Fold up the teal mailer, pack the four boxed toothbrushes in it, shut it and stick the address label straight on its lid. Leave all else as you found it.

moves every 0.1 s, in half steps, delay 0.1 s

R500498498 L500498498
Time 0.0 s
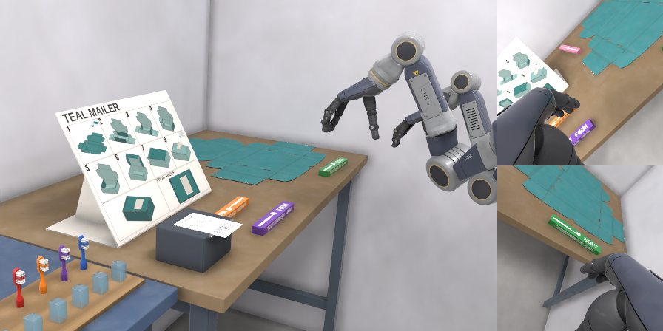C516 R633588641500600500419500558096t515488623i521606624m504606625r487607622l472604602e677604601 L569563568500600500581500442096t515512623i521394624m504394625r487393622l472396602e626577548

R500494498 L500496498
R500484498e500486500 L500486496e500486500
R500472498e502472498 L500472496e500472498
R502458496e500460498 L502458496e500460500
R502450496e496454503 L502450496e498452502
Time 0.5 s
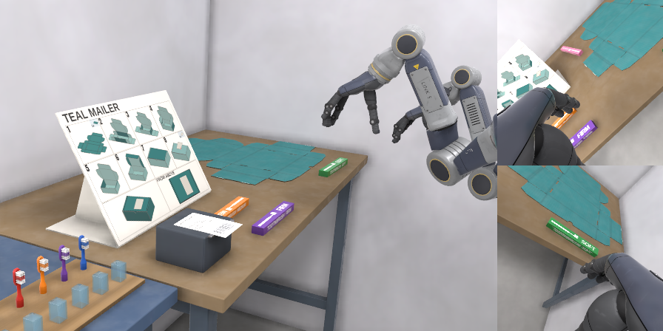C516 R634582641500600500419500558096t515488623i521606624m504606625r487607622l472604602e677599602 L569557568500600500581500442096t515512623i521394624m504394625r487393622l472396602e626571548

R500446498e495452507 L500448498e496450503
R500450498e497454506 L500452498e496454502
R500456498e500458500 L500456498e498458500
R500456496e502458500 L500456496e498458500
R500458496e500460498 L500458496e500458500
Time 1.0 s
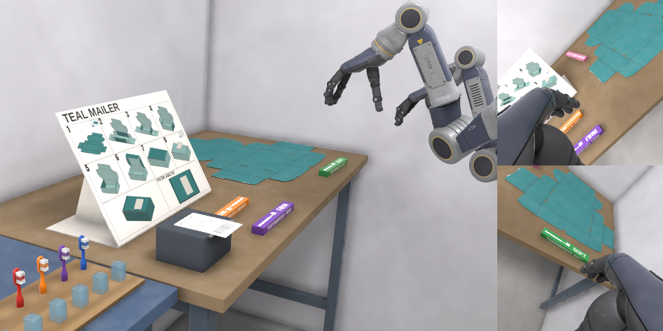C516 R633569641500600500419500558096t515488623i521606624m504606625r487607622l472604602e677586603 L569544568500600500581500442096t515512623i521394624m504394625r487393622l472396602e626558549

R500458498e498460498 L500458498e500458500
R500458498e498460500 L500458498e500460500
R500460498e500460500 L500460496e500462500
R500460496e500462498 L502460496e500462500
R502462496e502462496 L502464496e500464498
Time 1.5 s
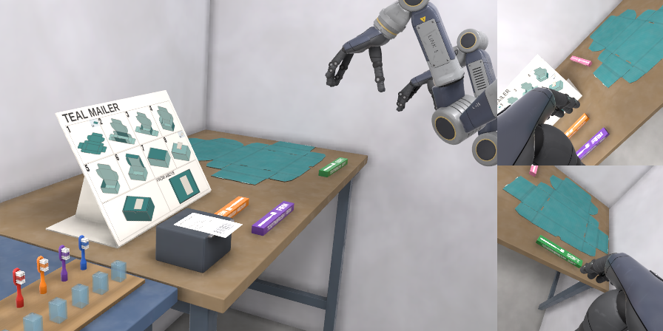C516 R633558641500600500419500558096t515488623i521606624m504606625r487607622l472604602e676575602 L569532568500600500581500442096t515512623i521394624m504394625r487393622l472396602e626547549

R502470496e507466491 L500472498e505470495
R500484498e505480493 L500484498e502484496
R500494498
hold
hold
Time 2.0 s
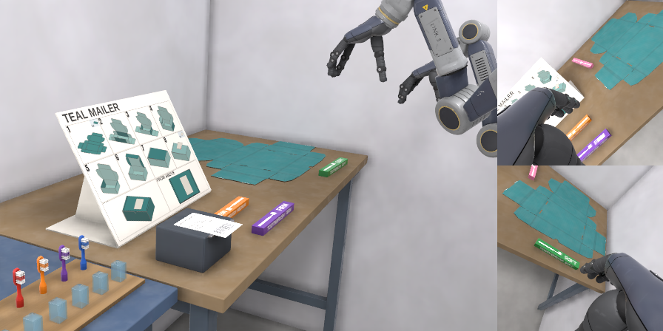C516 R634554641500600500419500558096t515488623i521606624m504606625r487607622l472604602e677570601 L569529568500600500581500442096t515512623i521394624m504394625r487393622l472396602e626543548

L500498496
Rt500501500i500499500m500499500r500499500 Lt500499500i500501500m500501500r500501500
R497506475500496500500t500509501i500491501m500491500r500491500l500493504 L505526505500494500500t500496501i500502501r500504500l500503501e529514495
R493520443500490500500t500511501i500487501m500488500r500488500l500491505 L510568517500486500500t500485503i500508502m500505500r500507500l500505503e572534486
R491528420502486500500t500515501i500486501m500488500r500488500l501491504 L514594522500482500500t500494501i500506501m500505500r500505500l500502501e582552470
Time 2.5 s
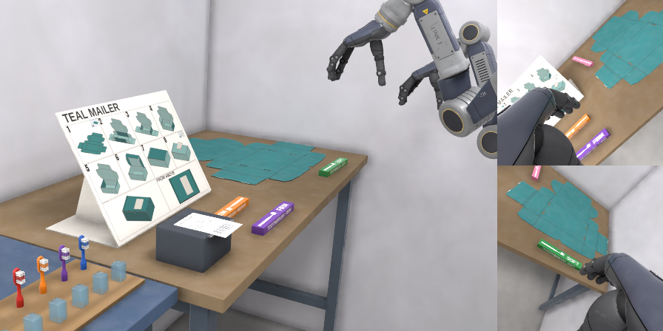C516 R633557636500600500416500555087t515496624i521597625m504599625r487599622l472599605e679573597 L570536570501600500584499446096t515507624i521397625m504395625r488397622l472398604e634546547

R490530416502484500500t500513500i500488500m500488500r500488500l501490504 L515600524502480502500t500497500i500505500m500506500r500505500l500501501e562562453
R488530416500484500500t500512500i500488500m500488500r500488500l500492503 L515600524502480502500t500499499i500503499m500505500r500505500l500503502e545564445
R488530416500486500500t500513500i500489500m500488500r500488500l500486502 L513600526500482500500t500497500i500504500m500506500r500505500l500505502e533556444
R491522439500490500500t500513500i500488500m500488500r500488500l500487500 L513600526500482500500t500496500i500505500m500505500r500505500l500504502e527548445
R497508473t500511500i500488500m500488500r500488500l500490499 L513600526500480500500t500495500i500506500m500506500r500505500e522542448
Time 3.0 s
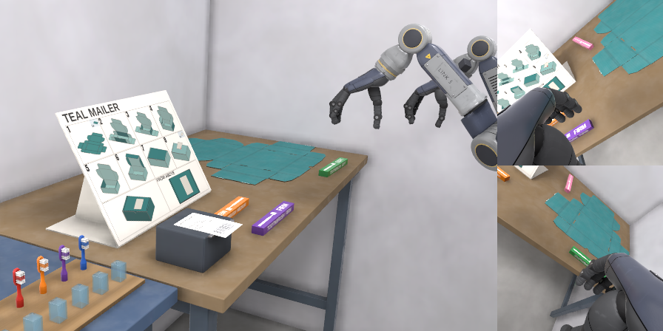C516 R630565615500600501410500544049t515515624i521578626m504580625r488580622l473580610e687578583 L574564577500600500593500462080t515500625i521406625m504405625r488405622l472404606e646562533

Rt500509500i500487500m500488500r500488500l500491499 L515600526500480500500m500505500r500505500l501507503e518534454
Rt500509500i500494500m500488500r500489500l500493500 L515600528502480500500t500495500i500505500m500506500r500506500l501504501e515526459
Rt500508500i500494500m500495500r500495500l500494500 L515598526502480502500t500496500i500506500m500505500r500505500l500510502
Rt500503500m500496500r500496500l500495500 L513598524500480502500t500496500m500505500r500505500l500505501
Ri500498500m500499500 L510572517500486500500t500496500i500505500m500505500r500505500l499502500
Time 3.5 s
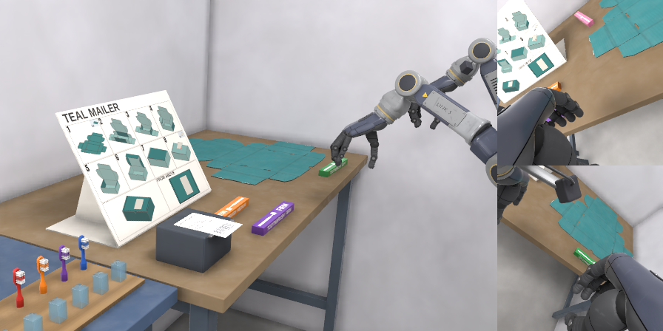C516 R630565615500600501410500543024t515527625i521565626m504567625r488567622l472570609e687579583 L578592585500600499598500481065t515494625i521415625m504413625r488413622l473416611e650569522

Rt500506498i500496499m500496499 L505530507502494500500t500496500m500505500r500504500l499498498
Rt500501500i500499500m500499500 Lt500496500l499497498
Rt500501500i500501500 Lt500495500i500503500m500501500l500499498
Ri500502500 Lt500487499i500508500m500503500
Lt500497500i500502500m500502500
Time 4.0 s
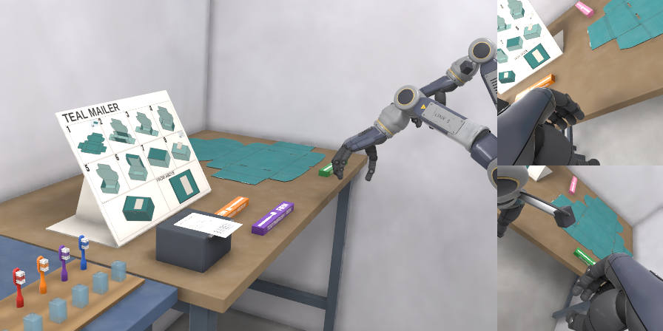C516 R630565615500600501410500543021t515529624i521565625m504565625r488565622l472568609e687579583 L578596586499600500599501483052t515486624i521420625m504417625r488417622l473415609e650570521

Lt500503500i500498500m499500500
R501498494 L500498496m500499500
Li500497500
hold
hold
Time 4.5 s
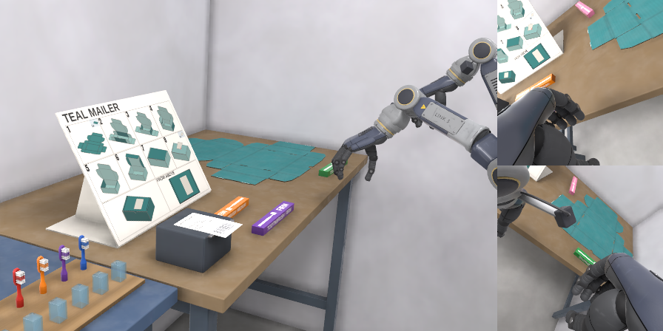C516 R630565614500600501410500543021t515529624i521565625m504565625r488565622l472568609e687579583 L578596586500600500599500483056t515489624i521418625m504418625r488417622l473415609e650570521

B501500499
B506498495
L500498498 B516494487
B527490478
B536486470
B543483464
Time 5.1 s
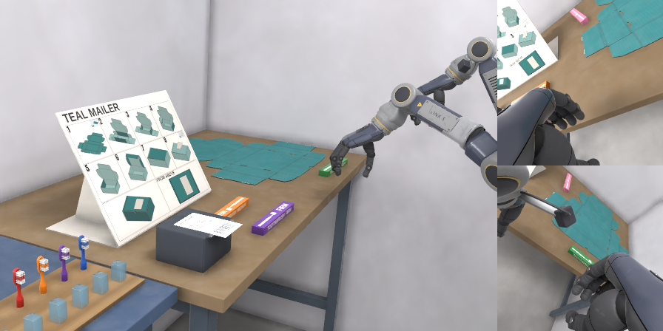C516 R630564623500600501412499548021t515529624i521565625m504565625r488565622l472568609e685579592 L577595598499600501598501478056t515489624i521418625m504418625r488417622l473415609e644570533

B549481459
B553479456
B554478455
B552479456
B549480458
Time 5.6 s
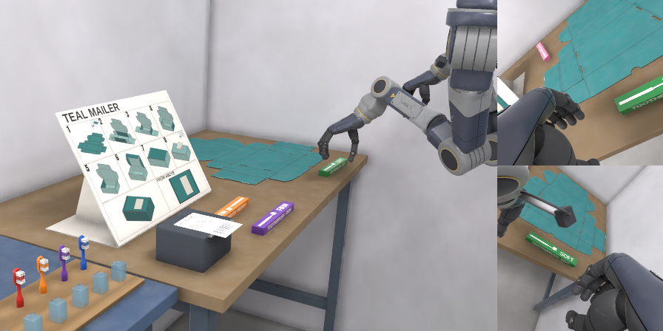C516 R633565658500600501421500561021t515529624i521565625m504565625r488565622l472568609e682579618 L576596641500600500593500463056t515489624i521418625m504418625r488417622l473415609e632570566

B545482462
B538485468
B529489476
B519493484
B509497493
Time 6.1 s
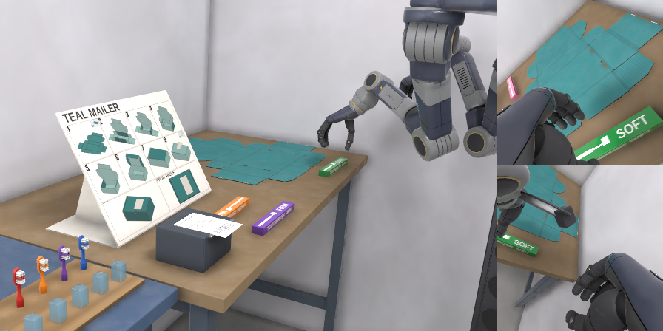C516 R639565683500600500429500571021t515529624i521565625m504565625r488565622l472568609e683579634 L581596673500600500588500452056t515489624i521418625m504418625r488417622l473415609e627570588

hold
hold
hold
hold
hold
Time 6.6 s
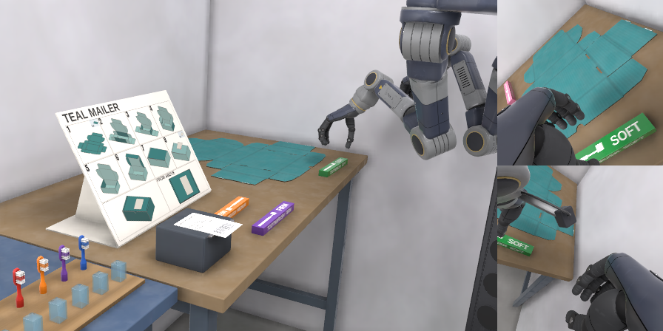C516 R640564683500600501430500571021t515529624i521565625m504565625r488565622l472568609e683579635 L581596674500600500587501451056t515489624i521418625m504418625r488417622l473415609e627570589

hold
hold
hold
hold
L500524496t500498500i500502500m500502500r500503500l500502500
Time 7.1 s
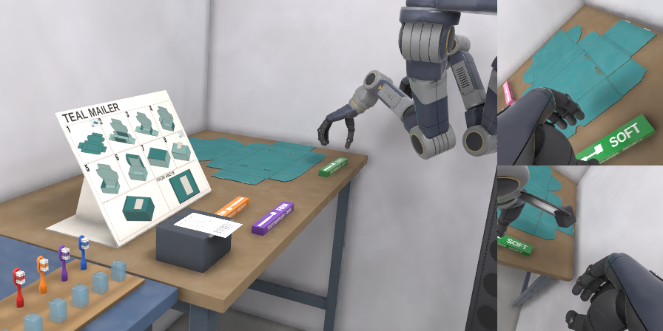C516 R639565683500600501430500571021t515529624i521565625m504565625r488565622l472568609e683579635 L581596674500600500587501451056t515489624i521418625m504418625r488417622l473415609e627570589

L502548496t500496500m500501500r500505500l500504500
L503554494i500503500m500503500r500503500
L503550494t500496500m500501500r500503500l500503500
L502540496t500491499i500505500m500503500
L500532496t500499500i500501500m500501500r500502500l500502500
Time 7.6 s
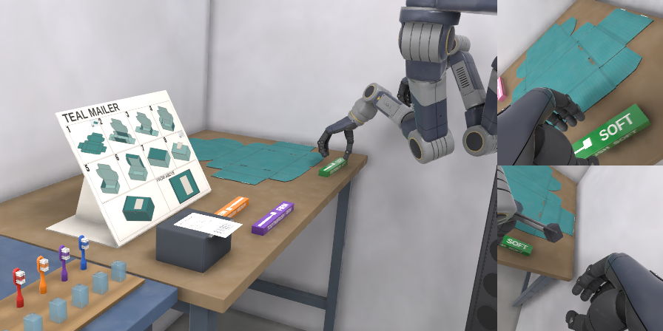C516 R639565683500600500430500571021t515529624i521565625m504565625r488565622l472568609e683579635 L582607674500600500587500451050t515485624i521421625m504420625r488421622l473419609e625572585

L498526496t500495500i500504500m500503500
L498522498500498498500t500502500i500501500
L500512498
L500504498500500500500
hold
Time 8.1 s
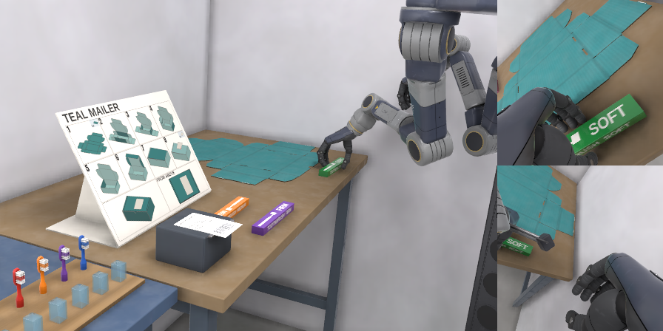C516 R639565683500600501430500571021t515529624i521565625m504565625r488565622l472568609e683579635 L582614673500600500588500452043t515482624i521424625m504423625r488423622l473421609e624573584

Lt500497500i500504500m500504500r500504500l500505500
L500498498t500496500i500505500m500505500r500505500l500506500
Lt500496500i500505500m500505500r500505500l500506500
Lt500496500i500505500m500505500r500505500l500505500
Li500505500m500505500r500505500l500505500
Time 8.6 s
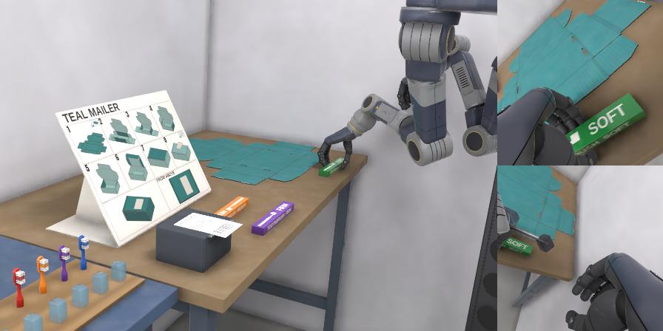C516 R639565683500600501430500571021t515529624i521565625m504565625r488565622l472568609e683579635 L582614673500600500588500452035t515479624i521429625m504428625r488428622l473427609e624573584

Lt500497500i500505500m500505500r500505500l500505500
Lt500497500i500505500m500505500r500505500l500505500
Lt500499500i500505500m500505500r500505500l500505500
Lt500498500i500502500m500501500r500506500l500504500
Lt500490498i500504499m500501499
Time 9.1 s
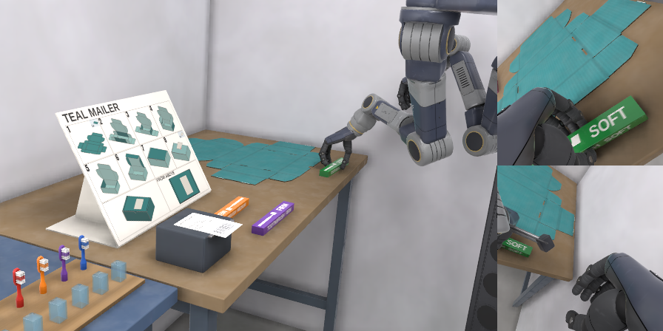C516 R639565683500600501430500571021t515529624i521565625m504565625r488565622l472568609e683579635 L582614673500600500588500452028t515478625i521435626m504435626r488435622l472435609e624573584

Lt501483496i500506498m500502499r500502499
Lt501481495i500507497m500503498r500503499
Lt501481495i500510497m500505498l500502500
Lr500503499
Lt500483496
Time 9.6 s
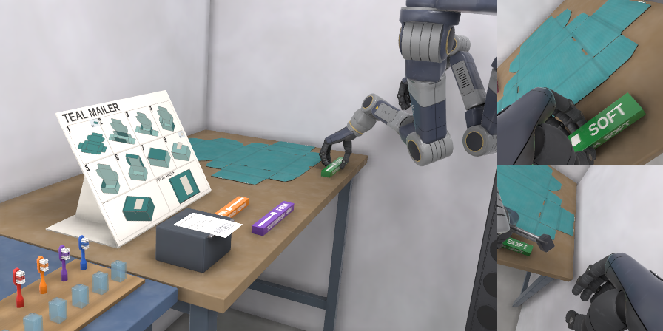C516 R639565683500600501430500571021t515529624i521565625m504565625r488565622l472568609e683579635 L582614673500600500588500452025t516475624i521435625m504435625r487436622l472438609e624573584

hold
hold
L493464487
L487432472
L480432451
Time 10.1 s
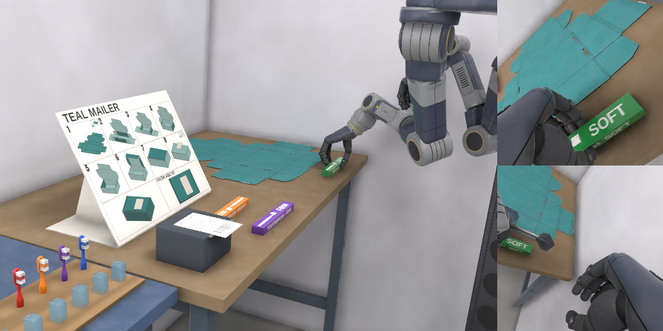C516 R639565683500600500430500571021t515529624i521565625m504565625r488565622l472568609e683579635 L581609672500600500588500452025t516475624i521435625m504435625r487436622l472439609e624573583

L470448434e492514467
L461460421e483518458
L458466414e472520450
L454474414t499483495e464518445
L450482415e460516445
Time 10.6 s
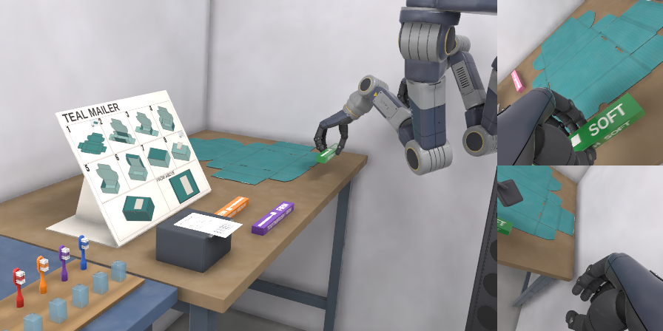C516 R639565683500600500430500571021t515529624i521565625m504565625r488565622l472568609e683579635 L571596652500600501588500452025t516475624i521435625m504435625r487436622l472439609e617578570

L441490418
L437498420
L435504422
L435504422
L433504421
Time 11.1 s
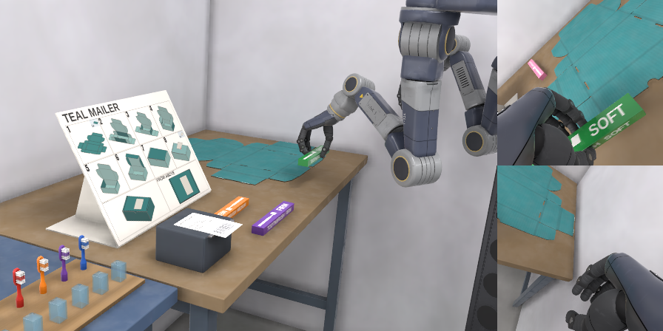C516 R639565683500600500430500571021t515529624i521565625m504565625r488565622l472568609e683579635 L557595632500600500587500451025t516475624i521435625m504435625r487436622l472439609e606581555

L433506423e462488429
L435506424
L435504424
L435504422
L435506422e491484455
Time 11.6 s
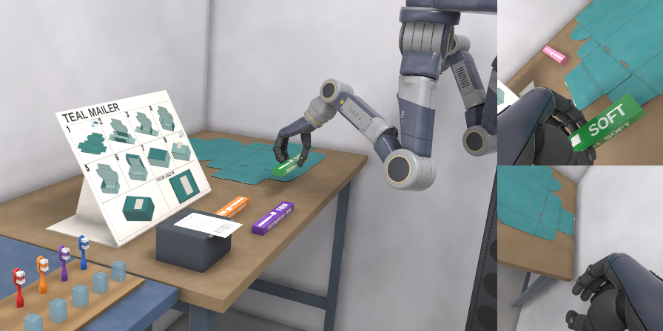C516 R639565683500600501430500571021t515529624i521565625m504565625r488565622l472568609e683578635 L536597609500600500587500451025t516475624i521435625m504435625r487436622l472439609e598577535

L435506424e489484458
L435504424t498483495m500504499r501503499
L435504422
L440504428
L463502455
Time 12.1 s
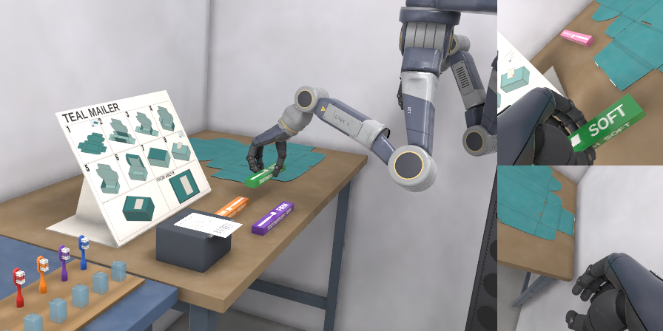C516 R639565683500600501430500571021t515529624i521565625m504565625r488565622l472568609e683579635 L518599588501600500588500452025t515475624i521435625m504435625r488435622l472439609e594572525

hold
hold
hold
L502498500
hold
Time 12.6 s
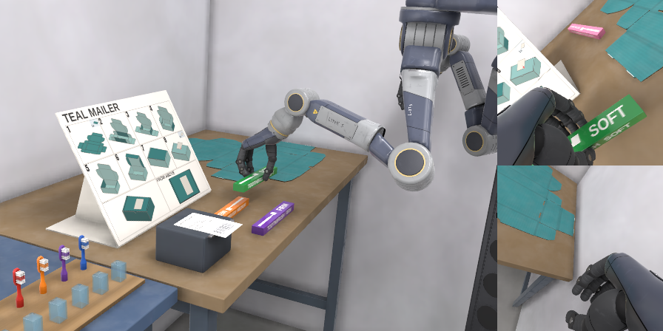C516 R639565683500600501430500571021t515529624i521565625m504565625r488565622l472568609e683578635 L515599585500600500587500452025t515475624i521435625m504435625r488435622l472439609e594572524

B501508503
B504521507
B506535512
B508546515
B508552517
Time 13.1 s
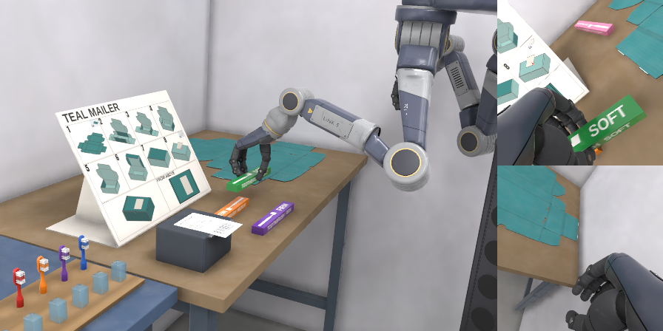C516 R631565680500600500428500570021t515529624i521565625m504565625r488565622l472568609e674578632 L508598579500600500588500453025t515475624i521435625m504435625r488435622l472439609e587572519

B508553518
B508549517
B507540514
Lt500483496i499510497 B505528510
B502514505
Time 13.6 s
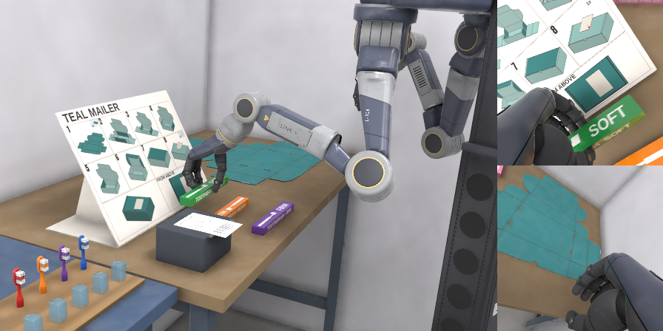C516 R596564663501600501424500565021t515529624i521565625m504565625r488565622l472568609e643579619 L480599554501600500591500459025t515475624i521435625m504435625r488435622l472439609e564572501

hold
hold
hold
hold
hold
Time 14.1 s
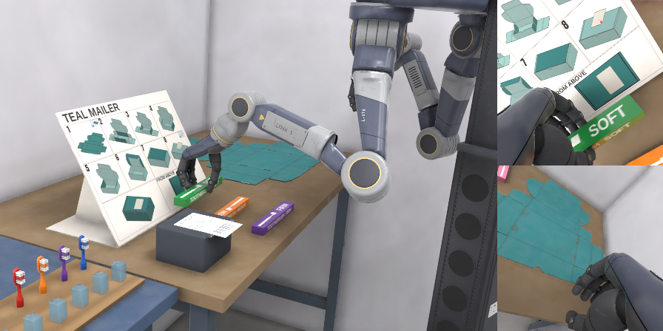C516 R595565663500600500424500564021t515529624i521565625m504565625r488565622l472568609e642579619 L480598554500600500592500460025t515475624i521435625m504435625r488435622l472439609e564572500

hold
hold
hold
hold
L498526504
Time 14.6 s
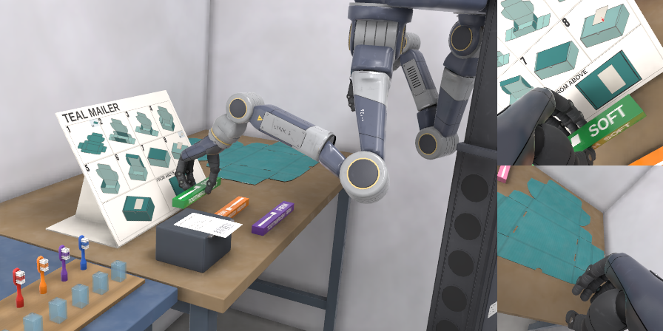C516 R594565663500600501423500564021t515529624i521565625m504565625r488565622l472568609e642578619 L479599553500600500592500460025t515475624i521435625m504435625r488435622l472439609e564572500

L493554507
L493558505
L495548505
L500534502
L502522500t500487497i500508498m500503499r500502499
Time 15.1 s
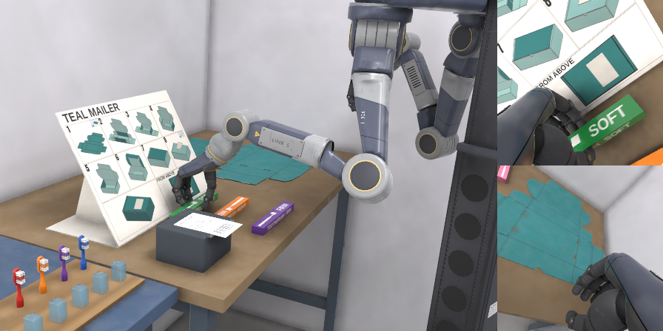C516 R594565663500600501423500564021t515529624i521565625m504565625r488565622l472568609e642578619 L477611555501600500592500460025t515475624i521435625m504435625r488436622l472439609e566574503

L502510500t500495499i500503499m500501500r500501500
Lt500501500i500499500m500499500r500499500l500499500
Lt500502500i500498500m500498500r500498500l500497500
Lt500503500i500497500m500496500r500496500l500496500
Lt500503500i500496500m500496500r500496500l500496500
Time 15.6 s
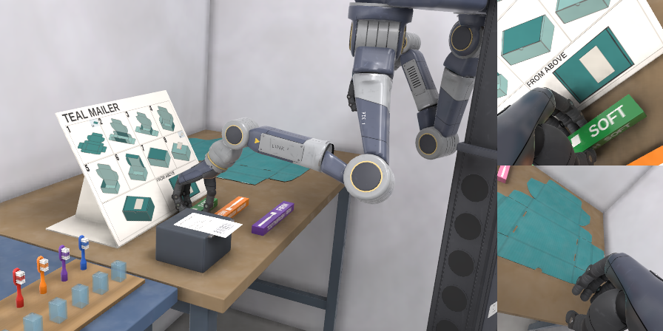C516 R594565663500600501423500564021t515529624i521565625m504565625r488565622l472568609e642579619 L477614555500600500592500460029t515477624i521433626m504433625r488434622l472437609e567574503

Li500497500
L502500498t500499500i500497500m500498500r500496500l500492500
hold
Lm500499500r500498500l500494500
hold
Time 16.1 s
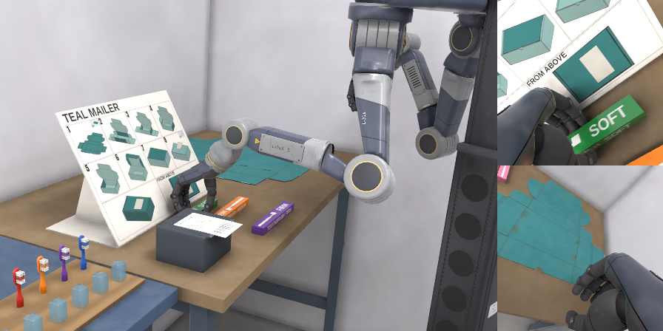C516 R594565663500600501423500564021t515529624i521565625m504565625r488565622l472568609e642579619 L478614555500600500592500460034t515478624i521429625m504429625r488428622l472428609e567574503

hold
hold
hold
L502498500
L504498500
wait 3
L500480500
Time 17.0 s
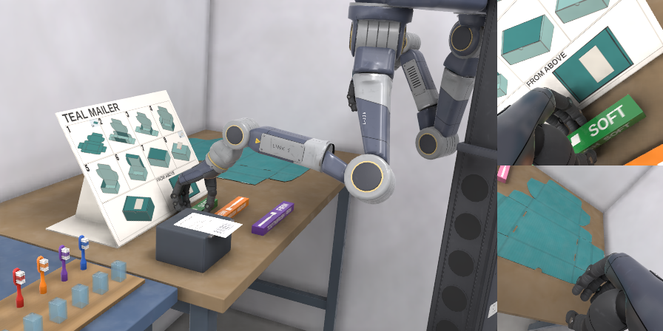C516 R594565663500600501423500564021t515529624i521565625m504565625r488565622l472568609e642578619 L478614555500600500592500460034t515478624i521429625m504429625r488428622l472427609e567574503

L502460500
L513452510500502502500
L527454525500504500500t500499500i500501500r500502500l500501500
L543462547500508500500t500494499i500503499m500502499
R500502502500498500500l500499500 L552474567500510500500t500497500i500503500m500503500r500503500l500502500
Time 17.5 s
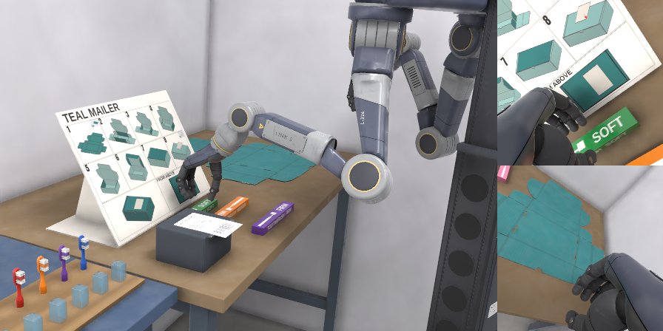C516 R594565663500600501423500564021t515529624i521565625m504565625r488565622l472568609e642579619 L481604559500600500591500458033t515477624i521429625m504429625r488429622l472427609e566574503

R488518515500492500500 L559484580500512500500t500495500m500502500
R479534528500484500500r500499500 L564488586500514500500t500499500i500502500m500502500r500503500l500503500e497510524
R474540533500482500500t500501500i500499500 L566490586500514500500t500497500m500501500e495510528
R472540533500480502500i500501500 L564490586500512500500t500492498i500504499m500503499r500503500l500503500e497512540
R472540533500480502500t500505499i500498499m500498499 L564490588500512500500t500499500i500501500m501500500e502516553
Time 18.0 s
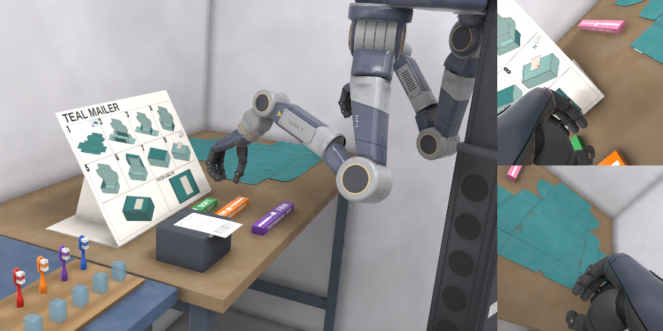C516 R588573670501600500415500553020t515529624i521565625m504565625r488564622l472567609e643579618 L499599584500600500585500447023t515471624i521434625m504432625r488433622l472431609e566577512

R472540533502480500500t500499500i500501500m500499500l500499500 L564490588500514500500t500495499i500503500m500502500r500502500l500502500e513516562
R472540533502480500500t500503499i500498500 L562496586500514498500t500503501i500498501m500499501
R472540533500482502500t500499501i500499501 L562500588500512498500t500497500i500501500m500501500l501502500
R472540533500482502500t500503500i500499500m500499500 L560506590500512500500t500502501i500501500m500503500
R472540533502480502500t501509498i500497499m500497499 L558510589500512502500t500498500i500503500m500501500r500501500
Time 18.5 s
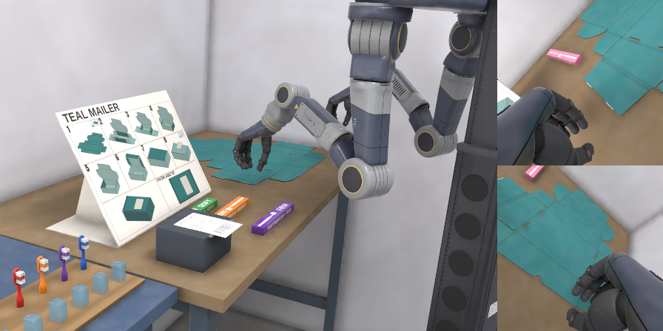C516 R580585679500600500407500536017t515531624i521563625m504564625r488564622l472566609e641577622 L516599609500600499577499437019t515468624i521435625m504434625r488435622l473433609e573580532

R472540533502480500500t500499500i500499500m500499500 L556512589502512500500t500502500i500502500m500503500
R472540533500480500500r500499500l500499500 L556514589502512500500t500497500m500501500r500501500l500501500e546490570
R472540531500480500500 L556514589502512500500t500501500m500502500
R472540531502482502500t500498501 L558514589500510500500t500497500i500502500m500500499r500501500
R472540531502482502500 L556512589500510500500t499502500i500501500m500501500
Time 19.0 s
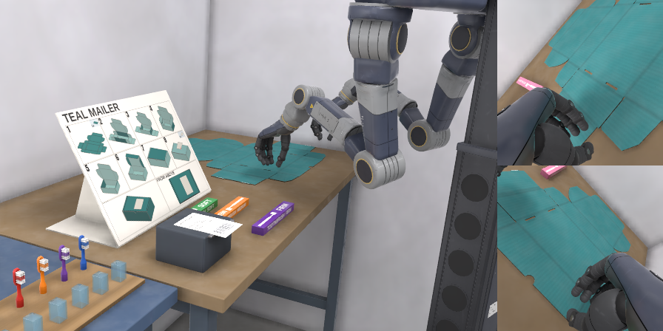C516 R572596689500600500402500518017t515531624i521562625m504562625r488564622l472565609e638575630 L532603635500600499570499429016t515468624i521437625m504437625r488436622l473435609e585577551

R470538533500480500500r500499500 L556512589502512500500t500501500i500499500m500499500r500501500l500501500
R470538533500480500500 L556512589502512500500t500497499i500501499m500501500
R472536529502482502500 L551512583502510500500t500500501i501500500m500501500
R484522516502490502500 L532506550t500497499i500502500m500501500e516480536
Lt501492498i500505499m500502500
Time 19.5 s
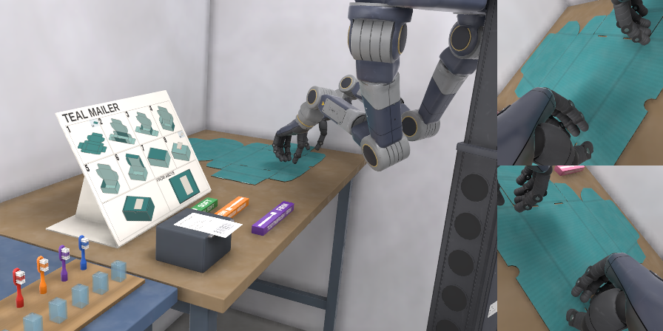C516 R565607697500600500400500502016t515531625i521562625m504562625r488563622l472565609e634570638 L545606657500600499563500423014t515467624i521438625m504437625r488437622l473436609e591571565

Lt500502500i500500501m500501500
hold
Li500497501
hold
L498500498
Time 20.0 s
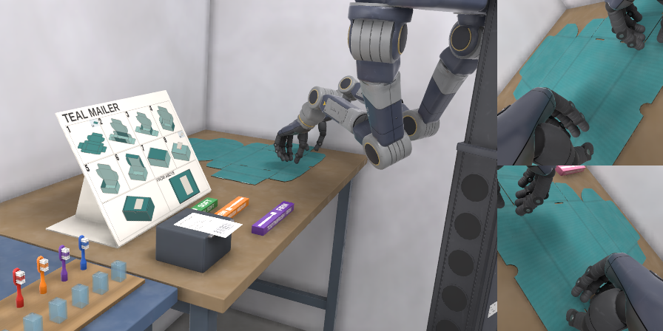C516 R564606697500600500400500502016t515531625i521562625m504562625r488563622l472565609e634570638 L545606657500600500563500423015t515469624i521438626m504438625r488437622l473436609e591571565

L498500498
L498500496
hold
hold
hold
R498522496 L500520498
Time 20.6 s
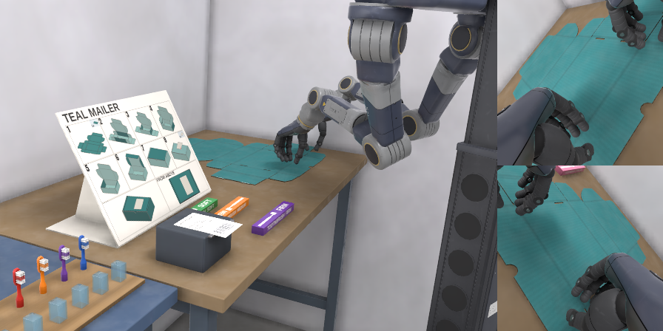C516 R565606697499600500400499502016t515531625i521562625m504562625r488563622l472565609e634570638 L545607656500600500563500423016t515469624i521438626m504438625r488437622l473436609e591571565

R497542496 L500540498
R498540496 L498540496
R500526496 L498528496
R500512496
L500508496t500499500
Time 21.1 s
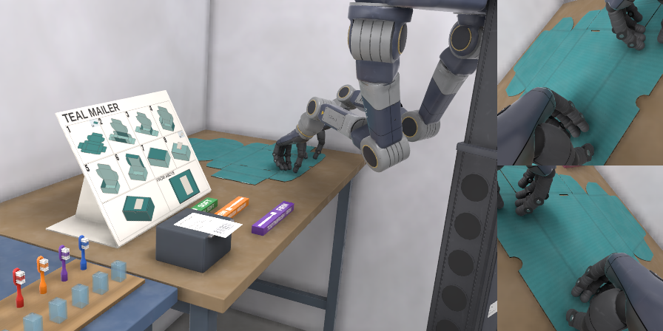C516 R564614697499600500400499502016t515531625i521562625m504562625r488563622l472565609e634570637 L544614656500600501563501423015t515468624i521438626m504438625r488437622l473436609e590572563

R500508498
Rt501501500
R501508494 L500508496498502500500
R504508480498504500500 L498506484498506500500
R508506465498508500500 L496506469498512500500
R511506455500512500500 L493506459498514500500t500501501
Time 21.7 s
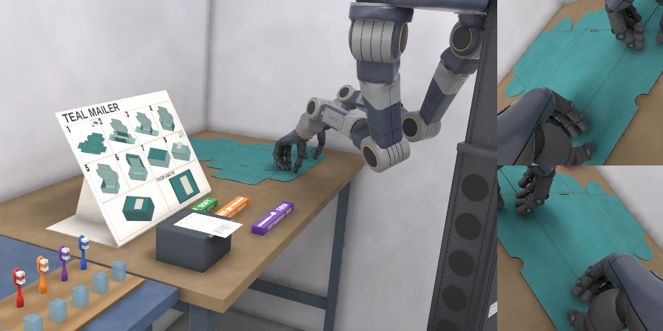C516 R565614695499600500400499504015t512533624i521562625m504562625r488563622l472565609e635572634 L544614655500600501561500421015t515468624i521438626m504438625r488437622l473436609e588574560

R512506451500512498500t503498500 L491506457498514500500
R512506453498512498500t503497500 L493506459498514500500
R511506455498512500500t503497500 L493506461498514500500
R511504457500512500500 L493506461498514502500t498504501
R511504455500512498500 L493506461498512502500
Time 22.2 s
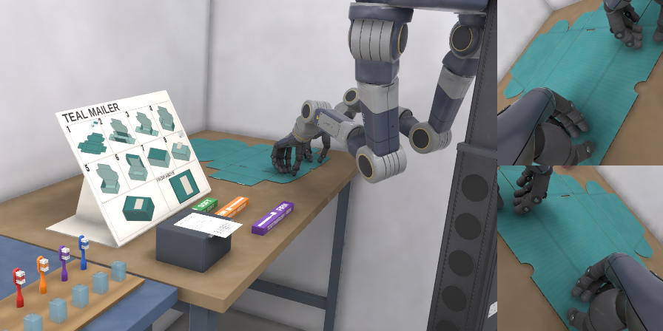C516 R567614684499600500401499516015t516532624i521562625m504562625r488563622l472565609e640578622 L542614645500600501550501414013t517466624i521438626m504438625r488437622l473436609e584578550

R509504455498510498500t500501500i500499500m500499500 L493506461498512500500
R509504457498510500500t499506499i500496499m500498499 L491506461498512500500t497505500
R507504457500510498500t500511497i500494498m500497499 L489506460498510500500t497506500i500501499
R503504456500510498500 L489506460498510500500t496506500
R501504456500508500500t500504499 L491506461498510500500t497505501
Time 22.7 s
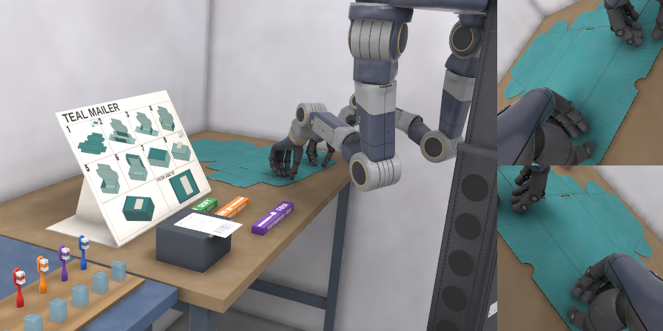C516 R569614673500600500403500525006t516538622i521558624m504560624r488563622l472565609e646580612 L540614636500600501541500409015t515468624i521438625m504438625r488437622l473436609e578580541

R503502456500508500500t499491503i500505502m500503501 L491504461500510500500t498504501i500499500m500499500
R503500456500508498500i500507503m500504502 L491504461500510500500t500497500i500501500m500501500
R501502456498508498500i500508503m500505502 L490504463498510500500t501491497i500504499m500502499
R501504456498508500500t499494502i500506502m500502501 L490504463498510502500t501489497i500506499m500503499
R501506454498508500500t500496501i501505501m500500499 L490504463500510502500t500505502i500498501m500499501
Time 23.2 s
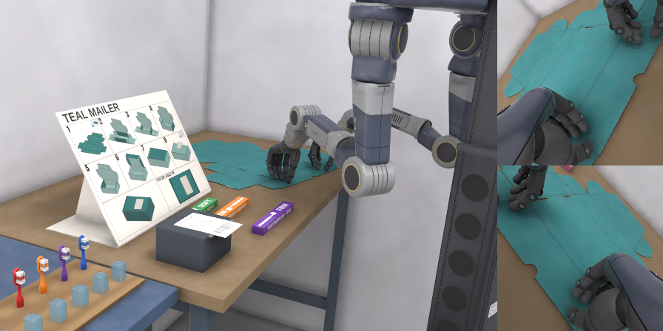C516 R570614662499600500406499533015t515533624i521562626m504563626r488563622l472565609e651581604 L538614627500600500533500406008t515462622i521440624m504439624r488437622l473436609e572581530

R503506454500508498500t500498500m500499499 L492502463500510500500
R504506452500508498500t500501500 L492502465498508500500t499509503i500495502
R501506454498508498500 L495504477498506500500t499505501i500497501
R501506458498508498500t500501500i500500499 L497506490t499504500
R503506472i500499499 Lt500501500
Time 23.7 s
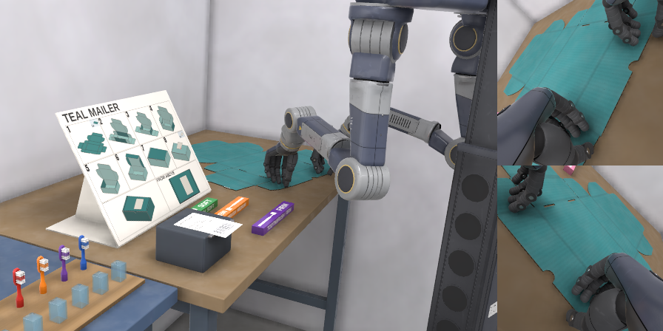C516 R570614651499600501409499541018t515531625i521565626m504562625r488563622l472565609e656580597 L536614620500600501526501403016t515468625i521437626m504438626r488437622l473436609e568580523

Ri500498499 Li499499500
Ri500497500 Lt500499500
Li499500500
R502498496t500496500i500501500m500504501r500505500l500504500 L498498496t500503500i499496500m500496500r500497500l500496500
R502462496t500495499i501503499m500505500l500505500 L498462496t500505500i500494500m500493500r500495500l500495500
R500426496 L502426498m500495500l500495500
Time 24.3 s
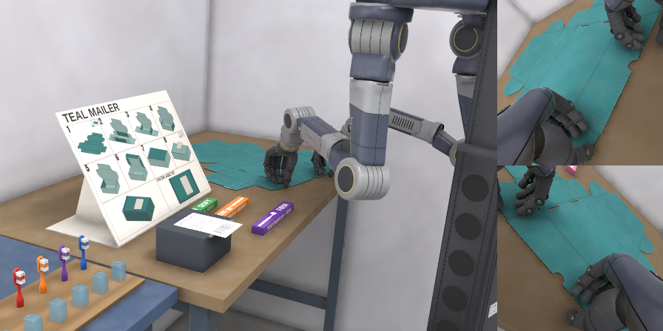C516 R570613648500600500409500542020t515530625i521565626m504564625r488565622l472567609e656580597 L535613619500600500526500403020t515470625i520435626m504436626r488436622l473434609e569580525

R502440498t500498500i500502500m500502500 L502442496i501498500
L502480496i500501500
L502498498i500501500
hold
hold
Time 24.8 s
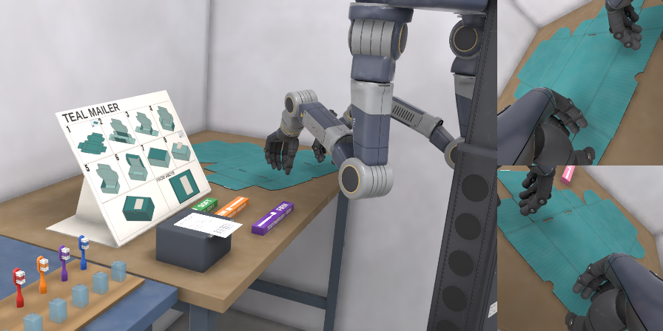C516 R570603648500600500409500542026t515526625i521568625m504567625r488568622l472570609e654580599 L536603619500600500526500403026t515474625i521432626m504432626r488432622l473430609e571580529

hold
L502498500
R502500500 L504498500
hold
hold
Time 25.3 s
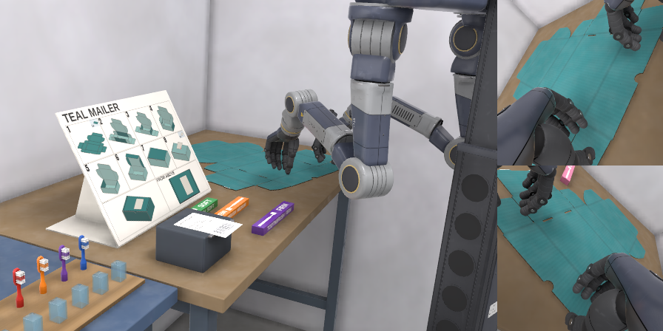C516 R570603649500600500409500542026t515526625i521568625m504567625r488568622l472570609e654580599 L536603619500600500526500403026t515474625i521432626m504432626r488432622l473430609e571580529

hold
Lt500501500i500498500m500501499
Lt500509501i499489502m500509494r500505497l500501500
Lt500523502i497476502m501519478r501519485l503513495
Lt501529500i495468499m501521463r502529464l506529479
Lt501530497i496474496m501512460r502521454l506529462
Li498485496m500504474r501508461l502516461
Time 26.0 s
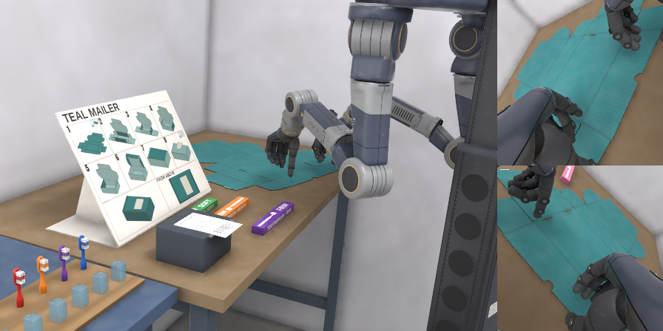C516 R570603648500600500409500542026t515526625i521568625m504567625r488568622l472570609e654580599 L536603619500600500526500403060t515502626i517400626m505455589r490461587l478458588e571580529

Li498494498m501502490r501500483l500503475
Lm501502494r500499493l501500490
Lr500500498l501500498
Rt501499500i500502501m500499500 Lr500499497l501500496
Rt500491501i499511502m500491494r500495497l501499500 Lm500500499l500500498
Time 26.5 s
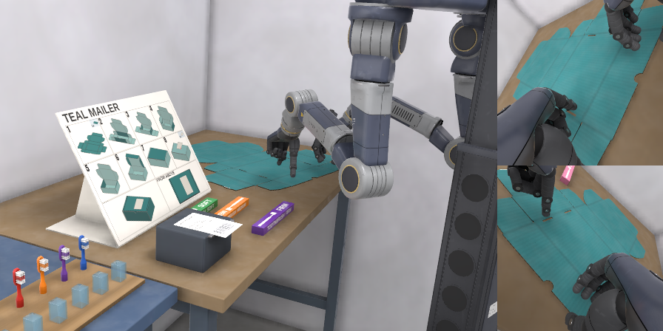C516 R570603648500600500409500542026t515526625i521568625m504567625r488568622l472570609e654580599 L536603619500600500526500403072t515512623i515395624m506457575r490460567l479462563e571580529

Rt500477502i497523502m501481478r501481485l503487495 Lr500500499l500500498
Rt500471500i495529499m502479462r502472464l506474481 Ll500500499
Rt500470497i495527496m501488460r502479454l507470460
Rm501495472r501492462l504483459
Rm501499488l501495474
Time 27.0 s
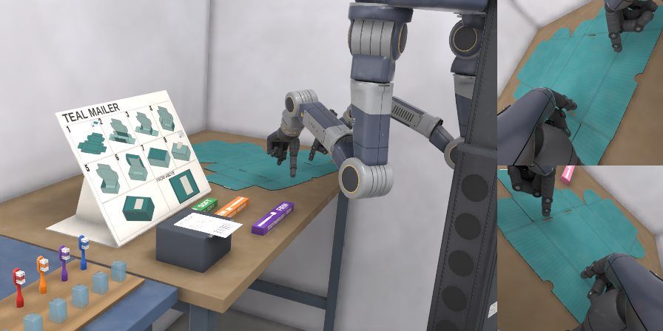C516 R570603648500600500409500542068t515491624i516604624m506545579r490539574l479538572e654580599 L536603619500600500526500403072t515513623i515395624m506457574r490460566l479461560e571580529

Rm501499495l500501488
Rr500500498l500501497
R505498507500492500500t500503501i500497501m500500498r500500498l500501497 L498498498502506500500t499497501i500502501
R510496521502478502500t500514504i500486504m500500497r500500497l500500497 L493498495504518502500t500492502i500508502m500500499r500500499l500499498
R514496532503466504500t500504501i500496501m499500500r500500499l500500499 L489498495504526502500t500496501i500504501m500499500r500499500l500500499
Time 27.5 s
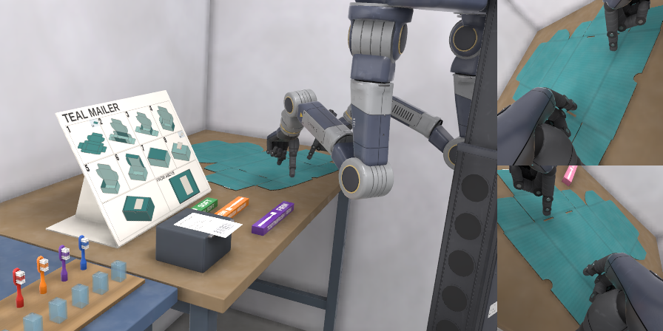C516 R571603651499600501406499535066t515492624i515602625m506544574r490540566l479539560e653581600 L535603619499600501520501402068t515510624i515397625m506457574r490460566l479461560e572580529

R516498536503462504500t500502501i500498501 L489498495504528502500t500496501i500503501r500500501
R516498536503462504500t500506501i500494501m500500499r500501500l501500499 L489498495503528504500t500495501i500505501r500500501
R518496536503464504500t500501499i499502499m500500501r500500501l501500500 L487498494505528505500t500497500i500504500
R518496536503464504500i500499499 L489498495504530502500t500496500i500504500m500501500e521498543
R516498536503462504500t500498499i500501499m500500501r500500501 L489498493504530502500i500502499e522496553
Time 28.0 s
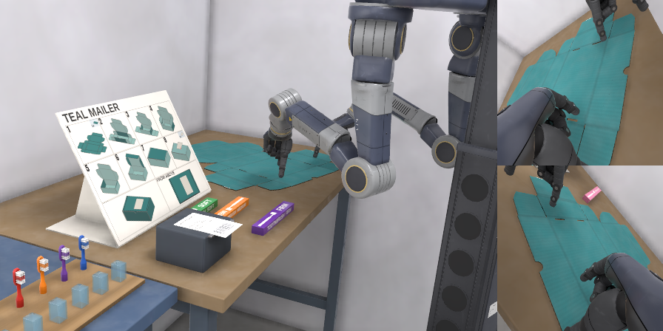C516 R575603661494600503400494500057t515498625i515596626m506544574r490540566l479539559e648580607 L531603618497600505492505400058t515503625i515405626m506456574r490460566l478461559e575580536

R516498536503462504500t500502499i500497499 L491498495504528502500t500497500i500504500
R516498536503464504500t500504500i500496500 L489498495503528504500t500497500i500504500
R516496534504464502500t501508498i500493497 L489496495503528504500t500493497i500505497
R516496534506462503500t500507496i500495497 L487498492503528504500t500494495i500504496
R516498536503462504500t500506495i500494492 L487498492504530502500t500494495i500505493
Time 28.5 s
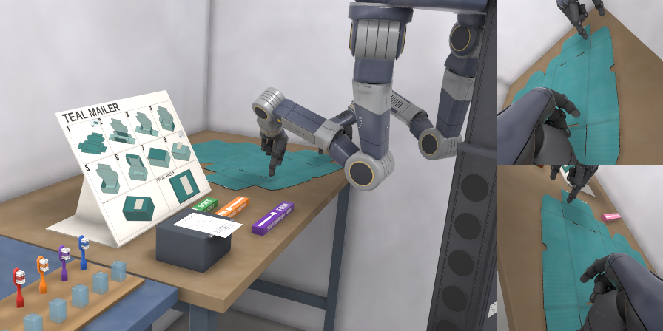C516 R579602670490599503406492468048t515503624i515589624m506544574r490540566l479539560e644579617 L528602617496599510468508405048t515496624i515411624m506457574r490460566l478461559e577579547

R516498536503464504500t500504493i500496492 L489496495504530502500t500496493i500504492
R516496536503464504500i500496492 L489496495503528504500t500495492i500504492
R516496536503464504500t500505491i500496493 L487498492503528504500t500495491i500504493
R516496534504462502500t500506491i500495492 L487498492504528502500t500495492i500505493
R516498534504462502500t500506492i501495494 L487498494504528502500t500494493i500505494
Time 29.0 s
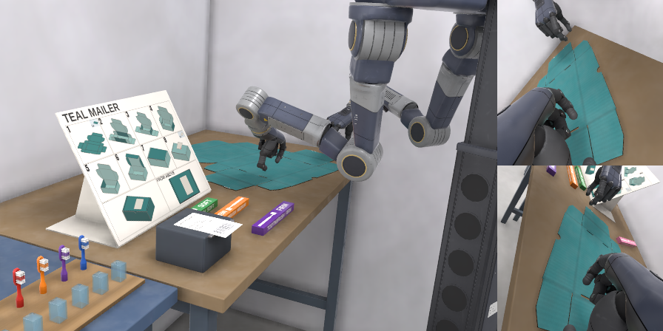C516 R583602682484599502426489434035t516512612i515580611m506544574r490540566l479539560e640572636 L524602616496599515441510420034t516487611i515420611m506457574r490460566l478461559e573576560

R513498528504472502500t501505495 L491498495504522502500t499499500i500501500
R507498513502488502500t500505499i501496499m500500499r500500499 Lt500496499i500503499m500500499r500500498l500500499
Rt500502499i500499500m500499500r500501500 Lt500499499i500502499m500499500r500500499l501500500
Rr500501500 Lt501497498i501503498m500500499
R500498496m500500501r500500501 Lt501494499i501505499m500500497r500499498l500499498
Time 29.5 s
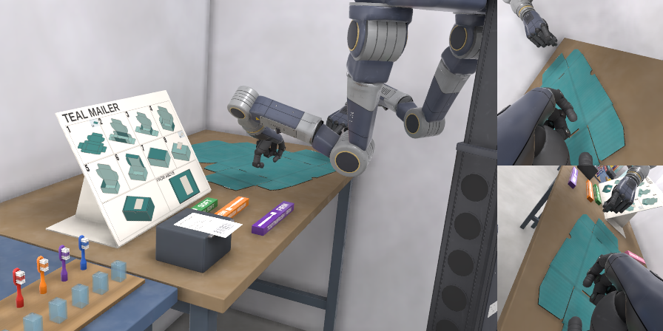C516 R585601686482598501435489424027t516518607i516576608m506543574r490541566l479539560e639569641 L523601616497598517433511426028t516483607i516424608m506456574r490460565l479461559e570575562

Lt500500499i500499499m500500501r500500501l500500501
Ll500500501
hold
R498498496r500500499 L500498498i500499500
hold
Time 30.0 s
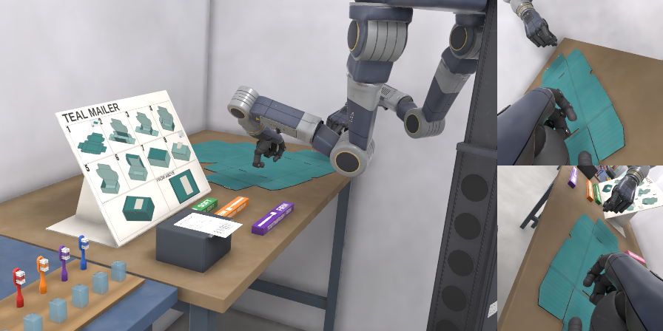C516 R585602686482598501435489425027t516518607i516576608m506544575r490540567l479539560e639569641 L523602616497598517433511426028t516482606i516423607m506456575r490460566l479461560e570575562

hold
hold
R494534497 L500536500
R491568495 L498568502e505506489
R491566493 L496564500
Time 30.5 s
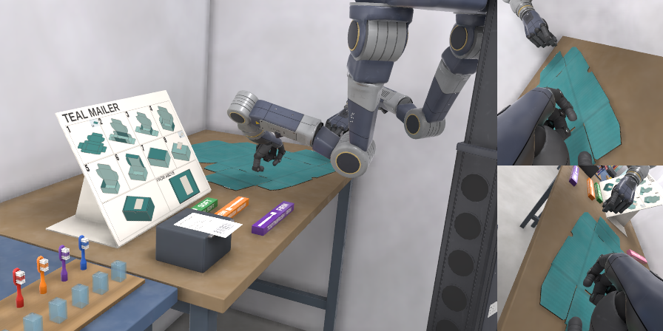C516 R583609685482598501435489425027t516518607i516576608m506544575r490540566l479539560e639570640 L523609616497598517433511426028t516482606i516423607m506456575r490460566l479461560e571576561

R495544495 L498544500
R498528496 L500530498500500502500
R500520496 L502522498
R500518496 L502518500
R500518498 L502518498
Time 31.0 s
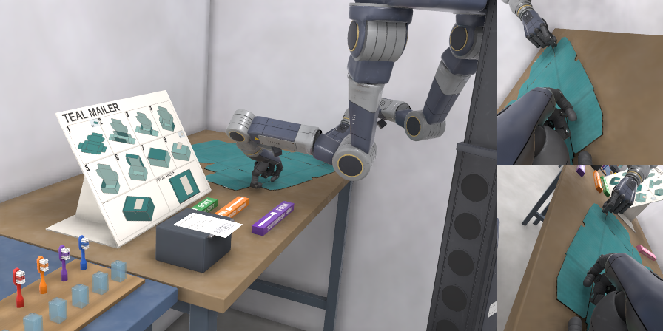C516 R582618684482598501435489425027t516518607i516576608m506544575r490540566l479539560e639570639 L522618616496598517433510426028t516482606i516423607m506456575r490460566l479461560e571577559

R500510498 L500510498
Rt500499500
R498506498
Lt502501500
L502506500
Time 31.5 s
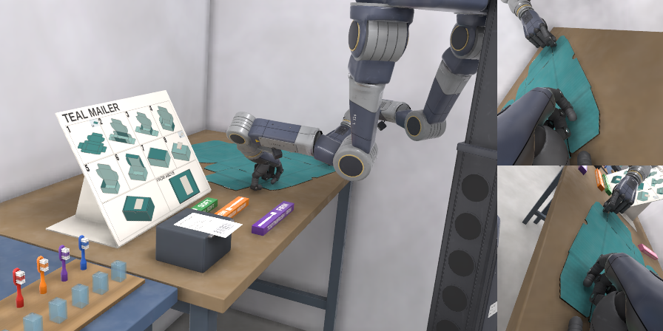C516 R582619685483598502435490425027t516518606i516576608m506544575r490540566l479539560e639570639 L522619616496598517433510426027t515482606i516423607m506456575r490460566l479461560e571577559

R495504491 L505506505
R491504487t500498501 L509506509t501502501
R488504484 L513504512
R490504485 L513504510
R493502489t501500500 L507504505
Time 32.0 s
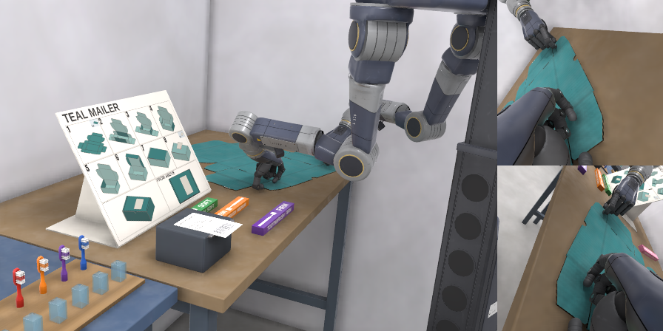C516 R580618682483598502435490424029t515516607i516576608m506544575r490540566l479539560e638571638 L524618619496599517433509426029t516484607i516423607m506456575r490460566l479461560e572577558

R497500494 L504502502t501500500
R498496496 L504498500
R498490496 L504492500
R498484496t501501499 L504484500t501498499
R499478494 L504478500t500498499
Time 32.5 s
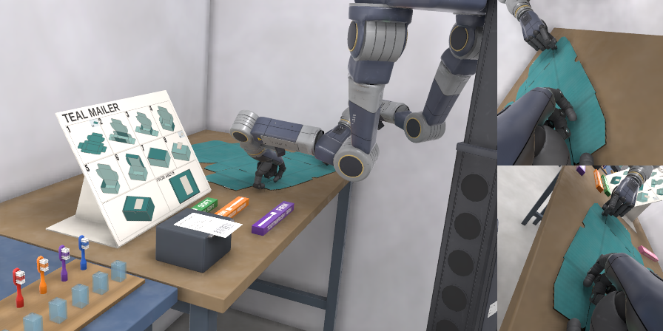C516 R580617682483598501435490425030t517516607i516576608m506544575r490540566l479539560e638571638 L524617619496599517433510426030t517485607i516423607m506456575r490460566l479461560e572577558

R499474492t500502499 L506474503
R495472489 L509472505t499498499
R491468487t499503499 L511468509t499497499
R488466482 L514466514t499497498
R483468478498498502500t499503498 L520466520504502497500t498497498e506492521
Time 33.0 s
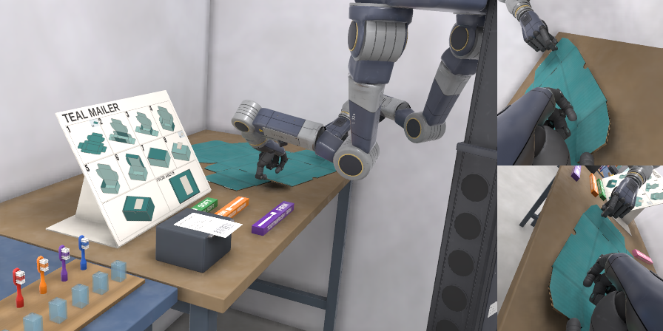C516 R579610681482598501435490425029t517516607i516576608m506544575r490540566l479539560e638571637 L526610620496599517434510426030t517484607i516423607m506456575r490460566l479461560e572577559

R479470473493498505500t499503498 L523468525507502493500
R475476471491498505500 L527474529507502493500t498496498
R474484469493498505500t499503499 L528482534505502495500
R470492466494498503500 L530492536505502495500t499497499
R468500464494498501500i500499500 L530500536t499500500
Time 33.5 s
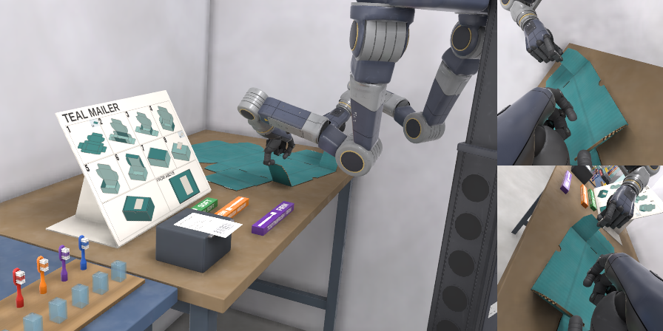C516 R573601673479598498436484425025t516520605i516576608m506544575r490540566l479539560e636572636 L532601627500598522434516427024t516479605i516423607m506456575r490460566l479461560e574575563

R466510464496498502500 L528510538502502496500t500502501i500501500
R466518466496498502500t501502501i501496500 L528518538502502496500t501500502i500504501
R469524470491498505500t500498502i500497499m500500499 L524526533505502493500t501501502i500505500
R475526475489498509500t501500502i501493498m500500497r500500498l500500498 L519528528509502489500t500505502i500501500m500500499
R481528478487498510500t501505500i502487495r500500497l500500497 L516530520512502487500t500502502i501505499m500500498r500500498l500500499
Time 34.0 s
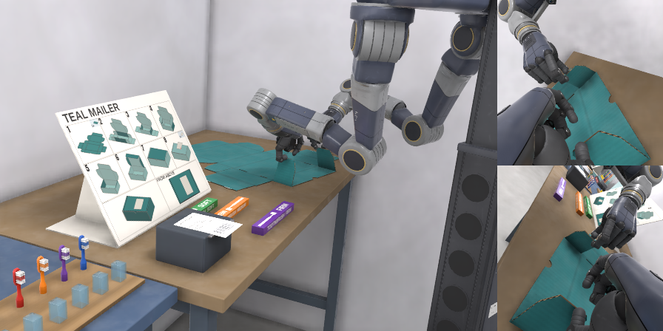C516 R565604665475597492438478425019t516524605i517572607m506544574r490540566l479539559e635573632 L539604637505597525433522429019t517476605i517427607m506456575r490460566l479461560e576575564

R483520478484498514500t501508498i501491497m500500497r500500497l501500497 L518522518516502488500m500500497r500500497l500500497
R487522476488498513500t501505499i501497500m500500497r500500497l501500497 L520522515513502490500m500500497e506498499
R487528476493498507500t500500501i499502503m500500497l500501498 L520526515511502493500t500496499i500503499m500500497r500500497e506496503
R486532480i499501502r500501498 L516530514t501496499i500503499m500500497l500499498
R488530486t500501500i500498500r500501499l500501500 L511532511m500500497r500499498
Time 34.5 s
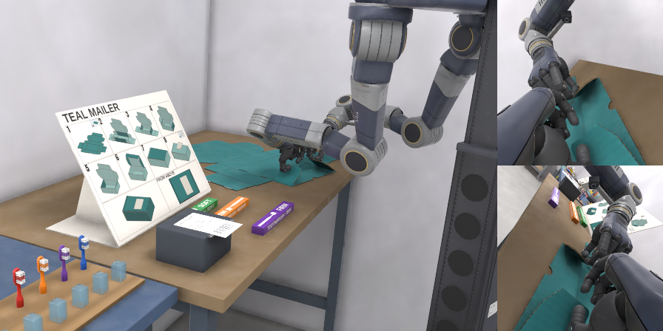C516 R560611659468593483442466426009t517531605i518565606m506544569r490540561l479540555e634574630 L544611642513593534434534433013t517473605i517433606m506456570r490460562l478461556e577575563

R493518491500500502500t501503499i501495499 L507520507t501496500i501503500m500500497r500499498l501499498
R500502496t501505499i501495499 L502502500t500496500i500504500r500499498l500499498
R506478503t501505499i501495499 L497478494t501495499i501505499m500500498r500499498
R509462507t500505499i500495499m500500499l500500499 L493462489t501495499i501505499m500499498r499499498l500499498
R507472505t499497502i499503502m500500505r500499505l500499504 L495472491t501495499i501505499m500499498r499499498
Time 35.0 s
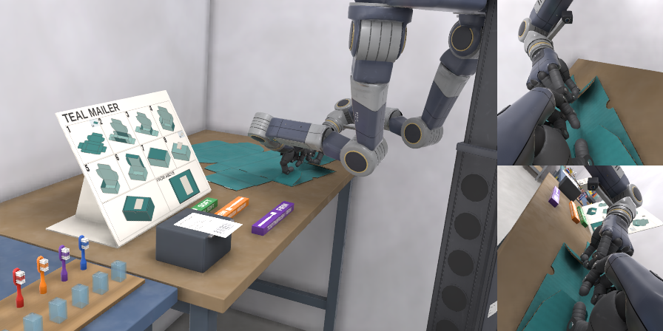C516 R560609659467593483442466426000t518536604i519558605m506543568r490541561l479540555e634574630 L544609642512593534434534433004t518466604i518439605m506456566r490458559l478459553e577575563

Rt499495503i499504503 L498490496t500495499i500505499m500499498r500499498
Lt500495499i500505499m500500498r500499498l500500499
Rt500496502m500500502 Lt499505503i499496503m500501507r500501505l500501504
R500498498m500500501 Lm500501506
R502488500502502498500t500492501i499506500 L498490496498500502500t499512504i498491503l500501504
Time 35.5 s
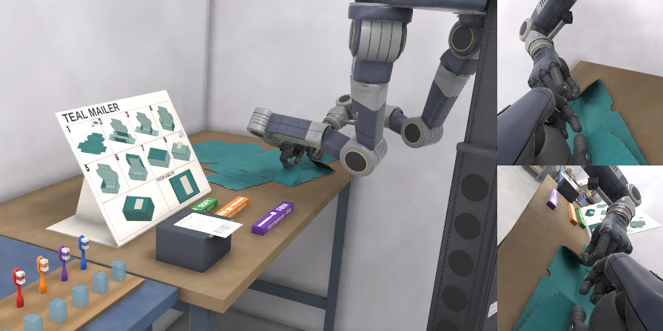C516 R560608660467593483442466426007t517531607i518562608m506543574r490540566l479539559e634574630 L544608642513593534434534433003t518466606i518440607m506456569r490459562l478460555e577575563

R509460507509502491500t500490501i499507500 L493460487491498507500t499513502i499491500m500500502r500500502
R520440518516502486500t500493500i499505500 L485438476486496512500t500508501i500495500m500500502r500500502l500500502
R532446532516502486500t499495500i499506500 L474444463484498514500t499507500i499492500m500500504r500500502
R545462542516504488500t499497499i499506500 L462464449484498514500t499503499i499495500e490494519
R554478551516504488500t498495499i499507499 L453480440484498512500t499506499i499492500r500501501
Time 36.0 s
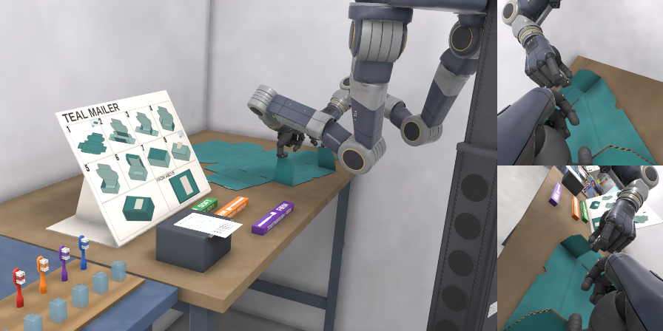C516 R567597667477597495437482425022t517521607i517572608m506543574r490540566l479539559e635572633 L537597633502597523433518428021t516479607i517428608m506456574r490459565l478460558e576574565

R551488548512502487500 L457488442487498510500r500501501l501501501
R529494528t500498500 L476494465
R509498507502500496500i500501500 L493498489498500502500
L500500498
hold
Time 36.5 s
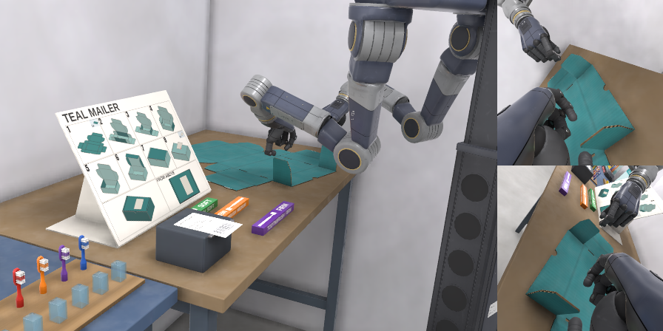C516 R574595675483599501435490425028t516517607i516576607m506543574r490540566l479539559e636571637 L531595625497598517433511427028t516483607i516423608m506456574r490460566l479461559e574574565

hold
R499522494 L502522498
R499546492 L506546501
R499556492 L506556501
R499550492 L506550499
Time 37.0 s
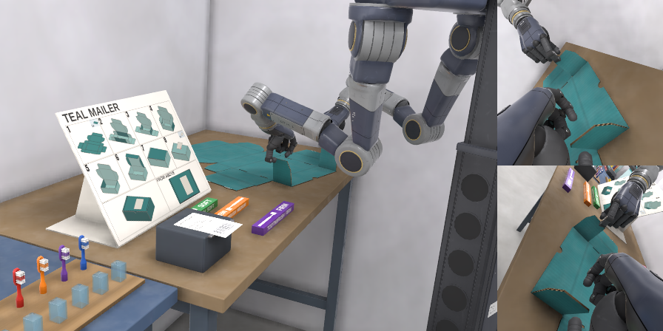C516 R574603674483599501435490425028t516517607i516577607m506543574r490540566l479539559e637573634 L532603626497598517433511427028t516483607i516423608m506456574r490460566l479461559e574576561

R499530494 L504530498
hold
L500500498
Rt500505500i500496500 Lt500496500i500504500
Rt501505500i501495500 Lt500495500i500505500
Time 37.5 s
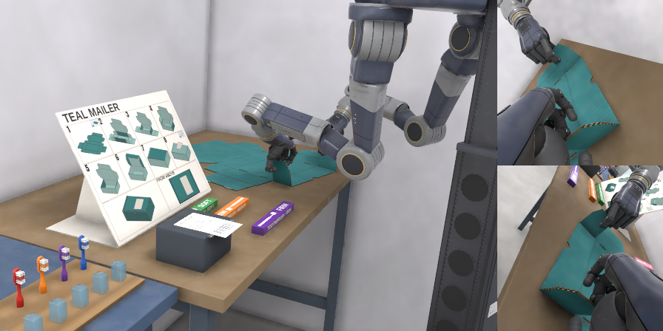C516 R574607673483599501435490424027t516518607i516576607m506543574r490540566l479539559e637573633 L533608626497598517433511427027t516482607i516424608m506456574r490460566l479461559e575577559

Rt501505500 Lt501495500i501505500
Ri501495500 Li501505500
Ri500495501 Li501505500
Lt500499500i500505500
Rt499496500i500495500 Lt500497500i500505500
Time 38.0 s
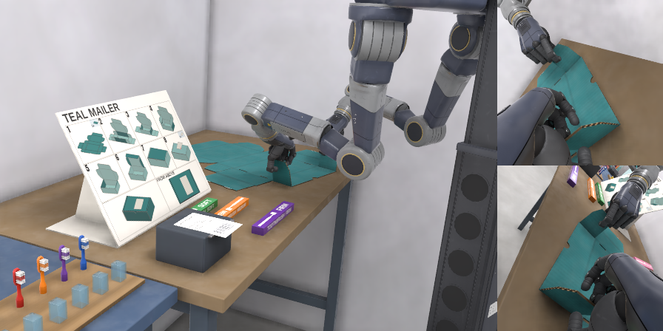C516 R574607673483599501435490425017t517523607i517568608m506543574r490540566l479539559e637573633 L532607626497598517433511427018t517477607i517432608m506456574r490460566l479461559e575577559

Ri501494500 Lt500496500i500505500
Lt501496500i501505500
Ri501495500 Lt501496500i501505500
Ri501494500 Lt501497500i501505500
Lt500497500i500505500
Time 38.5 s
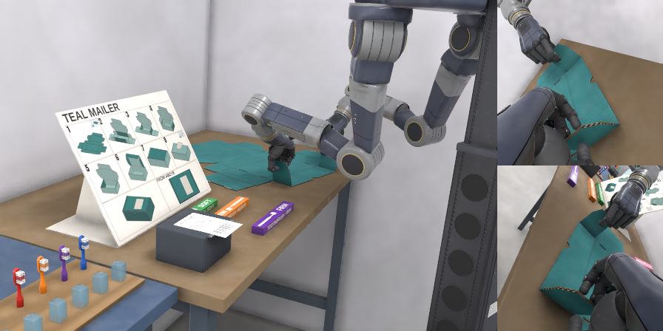C516 R574607673483599501435490424018t516519607i518560608m506543574r490540566l479539559e637573633 L532607626497598517433511427009t518471607i518440608m506456574r490460566l479461559e575577559

Ri500494500 Lt500496500i500505500
Ri500494500 Lt500496500i501505500
Ri500494500 Lt500496500i501505500
Rt500502500i500498499 Lt500496500i501505500
Rt501505499i501497497m500500499r500501499l500500499 Lt500496500
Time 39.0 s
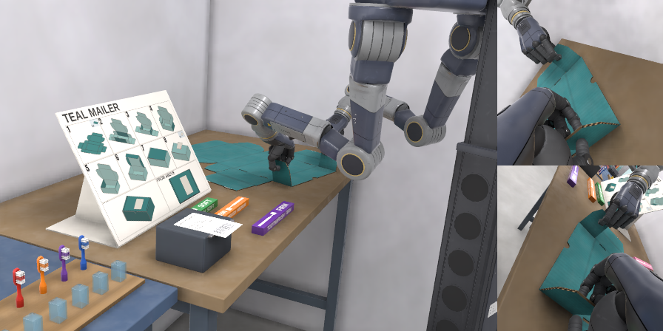C516 R574607673483599501435490425013t516520607i519553608m506543574r490540566l479539559e637573633 L532607626497598517433511427000t518466607i519447608m506456574r490460566l479461559e575577559

Ri500498499m500501500r500501500l500500501 Lt500500499i500501499
Rt501505500 Lt500498498i500502498m500500498r500500499l500500499
Rt501504500m500500501r500500501 Lt501495496i501504496m500500497r500500497l500500497
Rt500504500m500500501 Li501505497m500500497l501500497
Rt500505500 Lt501493497i501506497m500500497r500500497
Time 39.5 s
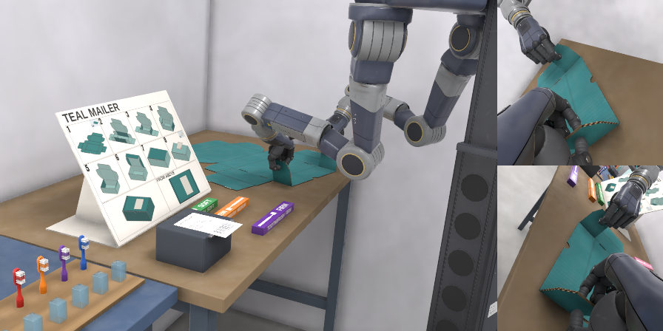C516 R574607673483599501435490425005t517527606i519551608m506543574r490541566l478539560e637573633 L532608626497598517433511427000t518465606i520449606m507456572r490460563l479461557e575577559

Rt500505500 Lm500500497r500500497l501499498
Rt500505500 Lt500493497m500500497l501499498
Rt500505500 Lm500500497r500500497l500500498
R500500498t500505500 Lm500500497r500499497l500500498
Rt500505500
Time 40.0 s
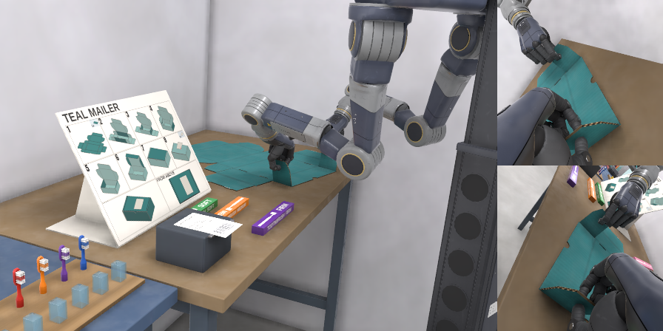C516 R574607673483599501435490425000t517534607i519551608m506543574r490541566l478539560e637573633 L532608626497598517433511427000t518465606i520450607m506455569r490460560l479460554e575577559

Rt500502499i500498499l501500499 Lm500500497r500499497l500499498
Rt501504497i501496497m500500498r500500498l501500498
Rt501506496i501493496m500500497r500500497l501500497
Rm500500497 Lm500500497r500499499l500499499
Rt500507497m500500497r500500497l501500497
Rm500500497r500500497
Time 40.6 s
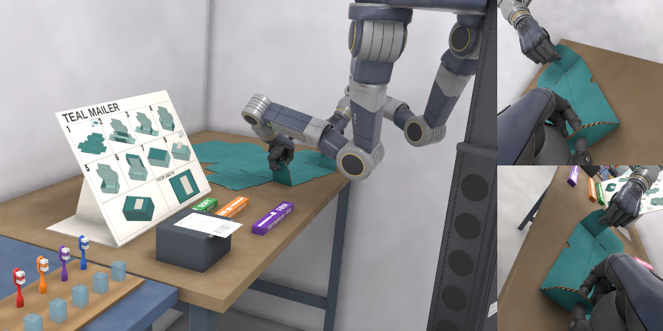C516 R574608673483599501435490424000t518535606i519550607m506544572r490540563l479539557e637573633 L532608626497598517433511427000t518465606i520450607m506454566r490459557l478459551e575577559

Rm500500497l500500498 Lm500501498r499499499
Rm500500497r499500497l500500498
hold
Rm500500497r500500497l500501498
L500498498
hold
Rt501507497m500500497r500501498l500501498
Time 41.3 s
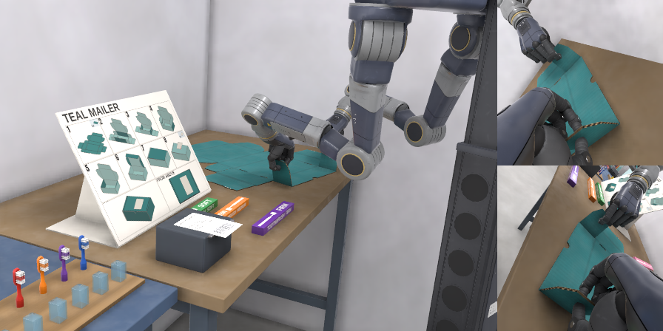C516 R574608673483599501435490424000t517535606i520550607m507545568r490540558l479540553e637573633 L532607626497598517433511427000t518465606i520450607m506454563r490458556l478458551e575577559

hold
hold
R505498489m500500498r499502499l500501499 L503498490
R511498477500502502500 L506498481500502500500
R517498462500506502500 L510498469500504500500
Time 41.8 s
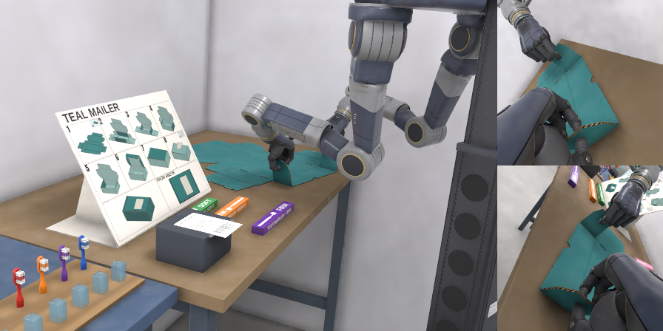C516 R575607671483598501435489425000t518535607i520550607m507546565r490542556l478542551e638574631 L533607624497598517432511427000t518465606i520450607m506454563r490458556l478458551e575577558

R522500450500506500500 L513498459500506500500
R527500441500508500500 L514498451500508500500e506508466
R528500433500508500500 L516500448500508500500e505508460
R530500431500508500500i501494496m500499498 L517500446500508500500
R530500433500508500500 L517500446500508500500
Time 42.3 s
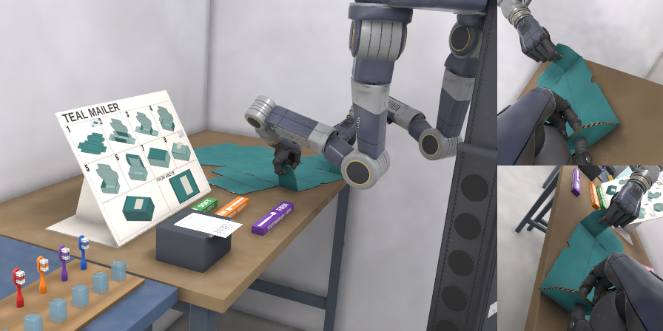C516 R581607657482598503430490429000t518535607i520550607m507546564r490543556l478542551e644579618 L536607613497598518428510431000t518465606i520450607m506454563r490458556l478458551e576579549

R525500439498508500500 L516500452500508498500
R523500446498506498500 L513500457498506498500
R517500462500504498500 L510500469498504500500
R511500473500504500500 L507500479500504500500
R508500487 L503500488
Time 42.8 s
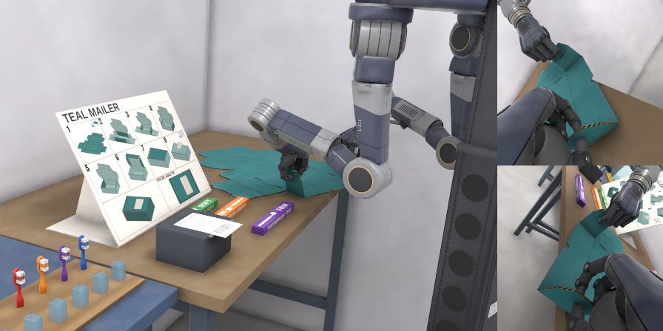C516 R587607642483598504425490434000t519535607i522550608m507545562r490543556l478542551e652581600 L540607601499598517424510436000t518465606i520450607m506455563r490458556l478458551e574581534

hold
hold
Rt500506497 Lt501494497i501504497
Rt500502499i499498498 L502498498t500498499i500502499
R500500498t500499500i500501500 Lt500501500i500499500
Rt500498500i501502501 Lt500502500i500498500
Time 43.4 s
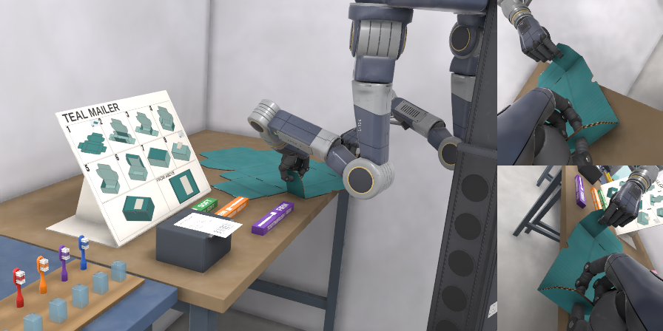C516 R588607642483598504425489434000t519534607i522550608m507545562r490543556l478542551e652581600 L540607601499598517424511436000t518466607i520450607m506455563r490458556l478458551e574581533

Rt500496500i501504501 Lt500504501i500496500
Rt500495500i501505501 Lt500505500i499495500
Rt499490501i500515500m500499505r500500503l500498504 Lt499510500i498485500m500501505r500500503l501502502
Rt497488501i497519500m500499506r500499504l500499503 Lt498512500i497481500m500502507r500501504l501502505
Rt498491501i496516499m500500506r500498507l501498506 Lt499509500m500502508r500502507l500501504
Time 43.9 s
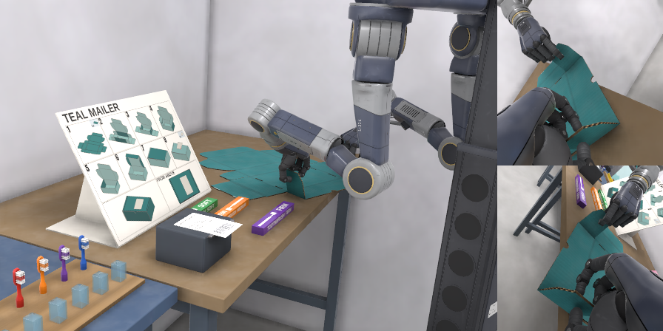C516 R587607642483598504426490434016t518523607i523565609m507544566r490542558l478540553e652581600 L540607601499598517424511436016t517476607i518435607m506456567r490458558l479460553e574581533

Rt499498499m500500506r500499504 Lt500503499m500500506r500500504l500501503
Rt500501499i497502499m500500505r500501504l500500503 Lr500500504l500500502
Ri497500500m500499505r500500502l500500502 Lm500499502r500500502
Rr500500502 Lr500500502l501500502
Ri499500500 Lm500500501r500500502
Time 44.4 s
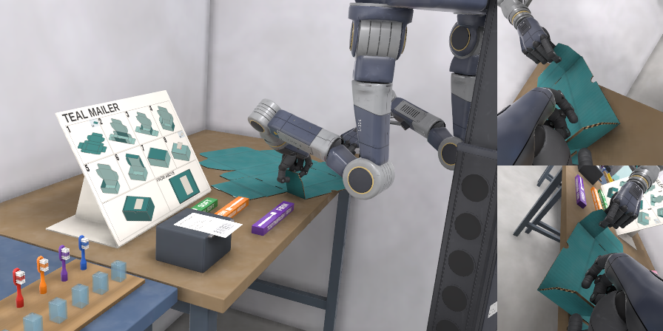C516 R587607642483598504425490434022t517521607i517572608m507544574r490541564l478540558e652581600 L540607601499598517424511436023t517479606i517427607m506456573r490459564l478460557e574581533

R502492500t499497500i499504500r500499501l501500501 L500494500t499503500i499497500l500500502
R505462505500502500500r500499501 L496462502500498500500r500501501l500500502
R505432511500508500500t500497500 L491430505500496500500r500501501
R495438522500516500500t500498500r500500501l500500501 L482438514500486500500
R482462532500526500500 L473462527500476500500t500501500i500499500
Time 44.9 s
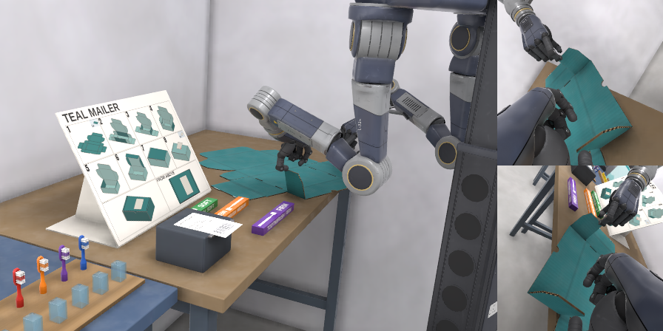C516 R587597645483598505421490439027t516518607i516576608m507544574r490540566l479539559e650581604 L538596603498598518427511433027t516482606i516424607m506456574r490460566l478461560e575580544

R471480539500532500500 L467480536500470500500
R467490542500534500500 L465490540500466500500e505490541
R465492544500536500500 L463492542500464502500
R465494544500536500500 L461494544500464502500
R466502552502530500500 L455502543500470500500
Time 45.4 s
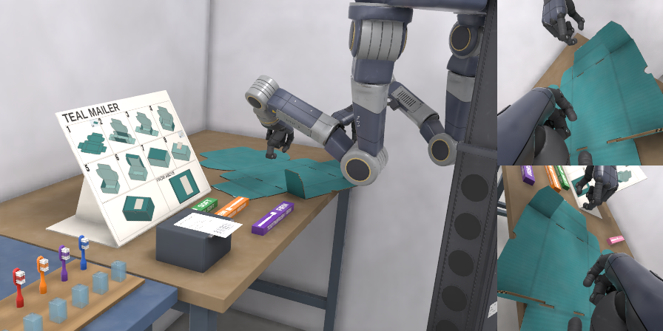C516 R578593657486599509406490468028t516517607i516576608m507544574r490541566l479539560e647580610 L527593614493599516452510413028t516482606i516423607m506456574r490460566l478461560e576578555

R469512561502522500500 L445512542500478500500
R469524573 L433524542500488502500
R472536583502504502500 L422536543502496502500
R473542589 L418540543e452468565
R473542587 L418540543
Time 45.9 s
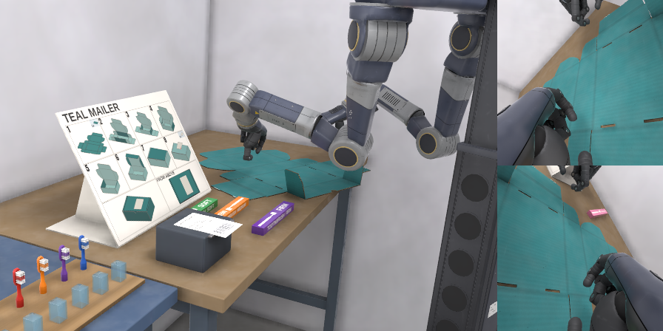C516 R570601679487599511403490478028t516517607i516576608m507544574r490541566l479539560e641577623 L508601626492599515461511408028t516482606i516423607m506456574r490460566l478461560e567571571

R473540587 L418540543
R474536582 L423538537
R484520548 L453524521
R496506514 L485506506
hold
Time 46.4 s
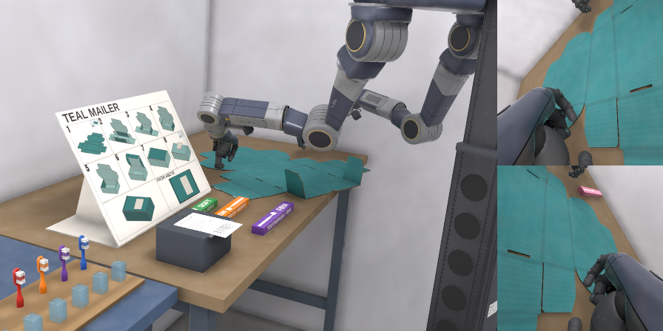C516 R564609695487599511403490478028t516517607i516576608m507544574r490541566l479539560e636572635 L492609635492599515461510408028t516482606i516423607m506456574r490460566l478461560e554564579

L504496497
R502498498500500500500
R500500500
L500502500
hold
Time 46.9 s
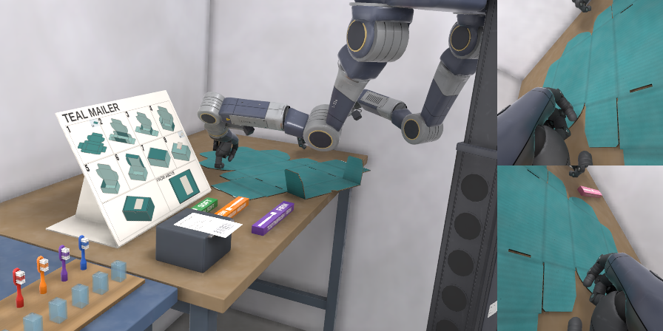C516 R564609695487599511403490478028t516517607i516576608m507544574r490541566l479539560e636572635 L492609634491598515461511408028t516482606i516423607m506456574r490460566l478461560e554564579

L502500498
hold
hold
hold
R498526498 L504526500
R496552498 L508550503500498500500
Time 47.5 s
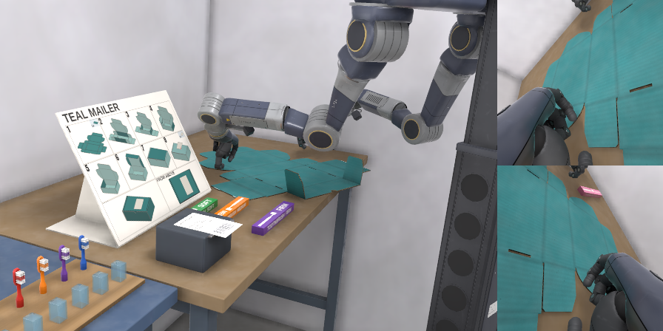C516 R564610695487598511403489478028t516517607i516576608m507544574r490541566l479539560e636572634 L492610635491598515461511408028t516482606i516423607m506456574r490460566l478461560e554565578

R498548496 L508548501
R498530496 L506530501
R495514493 L508514503
R491504489 L511504505
R488504486 L515504510
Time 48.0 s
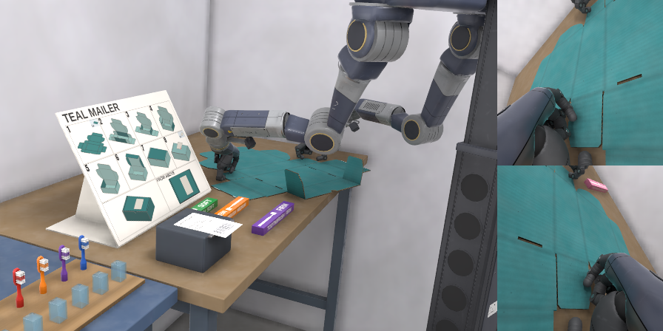C516 R563618694487598511403489478028t515517607i516576608m507544574r490541566l479539560e635572634 L494619636491598515462511408027t516482606i516423607m506456574r490460566l478461560e556566577

R487504488t501500500 L513504510
R493502491 L509502505e505496507
R495500491 L508500503t501500500
R497496494 L506496503t502500500
R497490494t502502499 L506490503
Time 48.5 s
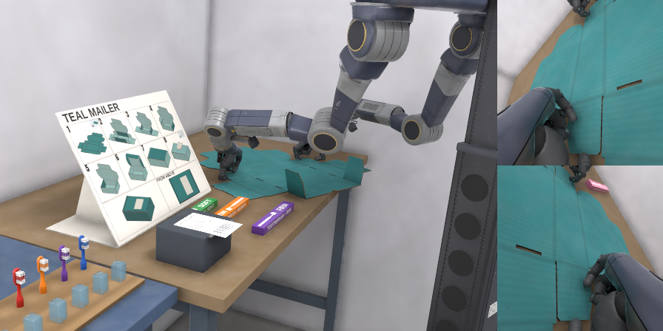C516 R561618693487598512403490478029t515516607i516576608m507544574r490541566l479539560e635572633 L496618637490598515462510408029t515484607i516423607m506456574r490460566l478461560e557566578

R497482492t503502499 L508482503t503499500
R497478492 L508476503
R495476489t503503499 L510474503t503497499
R491472487t503503498 L513472508t503497498
R488468484 L515468512
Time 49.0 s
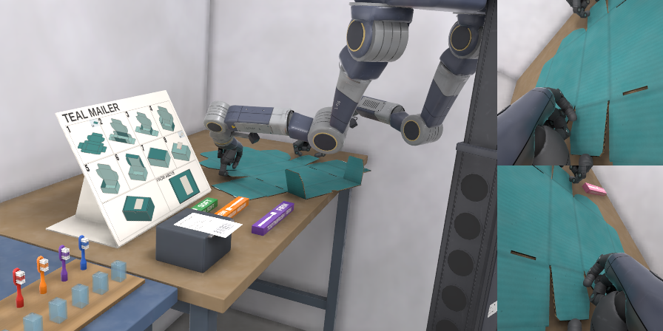C516 R561614693487598512403490478029t515516607i516576608m507544574r490541566l479539560e635572633 L496614637490598515462510408030t515485608i516423607m506456574r490460566l478461560e558566578

R484468482t503504498 L520466515t503496497
R479468477498496504500 L526466519504504497500
R477470475497490508500 L528470519506508497500
R479470477499484508500 L526470517506516497500t499501500
R477476471499476506500t499498501 L530476516506524497500t498502501
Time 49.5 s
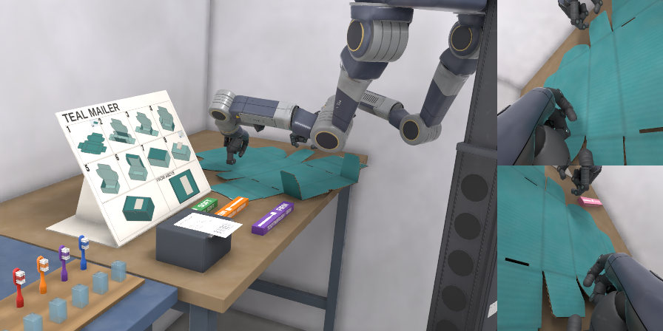C516 R557606689484598510404487474025t518520606i516576608m507544574r490541566l479539560e634572633 L501606641492598518459513410026t518480606i516423607m506456574r490460566l478461560e560565579

R476482469498472504500 L532482518504528497500
R474488469498472504500i500499500 L534488520504528498500
R469496470500468504500t499500500 L536498522502532498500i500501500
R470504468498466504500t500504500i501496500 L535504524502534498500t500496500i500504500e479478522
R474508469495466505500t499503500i500497499 L534506522505534495500t500497500i500502500
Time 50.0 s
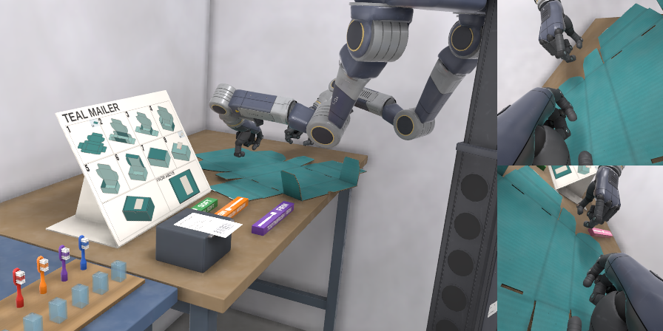C516 R548602680477597503417482447027t517518606i516576608m507544574r490541566l479539560e628567639 L511602648501597522435518426027t516482606i516424607m506456574r490460566l478461560e556561584

R477510471493470509500t500507499i501493498m500500497r500500497l500500498 L532510516509530491500t500492498i501507498m500500497r500500497l501500498
R481514476490482513500t501505500i501495500m499500500r500499500l501500500 L527514513512518487500t501495500i501505500m500500501r501500500l501500500
R484518480488492515500t501509500i501492501m500500501 L521518513512508485500t501491500i501508501m500500501r500500501
R484526482490498513500i500496501r500500501l500500501 L519524512511502489500i500503502r500500501l500500501
R482530484493500507500t500506500i500495500 L519530512509500493500t500494500i500504500
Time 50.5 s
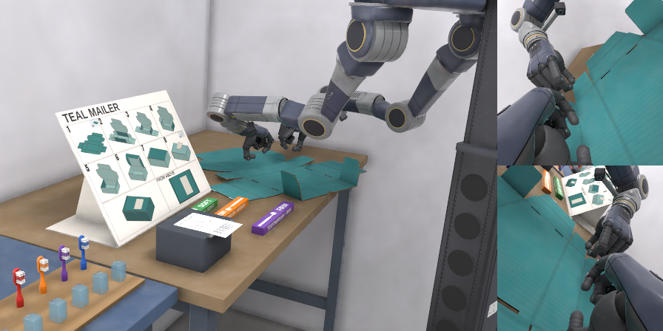C516 R542607673468594490431469435013t517527606i518567608m506543574r490540566l479539559e624565641 L519607653515594530425531442013t517473606i517433608m506456574r490460566l479461559e552558585

R484532484498500504500t500497499i500497499m500500499 L519532512t500502500
R488528486t501503497i502491496m500500497r500501498l500500498 L515528510500500498500t500500498i501508497m500500498r500500498l500500498
R495516491t501500500i500499500m499500500r500500501l501500500 L509518505t501500500i500503500m499500500r500500501l501500500
R500500498t500502501m500500501r500500501 L502500498i500500501r500500501l500500501
R508478503t500500501i500500501m500500501r500500501 L495476493t501494499i501505499m500500499r500500499l500500499
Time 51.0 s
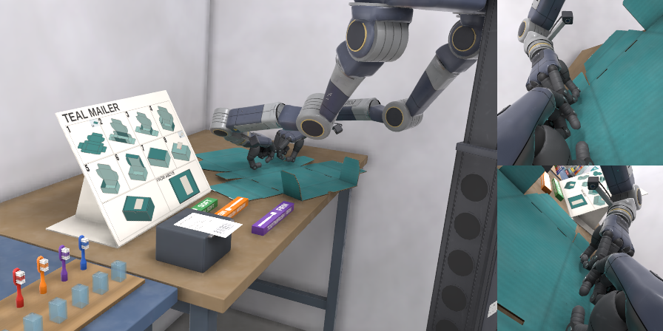C516 R538613670466593488432466436006t518531605i518560606m506543573r490540565l479539559e622564640 L522614656518593532426534443008t517470606i518438607m506456573r490460566l479461559e551558585

R511462505t500507497i501492497m500500497r500500497l500500498 L493462491t500499500i500500501m500500501r500499500l500500501
R510472503t500501500i500501500m500500501r500499500l500499500 L497472492t500496498i501505498m500500499r500500499l500500499
R504490500t500499501i499503501m500500501r500500501l500500501 Lt499502501i499497501m500500501r500500501l500500501
L500498498
R500498498
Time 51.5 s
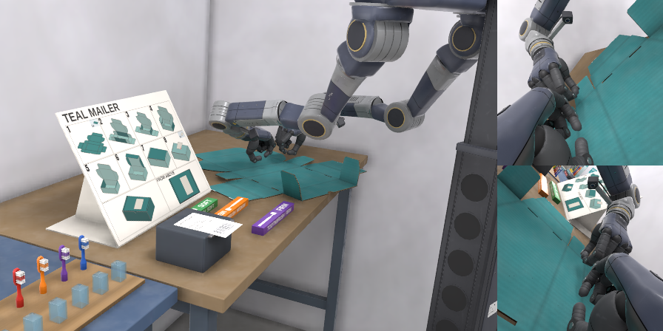C516 R540608671465593488431466436004t518533605i518561607m506543574r490540565l479539559e623565640 L521608655518593532425534443003t518466605i519441607m506457573r490460565l479461559e552559585

Lt500501501
hold
hold
R502496496 L502496496
hold
R502498498
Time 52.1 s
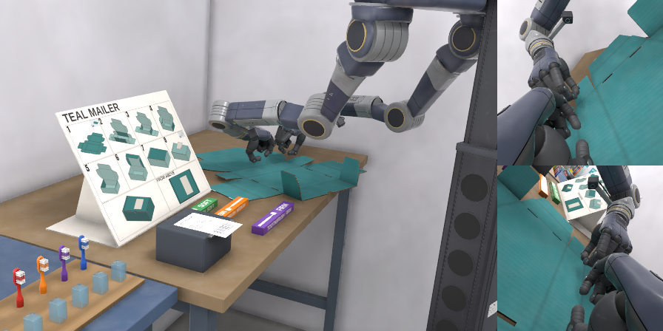C516 R540608671466593488431466436006t518531606i518562607m506543574r490540566l479539560e623565640 L521608655518593532426534442007t517469607i518438608m506456574r490460566l478461560e552559585

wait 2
R509460505507504493500t499492501i499508500 L493462489493496507500t499508500i499492500
R521426511512510483500t500495500i500505500 L484428480486490514500t500504500i500496500e527500509
R539432515510520483500t499492501i499508500e527512497 L482432466486480514500t499508500i499492500e532506504
R550456516508528487500t500497499i500503500 L477456455489472511500t500503500i500497500
R554470517505532491500t499494500i499505500 L474472449491468507500t500506501i499494500
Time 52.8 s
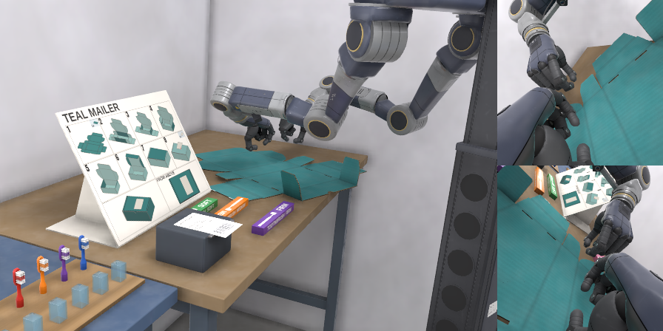C516 R546596675474597498422478442017t517524607i517569607m506543574r490540566l479539560e629568638 L517596649506597525430522432017t517475607i517431608m506456574r490460566l478461560e559561584

R554478519505534491500 L470478446491466505500t500504500
R556480519505536491500t499496500i499504500 L468478446491464505500t499505500i499496500
R558482519503534490500t500497500i500504500 L470480446491466505500
R564492518503522492500t500497500i500503500 L473494440493478505500t499503500i499497500
R569506516503506494500t500498500 L474508434496494503500i500498500e494510485
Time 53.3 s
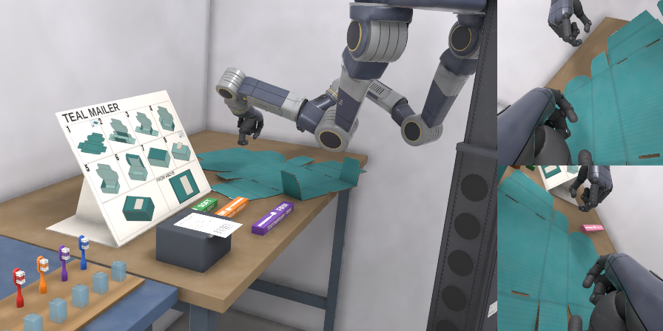C516 R562590680484598509406487469026t516519607i516575608m506543574r490540566l479539560e637574632 L508590634494598517454513412026t516482607i516425608m506456574r490460566l478461560e563566579

R577528515502488496500 L473528426498512502500e478508485
R583544512500472498500 L471544420498528502500e462508479
R585550510500464500500 L474550416500536500500e454506476
R585550510500462500500 L474552414500538500500
R587552510500462500500 L474552414500538500500
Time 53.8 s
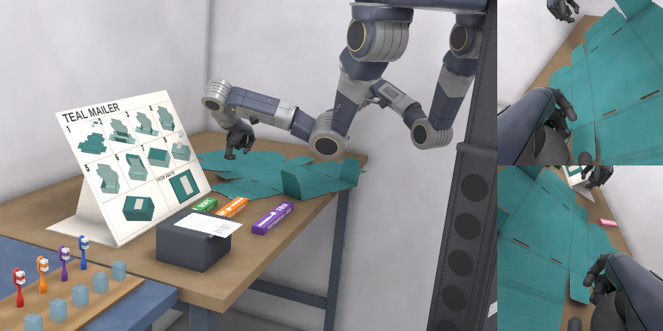C516 R584600685484598507414489451028t516517607i516576608m506543574r490540566l479539560e643574632 L500600613496598517438511422028t516483607i516423608m506456574r490460566l478461560e554568572

R581548510500466500500 L477548421498534500500
R550528506500478498500 L486528450498522500500
R516508500 L496508483500508500500
R502500498
hold
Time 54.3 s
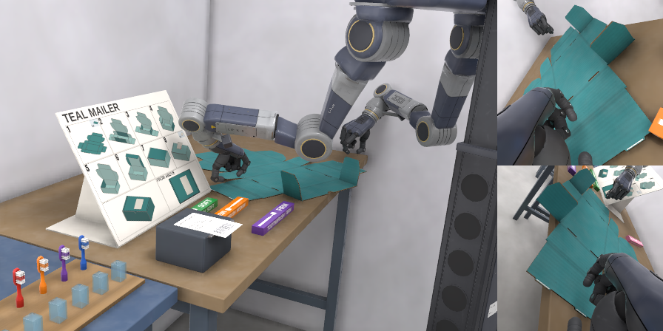C516 R598609686483598504425489434028t516517607i516576608m506543574r490540566l479539560e646574634 L496609600499598518423511437028t516483607i516423608m506456574r490460566l478461560e547569568

hold
hold
R500498500
L500500500
hold
R500500498
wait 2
R486498486 L488498482500498500500e488506482
R475498475500498500500 L480498467e478512463
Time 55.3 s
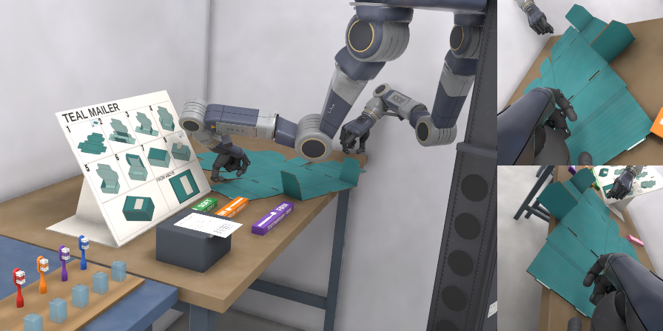C516 R597609686483599504425490435028t516517607i516576608m506543574r490540566l479539560e646574634 L496609600499598517423511437028t516483607i516423608m506456574r490460566l478461560e546569567

R480498480 L487500472e483508470
hold
hold
hold
hold
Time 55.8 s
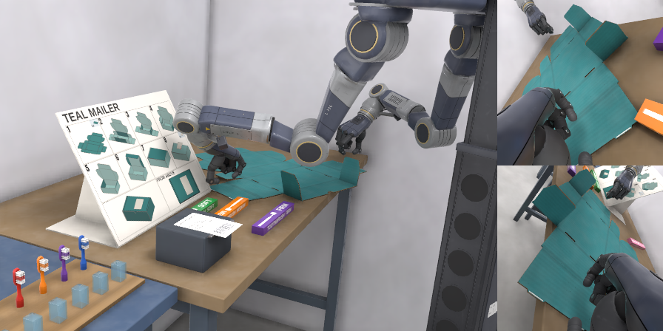C516 R594609683483599503426490434028t516517607i516576608m506543574r490540566l479539560e645574633 L494609596499598517424511436028t516483607i516423608m506456574r490460566l478461560e544570563

hold
R498526496 L502526500
R495552493 L506552503
R497550494 L508548503
R498532496 L506530503
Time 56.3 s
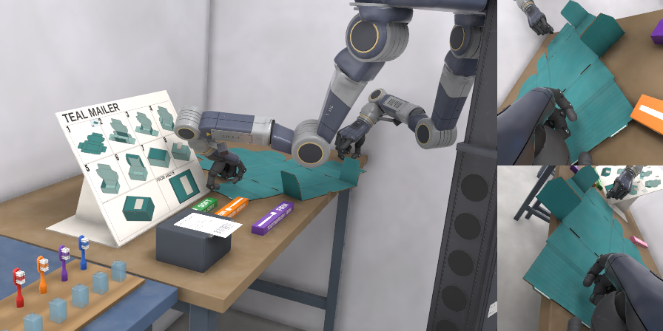C516 R593616683483599503426490434028t516517607i516576608m506543574r490540566l479539560e645575631 L494616597499599517424511436028t516483607i516423608m506456574r490460566l478461560e545571562

R495514493 L507514505
R489504489 L511504507
R486504486 L515504510
R486504486 L515504510
R491502491 L511502507
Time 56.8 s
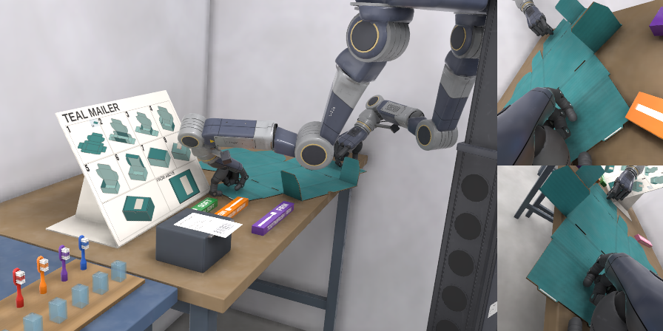C516 R591619681484599504426490434028t516517606i516576608m506543574r490540566l479539560e645575630 L496618599499598517424510436028t515483607i516423608m506456574r490460566l478461560e548572562

R497498494 L508500503
R499494494 L506496503t500499499
R499490494 L506490501t500498499
R499484494t500502499 L506484501t500498499
R499478494 L506480501
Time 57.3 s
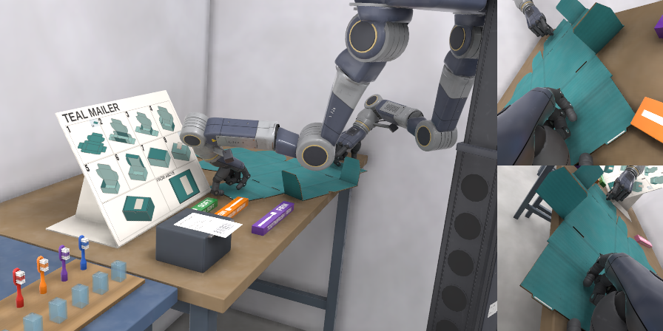C516 R590617680484599504426490434029t517515607i516576608m506543574r490540566l479539560e645576630 L497617599499599517424510436029t516484607i516423608m506456574r490460566l478461560e548572562

R495474493t499503499 L508474503t500497499
R493472491 L509472505t500497498
R490470487t499504498 L513470510
R486468484 L516468514t500496498
R480470482496498503500 L520468517502502496500t499496498
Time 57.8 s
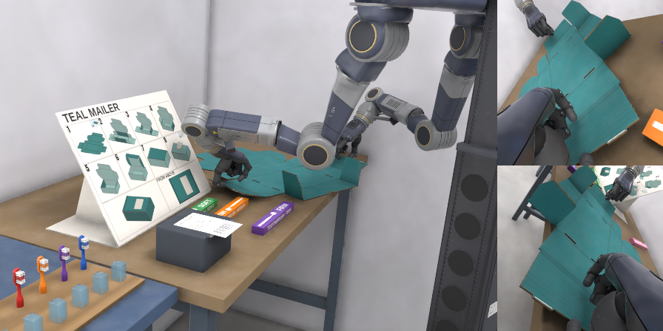C516 R589610679483599504425490434029t516516607i516576608m506543574r490540566l479539560e644575630 L498610600498598517424510436029t517484607i516423608m506456574r490460566l478461560e549572563

R476474479493498505500t499504498 L524472521505502495500t499496498
R469478472495498505500 L531478528505502495500
R467478472t500499500 L533478528t499500500
R466482468t500498501 L537482529t500502501
R466488466 L537488529t500503501
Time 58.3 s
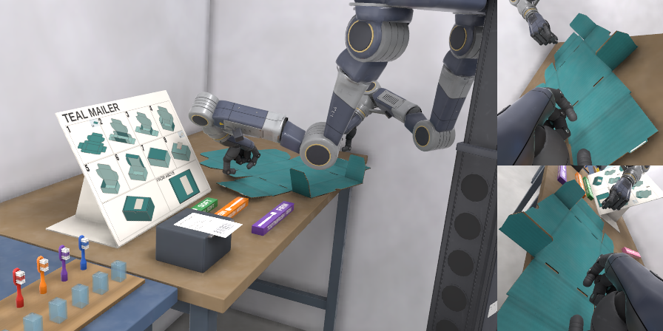C516 R581604673481598501426486434026t516519606i516576608m506543574r490540566l479539560e643576628 L505604607501598520424514437025t516480605i516423608m506456574r490460566l478461560e553573564

R468492468t500498501 L535494526
R469496472 L533496526e522502505
R471502474 L531500526e522502505
R473506475 L529506524
R475510475 L528510521
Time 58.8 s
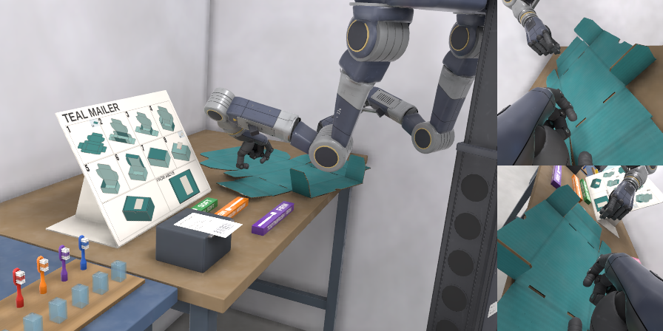C516 R572603665481598501426486434028t516517607i516576608m506543574r490540566l479539560e641577626 L515603615502598520424514437028t516483606i516423608m506456574r490460566l478461560e559574564

R479512477 L524512517
R488508484 L515508510
R498498496 L504500500
R511484509 L491486489
R522472519 L478472479
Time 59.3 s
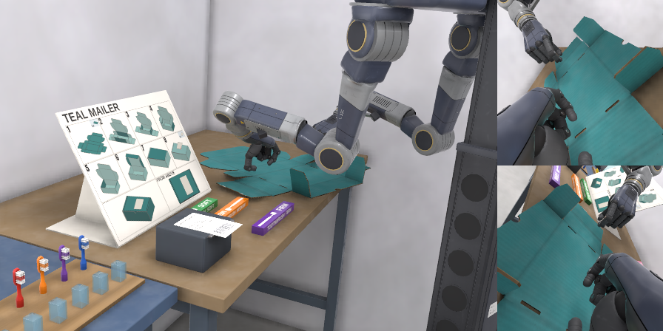C516 R569605662481598501427486434028t516517607i516576608m506543574r490540566l479539560e641577625 L518605618502598520424514437028t516483606i516423608m506456574r490460566l478461560e560575563

R533466526 L469464472
R541462531 L462462465e462494497
R539458529502500496500 L464458465498498504500e448502466
R532456522505500493500 L473456471495498505500e442506443
R526458515505500493500 L481458476493500505500e444502445
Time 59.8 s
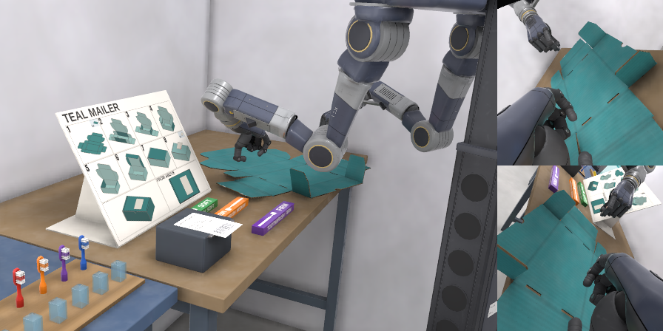C516 R578595670482598502426488434028t516517607i516576608m506543574r490540566l479539560e641575630 L509594610499598519424512436028t516483606i516423608m506456574r490460566l478461560e549574557

R517472510 L490476483496500503500e466498468
L499492494e489498489
hold
hold
R468526480 L527516525
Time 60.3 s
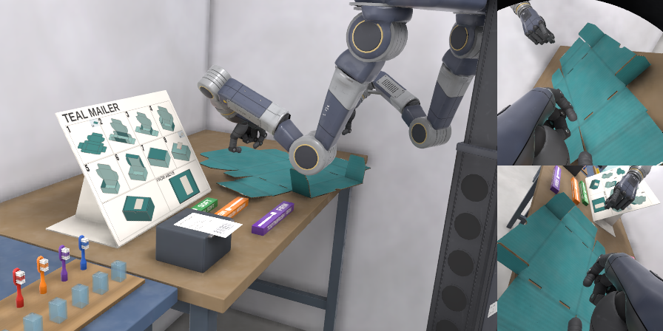C516 R581590672484599504426491434028t516517607i516576608m506543574r490540566l479539560e641574632 L507590607498599516424509436028t516483606i516423608m506456574r490460566l478461560e545574553

R436554460500498500500 L552532553500498500500
R425564453500496502500 L563538562
R429564457 L563536562502498498500
R446564465 L563536562
R465564476500498502500 L561536560
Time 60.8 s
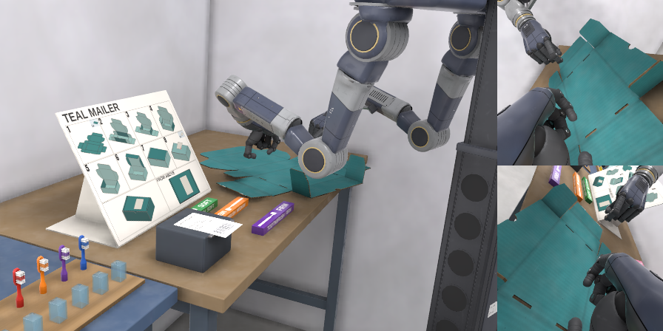C516 R564605662484599503427490432028t516517607i516576608m506543574r490540566l479539560e638576627 L521599622498599516425510435028t516483606i516423608m506456574r490460566l478461560e553576553

R484560486 L560538557502498500500
R495550495 L554540553
R500536498 L536546535
R502524498 L518550516
L507544505
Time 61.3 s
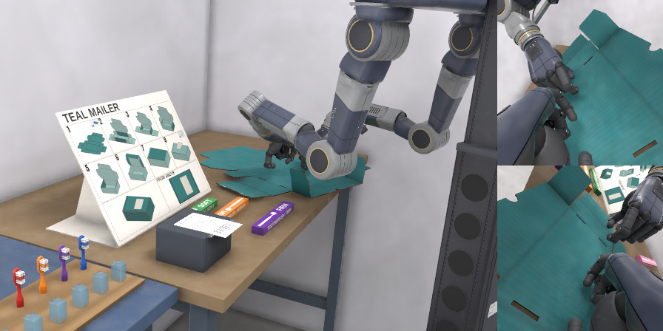C516 R561618660483598503428489432028t516517607i516576608m506543574r490540566l479539560e638576625 L534611635498599516425510434028t516483606i516423608m506456574r490460566l478461560e557577552

R500510496 L502536500
L500528498
Rt501500500 L500522498
hold
L500510498
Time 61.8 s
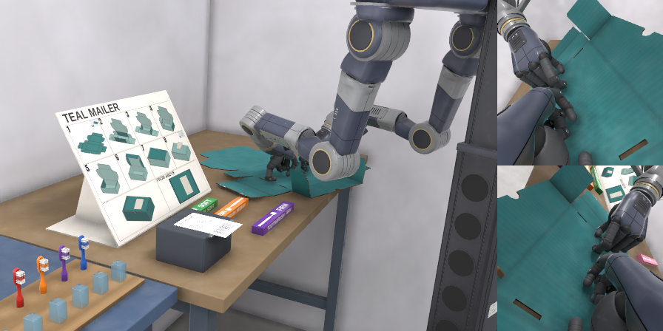C516 R561618660483598504428490432027t515518606i516576608m506543574r490540566l479539560e638576626 L534618636498598517426510434027t516482606i516423608m506456574r490460566l478461560e557578552

hold
Rt502499500
hold
R503510488 L503508488502498498500
R505510478498498500500 L509508479t500502501
R508508471498496500500 L510508471500496498500
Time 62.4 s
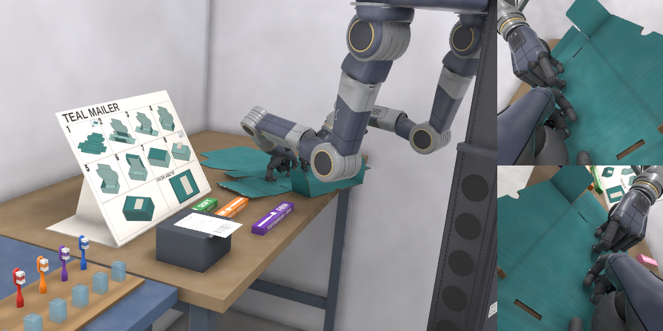C516 R561618659483598504428491431027t515518606i516576608m506543574r490540566l479539560e639576625 L535618634497598518426510433026t513481606i516423608m506456574r490460566l478461560e559578550

R510508469498496500500 L512508467t503503501
R510508469498496500500 L512508465498496498500t504503501
R508508471496496500500t503498500 L512508467t505503501
R507508473496496500500 L510508469500496498500t505503501
R509508473498496500500t504498500 L510508471500496498500t506503501
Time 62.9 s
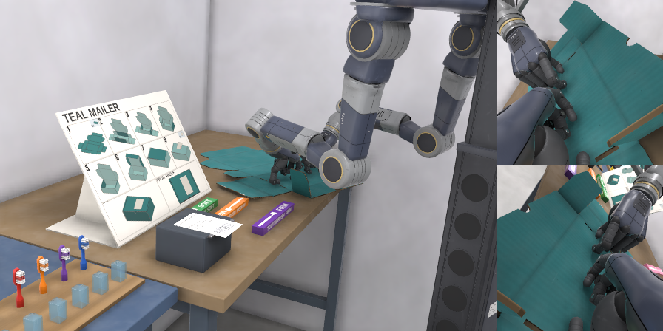C516 R562618653483599503431490429027t515518606i516576608m506543574r490540566l479539560e641578621 L537618627496598517428510431027t514482607i516423608m506456574r490460566l478461560e563580543

R506508481 L509510479
hold
L503510494t505504501
Lt505504500
R505504495 L501506494
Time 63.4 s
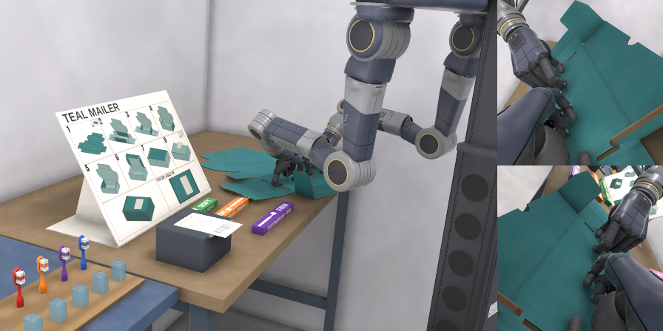C516 R563618651483599503432490428027t516517606i516576608m506543574r490540566l479539560e641578620 L538618625496598517429510430028t516482607i516423608m506456574r490460566l478461560e565580542

R506482497 L501484492
R512454501498500502500 L499456488502500496500
R527432509497502506500t499500500 L492432481504500497500t499500500
R544426517495502505500t498501500 L487424472505502495500t497498500
R556426521493502505500 L488424462505504493500t496498499
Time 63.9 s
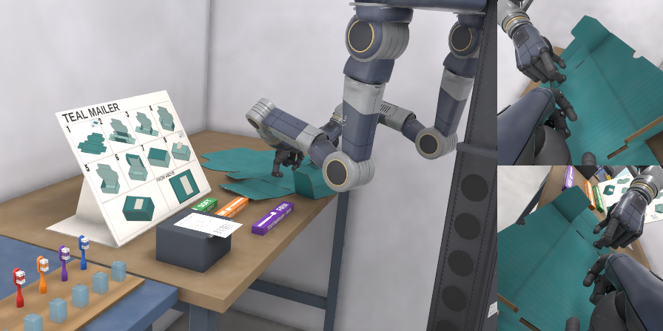C516 R568605653480598501431487429028t518517607i516576608m506543574r490540566l479539560e642578620 L536605621499598519429513431030t519485607i516423608m506456574r490460566l478461560e564580542

R560434517493502505500t498501500 L491432455507504493500
R567456494493502505500t499500500 L509456443505504495500
R574478469493500505500 L530480431505506495500
R580494451494500503500 L543496423505504495500
R577504445496500503500 L547506425503504494500
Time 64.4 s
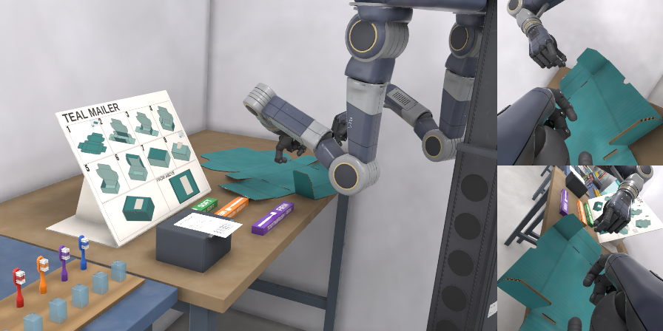C516 R587595649475597496431479431028t516517607i516576608m506543574r490540566l479539560e648580611 L541595605505597525427521435028t516483606i516423608m506456574r490460566l478461560e571581535

R547506463498500502500 L532506453
R514504488498500500500
L498502500500500500500
hold
hold
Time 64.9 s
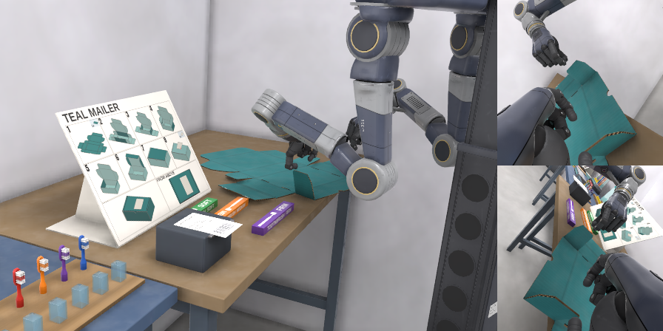C516 R593596645474596494431478431028t516517607i516576608m506543574r490540566l479539560e650581605 L545596600507596525427522436028t516483606i516423608m506456574r490460566l478461560e575580531

hold
hold
R502500498 L502500498
R504502498 L502502498
hold
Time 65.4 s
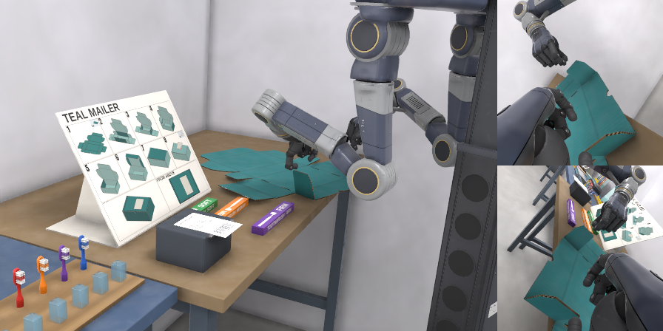C516 R593596645474596494431478431028t516517607i516576608m506543574r490540566l479539560e650581605 L545596599507596525427522436028t516483606i516423608m506456574r490460566l478461560e576580530

hold
hold
R500518498 L502518498
R500538498 L502536498
R498546496 L502544500
R498542498502500498500 L502542500
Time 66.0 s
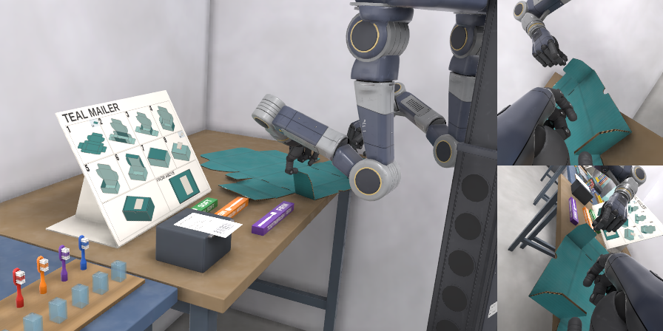C516 R593601644474596494431478431028t516517607i516576608m506543574r490540566l479539560e650581603 L545601599507596525427522436028t516483606i516423608m506456574r490460566l478461560e577580529

R500526498 L502526498498498502500
hold
L502500498500500500500
Rt500505500i500496500 Lt500496500i500504500
Ri500495500 Lt501495500i501505500
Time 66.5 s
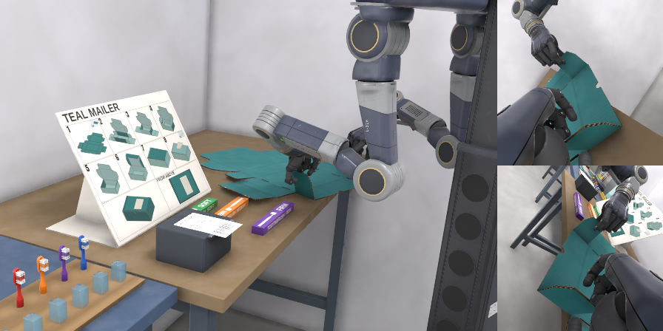C516 R593606644475597495431479431027t516517607i516576608m506543572r490540566l479539560e651581602 L546606599507597525427522435028t516483606i516423608m506456574r490460566l478461560e578580528

Ri500495500 Li501505500
Rt501503500i501495500 L500498500t501497500i501505500
Ri501495500 Li500505500
Ri501495500 Li500505500
Rt499496499i500495500 Lt499504500i500505500
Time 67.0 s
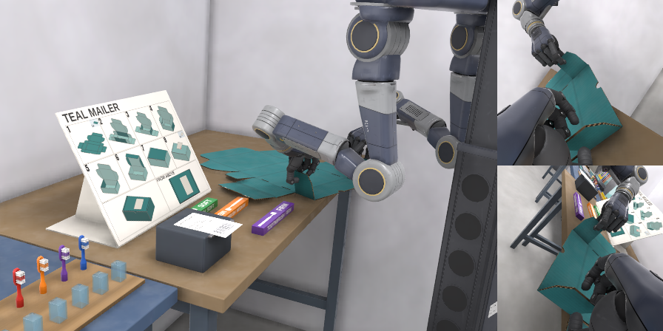C516 R593606644475597495431479431018t517523607i517569608m506543572r490540566l479539560e651581602 L546606599507597525427522435019t517477606i517431608m506456574r490460566l478461560e578580528

Ri500495500 Li501505500
Rt499496500i500495500 Li501505500
Ri501495500 Li501505500
Rt500499500i500495500 Li500505500
Rt500499500i500495500 Li500505500
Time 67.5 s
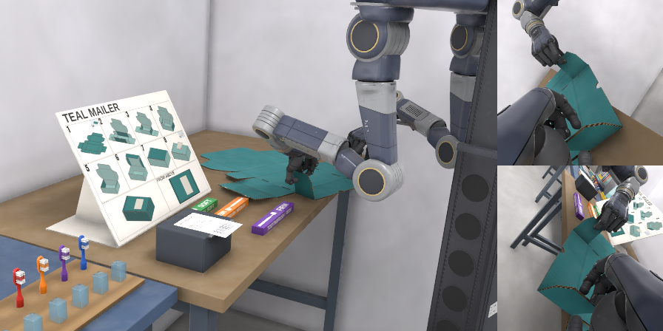C516 R593606644475597495431479431018t516519606i518561608m506543572r490540566l479539560e651581602 L546606599507597525427522435019t516481607i518438608m506457574r490460566l478461560e578580528

Ri500495500 Li500505500
Ri501495500 Li501505500
Ri500495500 Li501506500
Ri500497500 Li501505499
Rt500503500i500498499r500500499l500500499 Lt500497499i500502498
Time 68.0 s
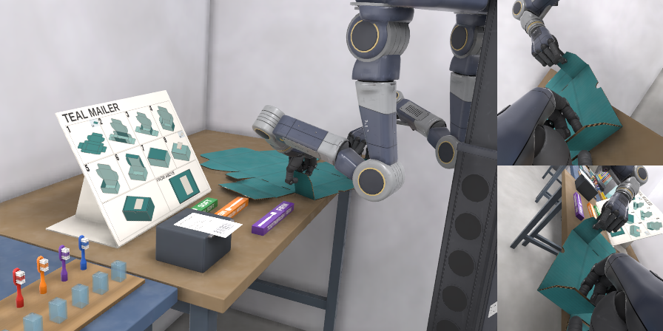C516 R593606644475597495431479431015t516518606i519554608m506543572r490540566l479539560e651581602 L546606599507597525427522435015t516481607i519445608m506457574r490460566l478461560e578580528

Rt501506499i501496497m500500498r500500497l500500497 Lt501497500i500502500
Rt501508498i501494496 Lt501495500i500501500
Rt501503500i500499501m500500501r500500501l500500501 Lt501496500
Rt501504501 Lt501495500
Rt501504501 Lt501495500
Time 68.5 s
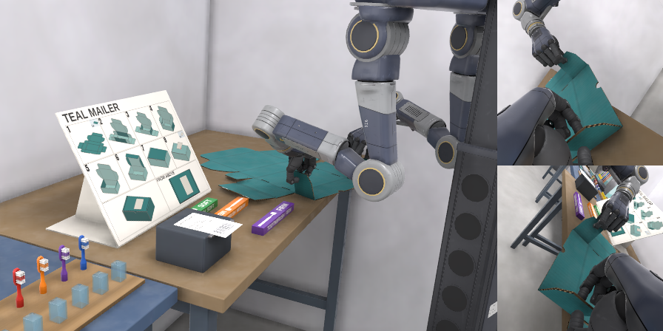C516 R593606644475597495431479431006t517525606i520550607m507543572r490540565l479539559e651581602 L546606599507597525427522435008t517476606i519448608m506457574r490460566l478461560e578580528

Lt500495500
Rt500505500 Lt500495500
Rt500505500 Lt500495500
Rt500505500 Lt500495500
Rt500505500 Lt500495500
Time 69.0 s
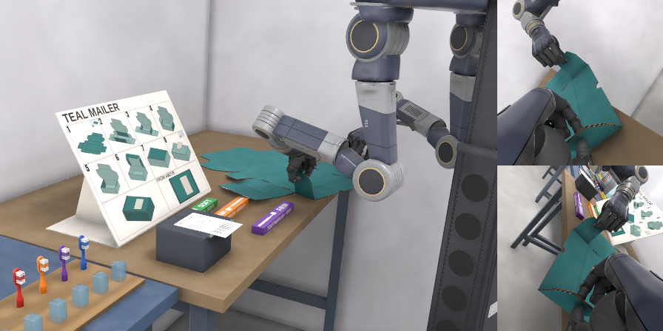C516 R593606644475597495431479431000t518533607i519551608m507543574r490540566l478539560e651581602 L546606599507597525427522435000t518468607i519448608m506457574r490460566l478461560e578580528

Rt500505500 Lt500495500
Rt500501499i500499499 Lt500499499
Rt500503498i501496498m500500499r500500499l500500499 Lt500497498i500503498m500500499r500500499l501500499
Rt500505496i501494496m500500497r500500497l501500497 Lt501494496i501506496m500500497r500500497l501500497
Rt501507496i502493496 Lt501493496i501506496
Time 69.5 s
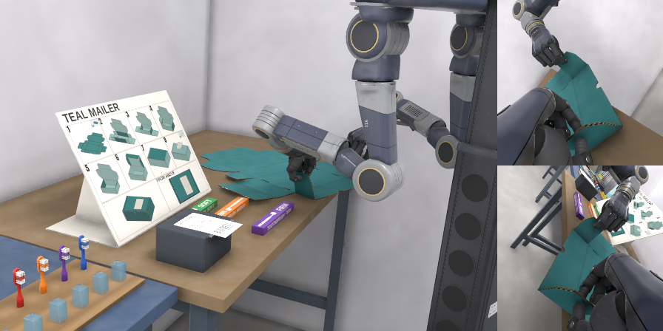C516 R593606644475597495431479431000t518535606i519551608m507543573r490540565l478539559e651581602 L546606599507597525427522435000t518465606i519449607m506456573r490460565l479461559e578580528

Ri501494496m500500497r500500497 Lt501493497i501506497m500500497r500500497
Rt501507497i501493496m500500497r500500497l501500497 Lm500500497r500500497l501500498
Rm500500497 Lm500500497l501500498
Rm500500497r500500497 Lm500500497r500500497l500500498
Rm500500497r500500497l500500498 Lm500500497r500500497l500500498
hold
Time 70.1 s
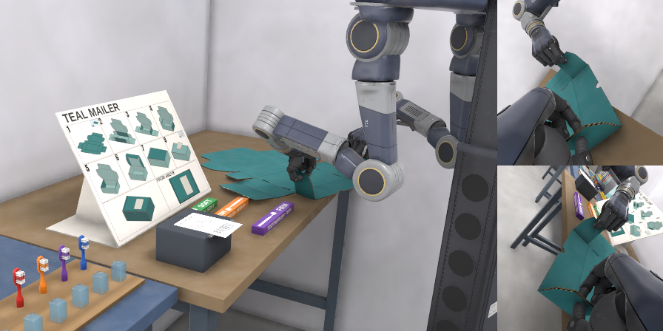C516 R593606644475597495431479431000t518536606i519550608m507543568r490540561l479539555e651581602 L546606599507597525427522435000t518464606i519450607m506456569r490460561l479461555e578580528

Rm500500497r500501497l500500498 Lm500500497r500499497l500499498
R500498500
R500498502 L498498500m500500497l500499498
Rm500501498r499501499l500501499
Lm500499498r499499499l500499499
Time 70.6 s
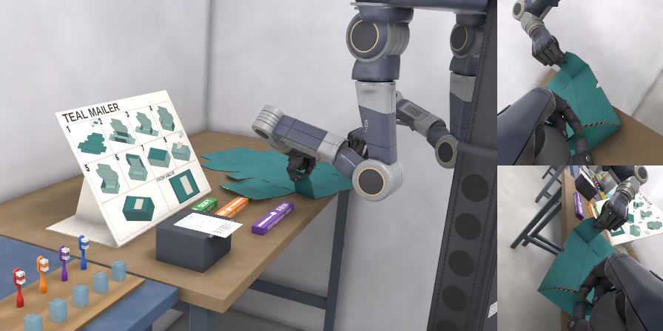C516 R593606645475597495431479431000t518536606i519550608m507544564r490541557l479540552e651581602 L545606600507597525427522435000t518464606i519450607m506456564r491459557l479459552e578580528

hold
Rm500501499r500501499l500501499
R501498494502500498500 L504498497498500502500i501507496r500498499
R497498488505500495500 L511498495495498505500
R494498481509500491500 L519496494493496509500
R493496475511498489500 L523496493490494513500
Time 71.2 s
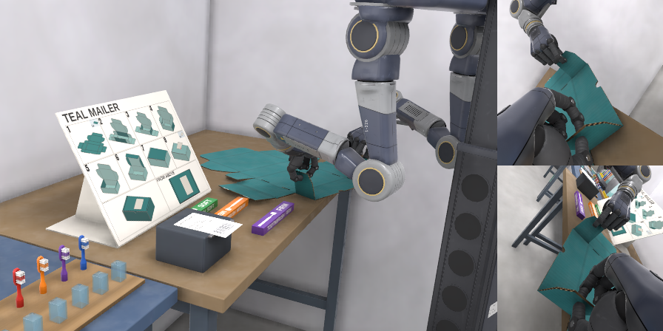C516 R593606643478597497431482430000t518536606i519550608m507545562r490542556l478541551e651581600 L547606599504597522427518434000t519465607i523450608m506455563r490457556l478459551e579579526

R493496473511498489500 L523496495488494513500
R493496477511500489500 L523498497489496511500
R496498483507500493500 L516500498493498507500
L508500497
hold
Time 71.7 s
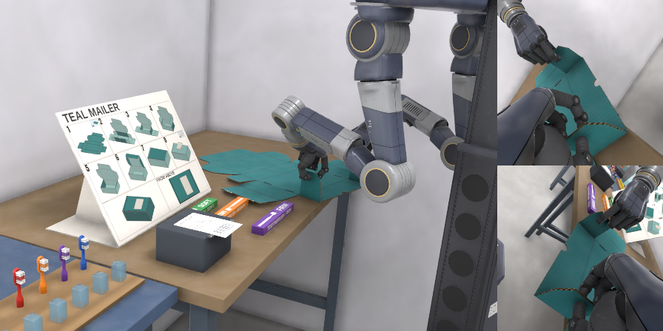C516 R591605638486599505430494429000t518536606i519550608m507545562r490542556l478541551e653580598 L551605598494599514429506430000t519465606i524450608m506455563r490457556l478459551e582578522

hold
Rt501504499i501497498 Lt500496498i497503497
Rt500499500i500499500 Lt499500500i499500500
Rt500498500i500501500 Lt500502500i501499500
Rt500497500i499503500 Lt501504501i503497501
Rt500496500i499504500 Lt501505501i503496500
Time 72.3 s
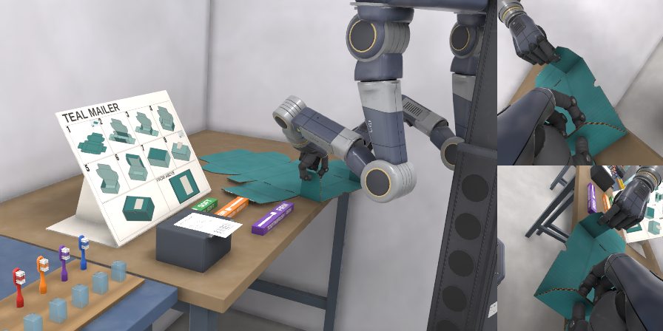C516 R591605638486599505430494429000t518534606i519551608m507545562r490542556l478541551e653580598 L551605598494599514429506430000t518466607i524449608m506455563r490457556l478459551e582578522

Rt500492500i499512500m500499503r500499502l500499501 Lt500507501i502489500m500501503r500501502l500501502
Rt499487501i498516500m500500504r500497503l501497503 Lt498513500i499482500m500501507r500503503l500501504
Rt499491500i498516500m500498507r500499506l501498505 Lt498509500i495484500m500502507r500501505l500501503
Rt499496500m500499508r500499504 Lt498504500i493490500m500501507r500501503l501501505
Rm500499507r500500503 Lt499500499i493497499m500500505r500499505
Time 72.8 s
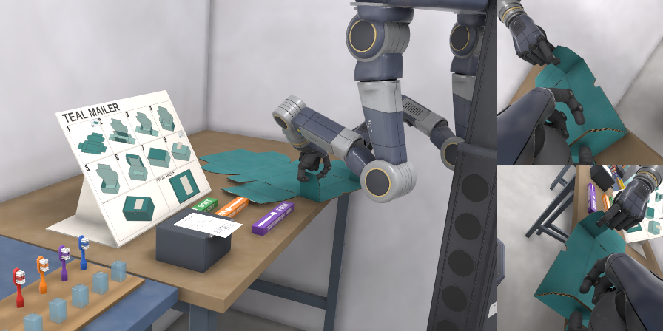C516 R591605638486599505430494429020t517522607i517569608m507544568r490540560l479539555e653580598 L551605598494599514429506430020t517479607i523430609m506457569r490459560l478460555e582579522

Rr500500502l500500502 Lt500499499r500501505l501501504
Rr500500502 Lr500501505l500500502
Rr500500502l500500502 Lm500500501l500500502
Rr500500502
R501480506500500502500t499495500i499505499m499500501r500500502l501500502 L492480497t499505500i499495500
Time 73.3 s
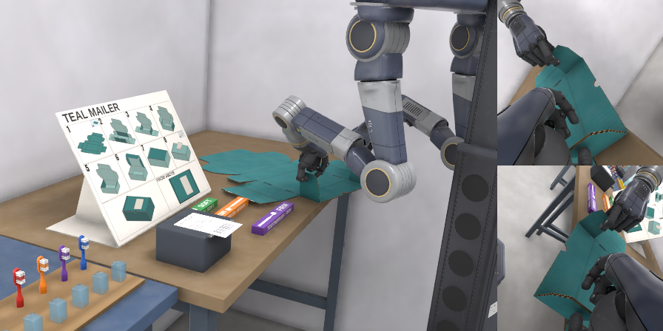C516 R591605638486599505430494429020t516522606i517571608m507544573r490540564l478539558e653580598 L551605598494599514429506430020t517478606i517429608m506457574r490460566l478461559e582579522

R499448522495498505500r500500502 L478446497504500497500
R487438541493498505500t500496500l500500501 L458438511507500493500
R465456558 L442456533
R449478570 L428478550i500499500
R444496578 L419496555
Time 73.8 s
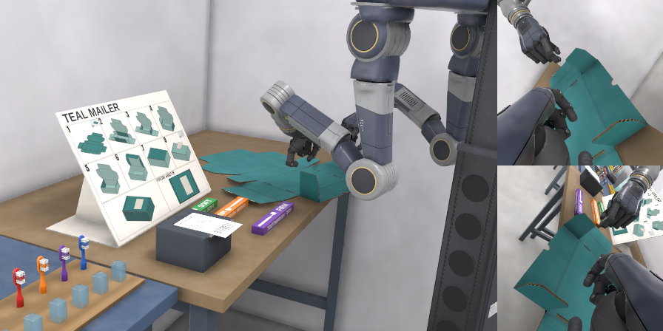C516 R586594649483599502431490428027t516518606i516576607m506544574r490540566l478539559e646579616 L541594603497598517429510430027t516482606i516424608m506457574r490460566l478461560e569581537

R448514582500500502500 L416514548
R458528584 L415528540
R464538586 L415538536
R465542587 L413542536
R465544589 L411542536
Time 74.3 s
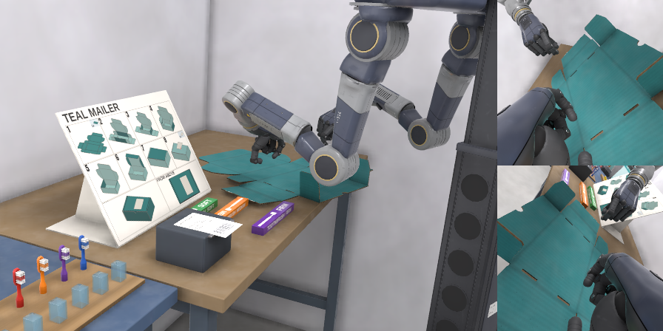C516 R573601672483599501431489428027t516518606i516576607m506544574r490540566l478539559e637572635 L517601615498599517429510430028t516482606i516423608m506457574r490460566l478461560e552577551

R463544588 L411542534
R472532567 L434532526
R490514529 L471514511
R502502502
hold
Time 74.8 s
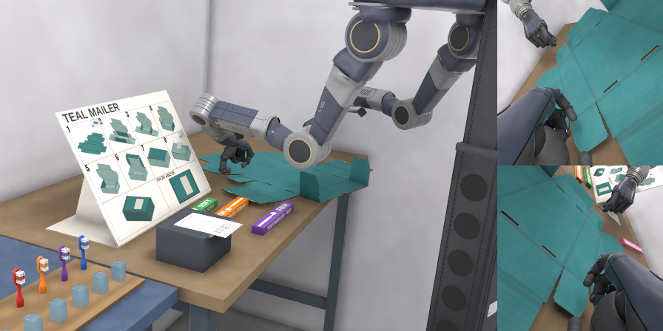C516 R565609689483599501431489428027t516518606i516576607m506544574r490540566l478539559e631564646 L500609622498599517429510430028t516482606i516423608m506457574r490460566l478461560e543572557

hold
hold
hold
R498502500 L500500502
hold
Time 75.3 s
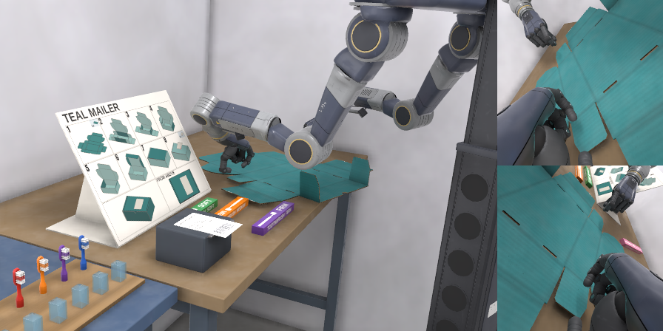C516 R566609689483598502431489428027t516518606i516576607m506544574r490540566l478539559e631564646 L500609622497598517429510430028t516482606i516423608m506457574r490460566l478461560e543572557

hold
R502498498
hold
R502502498 L502504498
R502522498 L506524501
R502542496 L510542503
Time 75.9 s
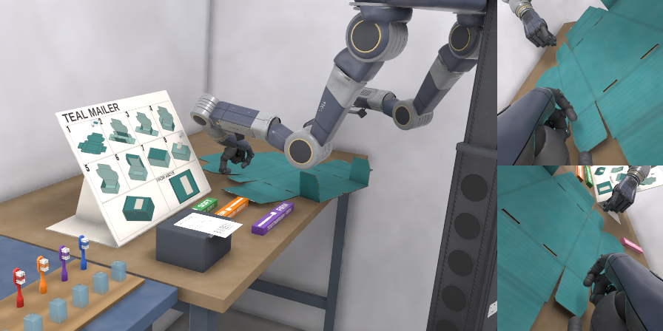C516 R566611689483598502431489428027t516518606i516576607m506544574r490540566l478539559e631564646 L500611623497598517429510430028t516482606i516423608m506457574r490460566l478461560e543572557

R500540496 L508538503
R500526498 L504526500
R500518498 L502518498
R500514498 L502516498
R500508498
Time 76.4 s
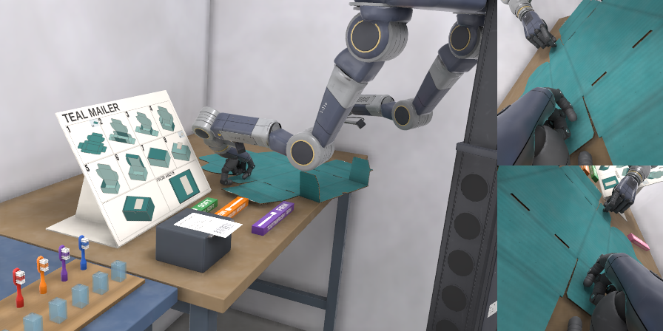C516 R565619689483598502431489428027t516518606i516576607m506544574r490540566l478539559e631563646 L501619623497598517429510430027t516482606i516423608m506457574r490460566l478461560e544572556

hold
Ri500500501 L502506500
hold
R500508496t499499501
R497508494 L506506503t501501501
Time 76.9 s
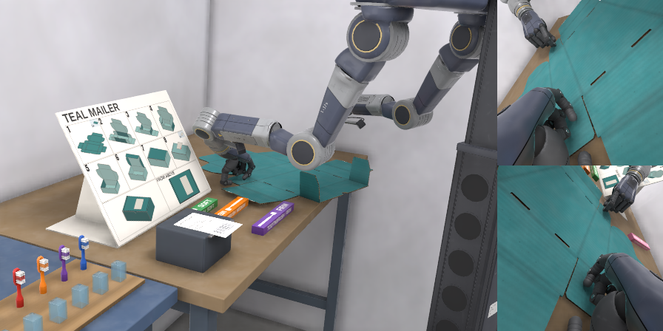C516 R565619689483598503431490428027t516518606i516576608m506544574r490540566l478539559e630563646 L501619623497598517429510430027t516482606i516423608m506457574r490460566l478461560e544572556

R493508489t499498500i500501500 L509506507
R491508487 L511506509
R492508485t500499500 L511506507t501501500
R490506485 L511506507
R491506487 L511504507
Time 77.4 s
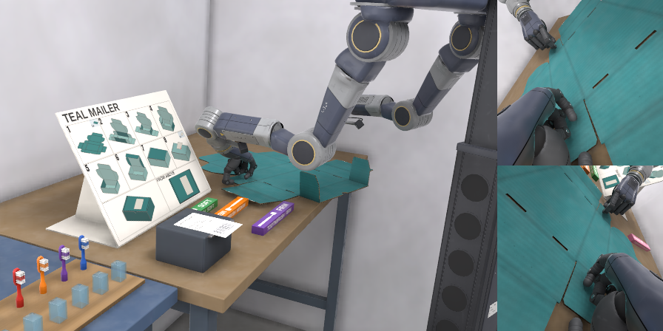C516 R563619687483598503431490428028t515517607i516577608m506544574r490540566l478539559e630564645 L503618625496598517429509430028t516483607i516423608m506457574r490460566l478461560e545573557

R495504489t501499500
R499502494 L506500501
R501498494t502500500 L506496501
R501492494 L504490500t501499500
R501486494 L504484500
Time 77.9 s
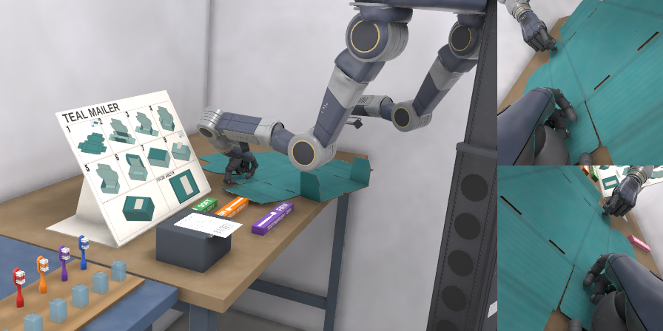C516 R562618686483599502431490428030t517516607i516577608m506544574r490540566l478539559e630565644 L504618626497599517429510430029t517484607i516423608m506457574r490460566l478461560e545573557

R499480494t500501500 L504478500t500498499
R499476492t500502500 L508474503
R495472491t500502499 L509472505t499498499
R491470489 L511470507
R490470487t500502499 L513470510
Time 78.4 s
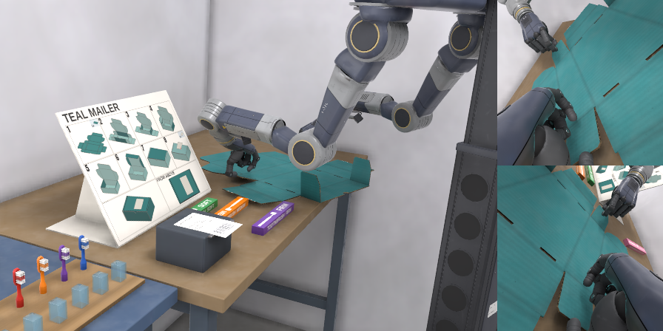C516 R561611685483598502431490428029t517516607i516577608m506544574r490540566l478539559e630565644 L505611627497598517429510430028t517483607i516423608m506457574r490460566l478461560e545573557

R493480487t499502499 L509480507t499498499
L505492505
hold
hold
R491488487498500502500 L511486509502500496500
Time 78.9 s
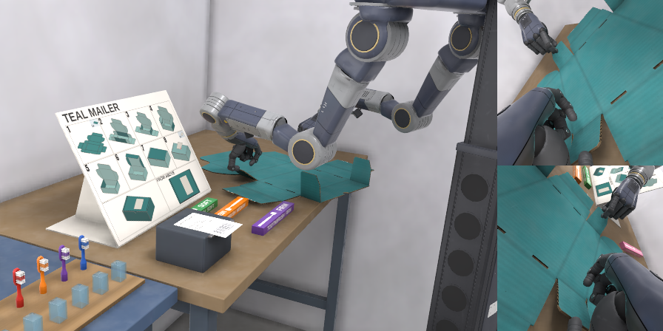C516 R561609684483598502431490428028t516517606i516577608m506544574r490540566l478539559e630565644 L506609628497598517429510430028t516482606i516423608m506457574r490460566l478461560e545573558

R482474480495500505500 L520472517507502495500t499499500
R477474473493498507500 L525472523507502495500
R474480469493498505500e496500500 L527480525505502493500
R470488466t499501500 L529488528
R470498466496498502500t500501500i500499500 L531496530502502496500i500501500
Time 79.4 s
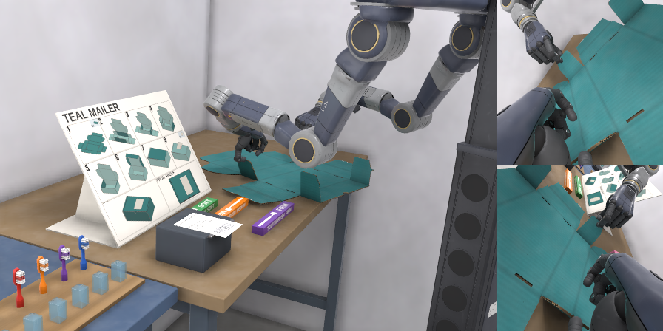C516 R555602678479598499432484428027t516518606i516577608m506544574r490540566l478539559e629565643 L512602634502598521429516432027t516482606i516423608m506457574r490460566l478461560e546572560

R468502468 L530500532
R467502470498500504500t501500500i500496500 L532502532504500498500i500504500
R472504468495500507500t500502500i500498499 L531506528507500495500t500497500i500502499
R477510473491498509500t501507499i501494498m501500497r500500498l501501498 L525510523509502491500t501493499i501506498m500500497r500500497l500500498
R481516478488498513500t501512497i502490496r500500497 L522516519511502489500t502487497i502510496l501500497
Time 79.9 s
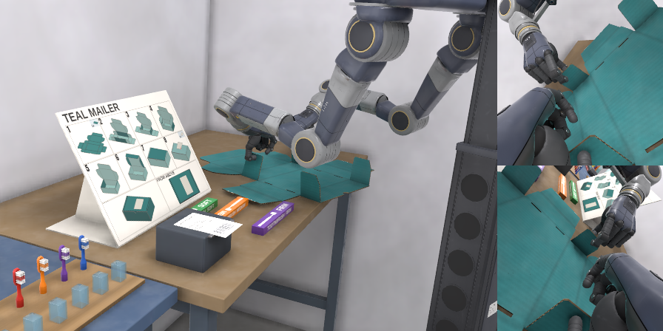C516 R546604669475597493434478428024t516520606i517573607m506544574r490540566l479539559e626566640 L520604642506596525429522433023t516480606i517427607m506457573r490460566l478461559e548572561

R484520482488498515500t501508498i501493498m500500497r500500497l501500497 L518520516514502488500t501491498i501507498m500500497r500500497
R484526480489498511500t500503499i500498500m500500497r500500497l500500498 L518526514511502489500t501496499i500503500m500500497r500500497l501499497
R484528480491498507500t500500501i499501502m500500497l500500498 L518530514509502493500t500501501i499499502m500500497l500500498
R486530482t501500501r500501498 L516532514504500497500t501501501r500499498l500499499
R490530487t501502501i500498501 L515528512t500498501i500502501
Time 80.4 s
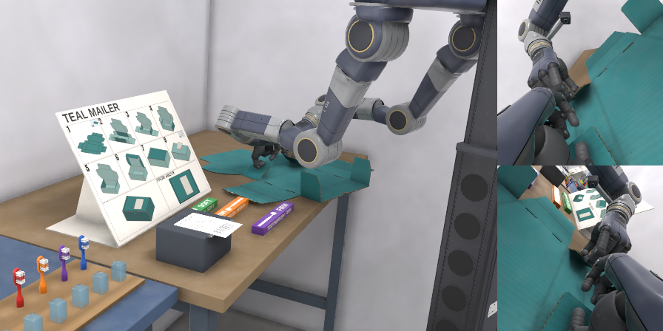C516 R541611664467593484437466430013t517528605i517567606m506544569r490540562l479540556e624566639 L525611647515593533430534437012t517472605i517433606m506457568r490460561l479460555e549573562

R495518491t501504500i501496500 L509518505t501496500i501504500
R500500498t501505499i501495499 L502502500t501495499i501505499
R506478503t501506499i501495499 L495478493t501494499i501505499
R509462507t500506499i500495499 L491462489t500495499i500505499l500500499
R509472505t500505499i500495499m500500499l500501499 L495472491t500495499i500505499
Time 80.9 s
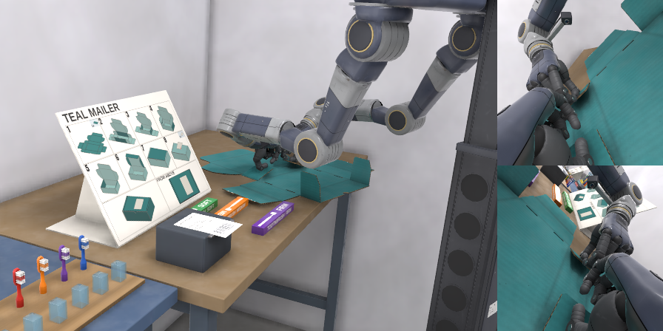C516 R541610665467593485437466430003t518534604i518561606m506544569r490541561l479540555e624566639 L525609647514593534431534436002t518465604i518440606m506457568r490459561l479459555e549573562

Rt500505499i500495499r500501499 Lt500495499i500505499m500499499r500499499
Rt499496502i499503502m500500505r500499505l500499504 Lt499505502i499496502m500500502r500500502l500501502
Rt499494503 Li499495503
Rt499492503 Lt500508503m500500502
Rt500495502m500500502 Lt500505502m500500502r500500502l500500502
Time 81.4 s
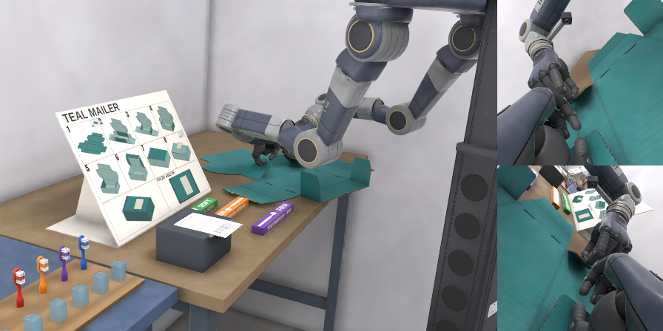C516 R542609665467593485437466430004t517533606i518562607m507543573r490540565l479539559e624566639 L524608647515593533431534436005t517467605i518438607m506457570r490459562l478460557e549573562

R502498496t500496501 L502498496m500500502
R502496496m500500501 L502496496t500502501m500500502r500500502l500500502
Lm500500502r500500502
Rt501500500 Lm500500502
Rt501501500 Lt500499500m500500502
Rt501502500
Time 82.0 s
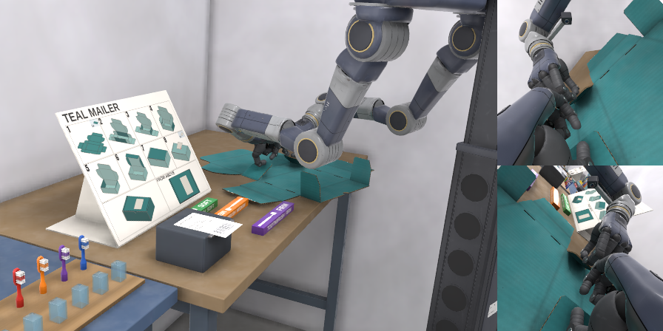C516 R542608665467593485437466430009t517529607i518563607m507543574r490540566l479539559e624566639 L525608647515593533431534436009t517471607i518438608m507457573r490459565l478460559e549573561

R506480501504502497500t500494500i499507500 L499480494498500504500t500507501i499493500
R515444506511502491500t499492500 L492446483491498511500t500509501
R535428514514502488500t499492500i499508500 L486430466486496514500t499507499i499493499
R556440521514502486500i499505500 L480438445486498512500t499503499i499495500
R570456524512502487500t499496500i499506500 L476454429487498510500t499503499i499494500e499504492
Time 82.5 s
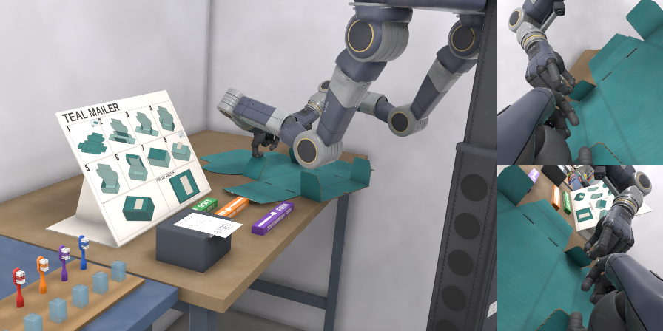C516 R547597668474596493434476429020t517522607i517570608m507543574r490540566l479539559e628567639 L522597641507596527429523433020t517478607i517430608m507457574r490459566l478460559e549573560

R580466526509502489500 L473466420489498511500
R583478528509502491500t499497500i500504500 L472480416491498509500t499504500i499496500
R583494528507502493500i500502500 L470494416491500507500i500498500
R581514530505500495500 L470514418494500503500t500502500
R577534531 L469534422
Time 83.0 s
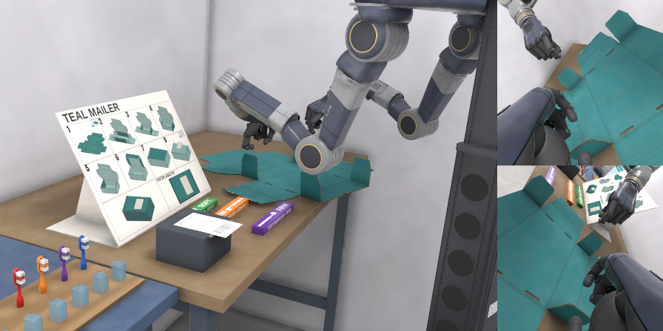C516 R569592676482598502431488429027t516518607i516576608m507543574r490540566l479539559e636570639 L514591619498598518429511431027t516482607i516424608m507457574r490459566l478460559e550575554

R575546531500500498500 L469548424
R575552529 L469552426
R575552531 L471552424
R575552531 L471552424
R558540523 L477540443
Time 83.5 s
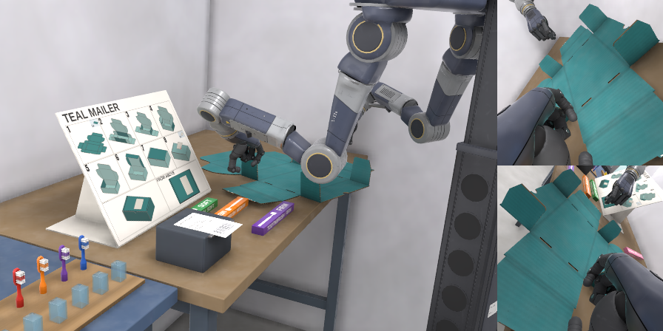C516 R590605685482598502431489428027t516518607i516577608m507543574r490540566l479539559e644572638 L505605598498598518429511430028t516483607i516424608m507457574r490459566l478460559e552578547

R527518509 L489518473
hold
hold
hold
R500520496 L504522502500500502500
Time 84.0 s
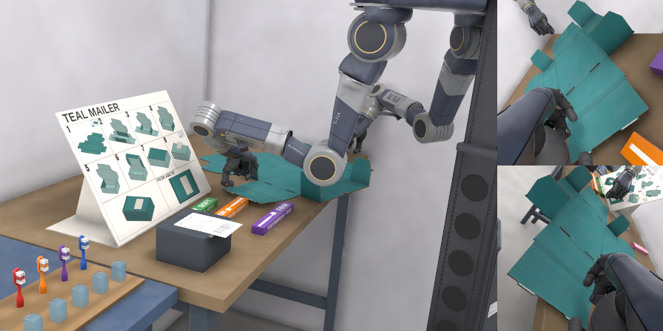C516 R596609687483598502431489428027t516518607i516577608m507543574r490540566l479539559e645572638 L503609593498598517429511430028t516483607i516424608m507457574r490459566l478460559e552578546

R503542494 L505544505
R503540494 L505540505
R500524498 L502526502
R500518498 L502520498
R500516498 L502516498
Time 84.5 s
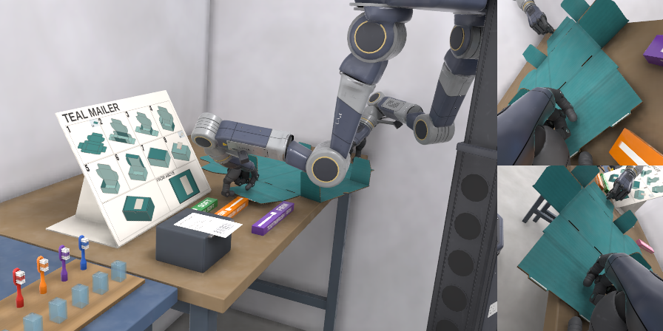C516 R596617687483598502431489428027t516518607i516577608m507543574r490540566l479539559e645572637 L503618594498598517429510430028t516483607i516424608m507457574r490459566l478460559e554578545

R500508498 L502508498
Rt499499500
hold
Rt500499500
R498504498t501499500
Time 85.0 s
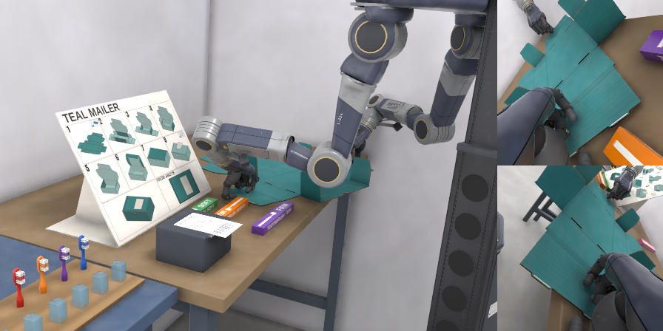C516 R596619687483598502431490428027t515518606i516577607m507543574r490540566l479539559e645572637 L504618594497598517429510430028t516483607i516424608m507457574r490459566l478460559e554578545

R497504494 L506504503
R493504489t501499500 L509504507i500499499
R490504487 L511504509
R490502487 L511504509t501500500
R491502487t501499500 L513504510
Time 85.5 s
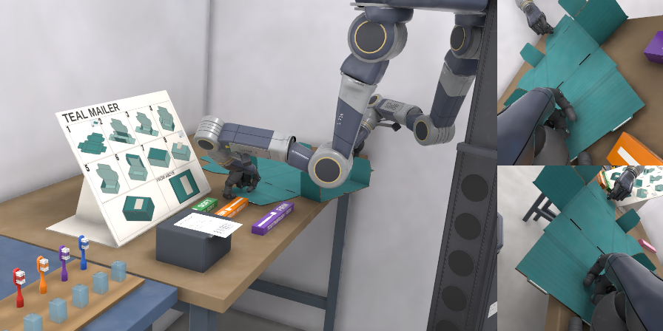C516 R594619685483599503431490428028t516517606i516577608m507543574r490540566l479539559e645573635 L505618595497598517429510430028t516483607i516423607m507457574r490459566l478460559e555579545

R491502489 L513502508i500501501
R493500491 L509502505
R497498494 L506498503
R499494494 L506494503
R498488496 L504490502
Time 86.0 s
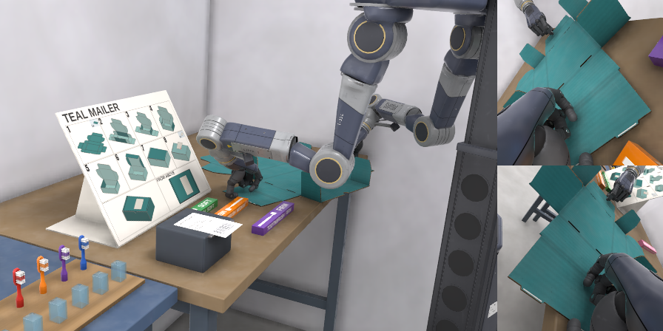C516 R593618684483599502431490428030t517515607i516577608m507543574r490540566l479539559e644574635 L506618597497599517429510430029t517484607i516424608m507457574r490459566l478460559e555579545

R499484494t500502499 L506484501t500498499
R497480494t499502499 L506478503
R495476491t499503499 L507476505
R493472491 L509472507t499497498
R491470489 L511470509
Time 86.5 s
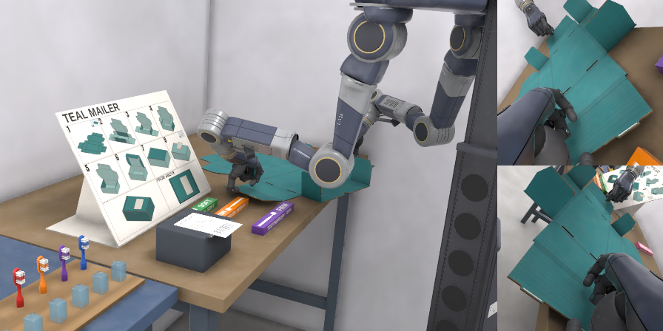C516 R592613683483598502431490428029t517516607i516577608m507543574r490540566l479539559e644573635 L507613597497598517429510430029t517484607i516424608m507457574r490459566l478460559e555579545

R490470487t499503499 L513470512t498497498
R491482489 L511480509
Lt498498499
R497500494t499503499
hold
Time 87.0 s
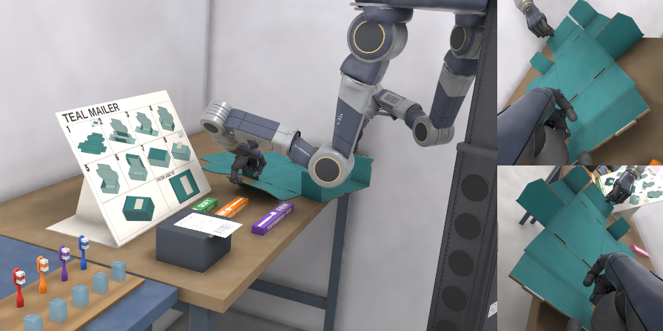C516 R591609682483598503431490428028t517517607i516577608m507543574r490540566l479539559e644573634 L508609598497598517429510430027t516482606i516424608m507457574r490459566l478460559e555579545

hold
Rt498503499
R495494491 L507494505502502498500
R488482484496498503500 L515482512504502497500
R481474478493498507500 L522474519505502495500
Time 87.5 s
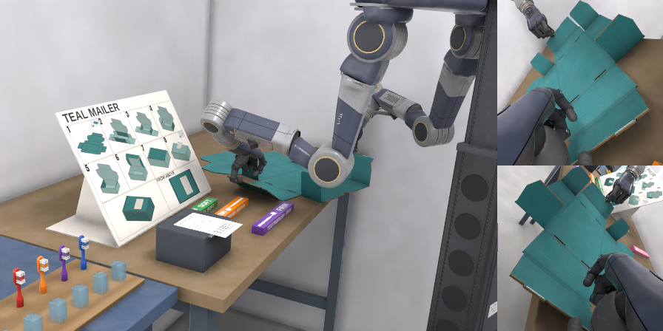C516 R590607681482598501431488428028t516517607i516577608m507543574r490540566l479539559e644573634 L509607599498598518429512430027t516482606i516424608m507457574r490459566l478460559e555578546

R475476473493498507500t499502499 L527476523505502493500
R473482471 L529480528505502495500
R471488470496498503500 L531488528504502497500
R475494473 L527494525
R486498484 Lt501501500
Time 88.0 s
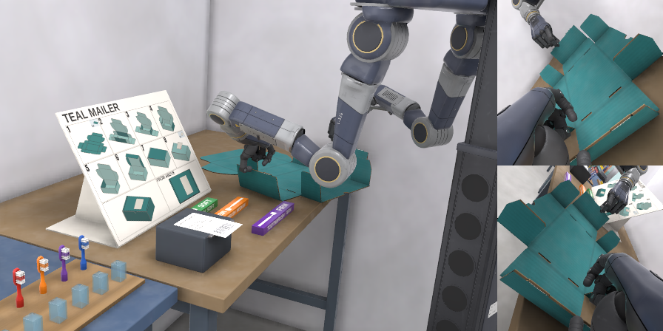C516 R584602674478598498432483428026t515519606i516577608m507543574r490540566l479539559e642574632 L516602606502598522429516432026t515481606i516424608m507457574r490459566l478460559e556579546

Rt500499500 L505498505502500498500
hold
Rt501499500 L502500498t500501500
Rt501499500 Lt500501500
R493502491t501499500 L509502507t500501500
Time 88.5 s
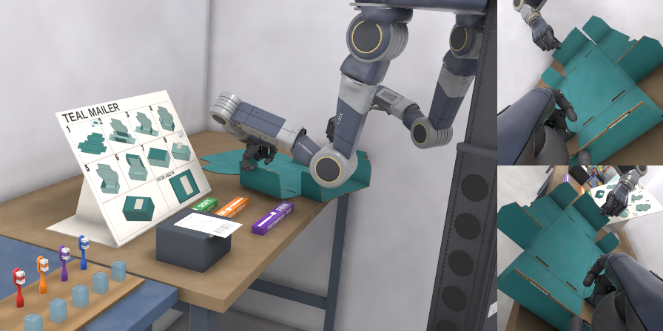C516 R583602674478598497433483428027t516518606i516577608m507543574r490540566l479539559e642574632 L516602606502597522429517432027t516482606i516424608m507457574r490459566l478460559e557579546

R479504477 L522504521
R468506468 L530506532t500501500
R466508466502502498500t500499500 L532506532498500502500
R468510468502502496500 L533508530496500503500
R471510470504500498500 L531512530498500504500
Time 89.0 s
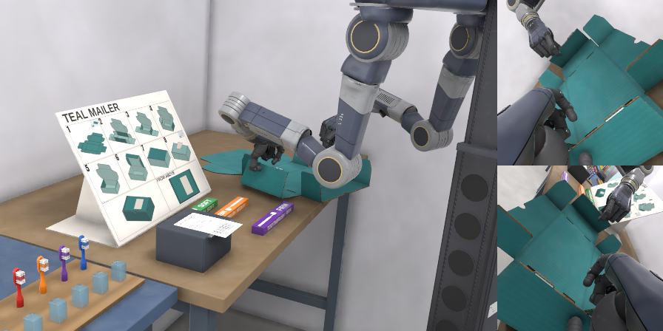C516 R575603667480598498432485429028t516517607i516577608m507543574r490540566l479539559e641576628 L523603614501598520429515431029t516484607i516424608m507457574r490459566l478460559e559579546

R481510478502500498500 L523510523500500502500
R491504487 Lt500499500
R504492500 L498494496
R514478514 L486480482
R527468525 L475468473
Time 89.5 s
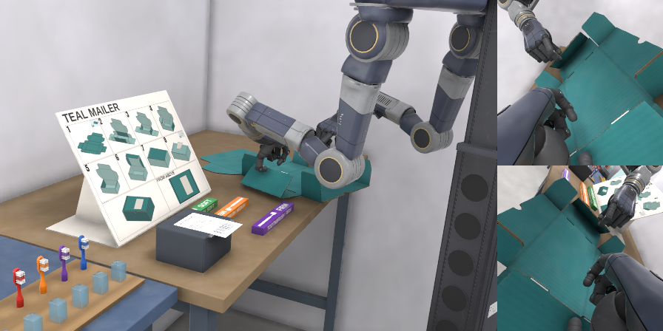C516 R574603665481598499432486428028t516517607i516577608m507543574r490540566l479539559e641576628 L525603615500598520429514431028t516483607i516424608m507457574r490459566l478460559e559579546

R536464535t500501499 L466464466t500499499
R540456535502500498500 L464456461498500502500
R540444533507500495500 L467442458493498507500
R531450524507502493500 L476448467491498507500
R517474510t500499500 L488474482t500501500
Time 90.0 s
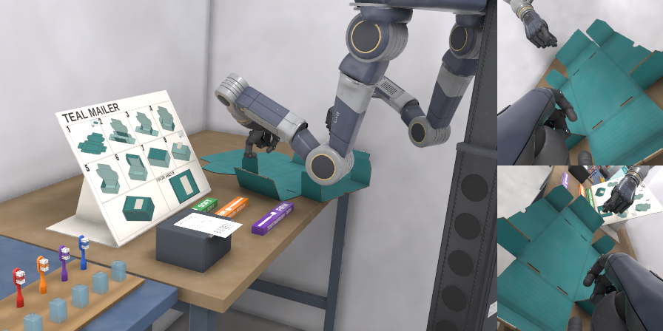C516 R583590674483599503431490428027t516518606i516577608m507543574r490540566l479539559e641573634 L516590606497599517429509430027t516482606i516424608m507457574r490459566l478460559e553578549

hold
hold
L502500500
hold
Li500499500
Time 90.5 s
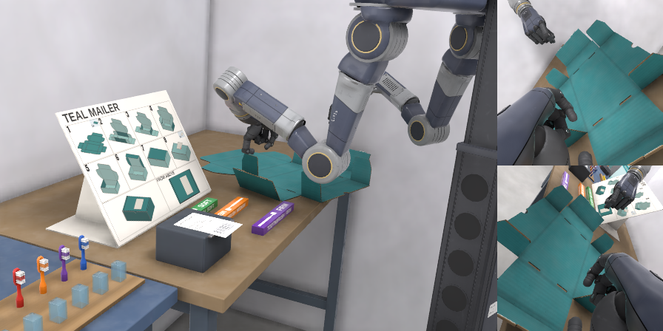C516 R584590675484599503430491429028t516517606i516577608m507543574r490540566l479539559e641573635 L515590605497599516429509430027t516483606i516424608m507457574r490459566l478460559e553577549

Lt501504505i499493503m499499505r500501502
Lt501517512i500476506m498489523r499500513l501502507
Lt501533511i502458503m497454540r497476542l500495529
Lt499544499i504459497m498423530r494432545l495461545
Lt496538489i505473494m499424510r496414524l489421524
Lt497522487i504486494r500438501l492424499
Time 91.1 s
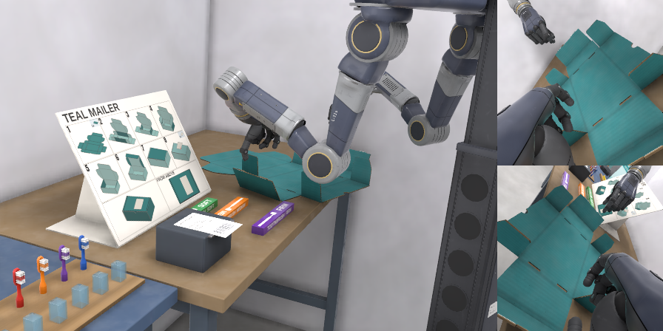C516 R584590675484599503430491429028t516517606i516577608m507543574r490540566l479539559e641573635 L515590605497599516429509430096t517522617i518379611m503400616r486420615l478443600e553577549

Lt499508492i502494497r503474492
Lr502488493l500486488
Ll500494494
Rt500496505i499507504m499501505r500500501
Rt501483512i500524507m498512524r499502515l501499504 Ll500497497
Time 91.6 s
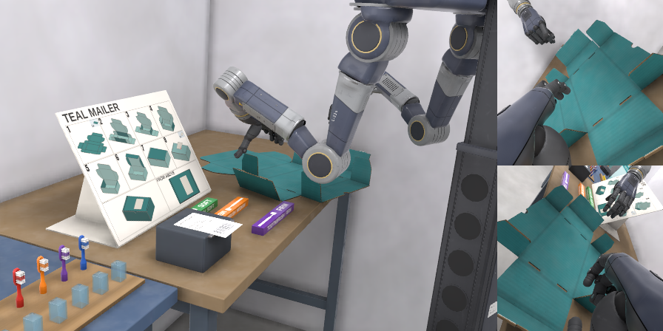C516 R584590675484599503430491429028t516517606i516577608m507543574r490540566l479539559e641573635 L515590605497599516429509430096t515536606i521371607m503370609r488371605l470378587e553577549

Rt501467512i502542503m497546540r497523541l499507530 Ll500498498
Rt499456499i504540497m498577530r496565545l494541546
Rt498462488i505526493m499575509r498586523l488578526
Rt496479488i504514494r500562502l490576499
Rt499493493r501528492
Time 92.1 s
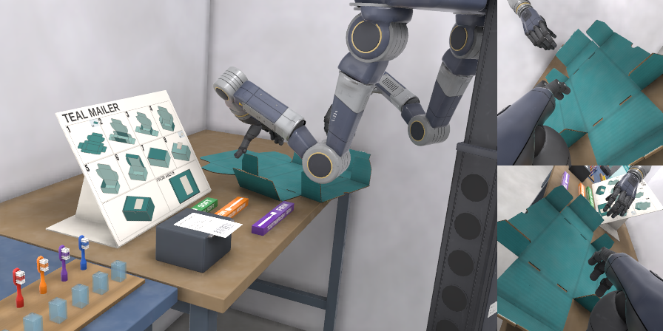C516 R584590675484599503430491429096t516472614i519623610m503613615r486596616l473576606e641573635 L515590605497599516429509430096t515536606i521371607m503370609r488369604l470376584e553577549

Rt500498497r501512493l502514488
R506500501t501503503i500497504m500496504r500501502l504495504 L508498503t500497504i500504504m501505504r500504504l501504505
R535504512493498507500t500511509i500488510m500488510r500492508l504489510 L539500529496496500500t500489509i500511509m501511509r500512510l502505506
R564510524486496514500i500487510l501488510e529496512 L572500557490494497500t500494506i500501501m500501501r500506506l501504504
R564516524486496514500t500511507i500485510m500488509r500488509l500489508e537496514 L589498567488492497500t500493504i500503501m500502500r500506504l501503504
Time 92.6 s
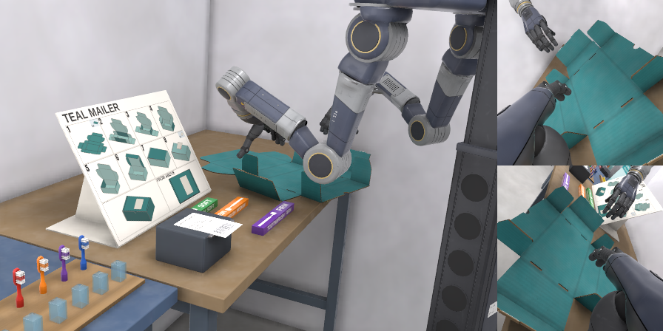C516 R589591676480598499432486428096t515471613i521623614m504623615r487621613l472611598e644573636 L521590610497599513430508429096t515530612i521377613m504376614r488376610l471380589e555578549

R546524516491498511500t500507504i500487508m500488508r500488507l500487508e531498508 L589500567488492497500t500500501i500506504m500506504r500505503l501506506
R518534500495498505500i500488507m500487507r500487506e517502496 L583504564488492497500t500494504i500511509m500512509r500513508l500512509
R496542485t500503502i500488505m500487504r500487503 L575510559490494497500t500493505i500510508m500511509r500511508l500511509
R486544480t500504503i500487503m500487502r500489501l501492503 L559532545494496497500t500492504i500512507m500512507r500511507l500510507
R484542482500500500500t500508504i500490501m500488500r500488500l500491503 L539556529496496498500t500494504i500514507m500513505r500512503l501510506
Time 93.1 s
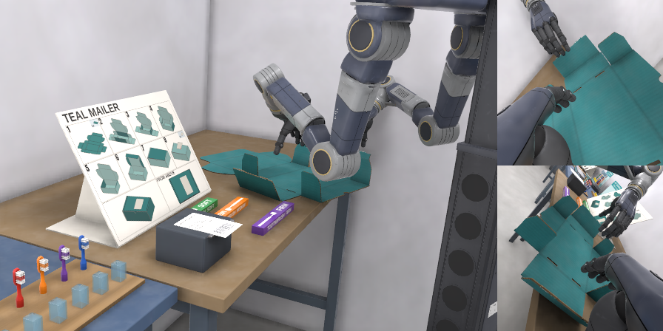C516 R595600678474596493434477428096t515481619i521603625m504604625r488602622l472596606e648574634 L543592628499600502435501424096t515522618i521386620m504386621r488388619l471392600e559578552

R490526487t500509504i500488500m500488500r500488500l500492502 L521576513t500495503i500512505m500513503r500513502l501509505
Rt500513504i500489500m500489500r500488500l500492501 L506586503500500500500t500494503i500511502m500511501r500512500
Rt500511502i500489500m500488500r500488500l500494500 L500576496t500489504i500511501m500511500r500505500l500503502
Rt500511501i500489500m500488500r500488500l500495500 L500556496t500487503i500507499m500505500r500505500
Rt500512500i500491500m500494500r500495500l500496500 L500538498t500489502i500502499m500505500l500503501
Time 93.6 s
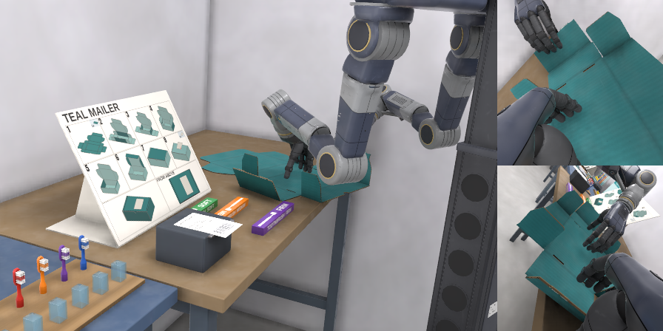C516 R594604676474596493434477428074t515496625i521585626m504585626r488584622l472583609e648574632 L547612630500600500436500423091t515511623i521405626m504405625r488404621l472403606e562579547

Rt500511500i500495500m500495500r500496500 L500526498i500501499l500503501
Rt500504500i500495500m500495500r500495500l500495500 L499522494t500495500
Rt500504500i500494500m500495500l500495500 L499522494
Rt500504500m500495500r500495500l500495500 Lt500488502i500505501m500503501
Ri500494500m500495500r500495500l500495500 Lt500480502i500509501m500505501
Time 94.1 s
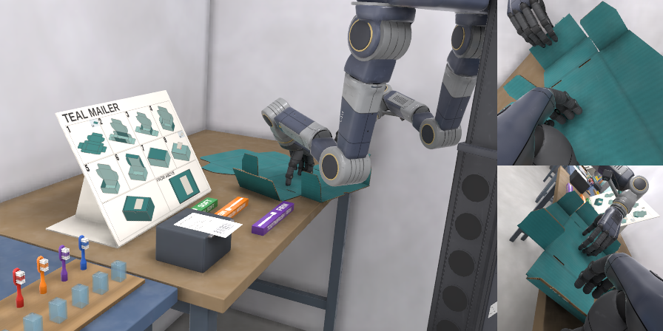C516 R594604676474596493434476428053t515507625i521574626m504576626r488575622l472576609e648574633 L547614631500600502436501423084t515506624i521408625m505407624r488407622l473410609e562579547

Rt500505500i500494500m500495500r500495500l500495500 Lt500478502i500510501m499506501
Rt500506500i500494500m500495500r500495500l500495500
Rt500506500i500494500m500494500r500495500l500495500 Lt501478501
Rt500506500i500494500m500494500r500495500l500495500
Rt500506500i500494500m500494500r500495500l500495500 Lt501482501
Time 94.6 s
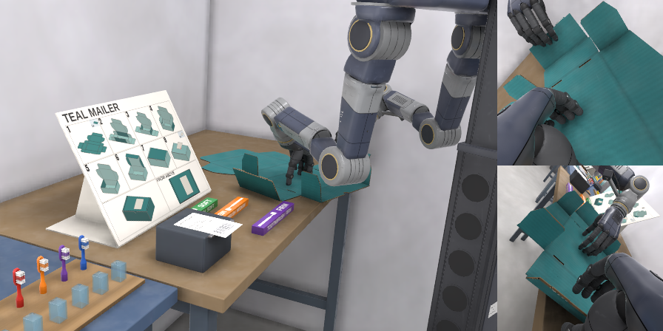C516 R594604676474596493434477428036t515515625i521565626m504568626r488567622l472569609e648574633 L547614631500600501436501423077t515501625i521410625m504408625r488407622l473410609e562579547

Rt500507500i500494500m500494500r500495500l500495500 Lt500485501i499506501m500503501
Rt500507500i500494500m500494500r500495500l500495500 Lt500489501i499504501
Rt500507500i500494500m500494500r500495500l501495500 Lt500492501i499502501m500501501
Rt500507500i500493500m500494500r500495500l501495500 Lt500494500i500502500m500501500
Rt500507500i500493500m500494500r500495500l500495500 Lt500493501
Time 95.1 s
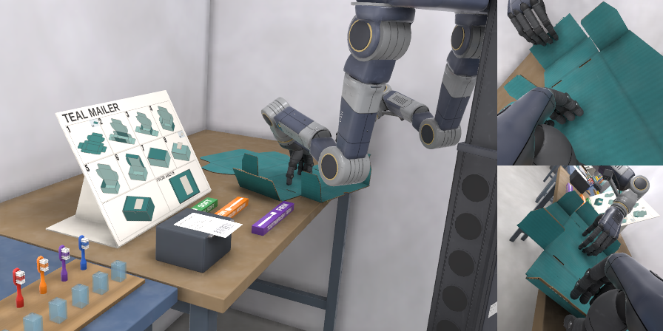C516 R594604676474596493434477428017t515525625i521556626m504558626r488560622l472561609e648574633 L547614631500600501436501423075t515499625i521411626m504409625r488407622l473410609e562579547

Rt500507500m500494500r500495500l500495500 Lt500490501i500504500m500502500
Rt500507499m500495499r500495500l500495500 Lt500491501i499503500
Rt500507500r500495500l500496500 Lt500493500i499501500m500501500
Rt500506500 Lt500494500
Rt501507498i500494498m500498499r500494500l500495500 Lt500495500
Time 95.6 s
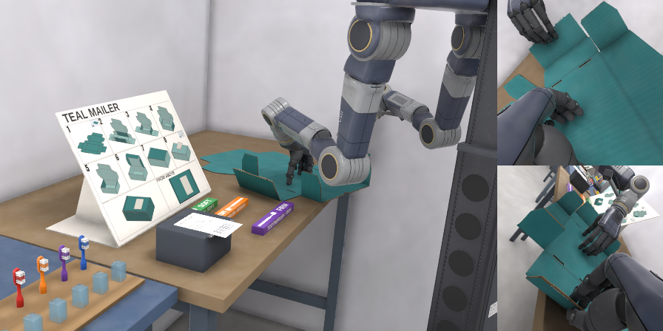C516 R594604676474596493434477428002t515534625i521551626m504551625r488552622l472554609e648574633 L547614631500600501436501423075t515500625i521410625m504409625r488407622l473409609e562579547

Rt501514495i499490496m501497499 Lt500496501i500500501m500500501
Rt502520492i498486494m501495498 Li500499500
Lt500497500
Rt502520492i499486494m500494498r501496498 Lt500498500m500499500
Lt500496500
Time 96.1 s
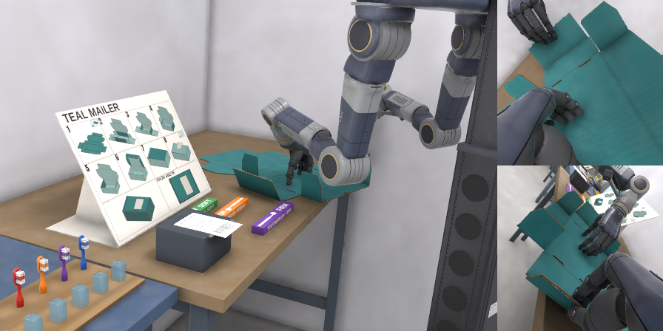C516 R594604675474596493434476428000t515536624i519549625m504549625r488548622l472549609e648574633 L547614631500600501436501423075t515500624i521410625m504409625r488407622l473409609e562579547

Ri501486494 Lt500497500
hold
Lt500498500
R500500502
R498500504 Li499499500
R498500502
Lt500499501i500498500
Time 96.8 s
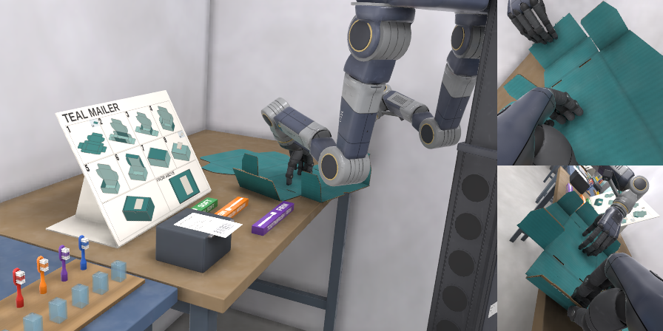C516 R594604676474596492435476428000t515536624i520549625m504549625r488547622l472549609e648574633 L547614631500600501436501423076t515500624i521410625m504409625r488407622l473409609e562579547

hold
hold
R496488498502500498500
R493474495502502496500
R491468493502502496500
R491468493502500496500
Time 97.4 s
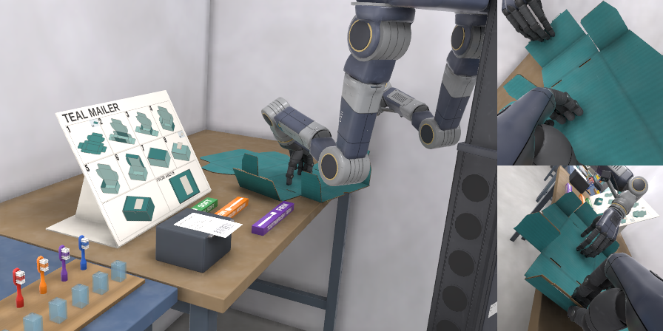C516 R593600675475597494434479428000t515536624i520549625m504549625r488547622l472549609e647574633 L547614631500600501436501423075t515500625i521410625m504409625r488407622l473409608e562579547

R489470491502500496500
R485470488504502498500
R484470486504502498500
R484472484
R482474484502500496500
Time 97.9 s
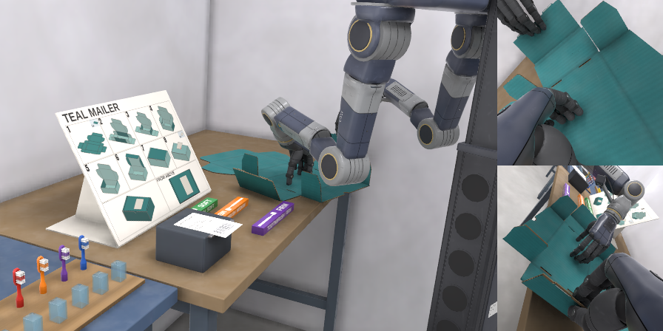C516 R589593671477597497433482428000t515536624i520549625m504549625r488548622l472549609e646574632 L547614631500600501436501423075t515500625i521410625m504409625r488407622l473409608e562579547

R480474482502500496500i500488495m501495497r500497498
R480476482502502496500
R478480479502502498500
R479482477502502498500t501520492i496490495m500494496r501496498
R479482477502500496500i496490496l501499499
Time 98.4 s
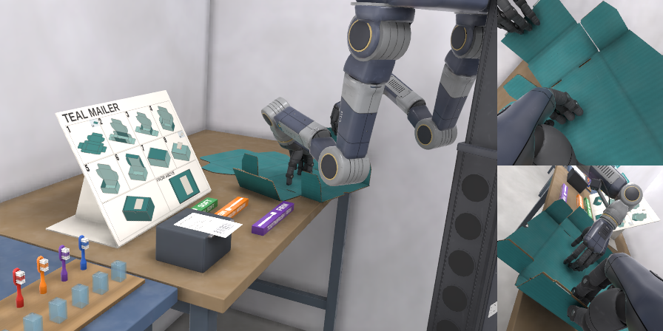C516 R584587666480598500432486428000t516536624i523548625m505549625r487549622l472550610e644574632 L547614631500600501436501423075t515500625i521410625m504409625r488407622l473409608e562579547

R477484475504500497500
R473488473507502495500
R468492468509504491500
R468494466511504489500
R479496477m500496498
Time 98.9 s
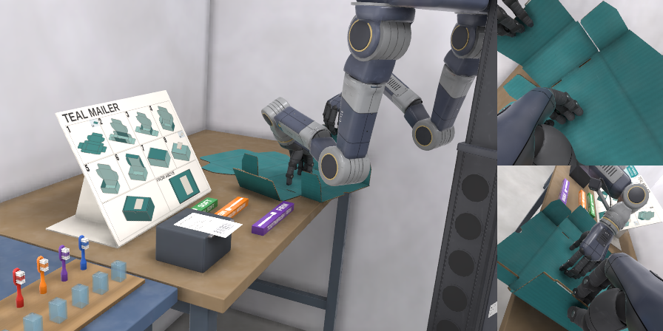C516 R577584659488599508430497428000t515534624i523547625m505548624r487549622l472551609e642575631 L547614631500600501436501423075t515500625i521410625m504409625r488407622l473409608e562579547

R495500493
R518506518493500505500
R536510537487498510500
R541514543484498514500
R541520541486498514500
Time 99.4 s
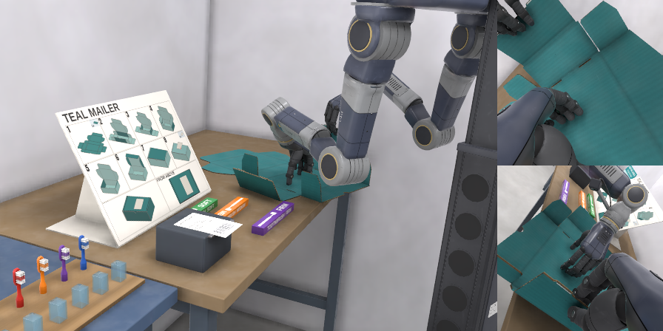C516 R581585663484599502431490428000t515535624i523547625m504548625r487549622l472550609e643574631 L547614631500600501436501423075t515500625i521410625m504409625r488407622l473409608e562579547

R538522539488498513500
R532526532489498511500t501516495i497493497l501500500
R522518521493500507500t500505498i499498499m500499499r500499500l500501500
R509510511t500499500i501500500m500501500r500501500
R503504504500500500500t500498500i501502501m500502500r500503500l499503500
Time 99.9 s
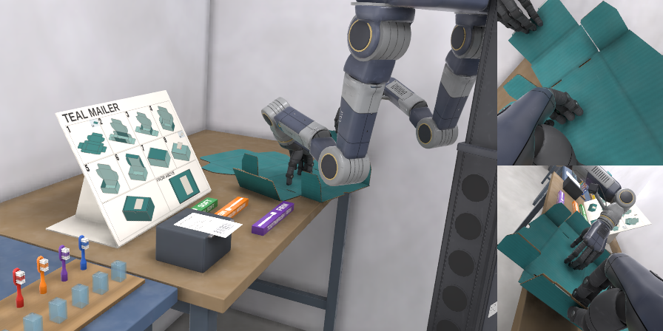C516 R589591671474596492434476429000t515533624i523548625m504549624r487548622l473549609e646574633 L547614631500600501436501423076t515500625i521410625m504409625r488407622l473409608e562579547

Rt500498499i501504501m500504500r500505500l499504500
Rt500497500i501505501m500505501r500506500l499505500
Rt500489500i500520500m500514501r500519501l499514501
Rt500484500i501525500m500517500r500522501l499519501
Rt500488500i499520500m500513500r500516500
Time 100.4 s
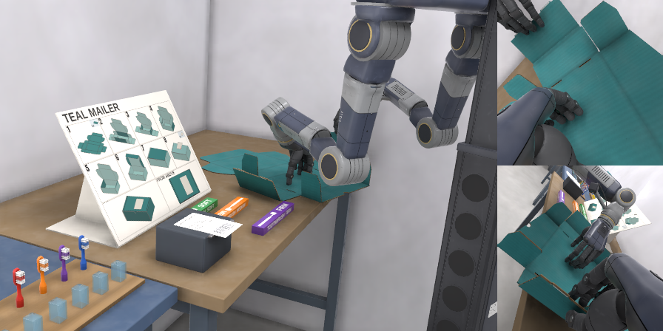C516 R589591672474596493434477428025t515523624i524563626m504562625r487566623l471564609e646574633 L547614631500600501436501423076t515500625i521410625m504409625r488407622l473409608e562579547

Rt500496500i498510499m500511500r500508499l500510500
Rt500502500l501506500
R498498500
R503474508m500502500e512492520
R510444519502500498500r500501500l500502500e525480543
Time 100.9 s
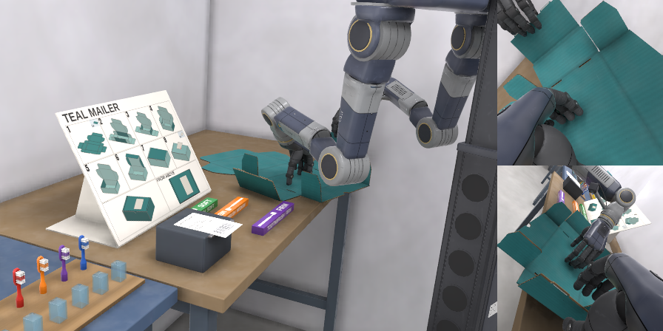C516 R589589672474596493434477428038t515520624i522573625m504573625r487574622l472575610e647573635 L547614631500600501436501423076t515500625i521410625m504409625r488407622l473409608e562579547

R493440521503500494500m500501500e524472555
R466458518503502490500t500499500i499501500m500502500r500502500l500502500e511466556
R434482514504502486500e499462556
R408500509506502485500t500498500i500502500e477460554
R399516506506502483500
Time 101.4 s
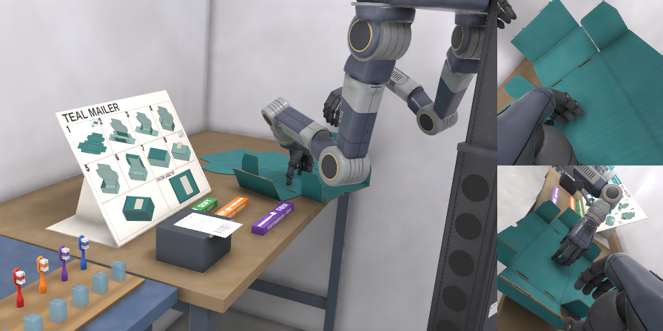C516 R578580677484599497432487428040t515519624i521574625m504575625r487576622l472577610e648564650 L547614631500600501436501423076t515500625i521410625m504409625r488407622l473409608e562579547

R399524506506502483500
R409536505506502487500
R419548504505500489500
R439556503503500492500
R462560501502500496500
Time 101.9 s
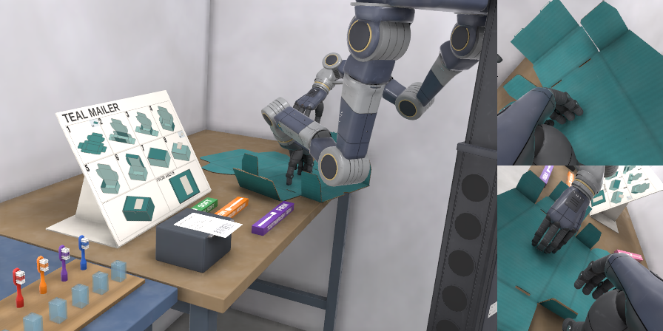C516 R555591679498600500430499429042t515518624i521575625m504575625r487576622l472577610e632555656 L547614631500600501436501423076t515500625i521410625m504409625r488407622l473409608e562579547

R482562500502500498500
R494562499
R500546498
hold
hold
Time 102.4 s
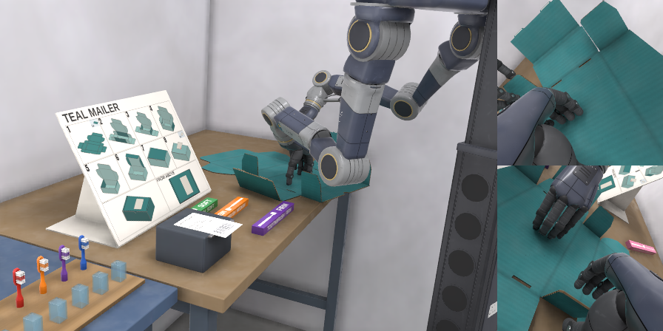C516 R553604679499600501430500429042t515518624i521575625m504575625r487576622l472577610e629556654 L547614631500600501436501423076t515500625i521410625m504409625r488407622l473409608e562579547

Rt500501500i500498500m500499500r500498500
Rt500505500i500495500m500495500r500495500l500497500
hold
Ri500495500m500495500r500495500l500496500
Rt500503500i500495500m500495500r500495500l500496500
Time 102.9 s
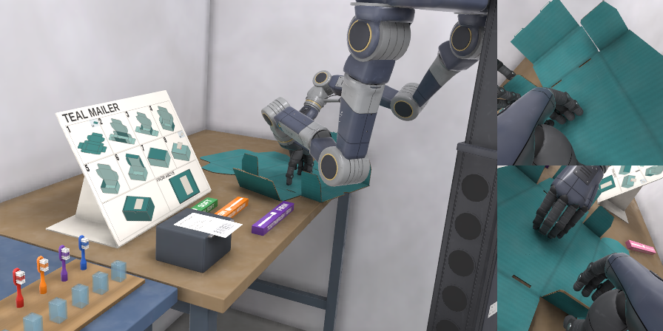C516 R553604679498600501430500429032t515523624i521570625m504570625r487571622l472574610e630556654 L547614631500600501436501423076t515500625i521410625m504409625r488407622l473409608e562579547

Rt500503500i500495500m500495500r500495500l500496500
Rt500503500i500495500m500495500r500495500l500496500
Rt500503500i500495500m500495500r500495500l500495500
Rt500503500i500495500m500495500r500495500l500495500
Rt499504500i500495500m500495500r500495500l500494500
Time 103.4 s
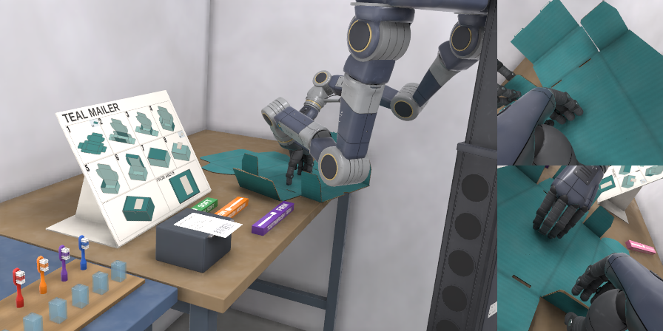C516 R553604679498600501430500429021t516527624i521563625m504563625r487563622l472567610e630556654 L547614631500600501436501423076t515500625i521410625m504409625r488407622l473409608e562579547

Rt499504500i500495500m500495500r500495500l500494500
Rt500504500i500495500m500495500r500494500l500494500
Rt500504500i500495500m500495500r500494500l500494500
Rt500504500i500494500m500495500r501494500l500494500
Rt500504500i500494500m500495500r501495500l500494500
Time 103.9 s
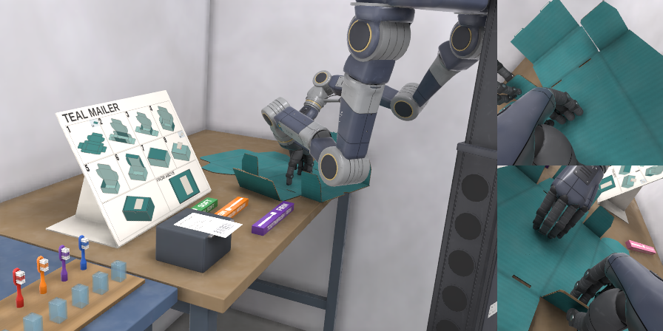C516 R553604679498600501430500429007t515533624i521555626m504555625r487554622l472558610e630556654 L547614631500600501436501423076t515500625i521410625m504409625r488407622l473409608e562579547

Rt500504500m500495500l500495499
Rt500505500m500497500
Rt500503500
Rt501506498i499496498m500499499r500496500l500495500
Rt501512496i499492497m500497498
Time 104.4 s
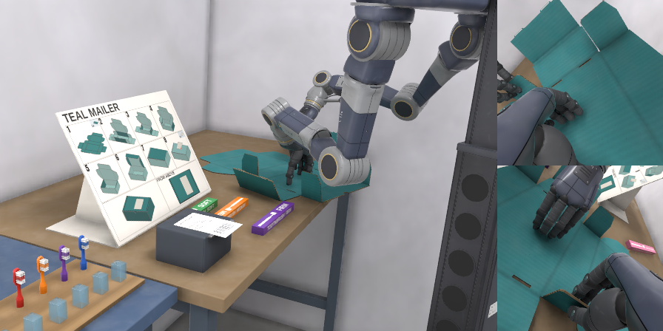C516 R553604679498600501430500429001t515536625i521551626m504551626r488551622l472552609e630556654 L547614631500600501436501423076t515500625i521410625m504409625r488407622l473409608e562579547

Rt502518493i499489496m500495497r500496498
Rr500496498l501499500
Rt502519493i499490496m501494498
Ri498490496r501497499
hold
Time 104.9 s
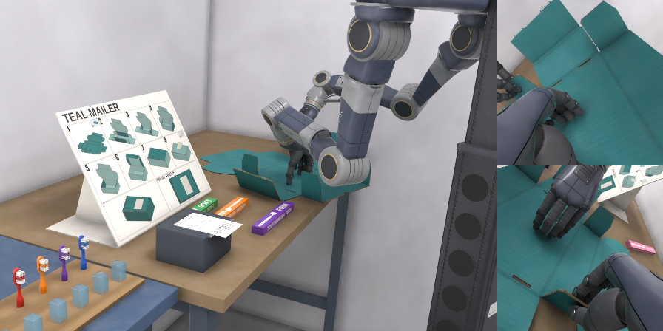C516 R553604679498600501430500429000t515536624i521549625m505550625r487549622l473549609e630556654 L547614631500600501436501423076t515500625i521410625m504409625r488407622l473409608e562579547

Rm500495497r501497498
R503498494507500507500
R510494485516500516500
R517490478522500521500
R523490473522500521500
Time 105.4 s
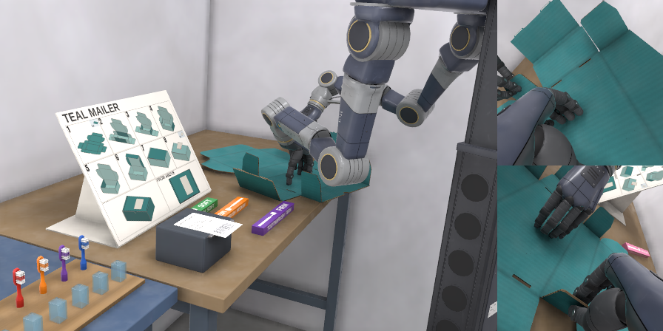C516 R555602677488599512430500428000t515537624i520550625m504550625r487549622l473549609e637563649 L547614631500600501436501423076t515500625i521410625m504409625r488407622l473409608e562579547

R526494469521500523500e557548444
R528498469523500525500
R530502467525500525500
R530508465523500525500
R530514465521500523500
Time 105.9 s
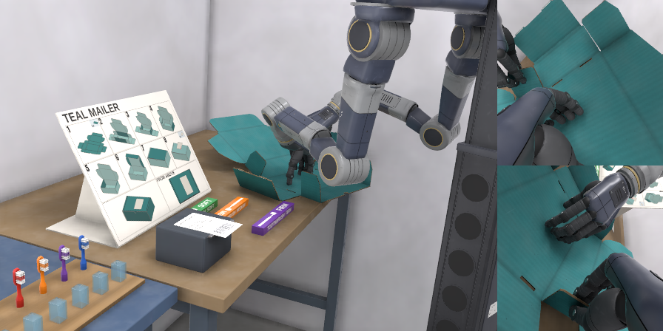C516 R561601671465587534430499429000t513537624i520549625m504550625r487549621l473549609e651576629 L547614631500600501436501423076t515500625i522410625m505408625r488407622l473409608e562579547

R530520467522500521500m500496498r500498499
R528526469518500518500
R523530473516500514500
R519532478513500512500t507519493r501498499
R516534482511500511500
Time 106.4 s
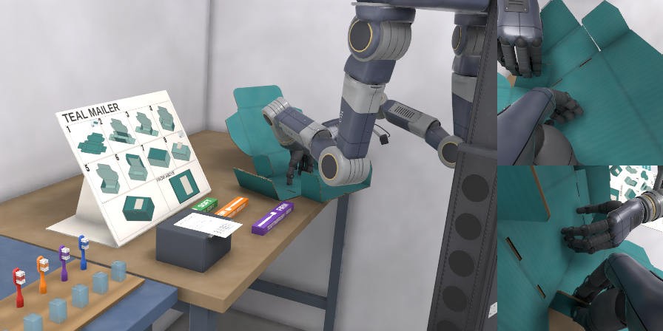C516 R567603665450571549430500429000t511537624i520550625m504550625r487550621l473549609e653581602 L547614631500600501436501423076t514499625i522409625m505408625r488407622l473409608e562579547

R512534485507500507500
R507530491504500502500
R504526497
R500520502t509519493r500498499
R493508509489500491500
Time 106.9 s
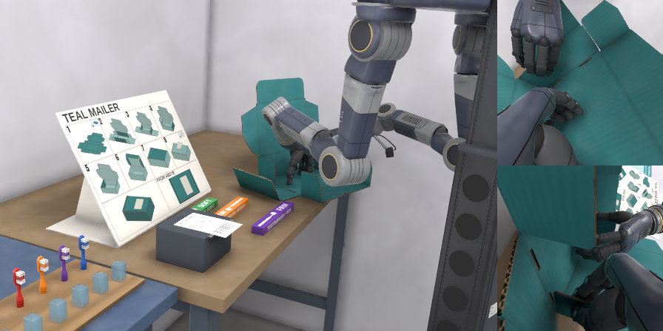C516 R569606662446566553430500429000t512537624i520550625m504550625r487550621l473549609e652580593 L548614631500600501436500423076t514499625i522409625m504408625r488407622l473409608e562579547

R484494516480500482500
R477488523475500475500
R473486527471500472500 Lt501499500
R472486529473500473500
R470490529475500475500
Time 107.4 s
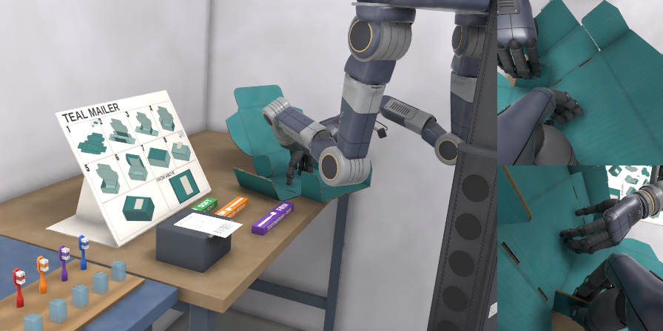C516 R565602667462585538430500429000t513537624i520550625m504550625r487550621l473549609e653579620 L547614631500600501436501423076t514499624i522409625m505408625r488407622l473409608e562579547

R471494527477500477500
R475496523478500479500t507517494i500491496m500496498r501498499 Li499499500
R482498518484500486500t503508498i500496499m500498499r500499500e481470560
R489500511491500493500t499500500i499500500m500501500r500501500
R496500503t499498500i499502500m500502500r500502500l500502500 Lt500499500
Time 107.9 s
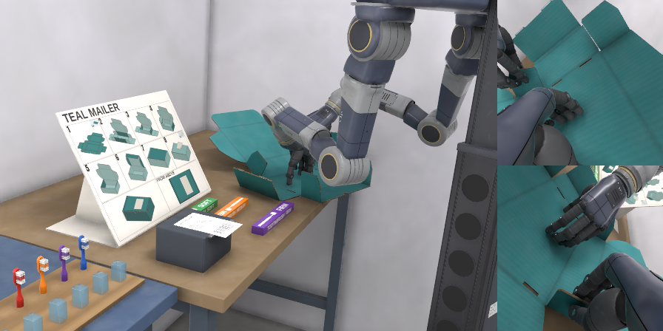C516 R560601672476595523430500429000t514536624i520551626m503551626r487551622l473549609e647571639 L547614631500600501436501423076t515500624i522409625m505408624r488407622l473409608e562579547

R498500500t499497500i499503500m500503500r500504500l500504500
Rt500496500i500507501m500504500r500504500l500505500
Rt501492500i500516500m500511500r500507499l499514500
Rt501484499i501525499m500517500r500518500l500517500
Rt501487500i501518500m501513500r500515500l500519500
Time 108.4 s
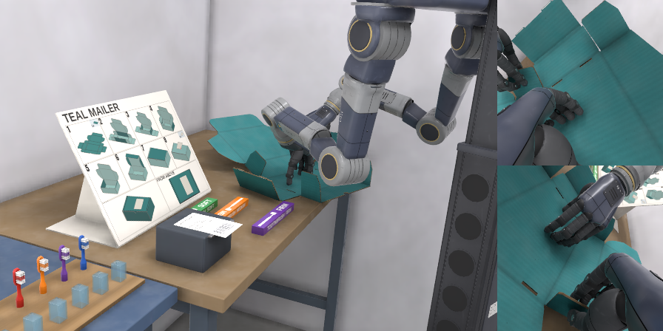C516 R560601672476595522430499429015t514529624i519558627m503559625r487557621l472559609e647571640 L547614631500600501436501423076t515500624i522410625m505408624r488407622l473409608e562579547

Rt501494500i501511499m501511500
Rr500506500l500508500
hold
hold
R514464488t500499500i500501500m500502500r500502500l500502500
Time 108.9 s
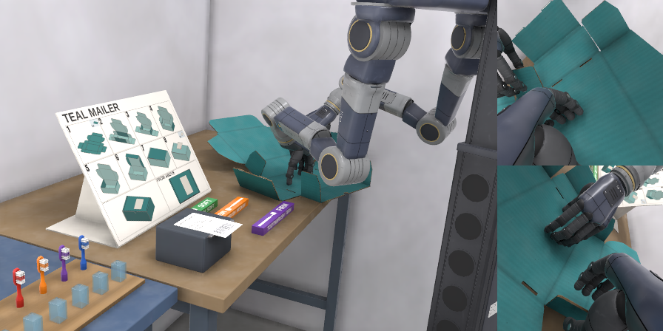C516 R560601672476594523430499429038t515520624i521573625m504573625r487574621l472576609e647571640 L547614631500600501436501423076t515500624i522410625m505408624r488407622l473409608e562579547

R523432479500502498500l500501500
R518450484e497504494
Re484508484
R498498500e478510479
Re478508481
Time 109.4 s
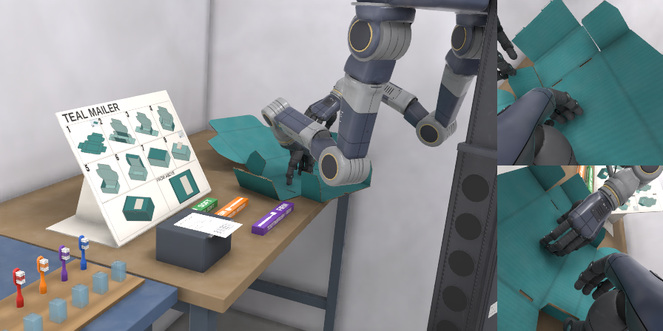C516 R563591669477595523429500429040t515519624i521574625m504575625r487575621l472577609e645572636 L547614631500600501436501423076t515500624i522410625m505408624r488407622l473409608e562579547

R502498496t500499500i500501500r500501500l500501500e482508480
R520480480e497510477
R543460463502502498500
R558462451505504495500
R567478442503502492500
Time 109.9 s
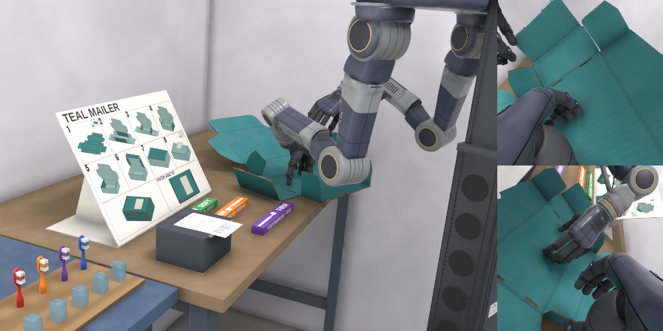C516 R572585662479594525428502430041t515519624i521575625m504575625r487576621l472578609e646576629 L547614631500600501436501423076t515500624i522410625m505408624r488407622l473409608e562579547

R570486438503502492500
R572490436505502493500
R570498436505502495500
R564508433504502497500
R556522432506502501500
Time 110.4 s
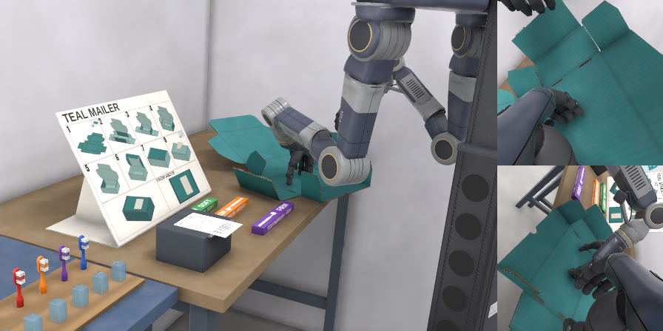C516 R591583645483594530427508432041t515519624i521575625m504575625r487576621l472578609e652580606 L547614631500600501436501423076t515500624i522410625m505408624r488407622l473409608e562579547

R550536432508500503500
R540546438507500505500
R528552451505500505500
R515556474504500502500
R503556494e521480460
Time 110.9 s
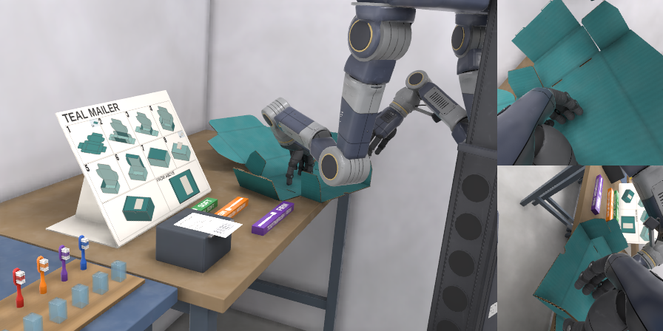C516 R601596631479591535426509433041t515519624i521575625m504575625r487576621l472578609e655573569 L547614631500600501436501423076t514499624i522409625m504408624r488407622l473409608e562579547

R495556511502500500500e525496497
R490552519
R492532513
R495510505
hold
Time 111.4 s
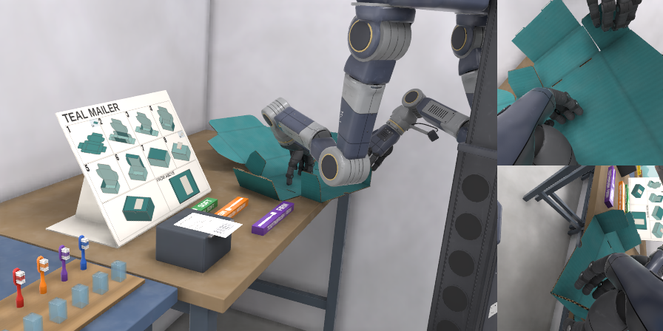C516 R600606634479591536426510433041t515519624i521575625m504575625r487576621l472578609e658573570 L547614631500600501436501423076t514500624i522409625m504408624r488407622l473409608e562579547

Rt500504500i500497500m500496500r500496500l500496500
Rt500505500i500496500m500495500r500495500l500495500
Rt500505500i500496500m500495500l500495500
Rt500504500i500496500m500495500r500495500l500495500
Rt500504500i500496500m500495500r500495500l500495500
Rt500504500i500496500m500495500r500495500l500495500
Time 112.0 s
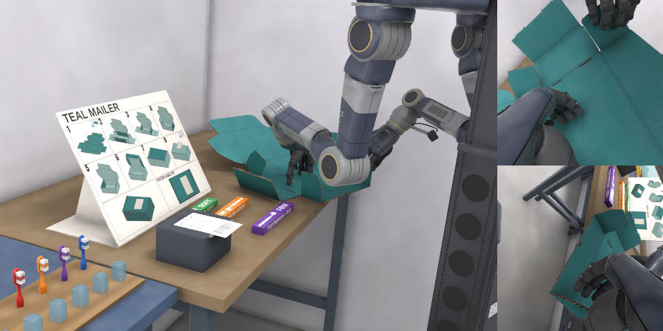C516 R600606634479591536426510433030t515524624i521570625m504568625r487569621l472571609e658573570 L547614631500600501436501423076t514500624i522409625m504408624r488407622l473409608e562579547

Rt500504500i500496500m500495500r500495500l500495500
Rt500504500i500496500m500495500r500495500l500495500
Rt500504500i500496500m500495500r500495500l500495500
Rt500504500i500496500m500495500r500495500l500495500
Rt500504500i500496500m500495500r500495500l500495500
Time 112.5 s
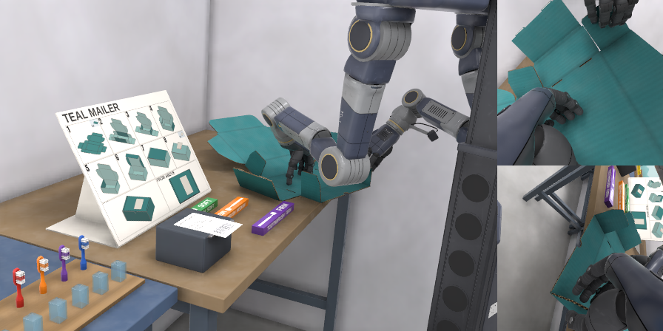C516 R600606634479591536426510433017t515530624i521564625m504560625r487562621l472563609e658573570 L547614631500600501436501423076t514500624i522409625m504408624r488407622l473409608e562579547

Rt500505500i500496500m500495500r500495500l500495500
Rt500505500i500496500m500495500r500495500l500495500
Rt500505500i500496500m500495500r500495500l500495500
Rt500505500i500495500m500495500r500495500l500495500
Rt500505500i500495500
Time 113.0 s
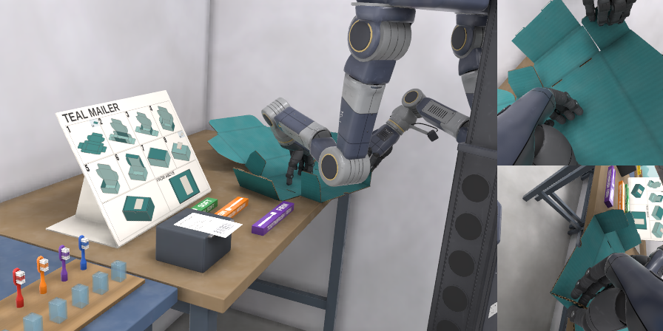C516 R600606634479591536426510433004t515536625i521558625m504553626r487554622l472556609e658573570 L547614631500600501436501423076t514500624i522409625m504408624r488407622l473409608e562579547

Rt500500499i500495500m500499499
Rt500500499i500495500
Rt500510497i500498499m500496498r500496500l500496500
Rt501518495i500495497m500495498
Rt502523492i500493496m500494497
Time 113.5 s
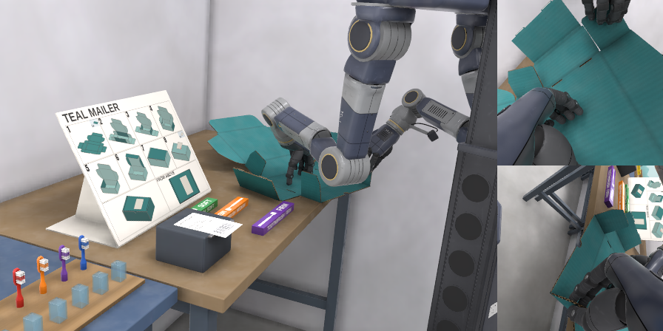C516 R600606634479591536426510433000t515537625i521553626m504552625r487550622l472551609e658573570 L547614631500600501436501423076t514500624i522409625m504408624r488407622l473409608e562579547

Rt502521492m500493497r501496498
R496498502498500500500r502495498
R491492507495500495500
R486484512493502489500
R482480516492502485500
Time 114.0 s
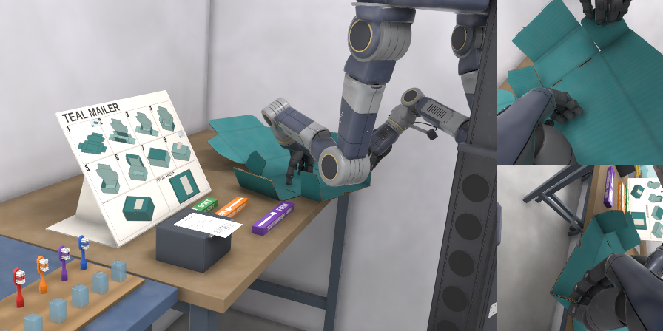C516 R599605634480592535427510432000t515539625i521553625m504552626r487550623l472549609e658574572 L547614631500600501436501423076t514500624i522409625m504408624r488407622l473409608e562579547

R480478520490502485500
R475478523490502485500
R473478525490502485500
R471478525490502485500m501492496r501493496
R471482525492502485500
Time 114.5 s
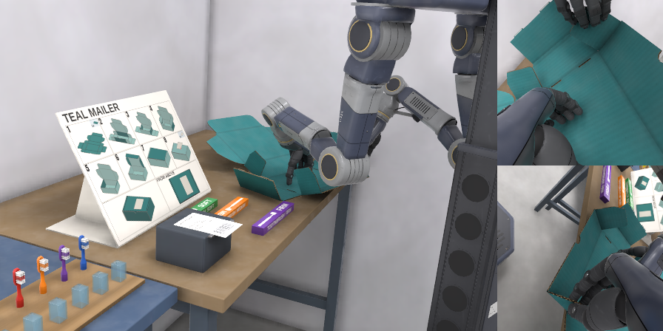C516 R594600640497597525428515432000t516539625i521552624m503552626r487551623l472549609e653581599 L547614631500600501436501423076t515499624i521409625m504408624r488407622l473409608e562579547

R469486526492502485500
R469490526490502485500t500520492i499495498
R467494526492502485500
R467498526492502485500
R469500524492502485500i500497499
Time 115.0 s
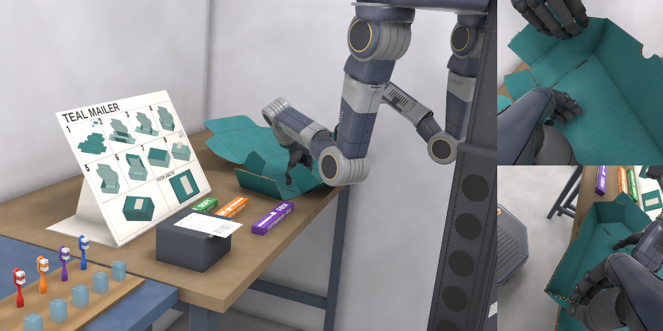C516 R587599646513598515431520431000t516538625i521551624m504552626r487551623l472549609e646579620 L547614632499600501437501422076t515499624i520408625m503408624r488407622l473409608e562579547

R471506523491500487500
R473510523493500489500
R476514519493502489500
R480516516493502489500
R484516512495500491500
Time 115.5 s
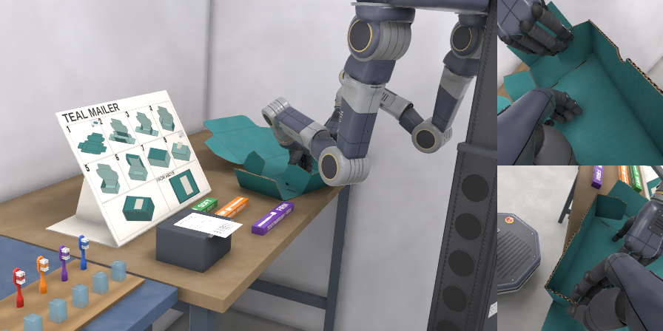C516 R582600652527596507434524429000t516538625i521551624m504552626r487551623l472549609e639574631 L547614632499600501437501422076t514499624i520408625m503408624r488407622l473409608e562579547

hold
hold
R498506498
Rt499520492i499498499m501492495
L501512488t501497501i501506501m501505501r500505500l499501500
L497478488t501490501i501510501m501507501
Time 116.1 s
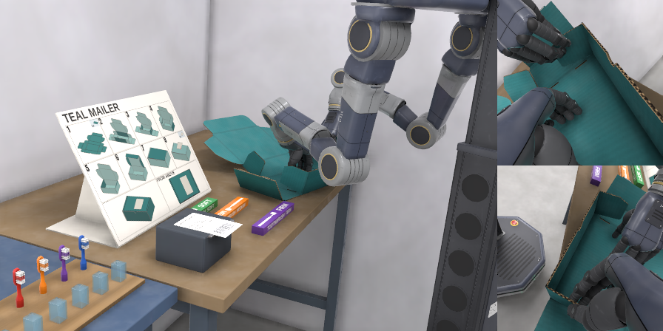C516 R580601653530595505435525428000t516538625i521551624m504551626r487550622l472549609e638573633 L547614631499600501437500422076t514499624i520408625m503408624r488407622l473409608e562579547

L495440487t502482500i500515500m501509500r500508500l500505500
L491412493t501480499i500513499m500507499
L487414492502502500500t500503499i500500499m500501500r500503500l500503500
L475426493502504502500t500504500i500498500m500504501r500505500l499502500
L457440491503506506500t500504500i500498500m500504501r500505500l500504500
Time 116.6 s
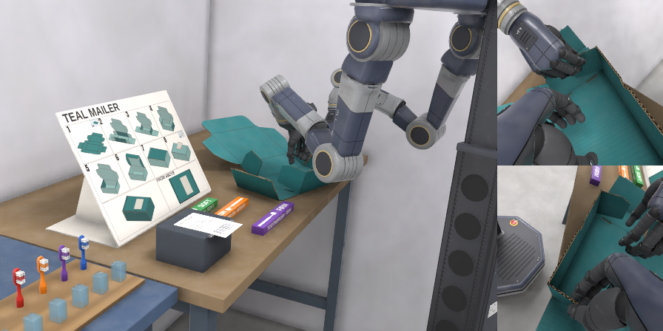C516 R580601653530595506435525428000t516538625i520552624m504551625r487548621l472549609e638574632 L543595629499600501435500424054t515487624i521420625m504417625r488416622l473416610e558578552

L437456488507508509500t500494500i500504500m500501500r500505500
R500506498 L425468485509508509500t499500500i500501500m500501500r500501500l500501500e473486525
L419472484509510509500t500497500i500501500m500502500r500503500l500502500
L429476486507508509500t500491499i500504500m500505500
L461488491503504506500t500499500i500501500m500503500
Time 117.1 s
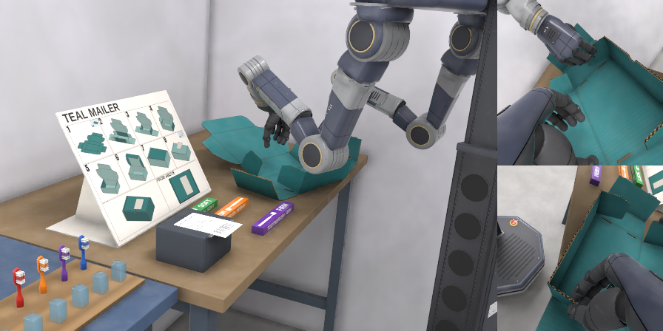C516 R580601653530595506435525428000t516538625i520552624m504551625r487548621l472549609e638573632 L523585626491599509429500429045t515482624i521423625m504422625r488422622l473420609e550574558

hold
Rt498520492
L502498500
L498506502500500498500
L487528505495498493500
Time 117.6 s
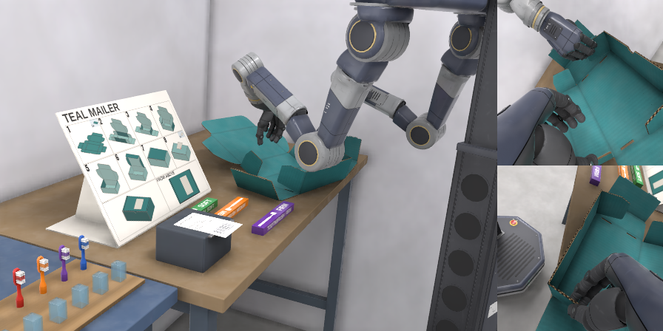C516 R580601653530595506435524428000t516538625i520552624m504551625r487548621l472549609e638573632 L522585626491599510429500430045t515483624i521423625m504423625r488423622l473421609e549574558

L477546509489496489500
L473552511489494489500
L475552511489496489500
L475550511489496489500
L479544510491496491500
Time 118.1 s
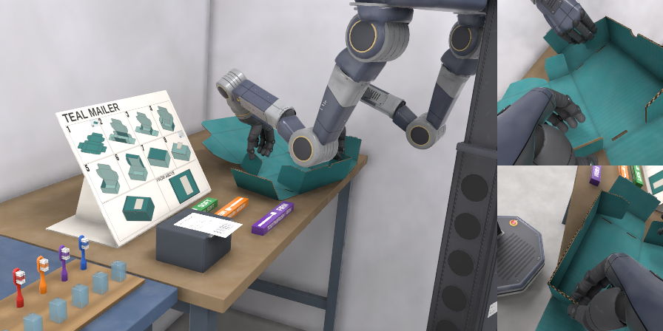C516 R580601653530595506435525428000t516538625i520552624m504551625r487548621l472549609e638573632 L515599629502600499432500427045t515483624i521423625m504423625r488423622l473421609e545571562

L487524505
L498506500
L502500498500500500500
Ri500498500m500492496 Lt500496500i500504500m500505500r500505500l500504500
hold
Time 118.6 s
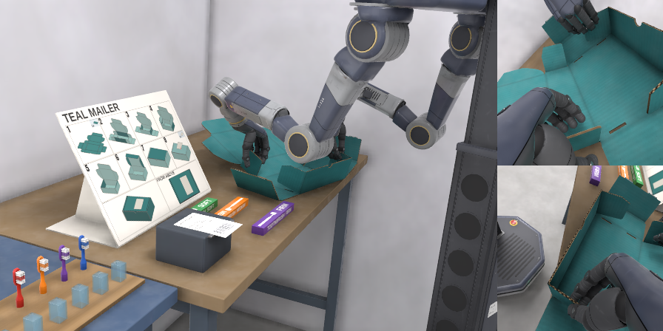C516 R580601653530595506435525428000t516538625i520552624m504551625r487548621l472549609e638573632 L514603629504600497432500426045t515483624i521423625m504423625r488423622l473421609e543570563

Lt500496500i500505500m500505500r500505500l500504500
Lt500496500i500504500m500505500r500505500l500504500
Rt497520492m501491495 Lt500496500i500504500m500505500r500505500l500505500
Lt500496500i500504500m500505500r500505500
Lt500496500i500504500m500505500r500505500l500505500
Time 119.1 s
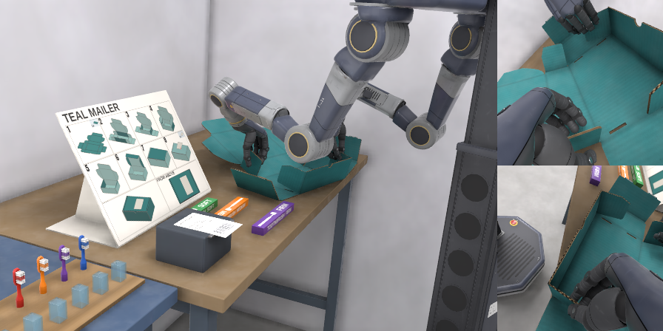C516 R580601653530595506435525428000t515538625i520553625m503551625r487548621l472549609e638573632 L514603629504600497432500426030t515476624i521431625m504432625r488432622l473429609e543570563

Lt500495500i500504500m500505500r500505500l500505500
Lt500495500i500504500m500505500r500505500l500505500
Lt500495500i500504500m500505500r500505500l500505500
Lt500495500i500504500m500505500r500505500l500505500
Lt500495500i500504500m500505500r500505500l500505500
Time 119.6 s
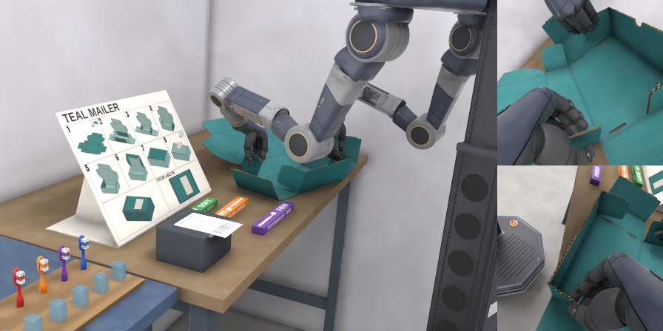C516 R580601653530595506435524428000t515538625i520553625m502551625r487548621l472549609e638573632 L514603629504600497432500426016t515470625i521437625m504440625r488440622l472436609e543570563

Rm503490494 Lt500495500i500504500m500505500r500505500l500505500
Lt500495500i500504500m500505500r500505500l500505500
Ri500497499m502491495 Lt500495500i500505500m500505500r500505500l500505500
Rm499492496 Lt500495500i500505500m500505500r500505500l500506500
Lt500498500i500505500r500501500
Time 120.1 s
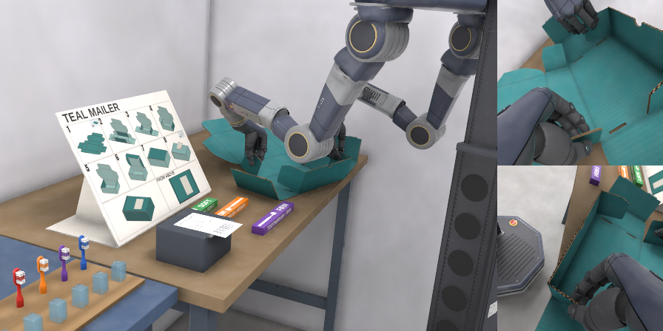C516 R580601653529595506435524428000t515538625i521553625m506551625r487548621l472549609e638573632 L514603629504600497432500426004t515464625i521443625m504447626r488446622l472444609e543570563

Lt500500499i500505500m500500499
Lt500497499m500502499r500502499l500502500
Lt501489496i500503498m500504498l500504500
Lt501482495i500505497m500506498r500503499
Lt502478492i500507496m500507497r500504498
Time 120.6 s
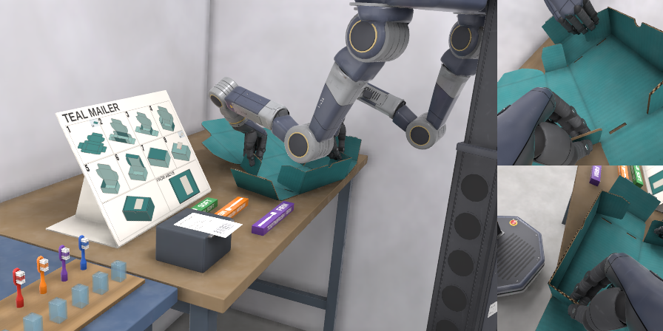C516 R580601653529595506435524428000t515538625i521553625m505551625r487548621l472549609e638573632 L514603629504600497432500426000t515462624i521448624m504447626r487446622l472449610e543570563

L500498498t502481493
Lm501508496r501505498l502501499
hold
L498498500
Ll500501500
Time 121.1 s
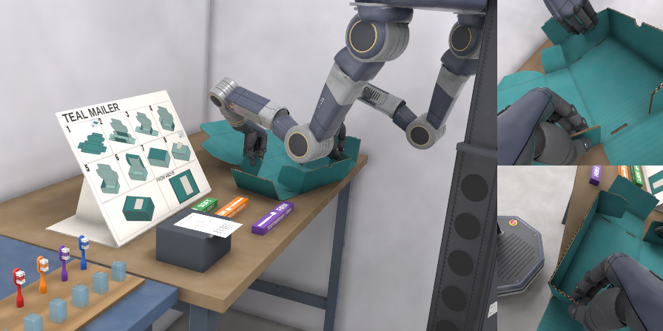C516 R580601653529595506435524428000t515538625i521553625m505551625r487548621l472549609e638573632 L514603629504600497432500427000t516461624i521448624m504447626r487447622l472450609e543570563

hold
hold
R501504488500502500500 L497498494
R501500478500504500500 L496498485500502500500
R500502466500506500500 L494498479500504500500
R499504460500506500500 L493498475500506500500
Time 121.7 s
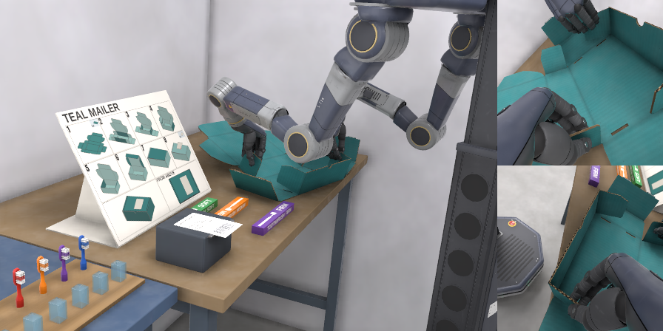C516 R579601650529596505433524430000t515538625i521553625m505551625r488548621l472549609e639575630 L513603627504600496431500427000t516460624i522447624m504447626r488448622l472451609e543570562

R499504460500506498500 L493498475500506500500
R498504464500506498500 L494498479500506500500
R501504472i500496498m500491495r501498499 L496498485
R502504482500504500500 L497498490
hold
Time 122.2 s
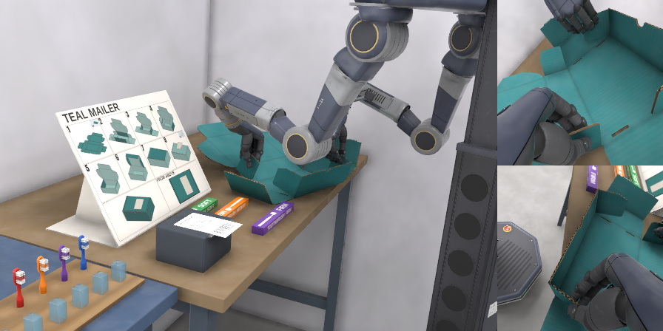C516 R579601642529596504430524433000t515538625i521553625m504551625r488547621l472549609e640576626 L511603622504600496428500431000t516460624i522447625m504448626r488448622l472451609e542571560

hold
hold
hold
hold
L504498500
hold
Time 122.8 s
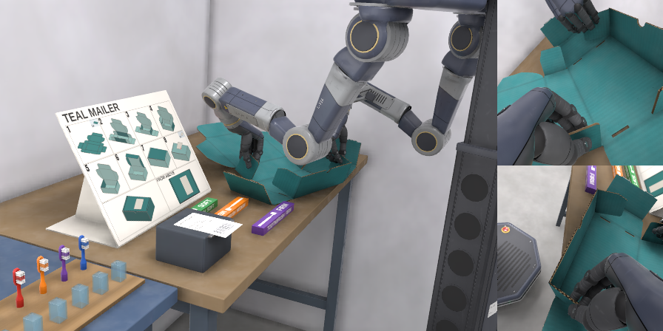C516 R579601642529596504429524434000t515538625i521553625m504551625r488548621l472549609e640576625 L511602622504600496428500431000t516460624i522447625m504448626r488448622l472451609e542571560

Lt500483494m500508496l501500500
hold
hold
R496506502498496498500 L505500489511500507500
R487508507498494498500 L511502479522498515500
R483506508500494498500t499520493r500498499 L511502475526498517500
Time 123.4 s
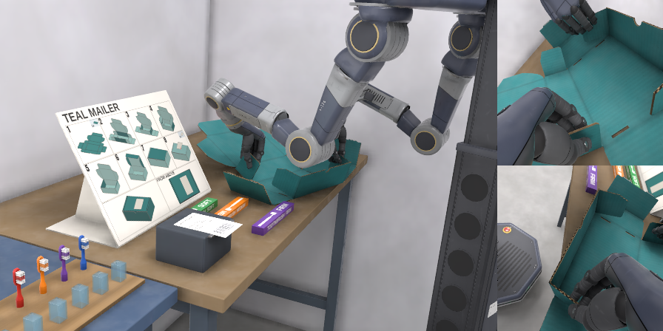C516 R577601642530595504431524432000t515538625i521553625m504551625r488548621l472549609e639576627 L512602621499600504428502430000t515460624i522447625m503448626r488448622l472450609e546574556

R481506510500492498500 L511504475526498517500
R480508512500492498500 L511506477526498517500
R483508510500494500500 L511508477526498517500
R489506505 L513510479526500517500i499510496r500502499
L515512480526502517500
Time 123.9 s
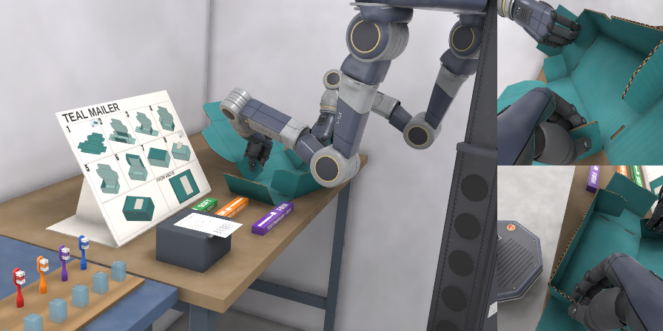C516 R573602645531595505436525428000t515538625i521552624m504551625r488549622l472549609e635573632 L514603616482594529428507431000t515460624i522447625m503448626r488449621l472450609e560579544

L514514482526502517500
L514516484526502517500
L512516485522502517500
L512516487518500518500
R498504500500500500500 L512518487516500518500
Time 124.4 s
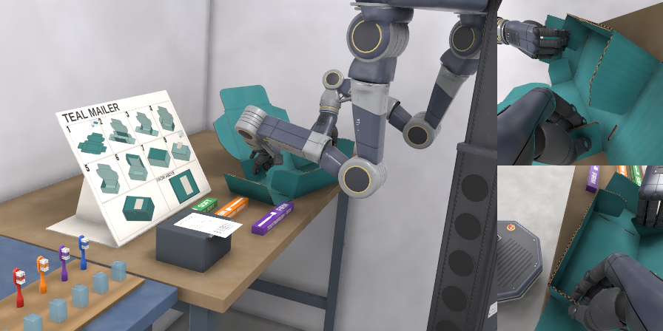C516 R573602645530595505435525428000t515538625i521552624m504551625r487549622l472549609e634573632 L517605613467580549426510434000t515460624i522447625m503448626r487448622l472450610e574581533

L511518489516500516500
L509516493510496515500
R500504498 L510516497504490517500i498509496l502502499
L512516499502488516500
L510514499502488516500
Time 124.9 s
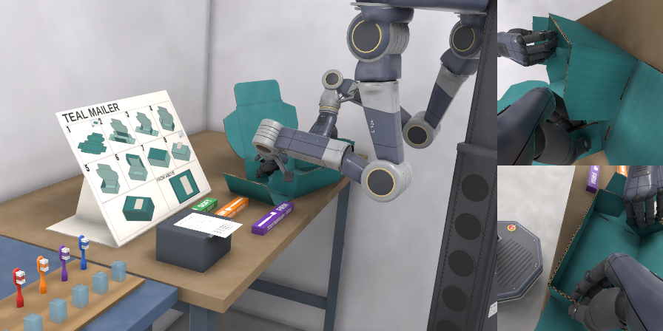C516 R573602645531595505436525427000t515538625i521552624m504551625r487549622l472549609e634573632 L519607612451569554428503431000t515460624i520447625m503448626r487448622l472451609e584579524

L510516499502490516500
Rt501520492i500498500 L510518501502490514500
L510518499502488514500
L508520499502490514500
L506522499503494508500
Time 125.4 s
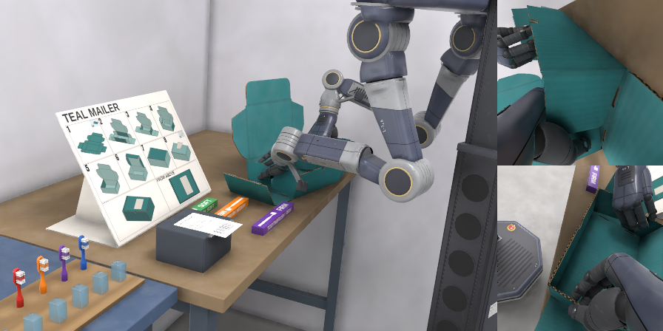C516 R573602645531595505436525427000t515538625i521553625m504551625r487549622l472549609e634573632 L521609612436559550436494424000t514460624i520447625m503448626r487449621l472451609e591575516

L502524498502498504500
L500522498
Lt503482492i501508497m501506497l501500500
L498520498
hold
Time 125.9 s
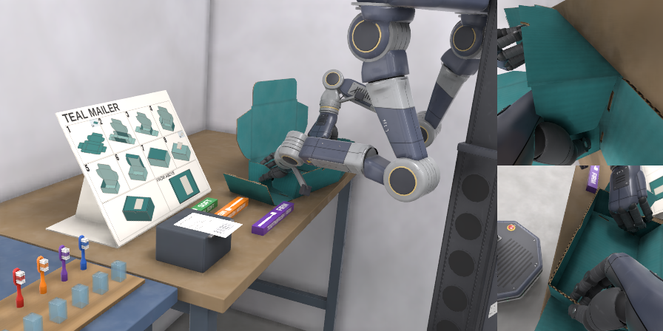C516 R573602645530595505436525428000t515538625i521553625m504551625r487549622l472549609e634573632 L521610612435558549437494423000t515460624i521447625m503449625r487449621l473451609e591575516

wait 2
R498502498t501514495m501495497r500498499
Rt500503499i500499500m500499499r500499500
Rt500499500i500501500m500501500r500501500l500501500
R498494498t500498500i500503500m500502500r500502500l500503500
R488462497t500497500i500504500m500504500r500504500l500504500
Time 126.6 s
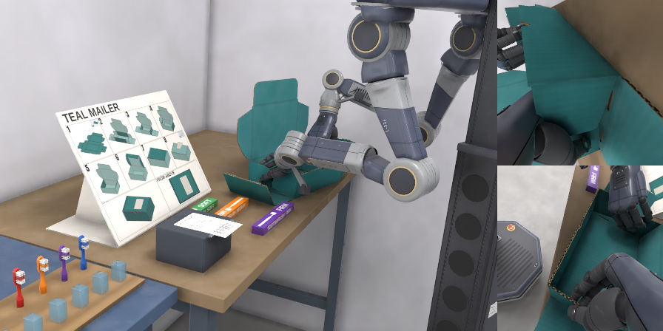C516 R573601645530595505436525428002t515536625i521554625m504553625r487551622l472550609e634573632 L521610612435558549437494423000t515460624i522447625m503449625r487450621l473451609e591575516

R478430497500500502500t500501500i500501500m500500499r500501500l500501500
R481426504499500510500t500495499i500506500m500507500r500508500l500508500
R490440513498500518500t500497499i500504500m500505500l500511500e501488524
R502458520497502524500t500489499i500512500m500512500r500515500l499517500e520498515
R511470527496502530500t500498500i500504500m500504500r500506500l500507500
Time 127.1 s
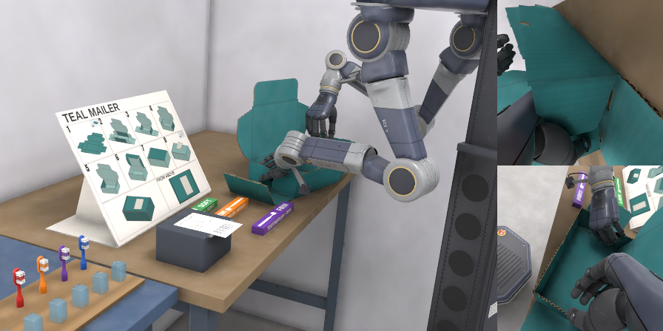C516 R569585647518598504433516428015t515531624i521561625m504560625r487561622l472563609e632570638 L521610611435558549437494423000t515460624i522447625m503449625r487450621l473451609e591575516

R515476530496502534500t500494500i500507500m500508500r500508500l500508500
R513478530496502534500t500499500i500502500m500503501r500502500l501502500
R513478530498502534500t500499500
R516482532498500534500t500501500i500499500m500499500r500499500
R523490543496500532500m500499500l500499500
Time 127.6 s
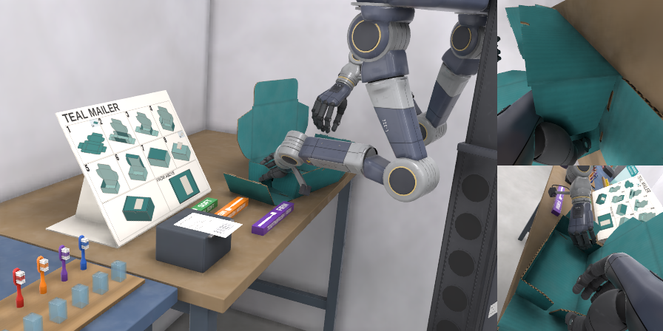C516 R572579656485599501431490428025t515527624i521567625m504567625r487567622l473569609e639573634 L521610612435558549437494423000t515460624i522447625m503449625r487450621l473451609e591575516

R532500554496502532500
R541508565496502534500
R548516572496502534500
R550518574496502532500
R546518570496500530500
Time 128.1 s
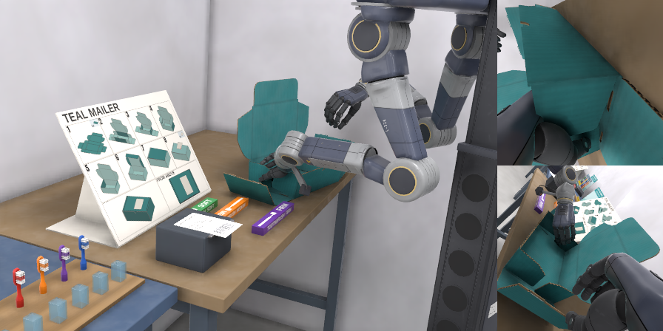C516 R583581674455589497437466431023t515528624i521566625m504566625r487566622l472568609e645574634 L521610612435558549437494423000t515460624i522447625m503449625r487450621l473451609e591575516

R527510542500500518500
R509502511
R498500498500500500500
hold
hold
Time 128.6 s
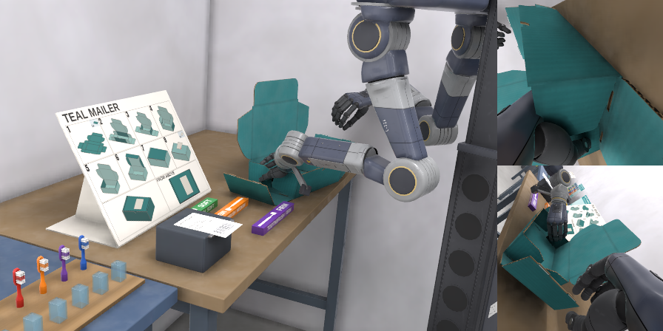C516 R586582680447585496440460431023t515528624i521566625m504566625r487566622l472568609e646573635 L521610612435558549437494423000t515460624i522447625m503449625r488450621l473451609e591575516

hold
hold
hold
R496500498
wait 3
R499518492495506507500t500502500m500499500r500499500l500499500
R497540488488510517500t501507498i500497499m500498499r500498500l500498500
R496554485483510522500t500502500i500499500m500499500
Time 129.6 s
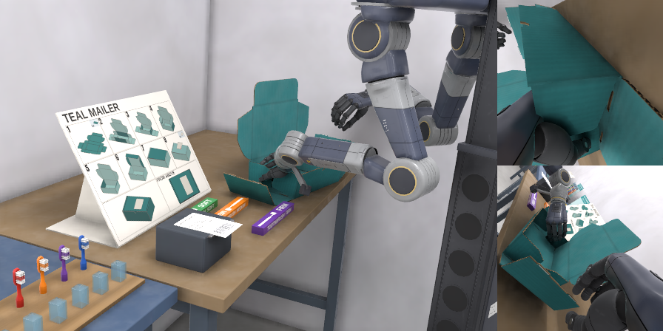C516 R586585679444583495440455434022t515529624i521566625m504566625r487566622l472568609e647575631 L521610612435558549437494423000t515460624i522447625m503449625r488450621l473451609e591575516

R495560487485506522500t501506498i500497499m500498499r500497500l500497500
R493570489485500522500t500497501i500502501m500501501
R489570489485494522500t500501500i500500501m500499500
R480536480487490521500t500498501i500501500m500501500r500501500l500501500
R473494473490490517500t500495501i500503500m500503500r500505500l500505500
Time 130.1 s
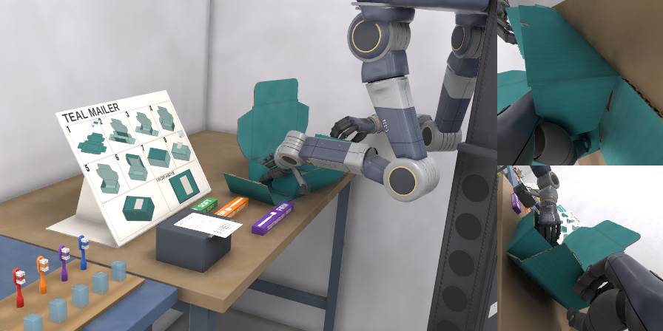C516 R583602675427567484452434443018t515532624i521565626m504564625r487562622l472564609e646576629 L521610612435558549437494423000t515460624i522447625m503449625r488450621l473451609e591575516

R468476468492490513500t500490501i500507500m500507500r500509500l500509500
R466476466493488511500t500494500i500504500m500504500r500506500l500506500
R466480466493488509500t500490500i500509500m500509500r500510500l500509500
R464484463495488509500t500497500i500505500m500503500r500503500l500503500
R462490461497490506500t500491500i500513500m500509500r500509500l500508500
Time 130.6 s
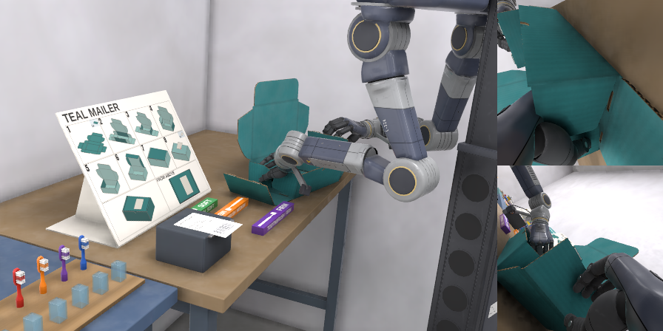C516 R574596666423556471466425444035t515522624i521572625m504572625r487573622l472575610e643576628 L521610612435558549437494423000t515460624i522447625m503449625r488450621l473451609e591575516

R462494461498490504500t500497500i500507500m500503500r500502500l500503500
R461498459498492502500t500492500i500513500m500508500r500508500l500507500
R463504457500496500500t500496500i500507500m500503500r500503500l500503500
R474506451502500496500t500494500i500504500m500505500r500505500l500505500
R484504448505502493500t500498500i500496500m500501500r500501500l500501500
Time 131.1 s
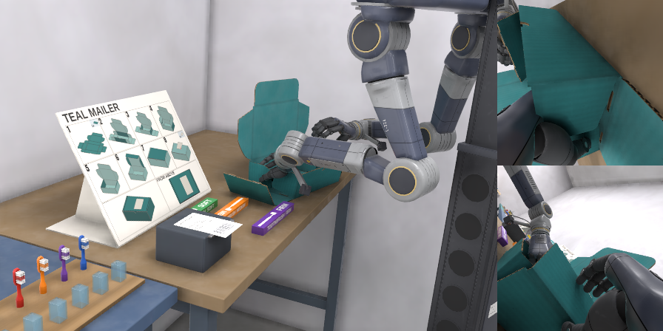C516 R565595655424554465471423442056t515512624i521586625m504581625r487581622l472582610e642577623 L521610612435558549437494423000t515460624i522447625m503449625r488450621l473451609e591575516

R486502464512502485500t501500500
R486502484517502480500t502507500i500498500m500498500r500496500l500496500
R491502495512500485500t502511500i500498500
hold
Rt501509499m500498500r500498500l500499499
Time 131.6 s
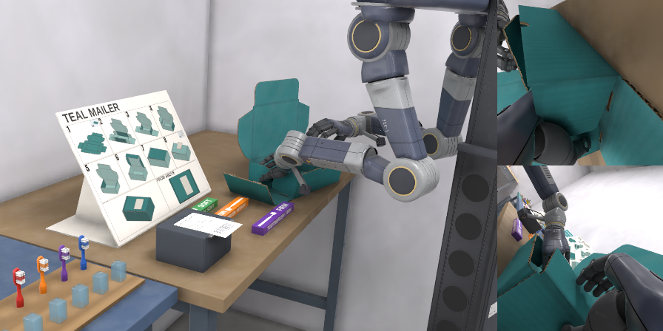C516 R562596649431567472462434436053t514513624i521583625m504580625r487579622l472580610e644579619 L521610612435558549437494423000t515460624i522447625m503449625r488450621l473451609e591575516

Ri500498500l500499499
Rt502508499i500497500m500498500r500498500l500498500
Rt502506500i500498500
Rt502504500
hold
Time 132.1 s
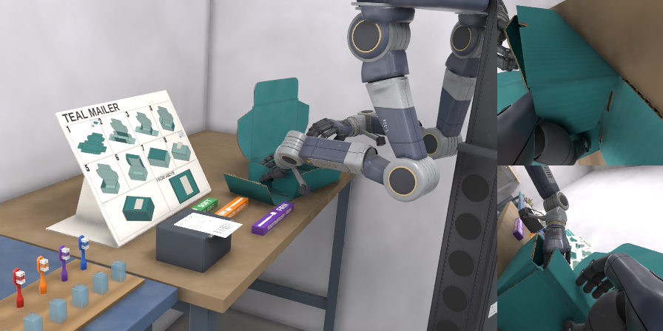C516 R563596649431567472462434436048t514516624i521581625m504578625r487576622l472578609e644579619 L521610612435558549437494423000t515460624i522447625m503449625r488450621l473451609e591575516

R494502497504500497500t502503500
R490504497514500486500t501501500m500501500r500501500l500502500
R487504494521498478500t501500500i500497500m501500500r500502499
R484504496523498477500i500496500
R486506498523500475500i500499500r500497500l500497500
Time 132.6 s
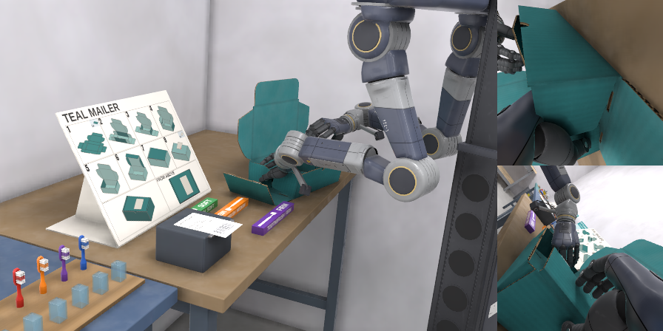C516 R561598649441579482454449427049t516514624i521579625m504578625r487578621l472580609e643578619 L521610612435558549437494423000t515460624i522447625m503449625r488450621l473451609e591575516

R488508499525502475500t500509499i500497500m500498500
R490508499525504477500
R492508499525504479500i500497500r500498500l500498500
R492508499527506479500i500496500m500498500r500498500l500498500
R492510499529510479500t499505500i500496500l500498500
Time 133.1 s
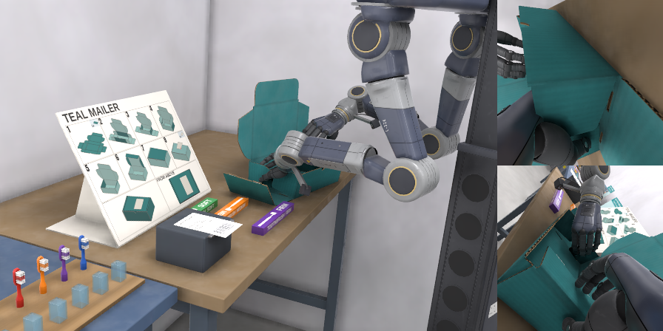C516 R560600650460592504443479420041t516520624i521577625m504576625r487573622l472576609e643578619 L521610611435558549437494423000t515460624i522447625m503449625r488450621l473451609e591575516

R494514497530512485500i500495500m500498500r500498500l500498500
R497514496532512498500t499504500m500498500r500498500l500498500
R497514494531510508500t500505500i500496500m500498500r500497500l500497500
R499518494531508512500t500506499
R498526496531508514500i500497499m500498500
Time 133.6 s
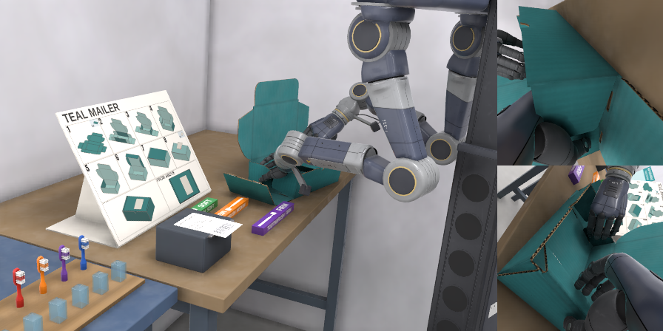C516 R559602650462586535434502425038t515521624i520575626m504573625r487570622l472572609e648580609 L521610611435558549437494423000t515460624i522447625m503449625r488450621l473451609e591575516

R498532498531510510500
R500534500527508507500
R502530504515502506500
R505528509503498504500
R505528511500498502500
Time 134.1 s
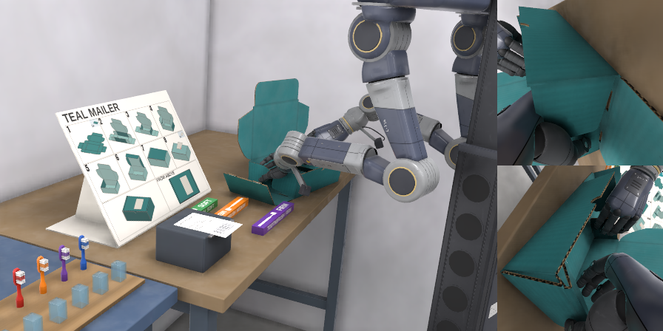C516 R559604650454573550431506428041t513520624i518579625m504572625r487569622l472572609e654580598 L521610611435558549437494423000t515460624i522447625m503449625r487450621l473451609e591575516

R507526511502496502500
R507528511502496502500
R507528511500496502500
R507528513500496502500
R509528513502496502500
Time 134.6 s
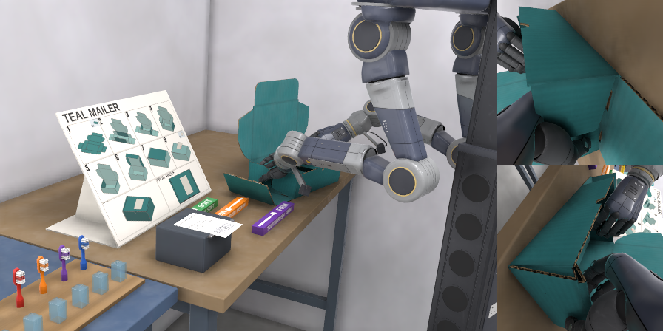C516 R560605650446569548434501425040t513523624i518581625m504574625r487569622l472572609e655580596 L521610611435558549437494423000t515460624i522447625m503449625r487450621l473451609e591575516

R509528511502496502500
R509528511502496500500
R510528513502496500500
R512528514500496502500
R512528514500498502500
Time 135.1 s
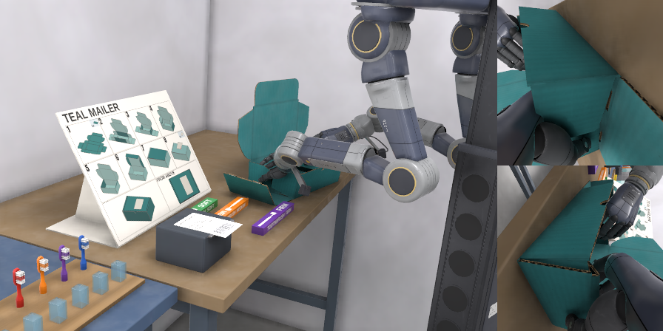C516 R560605651438564545438496421039t514525623i518584625m503576626r487569622l472572609e655580594 L521610611435558549437494423000t515460624i522447625m503449625r487449621l473451609e591575516

R510528513502498498500m501496499
R511526511
hold
hold
R509526511501500494500
R509530511498496496500
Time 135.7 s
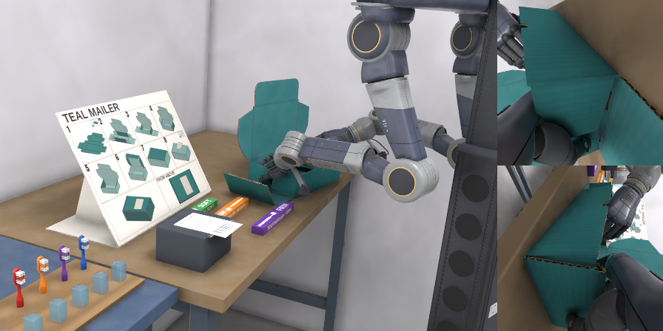C516 R561606651435562544440494420040t515527623i517585625m503577626r487569622l472572609e655580594 L521610611435558549437494423000t515460624i522447625m503449625r487449621l473451609e591575516

R511532511497494496500
R511532511497494496500
R511534509498496496500
R511536509
R509540509501498492500
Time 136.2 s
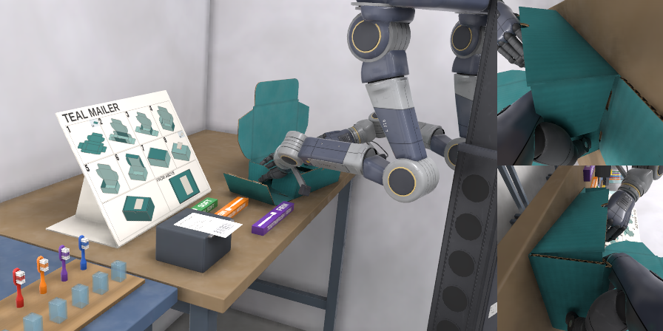C516 R561607652431561539444489418040t515527623i516586625m502578626r487569622l472572609e654580596 L521610611435558549437494423000t515460624i522447625m503449625r487449621l473451609e591575516

R509542507t501502500i505485500m502493499
R509542507501498490500t501503500i505484500
R509546509t501504499m503492499
R509546509t501505499i506483500
R509546507t501506499i506482500m503491499
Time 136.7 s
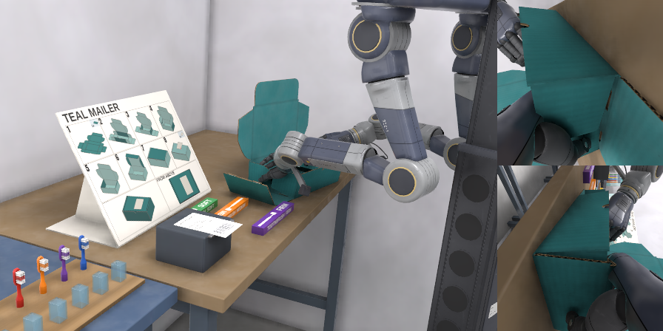C516 R561608652430561538445488417039t515528623i515586625m501579626r487569622l472572609e654580597 L521610611435558549437494423000t515460624i522447625m503449625r487449621l473451609e591575516

Rt501507499
Rt501508498i506481499
Rt502509497i506480499m503490498
R509542507503500488500t502510497m503489498
R507534507506504487500t502511497i506479499
R507524507508508485500t502512497
R507516507510510485500t502513496i506478499m503488498
R507512507510508487500t502514496
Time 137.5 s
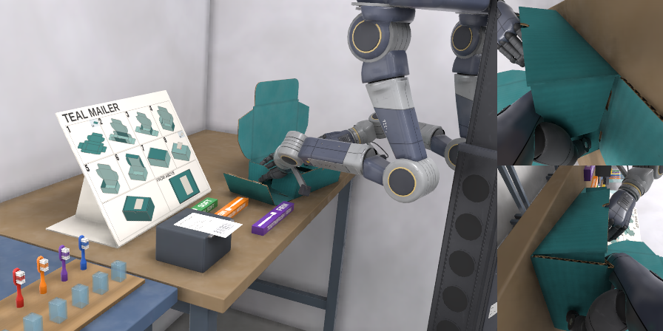C516 R561607652433562541442491419038t516529623i515586625m502580626r487569622l472572609e655580595 L521610611435558549437494423000t515460624i522447625m503449625r487449621l473451609e591575516

Rt501515495i505477498
R507518509t501516495i505477498
R507518509503502492500t500517494i504476497m501487497
R507520509t501518493
R509524509500498496500t501519493i504475497
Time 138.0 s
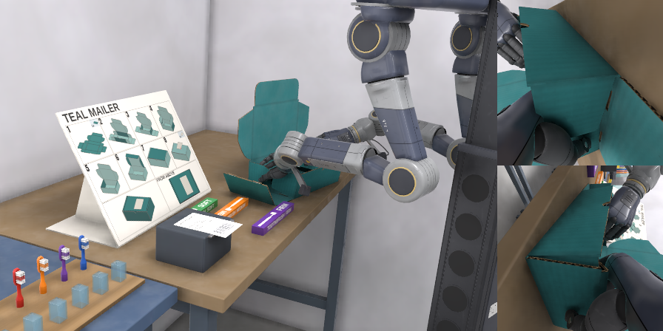C516 R561606652436563544440494420038t517529623i516585625m503579626r487569622l472572609e655580594 L521610611435558549437494423000t515460624i522447625m503449625r487449621l473451609e591575516

R509526511498496498500t501520493i504475497m501487497
R509528511498494498500t501521493i504474497
R509532509498496496500t501522492m502486497
R509534509499498494500
R507538507
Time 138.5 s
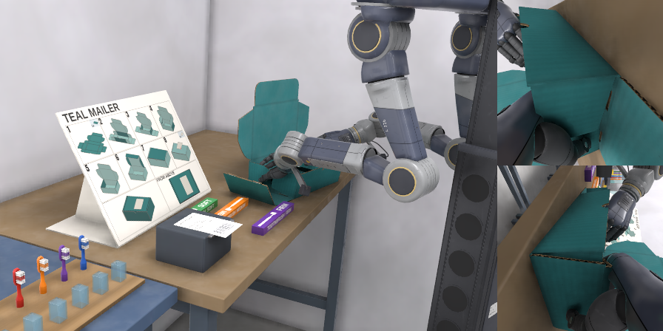C516 R561607652432562539444490418037t516531622i516586625m502579626r487569622l472572609e654580596 L521610611435558549437494423000t515460624i522447625m503449625r487449621l473451609e591575516

R507540507501498492500
R507544507
R507546507
R505548507501498490500
hold
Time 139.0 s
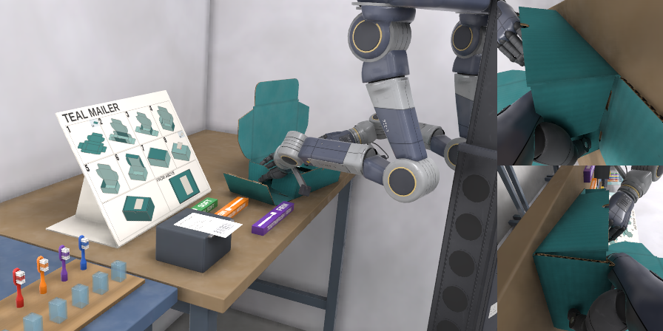C516 R561607652430560538445488418036t514532622i515586625m501579626r487569622l472572609e654580596 L521610611435558549437494423000t515460624i522447625m503449625r487449621l473451609e591575516

hold
R505538505504502486500
R505528505506506485500
R503520504508508485500
R503514504508508487500
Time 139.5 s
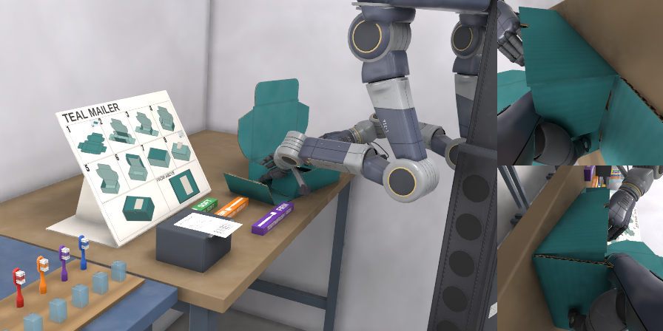C516 R561607652433562541442491419036t515531622i515586625m502579626r487569622l472572609e655580595 L521610611435558549437494423000t515460624i522447625m503449625r487449621l473451609e591575516

R505514507
hold
Rt502523491i504473496
hold
R507522509503500494500
R507524509500496496500
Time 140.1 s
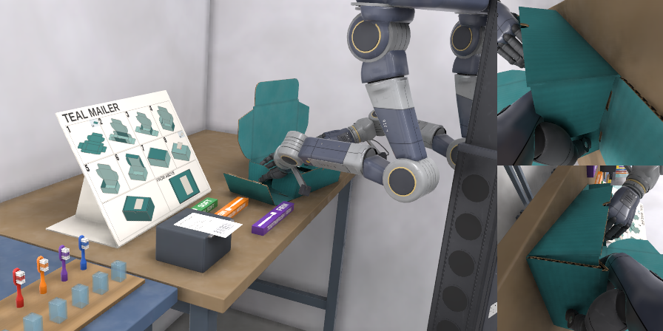C516 R561606652435563543440493420037t517530623i516585625m503578626r487569622l472572609e655580595 L521610611435558549437494423000t515460624i522447625m503449625r487449621l473451609e591575516

R509528509498496496500
R509530509497496496500
R509532509498496496500
R507536507
R507538507
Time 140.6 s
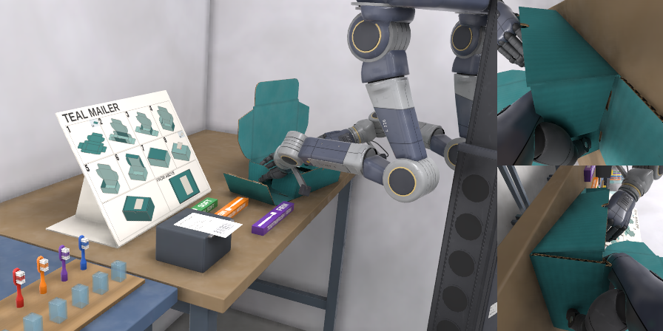C516 R561607652431561539444489418036t516531622i516586625m503579626r487569622l472572609e654580596 L521610611435558549437494423000t515460624i522447625m503449625r487449621l473451609e591575516

R507542507499498492500
R507544507
R505546507
R505546505
hold
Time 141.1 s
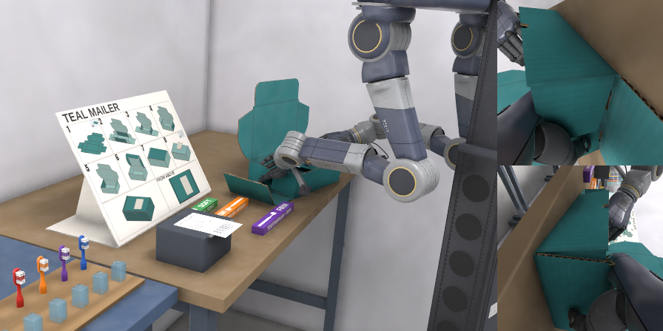C516 R561607652430561538444488418036t514532622i515586625m502579626r487569622l472572609e654580596 L521610611435558549437494423000t515460624i522447625m503449625r487449621l473451609e591575516

R505546507
hold
R505544505
R505538505506502487500
R503528504508504485500
R503520504508506485500
R503514504506508487500
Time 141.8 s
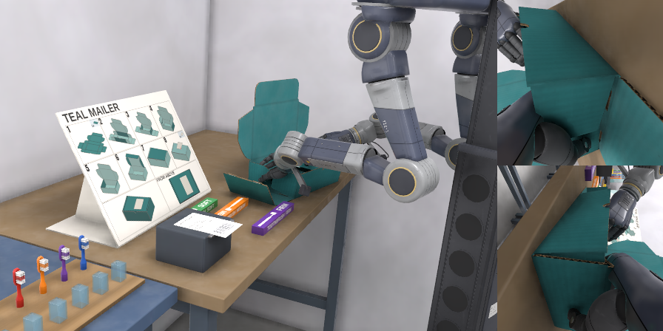C516 R561607652433562541443491419036t515532622i515586625m502579626r487569622l472572609e654580595 L521610611435558549437494423000t515460624i522447625m503449625r487449621l473451609e591575516

R505514505505506491500
R505516507
hold
hold
R507520507501500494500
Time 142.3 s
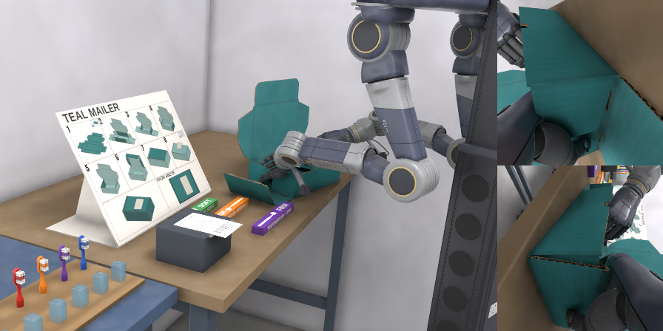C516 R561606652435563544440494420036t517530623i517585625m503579626r487569622l472572609e655580594 L521610611435558549437494423000t515460624i522447625m503449625r487449621l473451609e591575516

R507524509498496496500
R507526509498494498500
R509530509498496498500
R507532507498498496500
R507534507499498494500 Lt502482493i499507497r501502499l502501500
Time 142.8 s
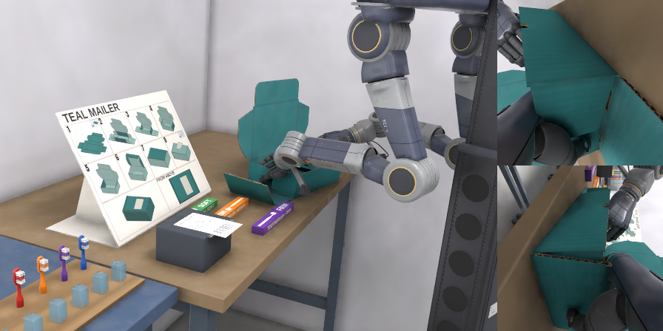C516 R561607652432561539444490418036t516531622i516585625m503579626r487569622l472572609e654580596 L521610611435558549437494423000t515460624i522447625m503449625r487449621l473451609e591575516

R507538507
R507540507
R505544505501498492500
R505546505
Lr500501499l500500499
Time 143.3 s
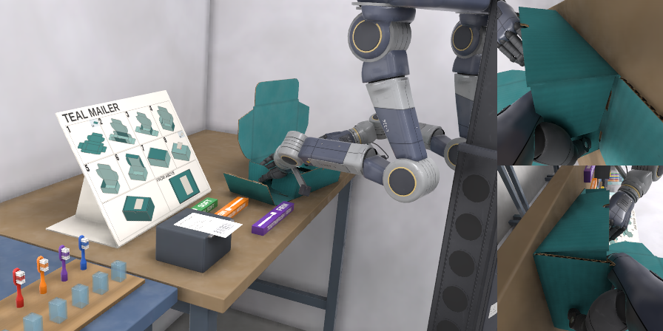C516 R561607652430560538445488418035t514532622i516586625m502579626r487569622l472572609e654580596 L521610611435558549437494423000t515460624i521447625m503449625r488449621l474451609e591575516

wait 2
R505548507t503516495i505475498m502487497
Rt503513496i505477498m502488497
Rt503510497i505478498
R505548507t503509498m503489498
Rt503508499i505479499
Rt503507499
Ri506480499m503490498
Rt502507498
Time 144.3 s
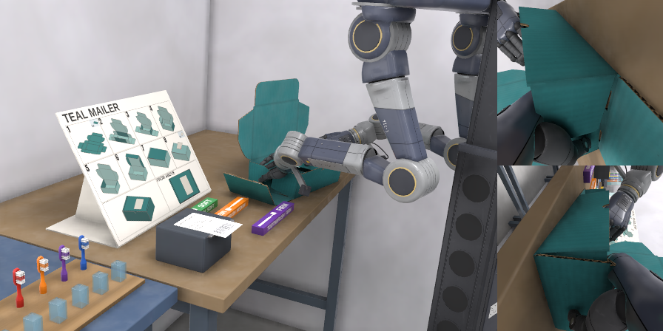C516 R561608652430561538445488418037t514531622i515586625m501579626r487569622l472572609e654580597 L521610611435558549437494423000t515460624i521447625m503448625r488449621l473450609e591575516

Rt502505499i506481499 Lr500501500l499500500
R505548507t502503499i506482499m503491498
R505550507t502502500i506483500
Rt502501500i506484500m503492499
Rt502500500
Ri506485500
hold
Rt501500500
hold
hold
R507550507t501500500i506486500m503493499
R507552507t501499501
hold
hold
Rt500499500
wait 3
R497504506500500500500i506487500 L497502506500500500500
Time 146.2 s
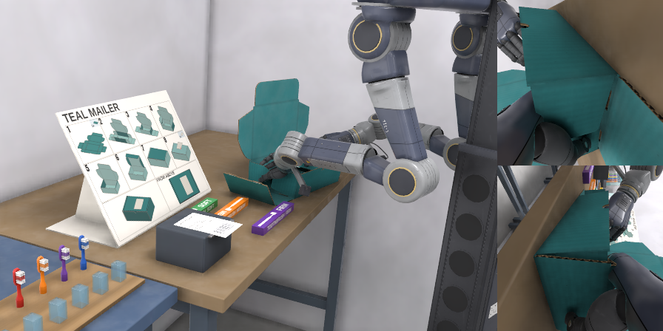C516 R561608652431562537445487418041t516526624i515586625m501579626r487569622l472572609e653580597 L521610611435558549437494423000t515460624i521446625m503448625r488449621l472450609e591575516

hold
hold
Rt500502500m500498500
hold
L500508500500500500500
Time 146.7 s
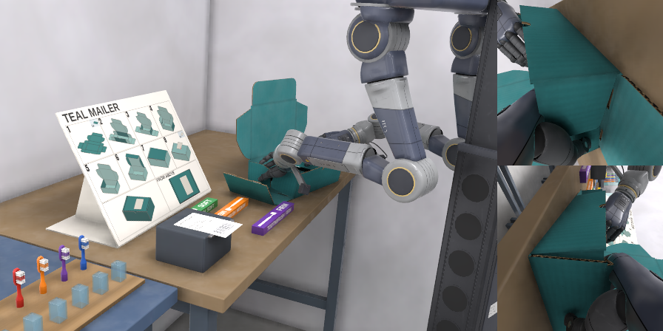C516 R560607652430562536445486418039t516525624i518582625m504575625r487569622l472572609e654580597 L520610612435558549437494423000t515460624i521446625m503448626r488448621l472450609e591575516

Rt500505499i502490500 L502508500t503480492i499508497m501508496r500503499l501500500
R507514505505504493500t501515496i502485499m500495499r500498499 L504518500t504471486i499513494m502510494r500504498l501501500
R509516507509508489500t502525491i502479497m501492498 L504528500502500502500t505470485i499514494m502511494
R511520507510508487500t503527490i502475496m501490497r501497499 L504528498r501504498
R513522510510508485500t503525491m501489497 Lt504470485i498515494m500510496r501503499
R511524509508508487500t502524491
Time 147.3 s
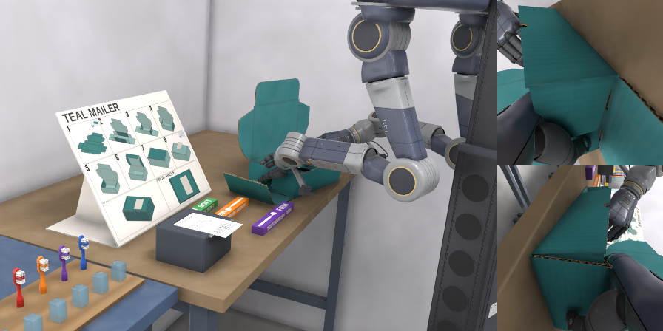C516 R561607652435563542441493419035t516530623i518583625m503576626r488567621l472572609e655580595 L521610611434558548437494422000t516460624i523447625m506448625r488449621l473451609e591575516

Rt502523491r500501500 L502524500502502502500
R511524511
hold
R511526511501500494500r500499500
R511530511498498496500
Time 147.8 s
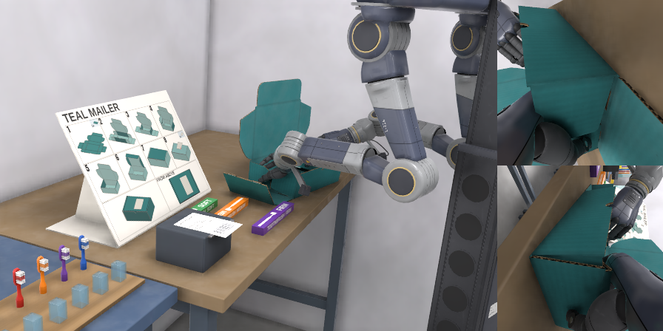C516 R561607652436563544440495420035t516530623i517584625m503577626r488567621l472572609e655580595 L521610611435558548437494423000t516460624i524448625m505449625r488450621l473451609e591575516

R511532511498496496500
R511534511498496496500
R511538511499498494500
R511540509
R511544509501498490500
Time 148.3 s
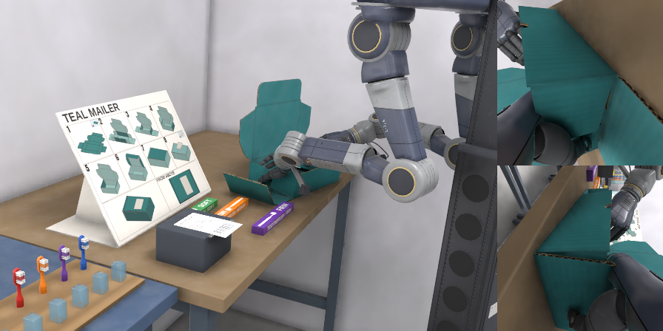C516 R561608652432562539444490418035t514531622i517584625m502577626r488567621l472572609e654580596 L521610611435558548437494423000t516460624i524448625m505449626r488450621l473451609e591575516

R511546509
R511550509501498492500
R511554509
hold
hold
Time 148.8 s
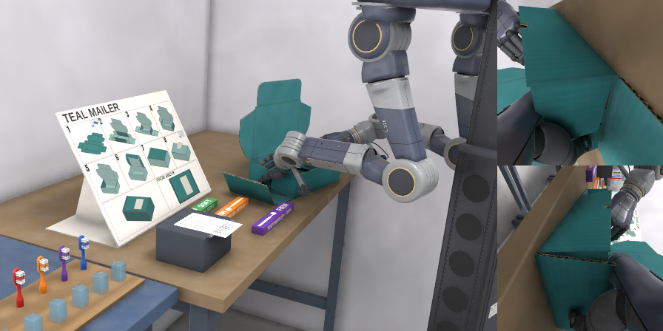C516 R561608652432562539444490418035t513532622i516584625m501577626r488567621l472572609e654580597 L521610611435558548437494423000t516460624i524448625m505449626r488449621l473451609e590575516

R509556511t504519493i504475497
Rt504515495i504477498m503489498r500500501
R497504506500500500500t504512496i504478498m503490498 L497504506500500500500
hold
R499508508502498500500i504479498r500502500 L499504506
Rt501515496i502481498m501493499
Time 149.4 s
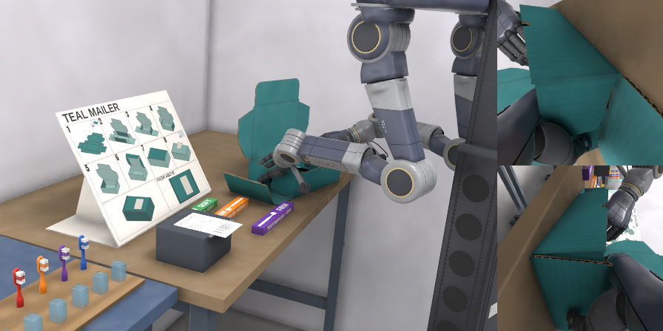C516 R561607653432562538443488418035t515529623i518583626m504575625r488567622l472572609e654581597 L520610612435559548437493423000t516460624i524448625m505449626r488450621l473451609e591576516

hold
Rt500513496r500499499 L500508500500500500500
Rt500513496i502483498m500494498r500498499
Rt500511497i502484498m500495498
R500506500501500494500 L502508500
R498500496499500490500t500510497m500495499
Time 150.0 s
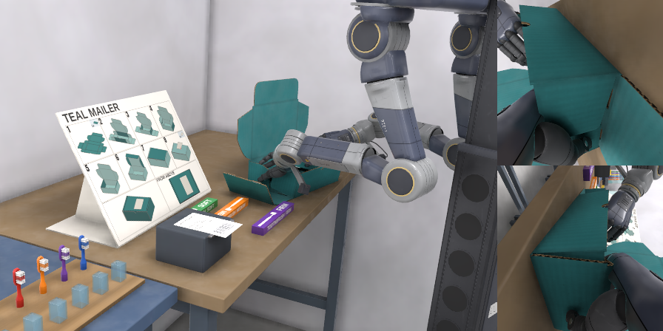C516 R560607653432562538444489418035t516529623i519583626m504575625r488568621l472572609e654580597 L520610612434558548437494422000t516460624i524448625m505449626r488449621l473451609e591575516

R495494491499500490500i501485498m500496499
R493492489499500490500t499509498i501490499m500498500
R493488487499500490500t499505499i500498500m500501500 L500512500502498502500
R493486487499500490500t499502499i500503500m500503500r500501500l500501500 L500518500504496502500
R495492489t499501499i500504500m500504500r500503500l500503500 L500522500504494502500
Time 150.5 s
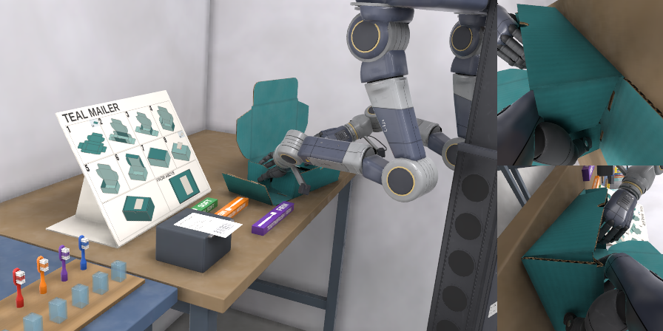C516 R559605651439569539442493419037t517524624i519581625m504573625r488568621l472572609e653580599 L520610612433557548438494422000t516460624i524447625m505449626r488450621l473451609e591575515

R497498494498498498500t499500499i500505500m500505500r500504500l500504500 L500528500503494504500
Rl500504500 L498532500503494506500
Rr500502500l500502500 L496536498503494506500
Ri500501500m500501500 L496536498
Rt500504500
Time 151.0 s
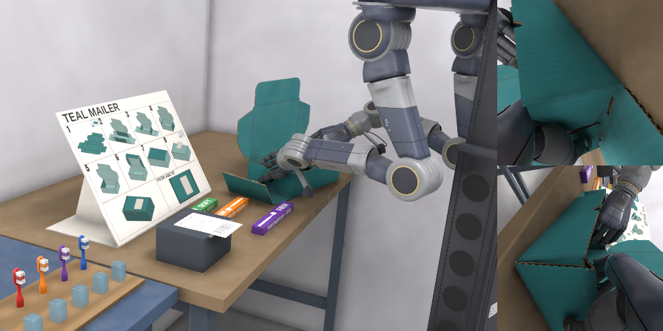C516 R560604650439570538442493419046t516521623i519587625m504578625r488572621l472576610e653580599 L520610612429555544444494418000t516460624i524448625m505449626r488450621l473451609e592574515

Rt500504500
hold
Rt500505499
Ri501499500
Rt500505499 Lt503472487i496512494m499508496
Rt500506499 L498534504508500503500t502476490i496509495m499507496r500502499
L495534505t501480492i497507496m500506497r500501500
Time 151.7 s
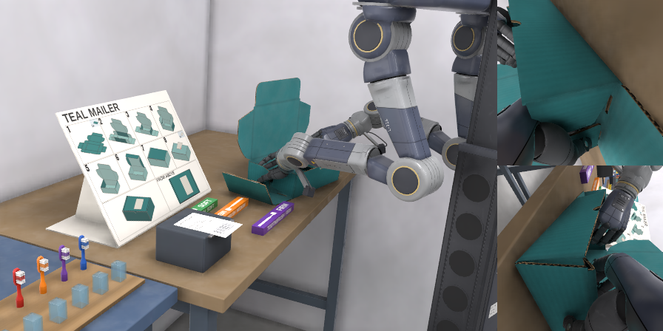C516 R560604650439570538442493419046t516522624i519587625m504578625r488572621l472576610e653580599 L520611612429556544443493418000t515460624i522448625m504449626r488450621l473451609e592574515

L493532505506500503500t502483493i500506497m501505497
Rt500506499 L491532505t502485495i500506498m501505498
Rt500507499i501498501 L491530509508500501500t502486495i500505498m500505498
Lt502487496i500504499m500504499
L491528511505502505500t502487496
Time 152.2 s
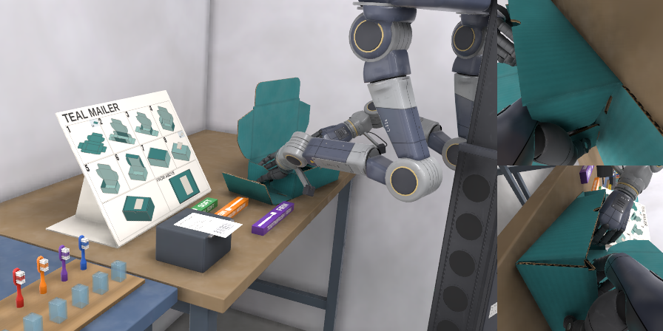C516 R560604650439570538442493419046t516522624i519587626m504578625r488572621l472576610e653581599 L520611612431558543444494417000t514461624i520448624m504449625r488449622l473451609e591575516

Rt500507499 L489526509t502488496
Ri500499500
Li499503499
Rt500508498 L496522503505502505500
hold
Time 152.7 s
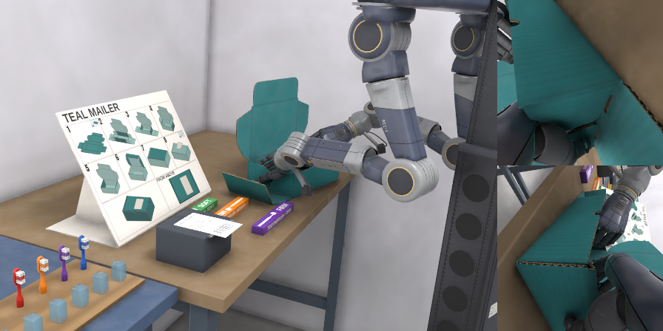C516 R560604650440570538442493419045t516522624i519586626m504578625r488572621l472576610e653581599 L519612613431558542444493418000t514461624i521447625m504448625r488449622l473451609e591575517

Ri500499499 Lt502489497i500503499
hold
R494504497500502498500t500500501i502503499m500496500r500503501l500501500
R489506495505508493500t500509499i502496500m501497500r500507501l500504500
R483510494510514487500t501520495i501489500m501495499
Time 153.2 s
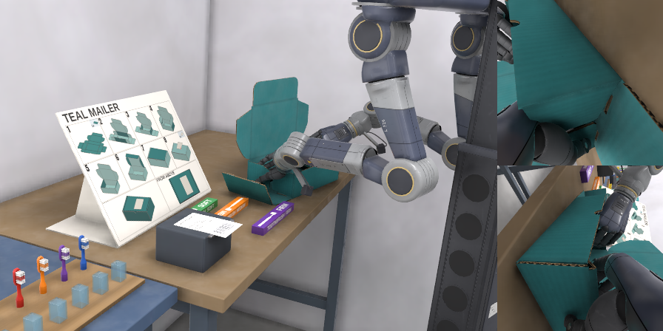C516 R559605650441571539441495420046t516522624i520588625m504577625r487574621l472577610e653580599 L519612613431558543444494418000t514461624i521447625m504448625r488449621l473451609e590575517

R480512498510516483500t503532489i500483499m501494498
R480510496510516485500r500501500
R488506497507508495500t504528490i500486498m500492499r500495500l500496500
R497506494502498504500i500489498m500493499r500493500l500494500
R500508496499494508500t503523492m500493500r500493500l500494500
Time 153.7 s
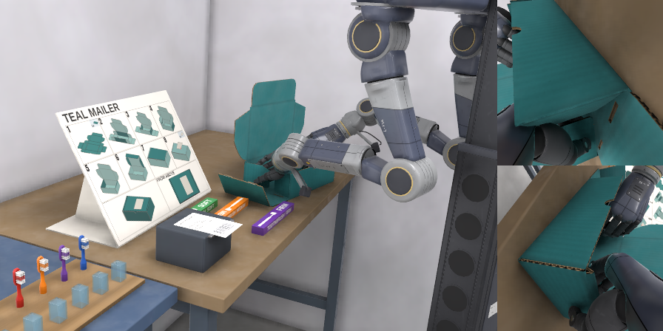C516 R557607651453572551432507427019t515536621i521572624m505568623r487576622l472578610e654580599 L518612613430557543444494417000t515461624i521445625m504449625r488451621l473451609e590575517

R500510496499492508500t504523491i500492498m500494499r500495500l500495500
R502510496499492508500i500491498m500493498r500496500l500496500
R502512498499494508500t505522491m500491497r500497500
R502514498499494508500i499490498l500498500
R504514500499492508500t506520492m500490497r500499500
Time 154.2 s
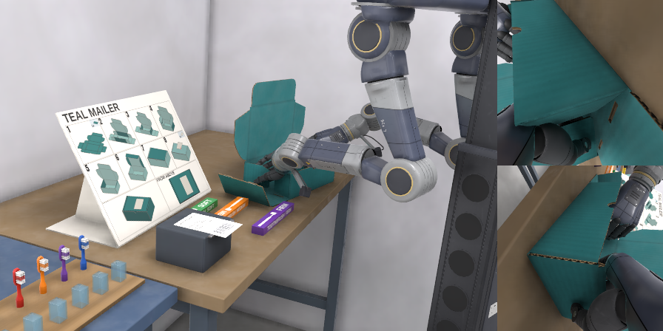C516 R558607652444567548436501423014t514541621i521571624m504567624r488569622l472571610e655580597 L518612613430557543444494418000t515461624i521445625m504449625r488451621l473451609e590575517

R504514500497492506500i500489498r500499500
R504516502497494506500m501488496l500499500
Rt507518492i500487497m501487495r500498500l500498500
R504514500
hold
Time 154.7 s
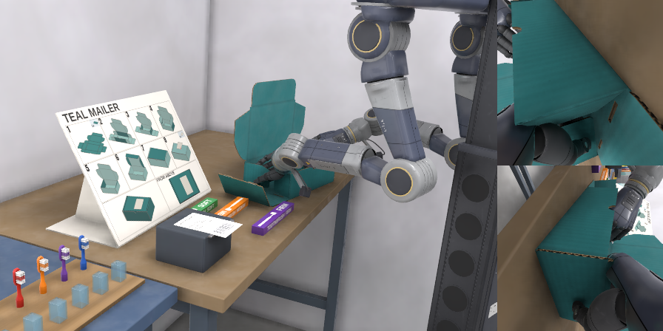C516 R558608653437564545440497420012t513543620i520571625m504568625r488567622l472569610e654580597 L518612613430558543444494417000t515460624i521445625m504449625r488451621l473451609e590576517

Rt508517493m500486495
hold
Rt509517493m501485494
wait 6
R504516500498496500500
R504520500496494502500t509517493m500484493
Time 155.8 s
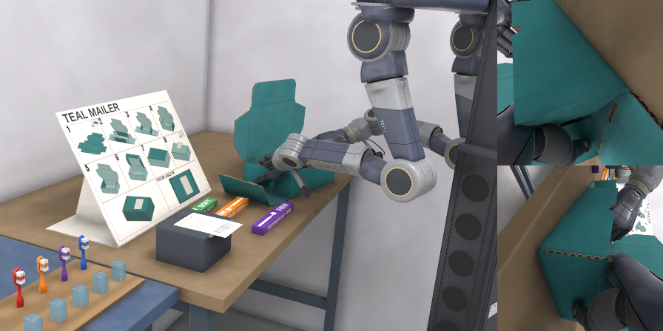C516 R558608653437564544440496420012t514543621i520571625m504568625r488566622l472568610e654580597 L518612613430558543444494417000t515460624i521445625m504449625r488451621l473451609e590576517

R504522502494494501500
R506524503496492502500t505521490m500490497
R506526503498494502500
R506530503498494502500
R506534503
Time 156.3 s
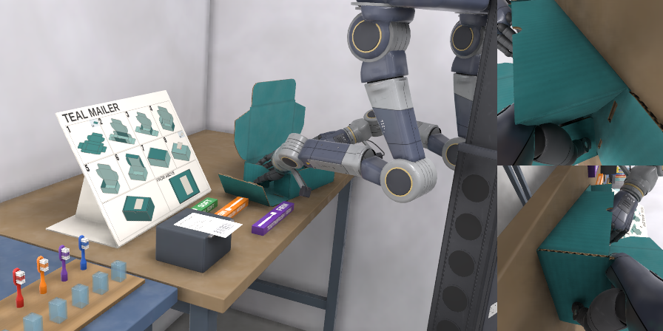C516 R558608652435564540443492418012t513542621i520570625m503567625r488566622l472568610e653580598 L518612613430558543444494417000t515460624i521445625m504449625r488451621l473451609e590576517

R506538503
R506542503
R506544503500492502500
hold
hold
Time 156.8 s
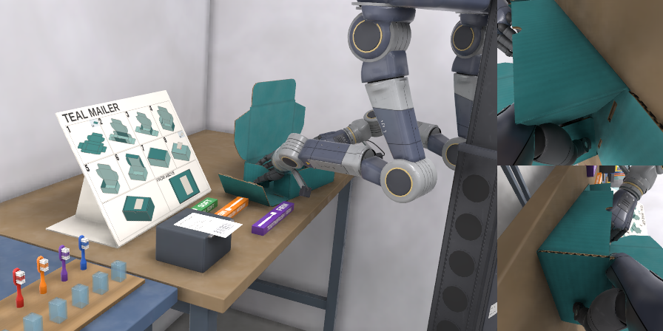C516 R558609652435565540442492419010t511543621i519569624m503567625r488566622l472568610e653580599 L518612613430558543444494417000t515460624i521445625m504449626r488451621l473451609e590576517

hold
R504534502504494500500
R504524502506498499500
R502516500508498501500r500495499
R502508500508500501500
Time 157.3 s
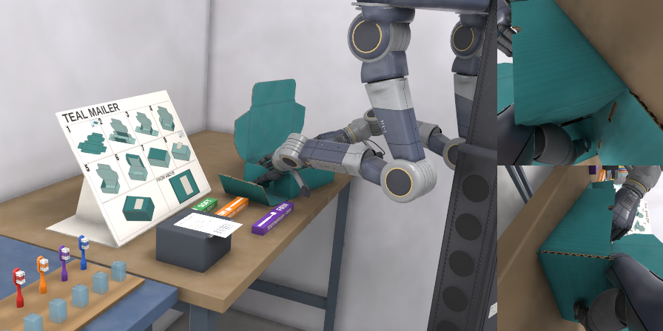C516 R559608653438565543440495420009t512543621i520569624m503567625r487566622l472568610e654580597 L518612613430558543444494417000t515460624i521445625m504449625r488451621l473451609e590576517

R502506500504500500500
Rt506521490i501489497m501489496l500498500
R502508500
hold
R502512500500496502500
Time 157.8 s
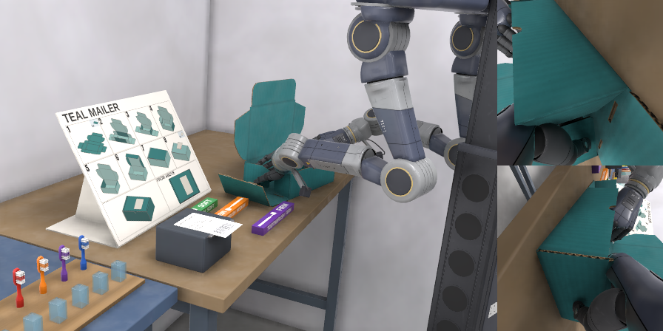C516 R558608653438565544440497420009t512543621i521569624m503567625r487565622l472567610e654580597 L518612613430558543444494417000t515460624i521445625m504449625r488451621l473451609e590576517

R502516500498494504500
R504518502496492503500
R504522502496492503500
R504526502
R504528502500494502500
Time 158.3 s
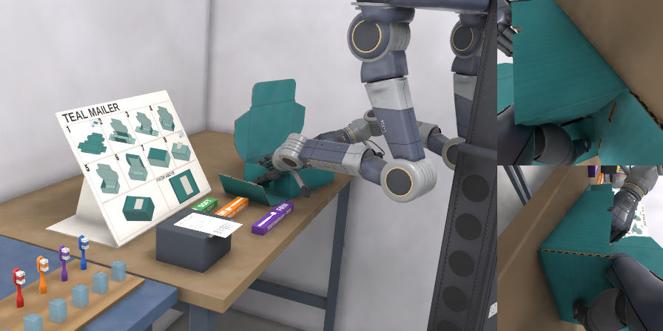C516 R558608652435565540442493419009t512543621i521568624m503566625r487565622l472567610e653580598 L518612613430558543444494417000t515460624i521445625m504449626r488451621l473451609e590575517

R504532502500492502500
R504536502500492504500
R504540502
R504542502
hold
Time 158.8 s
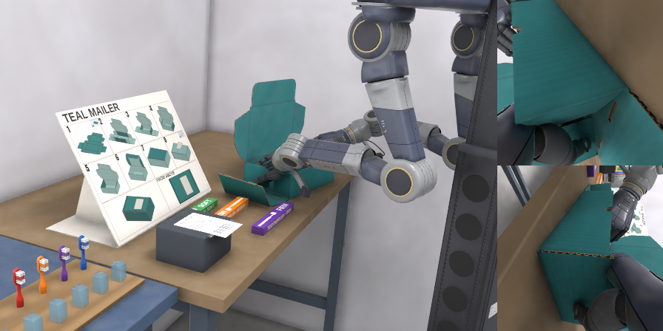C516 R558609652436565540442492419009t511543621i521567624m503566625r487565622l472567610e653580599 L518612613430558543444494417000t515460624i521445625m504449626r488451621l473451609e590576517

R504542502
R504542502502490504500
hold
Rt507520491i500492498m501491497
R504544502t506516493i500494498m501492497
R504546502t506514495i500495499m501492498
Rt506512496i500496499m501493498r501498499
Rt506511496i500497499m501494498
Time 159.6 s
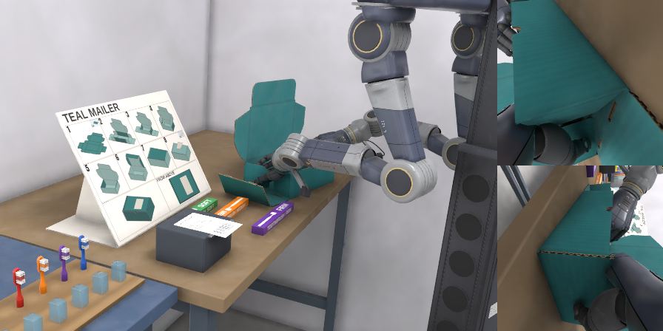C516 R558609652436566540442492419009t511542621i521567624m503565625r487564622l472567610e653580599 L518612613430558543444494417000t515460624i521445625m504449626r488451621l473451609e590576517

Rt506511497i500498500
Rt506510497i500499500
hold
Rt506510497r500499500
Rm500496499
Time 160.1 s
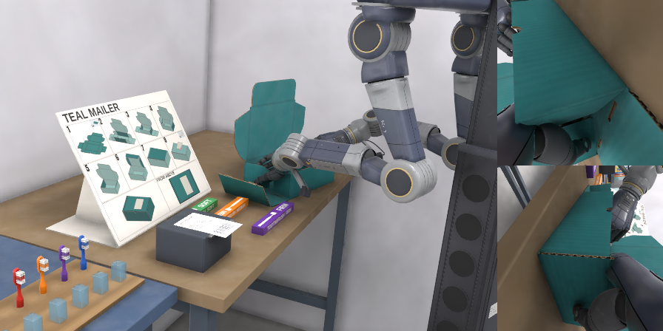C516 R558609652436567539442491419010t510541622i521566624m504564625r488564621l472567610e653580599 L518612613430558543444494417000t515460624i521445625m504449626r488451621l473451609e590576517

Rt506508498i500501500
R503544506t506506498i500502500m500497499
Rt506505499i500503500m500498499
Rt505505499
Rt505505499i500502501
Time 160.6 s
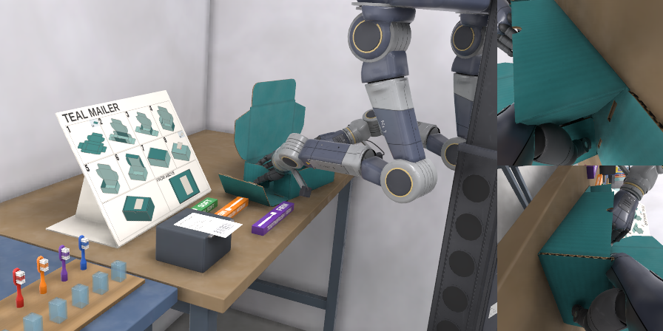C516 R558610652437567538442492419013t511539623i521568624m504564625r488563621l472567610e653580600 L518612613430558543444494417000t515460624i521445625m504449626r488451621l473451609e590576517

Rt504505499
hold
Rl500499500
hold
hold
hold
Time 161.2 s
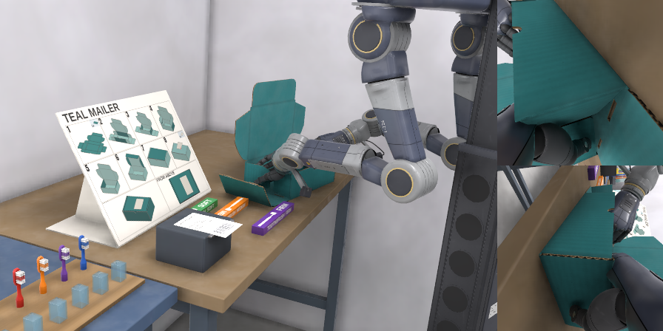C516 R558610651437568538443492418015t514537623i521570625m504564625r488563621l472566610e653581600 L518612612431558543444494417000t515460624i521445625m504449626r488451621l473451609e590576517

R505540511
R505542511t502505499
hold
Rt501504499
Ri500501500
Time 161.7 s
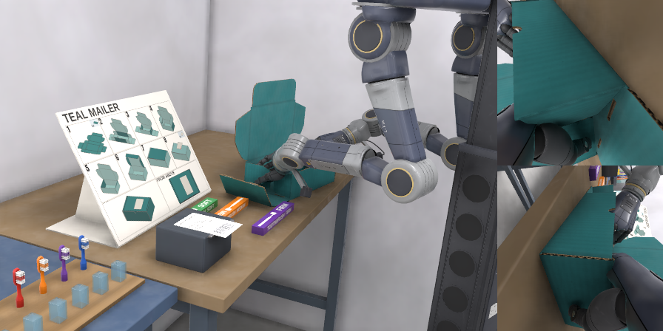C516 R559610652437567538443493418015t514537624i521570625m504564625r488563621l472566610e653580600 L518612612431558543444494417000t515460624i521445625m504449626r488451621l473451609e590575517

Rm500498500
hold
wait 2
R501532506505500509500t502511496i500496499m501497499
R501520506507504507500t503522491i500490498m501494498r500498499
R500508504511504507500t505528486i500487496m501491496r500497499
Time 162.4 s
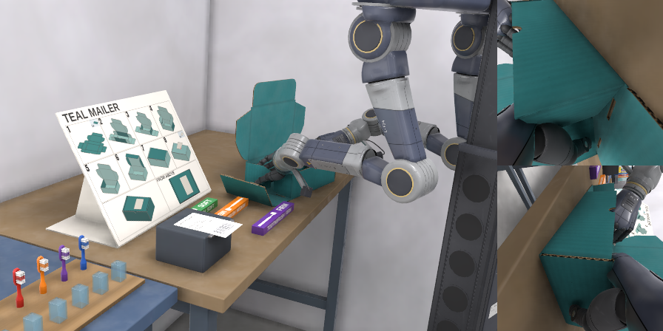C516 R559610652439569539441493419013t514539623i521569625m504564625r488563621l472566610e653581600 L518612613431558543444494417000t515460624i521445625m504449626r488451621l473451609e590576517

R498496502513502506500
R498496502509502507500t504526487i500490497m500489496l500499500
Rt502524488i500494499r500496499
R498498498505500507500
R498500500t501525488m500491497l500499500
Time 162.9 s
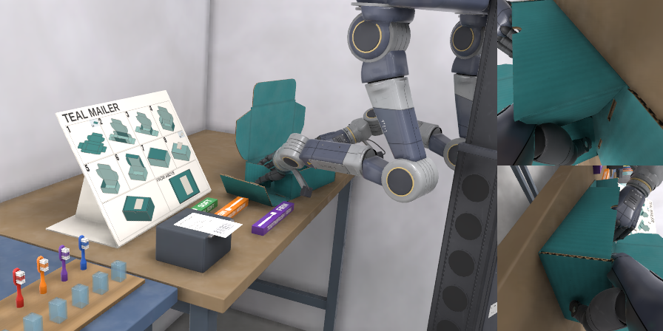C516 R559609653440567544439497421004t516542622i521562623m504562625r488562621l472565610e654580597 L518612613431558543444494418000t515460624i521445625m504449626r488451621l473451609e591575516

R498504500501496506500t501526487i499494498r500496499l500498500
R498506500499494508500
R498510502499492510500
R498512502499492510500t501527486r501496499
R500516504t501528486i500496499
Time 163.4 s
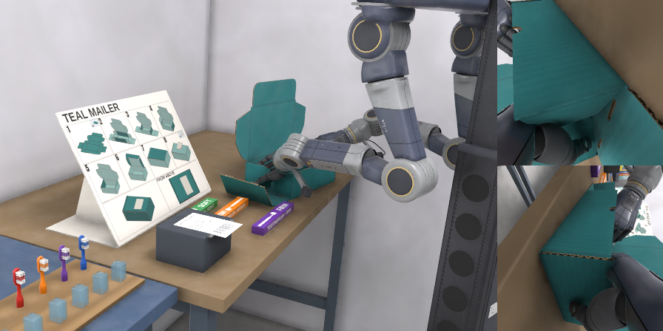C516 R559609652437566540442494419004t516541623i520560623m504560625r488561621l472563610e653580598 L518612613431558543444494418000t515460624i521445625m504449626r488451621l473451609e590575517

R500520504501492508500t501528486
R500524504
R500528504t503528486i500494498m500492497r500497499
R500532504501490508500
R500534504
R500534504
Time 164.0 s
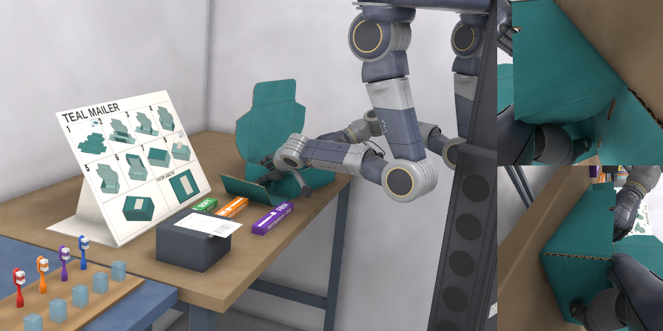C516 R559610652437567540442493419004t515541623i521560623m503560625r488561621l472563610e653580599 L518612613431558543444494417000t515460624i521445625m504449626r488450621l473451609e590575517

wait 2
R500536504503490510500t503524489i500497499m501493497
R500538504t503521491i500498500m501494498r500498499
Rt502519492i500499500m501495498
Rt502517493i500501500
Rt502516494m500496498r500499500
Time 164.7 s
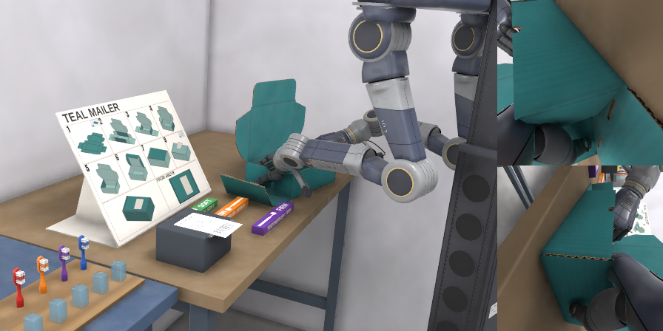C516 R559610652437567540441493419005t515540623i521561623m504560625r488561621l472563610e653580599 L518612612431558543444494417000t515460624i521445625m504449626r488450621l473451609e590575517

Ri500501500
Rt502515494i500501500
hold
Rt502513495i500502500
Rt501511496i500502501m500497499
R499540506t501510497i500503501
Rt501509497m500498499
Rt501509497i500502500
Rt501508497
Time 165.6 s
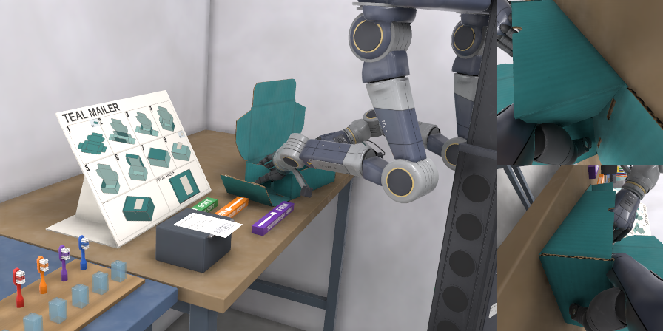C516 R559610652437567539442493419009t515539624i521565624m504560625r488561621l472563610e653580600 L518612612431558543444494417000t515460624i521445625m504449626r488450621l473451609e590575517

Rt501508498
hold
Rt501507498
hold
Ri500501501
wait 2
R502542504
Rt502506499m501499500
hold
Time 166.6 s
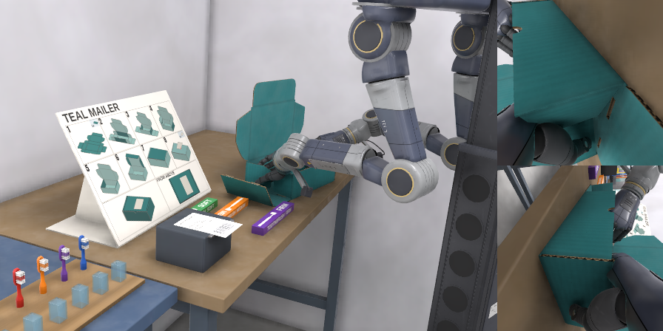C516 R559610652437567538443493418010t514538624i521567625m504560625r488561621l472563610e652580600 L519612612431558543444494417000t515460624i521445625m504449626r488450621l473451609e590575517

R502544502i500501500
Rt501506498
hold
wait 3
R502532502503500508500t502513496i500496499m500497499r500499500
R500520500507502507500t503524490i500490497m500494497r500498499
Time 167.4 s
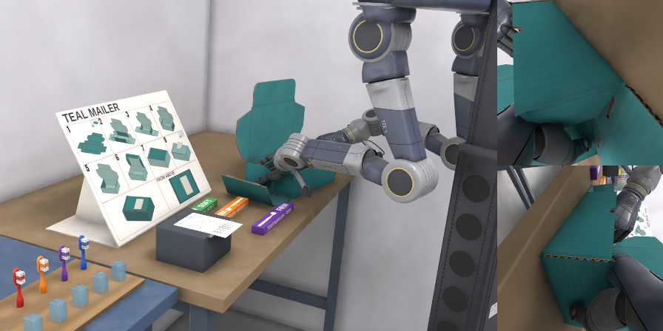C516 R559610652437568539443494418011t514538624i521568625m504560625r488561621l472563610e653581600 L519612612431558543444494417000t515460624i521445625m504449626r488450621l473451609e590575517

R498508500509504507500t505530485i500487496m500492496r500497499
R496498498513502508500
R496496498t505528486m500490496l500499500
R496496498507500509500r501495498
R496498498t503528486
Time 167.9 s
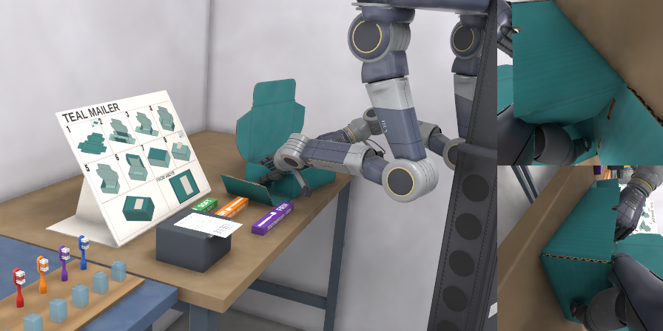C516 R559609653440567543440497420004t515542623i521561623m504561625r487561622l472563610e654581598 L519612613431558543444494418000t515460624i521445626m504449626r488451621l473451609e591575516

hold
R496502498501498508500r500496499
R496506500499494508500t502528486
R498508500501494510500
R498512500501494510500t502529485
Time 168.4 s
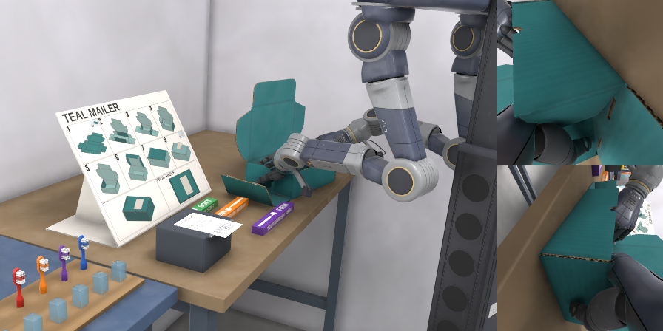C516 R559610653438567541442495419004t515541624i521560623m504560625r488561621l472562610e653580598 L519612613431558543444494418000t515460624i521445626m504449626r488451621l473451609e591575516

R498516502501492510500r500496499
R498520502501492508500
R498522502t504530485i499494498
R498526502
R498530502501492510500
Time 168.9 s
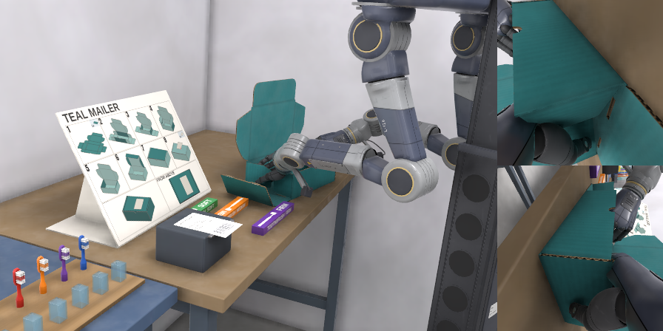C516 R559610653437567540442494419004t515540624i521559623m504559625r487560622l472562610e653580599 L519612613431558543444494418000t515460624i521445625m504449626r488450621l473451609e590575517

R498532502r500496499
hold
R498532502
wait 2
R498534502t504526488i500497499m501493497
R498536502t503523490i500499500m501494498r501497499
Rt503521491i501500500m500495498
Rt503519492i500501500
Rt503518493
Rt503517493i500501500m501496498
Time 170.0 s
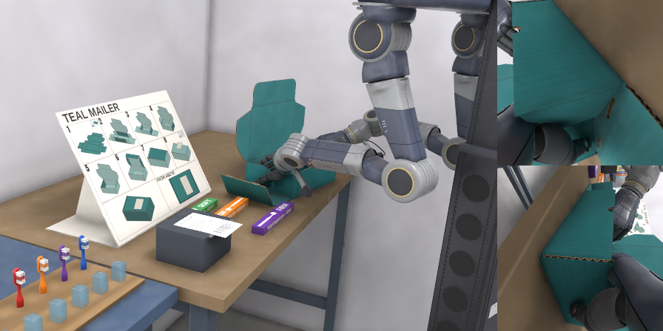C516 R559610652437567539442492419006t514539624i521561623m504559625r488560622l472562610e653580599 L519612613431558543444494417000t515460624i521445625m504449626r488450621l473451609e590575517

hold
Rt503516494
Rt502515495i500502501r500498499
R500538504t502513496i500503501m500497499
Rt502512496m500498499
R500538504t502511496i500502500r500499500
Rt502510497i500502500
hold
Rt502509497m500498499
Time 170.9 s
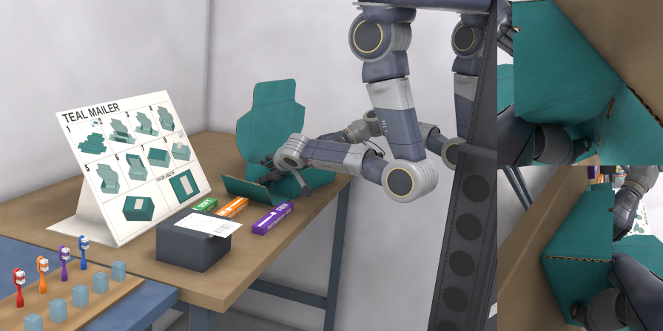C516 R559610652437568538442492419009t514538624i521565624m504560625r487560622l472562610e653580600 L519612613431558543444494417000t515460624i521445625m504449626r488450621l473451609e590575517

R500538504
hold
Ri500501501
Rt502509498
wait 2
R500540502t502508498
R500542502
Rm500499500
Rt502507498i500501500
hold
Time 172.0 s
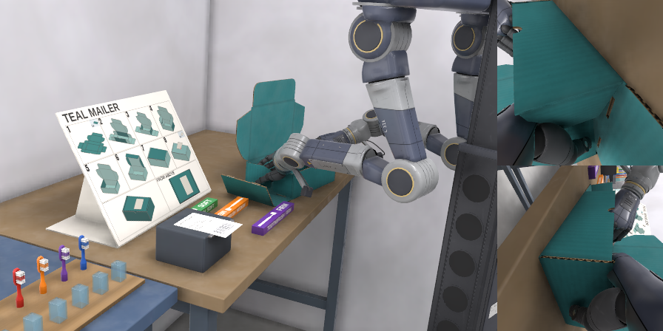C516 R559610652437568538443493418010t513538625i521566625m504560625r487560622l472562610e653580600 L519612612431558543444494417000t515460624i521445625m504449626r488450621l473451609e590575517

hold
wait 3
R500530502507498509500t503514495i500496499m500497499r500498499
R500518502509502507500t504525489i500491497m500494497r500497499
R498506500509502507500t506531485i499487496m500491496r501496499
R496496498511502507500r501495498
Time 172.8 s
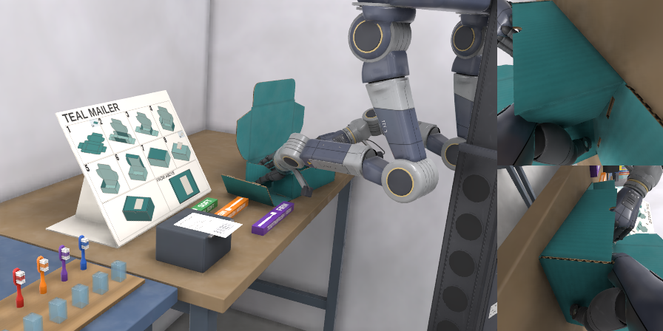C516 R559610653439568541440495420005t514540623i521561623m504560625r487561622l472562610e653581599 L519612613431558543444494417000t515460624i521445625m504449626r488450621l473451609e591576517

R496496498509502507500l500498499
R496496498t504529486m501490496
hold
Rt503529485
R496502500503498508500
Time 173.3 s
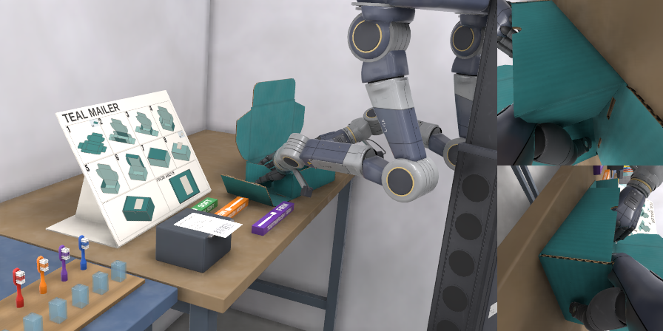C516 R559609653440567543440497420004t515541624i520560623m505560626r488561622l472561609e654580598 L519612613431558543444494418000t515460624i521445626m504449626r488450621l473451609e591575516

R496506500501494510500
R498508500499494510500i500494498
R498510500499494510500l501499500
R498514502501492510500
R498518502r500496499
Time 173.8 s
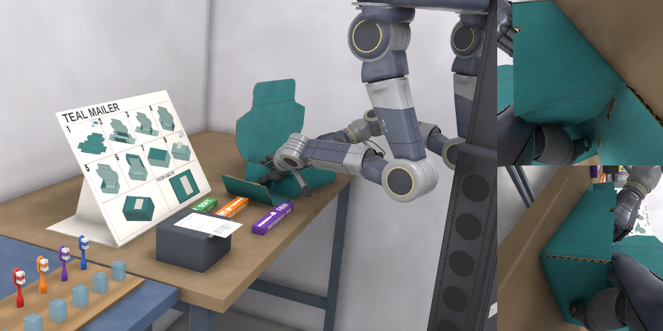C516 R559610653437566540442494419004t515540624i520559623m505559625r488560621l473561609e653580599 L519612613431558543444494418000t515460624i521445625m504449626r488450621l473451609e590575517

R498522502501494508500t502531484l500499500
R498526502t504531484i500494498
R498530502
R498532502503490510500
hold
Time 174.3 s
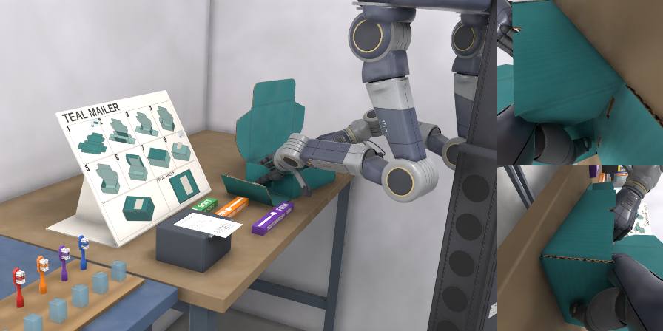C516 R559610652437567539442493419004t514540624i521558623m505559625r487560622l473561609e653580599 L519612613431558543444494417000t515460624i521445625m504449626r488450621l473451609e590575517

Rr501496498
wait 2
R498534502t504527488i500497499m500493497r500497499
R498536502t503524489i500499499m499494497r500498499
Rt503522491i500500499m499495498
Rt503520492i500501500
Rt503519493m500496498
R498536502503492510500t503518493i500501501r500499500
hold
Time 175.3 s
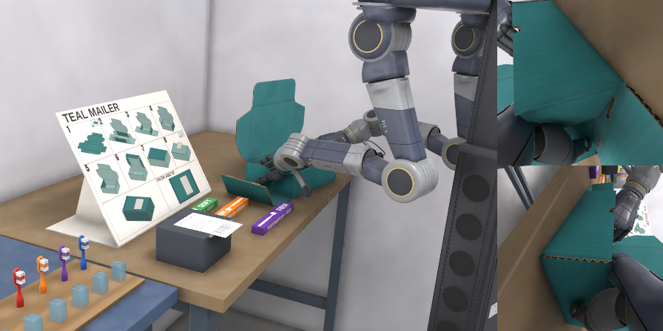C516 R559610652437567539442493419006t514539624i521560623m504559625r488560621l473561609e653580599 L519612613431558543444494417000t515460624i521445625m504449626r488450621l473451609e590575517

Rt503517493
Rt503516494i500501500m501497498
R498536504t503514496i500502501m501497499
R500538504t503512496i500503501
Ri500503501m500498499
Rt502511496
Rt502510497
Ri500501500
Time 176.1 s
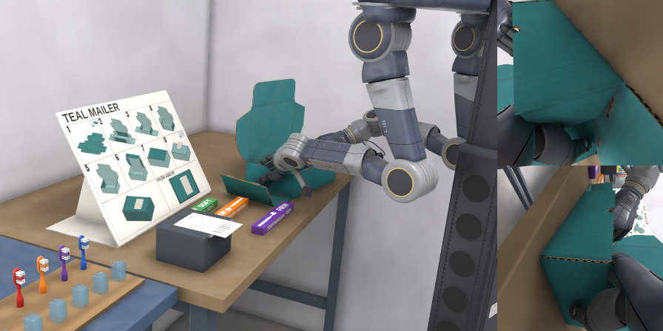C516 R559610652437567538442492419009t513538624i521564624m504559625r488560622l473561609e653580600 L519612612431558543444494417000t515460624i521445625m504449626r488450621l473451609e590575517

hold
Ri500501500
Rt502510497
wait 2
R500540502t502509497i500501500
R500542502
Rt502508498
hold
Rm500499499
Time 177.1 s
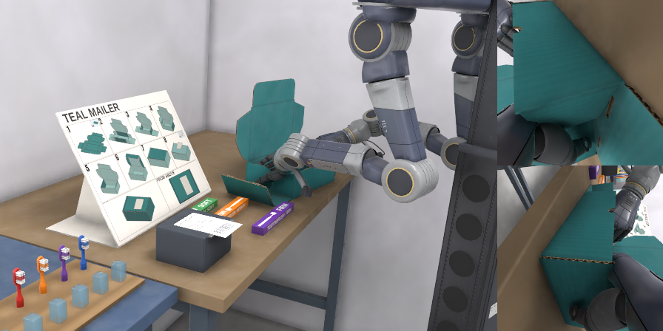C516 R559610652437567538443493418011t513537624i521566625m504559625r488560621l473561609e653580600 L519612612431558543444494417000t515460624i521445625m504449626r488450621l473451609e590575517

Rt502508498m500499500l500501500
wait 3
R500530502505498509500t503515495i500497499m500497498
R500518500507502507500t504525490i500491498m500494498r500497499l500499500
R498506500509502507500t506532484i500487496m500491496r500496499
R496496498511502507500
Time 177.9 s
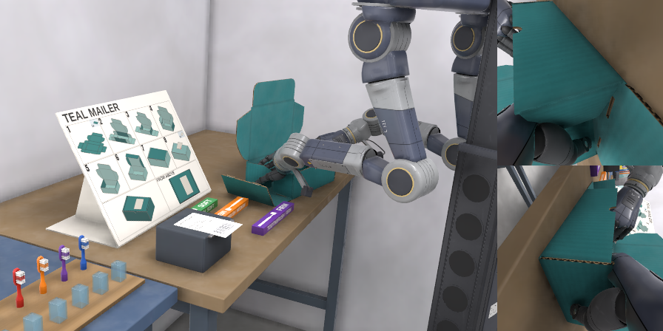C516 R559610653439568541440495420005t513540624i521561623m504560625r487561622l473562609e653581599 L519612613431558543444494417000t515460624i521445625m504449626r488450621l473451609e590576517

R496496498509502507500t505530485m501489496r501495498l500498499
R496496498m501489495r501494498
hold
Ri499493498r500495498l500499500
R496502500503498508500t503530485
R498506500501494510500
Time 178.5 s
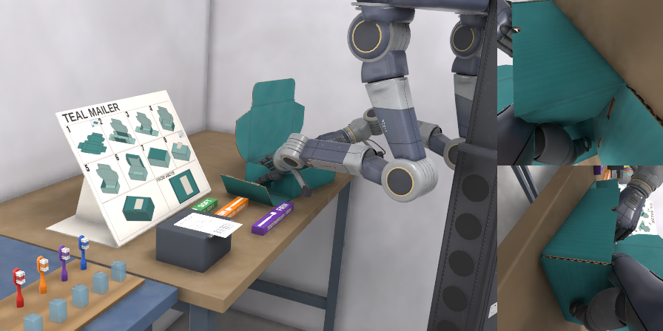C516 R559609653439567543440497420004t515541624i521560623m504560626r488560622l473561609e654580598 L519612613431558543444494418000t515460624i521445625m504449626r488450621l473451609e591575517

R498508500499494510500
R498510502499494510500
R498514502501492510500i500495498m500491496
R500518502
R500522502501494508500t502532484
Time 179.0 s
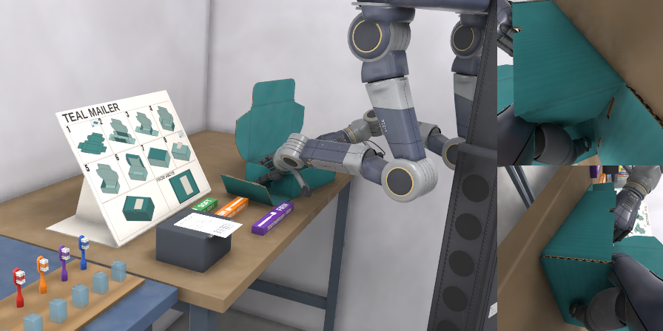C516 R559610652437566540442494419004t515540624i521559623m504559625r487559621l473561609e653580599 L518612613431558543444494418000t515460624i521445625m504449626r488450621l473451609e590575517

R498526502501492508500t505532484i499494498
R500528502
R500532502501490510500
hold
Rt505532484
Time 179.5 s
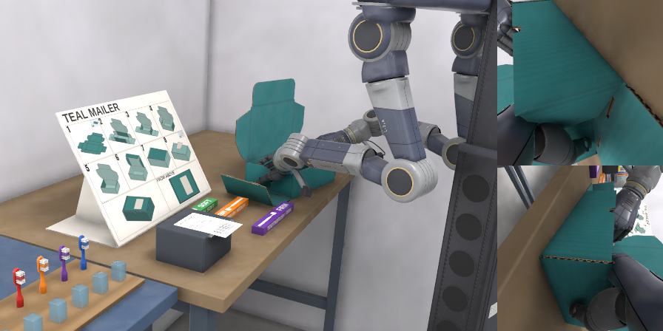C516 R559610652437567539442493419004t514539624i520558623m504558625r487559621l473561609e653580599 L518612613431558543444494417000t515460624i521445625m504449626r488450621l473451609e590575517

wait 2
R498534504t505528487i500497498m501493496r501497499
R498536504t504525489i500498499m500494497
Rt504522491i500499500
Rt503521492i501500500m500495498r500498499
Rt503520492
Rt503519493i500501500
Rm500496498
Rt503518493r500499500
R500536504t503517494i500502501
Rt503515495m501497499
R500538504t503513496i500503501
Rt503512496
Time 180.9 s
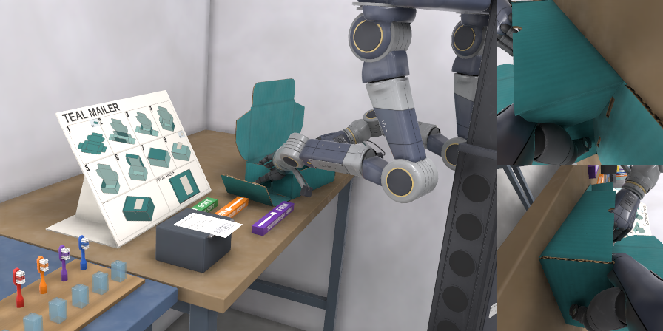C516 R559610652437567539442492419007t513538624i520561624m504559625r487560622l472561609e653580599 L518612613431558543444494417000t515460624i521445625m504449626r488450621l473451609e590576517

Rt503512496i500502500m500497499
Rt503511496
Rt503511497i500501500m500498499
hold
Ri500501500
Rt503511497
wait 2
R500540504t503510497
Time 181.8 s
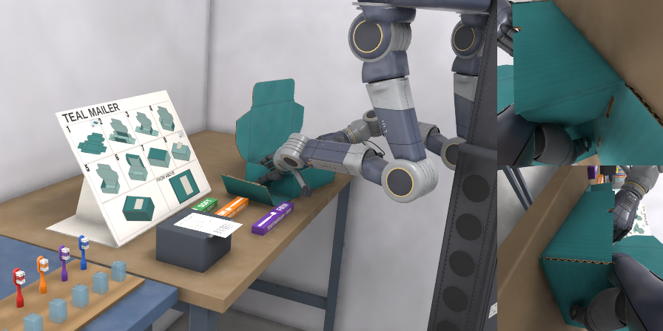C516 R559610652437567538442492419009t513537625i521565624m504559625r487560622l473561609e653581600 L518612612431558543444494417000t515460624i521445625m504449626r488450621l473451609e590575517

Rt503509497i500501500
R502542502
Ri500501501
hold
Rt502509498
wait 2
Rl500501500
hold
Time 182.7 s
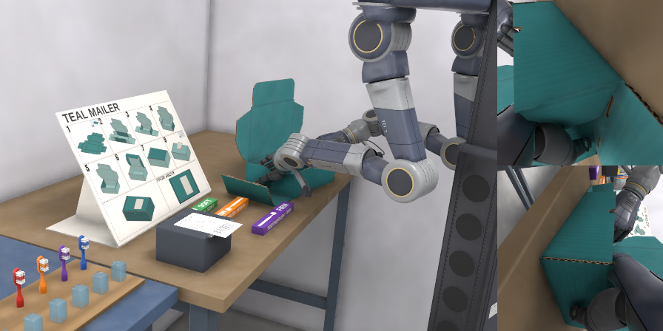C516 R559610652437567538443493418010t513537625i521566625m504559625r488559622l473561609e652581600 L519612612431558543444494417000t515460624i521445625m504449626r488450621l473451609e590575517

hold
R500530502505498509500t503516495i500496499m500497499
R500518500509502507500t505526489i500491497m500494497r500497499
R498506500511502507500t506533484i500487496m500491496r500496499l500499500
R496496498511502505500
R497496496m500489495r501495498
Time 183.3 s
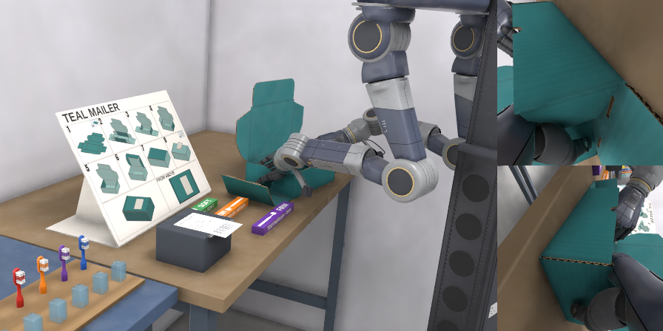C516 R559610653440568543440497420004t514541624i521560623m504560626r487561622l473561609e654581598 L519612613431558543444494417000t515460624i521445625m504449626r488450621l473451609e591576516

R496496498r501494498
hold
Rr500495498
R496502500501498508500t504531484
R498506500499496510500
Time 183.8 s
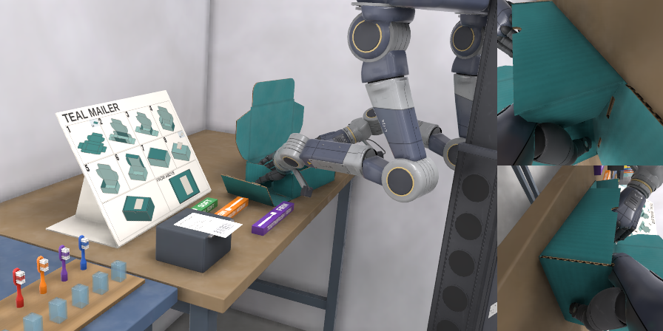C516 R559610653439567542441497420004t514540624i521559623m503559625r487560622l473561609e654580598 L519612613431558543444494418000t515460624i521445625m504449626r488450621l473451609e591575516

R498506500499494510500
R498510500501492510500
R498514500501494510500t503532484i499494498m501491496l500499500
R498518502501494508500i499495498
R498522502
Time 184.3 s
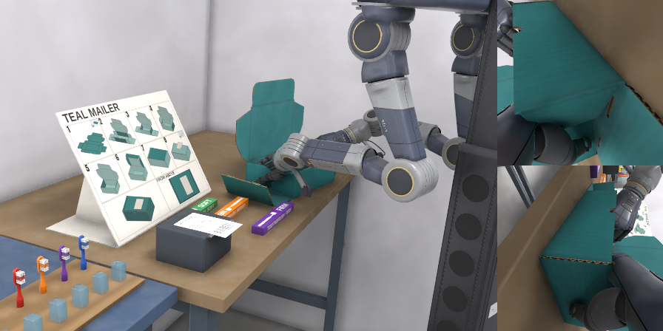C516 R559610653437566540442494419004t514539624i520558623m504558625r487559621l473561609e653580599 L519612613431558543444494417000t515460624i521445625m504449626r488450621l473451609e590575517

R498526502501492508500t505532483i500494497l500498500
R498528502
R498532502501492510500
Rt505533484
R500532502t505533484
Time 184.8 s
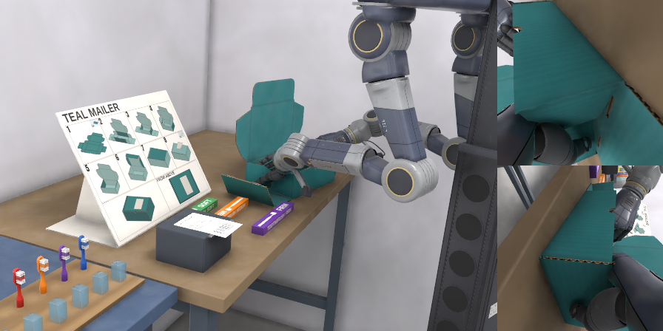C516 R559610653437567539442493419004t514539624i521558622m504558625r487559621l472560609e653580599 L519612613431558543444494417000t515460624i521445625m504449626r488450621l473451609e590575517

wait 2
R500534502t505529487i500497499m501493497r501497499
Rt504526489i500498500m501494497
R500536502t504523490i500499500r500498499l500499500
Rt504522492i499500500m500495498
Rt504521492i500501500
Rt503520493
Rt503519493r501498500
hold
Rt503517493i500501500m500496498
Rt503515495i500502501
R500538502t503514496i500503501m501497499
Rt503513496i500503501
Rt503513496
R500538504t503512496i500502500
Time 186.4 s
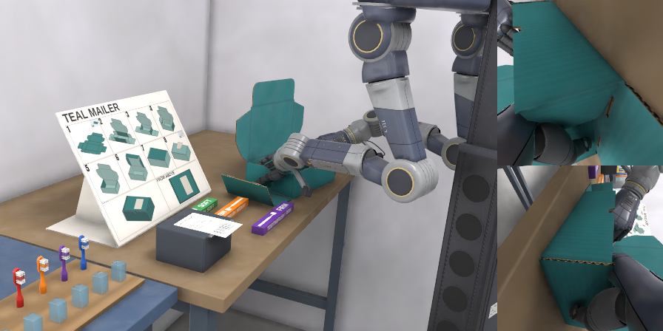C516 R559610652437567538442492419008t513537625i521563624m504558625r488559622l472560610e653580599 L519612612431558543444494417000t515460624i521445625m504449626r488450621l473451609e590575517

Rm500498499
hold
Rt503511497
hold
hold
R500540504t503511497
Rt503510497i500501500
hold
Rr500499500
Ri500501501
Rt503509498
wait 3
R502530502505492511500t503514496i500498499r500498499
R502520504503490510500t504519493i500495498m500496498r500497499
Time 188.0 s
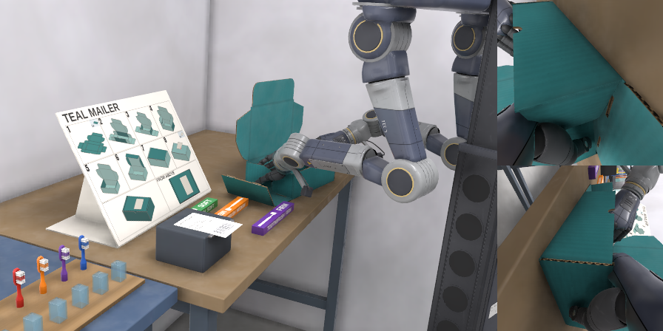C516 R559610652437567538443492418011t513537625i521566625m504558625r488559622l472560610e652581600 L519612612431558543444494417000t515460624i521445625m504449626r488450621l473451609e590575517

R502510504503490512500
R502504504502490514500
R502506504498488514500t503519493i500499500
R503512504496484514500r500498499
R503516504t501520493m500497499
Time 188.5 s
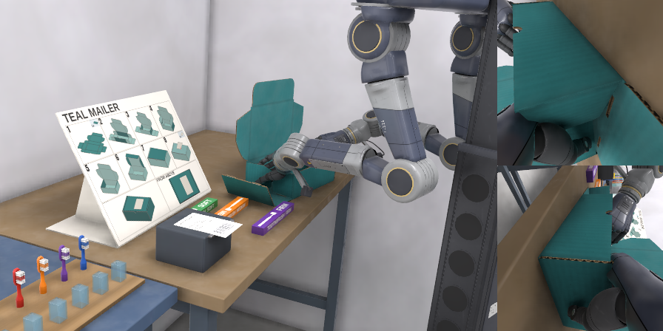C516 R559609652433566534447489416008t515536625i521561623m504557625r488558622l472560610e652581601 L519612613431558543444494417000t515460624i521445625m504449626r488450621l473451609e591575516

R503520504499490510500r500499500
R503524504t502521493r500499500
R503528506499488508500
R503532504
R505534505499488510500
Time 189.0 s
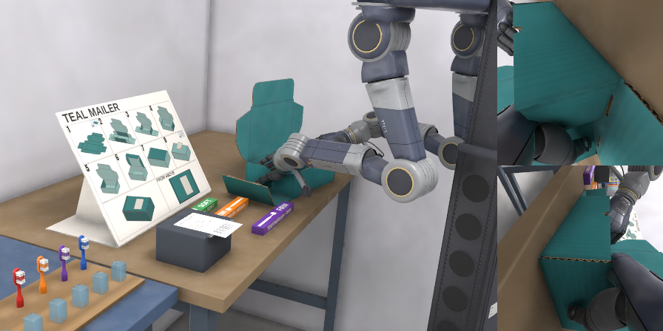C516 R558609652432565533448487416009t515535625i521561623m504557625r487558622l472560609e651581602 L519612613431558543444494417000t515460624i521445625m504449626r488450621l473451609e590575517

hold
R503534504
hold
hold
R502524502505492507500t501511497m500499499r500499500
R502514500507496505500t501500500m500499500r500499500
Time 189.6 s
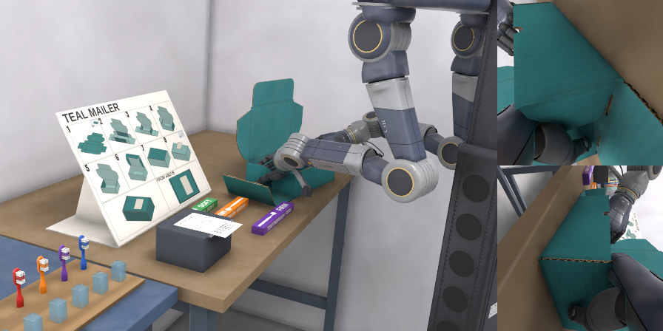C516 R559610653432566532447487416008t514535625i521561623m504557625r487558622l472560609e651581602 L519612612431558542444494417000t515460624i521445625m504449626r488450621l473451609e590575517

R500504498507498505500t500498500i500502500m500501500r500501500l500502500
R496496498507502505500t500496500i500503500m500502500r500503500l500503500
R492494501507502505500m500503499r500504500l500504500
R485498508i500499500
R482500514504502502500t500499500i500497500
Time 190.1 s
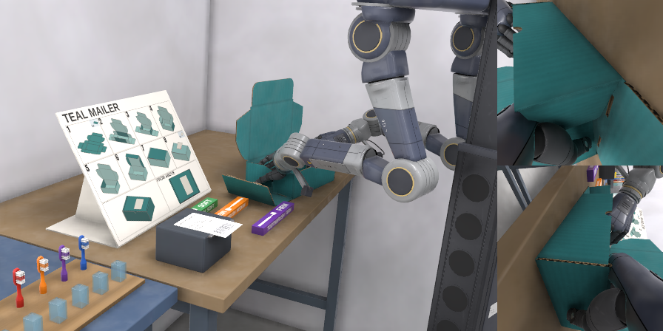C516 R558608653434565538445492417016t514531625i521564623m504561625r487561622l472563609e652581601 L519612613431558543444494417000t515460624i521445625m504449626r488450621l473451609e591575517

R484502514t501504499i500506502m500501501r500497499l500498500
R491504509t502512497i500503501m500500501r500499499l500499500
R496504503t502517495i500499500m500498500
Rt502520493i500493498m500495498
R496506500t502520492i500493498m500494497r501497499
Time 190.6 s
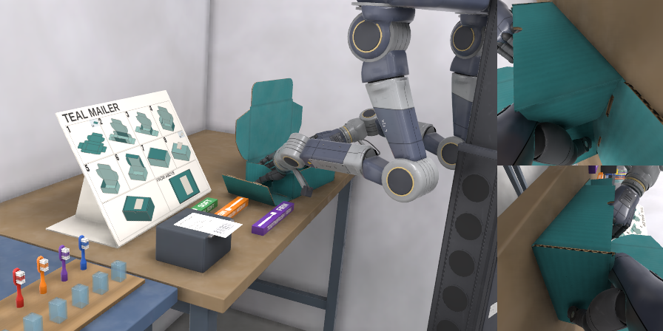C516 R556608655434564539444493417013t515536624i521566625m504563625r487561621l472563609e651581602 L519612613431558543444494417000t515460624i521445625m504449626r488450621l473451609e591575516

R496506498t502519493m500494498r501498500
R497506496
R497510496i500499500
R497516496r500498499
R497520496i500499500
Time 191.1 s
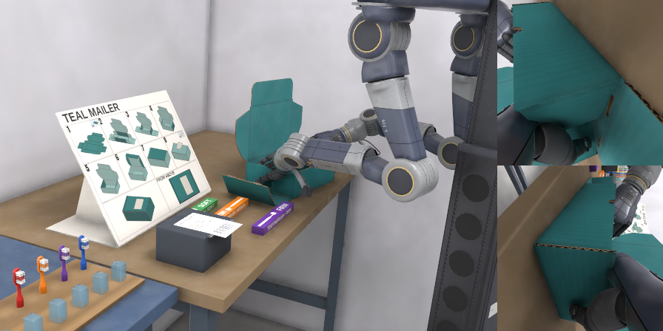C516 R556609656434564540443493418006t514539624i521560623m504559624r488560621l472563610e651581602 L519612613431558543444494417000t515460624i521445625m504449626r488450621l473451609e591575517

R497522496
R494524497500494502500t504518493m501498499
R494528497r500499500
R496530498500494504500
R496534498m500498499
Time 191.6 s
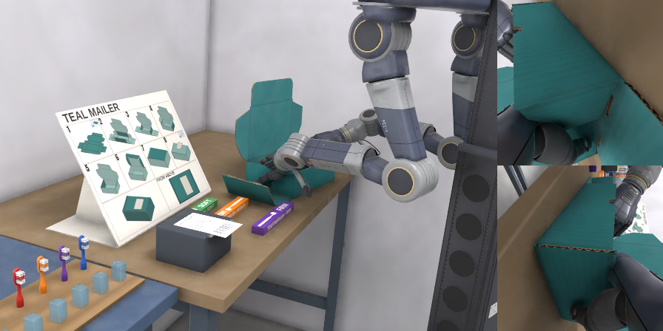C516 R556609655435565540443493418005t513539624i521559623m504559624r488560621l472563610e651581603 L519612613430558543444494417000t515460624i521445625m504449626r488450621l473451609e590575517

hold
Rt505518493
R494532497r500498499
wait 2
R494532497t505515495i500501500m500498499r500499500
R494534497503494504500t505512496i500502501m500499500
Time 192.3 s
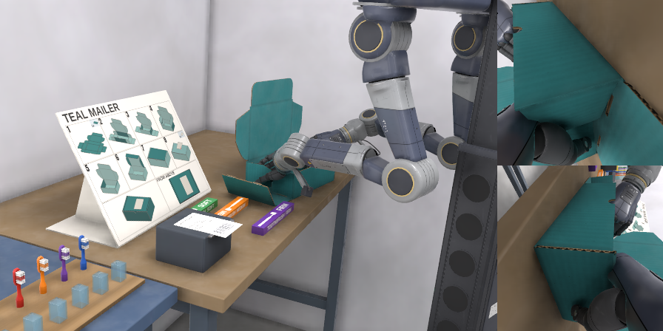C516 R556610655436566539442492419006t511539623i521559623m504559624r488560621l472563610e651581603 L519612613430558543444494417000t515460624i521445625m504449626r488450621l473451609e590575517

R494536497t505510497i500503501
R494536497503494504500t505509497i500503501m500499500r500499500
R494536497505496505500t505508498m500500499
R493536495508498503500i500502500
R493536495508500503500t504507498i500502500m500499500
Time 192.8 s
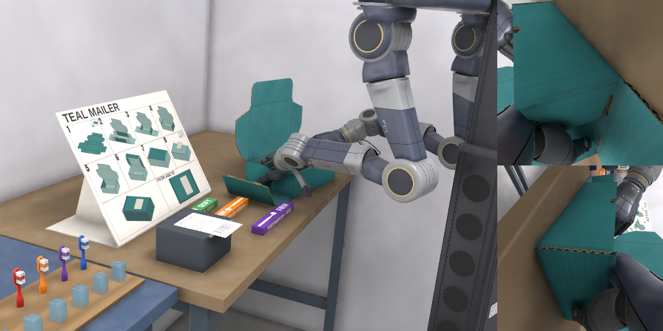C516 R556610655437566540441493419008t511538623i521563624m504560624r487561622l472563610e651581603 L519612613430558543444494417000t515460624i521445625m504449626r488450621l473451609e590575517

R493536495508500503500m500499500
R493534495508500503500
R493534495510502503500t504506498
R493534493510502503500
R493532493510502503500
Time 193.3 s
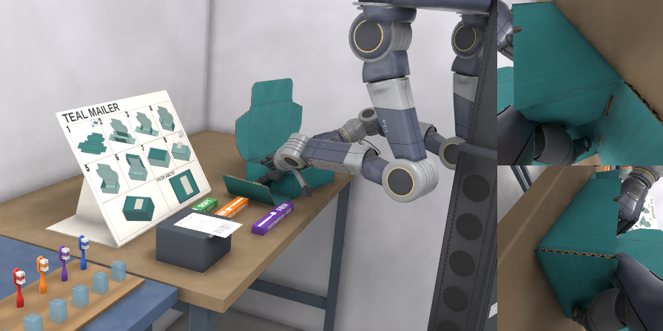C516 R556610655441567544438497421010t511538623i521565624m504560624r487560622l472563610e652581601 L519612613430558543444494417000t515460624i521445625m504449626r488450621l473451609e590575517

hold
hold
hold
R495520495505496507500t505512497i500498500r500498499 L498518504t501485494i500509497m501505498
R496510498503494508500t505519493i500494498m500496499 L498514504t502479491i499512496m501507497r500502499
R496500498503494508500t506522492i500493498r500497499 L500512504t502478490i499512495
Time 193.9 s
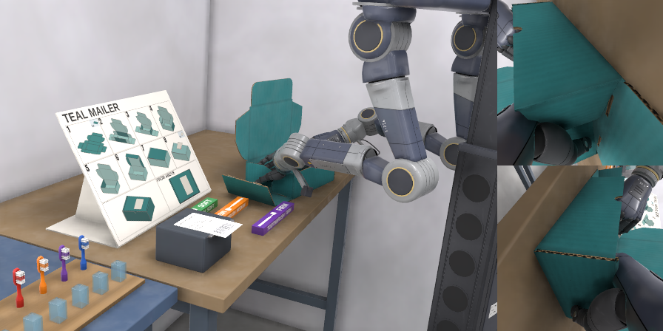C516 R556610655441567545438498421009t512538624i521564624m504560624r487560621l472563610e652581601 L519612613430558543444494417000t516459624i521445626m504449626r488450621l473451609e590575517

R496494498503494508500i500494498l500499500 L500510502t502479491
R498494498499488512500t504521491 L500508502m500507496
R500496498492484513500t502521491m500496498 L500506502
R500498498490482513500i500499500
R502498500490480513500t500522491m500497499
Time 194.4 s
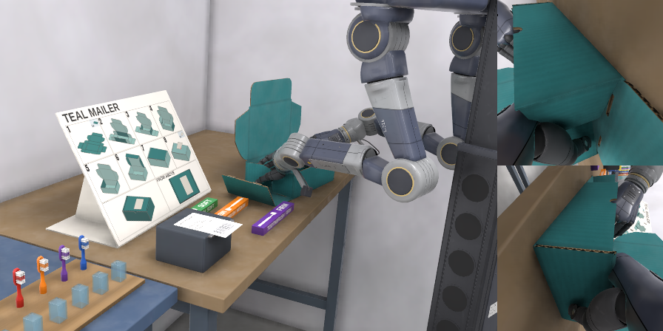C516 R555609655434565538444492417006t515538624i521558623m504559624r487559621l472562609e650581604 L518612613430557543444494418000t516459624i520445625m503449626r487451621l473451609e591575516

R502500500495486511500m500498499
Rt499524490
Rt498524490
hold
Rt497524490 L500508502
hold
Rt496521491i499500500m500499499
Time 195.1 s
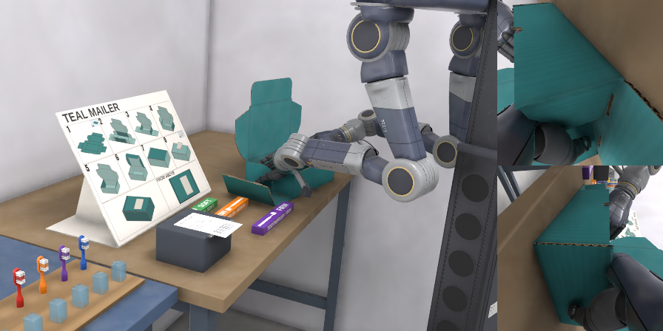C516 R555609655431564532449487415006t516537624i521559623m504558624r487559621l472562609e650581605 L519612613430557543444494418000t516459624i520445625m503449626r487451621l473451609e591575516

R500508498t496518493i500502501m500499500r501499500
R500514498499492506500t495515494i500503501m501500500
R502520500t495514495
R502524500t496513495i500502500r500499500
R502528500t501513496
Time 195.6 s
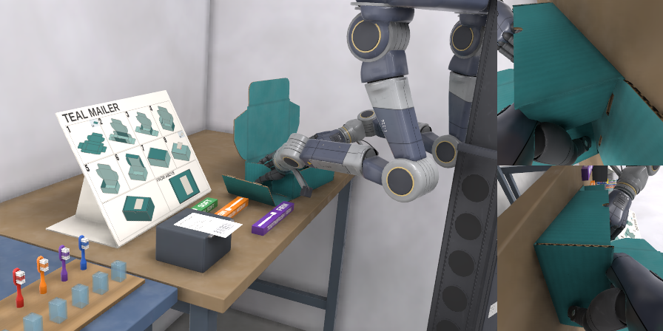C516 R555609655431565531449486415010t514536625i521562624m505560625r488560622l472562609e649580606 L518612613430557543444494417000t516459624i520445625m503449626r487451621l473451609e591575516

R502532500503492508500t502512496i500502500 Lt501479491
R502534502m499499500
R502538502503492508500
Rt501512497
R504540502
R504542502
R502544502
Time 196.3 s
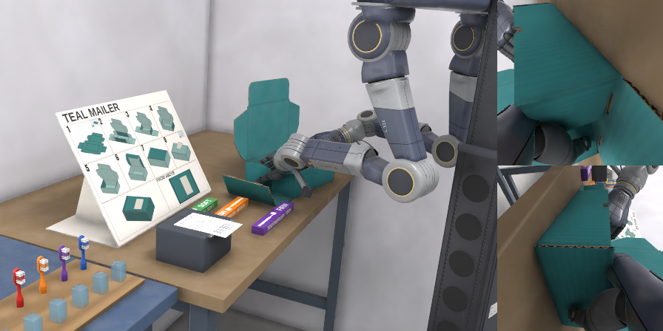C516 R555610655431566530449485415012t514535625i521563624m504559625r488559622l472562609e649580606 L518612612430557543444494417000t516459624i520445625m503449626r487450621l473451609e591575516

hold
hold
Rt502511497
hold
hold
R502536502503496510500t503519493i500497499m500498499 L501508506t501473487i500515494m502509495r501503499l499501500
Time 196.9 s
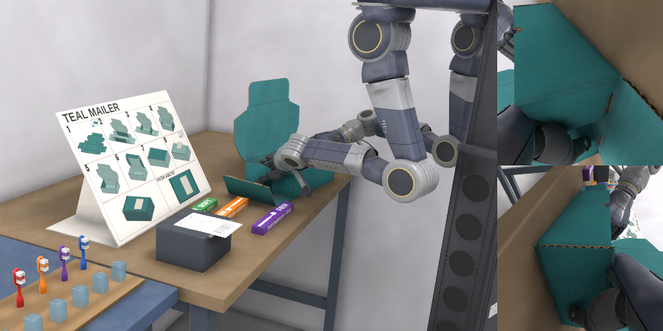C516 R555610655431566531449487415012t514535625i521563624m504559625r488559622l472562609e649580606 L519612612430557543444494417000t516459624i520445625m503449626r487450621l473451609e591575516

R502526500505498509500t504529487i500491497m501495497r500499499 L501510506t501471486i499516493
R500518498505498509500t505533484i500489497m501493497r500498499 Lt501471485m502510494
R498508498509498509500r500496498 L502512504l501500500
R498500496509498507500 L500512504i501517492
R497494494509500505500 L500514502
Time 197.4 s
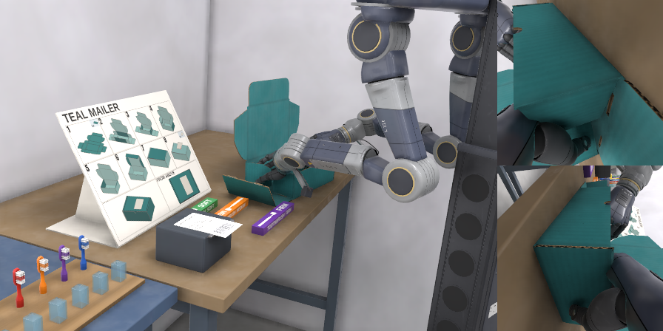C516 R555609655433567534446489416007t514538624i521560623m504560625r487560622l472562610e650581605 L519612613430557543444494417000t515458624i518445625m505448626r488451621l472451609e591575516

R495494491509504505500t504531485l500497499
R495494491508506503500i499493498 L500514502
R495498491506504503500t503531485m500493497
hold
R497498494503500504500
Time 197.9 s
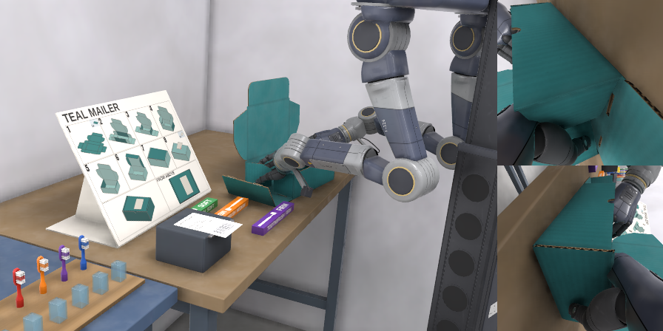C516 R555609655436566540443494418004t515539624i521558623m505559624r487560621l472561609e651581603 L519612613430557543444494418000t515458624i518445625m506448626r488451621l473451609e591575516

Rl501499500
Ri500493497
Rt502531485
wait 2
R497498496t501527487i499495498m500494497
Rt500519492i499497499m500496498r500498499l500499500
R498498498t500507498i500499500m500499500r500499500
R500498500t500499500i501501500m500501500r500501500l500501500
Rt500498500i501502500m500502500r500502500l500503500
R502500502t500497500i500503500m500503500r500504500
Rr500503500l500503500
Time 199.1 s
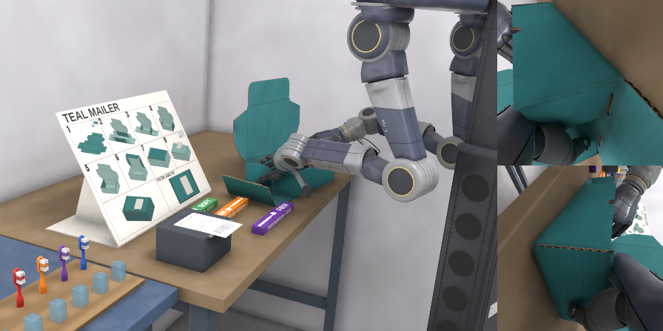C516 R555608655435565540444494418010t515536625i522561623m504561625r487561621l473563609e651581602 L519612613430557543444494418000t515458624i518445625m506448626r488451621l473451609e591575516

Rr500501500
R500500502
Rm500500499
hold
Ri500498499
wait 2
R502506504502502500500
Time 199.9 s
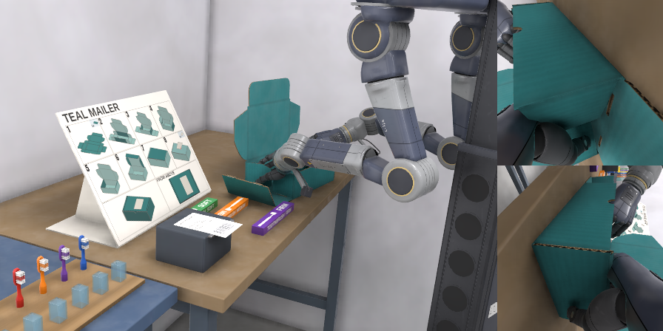C516 R556608655435564540443494418013t515535625i521563623m504563624r487563621l473565609e651581602 L519612613430557543444494418000t515458624i518445625m506448626r488451621l473451609e591575516

R503510506i500497499
R505510507500502498500
R505512507m500499500
R505512507
R505514509
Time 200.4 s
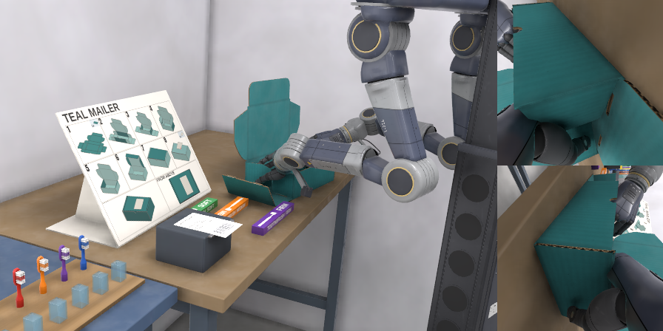C516 R556609656436565542442495419013t515535625i521562623m504563624r487564622l473565609e652581602 L518612613430557543444494418000t515458624i518445625m506448626r488451621l473451609e591575516

R505516509
R505520509r500499500
R505522509 Lt501472486i502518492m499511494r500504498l499501500
R505526509m500498500r500498499
R505528509
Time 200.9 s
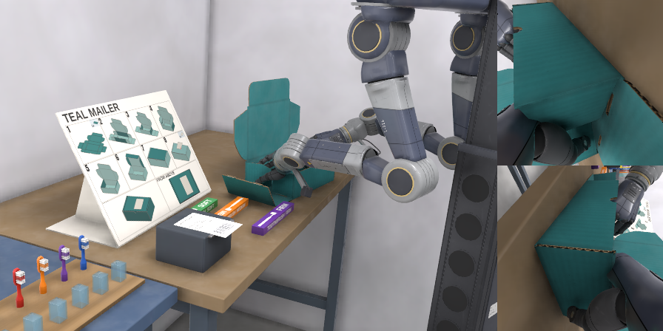C516 R556609656437566542441495420013t515535625i521562623m504563625r487564622l473565609e651581602 L519612612430557543444494418000t515458623i517445625m503448626r487451621l471451609e591575516

R505530509 Lm501508495
R505534509
R505536509i500497500m501498500r501498500
R505536511
hold
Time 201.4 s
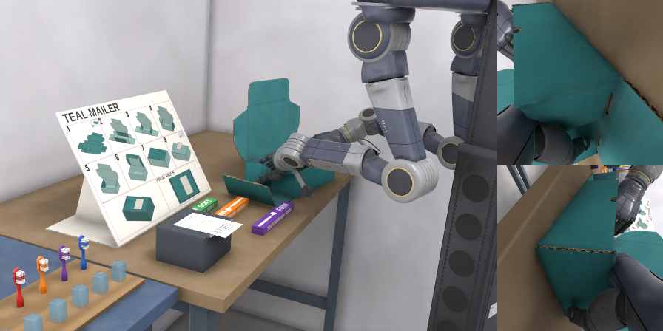C516 R556610656438567541441494420013t515535625i522562623m505563625r487563622l473565609e651581602 L518612612430558543444494417000t514458623i517445625m503448625r487451621l471451609e590575516

Ri499498500m500498499
Rr500497499
hold
Ri500498499
Rm500498499
R505536511
hold
R505538511m499499499
R505540511
Ri501498499m499498499
R503540510m500498499
R503540508 Lm502508497
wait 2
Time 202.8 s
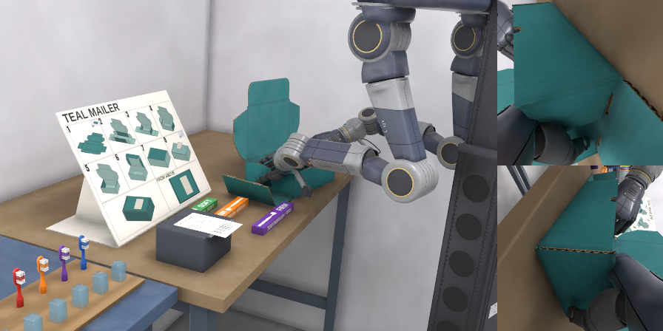C516 R556610656439568540440494420013t515535625i522562623m504563624r487563621l473565609e651581603 L518612612430558543444494417000t514458623i517445625m504448626r487451621l471451609e590575517

R503540508 Lt501473487m501509495
Rm501498499
R501540506
Ri499498499
hold
hold
Ri500499500
Ri500499500
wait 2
Rt500505500i500506502m499502501r501500500l500494500
Ri500507502r500501500
Rt500505500m499502501l500497500
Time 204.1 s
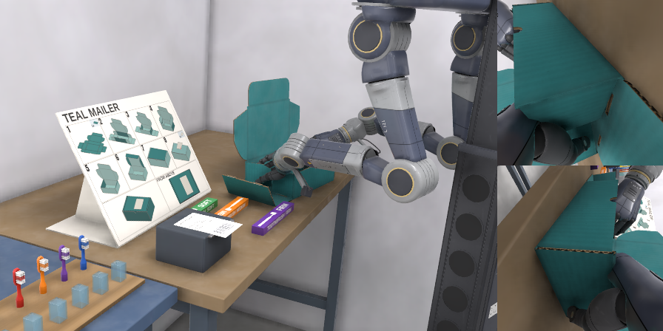C516 R556610656439568540441494420012t516537625i521564624m504564625r488563621l472563610e651581603 L519612612430558543444494417000t514458624i517445625m503448626r487451621l471451609e590575517

Rt499505500l500500499
Rt500509497i500496500m500498500r500499500
Rt502520491i499489497m500494498r500498499
Rt504529484i499484495m500491497r501496499l500498500
Rt504529484i499487495
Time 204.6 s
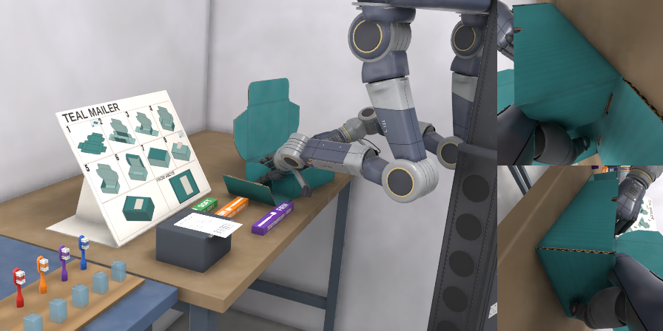C516 R556610656440568541440495420006t516542624i521562624m504563625r487564621l472564609e651581603 L519612612430558543444494417000t514458624i517445625m503448626r487451621l471451609e590575516

Rt503529485i500488497m501492497 Ll502501499
Rl500497499
Ri500489496
hold
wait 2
R500536502503496508500
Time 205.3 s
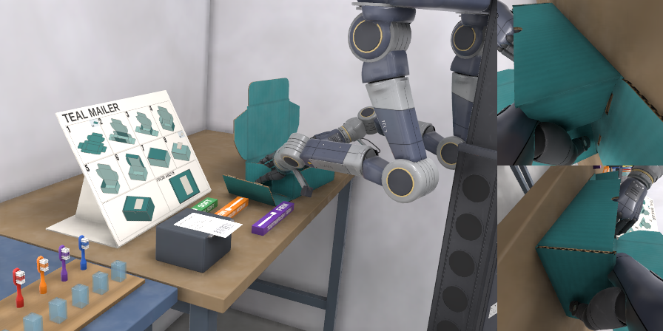C516 R556610656440568541441496420004t516543624i521561624m504562625r488563621l472563609e651581603 L519612612430558543444494417000t514458624i517445625m503448626r487451621l472451609e590575516

R498530502503498506500
R496524500501498506500
R496520500502496504500
R494514497502496502500
R492510497500498498500 Lt502473487l500501500
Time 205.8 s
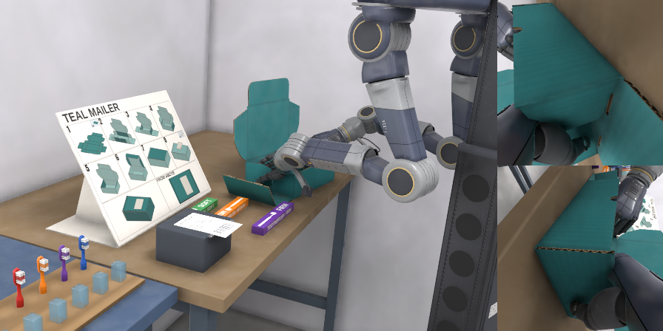C516 R556610656441570540440496420004t515543624i521561624m504562625r488563621l472563609e651581604 L519612613430558543444493417000t514458624i517445625m503448626r487451621l472451609e591575516

R493506495498500498500
R493502493498500498500
R493500493
R493502493498498500500
hold
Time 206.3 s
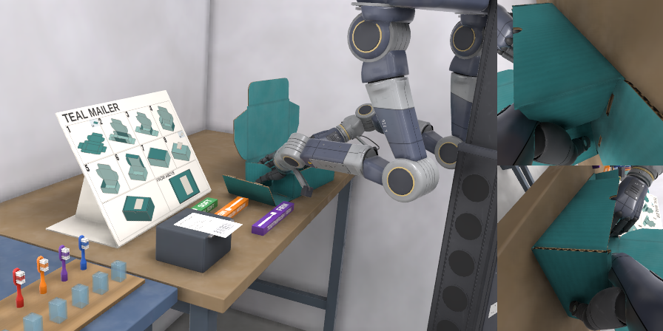C516 R556610656443572540440498420004t516542624i521561624m504562625r488563621l473563609e650581604 L519612613430558543444493418000t514458624i517445625m503449626r487451621l471451609e591575516

R495502493
hold
hold
R495500493493500493500
R493500495488498484500
R493500495486498482500
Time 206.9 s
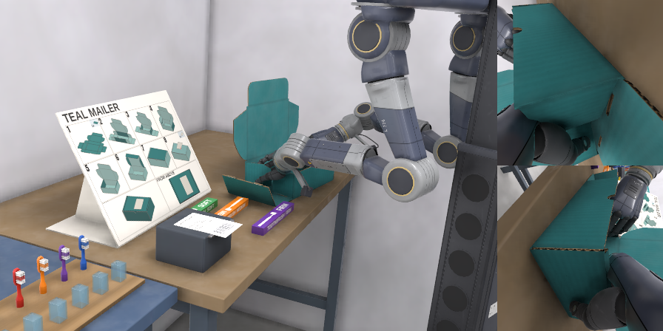C516 R556610656446575538440497420004t516542624i521561624m504562624r488563621l473563609e650581605 L519612613430558543444494417000t514458624i517445625m503449626r487451621l471451609e591575516

R495500495486498482500
R495502495486498482500
R495502495486498480500
R495502495486498480500
R494502497486498480500
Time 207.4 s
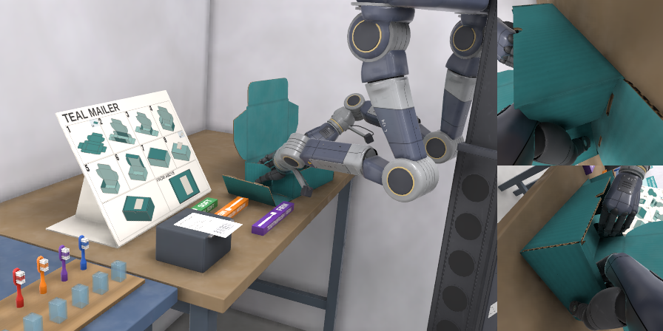C516 R555610656459587528442499419004t515543624i521561624m504561624r488562621l473562609e643579616 L519612613430558543444493417000t514458624i517445625m503449626r487451621l471451609e591575516

R494504497486498480500
R494504497486498482500
R497504496491500489500
hold
hold
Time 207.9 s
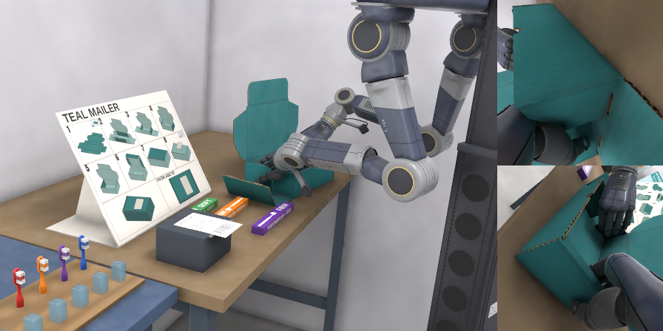C516 R555610656469593521442499418004t515543624i521561624m504561624r488562621l473562609e639577621 L519612613430558543444493417000t514458624i517445625m503449626r487451621l471451609e591575516

L500508502t501479491i503515494m501506497r501502499
L500506500t500493498i501505499m500502499r500501500
L500504500t500501500i499499500m500499500r500499500l500499500
Rt503530484i499489496m500494498l499500500 L502500500t499502500i497498500m500498500r500498500l499498500
L509468495502502498500t499503499i499497499m500497499r500496500l500497500
L515434490499502492500t500503500i499496500m500496500r500495500l499495500
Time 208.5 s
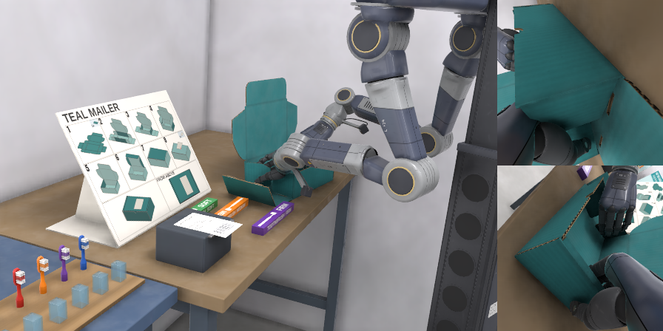C516 R555610656469593521442499418004t515543624i520562624m504562624r488562621l472562609e639578621 L519611612431557543444494418002t514462624i517443625m503447626r487449621l471450609e592575516

R500504496498500498500t503528485i500487496l501499500 L522422486494502483500t500512500i500488500m500489499r500485501l500483500
L526430485491502477500t501517501i502483501m501485500r500482501l500479500
L528442487489498473500i503488500r501486500
L529452489488494468500t500501500i503501500m501497500r500497499l502496500
L533466496492488469500t500503500i502498500m500494500r500494499l501494500
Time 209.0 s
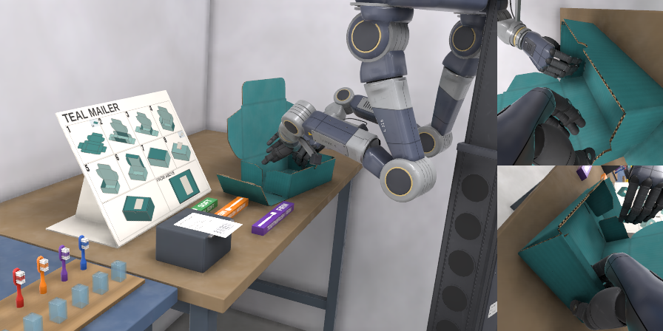C516 R555610656469593520442499418004t515544623i520562624m504562624r488562621l473562609e639577621 L526593609444573539443499418034t515478625i519427625m504431625r487431622l471429609e588577519

L536478502493484471500t500501500i501500500m500496500r500497500l501497500
L539488509495480473500t500505500i501495500m500494500r500494500l500494500
L541494513497478473500t500502500i500498500m500498500r500498500l500498500
L541494515497478473500t500503500i500498500m500498500r500497500l500497500
Ri500486495l499499500 L539494515497476473500i500498500m500498500
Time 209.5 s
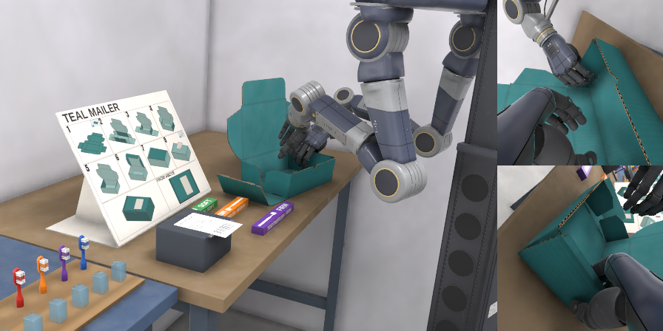C516 R555610656469593520442499418004t515544623i520562624m504562624r488562621l473562609e639577621 L537589610460588526459509409039t515480625i521426626m504426625r487426622l472424609e585577520

L539494513497476473500
L539496511495478473500t500502500r500499500l500499500
L539496513495478475500m500499500r500499500
L539494513497476475500i500499500m500499500r500499500l500499500
L539496513497476473500r500499500
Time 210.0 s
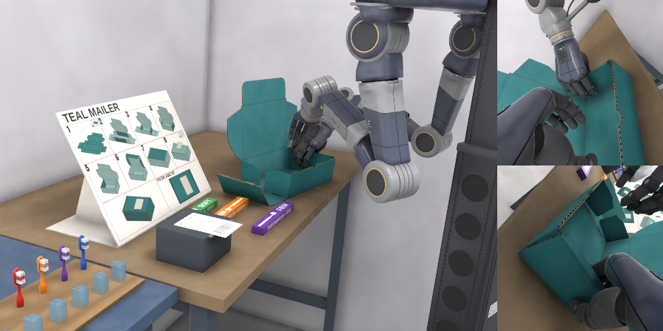C516 R555610656469593520442499418004t515544623i521562624m504562624r488562621l472562609e639577621 L548588614478596516483512402043t515482625i521424626m504424625r487424622l472422609e582578521

L539496513497476473500t500501500i500499500m500499500r500499500l500499500
L539496511497476473500r500499500
L537496510497478475500
L523498507498488486500
hold
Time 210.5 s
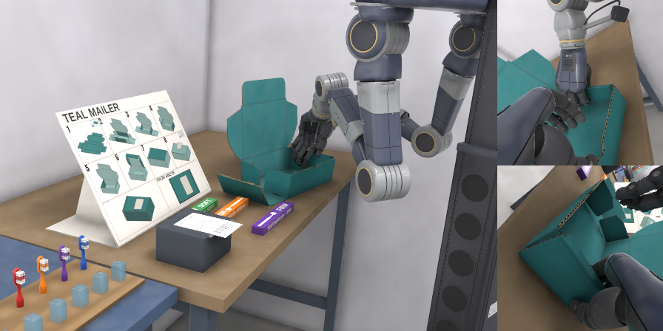C516 R555610656469593520442499418004t515544623i521562624m504562624r488562621l472562609e639577621 L559587617498599510507510401045t514483625i521423626m504423625r487423622l472421609e578579523

L500500498500500498500
L500498498
hold
Lt501500500i500499500
Lt516494500i501490500m500495501r500499500
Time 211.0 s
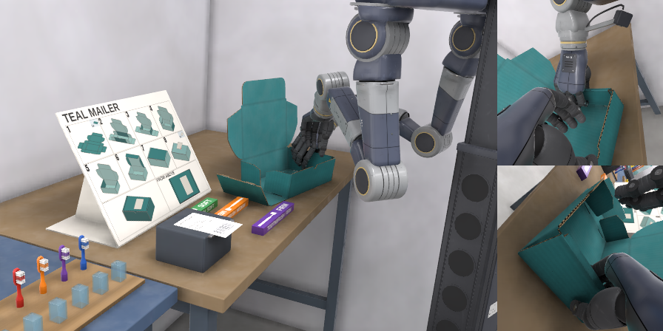C516 R555610656469593520442499418004t515544623i521562624m504562624r488562621l472562609e639577621 L559587617499599510507510401045t515483625i521423626m504423625r487423622l472421609e578579523

Lt542472493i502466495m500479503r499487501l499496499
Lt552450477i504449484m500455498r498470500l496488497
Lt537435460i505450476m500440485r497450489l491470488
Lt505437455m501452480r497452480l490466482
Lt487457468l492471481
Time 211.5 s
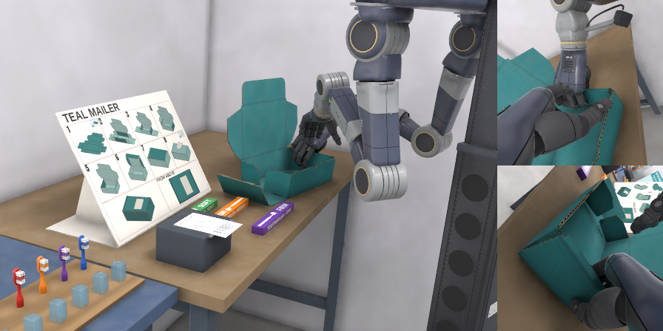C516 R555610656469593520442499418004t515544623i521562624m504562624r488562621l472562609e639577621 L559587617499599510507510401039t573417588i526364605m504361616r484374614l464394600e578579523

Ri499485494m500494499l501498500 Lt489482487i501494494m500489491r499486489l497490492
Lt492497501i501500500m500502501r499494494l499497497
Lt495508511i502507507m500549519r501523514l501507506
Lt488515516i502522517m501597498r504577512l506541515
Lt480520516i501526518m501596458r507600474l515576494
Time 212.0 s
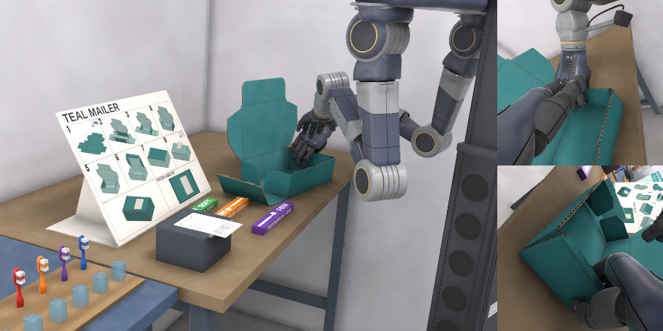C516 R555610656469593520442499418004t515544623i520562624m504562625r488562621l472561609e639577621 L559587617499599510507510401005t555405585i528368609m505403627r484389618l463393598e578579523

Rl500499500 Lt478514509m500558442r506573445l515572462
Lt485509503i500512506r503528445l517536450
Lt493503499i500505502l506505469
Lt499503502m500500493l499500489
L503504504m500499495l500500497
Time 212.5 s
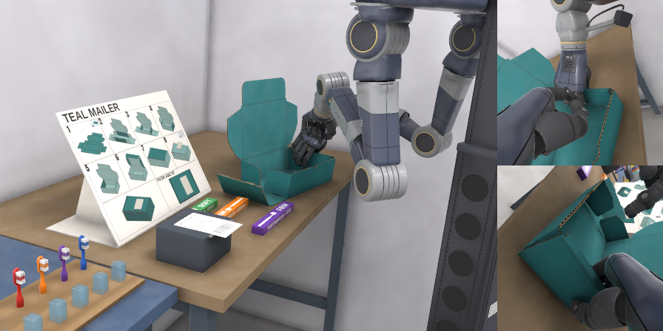C516 R555610656469593520442499418004t515544623i520562624m504562625r488562621l472561609e639577621 L559587617499599510507510401000t533420593i529390621m505461568r490463560l478462556e578579523

L518520532500502500500t500502501r500500499
L533538558
L530540550502502500500
R502506498 L519534526502502500500
R502508496t502527486r499499500 L507526509
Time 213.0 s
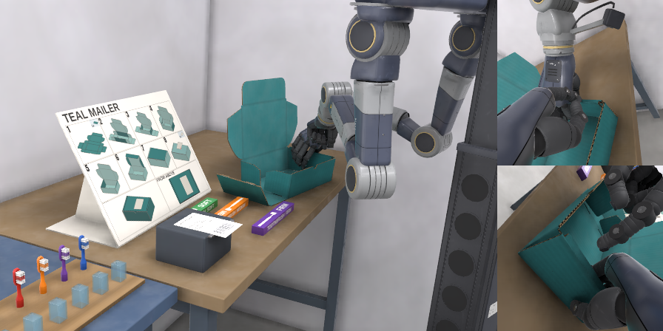C516 R555610656469593520443499418003t515544623i520562624m504562625r488562621l472561609e639577621 L564595627500599510505510401000t533422594i529390621m505460564r490463559l478463555e573580527

L504520500
R500510498 L500516498
R500512498 L500514498
hold
hold
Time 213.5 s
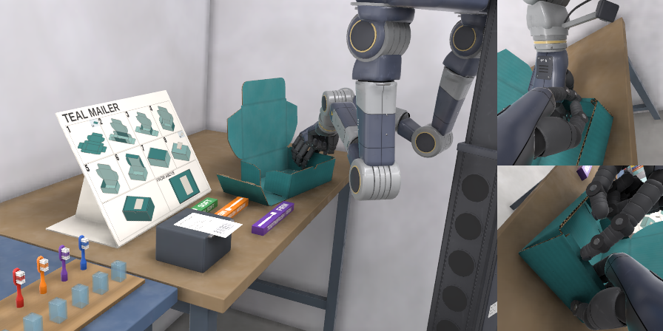C516 R555610656469593520442499418003t514544623i520562624m504562625r487562621l472561609e639577621 L565599628500599512505512401000t533422594i529389621m505460564r490463559l478463555e575580525

Rr501498500l500499500 Li500502501
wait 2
L500510500i500503501
L500514500
R500514498 L498516498
Rt503526486r500497499l500500499 L498518498i500504502
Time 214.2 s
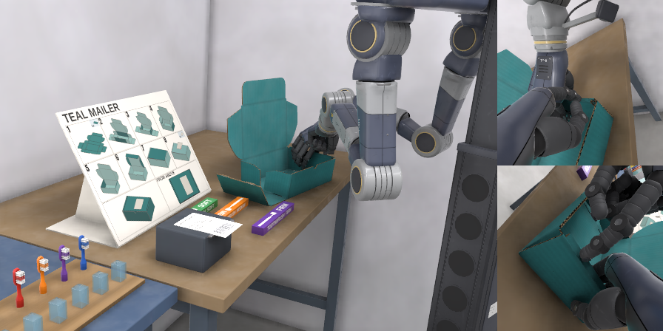C516 R555610656469593520442499418003t514544623i520562624m504562625r488562622l472562610e639577621 L565599628500599513505513401000t533422594i529389621m505460564r490463559l478463555e575580524

L498520498
R500516498 L498522498i499506502
Rl500498500 L498522498i499507503
L498524498i498508503
hold
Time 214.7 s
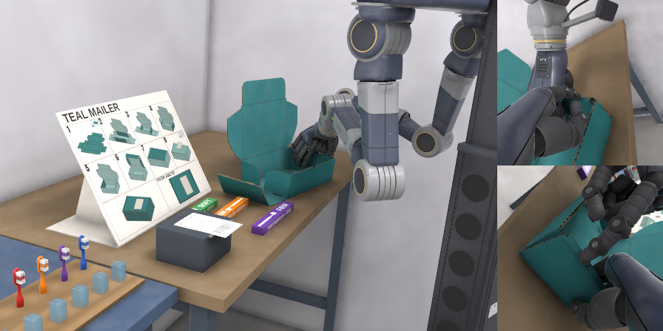C516 R555611656469593521442499418003t514544623i520562624m504562625r488562621l471562609e639577621 L565600628500599515505515401000t533422594i530385619m505460564r490463559l478463555e577579523

Li498510504
hold
Li497511504
hold
Li497512505
L498520496
L497520494i497512505
L495520489i497515505
L493520487
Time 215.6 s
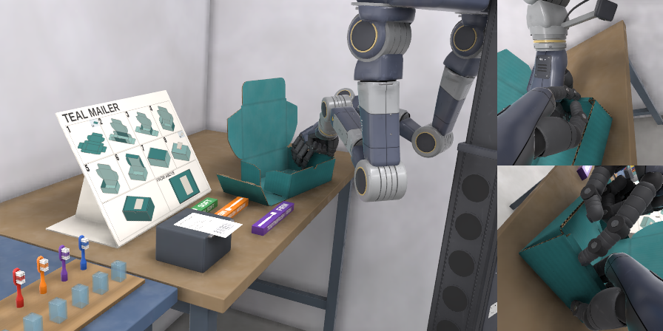C516 R555611656469593520442499418003t514544623i520562624m504562625r488562621l471561609e639577621 L565601628500599515505515401000t533422594i530385619m505460564r490463559l478463555e577579522

L493522487i496516506
L493524487i496517506
Rt503525487 L493526487i495521507
L493528489i495524508
L493530489
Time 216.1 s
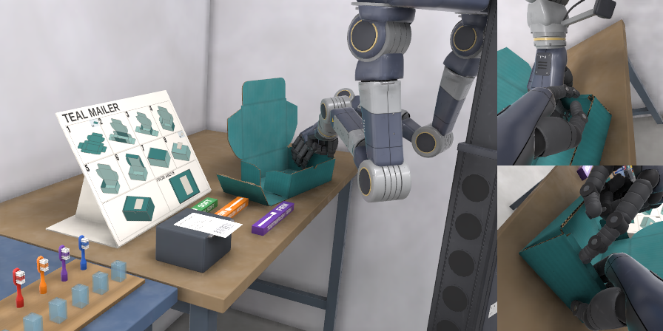C516 R555611656469593520442498418003t514544623i520562624m504562625r488562621l471562609e639577621 L565601627500599516505516401000t533422594i531381617m505460564r490463559l478463555e579579521

L493532487i495526509
L494534485i494527509
Li494528509
Li493530510
Li493531510
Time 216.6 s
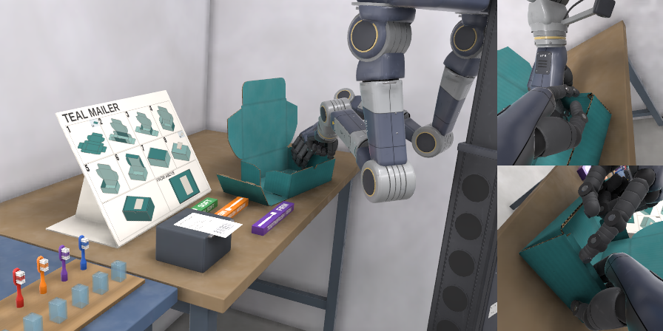C516 R555611656469593520442499418003t514544623i520562624m504562625r488562622l471562609e639577621 L565602626500598518505518402000t533422594i531380617m505460564r490463559l478463555e580578520

Li493533510
Li493534510
Li493536510
L495532489i492537510
R500516498 L495534489i492539510
L493538487
R500518498 L494542485i493536509
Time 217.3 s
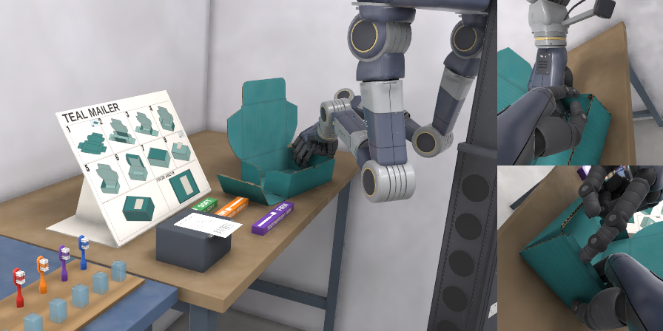C516 R555611656469593520442499418003t514544623i520562624m504562625r488562622l471562609e639577621 L565602627500598518505518402000t533422594i530382618m505460564r490463559l478463555e580578519

L494544483
R500520498 L494546483i493538509
Rt504524488m501493497l501499499 L492548485i493536509
Li493536510
hold
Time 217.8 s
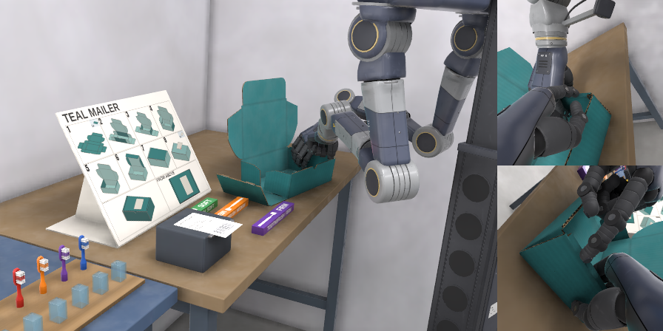C516 R555611656468593521442498418003t514544623i520562624m504562625r488562622l471562609e639577621 L565602626500598520505520402000t533422594i530379616m505460564r490463559l478463555e582578518

Li492538510
L493544487
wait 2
Rt503519492i501488496m500495499r500498499
Rt503515494i501490497m500496499r500498500
R500518498t502513495i501491497r500499500 Li493539510
Rt502511496i500493498m500497499
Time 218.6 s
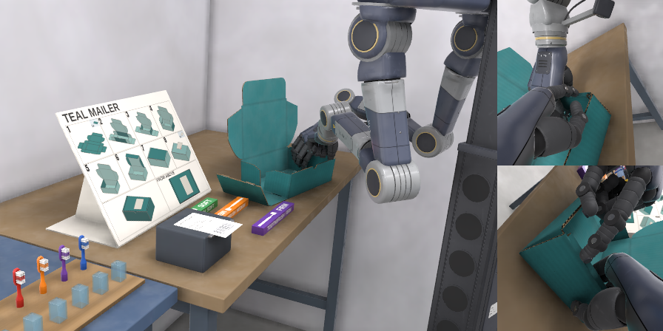C516 R555611656468593521442498418004t514543623i521563624m504563625r487563622l472562609e639577621 L565603626500598521504521402000t533422594i530379616m505460564r490463559l478463555e582578518

R500516498t502510497
R500514498t502509497
Rt502509497i500494498m500498500
R502512498t502509497
hold
Rt502508497l501500500
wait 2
L494548485
R500510498 L494550483
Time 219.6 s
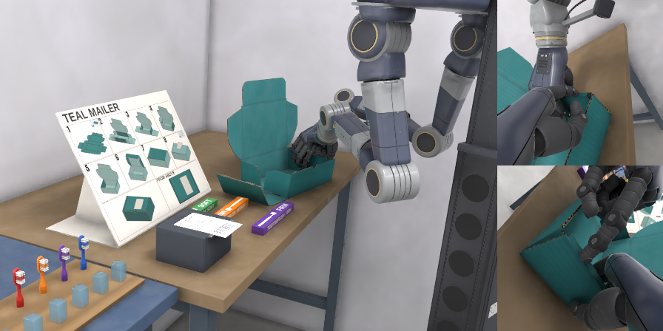C516 R555611656469593520442499418005t514543623i521563624m504563626r487563622l472562609e639577621 L565603626500598521504521402000t533422594i531380616m505460564r490463559l478463555e582578518

L492552483
L492554483i492539510
L494556483
Rt503508498i500495499m500497499l499500500 L494558483i491540511
L494560483
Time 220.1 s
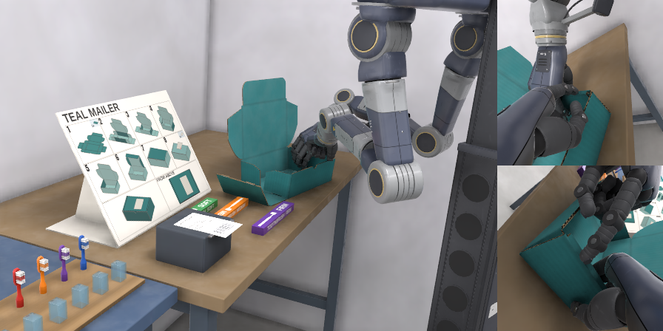C516 R555611656469593520442499418005t514543623i521563624m504563626r487563622l472562609e639577621 L564604626500597522505522403000t533422594i531376614m505460564r490463559l478463555e583577517

L492560483
Rl501500500
hold
Li490544514
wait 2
Rt505516493i500490497m500495498r500498499 L495540491
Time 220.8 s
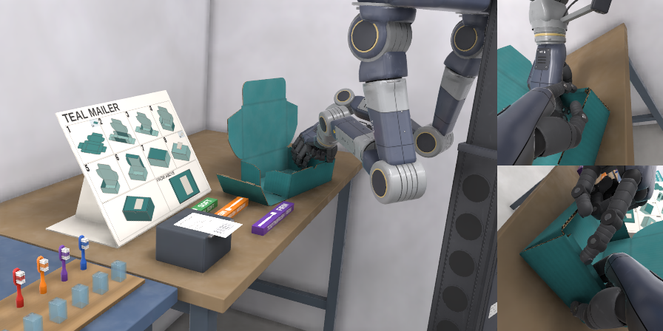C516 R555611656469593521442499419005t514543624i521563624m504563626r487563622l472563609e639577621 L564605625500597523504523403000t533422594i532373612m505460564r490463559l478463555e584577516

Rt506526487i499485494m501492496r500496499l501499500 L497526496
L496516500
Rt506526487i499484494m501491497 L496504498i491541512
Rl500499500 L491476493i492538509
Rt504519491i500487496m500493498 L483448488i494534507
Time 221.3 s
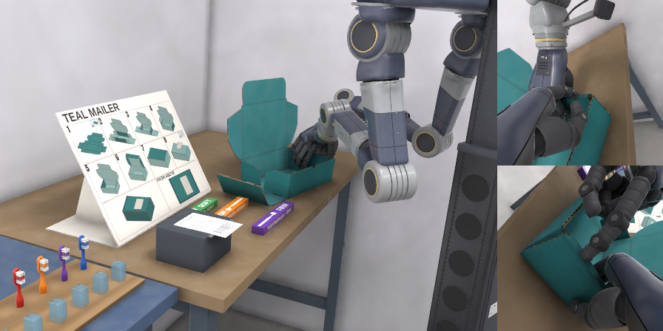C516 R555611656469593520442498418003t516545623i520564624m504562625r487560621l473562609e639578621 L564600626500598517505517402000t533422594i524393622m505460564r490463559l478463555e579579521

R497504496t499505498i500493498m500499499r500502500l500501500 L471440472i497526501
R493500491502498500500t497498500i500498499m500502500r500504501 L453442454494502503500i503496500
R493498491t497497500i500500499m500504500r500506501l500503500 L444458447497510508500i505482499
R499492492500500500500t498499500i500498499m500501500r500502501l500501500 L440474448501518512500i504478498
R505460491t498499500i500499500m500502500r500502500l500502500 L437488454504524515500i504486498
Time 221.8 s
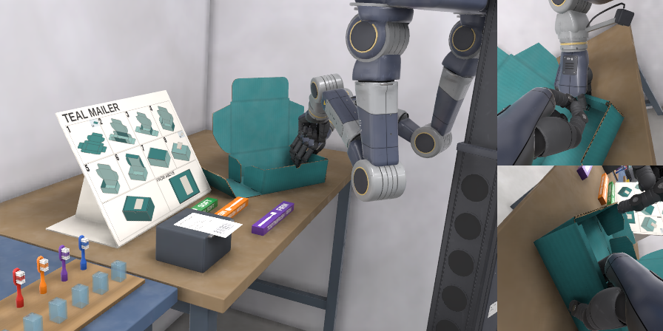C516 R554611655469593521443499418008t516542624i520566624m504564625r487564622l473564609e639578621 L553587616497599512500512401000t533422594i525407626m505460564r490463559l478463555e578580524

R508426487498500498500t498495500i500503500m500505500r500505500l500505500 L437496458504530517500i503489497
R503418478493502489500t499477500i501516501m500514500r500509500l500512501e484488530 L436498460504532519500i503491497
R494430467488504482500t499484500i501510501m500504500r500503500l500504500 L436500462506530521500
R481456459484506478500t500483500i501512501m500508500r500508500l500508500 L436500464506530521500
R468482450483508476500t500494500 L436500462506532521500
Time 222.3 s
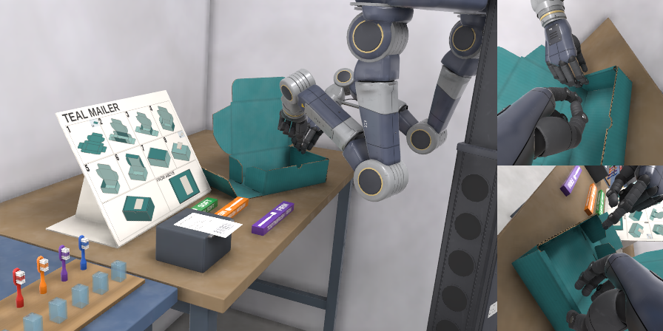C516 R554594650476596517441499419035t514525624i520577625m504574625r487570622l473573610e635575626 L536585607485597519473514405000t533422594i528392622m505460564r490463559l478463555e579580528

R462506445481510476500t501488500i500512500m500513500r500514500l500514500 L436500462506532519500
R460524447481510478500t501495500i500505500m500506500r500506500l500508500 L436500462506532519500
R469544458486508484500t501489500i500511500m500512500r500512500l500512499 L436500462506532521500
R479564471491506491500t500495500i500505500m500505500r500505499l500505500 L442500465504528519500
R492574485497502496500t500488500i500511500m500512500r500511499l501506499 L466500478503516512500
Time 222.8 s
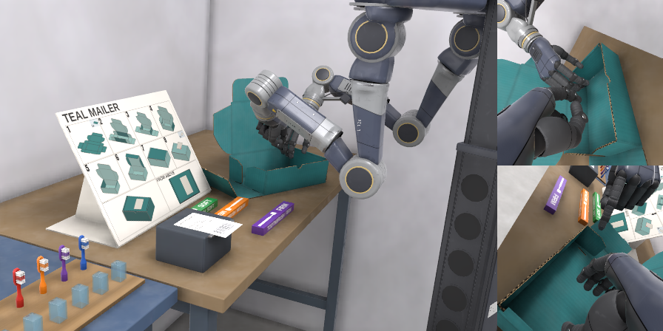C516 R545599636499600501434500425062t515511624i521590626m504586625r487585622l472588609e626572628 L516585596474591532441511420000t533422594i528391621m505460564r490463559l478463555e568581536

R497574492i500506499m500506500l501503499 L491500493500506504500
R500558496i500502499m500503500r500505500l500505498
R502538498i500496500
R502526500i500495500
R504524500l499500500
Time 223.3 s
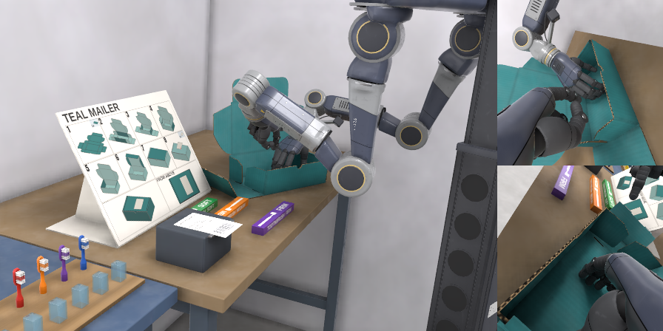C516 R543614634500600500434500425077t515502624i521595625m505592624r487593621l473594607e627573626 L513585594473590534437510423000t533422594i528391621m505460564r490463559l478463555e566580537

R504524500m499501501l500499500
L500500502
Rt500501501l500501500
Rm498502502l500501500
Rm498503502
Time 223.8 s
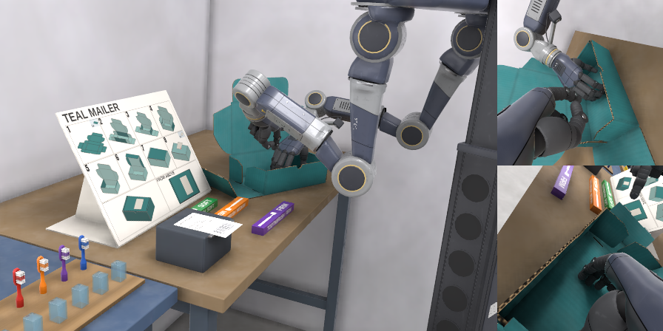C516 R543614634499600500434499425077t515500624i521593625m505591624r487593621l472594607e627573626 L513585594473590533437510423000t533422594i528391621m505460564r490463559l478463555e566580537

hold
L498502502
Rt499502500m497504502 L498502504
hold
Rm497505502
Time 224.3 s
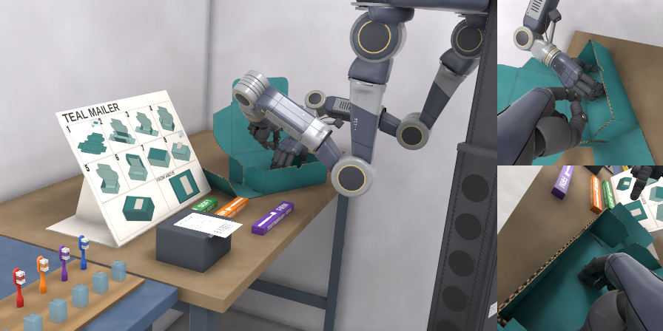C516 R543614634499600500434499425076t515501624i521592625m504591625r487593621l472594607e627573626 L513585594473590533437509423000t533422594i528391621m505460564r490463559l478463555e566580537

hold
Rm497505502
Lt500502503i500498499
Rm497505502 Lt500521521i498493497m500499514r500501505l501500501
Rm497506502 Lt495559533i496486492m500480540r499494531l501503514
Rt500502500 Lt486596517i493486490m499440549r497459555l498484544
Lt484590496i494488490m499419532r496414542l493440546
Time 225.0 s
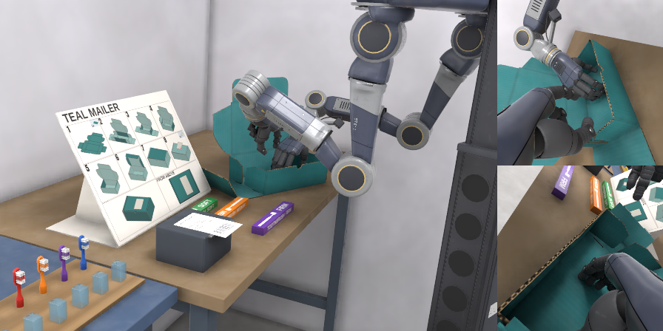C516 R543614634499600500434499425076t515501624i521592625m504591625r487593621l472594607e627573626 L513585594473590533437509423048t528474626i524378614m505442604r489458591l478466572e566580537

Lt489561482i497492493m499433507r498417517l490414517
Rm497507502 Lt496528484i499495496r501447493l493428487
Lt501510492m500484493l499469483
Lt502504496r500491495l501491491
Ll500495495
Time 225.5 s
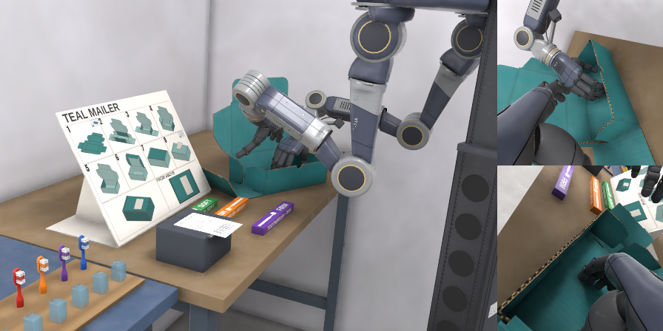C516 R543614634498600500434499425076t515501624i521592625m504592625r487593621l472594607e627573626 L513585594473590533437509423096t519536608i521370607m504371609r488373607l470379588e566580537

Rt500502501
Rm496507502 Lt495500499
R498518500500500498500 Lt496500500
R496512498500498500500m496508501
R503510506500496500500
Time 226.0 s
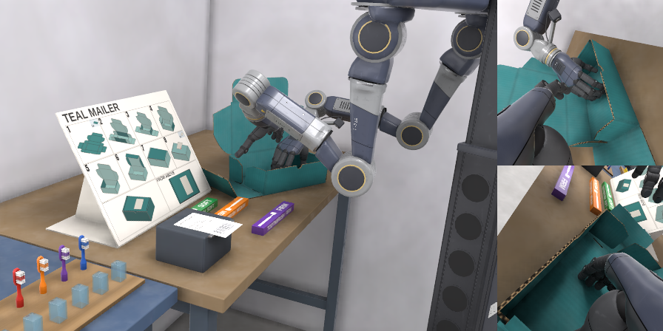C516 R543614634498600499435498424077t516500625i521592625m502592626r487593621l472594607e627573626 L513585594473590533437509423096t516536607i521370607m504370608r487369605l470376585e566581537

R516510516500494498500t498501500m499506500 Lt499497502i500504503m500504503r500504503l501504504
R525512523500492498500t498504500i500497500m502497499 L501500506500502500500t500490508i500506505m500511509r500510509l502505506
R529512528500490500500t498508500i500493501m503491499 L506500515498504498500t500488509i500509507m500512510r500512510l502507507
R533512528500490500500t499515500i500489501m503488499 L508500519496506498500t500490508i500512509m500512509r500512509l501511510
R533512528498492500500t498490499i500503500m501498500 L506500519496506498500t500493505i500512509m500512508r500514508l500511509
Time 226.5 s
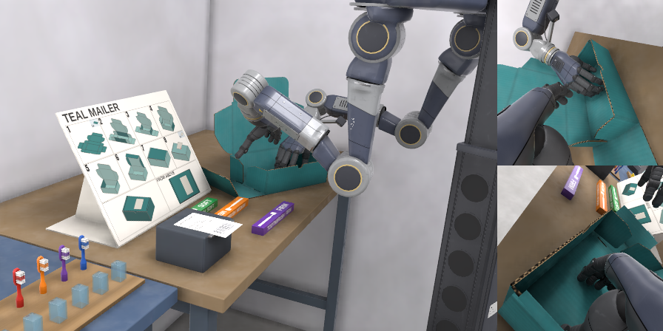C516 R547614638499600500440500420061t517514625i521588626m503592625r487593621l472594607e627573628 L513585596475591533435510424096t515527614i521378613m504380617r487379614l472383592e565580537

R531512526498492500500t498481499 L506498519497506496500t500495503i500512508m500512507r500513507l500511508
R531512528498490500500t498475498 L506498517498506496500t500496502i500512507m500512505r500512505l500510506
R531510528498490502500t499477498m500502500 L506498517498504498500t500496502i500513505m500513502r500511502l500510506e484498500
R531510526498492502500t500481498 L508500519496504498500t500493504i500513503m500512501r500512500l500511505
R522508517 L506500519497506496500t500492504i500510501m500512500r500512500l500511504
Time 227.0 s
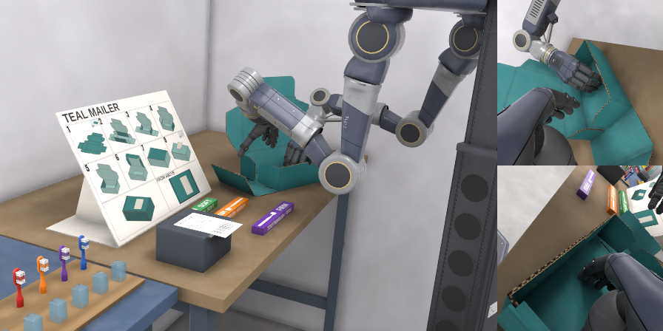C516 R554614646498600500447499415084t514495623i521594625m504594625r487593621l472594607e629572631 L514585602480593531432509428096t515518620i521400625m504401625r487401622l472404607e560580539

R511506507498498500500t500497500 L506498517498506496500t500488504i500512500m500512500r500512500l500509502
Rt500508501 L505498509t500487503i500512500m500512500r500513500l500508501
Rt500510501i501497500m501497500 Lt500490501i500512500m500512500r500512500l500505500
Rt500511501 L502500500t500488500i500512500m500511500r500506500l500505500
Rt500510501 Lt500490500i500505500m500505500r500505500l500504500
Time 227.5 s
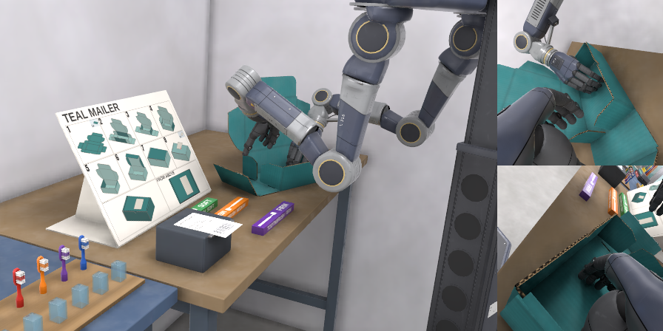C516 R555614647498600499448499415082t515496624i521592625m504594625r487593621l472594607e629572631 L515585604482593531430510429067t515500625i521418625m504419625r487419622l472417609e558579540

Rt500509501m500497500 Lt500489500i500505500m500503500r500503500l500503500
Rt501509501i500499501m500496501 Lt500489500r500503500
Rt501510501 L500500498t500494500i500501500
L500500496t500494500i500505500m500503500
Rt500509501m500496500 Lt500498500i500501500m500501500
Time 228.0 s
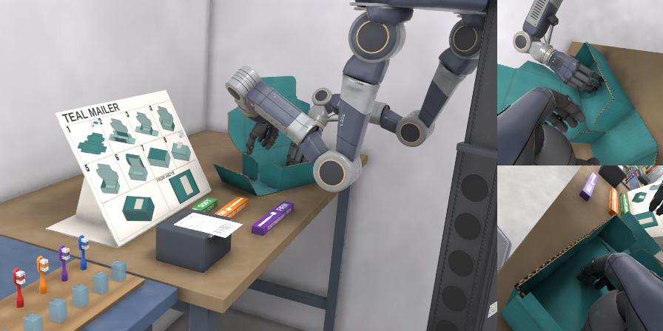C516 R555614647498600500448499415078t515500624i521591626m504593625r487593621l472594607e629572631 L515585604482593531430510429050t515487625i521422625m504422625r487422622l472420609e558579540

Lt500493499i500503499m500502499
Rt500509501 Lt500498500i500498500m500499500
Ri499501499
R502510498 L484506498497504494500
R498514496 L445518489494512481500
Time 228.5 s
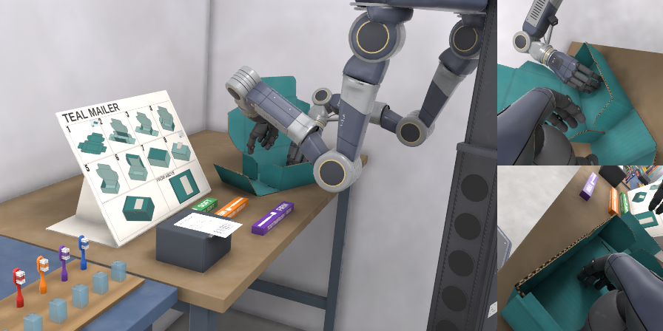C516 R555614647498600500448499415076t515501624i521591626m504592625r487593621l472594607e629572631 L515586604483594531430510430045t515484625i521423625m504423625r487422622l472420609e558580540

R495516495t501509500 L417528484493516473500
R495518495 L413532486493514473500
R495520495m498498501 L434538492494512479500
R498520498500500500500t499512501i500501500m498500501 L470546502495508487500
Rt498513501 L499552512499504494500
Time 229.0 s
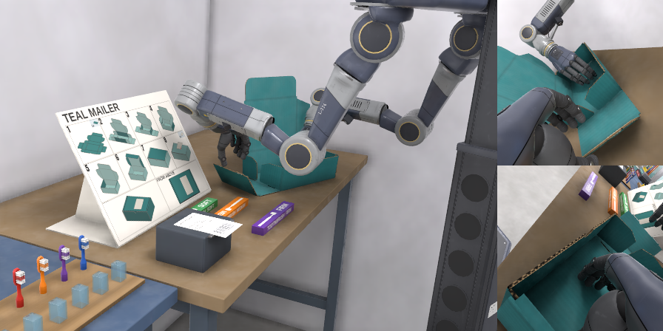C516 R554614647498600500449499414076t517499624i521592625m505589624r487593621l472594607e628571632 L497596601508596526425523438046t515484625i521423625m504423625r487422622l472420609e537572546

Rt497513501i500501501m498502502 L516556518
Rm498502502 L516546514
R500520496t496513501m498503502 L509524507
hold
Rt496512501m497504502
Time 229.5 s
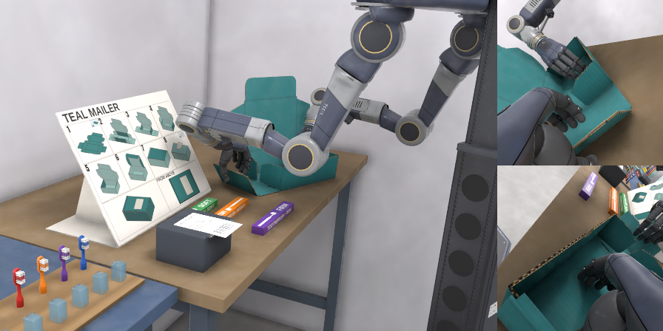C516 R554614647498600500448499414075t517501624i521592626m505590625r487593621l472594607e628571632 L500605604509596526424524439046t515484625i521423625m504423625r487422622l472420609e539573546

Rm497504501 Lt500495500i500505500m500505500r500505500l500505500
Rt496512500i501501499m497505501
Rt496511500m497506501 Lt500495500i500505500m500505500r500505500l500505500
Rt495511500 Lt500495500i500505500m500505500r500505500l500505500
Rm498506501 Lt500495500i500505500m500505500r500505500l500505500
Ri499500500 Lt500495500i500505500m500505500r500505500l500505500
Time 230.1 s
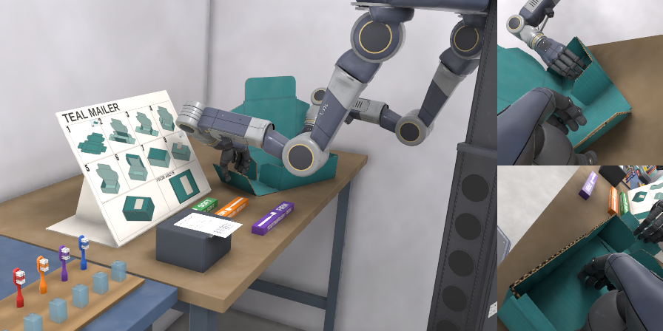C516 R554614647498600500448499414074t515503625i522593625m503591625r487593621l472594607e628571632 L500605604509596526425524439033t515477625i521430625m504430625r487429622l472427609e539573546

Rm499506501 Lt500495500i500505500m500505500r500505500l500505500
Rt496509500 Lt500495500i500505500m500505500r500505500l500505500
Rt496508500m500506501 Lt500495500i500505500m500505500r500505500l500505500
Rm500507501 Lt500495500i500506500m500505500r500505500l500505500
Lt500495500i500506500m500505500r500505500l500505500
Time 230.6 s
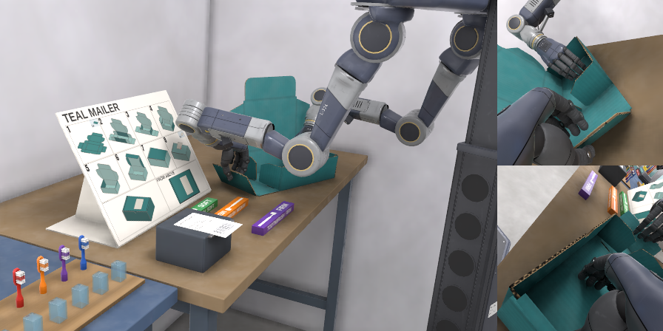C516 R554614647498600501448500415074t515503624i521593625m503591625r487593621l472594607e629571632 L500605604509596526425524439018t515470625i521437626m504438625r487437622l472435609e539573546

Rt496507500 Lt500495500i500506500m500505500r500505500l501505500
Lt500494500i500506500m500505500r500505500l501505500
Rt496506500 Lt500494500i500506500m500505500r500505500l500505500
Rm500507501 Lt500494500i500506500m500505500r500505500l500505500
Rt496505500 Lt500498499i500503499r500506500l500506500
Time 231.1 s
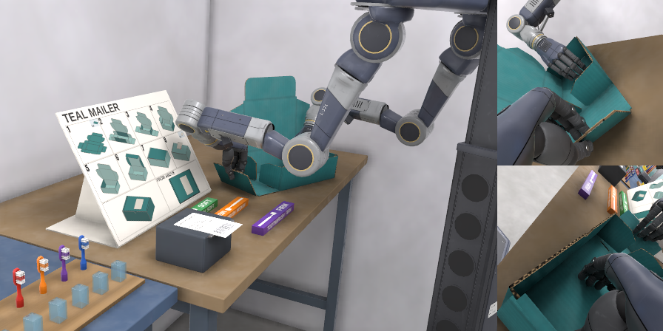C516 R554614647498600501448500415074t515503624i521593625m503591625r487593621l472594607e629572631 L500605604509596526425524439003t515463625i521446626m504445626r487444622l472443609e540573546

Rm500508502 Lt500491497i500505498m500501499r500506500l500506500
Lt501483493i499509496m500502498
Rt496504501m500508502 Lt502476490i499509495m500503497
hold
Rm500509501 Lt502476491i499512495m500504499r501504498l500502500
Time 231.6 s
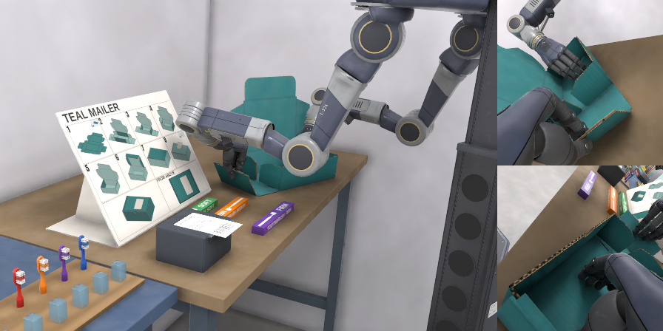C516 R554614647498600500448499415074t515503625i521593625m504591626r487593621l472594607e629572631 L500605604509596526425524439000t515461624i520448626m504448624r487450622l472449609e540573546

Rt496503500 Lt502478492i500514495
R502522496 Lm500505498
Rm501510500
Rt496502499 L500502502
Rm500510500
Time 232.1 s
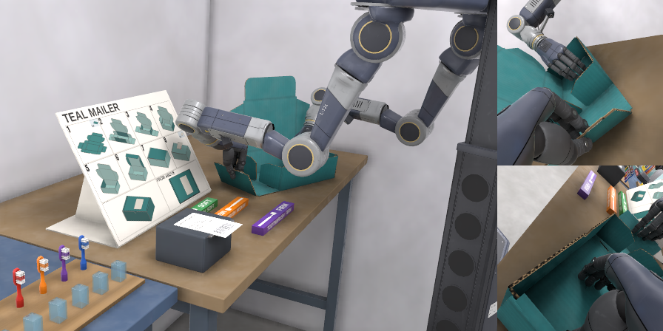C516 R554614647498600500448499415074t515503625i521593625m504592626r487593621l472594607e629571631 L500605604509596526424524439000t516461625i523448626m504448624r487450622l472451609e539573546

Rt495501499
Rt495501500
L500500500
L502490502498500502500
L503476504
Rt495501500 L505468505498498504500
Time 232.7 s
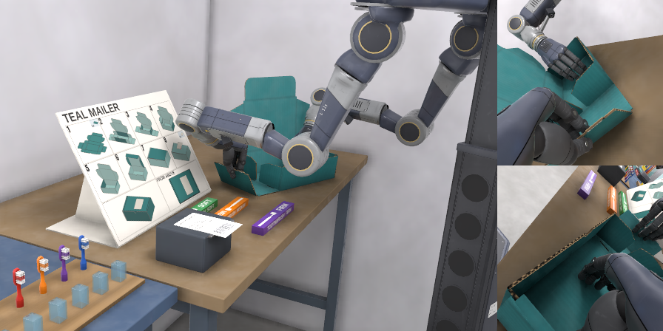C516 R554614647498600500448499415076t515502624i521593625m504593625r487593621l472594607e629572631 L500603604509596525424523439000t516461625i523448626m504448624r487450622l472451609e539573546

L507468507496498503500
Rt495500500m499507501 L511470509496500503500i496514493
L513468512498500504500
L515470512
L514470514498498502500t502478491i500512495
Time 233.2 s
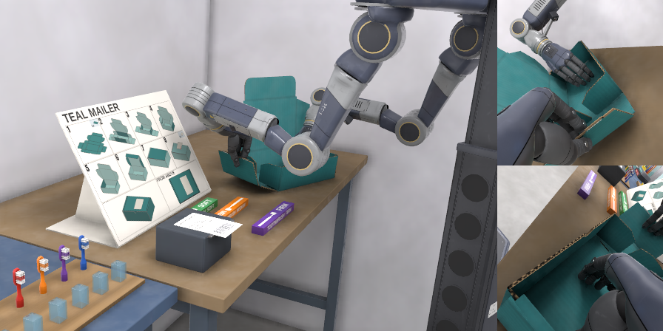C516 R554614647498600500448499415076t515502624i521593625m504593625r487593621l472594607e628572631 L503595607505597523424518438000t515461625i519448625m504448624r487450622l472451609e540573548

Rt495500500 L516472516498498504500
Rm500507501 L518474516498500504500
Rm500506501 L520478518498498502500
Rt495499500 L522480519498498502500
L522482519498498502500
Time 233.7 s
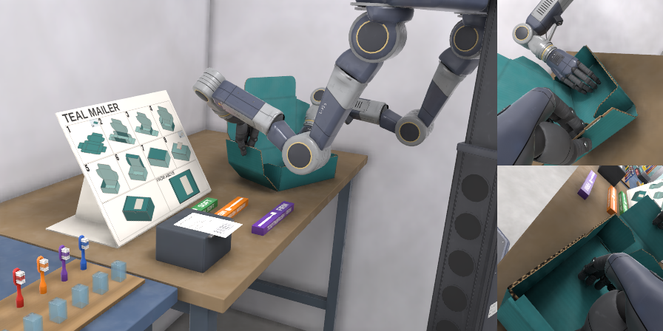C516 R554614647498600500448499415076t515502625i521593625m504593625r487593621l472594607e628572631 L507589610503598520424515437000t515461625i519448625m504448624r487449622l472450610e541573549

L524484521498498502500r501506497l501502499
L525486523498498504500
L527488525495498505500
Rt495499499 L533490530493496509500i501510496
L536494533490496513500
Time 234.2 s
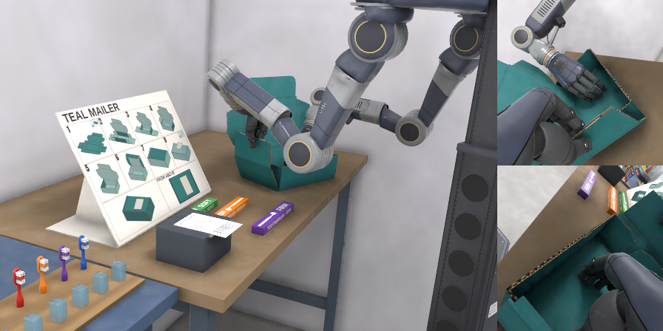C516 R553614647498600501448499415076t515502625i521593625m504592625r487593621l472594607e628572631 L515585617498599516424509436000t515462625i519449625m504448624r487449622l471449610e542573552

L525498523493496509500
L507500509498498502500
L484506486505500493500
L462510467512500485500
L452516460514500484500
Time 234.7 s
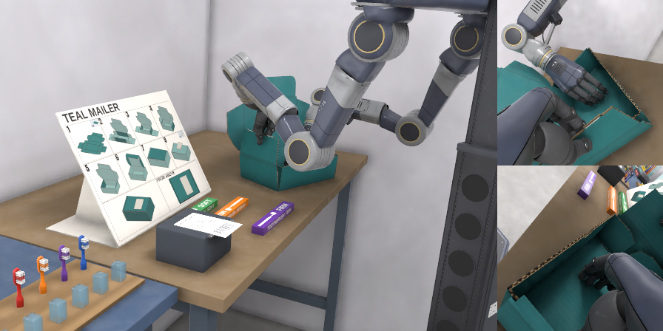C516 R553614647498600500448499415076t515502624i521593625m504593625r487593621l472594607e628571631 L516584618495599514424505436000t515462625i521449625m504449624r487449622l472449610e542573552

Rm500506502 L454522460512500485500
L460524465512500487500
L463528469510502487500t501481493i499508497m500503499r501504498
Rm500506501 L474522479507502491500t500493498i500503499m500501500r500501499l501500500
L487512488t500501500i500500499m500499500r500499500l500498500
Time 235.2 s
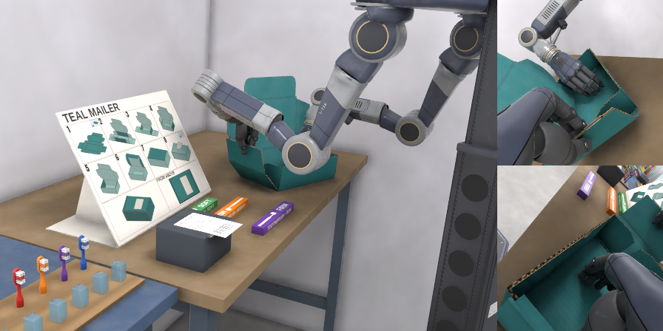C516 R553614647497600500448498415076t515501624i521593625m504593626r487593621l472594607e629572631 L505590609508597524424522439000t515462625i521448626m504448624r487450622l472451609e539573548

Lt500502500i500499500m500498500r500498500
Lt500503500i500497500m500497500r500496500l499495500
Lt500504500i500496500m500496500r500495500l499495500
L500500500t500510499i500488499m500489500r500487500l499483500
Lt500516499i500482500m500486500r501484500l500480500
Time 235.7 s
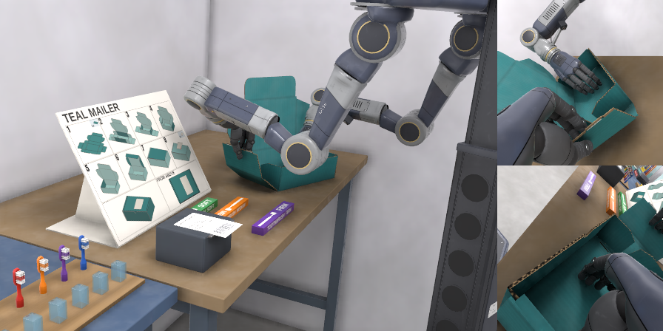C516 R553614647497600500448499415077t514501624i521593625m504593626r487593621l472594607e629572631 L505591608509596525424523439007t515466625i521445625m504444625r487445622l472445609e539573548

Lt500512499i500484500m500487500r501488499l500485500
Rt497500500 Lm500490501r500491500l500490500
Lr500494500l501495500
hold
Rt498500500m499505500 L495486495r500498500
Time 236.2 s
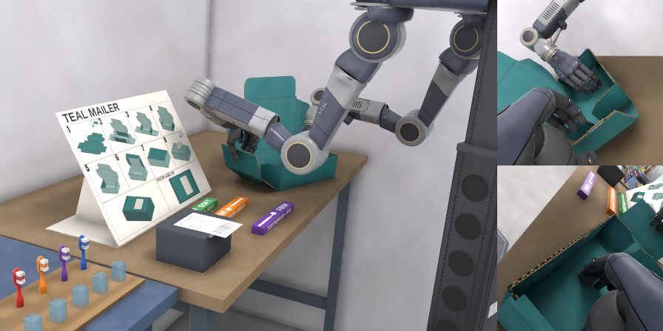C516 R553614647497600500448499415077t514501624i521593625m504593626r487593621l472594607e629572631 L504591608509596525424523439037t515479624i521427625m504428625r488427622l472425610e539573548

L482454486m500499500e472488495
L471440476504498500500t500497500i500501500m500501500r500502500l500502500e463484486
Rt499500501 L469452474510496499500t500492499i500504499m500503499e472488481
L470476478516492500500t500496500i500504500m500504500r500504500l500504500e488496478
L470496482524490501500t500496500i500503500m500502500e503506472
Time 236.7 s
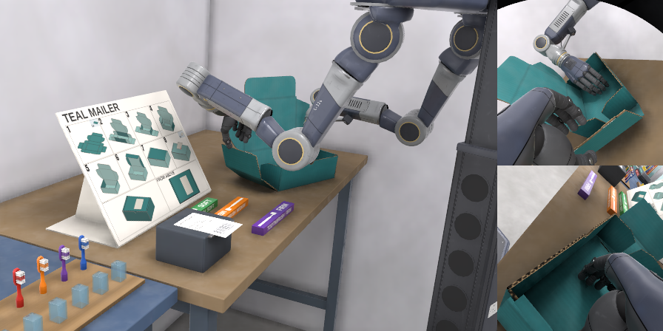C516 R553614647498600501448499415077t514501624i521593625m504593625r487593621l472594607e628571631 L498580603508595531426526438031t515475624i521429625m504429625r488428622l473426609e533570544

L472510483528488501500t500501501i500500501m500502501e512510471
Rt500501500m500505501 L472514483528488501500t500498501i500504500m500504500r500504500l500504500
L477512487522490501500t500496499i500503499m500502499
L489506495512494501500t500498500i500503500m500503500l500502500
Rm499505502 Lt500495499i500503500m500502500l500501500
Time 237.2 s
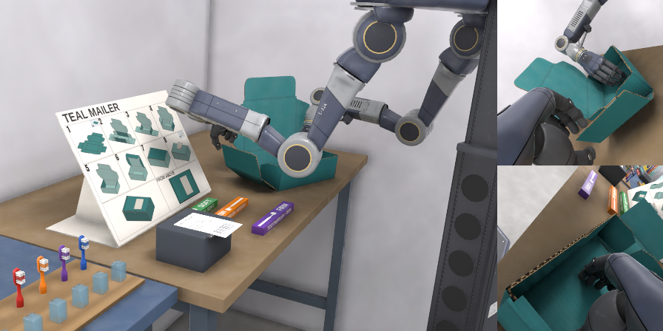C516 R553614647498600501448500415077t514501625i521593625m504593625r487593621l472594607e628571631 L491582599503585552432540438024t516472624i521434625m504433625r488433622l473431609e536572540

Rt500501500 Lt499501501i500500501m500501501
Lt500496499i500502499m500502499
Lt500502501i500499500m500499500
Rt501501499
L504500502m500499500
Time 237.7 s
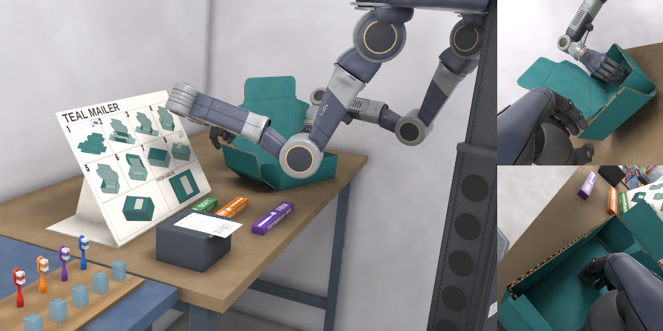C516 R553614647498600500448499414077t514501624i521593625m504593625r487593621l472594607e628571632 L491582600502585553432540438022t515471624i521434625m504434625r488434622l473431609e537573540

Lt500501500
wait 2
Rt501502501m499504501
L500502500t500499500r500501500l500501500
Rt502502501 L506514499507492495500i500501500m500501500
L512530499516482488500t500498500i500502500m500502500r500502500l500502500
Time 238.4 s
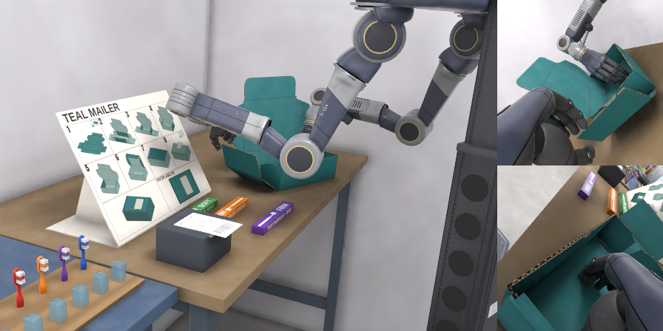C516 R553614647497600500448499414077t514501624i521593625m504593625r487593621l472594607e628571632 L491583600502584554434542438022t515472625i521434625m504434625r488434622l473432609e538573539

Rm499504501 L514542500522480486500t500495499m500501500
L514550502524484487500t500498500i500502500m500502500r500503500l500503500
L513566506524494487500t500497499m500501500
L515576512526504487500t500494498i500503499m500502499
L520548520524508489500t500496499i500501499m500500499r500499500l500499500
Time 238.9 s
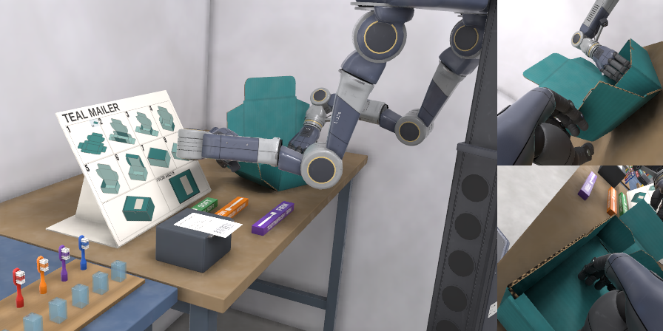C516 R553614647497600500448499414077t514501624i521593625m504593625r487593621l472594607e628571632 L495599602507569572447564444015t515467623i521437625m504437625r488438622l473435609e548577538

L527506525521510490500t500503500i500498500m500498500r500497500l500497500
Rm499504501 L533484530515512492500t500513502i500490501m500491501r500490500l500491500
L533480530511510493500t500509501i500495501m500496501r500495500l500496500
Rt502503501 L534482532509510495500t500513501i500489501m500489501r500490500l500490500
L534486532509510495500t500503500i500497500m500498500r500499500l500498500
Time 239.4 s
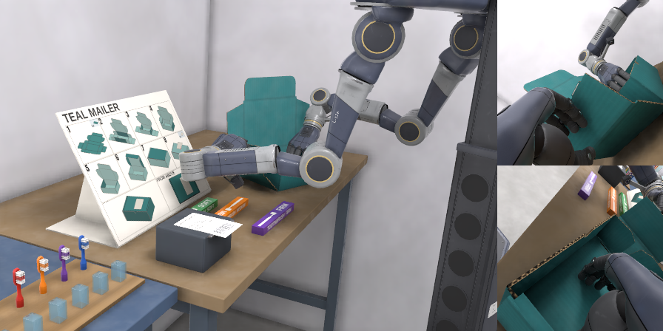C516 R553614647497600500448499414077t515501624i521593625m504593625r487593621l472594607e628571632 L504596610519557580448575459030t515475624i521431626m504430625r488429622l473428610e548577540

Rm498503501 L536490535506510497500t500510500i500488500m500491500r500491500l500491500
L538494535504508498500t500502500i500495500m500499500r500499500l500499500
L538498537t500509500i501486499m500491500r500491500l500492499
L540504535500502500500t500502500i501494499m500498500r500498500l500498499
Rt503503500 L547506528498502502500t500507500i501489499m500493500r500493500l500494500
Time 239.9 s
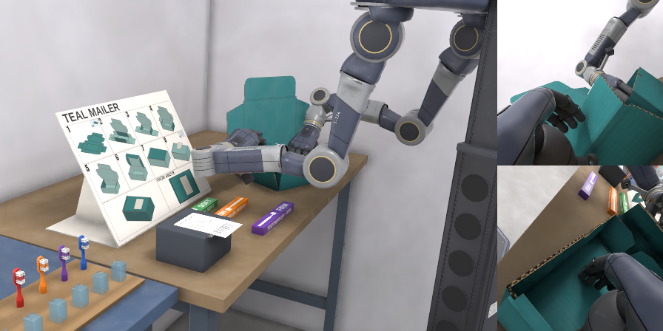C516 R553614647498600500449499414077t514501625i521593625m504593625r487593621l472594607e628571632 L514595619525554580446577465051t515485624i521417625m504421625r488421622l473419609e552578541

L550504518494498503500t500502500i500496500m500498500r500498500l499498500
L535504514485500510500t500502500
L514502514478504516500t501499500i500504501
Rm499503501 L503502510483502510500t501495500i500503501m500501500r500504500l500503500
L500502504494500503500t501491499i500505500m500502499
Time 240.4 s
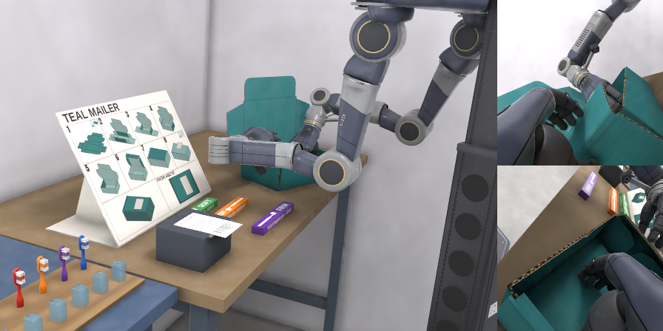C516 R553614647498600500449499414077t515501624i521593625m504593625r487593621l472594607e628571632 L521596623521566572440567456057t515488624i521414625m504419625r488419622l472417609e557579540

hold
Rt503504501 Li500504500m500502500l500502500
Lt500493500i500504500m500502500r500502500l500502500
L502500504498502504500m500503500l500503500
L501502508487504510500i500503500r500502500
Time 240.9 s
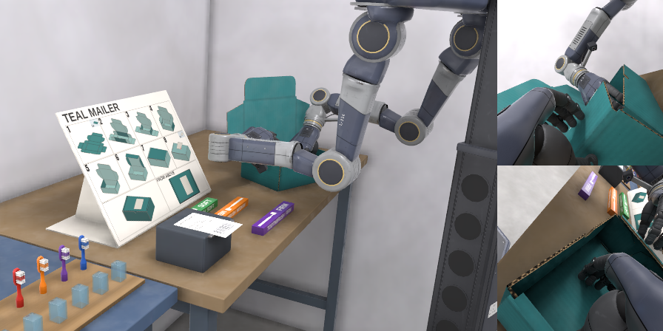C516 R553614647498600500449499414077t515501624i521593625m504593625r487593621l472594607e628571632 L521597623520567572440566455048t515483624i521418625m504422625r488423622l472421609e557579540

Rt504504501 L501504512478506517500t500493499i500503500m500502500r500502500l500502500
L500504516473508521500t500495499
Rm499503501 L500506518473508523500t500495499
L500508516475504525500
L501508512477502525500t499495500i500503500m500502500r500502500l500502500
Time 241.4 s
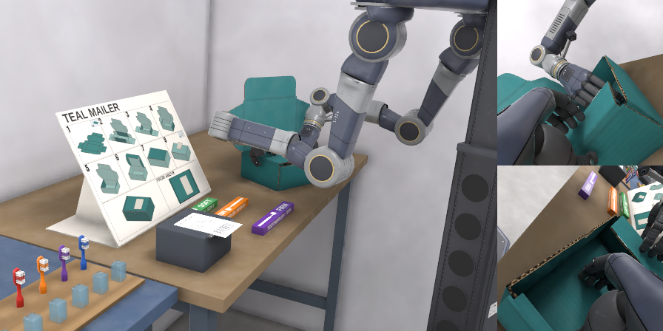C516 R553614647498600501449499414077t515501625i521593625m504592625r487593621l472594607e628571632 L520599625509585552426541447042t517480624i521421625m504424625r488425622l473423609e552578543

L501508510477500525500
Rt503505500 L499510510477498527500t499495500i500503500m500502500r500502500l500502500
L499512508479492528500t499495499i500504500m500502500r500502500l500502500
L499512506484488530500t499495499m500502500r500502500l500502500
L504512502494488532500i500504499m500502500r500502500l500502500
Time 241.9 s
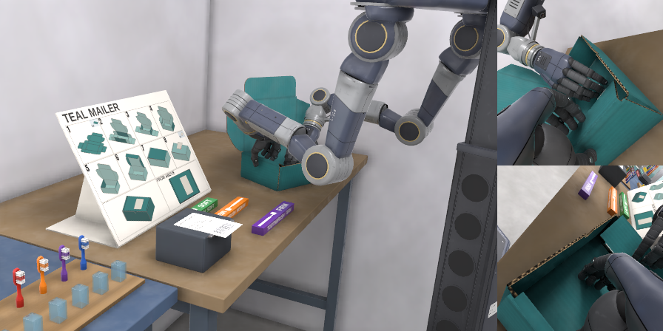C516 R553614647498600500449499414077t515501624i521593625m504593625r487593621l472594607e628571632 L519601627484593534422510438036t516476624i521423625m504427625r488428622l473426609e553578543

Rm500502501 L506514501504490533500m500502500r500502500l500502500
L506518501510492531500t500495500i500503500
L504522500515492530500t501493499i500503500m500502500
L504524500512490532500t502492499r500501500l500501500
L504522500511490529500t502490498i500504500m500503500r500502500l500502500
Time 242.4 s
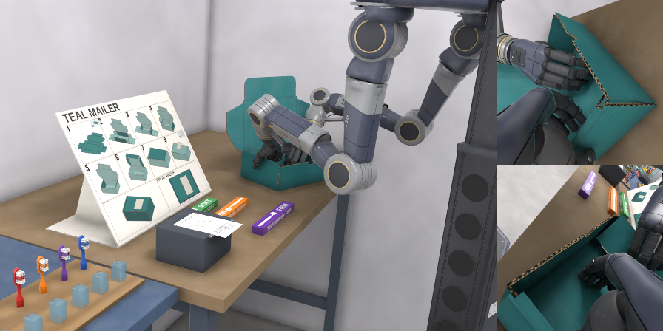C516 R553614647498600501448499414077t515501624i521593625m504593625r487593621l472594607e628571632 L519605627454580539428493431031t515474624i521427625m504430625r488430622l473428609e567580535

L502516500510496517500t502489498i500504500
Rt503505501 L500510498507502505500t502488498i500505500m500503500r500502500l500502500
Rm500501501 L498508496508506499500t503487497m500503499r500502500l500502500
L498510496508506499500t503486497i499506499m500503499r500502500l500503500
Rm499501502 L498510496508506499500t504486496i499508498m500503499r500502500
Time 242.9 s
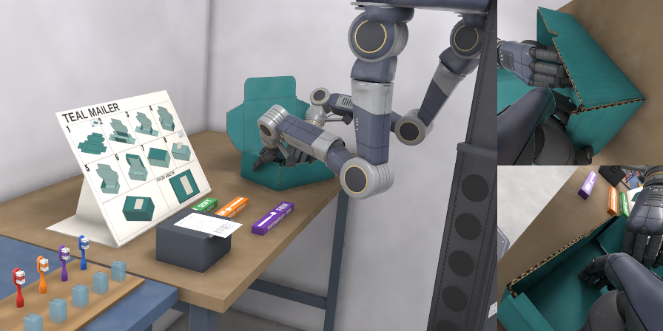C516 R553614647498600501448499414077t515501624i521593625m504593625r487593621l472594607e628571632 L518607626449573546429493430024t514470623i521429625m504434624r488433622l473431609e573580531

L498510496508506499500t504486496i499509498m500503499
L498510496506506499500t505485496i500510498m500504499r500502500l500501500
L498510496506506501500t505485496i500511498
L497510494508506499500t505485496i500512498m500505499
L497512494508504499500t505484495i500513497m500506499l500501500
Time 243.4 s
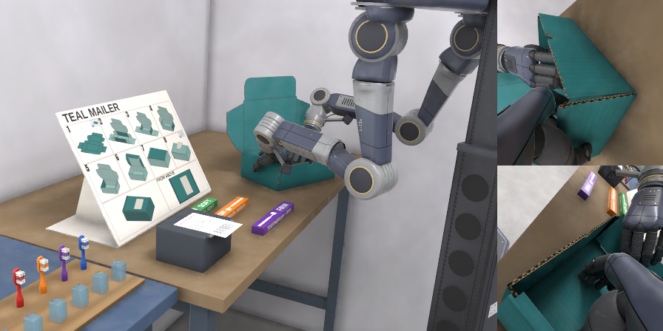C516 R553614647497600500449499414077t515501624i521593625m504593626r487593621l472594607e628571632 L518607626451569553425497434020t514467623i521429625m504434624r488436622l473433609e574580531

Rm500501501 L497512494506504499500t506483494i500514496m501507498r500501500l500502500
L497512494506506499500t506483494i500515496m501508498
Rt503505501 L495512491508506499500t507482494i500516496m501509497r500501500
L495512491506504499500
Lt507482493i499517495m500510496r500501500l500501500
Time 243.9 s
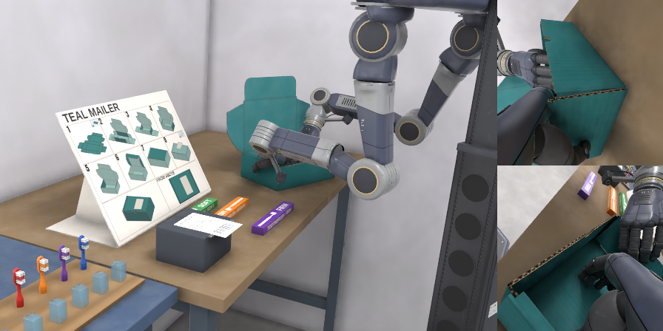C516 R553614647497600500448499414076t515502625i521593625m504593626r487593621l472594607e628571632 L517608625453564561422503437016t514463622i521430625m504434625r488437622l473435609e576580531

Lt507481493i499518495m500511496r500502500
hold
Rt503505500 Lt508479491i500520494m501513495l500501500
Rm499500500 Lt509478491m501513495r500505498l499502500
hold
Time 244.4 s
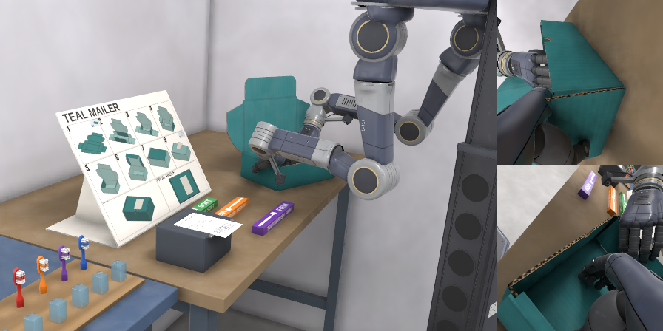C516 R553614647497600500448499414077t515501624i521593625m504593625r487593621l472594607e628571632 L517608625453564561422503437014t514462622i521432625m504435625r488438622l473436609e576580531

hold
Rm500499501
L498508496498500498500
L497506496491500493500
L494504497484500486500
L494502499480498483500t510478490m500513494r500503499
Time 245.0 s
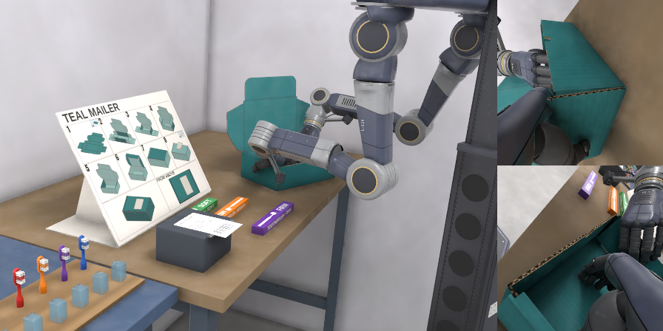C516 R553614647498600501448499414077t515501624i521593625m504593625r487593621l472594607e628571632 L517608625455568559422503438013t514462622i522432625m504436625r488439621l472437609e573580532

Rm500498501 L494504499480498483500
L492506501480498483500
L492508501478498483500
Rt503505501 L492512501478498483500
L490514503478496481500
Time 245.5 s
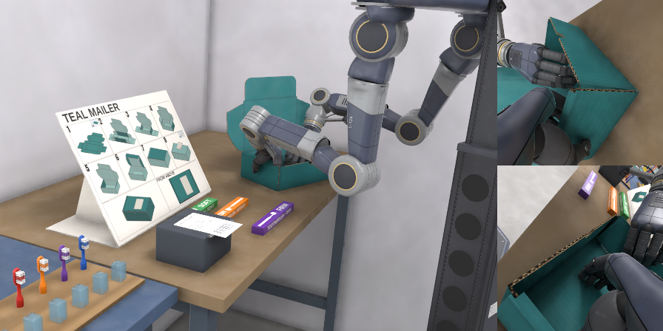C516 R553614647497600501448499414077t515501624i521593625m504593625r487593621l472594607e628571632 L517608625466583545423502437011t515462622i521434625m503437624r487439621l472437609e563580537

L492514503478496481500
L492516503478498481500
L491518505478498481500t509480491m501510497
L491518505480498483500
Rt503506501m501498502 L494516503487498490500i499511496m501508498r501503499
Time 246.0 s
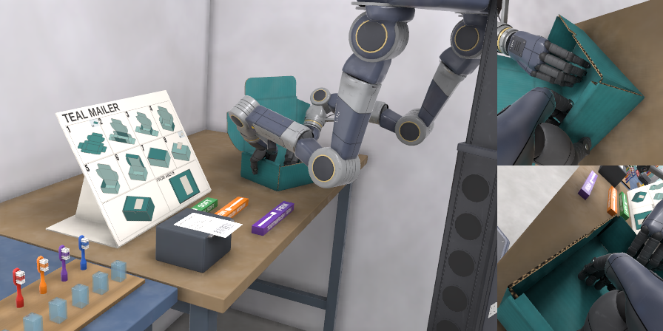C516 R553614647497600501448499414077t515501624i521593625m504592625r487593621l472594607e628571632 L516609625478593528423502436006t517460621i521439624m504440622r487440621l472437609e553578544

hold
L498514500t505482493i499509497r500503499
hold
hold
hold
R497506494500498498500t501507500i500494500m500495500r500495500l500495502
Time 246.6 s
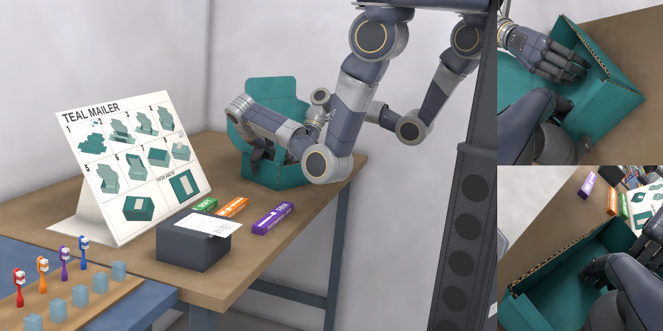C516 R553614647497600500448499414077t515501625i521593625m504592626r487593621l472594607e628571632 L516609625480595525423501436005t518460622i521440624m504440622r487440621l472437609e552578544

R487486490500498500500t500509500m500491500r500490500l500491502 L500514498
R485448490500500500500t499509499i500494500m500495499r500495500l500491502
R491414493500502500500t499503499i500494500m500495499r500495500l500495500
R497414492500508500500t500504500i500494500m500495500r500495500l500496500 L500514498
R499434490500514500500t500504500i500494500m500495500l500496500 Lt504480492i499511497m500509498r501504499l500502500
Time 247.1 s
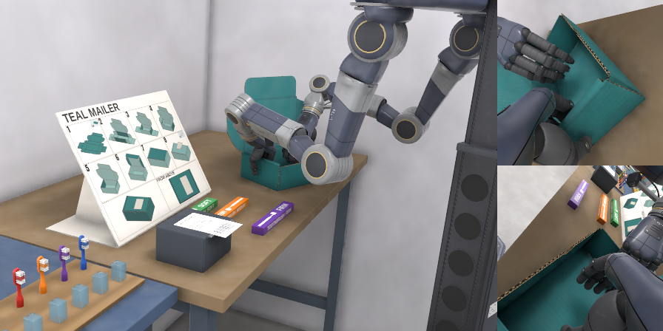C516 R551601645497600501448499415058t515511624i521584625m504584625r487585621l472584609e626570633 L515609625480595525423501436005t518460622i521440624m504440622r487440621l472437609e552578544

R499456488498524500500t500500501i500499500m500499500r500495500l500497500
R500474484496532500500t500505500i500497500m500499500
R500484482496534500500t500502500m500498500
R500484482498534500500t500506499i500497500m500498500l500499500
R502484484498536500500t500501500m500498500
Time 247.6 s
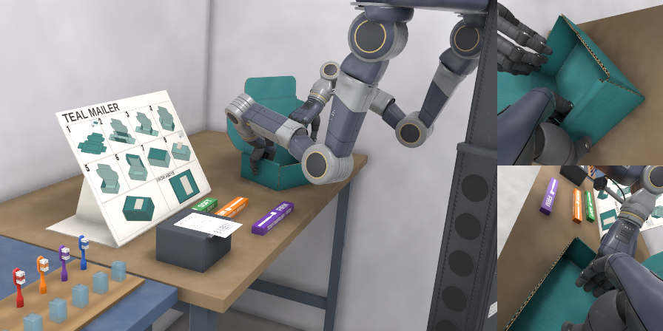C516 R551591640497600499425497434048t515516624i521579625m504579625r487579621l472581609e629573628 L516609625480595525423501436004t517460622i520441624m503441623r488441621l472439609e552578544

R502484482498536500500t500505500i500497500r500499500
R502486480498534500500t500499500i500499500m500498500
R503488478498534500500t500504500i500498500
R503490474498536500500t500498500i501500500 Lt503480492i500510496
R504492470500536500500
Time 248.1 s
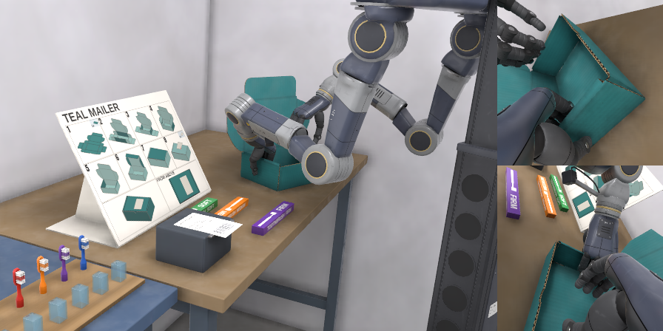C516 R551587634497600498407496463043t515519624i521576625m504577625r487578622l472580609e634577620 L516609625480595525423501436004t517460622i520441624m503441623r488441621l472439609e552578544

R506494468500534500500i500501500
R506494468500534500500
R506494468500536500500
R508494471500534500500
R504496482500520500500
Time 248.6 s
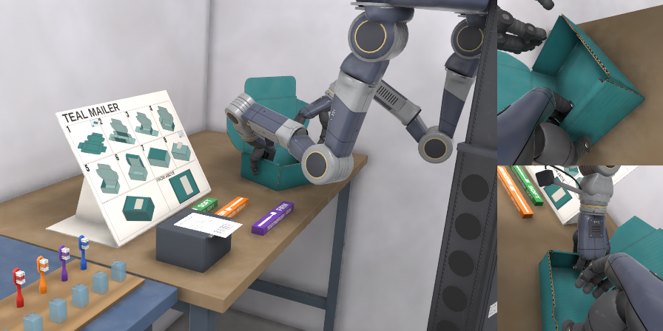C516 R553585626496600500400496496045t515517624i521577625m504577625r487578622l472580609e641579612 L516609625480595525424501436004t517459622i521441624m503441623r488440621l472439609e552578544

hold
hold
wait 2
R502500500
R502500502
Lt502481491m501509496
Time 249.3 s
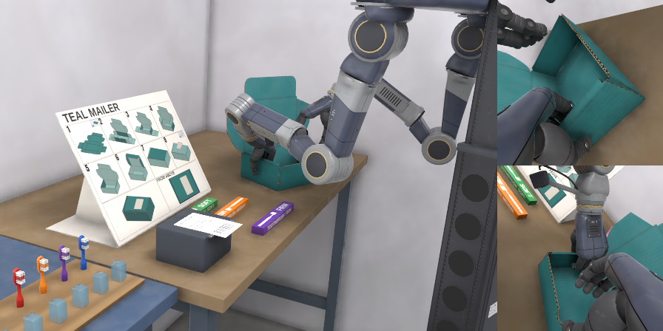C516 R553585625496600500400496499045t515517624i521577625m504577625r487578622l472580609e641579612 L516609625480595525424501436004t517459622i521441624m503441623r488440621l472439609e552578544

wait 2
Rt504502501i500504500m500501500
Rt529517498i501520499m500513503r500505501l500501500
Rt549539486i503541491m500539500r499519501l497508498
Rt549558468i505554479m500560488r497543494l493521493
Rt521566456i505542477m500559476r496555480l490531486
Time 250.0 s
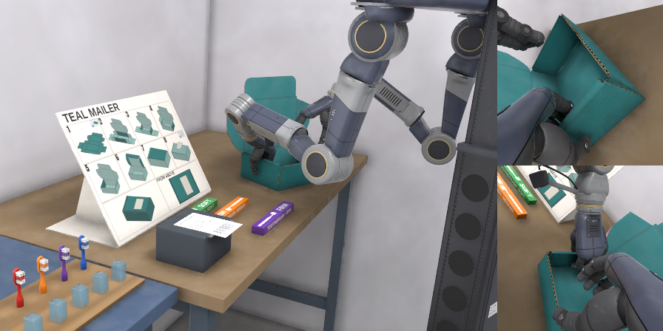C516 R553585626497600500400497499050t554540619i523607622m504602628r487590623l471584608e641579612 L516609625480595525424501436003t517460622i521441624m504441623r488441621l472439609e552578544

Rt492554461i503522484m500538477r497545477l491532481
Rt488529478i501508492r498524483l494522483
Rt493509493i500502498m500503497
Rt497497506i501494506m500475517r500492507l499502497
Rt492488514i502484513m501419518r503445521l503478514
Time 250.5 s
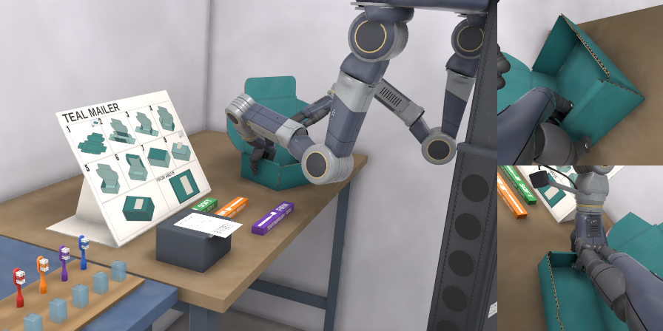C516 R553585626496600500400496499030t561601575i526639601m504651605r483643600l460621587e641579612 L516609625480595525424501436003t517460622i521441624m504441623r488441621l472439609e552578544

Rt482483517i503478516m501393479r506403497l511434511
Rt476482513i501477514m501419442r507409455l517419478
Rt482489506r501449441l513442456
Rt489497499i500492504r499488461l509480458 Lt501481492r500504498
Rt496498500m500501493r501500485l503499481
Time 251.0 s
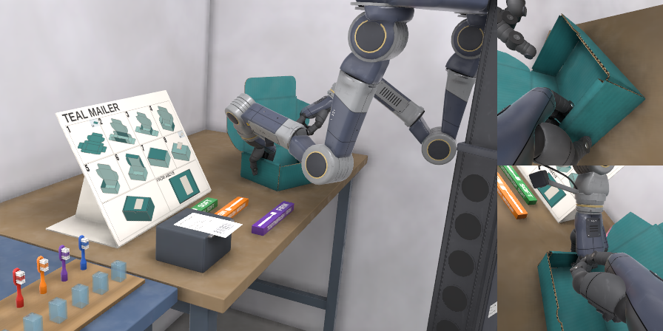C516 R553585626496600500400496499000t535581595i528611621m505540567r489537568l477537566e641579612 L516609625480595525424501436003t517460622i521441624m504441623r488441621l472439609e552578544

Rt499497500m500500498r501501494l501501493
R487510488r501501497l500500498
R462528465t500498501l500500499
R451540456t500499500
R460542465
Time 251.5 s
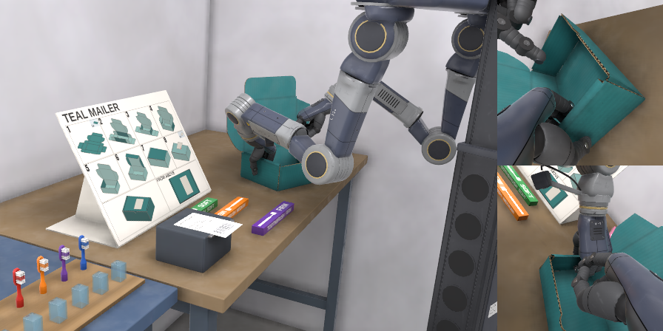C516 R548589621497600500400497499000t533578594i529610621m505540564r490538559l478537555e639579612 L516609625480595525424501436004t517460622i521441624m504441623r487441620l472439609e552578544

R476538479
R491526491
R500518498
R502516500
R502516500
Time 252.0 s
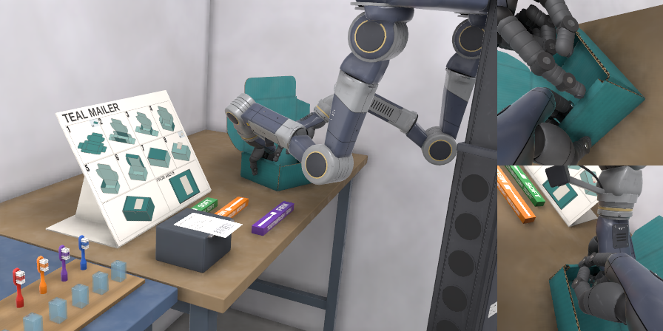C516 R544597617497600500400497499000t533578594i529610621m505540564r490538559l478537555e641579611 L516609625480595525424501436004t517460622i521441624m504441623r487441620l472439609e552578544

R502516500
R504520500
R506524503
R506528503i499497501
R506530503i498495502
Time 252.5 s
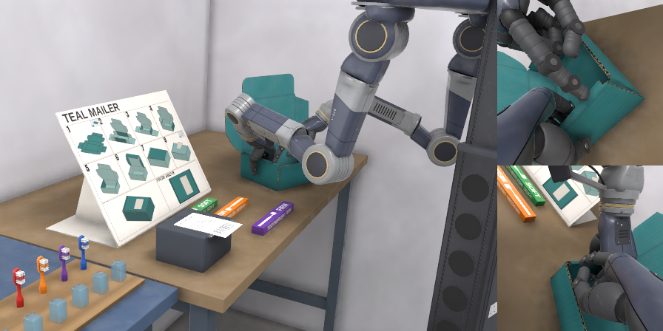C516 R544599617493600499400493498000t533578594i531615619m505540564r490538559l478537555e643580609 L515609625480595525424501435004t516460622i521441624m504442623r487441620l472439609e552578544

R508534503
R508536503i496493503
R506536503
Ri495488505
Ri494485507 Lt501479491i499508496m501506498r501501500
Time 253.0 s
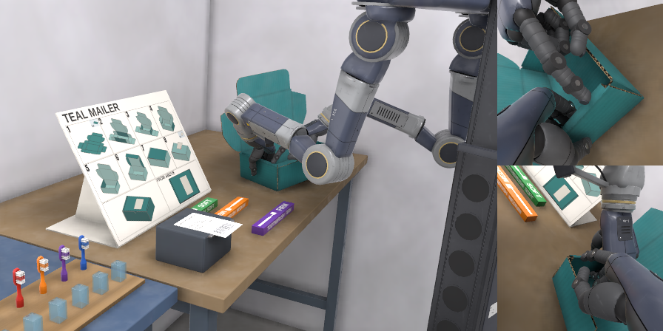C516 R545601617490599499401490498000t533578594i533622615m505540564r490538559l478537555e646580608 L515609625480595525424501435004t516461623i521442624m504443622r488443620l472439609e552578544

Ri493482508
R505526507i493480509
Ri492479509
Ri492477509
R503524504i492477509
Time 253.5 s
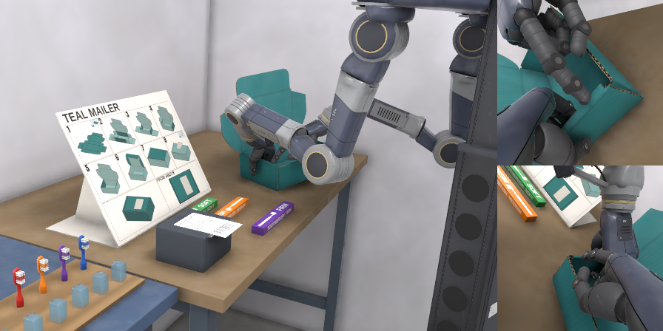C516 R545600617489599499401489498000t533578594i532620616m505540564r490538559l478537555e646580607 L515609625480595525424501435004t516461622i520442623m504442623r488442620l472439609e552578544

R502518504i492476509
R500514502i493476508
R498512502i494477507
R498504500i496477506 Lt502481492m500509496r500504499
R500494500i497478506
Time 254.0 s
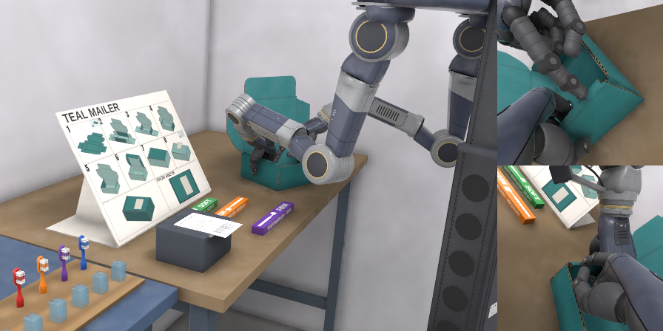C516 R544598617491600499400491498000t533578594i527610621m505540564r490538559l478537555e643580609 L516609625480595525424501435004t516459622i520441623m504441623r488440621l472439609e552578544

R500484502
R500478500i498483503
R496474500i503512497
R498486498i505519495
Ri505519495
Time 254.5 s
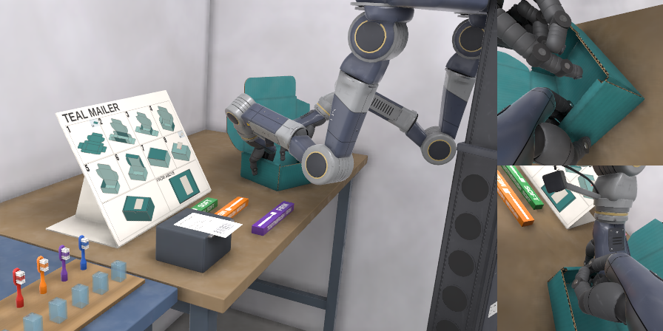C516 R543593617496600500400496499000t533578594i525596625m505540564r490538559l478537555e639579612 L516609625480595525423501436004t516460622i520441623m503441623r488441621l472439609e552578544

hold
hold
R500512502
R502520502
R502520500
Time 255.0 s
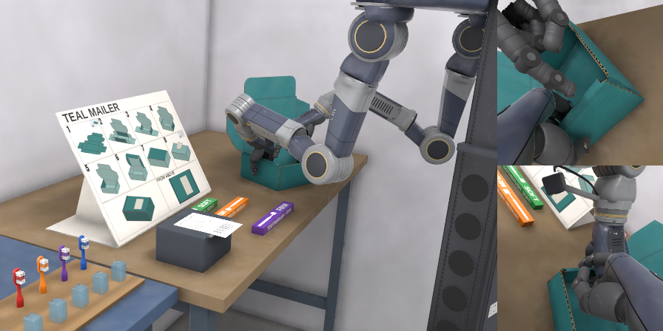C516 R543595617497600500400497499000t533578594i529610621m505540564r490538559l478537555e639579612 L516609625480595525423501436004t516460622i520441623m503441623r488441621l472439609e552578544

R502518500
R502516500
R504516500
R508518503
R510518503
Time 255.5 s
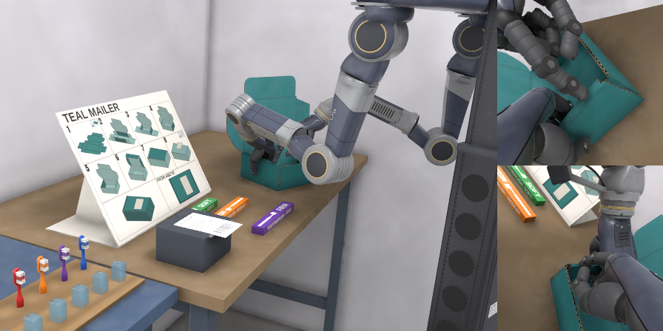C516 R544598617495600500400495499000t533578594i529612620m505540564r490538559l478537555e642580610 L516609625480595525424501436004t516460622i520441623m503441623r488441621l472439609e552578544

R510520503
R510522503
R510524503i498495502
R510526503i497491504
Ri497489505
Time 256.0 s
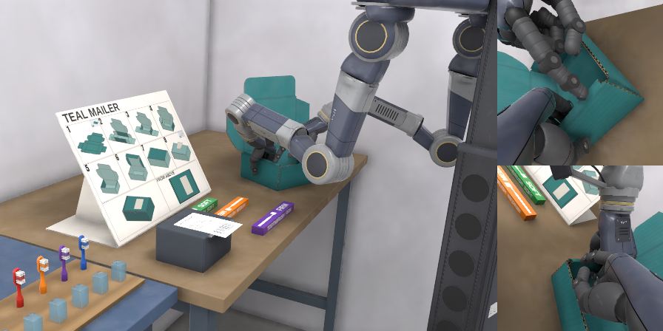C516 R545599618492600499400492498000t533578594i530618617m505540564r490538559l478537555e645580608 L516609625480595525424501435004t516460622i520441623m503441623r488441621l472439609e552578544

Ri497486506
Ri497485507
Ri497485507
Ri497484506
Ri497482506 Li501508497r500505498
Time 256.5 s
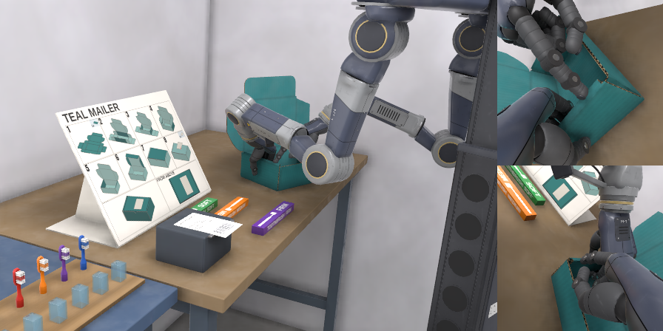C516 R545599618491600499400491498000t533578594i530617619m505540564r490538559l478537555e645580608 L516609625480595525424501435004t515460622i520441623m503441623r488441621l472439609e552578544

Ri496481506
R502514500501502494500i496482506
R500506500502502502500
R498498500501500508500i497482506
R496494500501500510500i498484505
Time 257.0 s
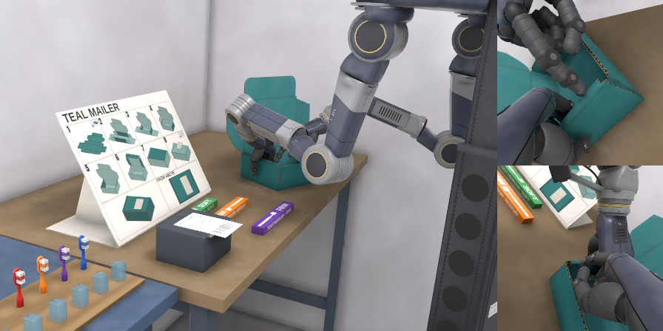C516 R545599617485599499401485499000t533578594i527604623m505540564r490538559l478537555e648580606 L516609625480595525423501436004t516460622i521441623m503441623r488441621l472439609e552578544

R492494497i500497501
R493500495i502508498
R497508496i502510497
R500512498i502509497
R502516500500500500500i501508497
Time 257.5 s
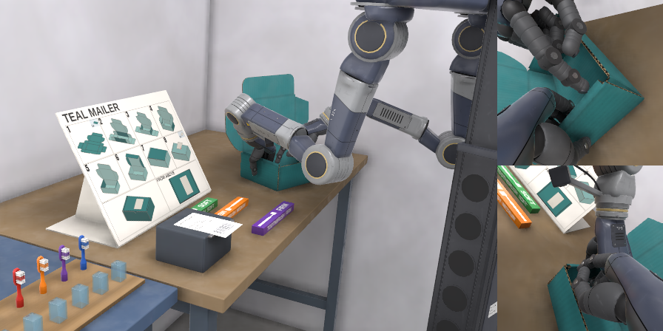C516 R543599617483598500402483499000t533578594i528604623m505540564r490538559l478537555e648580606 L515609625480595525424501435004t516460622i521441623m504441623r488441620l472439609e552578544

R504518502i501506498
R506518503i500505498
R507518505
R507518505
R507520505i498499501
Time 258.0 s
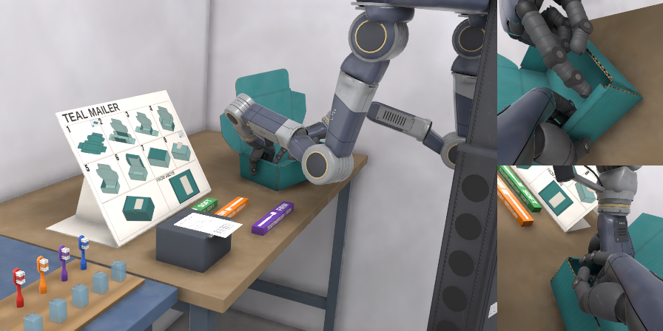C516 R545601617481598499402481498000t533578594i531615619m505540564r490538559l478537555e651580604 L515609625480595525424501435004t516461622i521442623m504442622r488443620l472439609e552578544

R509520505i498499501 Lt503479491i499507498r500502499
R509522507i497497502
Ri496493503
Ri496491504
Ri495490504
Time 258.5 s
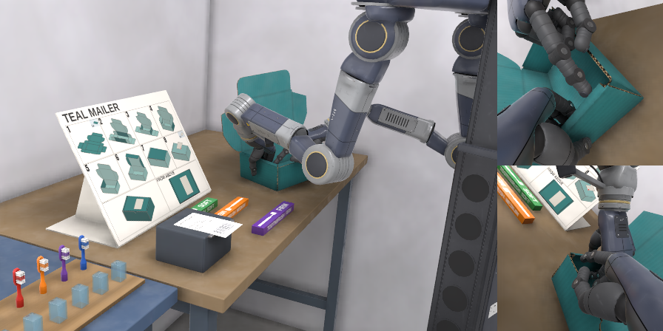C516 R546602617479598499402479498000t533578594i532619617m505540564r490538559l478537555e653580603 L515609625480595525424501435004t516461622i520441623m504442622r487442620l472439609e552578544

R502516502i495489505
hold
Ri495487505
R502514502i495486506
R496500502502502486500i495485506
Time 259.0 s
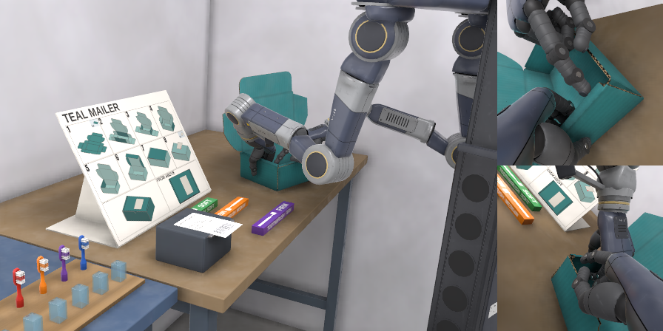C516 R546602617479598499402479498000t533578594i530617618m505540564r490538559l478537555e653580602 L515609625480595525424501435004t516460622i520441623m504442623r487442620l472439609e552578544

R488484499502502484500i495485506
R486476498502502486500i496485505
R486472496i498489503
R489480495500500496500i502501500
R491498491i503508498
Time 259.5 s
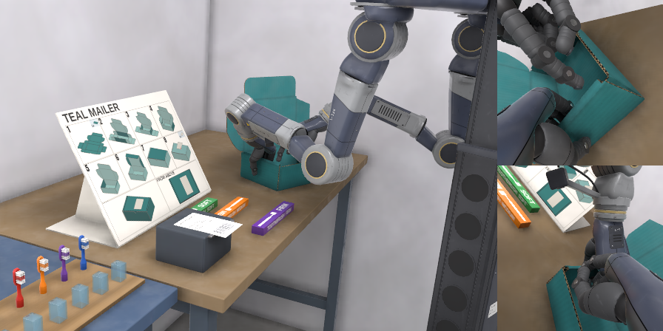C516 R543596617486599500401486499000t533578594i525600624m505540564r490538559l478537555e645580608 L516609625480595525423501436004t516460622i520441623m503441623r487441620l472439609e552578544

R495510493i503510497
R498514498
R502514500
R502514500
R502514500
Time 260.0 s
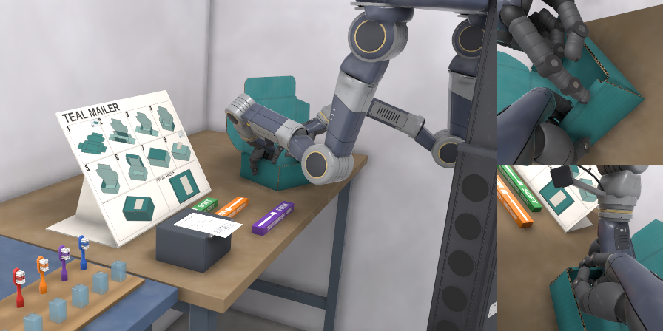C516 R542599616486599500401486499000t533578594i529610621m505540564r490538559l478537555e646580608 L516609625480595525423501436004t516460622i520441623m503441623r487441620l472439609e552578544

R502516500
hold
R502510500
Ri500496502
hold
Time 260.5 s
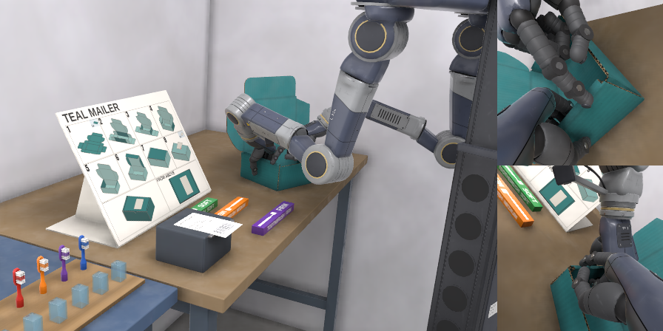C516 R542600616485599500401485499000t533578594i530613620m505540564r490538559l478537555e647580607 L516609625480595525424501436004t516460622i520441623m503441623r487441620l472439609e552578544

Ri499495502
hold
Ri498494502
R508510503i498493503
R511512505i498492503
R513514506 Lt503481492m501510496
R513516508
R513516508i497489504
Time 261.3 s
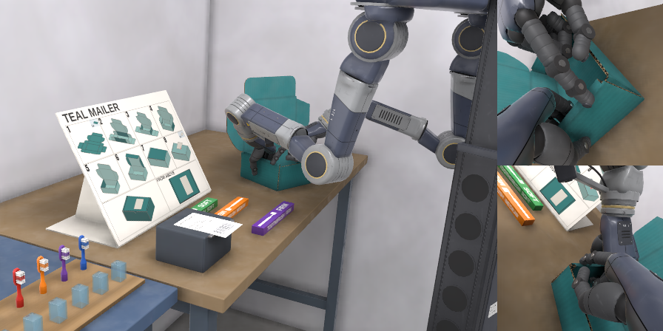C516 R543601616484599500401484498000t533578594i531617618m505540564r490538559l478537555e649580606 L516609625480595525423501436004t516460622i520441624m504441623r487441620l472439609e552578544

R513518506i496488505
R510518503i496488505 Lt502482492i500511496m501511495l500501500
R506510503i498491503 Lt500482493i500514496r500500501
R508512503i498491503
R509514505
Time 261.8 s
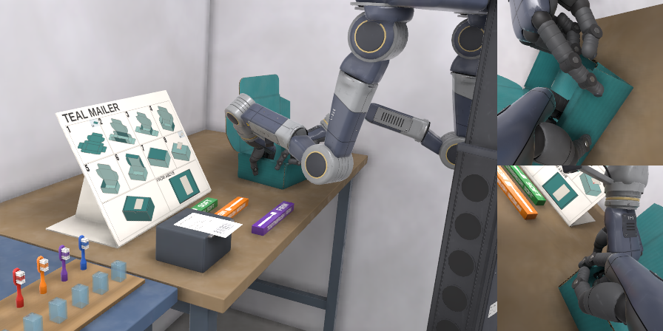C516 R545604617485599500401485498000t533578594i529609622m505540564r490538559l478537555e651580604 L516609626481595525424502435003t518458622i520438624m504442623r488443620l472440609e552578544

hold
Ri497491503 Lt499483492i500514495r500502500
hold
hold
R500496500
R495482495 Lr501502499
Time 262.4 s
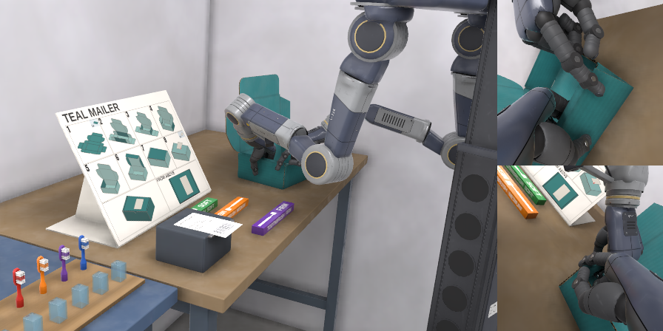C516 R545604617485599500401485498000t533578594i529609621m505540564r490538559l478537555e650580605 L516609626481595525424502435003t518458622i520439625m504442623r487444621l472440609e552578544

R495468495i497491503
R496456498i498495502
R496452498i498496501
R497458496i500503499
R498474498i502507497
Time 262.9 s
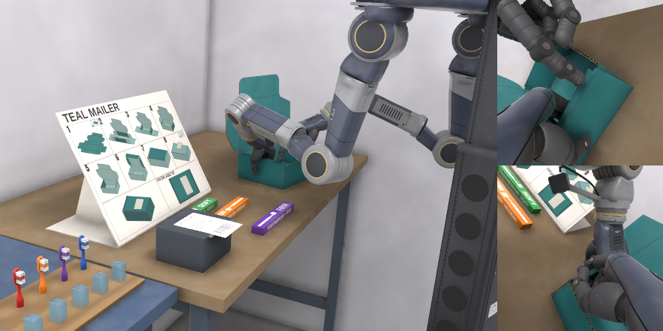C516 R544594616486599500401486499000t533578594i526601624m505540564r490538559l478537555e645580608 L516609626481595525424502435003t518458622i521439625m504442623r488444620l472440609e552578544

Ri503509497 Lt498483493
hold
hold
R503500494498514496500 L500512498498490498500
R507498491497530490500 L500512500497482496500
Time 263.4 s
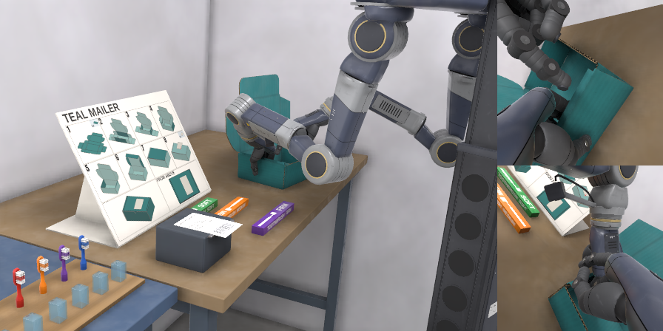C516 R544593616488599500401488503000t533578594i529610621m505540564r490538559l478537555e645580608 L516609626480595524426502433003t517458622i521439625m504442623r488444620l472440609e553578544

R507496489497536488500 L500512500496478498500
R507498491499536488500 L500512500496478498500
R507498493499536488500 L498512502496478498500t498482492i500511496m500510496
R507498493497532490500 L498512502496478498500
R504498497499520494500 L498512500498486496500
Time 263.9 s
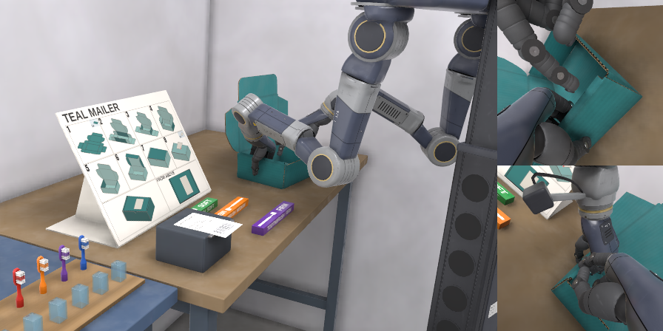C516 R547592613498600500406498533000t533578594i529610621m505540564r490538559l478537555e641580609 L516609626478596519439501421003t516460623i521441624m504442623r488442621l472440609e555579543

Lt500480491i500509496r500504498
hold
hold
R498512504
R495524505498498500500
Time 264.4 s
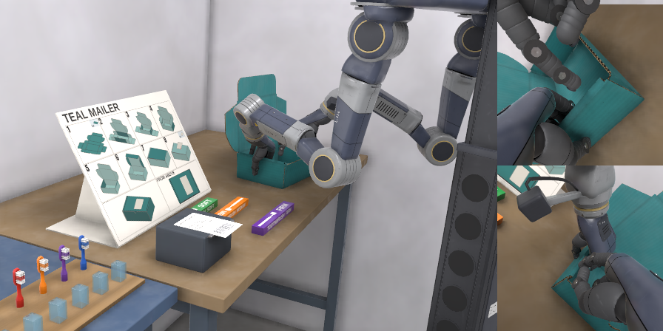C516 R547593614500600500408500539000t533578594i529610621m505540564r490538559l478537555e639579610 L516609626478596518441502419004t515460623i522441624m503442623r488442621l472440609e556579542

R498522504
R502516500 Li499508497
R504514498
R502514498
R502516500
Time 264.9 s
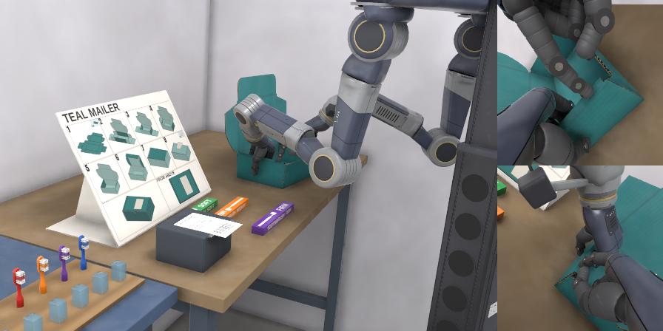C516 R547597614499600500407499538000t533578594i530611621m505540564r490538559l478537555e642580609 L516609626478596518441502419004t515460623i521441624m503442623r488442621l472440609e556579542

R502518500
R504516500500500496500i498497501
R504514500
hold
R502512502 Lt502480491
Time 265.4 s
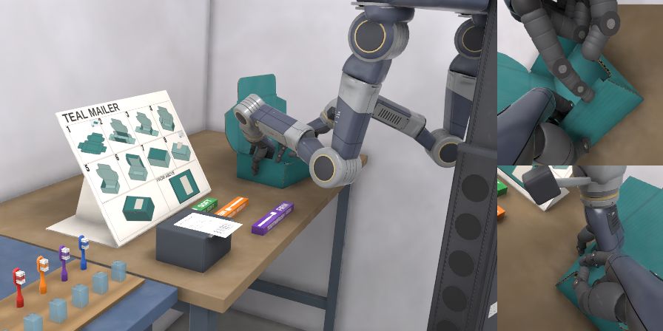C516 R547598614497600500407497537000t533578594i530613620m505540564r490538559l478537555e643580608 L516609626478596518441502419004t515460623i521441624m503442623r488442621l472440609e556579542

Ri497495502
hold
Ri497495503
R506516503
R508522503i497493503
R507526505i497492503
R509528505
R511532505i496490504
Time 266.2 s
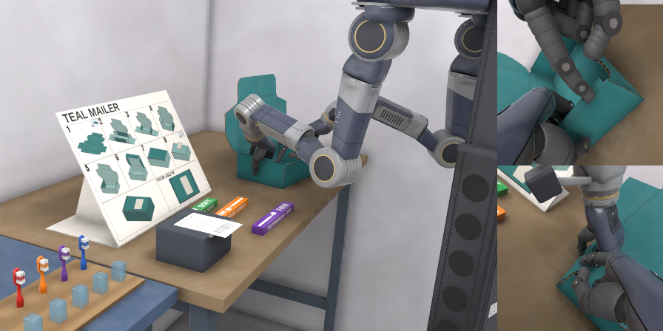C516 R547599614495600501407495537000t533578594i530615619m505540564r490538559l478537555e646580607 L516609626478596518441502419004t515460623i521441624m503442623r488442621l472440609e556579542

R511534507
Ri495488505
hold
R507530505i494486506
Ri493485506
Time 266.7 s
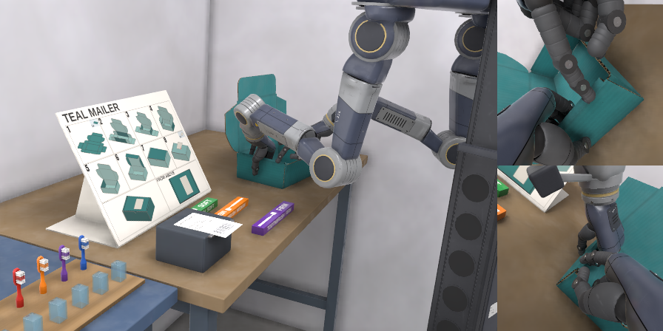C516 R548600614493600501407493536000t533578594i531617618m505540564r490538559l478537555e648580606 L516609626478596518441502419004t515460623i521441624m503442623r488442621l472440609e556579542

Ri493484506
Ri493483507 Lt503481492r501506497
R507528507i493481507
R505520507i492480507
R503510506i492477507
R501502506i492478507 Li500508498r500505498
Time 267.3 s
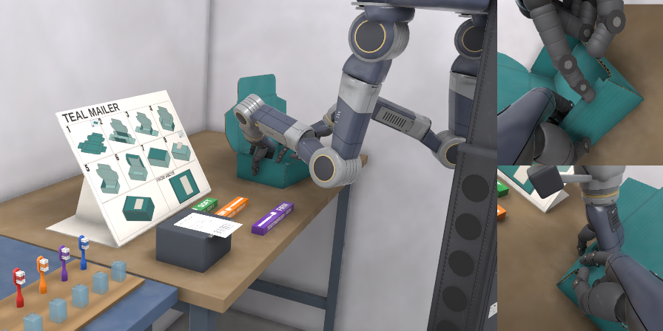C516 R547599614494600501407494536000t533578594i531616619m505540564r490538559l478537555e647580606 L516609626478596518441502419004t516460623i521441624m503442623r488442620l472440609e556579542

R499496506i492477507
R502488504i493477506 L498512498498498500500
R502484500 Lt501480492i499511496m502511496l500502500
R502490500i497489502
Ri498495500
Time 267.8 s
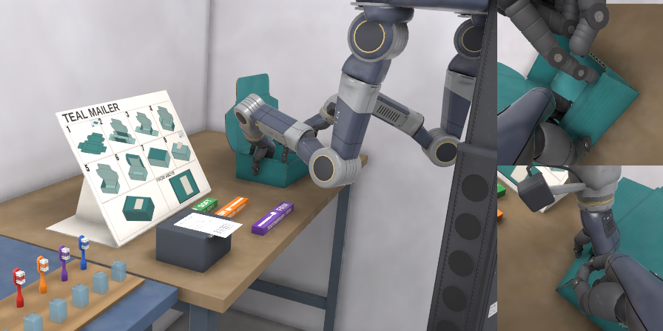C516 R547595614499600500407499537000t533578594i523592626m505540564r490538559l478537555e641580609 L516609626478596518442502419003t517459623i521440624m505442623r488443620l472442609e556579542

R500506500i499502500
R502512500i500502499
R504516500i501508499
R506522503i502509498
R504526502i502511498
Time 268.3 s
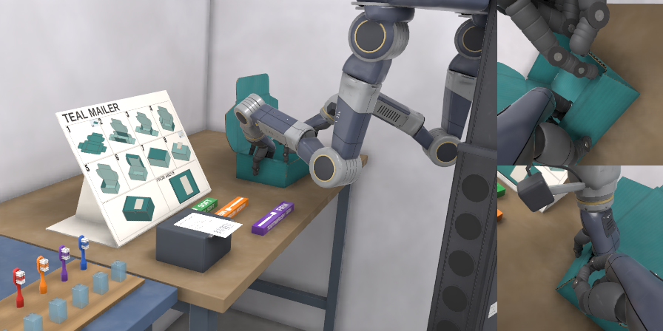C516 R547596614498600500407498537000t533578594i523593625m505540564r490538559l478537555e642580609 L516609626478596518442502419003t517459623i521440624m505442624r488443620l472442609e556579542

R504532502i503512498
R504534502i504513498
R505538505i504509499 L498512498
R505540505i505513497
R505540505i505510497
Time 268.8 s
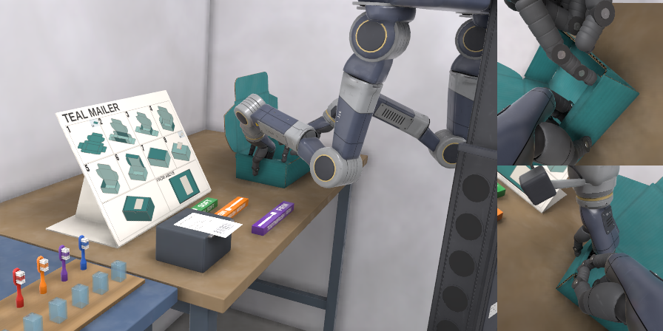C516 R548597614494600501407494537000t533578594i527604623m505540564r490538559l478537555e646580607 L516609626477596518442501419004t517459623i521440625m505442624r487443620l472442609e556579542

R505542505i504507498
R503542504i502505498
R504534502i500501500
Ri499498501
Ri498498501
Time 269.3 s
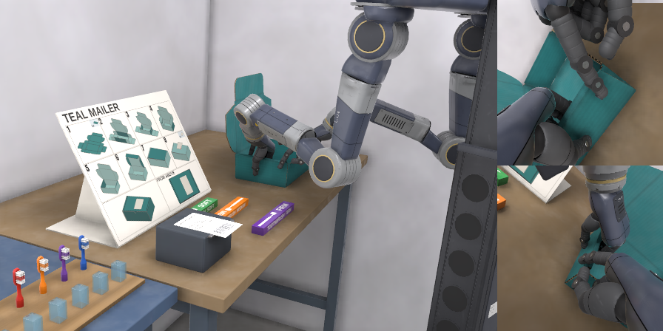C516 R549603615498600500407498537000t533578594i534616619m505540564r490538559l478537555e647580606 L516609626478596518442502419003t517459623i521439625m505442624r488444619l472442609e556579542

Ri497496502
Ri497496502
Ri496495502
R502500500i496495502
R498490498i495494502
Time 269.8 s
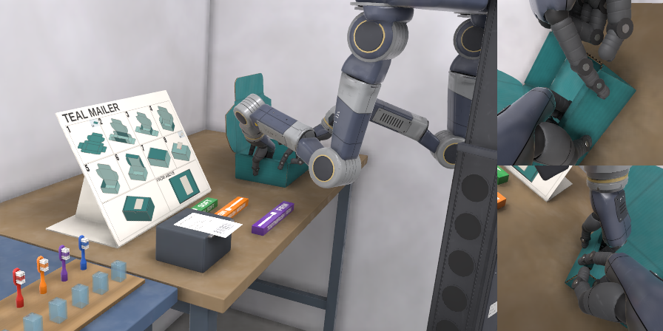C516 R549603615500600500407500537000t533578594i532613620m505540564r490538559l478537555e646580607 L516609626478596518442502419003t517459623i521439625m505442624r488444619l472442609e556579542

R495478495i495493503
R494464497i495494502 Lt499482492i500513496m500512494
R496456498i496497501
R498454496
R498460496i500503499
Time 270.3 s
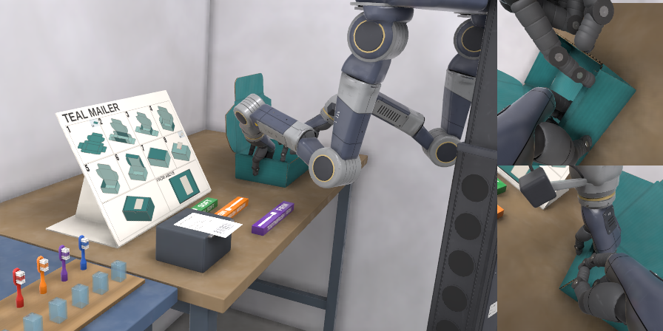C516 R548594614500600500407500538000t533578594i526606623m505540564r490538559l478537555e641580609 L516609626478596518442502419003t517459623i522439625m505442624r488444619l472442609e556579542

R498474496i502504499
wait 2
Ri501500500
Ri501500500
hold
R500502504
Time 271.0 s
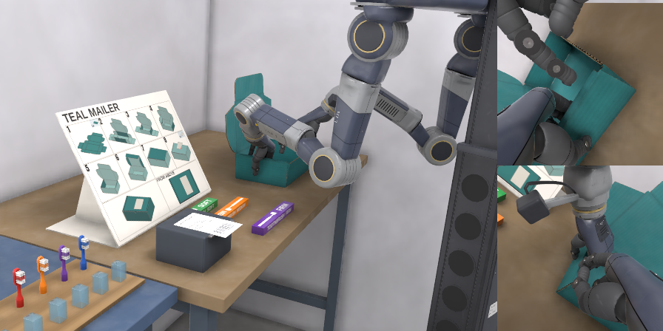C516 R548590614500600500407500538000t533578594i529610622m505540564r490538559l478537555e638579610 L516609626478596518442502419003t517459623i522439625m505442624r488444619l472442609e556579542

R500508518500496500500 L500512496498494498500
R498514530500494500500 L502514498498486498500
R499512522 L502516498498484500500
L500518498498484500500
L500518498498484498500t500480492i498510496r501502499
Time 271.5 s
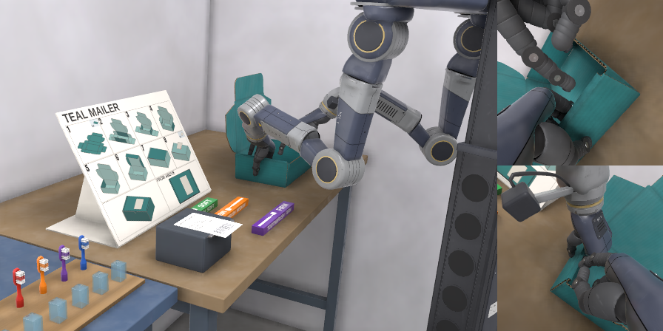C516 R547592618500600500406500535000t533578594i529610622m505540564r490538559l478537555e640579610 L516609627476596515451502413003t517460623i522441625m505442624r488443619l472442609e559579541

L500520498498484498500
hold
Lt503473487i499512495m499507498r500500501l501501500
L498520496498498498500
hold
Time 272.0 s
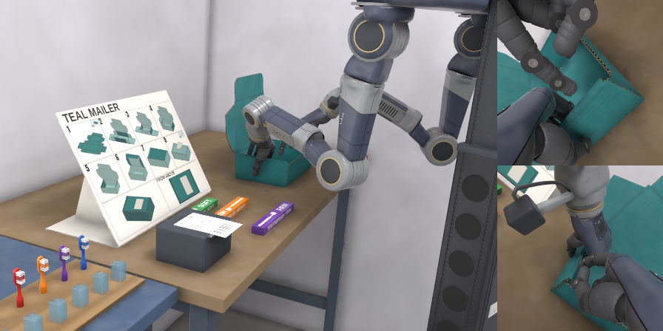C516 R548592618500600500406500535000t533578594i529610622m505540564r490538559l478537555e640579610 L516610627475596514457502410003t515460623i520442624m504442624r488441621l472441609e560580540

R500502500
R500510500
R498520500
R500520500
R502516502
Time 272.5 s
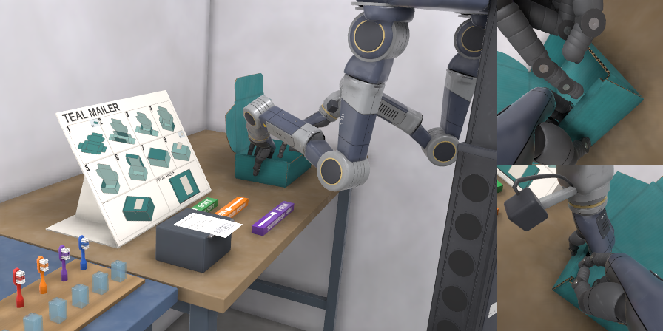C516 R548596618500600500406500535000t533578594i529610622m505540564r490538559l478537555e641580609 L516610626475596514457502410003t515460623i520441624m504441624r488441621l472441610e560580540

R500514502
R500514502
R502516502
R504520502
R502520502
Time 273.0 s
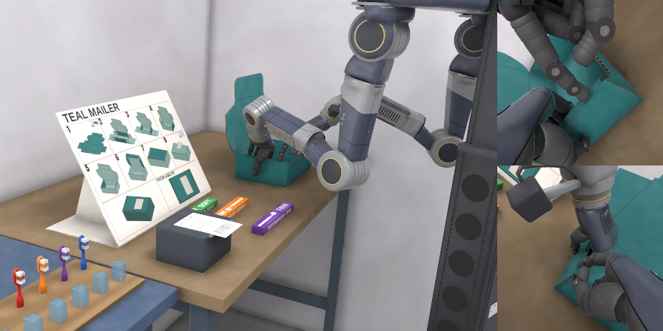C516 R548598618498600500406498535000t533578594i529611621m505540564r490538559l478537555e644580608 L516610626475596514457502410004t515460623i520441624m503441624r488440621l472441610e560580540

hold
Ri499498501
hold
hold
R502520502i499497501
R504524502
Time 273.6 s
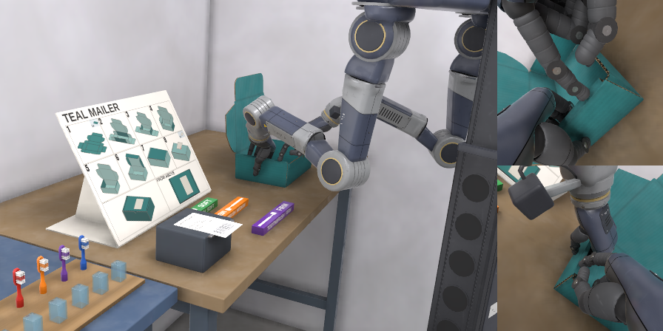C516 R548598618496600501406496535000t533578594i529611621m505540564r490538559l478537555e645580608 L516610626475596514457502410004t515460623i520441624m503441625r488440621l472441610e560580540

R504528502
R504532502i498496502
R504534502i498495502 Lr500503499
R504536502i498494502 L498518500
R504540502i498493503
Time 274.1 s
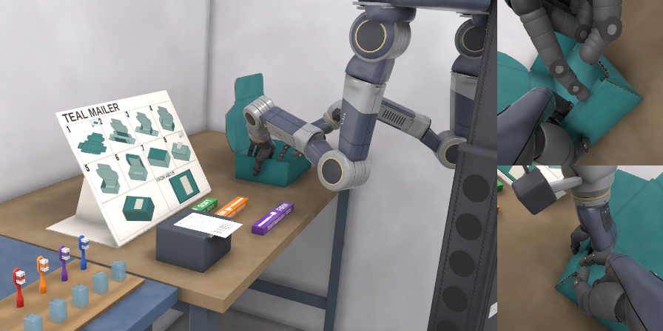C516 R548599618493600501406493535000t533578594i529614619m505540564r490538559l478537555e647580606 L516610626475596514457502410004t515459623i520441624m503441625r488440621l472441610e560580540

R506542503i498493503
Ri498490504
Ri498488505
R502538504i498487505
Ri497486505
Ri497486506
Ri497485506
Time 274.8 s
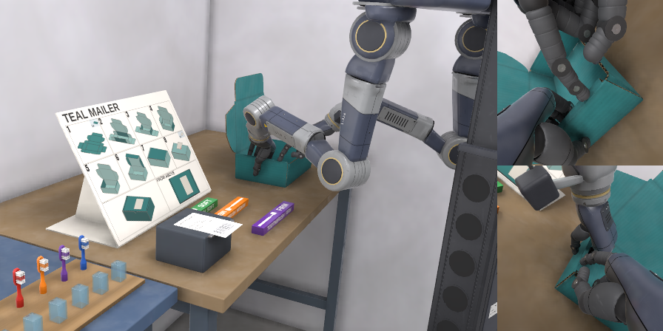C516 R549599618491600502407491534000t533578594i530615619m505540564r490538559l478537555e649580605 L516610626475596514457502410004t515459623i520441624m503441625r488440621l472441610e560580540

R502536502i497484506
R500530504
R498522504i497484506
R498514502i497483505
R498506502
R496490500
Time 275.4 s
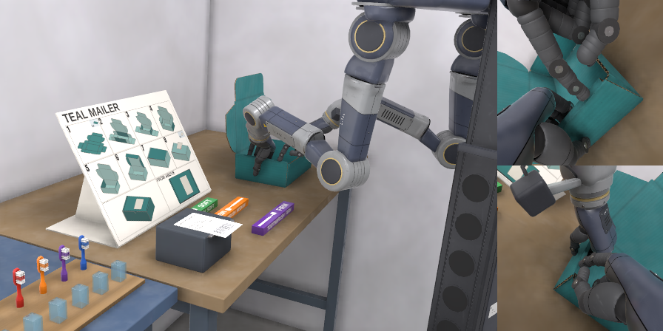C516 R547598618495600501406495535000t533578594i529609622m505540564r490538559l478537555e645580607 L516610626475596514457502410004t515459623i520441624m503441625r488440621l472441610e560580540

R500472502497500488500i497487504
R508456517499494492500i498491502 L500510500498500500500
R516450532498488496500i501505499 L502502500500500500500
R518462538498482498500i502509498 L502500498500508500500
R514478538500474500500i502511497 L504502497500516500500
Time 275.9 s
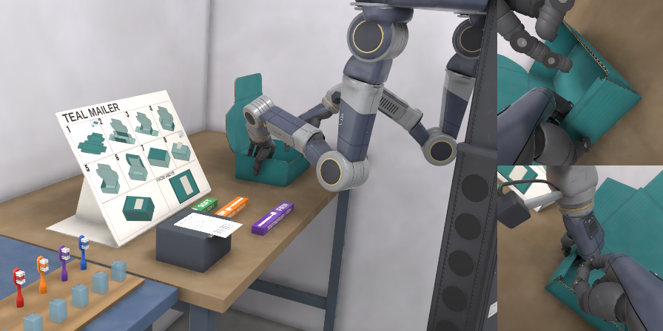C516 R550588624500600500404500527000t533578594i527602624m505540564r490538559l478537555e640579611 L516609627475596514454501411004t515459623i520440625m503441625r488441621l473442609e560580540

R512488536500470500500i501508497 L507502495500518500500
R510494535500468500500 L507502493500520498500
R508498535500466500500 L505502493500520498500t502476488i500516494m501509496
R508498537500466500500 L505502495500520500500
R508498535500466500500 L505502495500520500500
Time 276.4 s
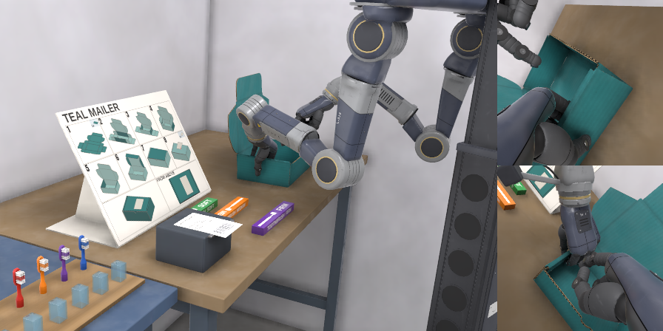C516 R552586634500600500400500496000t533578594i528610621m505540564r490538559l478537555e637578616 L517609626478596519439502421003t517458622i521438625m504442625r488443620l473443609e558579541

R510498535500466500500 L505502495498520500500
R510498535500466500500 L505502493498520500500t499478489i499518493m501507497r500501500
R508498537500466500500 L507502495500520500500e480496502
R508496537500466500500 L504502497500514500500
R510496535500468500500
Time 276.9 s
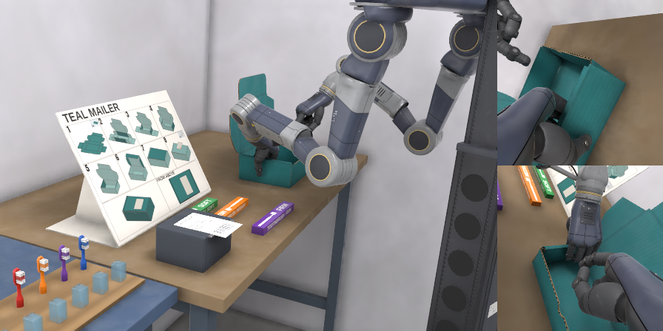C516 R554585645500600500407500464000t533578594i528610621m505540564r490538559l478537555e632575624 L518609625481596523427502432003t518457622i519438625m504442625r488444620l473443609e554578542

R510498535500468500500
R508498533500468500500
R506498519500480500500 Lt497479489i501519492r500501500
hold
hold
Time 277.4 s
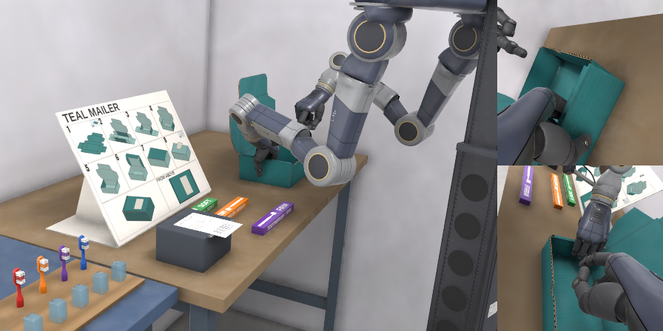C516 R555585651500600500417500445000t533578594i528610621m505540564r490538559l478537555e629572631 L518609625481596523426502432003t518457622i520437625m505442625r488445620l473443609e554578542

R500498498
hold
R500500500t500492510i499503499m500500505r500500501
Rt499463529i497510494m500508527r499499515l501499504 Lt496479489r500501500
Rt490417528i494512492m499538548r498520546l500503530
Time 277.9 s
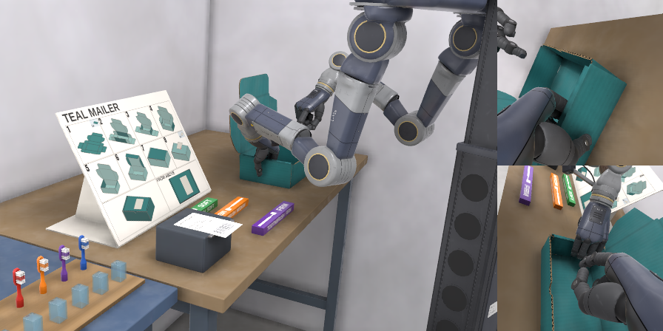C516 R555585651500600500417500445000t533574599i528612621m505540567r490537560l478537555e629572631 L518609625481596523426502432003t518458622i520438625m505442625r488445620l473443609e554578542

Rt484402506i494514489m499573542r494566553l495537550
Rt484422488i496510492m499583517r498590530l490580531
Rt490459483i498508494r499575500l491582502 Lt495479490r500501500
Rt496484489m500523492l497553480
Rt499495495m500507496r501512493l501515488
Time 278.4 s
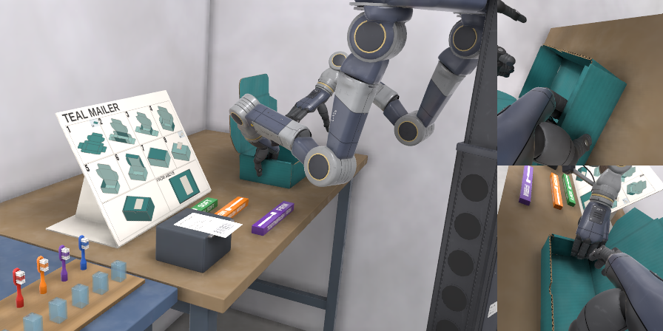C516 R555585651500600500417500445096t516467610i521629608m504628609r487627606l469619591e629572631 L518609625481596523426502432003t518458622i520438625m505442624r488446620l473443609e554578542

Rt501497497m500502499l501507492
hold
Rt499500498
R500504502500494500500t499507505i500491507m500492506r500493507l502493508 Lt494479489r500501500
R493516507500480500500t499512510i500486511m500488510r500488510l503490511
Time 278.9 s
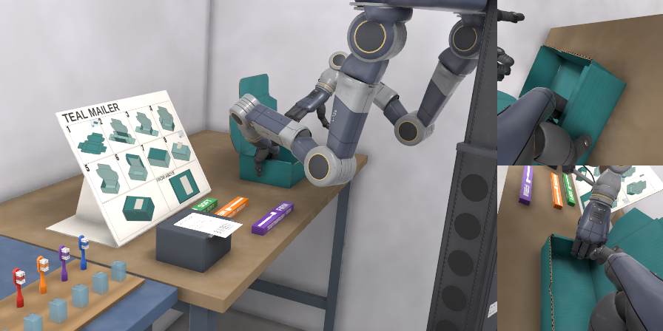C516 R555585651500600500417500444096t516464607i521630608m504630608r488631604l469625583e629572631 L518609625481596523426502432003t518458622i520438625m505442624r488447620l473443609e554578542

R486524512500470500500t500512509i500486510m500488510r500488510l502489511
R486526516502468500500t500509506i500487509m500488509r500487509l501489510
R486526514500468500500t500505503i500487508m500487508r500487508l500489509
R488530513500470500500t500503502i500488506m500487506r500487506l500490507 Lt493479490
R493536509500472502500t500503502i500486504m500487503r500487503l500490506
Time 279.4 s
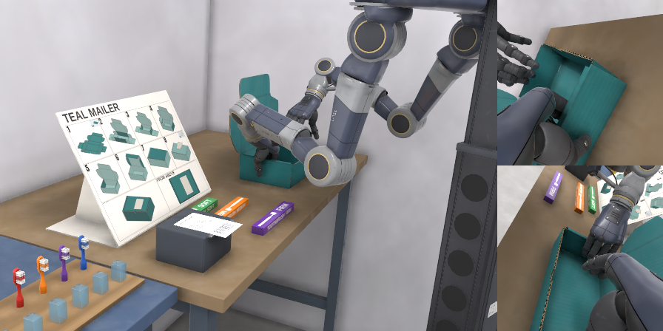C516 R551593656501600500437500422096t515479618i521607624m504609624r488609621l472605602e623566638 L518609625481596523426502432003t517458622i520438625m505442624r488447621l473443609e554578542

R500544504500476502500t500504502i500489502m500488501r500488501l500491505
R504550500502480500500t500509504i500490500m500487500r500487500l500489505
R508560499502482500500t499513505i500489500m500488500r500488500l500489503
R517570494t497516506i500489500m500488500r500488500l500490502
R534562488490504501500t498523507i500495500m500495500r500495500l500495501 Lt492481491i500521492
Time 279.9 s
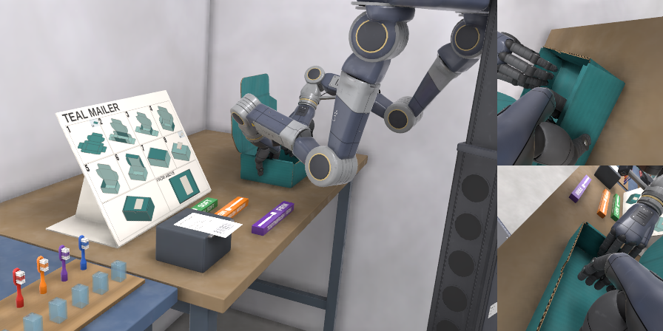C516 R550600655501600506452506412096t516474617i521590625m504591625r488591621l472588609e621564640 L519609624481595523426502432003t517456622i520436625m505441625r488446621l473443609e554578542

R545552479484514502500t501527508i500496500m500495500r500495500
R544546473479524504500i500497500m500496500r500497500 L496504503498500500500
R541542461477528505500
R538540450475530505500
R532538447473528503500
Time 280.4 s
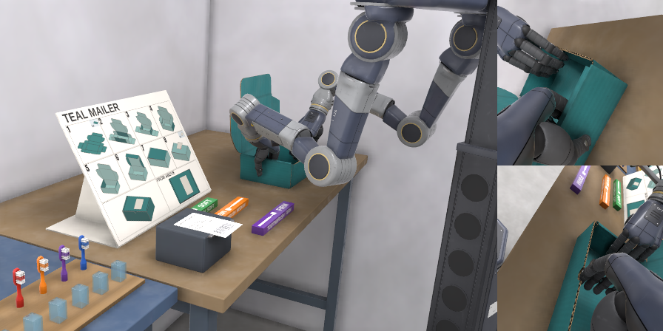C516 R558602649500599511436509423089t484479611i521583626m504583625r488584621l472586610e632574628 L519609625482596523427502432003t516458623i522438625m505442625r488446621l473443609e554578542

R528538451474526501500
R523538458474520501500t531514513i500499500 L500502500t493479489i499518493r501503499
R520538466475514503500t530519515i500495500m500497500
R504542484475512503500t530527516m500501500r500505500l500505499
R474550513475512503500t529533517i501495499m500500499 Li498516493r501505498
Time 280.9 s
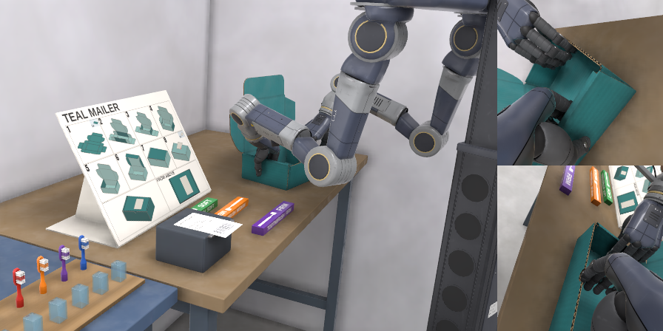C516 R560603642501600510426508433092t484473608i520579626m504582625r488585621l472587609e637577622 L519609625482596523426502432004t515459623i522439625m505442625r488444622l473443609e554578542

R456554535477512503500t528535520i500502501m500505500r500508500l500507498
R457564539477510505500t521536518i500504500m500505500
R470570533t512538518i500505501
R488572519t504542519i500501500m500501500 Lt495479490r500506497
R499504506498500500500t497545520i500499500 L497504508
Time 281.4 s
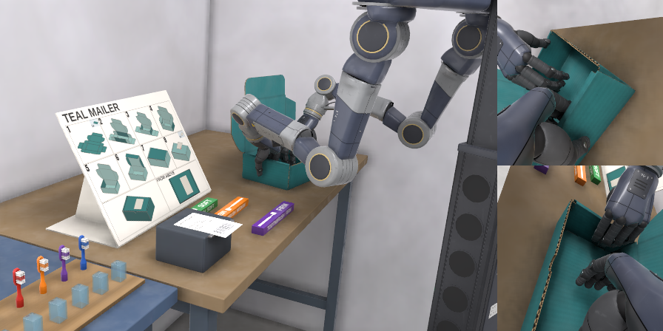C516 R550606650508599512421513441096t521461605i521583626m504587625r488592622l472594608e628572629 L519609624481595523426502433004t514459623i521439625m505441625r488444622l473443609e554578542

R504500502t494545522m500499500
Rt498537511
Rt500515502
Rt500509501
R505496495t500487497i500506500r500496500l500498501 Lt496478489
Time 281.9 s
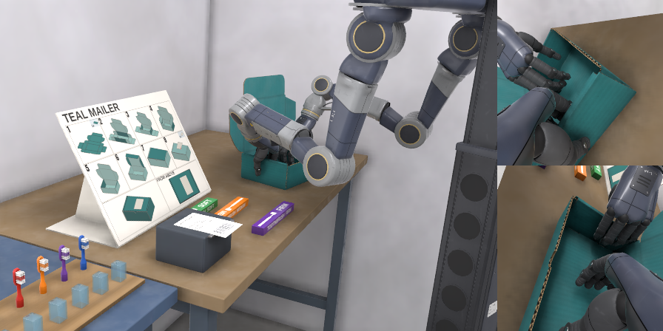C516 R550606650508599511421513440058t515511628i521581626m504586625r488592622l472594607e629573629 L518610625482596523426502432004t514459623i521440624m505442625r487444621l473443609e554579542

R513498491493488507500t500493497r500495500l500497501 Lt496480491i500514495m500506498
R526498487487476510500i500501500m500497500r500492500l500494502 Lt496479490i500515494
R532500486482472512500t500504498i500497499m500495500r500495500l501493501 Lt497478489m500507497
R532500484483472510500t500508499r500495500l500494500 L502502498
R529502477489486505500t499500500i501500500m500499500r500496500l500496500 L502502496
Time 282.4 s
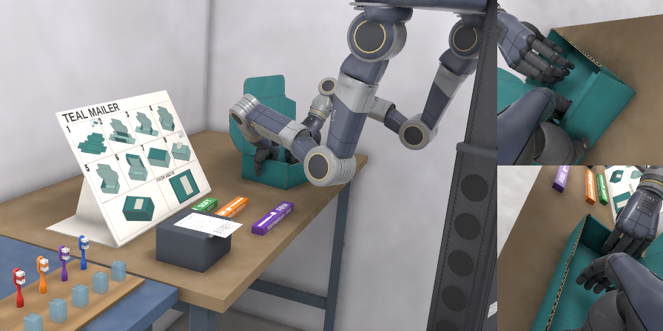C516 R556606647499600500434499425060t516507624i521582625m504582625r488584621l473585609e632574628 L519610625482596523426502432004t514460623i522440625m504442625r487444621l473443609e554578542

R524500471496504502500t500508500i500495500m500496500 L501502494
R518500468500514500500t500501500i500499500m499500500l500499500
R514500469500516500500t500510500i500495500m500498500 L499502494
R509500473500514500500t500502500i500501500m500501500 L499502494
R507500477500512500500 L501502494
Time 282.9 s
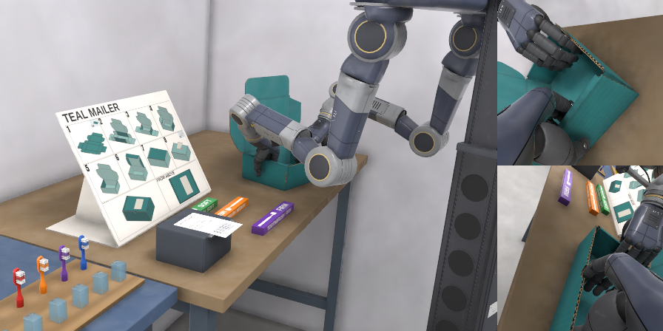C516 R560606639497600498427497432051t515514624i521579625m504581625r488581622l472583609e638578620 L518610624482596523426502433004t514460623i522441624m504442625r487443621l473443609e554579542

R504500484500508500500
R500500496t500497500i500503500m500502500r500502500l500502500 L500500498t499476489i498513495m500506498r501507497
R480502514500502500500t500497500
R460504529500506500500t500496500i500503500m500503500r500503500l500503500
R449502538500508500500i500502500r500503500
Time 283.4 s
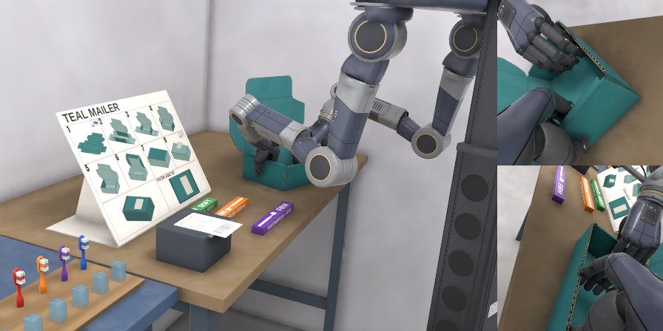C516 R556607641498600498423497436057t515511624i521583625m504583625r488583622l472586609e636577622 L519610624482596523426502433004t513460623i521441624m504442625r487443621l473443609e554579542

R451502538500506500500i500502500m500502500l500502500
R469500522 Lt501476489
hold
hold
hold
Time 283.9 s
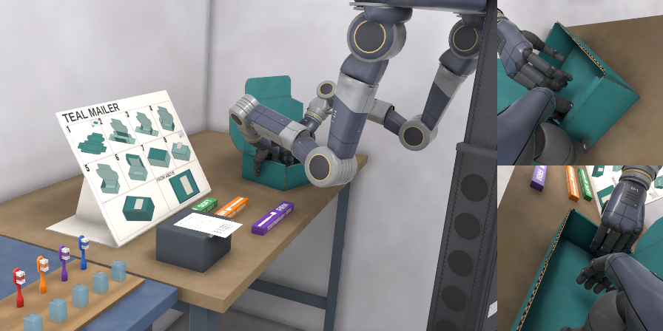C516 R549607646498600498422497438060t515509624i521585625m504585625r488585622l472588609e631574627 L518610624482596523426502433004t513460623i521441624m504442625r487443621l473443609e554579542

R502500500
R502500500500502500500
hold
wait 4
R502498496 Lt502476489r502508496
hold
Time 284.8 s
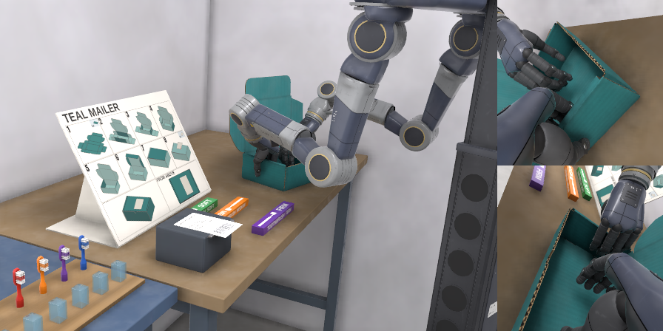C516 R549607646498600498421497438060t515509624i521585625m504585625r488585622l472588609e631574627 L518610624482596523426502433004t513460623i520441624m504442625r487443621l473443609e554579542

hold
Lt502476489r501506497
hold
R500504502505498505500t500499500i500501500m500501500r500501500l500501500
R497514506513492512500
R497520508518490516500t500498500i500502500m500502500r500502500
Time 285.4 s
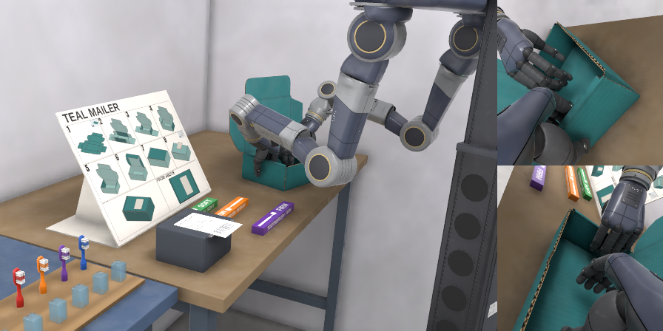C516 R549607646497600500422497438061t515509624i521585625m504585625r488586622l472588609e632574626 L518610624482596522426502433004t514460623i521441624m504442625r489443621l473443609e554579542

R499520506518490520500r500501500
R500520504514490518500
R500520502
R500520498 L502500498t501486495i500507498m500503499r500503499
R502520498 L502500496t500499500i500501500m500501500r500501500
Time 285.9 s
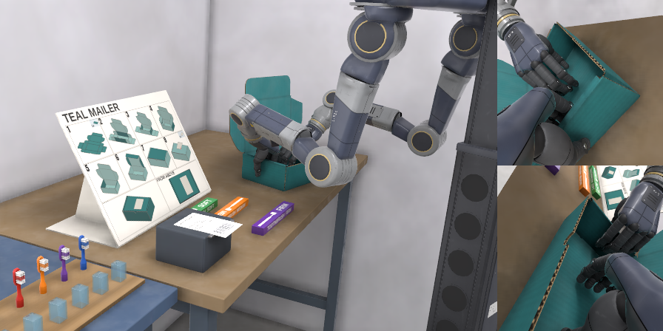C516 R547613648482598512428495431064t514507624i521587625m504587625r488587622l472589609e636577622 L518610624482596522426502433004t514460623i521441624m504442625r489443621l473443609e554579542

R502522498500500500500 L504500497t500501500i500499500m500499500r500499500l500498500
Rt501500500 Lt500503500i500498500m500497500r500497500l500497500
R502522500t501501500 L502482496t500503500i500497500m500496500r500496500l500495500
L505446495500498498500t501509500i500492500m500492500r500492500l500490500
Rt502502501 L505424493500494496500i500492500r500493500l500490500
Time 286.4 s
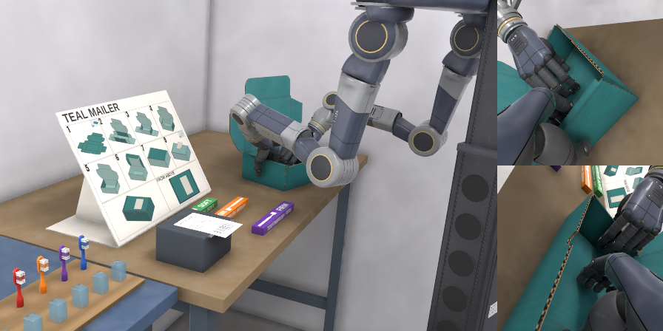C516 R547614648483598514427497431066t514506624i521587625m504587625r488587622l472589609e636577622 L519606622482596522426502432012t513464623i521437625m504438625r488439621l473439609e554578542

R504520500 L505430491501488490500t501514501i500488501m500489500r500488500l500489500
L503444490500482484500t501508501i500494501m500495500r499494500
Rt502502501 L499460488500476480500t501509501i500495500m500494500r499492500l500493500
L497468488501474478500i500497500m500496500l500494500
L499472488499474478500t500504500i500499500
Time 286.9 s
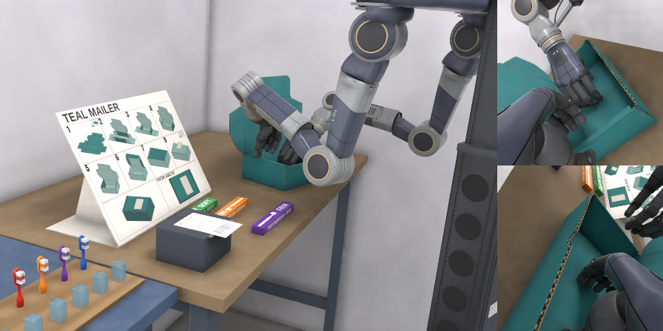C516 R547614648483598514427497431065t514506624i521587625m504587625r488587622l472589609e636577622 L520591619491597521439512421038t515479624i521426625m503427625r487427621l473425609e553578542

Rt502502501 L499472490499472478500t500503500i500499500r500497500
Rt503502501 L499472490501472478500m501499500
L497470490501472478500t500502500i500498500m501498500l500499500
L495468491501474478500
Rt503502501 L491466495501474478500t500502500r500499500l500498500
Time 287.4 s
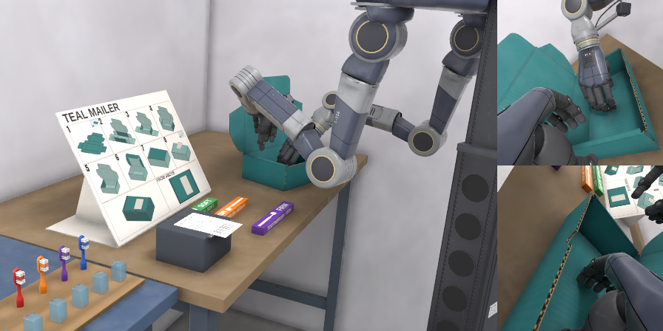C516 R547614648483598514427497431065t515507625i521587625m504587625r488587622l472589609e636577622 L520582616507597521466522409044t515483624i521423625m504423626r487423621l473421609e554579542

L488464503501472478500
L483460508501472478500i500499500m500499500r500498500
L480458512501474478500
Rt503503500 L478456514501474476500t500501500i500498500m500498500l500499500
L478456514501472476500
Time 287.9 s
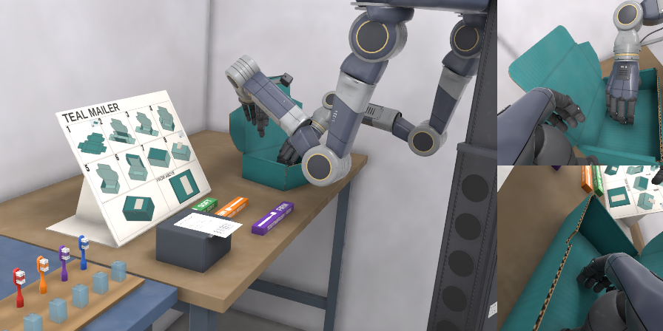C516 R547613648483598514427497431065t515507625i521587625m504587625r488587622l472589609e636577622 L516571617522594526496527404047t515484625i521422626m504422626r487421621l473420609e549577545

L478456514501472478500t500502500r500499500l500498500
L478456514501474478500
L478456514501474478500t500502500i500499500m500499500r500498500l500498500
L478456514501472478500
L480456518501472478500i500499500m500499500
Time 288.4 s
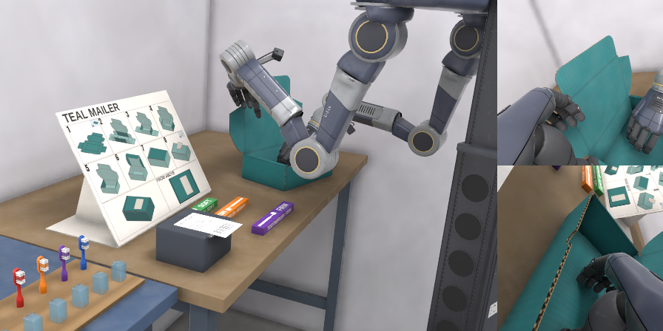C516 R547614648483598514427497431065t515507624i521587625m504587625r488587622l472589609e636577622 L510559621534588534526525407051t515486625i521420626m504420626r487420621l473417609e543574549

L481456524501472478500i500499500
L482454530501472478500
L485452539499472478500
L489452543501474478500
L490454547501474478500
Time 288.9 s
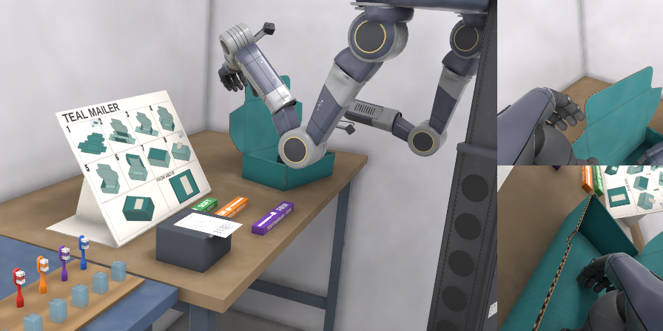C516 R547614648483598514427497431065t515507624i521587625m504587625r488587622l472589609e636577622 L506546629542579544555516418052t515487625i521419626m504420626r487419621l473417609e536569557

L488452547501472478500
L488452547501472478500
L492462537500478484500
L498480518501488492500
hold
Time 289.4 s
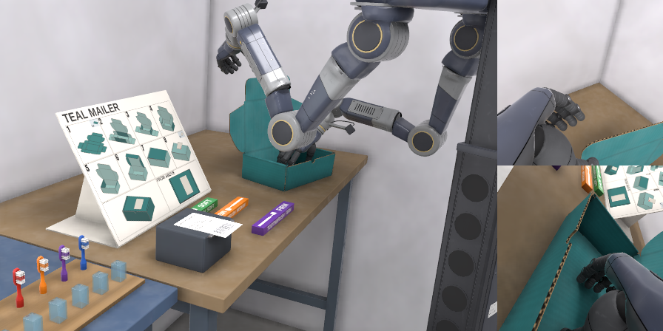C516 R547614648483598514427497431065t515507624i521587625m504587625r488587622l472589609e636577622 L503534641545571554574505433053t515487625i521419626m504419626r487419621l473417609e532563565

L500500500
hold
L505510509
L517526522498500500500
L528540532498500498500
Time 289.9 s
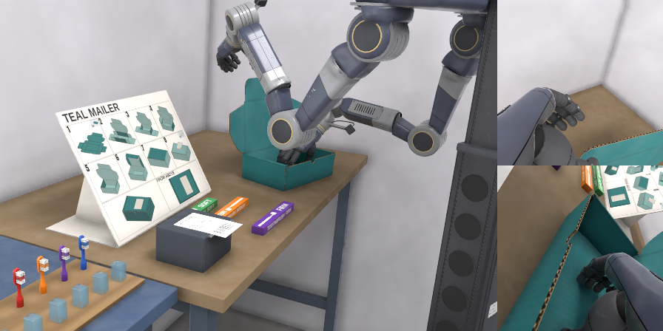C516 R547614648483598514427497431065t515507624i521587625m504587625r488587622l472589609e636577622 L504535642545571555574505433053t515487625i521419626m504419626r487419621l473417609e534564565

L532542532498500498500
L533542530498500498500
L533542528498500498500
L525534523
L513516512
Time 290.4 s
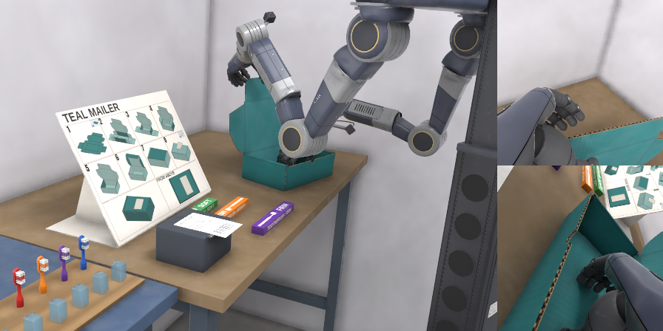C516 R547614648483598514427497431065t515507624i521587625m504587625r488587622l472589609e636577622 L512547650546571553574502433053t515487625i521419626m504419626r487419621l473417609e541569563

L504504502
hold
Lt500495500i500505500m500505500r500505500l500504500
L500500502
Lt500495500i500505500m500505500l500504500
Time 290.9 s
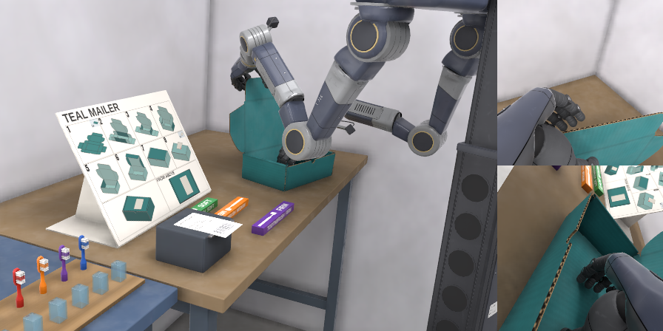C516 R547614648483598514427497431065t515507624i521587625m504587625r488587622l472589609e636577622 L513548651546571553574502433048t515485625i521422626m504422626r487421621l473419609e542569563

Lt500496500i500505500m500505500r500505500l500504500
Lt500496500i500505500m500505500l500504500
Lt500496500i500506500m500505500r500504500l500504500
Rt502503501 Lt500496500i500506500m500505500r500504500l500504500
Lt500495500i500506500m500505500r500504500l500504500
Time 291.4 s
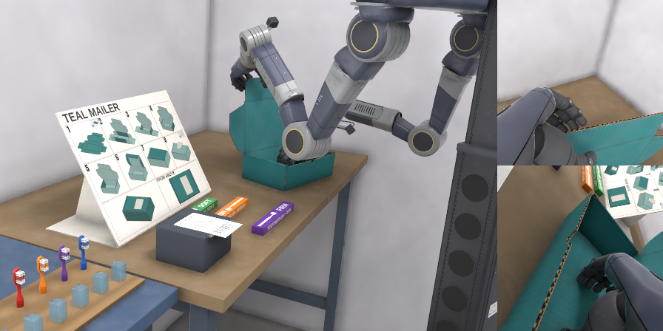C516 R547614648483598514427497431065t515507624i521587625m504587625r488587622l472589609e636577622 L513548651546571553574502433033t515478625i521431626m504430626r487428621l473425609e542569563

Lt500495500i500506500m500505500r500504500l500504500
Lt500495500i500506500m500506500r500504500l500504500
Lt500495500i500506500m500506500r500504500l500505500
Rt502503500 Lt500495500i500506500m500506500r500504500l500505500
Lt500495500i500506500m500506500r500504500l500505500
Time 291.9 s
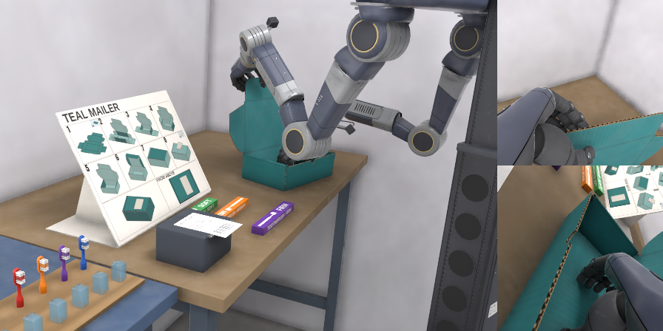C516 R547614648483598514427497431065t515507625i521587625m504587625r488587622l472589609e636577622 L513548651546571553574502433017t515471625i521440626m504439626r487435621l473432609e542569563

Lt500495500i500506500m500506500r500504500l500505500
Lt500495500i500506500m500506500r500504500l500506500
Lt500495500i500506500m500506500r500504500l500506500
Lt500494500m500505500r500504500l500506500
Lt500494499r500504500l500506500
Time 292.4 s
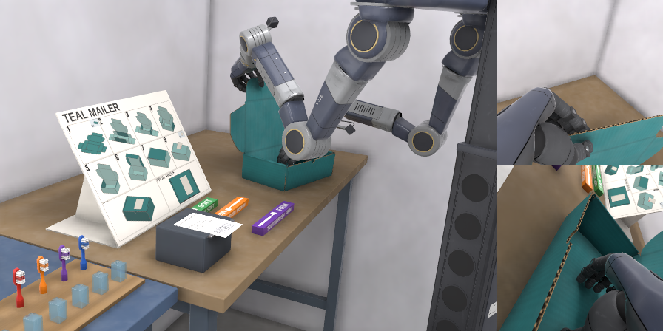C516 R547614648483598514427497431065t515507624i521587625m504587625r488587622l472589609e636577622 L513548651546571553574502433001t515464625i521447626m504448626r487441621l472441609e542569563

Lt500498499i500504499r500506500l500507500
Lt501489496i499509497m500503498r500511500l500508500
Lt502479491i499514494m500506496
Lt503471487i498517492m500508495
Lr501504498
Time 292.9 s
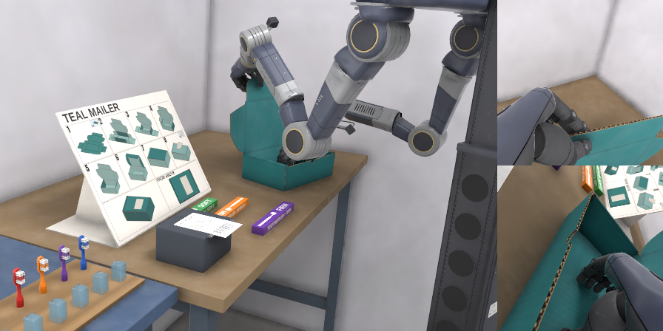C516 R547614648483598514427497431065t515507624i521587625m504587625r488587622l472589609e636577622 L513548651546571553574502433000t515462624i522450626m504450625r487451622l472450610e542569563

L502500498503498504500r501505498
L507500495512500516500m501506497
L511502493521500523500r501504498
L511502493523500525500
L511504493523500525500
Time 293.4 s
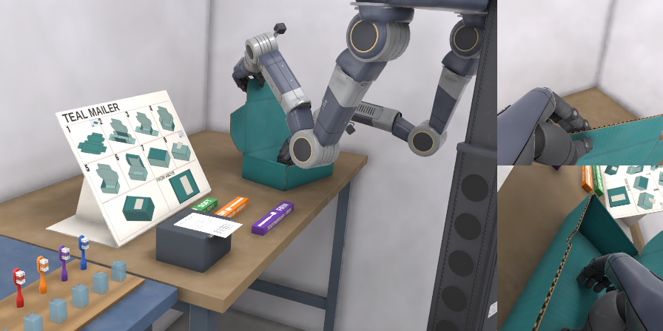C516 R547614648483598514427497431065t515507624i521587625m504587625r488587622l472589609e636577622 L514548650535569563573522435000t517462624i524449626m504450625r487452621l472451610e548574556

Rt503503501 L511504493523500525500i495518491
L511506493523500527500
L511506493523500527500i495520491
L509508493523500525500
L509512495523500525500
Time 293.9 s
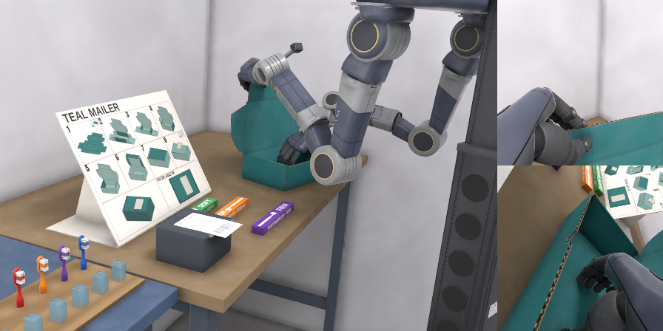C516 R547614648483598514427497431065t515507624i521587625m504587625r488587622l472589609e636577622 L516548648519560577564552443000t517460624i522446627m504450625r488453621l472451610e560579544

L508514497523500525500t500475488i497523490r500501500
L508516499523500525500
L508518499521500527500
Rt504503501 L506520499521500527500
L504522500523500525500
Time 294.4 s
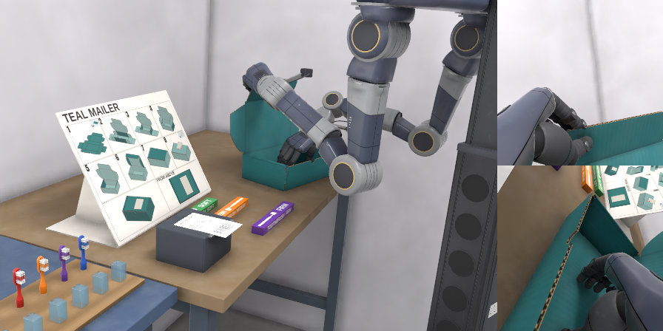C516 R547614648483597514427497431065t514507625i521587625m504587625r488587622l472589609e636577622 L518550646507546589548576457000t517460624i521446627m504451625r488454621l472451610e568580535

L504524502523500525500
L504526502521500525500t499475489r501502499
L502526502521500525500
L502524502523500525500
Rt505503500 L502524502523500525500
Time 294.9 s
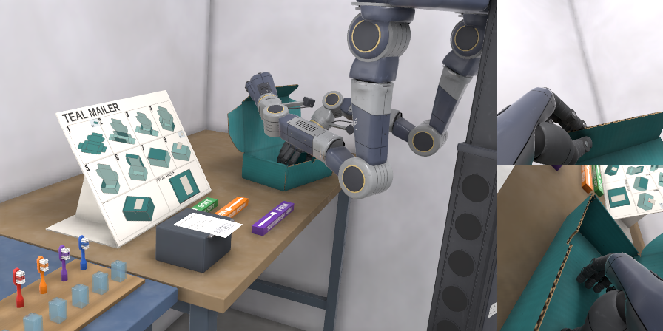C516 R547613648483597514427497431065t514507625i521587625m504587625r488587622l472589609e636577622 L519553646498527596527593475000t516460624i520447626m504450625r488452622l472451610e572580532

L502524502523500525500
L500524504523500525500
L500524504525500525500
L500524504525500525500
L500524504523500525500
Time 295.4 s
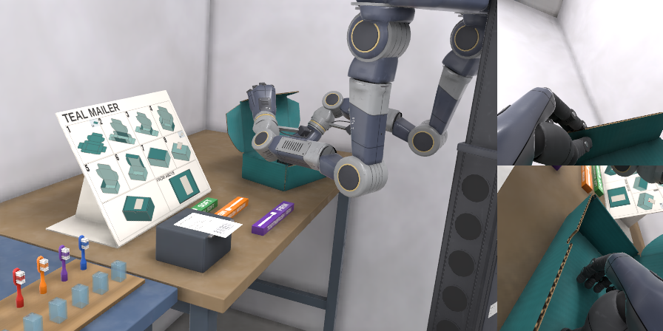C516 R547614648483597514427497431065t515507624i521587625m504587625r488587622l472589609e636577622 L519557645494506600506600494000t516460624i520448626m504450625r488452622l472451610e569581535

L500524504523500527500
L497524506523500525500
L495522507521502523500
L495522507519502522500
L495520507519500522500t499475488m500506497
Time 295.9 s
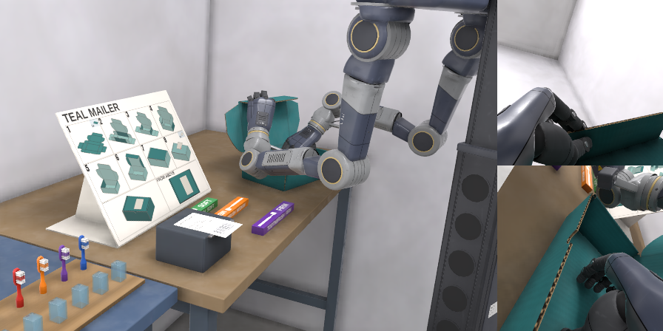C516 R547614648483597514427497431065t515507624i521587625m504587625r488587622l472589609e636577622 L519562646495484599483597515000t516461624i520448626m504450625r488452622l472451610e561580543

L497514506512500514500t499486495i500512496m500503499r500502499
L502500502497502496500t500499500i500501500m500501500r500501500
L508492497484502482500t500501500i499499500m500499500r500499500l500498500
L511486493479500477500t500502500i499497501m500497500r500497500l500497500
L511486493477500475500t500500499i499500499m500500499r500500499l500499500
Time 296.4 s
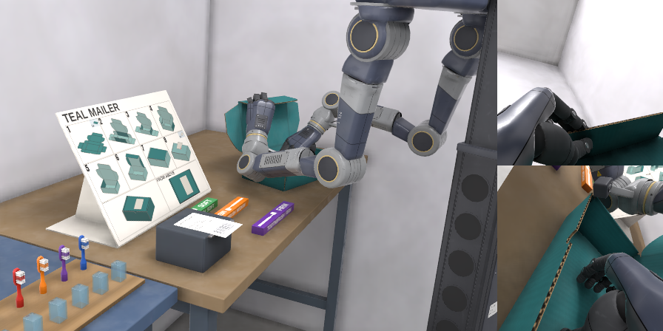C516 R547614648483598514427497431065t515507624i521587625m504587625r488587622l472589609e636577622 L519562645495484599483598515000t516462624i520446627m504448626r487450622l472450610e560579545

L511488495479500475500t500501500i500500499m500500499r500500499l500499500
L509488495479500475500t500507500i500492499m501492500r501491499l500490500
L509488495479502475500t499506501i500490499m501491500l500489500
L509486495479500475500t499506500i501488499m501489499r501485500l501492500
L507484495477500473500t499505500i501490498m500489499r500489500l499490500
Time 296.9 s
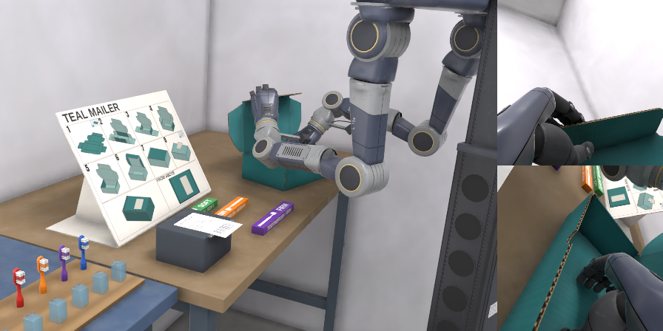C516 R547614648483597514427497431065t515507624i521587625m504587625r488587622l472589609e636577622 L521559644494509599509599492017t515468624i520435625m505438625r488439621l473439610e572580532

L506482497475500471500t500506500i501492498m499491499l500491500
L504482497475500471500t500508500i500493498m499494500r499494500l500490500
L504482497475500473500t500508500i500496501m499495501r500494500l500491500
L502482496475500475500t500508500i500497502m500495501r500493500l500492500
L502478486481500478500
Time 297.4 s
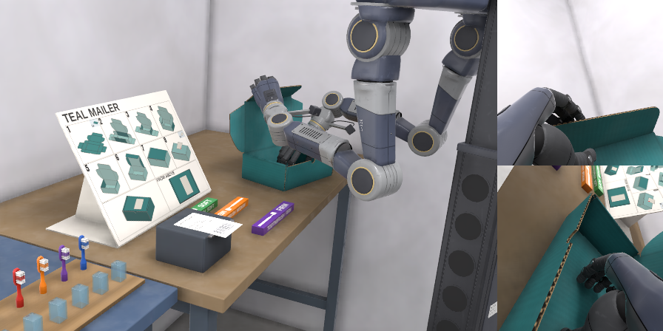C516 R547614648483597514427497431065t515507624i521587625m504587625r488587622l472589609e636577622 L523555642500533594534589469038t515478624i521425625m504426625r488427621l472425610e576580528

L499474456490498487500m500498500
L499470427
L498468417i500501500
L499472427
L501484462
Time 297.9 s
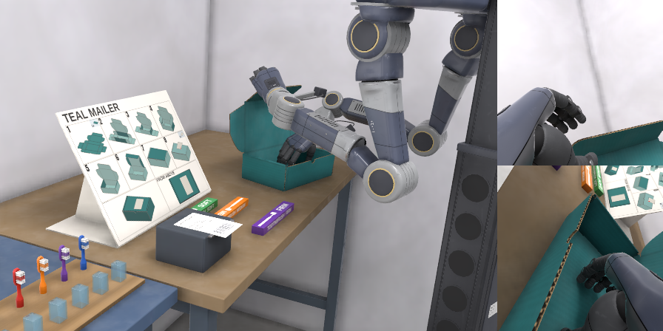C516 R547614648483597514427497431065t515507624i521587625m504587625r488587622l472589609e636577622 L523547625501537593539585465042t515481624i521425626m504424625r488424621l473423610e585578521

L501496492
Rt505503501
hold
hold
R504482498 L482502484488502501500t500502500i500498500m500499500r500499500l500498500
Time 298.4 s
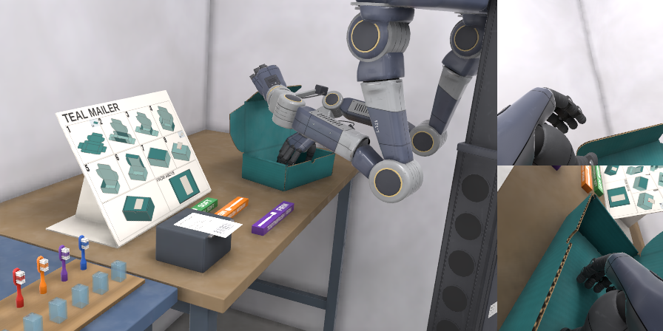C516 R547614648483597514427497431065t515507625i521587625m504587625r488587622l472589609e636577622 L523546623501537593539585465042t515481624i521425625m504424625r488424621l473423610e585578521

R504444498 L462506467475502503500t500504500i500496500m500496500r500496500l500496500
R502414502496508503500t499500500 L455506458471502503500
R510414501496516502500t496498499 L459506455471502503500t500504500i500497500m500497500r500497500l500497499
R525426507494524501500 L459508455471500503500t500503500i500497500m500498500r500498500l500497499
R543442515492532499500t498498499 L463508459473500503500r500498500l500498500
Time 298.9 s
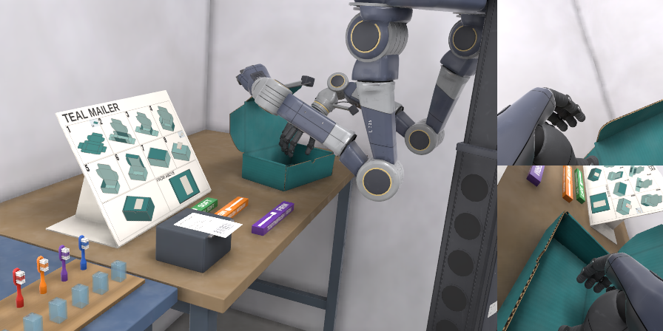C516 R550595649483598512420494440063t516508624i521587625m504587625r488587622l472589609e635576623 L511549613502559580537575444051t515486624i521420625m504420625r488420621l473418609e577580531

R559460525492536497500 L477506475482500500500
R573472531492538497500 L491506489492500499500
R581476534492536499500 L487520474488490497500
R583476534492536499500 L478538451479480493500t500501500m500499500r500499500l500499500
R581476534492536497500 L471546440473476491500
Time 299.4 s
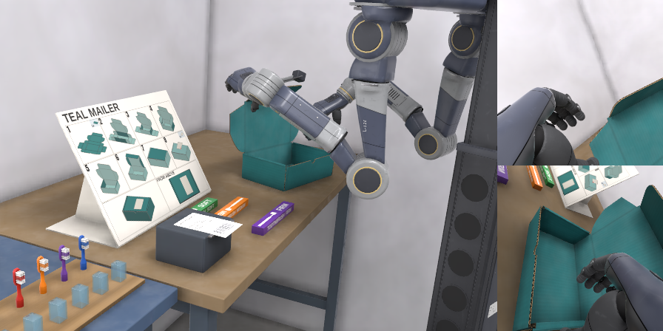C516 R567587657488599510406491468065t516507624i521587625m504587625r488587622l472589609e641578618 L506554605499570572541565437053t515487624i521419625m504420625r488418621l473417609e574580534

R579476534492536497500 L467548440473476491500i500499500m500498500
R579476534492538497500 L467550442473476491500t500501500m500499500
R581476534492538497500 L467550442473476489500
R580476536492536497500 L469548442473476489500
R580476536492536497500 L467548442473476491500
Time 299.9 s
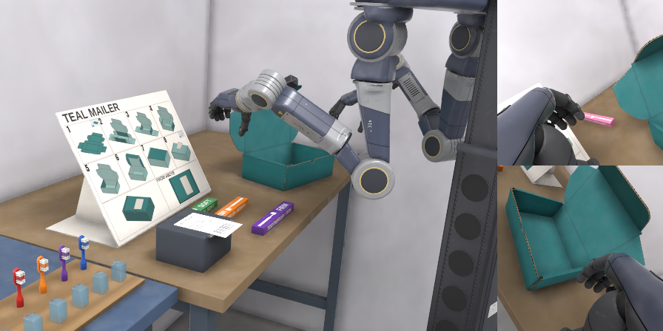C516 R591579667493600505401492508065t515507624i521587625m504587625r488587622l472589609e645580614 L495570587493587548564541435055t515488624i521418625m504418625r488418621l473415609e576580534

R581476534492536497500 L467550442473476491500
R575478531494534497500 L467550442473476491500
R546486520496520498500 L467548442473476491500
L467548442473476491500
L465550441473476491500
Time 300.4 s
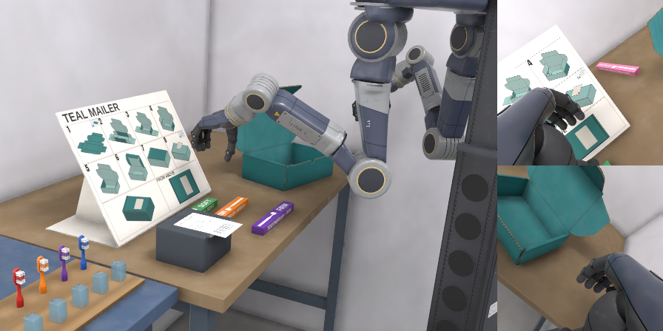C516 R606575674495600502405495531065t515507624i521587625m504587625r488587622l472589609e646579616 L486584570494597523581519444055t515488624i521418625m504418625r488418621l473415609e573580536

L465552439473476491500
L467550440473476491500
L468546446475478491500
L482528468483486494500
L495508489
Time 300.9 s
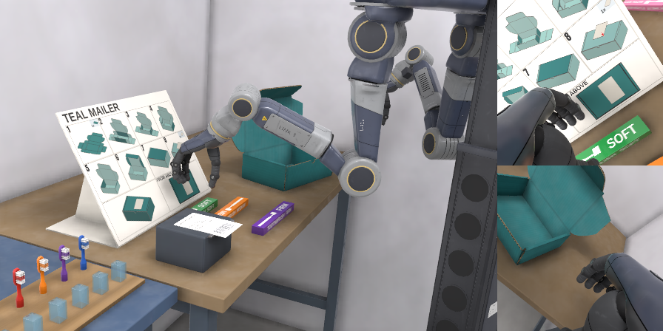C516 R606575674495600502405495530065t515507624i521587625m504587625r488587622l472589609e646579617 L478596555500600501591501459055t515488624i521418625m504418625r488418621l473415609e569580538

hold
hold
hold
hold
L500498498
L500498496
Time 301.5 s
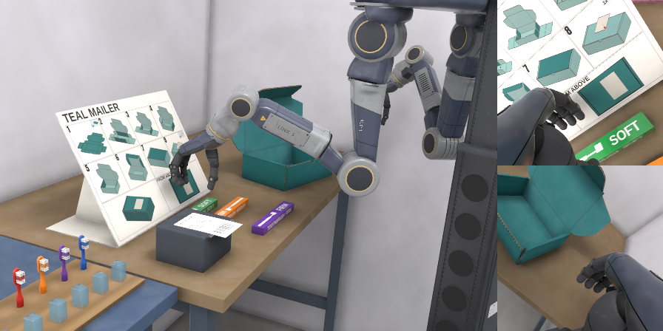C516 R606575674495600502405495530065t515507624i521587625m504587625r488587622l472589609e646579617 L477596555500600499591500459055t515488624i521418625m504418625r488418621l473415609e568580538

hold
hold
hold
L502524498t500497500i500501500m500501500r500502500l500502500
L504548497500498500500t500492500i500504500m500502500r500504500l500504500
L504552497500496500500t500498500i500501500m500501500
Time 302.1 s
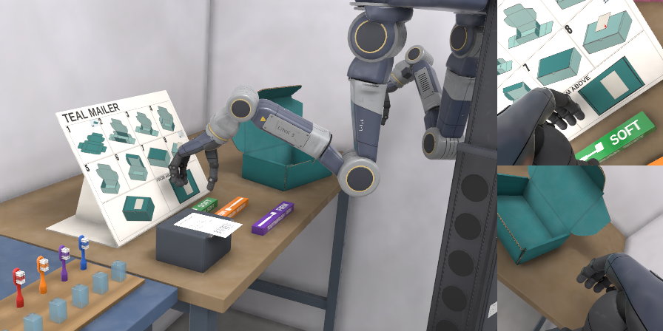C516 R606575674495600502405495530065t515507624i521587625m504587625r488587622l472589609e646579616 L477598554500600499591500459055t515488624i521418625m504418625r488418621l473416609e569580538

L502548496t500494500i500504500m500502500r500503500l500503500
L500540496502498502500t500499500m500503500
L500530498t500497500m500501500r500502500l500502500
L502526498t501491499i500505500m500503500r500501500
L502522498t500499500i500501500m500501500
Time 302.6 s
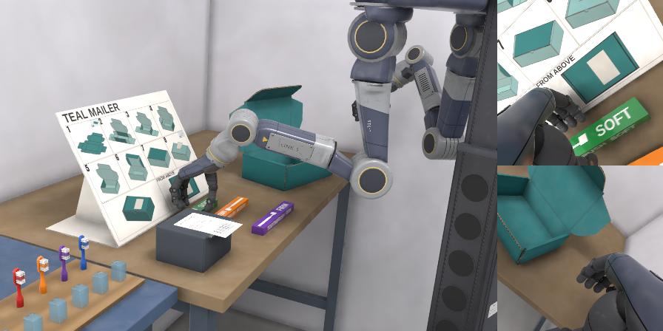C516 R606575674495600502405495530065t515507624i521587625m504587625r488587622l472589609e646579617 L478611554500600500592500462045t515482624i521423626m504421625r488423621l473421609e575580534

L502512498t500503500m500502500
hold
L500500500t500503500
Lt500496500i500505500m500504500r500504500l500503500
Lm500505500r500505500l500504500
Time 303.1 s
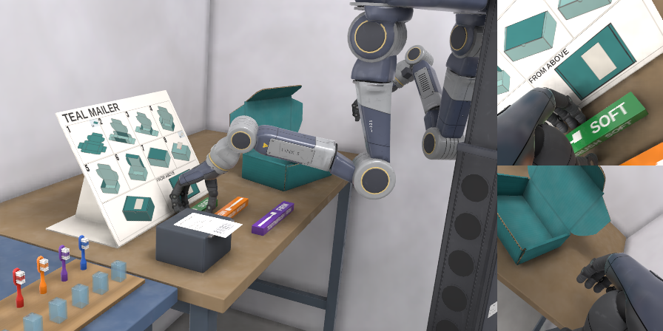C516 R606575674495600502405495530065t515507624i521587625m504587625r488587622l472589609e646579617 L478614554500600500592500462044t515482624i521424626m504423625r488423621l473421609e576580534

Li500505500m500505500
Lt500496500i500506500m500505500r500505500l500504500
Li500506500m500505500r500505500l500504500
Lt500496500i500506500m500505500r500505500l500504500
Lt500496500i500506500m500505500r500505500l500504500
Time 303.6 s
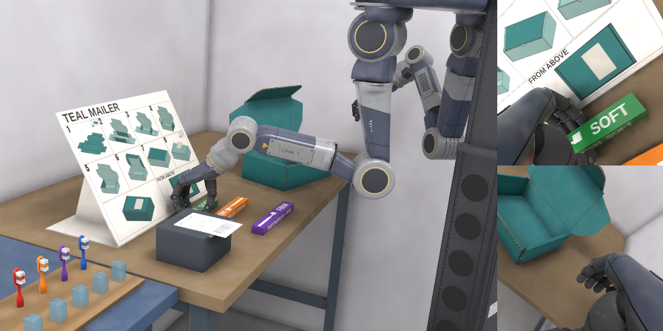C516 R606575674495600502405495530065t515507624i521587625m504587625r488587622l472589609e646579616 L478614554499600500592500462029t515476624i521433626m504432625r488431621l473428609e576580534

Lt500501500i500501500m500505500r500505500l499505500
Lt500499500i500503499m500501500r500506500l499506500
Lt500491498i500505498r500506500l500507500
Lt501483496i499508498m500501499r500501500
Lt501479494i499509497m500504498r500502499
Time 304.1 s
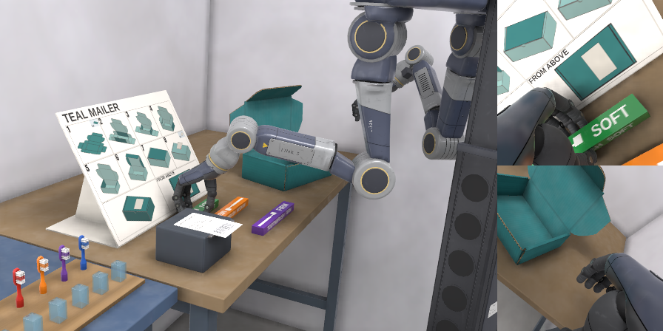C516 R606575674495600502405495530065t515507624i521587625m504587625r488587622l472589609e646579616 L478614554499600500592500462027t515477625i521436625m504435625r488437622l472436609e576580534

Lt501481495r500503499
Li500511497r500503499l500501500
Lt500483496
hold
hold
L509462509500502500500
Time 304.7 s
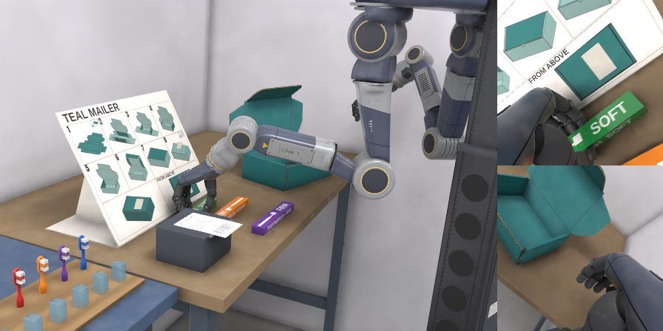C516 R606575674495600502405495530065t515507624i521587625m504587625r488587622l472589609e646579616 L478614554499600500592500462025t516475624i521435626m504435625r487436622l473439609e576580534

L519430522500504500500
L535430542500506500500
L549444558500508500500
L556452567500508500500
L558456569500508500500
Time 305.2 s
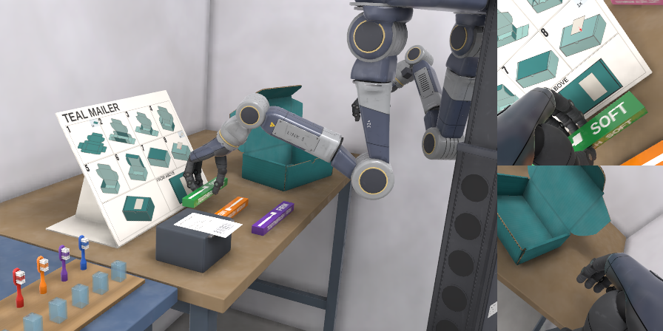C516 R606575674495600502405495530065t515507624i521587625m504587625r488587622l472589609e646579616 L486599565499600500590501457025t516475624i521435626m504435625r487436622l473439609e577580532

L558460571500508498500
L558460573500508498500
L560466574500510500500
L562476574500510500500t499482495
L563488576500508500500
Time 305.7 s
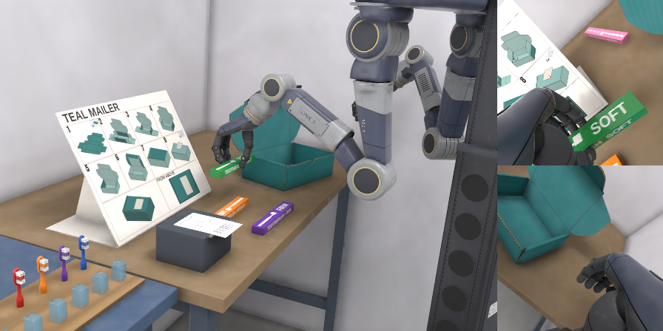C516 R606575674495600502405495530065t515507624i521587625m504587625r488587622l472589609e646579617 L502589585499600499586501450025t516475624i521435626m504435625r487436622l473439609e575580531

L563496578500508498500
L563502578500510498500
L563504578502510500500
L565502578502508500500
L565502578500508498500
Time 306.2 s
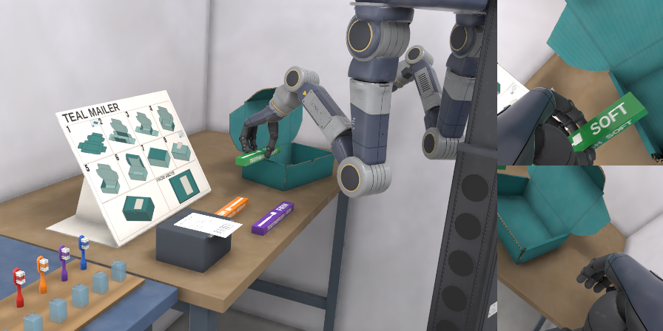C516 R606575674495600502405495530065t515507624i521587625m504587625r488587622l472589609e646579616 L520589607499600500582501443025t515475624i521435626m504435625r487436622l473439609e569581534

L563502580500510500500
L563504578500510500500
L565504578502508500500
L565502578502508500500
L563502576500508498500r501504499
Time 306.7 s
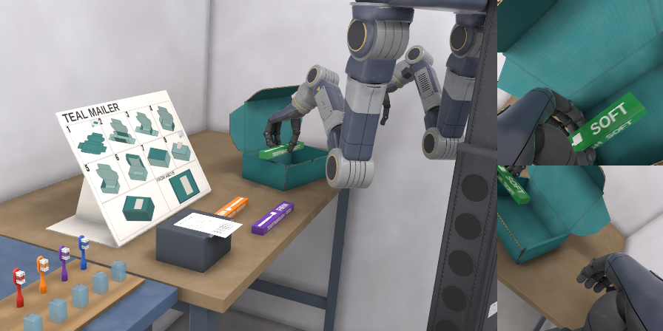C516 R606575674495600502405495530065t515507624i521587625m504587625r488587622l472589609e646579616 L535590627499600500578500437025t515475624i521435626m504435625r487436622l473439609e565580545

L558502571500508498500
L537500543
L513498512502502500500
hold
hold
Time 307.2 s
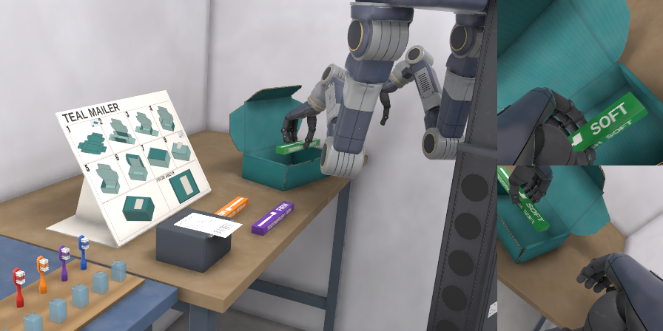C516 R606575674495600502405495530065t515507624i521587625m504587625r488587622l472589609e646579616 L547590642499600500574500433025t515475624i521435626m504435625r488436622l473439609e563577556

hold
hold
hold
hold
hold
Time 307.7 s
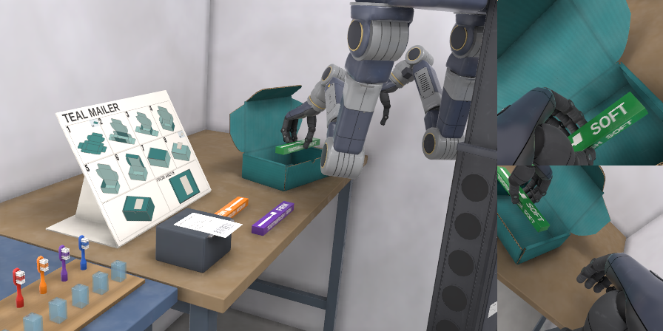C516 R606575674495600502405495530065t515507624i521587625m504587625r488587622l472589609e646579616 L547590642500600500574500433025t515475624i521435626m504435625r488436622l473439609e563577556

L498518496
L498540498
L500558498
L500568498
L500568496t499483495m500503499r500504498
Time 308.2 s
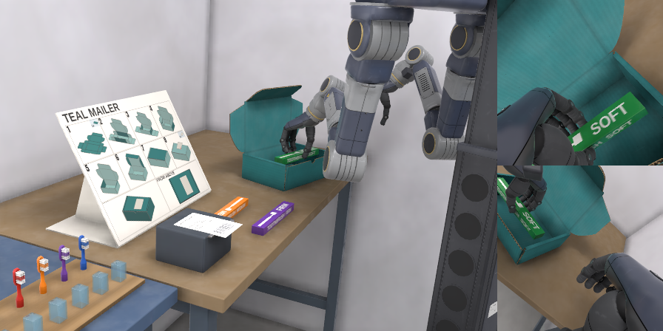C516 R606575674495600502405495530065t515507624i521587625m504587625r488587622l472589609e646579616 L547602642500600500574500433025t515475624i521435626m504435625r488436622l473439609e564579550

L500560496
L500544498
L500530498t499487497i500508498m500502500r500503499
L500514498t500495499i500503499m500501500r500501500
Lt500501500i500499500m500499500r500499500l500499500
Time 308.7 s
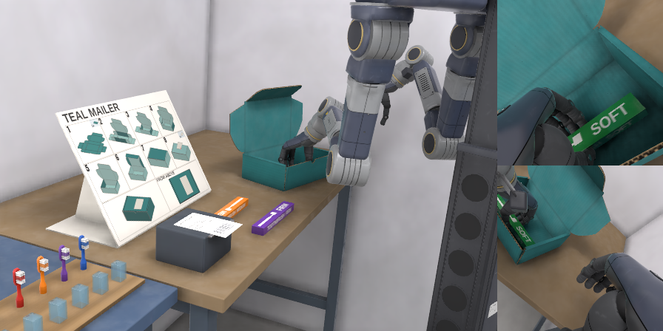C516 R606575674495600502405495530065t515507624i521587625m504587625r488587622l472589609e646579616 L547613642500600500574500433026t515476624i521435626m504435625r487436621l473439609e565579547

Lt500502500i500498500m500498500r500498500l500497500
Lt500503500i500496500m500496500r500496500l500496500
Lt500503500i500496500m500496500r500496500l500496500
hold
Lt500499500i500497500m500498500r500496500l500491500
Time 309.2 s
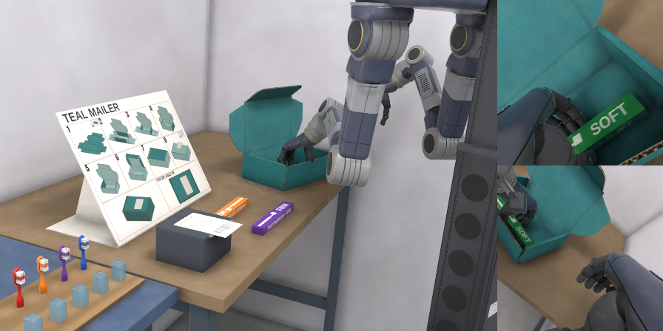C516 R606575674495600502405495530065t515507624i521587625m504587625r488587622l472589609e646579616 L547613642500600500574500433034t515480624i521430626m504430625r487431622l473434609e565579547

hold
Lm500499500
L500498498
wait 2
L500478498
L498456498
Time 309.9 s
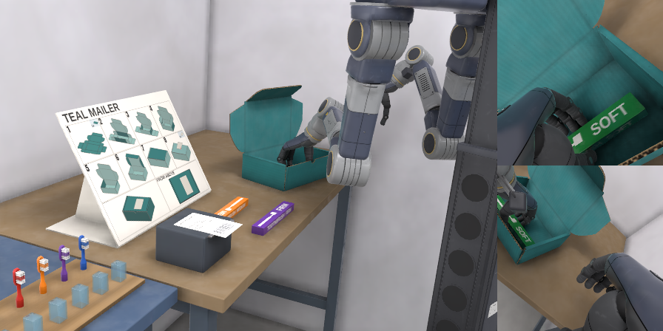C516 R606575674495600502405495530065t515507624i521587625m504587625r488587622l472589609e646579616 L547613642500600500574500433034t515478624i521428626m503429625r487428622l473426609e565579547

L498430498
L495412491t500501500i500499500m501498500r500499500l499499500
L479424473500498500500
L462448451498496500500t500504500i500497500m500496500r500496500l500497500
L446472431498494500500t500506500i500495500m500495500r500494500l500495500
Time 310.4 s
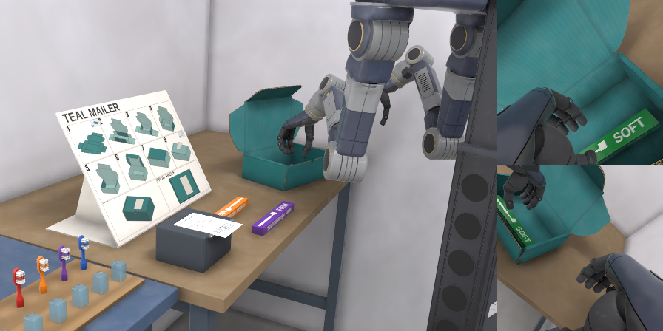C516 R606575674495600502405495530065t515507624i521587625m504587625r488587622l472589609e646579616 L544594638499600500575501434036t515479624i521428626m504427625r487428622l472425609e564579550

L435488420500494500500t500504500i500497500m500497500r500496500l500496500
L431494417500494500500t500508500i500492500m500492500r500492500l500494500
L431494417500492500500t500503500i500497500m500497500r500497500l500497500
L431494417500492500500t500509500i500491500m500491500r500491500l501493500
L432494415500494500500
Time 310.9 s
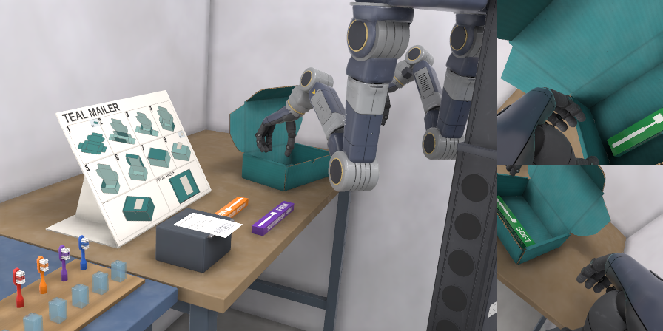C516 R606575674495600502405495530065t515507624i521587625m504587625r488587622l472589609e646579616 L528591619500600500579500438052t515486624i521420626m504420625r487419622l473418610e567580538

L432494415500494502500
L433494418498494502500l499497500
L433494418498494500500
L431492417500494500500
L431492417500492500500
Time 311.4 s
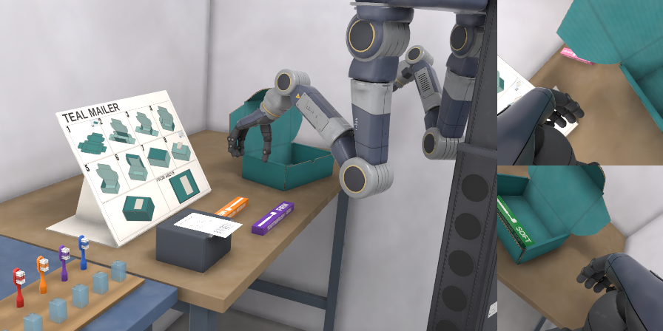C516 R606575674495600502405495530065t515507624i521587625m504587625r488587622l472589609e646579616 L507589594500600500582500443064t515493624i521414626m504414625r487413622l472411609e573580532

L431494417500492500500
L432494415500494500500
L439494422500494502500
L464496451
hold
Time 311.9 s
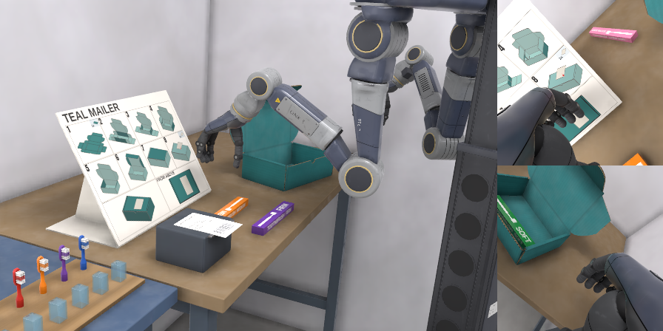C516 R606575674495600502405495530065t515507624i521587625m504587625r488587622l472589609e646579616 L489587572499600500586501448064t515493624i521414626m504414625r487413622l472411609e570581537

L500498498
hold
hold
hold
hold
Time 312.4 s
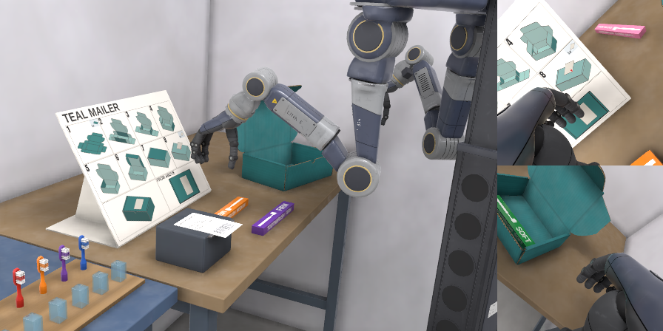C516 R606575674495600502405495530065t515507624i521587625m504587625r488587622l472589609e646579616 L488587572499600500586501448064t515493624i521414626m504414625r487413622l472411609e569581537

L502500500
hold
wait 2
B497498501
B488491505
L504496498500500500500 B477480510
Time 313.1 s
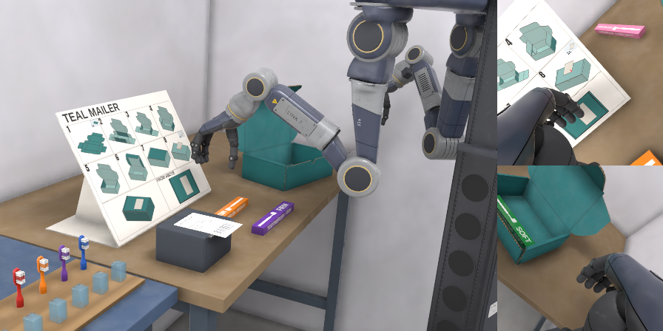C516 R606575674496600502405495530065t515507624i521587625m504587625r488587622l472589609e648579616 L489588572500600500586500449064t515493624i521414626m504414625r487413622l472411609e572581536

B468471514
B461466516
B458464518
B460465518
B465469516
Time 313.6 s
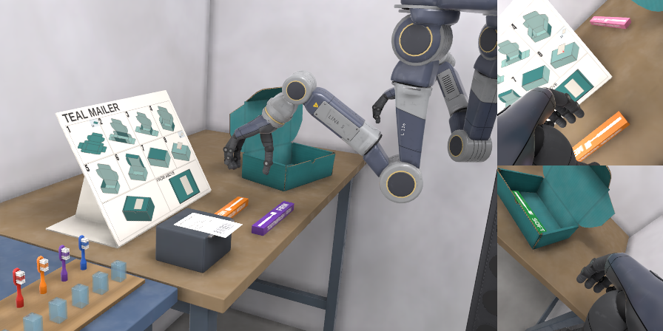C516 R626575669495600502403495524065t515507624i521587625m504587625r488587622l472589609e671579614 L515587560499600500589501454064t515493624i521414626m504414625r487413622l472411609e600581529

B474477512
B485487507
hold
L492506497
hold
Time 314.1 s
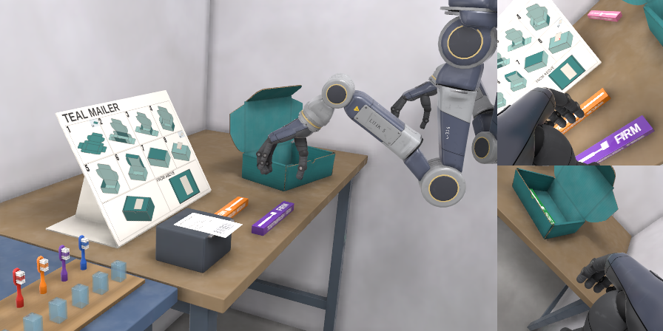C516 R635575667495600501402495521065t515507624i521587625m504587625r488587622l472589609e679579613 L528587555499600500590501456064t515493624i521414626m504414625r487413622l472411609e611581527

hold
hold
hold
hold
hold
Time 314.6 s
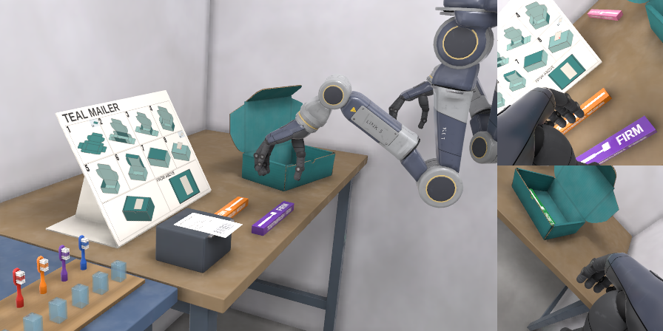C516 R635575667495600501402495521065t515507624i521587625m504587625r488587622l472589609e679579613 L527587555499600500590500456064t515493624i521414626m504414625r487413622l472411609e611581527

hold
hold
L500532500t500499500i500499500r500504500l500504500
L500560504t500494500i499502500m500501500
L502546502t500496500m500503500r500503500l500502500
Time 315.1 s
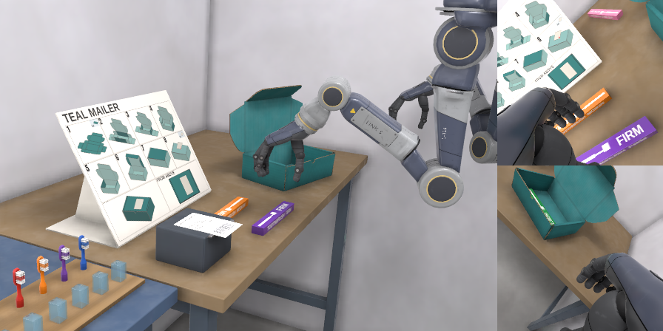C516 R635575667495600501402495521065t515507624i521587625m504587625r488587622l472589609e679579613 L527592555500600499590500457064t515492624i521414626m504414625r487415622l472413610e614580525

Li500504500m500504500r500501500l500501500
Lt500495500i500501500m500502500
Lt500488499i500505499m500503499
L500504500t500498500i500503500m500503500r500503500l500502500
L498524498t500498500
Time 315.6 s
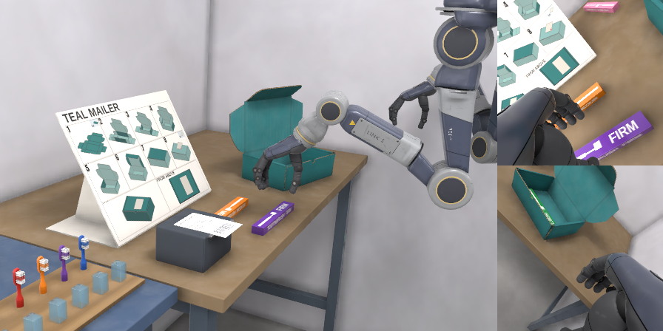C516 R635575667495600501402495521065t515507624i521587625m504587625r488587622l472589609e679579613 L527596555499600500590500457049t515482624i521419625m504418625r487417622l473415609e616580524

L497544496t500503500i500503500m500503500r500504500l500503500
L497552494t500497500i500502500m500499500r500503500l500503500
L497548496t500492499i500504499m500501499r500503500l500503500
L498540496500498500500t500499500i500501500m500501500
L500530498t500495500i500504500m500503500r500502500l500502500
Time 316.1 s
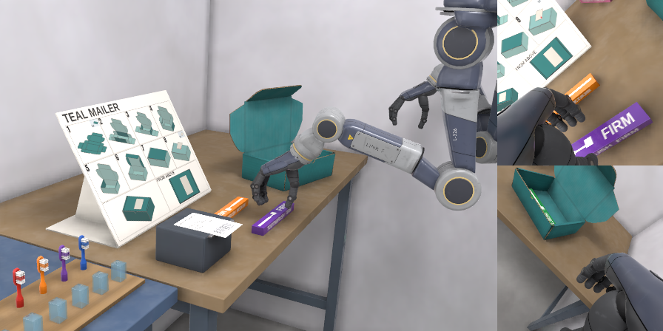C516 R635575667495600501402495521065t515507624i521587625m504587625r488587622l472589609e679579613 L525608555500600500590500457042t515479624i521423625m504420625r487422622l473420609e619580522

L502526498t500503501i500500501m500499501
L502522498t500503500m500502500
L502512498i500499500m500502500
hold
L500500500t500501500
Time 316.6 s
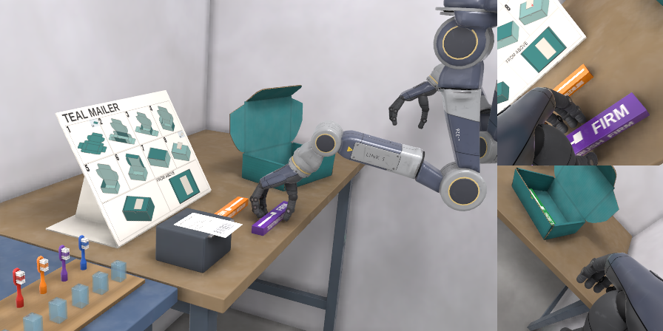C516 R635575667495600501402495521065t515507624i521587625m504587625r488587622l472589609e679579613 L526614554500600500590500457044t515482624i521424626m504423625r487423622l473421609e621580521

Lt500496500i500505500m500503500r500505500l500503500
Lm500504500l500504500
Li500505500m500504500r500505500
Lt500496500i500506500m500504500r500505500l500504500
Li500506500m500504500r500505500l500504500
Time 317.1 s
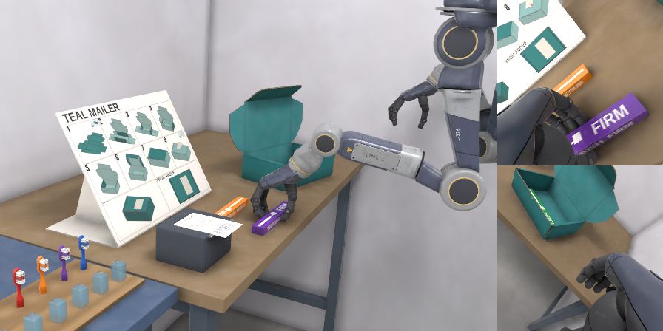C516 R635575667495600501402495521065t515507624i521587625m504587625r488587622l472589609e679579613 L525614555500600500590500457035t515479624i521429626m504428625r487428622l473425609e621580521

Lt500497500i500506500m500504500r500505500l500504500
Lt500497500i500506499m500504500r500505500l500504500
Lt500501500i500501499m500504500r500505500l500505500
Lm500504500r500503500l500505500
Lm500504500r500500499l500505500
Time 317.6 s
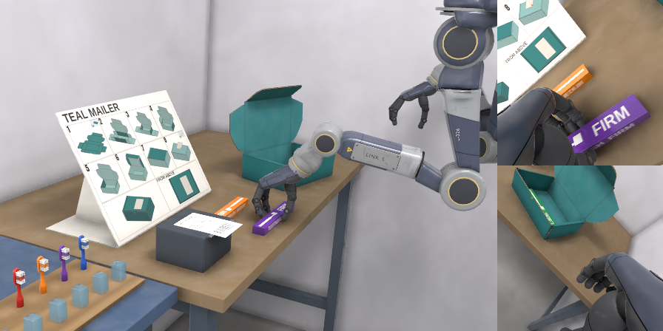C516 R635575667495600501402495521065t515507624i521587625m504587625r488587622l472589609e679579613 L525614555500600500590500457029t515478624i521435625m504434625r487435622l473432609e621580521

Li500499500m500504500l500506500
Li500498501m500499500r500501500l500503500
Lt500492499i500502500m500501500r501500500
Lt501485497i500506499m500502499r501501500
Lt501482496i500508498m500505498r500503499
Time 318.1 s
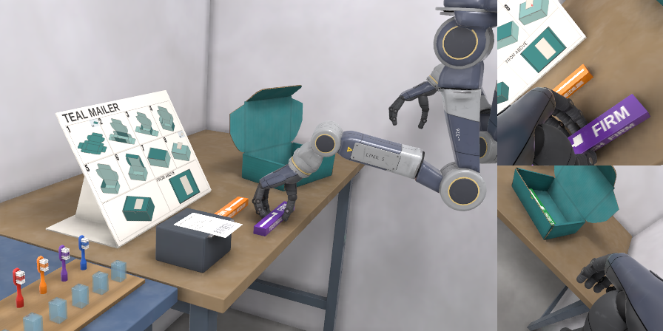C516 R635575667495600501402495521065t515507624i521587625m504587625r488587622l472589609e679579613 L525614555500600500590500457027t515477624i521434625m504435626r488435622l473437609e621580521

Lr500503499
Lt501484496i500509497m500507497l500501500
L502494500m500507498
L503464510502502500500t500484496
L505432525502504500500i499508498
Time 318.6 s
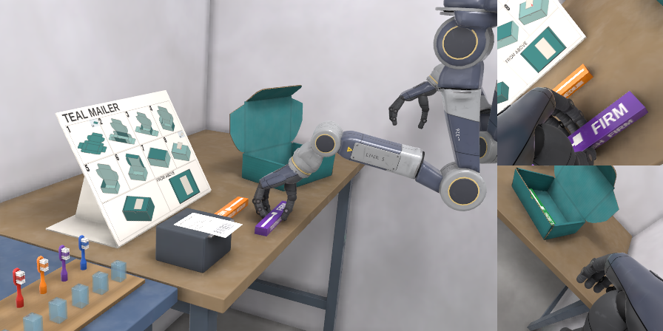C516 R635575667495600501402495521065t515507624i521587625m504587625r488587622l472589609e679579613 L526613555500600500590500457025t516475624i521435625m504436625r488436621l473438609e620580522

L508430549500506500500
L510442570498506500500
L511448580500508500500
L510452584500508500500
L512454586500508500500
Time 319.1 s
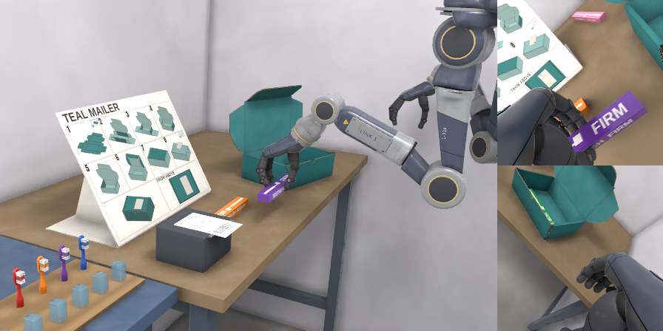C516 R635575667495600501402495521065t515507624i521587625m504587625r488587622l472589609e679579613 L528596572500600500587500452025t516475624i520435625m504436625r488436621l473438609e609580528

L514458586500508500500
L514470588500508498500
L513482592502508498500
L513492594502508500500
L513500596500508502500
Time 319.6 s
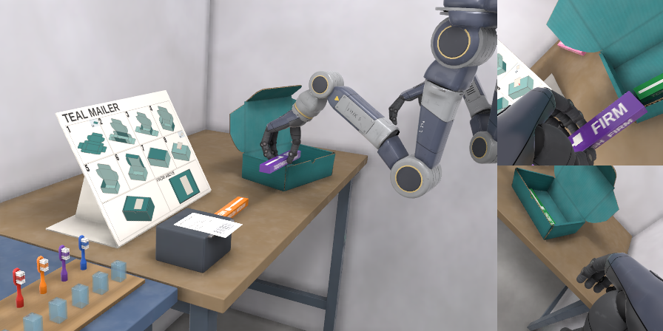C516 R635575667495600501402495521065t515507624i521587625m504587625r488587622l472589609e679579613 L531588597500600500584500445025t516475624i520435625m504436625r488436621l473438609e599578539

L513502596500508500500
L515502596502508500500
L515502596502508500500t499483496
L515502596502508500500
L513502596502508502500
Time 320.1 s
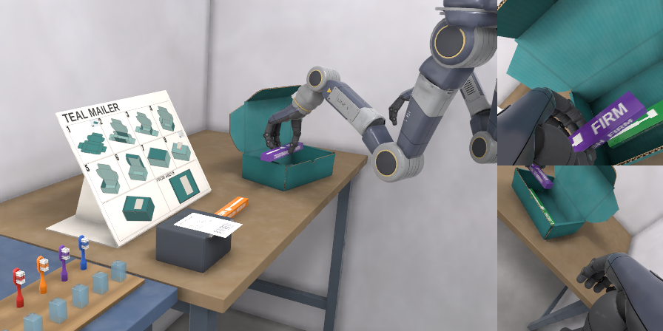C516 R635575667495600501402495521065t515507624i521587625m504587625r488587622l472589609e679579613 L534589625501600500579499439025t516475624i520435625m504436625r488436621l473438609e592573552

L513502596502508502500
L513502596502508500500
L514502588502508500500
L510500554
hold
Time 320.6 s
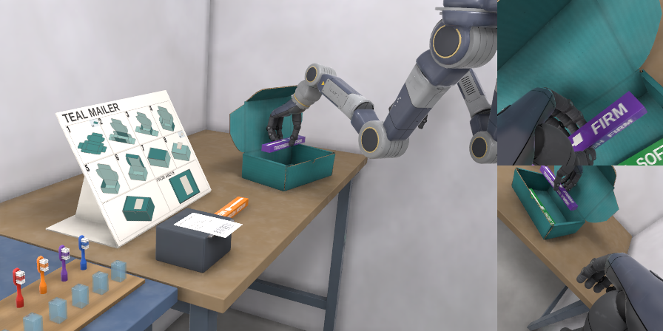C516 R635575667495600501402495521065t515507624i521587625m504587625r488587622l472589609e679579613 L537590650500600500574500433025t516475624i520435625m504436625r488436621l473438609e587564565

hold
hold
hold
Lt498484496r500501500
hold
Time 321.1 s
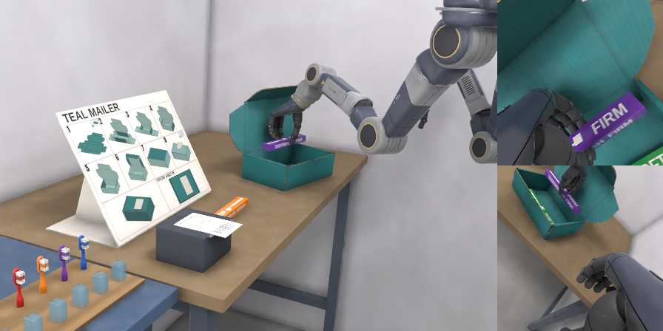C516 R635575667495600501402495521065t515507624i521587625m504587625r488587622l472589609e679579613 L537590651500600500574501433025t516475624i520435625m504436625r488436621l473438609e587564565

L498498498
hold
hold
hold
L505518495
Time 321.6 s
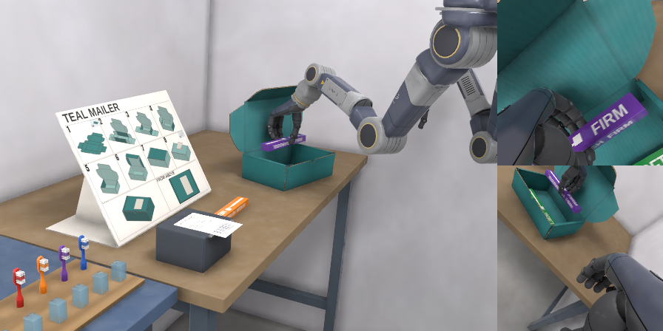C516 R635575667495600501402495521065t515507624i521587625m504587625r488587622l472589609e679579613 L537590651500600500575501433025t515475624i520435625m504436626r487436622l473438609e587564565

L507540491
L505558493
L502566496500500500500
L500568498
L500560498
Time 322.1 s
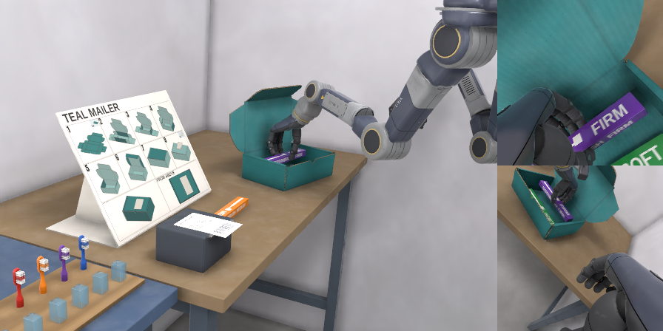C516 R635575667495600501402495521065t515507624i521587625m504587625r488587622l472589609e679579613 L538606650500600500574500433025t515475624i520435625m504436626r487436622l473438609e590567562

L500544498
L502530496t500488497i500506499m501505498
L502512498t500496499i500502499m500502499r500501500
L500502498t500501500i500499500m500499500r500499500l500499500
Lt500502500i500498500m500498500r500497500l500497500
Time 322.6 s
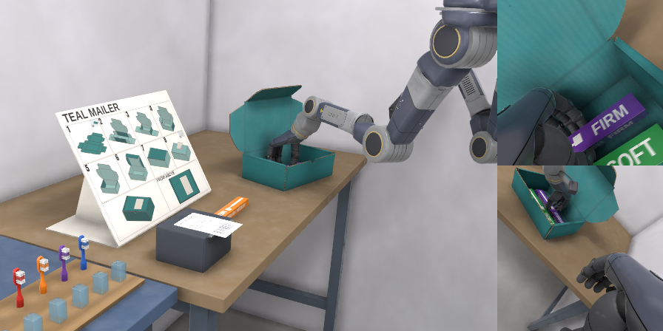C516 R635575667495600501402495521065t515507624i521587625m504587625r488587622l472589609e679579613 L538613650500600500574500433027t515477624i521435625m504435625r487435622l473438609e590568561

L500498498t500503500i500496500m500496500r500496500l500496500
Lt500503500i500496500m500496500r500496500l500496500
hold
hold
hold
hold
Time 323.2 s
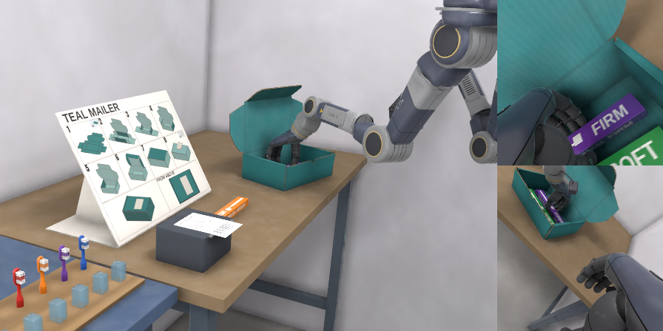C516 R635575667495600501402495521065t515507624i521587625m504587625r488587622l472589609e679579613 L538613650500600500574500433035t515480624i521430625m504430626r487431622l473433610e590568561

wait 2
L500480498
L500456496
L500428496t500499500m500498500r500498500l500493500
L497412490i500499500m500497500r500497500l500492500
L487420470500496500500i500498500
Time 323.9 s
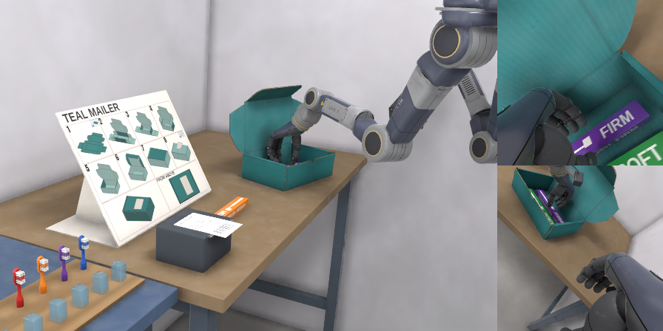C516 R635575667495600501402495521065t515507624i521587625m504587625r488587622l472589609e679579613 L538601650500600501574501433035t515480624i521430625m504429626r487430622l473430610e589567562

L478442447498492500500t500503500i500495500m500496500r500495500l500494500
L469464424498492500500m500496500
L460480411500492500500i500496500r500496500
L457486404500490498500t500505500i500495500m500495500r500495500l499495500
L457486402500490498500t500503500i500497500m500497500l499497500
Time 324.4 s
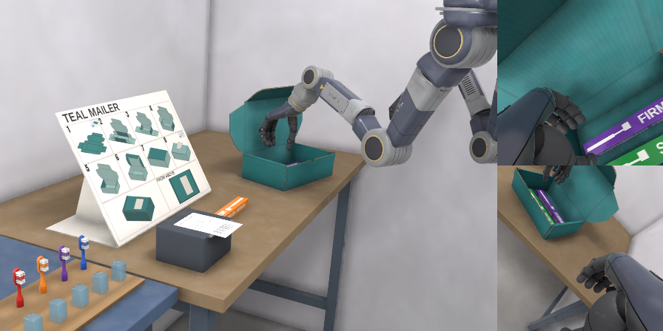C516 R635575667495600501402495521065t515507624i521587625m504587625r488587622l472589609e679579613 L530590632500600500579501439043t515482624i521424625m504424626r487424622l473422610e589571554

L457492404498490500500t500506500i500494500m500494500r500494500l500494500
L459500404498490500500
L459506404500490500500
L457512404500492500500
L457514404500492500500
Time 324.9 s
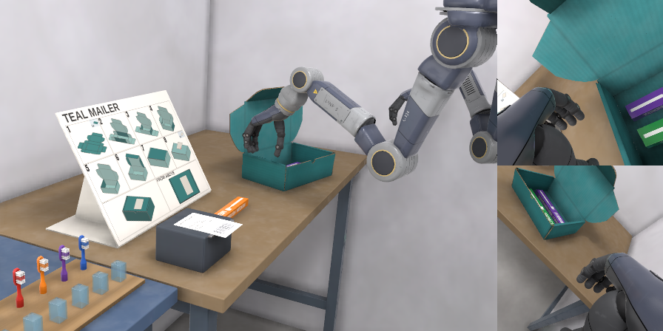C516 R635575667495600501402495521065t515507624i521587625m504587625r488587622l472589609e679579613 L518589605500600500584500446056t514488624i521418625m504418626r487417622l473415610e591575544

L459512404500490500500
L459512404498490500500
L459514404498490500500
L457514404500490500500
L457512404500490502500
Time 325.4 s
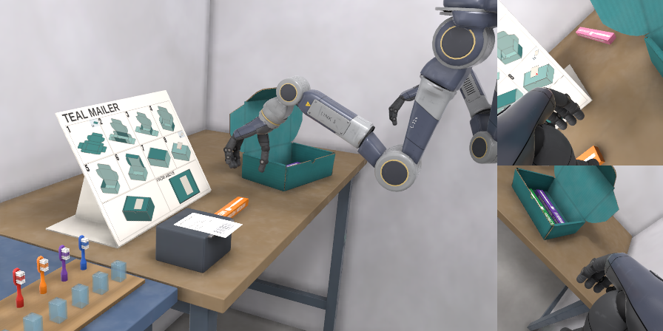C516 R635575667495600501402495521065t515507624i521587625m504587625r488587622l472589609e679579613 L506593579500600500589500454056t514488624i521418625m504417626r487417622l473415610e592577538

L459512404500490502500
L464512411500492500500
L478506447
L492502483
hold
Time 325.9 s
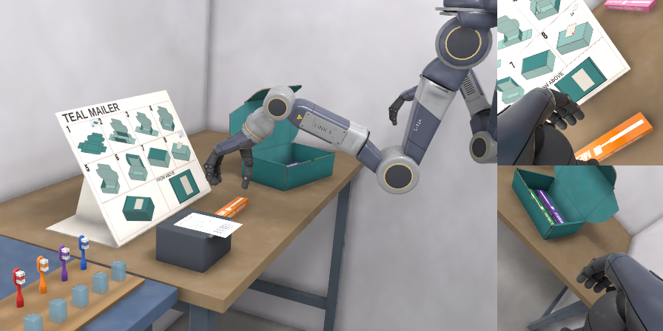C516 R634575667495600501402495521065t515507624i521587625m504587625r488587622l472589609e679579613 L497596559500600500592500460056t514488624i521418625m504417626r487417622l473415610e589577536

L502498500
hold
hold
L504498500
hold
hold
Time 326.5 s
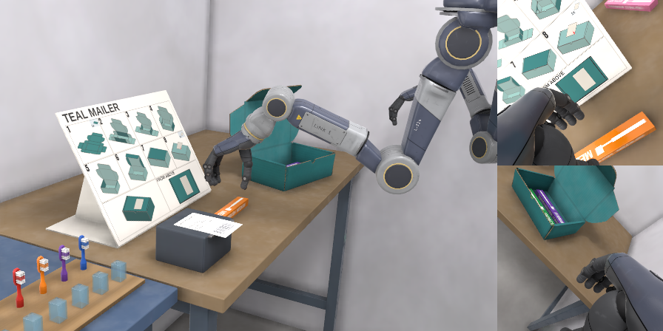C516 R635575667495600501402495521065t515507624i521587625m504587625r488587622l472589609e679579613 L497596559500600500592500460056t514488624i521418625m504417626r487417622l473415610e590577536

L502498500
hold
hold
L500522498500498500500t501496500i500501500m500501499r500502500l500502500
L500546496t501491499i500504500m500502499r500505500l500505500
L503556494500498500500t500498500i500501500m500501500
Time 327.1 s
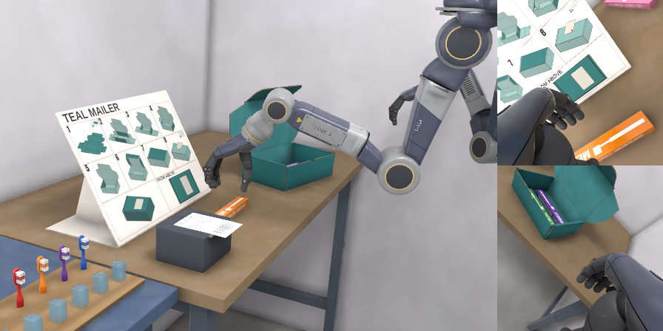C516 R635575667495600501402495521065t515507624i521587625m504587625r488587622l472589609e679579613 L497601559500600500592500461052t515485624i521419625m504419625r487419622l473417610e591577535

L500550496t500494500i500503500m500502500
L500540496t500501500i500503500m500503500
L502530498t500498500i500502500m500501500r500501500l500501500
L502524498t500492499i500505500m500502500r500501500
L502522500t500499500i500501500m500500501
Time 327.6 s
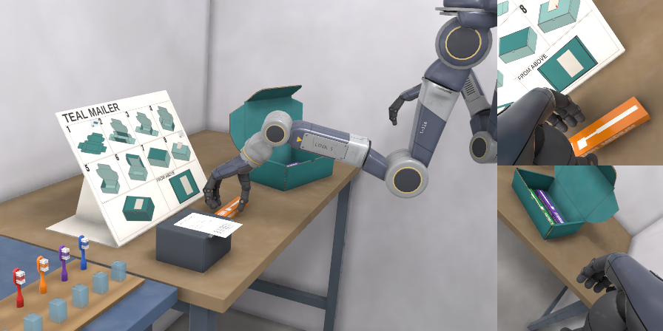C516 R635575667495600501402495521065t515507624i521587625m504587625r488587622l472589609e679579613 L497611558500600500592500461046t515482624i521422625m504421625r487422622l473420610e594578534

L502512498t500494500i500504500m500503500
Lt500505501i500499500
L500498498
Lt500498500i500504500m500504500r500504500l499502500
Lm500505500r500505500
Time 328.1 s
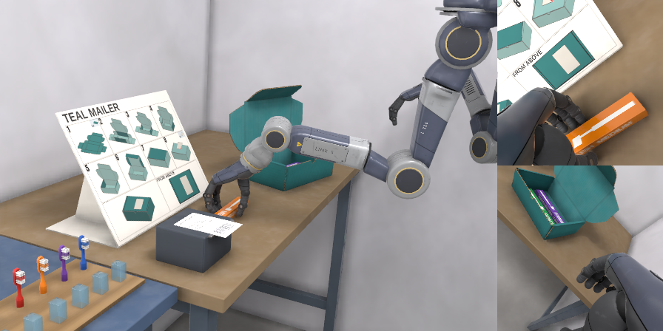C516 R635575667495600501402495521065t515507624i521587625m504587625r488587622l472589609e679579613 L497614558500600500592500461043t515481625i521424625m504424625r487423622l473421610e595578533

L502498500m500505500r500505500l500503500
Lt500496500i500505500m500505500r500505500l500503500
Lt500497500i500505500m500505500r500505500l500503500
Lt500497500m500505500r500505500l500503500
Lt500501500i501500500m500505500r500505500l500504500
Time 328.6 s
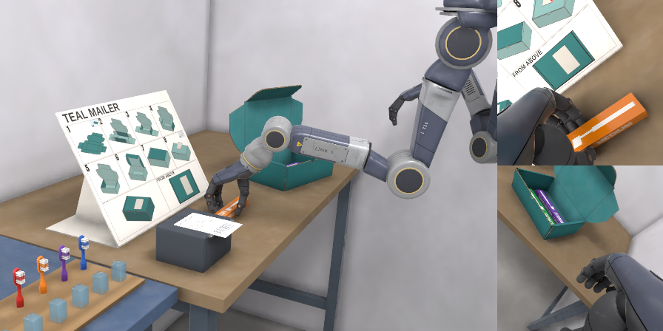C516 R635575667495600501402495521065t515507624i521587625m504587625r488587622l472589609e679579613 L497614558500600500592500461028t515475624i521432625m504432625r487432622l472426610e595578533

Lt500499500i500501500m500500499r500506500l500506500
Lt500492498i500504499m500500499l500509500
Lt501484496i500507498m500501499r500502499
Lt501482495i500509498m500504499r501504499
hold
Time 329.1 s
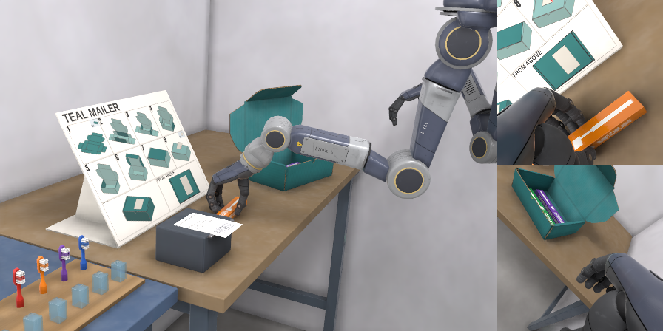C516 R635575667495600501402495521065t515507624i521587625m504587625r488587622l472589609e679579613 L497614558500600500592500461025t516473624i521433625m504433625r487435622l472435610e595578533

Li499510498
hold
hold
hold
L507464509
L516430522500504500500
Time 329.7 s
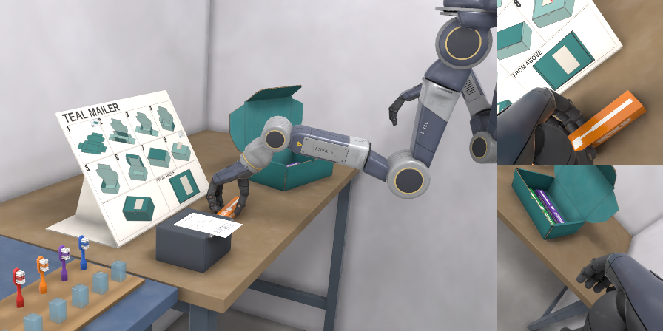C516 R635575667495600501402495521065t515507624i521587625m504587625r488587622l472589609e679579613 L498613558500600500592500461025t516473624i520433626m504434625r488435622l473436610e595578534

L527426542500506500500
L539442559500508500500
L544450570500510500500
L548452574500510500500
L547454576500510500500
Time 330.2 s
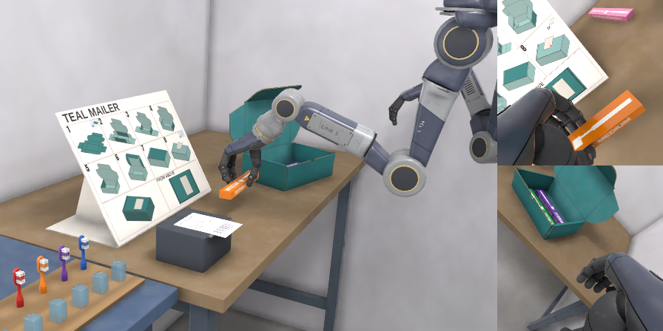C516 R635575667495600501402495521065t515507624i521587625m504587625r488587622l472589609e679579613 L506596573500600500589500455025t516473624i520433626m504434625r488435622l473436610e595578536

L548458574500510498500t499485496i500510497r500504499
L549468576500508498500
L551482579500508500500
L553492581500510500500
L553500583502510500500
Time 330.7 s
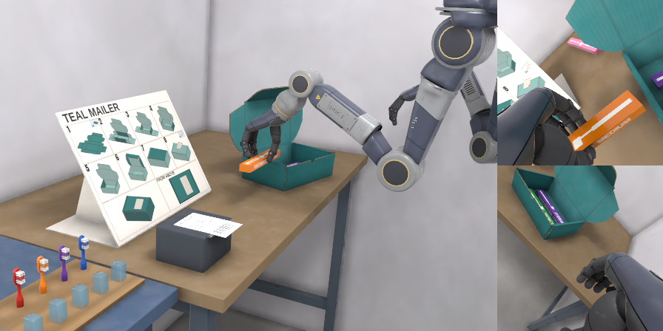C516 R635575667495600501402495521065t515507624i521587625m504587625r488587622l472589609e679579613 L520588595500600500585500447025t516474624i520434625m504434625r487436622l473436610e594577541

L553504583502510500500
L553504583500510498500
L553502583500510500500
L555502583500510500500
L553502583502508500500
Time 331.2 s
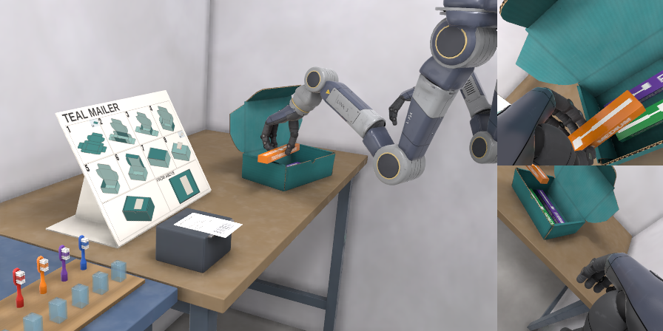C516 R635575667495600501402495521065t515507624i521587625m504587625r488587622l472589609e679579613 L534589619500600499580500440025t516474624i520434625m504434625r487436622l473436610e593575548

L553502583502508500500
L553502583500510500500t498485496
L549500576500510500500
L531500546
hold
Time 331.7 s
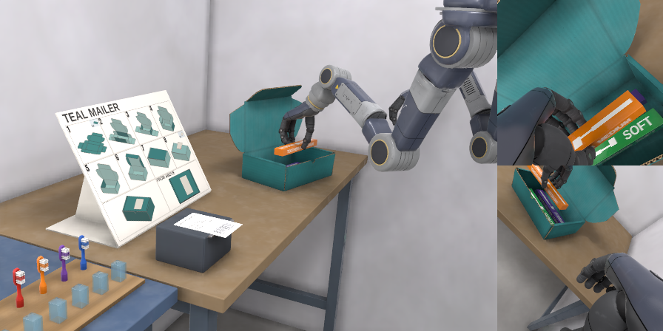C516 R635575667495600501402495521065t515507624i521587625m504587625r488587622l472589609e679579613 L548590641500600499574500433025t516474624i520434625m504434625r487436622l473436610e593571557

hold
L500498496
L500502498
L496518502
L494536503
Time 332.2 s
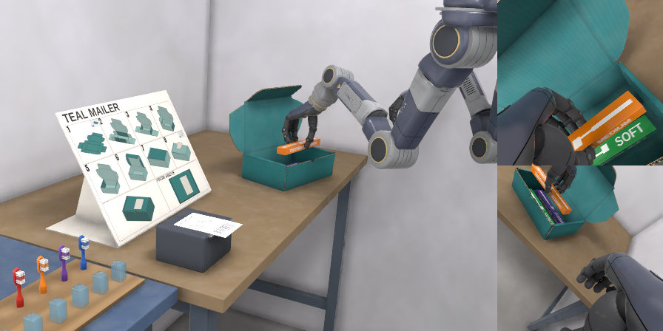C516 R635575667495600501402495521065t515507624i521587625m504587625r488587622l472589609e679579613 L548591642500600500574500433025t515474624i520434625m504434625r487436622l473436610e593571557

L494550501
L498556498
L500550496
L502540498
L502530498
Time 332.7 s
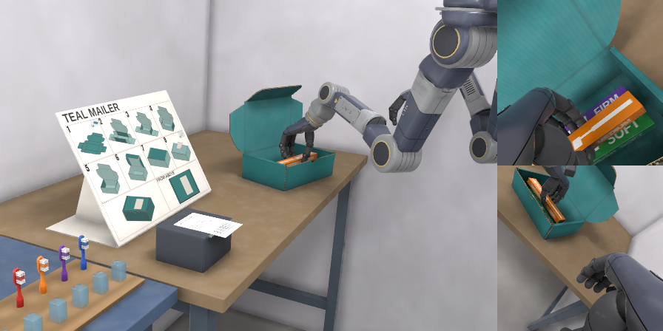C516 R635575667495600501402495521065t515507624i521587625m504587625r488587622l472589609e679579613 L547604642500600500574500433025t515474624i520434625m504434625r487436622l473436610e594573554

L500520498t499488497i500507498r500503499
L500510498t499496499i500502499m500501499r500501500
Lt500501500i500499500m500499500r500499500l500499500
Lt500502500i500498500m500498500r500498500l500497500
Lt500503500i500497500m500496500r500496500l500496500
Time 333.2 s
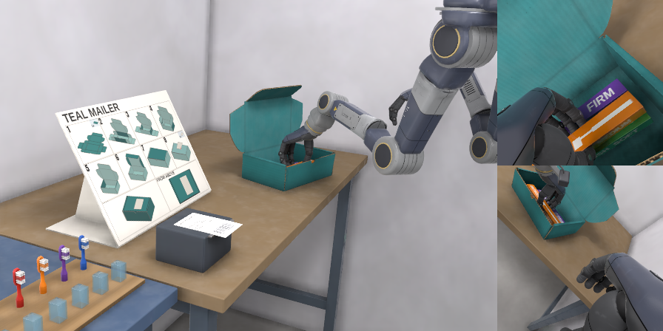C516 R635575667495600501402495521065t515507624i521587625m504587625r488587622l472589609e679579613 L547608642500600500574500433028t515476624i521433625m504433624r487435622l473435610e595573553

hold
Li500498500m500498500
Li500498500r500495499l500493500
L500498498m500499501r500496499l500494500
hold
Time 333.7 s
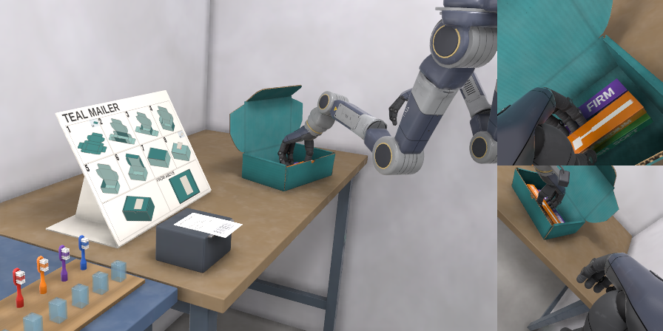C516 R635575667495600501402495521065t515507624i521587625m504587625r488587622l472589609e679579613 L547608642500600500574500433033t515478624i521429625m504430624r487429622l473428610e595573553

hold
Lr501500500
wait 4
L500498496
hold
hold
hold
R511504461501512506500 L500480498
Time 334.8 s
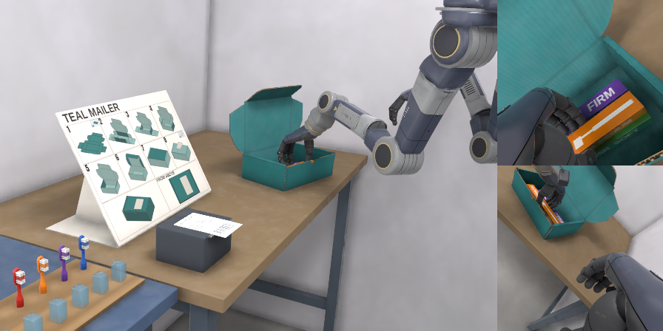C516 R635575667495600501402495521065t515507624i521587625m504587625r488587622l472589609e679579613 L547608642500600500574500433035t515478624i521429625m504429625r488428621l473426610e595573553

R519510426505524513500 L498460496
R523510412506526515500 L497436488502502500500
R522508418504524515500 L497424477502504500500t500503500i500497500m500497500r500497500l500497500
R512504449503516510500 L494436453500508500500
R504502482 L488456428500514500500t500503500i500497500m500496500l500497500
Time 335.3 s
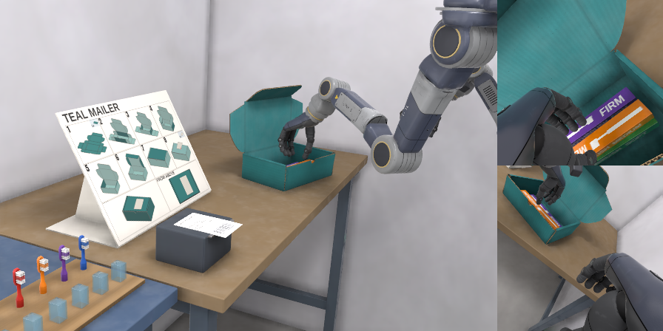C516 R639577649485599507410483540065t515507624i521587625m504587625r488587622l472589609e692577580 L546594639500600501573501432037t515479624i521427625m504427625r488426621l473424610e594573552

L486470414500516500500t500506500i500494500m500494500r500494500l500494499
R500500500 L485476406500516500500t500503500i500497500m500497500r500497500l500497499
L486478400500516500500t500509500i500491500m500491500r500491500l500493500
L486476396500514500500t500503500i500497500m500498500r500498500l500498500
L486476398500514500500t500508500i500492500m500492500r500492500l500492500
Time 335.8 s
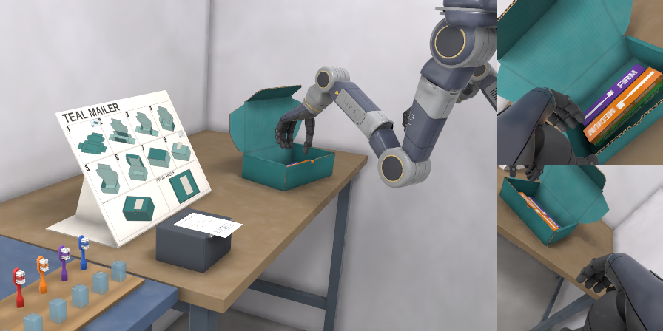C516 R639578649484598507410483541065t515507624i521587625m504587625r488587622l472589609e693577580 L542586614499600501562502422053t515487624i521419625m504419625r488418622l473417609e598578539

L486478400500516500500
L484480399500516500500
L484478399500514500500
L486476400500514500500
L486478400500516500500
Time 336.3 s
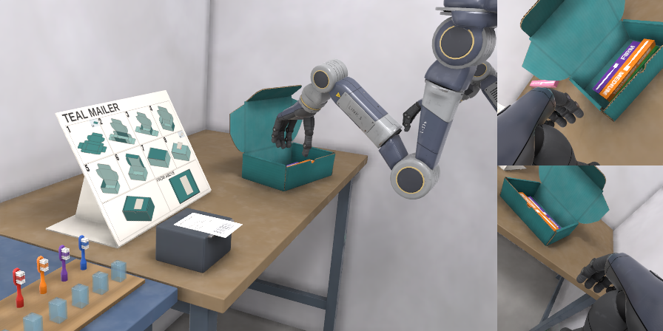C516 R639577649484598507410483541065t515507624i521587625m504587625r488587622l472589609e693577580 L538580586499600503550503414064t515493624i521414625m504413625r488413622l473411609e600579533

L484478399500516500500
L484478401500514500500
L488480416500512500500
L490484430500510498500
L489486436500510498500e465492486
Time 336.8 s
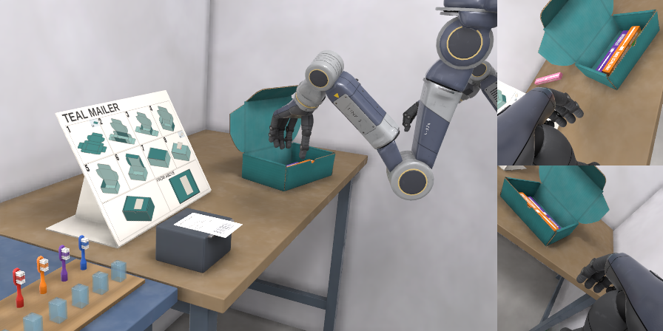C516 R639577648484598507410483541065t515507624i521587625m504587625r488587622l472589609e693577580 L534574561498600504538504408064t515493624i521414625m504413625r488413622l473411609e594578532

L491486442500508500500e469494456
L492488451500508500500e478496435
L495490455500506500500e482494433
L495488455500506500500e485492438
L494488449500508500500e486486434
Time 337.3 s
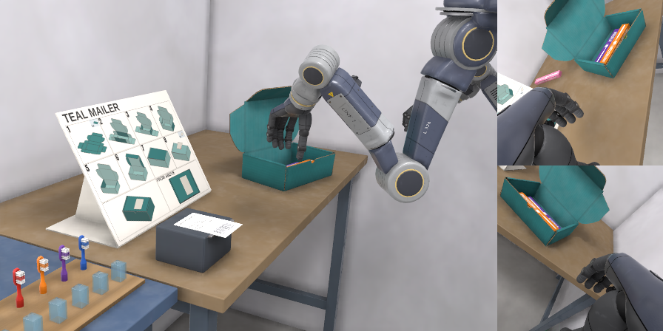C516 R639577648484598507410483541065t515507624i521587625m504587625r488587622l472589609e693578580 L532571547498600504531505405064t515493624i521414625m504413625r488413622l473411609e588576517

L490484430500510500500e486478416
L489482420502510500500e489472410
L494488445502506500500e495480441
hold
L502498500
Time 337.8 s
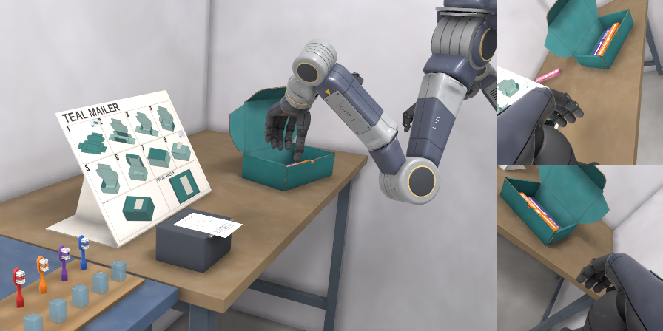C516 R639577648484598507410483541065t515507624i521587625m504587625r488587622l472589609e693577580 L530568531499600506524506403064t515493624i521414625m504413625r488413622l473411609e586572501

R502500502
hold
hold
hold
L504498500
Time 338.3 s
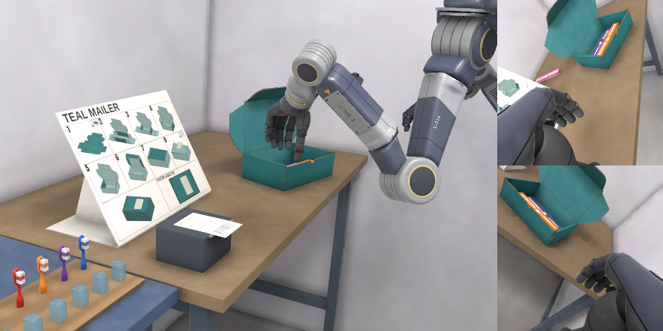C516 R639577648484598507410483541065t515507624i521587625m504587625r488587622l472589609e693578580 L529568531499600505524505403064t515493624i521414625m504413625r488413622l473411609e586572501

hold
hold
hold
hold
B507500496
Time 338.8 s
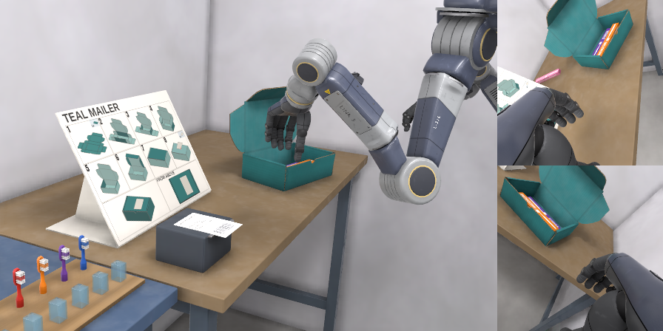C516 R639577648484598507410483541065t515507624i521587625m504587625r488587622l472589609e693577580 L530568532499600505524505403064t515493624i521414625m504413625r488413622l473411609e586572501

B519500489
B532499482
B542498476
B550498471
B554498469
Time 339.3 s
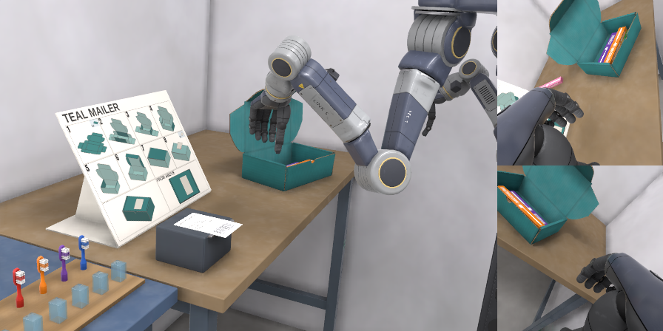C516 R634577663485598508414483547065t515507624i521587625m504587625r488587622l472589609e682578591 L516568555499600506517506402064t515493624i521414625m504413625r488413622l473411609e570572520

B553498469
B549498471
B543498475
B534499481
B521499487
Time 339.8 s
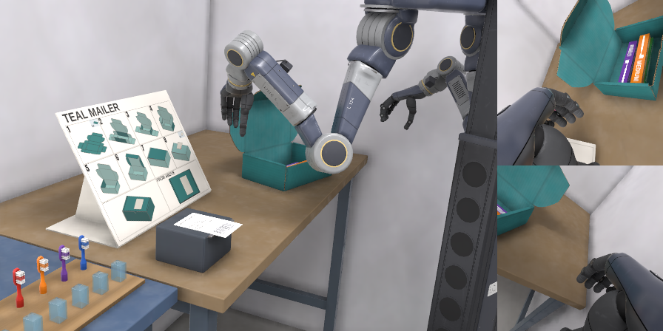C516 R628578685486599510419483556065t515507624i521587625m504587625r488587622l472589609e670577608 L500568589500600505506505400064t515493624i521414625m504413625r488413622l473411609e551572548

B509500494
hold
hold
hold
hold
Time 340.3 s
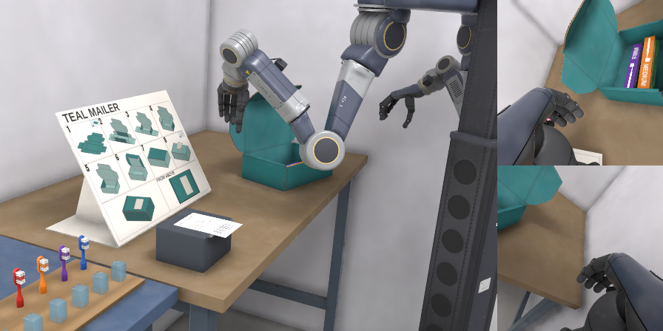C516 R629577686486598510419482556065t515507624i521587625m504587625r488587622l472589609e669577609 L500567591499600506506506400064t515493624i521414625m504413625r488413622l473411609e549572551

hold
hold
hold
hold
L505484462t500499500i500501500m500501500r500502500l500501500e501488460
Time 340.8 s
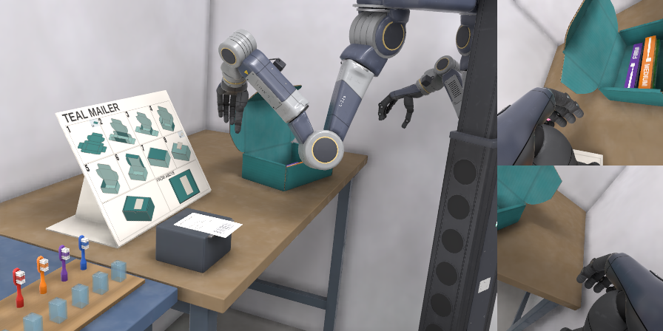C516 R629577686486598510419483556065t515507624i521587625m504587625r488587622l472589609e669577609 L499567592500600505505505400064t515493624i521414625m504413625r488413622l473411609e549572551

L504476436t500496500i500504500m500504500r500504500l500504500e501474428
L492490463t500494500i500503500m500501500r500504500l500504500e498480451
L476510511t500496500i500503500m500503500e489490491
L465526556r500504500l500504500
L458536582t500493500i500505500m500503500r500505500l500505500
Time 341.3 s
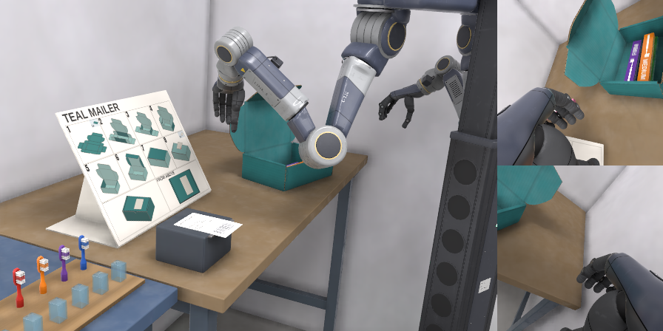C516 R629577686486598510419483556065t515507624i521587625m504587625r488587622l472589609e669578609 L495568589500600506505506400056t515488624i521417625m504417625r488417622l473416609e547568543

L455540591t500496500i500505500m500505500
L457540590500500504500t500496500i500502500m500502500
L459540588505502513500t500491499i500505500m500504499
L459540588507504523500t500498500i500502500m500501500e495506526
L461542588510506531500t500502500i500501500m500502500
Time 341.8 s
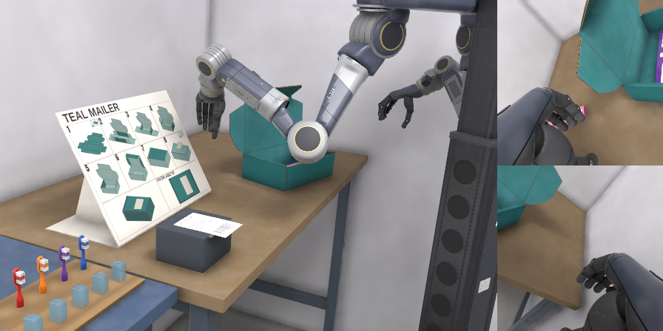C516 R628577686486598510419483556065t515507624i521587625m504587625r488587622l472589609e669578609 L482579614493599507503508400041t515479624i521424625m504422625r488421622l473420609e541567551

L461542588512508538500
L461542588512508538500
L461542588512508538500
L461542588511506540500
L464540584513506540500
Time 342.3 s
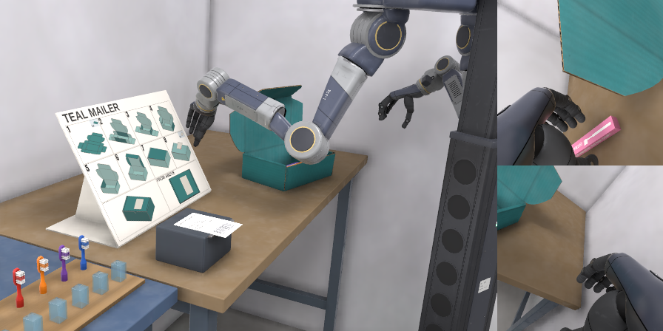C516 R629577687486598510419483556065t515507624i521587625m504587625r488587622l472589609e669578609 L469591639461590518492516402046t515484624i521423625m504422625r488421622l473420609e542570560

L472532565514508538500
L483524542512508536500
L491512521507504523500
Le502500496
hold
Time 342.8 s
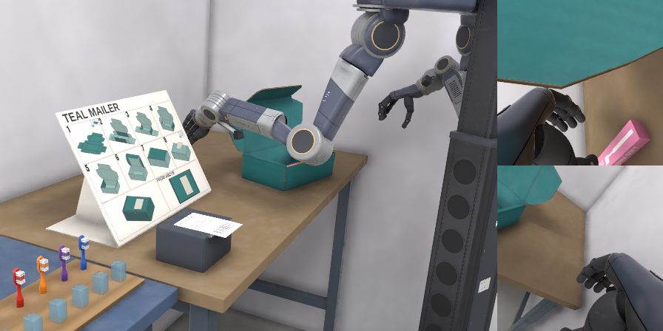C516 R629577686486598510419483556065t515507624i521587625m504587625r488587622l472589609e669577609 L463596650443577527483521404046t515484624i521423625m504422625r488421622l473420609e544572563

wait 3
L502498500
hold
L502496500
hold
hold
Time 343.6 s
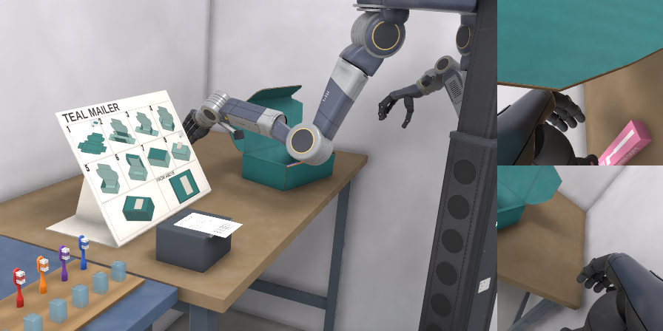C516 R629577687486598510419483556065t515507624i521587625m504587625r488587622l472589609e669577609 L463596650443577527483521404046t515484624i521423625m504422625r488421622l473420609e544572563

hold
L500524500
L500548500
L500552500
L500546500t500499500r500501500
L500538498t500500501
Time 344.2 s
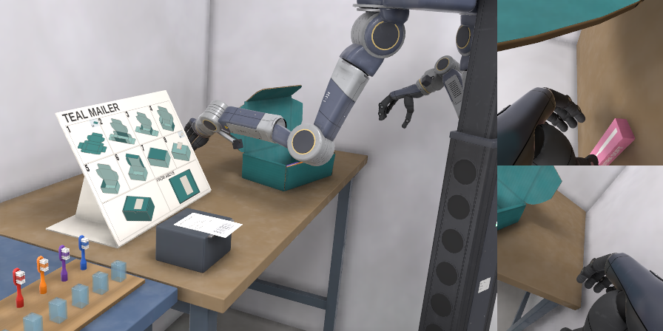C516 R629577687486598510419483556065t515507624i521587625m504587625r488587622l472589609e669577609 L463606650443577527483521404046t515484624i521423625m504422625r488421622l473420609e545572564

L502530498t500499500r500502500l500501500
L502524500t500495500i500503500m500502500
L502520500t500499500i500501500m500501500
L502512498
hold
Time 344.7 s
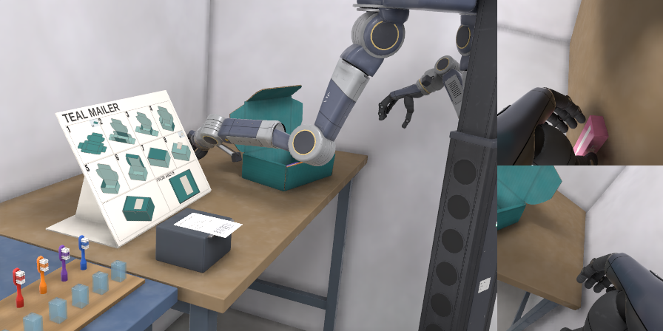C516 R629577687486598510419483556065t515507624i521587625m504587625r488587622l472589609e669577609 L463613650442577527483521404042t515481624i521424625m504424625r488423622l473421609e546573565

Lt501503500
Lt501497500i500504500m500504500r500504500l500504500
Lt501496500i500505500m500505500r500505500l500505500
Lm500505500r500505500l500505500
Lt501496500i500505500m500505500r500505500l500505500
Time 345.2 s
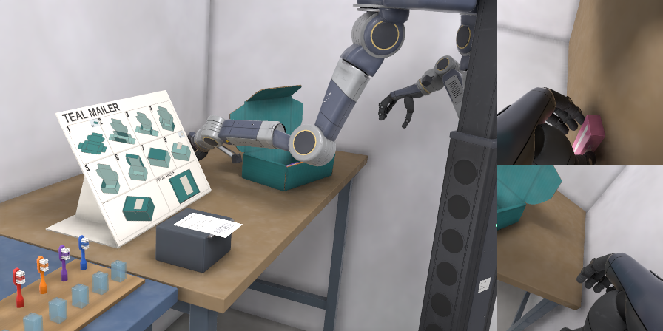C516 R629577686486598510419483556065t515507624i521587625m504587625r488587622l472589609e669577609 L463614650442577527483521404035t514478624i521428625m504428625r488428622l473425609e546573565

Lt501496500i500505500m500505500r500505500l500505500
Li500505500m500505500r500505500l500505500
Lt501496500i500505500m500505500r500505500l499505500
Lt501500500i500501500m500501500r500506500l499505500
Lt502489498i500505499m500502499l500505500
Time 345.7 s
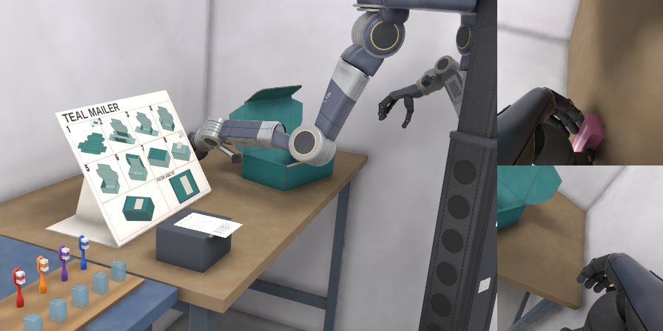C516 R629577687486598510419483556065t515507624i521587625m504587625r488587622l472589609e669577609 L463614650442577527483521404027t514475625i521433626m504433626r488434622l472432609e546573565

Lt503479494i500510497m500504498
Lt503475492i500512496m501506497
Lt502482495i500510497m501505498
Lt502482495i499513497m501506499r499501500l500502500
Li499514496
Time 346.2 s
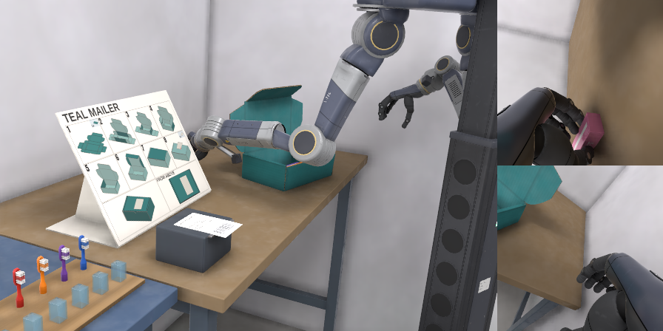C516 R629577686486598510419483556065t515507624i521587625m504587625r488587622l472589609e669577609 L463613650442577527483521404024t514472624i521433626m504434625r487439622l473437609e546573565

Lr500501500
Lt502479494i499515496m500507498
Lt502482495i499513496m500506498
Lt502481494i499514496
Lt503478492i499515495m501507497
L500494500t502482494i500513496m501506498
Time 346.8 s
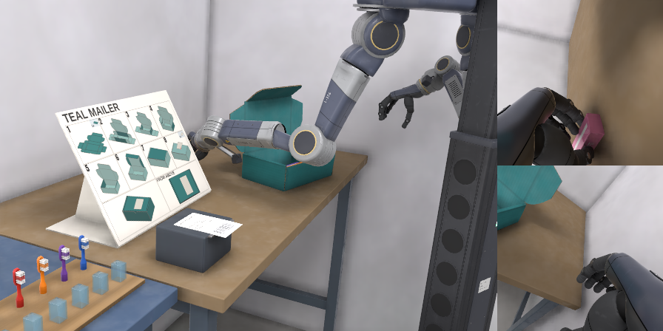C516 R629577687486598510419483556065t515507624i521587625m504587625r488587622l472589609e669577609 L463614650442577527483521404023t514472624i521433626m504434625r488439622l473438609e546573565

L500466498
L501434494t502482495
L501414488
L502402486502502500500e484490482
L500398484t502480494i499513496
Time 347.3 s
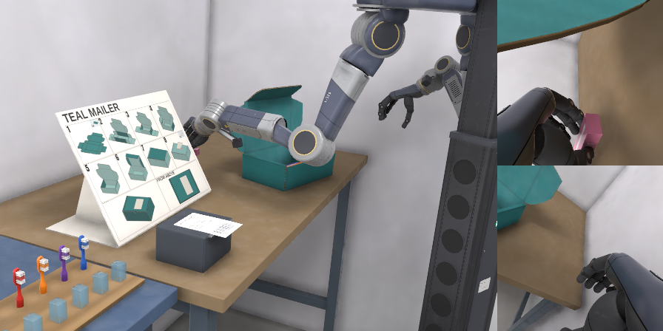C516 R629577687486598510419483556065t515507624i521587625m504587625r488587622l472589609e669577609 L463596648443577528482522404023t514472624i522433626m504434625r488439622l473438609e544572562

L502396484502500500500t503478493i499515496m500507498
L506394487t503475492i499516495
L509396491504500498500t502482495i499513496m500506498
L513396495504498498500
L515396496502496500500e463472492
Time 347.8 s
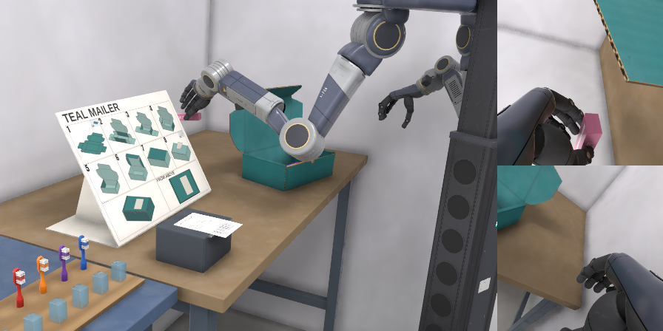C516 R629577687486598510419483556065t515507624i521587625m504587625r488587622l472589609e669578609 L464568645443577530483524404023t514472624i522433626m504434625r488439622l473438609e537567560

L521398494502496500500t503482495
L527406491504492500500
L546420485506484501500
L567434480506476501500
L582446474506472501500t502480494
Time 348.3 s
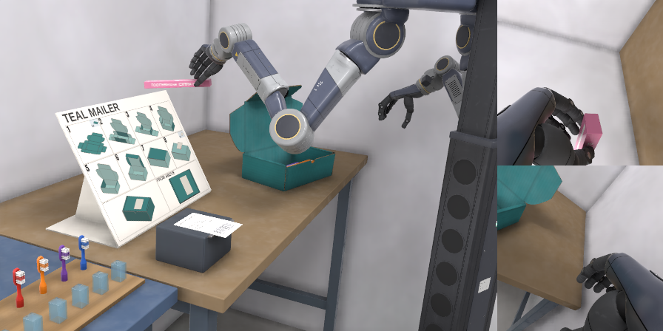C516 R628577686486599510419483556065t515507624i521587625m504587625r488587622l472589609e669577609 L474544642439575525495528404023t515472624i522433626m504435625r488439622l473438609e534564559

L590454472506468499500t502477492i499515495
L592460471506466499500t503475491i499516495m500507497
L590468472504466500500t503474490i499517494
L588482474504464500500m500508497e503506525
L586494474504464498500t503475491
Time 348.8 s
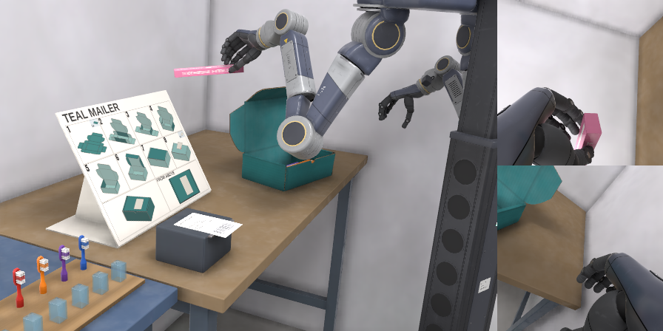C516 R629577687486598510419483556065t515507624i521587625m504587625r488587622l472589609e669577609 L498535634433574509525533409023t514471624i522433626m504434625r488439622l473438609e538568563

L584502474502464498500
L579506475502466498500
L565506482502472498500
L546506487500480498500
L537504490498484498500e516506548
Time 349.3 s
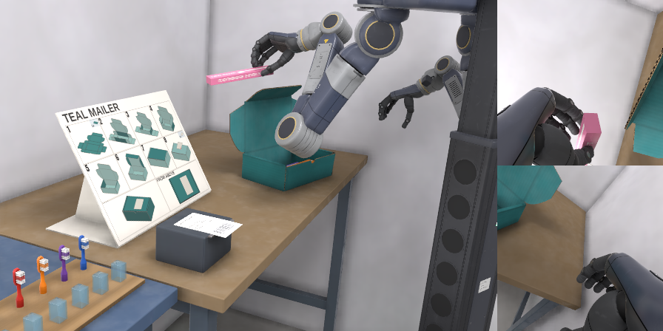C516 R629577687486598510419483556065t515507624i521587625m504587625r488587622l472589609e669578609 L516535628434575494548536420023t514471624i522433625m504434625r488439622l473438609e538569572

L537504492500484500500e567530562
L547520498498482498500e599542552
L558540505496480498500e602536524
L560556519494480497500e595530497
L557570531494484497500e577522481
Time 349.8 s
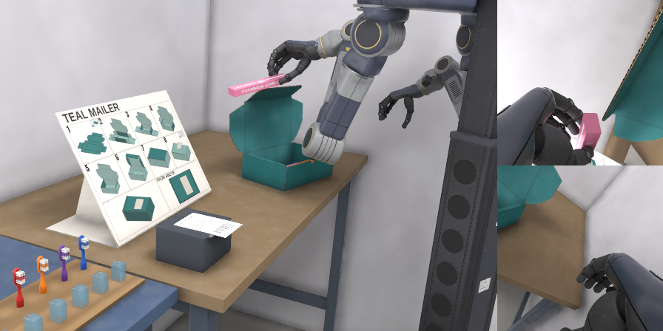C516 R629577687486598510419483556065t515507624i521587625m504587625r488587622l472589609e669578609 L530544628439577481563534430023t514471624i522433625m504434625r488439622l473438609e561577583

L552576540493488495500e547512481
L547578548493490495500e527504495
L542576555493492495500e515500508
L539574561493494493500
L531572564493496493500e502496530
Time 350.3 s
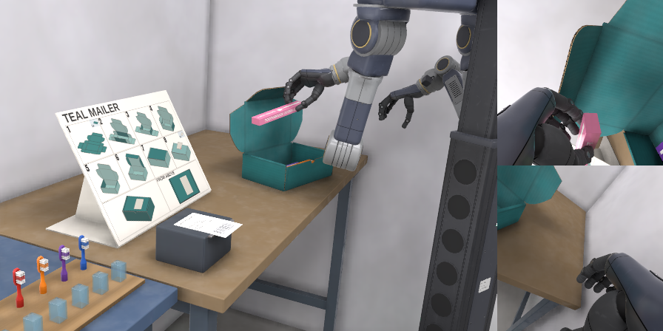C516 R629577687486598510419483556065t515507624i521587625m504587625r488587622l472589609e669577609 L543565642444577470571526435023t514471624i522433625m504434625r488439622l473438609e568579583

L525574563491498491500e506496533
L516574564489500489500
L504574567487500488500
L498556548491500491500
L498524518497500496500
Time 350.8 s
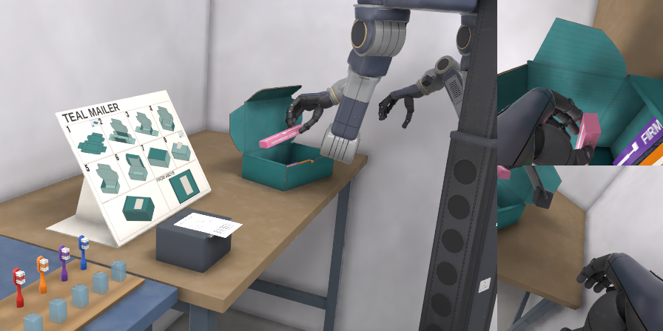C516 R629578687486598510419483556065t515507624i521587625m504587625r488587622l472589609e669578609 L546585659451578460574512434023t514471624i522433625m504434625r488439622l473438609e568576593

hold
Lt503480494i498516495m501508497
L500498498t503484496i498514496m501507498
Lt503484495
L500504500500502498500t502483495m500506498
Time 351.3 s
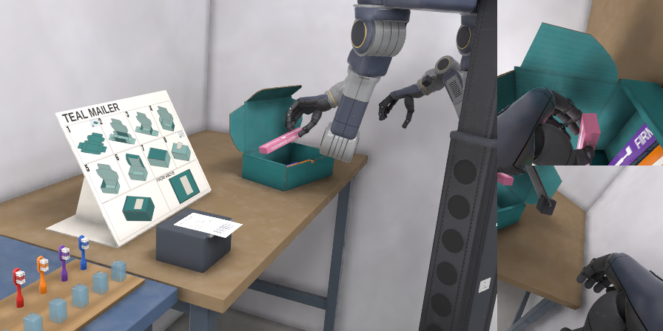C516 R629577687486598510419483556065t515507624i521587625m504587625r488587622l472589609e669578609 L546585659452578460574512434023t515472624i521433625m504435625r488439622l473438609e568576593

L500526498497504494500t502482495i500513496m500505498
L500548498495506487500
L502554498497506488500
L502548498497504492500t501480494i499514496
L500544498t501482495i499513496
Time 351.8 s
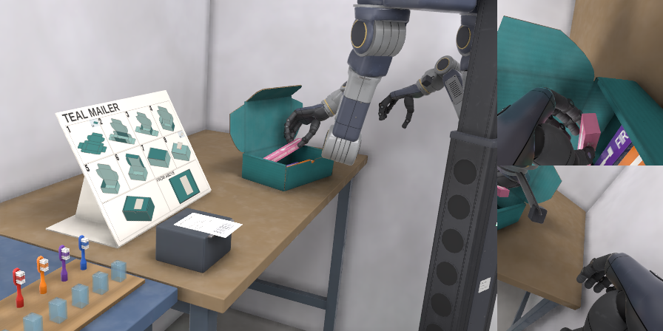C516 R629577687486598510419483556065t515507624i521587625m504587625r488587622l472589609e669578609 L546596660457581460572503430023t515473624i521434625m504435625r488439622l473438609e569578589

L500540498
L500534498
L500528498
L500522498
L500516498
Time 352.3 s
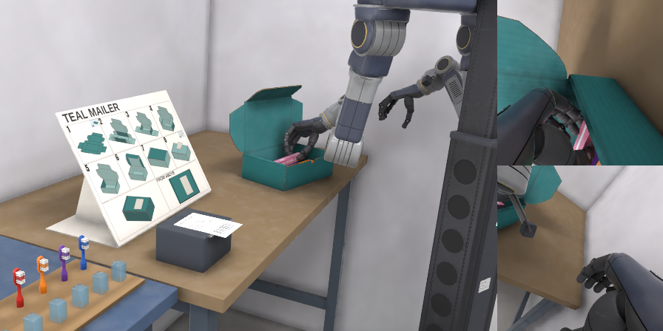C516 R629577687486598510419483556065t515507624i521587625m504587625r488587622l472589609e669578609 L546606660457581459571503430023t514473624i521434625m504435625r488439622l473438609e570578587

L500514498
L500512498t501487497i500509498m500503499
Lt500496499i500503499m500501500
Lt500501500i500499500m500499500r500499500l500499500
Lt500502500i500497500m500497501r500497500l500497500
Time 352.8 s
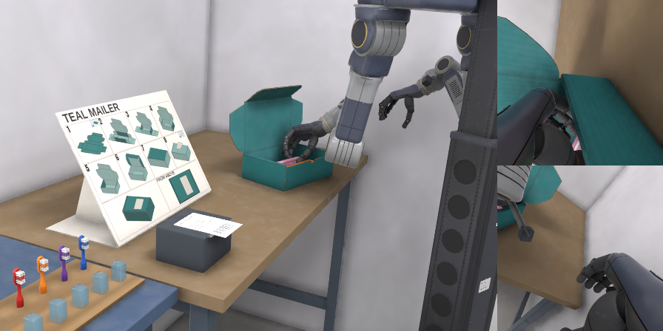C516 R629577687486598510419483556065t515507624i521587625m504587625r488587622l472589609e669578609 L546607660456580460571504430025t514474624i521433625m504435624r488439622l473438609e570579586

Lt500503500i500496500m500496501r500496500l500496500
Lt501504500i500496500m500495501r500495500l500495500
Lm501496501
Lt501503500m501497500
hold
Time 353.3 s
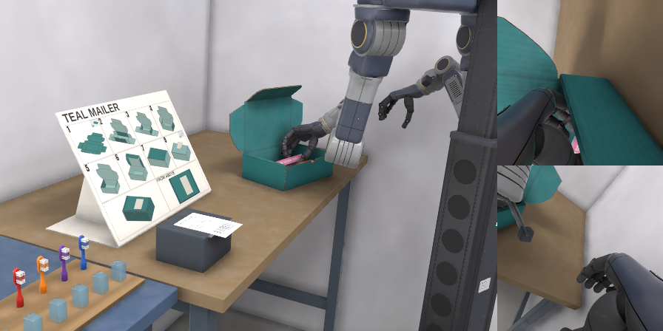C516 R629577687486598510419483556065t515507624i521587625m504587625r488587622l472589609e669578609 L546608660457581460571503430035t515478624i521427626m504429625r488434622l473432609e570579586

Lt500501500
hold
Li500501500m500501500
hold
Lm500501500
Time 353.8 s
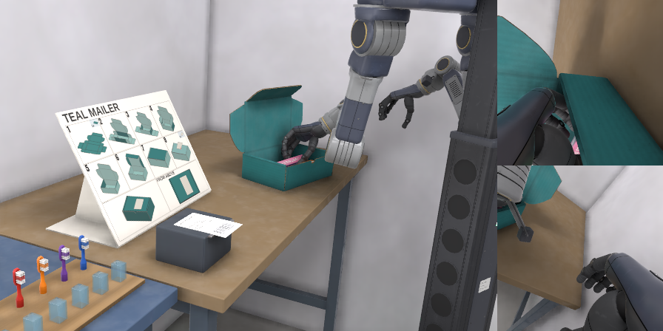C516 R629577687486598510419483556065t515507624i521587625m504587625r488587622l472589609e669578609 L546608659457581460572503430036t515479624i521428626m504428625r488433622l473432609e570579586

hold
hold
Lr500498500l500498500
Lr500495500l500495500
Ll500495500
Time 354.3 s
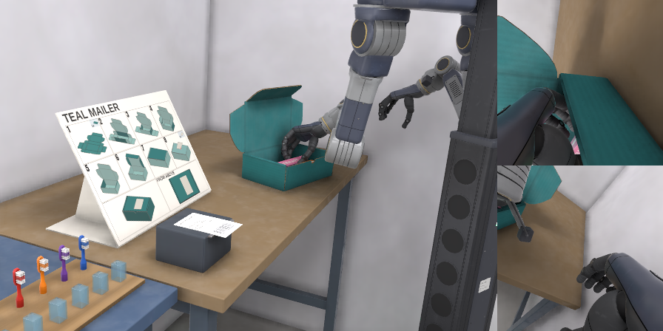C516 R629577687486598510419483556065t515507624i521587625m504587625r488587622l472589609e669578609 L546608660457581460571503430035t515479624i521428626m504429625r488431622l473430609e570579586

Lt500499500
hold
hold
hold
hold
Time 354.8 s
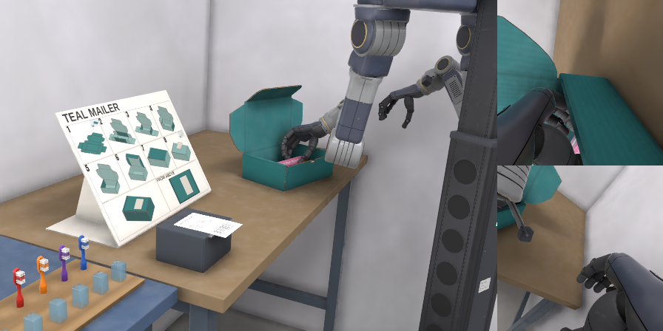C516 R629577687486598510419483556065t515507624i521587625m504587625r488587622l472589609e669578609 L546608660457581460571503430035t515478624i521428626m504429625r488428622l473427609e570579586

hold
hold
hold
hold
hold
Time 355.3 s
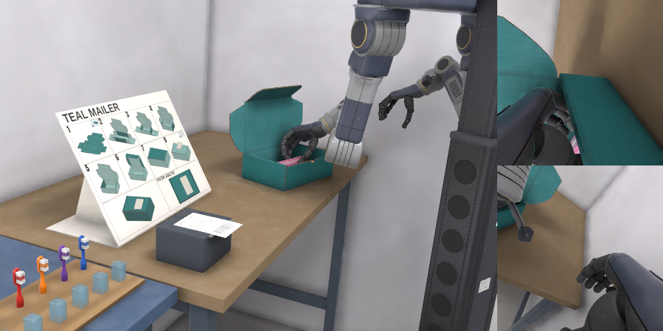C516 R629577687486598510419483556065t515507624i521587625m504587625r488587622l472589609e669578609 L546608660457581460571503430034t515478624i521428626m504429625r488428622l473427609e570579586

hold
hold
hold
hold
hold
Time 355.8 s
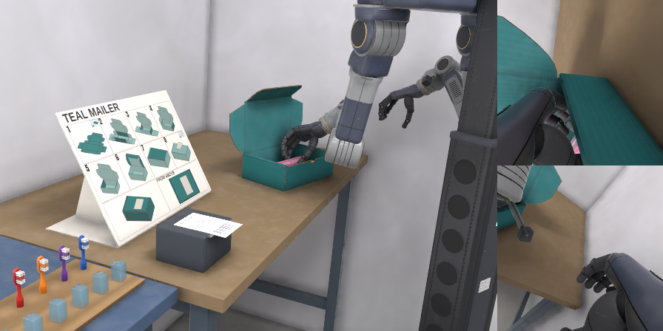C516 R629577687486598510419483556065t515507624i521587625m504587625r488587622l472589609e669578609 L546608660457581460571503430034t515478624i521428626m504429625r488428622l473427609e570579586

hold
hold
hold
hold
hold
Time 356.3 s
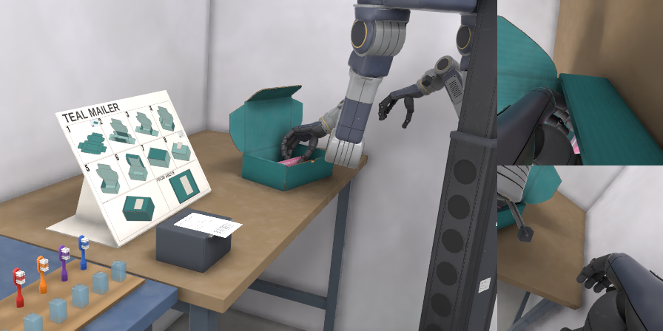C516 R629577687486598510419483556065t515507624i521587625m504587625r488587622l472589609e669578609 L546608660457581460571503430034t515478624i521428626m504429625r488428622l473427609e570579586

hold
hold
hold
hold
hold
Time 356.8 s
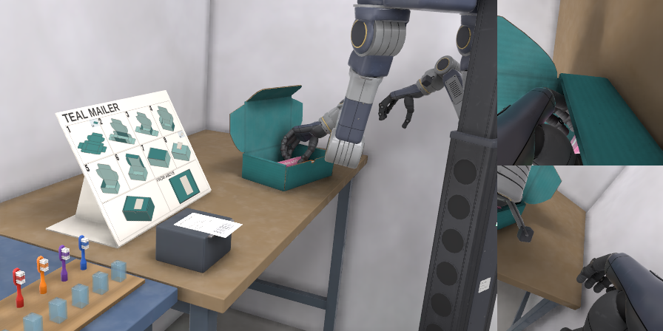C516 R629577687486598510419483556065t515507624i521587625m504587625r488587622l472589609e669578609 L546608660457581460571503430034t515478624i521428626m504429625r488428622l473427609e570579586

hold
hold
hold
hold
hold
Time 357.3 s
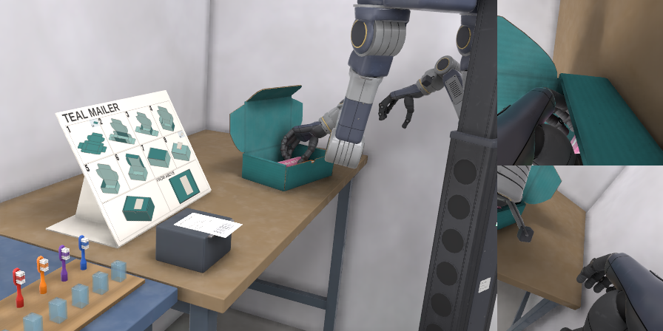C516 R629577687486598510419483556065t515507624i521587625m504587625r488587622l472589609e669578609 L546608660457581460571503430034t515478624i521428626m504429625r488428622l473427609e570579586

hold
hold
hold
hold
hold
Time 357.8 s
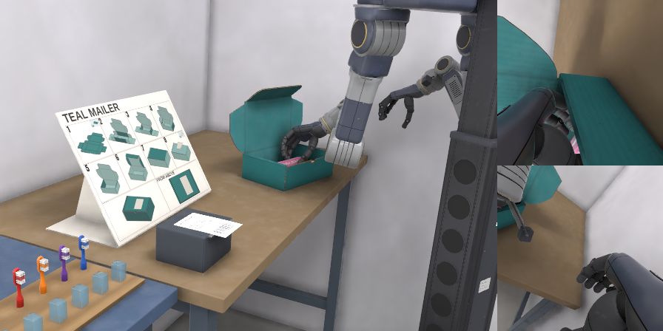C516 R629577687486598510419483556065t515507624i521587625m504587625r488587622l472589609e669578609 L546608660457581460571503430034t515478624i521428626m504429625r488428622l473427609e570579586

hold
hold
hold
hold
hold
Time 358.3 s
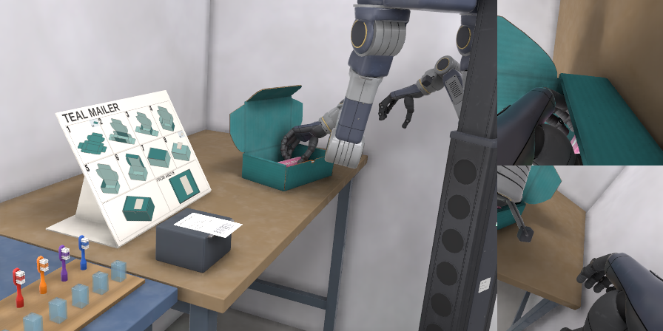C516 R629577687486598510419483556065t515507624i521587625m504587625r488587622l472589609e669578609 L546608660457581460571503430034t515478624i521428626m504429625r488428622l473427609e570579586

hold
hold
hold
hold
hold
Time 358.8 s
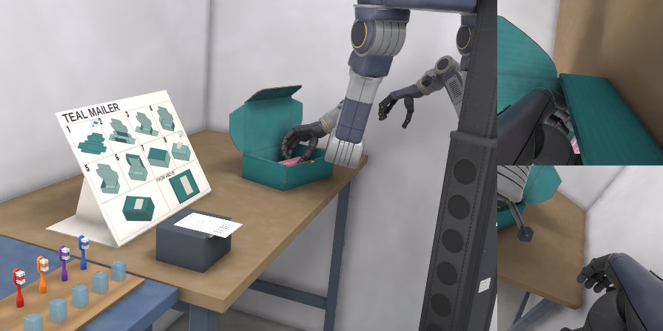C516 R629577687486598510419483556065t515507624i521587625m504587625r488587622l472589609e669578609 L546608660457581460571503430034t515478624i521428626m504429625r488428622l473427609e570579586

hold
hold
hold
L497474494t500502500i500498500m500498500r500498500l500497500
L497448492
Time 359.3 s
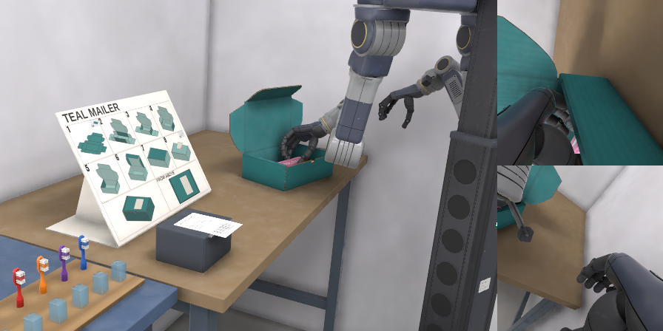C516 R629577687486598510419483556065t515507624i521587625m504587625r488587622l472589609e669578609 L546606659457581460572503430035t515478624i521428626m504429625r488428622l473426609e570579586

L497432488502502498500
L500428482502504496500m500498500r500498500
L501436474505510493500r500499500
L502450466510516487500t500501500i500499500r500498500l499499500
L503462458512522483500r500499500
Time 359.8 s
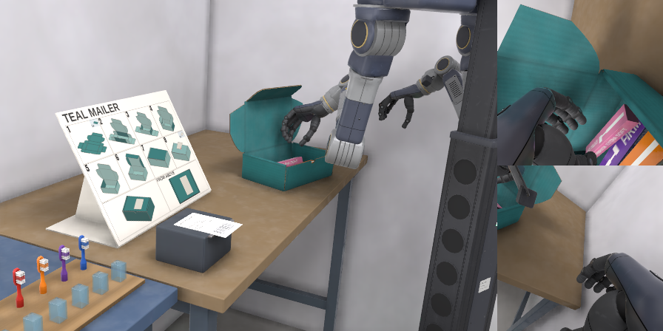C516 R629578687486598510419483556065t515507624i521587625m504587625r488587622l472589609e669578609 L546589654460585467566502425039t515480624i521426626m504426625r488425622l473424609e570579582

L501468456512524481500t500502500i500499500m500499500r500499500l500498500
L499472458512524481500i500499500l500499500
L497476459513524479500
L490484463513522479500
L484488466512522481500
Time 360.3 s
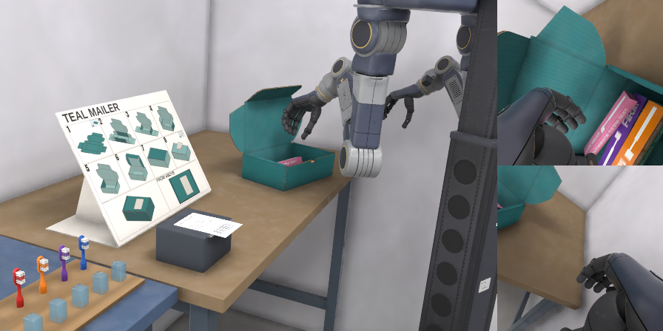C516 R629577687486598510419483556065t515507624i521587625m504587625r488587622l472589609e668578609 L546583644471595486547502412042t514482624i521425626m504425625r488425622l473422609e579581566

L482492466512524481500
L482492466513524479500
L482494468515524480500
L482494468515524480500
L482494468513524479500
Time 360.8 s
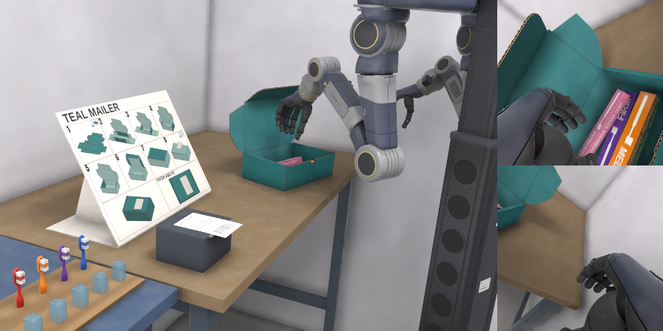C516 R629577687486598510419483556065t515507624i521587625m504587625r488587622l472589609e668578610 L541581635489599503527506404042t514482624i521425626m504425625r488425622l472422609e588580561

L483494472512522481500
L490494483509514489500
hold
hold
hold
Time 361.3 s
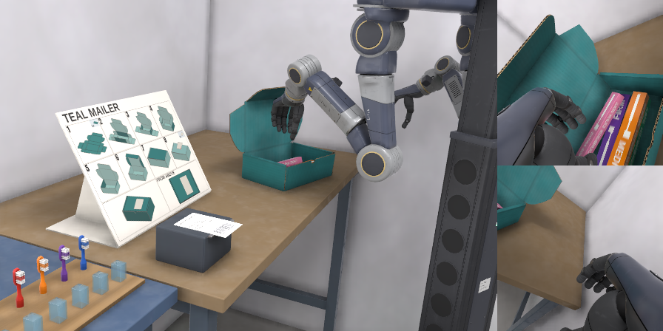C516 R629577687486598510419483556065t515507624i521587625m504587625r488587622l472589609e669578610 L539580632498599511517511402042t514482624i521425626m504425625r488425622l472422609e588580564

hold
B500501501
B496507511
L500500498 B490517528
B484527544
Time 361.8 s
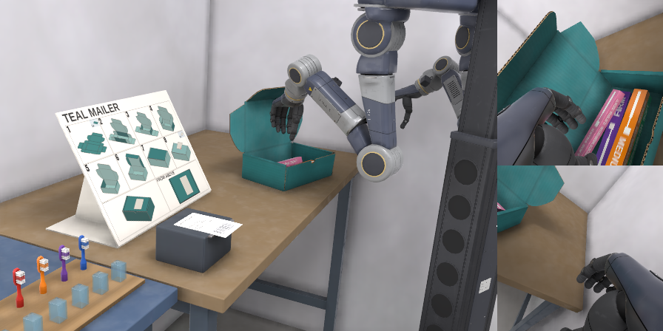C516 R624578684485598509417483553065t515507624i521587625m504587625r488587622l472589609e666578607 L536580626497600510521510403042t514482624i521425626m504425625r488425622l472422609e587580559

B481532553
B480533553
B484527544
B490517527
hold
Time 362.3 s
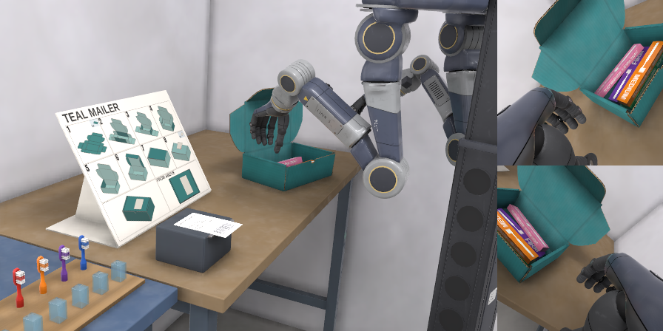C516 R599577662484598508409483538065t515507624i521587625m504587625r488587622l472589609e655578596 L523580590496599511537511408042t514482624i521425626m504425625r488425622l472422609e585580535

hold
hold
hold
hold
hold
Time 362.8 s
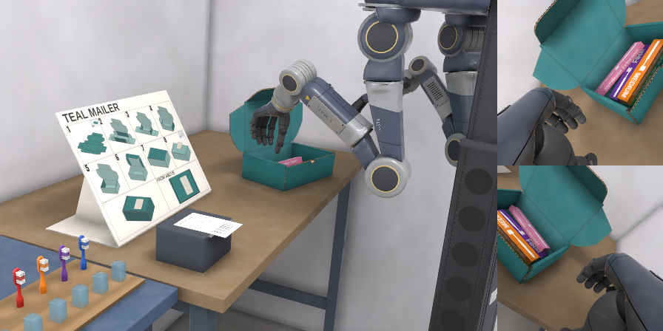C516 R600578664484598507409483539065t515507624i521587625m504587625r488587622l472589609e655578597 L524580592496599510537510408042t514482624i521425626m504425625r488425622l472422609e585580535

hold
hold
hold
hold
R482492516487504507500t500503500i500499500r500498500l501499500 L483492510507492489500
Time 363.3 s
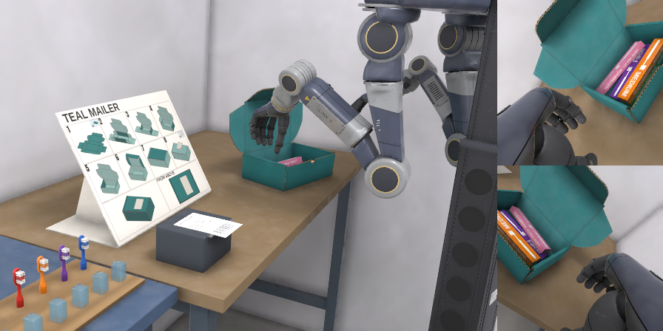C516 R600578664484598507409483539065t515507624i521587625m504587625r488587622l472589609e655578596 L523580592496599510537511408042t514482624i521425626m504425625r488425622l472422609e585580535

R462484534476510511500t500508500i500496500m500498500r500495500l501495500 L465484522515486478500
R455484543472512513500t499505500i500495500m500495500 L458480529515484472500
R455484543470512513500t499505500i500495500r500495500l500495500 L458480529515482472500
R457484541470512513500t500504500i500495500m500495500r500495500l499496500 L460480528517482474500
R459482537472512515500i500495500m500495500r500495500l500495500 L463480526517482474500
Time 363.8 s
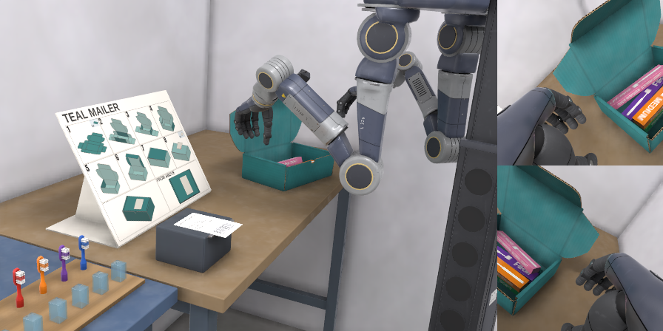C516 R588573674473595483416485552052t515514624i521581625m504582625r488580622l473582609e646581618 L513575600517595525553512416042t514482624i521425626m504425625r488425622l472422609e569581542

R459482537472512515500t500504500i500495500m500495500r500495500l500496500 L463480524517482474500
R457484539472512515500i500496500m500495500 L461480526517482474500
R457486541472512513500t500504500m500499500 L460482528517482474500
R457486539472512513500t500501500m500498500 L462484528515482474500
R457484537472512515500t500506500i500497500 L463482526515482474500
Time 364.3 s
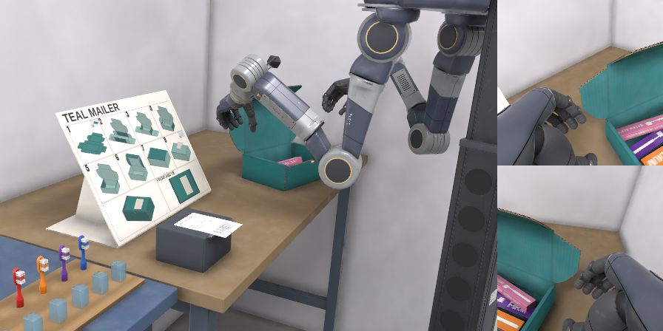C516 R575569684458583462424491564042t515519624i521575625m504576625r488576622l473578609e639579632 L503570608535583543569508429042t514482624i521425626m504425625r488425622l472422609e559579546

R457484537472512515500t500499500i501500500m500500501 L463482526517482474500
R457484539472514513500i500501500m500499500 L463482526517482474500
R457486539472514513500i500501500 L462482528517484474500
R457486537472512515500 L463484526517482474500
R462488534474512513500 L467486524515482476500
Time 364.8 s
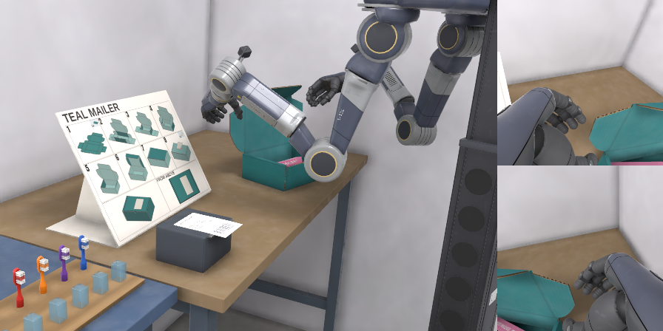C516 R562564694444563447432501574042t515518624i521575625m504575625r488576622l473578609e632575642 L492564617546564562581499442042t514482624i521425626m504425625r488425622l472422609e551576550

R478492519485508508500 L482490514510490485500
R493496505 L496494503
R502498498500500500500m500501500
L502498498500500500500
hold
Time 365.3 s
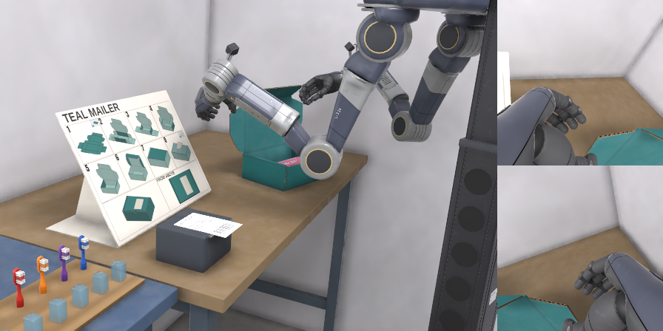C516 R558563697440558445435504576042t515518624i521575625m504575625r488576622l473578609e631574644 L490563619547558567583495445042t514482624i521425626m504425625r488425622l472422609e550575552

R500500498 L502502500
R491510489 L511512511
R483520478500502500500 L519522526
R479524473502502502500 L524524531500502502500
R479524473502502502500 L524524531
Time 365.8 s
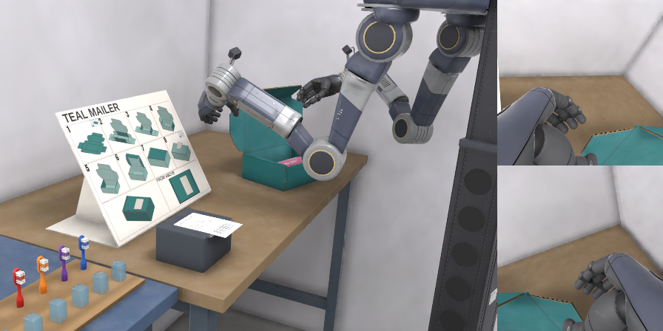C516 R555567693439558445435504576042t515518624i521575625m504576625r488576622l473578609e632575640 L493567624547558566583496444042t514482624i521425626m504425625r488425622l472422609e553577551

R479526475 L524526533502502502500
R481524476500502500500 L522524531
R490514485 L514514518
hold
hold
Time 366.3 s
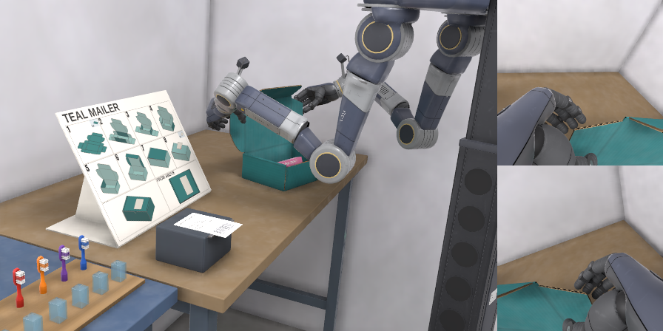C516 R551572689438558446436504577042t515518624i521575625m504576625r488576622l473578609e633577635 L497572630547558566583497444042t514482624i521425626m504425625r488425622l472422609e557578551

Rt500504500i500496500m500496500r500496500l500496500 Lt501496500i500505500m500504500r500504500l500505500
Ri500495500m500495500r500495500l500495500 Lt501495500i500506500m500505500r500505500
Rt500504500r500495500l500495500 Lt500495500i500506500r500505500l500505500
Rt500504500i500495500m500495500r500495500l500495500 Lt500496500i500506500m500505500r500505500l500505500
Ri500495500m500495500r500495500l500495500 Lt500496500i500506500m500505500r500505500l500505500
Rt500503500m500495500r500495500l500495500 Lt500496500i500506500m500505500r500505500l500505500
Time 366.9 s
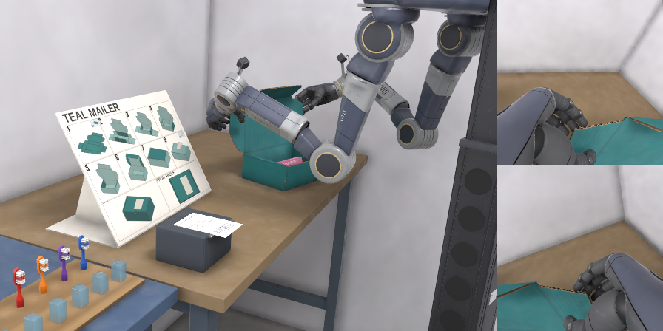C516 R551572689438558446436504577031t515523624i521569625m504569625r488569622l472571609e633577635 L497572630547558566583497444029t515476624i521433626m504431625r488431622l472429609e557578551

Rt500503500i500495500m500495500r500495500l500495500 Lt500496500i500506500m500505500r500505500l500505500
Rt500504500i500495500m500495500r500495500l500495500 Lt500496500i500506500m500505500r500505500l500505500
Rt500504500i500495500m500495500r500495500l500495500 Lt500496500i500506500m500505500r500505500l500505500
Rt500504500i500495500m500495500r500495500l500495500 Lt500495500i500507500m500505500r500505500l500505500
Rt500504500i500495500m500495500r500495500l500495500 Lt500495500i500507500m500505500r500505500l500505500
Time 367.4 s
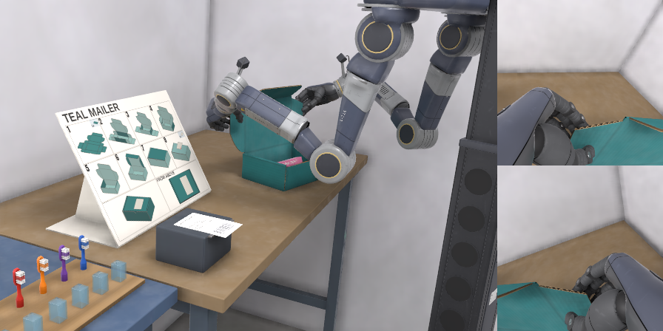C516 R551572689438558446436504577018t515528624i521561625m504562625r488561622l472563609e633577635 L497572630547558566583497444015t515470624i521442626m504439625r488439622l472437609e557578551

Rt500504500i500495500m500495500r500495500l500495500 Lt500495500i500507499m500505500r500505500l500505500
Rt500504500i500495500m500495500r500495500l500495500 Lt500495500i500505499m500505500r500505500l500505500
Rt500504500i500495500m500495500r500495500l500495500 Lt500495500i500502499m500505500r500505500l500505500
Rt500504500i500495500m500495500r500495500l500495500 Lt500495500m500505500r500505500l500505500
Rt500505500i500496500m500496500r500499500 Lt500495498i499504499m500501499r500507500l500506500
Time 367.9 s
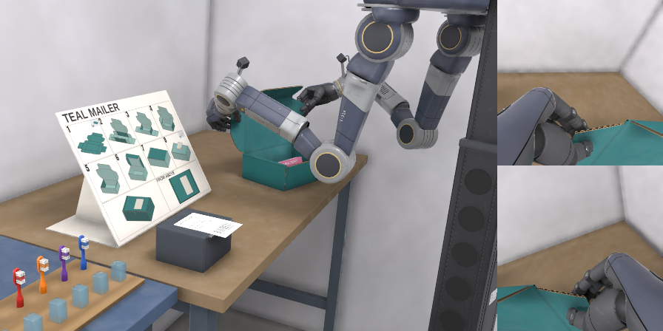C516 R551572689438558446436504577005t516534624i521554626m504554625r488554622l472556609e633577635 L497572630547558566583497444002t515464625i521448625m504446625r488446622l472445609e557578551

Rt499505500m500497500 Lt501484494i499510497m500502498r500503499l500505500
Rt500501500m500499500r500499499l501497500 Lt503475488i498515493m500504496r501505498
Rt501510496i499493497m500496498r500498499l501496500 Lt503472487i499515493m500505497r501506497
Rt502520491i499488494m501493496r500497499 Li500516493m500506498r501505498l500501500
Rt503527488i499485493m501492495r500497499 L500500498i503517493
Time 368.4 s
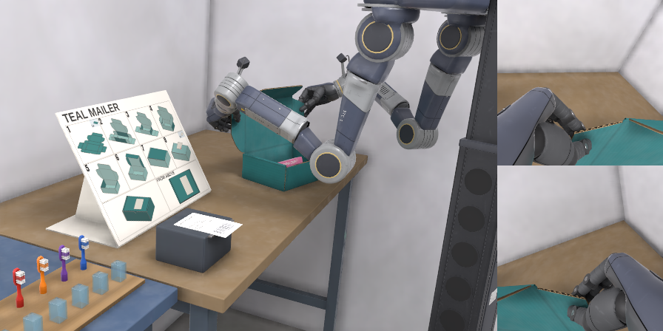C516 R551572689438558446436504577000t516537624i521551625m504551626r488553621l473550609e633577635 L497572630547558566582497444000t514462624i517450625m504448624r487449622l472450609e557578551

Rr501497499l500499500 Lr501505498
Rm500492496r501497499 Lt504474488
Rt501526488
Ri492486494
Ri493486493
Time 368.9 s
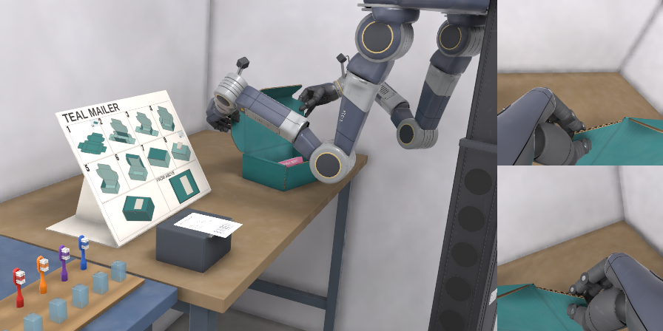C516 R551572689438558446436504577000t517537624i527549625m504550625r488552621l473549609e633577635 L497572630547558566583497444000t515462624i518450625m504449624r487449622l472451609e557578551

hold
hold
hold
R502500498500502500500 L502500496500498500500
R505500495500514500500 L505500495500486500500
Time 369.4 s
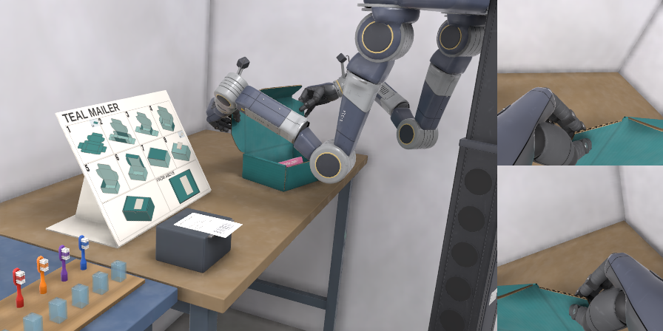C516 R551572689438558447437503577000t514538624i517550625m504551625r488552621l473549609e633577635 L497572630547558567583497444000t515462624i518450625m504449624r487449622l472451609e557578551

R509500491500526500500 L509500493498474500500
R512500487502530498500 L513500491498470500500
R510500487500530498500 L515500492500470500500
R507500489500532498500 L513500491500470500500t502474488i501517492
R507502489500532500500 L513500493498468500500
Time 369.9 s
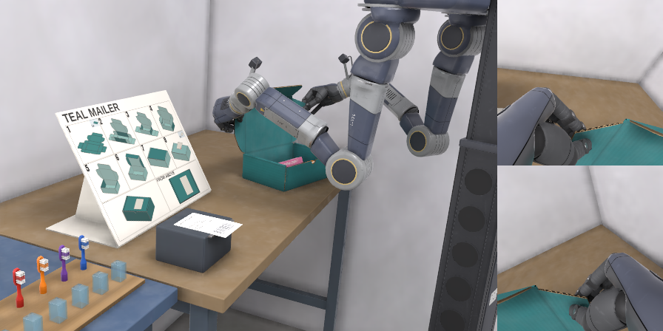C516 R552571687427559466460503592000t514538624i517550625m504551625r488553622l473549609e640580624 L499572629528558576595497467000t515462624i519450625m504449624r487448622l472451609e568580545

R508502487500530500500i503486494r500495498 L513502493498468500500
R508502485500530498500 L515502494500468500500i500515493r501506497
R506502483500532498500 L519502496500468500500
R504502480498532498500 L521502496500468500500
R502502480498532500500 L520502498498468500500
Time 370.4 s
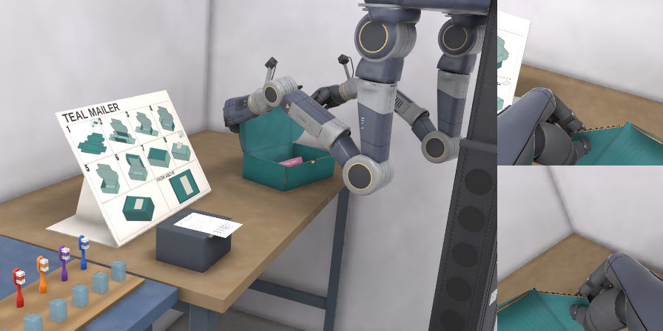C516 R554571684420559489488502599000t514538623i517550625m504551625r487553622l473549609e647581616 L502571627504559581600498497000t514462624i518451625m504449625r487448622l472451609e576581538

R502504480500532500500 L520502498498468500500i502516492m501505497
R503504478500532498500 L520504498500466498500
R501504478498532498500 L522502501500468498500
R497504477498528500500 L524502505500474500500i500515493
R495502475498522500500 L523502507500478500500
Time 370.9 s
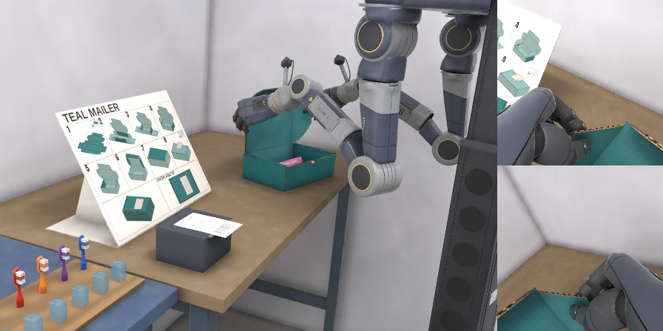C516 R555571680421559513517501599000t514538623i517550625m504551625r487553622l473549609e651581614 L506571627480560578597499525000t514462624i520450625m504449624r487448622l472451609e577581536

R493504475498518500500 L525502507500480498500t503474489i499515494
R493502475500516500500t504519493i503488495m501494497r501496498 L525500509500484500500t501480492i497510495m500504498r501504498
R491502473500510500500t501507498i501496499m500498499r500499500 L525498511500490500500t499493498i498504499m500501500r500501500
R491502473t499499500i499500500m500501500r500503501l500501500 L527498511t499500500i500501499m500501500r500499500
R491500473t498498499i497501499m500503500r499505501l500503500 L529498512t499501500i500501499m500499500r500497501l500499500
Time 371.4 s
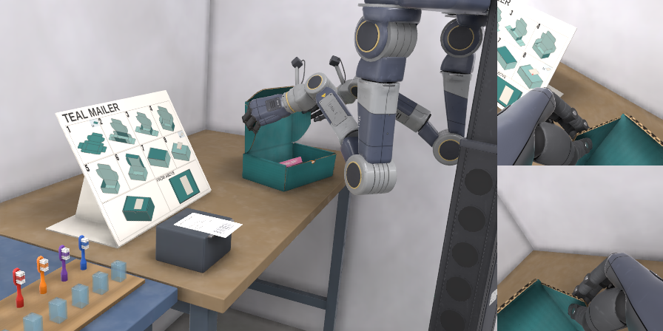C516 R554571675423559523529501596000t515538624i518553626m504551625r487551621l473549609e650581615 L511571628470560574593499538000t516463624i523448626m504449624r487450622l472451609e575581537

R489500471t499500499i499498499m500501500r500502501l500501500 L529498513r500498500
R487500472t499499500i500499499m500501500r500502500l500501500 L526498517t499499499i500500499m500498500r500498500l500498500
R483502476t500495500i499502499m500505500r500506500l500505500 L524498519t499500499i500499499m500497500r500497500l500497500
R481502476t500491500i501507498m500508500r500507499l500512500 L524498521t499506499i500488499m500490501r500491500l499485501
R481502476t500491500i503509498m500510500r500508500l500512500 L525498523t498506499i500486498m500490501r500492499l500487500
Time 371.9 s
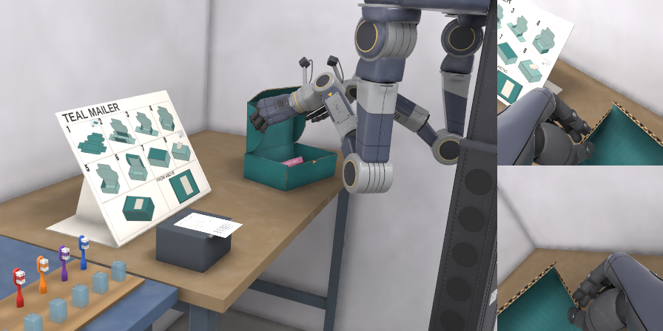C516 R551571669423559523529501596014t515531624i516561626m504558625r487558622l473555609e648581617 L517571632470560574592499538009t516468624i523443627m504445624r487444622l472446610e574581539

R488502482t500493501m500506500r500506500l500507500 Lt498507499i499485497m500492501r500492500l500490500
Rt500498501i505504498m500505500r500506500l500507500 L507498505502504500500t499502500i498490496r500495500l501495499
R506502503498490500500t500502501i504500499m500502500l500506500 L499500494502510500500i497493497m500496500r500495500l500495500
R515500510498484500500t500501500i504500499m500503500r500504500l500507500 L492500485500516500500t501500501i499498500m500496500r500495500l500494500
R519498512500482500500i502498500 L488500480500518498500i500504502m500496500
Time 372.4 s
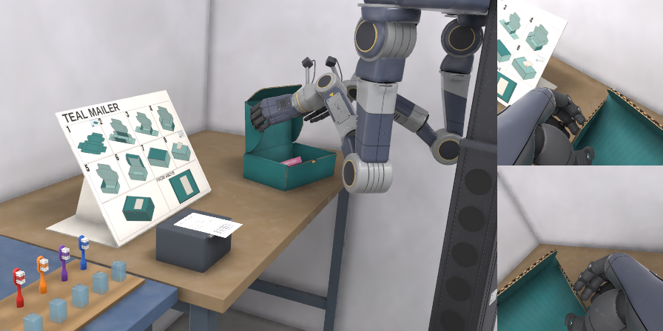C516 R550571668422560519524502597027t515526625i522571624m504566626r487566621l472567609e649581617 L518572633474560576594499533028t514473624i520426623m504434625r487435621l473433609e574581538

R518500514500480500500t500497500i501501500m500505500r500505500l500505500 L488498478500518500500t501504500i501503502m499495499r500495500l500495500
R516498516500478500500i501500500 L484498482500522500500i500503501m499496499
R514498518500476500500t500495500i501502500m500505500r500505500l500505500 L482500484502524500500t500505500i500499501m500495500r500495500l500495500
R514500522500476502500i500502500 L480500483502524500500t500504500m500497500r500496500
R516496520500478502500i499502501 L482496484500522500500i500498500
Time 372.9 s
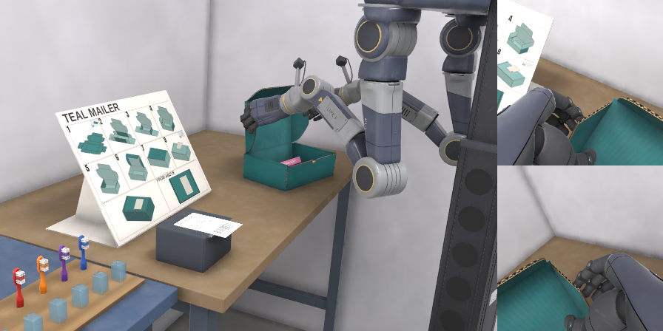C516 R554571673420559500502502600036t514522625i524573624m504572626r487573621l472575609e655580612 L514572628493560580599498511037t515478624i521427626m504426625r487427621l473425609e581580532

R527484513500486500500i498501501 L489482473500514500500
R540472505i498499501 L499470460m500501500
R548466500 L504466452
R546468499i499499500 L503468454i500501500
R528480499 L503482472
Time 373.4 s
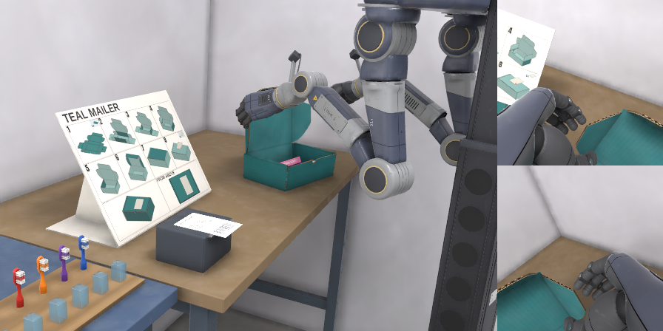C516 R565564675420559495496502600038t514521625i521573626m504573626r487573621l472575609e656580609 L513564618497559580600498505038t515480624i521426625m504427625r487426621l473425609e584580530

L501494492
hold
hold
hold
hold
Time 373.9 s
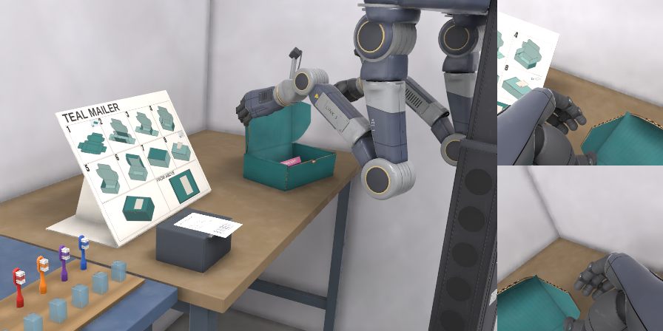C516 R565564675420559495496502600037t514521625i521573625m504573626r487573621l472575609e656580609 L512564617498560580600498505038t515480624i521427625m504427625r487426621l473425609e584580530

hold
R500498498 L502498498
hold
hold
hold
R502498514504486497500t501499500m500501500r500501500l500501500 L486500496498514504500i500499500m500499500l500499500
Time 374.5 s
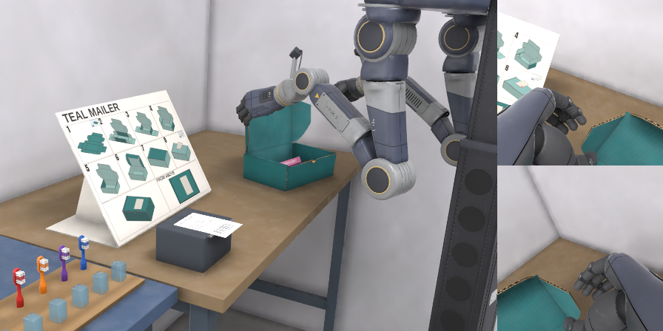C516 R565564675420559495496502600037t514521625i521573625m504573626r487573621l472575609e656580609 L513564617497560580600498505038t515480624i521427625m504427625r487426621l473425609e584580530

R505498529507472493500i500501500 L472498497493528505500t500501500r500499500
R504498535507468493500 L466496498491534507500
R504496533509468493500t500499500i500501500m500501500r500501500l500501500 L466496498491534509500i500499500m500499500r500499500l500499500
R504496531509468491500l500501500 L468496496491534509500t500501500r500499500
R506494531509468491500t500499500i500501500m500501500r500502500l500502500 L470496494491534507500t500501500i500499500m500499500r500499500l500498500
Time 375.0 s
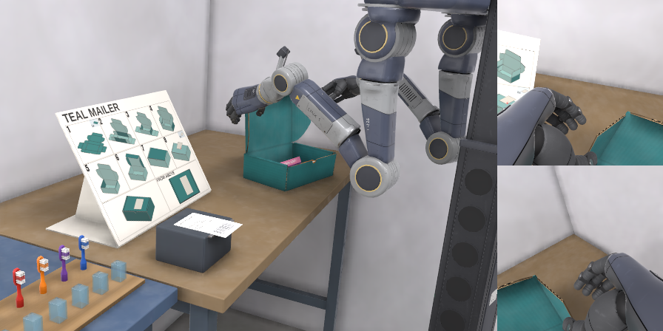C516 R566564682427565479470497595040t515520625i521574625m504574626r487574621l472576609e644581618 L505564616515565574598503478040t515480624i521426625m504426625r487425621l473424609e574581541

R504494531509468493500t500499500 L470496494491534507500i500499500
R504496531509468493500t500499500i500501500m500501500 L468496496491532509500t500501500i500499500m500499500r500499500
R504496531509468491500t500499500 L468496498491532509500t500501500
R504496531509468491500t500499500i500501500m500501500l500501500 L470496498493534509500t500502500i500499500m500499500r500499500l500499500
R501496528509468493500t500499500 L472496499493534507500
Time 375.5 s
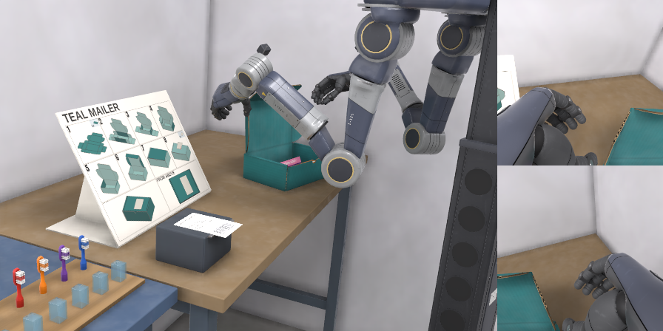C516 R567563690441573464442493581042t515518625i521575625m504575626r487576621l472578609e633577634 L497563615532573561585507448042t515481624i521425625m504425625r487424621l473422609e558578552

R499496526509468493500 L474496501491532507500
R492496515509468491500 L483496510491532509500
R483498506509468491500 L494498517491532509500
R476500497509468491500 L503500525491534509500
R473502493509468491500t500499500i500501500m500501500r500501500 L505500527491534509500i500499500m500499500r500499500
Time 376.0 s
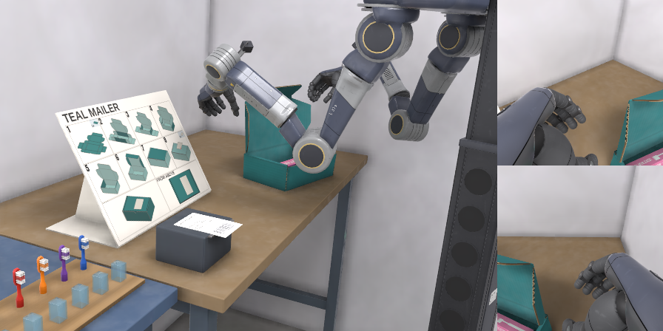C516 R565563695460580455419493559043t515518625i521576625m504576626r487576621l472579609e627571647 L493563618543580543564507423044t515483624i521424625m504424625r487424621l473421610e543571557

R471502490509468493500 L507500529491532509500
R471500490509468493500 L509502529491532509500
R471500490509468491500 L509502529491532507500
R471500490509468491500 L508500531491532507500
R471502490509466491500 L508500531493532509500
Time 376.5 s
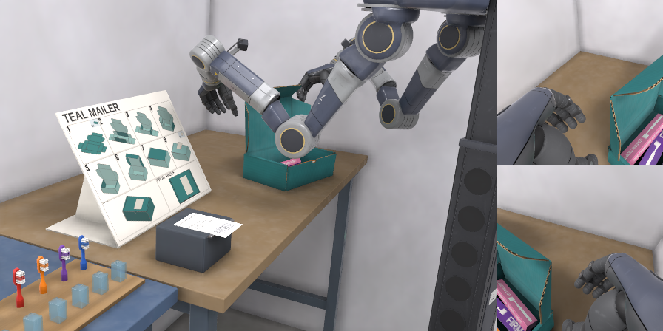C516 R558564692482586453405496530045t515517625i521577625m504577626r487577621l472579609e621564656 L494564625547586521536503407045t515483624i521423625m504423625r487423621l473421610e534564563

R471502490509468493500l500501500 L509500529493532509500l500499500
R471500488509470493500 L511502527491532507500
R474502485507472493500l500500499 L515502528493528507500i500501500l500500499
R479504477505480495500l500499500 L521504523495520505500l500501500
R483506470504488498500t500501500i500499500m500499500r500499500 L528508517498512504500r500501500
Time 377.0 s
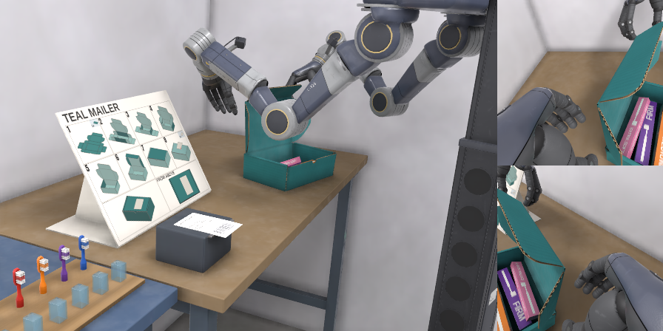C516 R550565690502590457400503501045t515517625i521577625m504577626r487577621l472579609e615557661 L497565633543590501507497400045t515483624i521423625m504423625r487423621l473421609e528557569

R488508462 L537510514t500495500i500502500m500501500l500501500
R490510463 L537508510t500499500i500501500
R497506477i500499500 L524504505t500496500i500503500
Lt500501500i500499500
R500500498 Lt500501500i500499500
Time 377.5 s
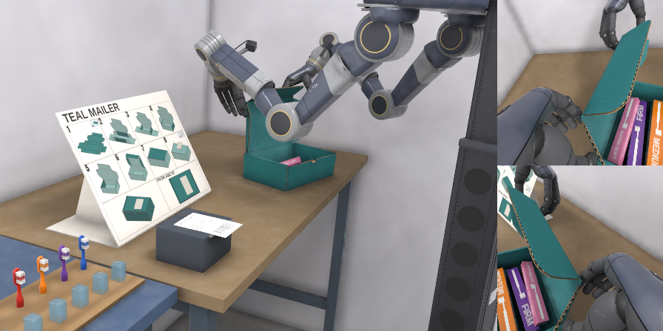C516 R547567682504591458400503498043t515518625i521576625m504576626r487576621l472578609e615560658 L504567636542591499504497400040t515480624i521426625m504424625r487424621l473422609e532560569

hold
hold
L502498498
hold
R503498494500510500500 L504498498500490500500
R505498491500524500500 L508498497500476500500t500501500
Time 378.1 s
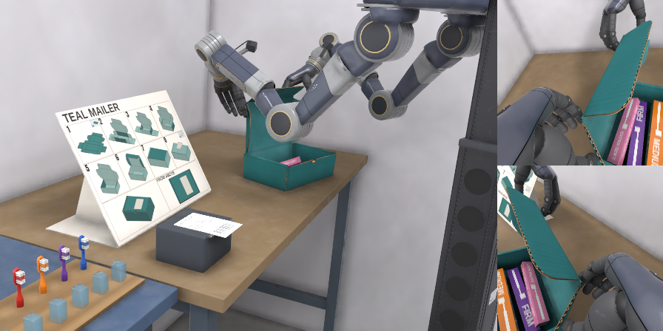C516 R547567682503591458400503499043t515518625i521575625m504576626r487576621l472578609e615560657 L504567636542591499505497400042t515481624i521424625m504424625r487424621l473422609e533560569

R506498487500530500500 L513500493500470500500
R506498485500532502500 L515500494502468500500
R506500487500532502500t501500500 L513498495502468500500
R505500489500530500500i500501500r500501500 L513498495500470500500t501501500i500499500l500499500
R502500486500524500500t501499500 L514500500500476500500
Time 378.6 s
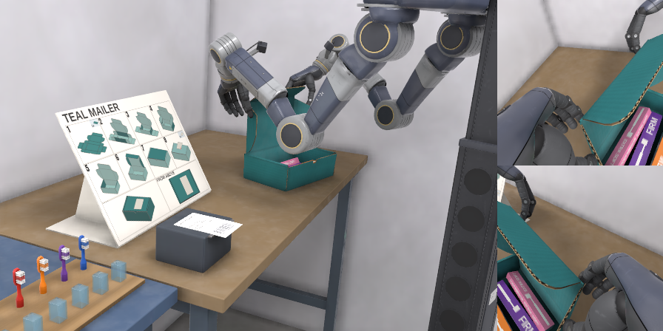C516 R548567679490591459404502528043t514518624i521575625m504576626r487576621l472578609e620568649 L507567636541590512533498406044t514483624i521424625m504424625r487424621l473422609e541568565

R498500486502516502500 L516500504502484502500
R496500483502512502500t502500500 L518502504502488502500t502499501
R496500483500510500500 L515502506502490502500t503499501
R497500488500506500500 L512500503502494500500
R499500494 Lt503498500
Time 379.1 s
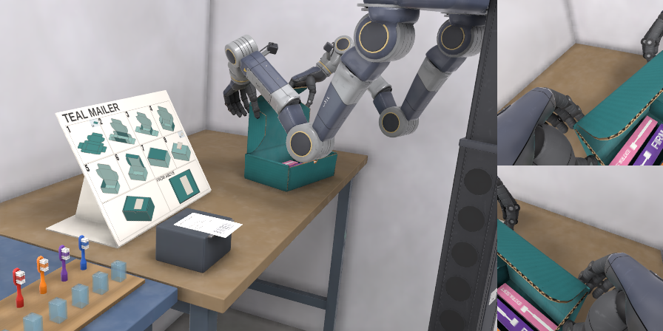C516 R547567676484591461408501540044t514517624i521576625m504576626r487577621l472578609e621570645 L510567637538591518546499411045t514484625i521424625m504424625r487424621l473421609e545570563

hold
Rt503501500
Lt503498500
R509504491509500509500 L511506491507498509500
R518512480520498520500 L525512479518496520500
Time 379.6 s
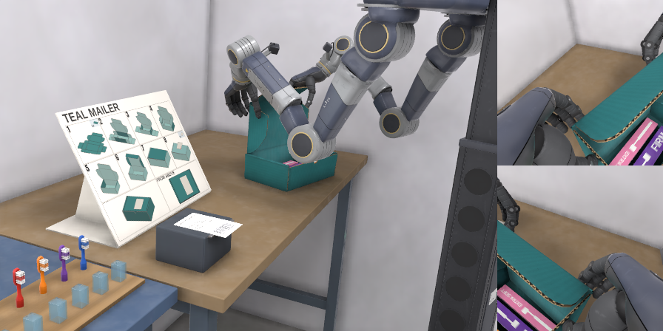C516 R547568676483591462409500541044t515517624i521576625m504576626r487577621l472578609e623572643 L510568637537591520546500411044t515483625i521424625m504424625r487424621l473421609e547572562

R528514471525498525500 L534516468523496527500
R530514469525498527500 L536516466525496529500
R525518473523496527500 L532516470525498527500
R523522479521498525500 L525520477523500523500t502500500
R520524480519500524500i500499500 L522524481522500521500t502501500i500501500
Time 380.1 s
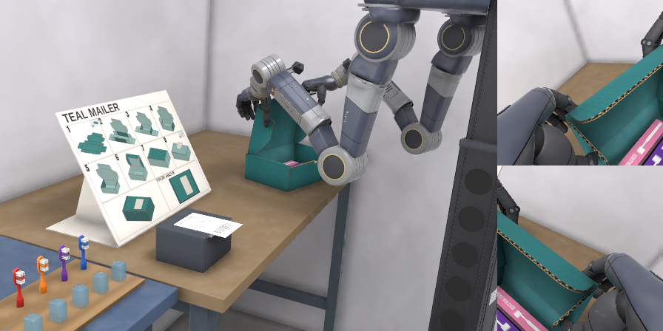C516 R552572669462591482411470535044t516517624i521577625m504576626r487577621l472578609e639580624 L518572630514591540545531416043t516481625i521422626m504424625r487424621l473421609e569580545

R520524480519498524500t501500500i500499500r500499500 L522524481521500523500i500503500l500501500
R522524481519496524500t500501500i500497500 L523524479522502521500t501500499
R522524483517496524500i500499500m500499500l500499500 L518524480522506519500i500501500m500501501r500501500
R520526486515494524500t500505499i500497499m500498499r500494500l500494500 L516526482522506519500t500495499i500503499m500501500r500505500l500505500
R520528488515494524500t500511499i500494499m500496499 L514528482522506519500t500488499i500506499m500502500
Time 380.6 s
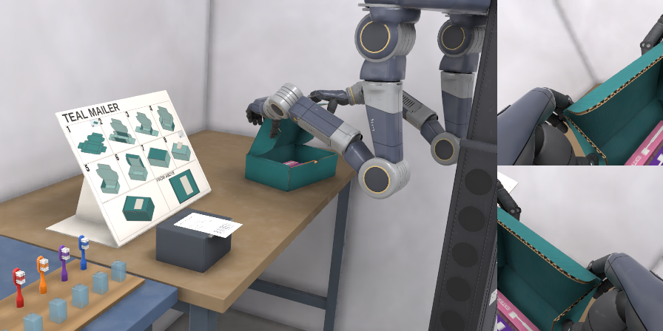C516 R557577665442581495421445525045t515517624i521578626m504575626r487576621l472578609e654580607 L522577626498581558534555424044t516483624i521422626m504424625r487424621l473422609e587579530

R517530490515492524500t501517497i500490499m500495499 L512530483522508517500t500481497i500511499m501504499
R517530492514488522500t502519496i499488498m500495499 L510532485520512515500t501478495i499513498m501505499
R517530494512486522500t502512497i499491498m500497499 L510532485520514515500t502484496
R515530494511486524500t502505500i499492499m500497500r500496500l500496500 L510530485522514515500t502492498m500504499r500504500l499504500
R511520495508490517500t501499501i500495500 L505522489517510510500t501500501i500507499m500502500r500505500l499505500
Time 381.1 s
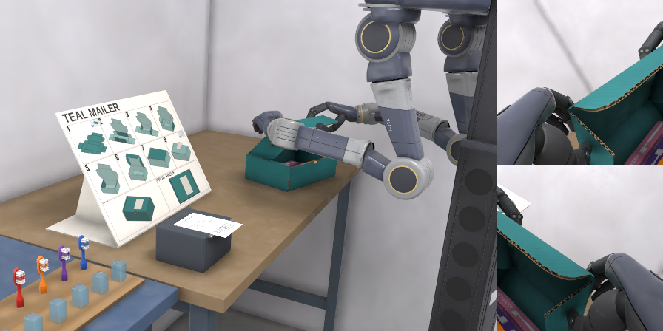C516 R561584663426567498433426510025t516531622i521572624m504569624r487570621l472573609e658578601 L525584622493567574518574435021t514465621i521427625m505430624r487429621l473427609e595577526

Rt500496501i500496500r500496500l500496500 Lt501504502i500505500
Rr500497500l501497500 Lt501505502i500503500r500503500l500503500
Rt500498501i500498500 Lt501504501i500502500r500502500
Rt500499501 Lt501504501m500500501r500502500l500502500
hold
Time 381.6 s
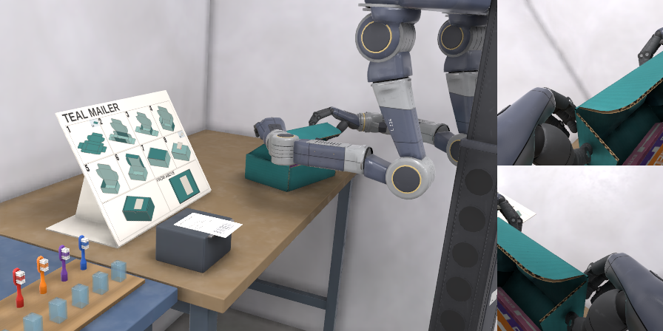C516 R562586663423563498437423506027t515526624i521569625m504568625r487565621l473567609e658578601 L525586621493563577513577438024t514469623i521430625m504431624r487435621l472432609e595577527

Ri500501500 Lt501503501i500501500
hold
R504496502t500499500m500501501 Lt502503501
R514484516t500497500i500503500m500504501r500504500l499504500
R521474527500502498500t500495500i500504500m500506500r500508500l499508500
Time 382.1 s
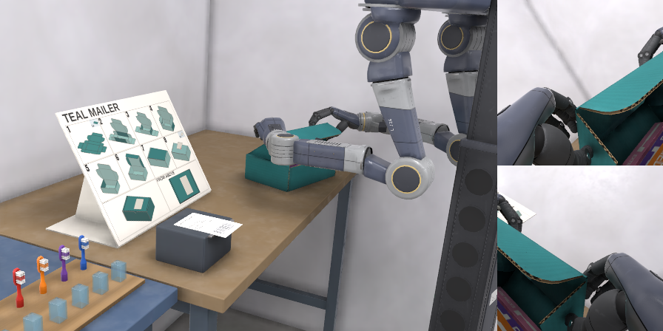C516 R563585663423563497437423506030t514524624i521570625m504568625r487565621l473567609e657579601 L525586621493563577513577438026t514472624i521430625m504431625r487435621l472433609e595577527

R519470522497504490500t501490500i500509500m500511500r501511500l500513500
R515470512496508479500t501495500i500504500m500505500r500508500l500508500 Li500501500
R510470501495512471500t500492500i500507500m500507500r500510500l501509500
R507470495494512469500t500496500i500503500r500506500
R505470493492512467500t500494500i500505500m500505500r500506500l500506500
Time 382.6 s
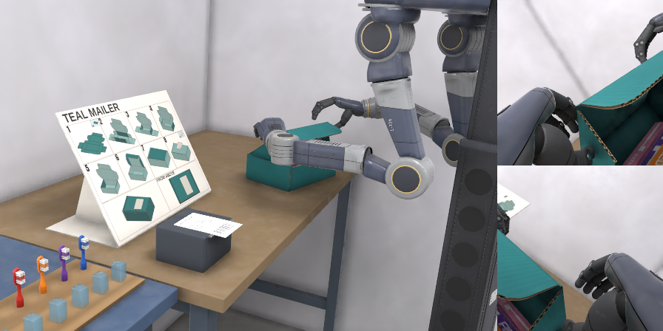C516 R567578667435576500425435513049t515515624i521579625m504579625r487579622l472581610e655579604 L525586622494563577513577438028t515473624i521430625m504431625r487435621l472433609e595577527

R505470493492514467500i500503500m500504500r500504500
R505472495494514467500t500496500i500504500r500504500l500503499
R505472495494514465500t500496500i500504500m500504500r500504500l500503500
R505472495494514465500
R501474492492514465500i500502500r500502500l500502500
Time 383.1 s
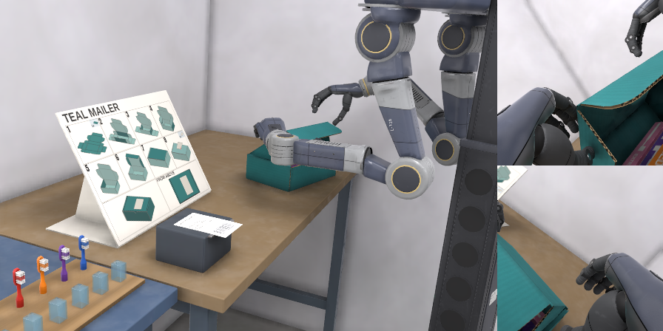C516 R569571666462593501411463527061t515509624i521585625m504585625r487585622l472588609e648581615 L525586622493563577513577438028t515473624i521430625m504431625r487435621l472433609e595577527

R494480481492514465500t500499500
R482486466494514467500t500499500
R464496443494512467500
R450506430494512467500
R446510425494512469500
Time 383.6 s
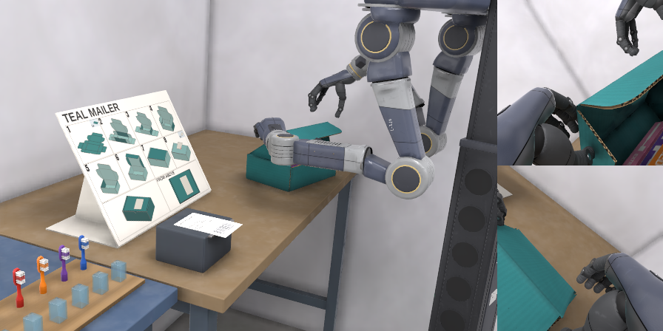C516 R564568656494600498408495540064t515507624i521586625m504586625r487587622l473588610e632578628 L525586622493563577513577438028t515473624i521430625m504431625r487435621l472433609e595577527

R450514432495510473500
R462520451496506483500 Lt500501500
R474526469497504492500 L496496498i500501500
R480530480 L483484488t500505500i500498500m500497500r500495501l500496501
R484528486 L470474484496502502500t500506500i500497500m500495500r500492500l500492500
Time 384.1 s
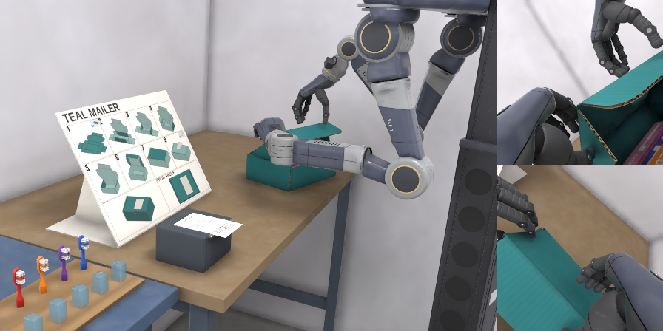C516 R554574642512599494412513546064t515507624i521586625m504586625r487587622l473588610e624576628 L525586621494563577513577438029t515474624i521429625m504431625r487435621l472433609e594577527

L464474494490508503500t500515500i500488500m500486500r500482500l500484500
R498504498 L467480506481512504500t500505500i500496500m500495500r500492500l500492499
L471486521475516505500t500510500i500490500m500490500r500488500l500488500
Rt502502500 L474488529471520507500t500503500i500498500m500498500r500497500l500496500
L474490531469520506500t500511500i500489500m500489500r500489500l500490499
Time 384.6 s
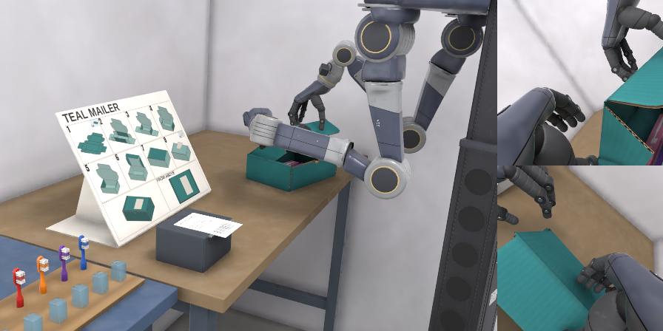C516 R552577641512599494412513546066t514505624i521586625m504586625r487587622l473588610e624576628 L516581622499574567503567426052t515486624i521419626m504419625r487419622l472416610e578581539

L476490531469520506500t500504500i500497500m500497500r500497500l501498500
L478490532469520506500t500510500i500490500m500490500r500490500l500492498
Rt502503501 L476490531469520508500t500504500i500497500m500497500r500497500l500497499
L476490531469520508500t500510500i500490500m500490500r500490500l500491497
L476490531469520506500t500505500i500496500m500496500r500496499l500496499
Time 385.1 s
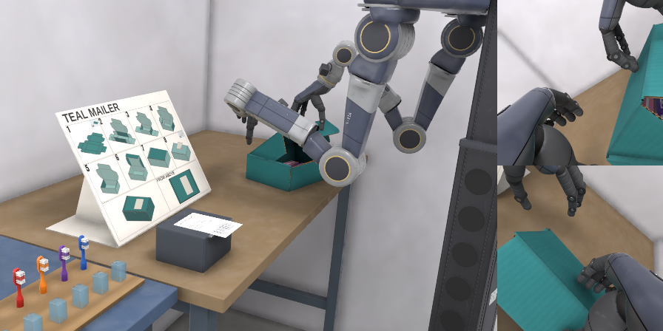C516 R552577641511599494412513546065t514506624i521586625m504586625r487587622l473588610e624576628 L509579630504591541484541410072t514497624i521409626m504410626r487409622l472408608e556577554

Rt502503500 L478490534469520506500t501509500i500491500m500491500r500491499l500493497
Rt502503500 L480492534469522506500t501505500i500495500m500495500r500495500
L484496534471522507500t500507499i500493499m500492499r500493500l500494497
L491504539477524507500t500505499i500496499m500494500r500495500
L510518548483528508500t500505499i500496499m500495500r500495500l499495498
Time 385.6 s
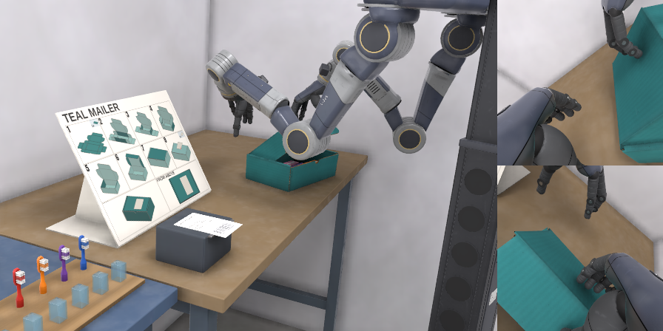C516 R552577641511599494412513546064t515507625i521586625m504586625r487587622l473588610e624576628 L503579639505599512463513408094t515507624i521398625m504399625r487398622l472400604e538565568

L528530556487532507500t500504499i500497499m500496500r500496500
L537540559491534507500i500498499r500497500l500497498
L541548557493534505500t500502499i500498499m500497499r500498499l500497498
L542558549496526503500
L542566535500516504500
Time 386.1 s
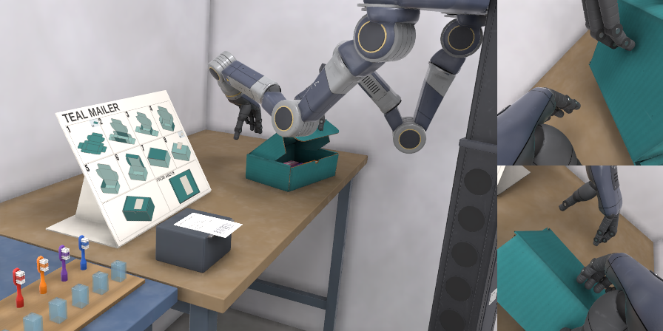C516 R552577641511599494412513546064t516507625i521586625m504586625r487587622l473588610e624576628 L510589654501600500436501423096t515512623i521397625m504393625r487393621l473397603e536557578

L541566515500508502500
Rt500503500 L534556500
L527532489502500500500
L522512484
hold
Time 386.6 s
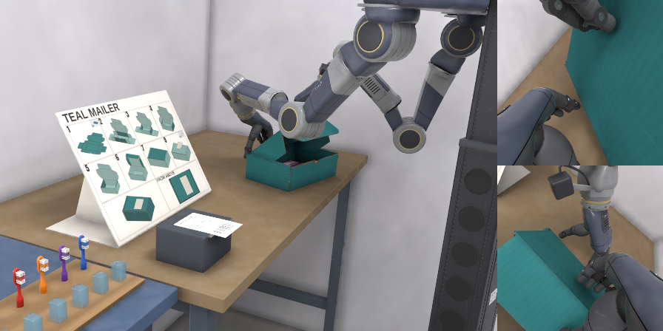C516 R552577641511599494412513546064t516507625i521586625m504586625r487587622l473588610e624576628 L519603656500600500432500427096t515513622i521397625m504392625r487392621l473397603e540561577

hold
Rt500502499 L502500498i501495498
hold
Rt500502500 L502498498i501494497
R500502500
R500508502 Li501494497
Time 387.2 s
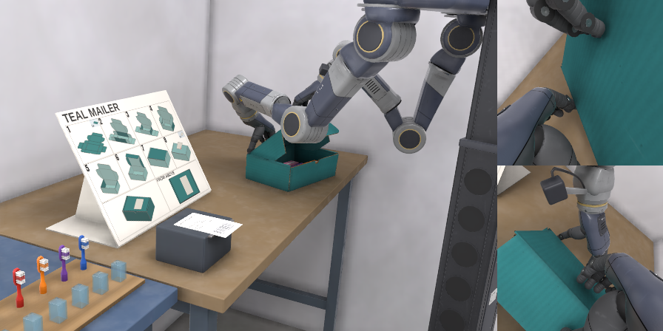C516 R552577641511599494412513546064t515507624i521586625m504586625r487587622l473588610e624576628 L520604655500600500432500426096t515513622i521396625m504392625r487392621l473397603e542562576

R498512502502500502500t500502500 Li501493497
R498512502
R498514502502500504500 Li501493496
R500516502505500509500 Li502494496
R502516500507500511500t500505501i500501501 Li502493496
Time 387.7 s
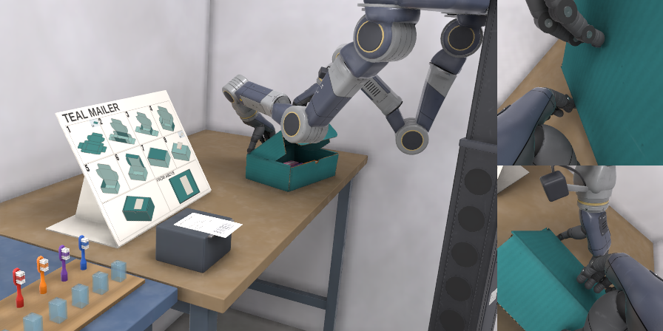C516 R551580642508600495412510546067t515505624i521586625m504586625r487587622l473588610e628578626 L520604655500600500432500426096t515513622i521393624m504392625r487392621l472396603e541562576

R502514500507500511500 Li502494496
R502514500507500511500t499506501 Li502496498
R502518500507500513500t499504500i500501500r500499500
R502520500507500513500t500508500i500498500m500498500r500495500l500496500 Li501500501
R502520500506500515500t500509500i500497500l500496500 Li501501501
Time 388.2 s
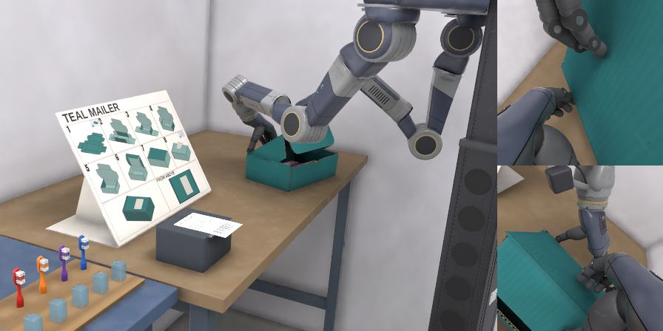C516 R551584642498600501412498547068t515504624i521588626m504586625r487586622l473588610e638580622 L520604655500600500432500426096t515513622i521388620m504392625r487392621l472396602e541562576

R504518500508500515500l500497499 Li501503502
R504516498507500511500 Li501504502
R502516498505500509500 Li501504502
R502516498505500511500
R504516497507500511500 Li502504502
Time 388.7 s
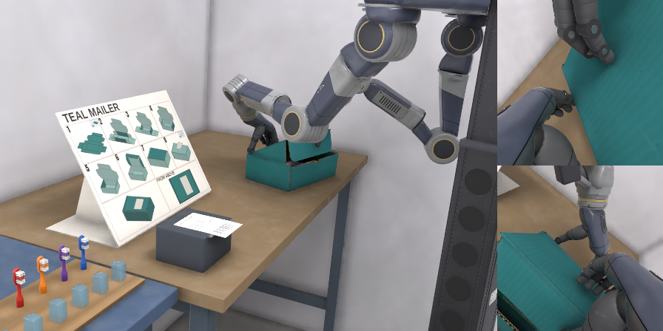C516 R551587642488599506412487546064t516506624i521585626m504584625r487582622l473583609e646581618 L520603655500600500432500426096t515513622i521390622m504392625r487392621l472396602e541562576

R506514497507500511500t499506500i500501500 Li502504502
R506514497505500511500t499504500m500501500
R506514497505500509500t499503500i500501500 Li502504502
R506510497505500507500t499502500i500501500
R502506498503500504500 Li502503501
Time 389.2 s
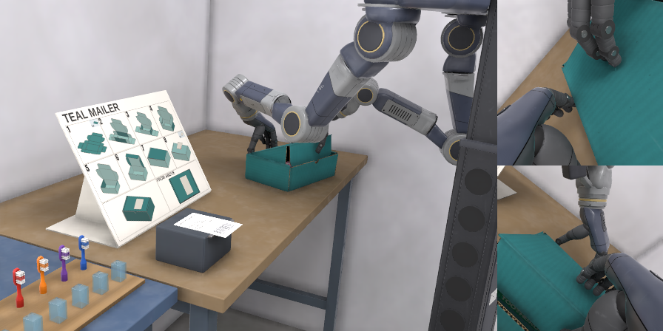C516 R552591641478597511414476545066t516505624i521587626m504586625r487582622l473584609e657580613 L520603656500600500433500426096t515513622i521393624m504392625r487392621l472396602e541562576

Rt498506500i500499500m500499500
Rt498508500i500497500m500498500
Rt499509500
Ri500498500 Li502498499
Li502497499
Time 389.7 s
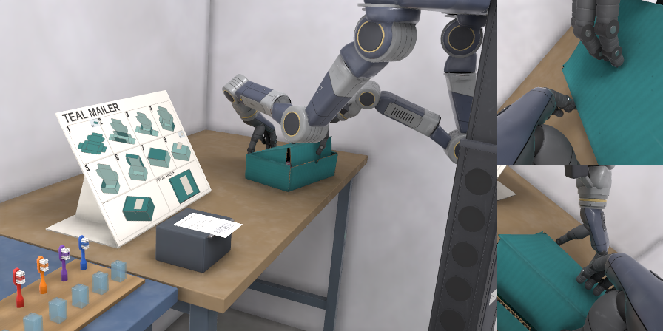C516 R552591641477597512414474545066t516505624i521586626m504585625r487582622l473584609e658580613 L520603656500600500433500426096t515513622i521397625m504392625r487392621l472396602e541562576

Rt499507500i500499500m500499500 Li502496498
Rt499505500i500500499
Rt499504500i500501500 Li502496498
Rt499503500m501500500 Li502496498
Li502495497
Rt499503500 Li502495497
Li503495497
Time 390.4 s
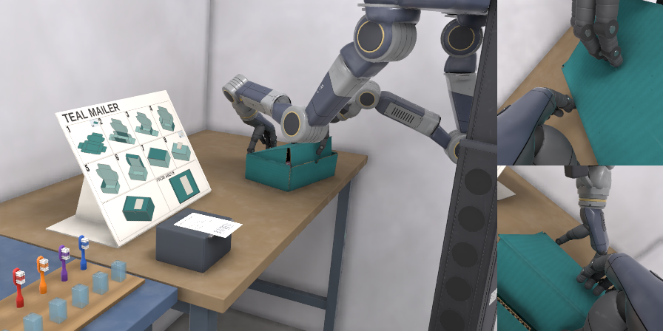C516 R552591641477597512414474545067t516504624i521587626m504586625r487582622l473584609e658580612 L520603656500600500433500426096t515513622i521395624m504392625r487392621l472396602e541562576

R502500500 Li503494496
R506500503495498489500t500502500 Li503493496
R511500505490496479500t500499500i500501500m500501500r500501500l500501500 Li502493496
R513502506487496474500t499499500i500502500m500502500r500502500l500502500 Li502495497
R516504504485496472500t499499500i500503500m500502500r500503500l500503500 Li501497499
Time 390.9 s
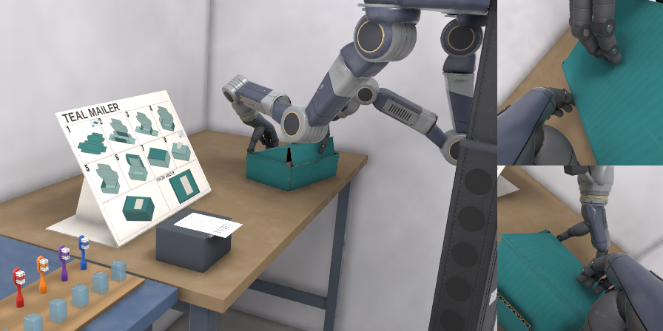C516 R554591642486599507412484544071t517502624i521589626m505588625r487582622l473584609e651581615 L520604655500600500432500426096t515513622i522388621m504392625r487392621l472396602e541562576

R512506501487496474500i500502500 L498494504i500500501
R508508499489498476500 L491490509i500502502
R504510498489500476500r500501500 L489488511i499505503
R504510498489500476500m499497501 L489488509i498505502
R504510497492500483500i500498500 L493490505i498504502
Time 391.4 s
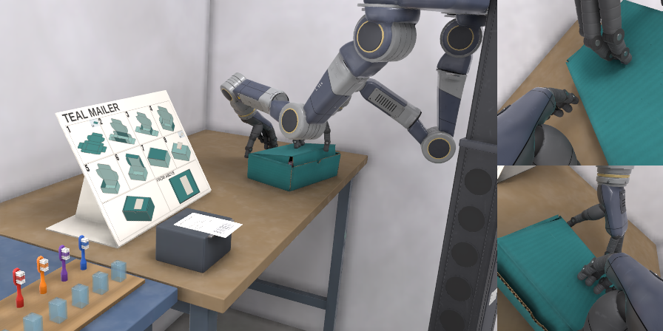C516 R556592642507600496410508543075t516501624i521593625m505591625r487585622l472587609e640580621 L518602657500600500432500427096t515513622i522390622m504392625r487392621l472396602e540560578

R502510496495500489500m500497501
R502510496497500494500i500497500
R504510497498500496500i500499500m500497500
R504508497498500496500
R502508498i500499500
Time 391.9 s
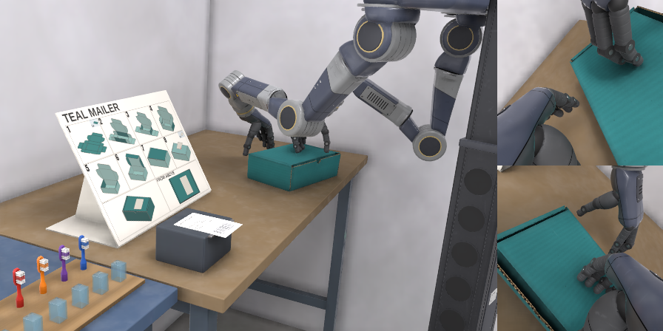C516 R557594641514599493411516543073t516501624i521590625m504588625r487585622l472587609e638580622 L518601658500600500432500427096t515513622i521393624m504392625r487392621l472396602e539559578

R500508498m501500500
R502508498m500501500
Ri500499501m500502500
hold
Rm500502500
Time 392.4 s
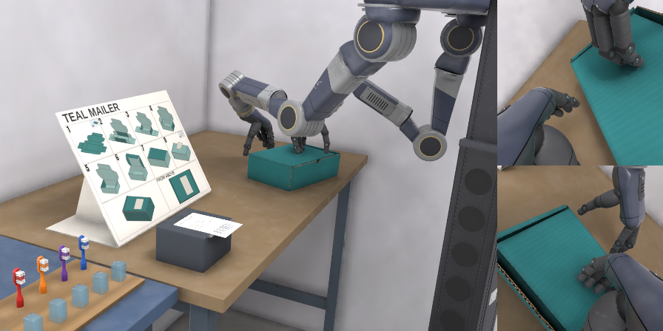C516 R556595641514599493411516543073t516501624i521589626m504589625r487585622l472587609e638580622 L518601658500600500432500427096t515513622i521393624m504392625r487392621l472396602e539559578

hold
Ri500499500
hold
L500500500
hold
L500500500
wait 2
Rm500499500
R504504498 L497486496500498500500t500492502i500506502m500505501r500503501l500504502
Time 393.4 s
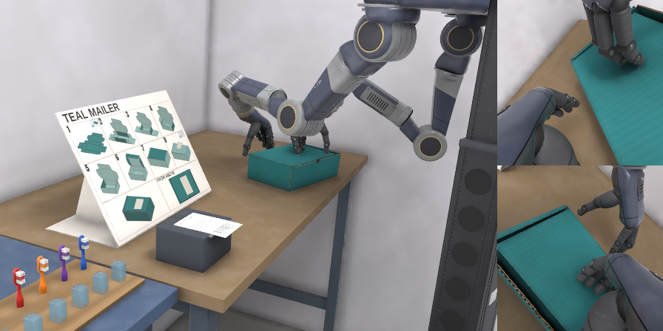C516 R556595641514599493411516543073t516501624i521589626m504589625r487585622l472587609e638580622 L517601658500600500432500427096t515513622i521393624m504392625r487392621l472396602e539559579

R506488499500500500500 L486450484500490500500
R511472505502498504500t500501500i500498500r500499500l500499500 L475422473500484500500t500489502i500511502m500510501r500509501l500508504
R522458517503494506500i500499500m500501500r500505500l501502500 L476418461500480500500t500492501i500511500m500512500r500513500l499505503
R533456530505490509500t499504500i500502499m500499500r500503500l500504500 L484430450500476500500i500510500m500511500r500512500l499505502
R543456543505486511500i500500499r500503500l500501500 L494450433500472500500t500496500i500502499m500504500r500505500
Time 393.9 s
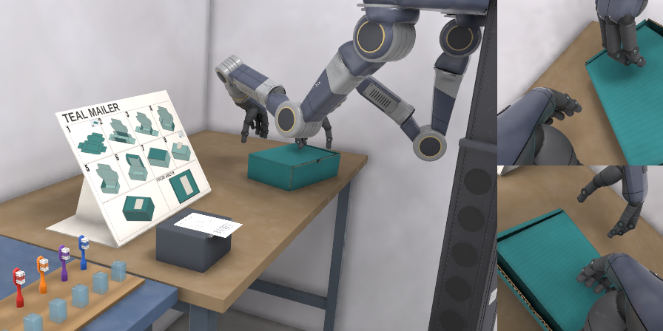C516 R560588644511599495409512540072t516502624i521588626m504589625r487587622l473588609e639580622 L512585651500600501442500418081t515501625i521407626m504404625r487404622l472406607e538561574

R552456555505484513500t499504501i500501500m500499500r500499500l499500500 L501464422498468500500t500496500i500504500m500505500r500505500l500503501
R557456559505484513500t500509500i500496500m500498500l500499500 L504472416498466500500m500504500
R550462552505486511500t500502500i500498500m500499500l500501500 L506478412498464500500t500496500i500505500m500505500r500505500l500503501
R529478528503492506500 L509480410500464498500t500496500m500503500
L507482420500470498500t500499500i500499500m499500500
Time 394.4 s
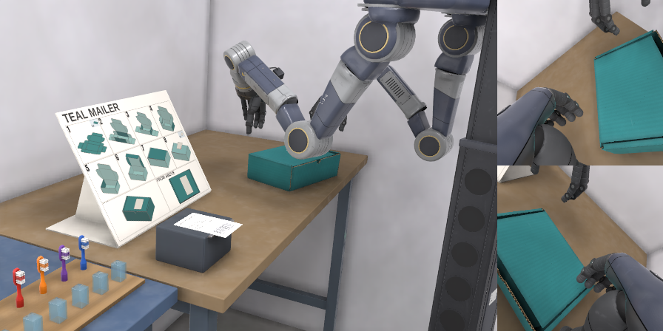C516 R572577659500600500404500528062t515509624i521586625m504587625r487587622l472589609e641580622 L513577629500600500471500404069t515496625i521413626m504412625r487411622l472410609e547572561

L503490454498484500500t500492500i500504500m500503500
Lt500501500i501500500m500501500
Lt500492500i500505500m500503500
Lt500502500i500499500m500499500
Li500499500
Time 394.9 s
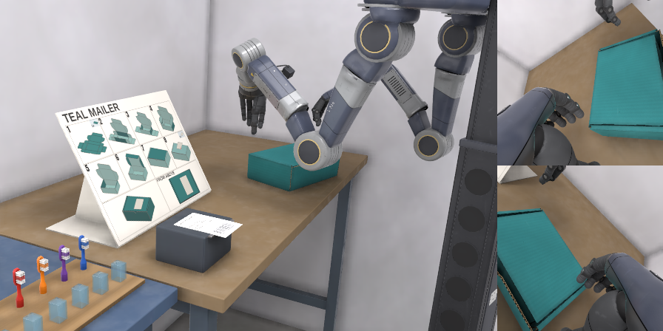C516 R572577659500600500404500527064t515507624i521586625m504587625r487587622l472589609e641580622 L513575621500600500482500402061t515490625i521416626m504414625r487412622l472411609e548573559

R502498498 Lm500499500
Lt500503500i500497500r500501500
Lt500506500i501492501m500496500r500511498l501503501
Lt500513500i502489501m501489501r501532486l503522500
Lt500516499i502485499m502484500r502545463l507546483
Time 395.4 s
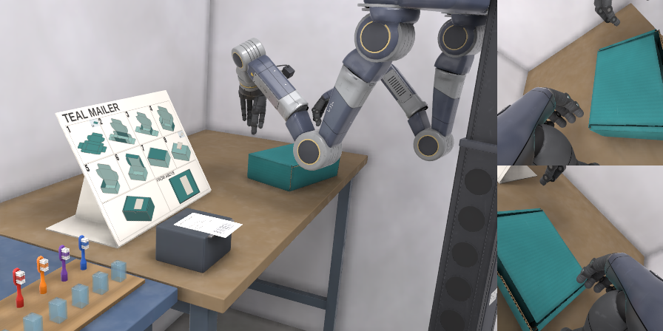C516 R572577659500600500404500527064t515507624i521586625m504587625r487587622l472589609e641580622 L513575621500600500481500402071t515496625i521408626m504411626r487419621l473413610e548573559

Lt500514498i502491499m502485500r502534454l506546459
Lt500507498i501493498r502515461l501527455
Lm501496499l500504469
Ll501498487
Lr500500497
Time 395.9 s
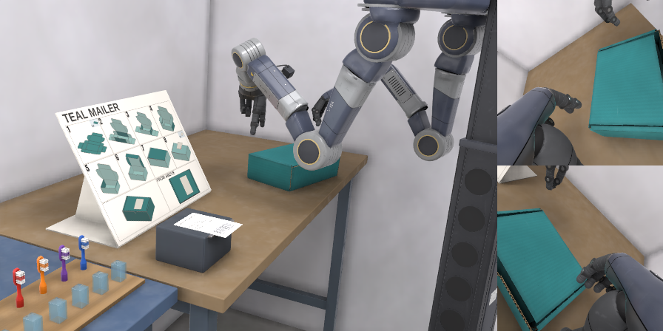C516 R572577659500600500404500527064t515507624i521586625m504587625r487587622l472589609e641580622 L513575621500600500481500402096t515512623i524397625m506394625r490460569l478462563e548573559

Ll501500497
B497501507
B491502520
L503498494 B485503535
B479503548
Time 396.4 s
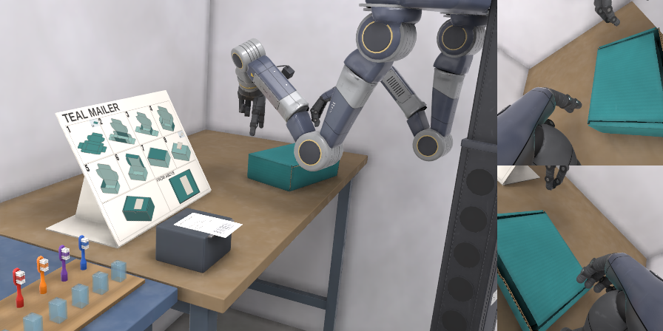C516 R570577655500600500403500523064t515507624i521586625m504587625r487587622l472589609e640580620 L512575615500600500485500401096t515512623i524397625m507394625r490460566l479461559e551573551

B474504558
B471505566
B469505570
B469505570
B470504567
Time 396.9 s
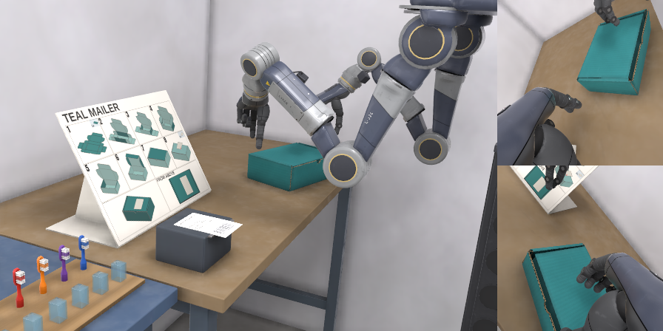C516 R560577627500600500400500500064t515507624i521586625m504587625r487587622l472589609e636580609 L514575574500600500510500400096t515512623i524397625m507394625r490460566l479461559e567573521

B473504561
B478504551
B483503539
B489502525
hold
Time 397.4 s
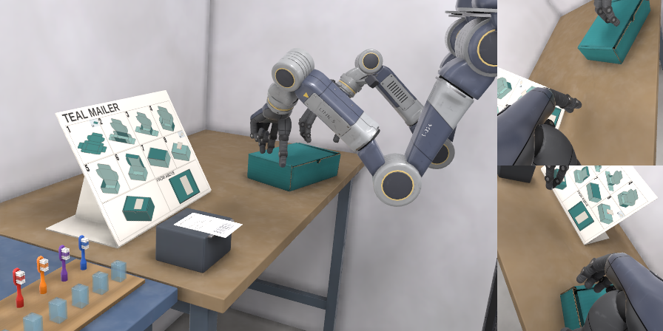C516 R558577604500600500402500481064t515507624i521586625m504587625r487587622l472589609e635580603 L522575544500600500528500404096t515512623i524397625m507394625r490460566l479461559e581573505

hold
hold
hold
hold
hold
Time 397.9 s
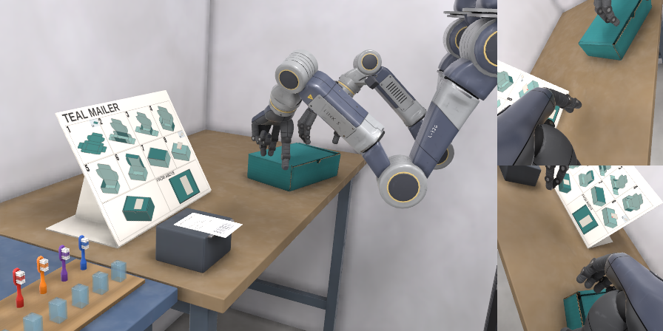C516 R557577603500600500402500479064t515507624i521586625m504587625r487587622l472589609e635580602 L522575542500600500529500404096t515512623i524396625m507394625r490460566l479461559e583573503

hold
hold
hold
hold
hold
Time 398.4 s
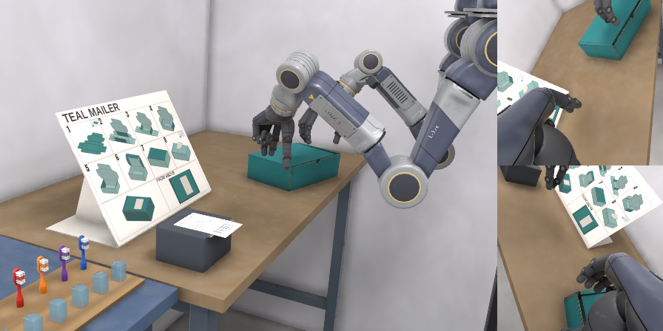C516 R557577603500600500402500479064t515507624i521586625m504587625r487587622l472589609e635580602 L523575542500600500529500404096t515512623i524396625m507394625r490460566l479461559e583573503

hold
L493500471505486505500t500493502i500501500m500501500
L483502442511474509500t500488503i500503501m500504501r500500499
L480504429513470512500t500492501i500502500m500504500
L482504431513470512500t500488500i500508499m500511500
L482504433513470512500m500511500
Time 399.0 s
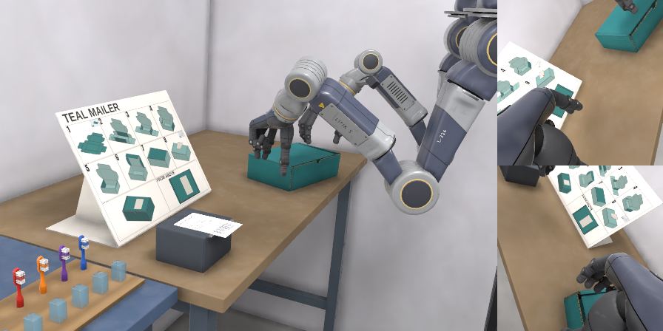C516 R557577603500600500402500479064t515507624i521586625m504587625r487587622l472589609e635580602 L519576530493599507546510412088t515502625i523401626m507398625r490460566l479461559e590577500

L482504433511470511500t500491500i500506499m500512500
L482504433511470511500t500489500i500508499m500512500
L480502433513470512500t500487500i500512500m500512500
L480502433513468510500t500489500i500511500m500512500
L482504433513468510500t500491500i500512500m500512500
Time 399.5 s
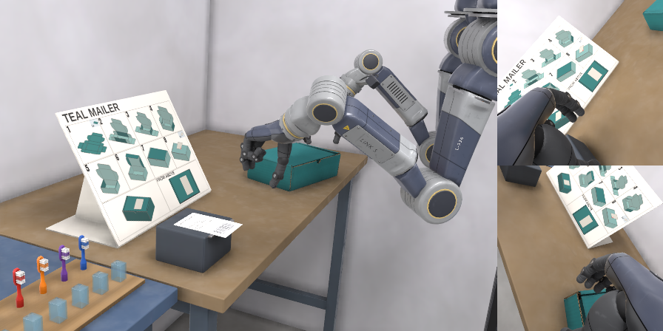C516 R557577603500600500402500479064t515507624i521586625m504587625r487587622l472589609e635580602 L512577512479597515568525431053t515485625i523417625m506417625r490460566l479461559e598579498

L482504435513470512500t500493500i500512500m500511500
L482504435511470511500t500496499i500503499m500503499
L482504435511470511500t500499500i500502500m500503500
L483504440511472511500t500496499i500503499m500503499
L490502463507482507500t501485497i500510499m500509498r500500498l500499498
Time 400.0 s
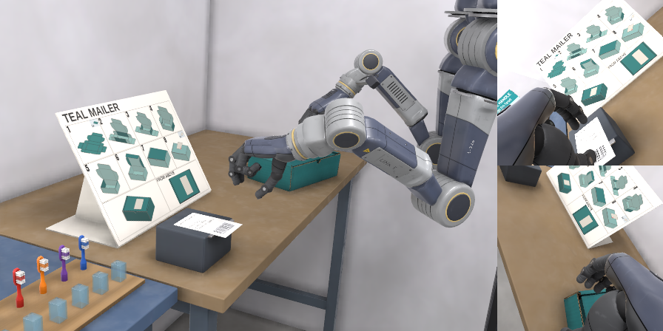C516 R557577603500600500402500479064t515507624i521586625m504587625r487587622l472589609e635580602 L507578495466592518580538454036t515477624i523426625m506427625r490460566l479461559e603580498

Lt500499500i501500500m500501500r500500501l500499500
L502498500t501491498i500503500m500504499r500500499l500500499
Lt499508502i500497501m500497502r500500501l500500501
Lm500498501
Lr500500501
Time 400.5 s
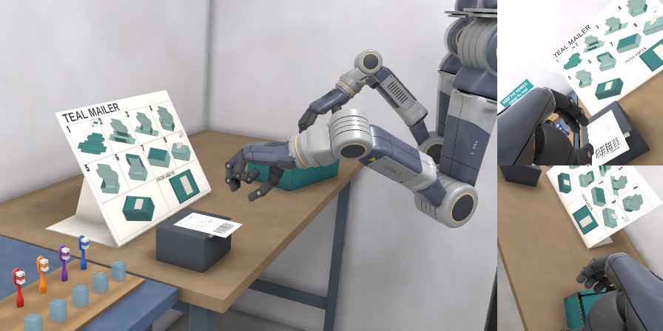C516 R557577603500600500402500479064t515507624i521586625m504587625r487587622l472589609e635580602 L505578490462591518582542462025t515471624i524431625m506432625r490460565l478461559e604580498

Lt500503500l501500501
L502498502
hold
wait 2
L504520500506500515500t501497500i500502500m500502500
L508540497513500528500t501492499i500504499m500504499r500500498l500500498
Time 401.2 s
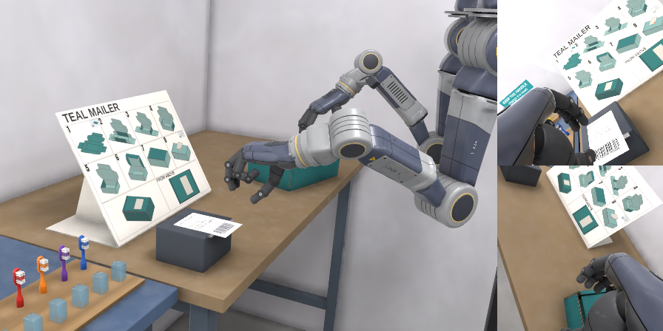C516 R557577603500600500402500479064t515507624i521586625m504587625r487587622l472589609e635580602 L505578491460590518581544462031t515476624i523430625m507430625r490460566l479461560e607580499

L511550493516500532500t500498500i500501500m500501500r499500500l500501500
L509550493516500532500t500495499i500503499m500503499r500500499l500500499
L507552495514498532500t500501500i500499500m500500501r500500501l500500501
L505550495514498532500t500496500i500502500m500502500r500500499l500500499
L502544496513500530500t500502501i500498501m500499501r500500501l500500501
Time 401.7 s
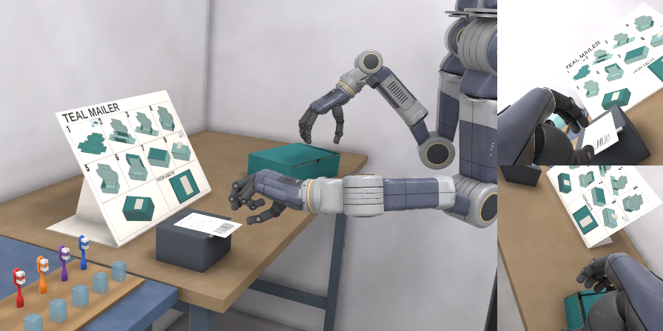C516 R557577603500600500402500479064t515507624i521586625m504587625r487587622l472589609e635580602 L506591490436571530564570470023t515471624i523433625m507433625r490460566l479461559e620581501

L498536498511500525500t500497500i500501500m500502499r500500499l501500500
L489522505508500517500t500499500i500502500m500503500r500500501l500500501
L483508510i500501500m500502500
L478502514500500502500t500495498i500503499m500503499r500499498l500500499
L478500512t500501500i500502500m499500500r500499500l501500500
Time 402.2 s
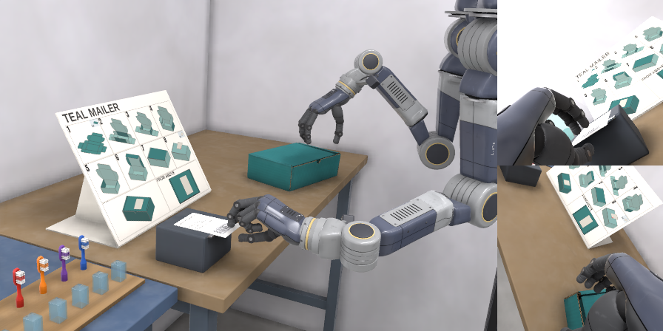C516 R557577603500600500402500479064t515507624i521586625m504587625r487587622l472589609e635580602 L502598491426558535552582476019t515469624i524434625m507436625r490460566l478461559e618581501

L487498507t500498500m500502500
Lt500495499i500502500m500503499r500500498l500499498
L502498500t500500501i500502501m500502501r500501501l500500501
L502498500t500501500i500501500m500501500r500501500l500500501
Lt500497499i500503499m500502499r500500499l500500499
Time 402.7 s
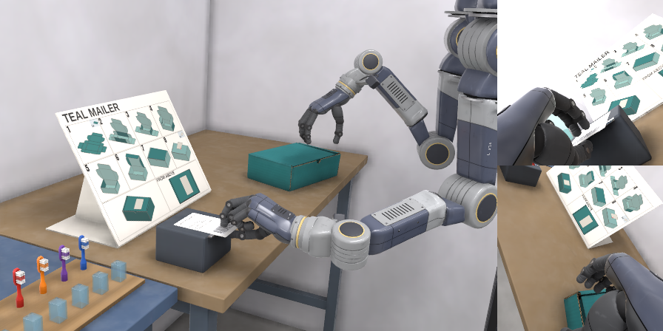C516 R557577603500600500402500479064t515507624i521586625m504587625r487587622l472589609e635580602 L500598492426558534552582476012t515465623i524437625m506439624r490459564l479460558e616581500

Lt500497501i500506500m500505500r500500501l500500501
Lt500498501i500504501m500504501
Lt500499501i500503500m500503501l500500501
Lt500496500i500506500m500505500
Li500506500m500505500
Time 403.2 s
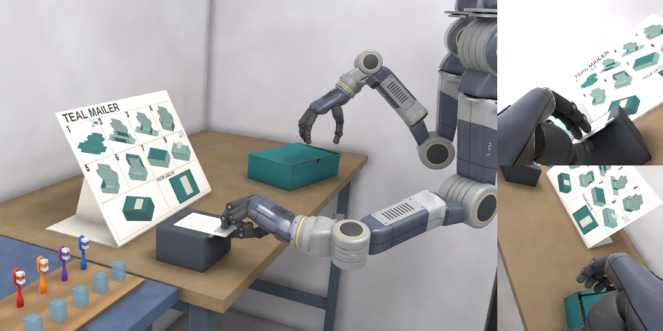C516 R557577603500600500402500479064t515507624i521586625m504587625r487587622l472589609e635580602 L499598492426558534552582476006t515464624i523443625m506443625r490460566l478461560e616581500

Lt500496500m500503500
Lt500498499i500502499m500502499
Lt500493497i499503498m500504497r500500499l501500499
Lt501489496i499505498m499506497r500500497l501500497
hold
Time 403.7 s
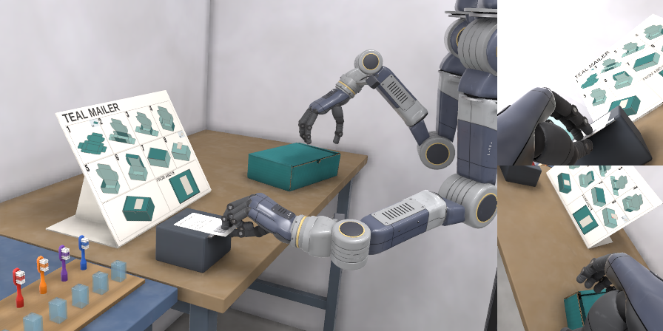C516 R557577603500600500402500479064t515507624i521586625m504587625r487587622l472589609e635580602 L499598492426557534552582476002t515462624i524446626m507445626r490460566l479461559e616581500

Li499506498r500500497
Lt501492498m500506497r500500497l501500498
Lt501493498r500500497l501500498
Lr500500497l500500498
L504500500r500500497l500500498
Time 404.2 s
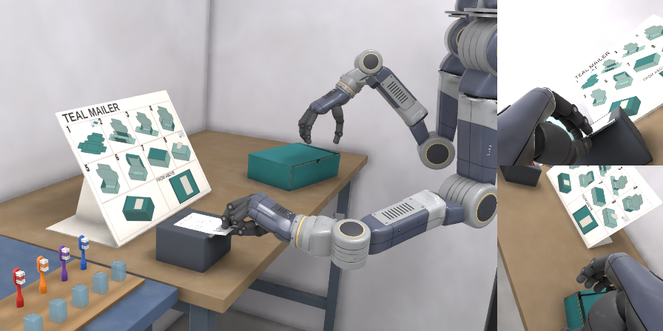C516 R557577603500600500402500479064t515507624i521586625m504587625r487587622l472589609e635580602 L499598492425557534552582476000t516460624i524446626m506445626r490460561l479461555e616581500

L506500499
L508498499r500499497l500499498
L510498497
L513496495
L519494492r499499499l500499499
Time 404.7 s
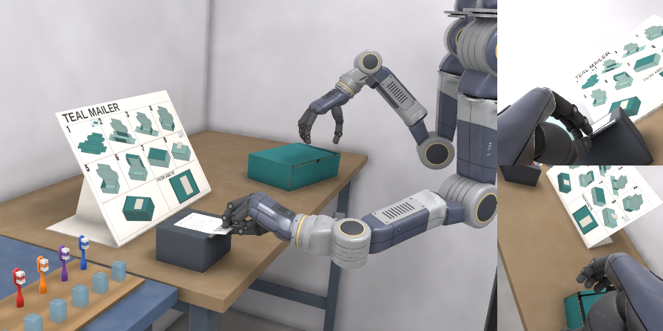C516 R557577603500600500402500479064t515507624i521586625m504587625r487587622l472589609e635580602 L500597492426557534552582476000t515460624i524446626m506446625r491460557l479460552e617581501

L523492491
L521490492t501493498i498506498m499506498r500499499l500499499
L517490494
L517488492
L519486490t501492497m500503498r499498499
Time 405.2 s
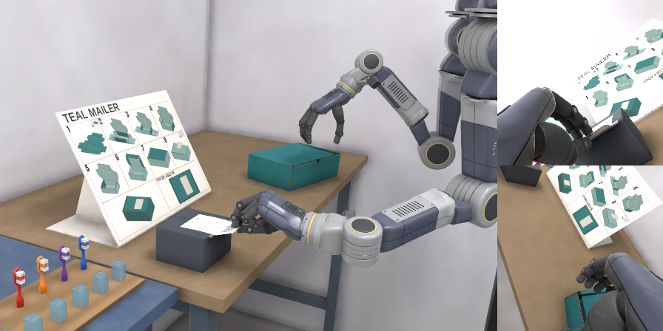C516 R557577603500600500402500479064t515507624i521586625m504587625r487587622l472589609e635580602 L505595490426558534552582476000t515460624i523448625m506448625r490459556l478458551e621581501

L523482491
L528468487498500496500
L530454487495500489500
L519438492494500485500
L502430502492500483500
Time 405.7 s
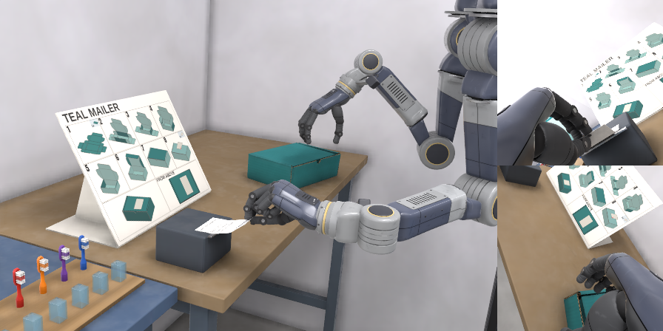C516 R557577603500600500402500479064t515507624i521586625m504587625r487587622l472589609e635580602 L511587487429562533557578474000t515459624i523448625m506448624r490457556l478458551e624580502

L476424513490500481500
L455422521490502479500
L440424529489500475500
L436436531487500474500
L460460517492498483500
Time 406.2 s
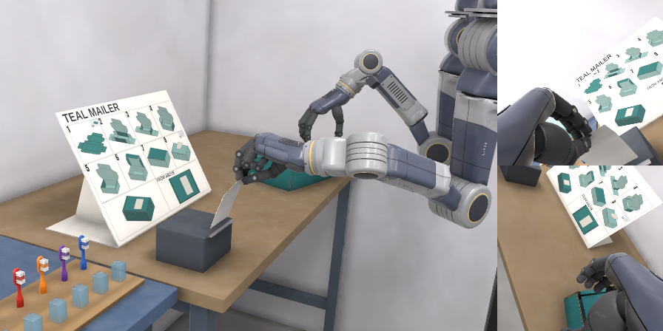C516 R557577603500600500402500479064t515507624i521586625m504587625r487587622l472589609e635580602 L501567492444579526571562466000t515459624i523448625m506448624r490457556l478458551e602580498

hold
hold
hold
L502498500
hold
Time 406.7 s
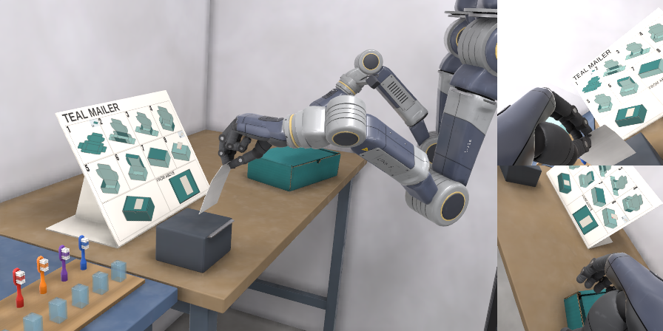C516 R557577603500600500402500479064t515507624i521586625m504587625r487587622l472589609e635580602 L498564493448582524575557466000t515459624i523448625m506448624r490457556l478458551e599579498

B500500496
B500501486
B500502471
B500502457
B501502445
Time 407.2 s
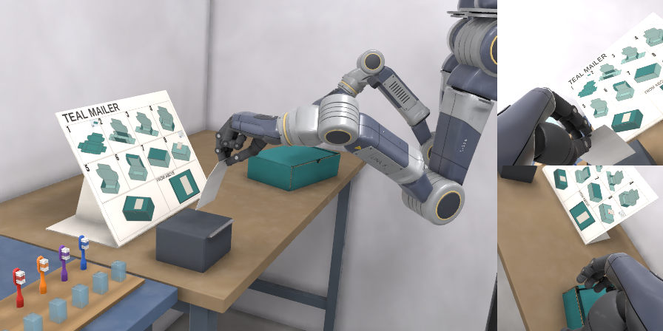C516 R561577608500600500401500485064t515507624i521586625m504587625r487587622l472589609e640580602 L495564502450582527572557461000t515459624i523448625m506448624r490457556l478458551e596579502

B501503437
B500504432
B500504430
Lt500493497m500503499 B501503433
B501503439
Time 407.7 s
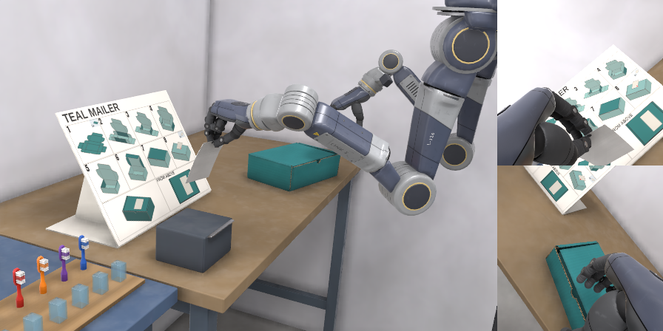C516 R579577626500600500401500510064t515507624i521586625m504587625r487587622l472589609e654580601 L488564540458582539560557444000t515459624i523448625m506448624r490457556l478458551e586579515

B500502448
B500502460
B500501475
B500501490
hold
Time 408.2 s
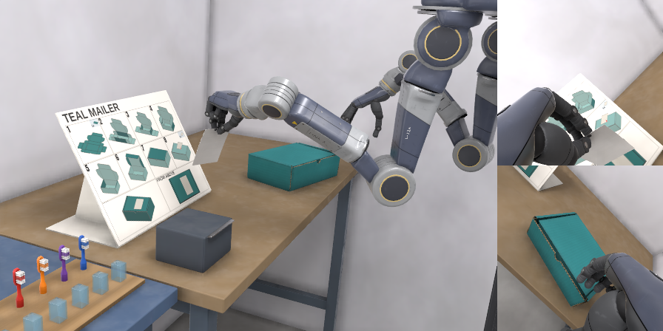C516 R592577635500600500403500526064t515507624i521586625m504587625r487587622l472589609e661580599 L489564564464582545551557436000t515460623i523449625m506448625r490457556l478458551e582579522

hold
hold
hold
hold
R482504532500486504500t500505500i500495500m500495500r500495500l500495500 L526500535500498500500
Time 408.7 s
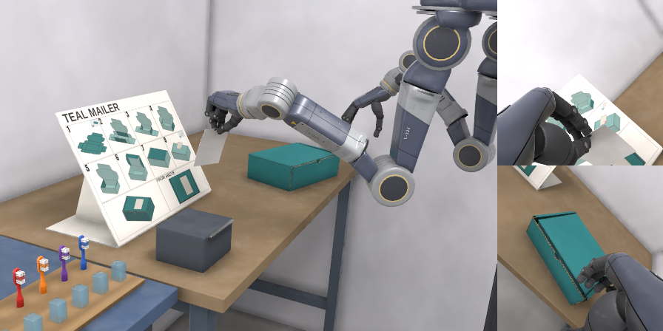C516 R592577634500600500403500525064t515507624i521586625m504587625r487587622l472589609e661580599 L489564563464582545551557436000t515460623i523449625m506448625r490457556l478458551e582579522

R460508564499470508500t500509500i500491500m500491500r500491500l500491500 L548500572500496500500
R452508579499466510500t500513500i500487500m500488500r500488500l500489500 L558502589500496500500
R454508579499466510500t500512500i500488500m500488500r500488500l500489500 L558502589500496500500
R455508577501466510500t500510500i500488500m500488500r500488500l500489500 L556502585500496502500
R453508575501468510500t500502500i500496500m500495500r500495500l500496500 L557500581502494502500
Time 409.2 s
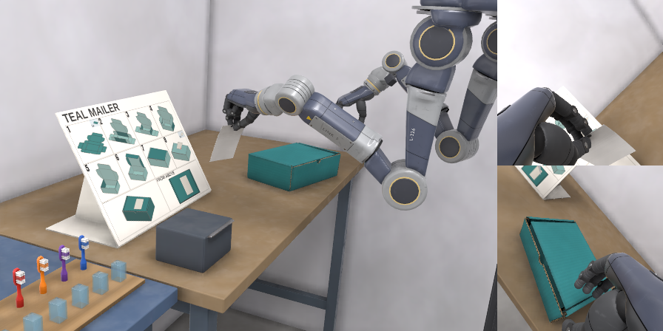C516 R580580652493600498400493498037t515521624i521572625m504573625r487574622l473575609e649576614 L501565584463582543554557438000t515460623i523449625m506448625r490457556l478458551e592581519

R453508575501468510500t500502500i500496500m500495500r500495500l500496500 L557500581
R453508575501466510500t500502500i500496500m500495500r500495500l500495500 L556502585500496500500
R453508577501466510500t500503500l500495500 L554502585500496500500
R457508571501470510500t500504500i500495500m500495500r500495500l500495500 L554500585500496500500
R475504541501482508500t500504500i500495500m500495500r500495500l500495500 L555502583500494500500
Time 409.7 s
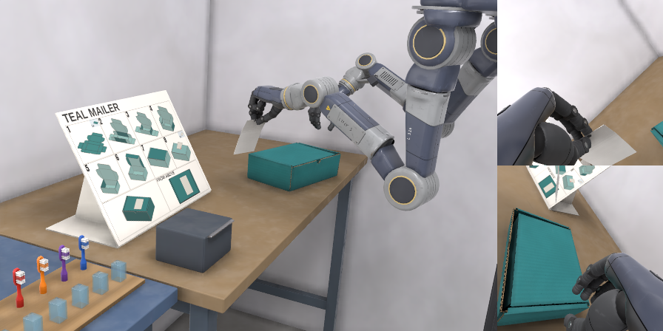C516 R566582673486599494407484467025t515525624i521565625m504564625r487565622l472567609e637562633 L516566607461582542556557440000t515460623i523449625m506448625r490457556l478458551e593581520

Rt500504500i500495500m500495500r500495500l500494500 L555500581
R502500496500500500500t500504500i500495500m500495500r500494500l500494500 L557500581502496500500
Rt500504500i500495500m500495500r500494500l500494500 L555500581502494500500
Rt500505500i500495500m500495500r500494500l500494500 L555502583500494500500
Rt500505500i500495500m500495500r500494500l500494500 L552502585500496500500
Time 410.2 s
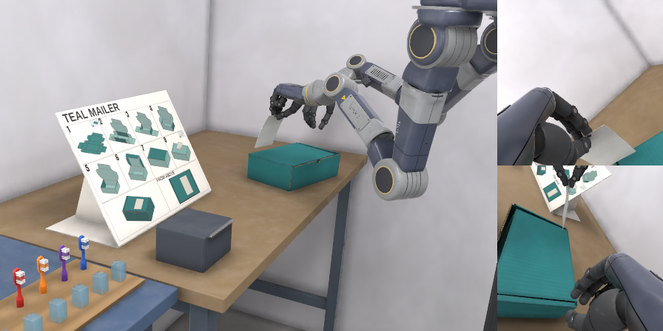C516 R564582677484598493409482462011t515531624i521557625m504557626r487556622l472558610e636560635 L531566631459582540559558443000t515460623i523449625m506448625r490457556l478458551e588579532

Rt500505500i500495500m500495500 L555502583500496500500
Rt500505500i500495500m500496500 L552500575500496500500
Rt500505500 L533498544
Rt499505500 L510498513
Rt499505500
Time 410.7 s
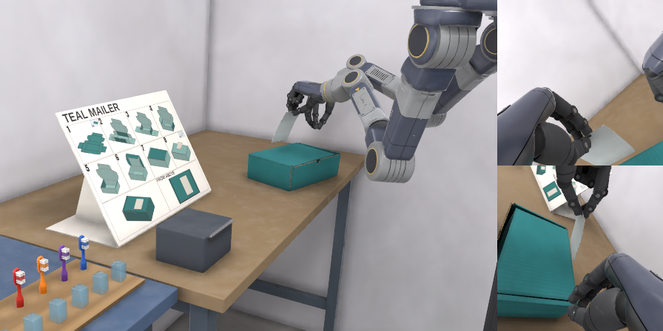C516 R564583677484598493409482462000t516538624i521551626m504551626r487551622l472553610e636560635 L542567649457582538560557445000t515460623i523449625m506448625r490457556l478458551e587575544

Rt500503500
R500498498t501508497i499495498m500498499
Rt502514495i499492497m500496498
R500498500t503522490i499487494m500494497 L498500496
Rt504526487i499484493m500493496 L499500494
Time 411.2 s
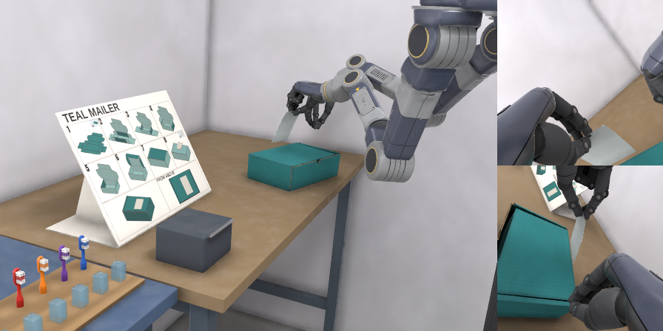C516 R564583677484598493409482462000t515542624i521551626m504550625r487551622l472553610e636560635 L542567649457582539560557445000t515460623i523449625m506448625r490457556l478458551e587575543

L499500494
R500498498
Rt505523489
hold
L506502503500498500500
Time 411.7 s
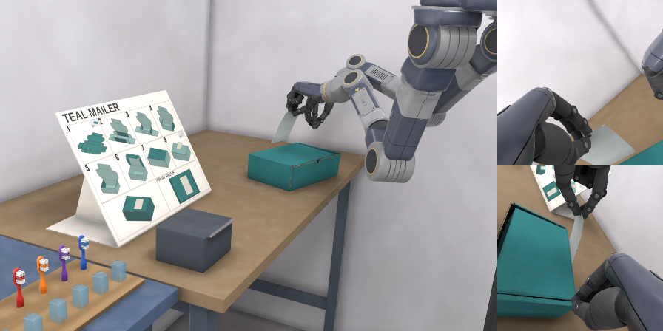C516 R564583677484598493409482462000t513545623i516552626m503549624r487551622l472553610e636560635 L542567648458582539560557445000t515460623i523449625m506448625r490457556l478458551e587575543

L517510508500496500500
L523514511
L523514509500498500500
L516512504
L506512501
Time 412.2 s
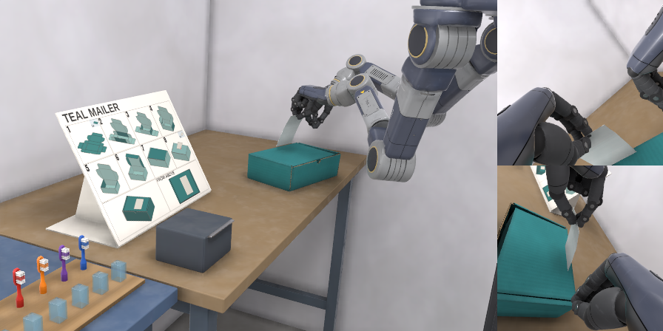C516 R564583677484598493409482462000t513545623i517552626m503549624r487551622l472553610e636560635 L546571651457582537562557446000t515460623i523449625m506448625r490457556l478458551e589575544

L500512498
L500512498
L505512495500500502500
L512512487502500502500
R484506484502498500500 L518512482504500502500
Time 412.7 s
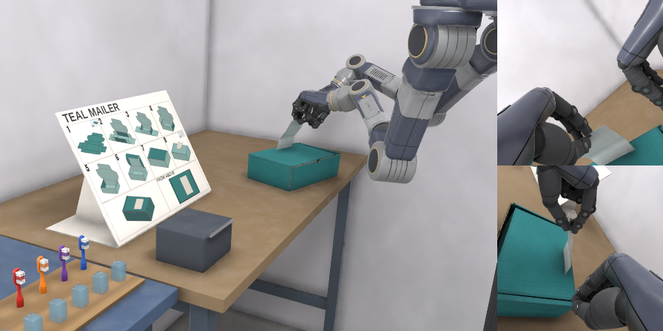C516 R564583677484598493409482462000t513545623i517552626m503549624r487551622l472553610e636560635 L548574650456581538561558446000t515460623i523449625m506448625r490457556l478458551e589576542

R453518458502494500500 L518512480503500504500
R434526442500492500500 L517514480505500505500
R435524440500494500500 L517520480507500507500
R444522445500496500500 L518526482507500509500
R456520450 L520526482507500509500
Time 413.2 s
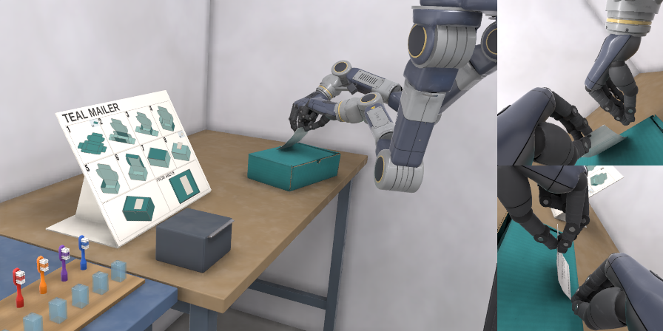C516 R548589664485599492411483457000t513545623i517552626m503549624r487551622l472553610e631560630 L552580646451577542558564449000t515460623i523449625m506448625r490457556l478458551e591578534

R463518459 L518526484509500509500
R470518466 L516528486509500509500
R481518476 L514530488509500509500t499493498
R490518487 L512528487509500509500
R495518493 L509522491507500507500
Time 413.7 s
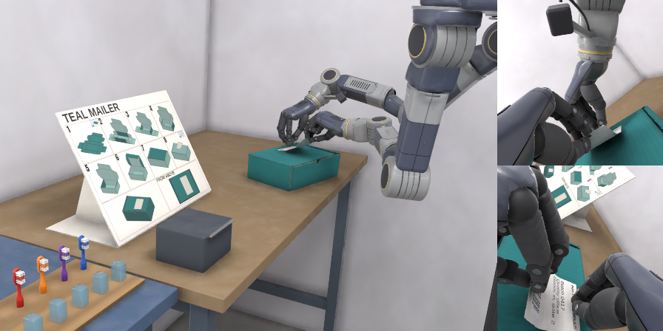C516 R541594656485598492411483457000t513545623i517552626m503549624r487551622l472553610e629561627 L556587642445568548552573455000t515460624i523449625m506448625r490457556l478458551e593580527

R499518494
R500514496 L502502498500500502500t500496499i500502499m500501499
Lt501500500i500501500m500501500
Lt500502500i500498500m500498500
Lt500503500i500497500m500497500
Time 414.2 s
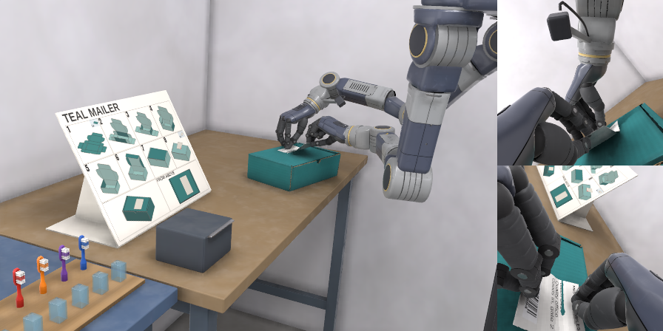C516 R541596656484598492411482457000t513545623i517553626m503549624r487551622l472553610e629561627 L557588642444567549550575456000t515461624i523448625m506448625r490457556l478458551e593580527

Lt500504500i500495500m500495500
Lt500509500i500490500m500490500r500501502l500501501
Lt500513500i500489500m500489500r501503503l500500503
Lt501513500r500502506l500501503
Lt501510500r500501504l501502506
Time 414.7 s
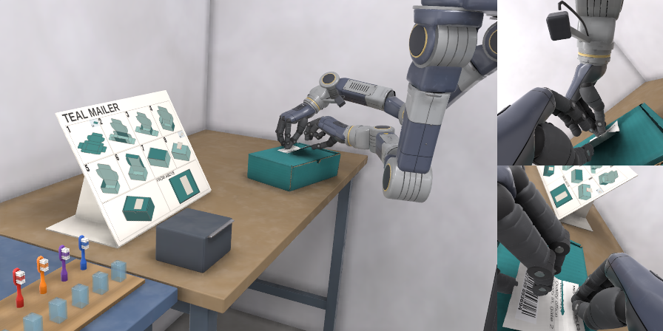C516 R541596656484598492411482457000t513545623i517553626m503549624r487551622l472553610e629561627 L557589642444567549550574456023t515474624i523436625m506435625r490460559l478459553e593580527

Lt501506500r500500503
Li500499500r500500502l500500503
L502498496t500501500r500500502l500500502
Lr500500502
Lt500498500r500500502
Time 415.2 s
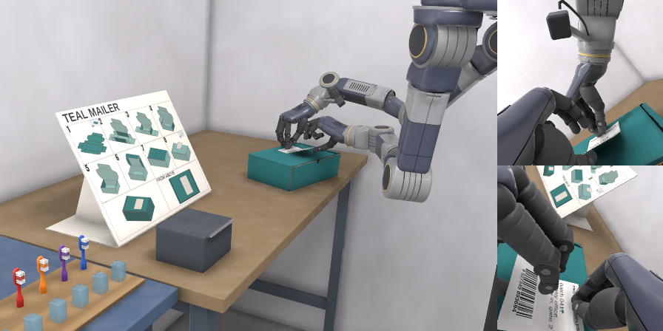C516 R541596656484598492411482457000t513545623i517553626m503549624r487551622l472553610e629561627 L557588642444567549550575456030t515479624i523434625m506434625r490460563l478461559e593580526

Lt500495500r500500502l501500501
Lt500494500r500500502
hold
hold
hold
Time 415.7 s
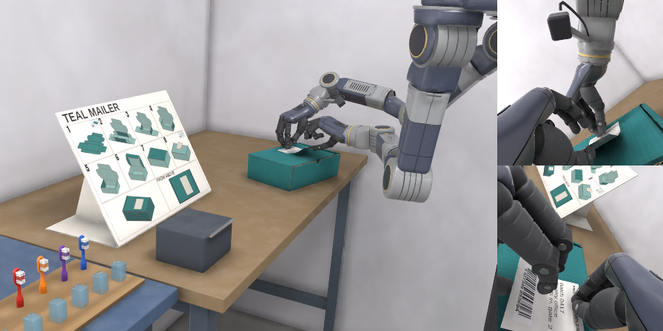C516 R541596656484598492411482457000t513545623i517553626m503549624r487551622l472553610e629561627 L557588642444567549550574456024t516473624i523434625m506434625r490460566l479461560e593580526

L498500500
hold
L498500500
hold
hold
L509498489
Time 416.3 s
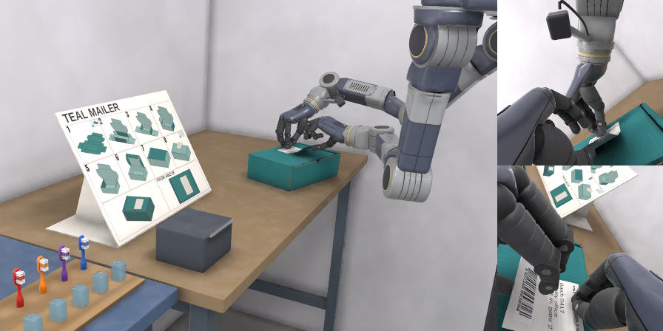C516 R541596656484598492411482457000t513545623i517553626m503549624r487551622l472553610e629561627 L556588642444567549550574456024t516473624i523434625m506434625r490460566l479461560e593580527

L520496480
L527494475
L525492473
L515490472497504496500
L502490470491508491500
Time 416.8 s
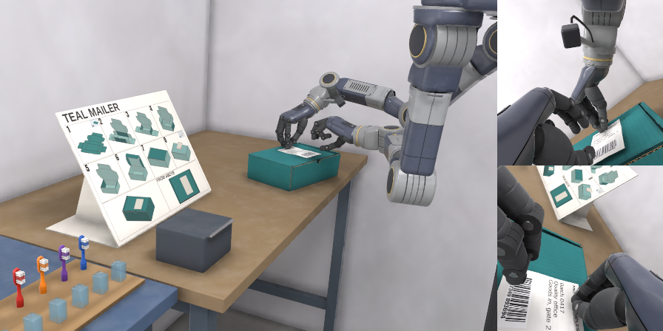C516 R541596656484598492411482457000t513545623i517553626m503549624r487551622l472553610e629561627 L562587636445568549551573455024t516473624i523434625m506434625r490460566l479461560e594581520

L479494469483514488500t500496499i500502500m500502500r500500499l500500499
L461496471480520483500t499501500i500499500m500499500r500500501l500501500
L453496472480522482500
L451498474480524482500r500500501
L452498478478524483500i500499500
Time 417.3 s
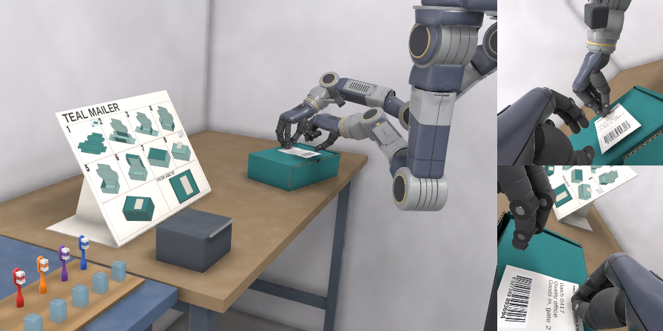C516 R541596656484598492411482457000t513545623i517553626m503549624r487551622l472553610e629561627 L553587628465583543551555434025t515473624i523433625m506433625r490460566l479462560e596581514

L456498485480526485500t500502500i500498500m500498500l500499500
L462502497481530490500
L463504506481532492500t500503500i500497500m500497500
L465504510481532494500
L464502512481532494500t500503500i500497500m500498500
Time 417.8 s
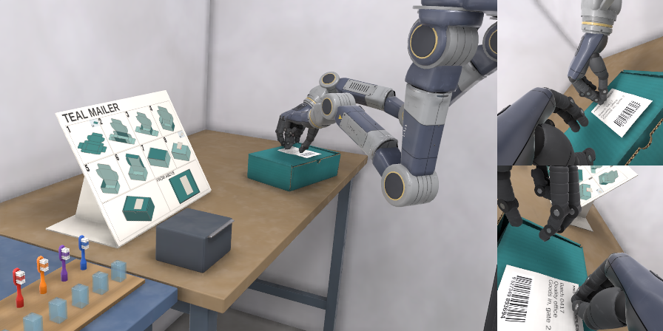C516 R541596656484598492411482457000t513545623i517553626m503549624r487551622l472553610e629561627 L543587627484593533534536413031t515476624i523430625m506430625r490460566l478461560e591580524

L465504510481532494500
L465504510483534494500t500502500i500498500m500498500
L466504514483534494500
L468506516482532496500
L471512523484532498500
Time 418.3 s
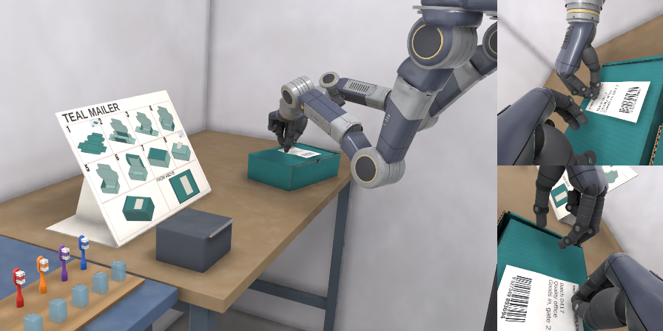C516 R541596656484598492411482457000t513545623i517553626m503549624r487551622l472553610e629561627 L534589630497598520509521403035t515478624i523428625m506428625r490460566l478461560e579576536

L476516529486534498500
L480520530490532501500
L483520526492526501500
L490520517494516501500
L497520508498508500500
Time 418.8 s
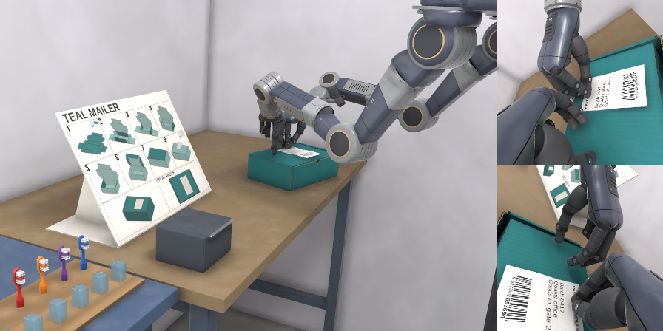C516 R541596656484598492411482457000t513545623i517553626m503549624r487551622l472553610e629561626 L529594637502600509480509402036t515478624i523428625m506428625r490460566l478461560e565565549

L500522502
L500522500
hold
L502524498t499500501
hold
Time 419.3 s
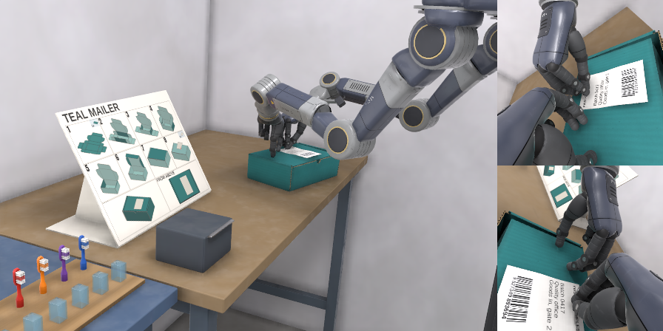C516 R541596656484598493411482457000t512546623i517553626m503549624r487551622l472553610e629561627 L528596638502600509479509403036t516479624i523428625m506428625r490460566l478461560e564564550

hold
R512512487 Lt498500501
R523512479
R527510473 Lt497499501
R529510473
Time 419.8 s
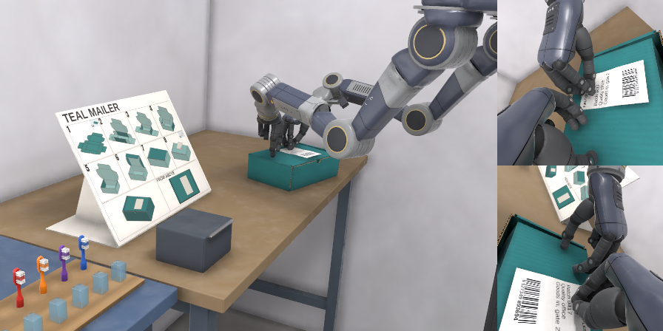C516 R544596653483598493411482457000t512546622i517553626m503549624r487551622l472553610e632565624 L528595638502600508479508403036t516479624i523428625m506428625r490460566l478461560e564564550

R529510475
R529510475 L502524496
R529510473 Lt497500500
R529510473
R529510473 Lt496500500
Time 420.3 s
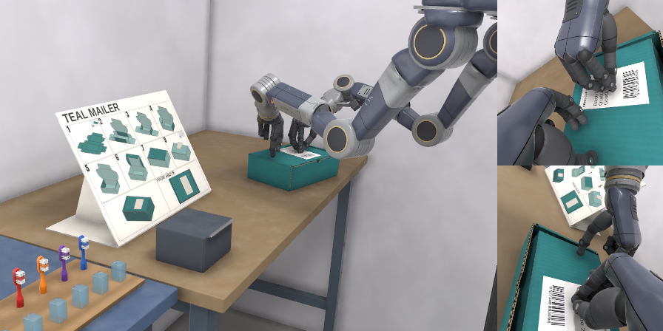C516 R551596646483598493411482457000t512546622i517553626m503549624r487551622l472553610e638571618 L528595638502600508479508403036t516479625i523428625m506428625r490460566l478461560e564564550

R529510473
R530510471
R529510473
R518510484 Lt496500500
hold
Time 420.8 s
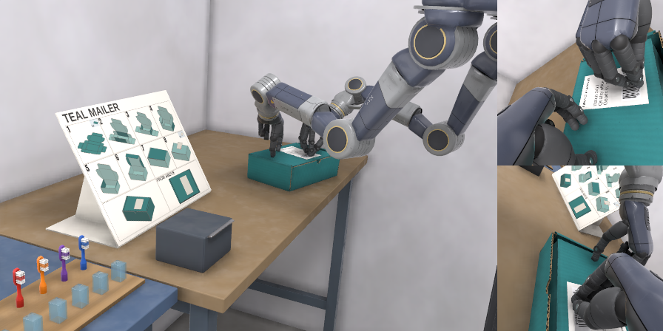C516 R558597640483598493412482457000t512546622i517553626m503549624r487551622l472553610e644574613 L528595638502600508479508403036t515479624i523428625m506428625r490460566l478461560e564564550

R502508496
hold
R504506498 L502520496t498497500i500503500m500503500
R510488503 L501502492t499497500i500501500m500501500r500500499
R517468512500502498500t506521489i503483493 L498480486t500493499i500503500m500503500r500500497l501500498
R528454521500506498500t504514493i503487495m501498498r500502500l500502500 L496458469502496500500t500501500i500499500m500499500r500500499l501500500
R543454527500510498500t503502499i502495498m501502500r500503500l500503500 L498446449502490500500t500506500i500495500m500495500r500500501
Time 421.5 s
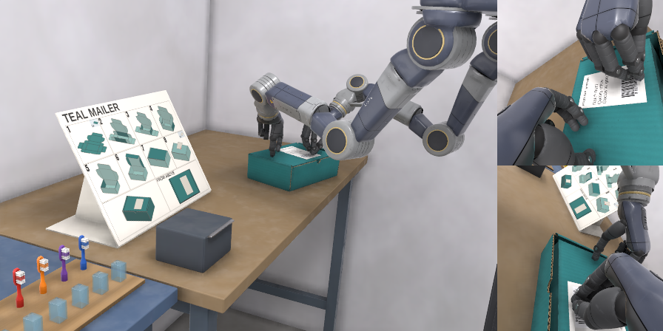C516 R560593642485599493411483458000t514546622i520552626m503549624r487551622l472553610e644574614 L527593636502600508479508402029t515474624i523430625m506430625r490460565l479461559e564565548

R558458537500516498500t501485502i500510500m501513501r500512500l500511500 L500448430502486500500t500512500i500490500m500490500
R567462548500520496500t501492502i500508500m500506501r500504500l500504500 L500452417500484500500t500505500i500496500m500496500r500500501
R568464552501522494500t501485502i500506499m500512501r500508499l500510500 L497454409500482500500t500510500i500491500m500491500
R570466555501522494500t500495501i500503500m500503500r500502500l501502500 L495456407500480500500t500504500i500497500m500497500
R572466555503522494500t500489500i500510500m500511500r500509500l501508500 L497456407498480500500t500512500i500489500m500489500
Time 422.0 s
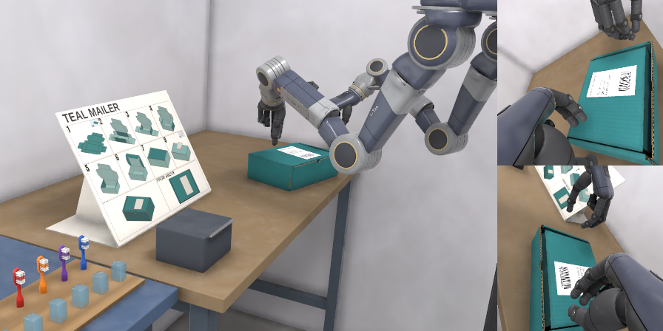C516 R577582655487599496404486474011t515533624i521559625m504560625r487560621l472563610e648574617 L527579615500600510494510401051t515486624i523420625m506420625r490460566l479461560e569572538

R572464555503522494500t500498500i500504500m500502500r500503500l500502500 L498458413498482498500t500515500i500485500m500485500
R570464555501524494500t500491500i500510500m500510500r500510500l500509500 L499474443498488498500
R567468550501522494500t500485500i500515500m500514500r501511500l500514500 L500492480
R541480531500512496500t500477500i500523500m500521500r501518501l500520500
R513494510500504498500t500473500i500526500m500525500r500522501l499524496
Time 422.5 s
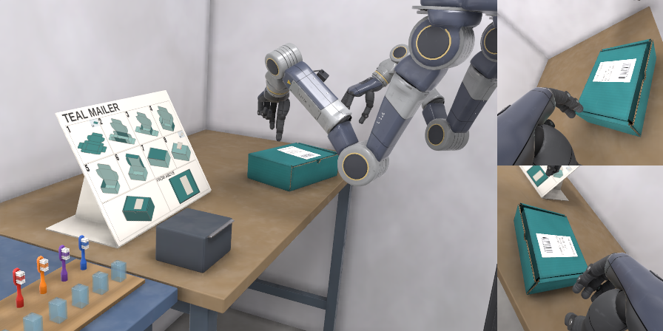C516 R594573669490600499401490493033t515523625i521571626m504572625r487571622l472573610e649573621 L526572600500600509505509401082t515501624i524404625m507405625r490460566l479461560e570574534

Rt500479500m500520500l500519495
Rt500487499i500512499m500514499r500517499l501510496
Rr500510499l500506497
Ri500503500m500502500
L502498498
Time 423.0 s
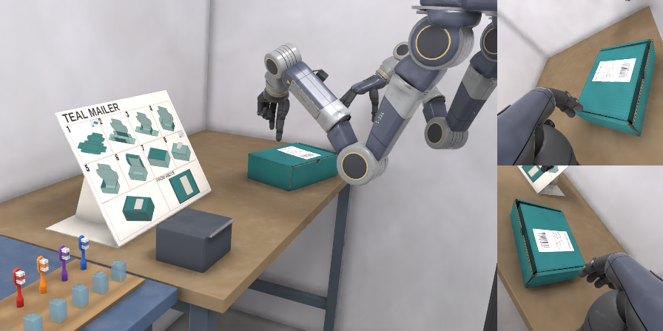C516 R596572670491600499401491495090t515494624i521599625m504600625r488599622l472599605e649573622 L526572601500600509505509401083t515502624i524404625m507404625r490460566l479461560e570573535

hold
L502498498
hold
R502500498
hold
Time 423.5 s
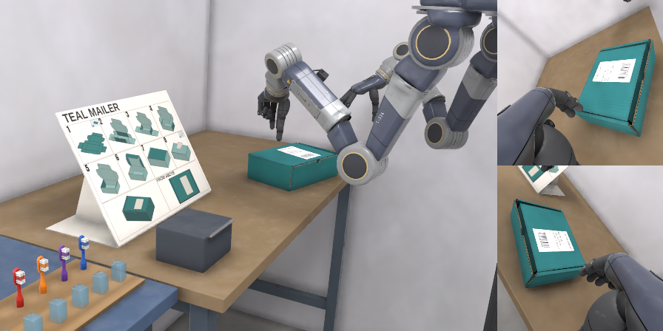C516 R596573670491600499401491495091t515494624i521600626m504600625r488600622l472598606e649573622 L526572601500600509505509401083t515502624i524404625m507404625r490460566l479461560e570573535

hold
hold
hold
hold
hold
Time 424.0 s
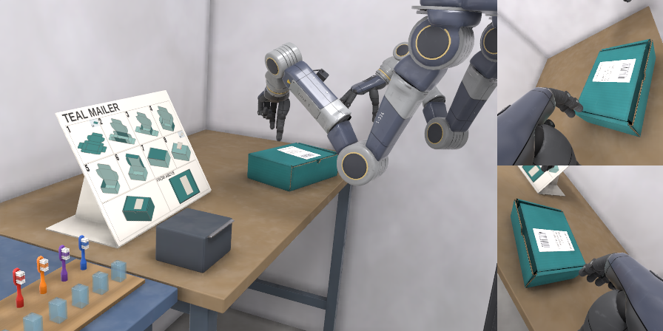C516 R596573670491600499401491495091t515494624i521600626m504600625r488600622l472598606e649573622 L527572601500600509505509401083t515502624i524404625m507404625r490460566l479461560e570573535

done
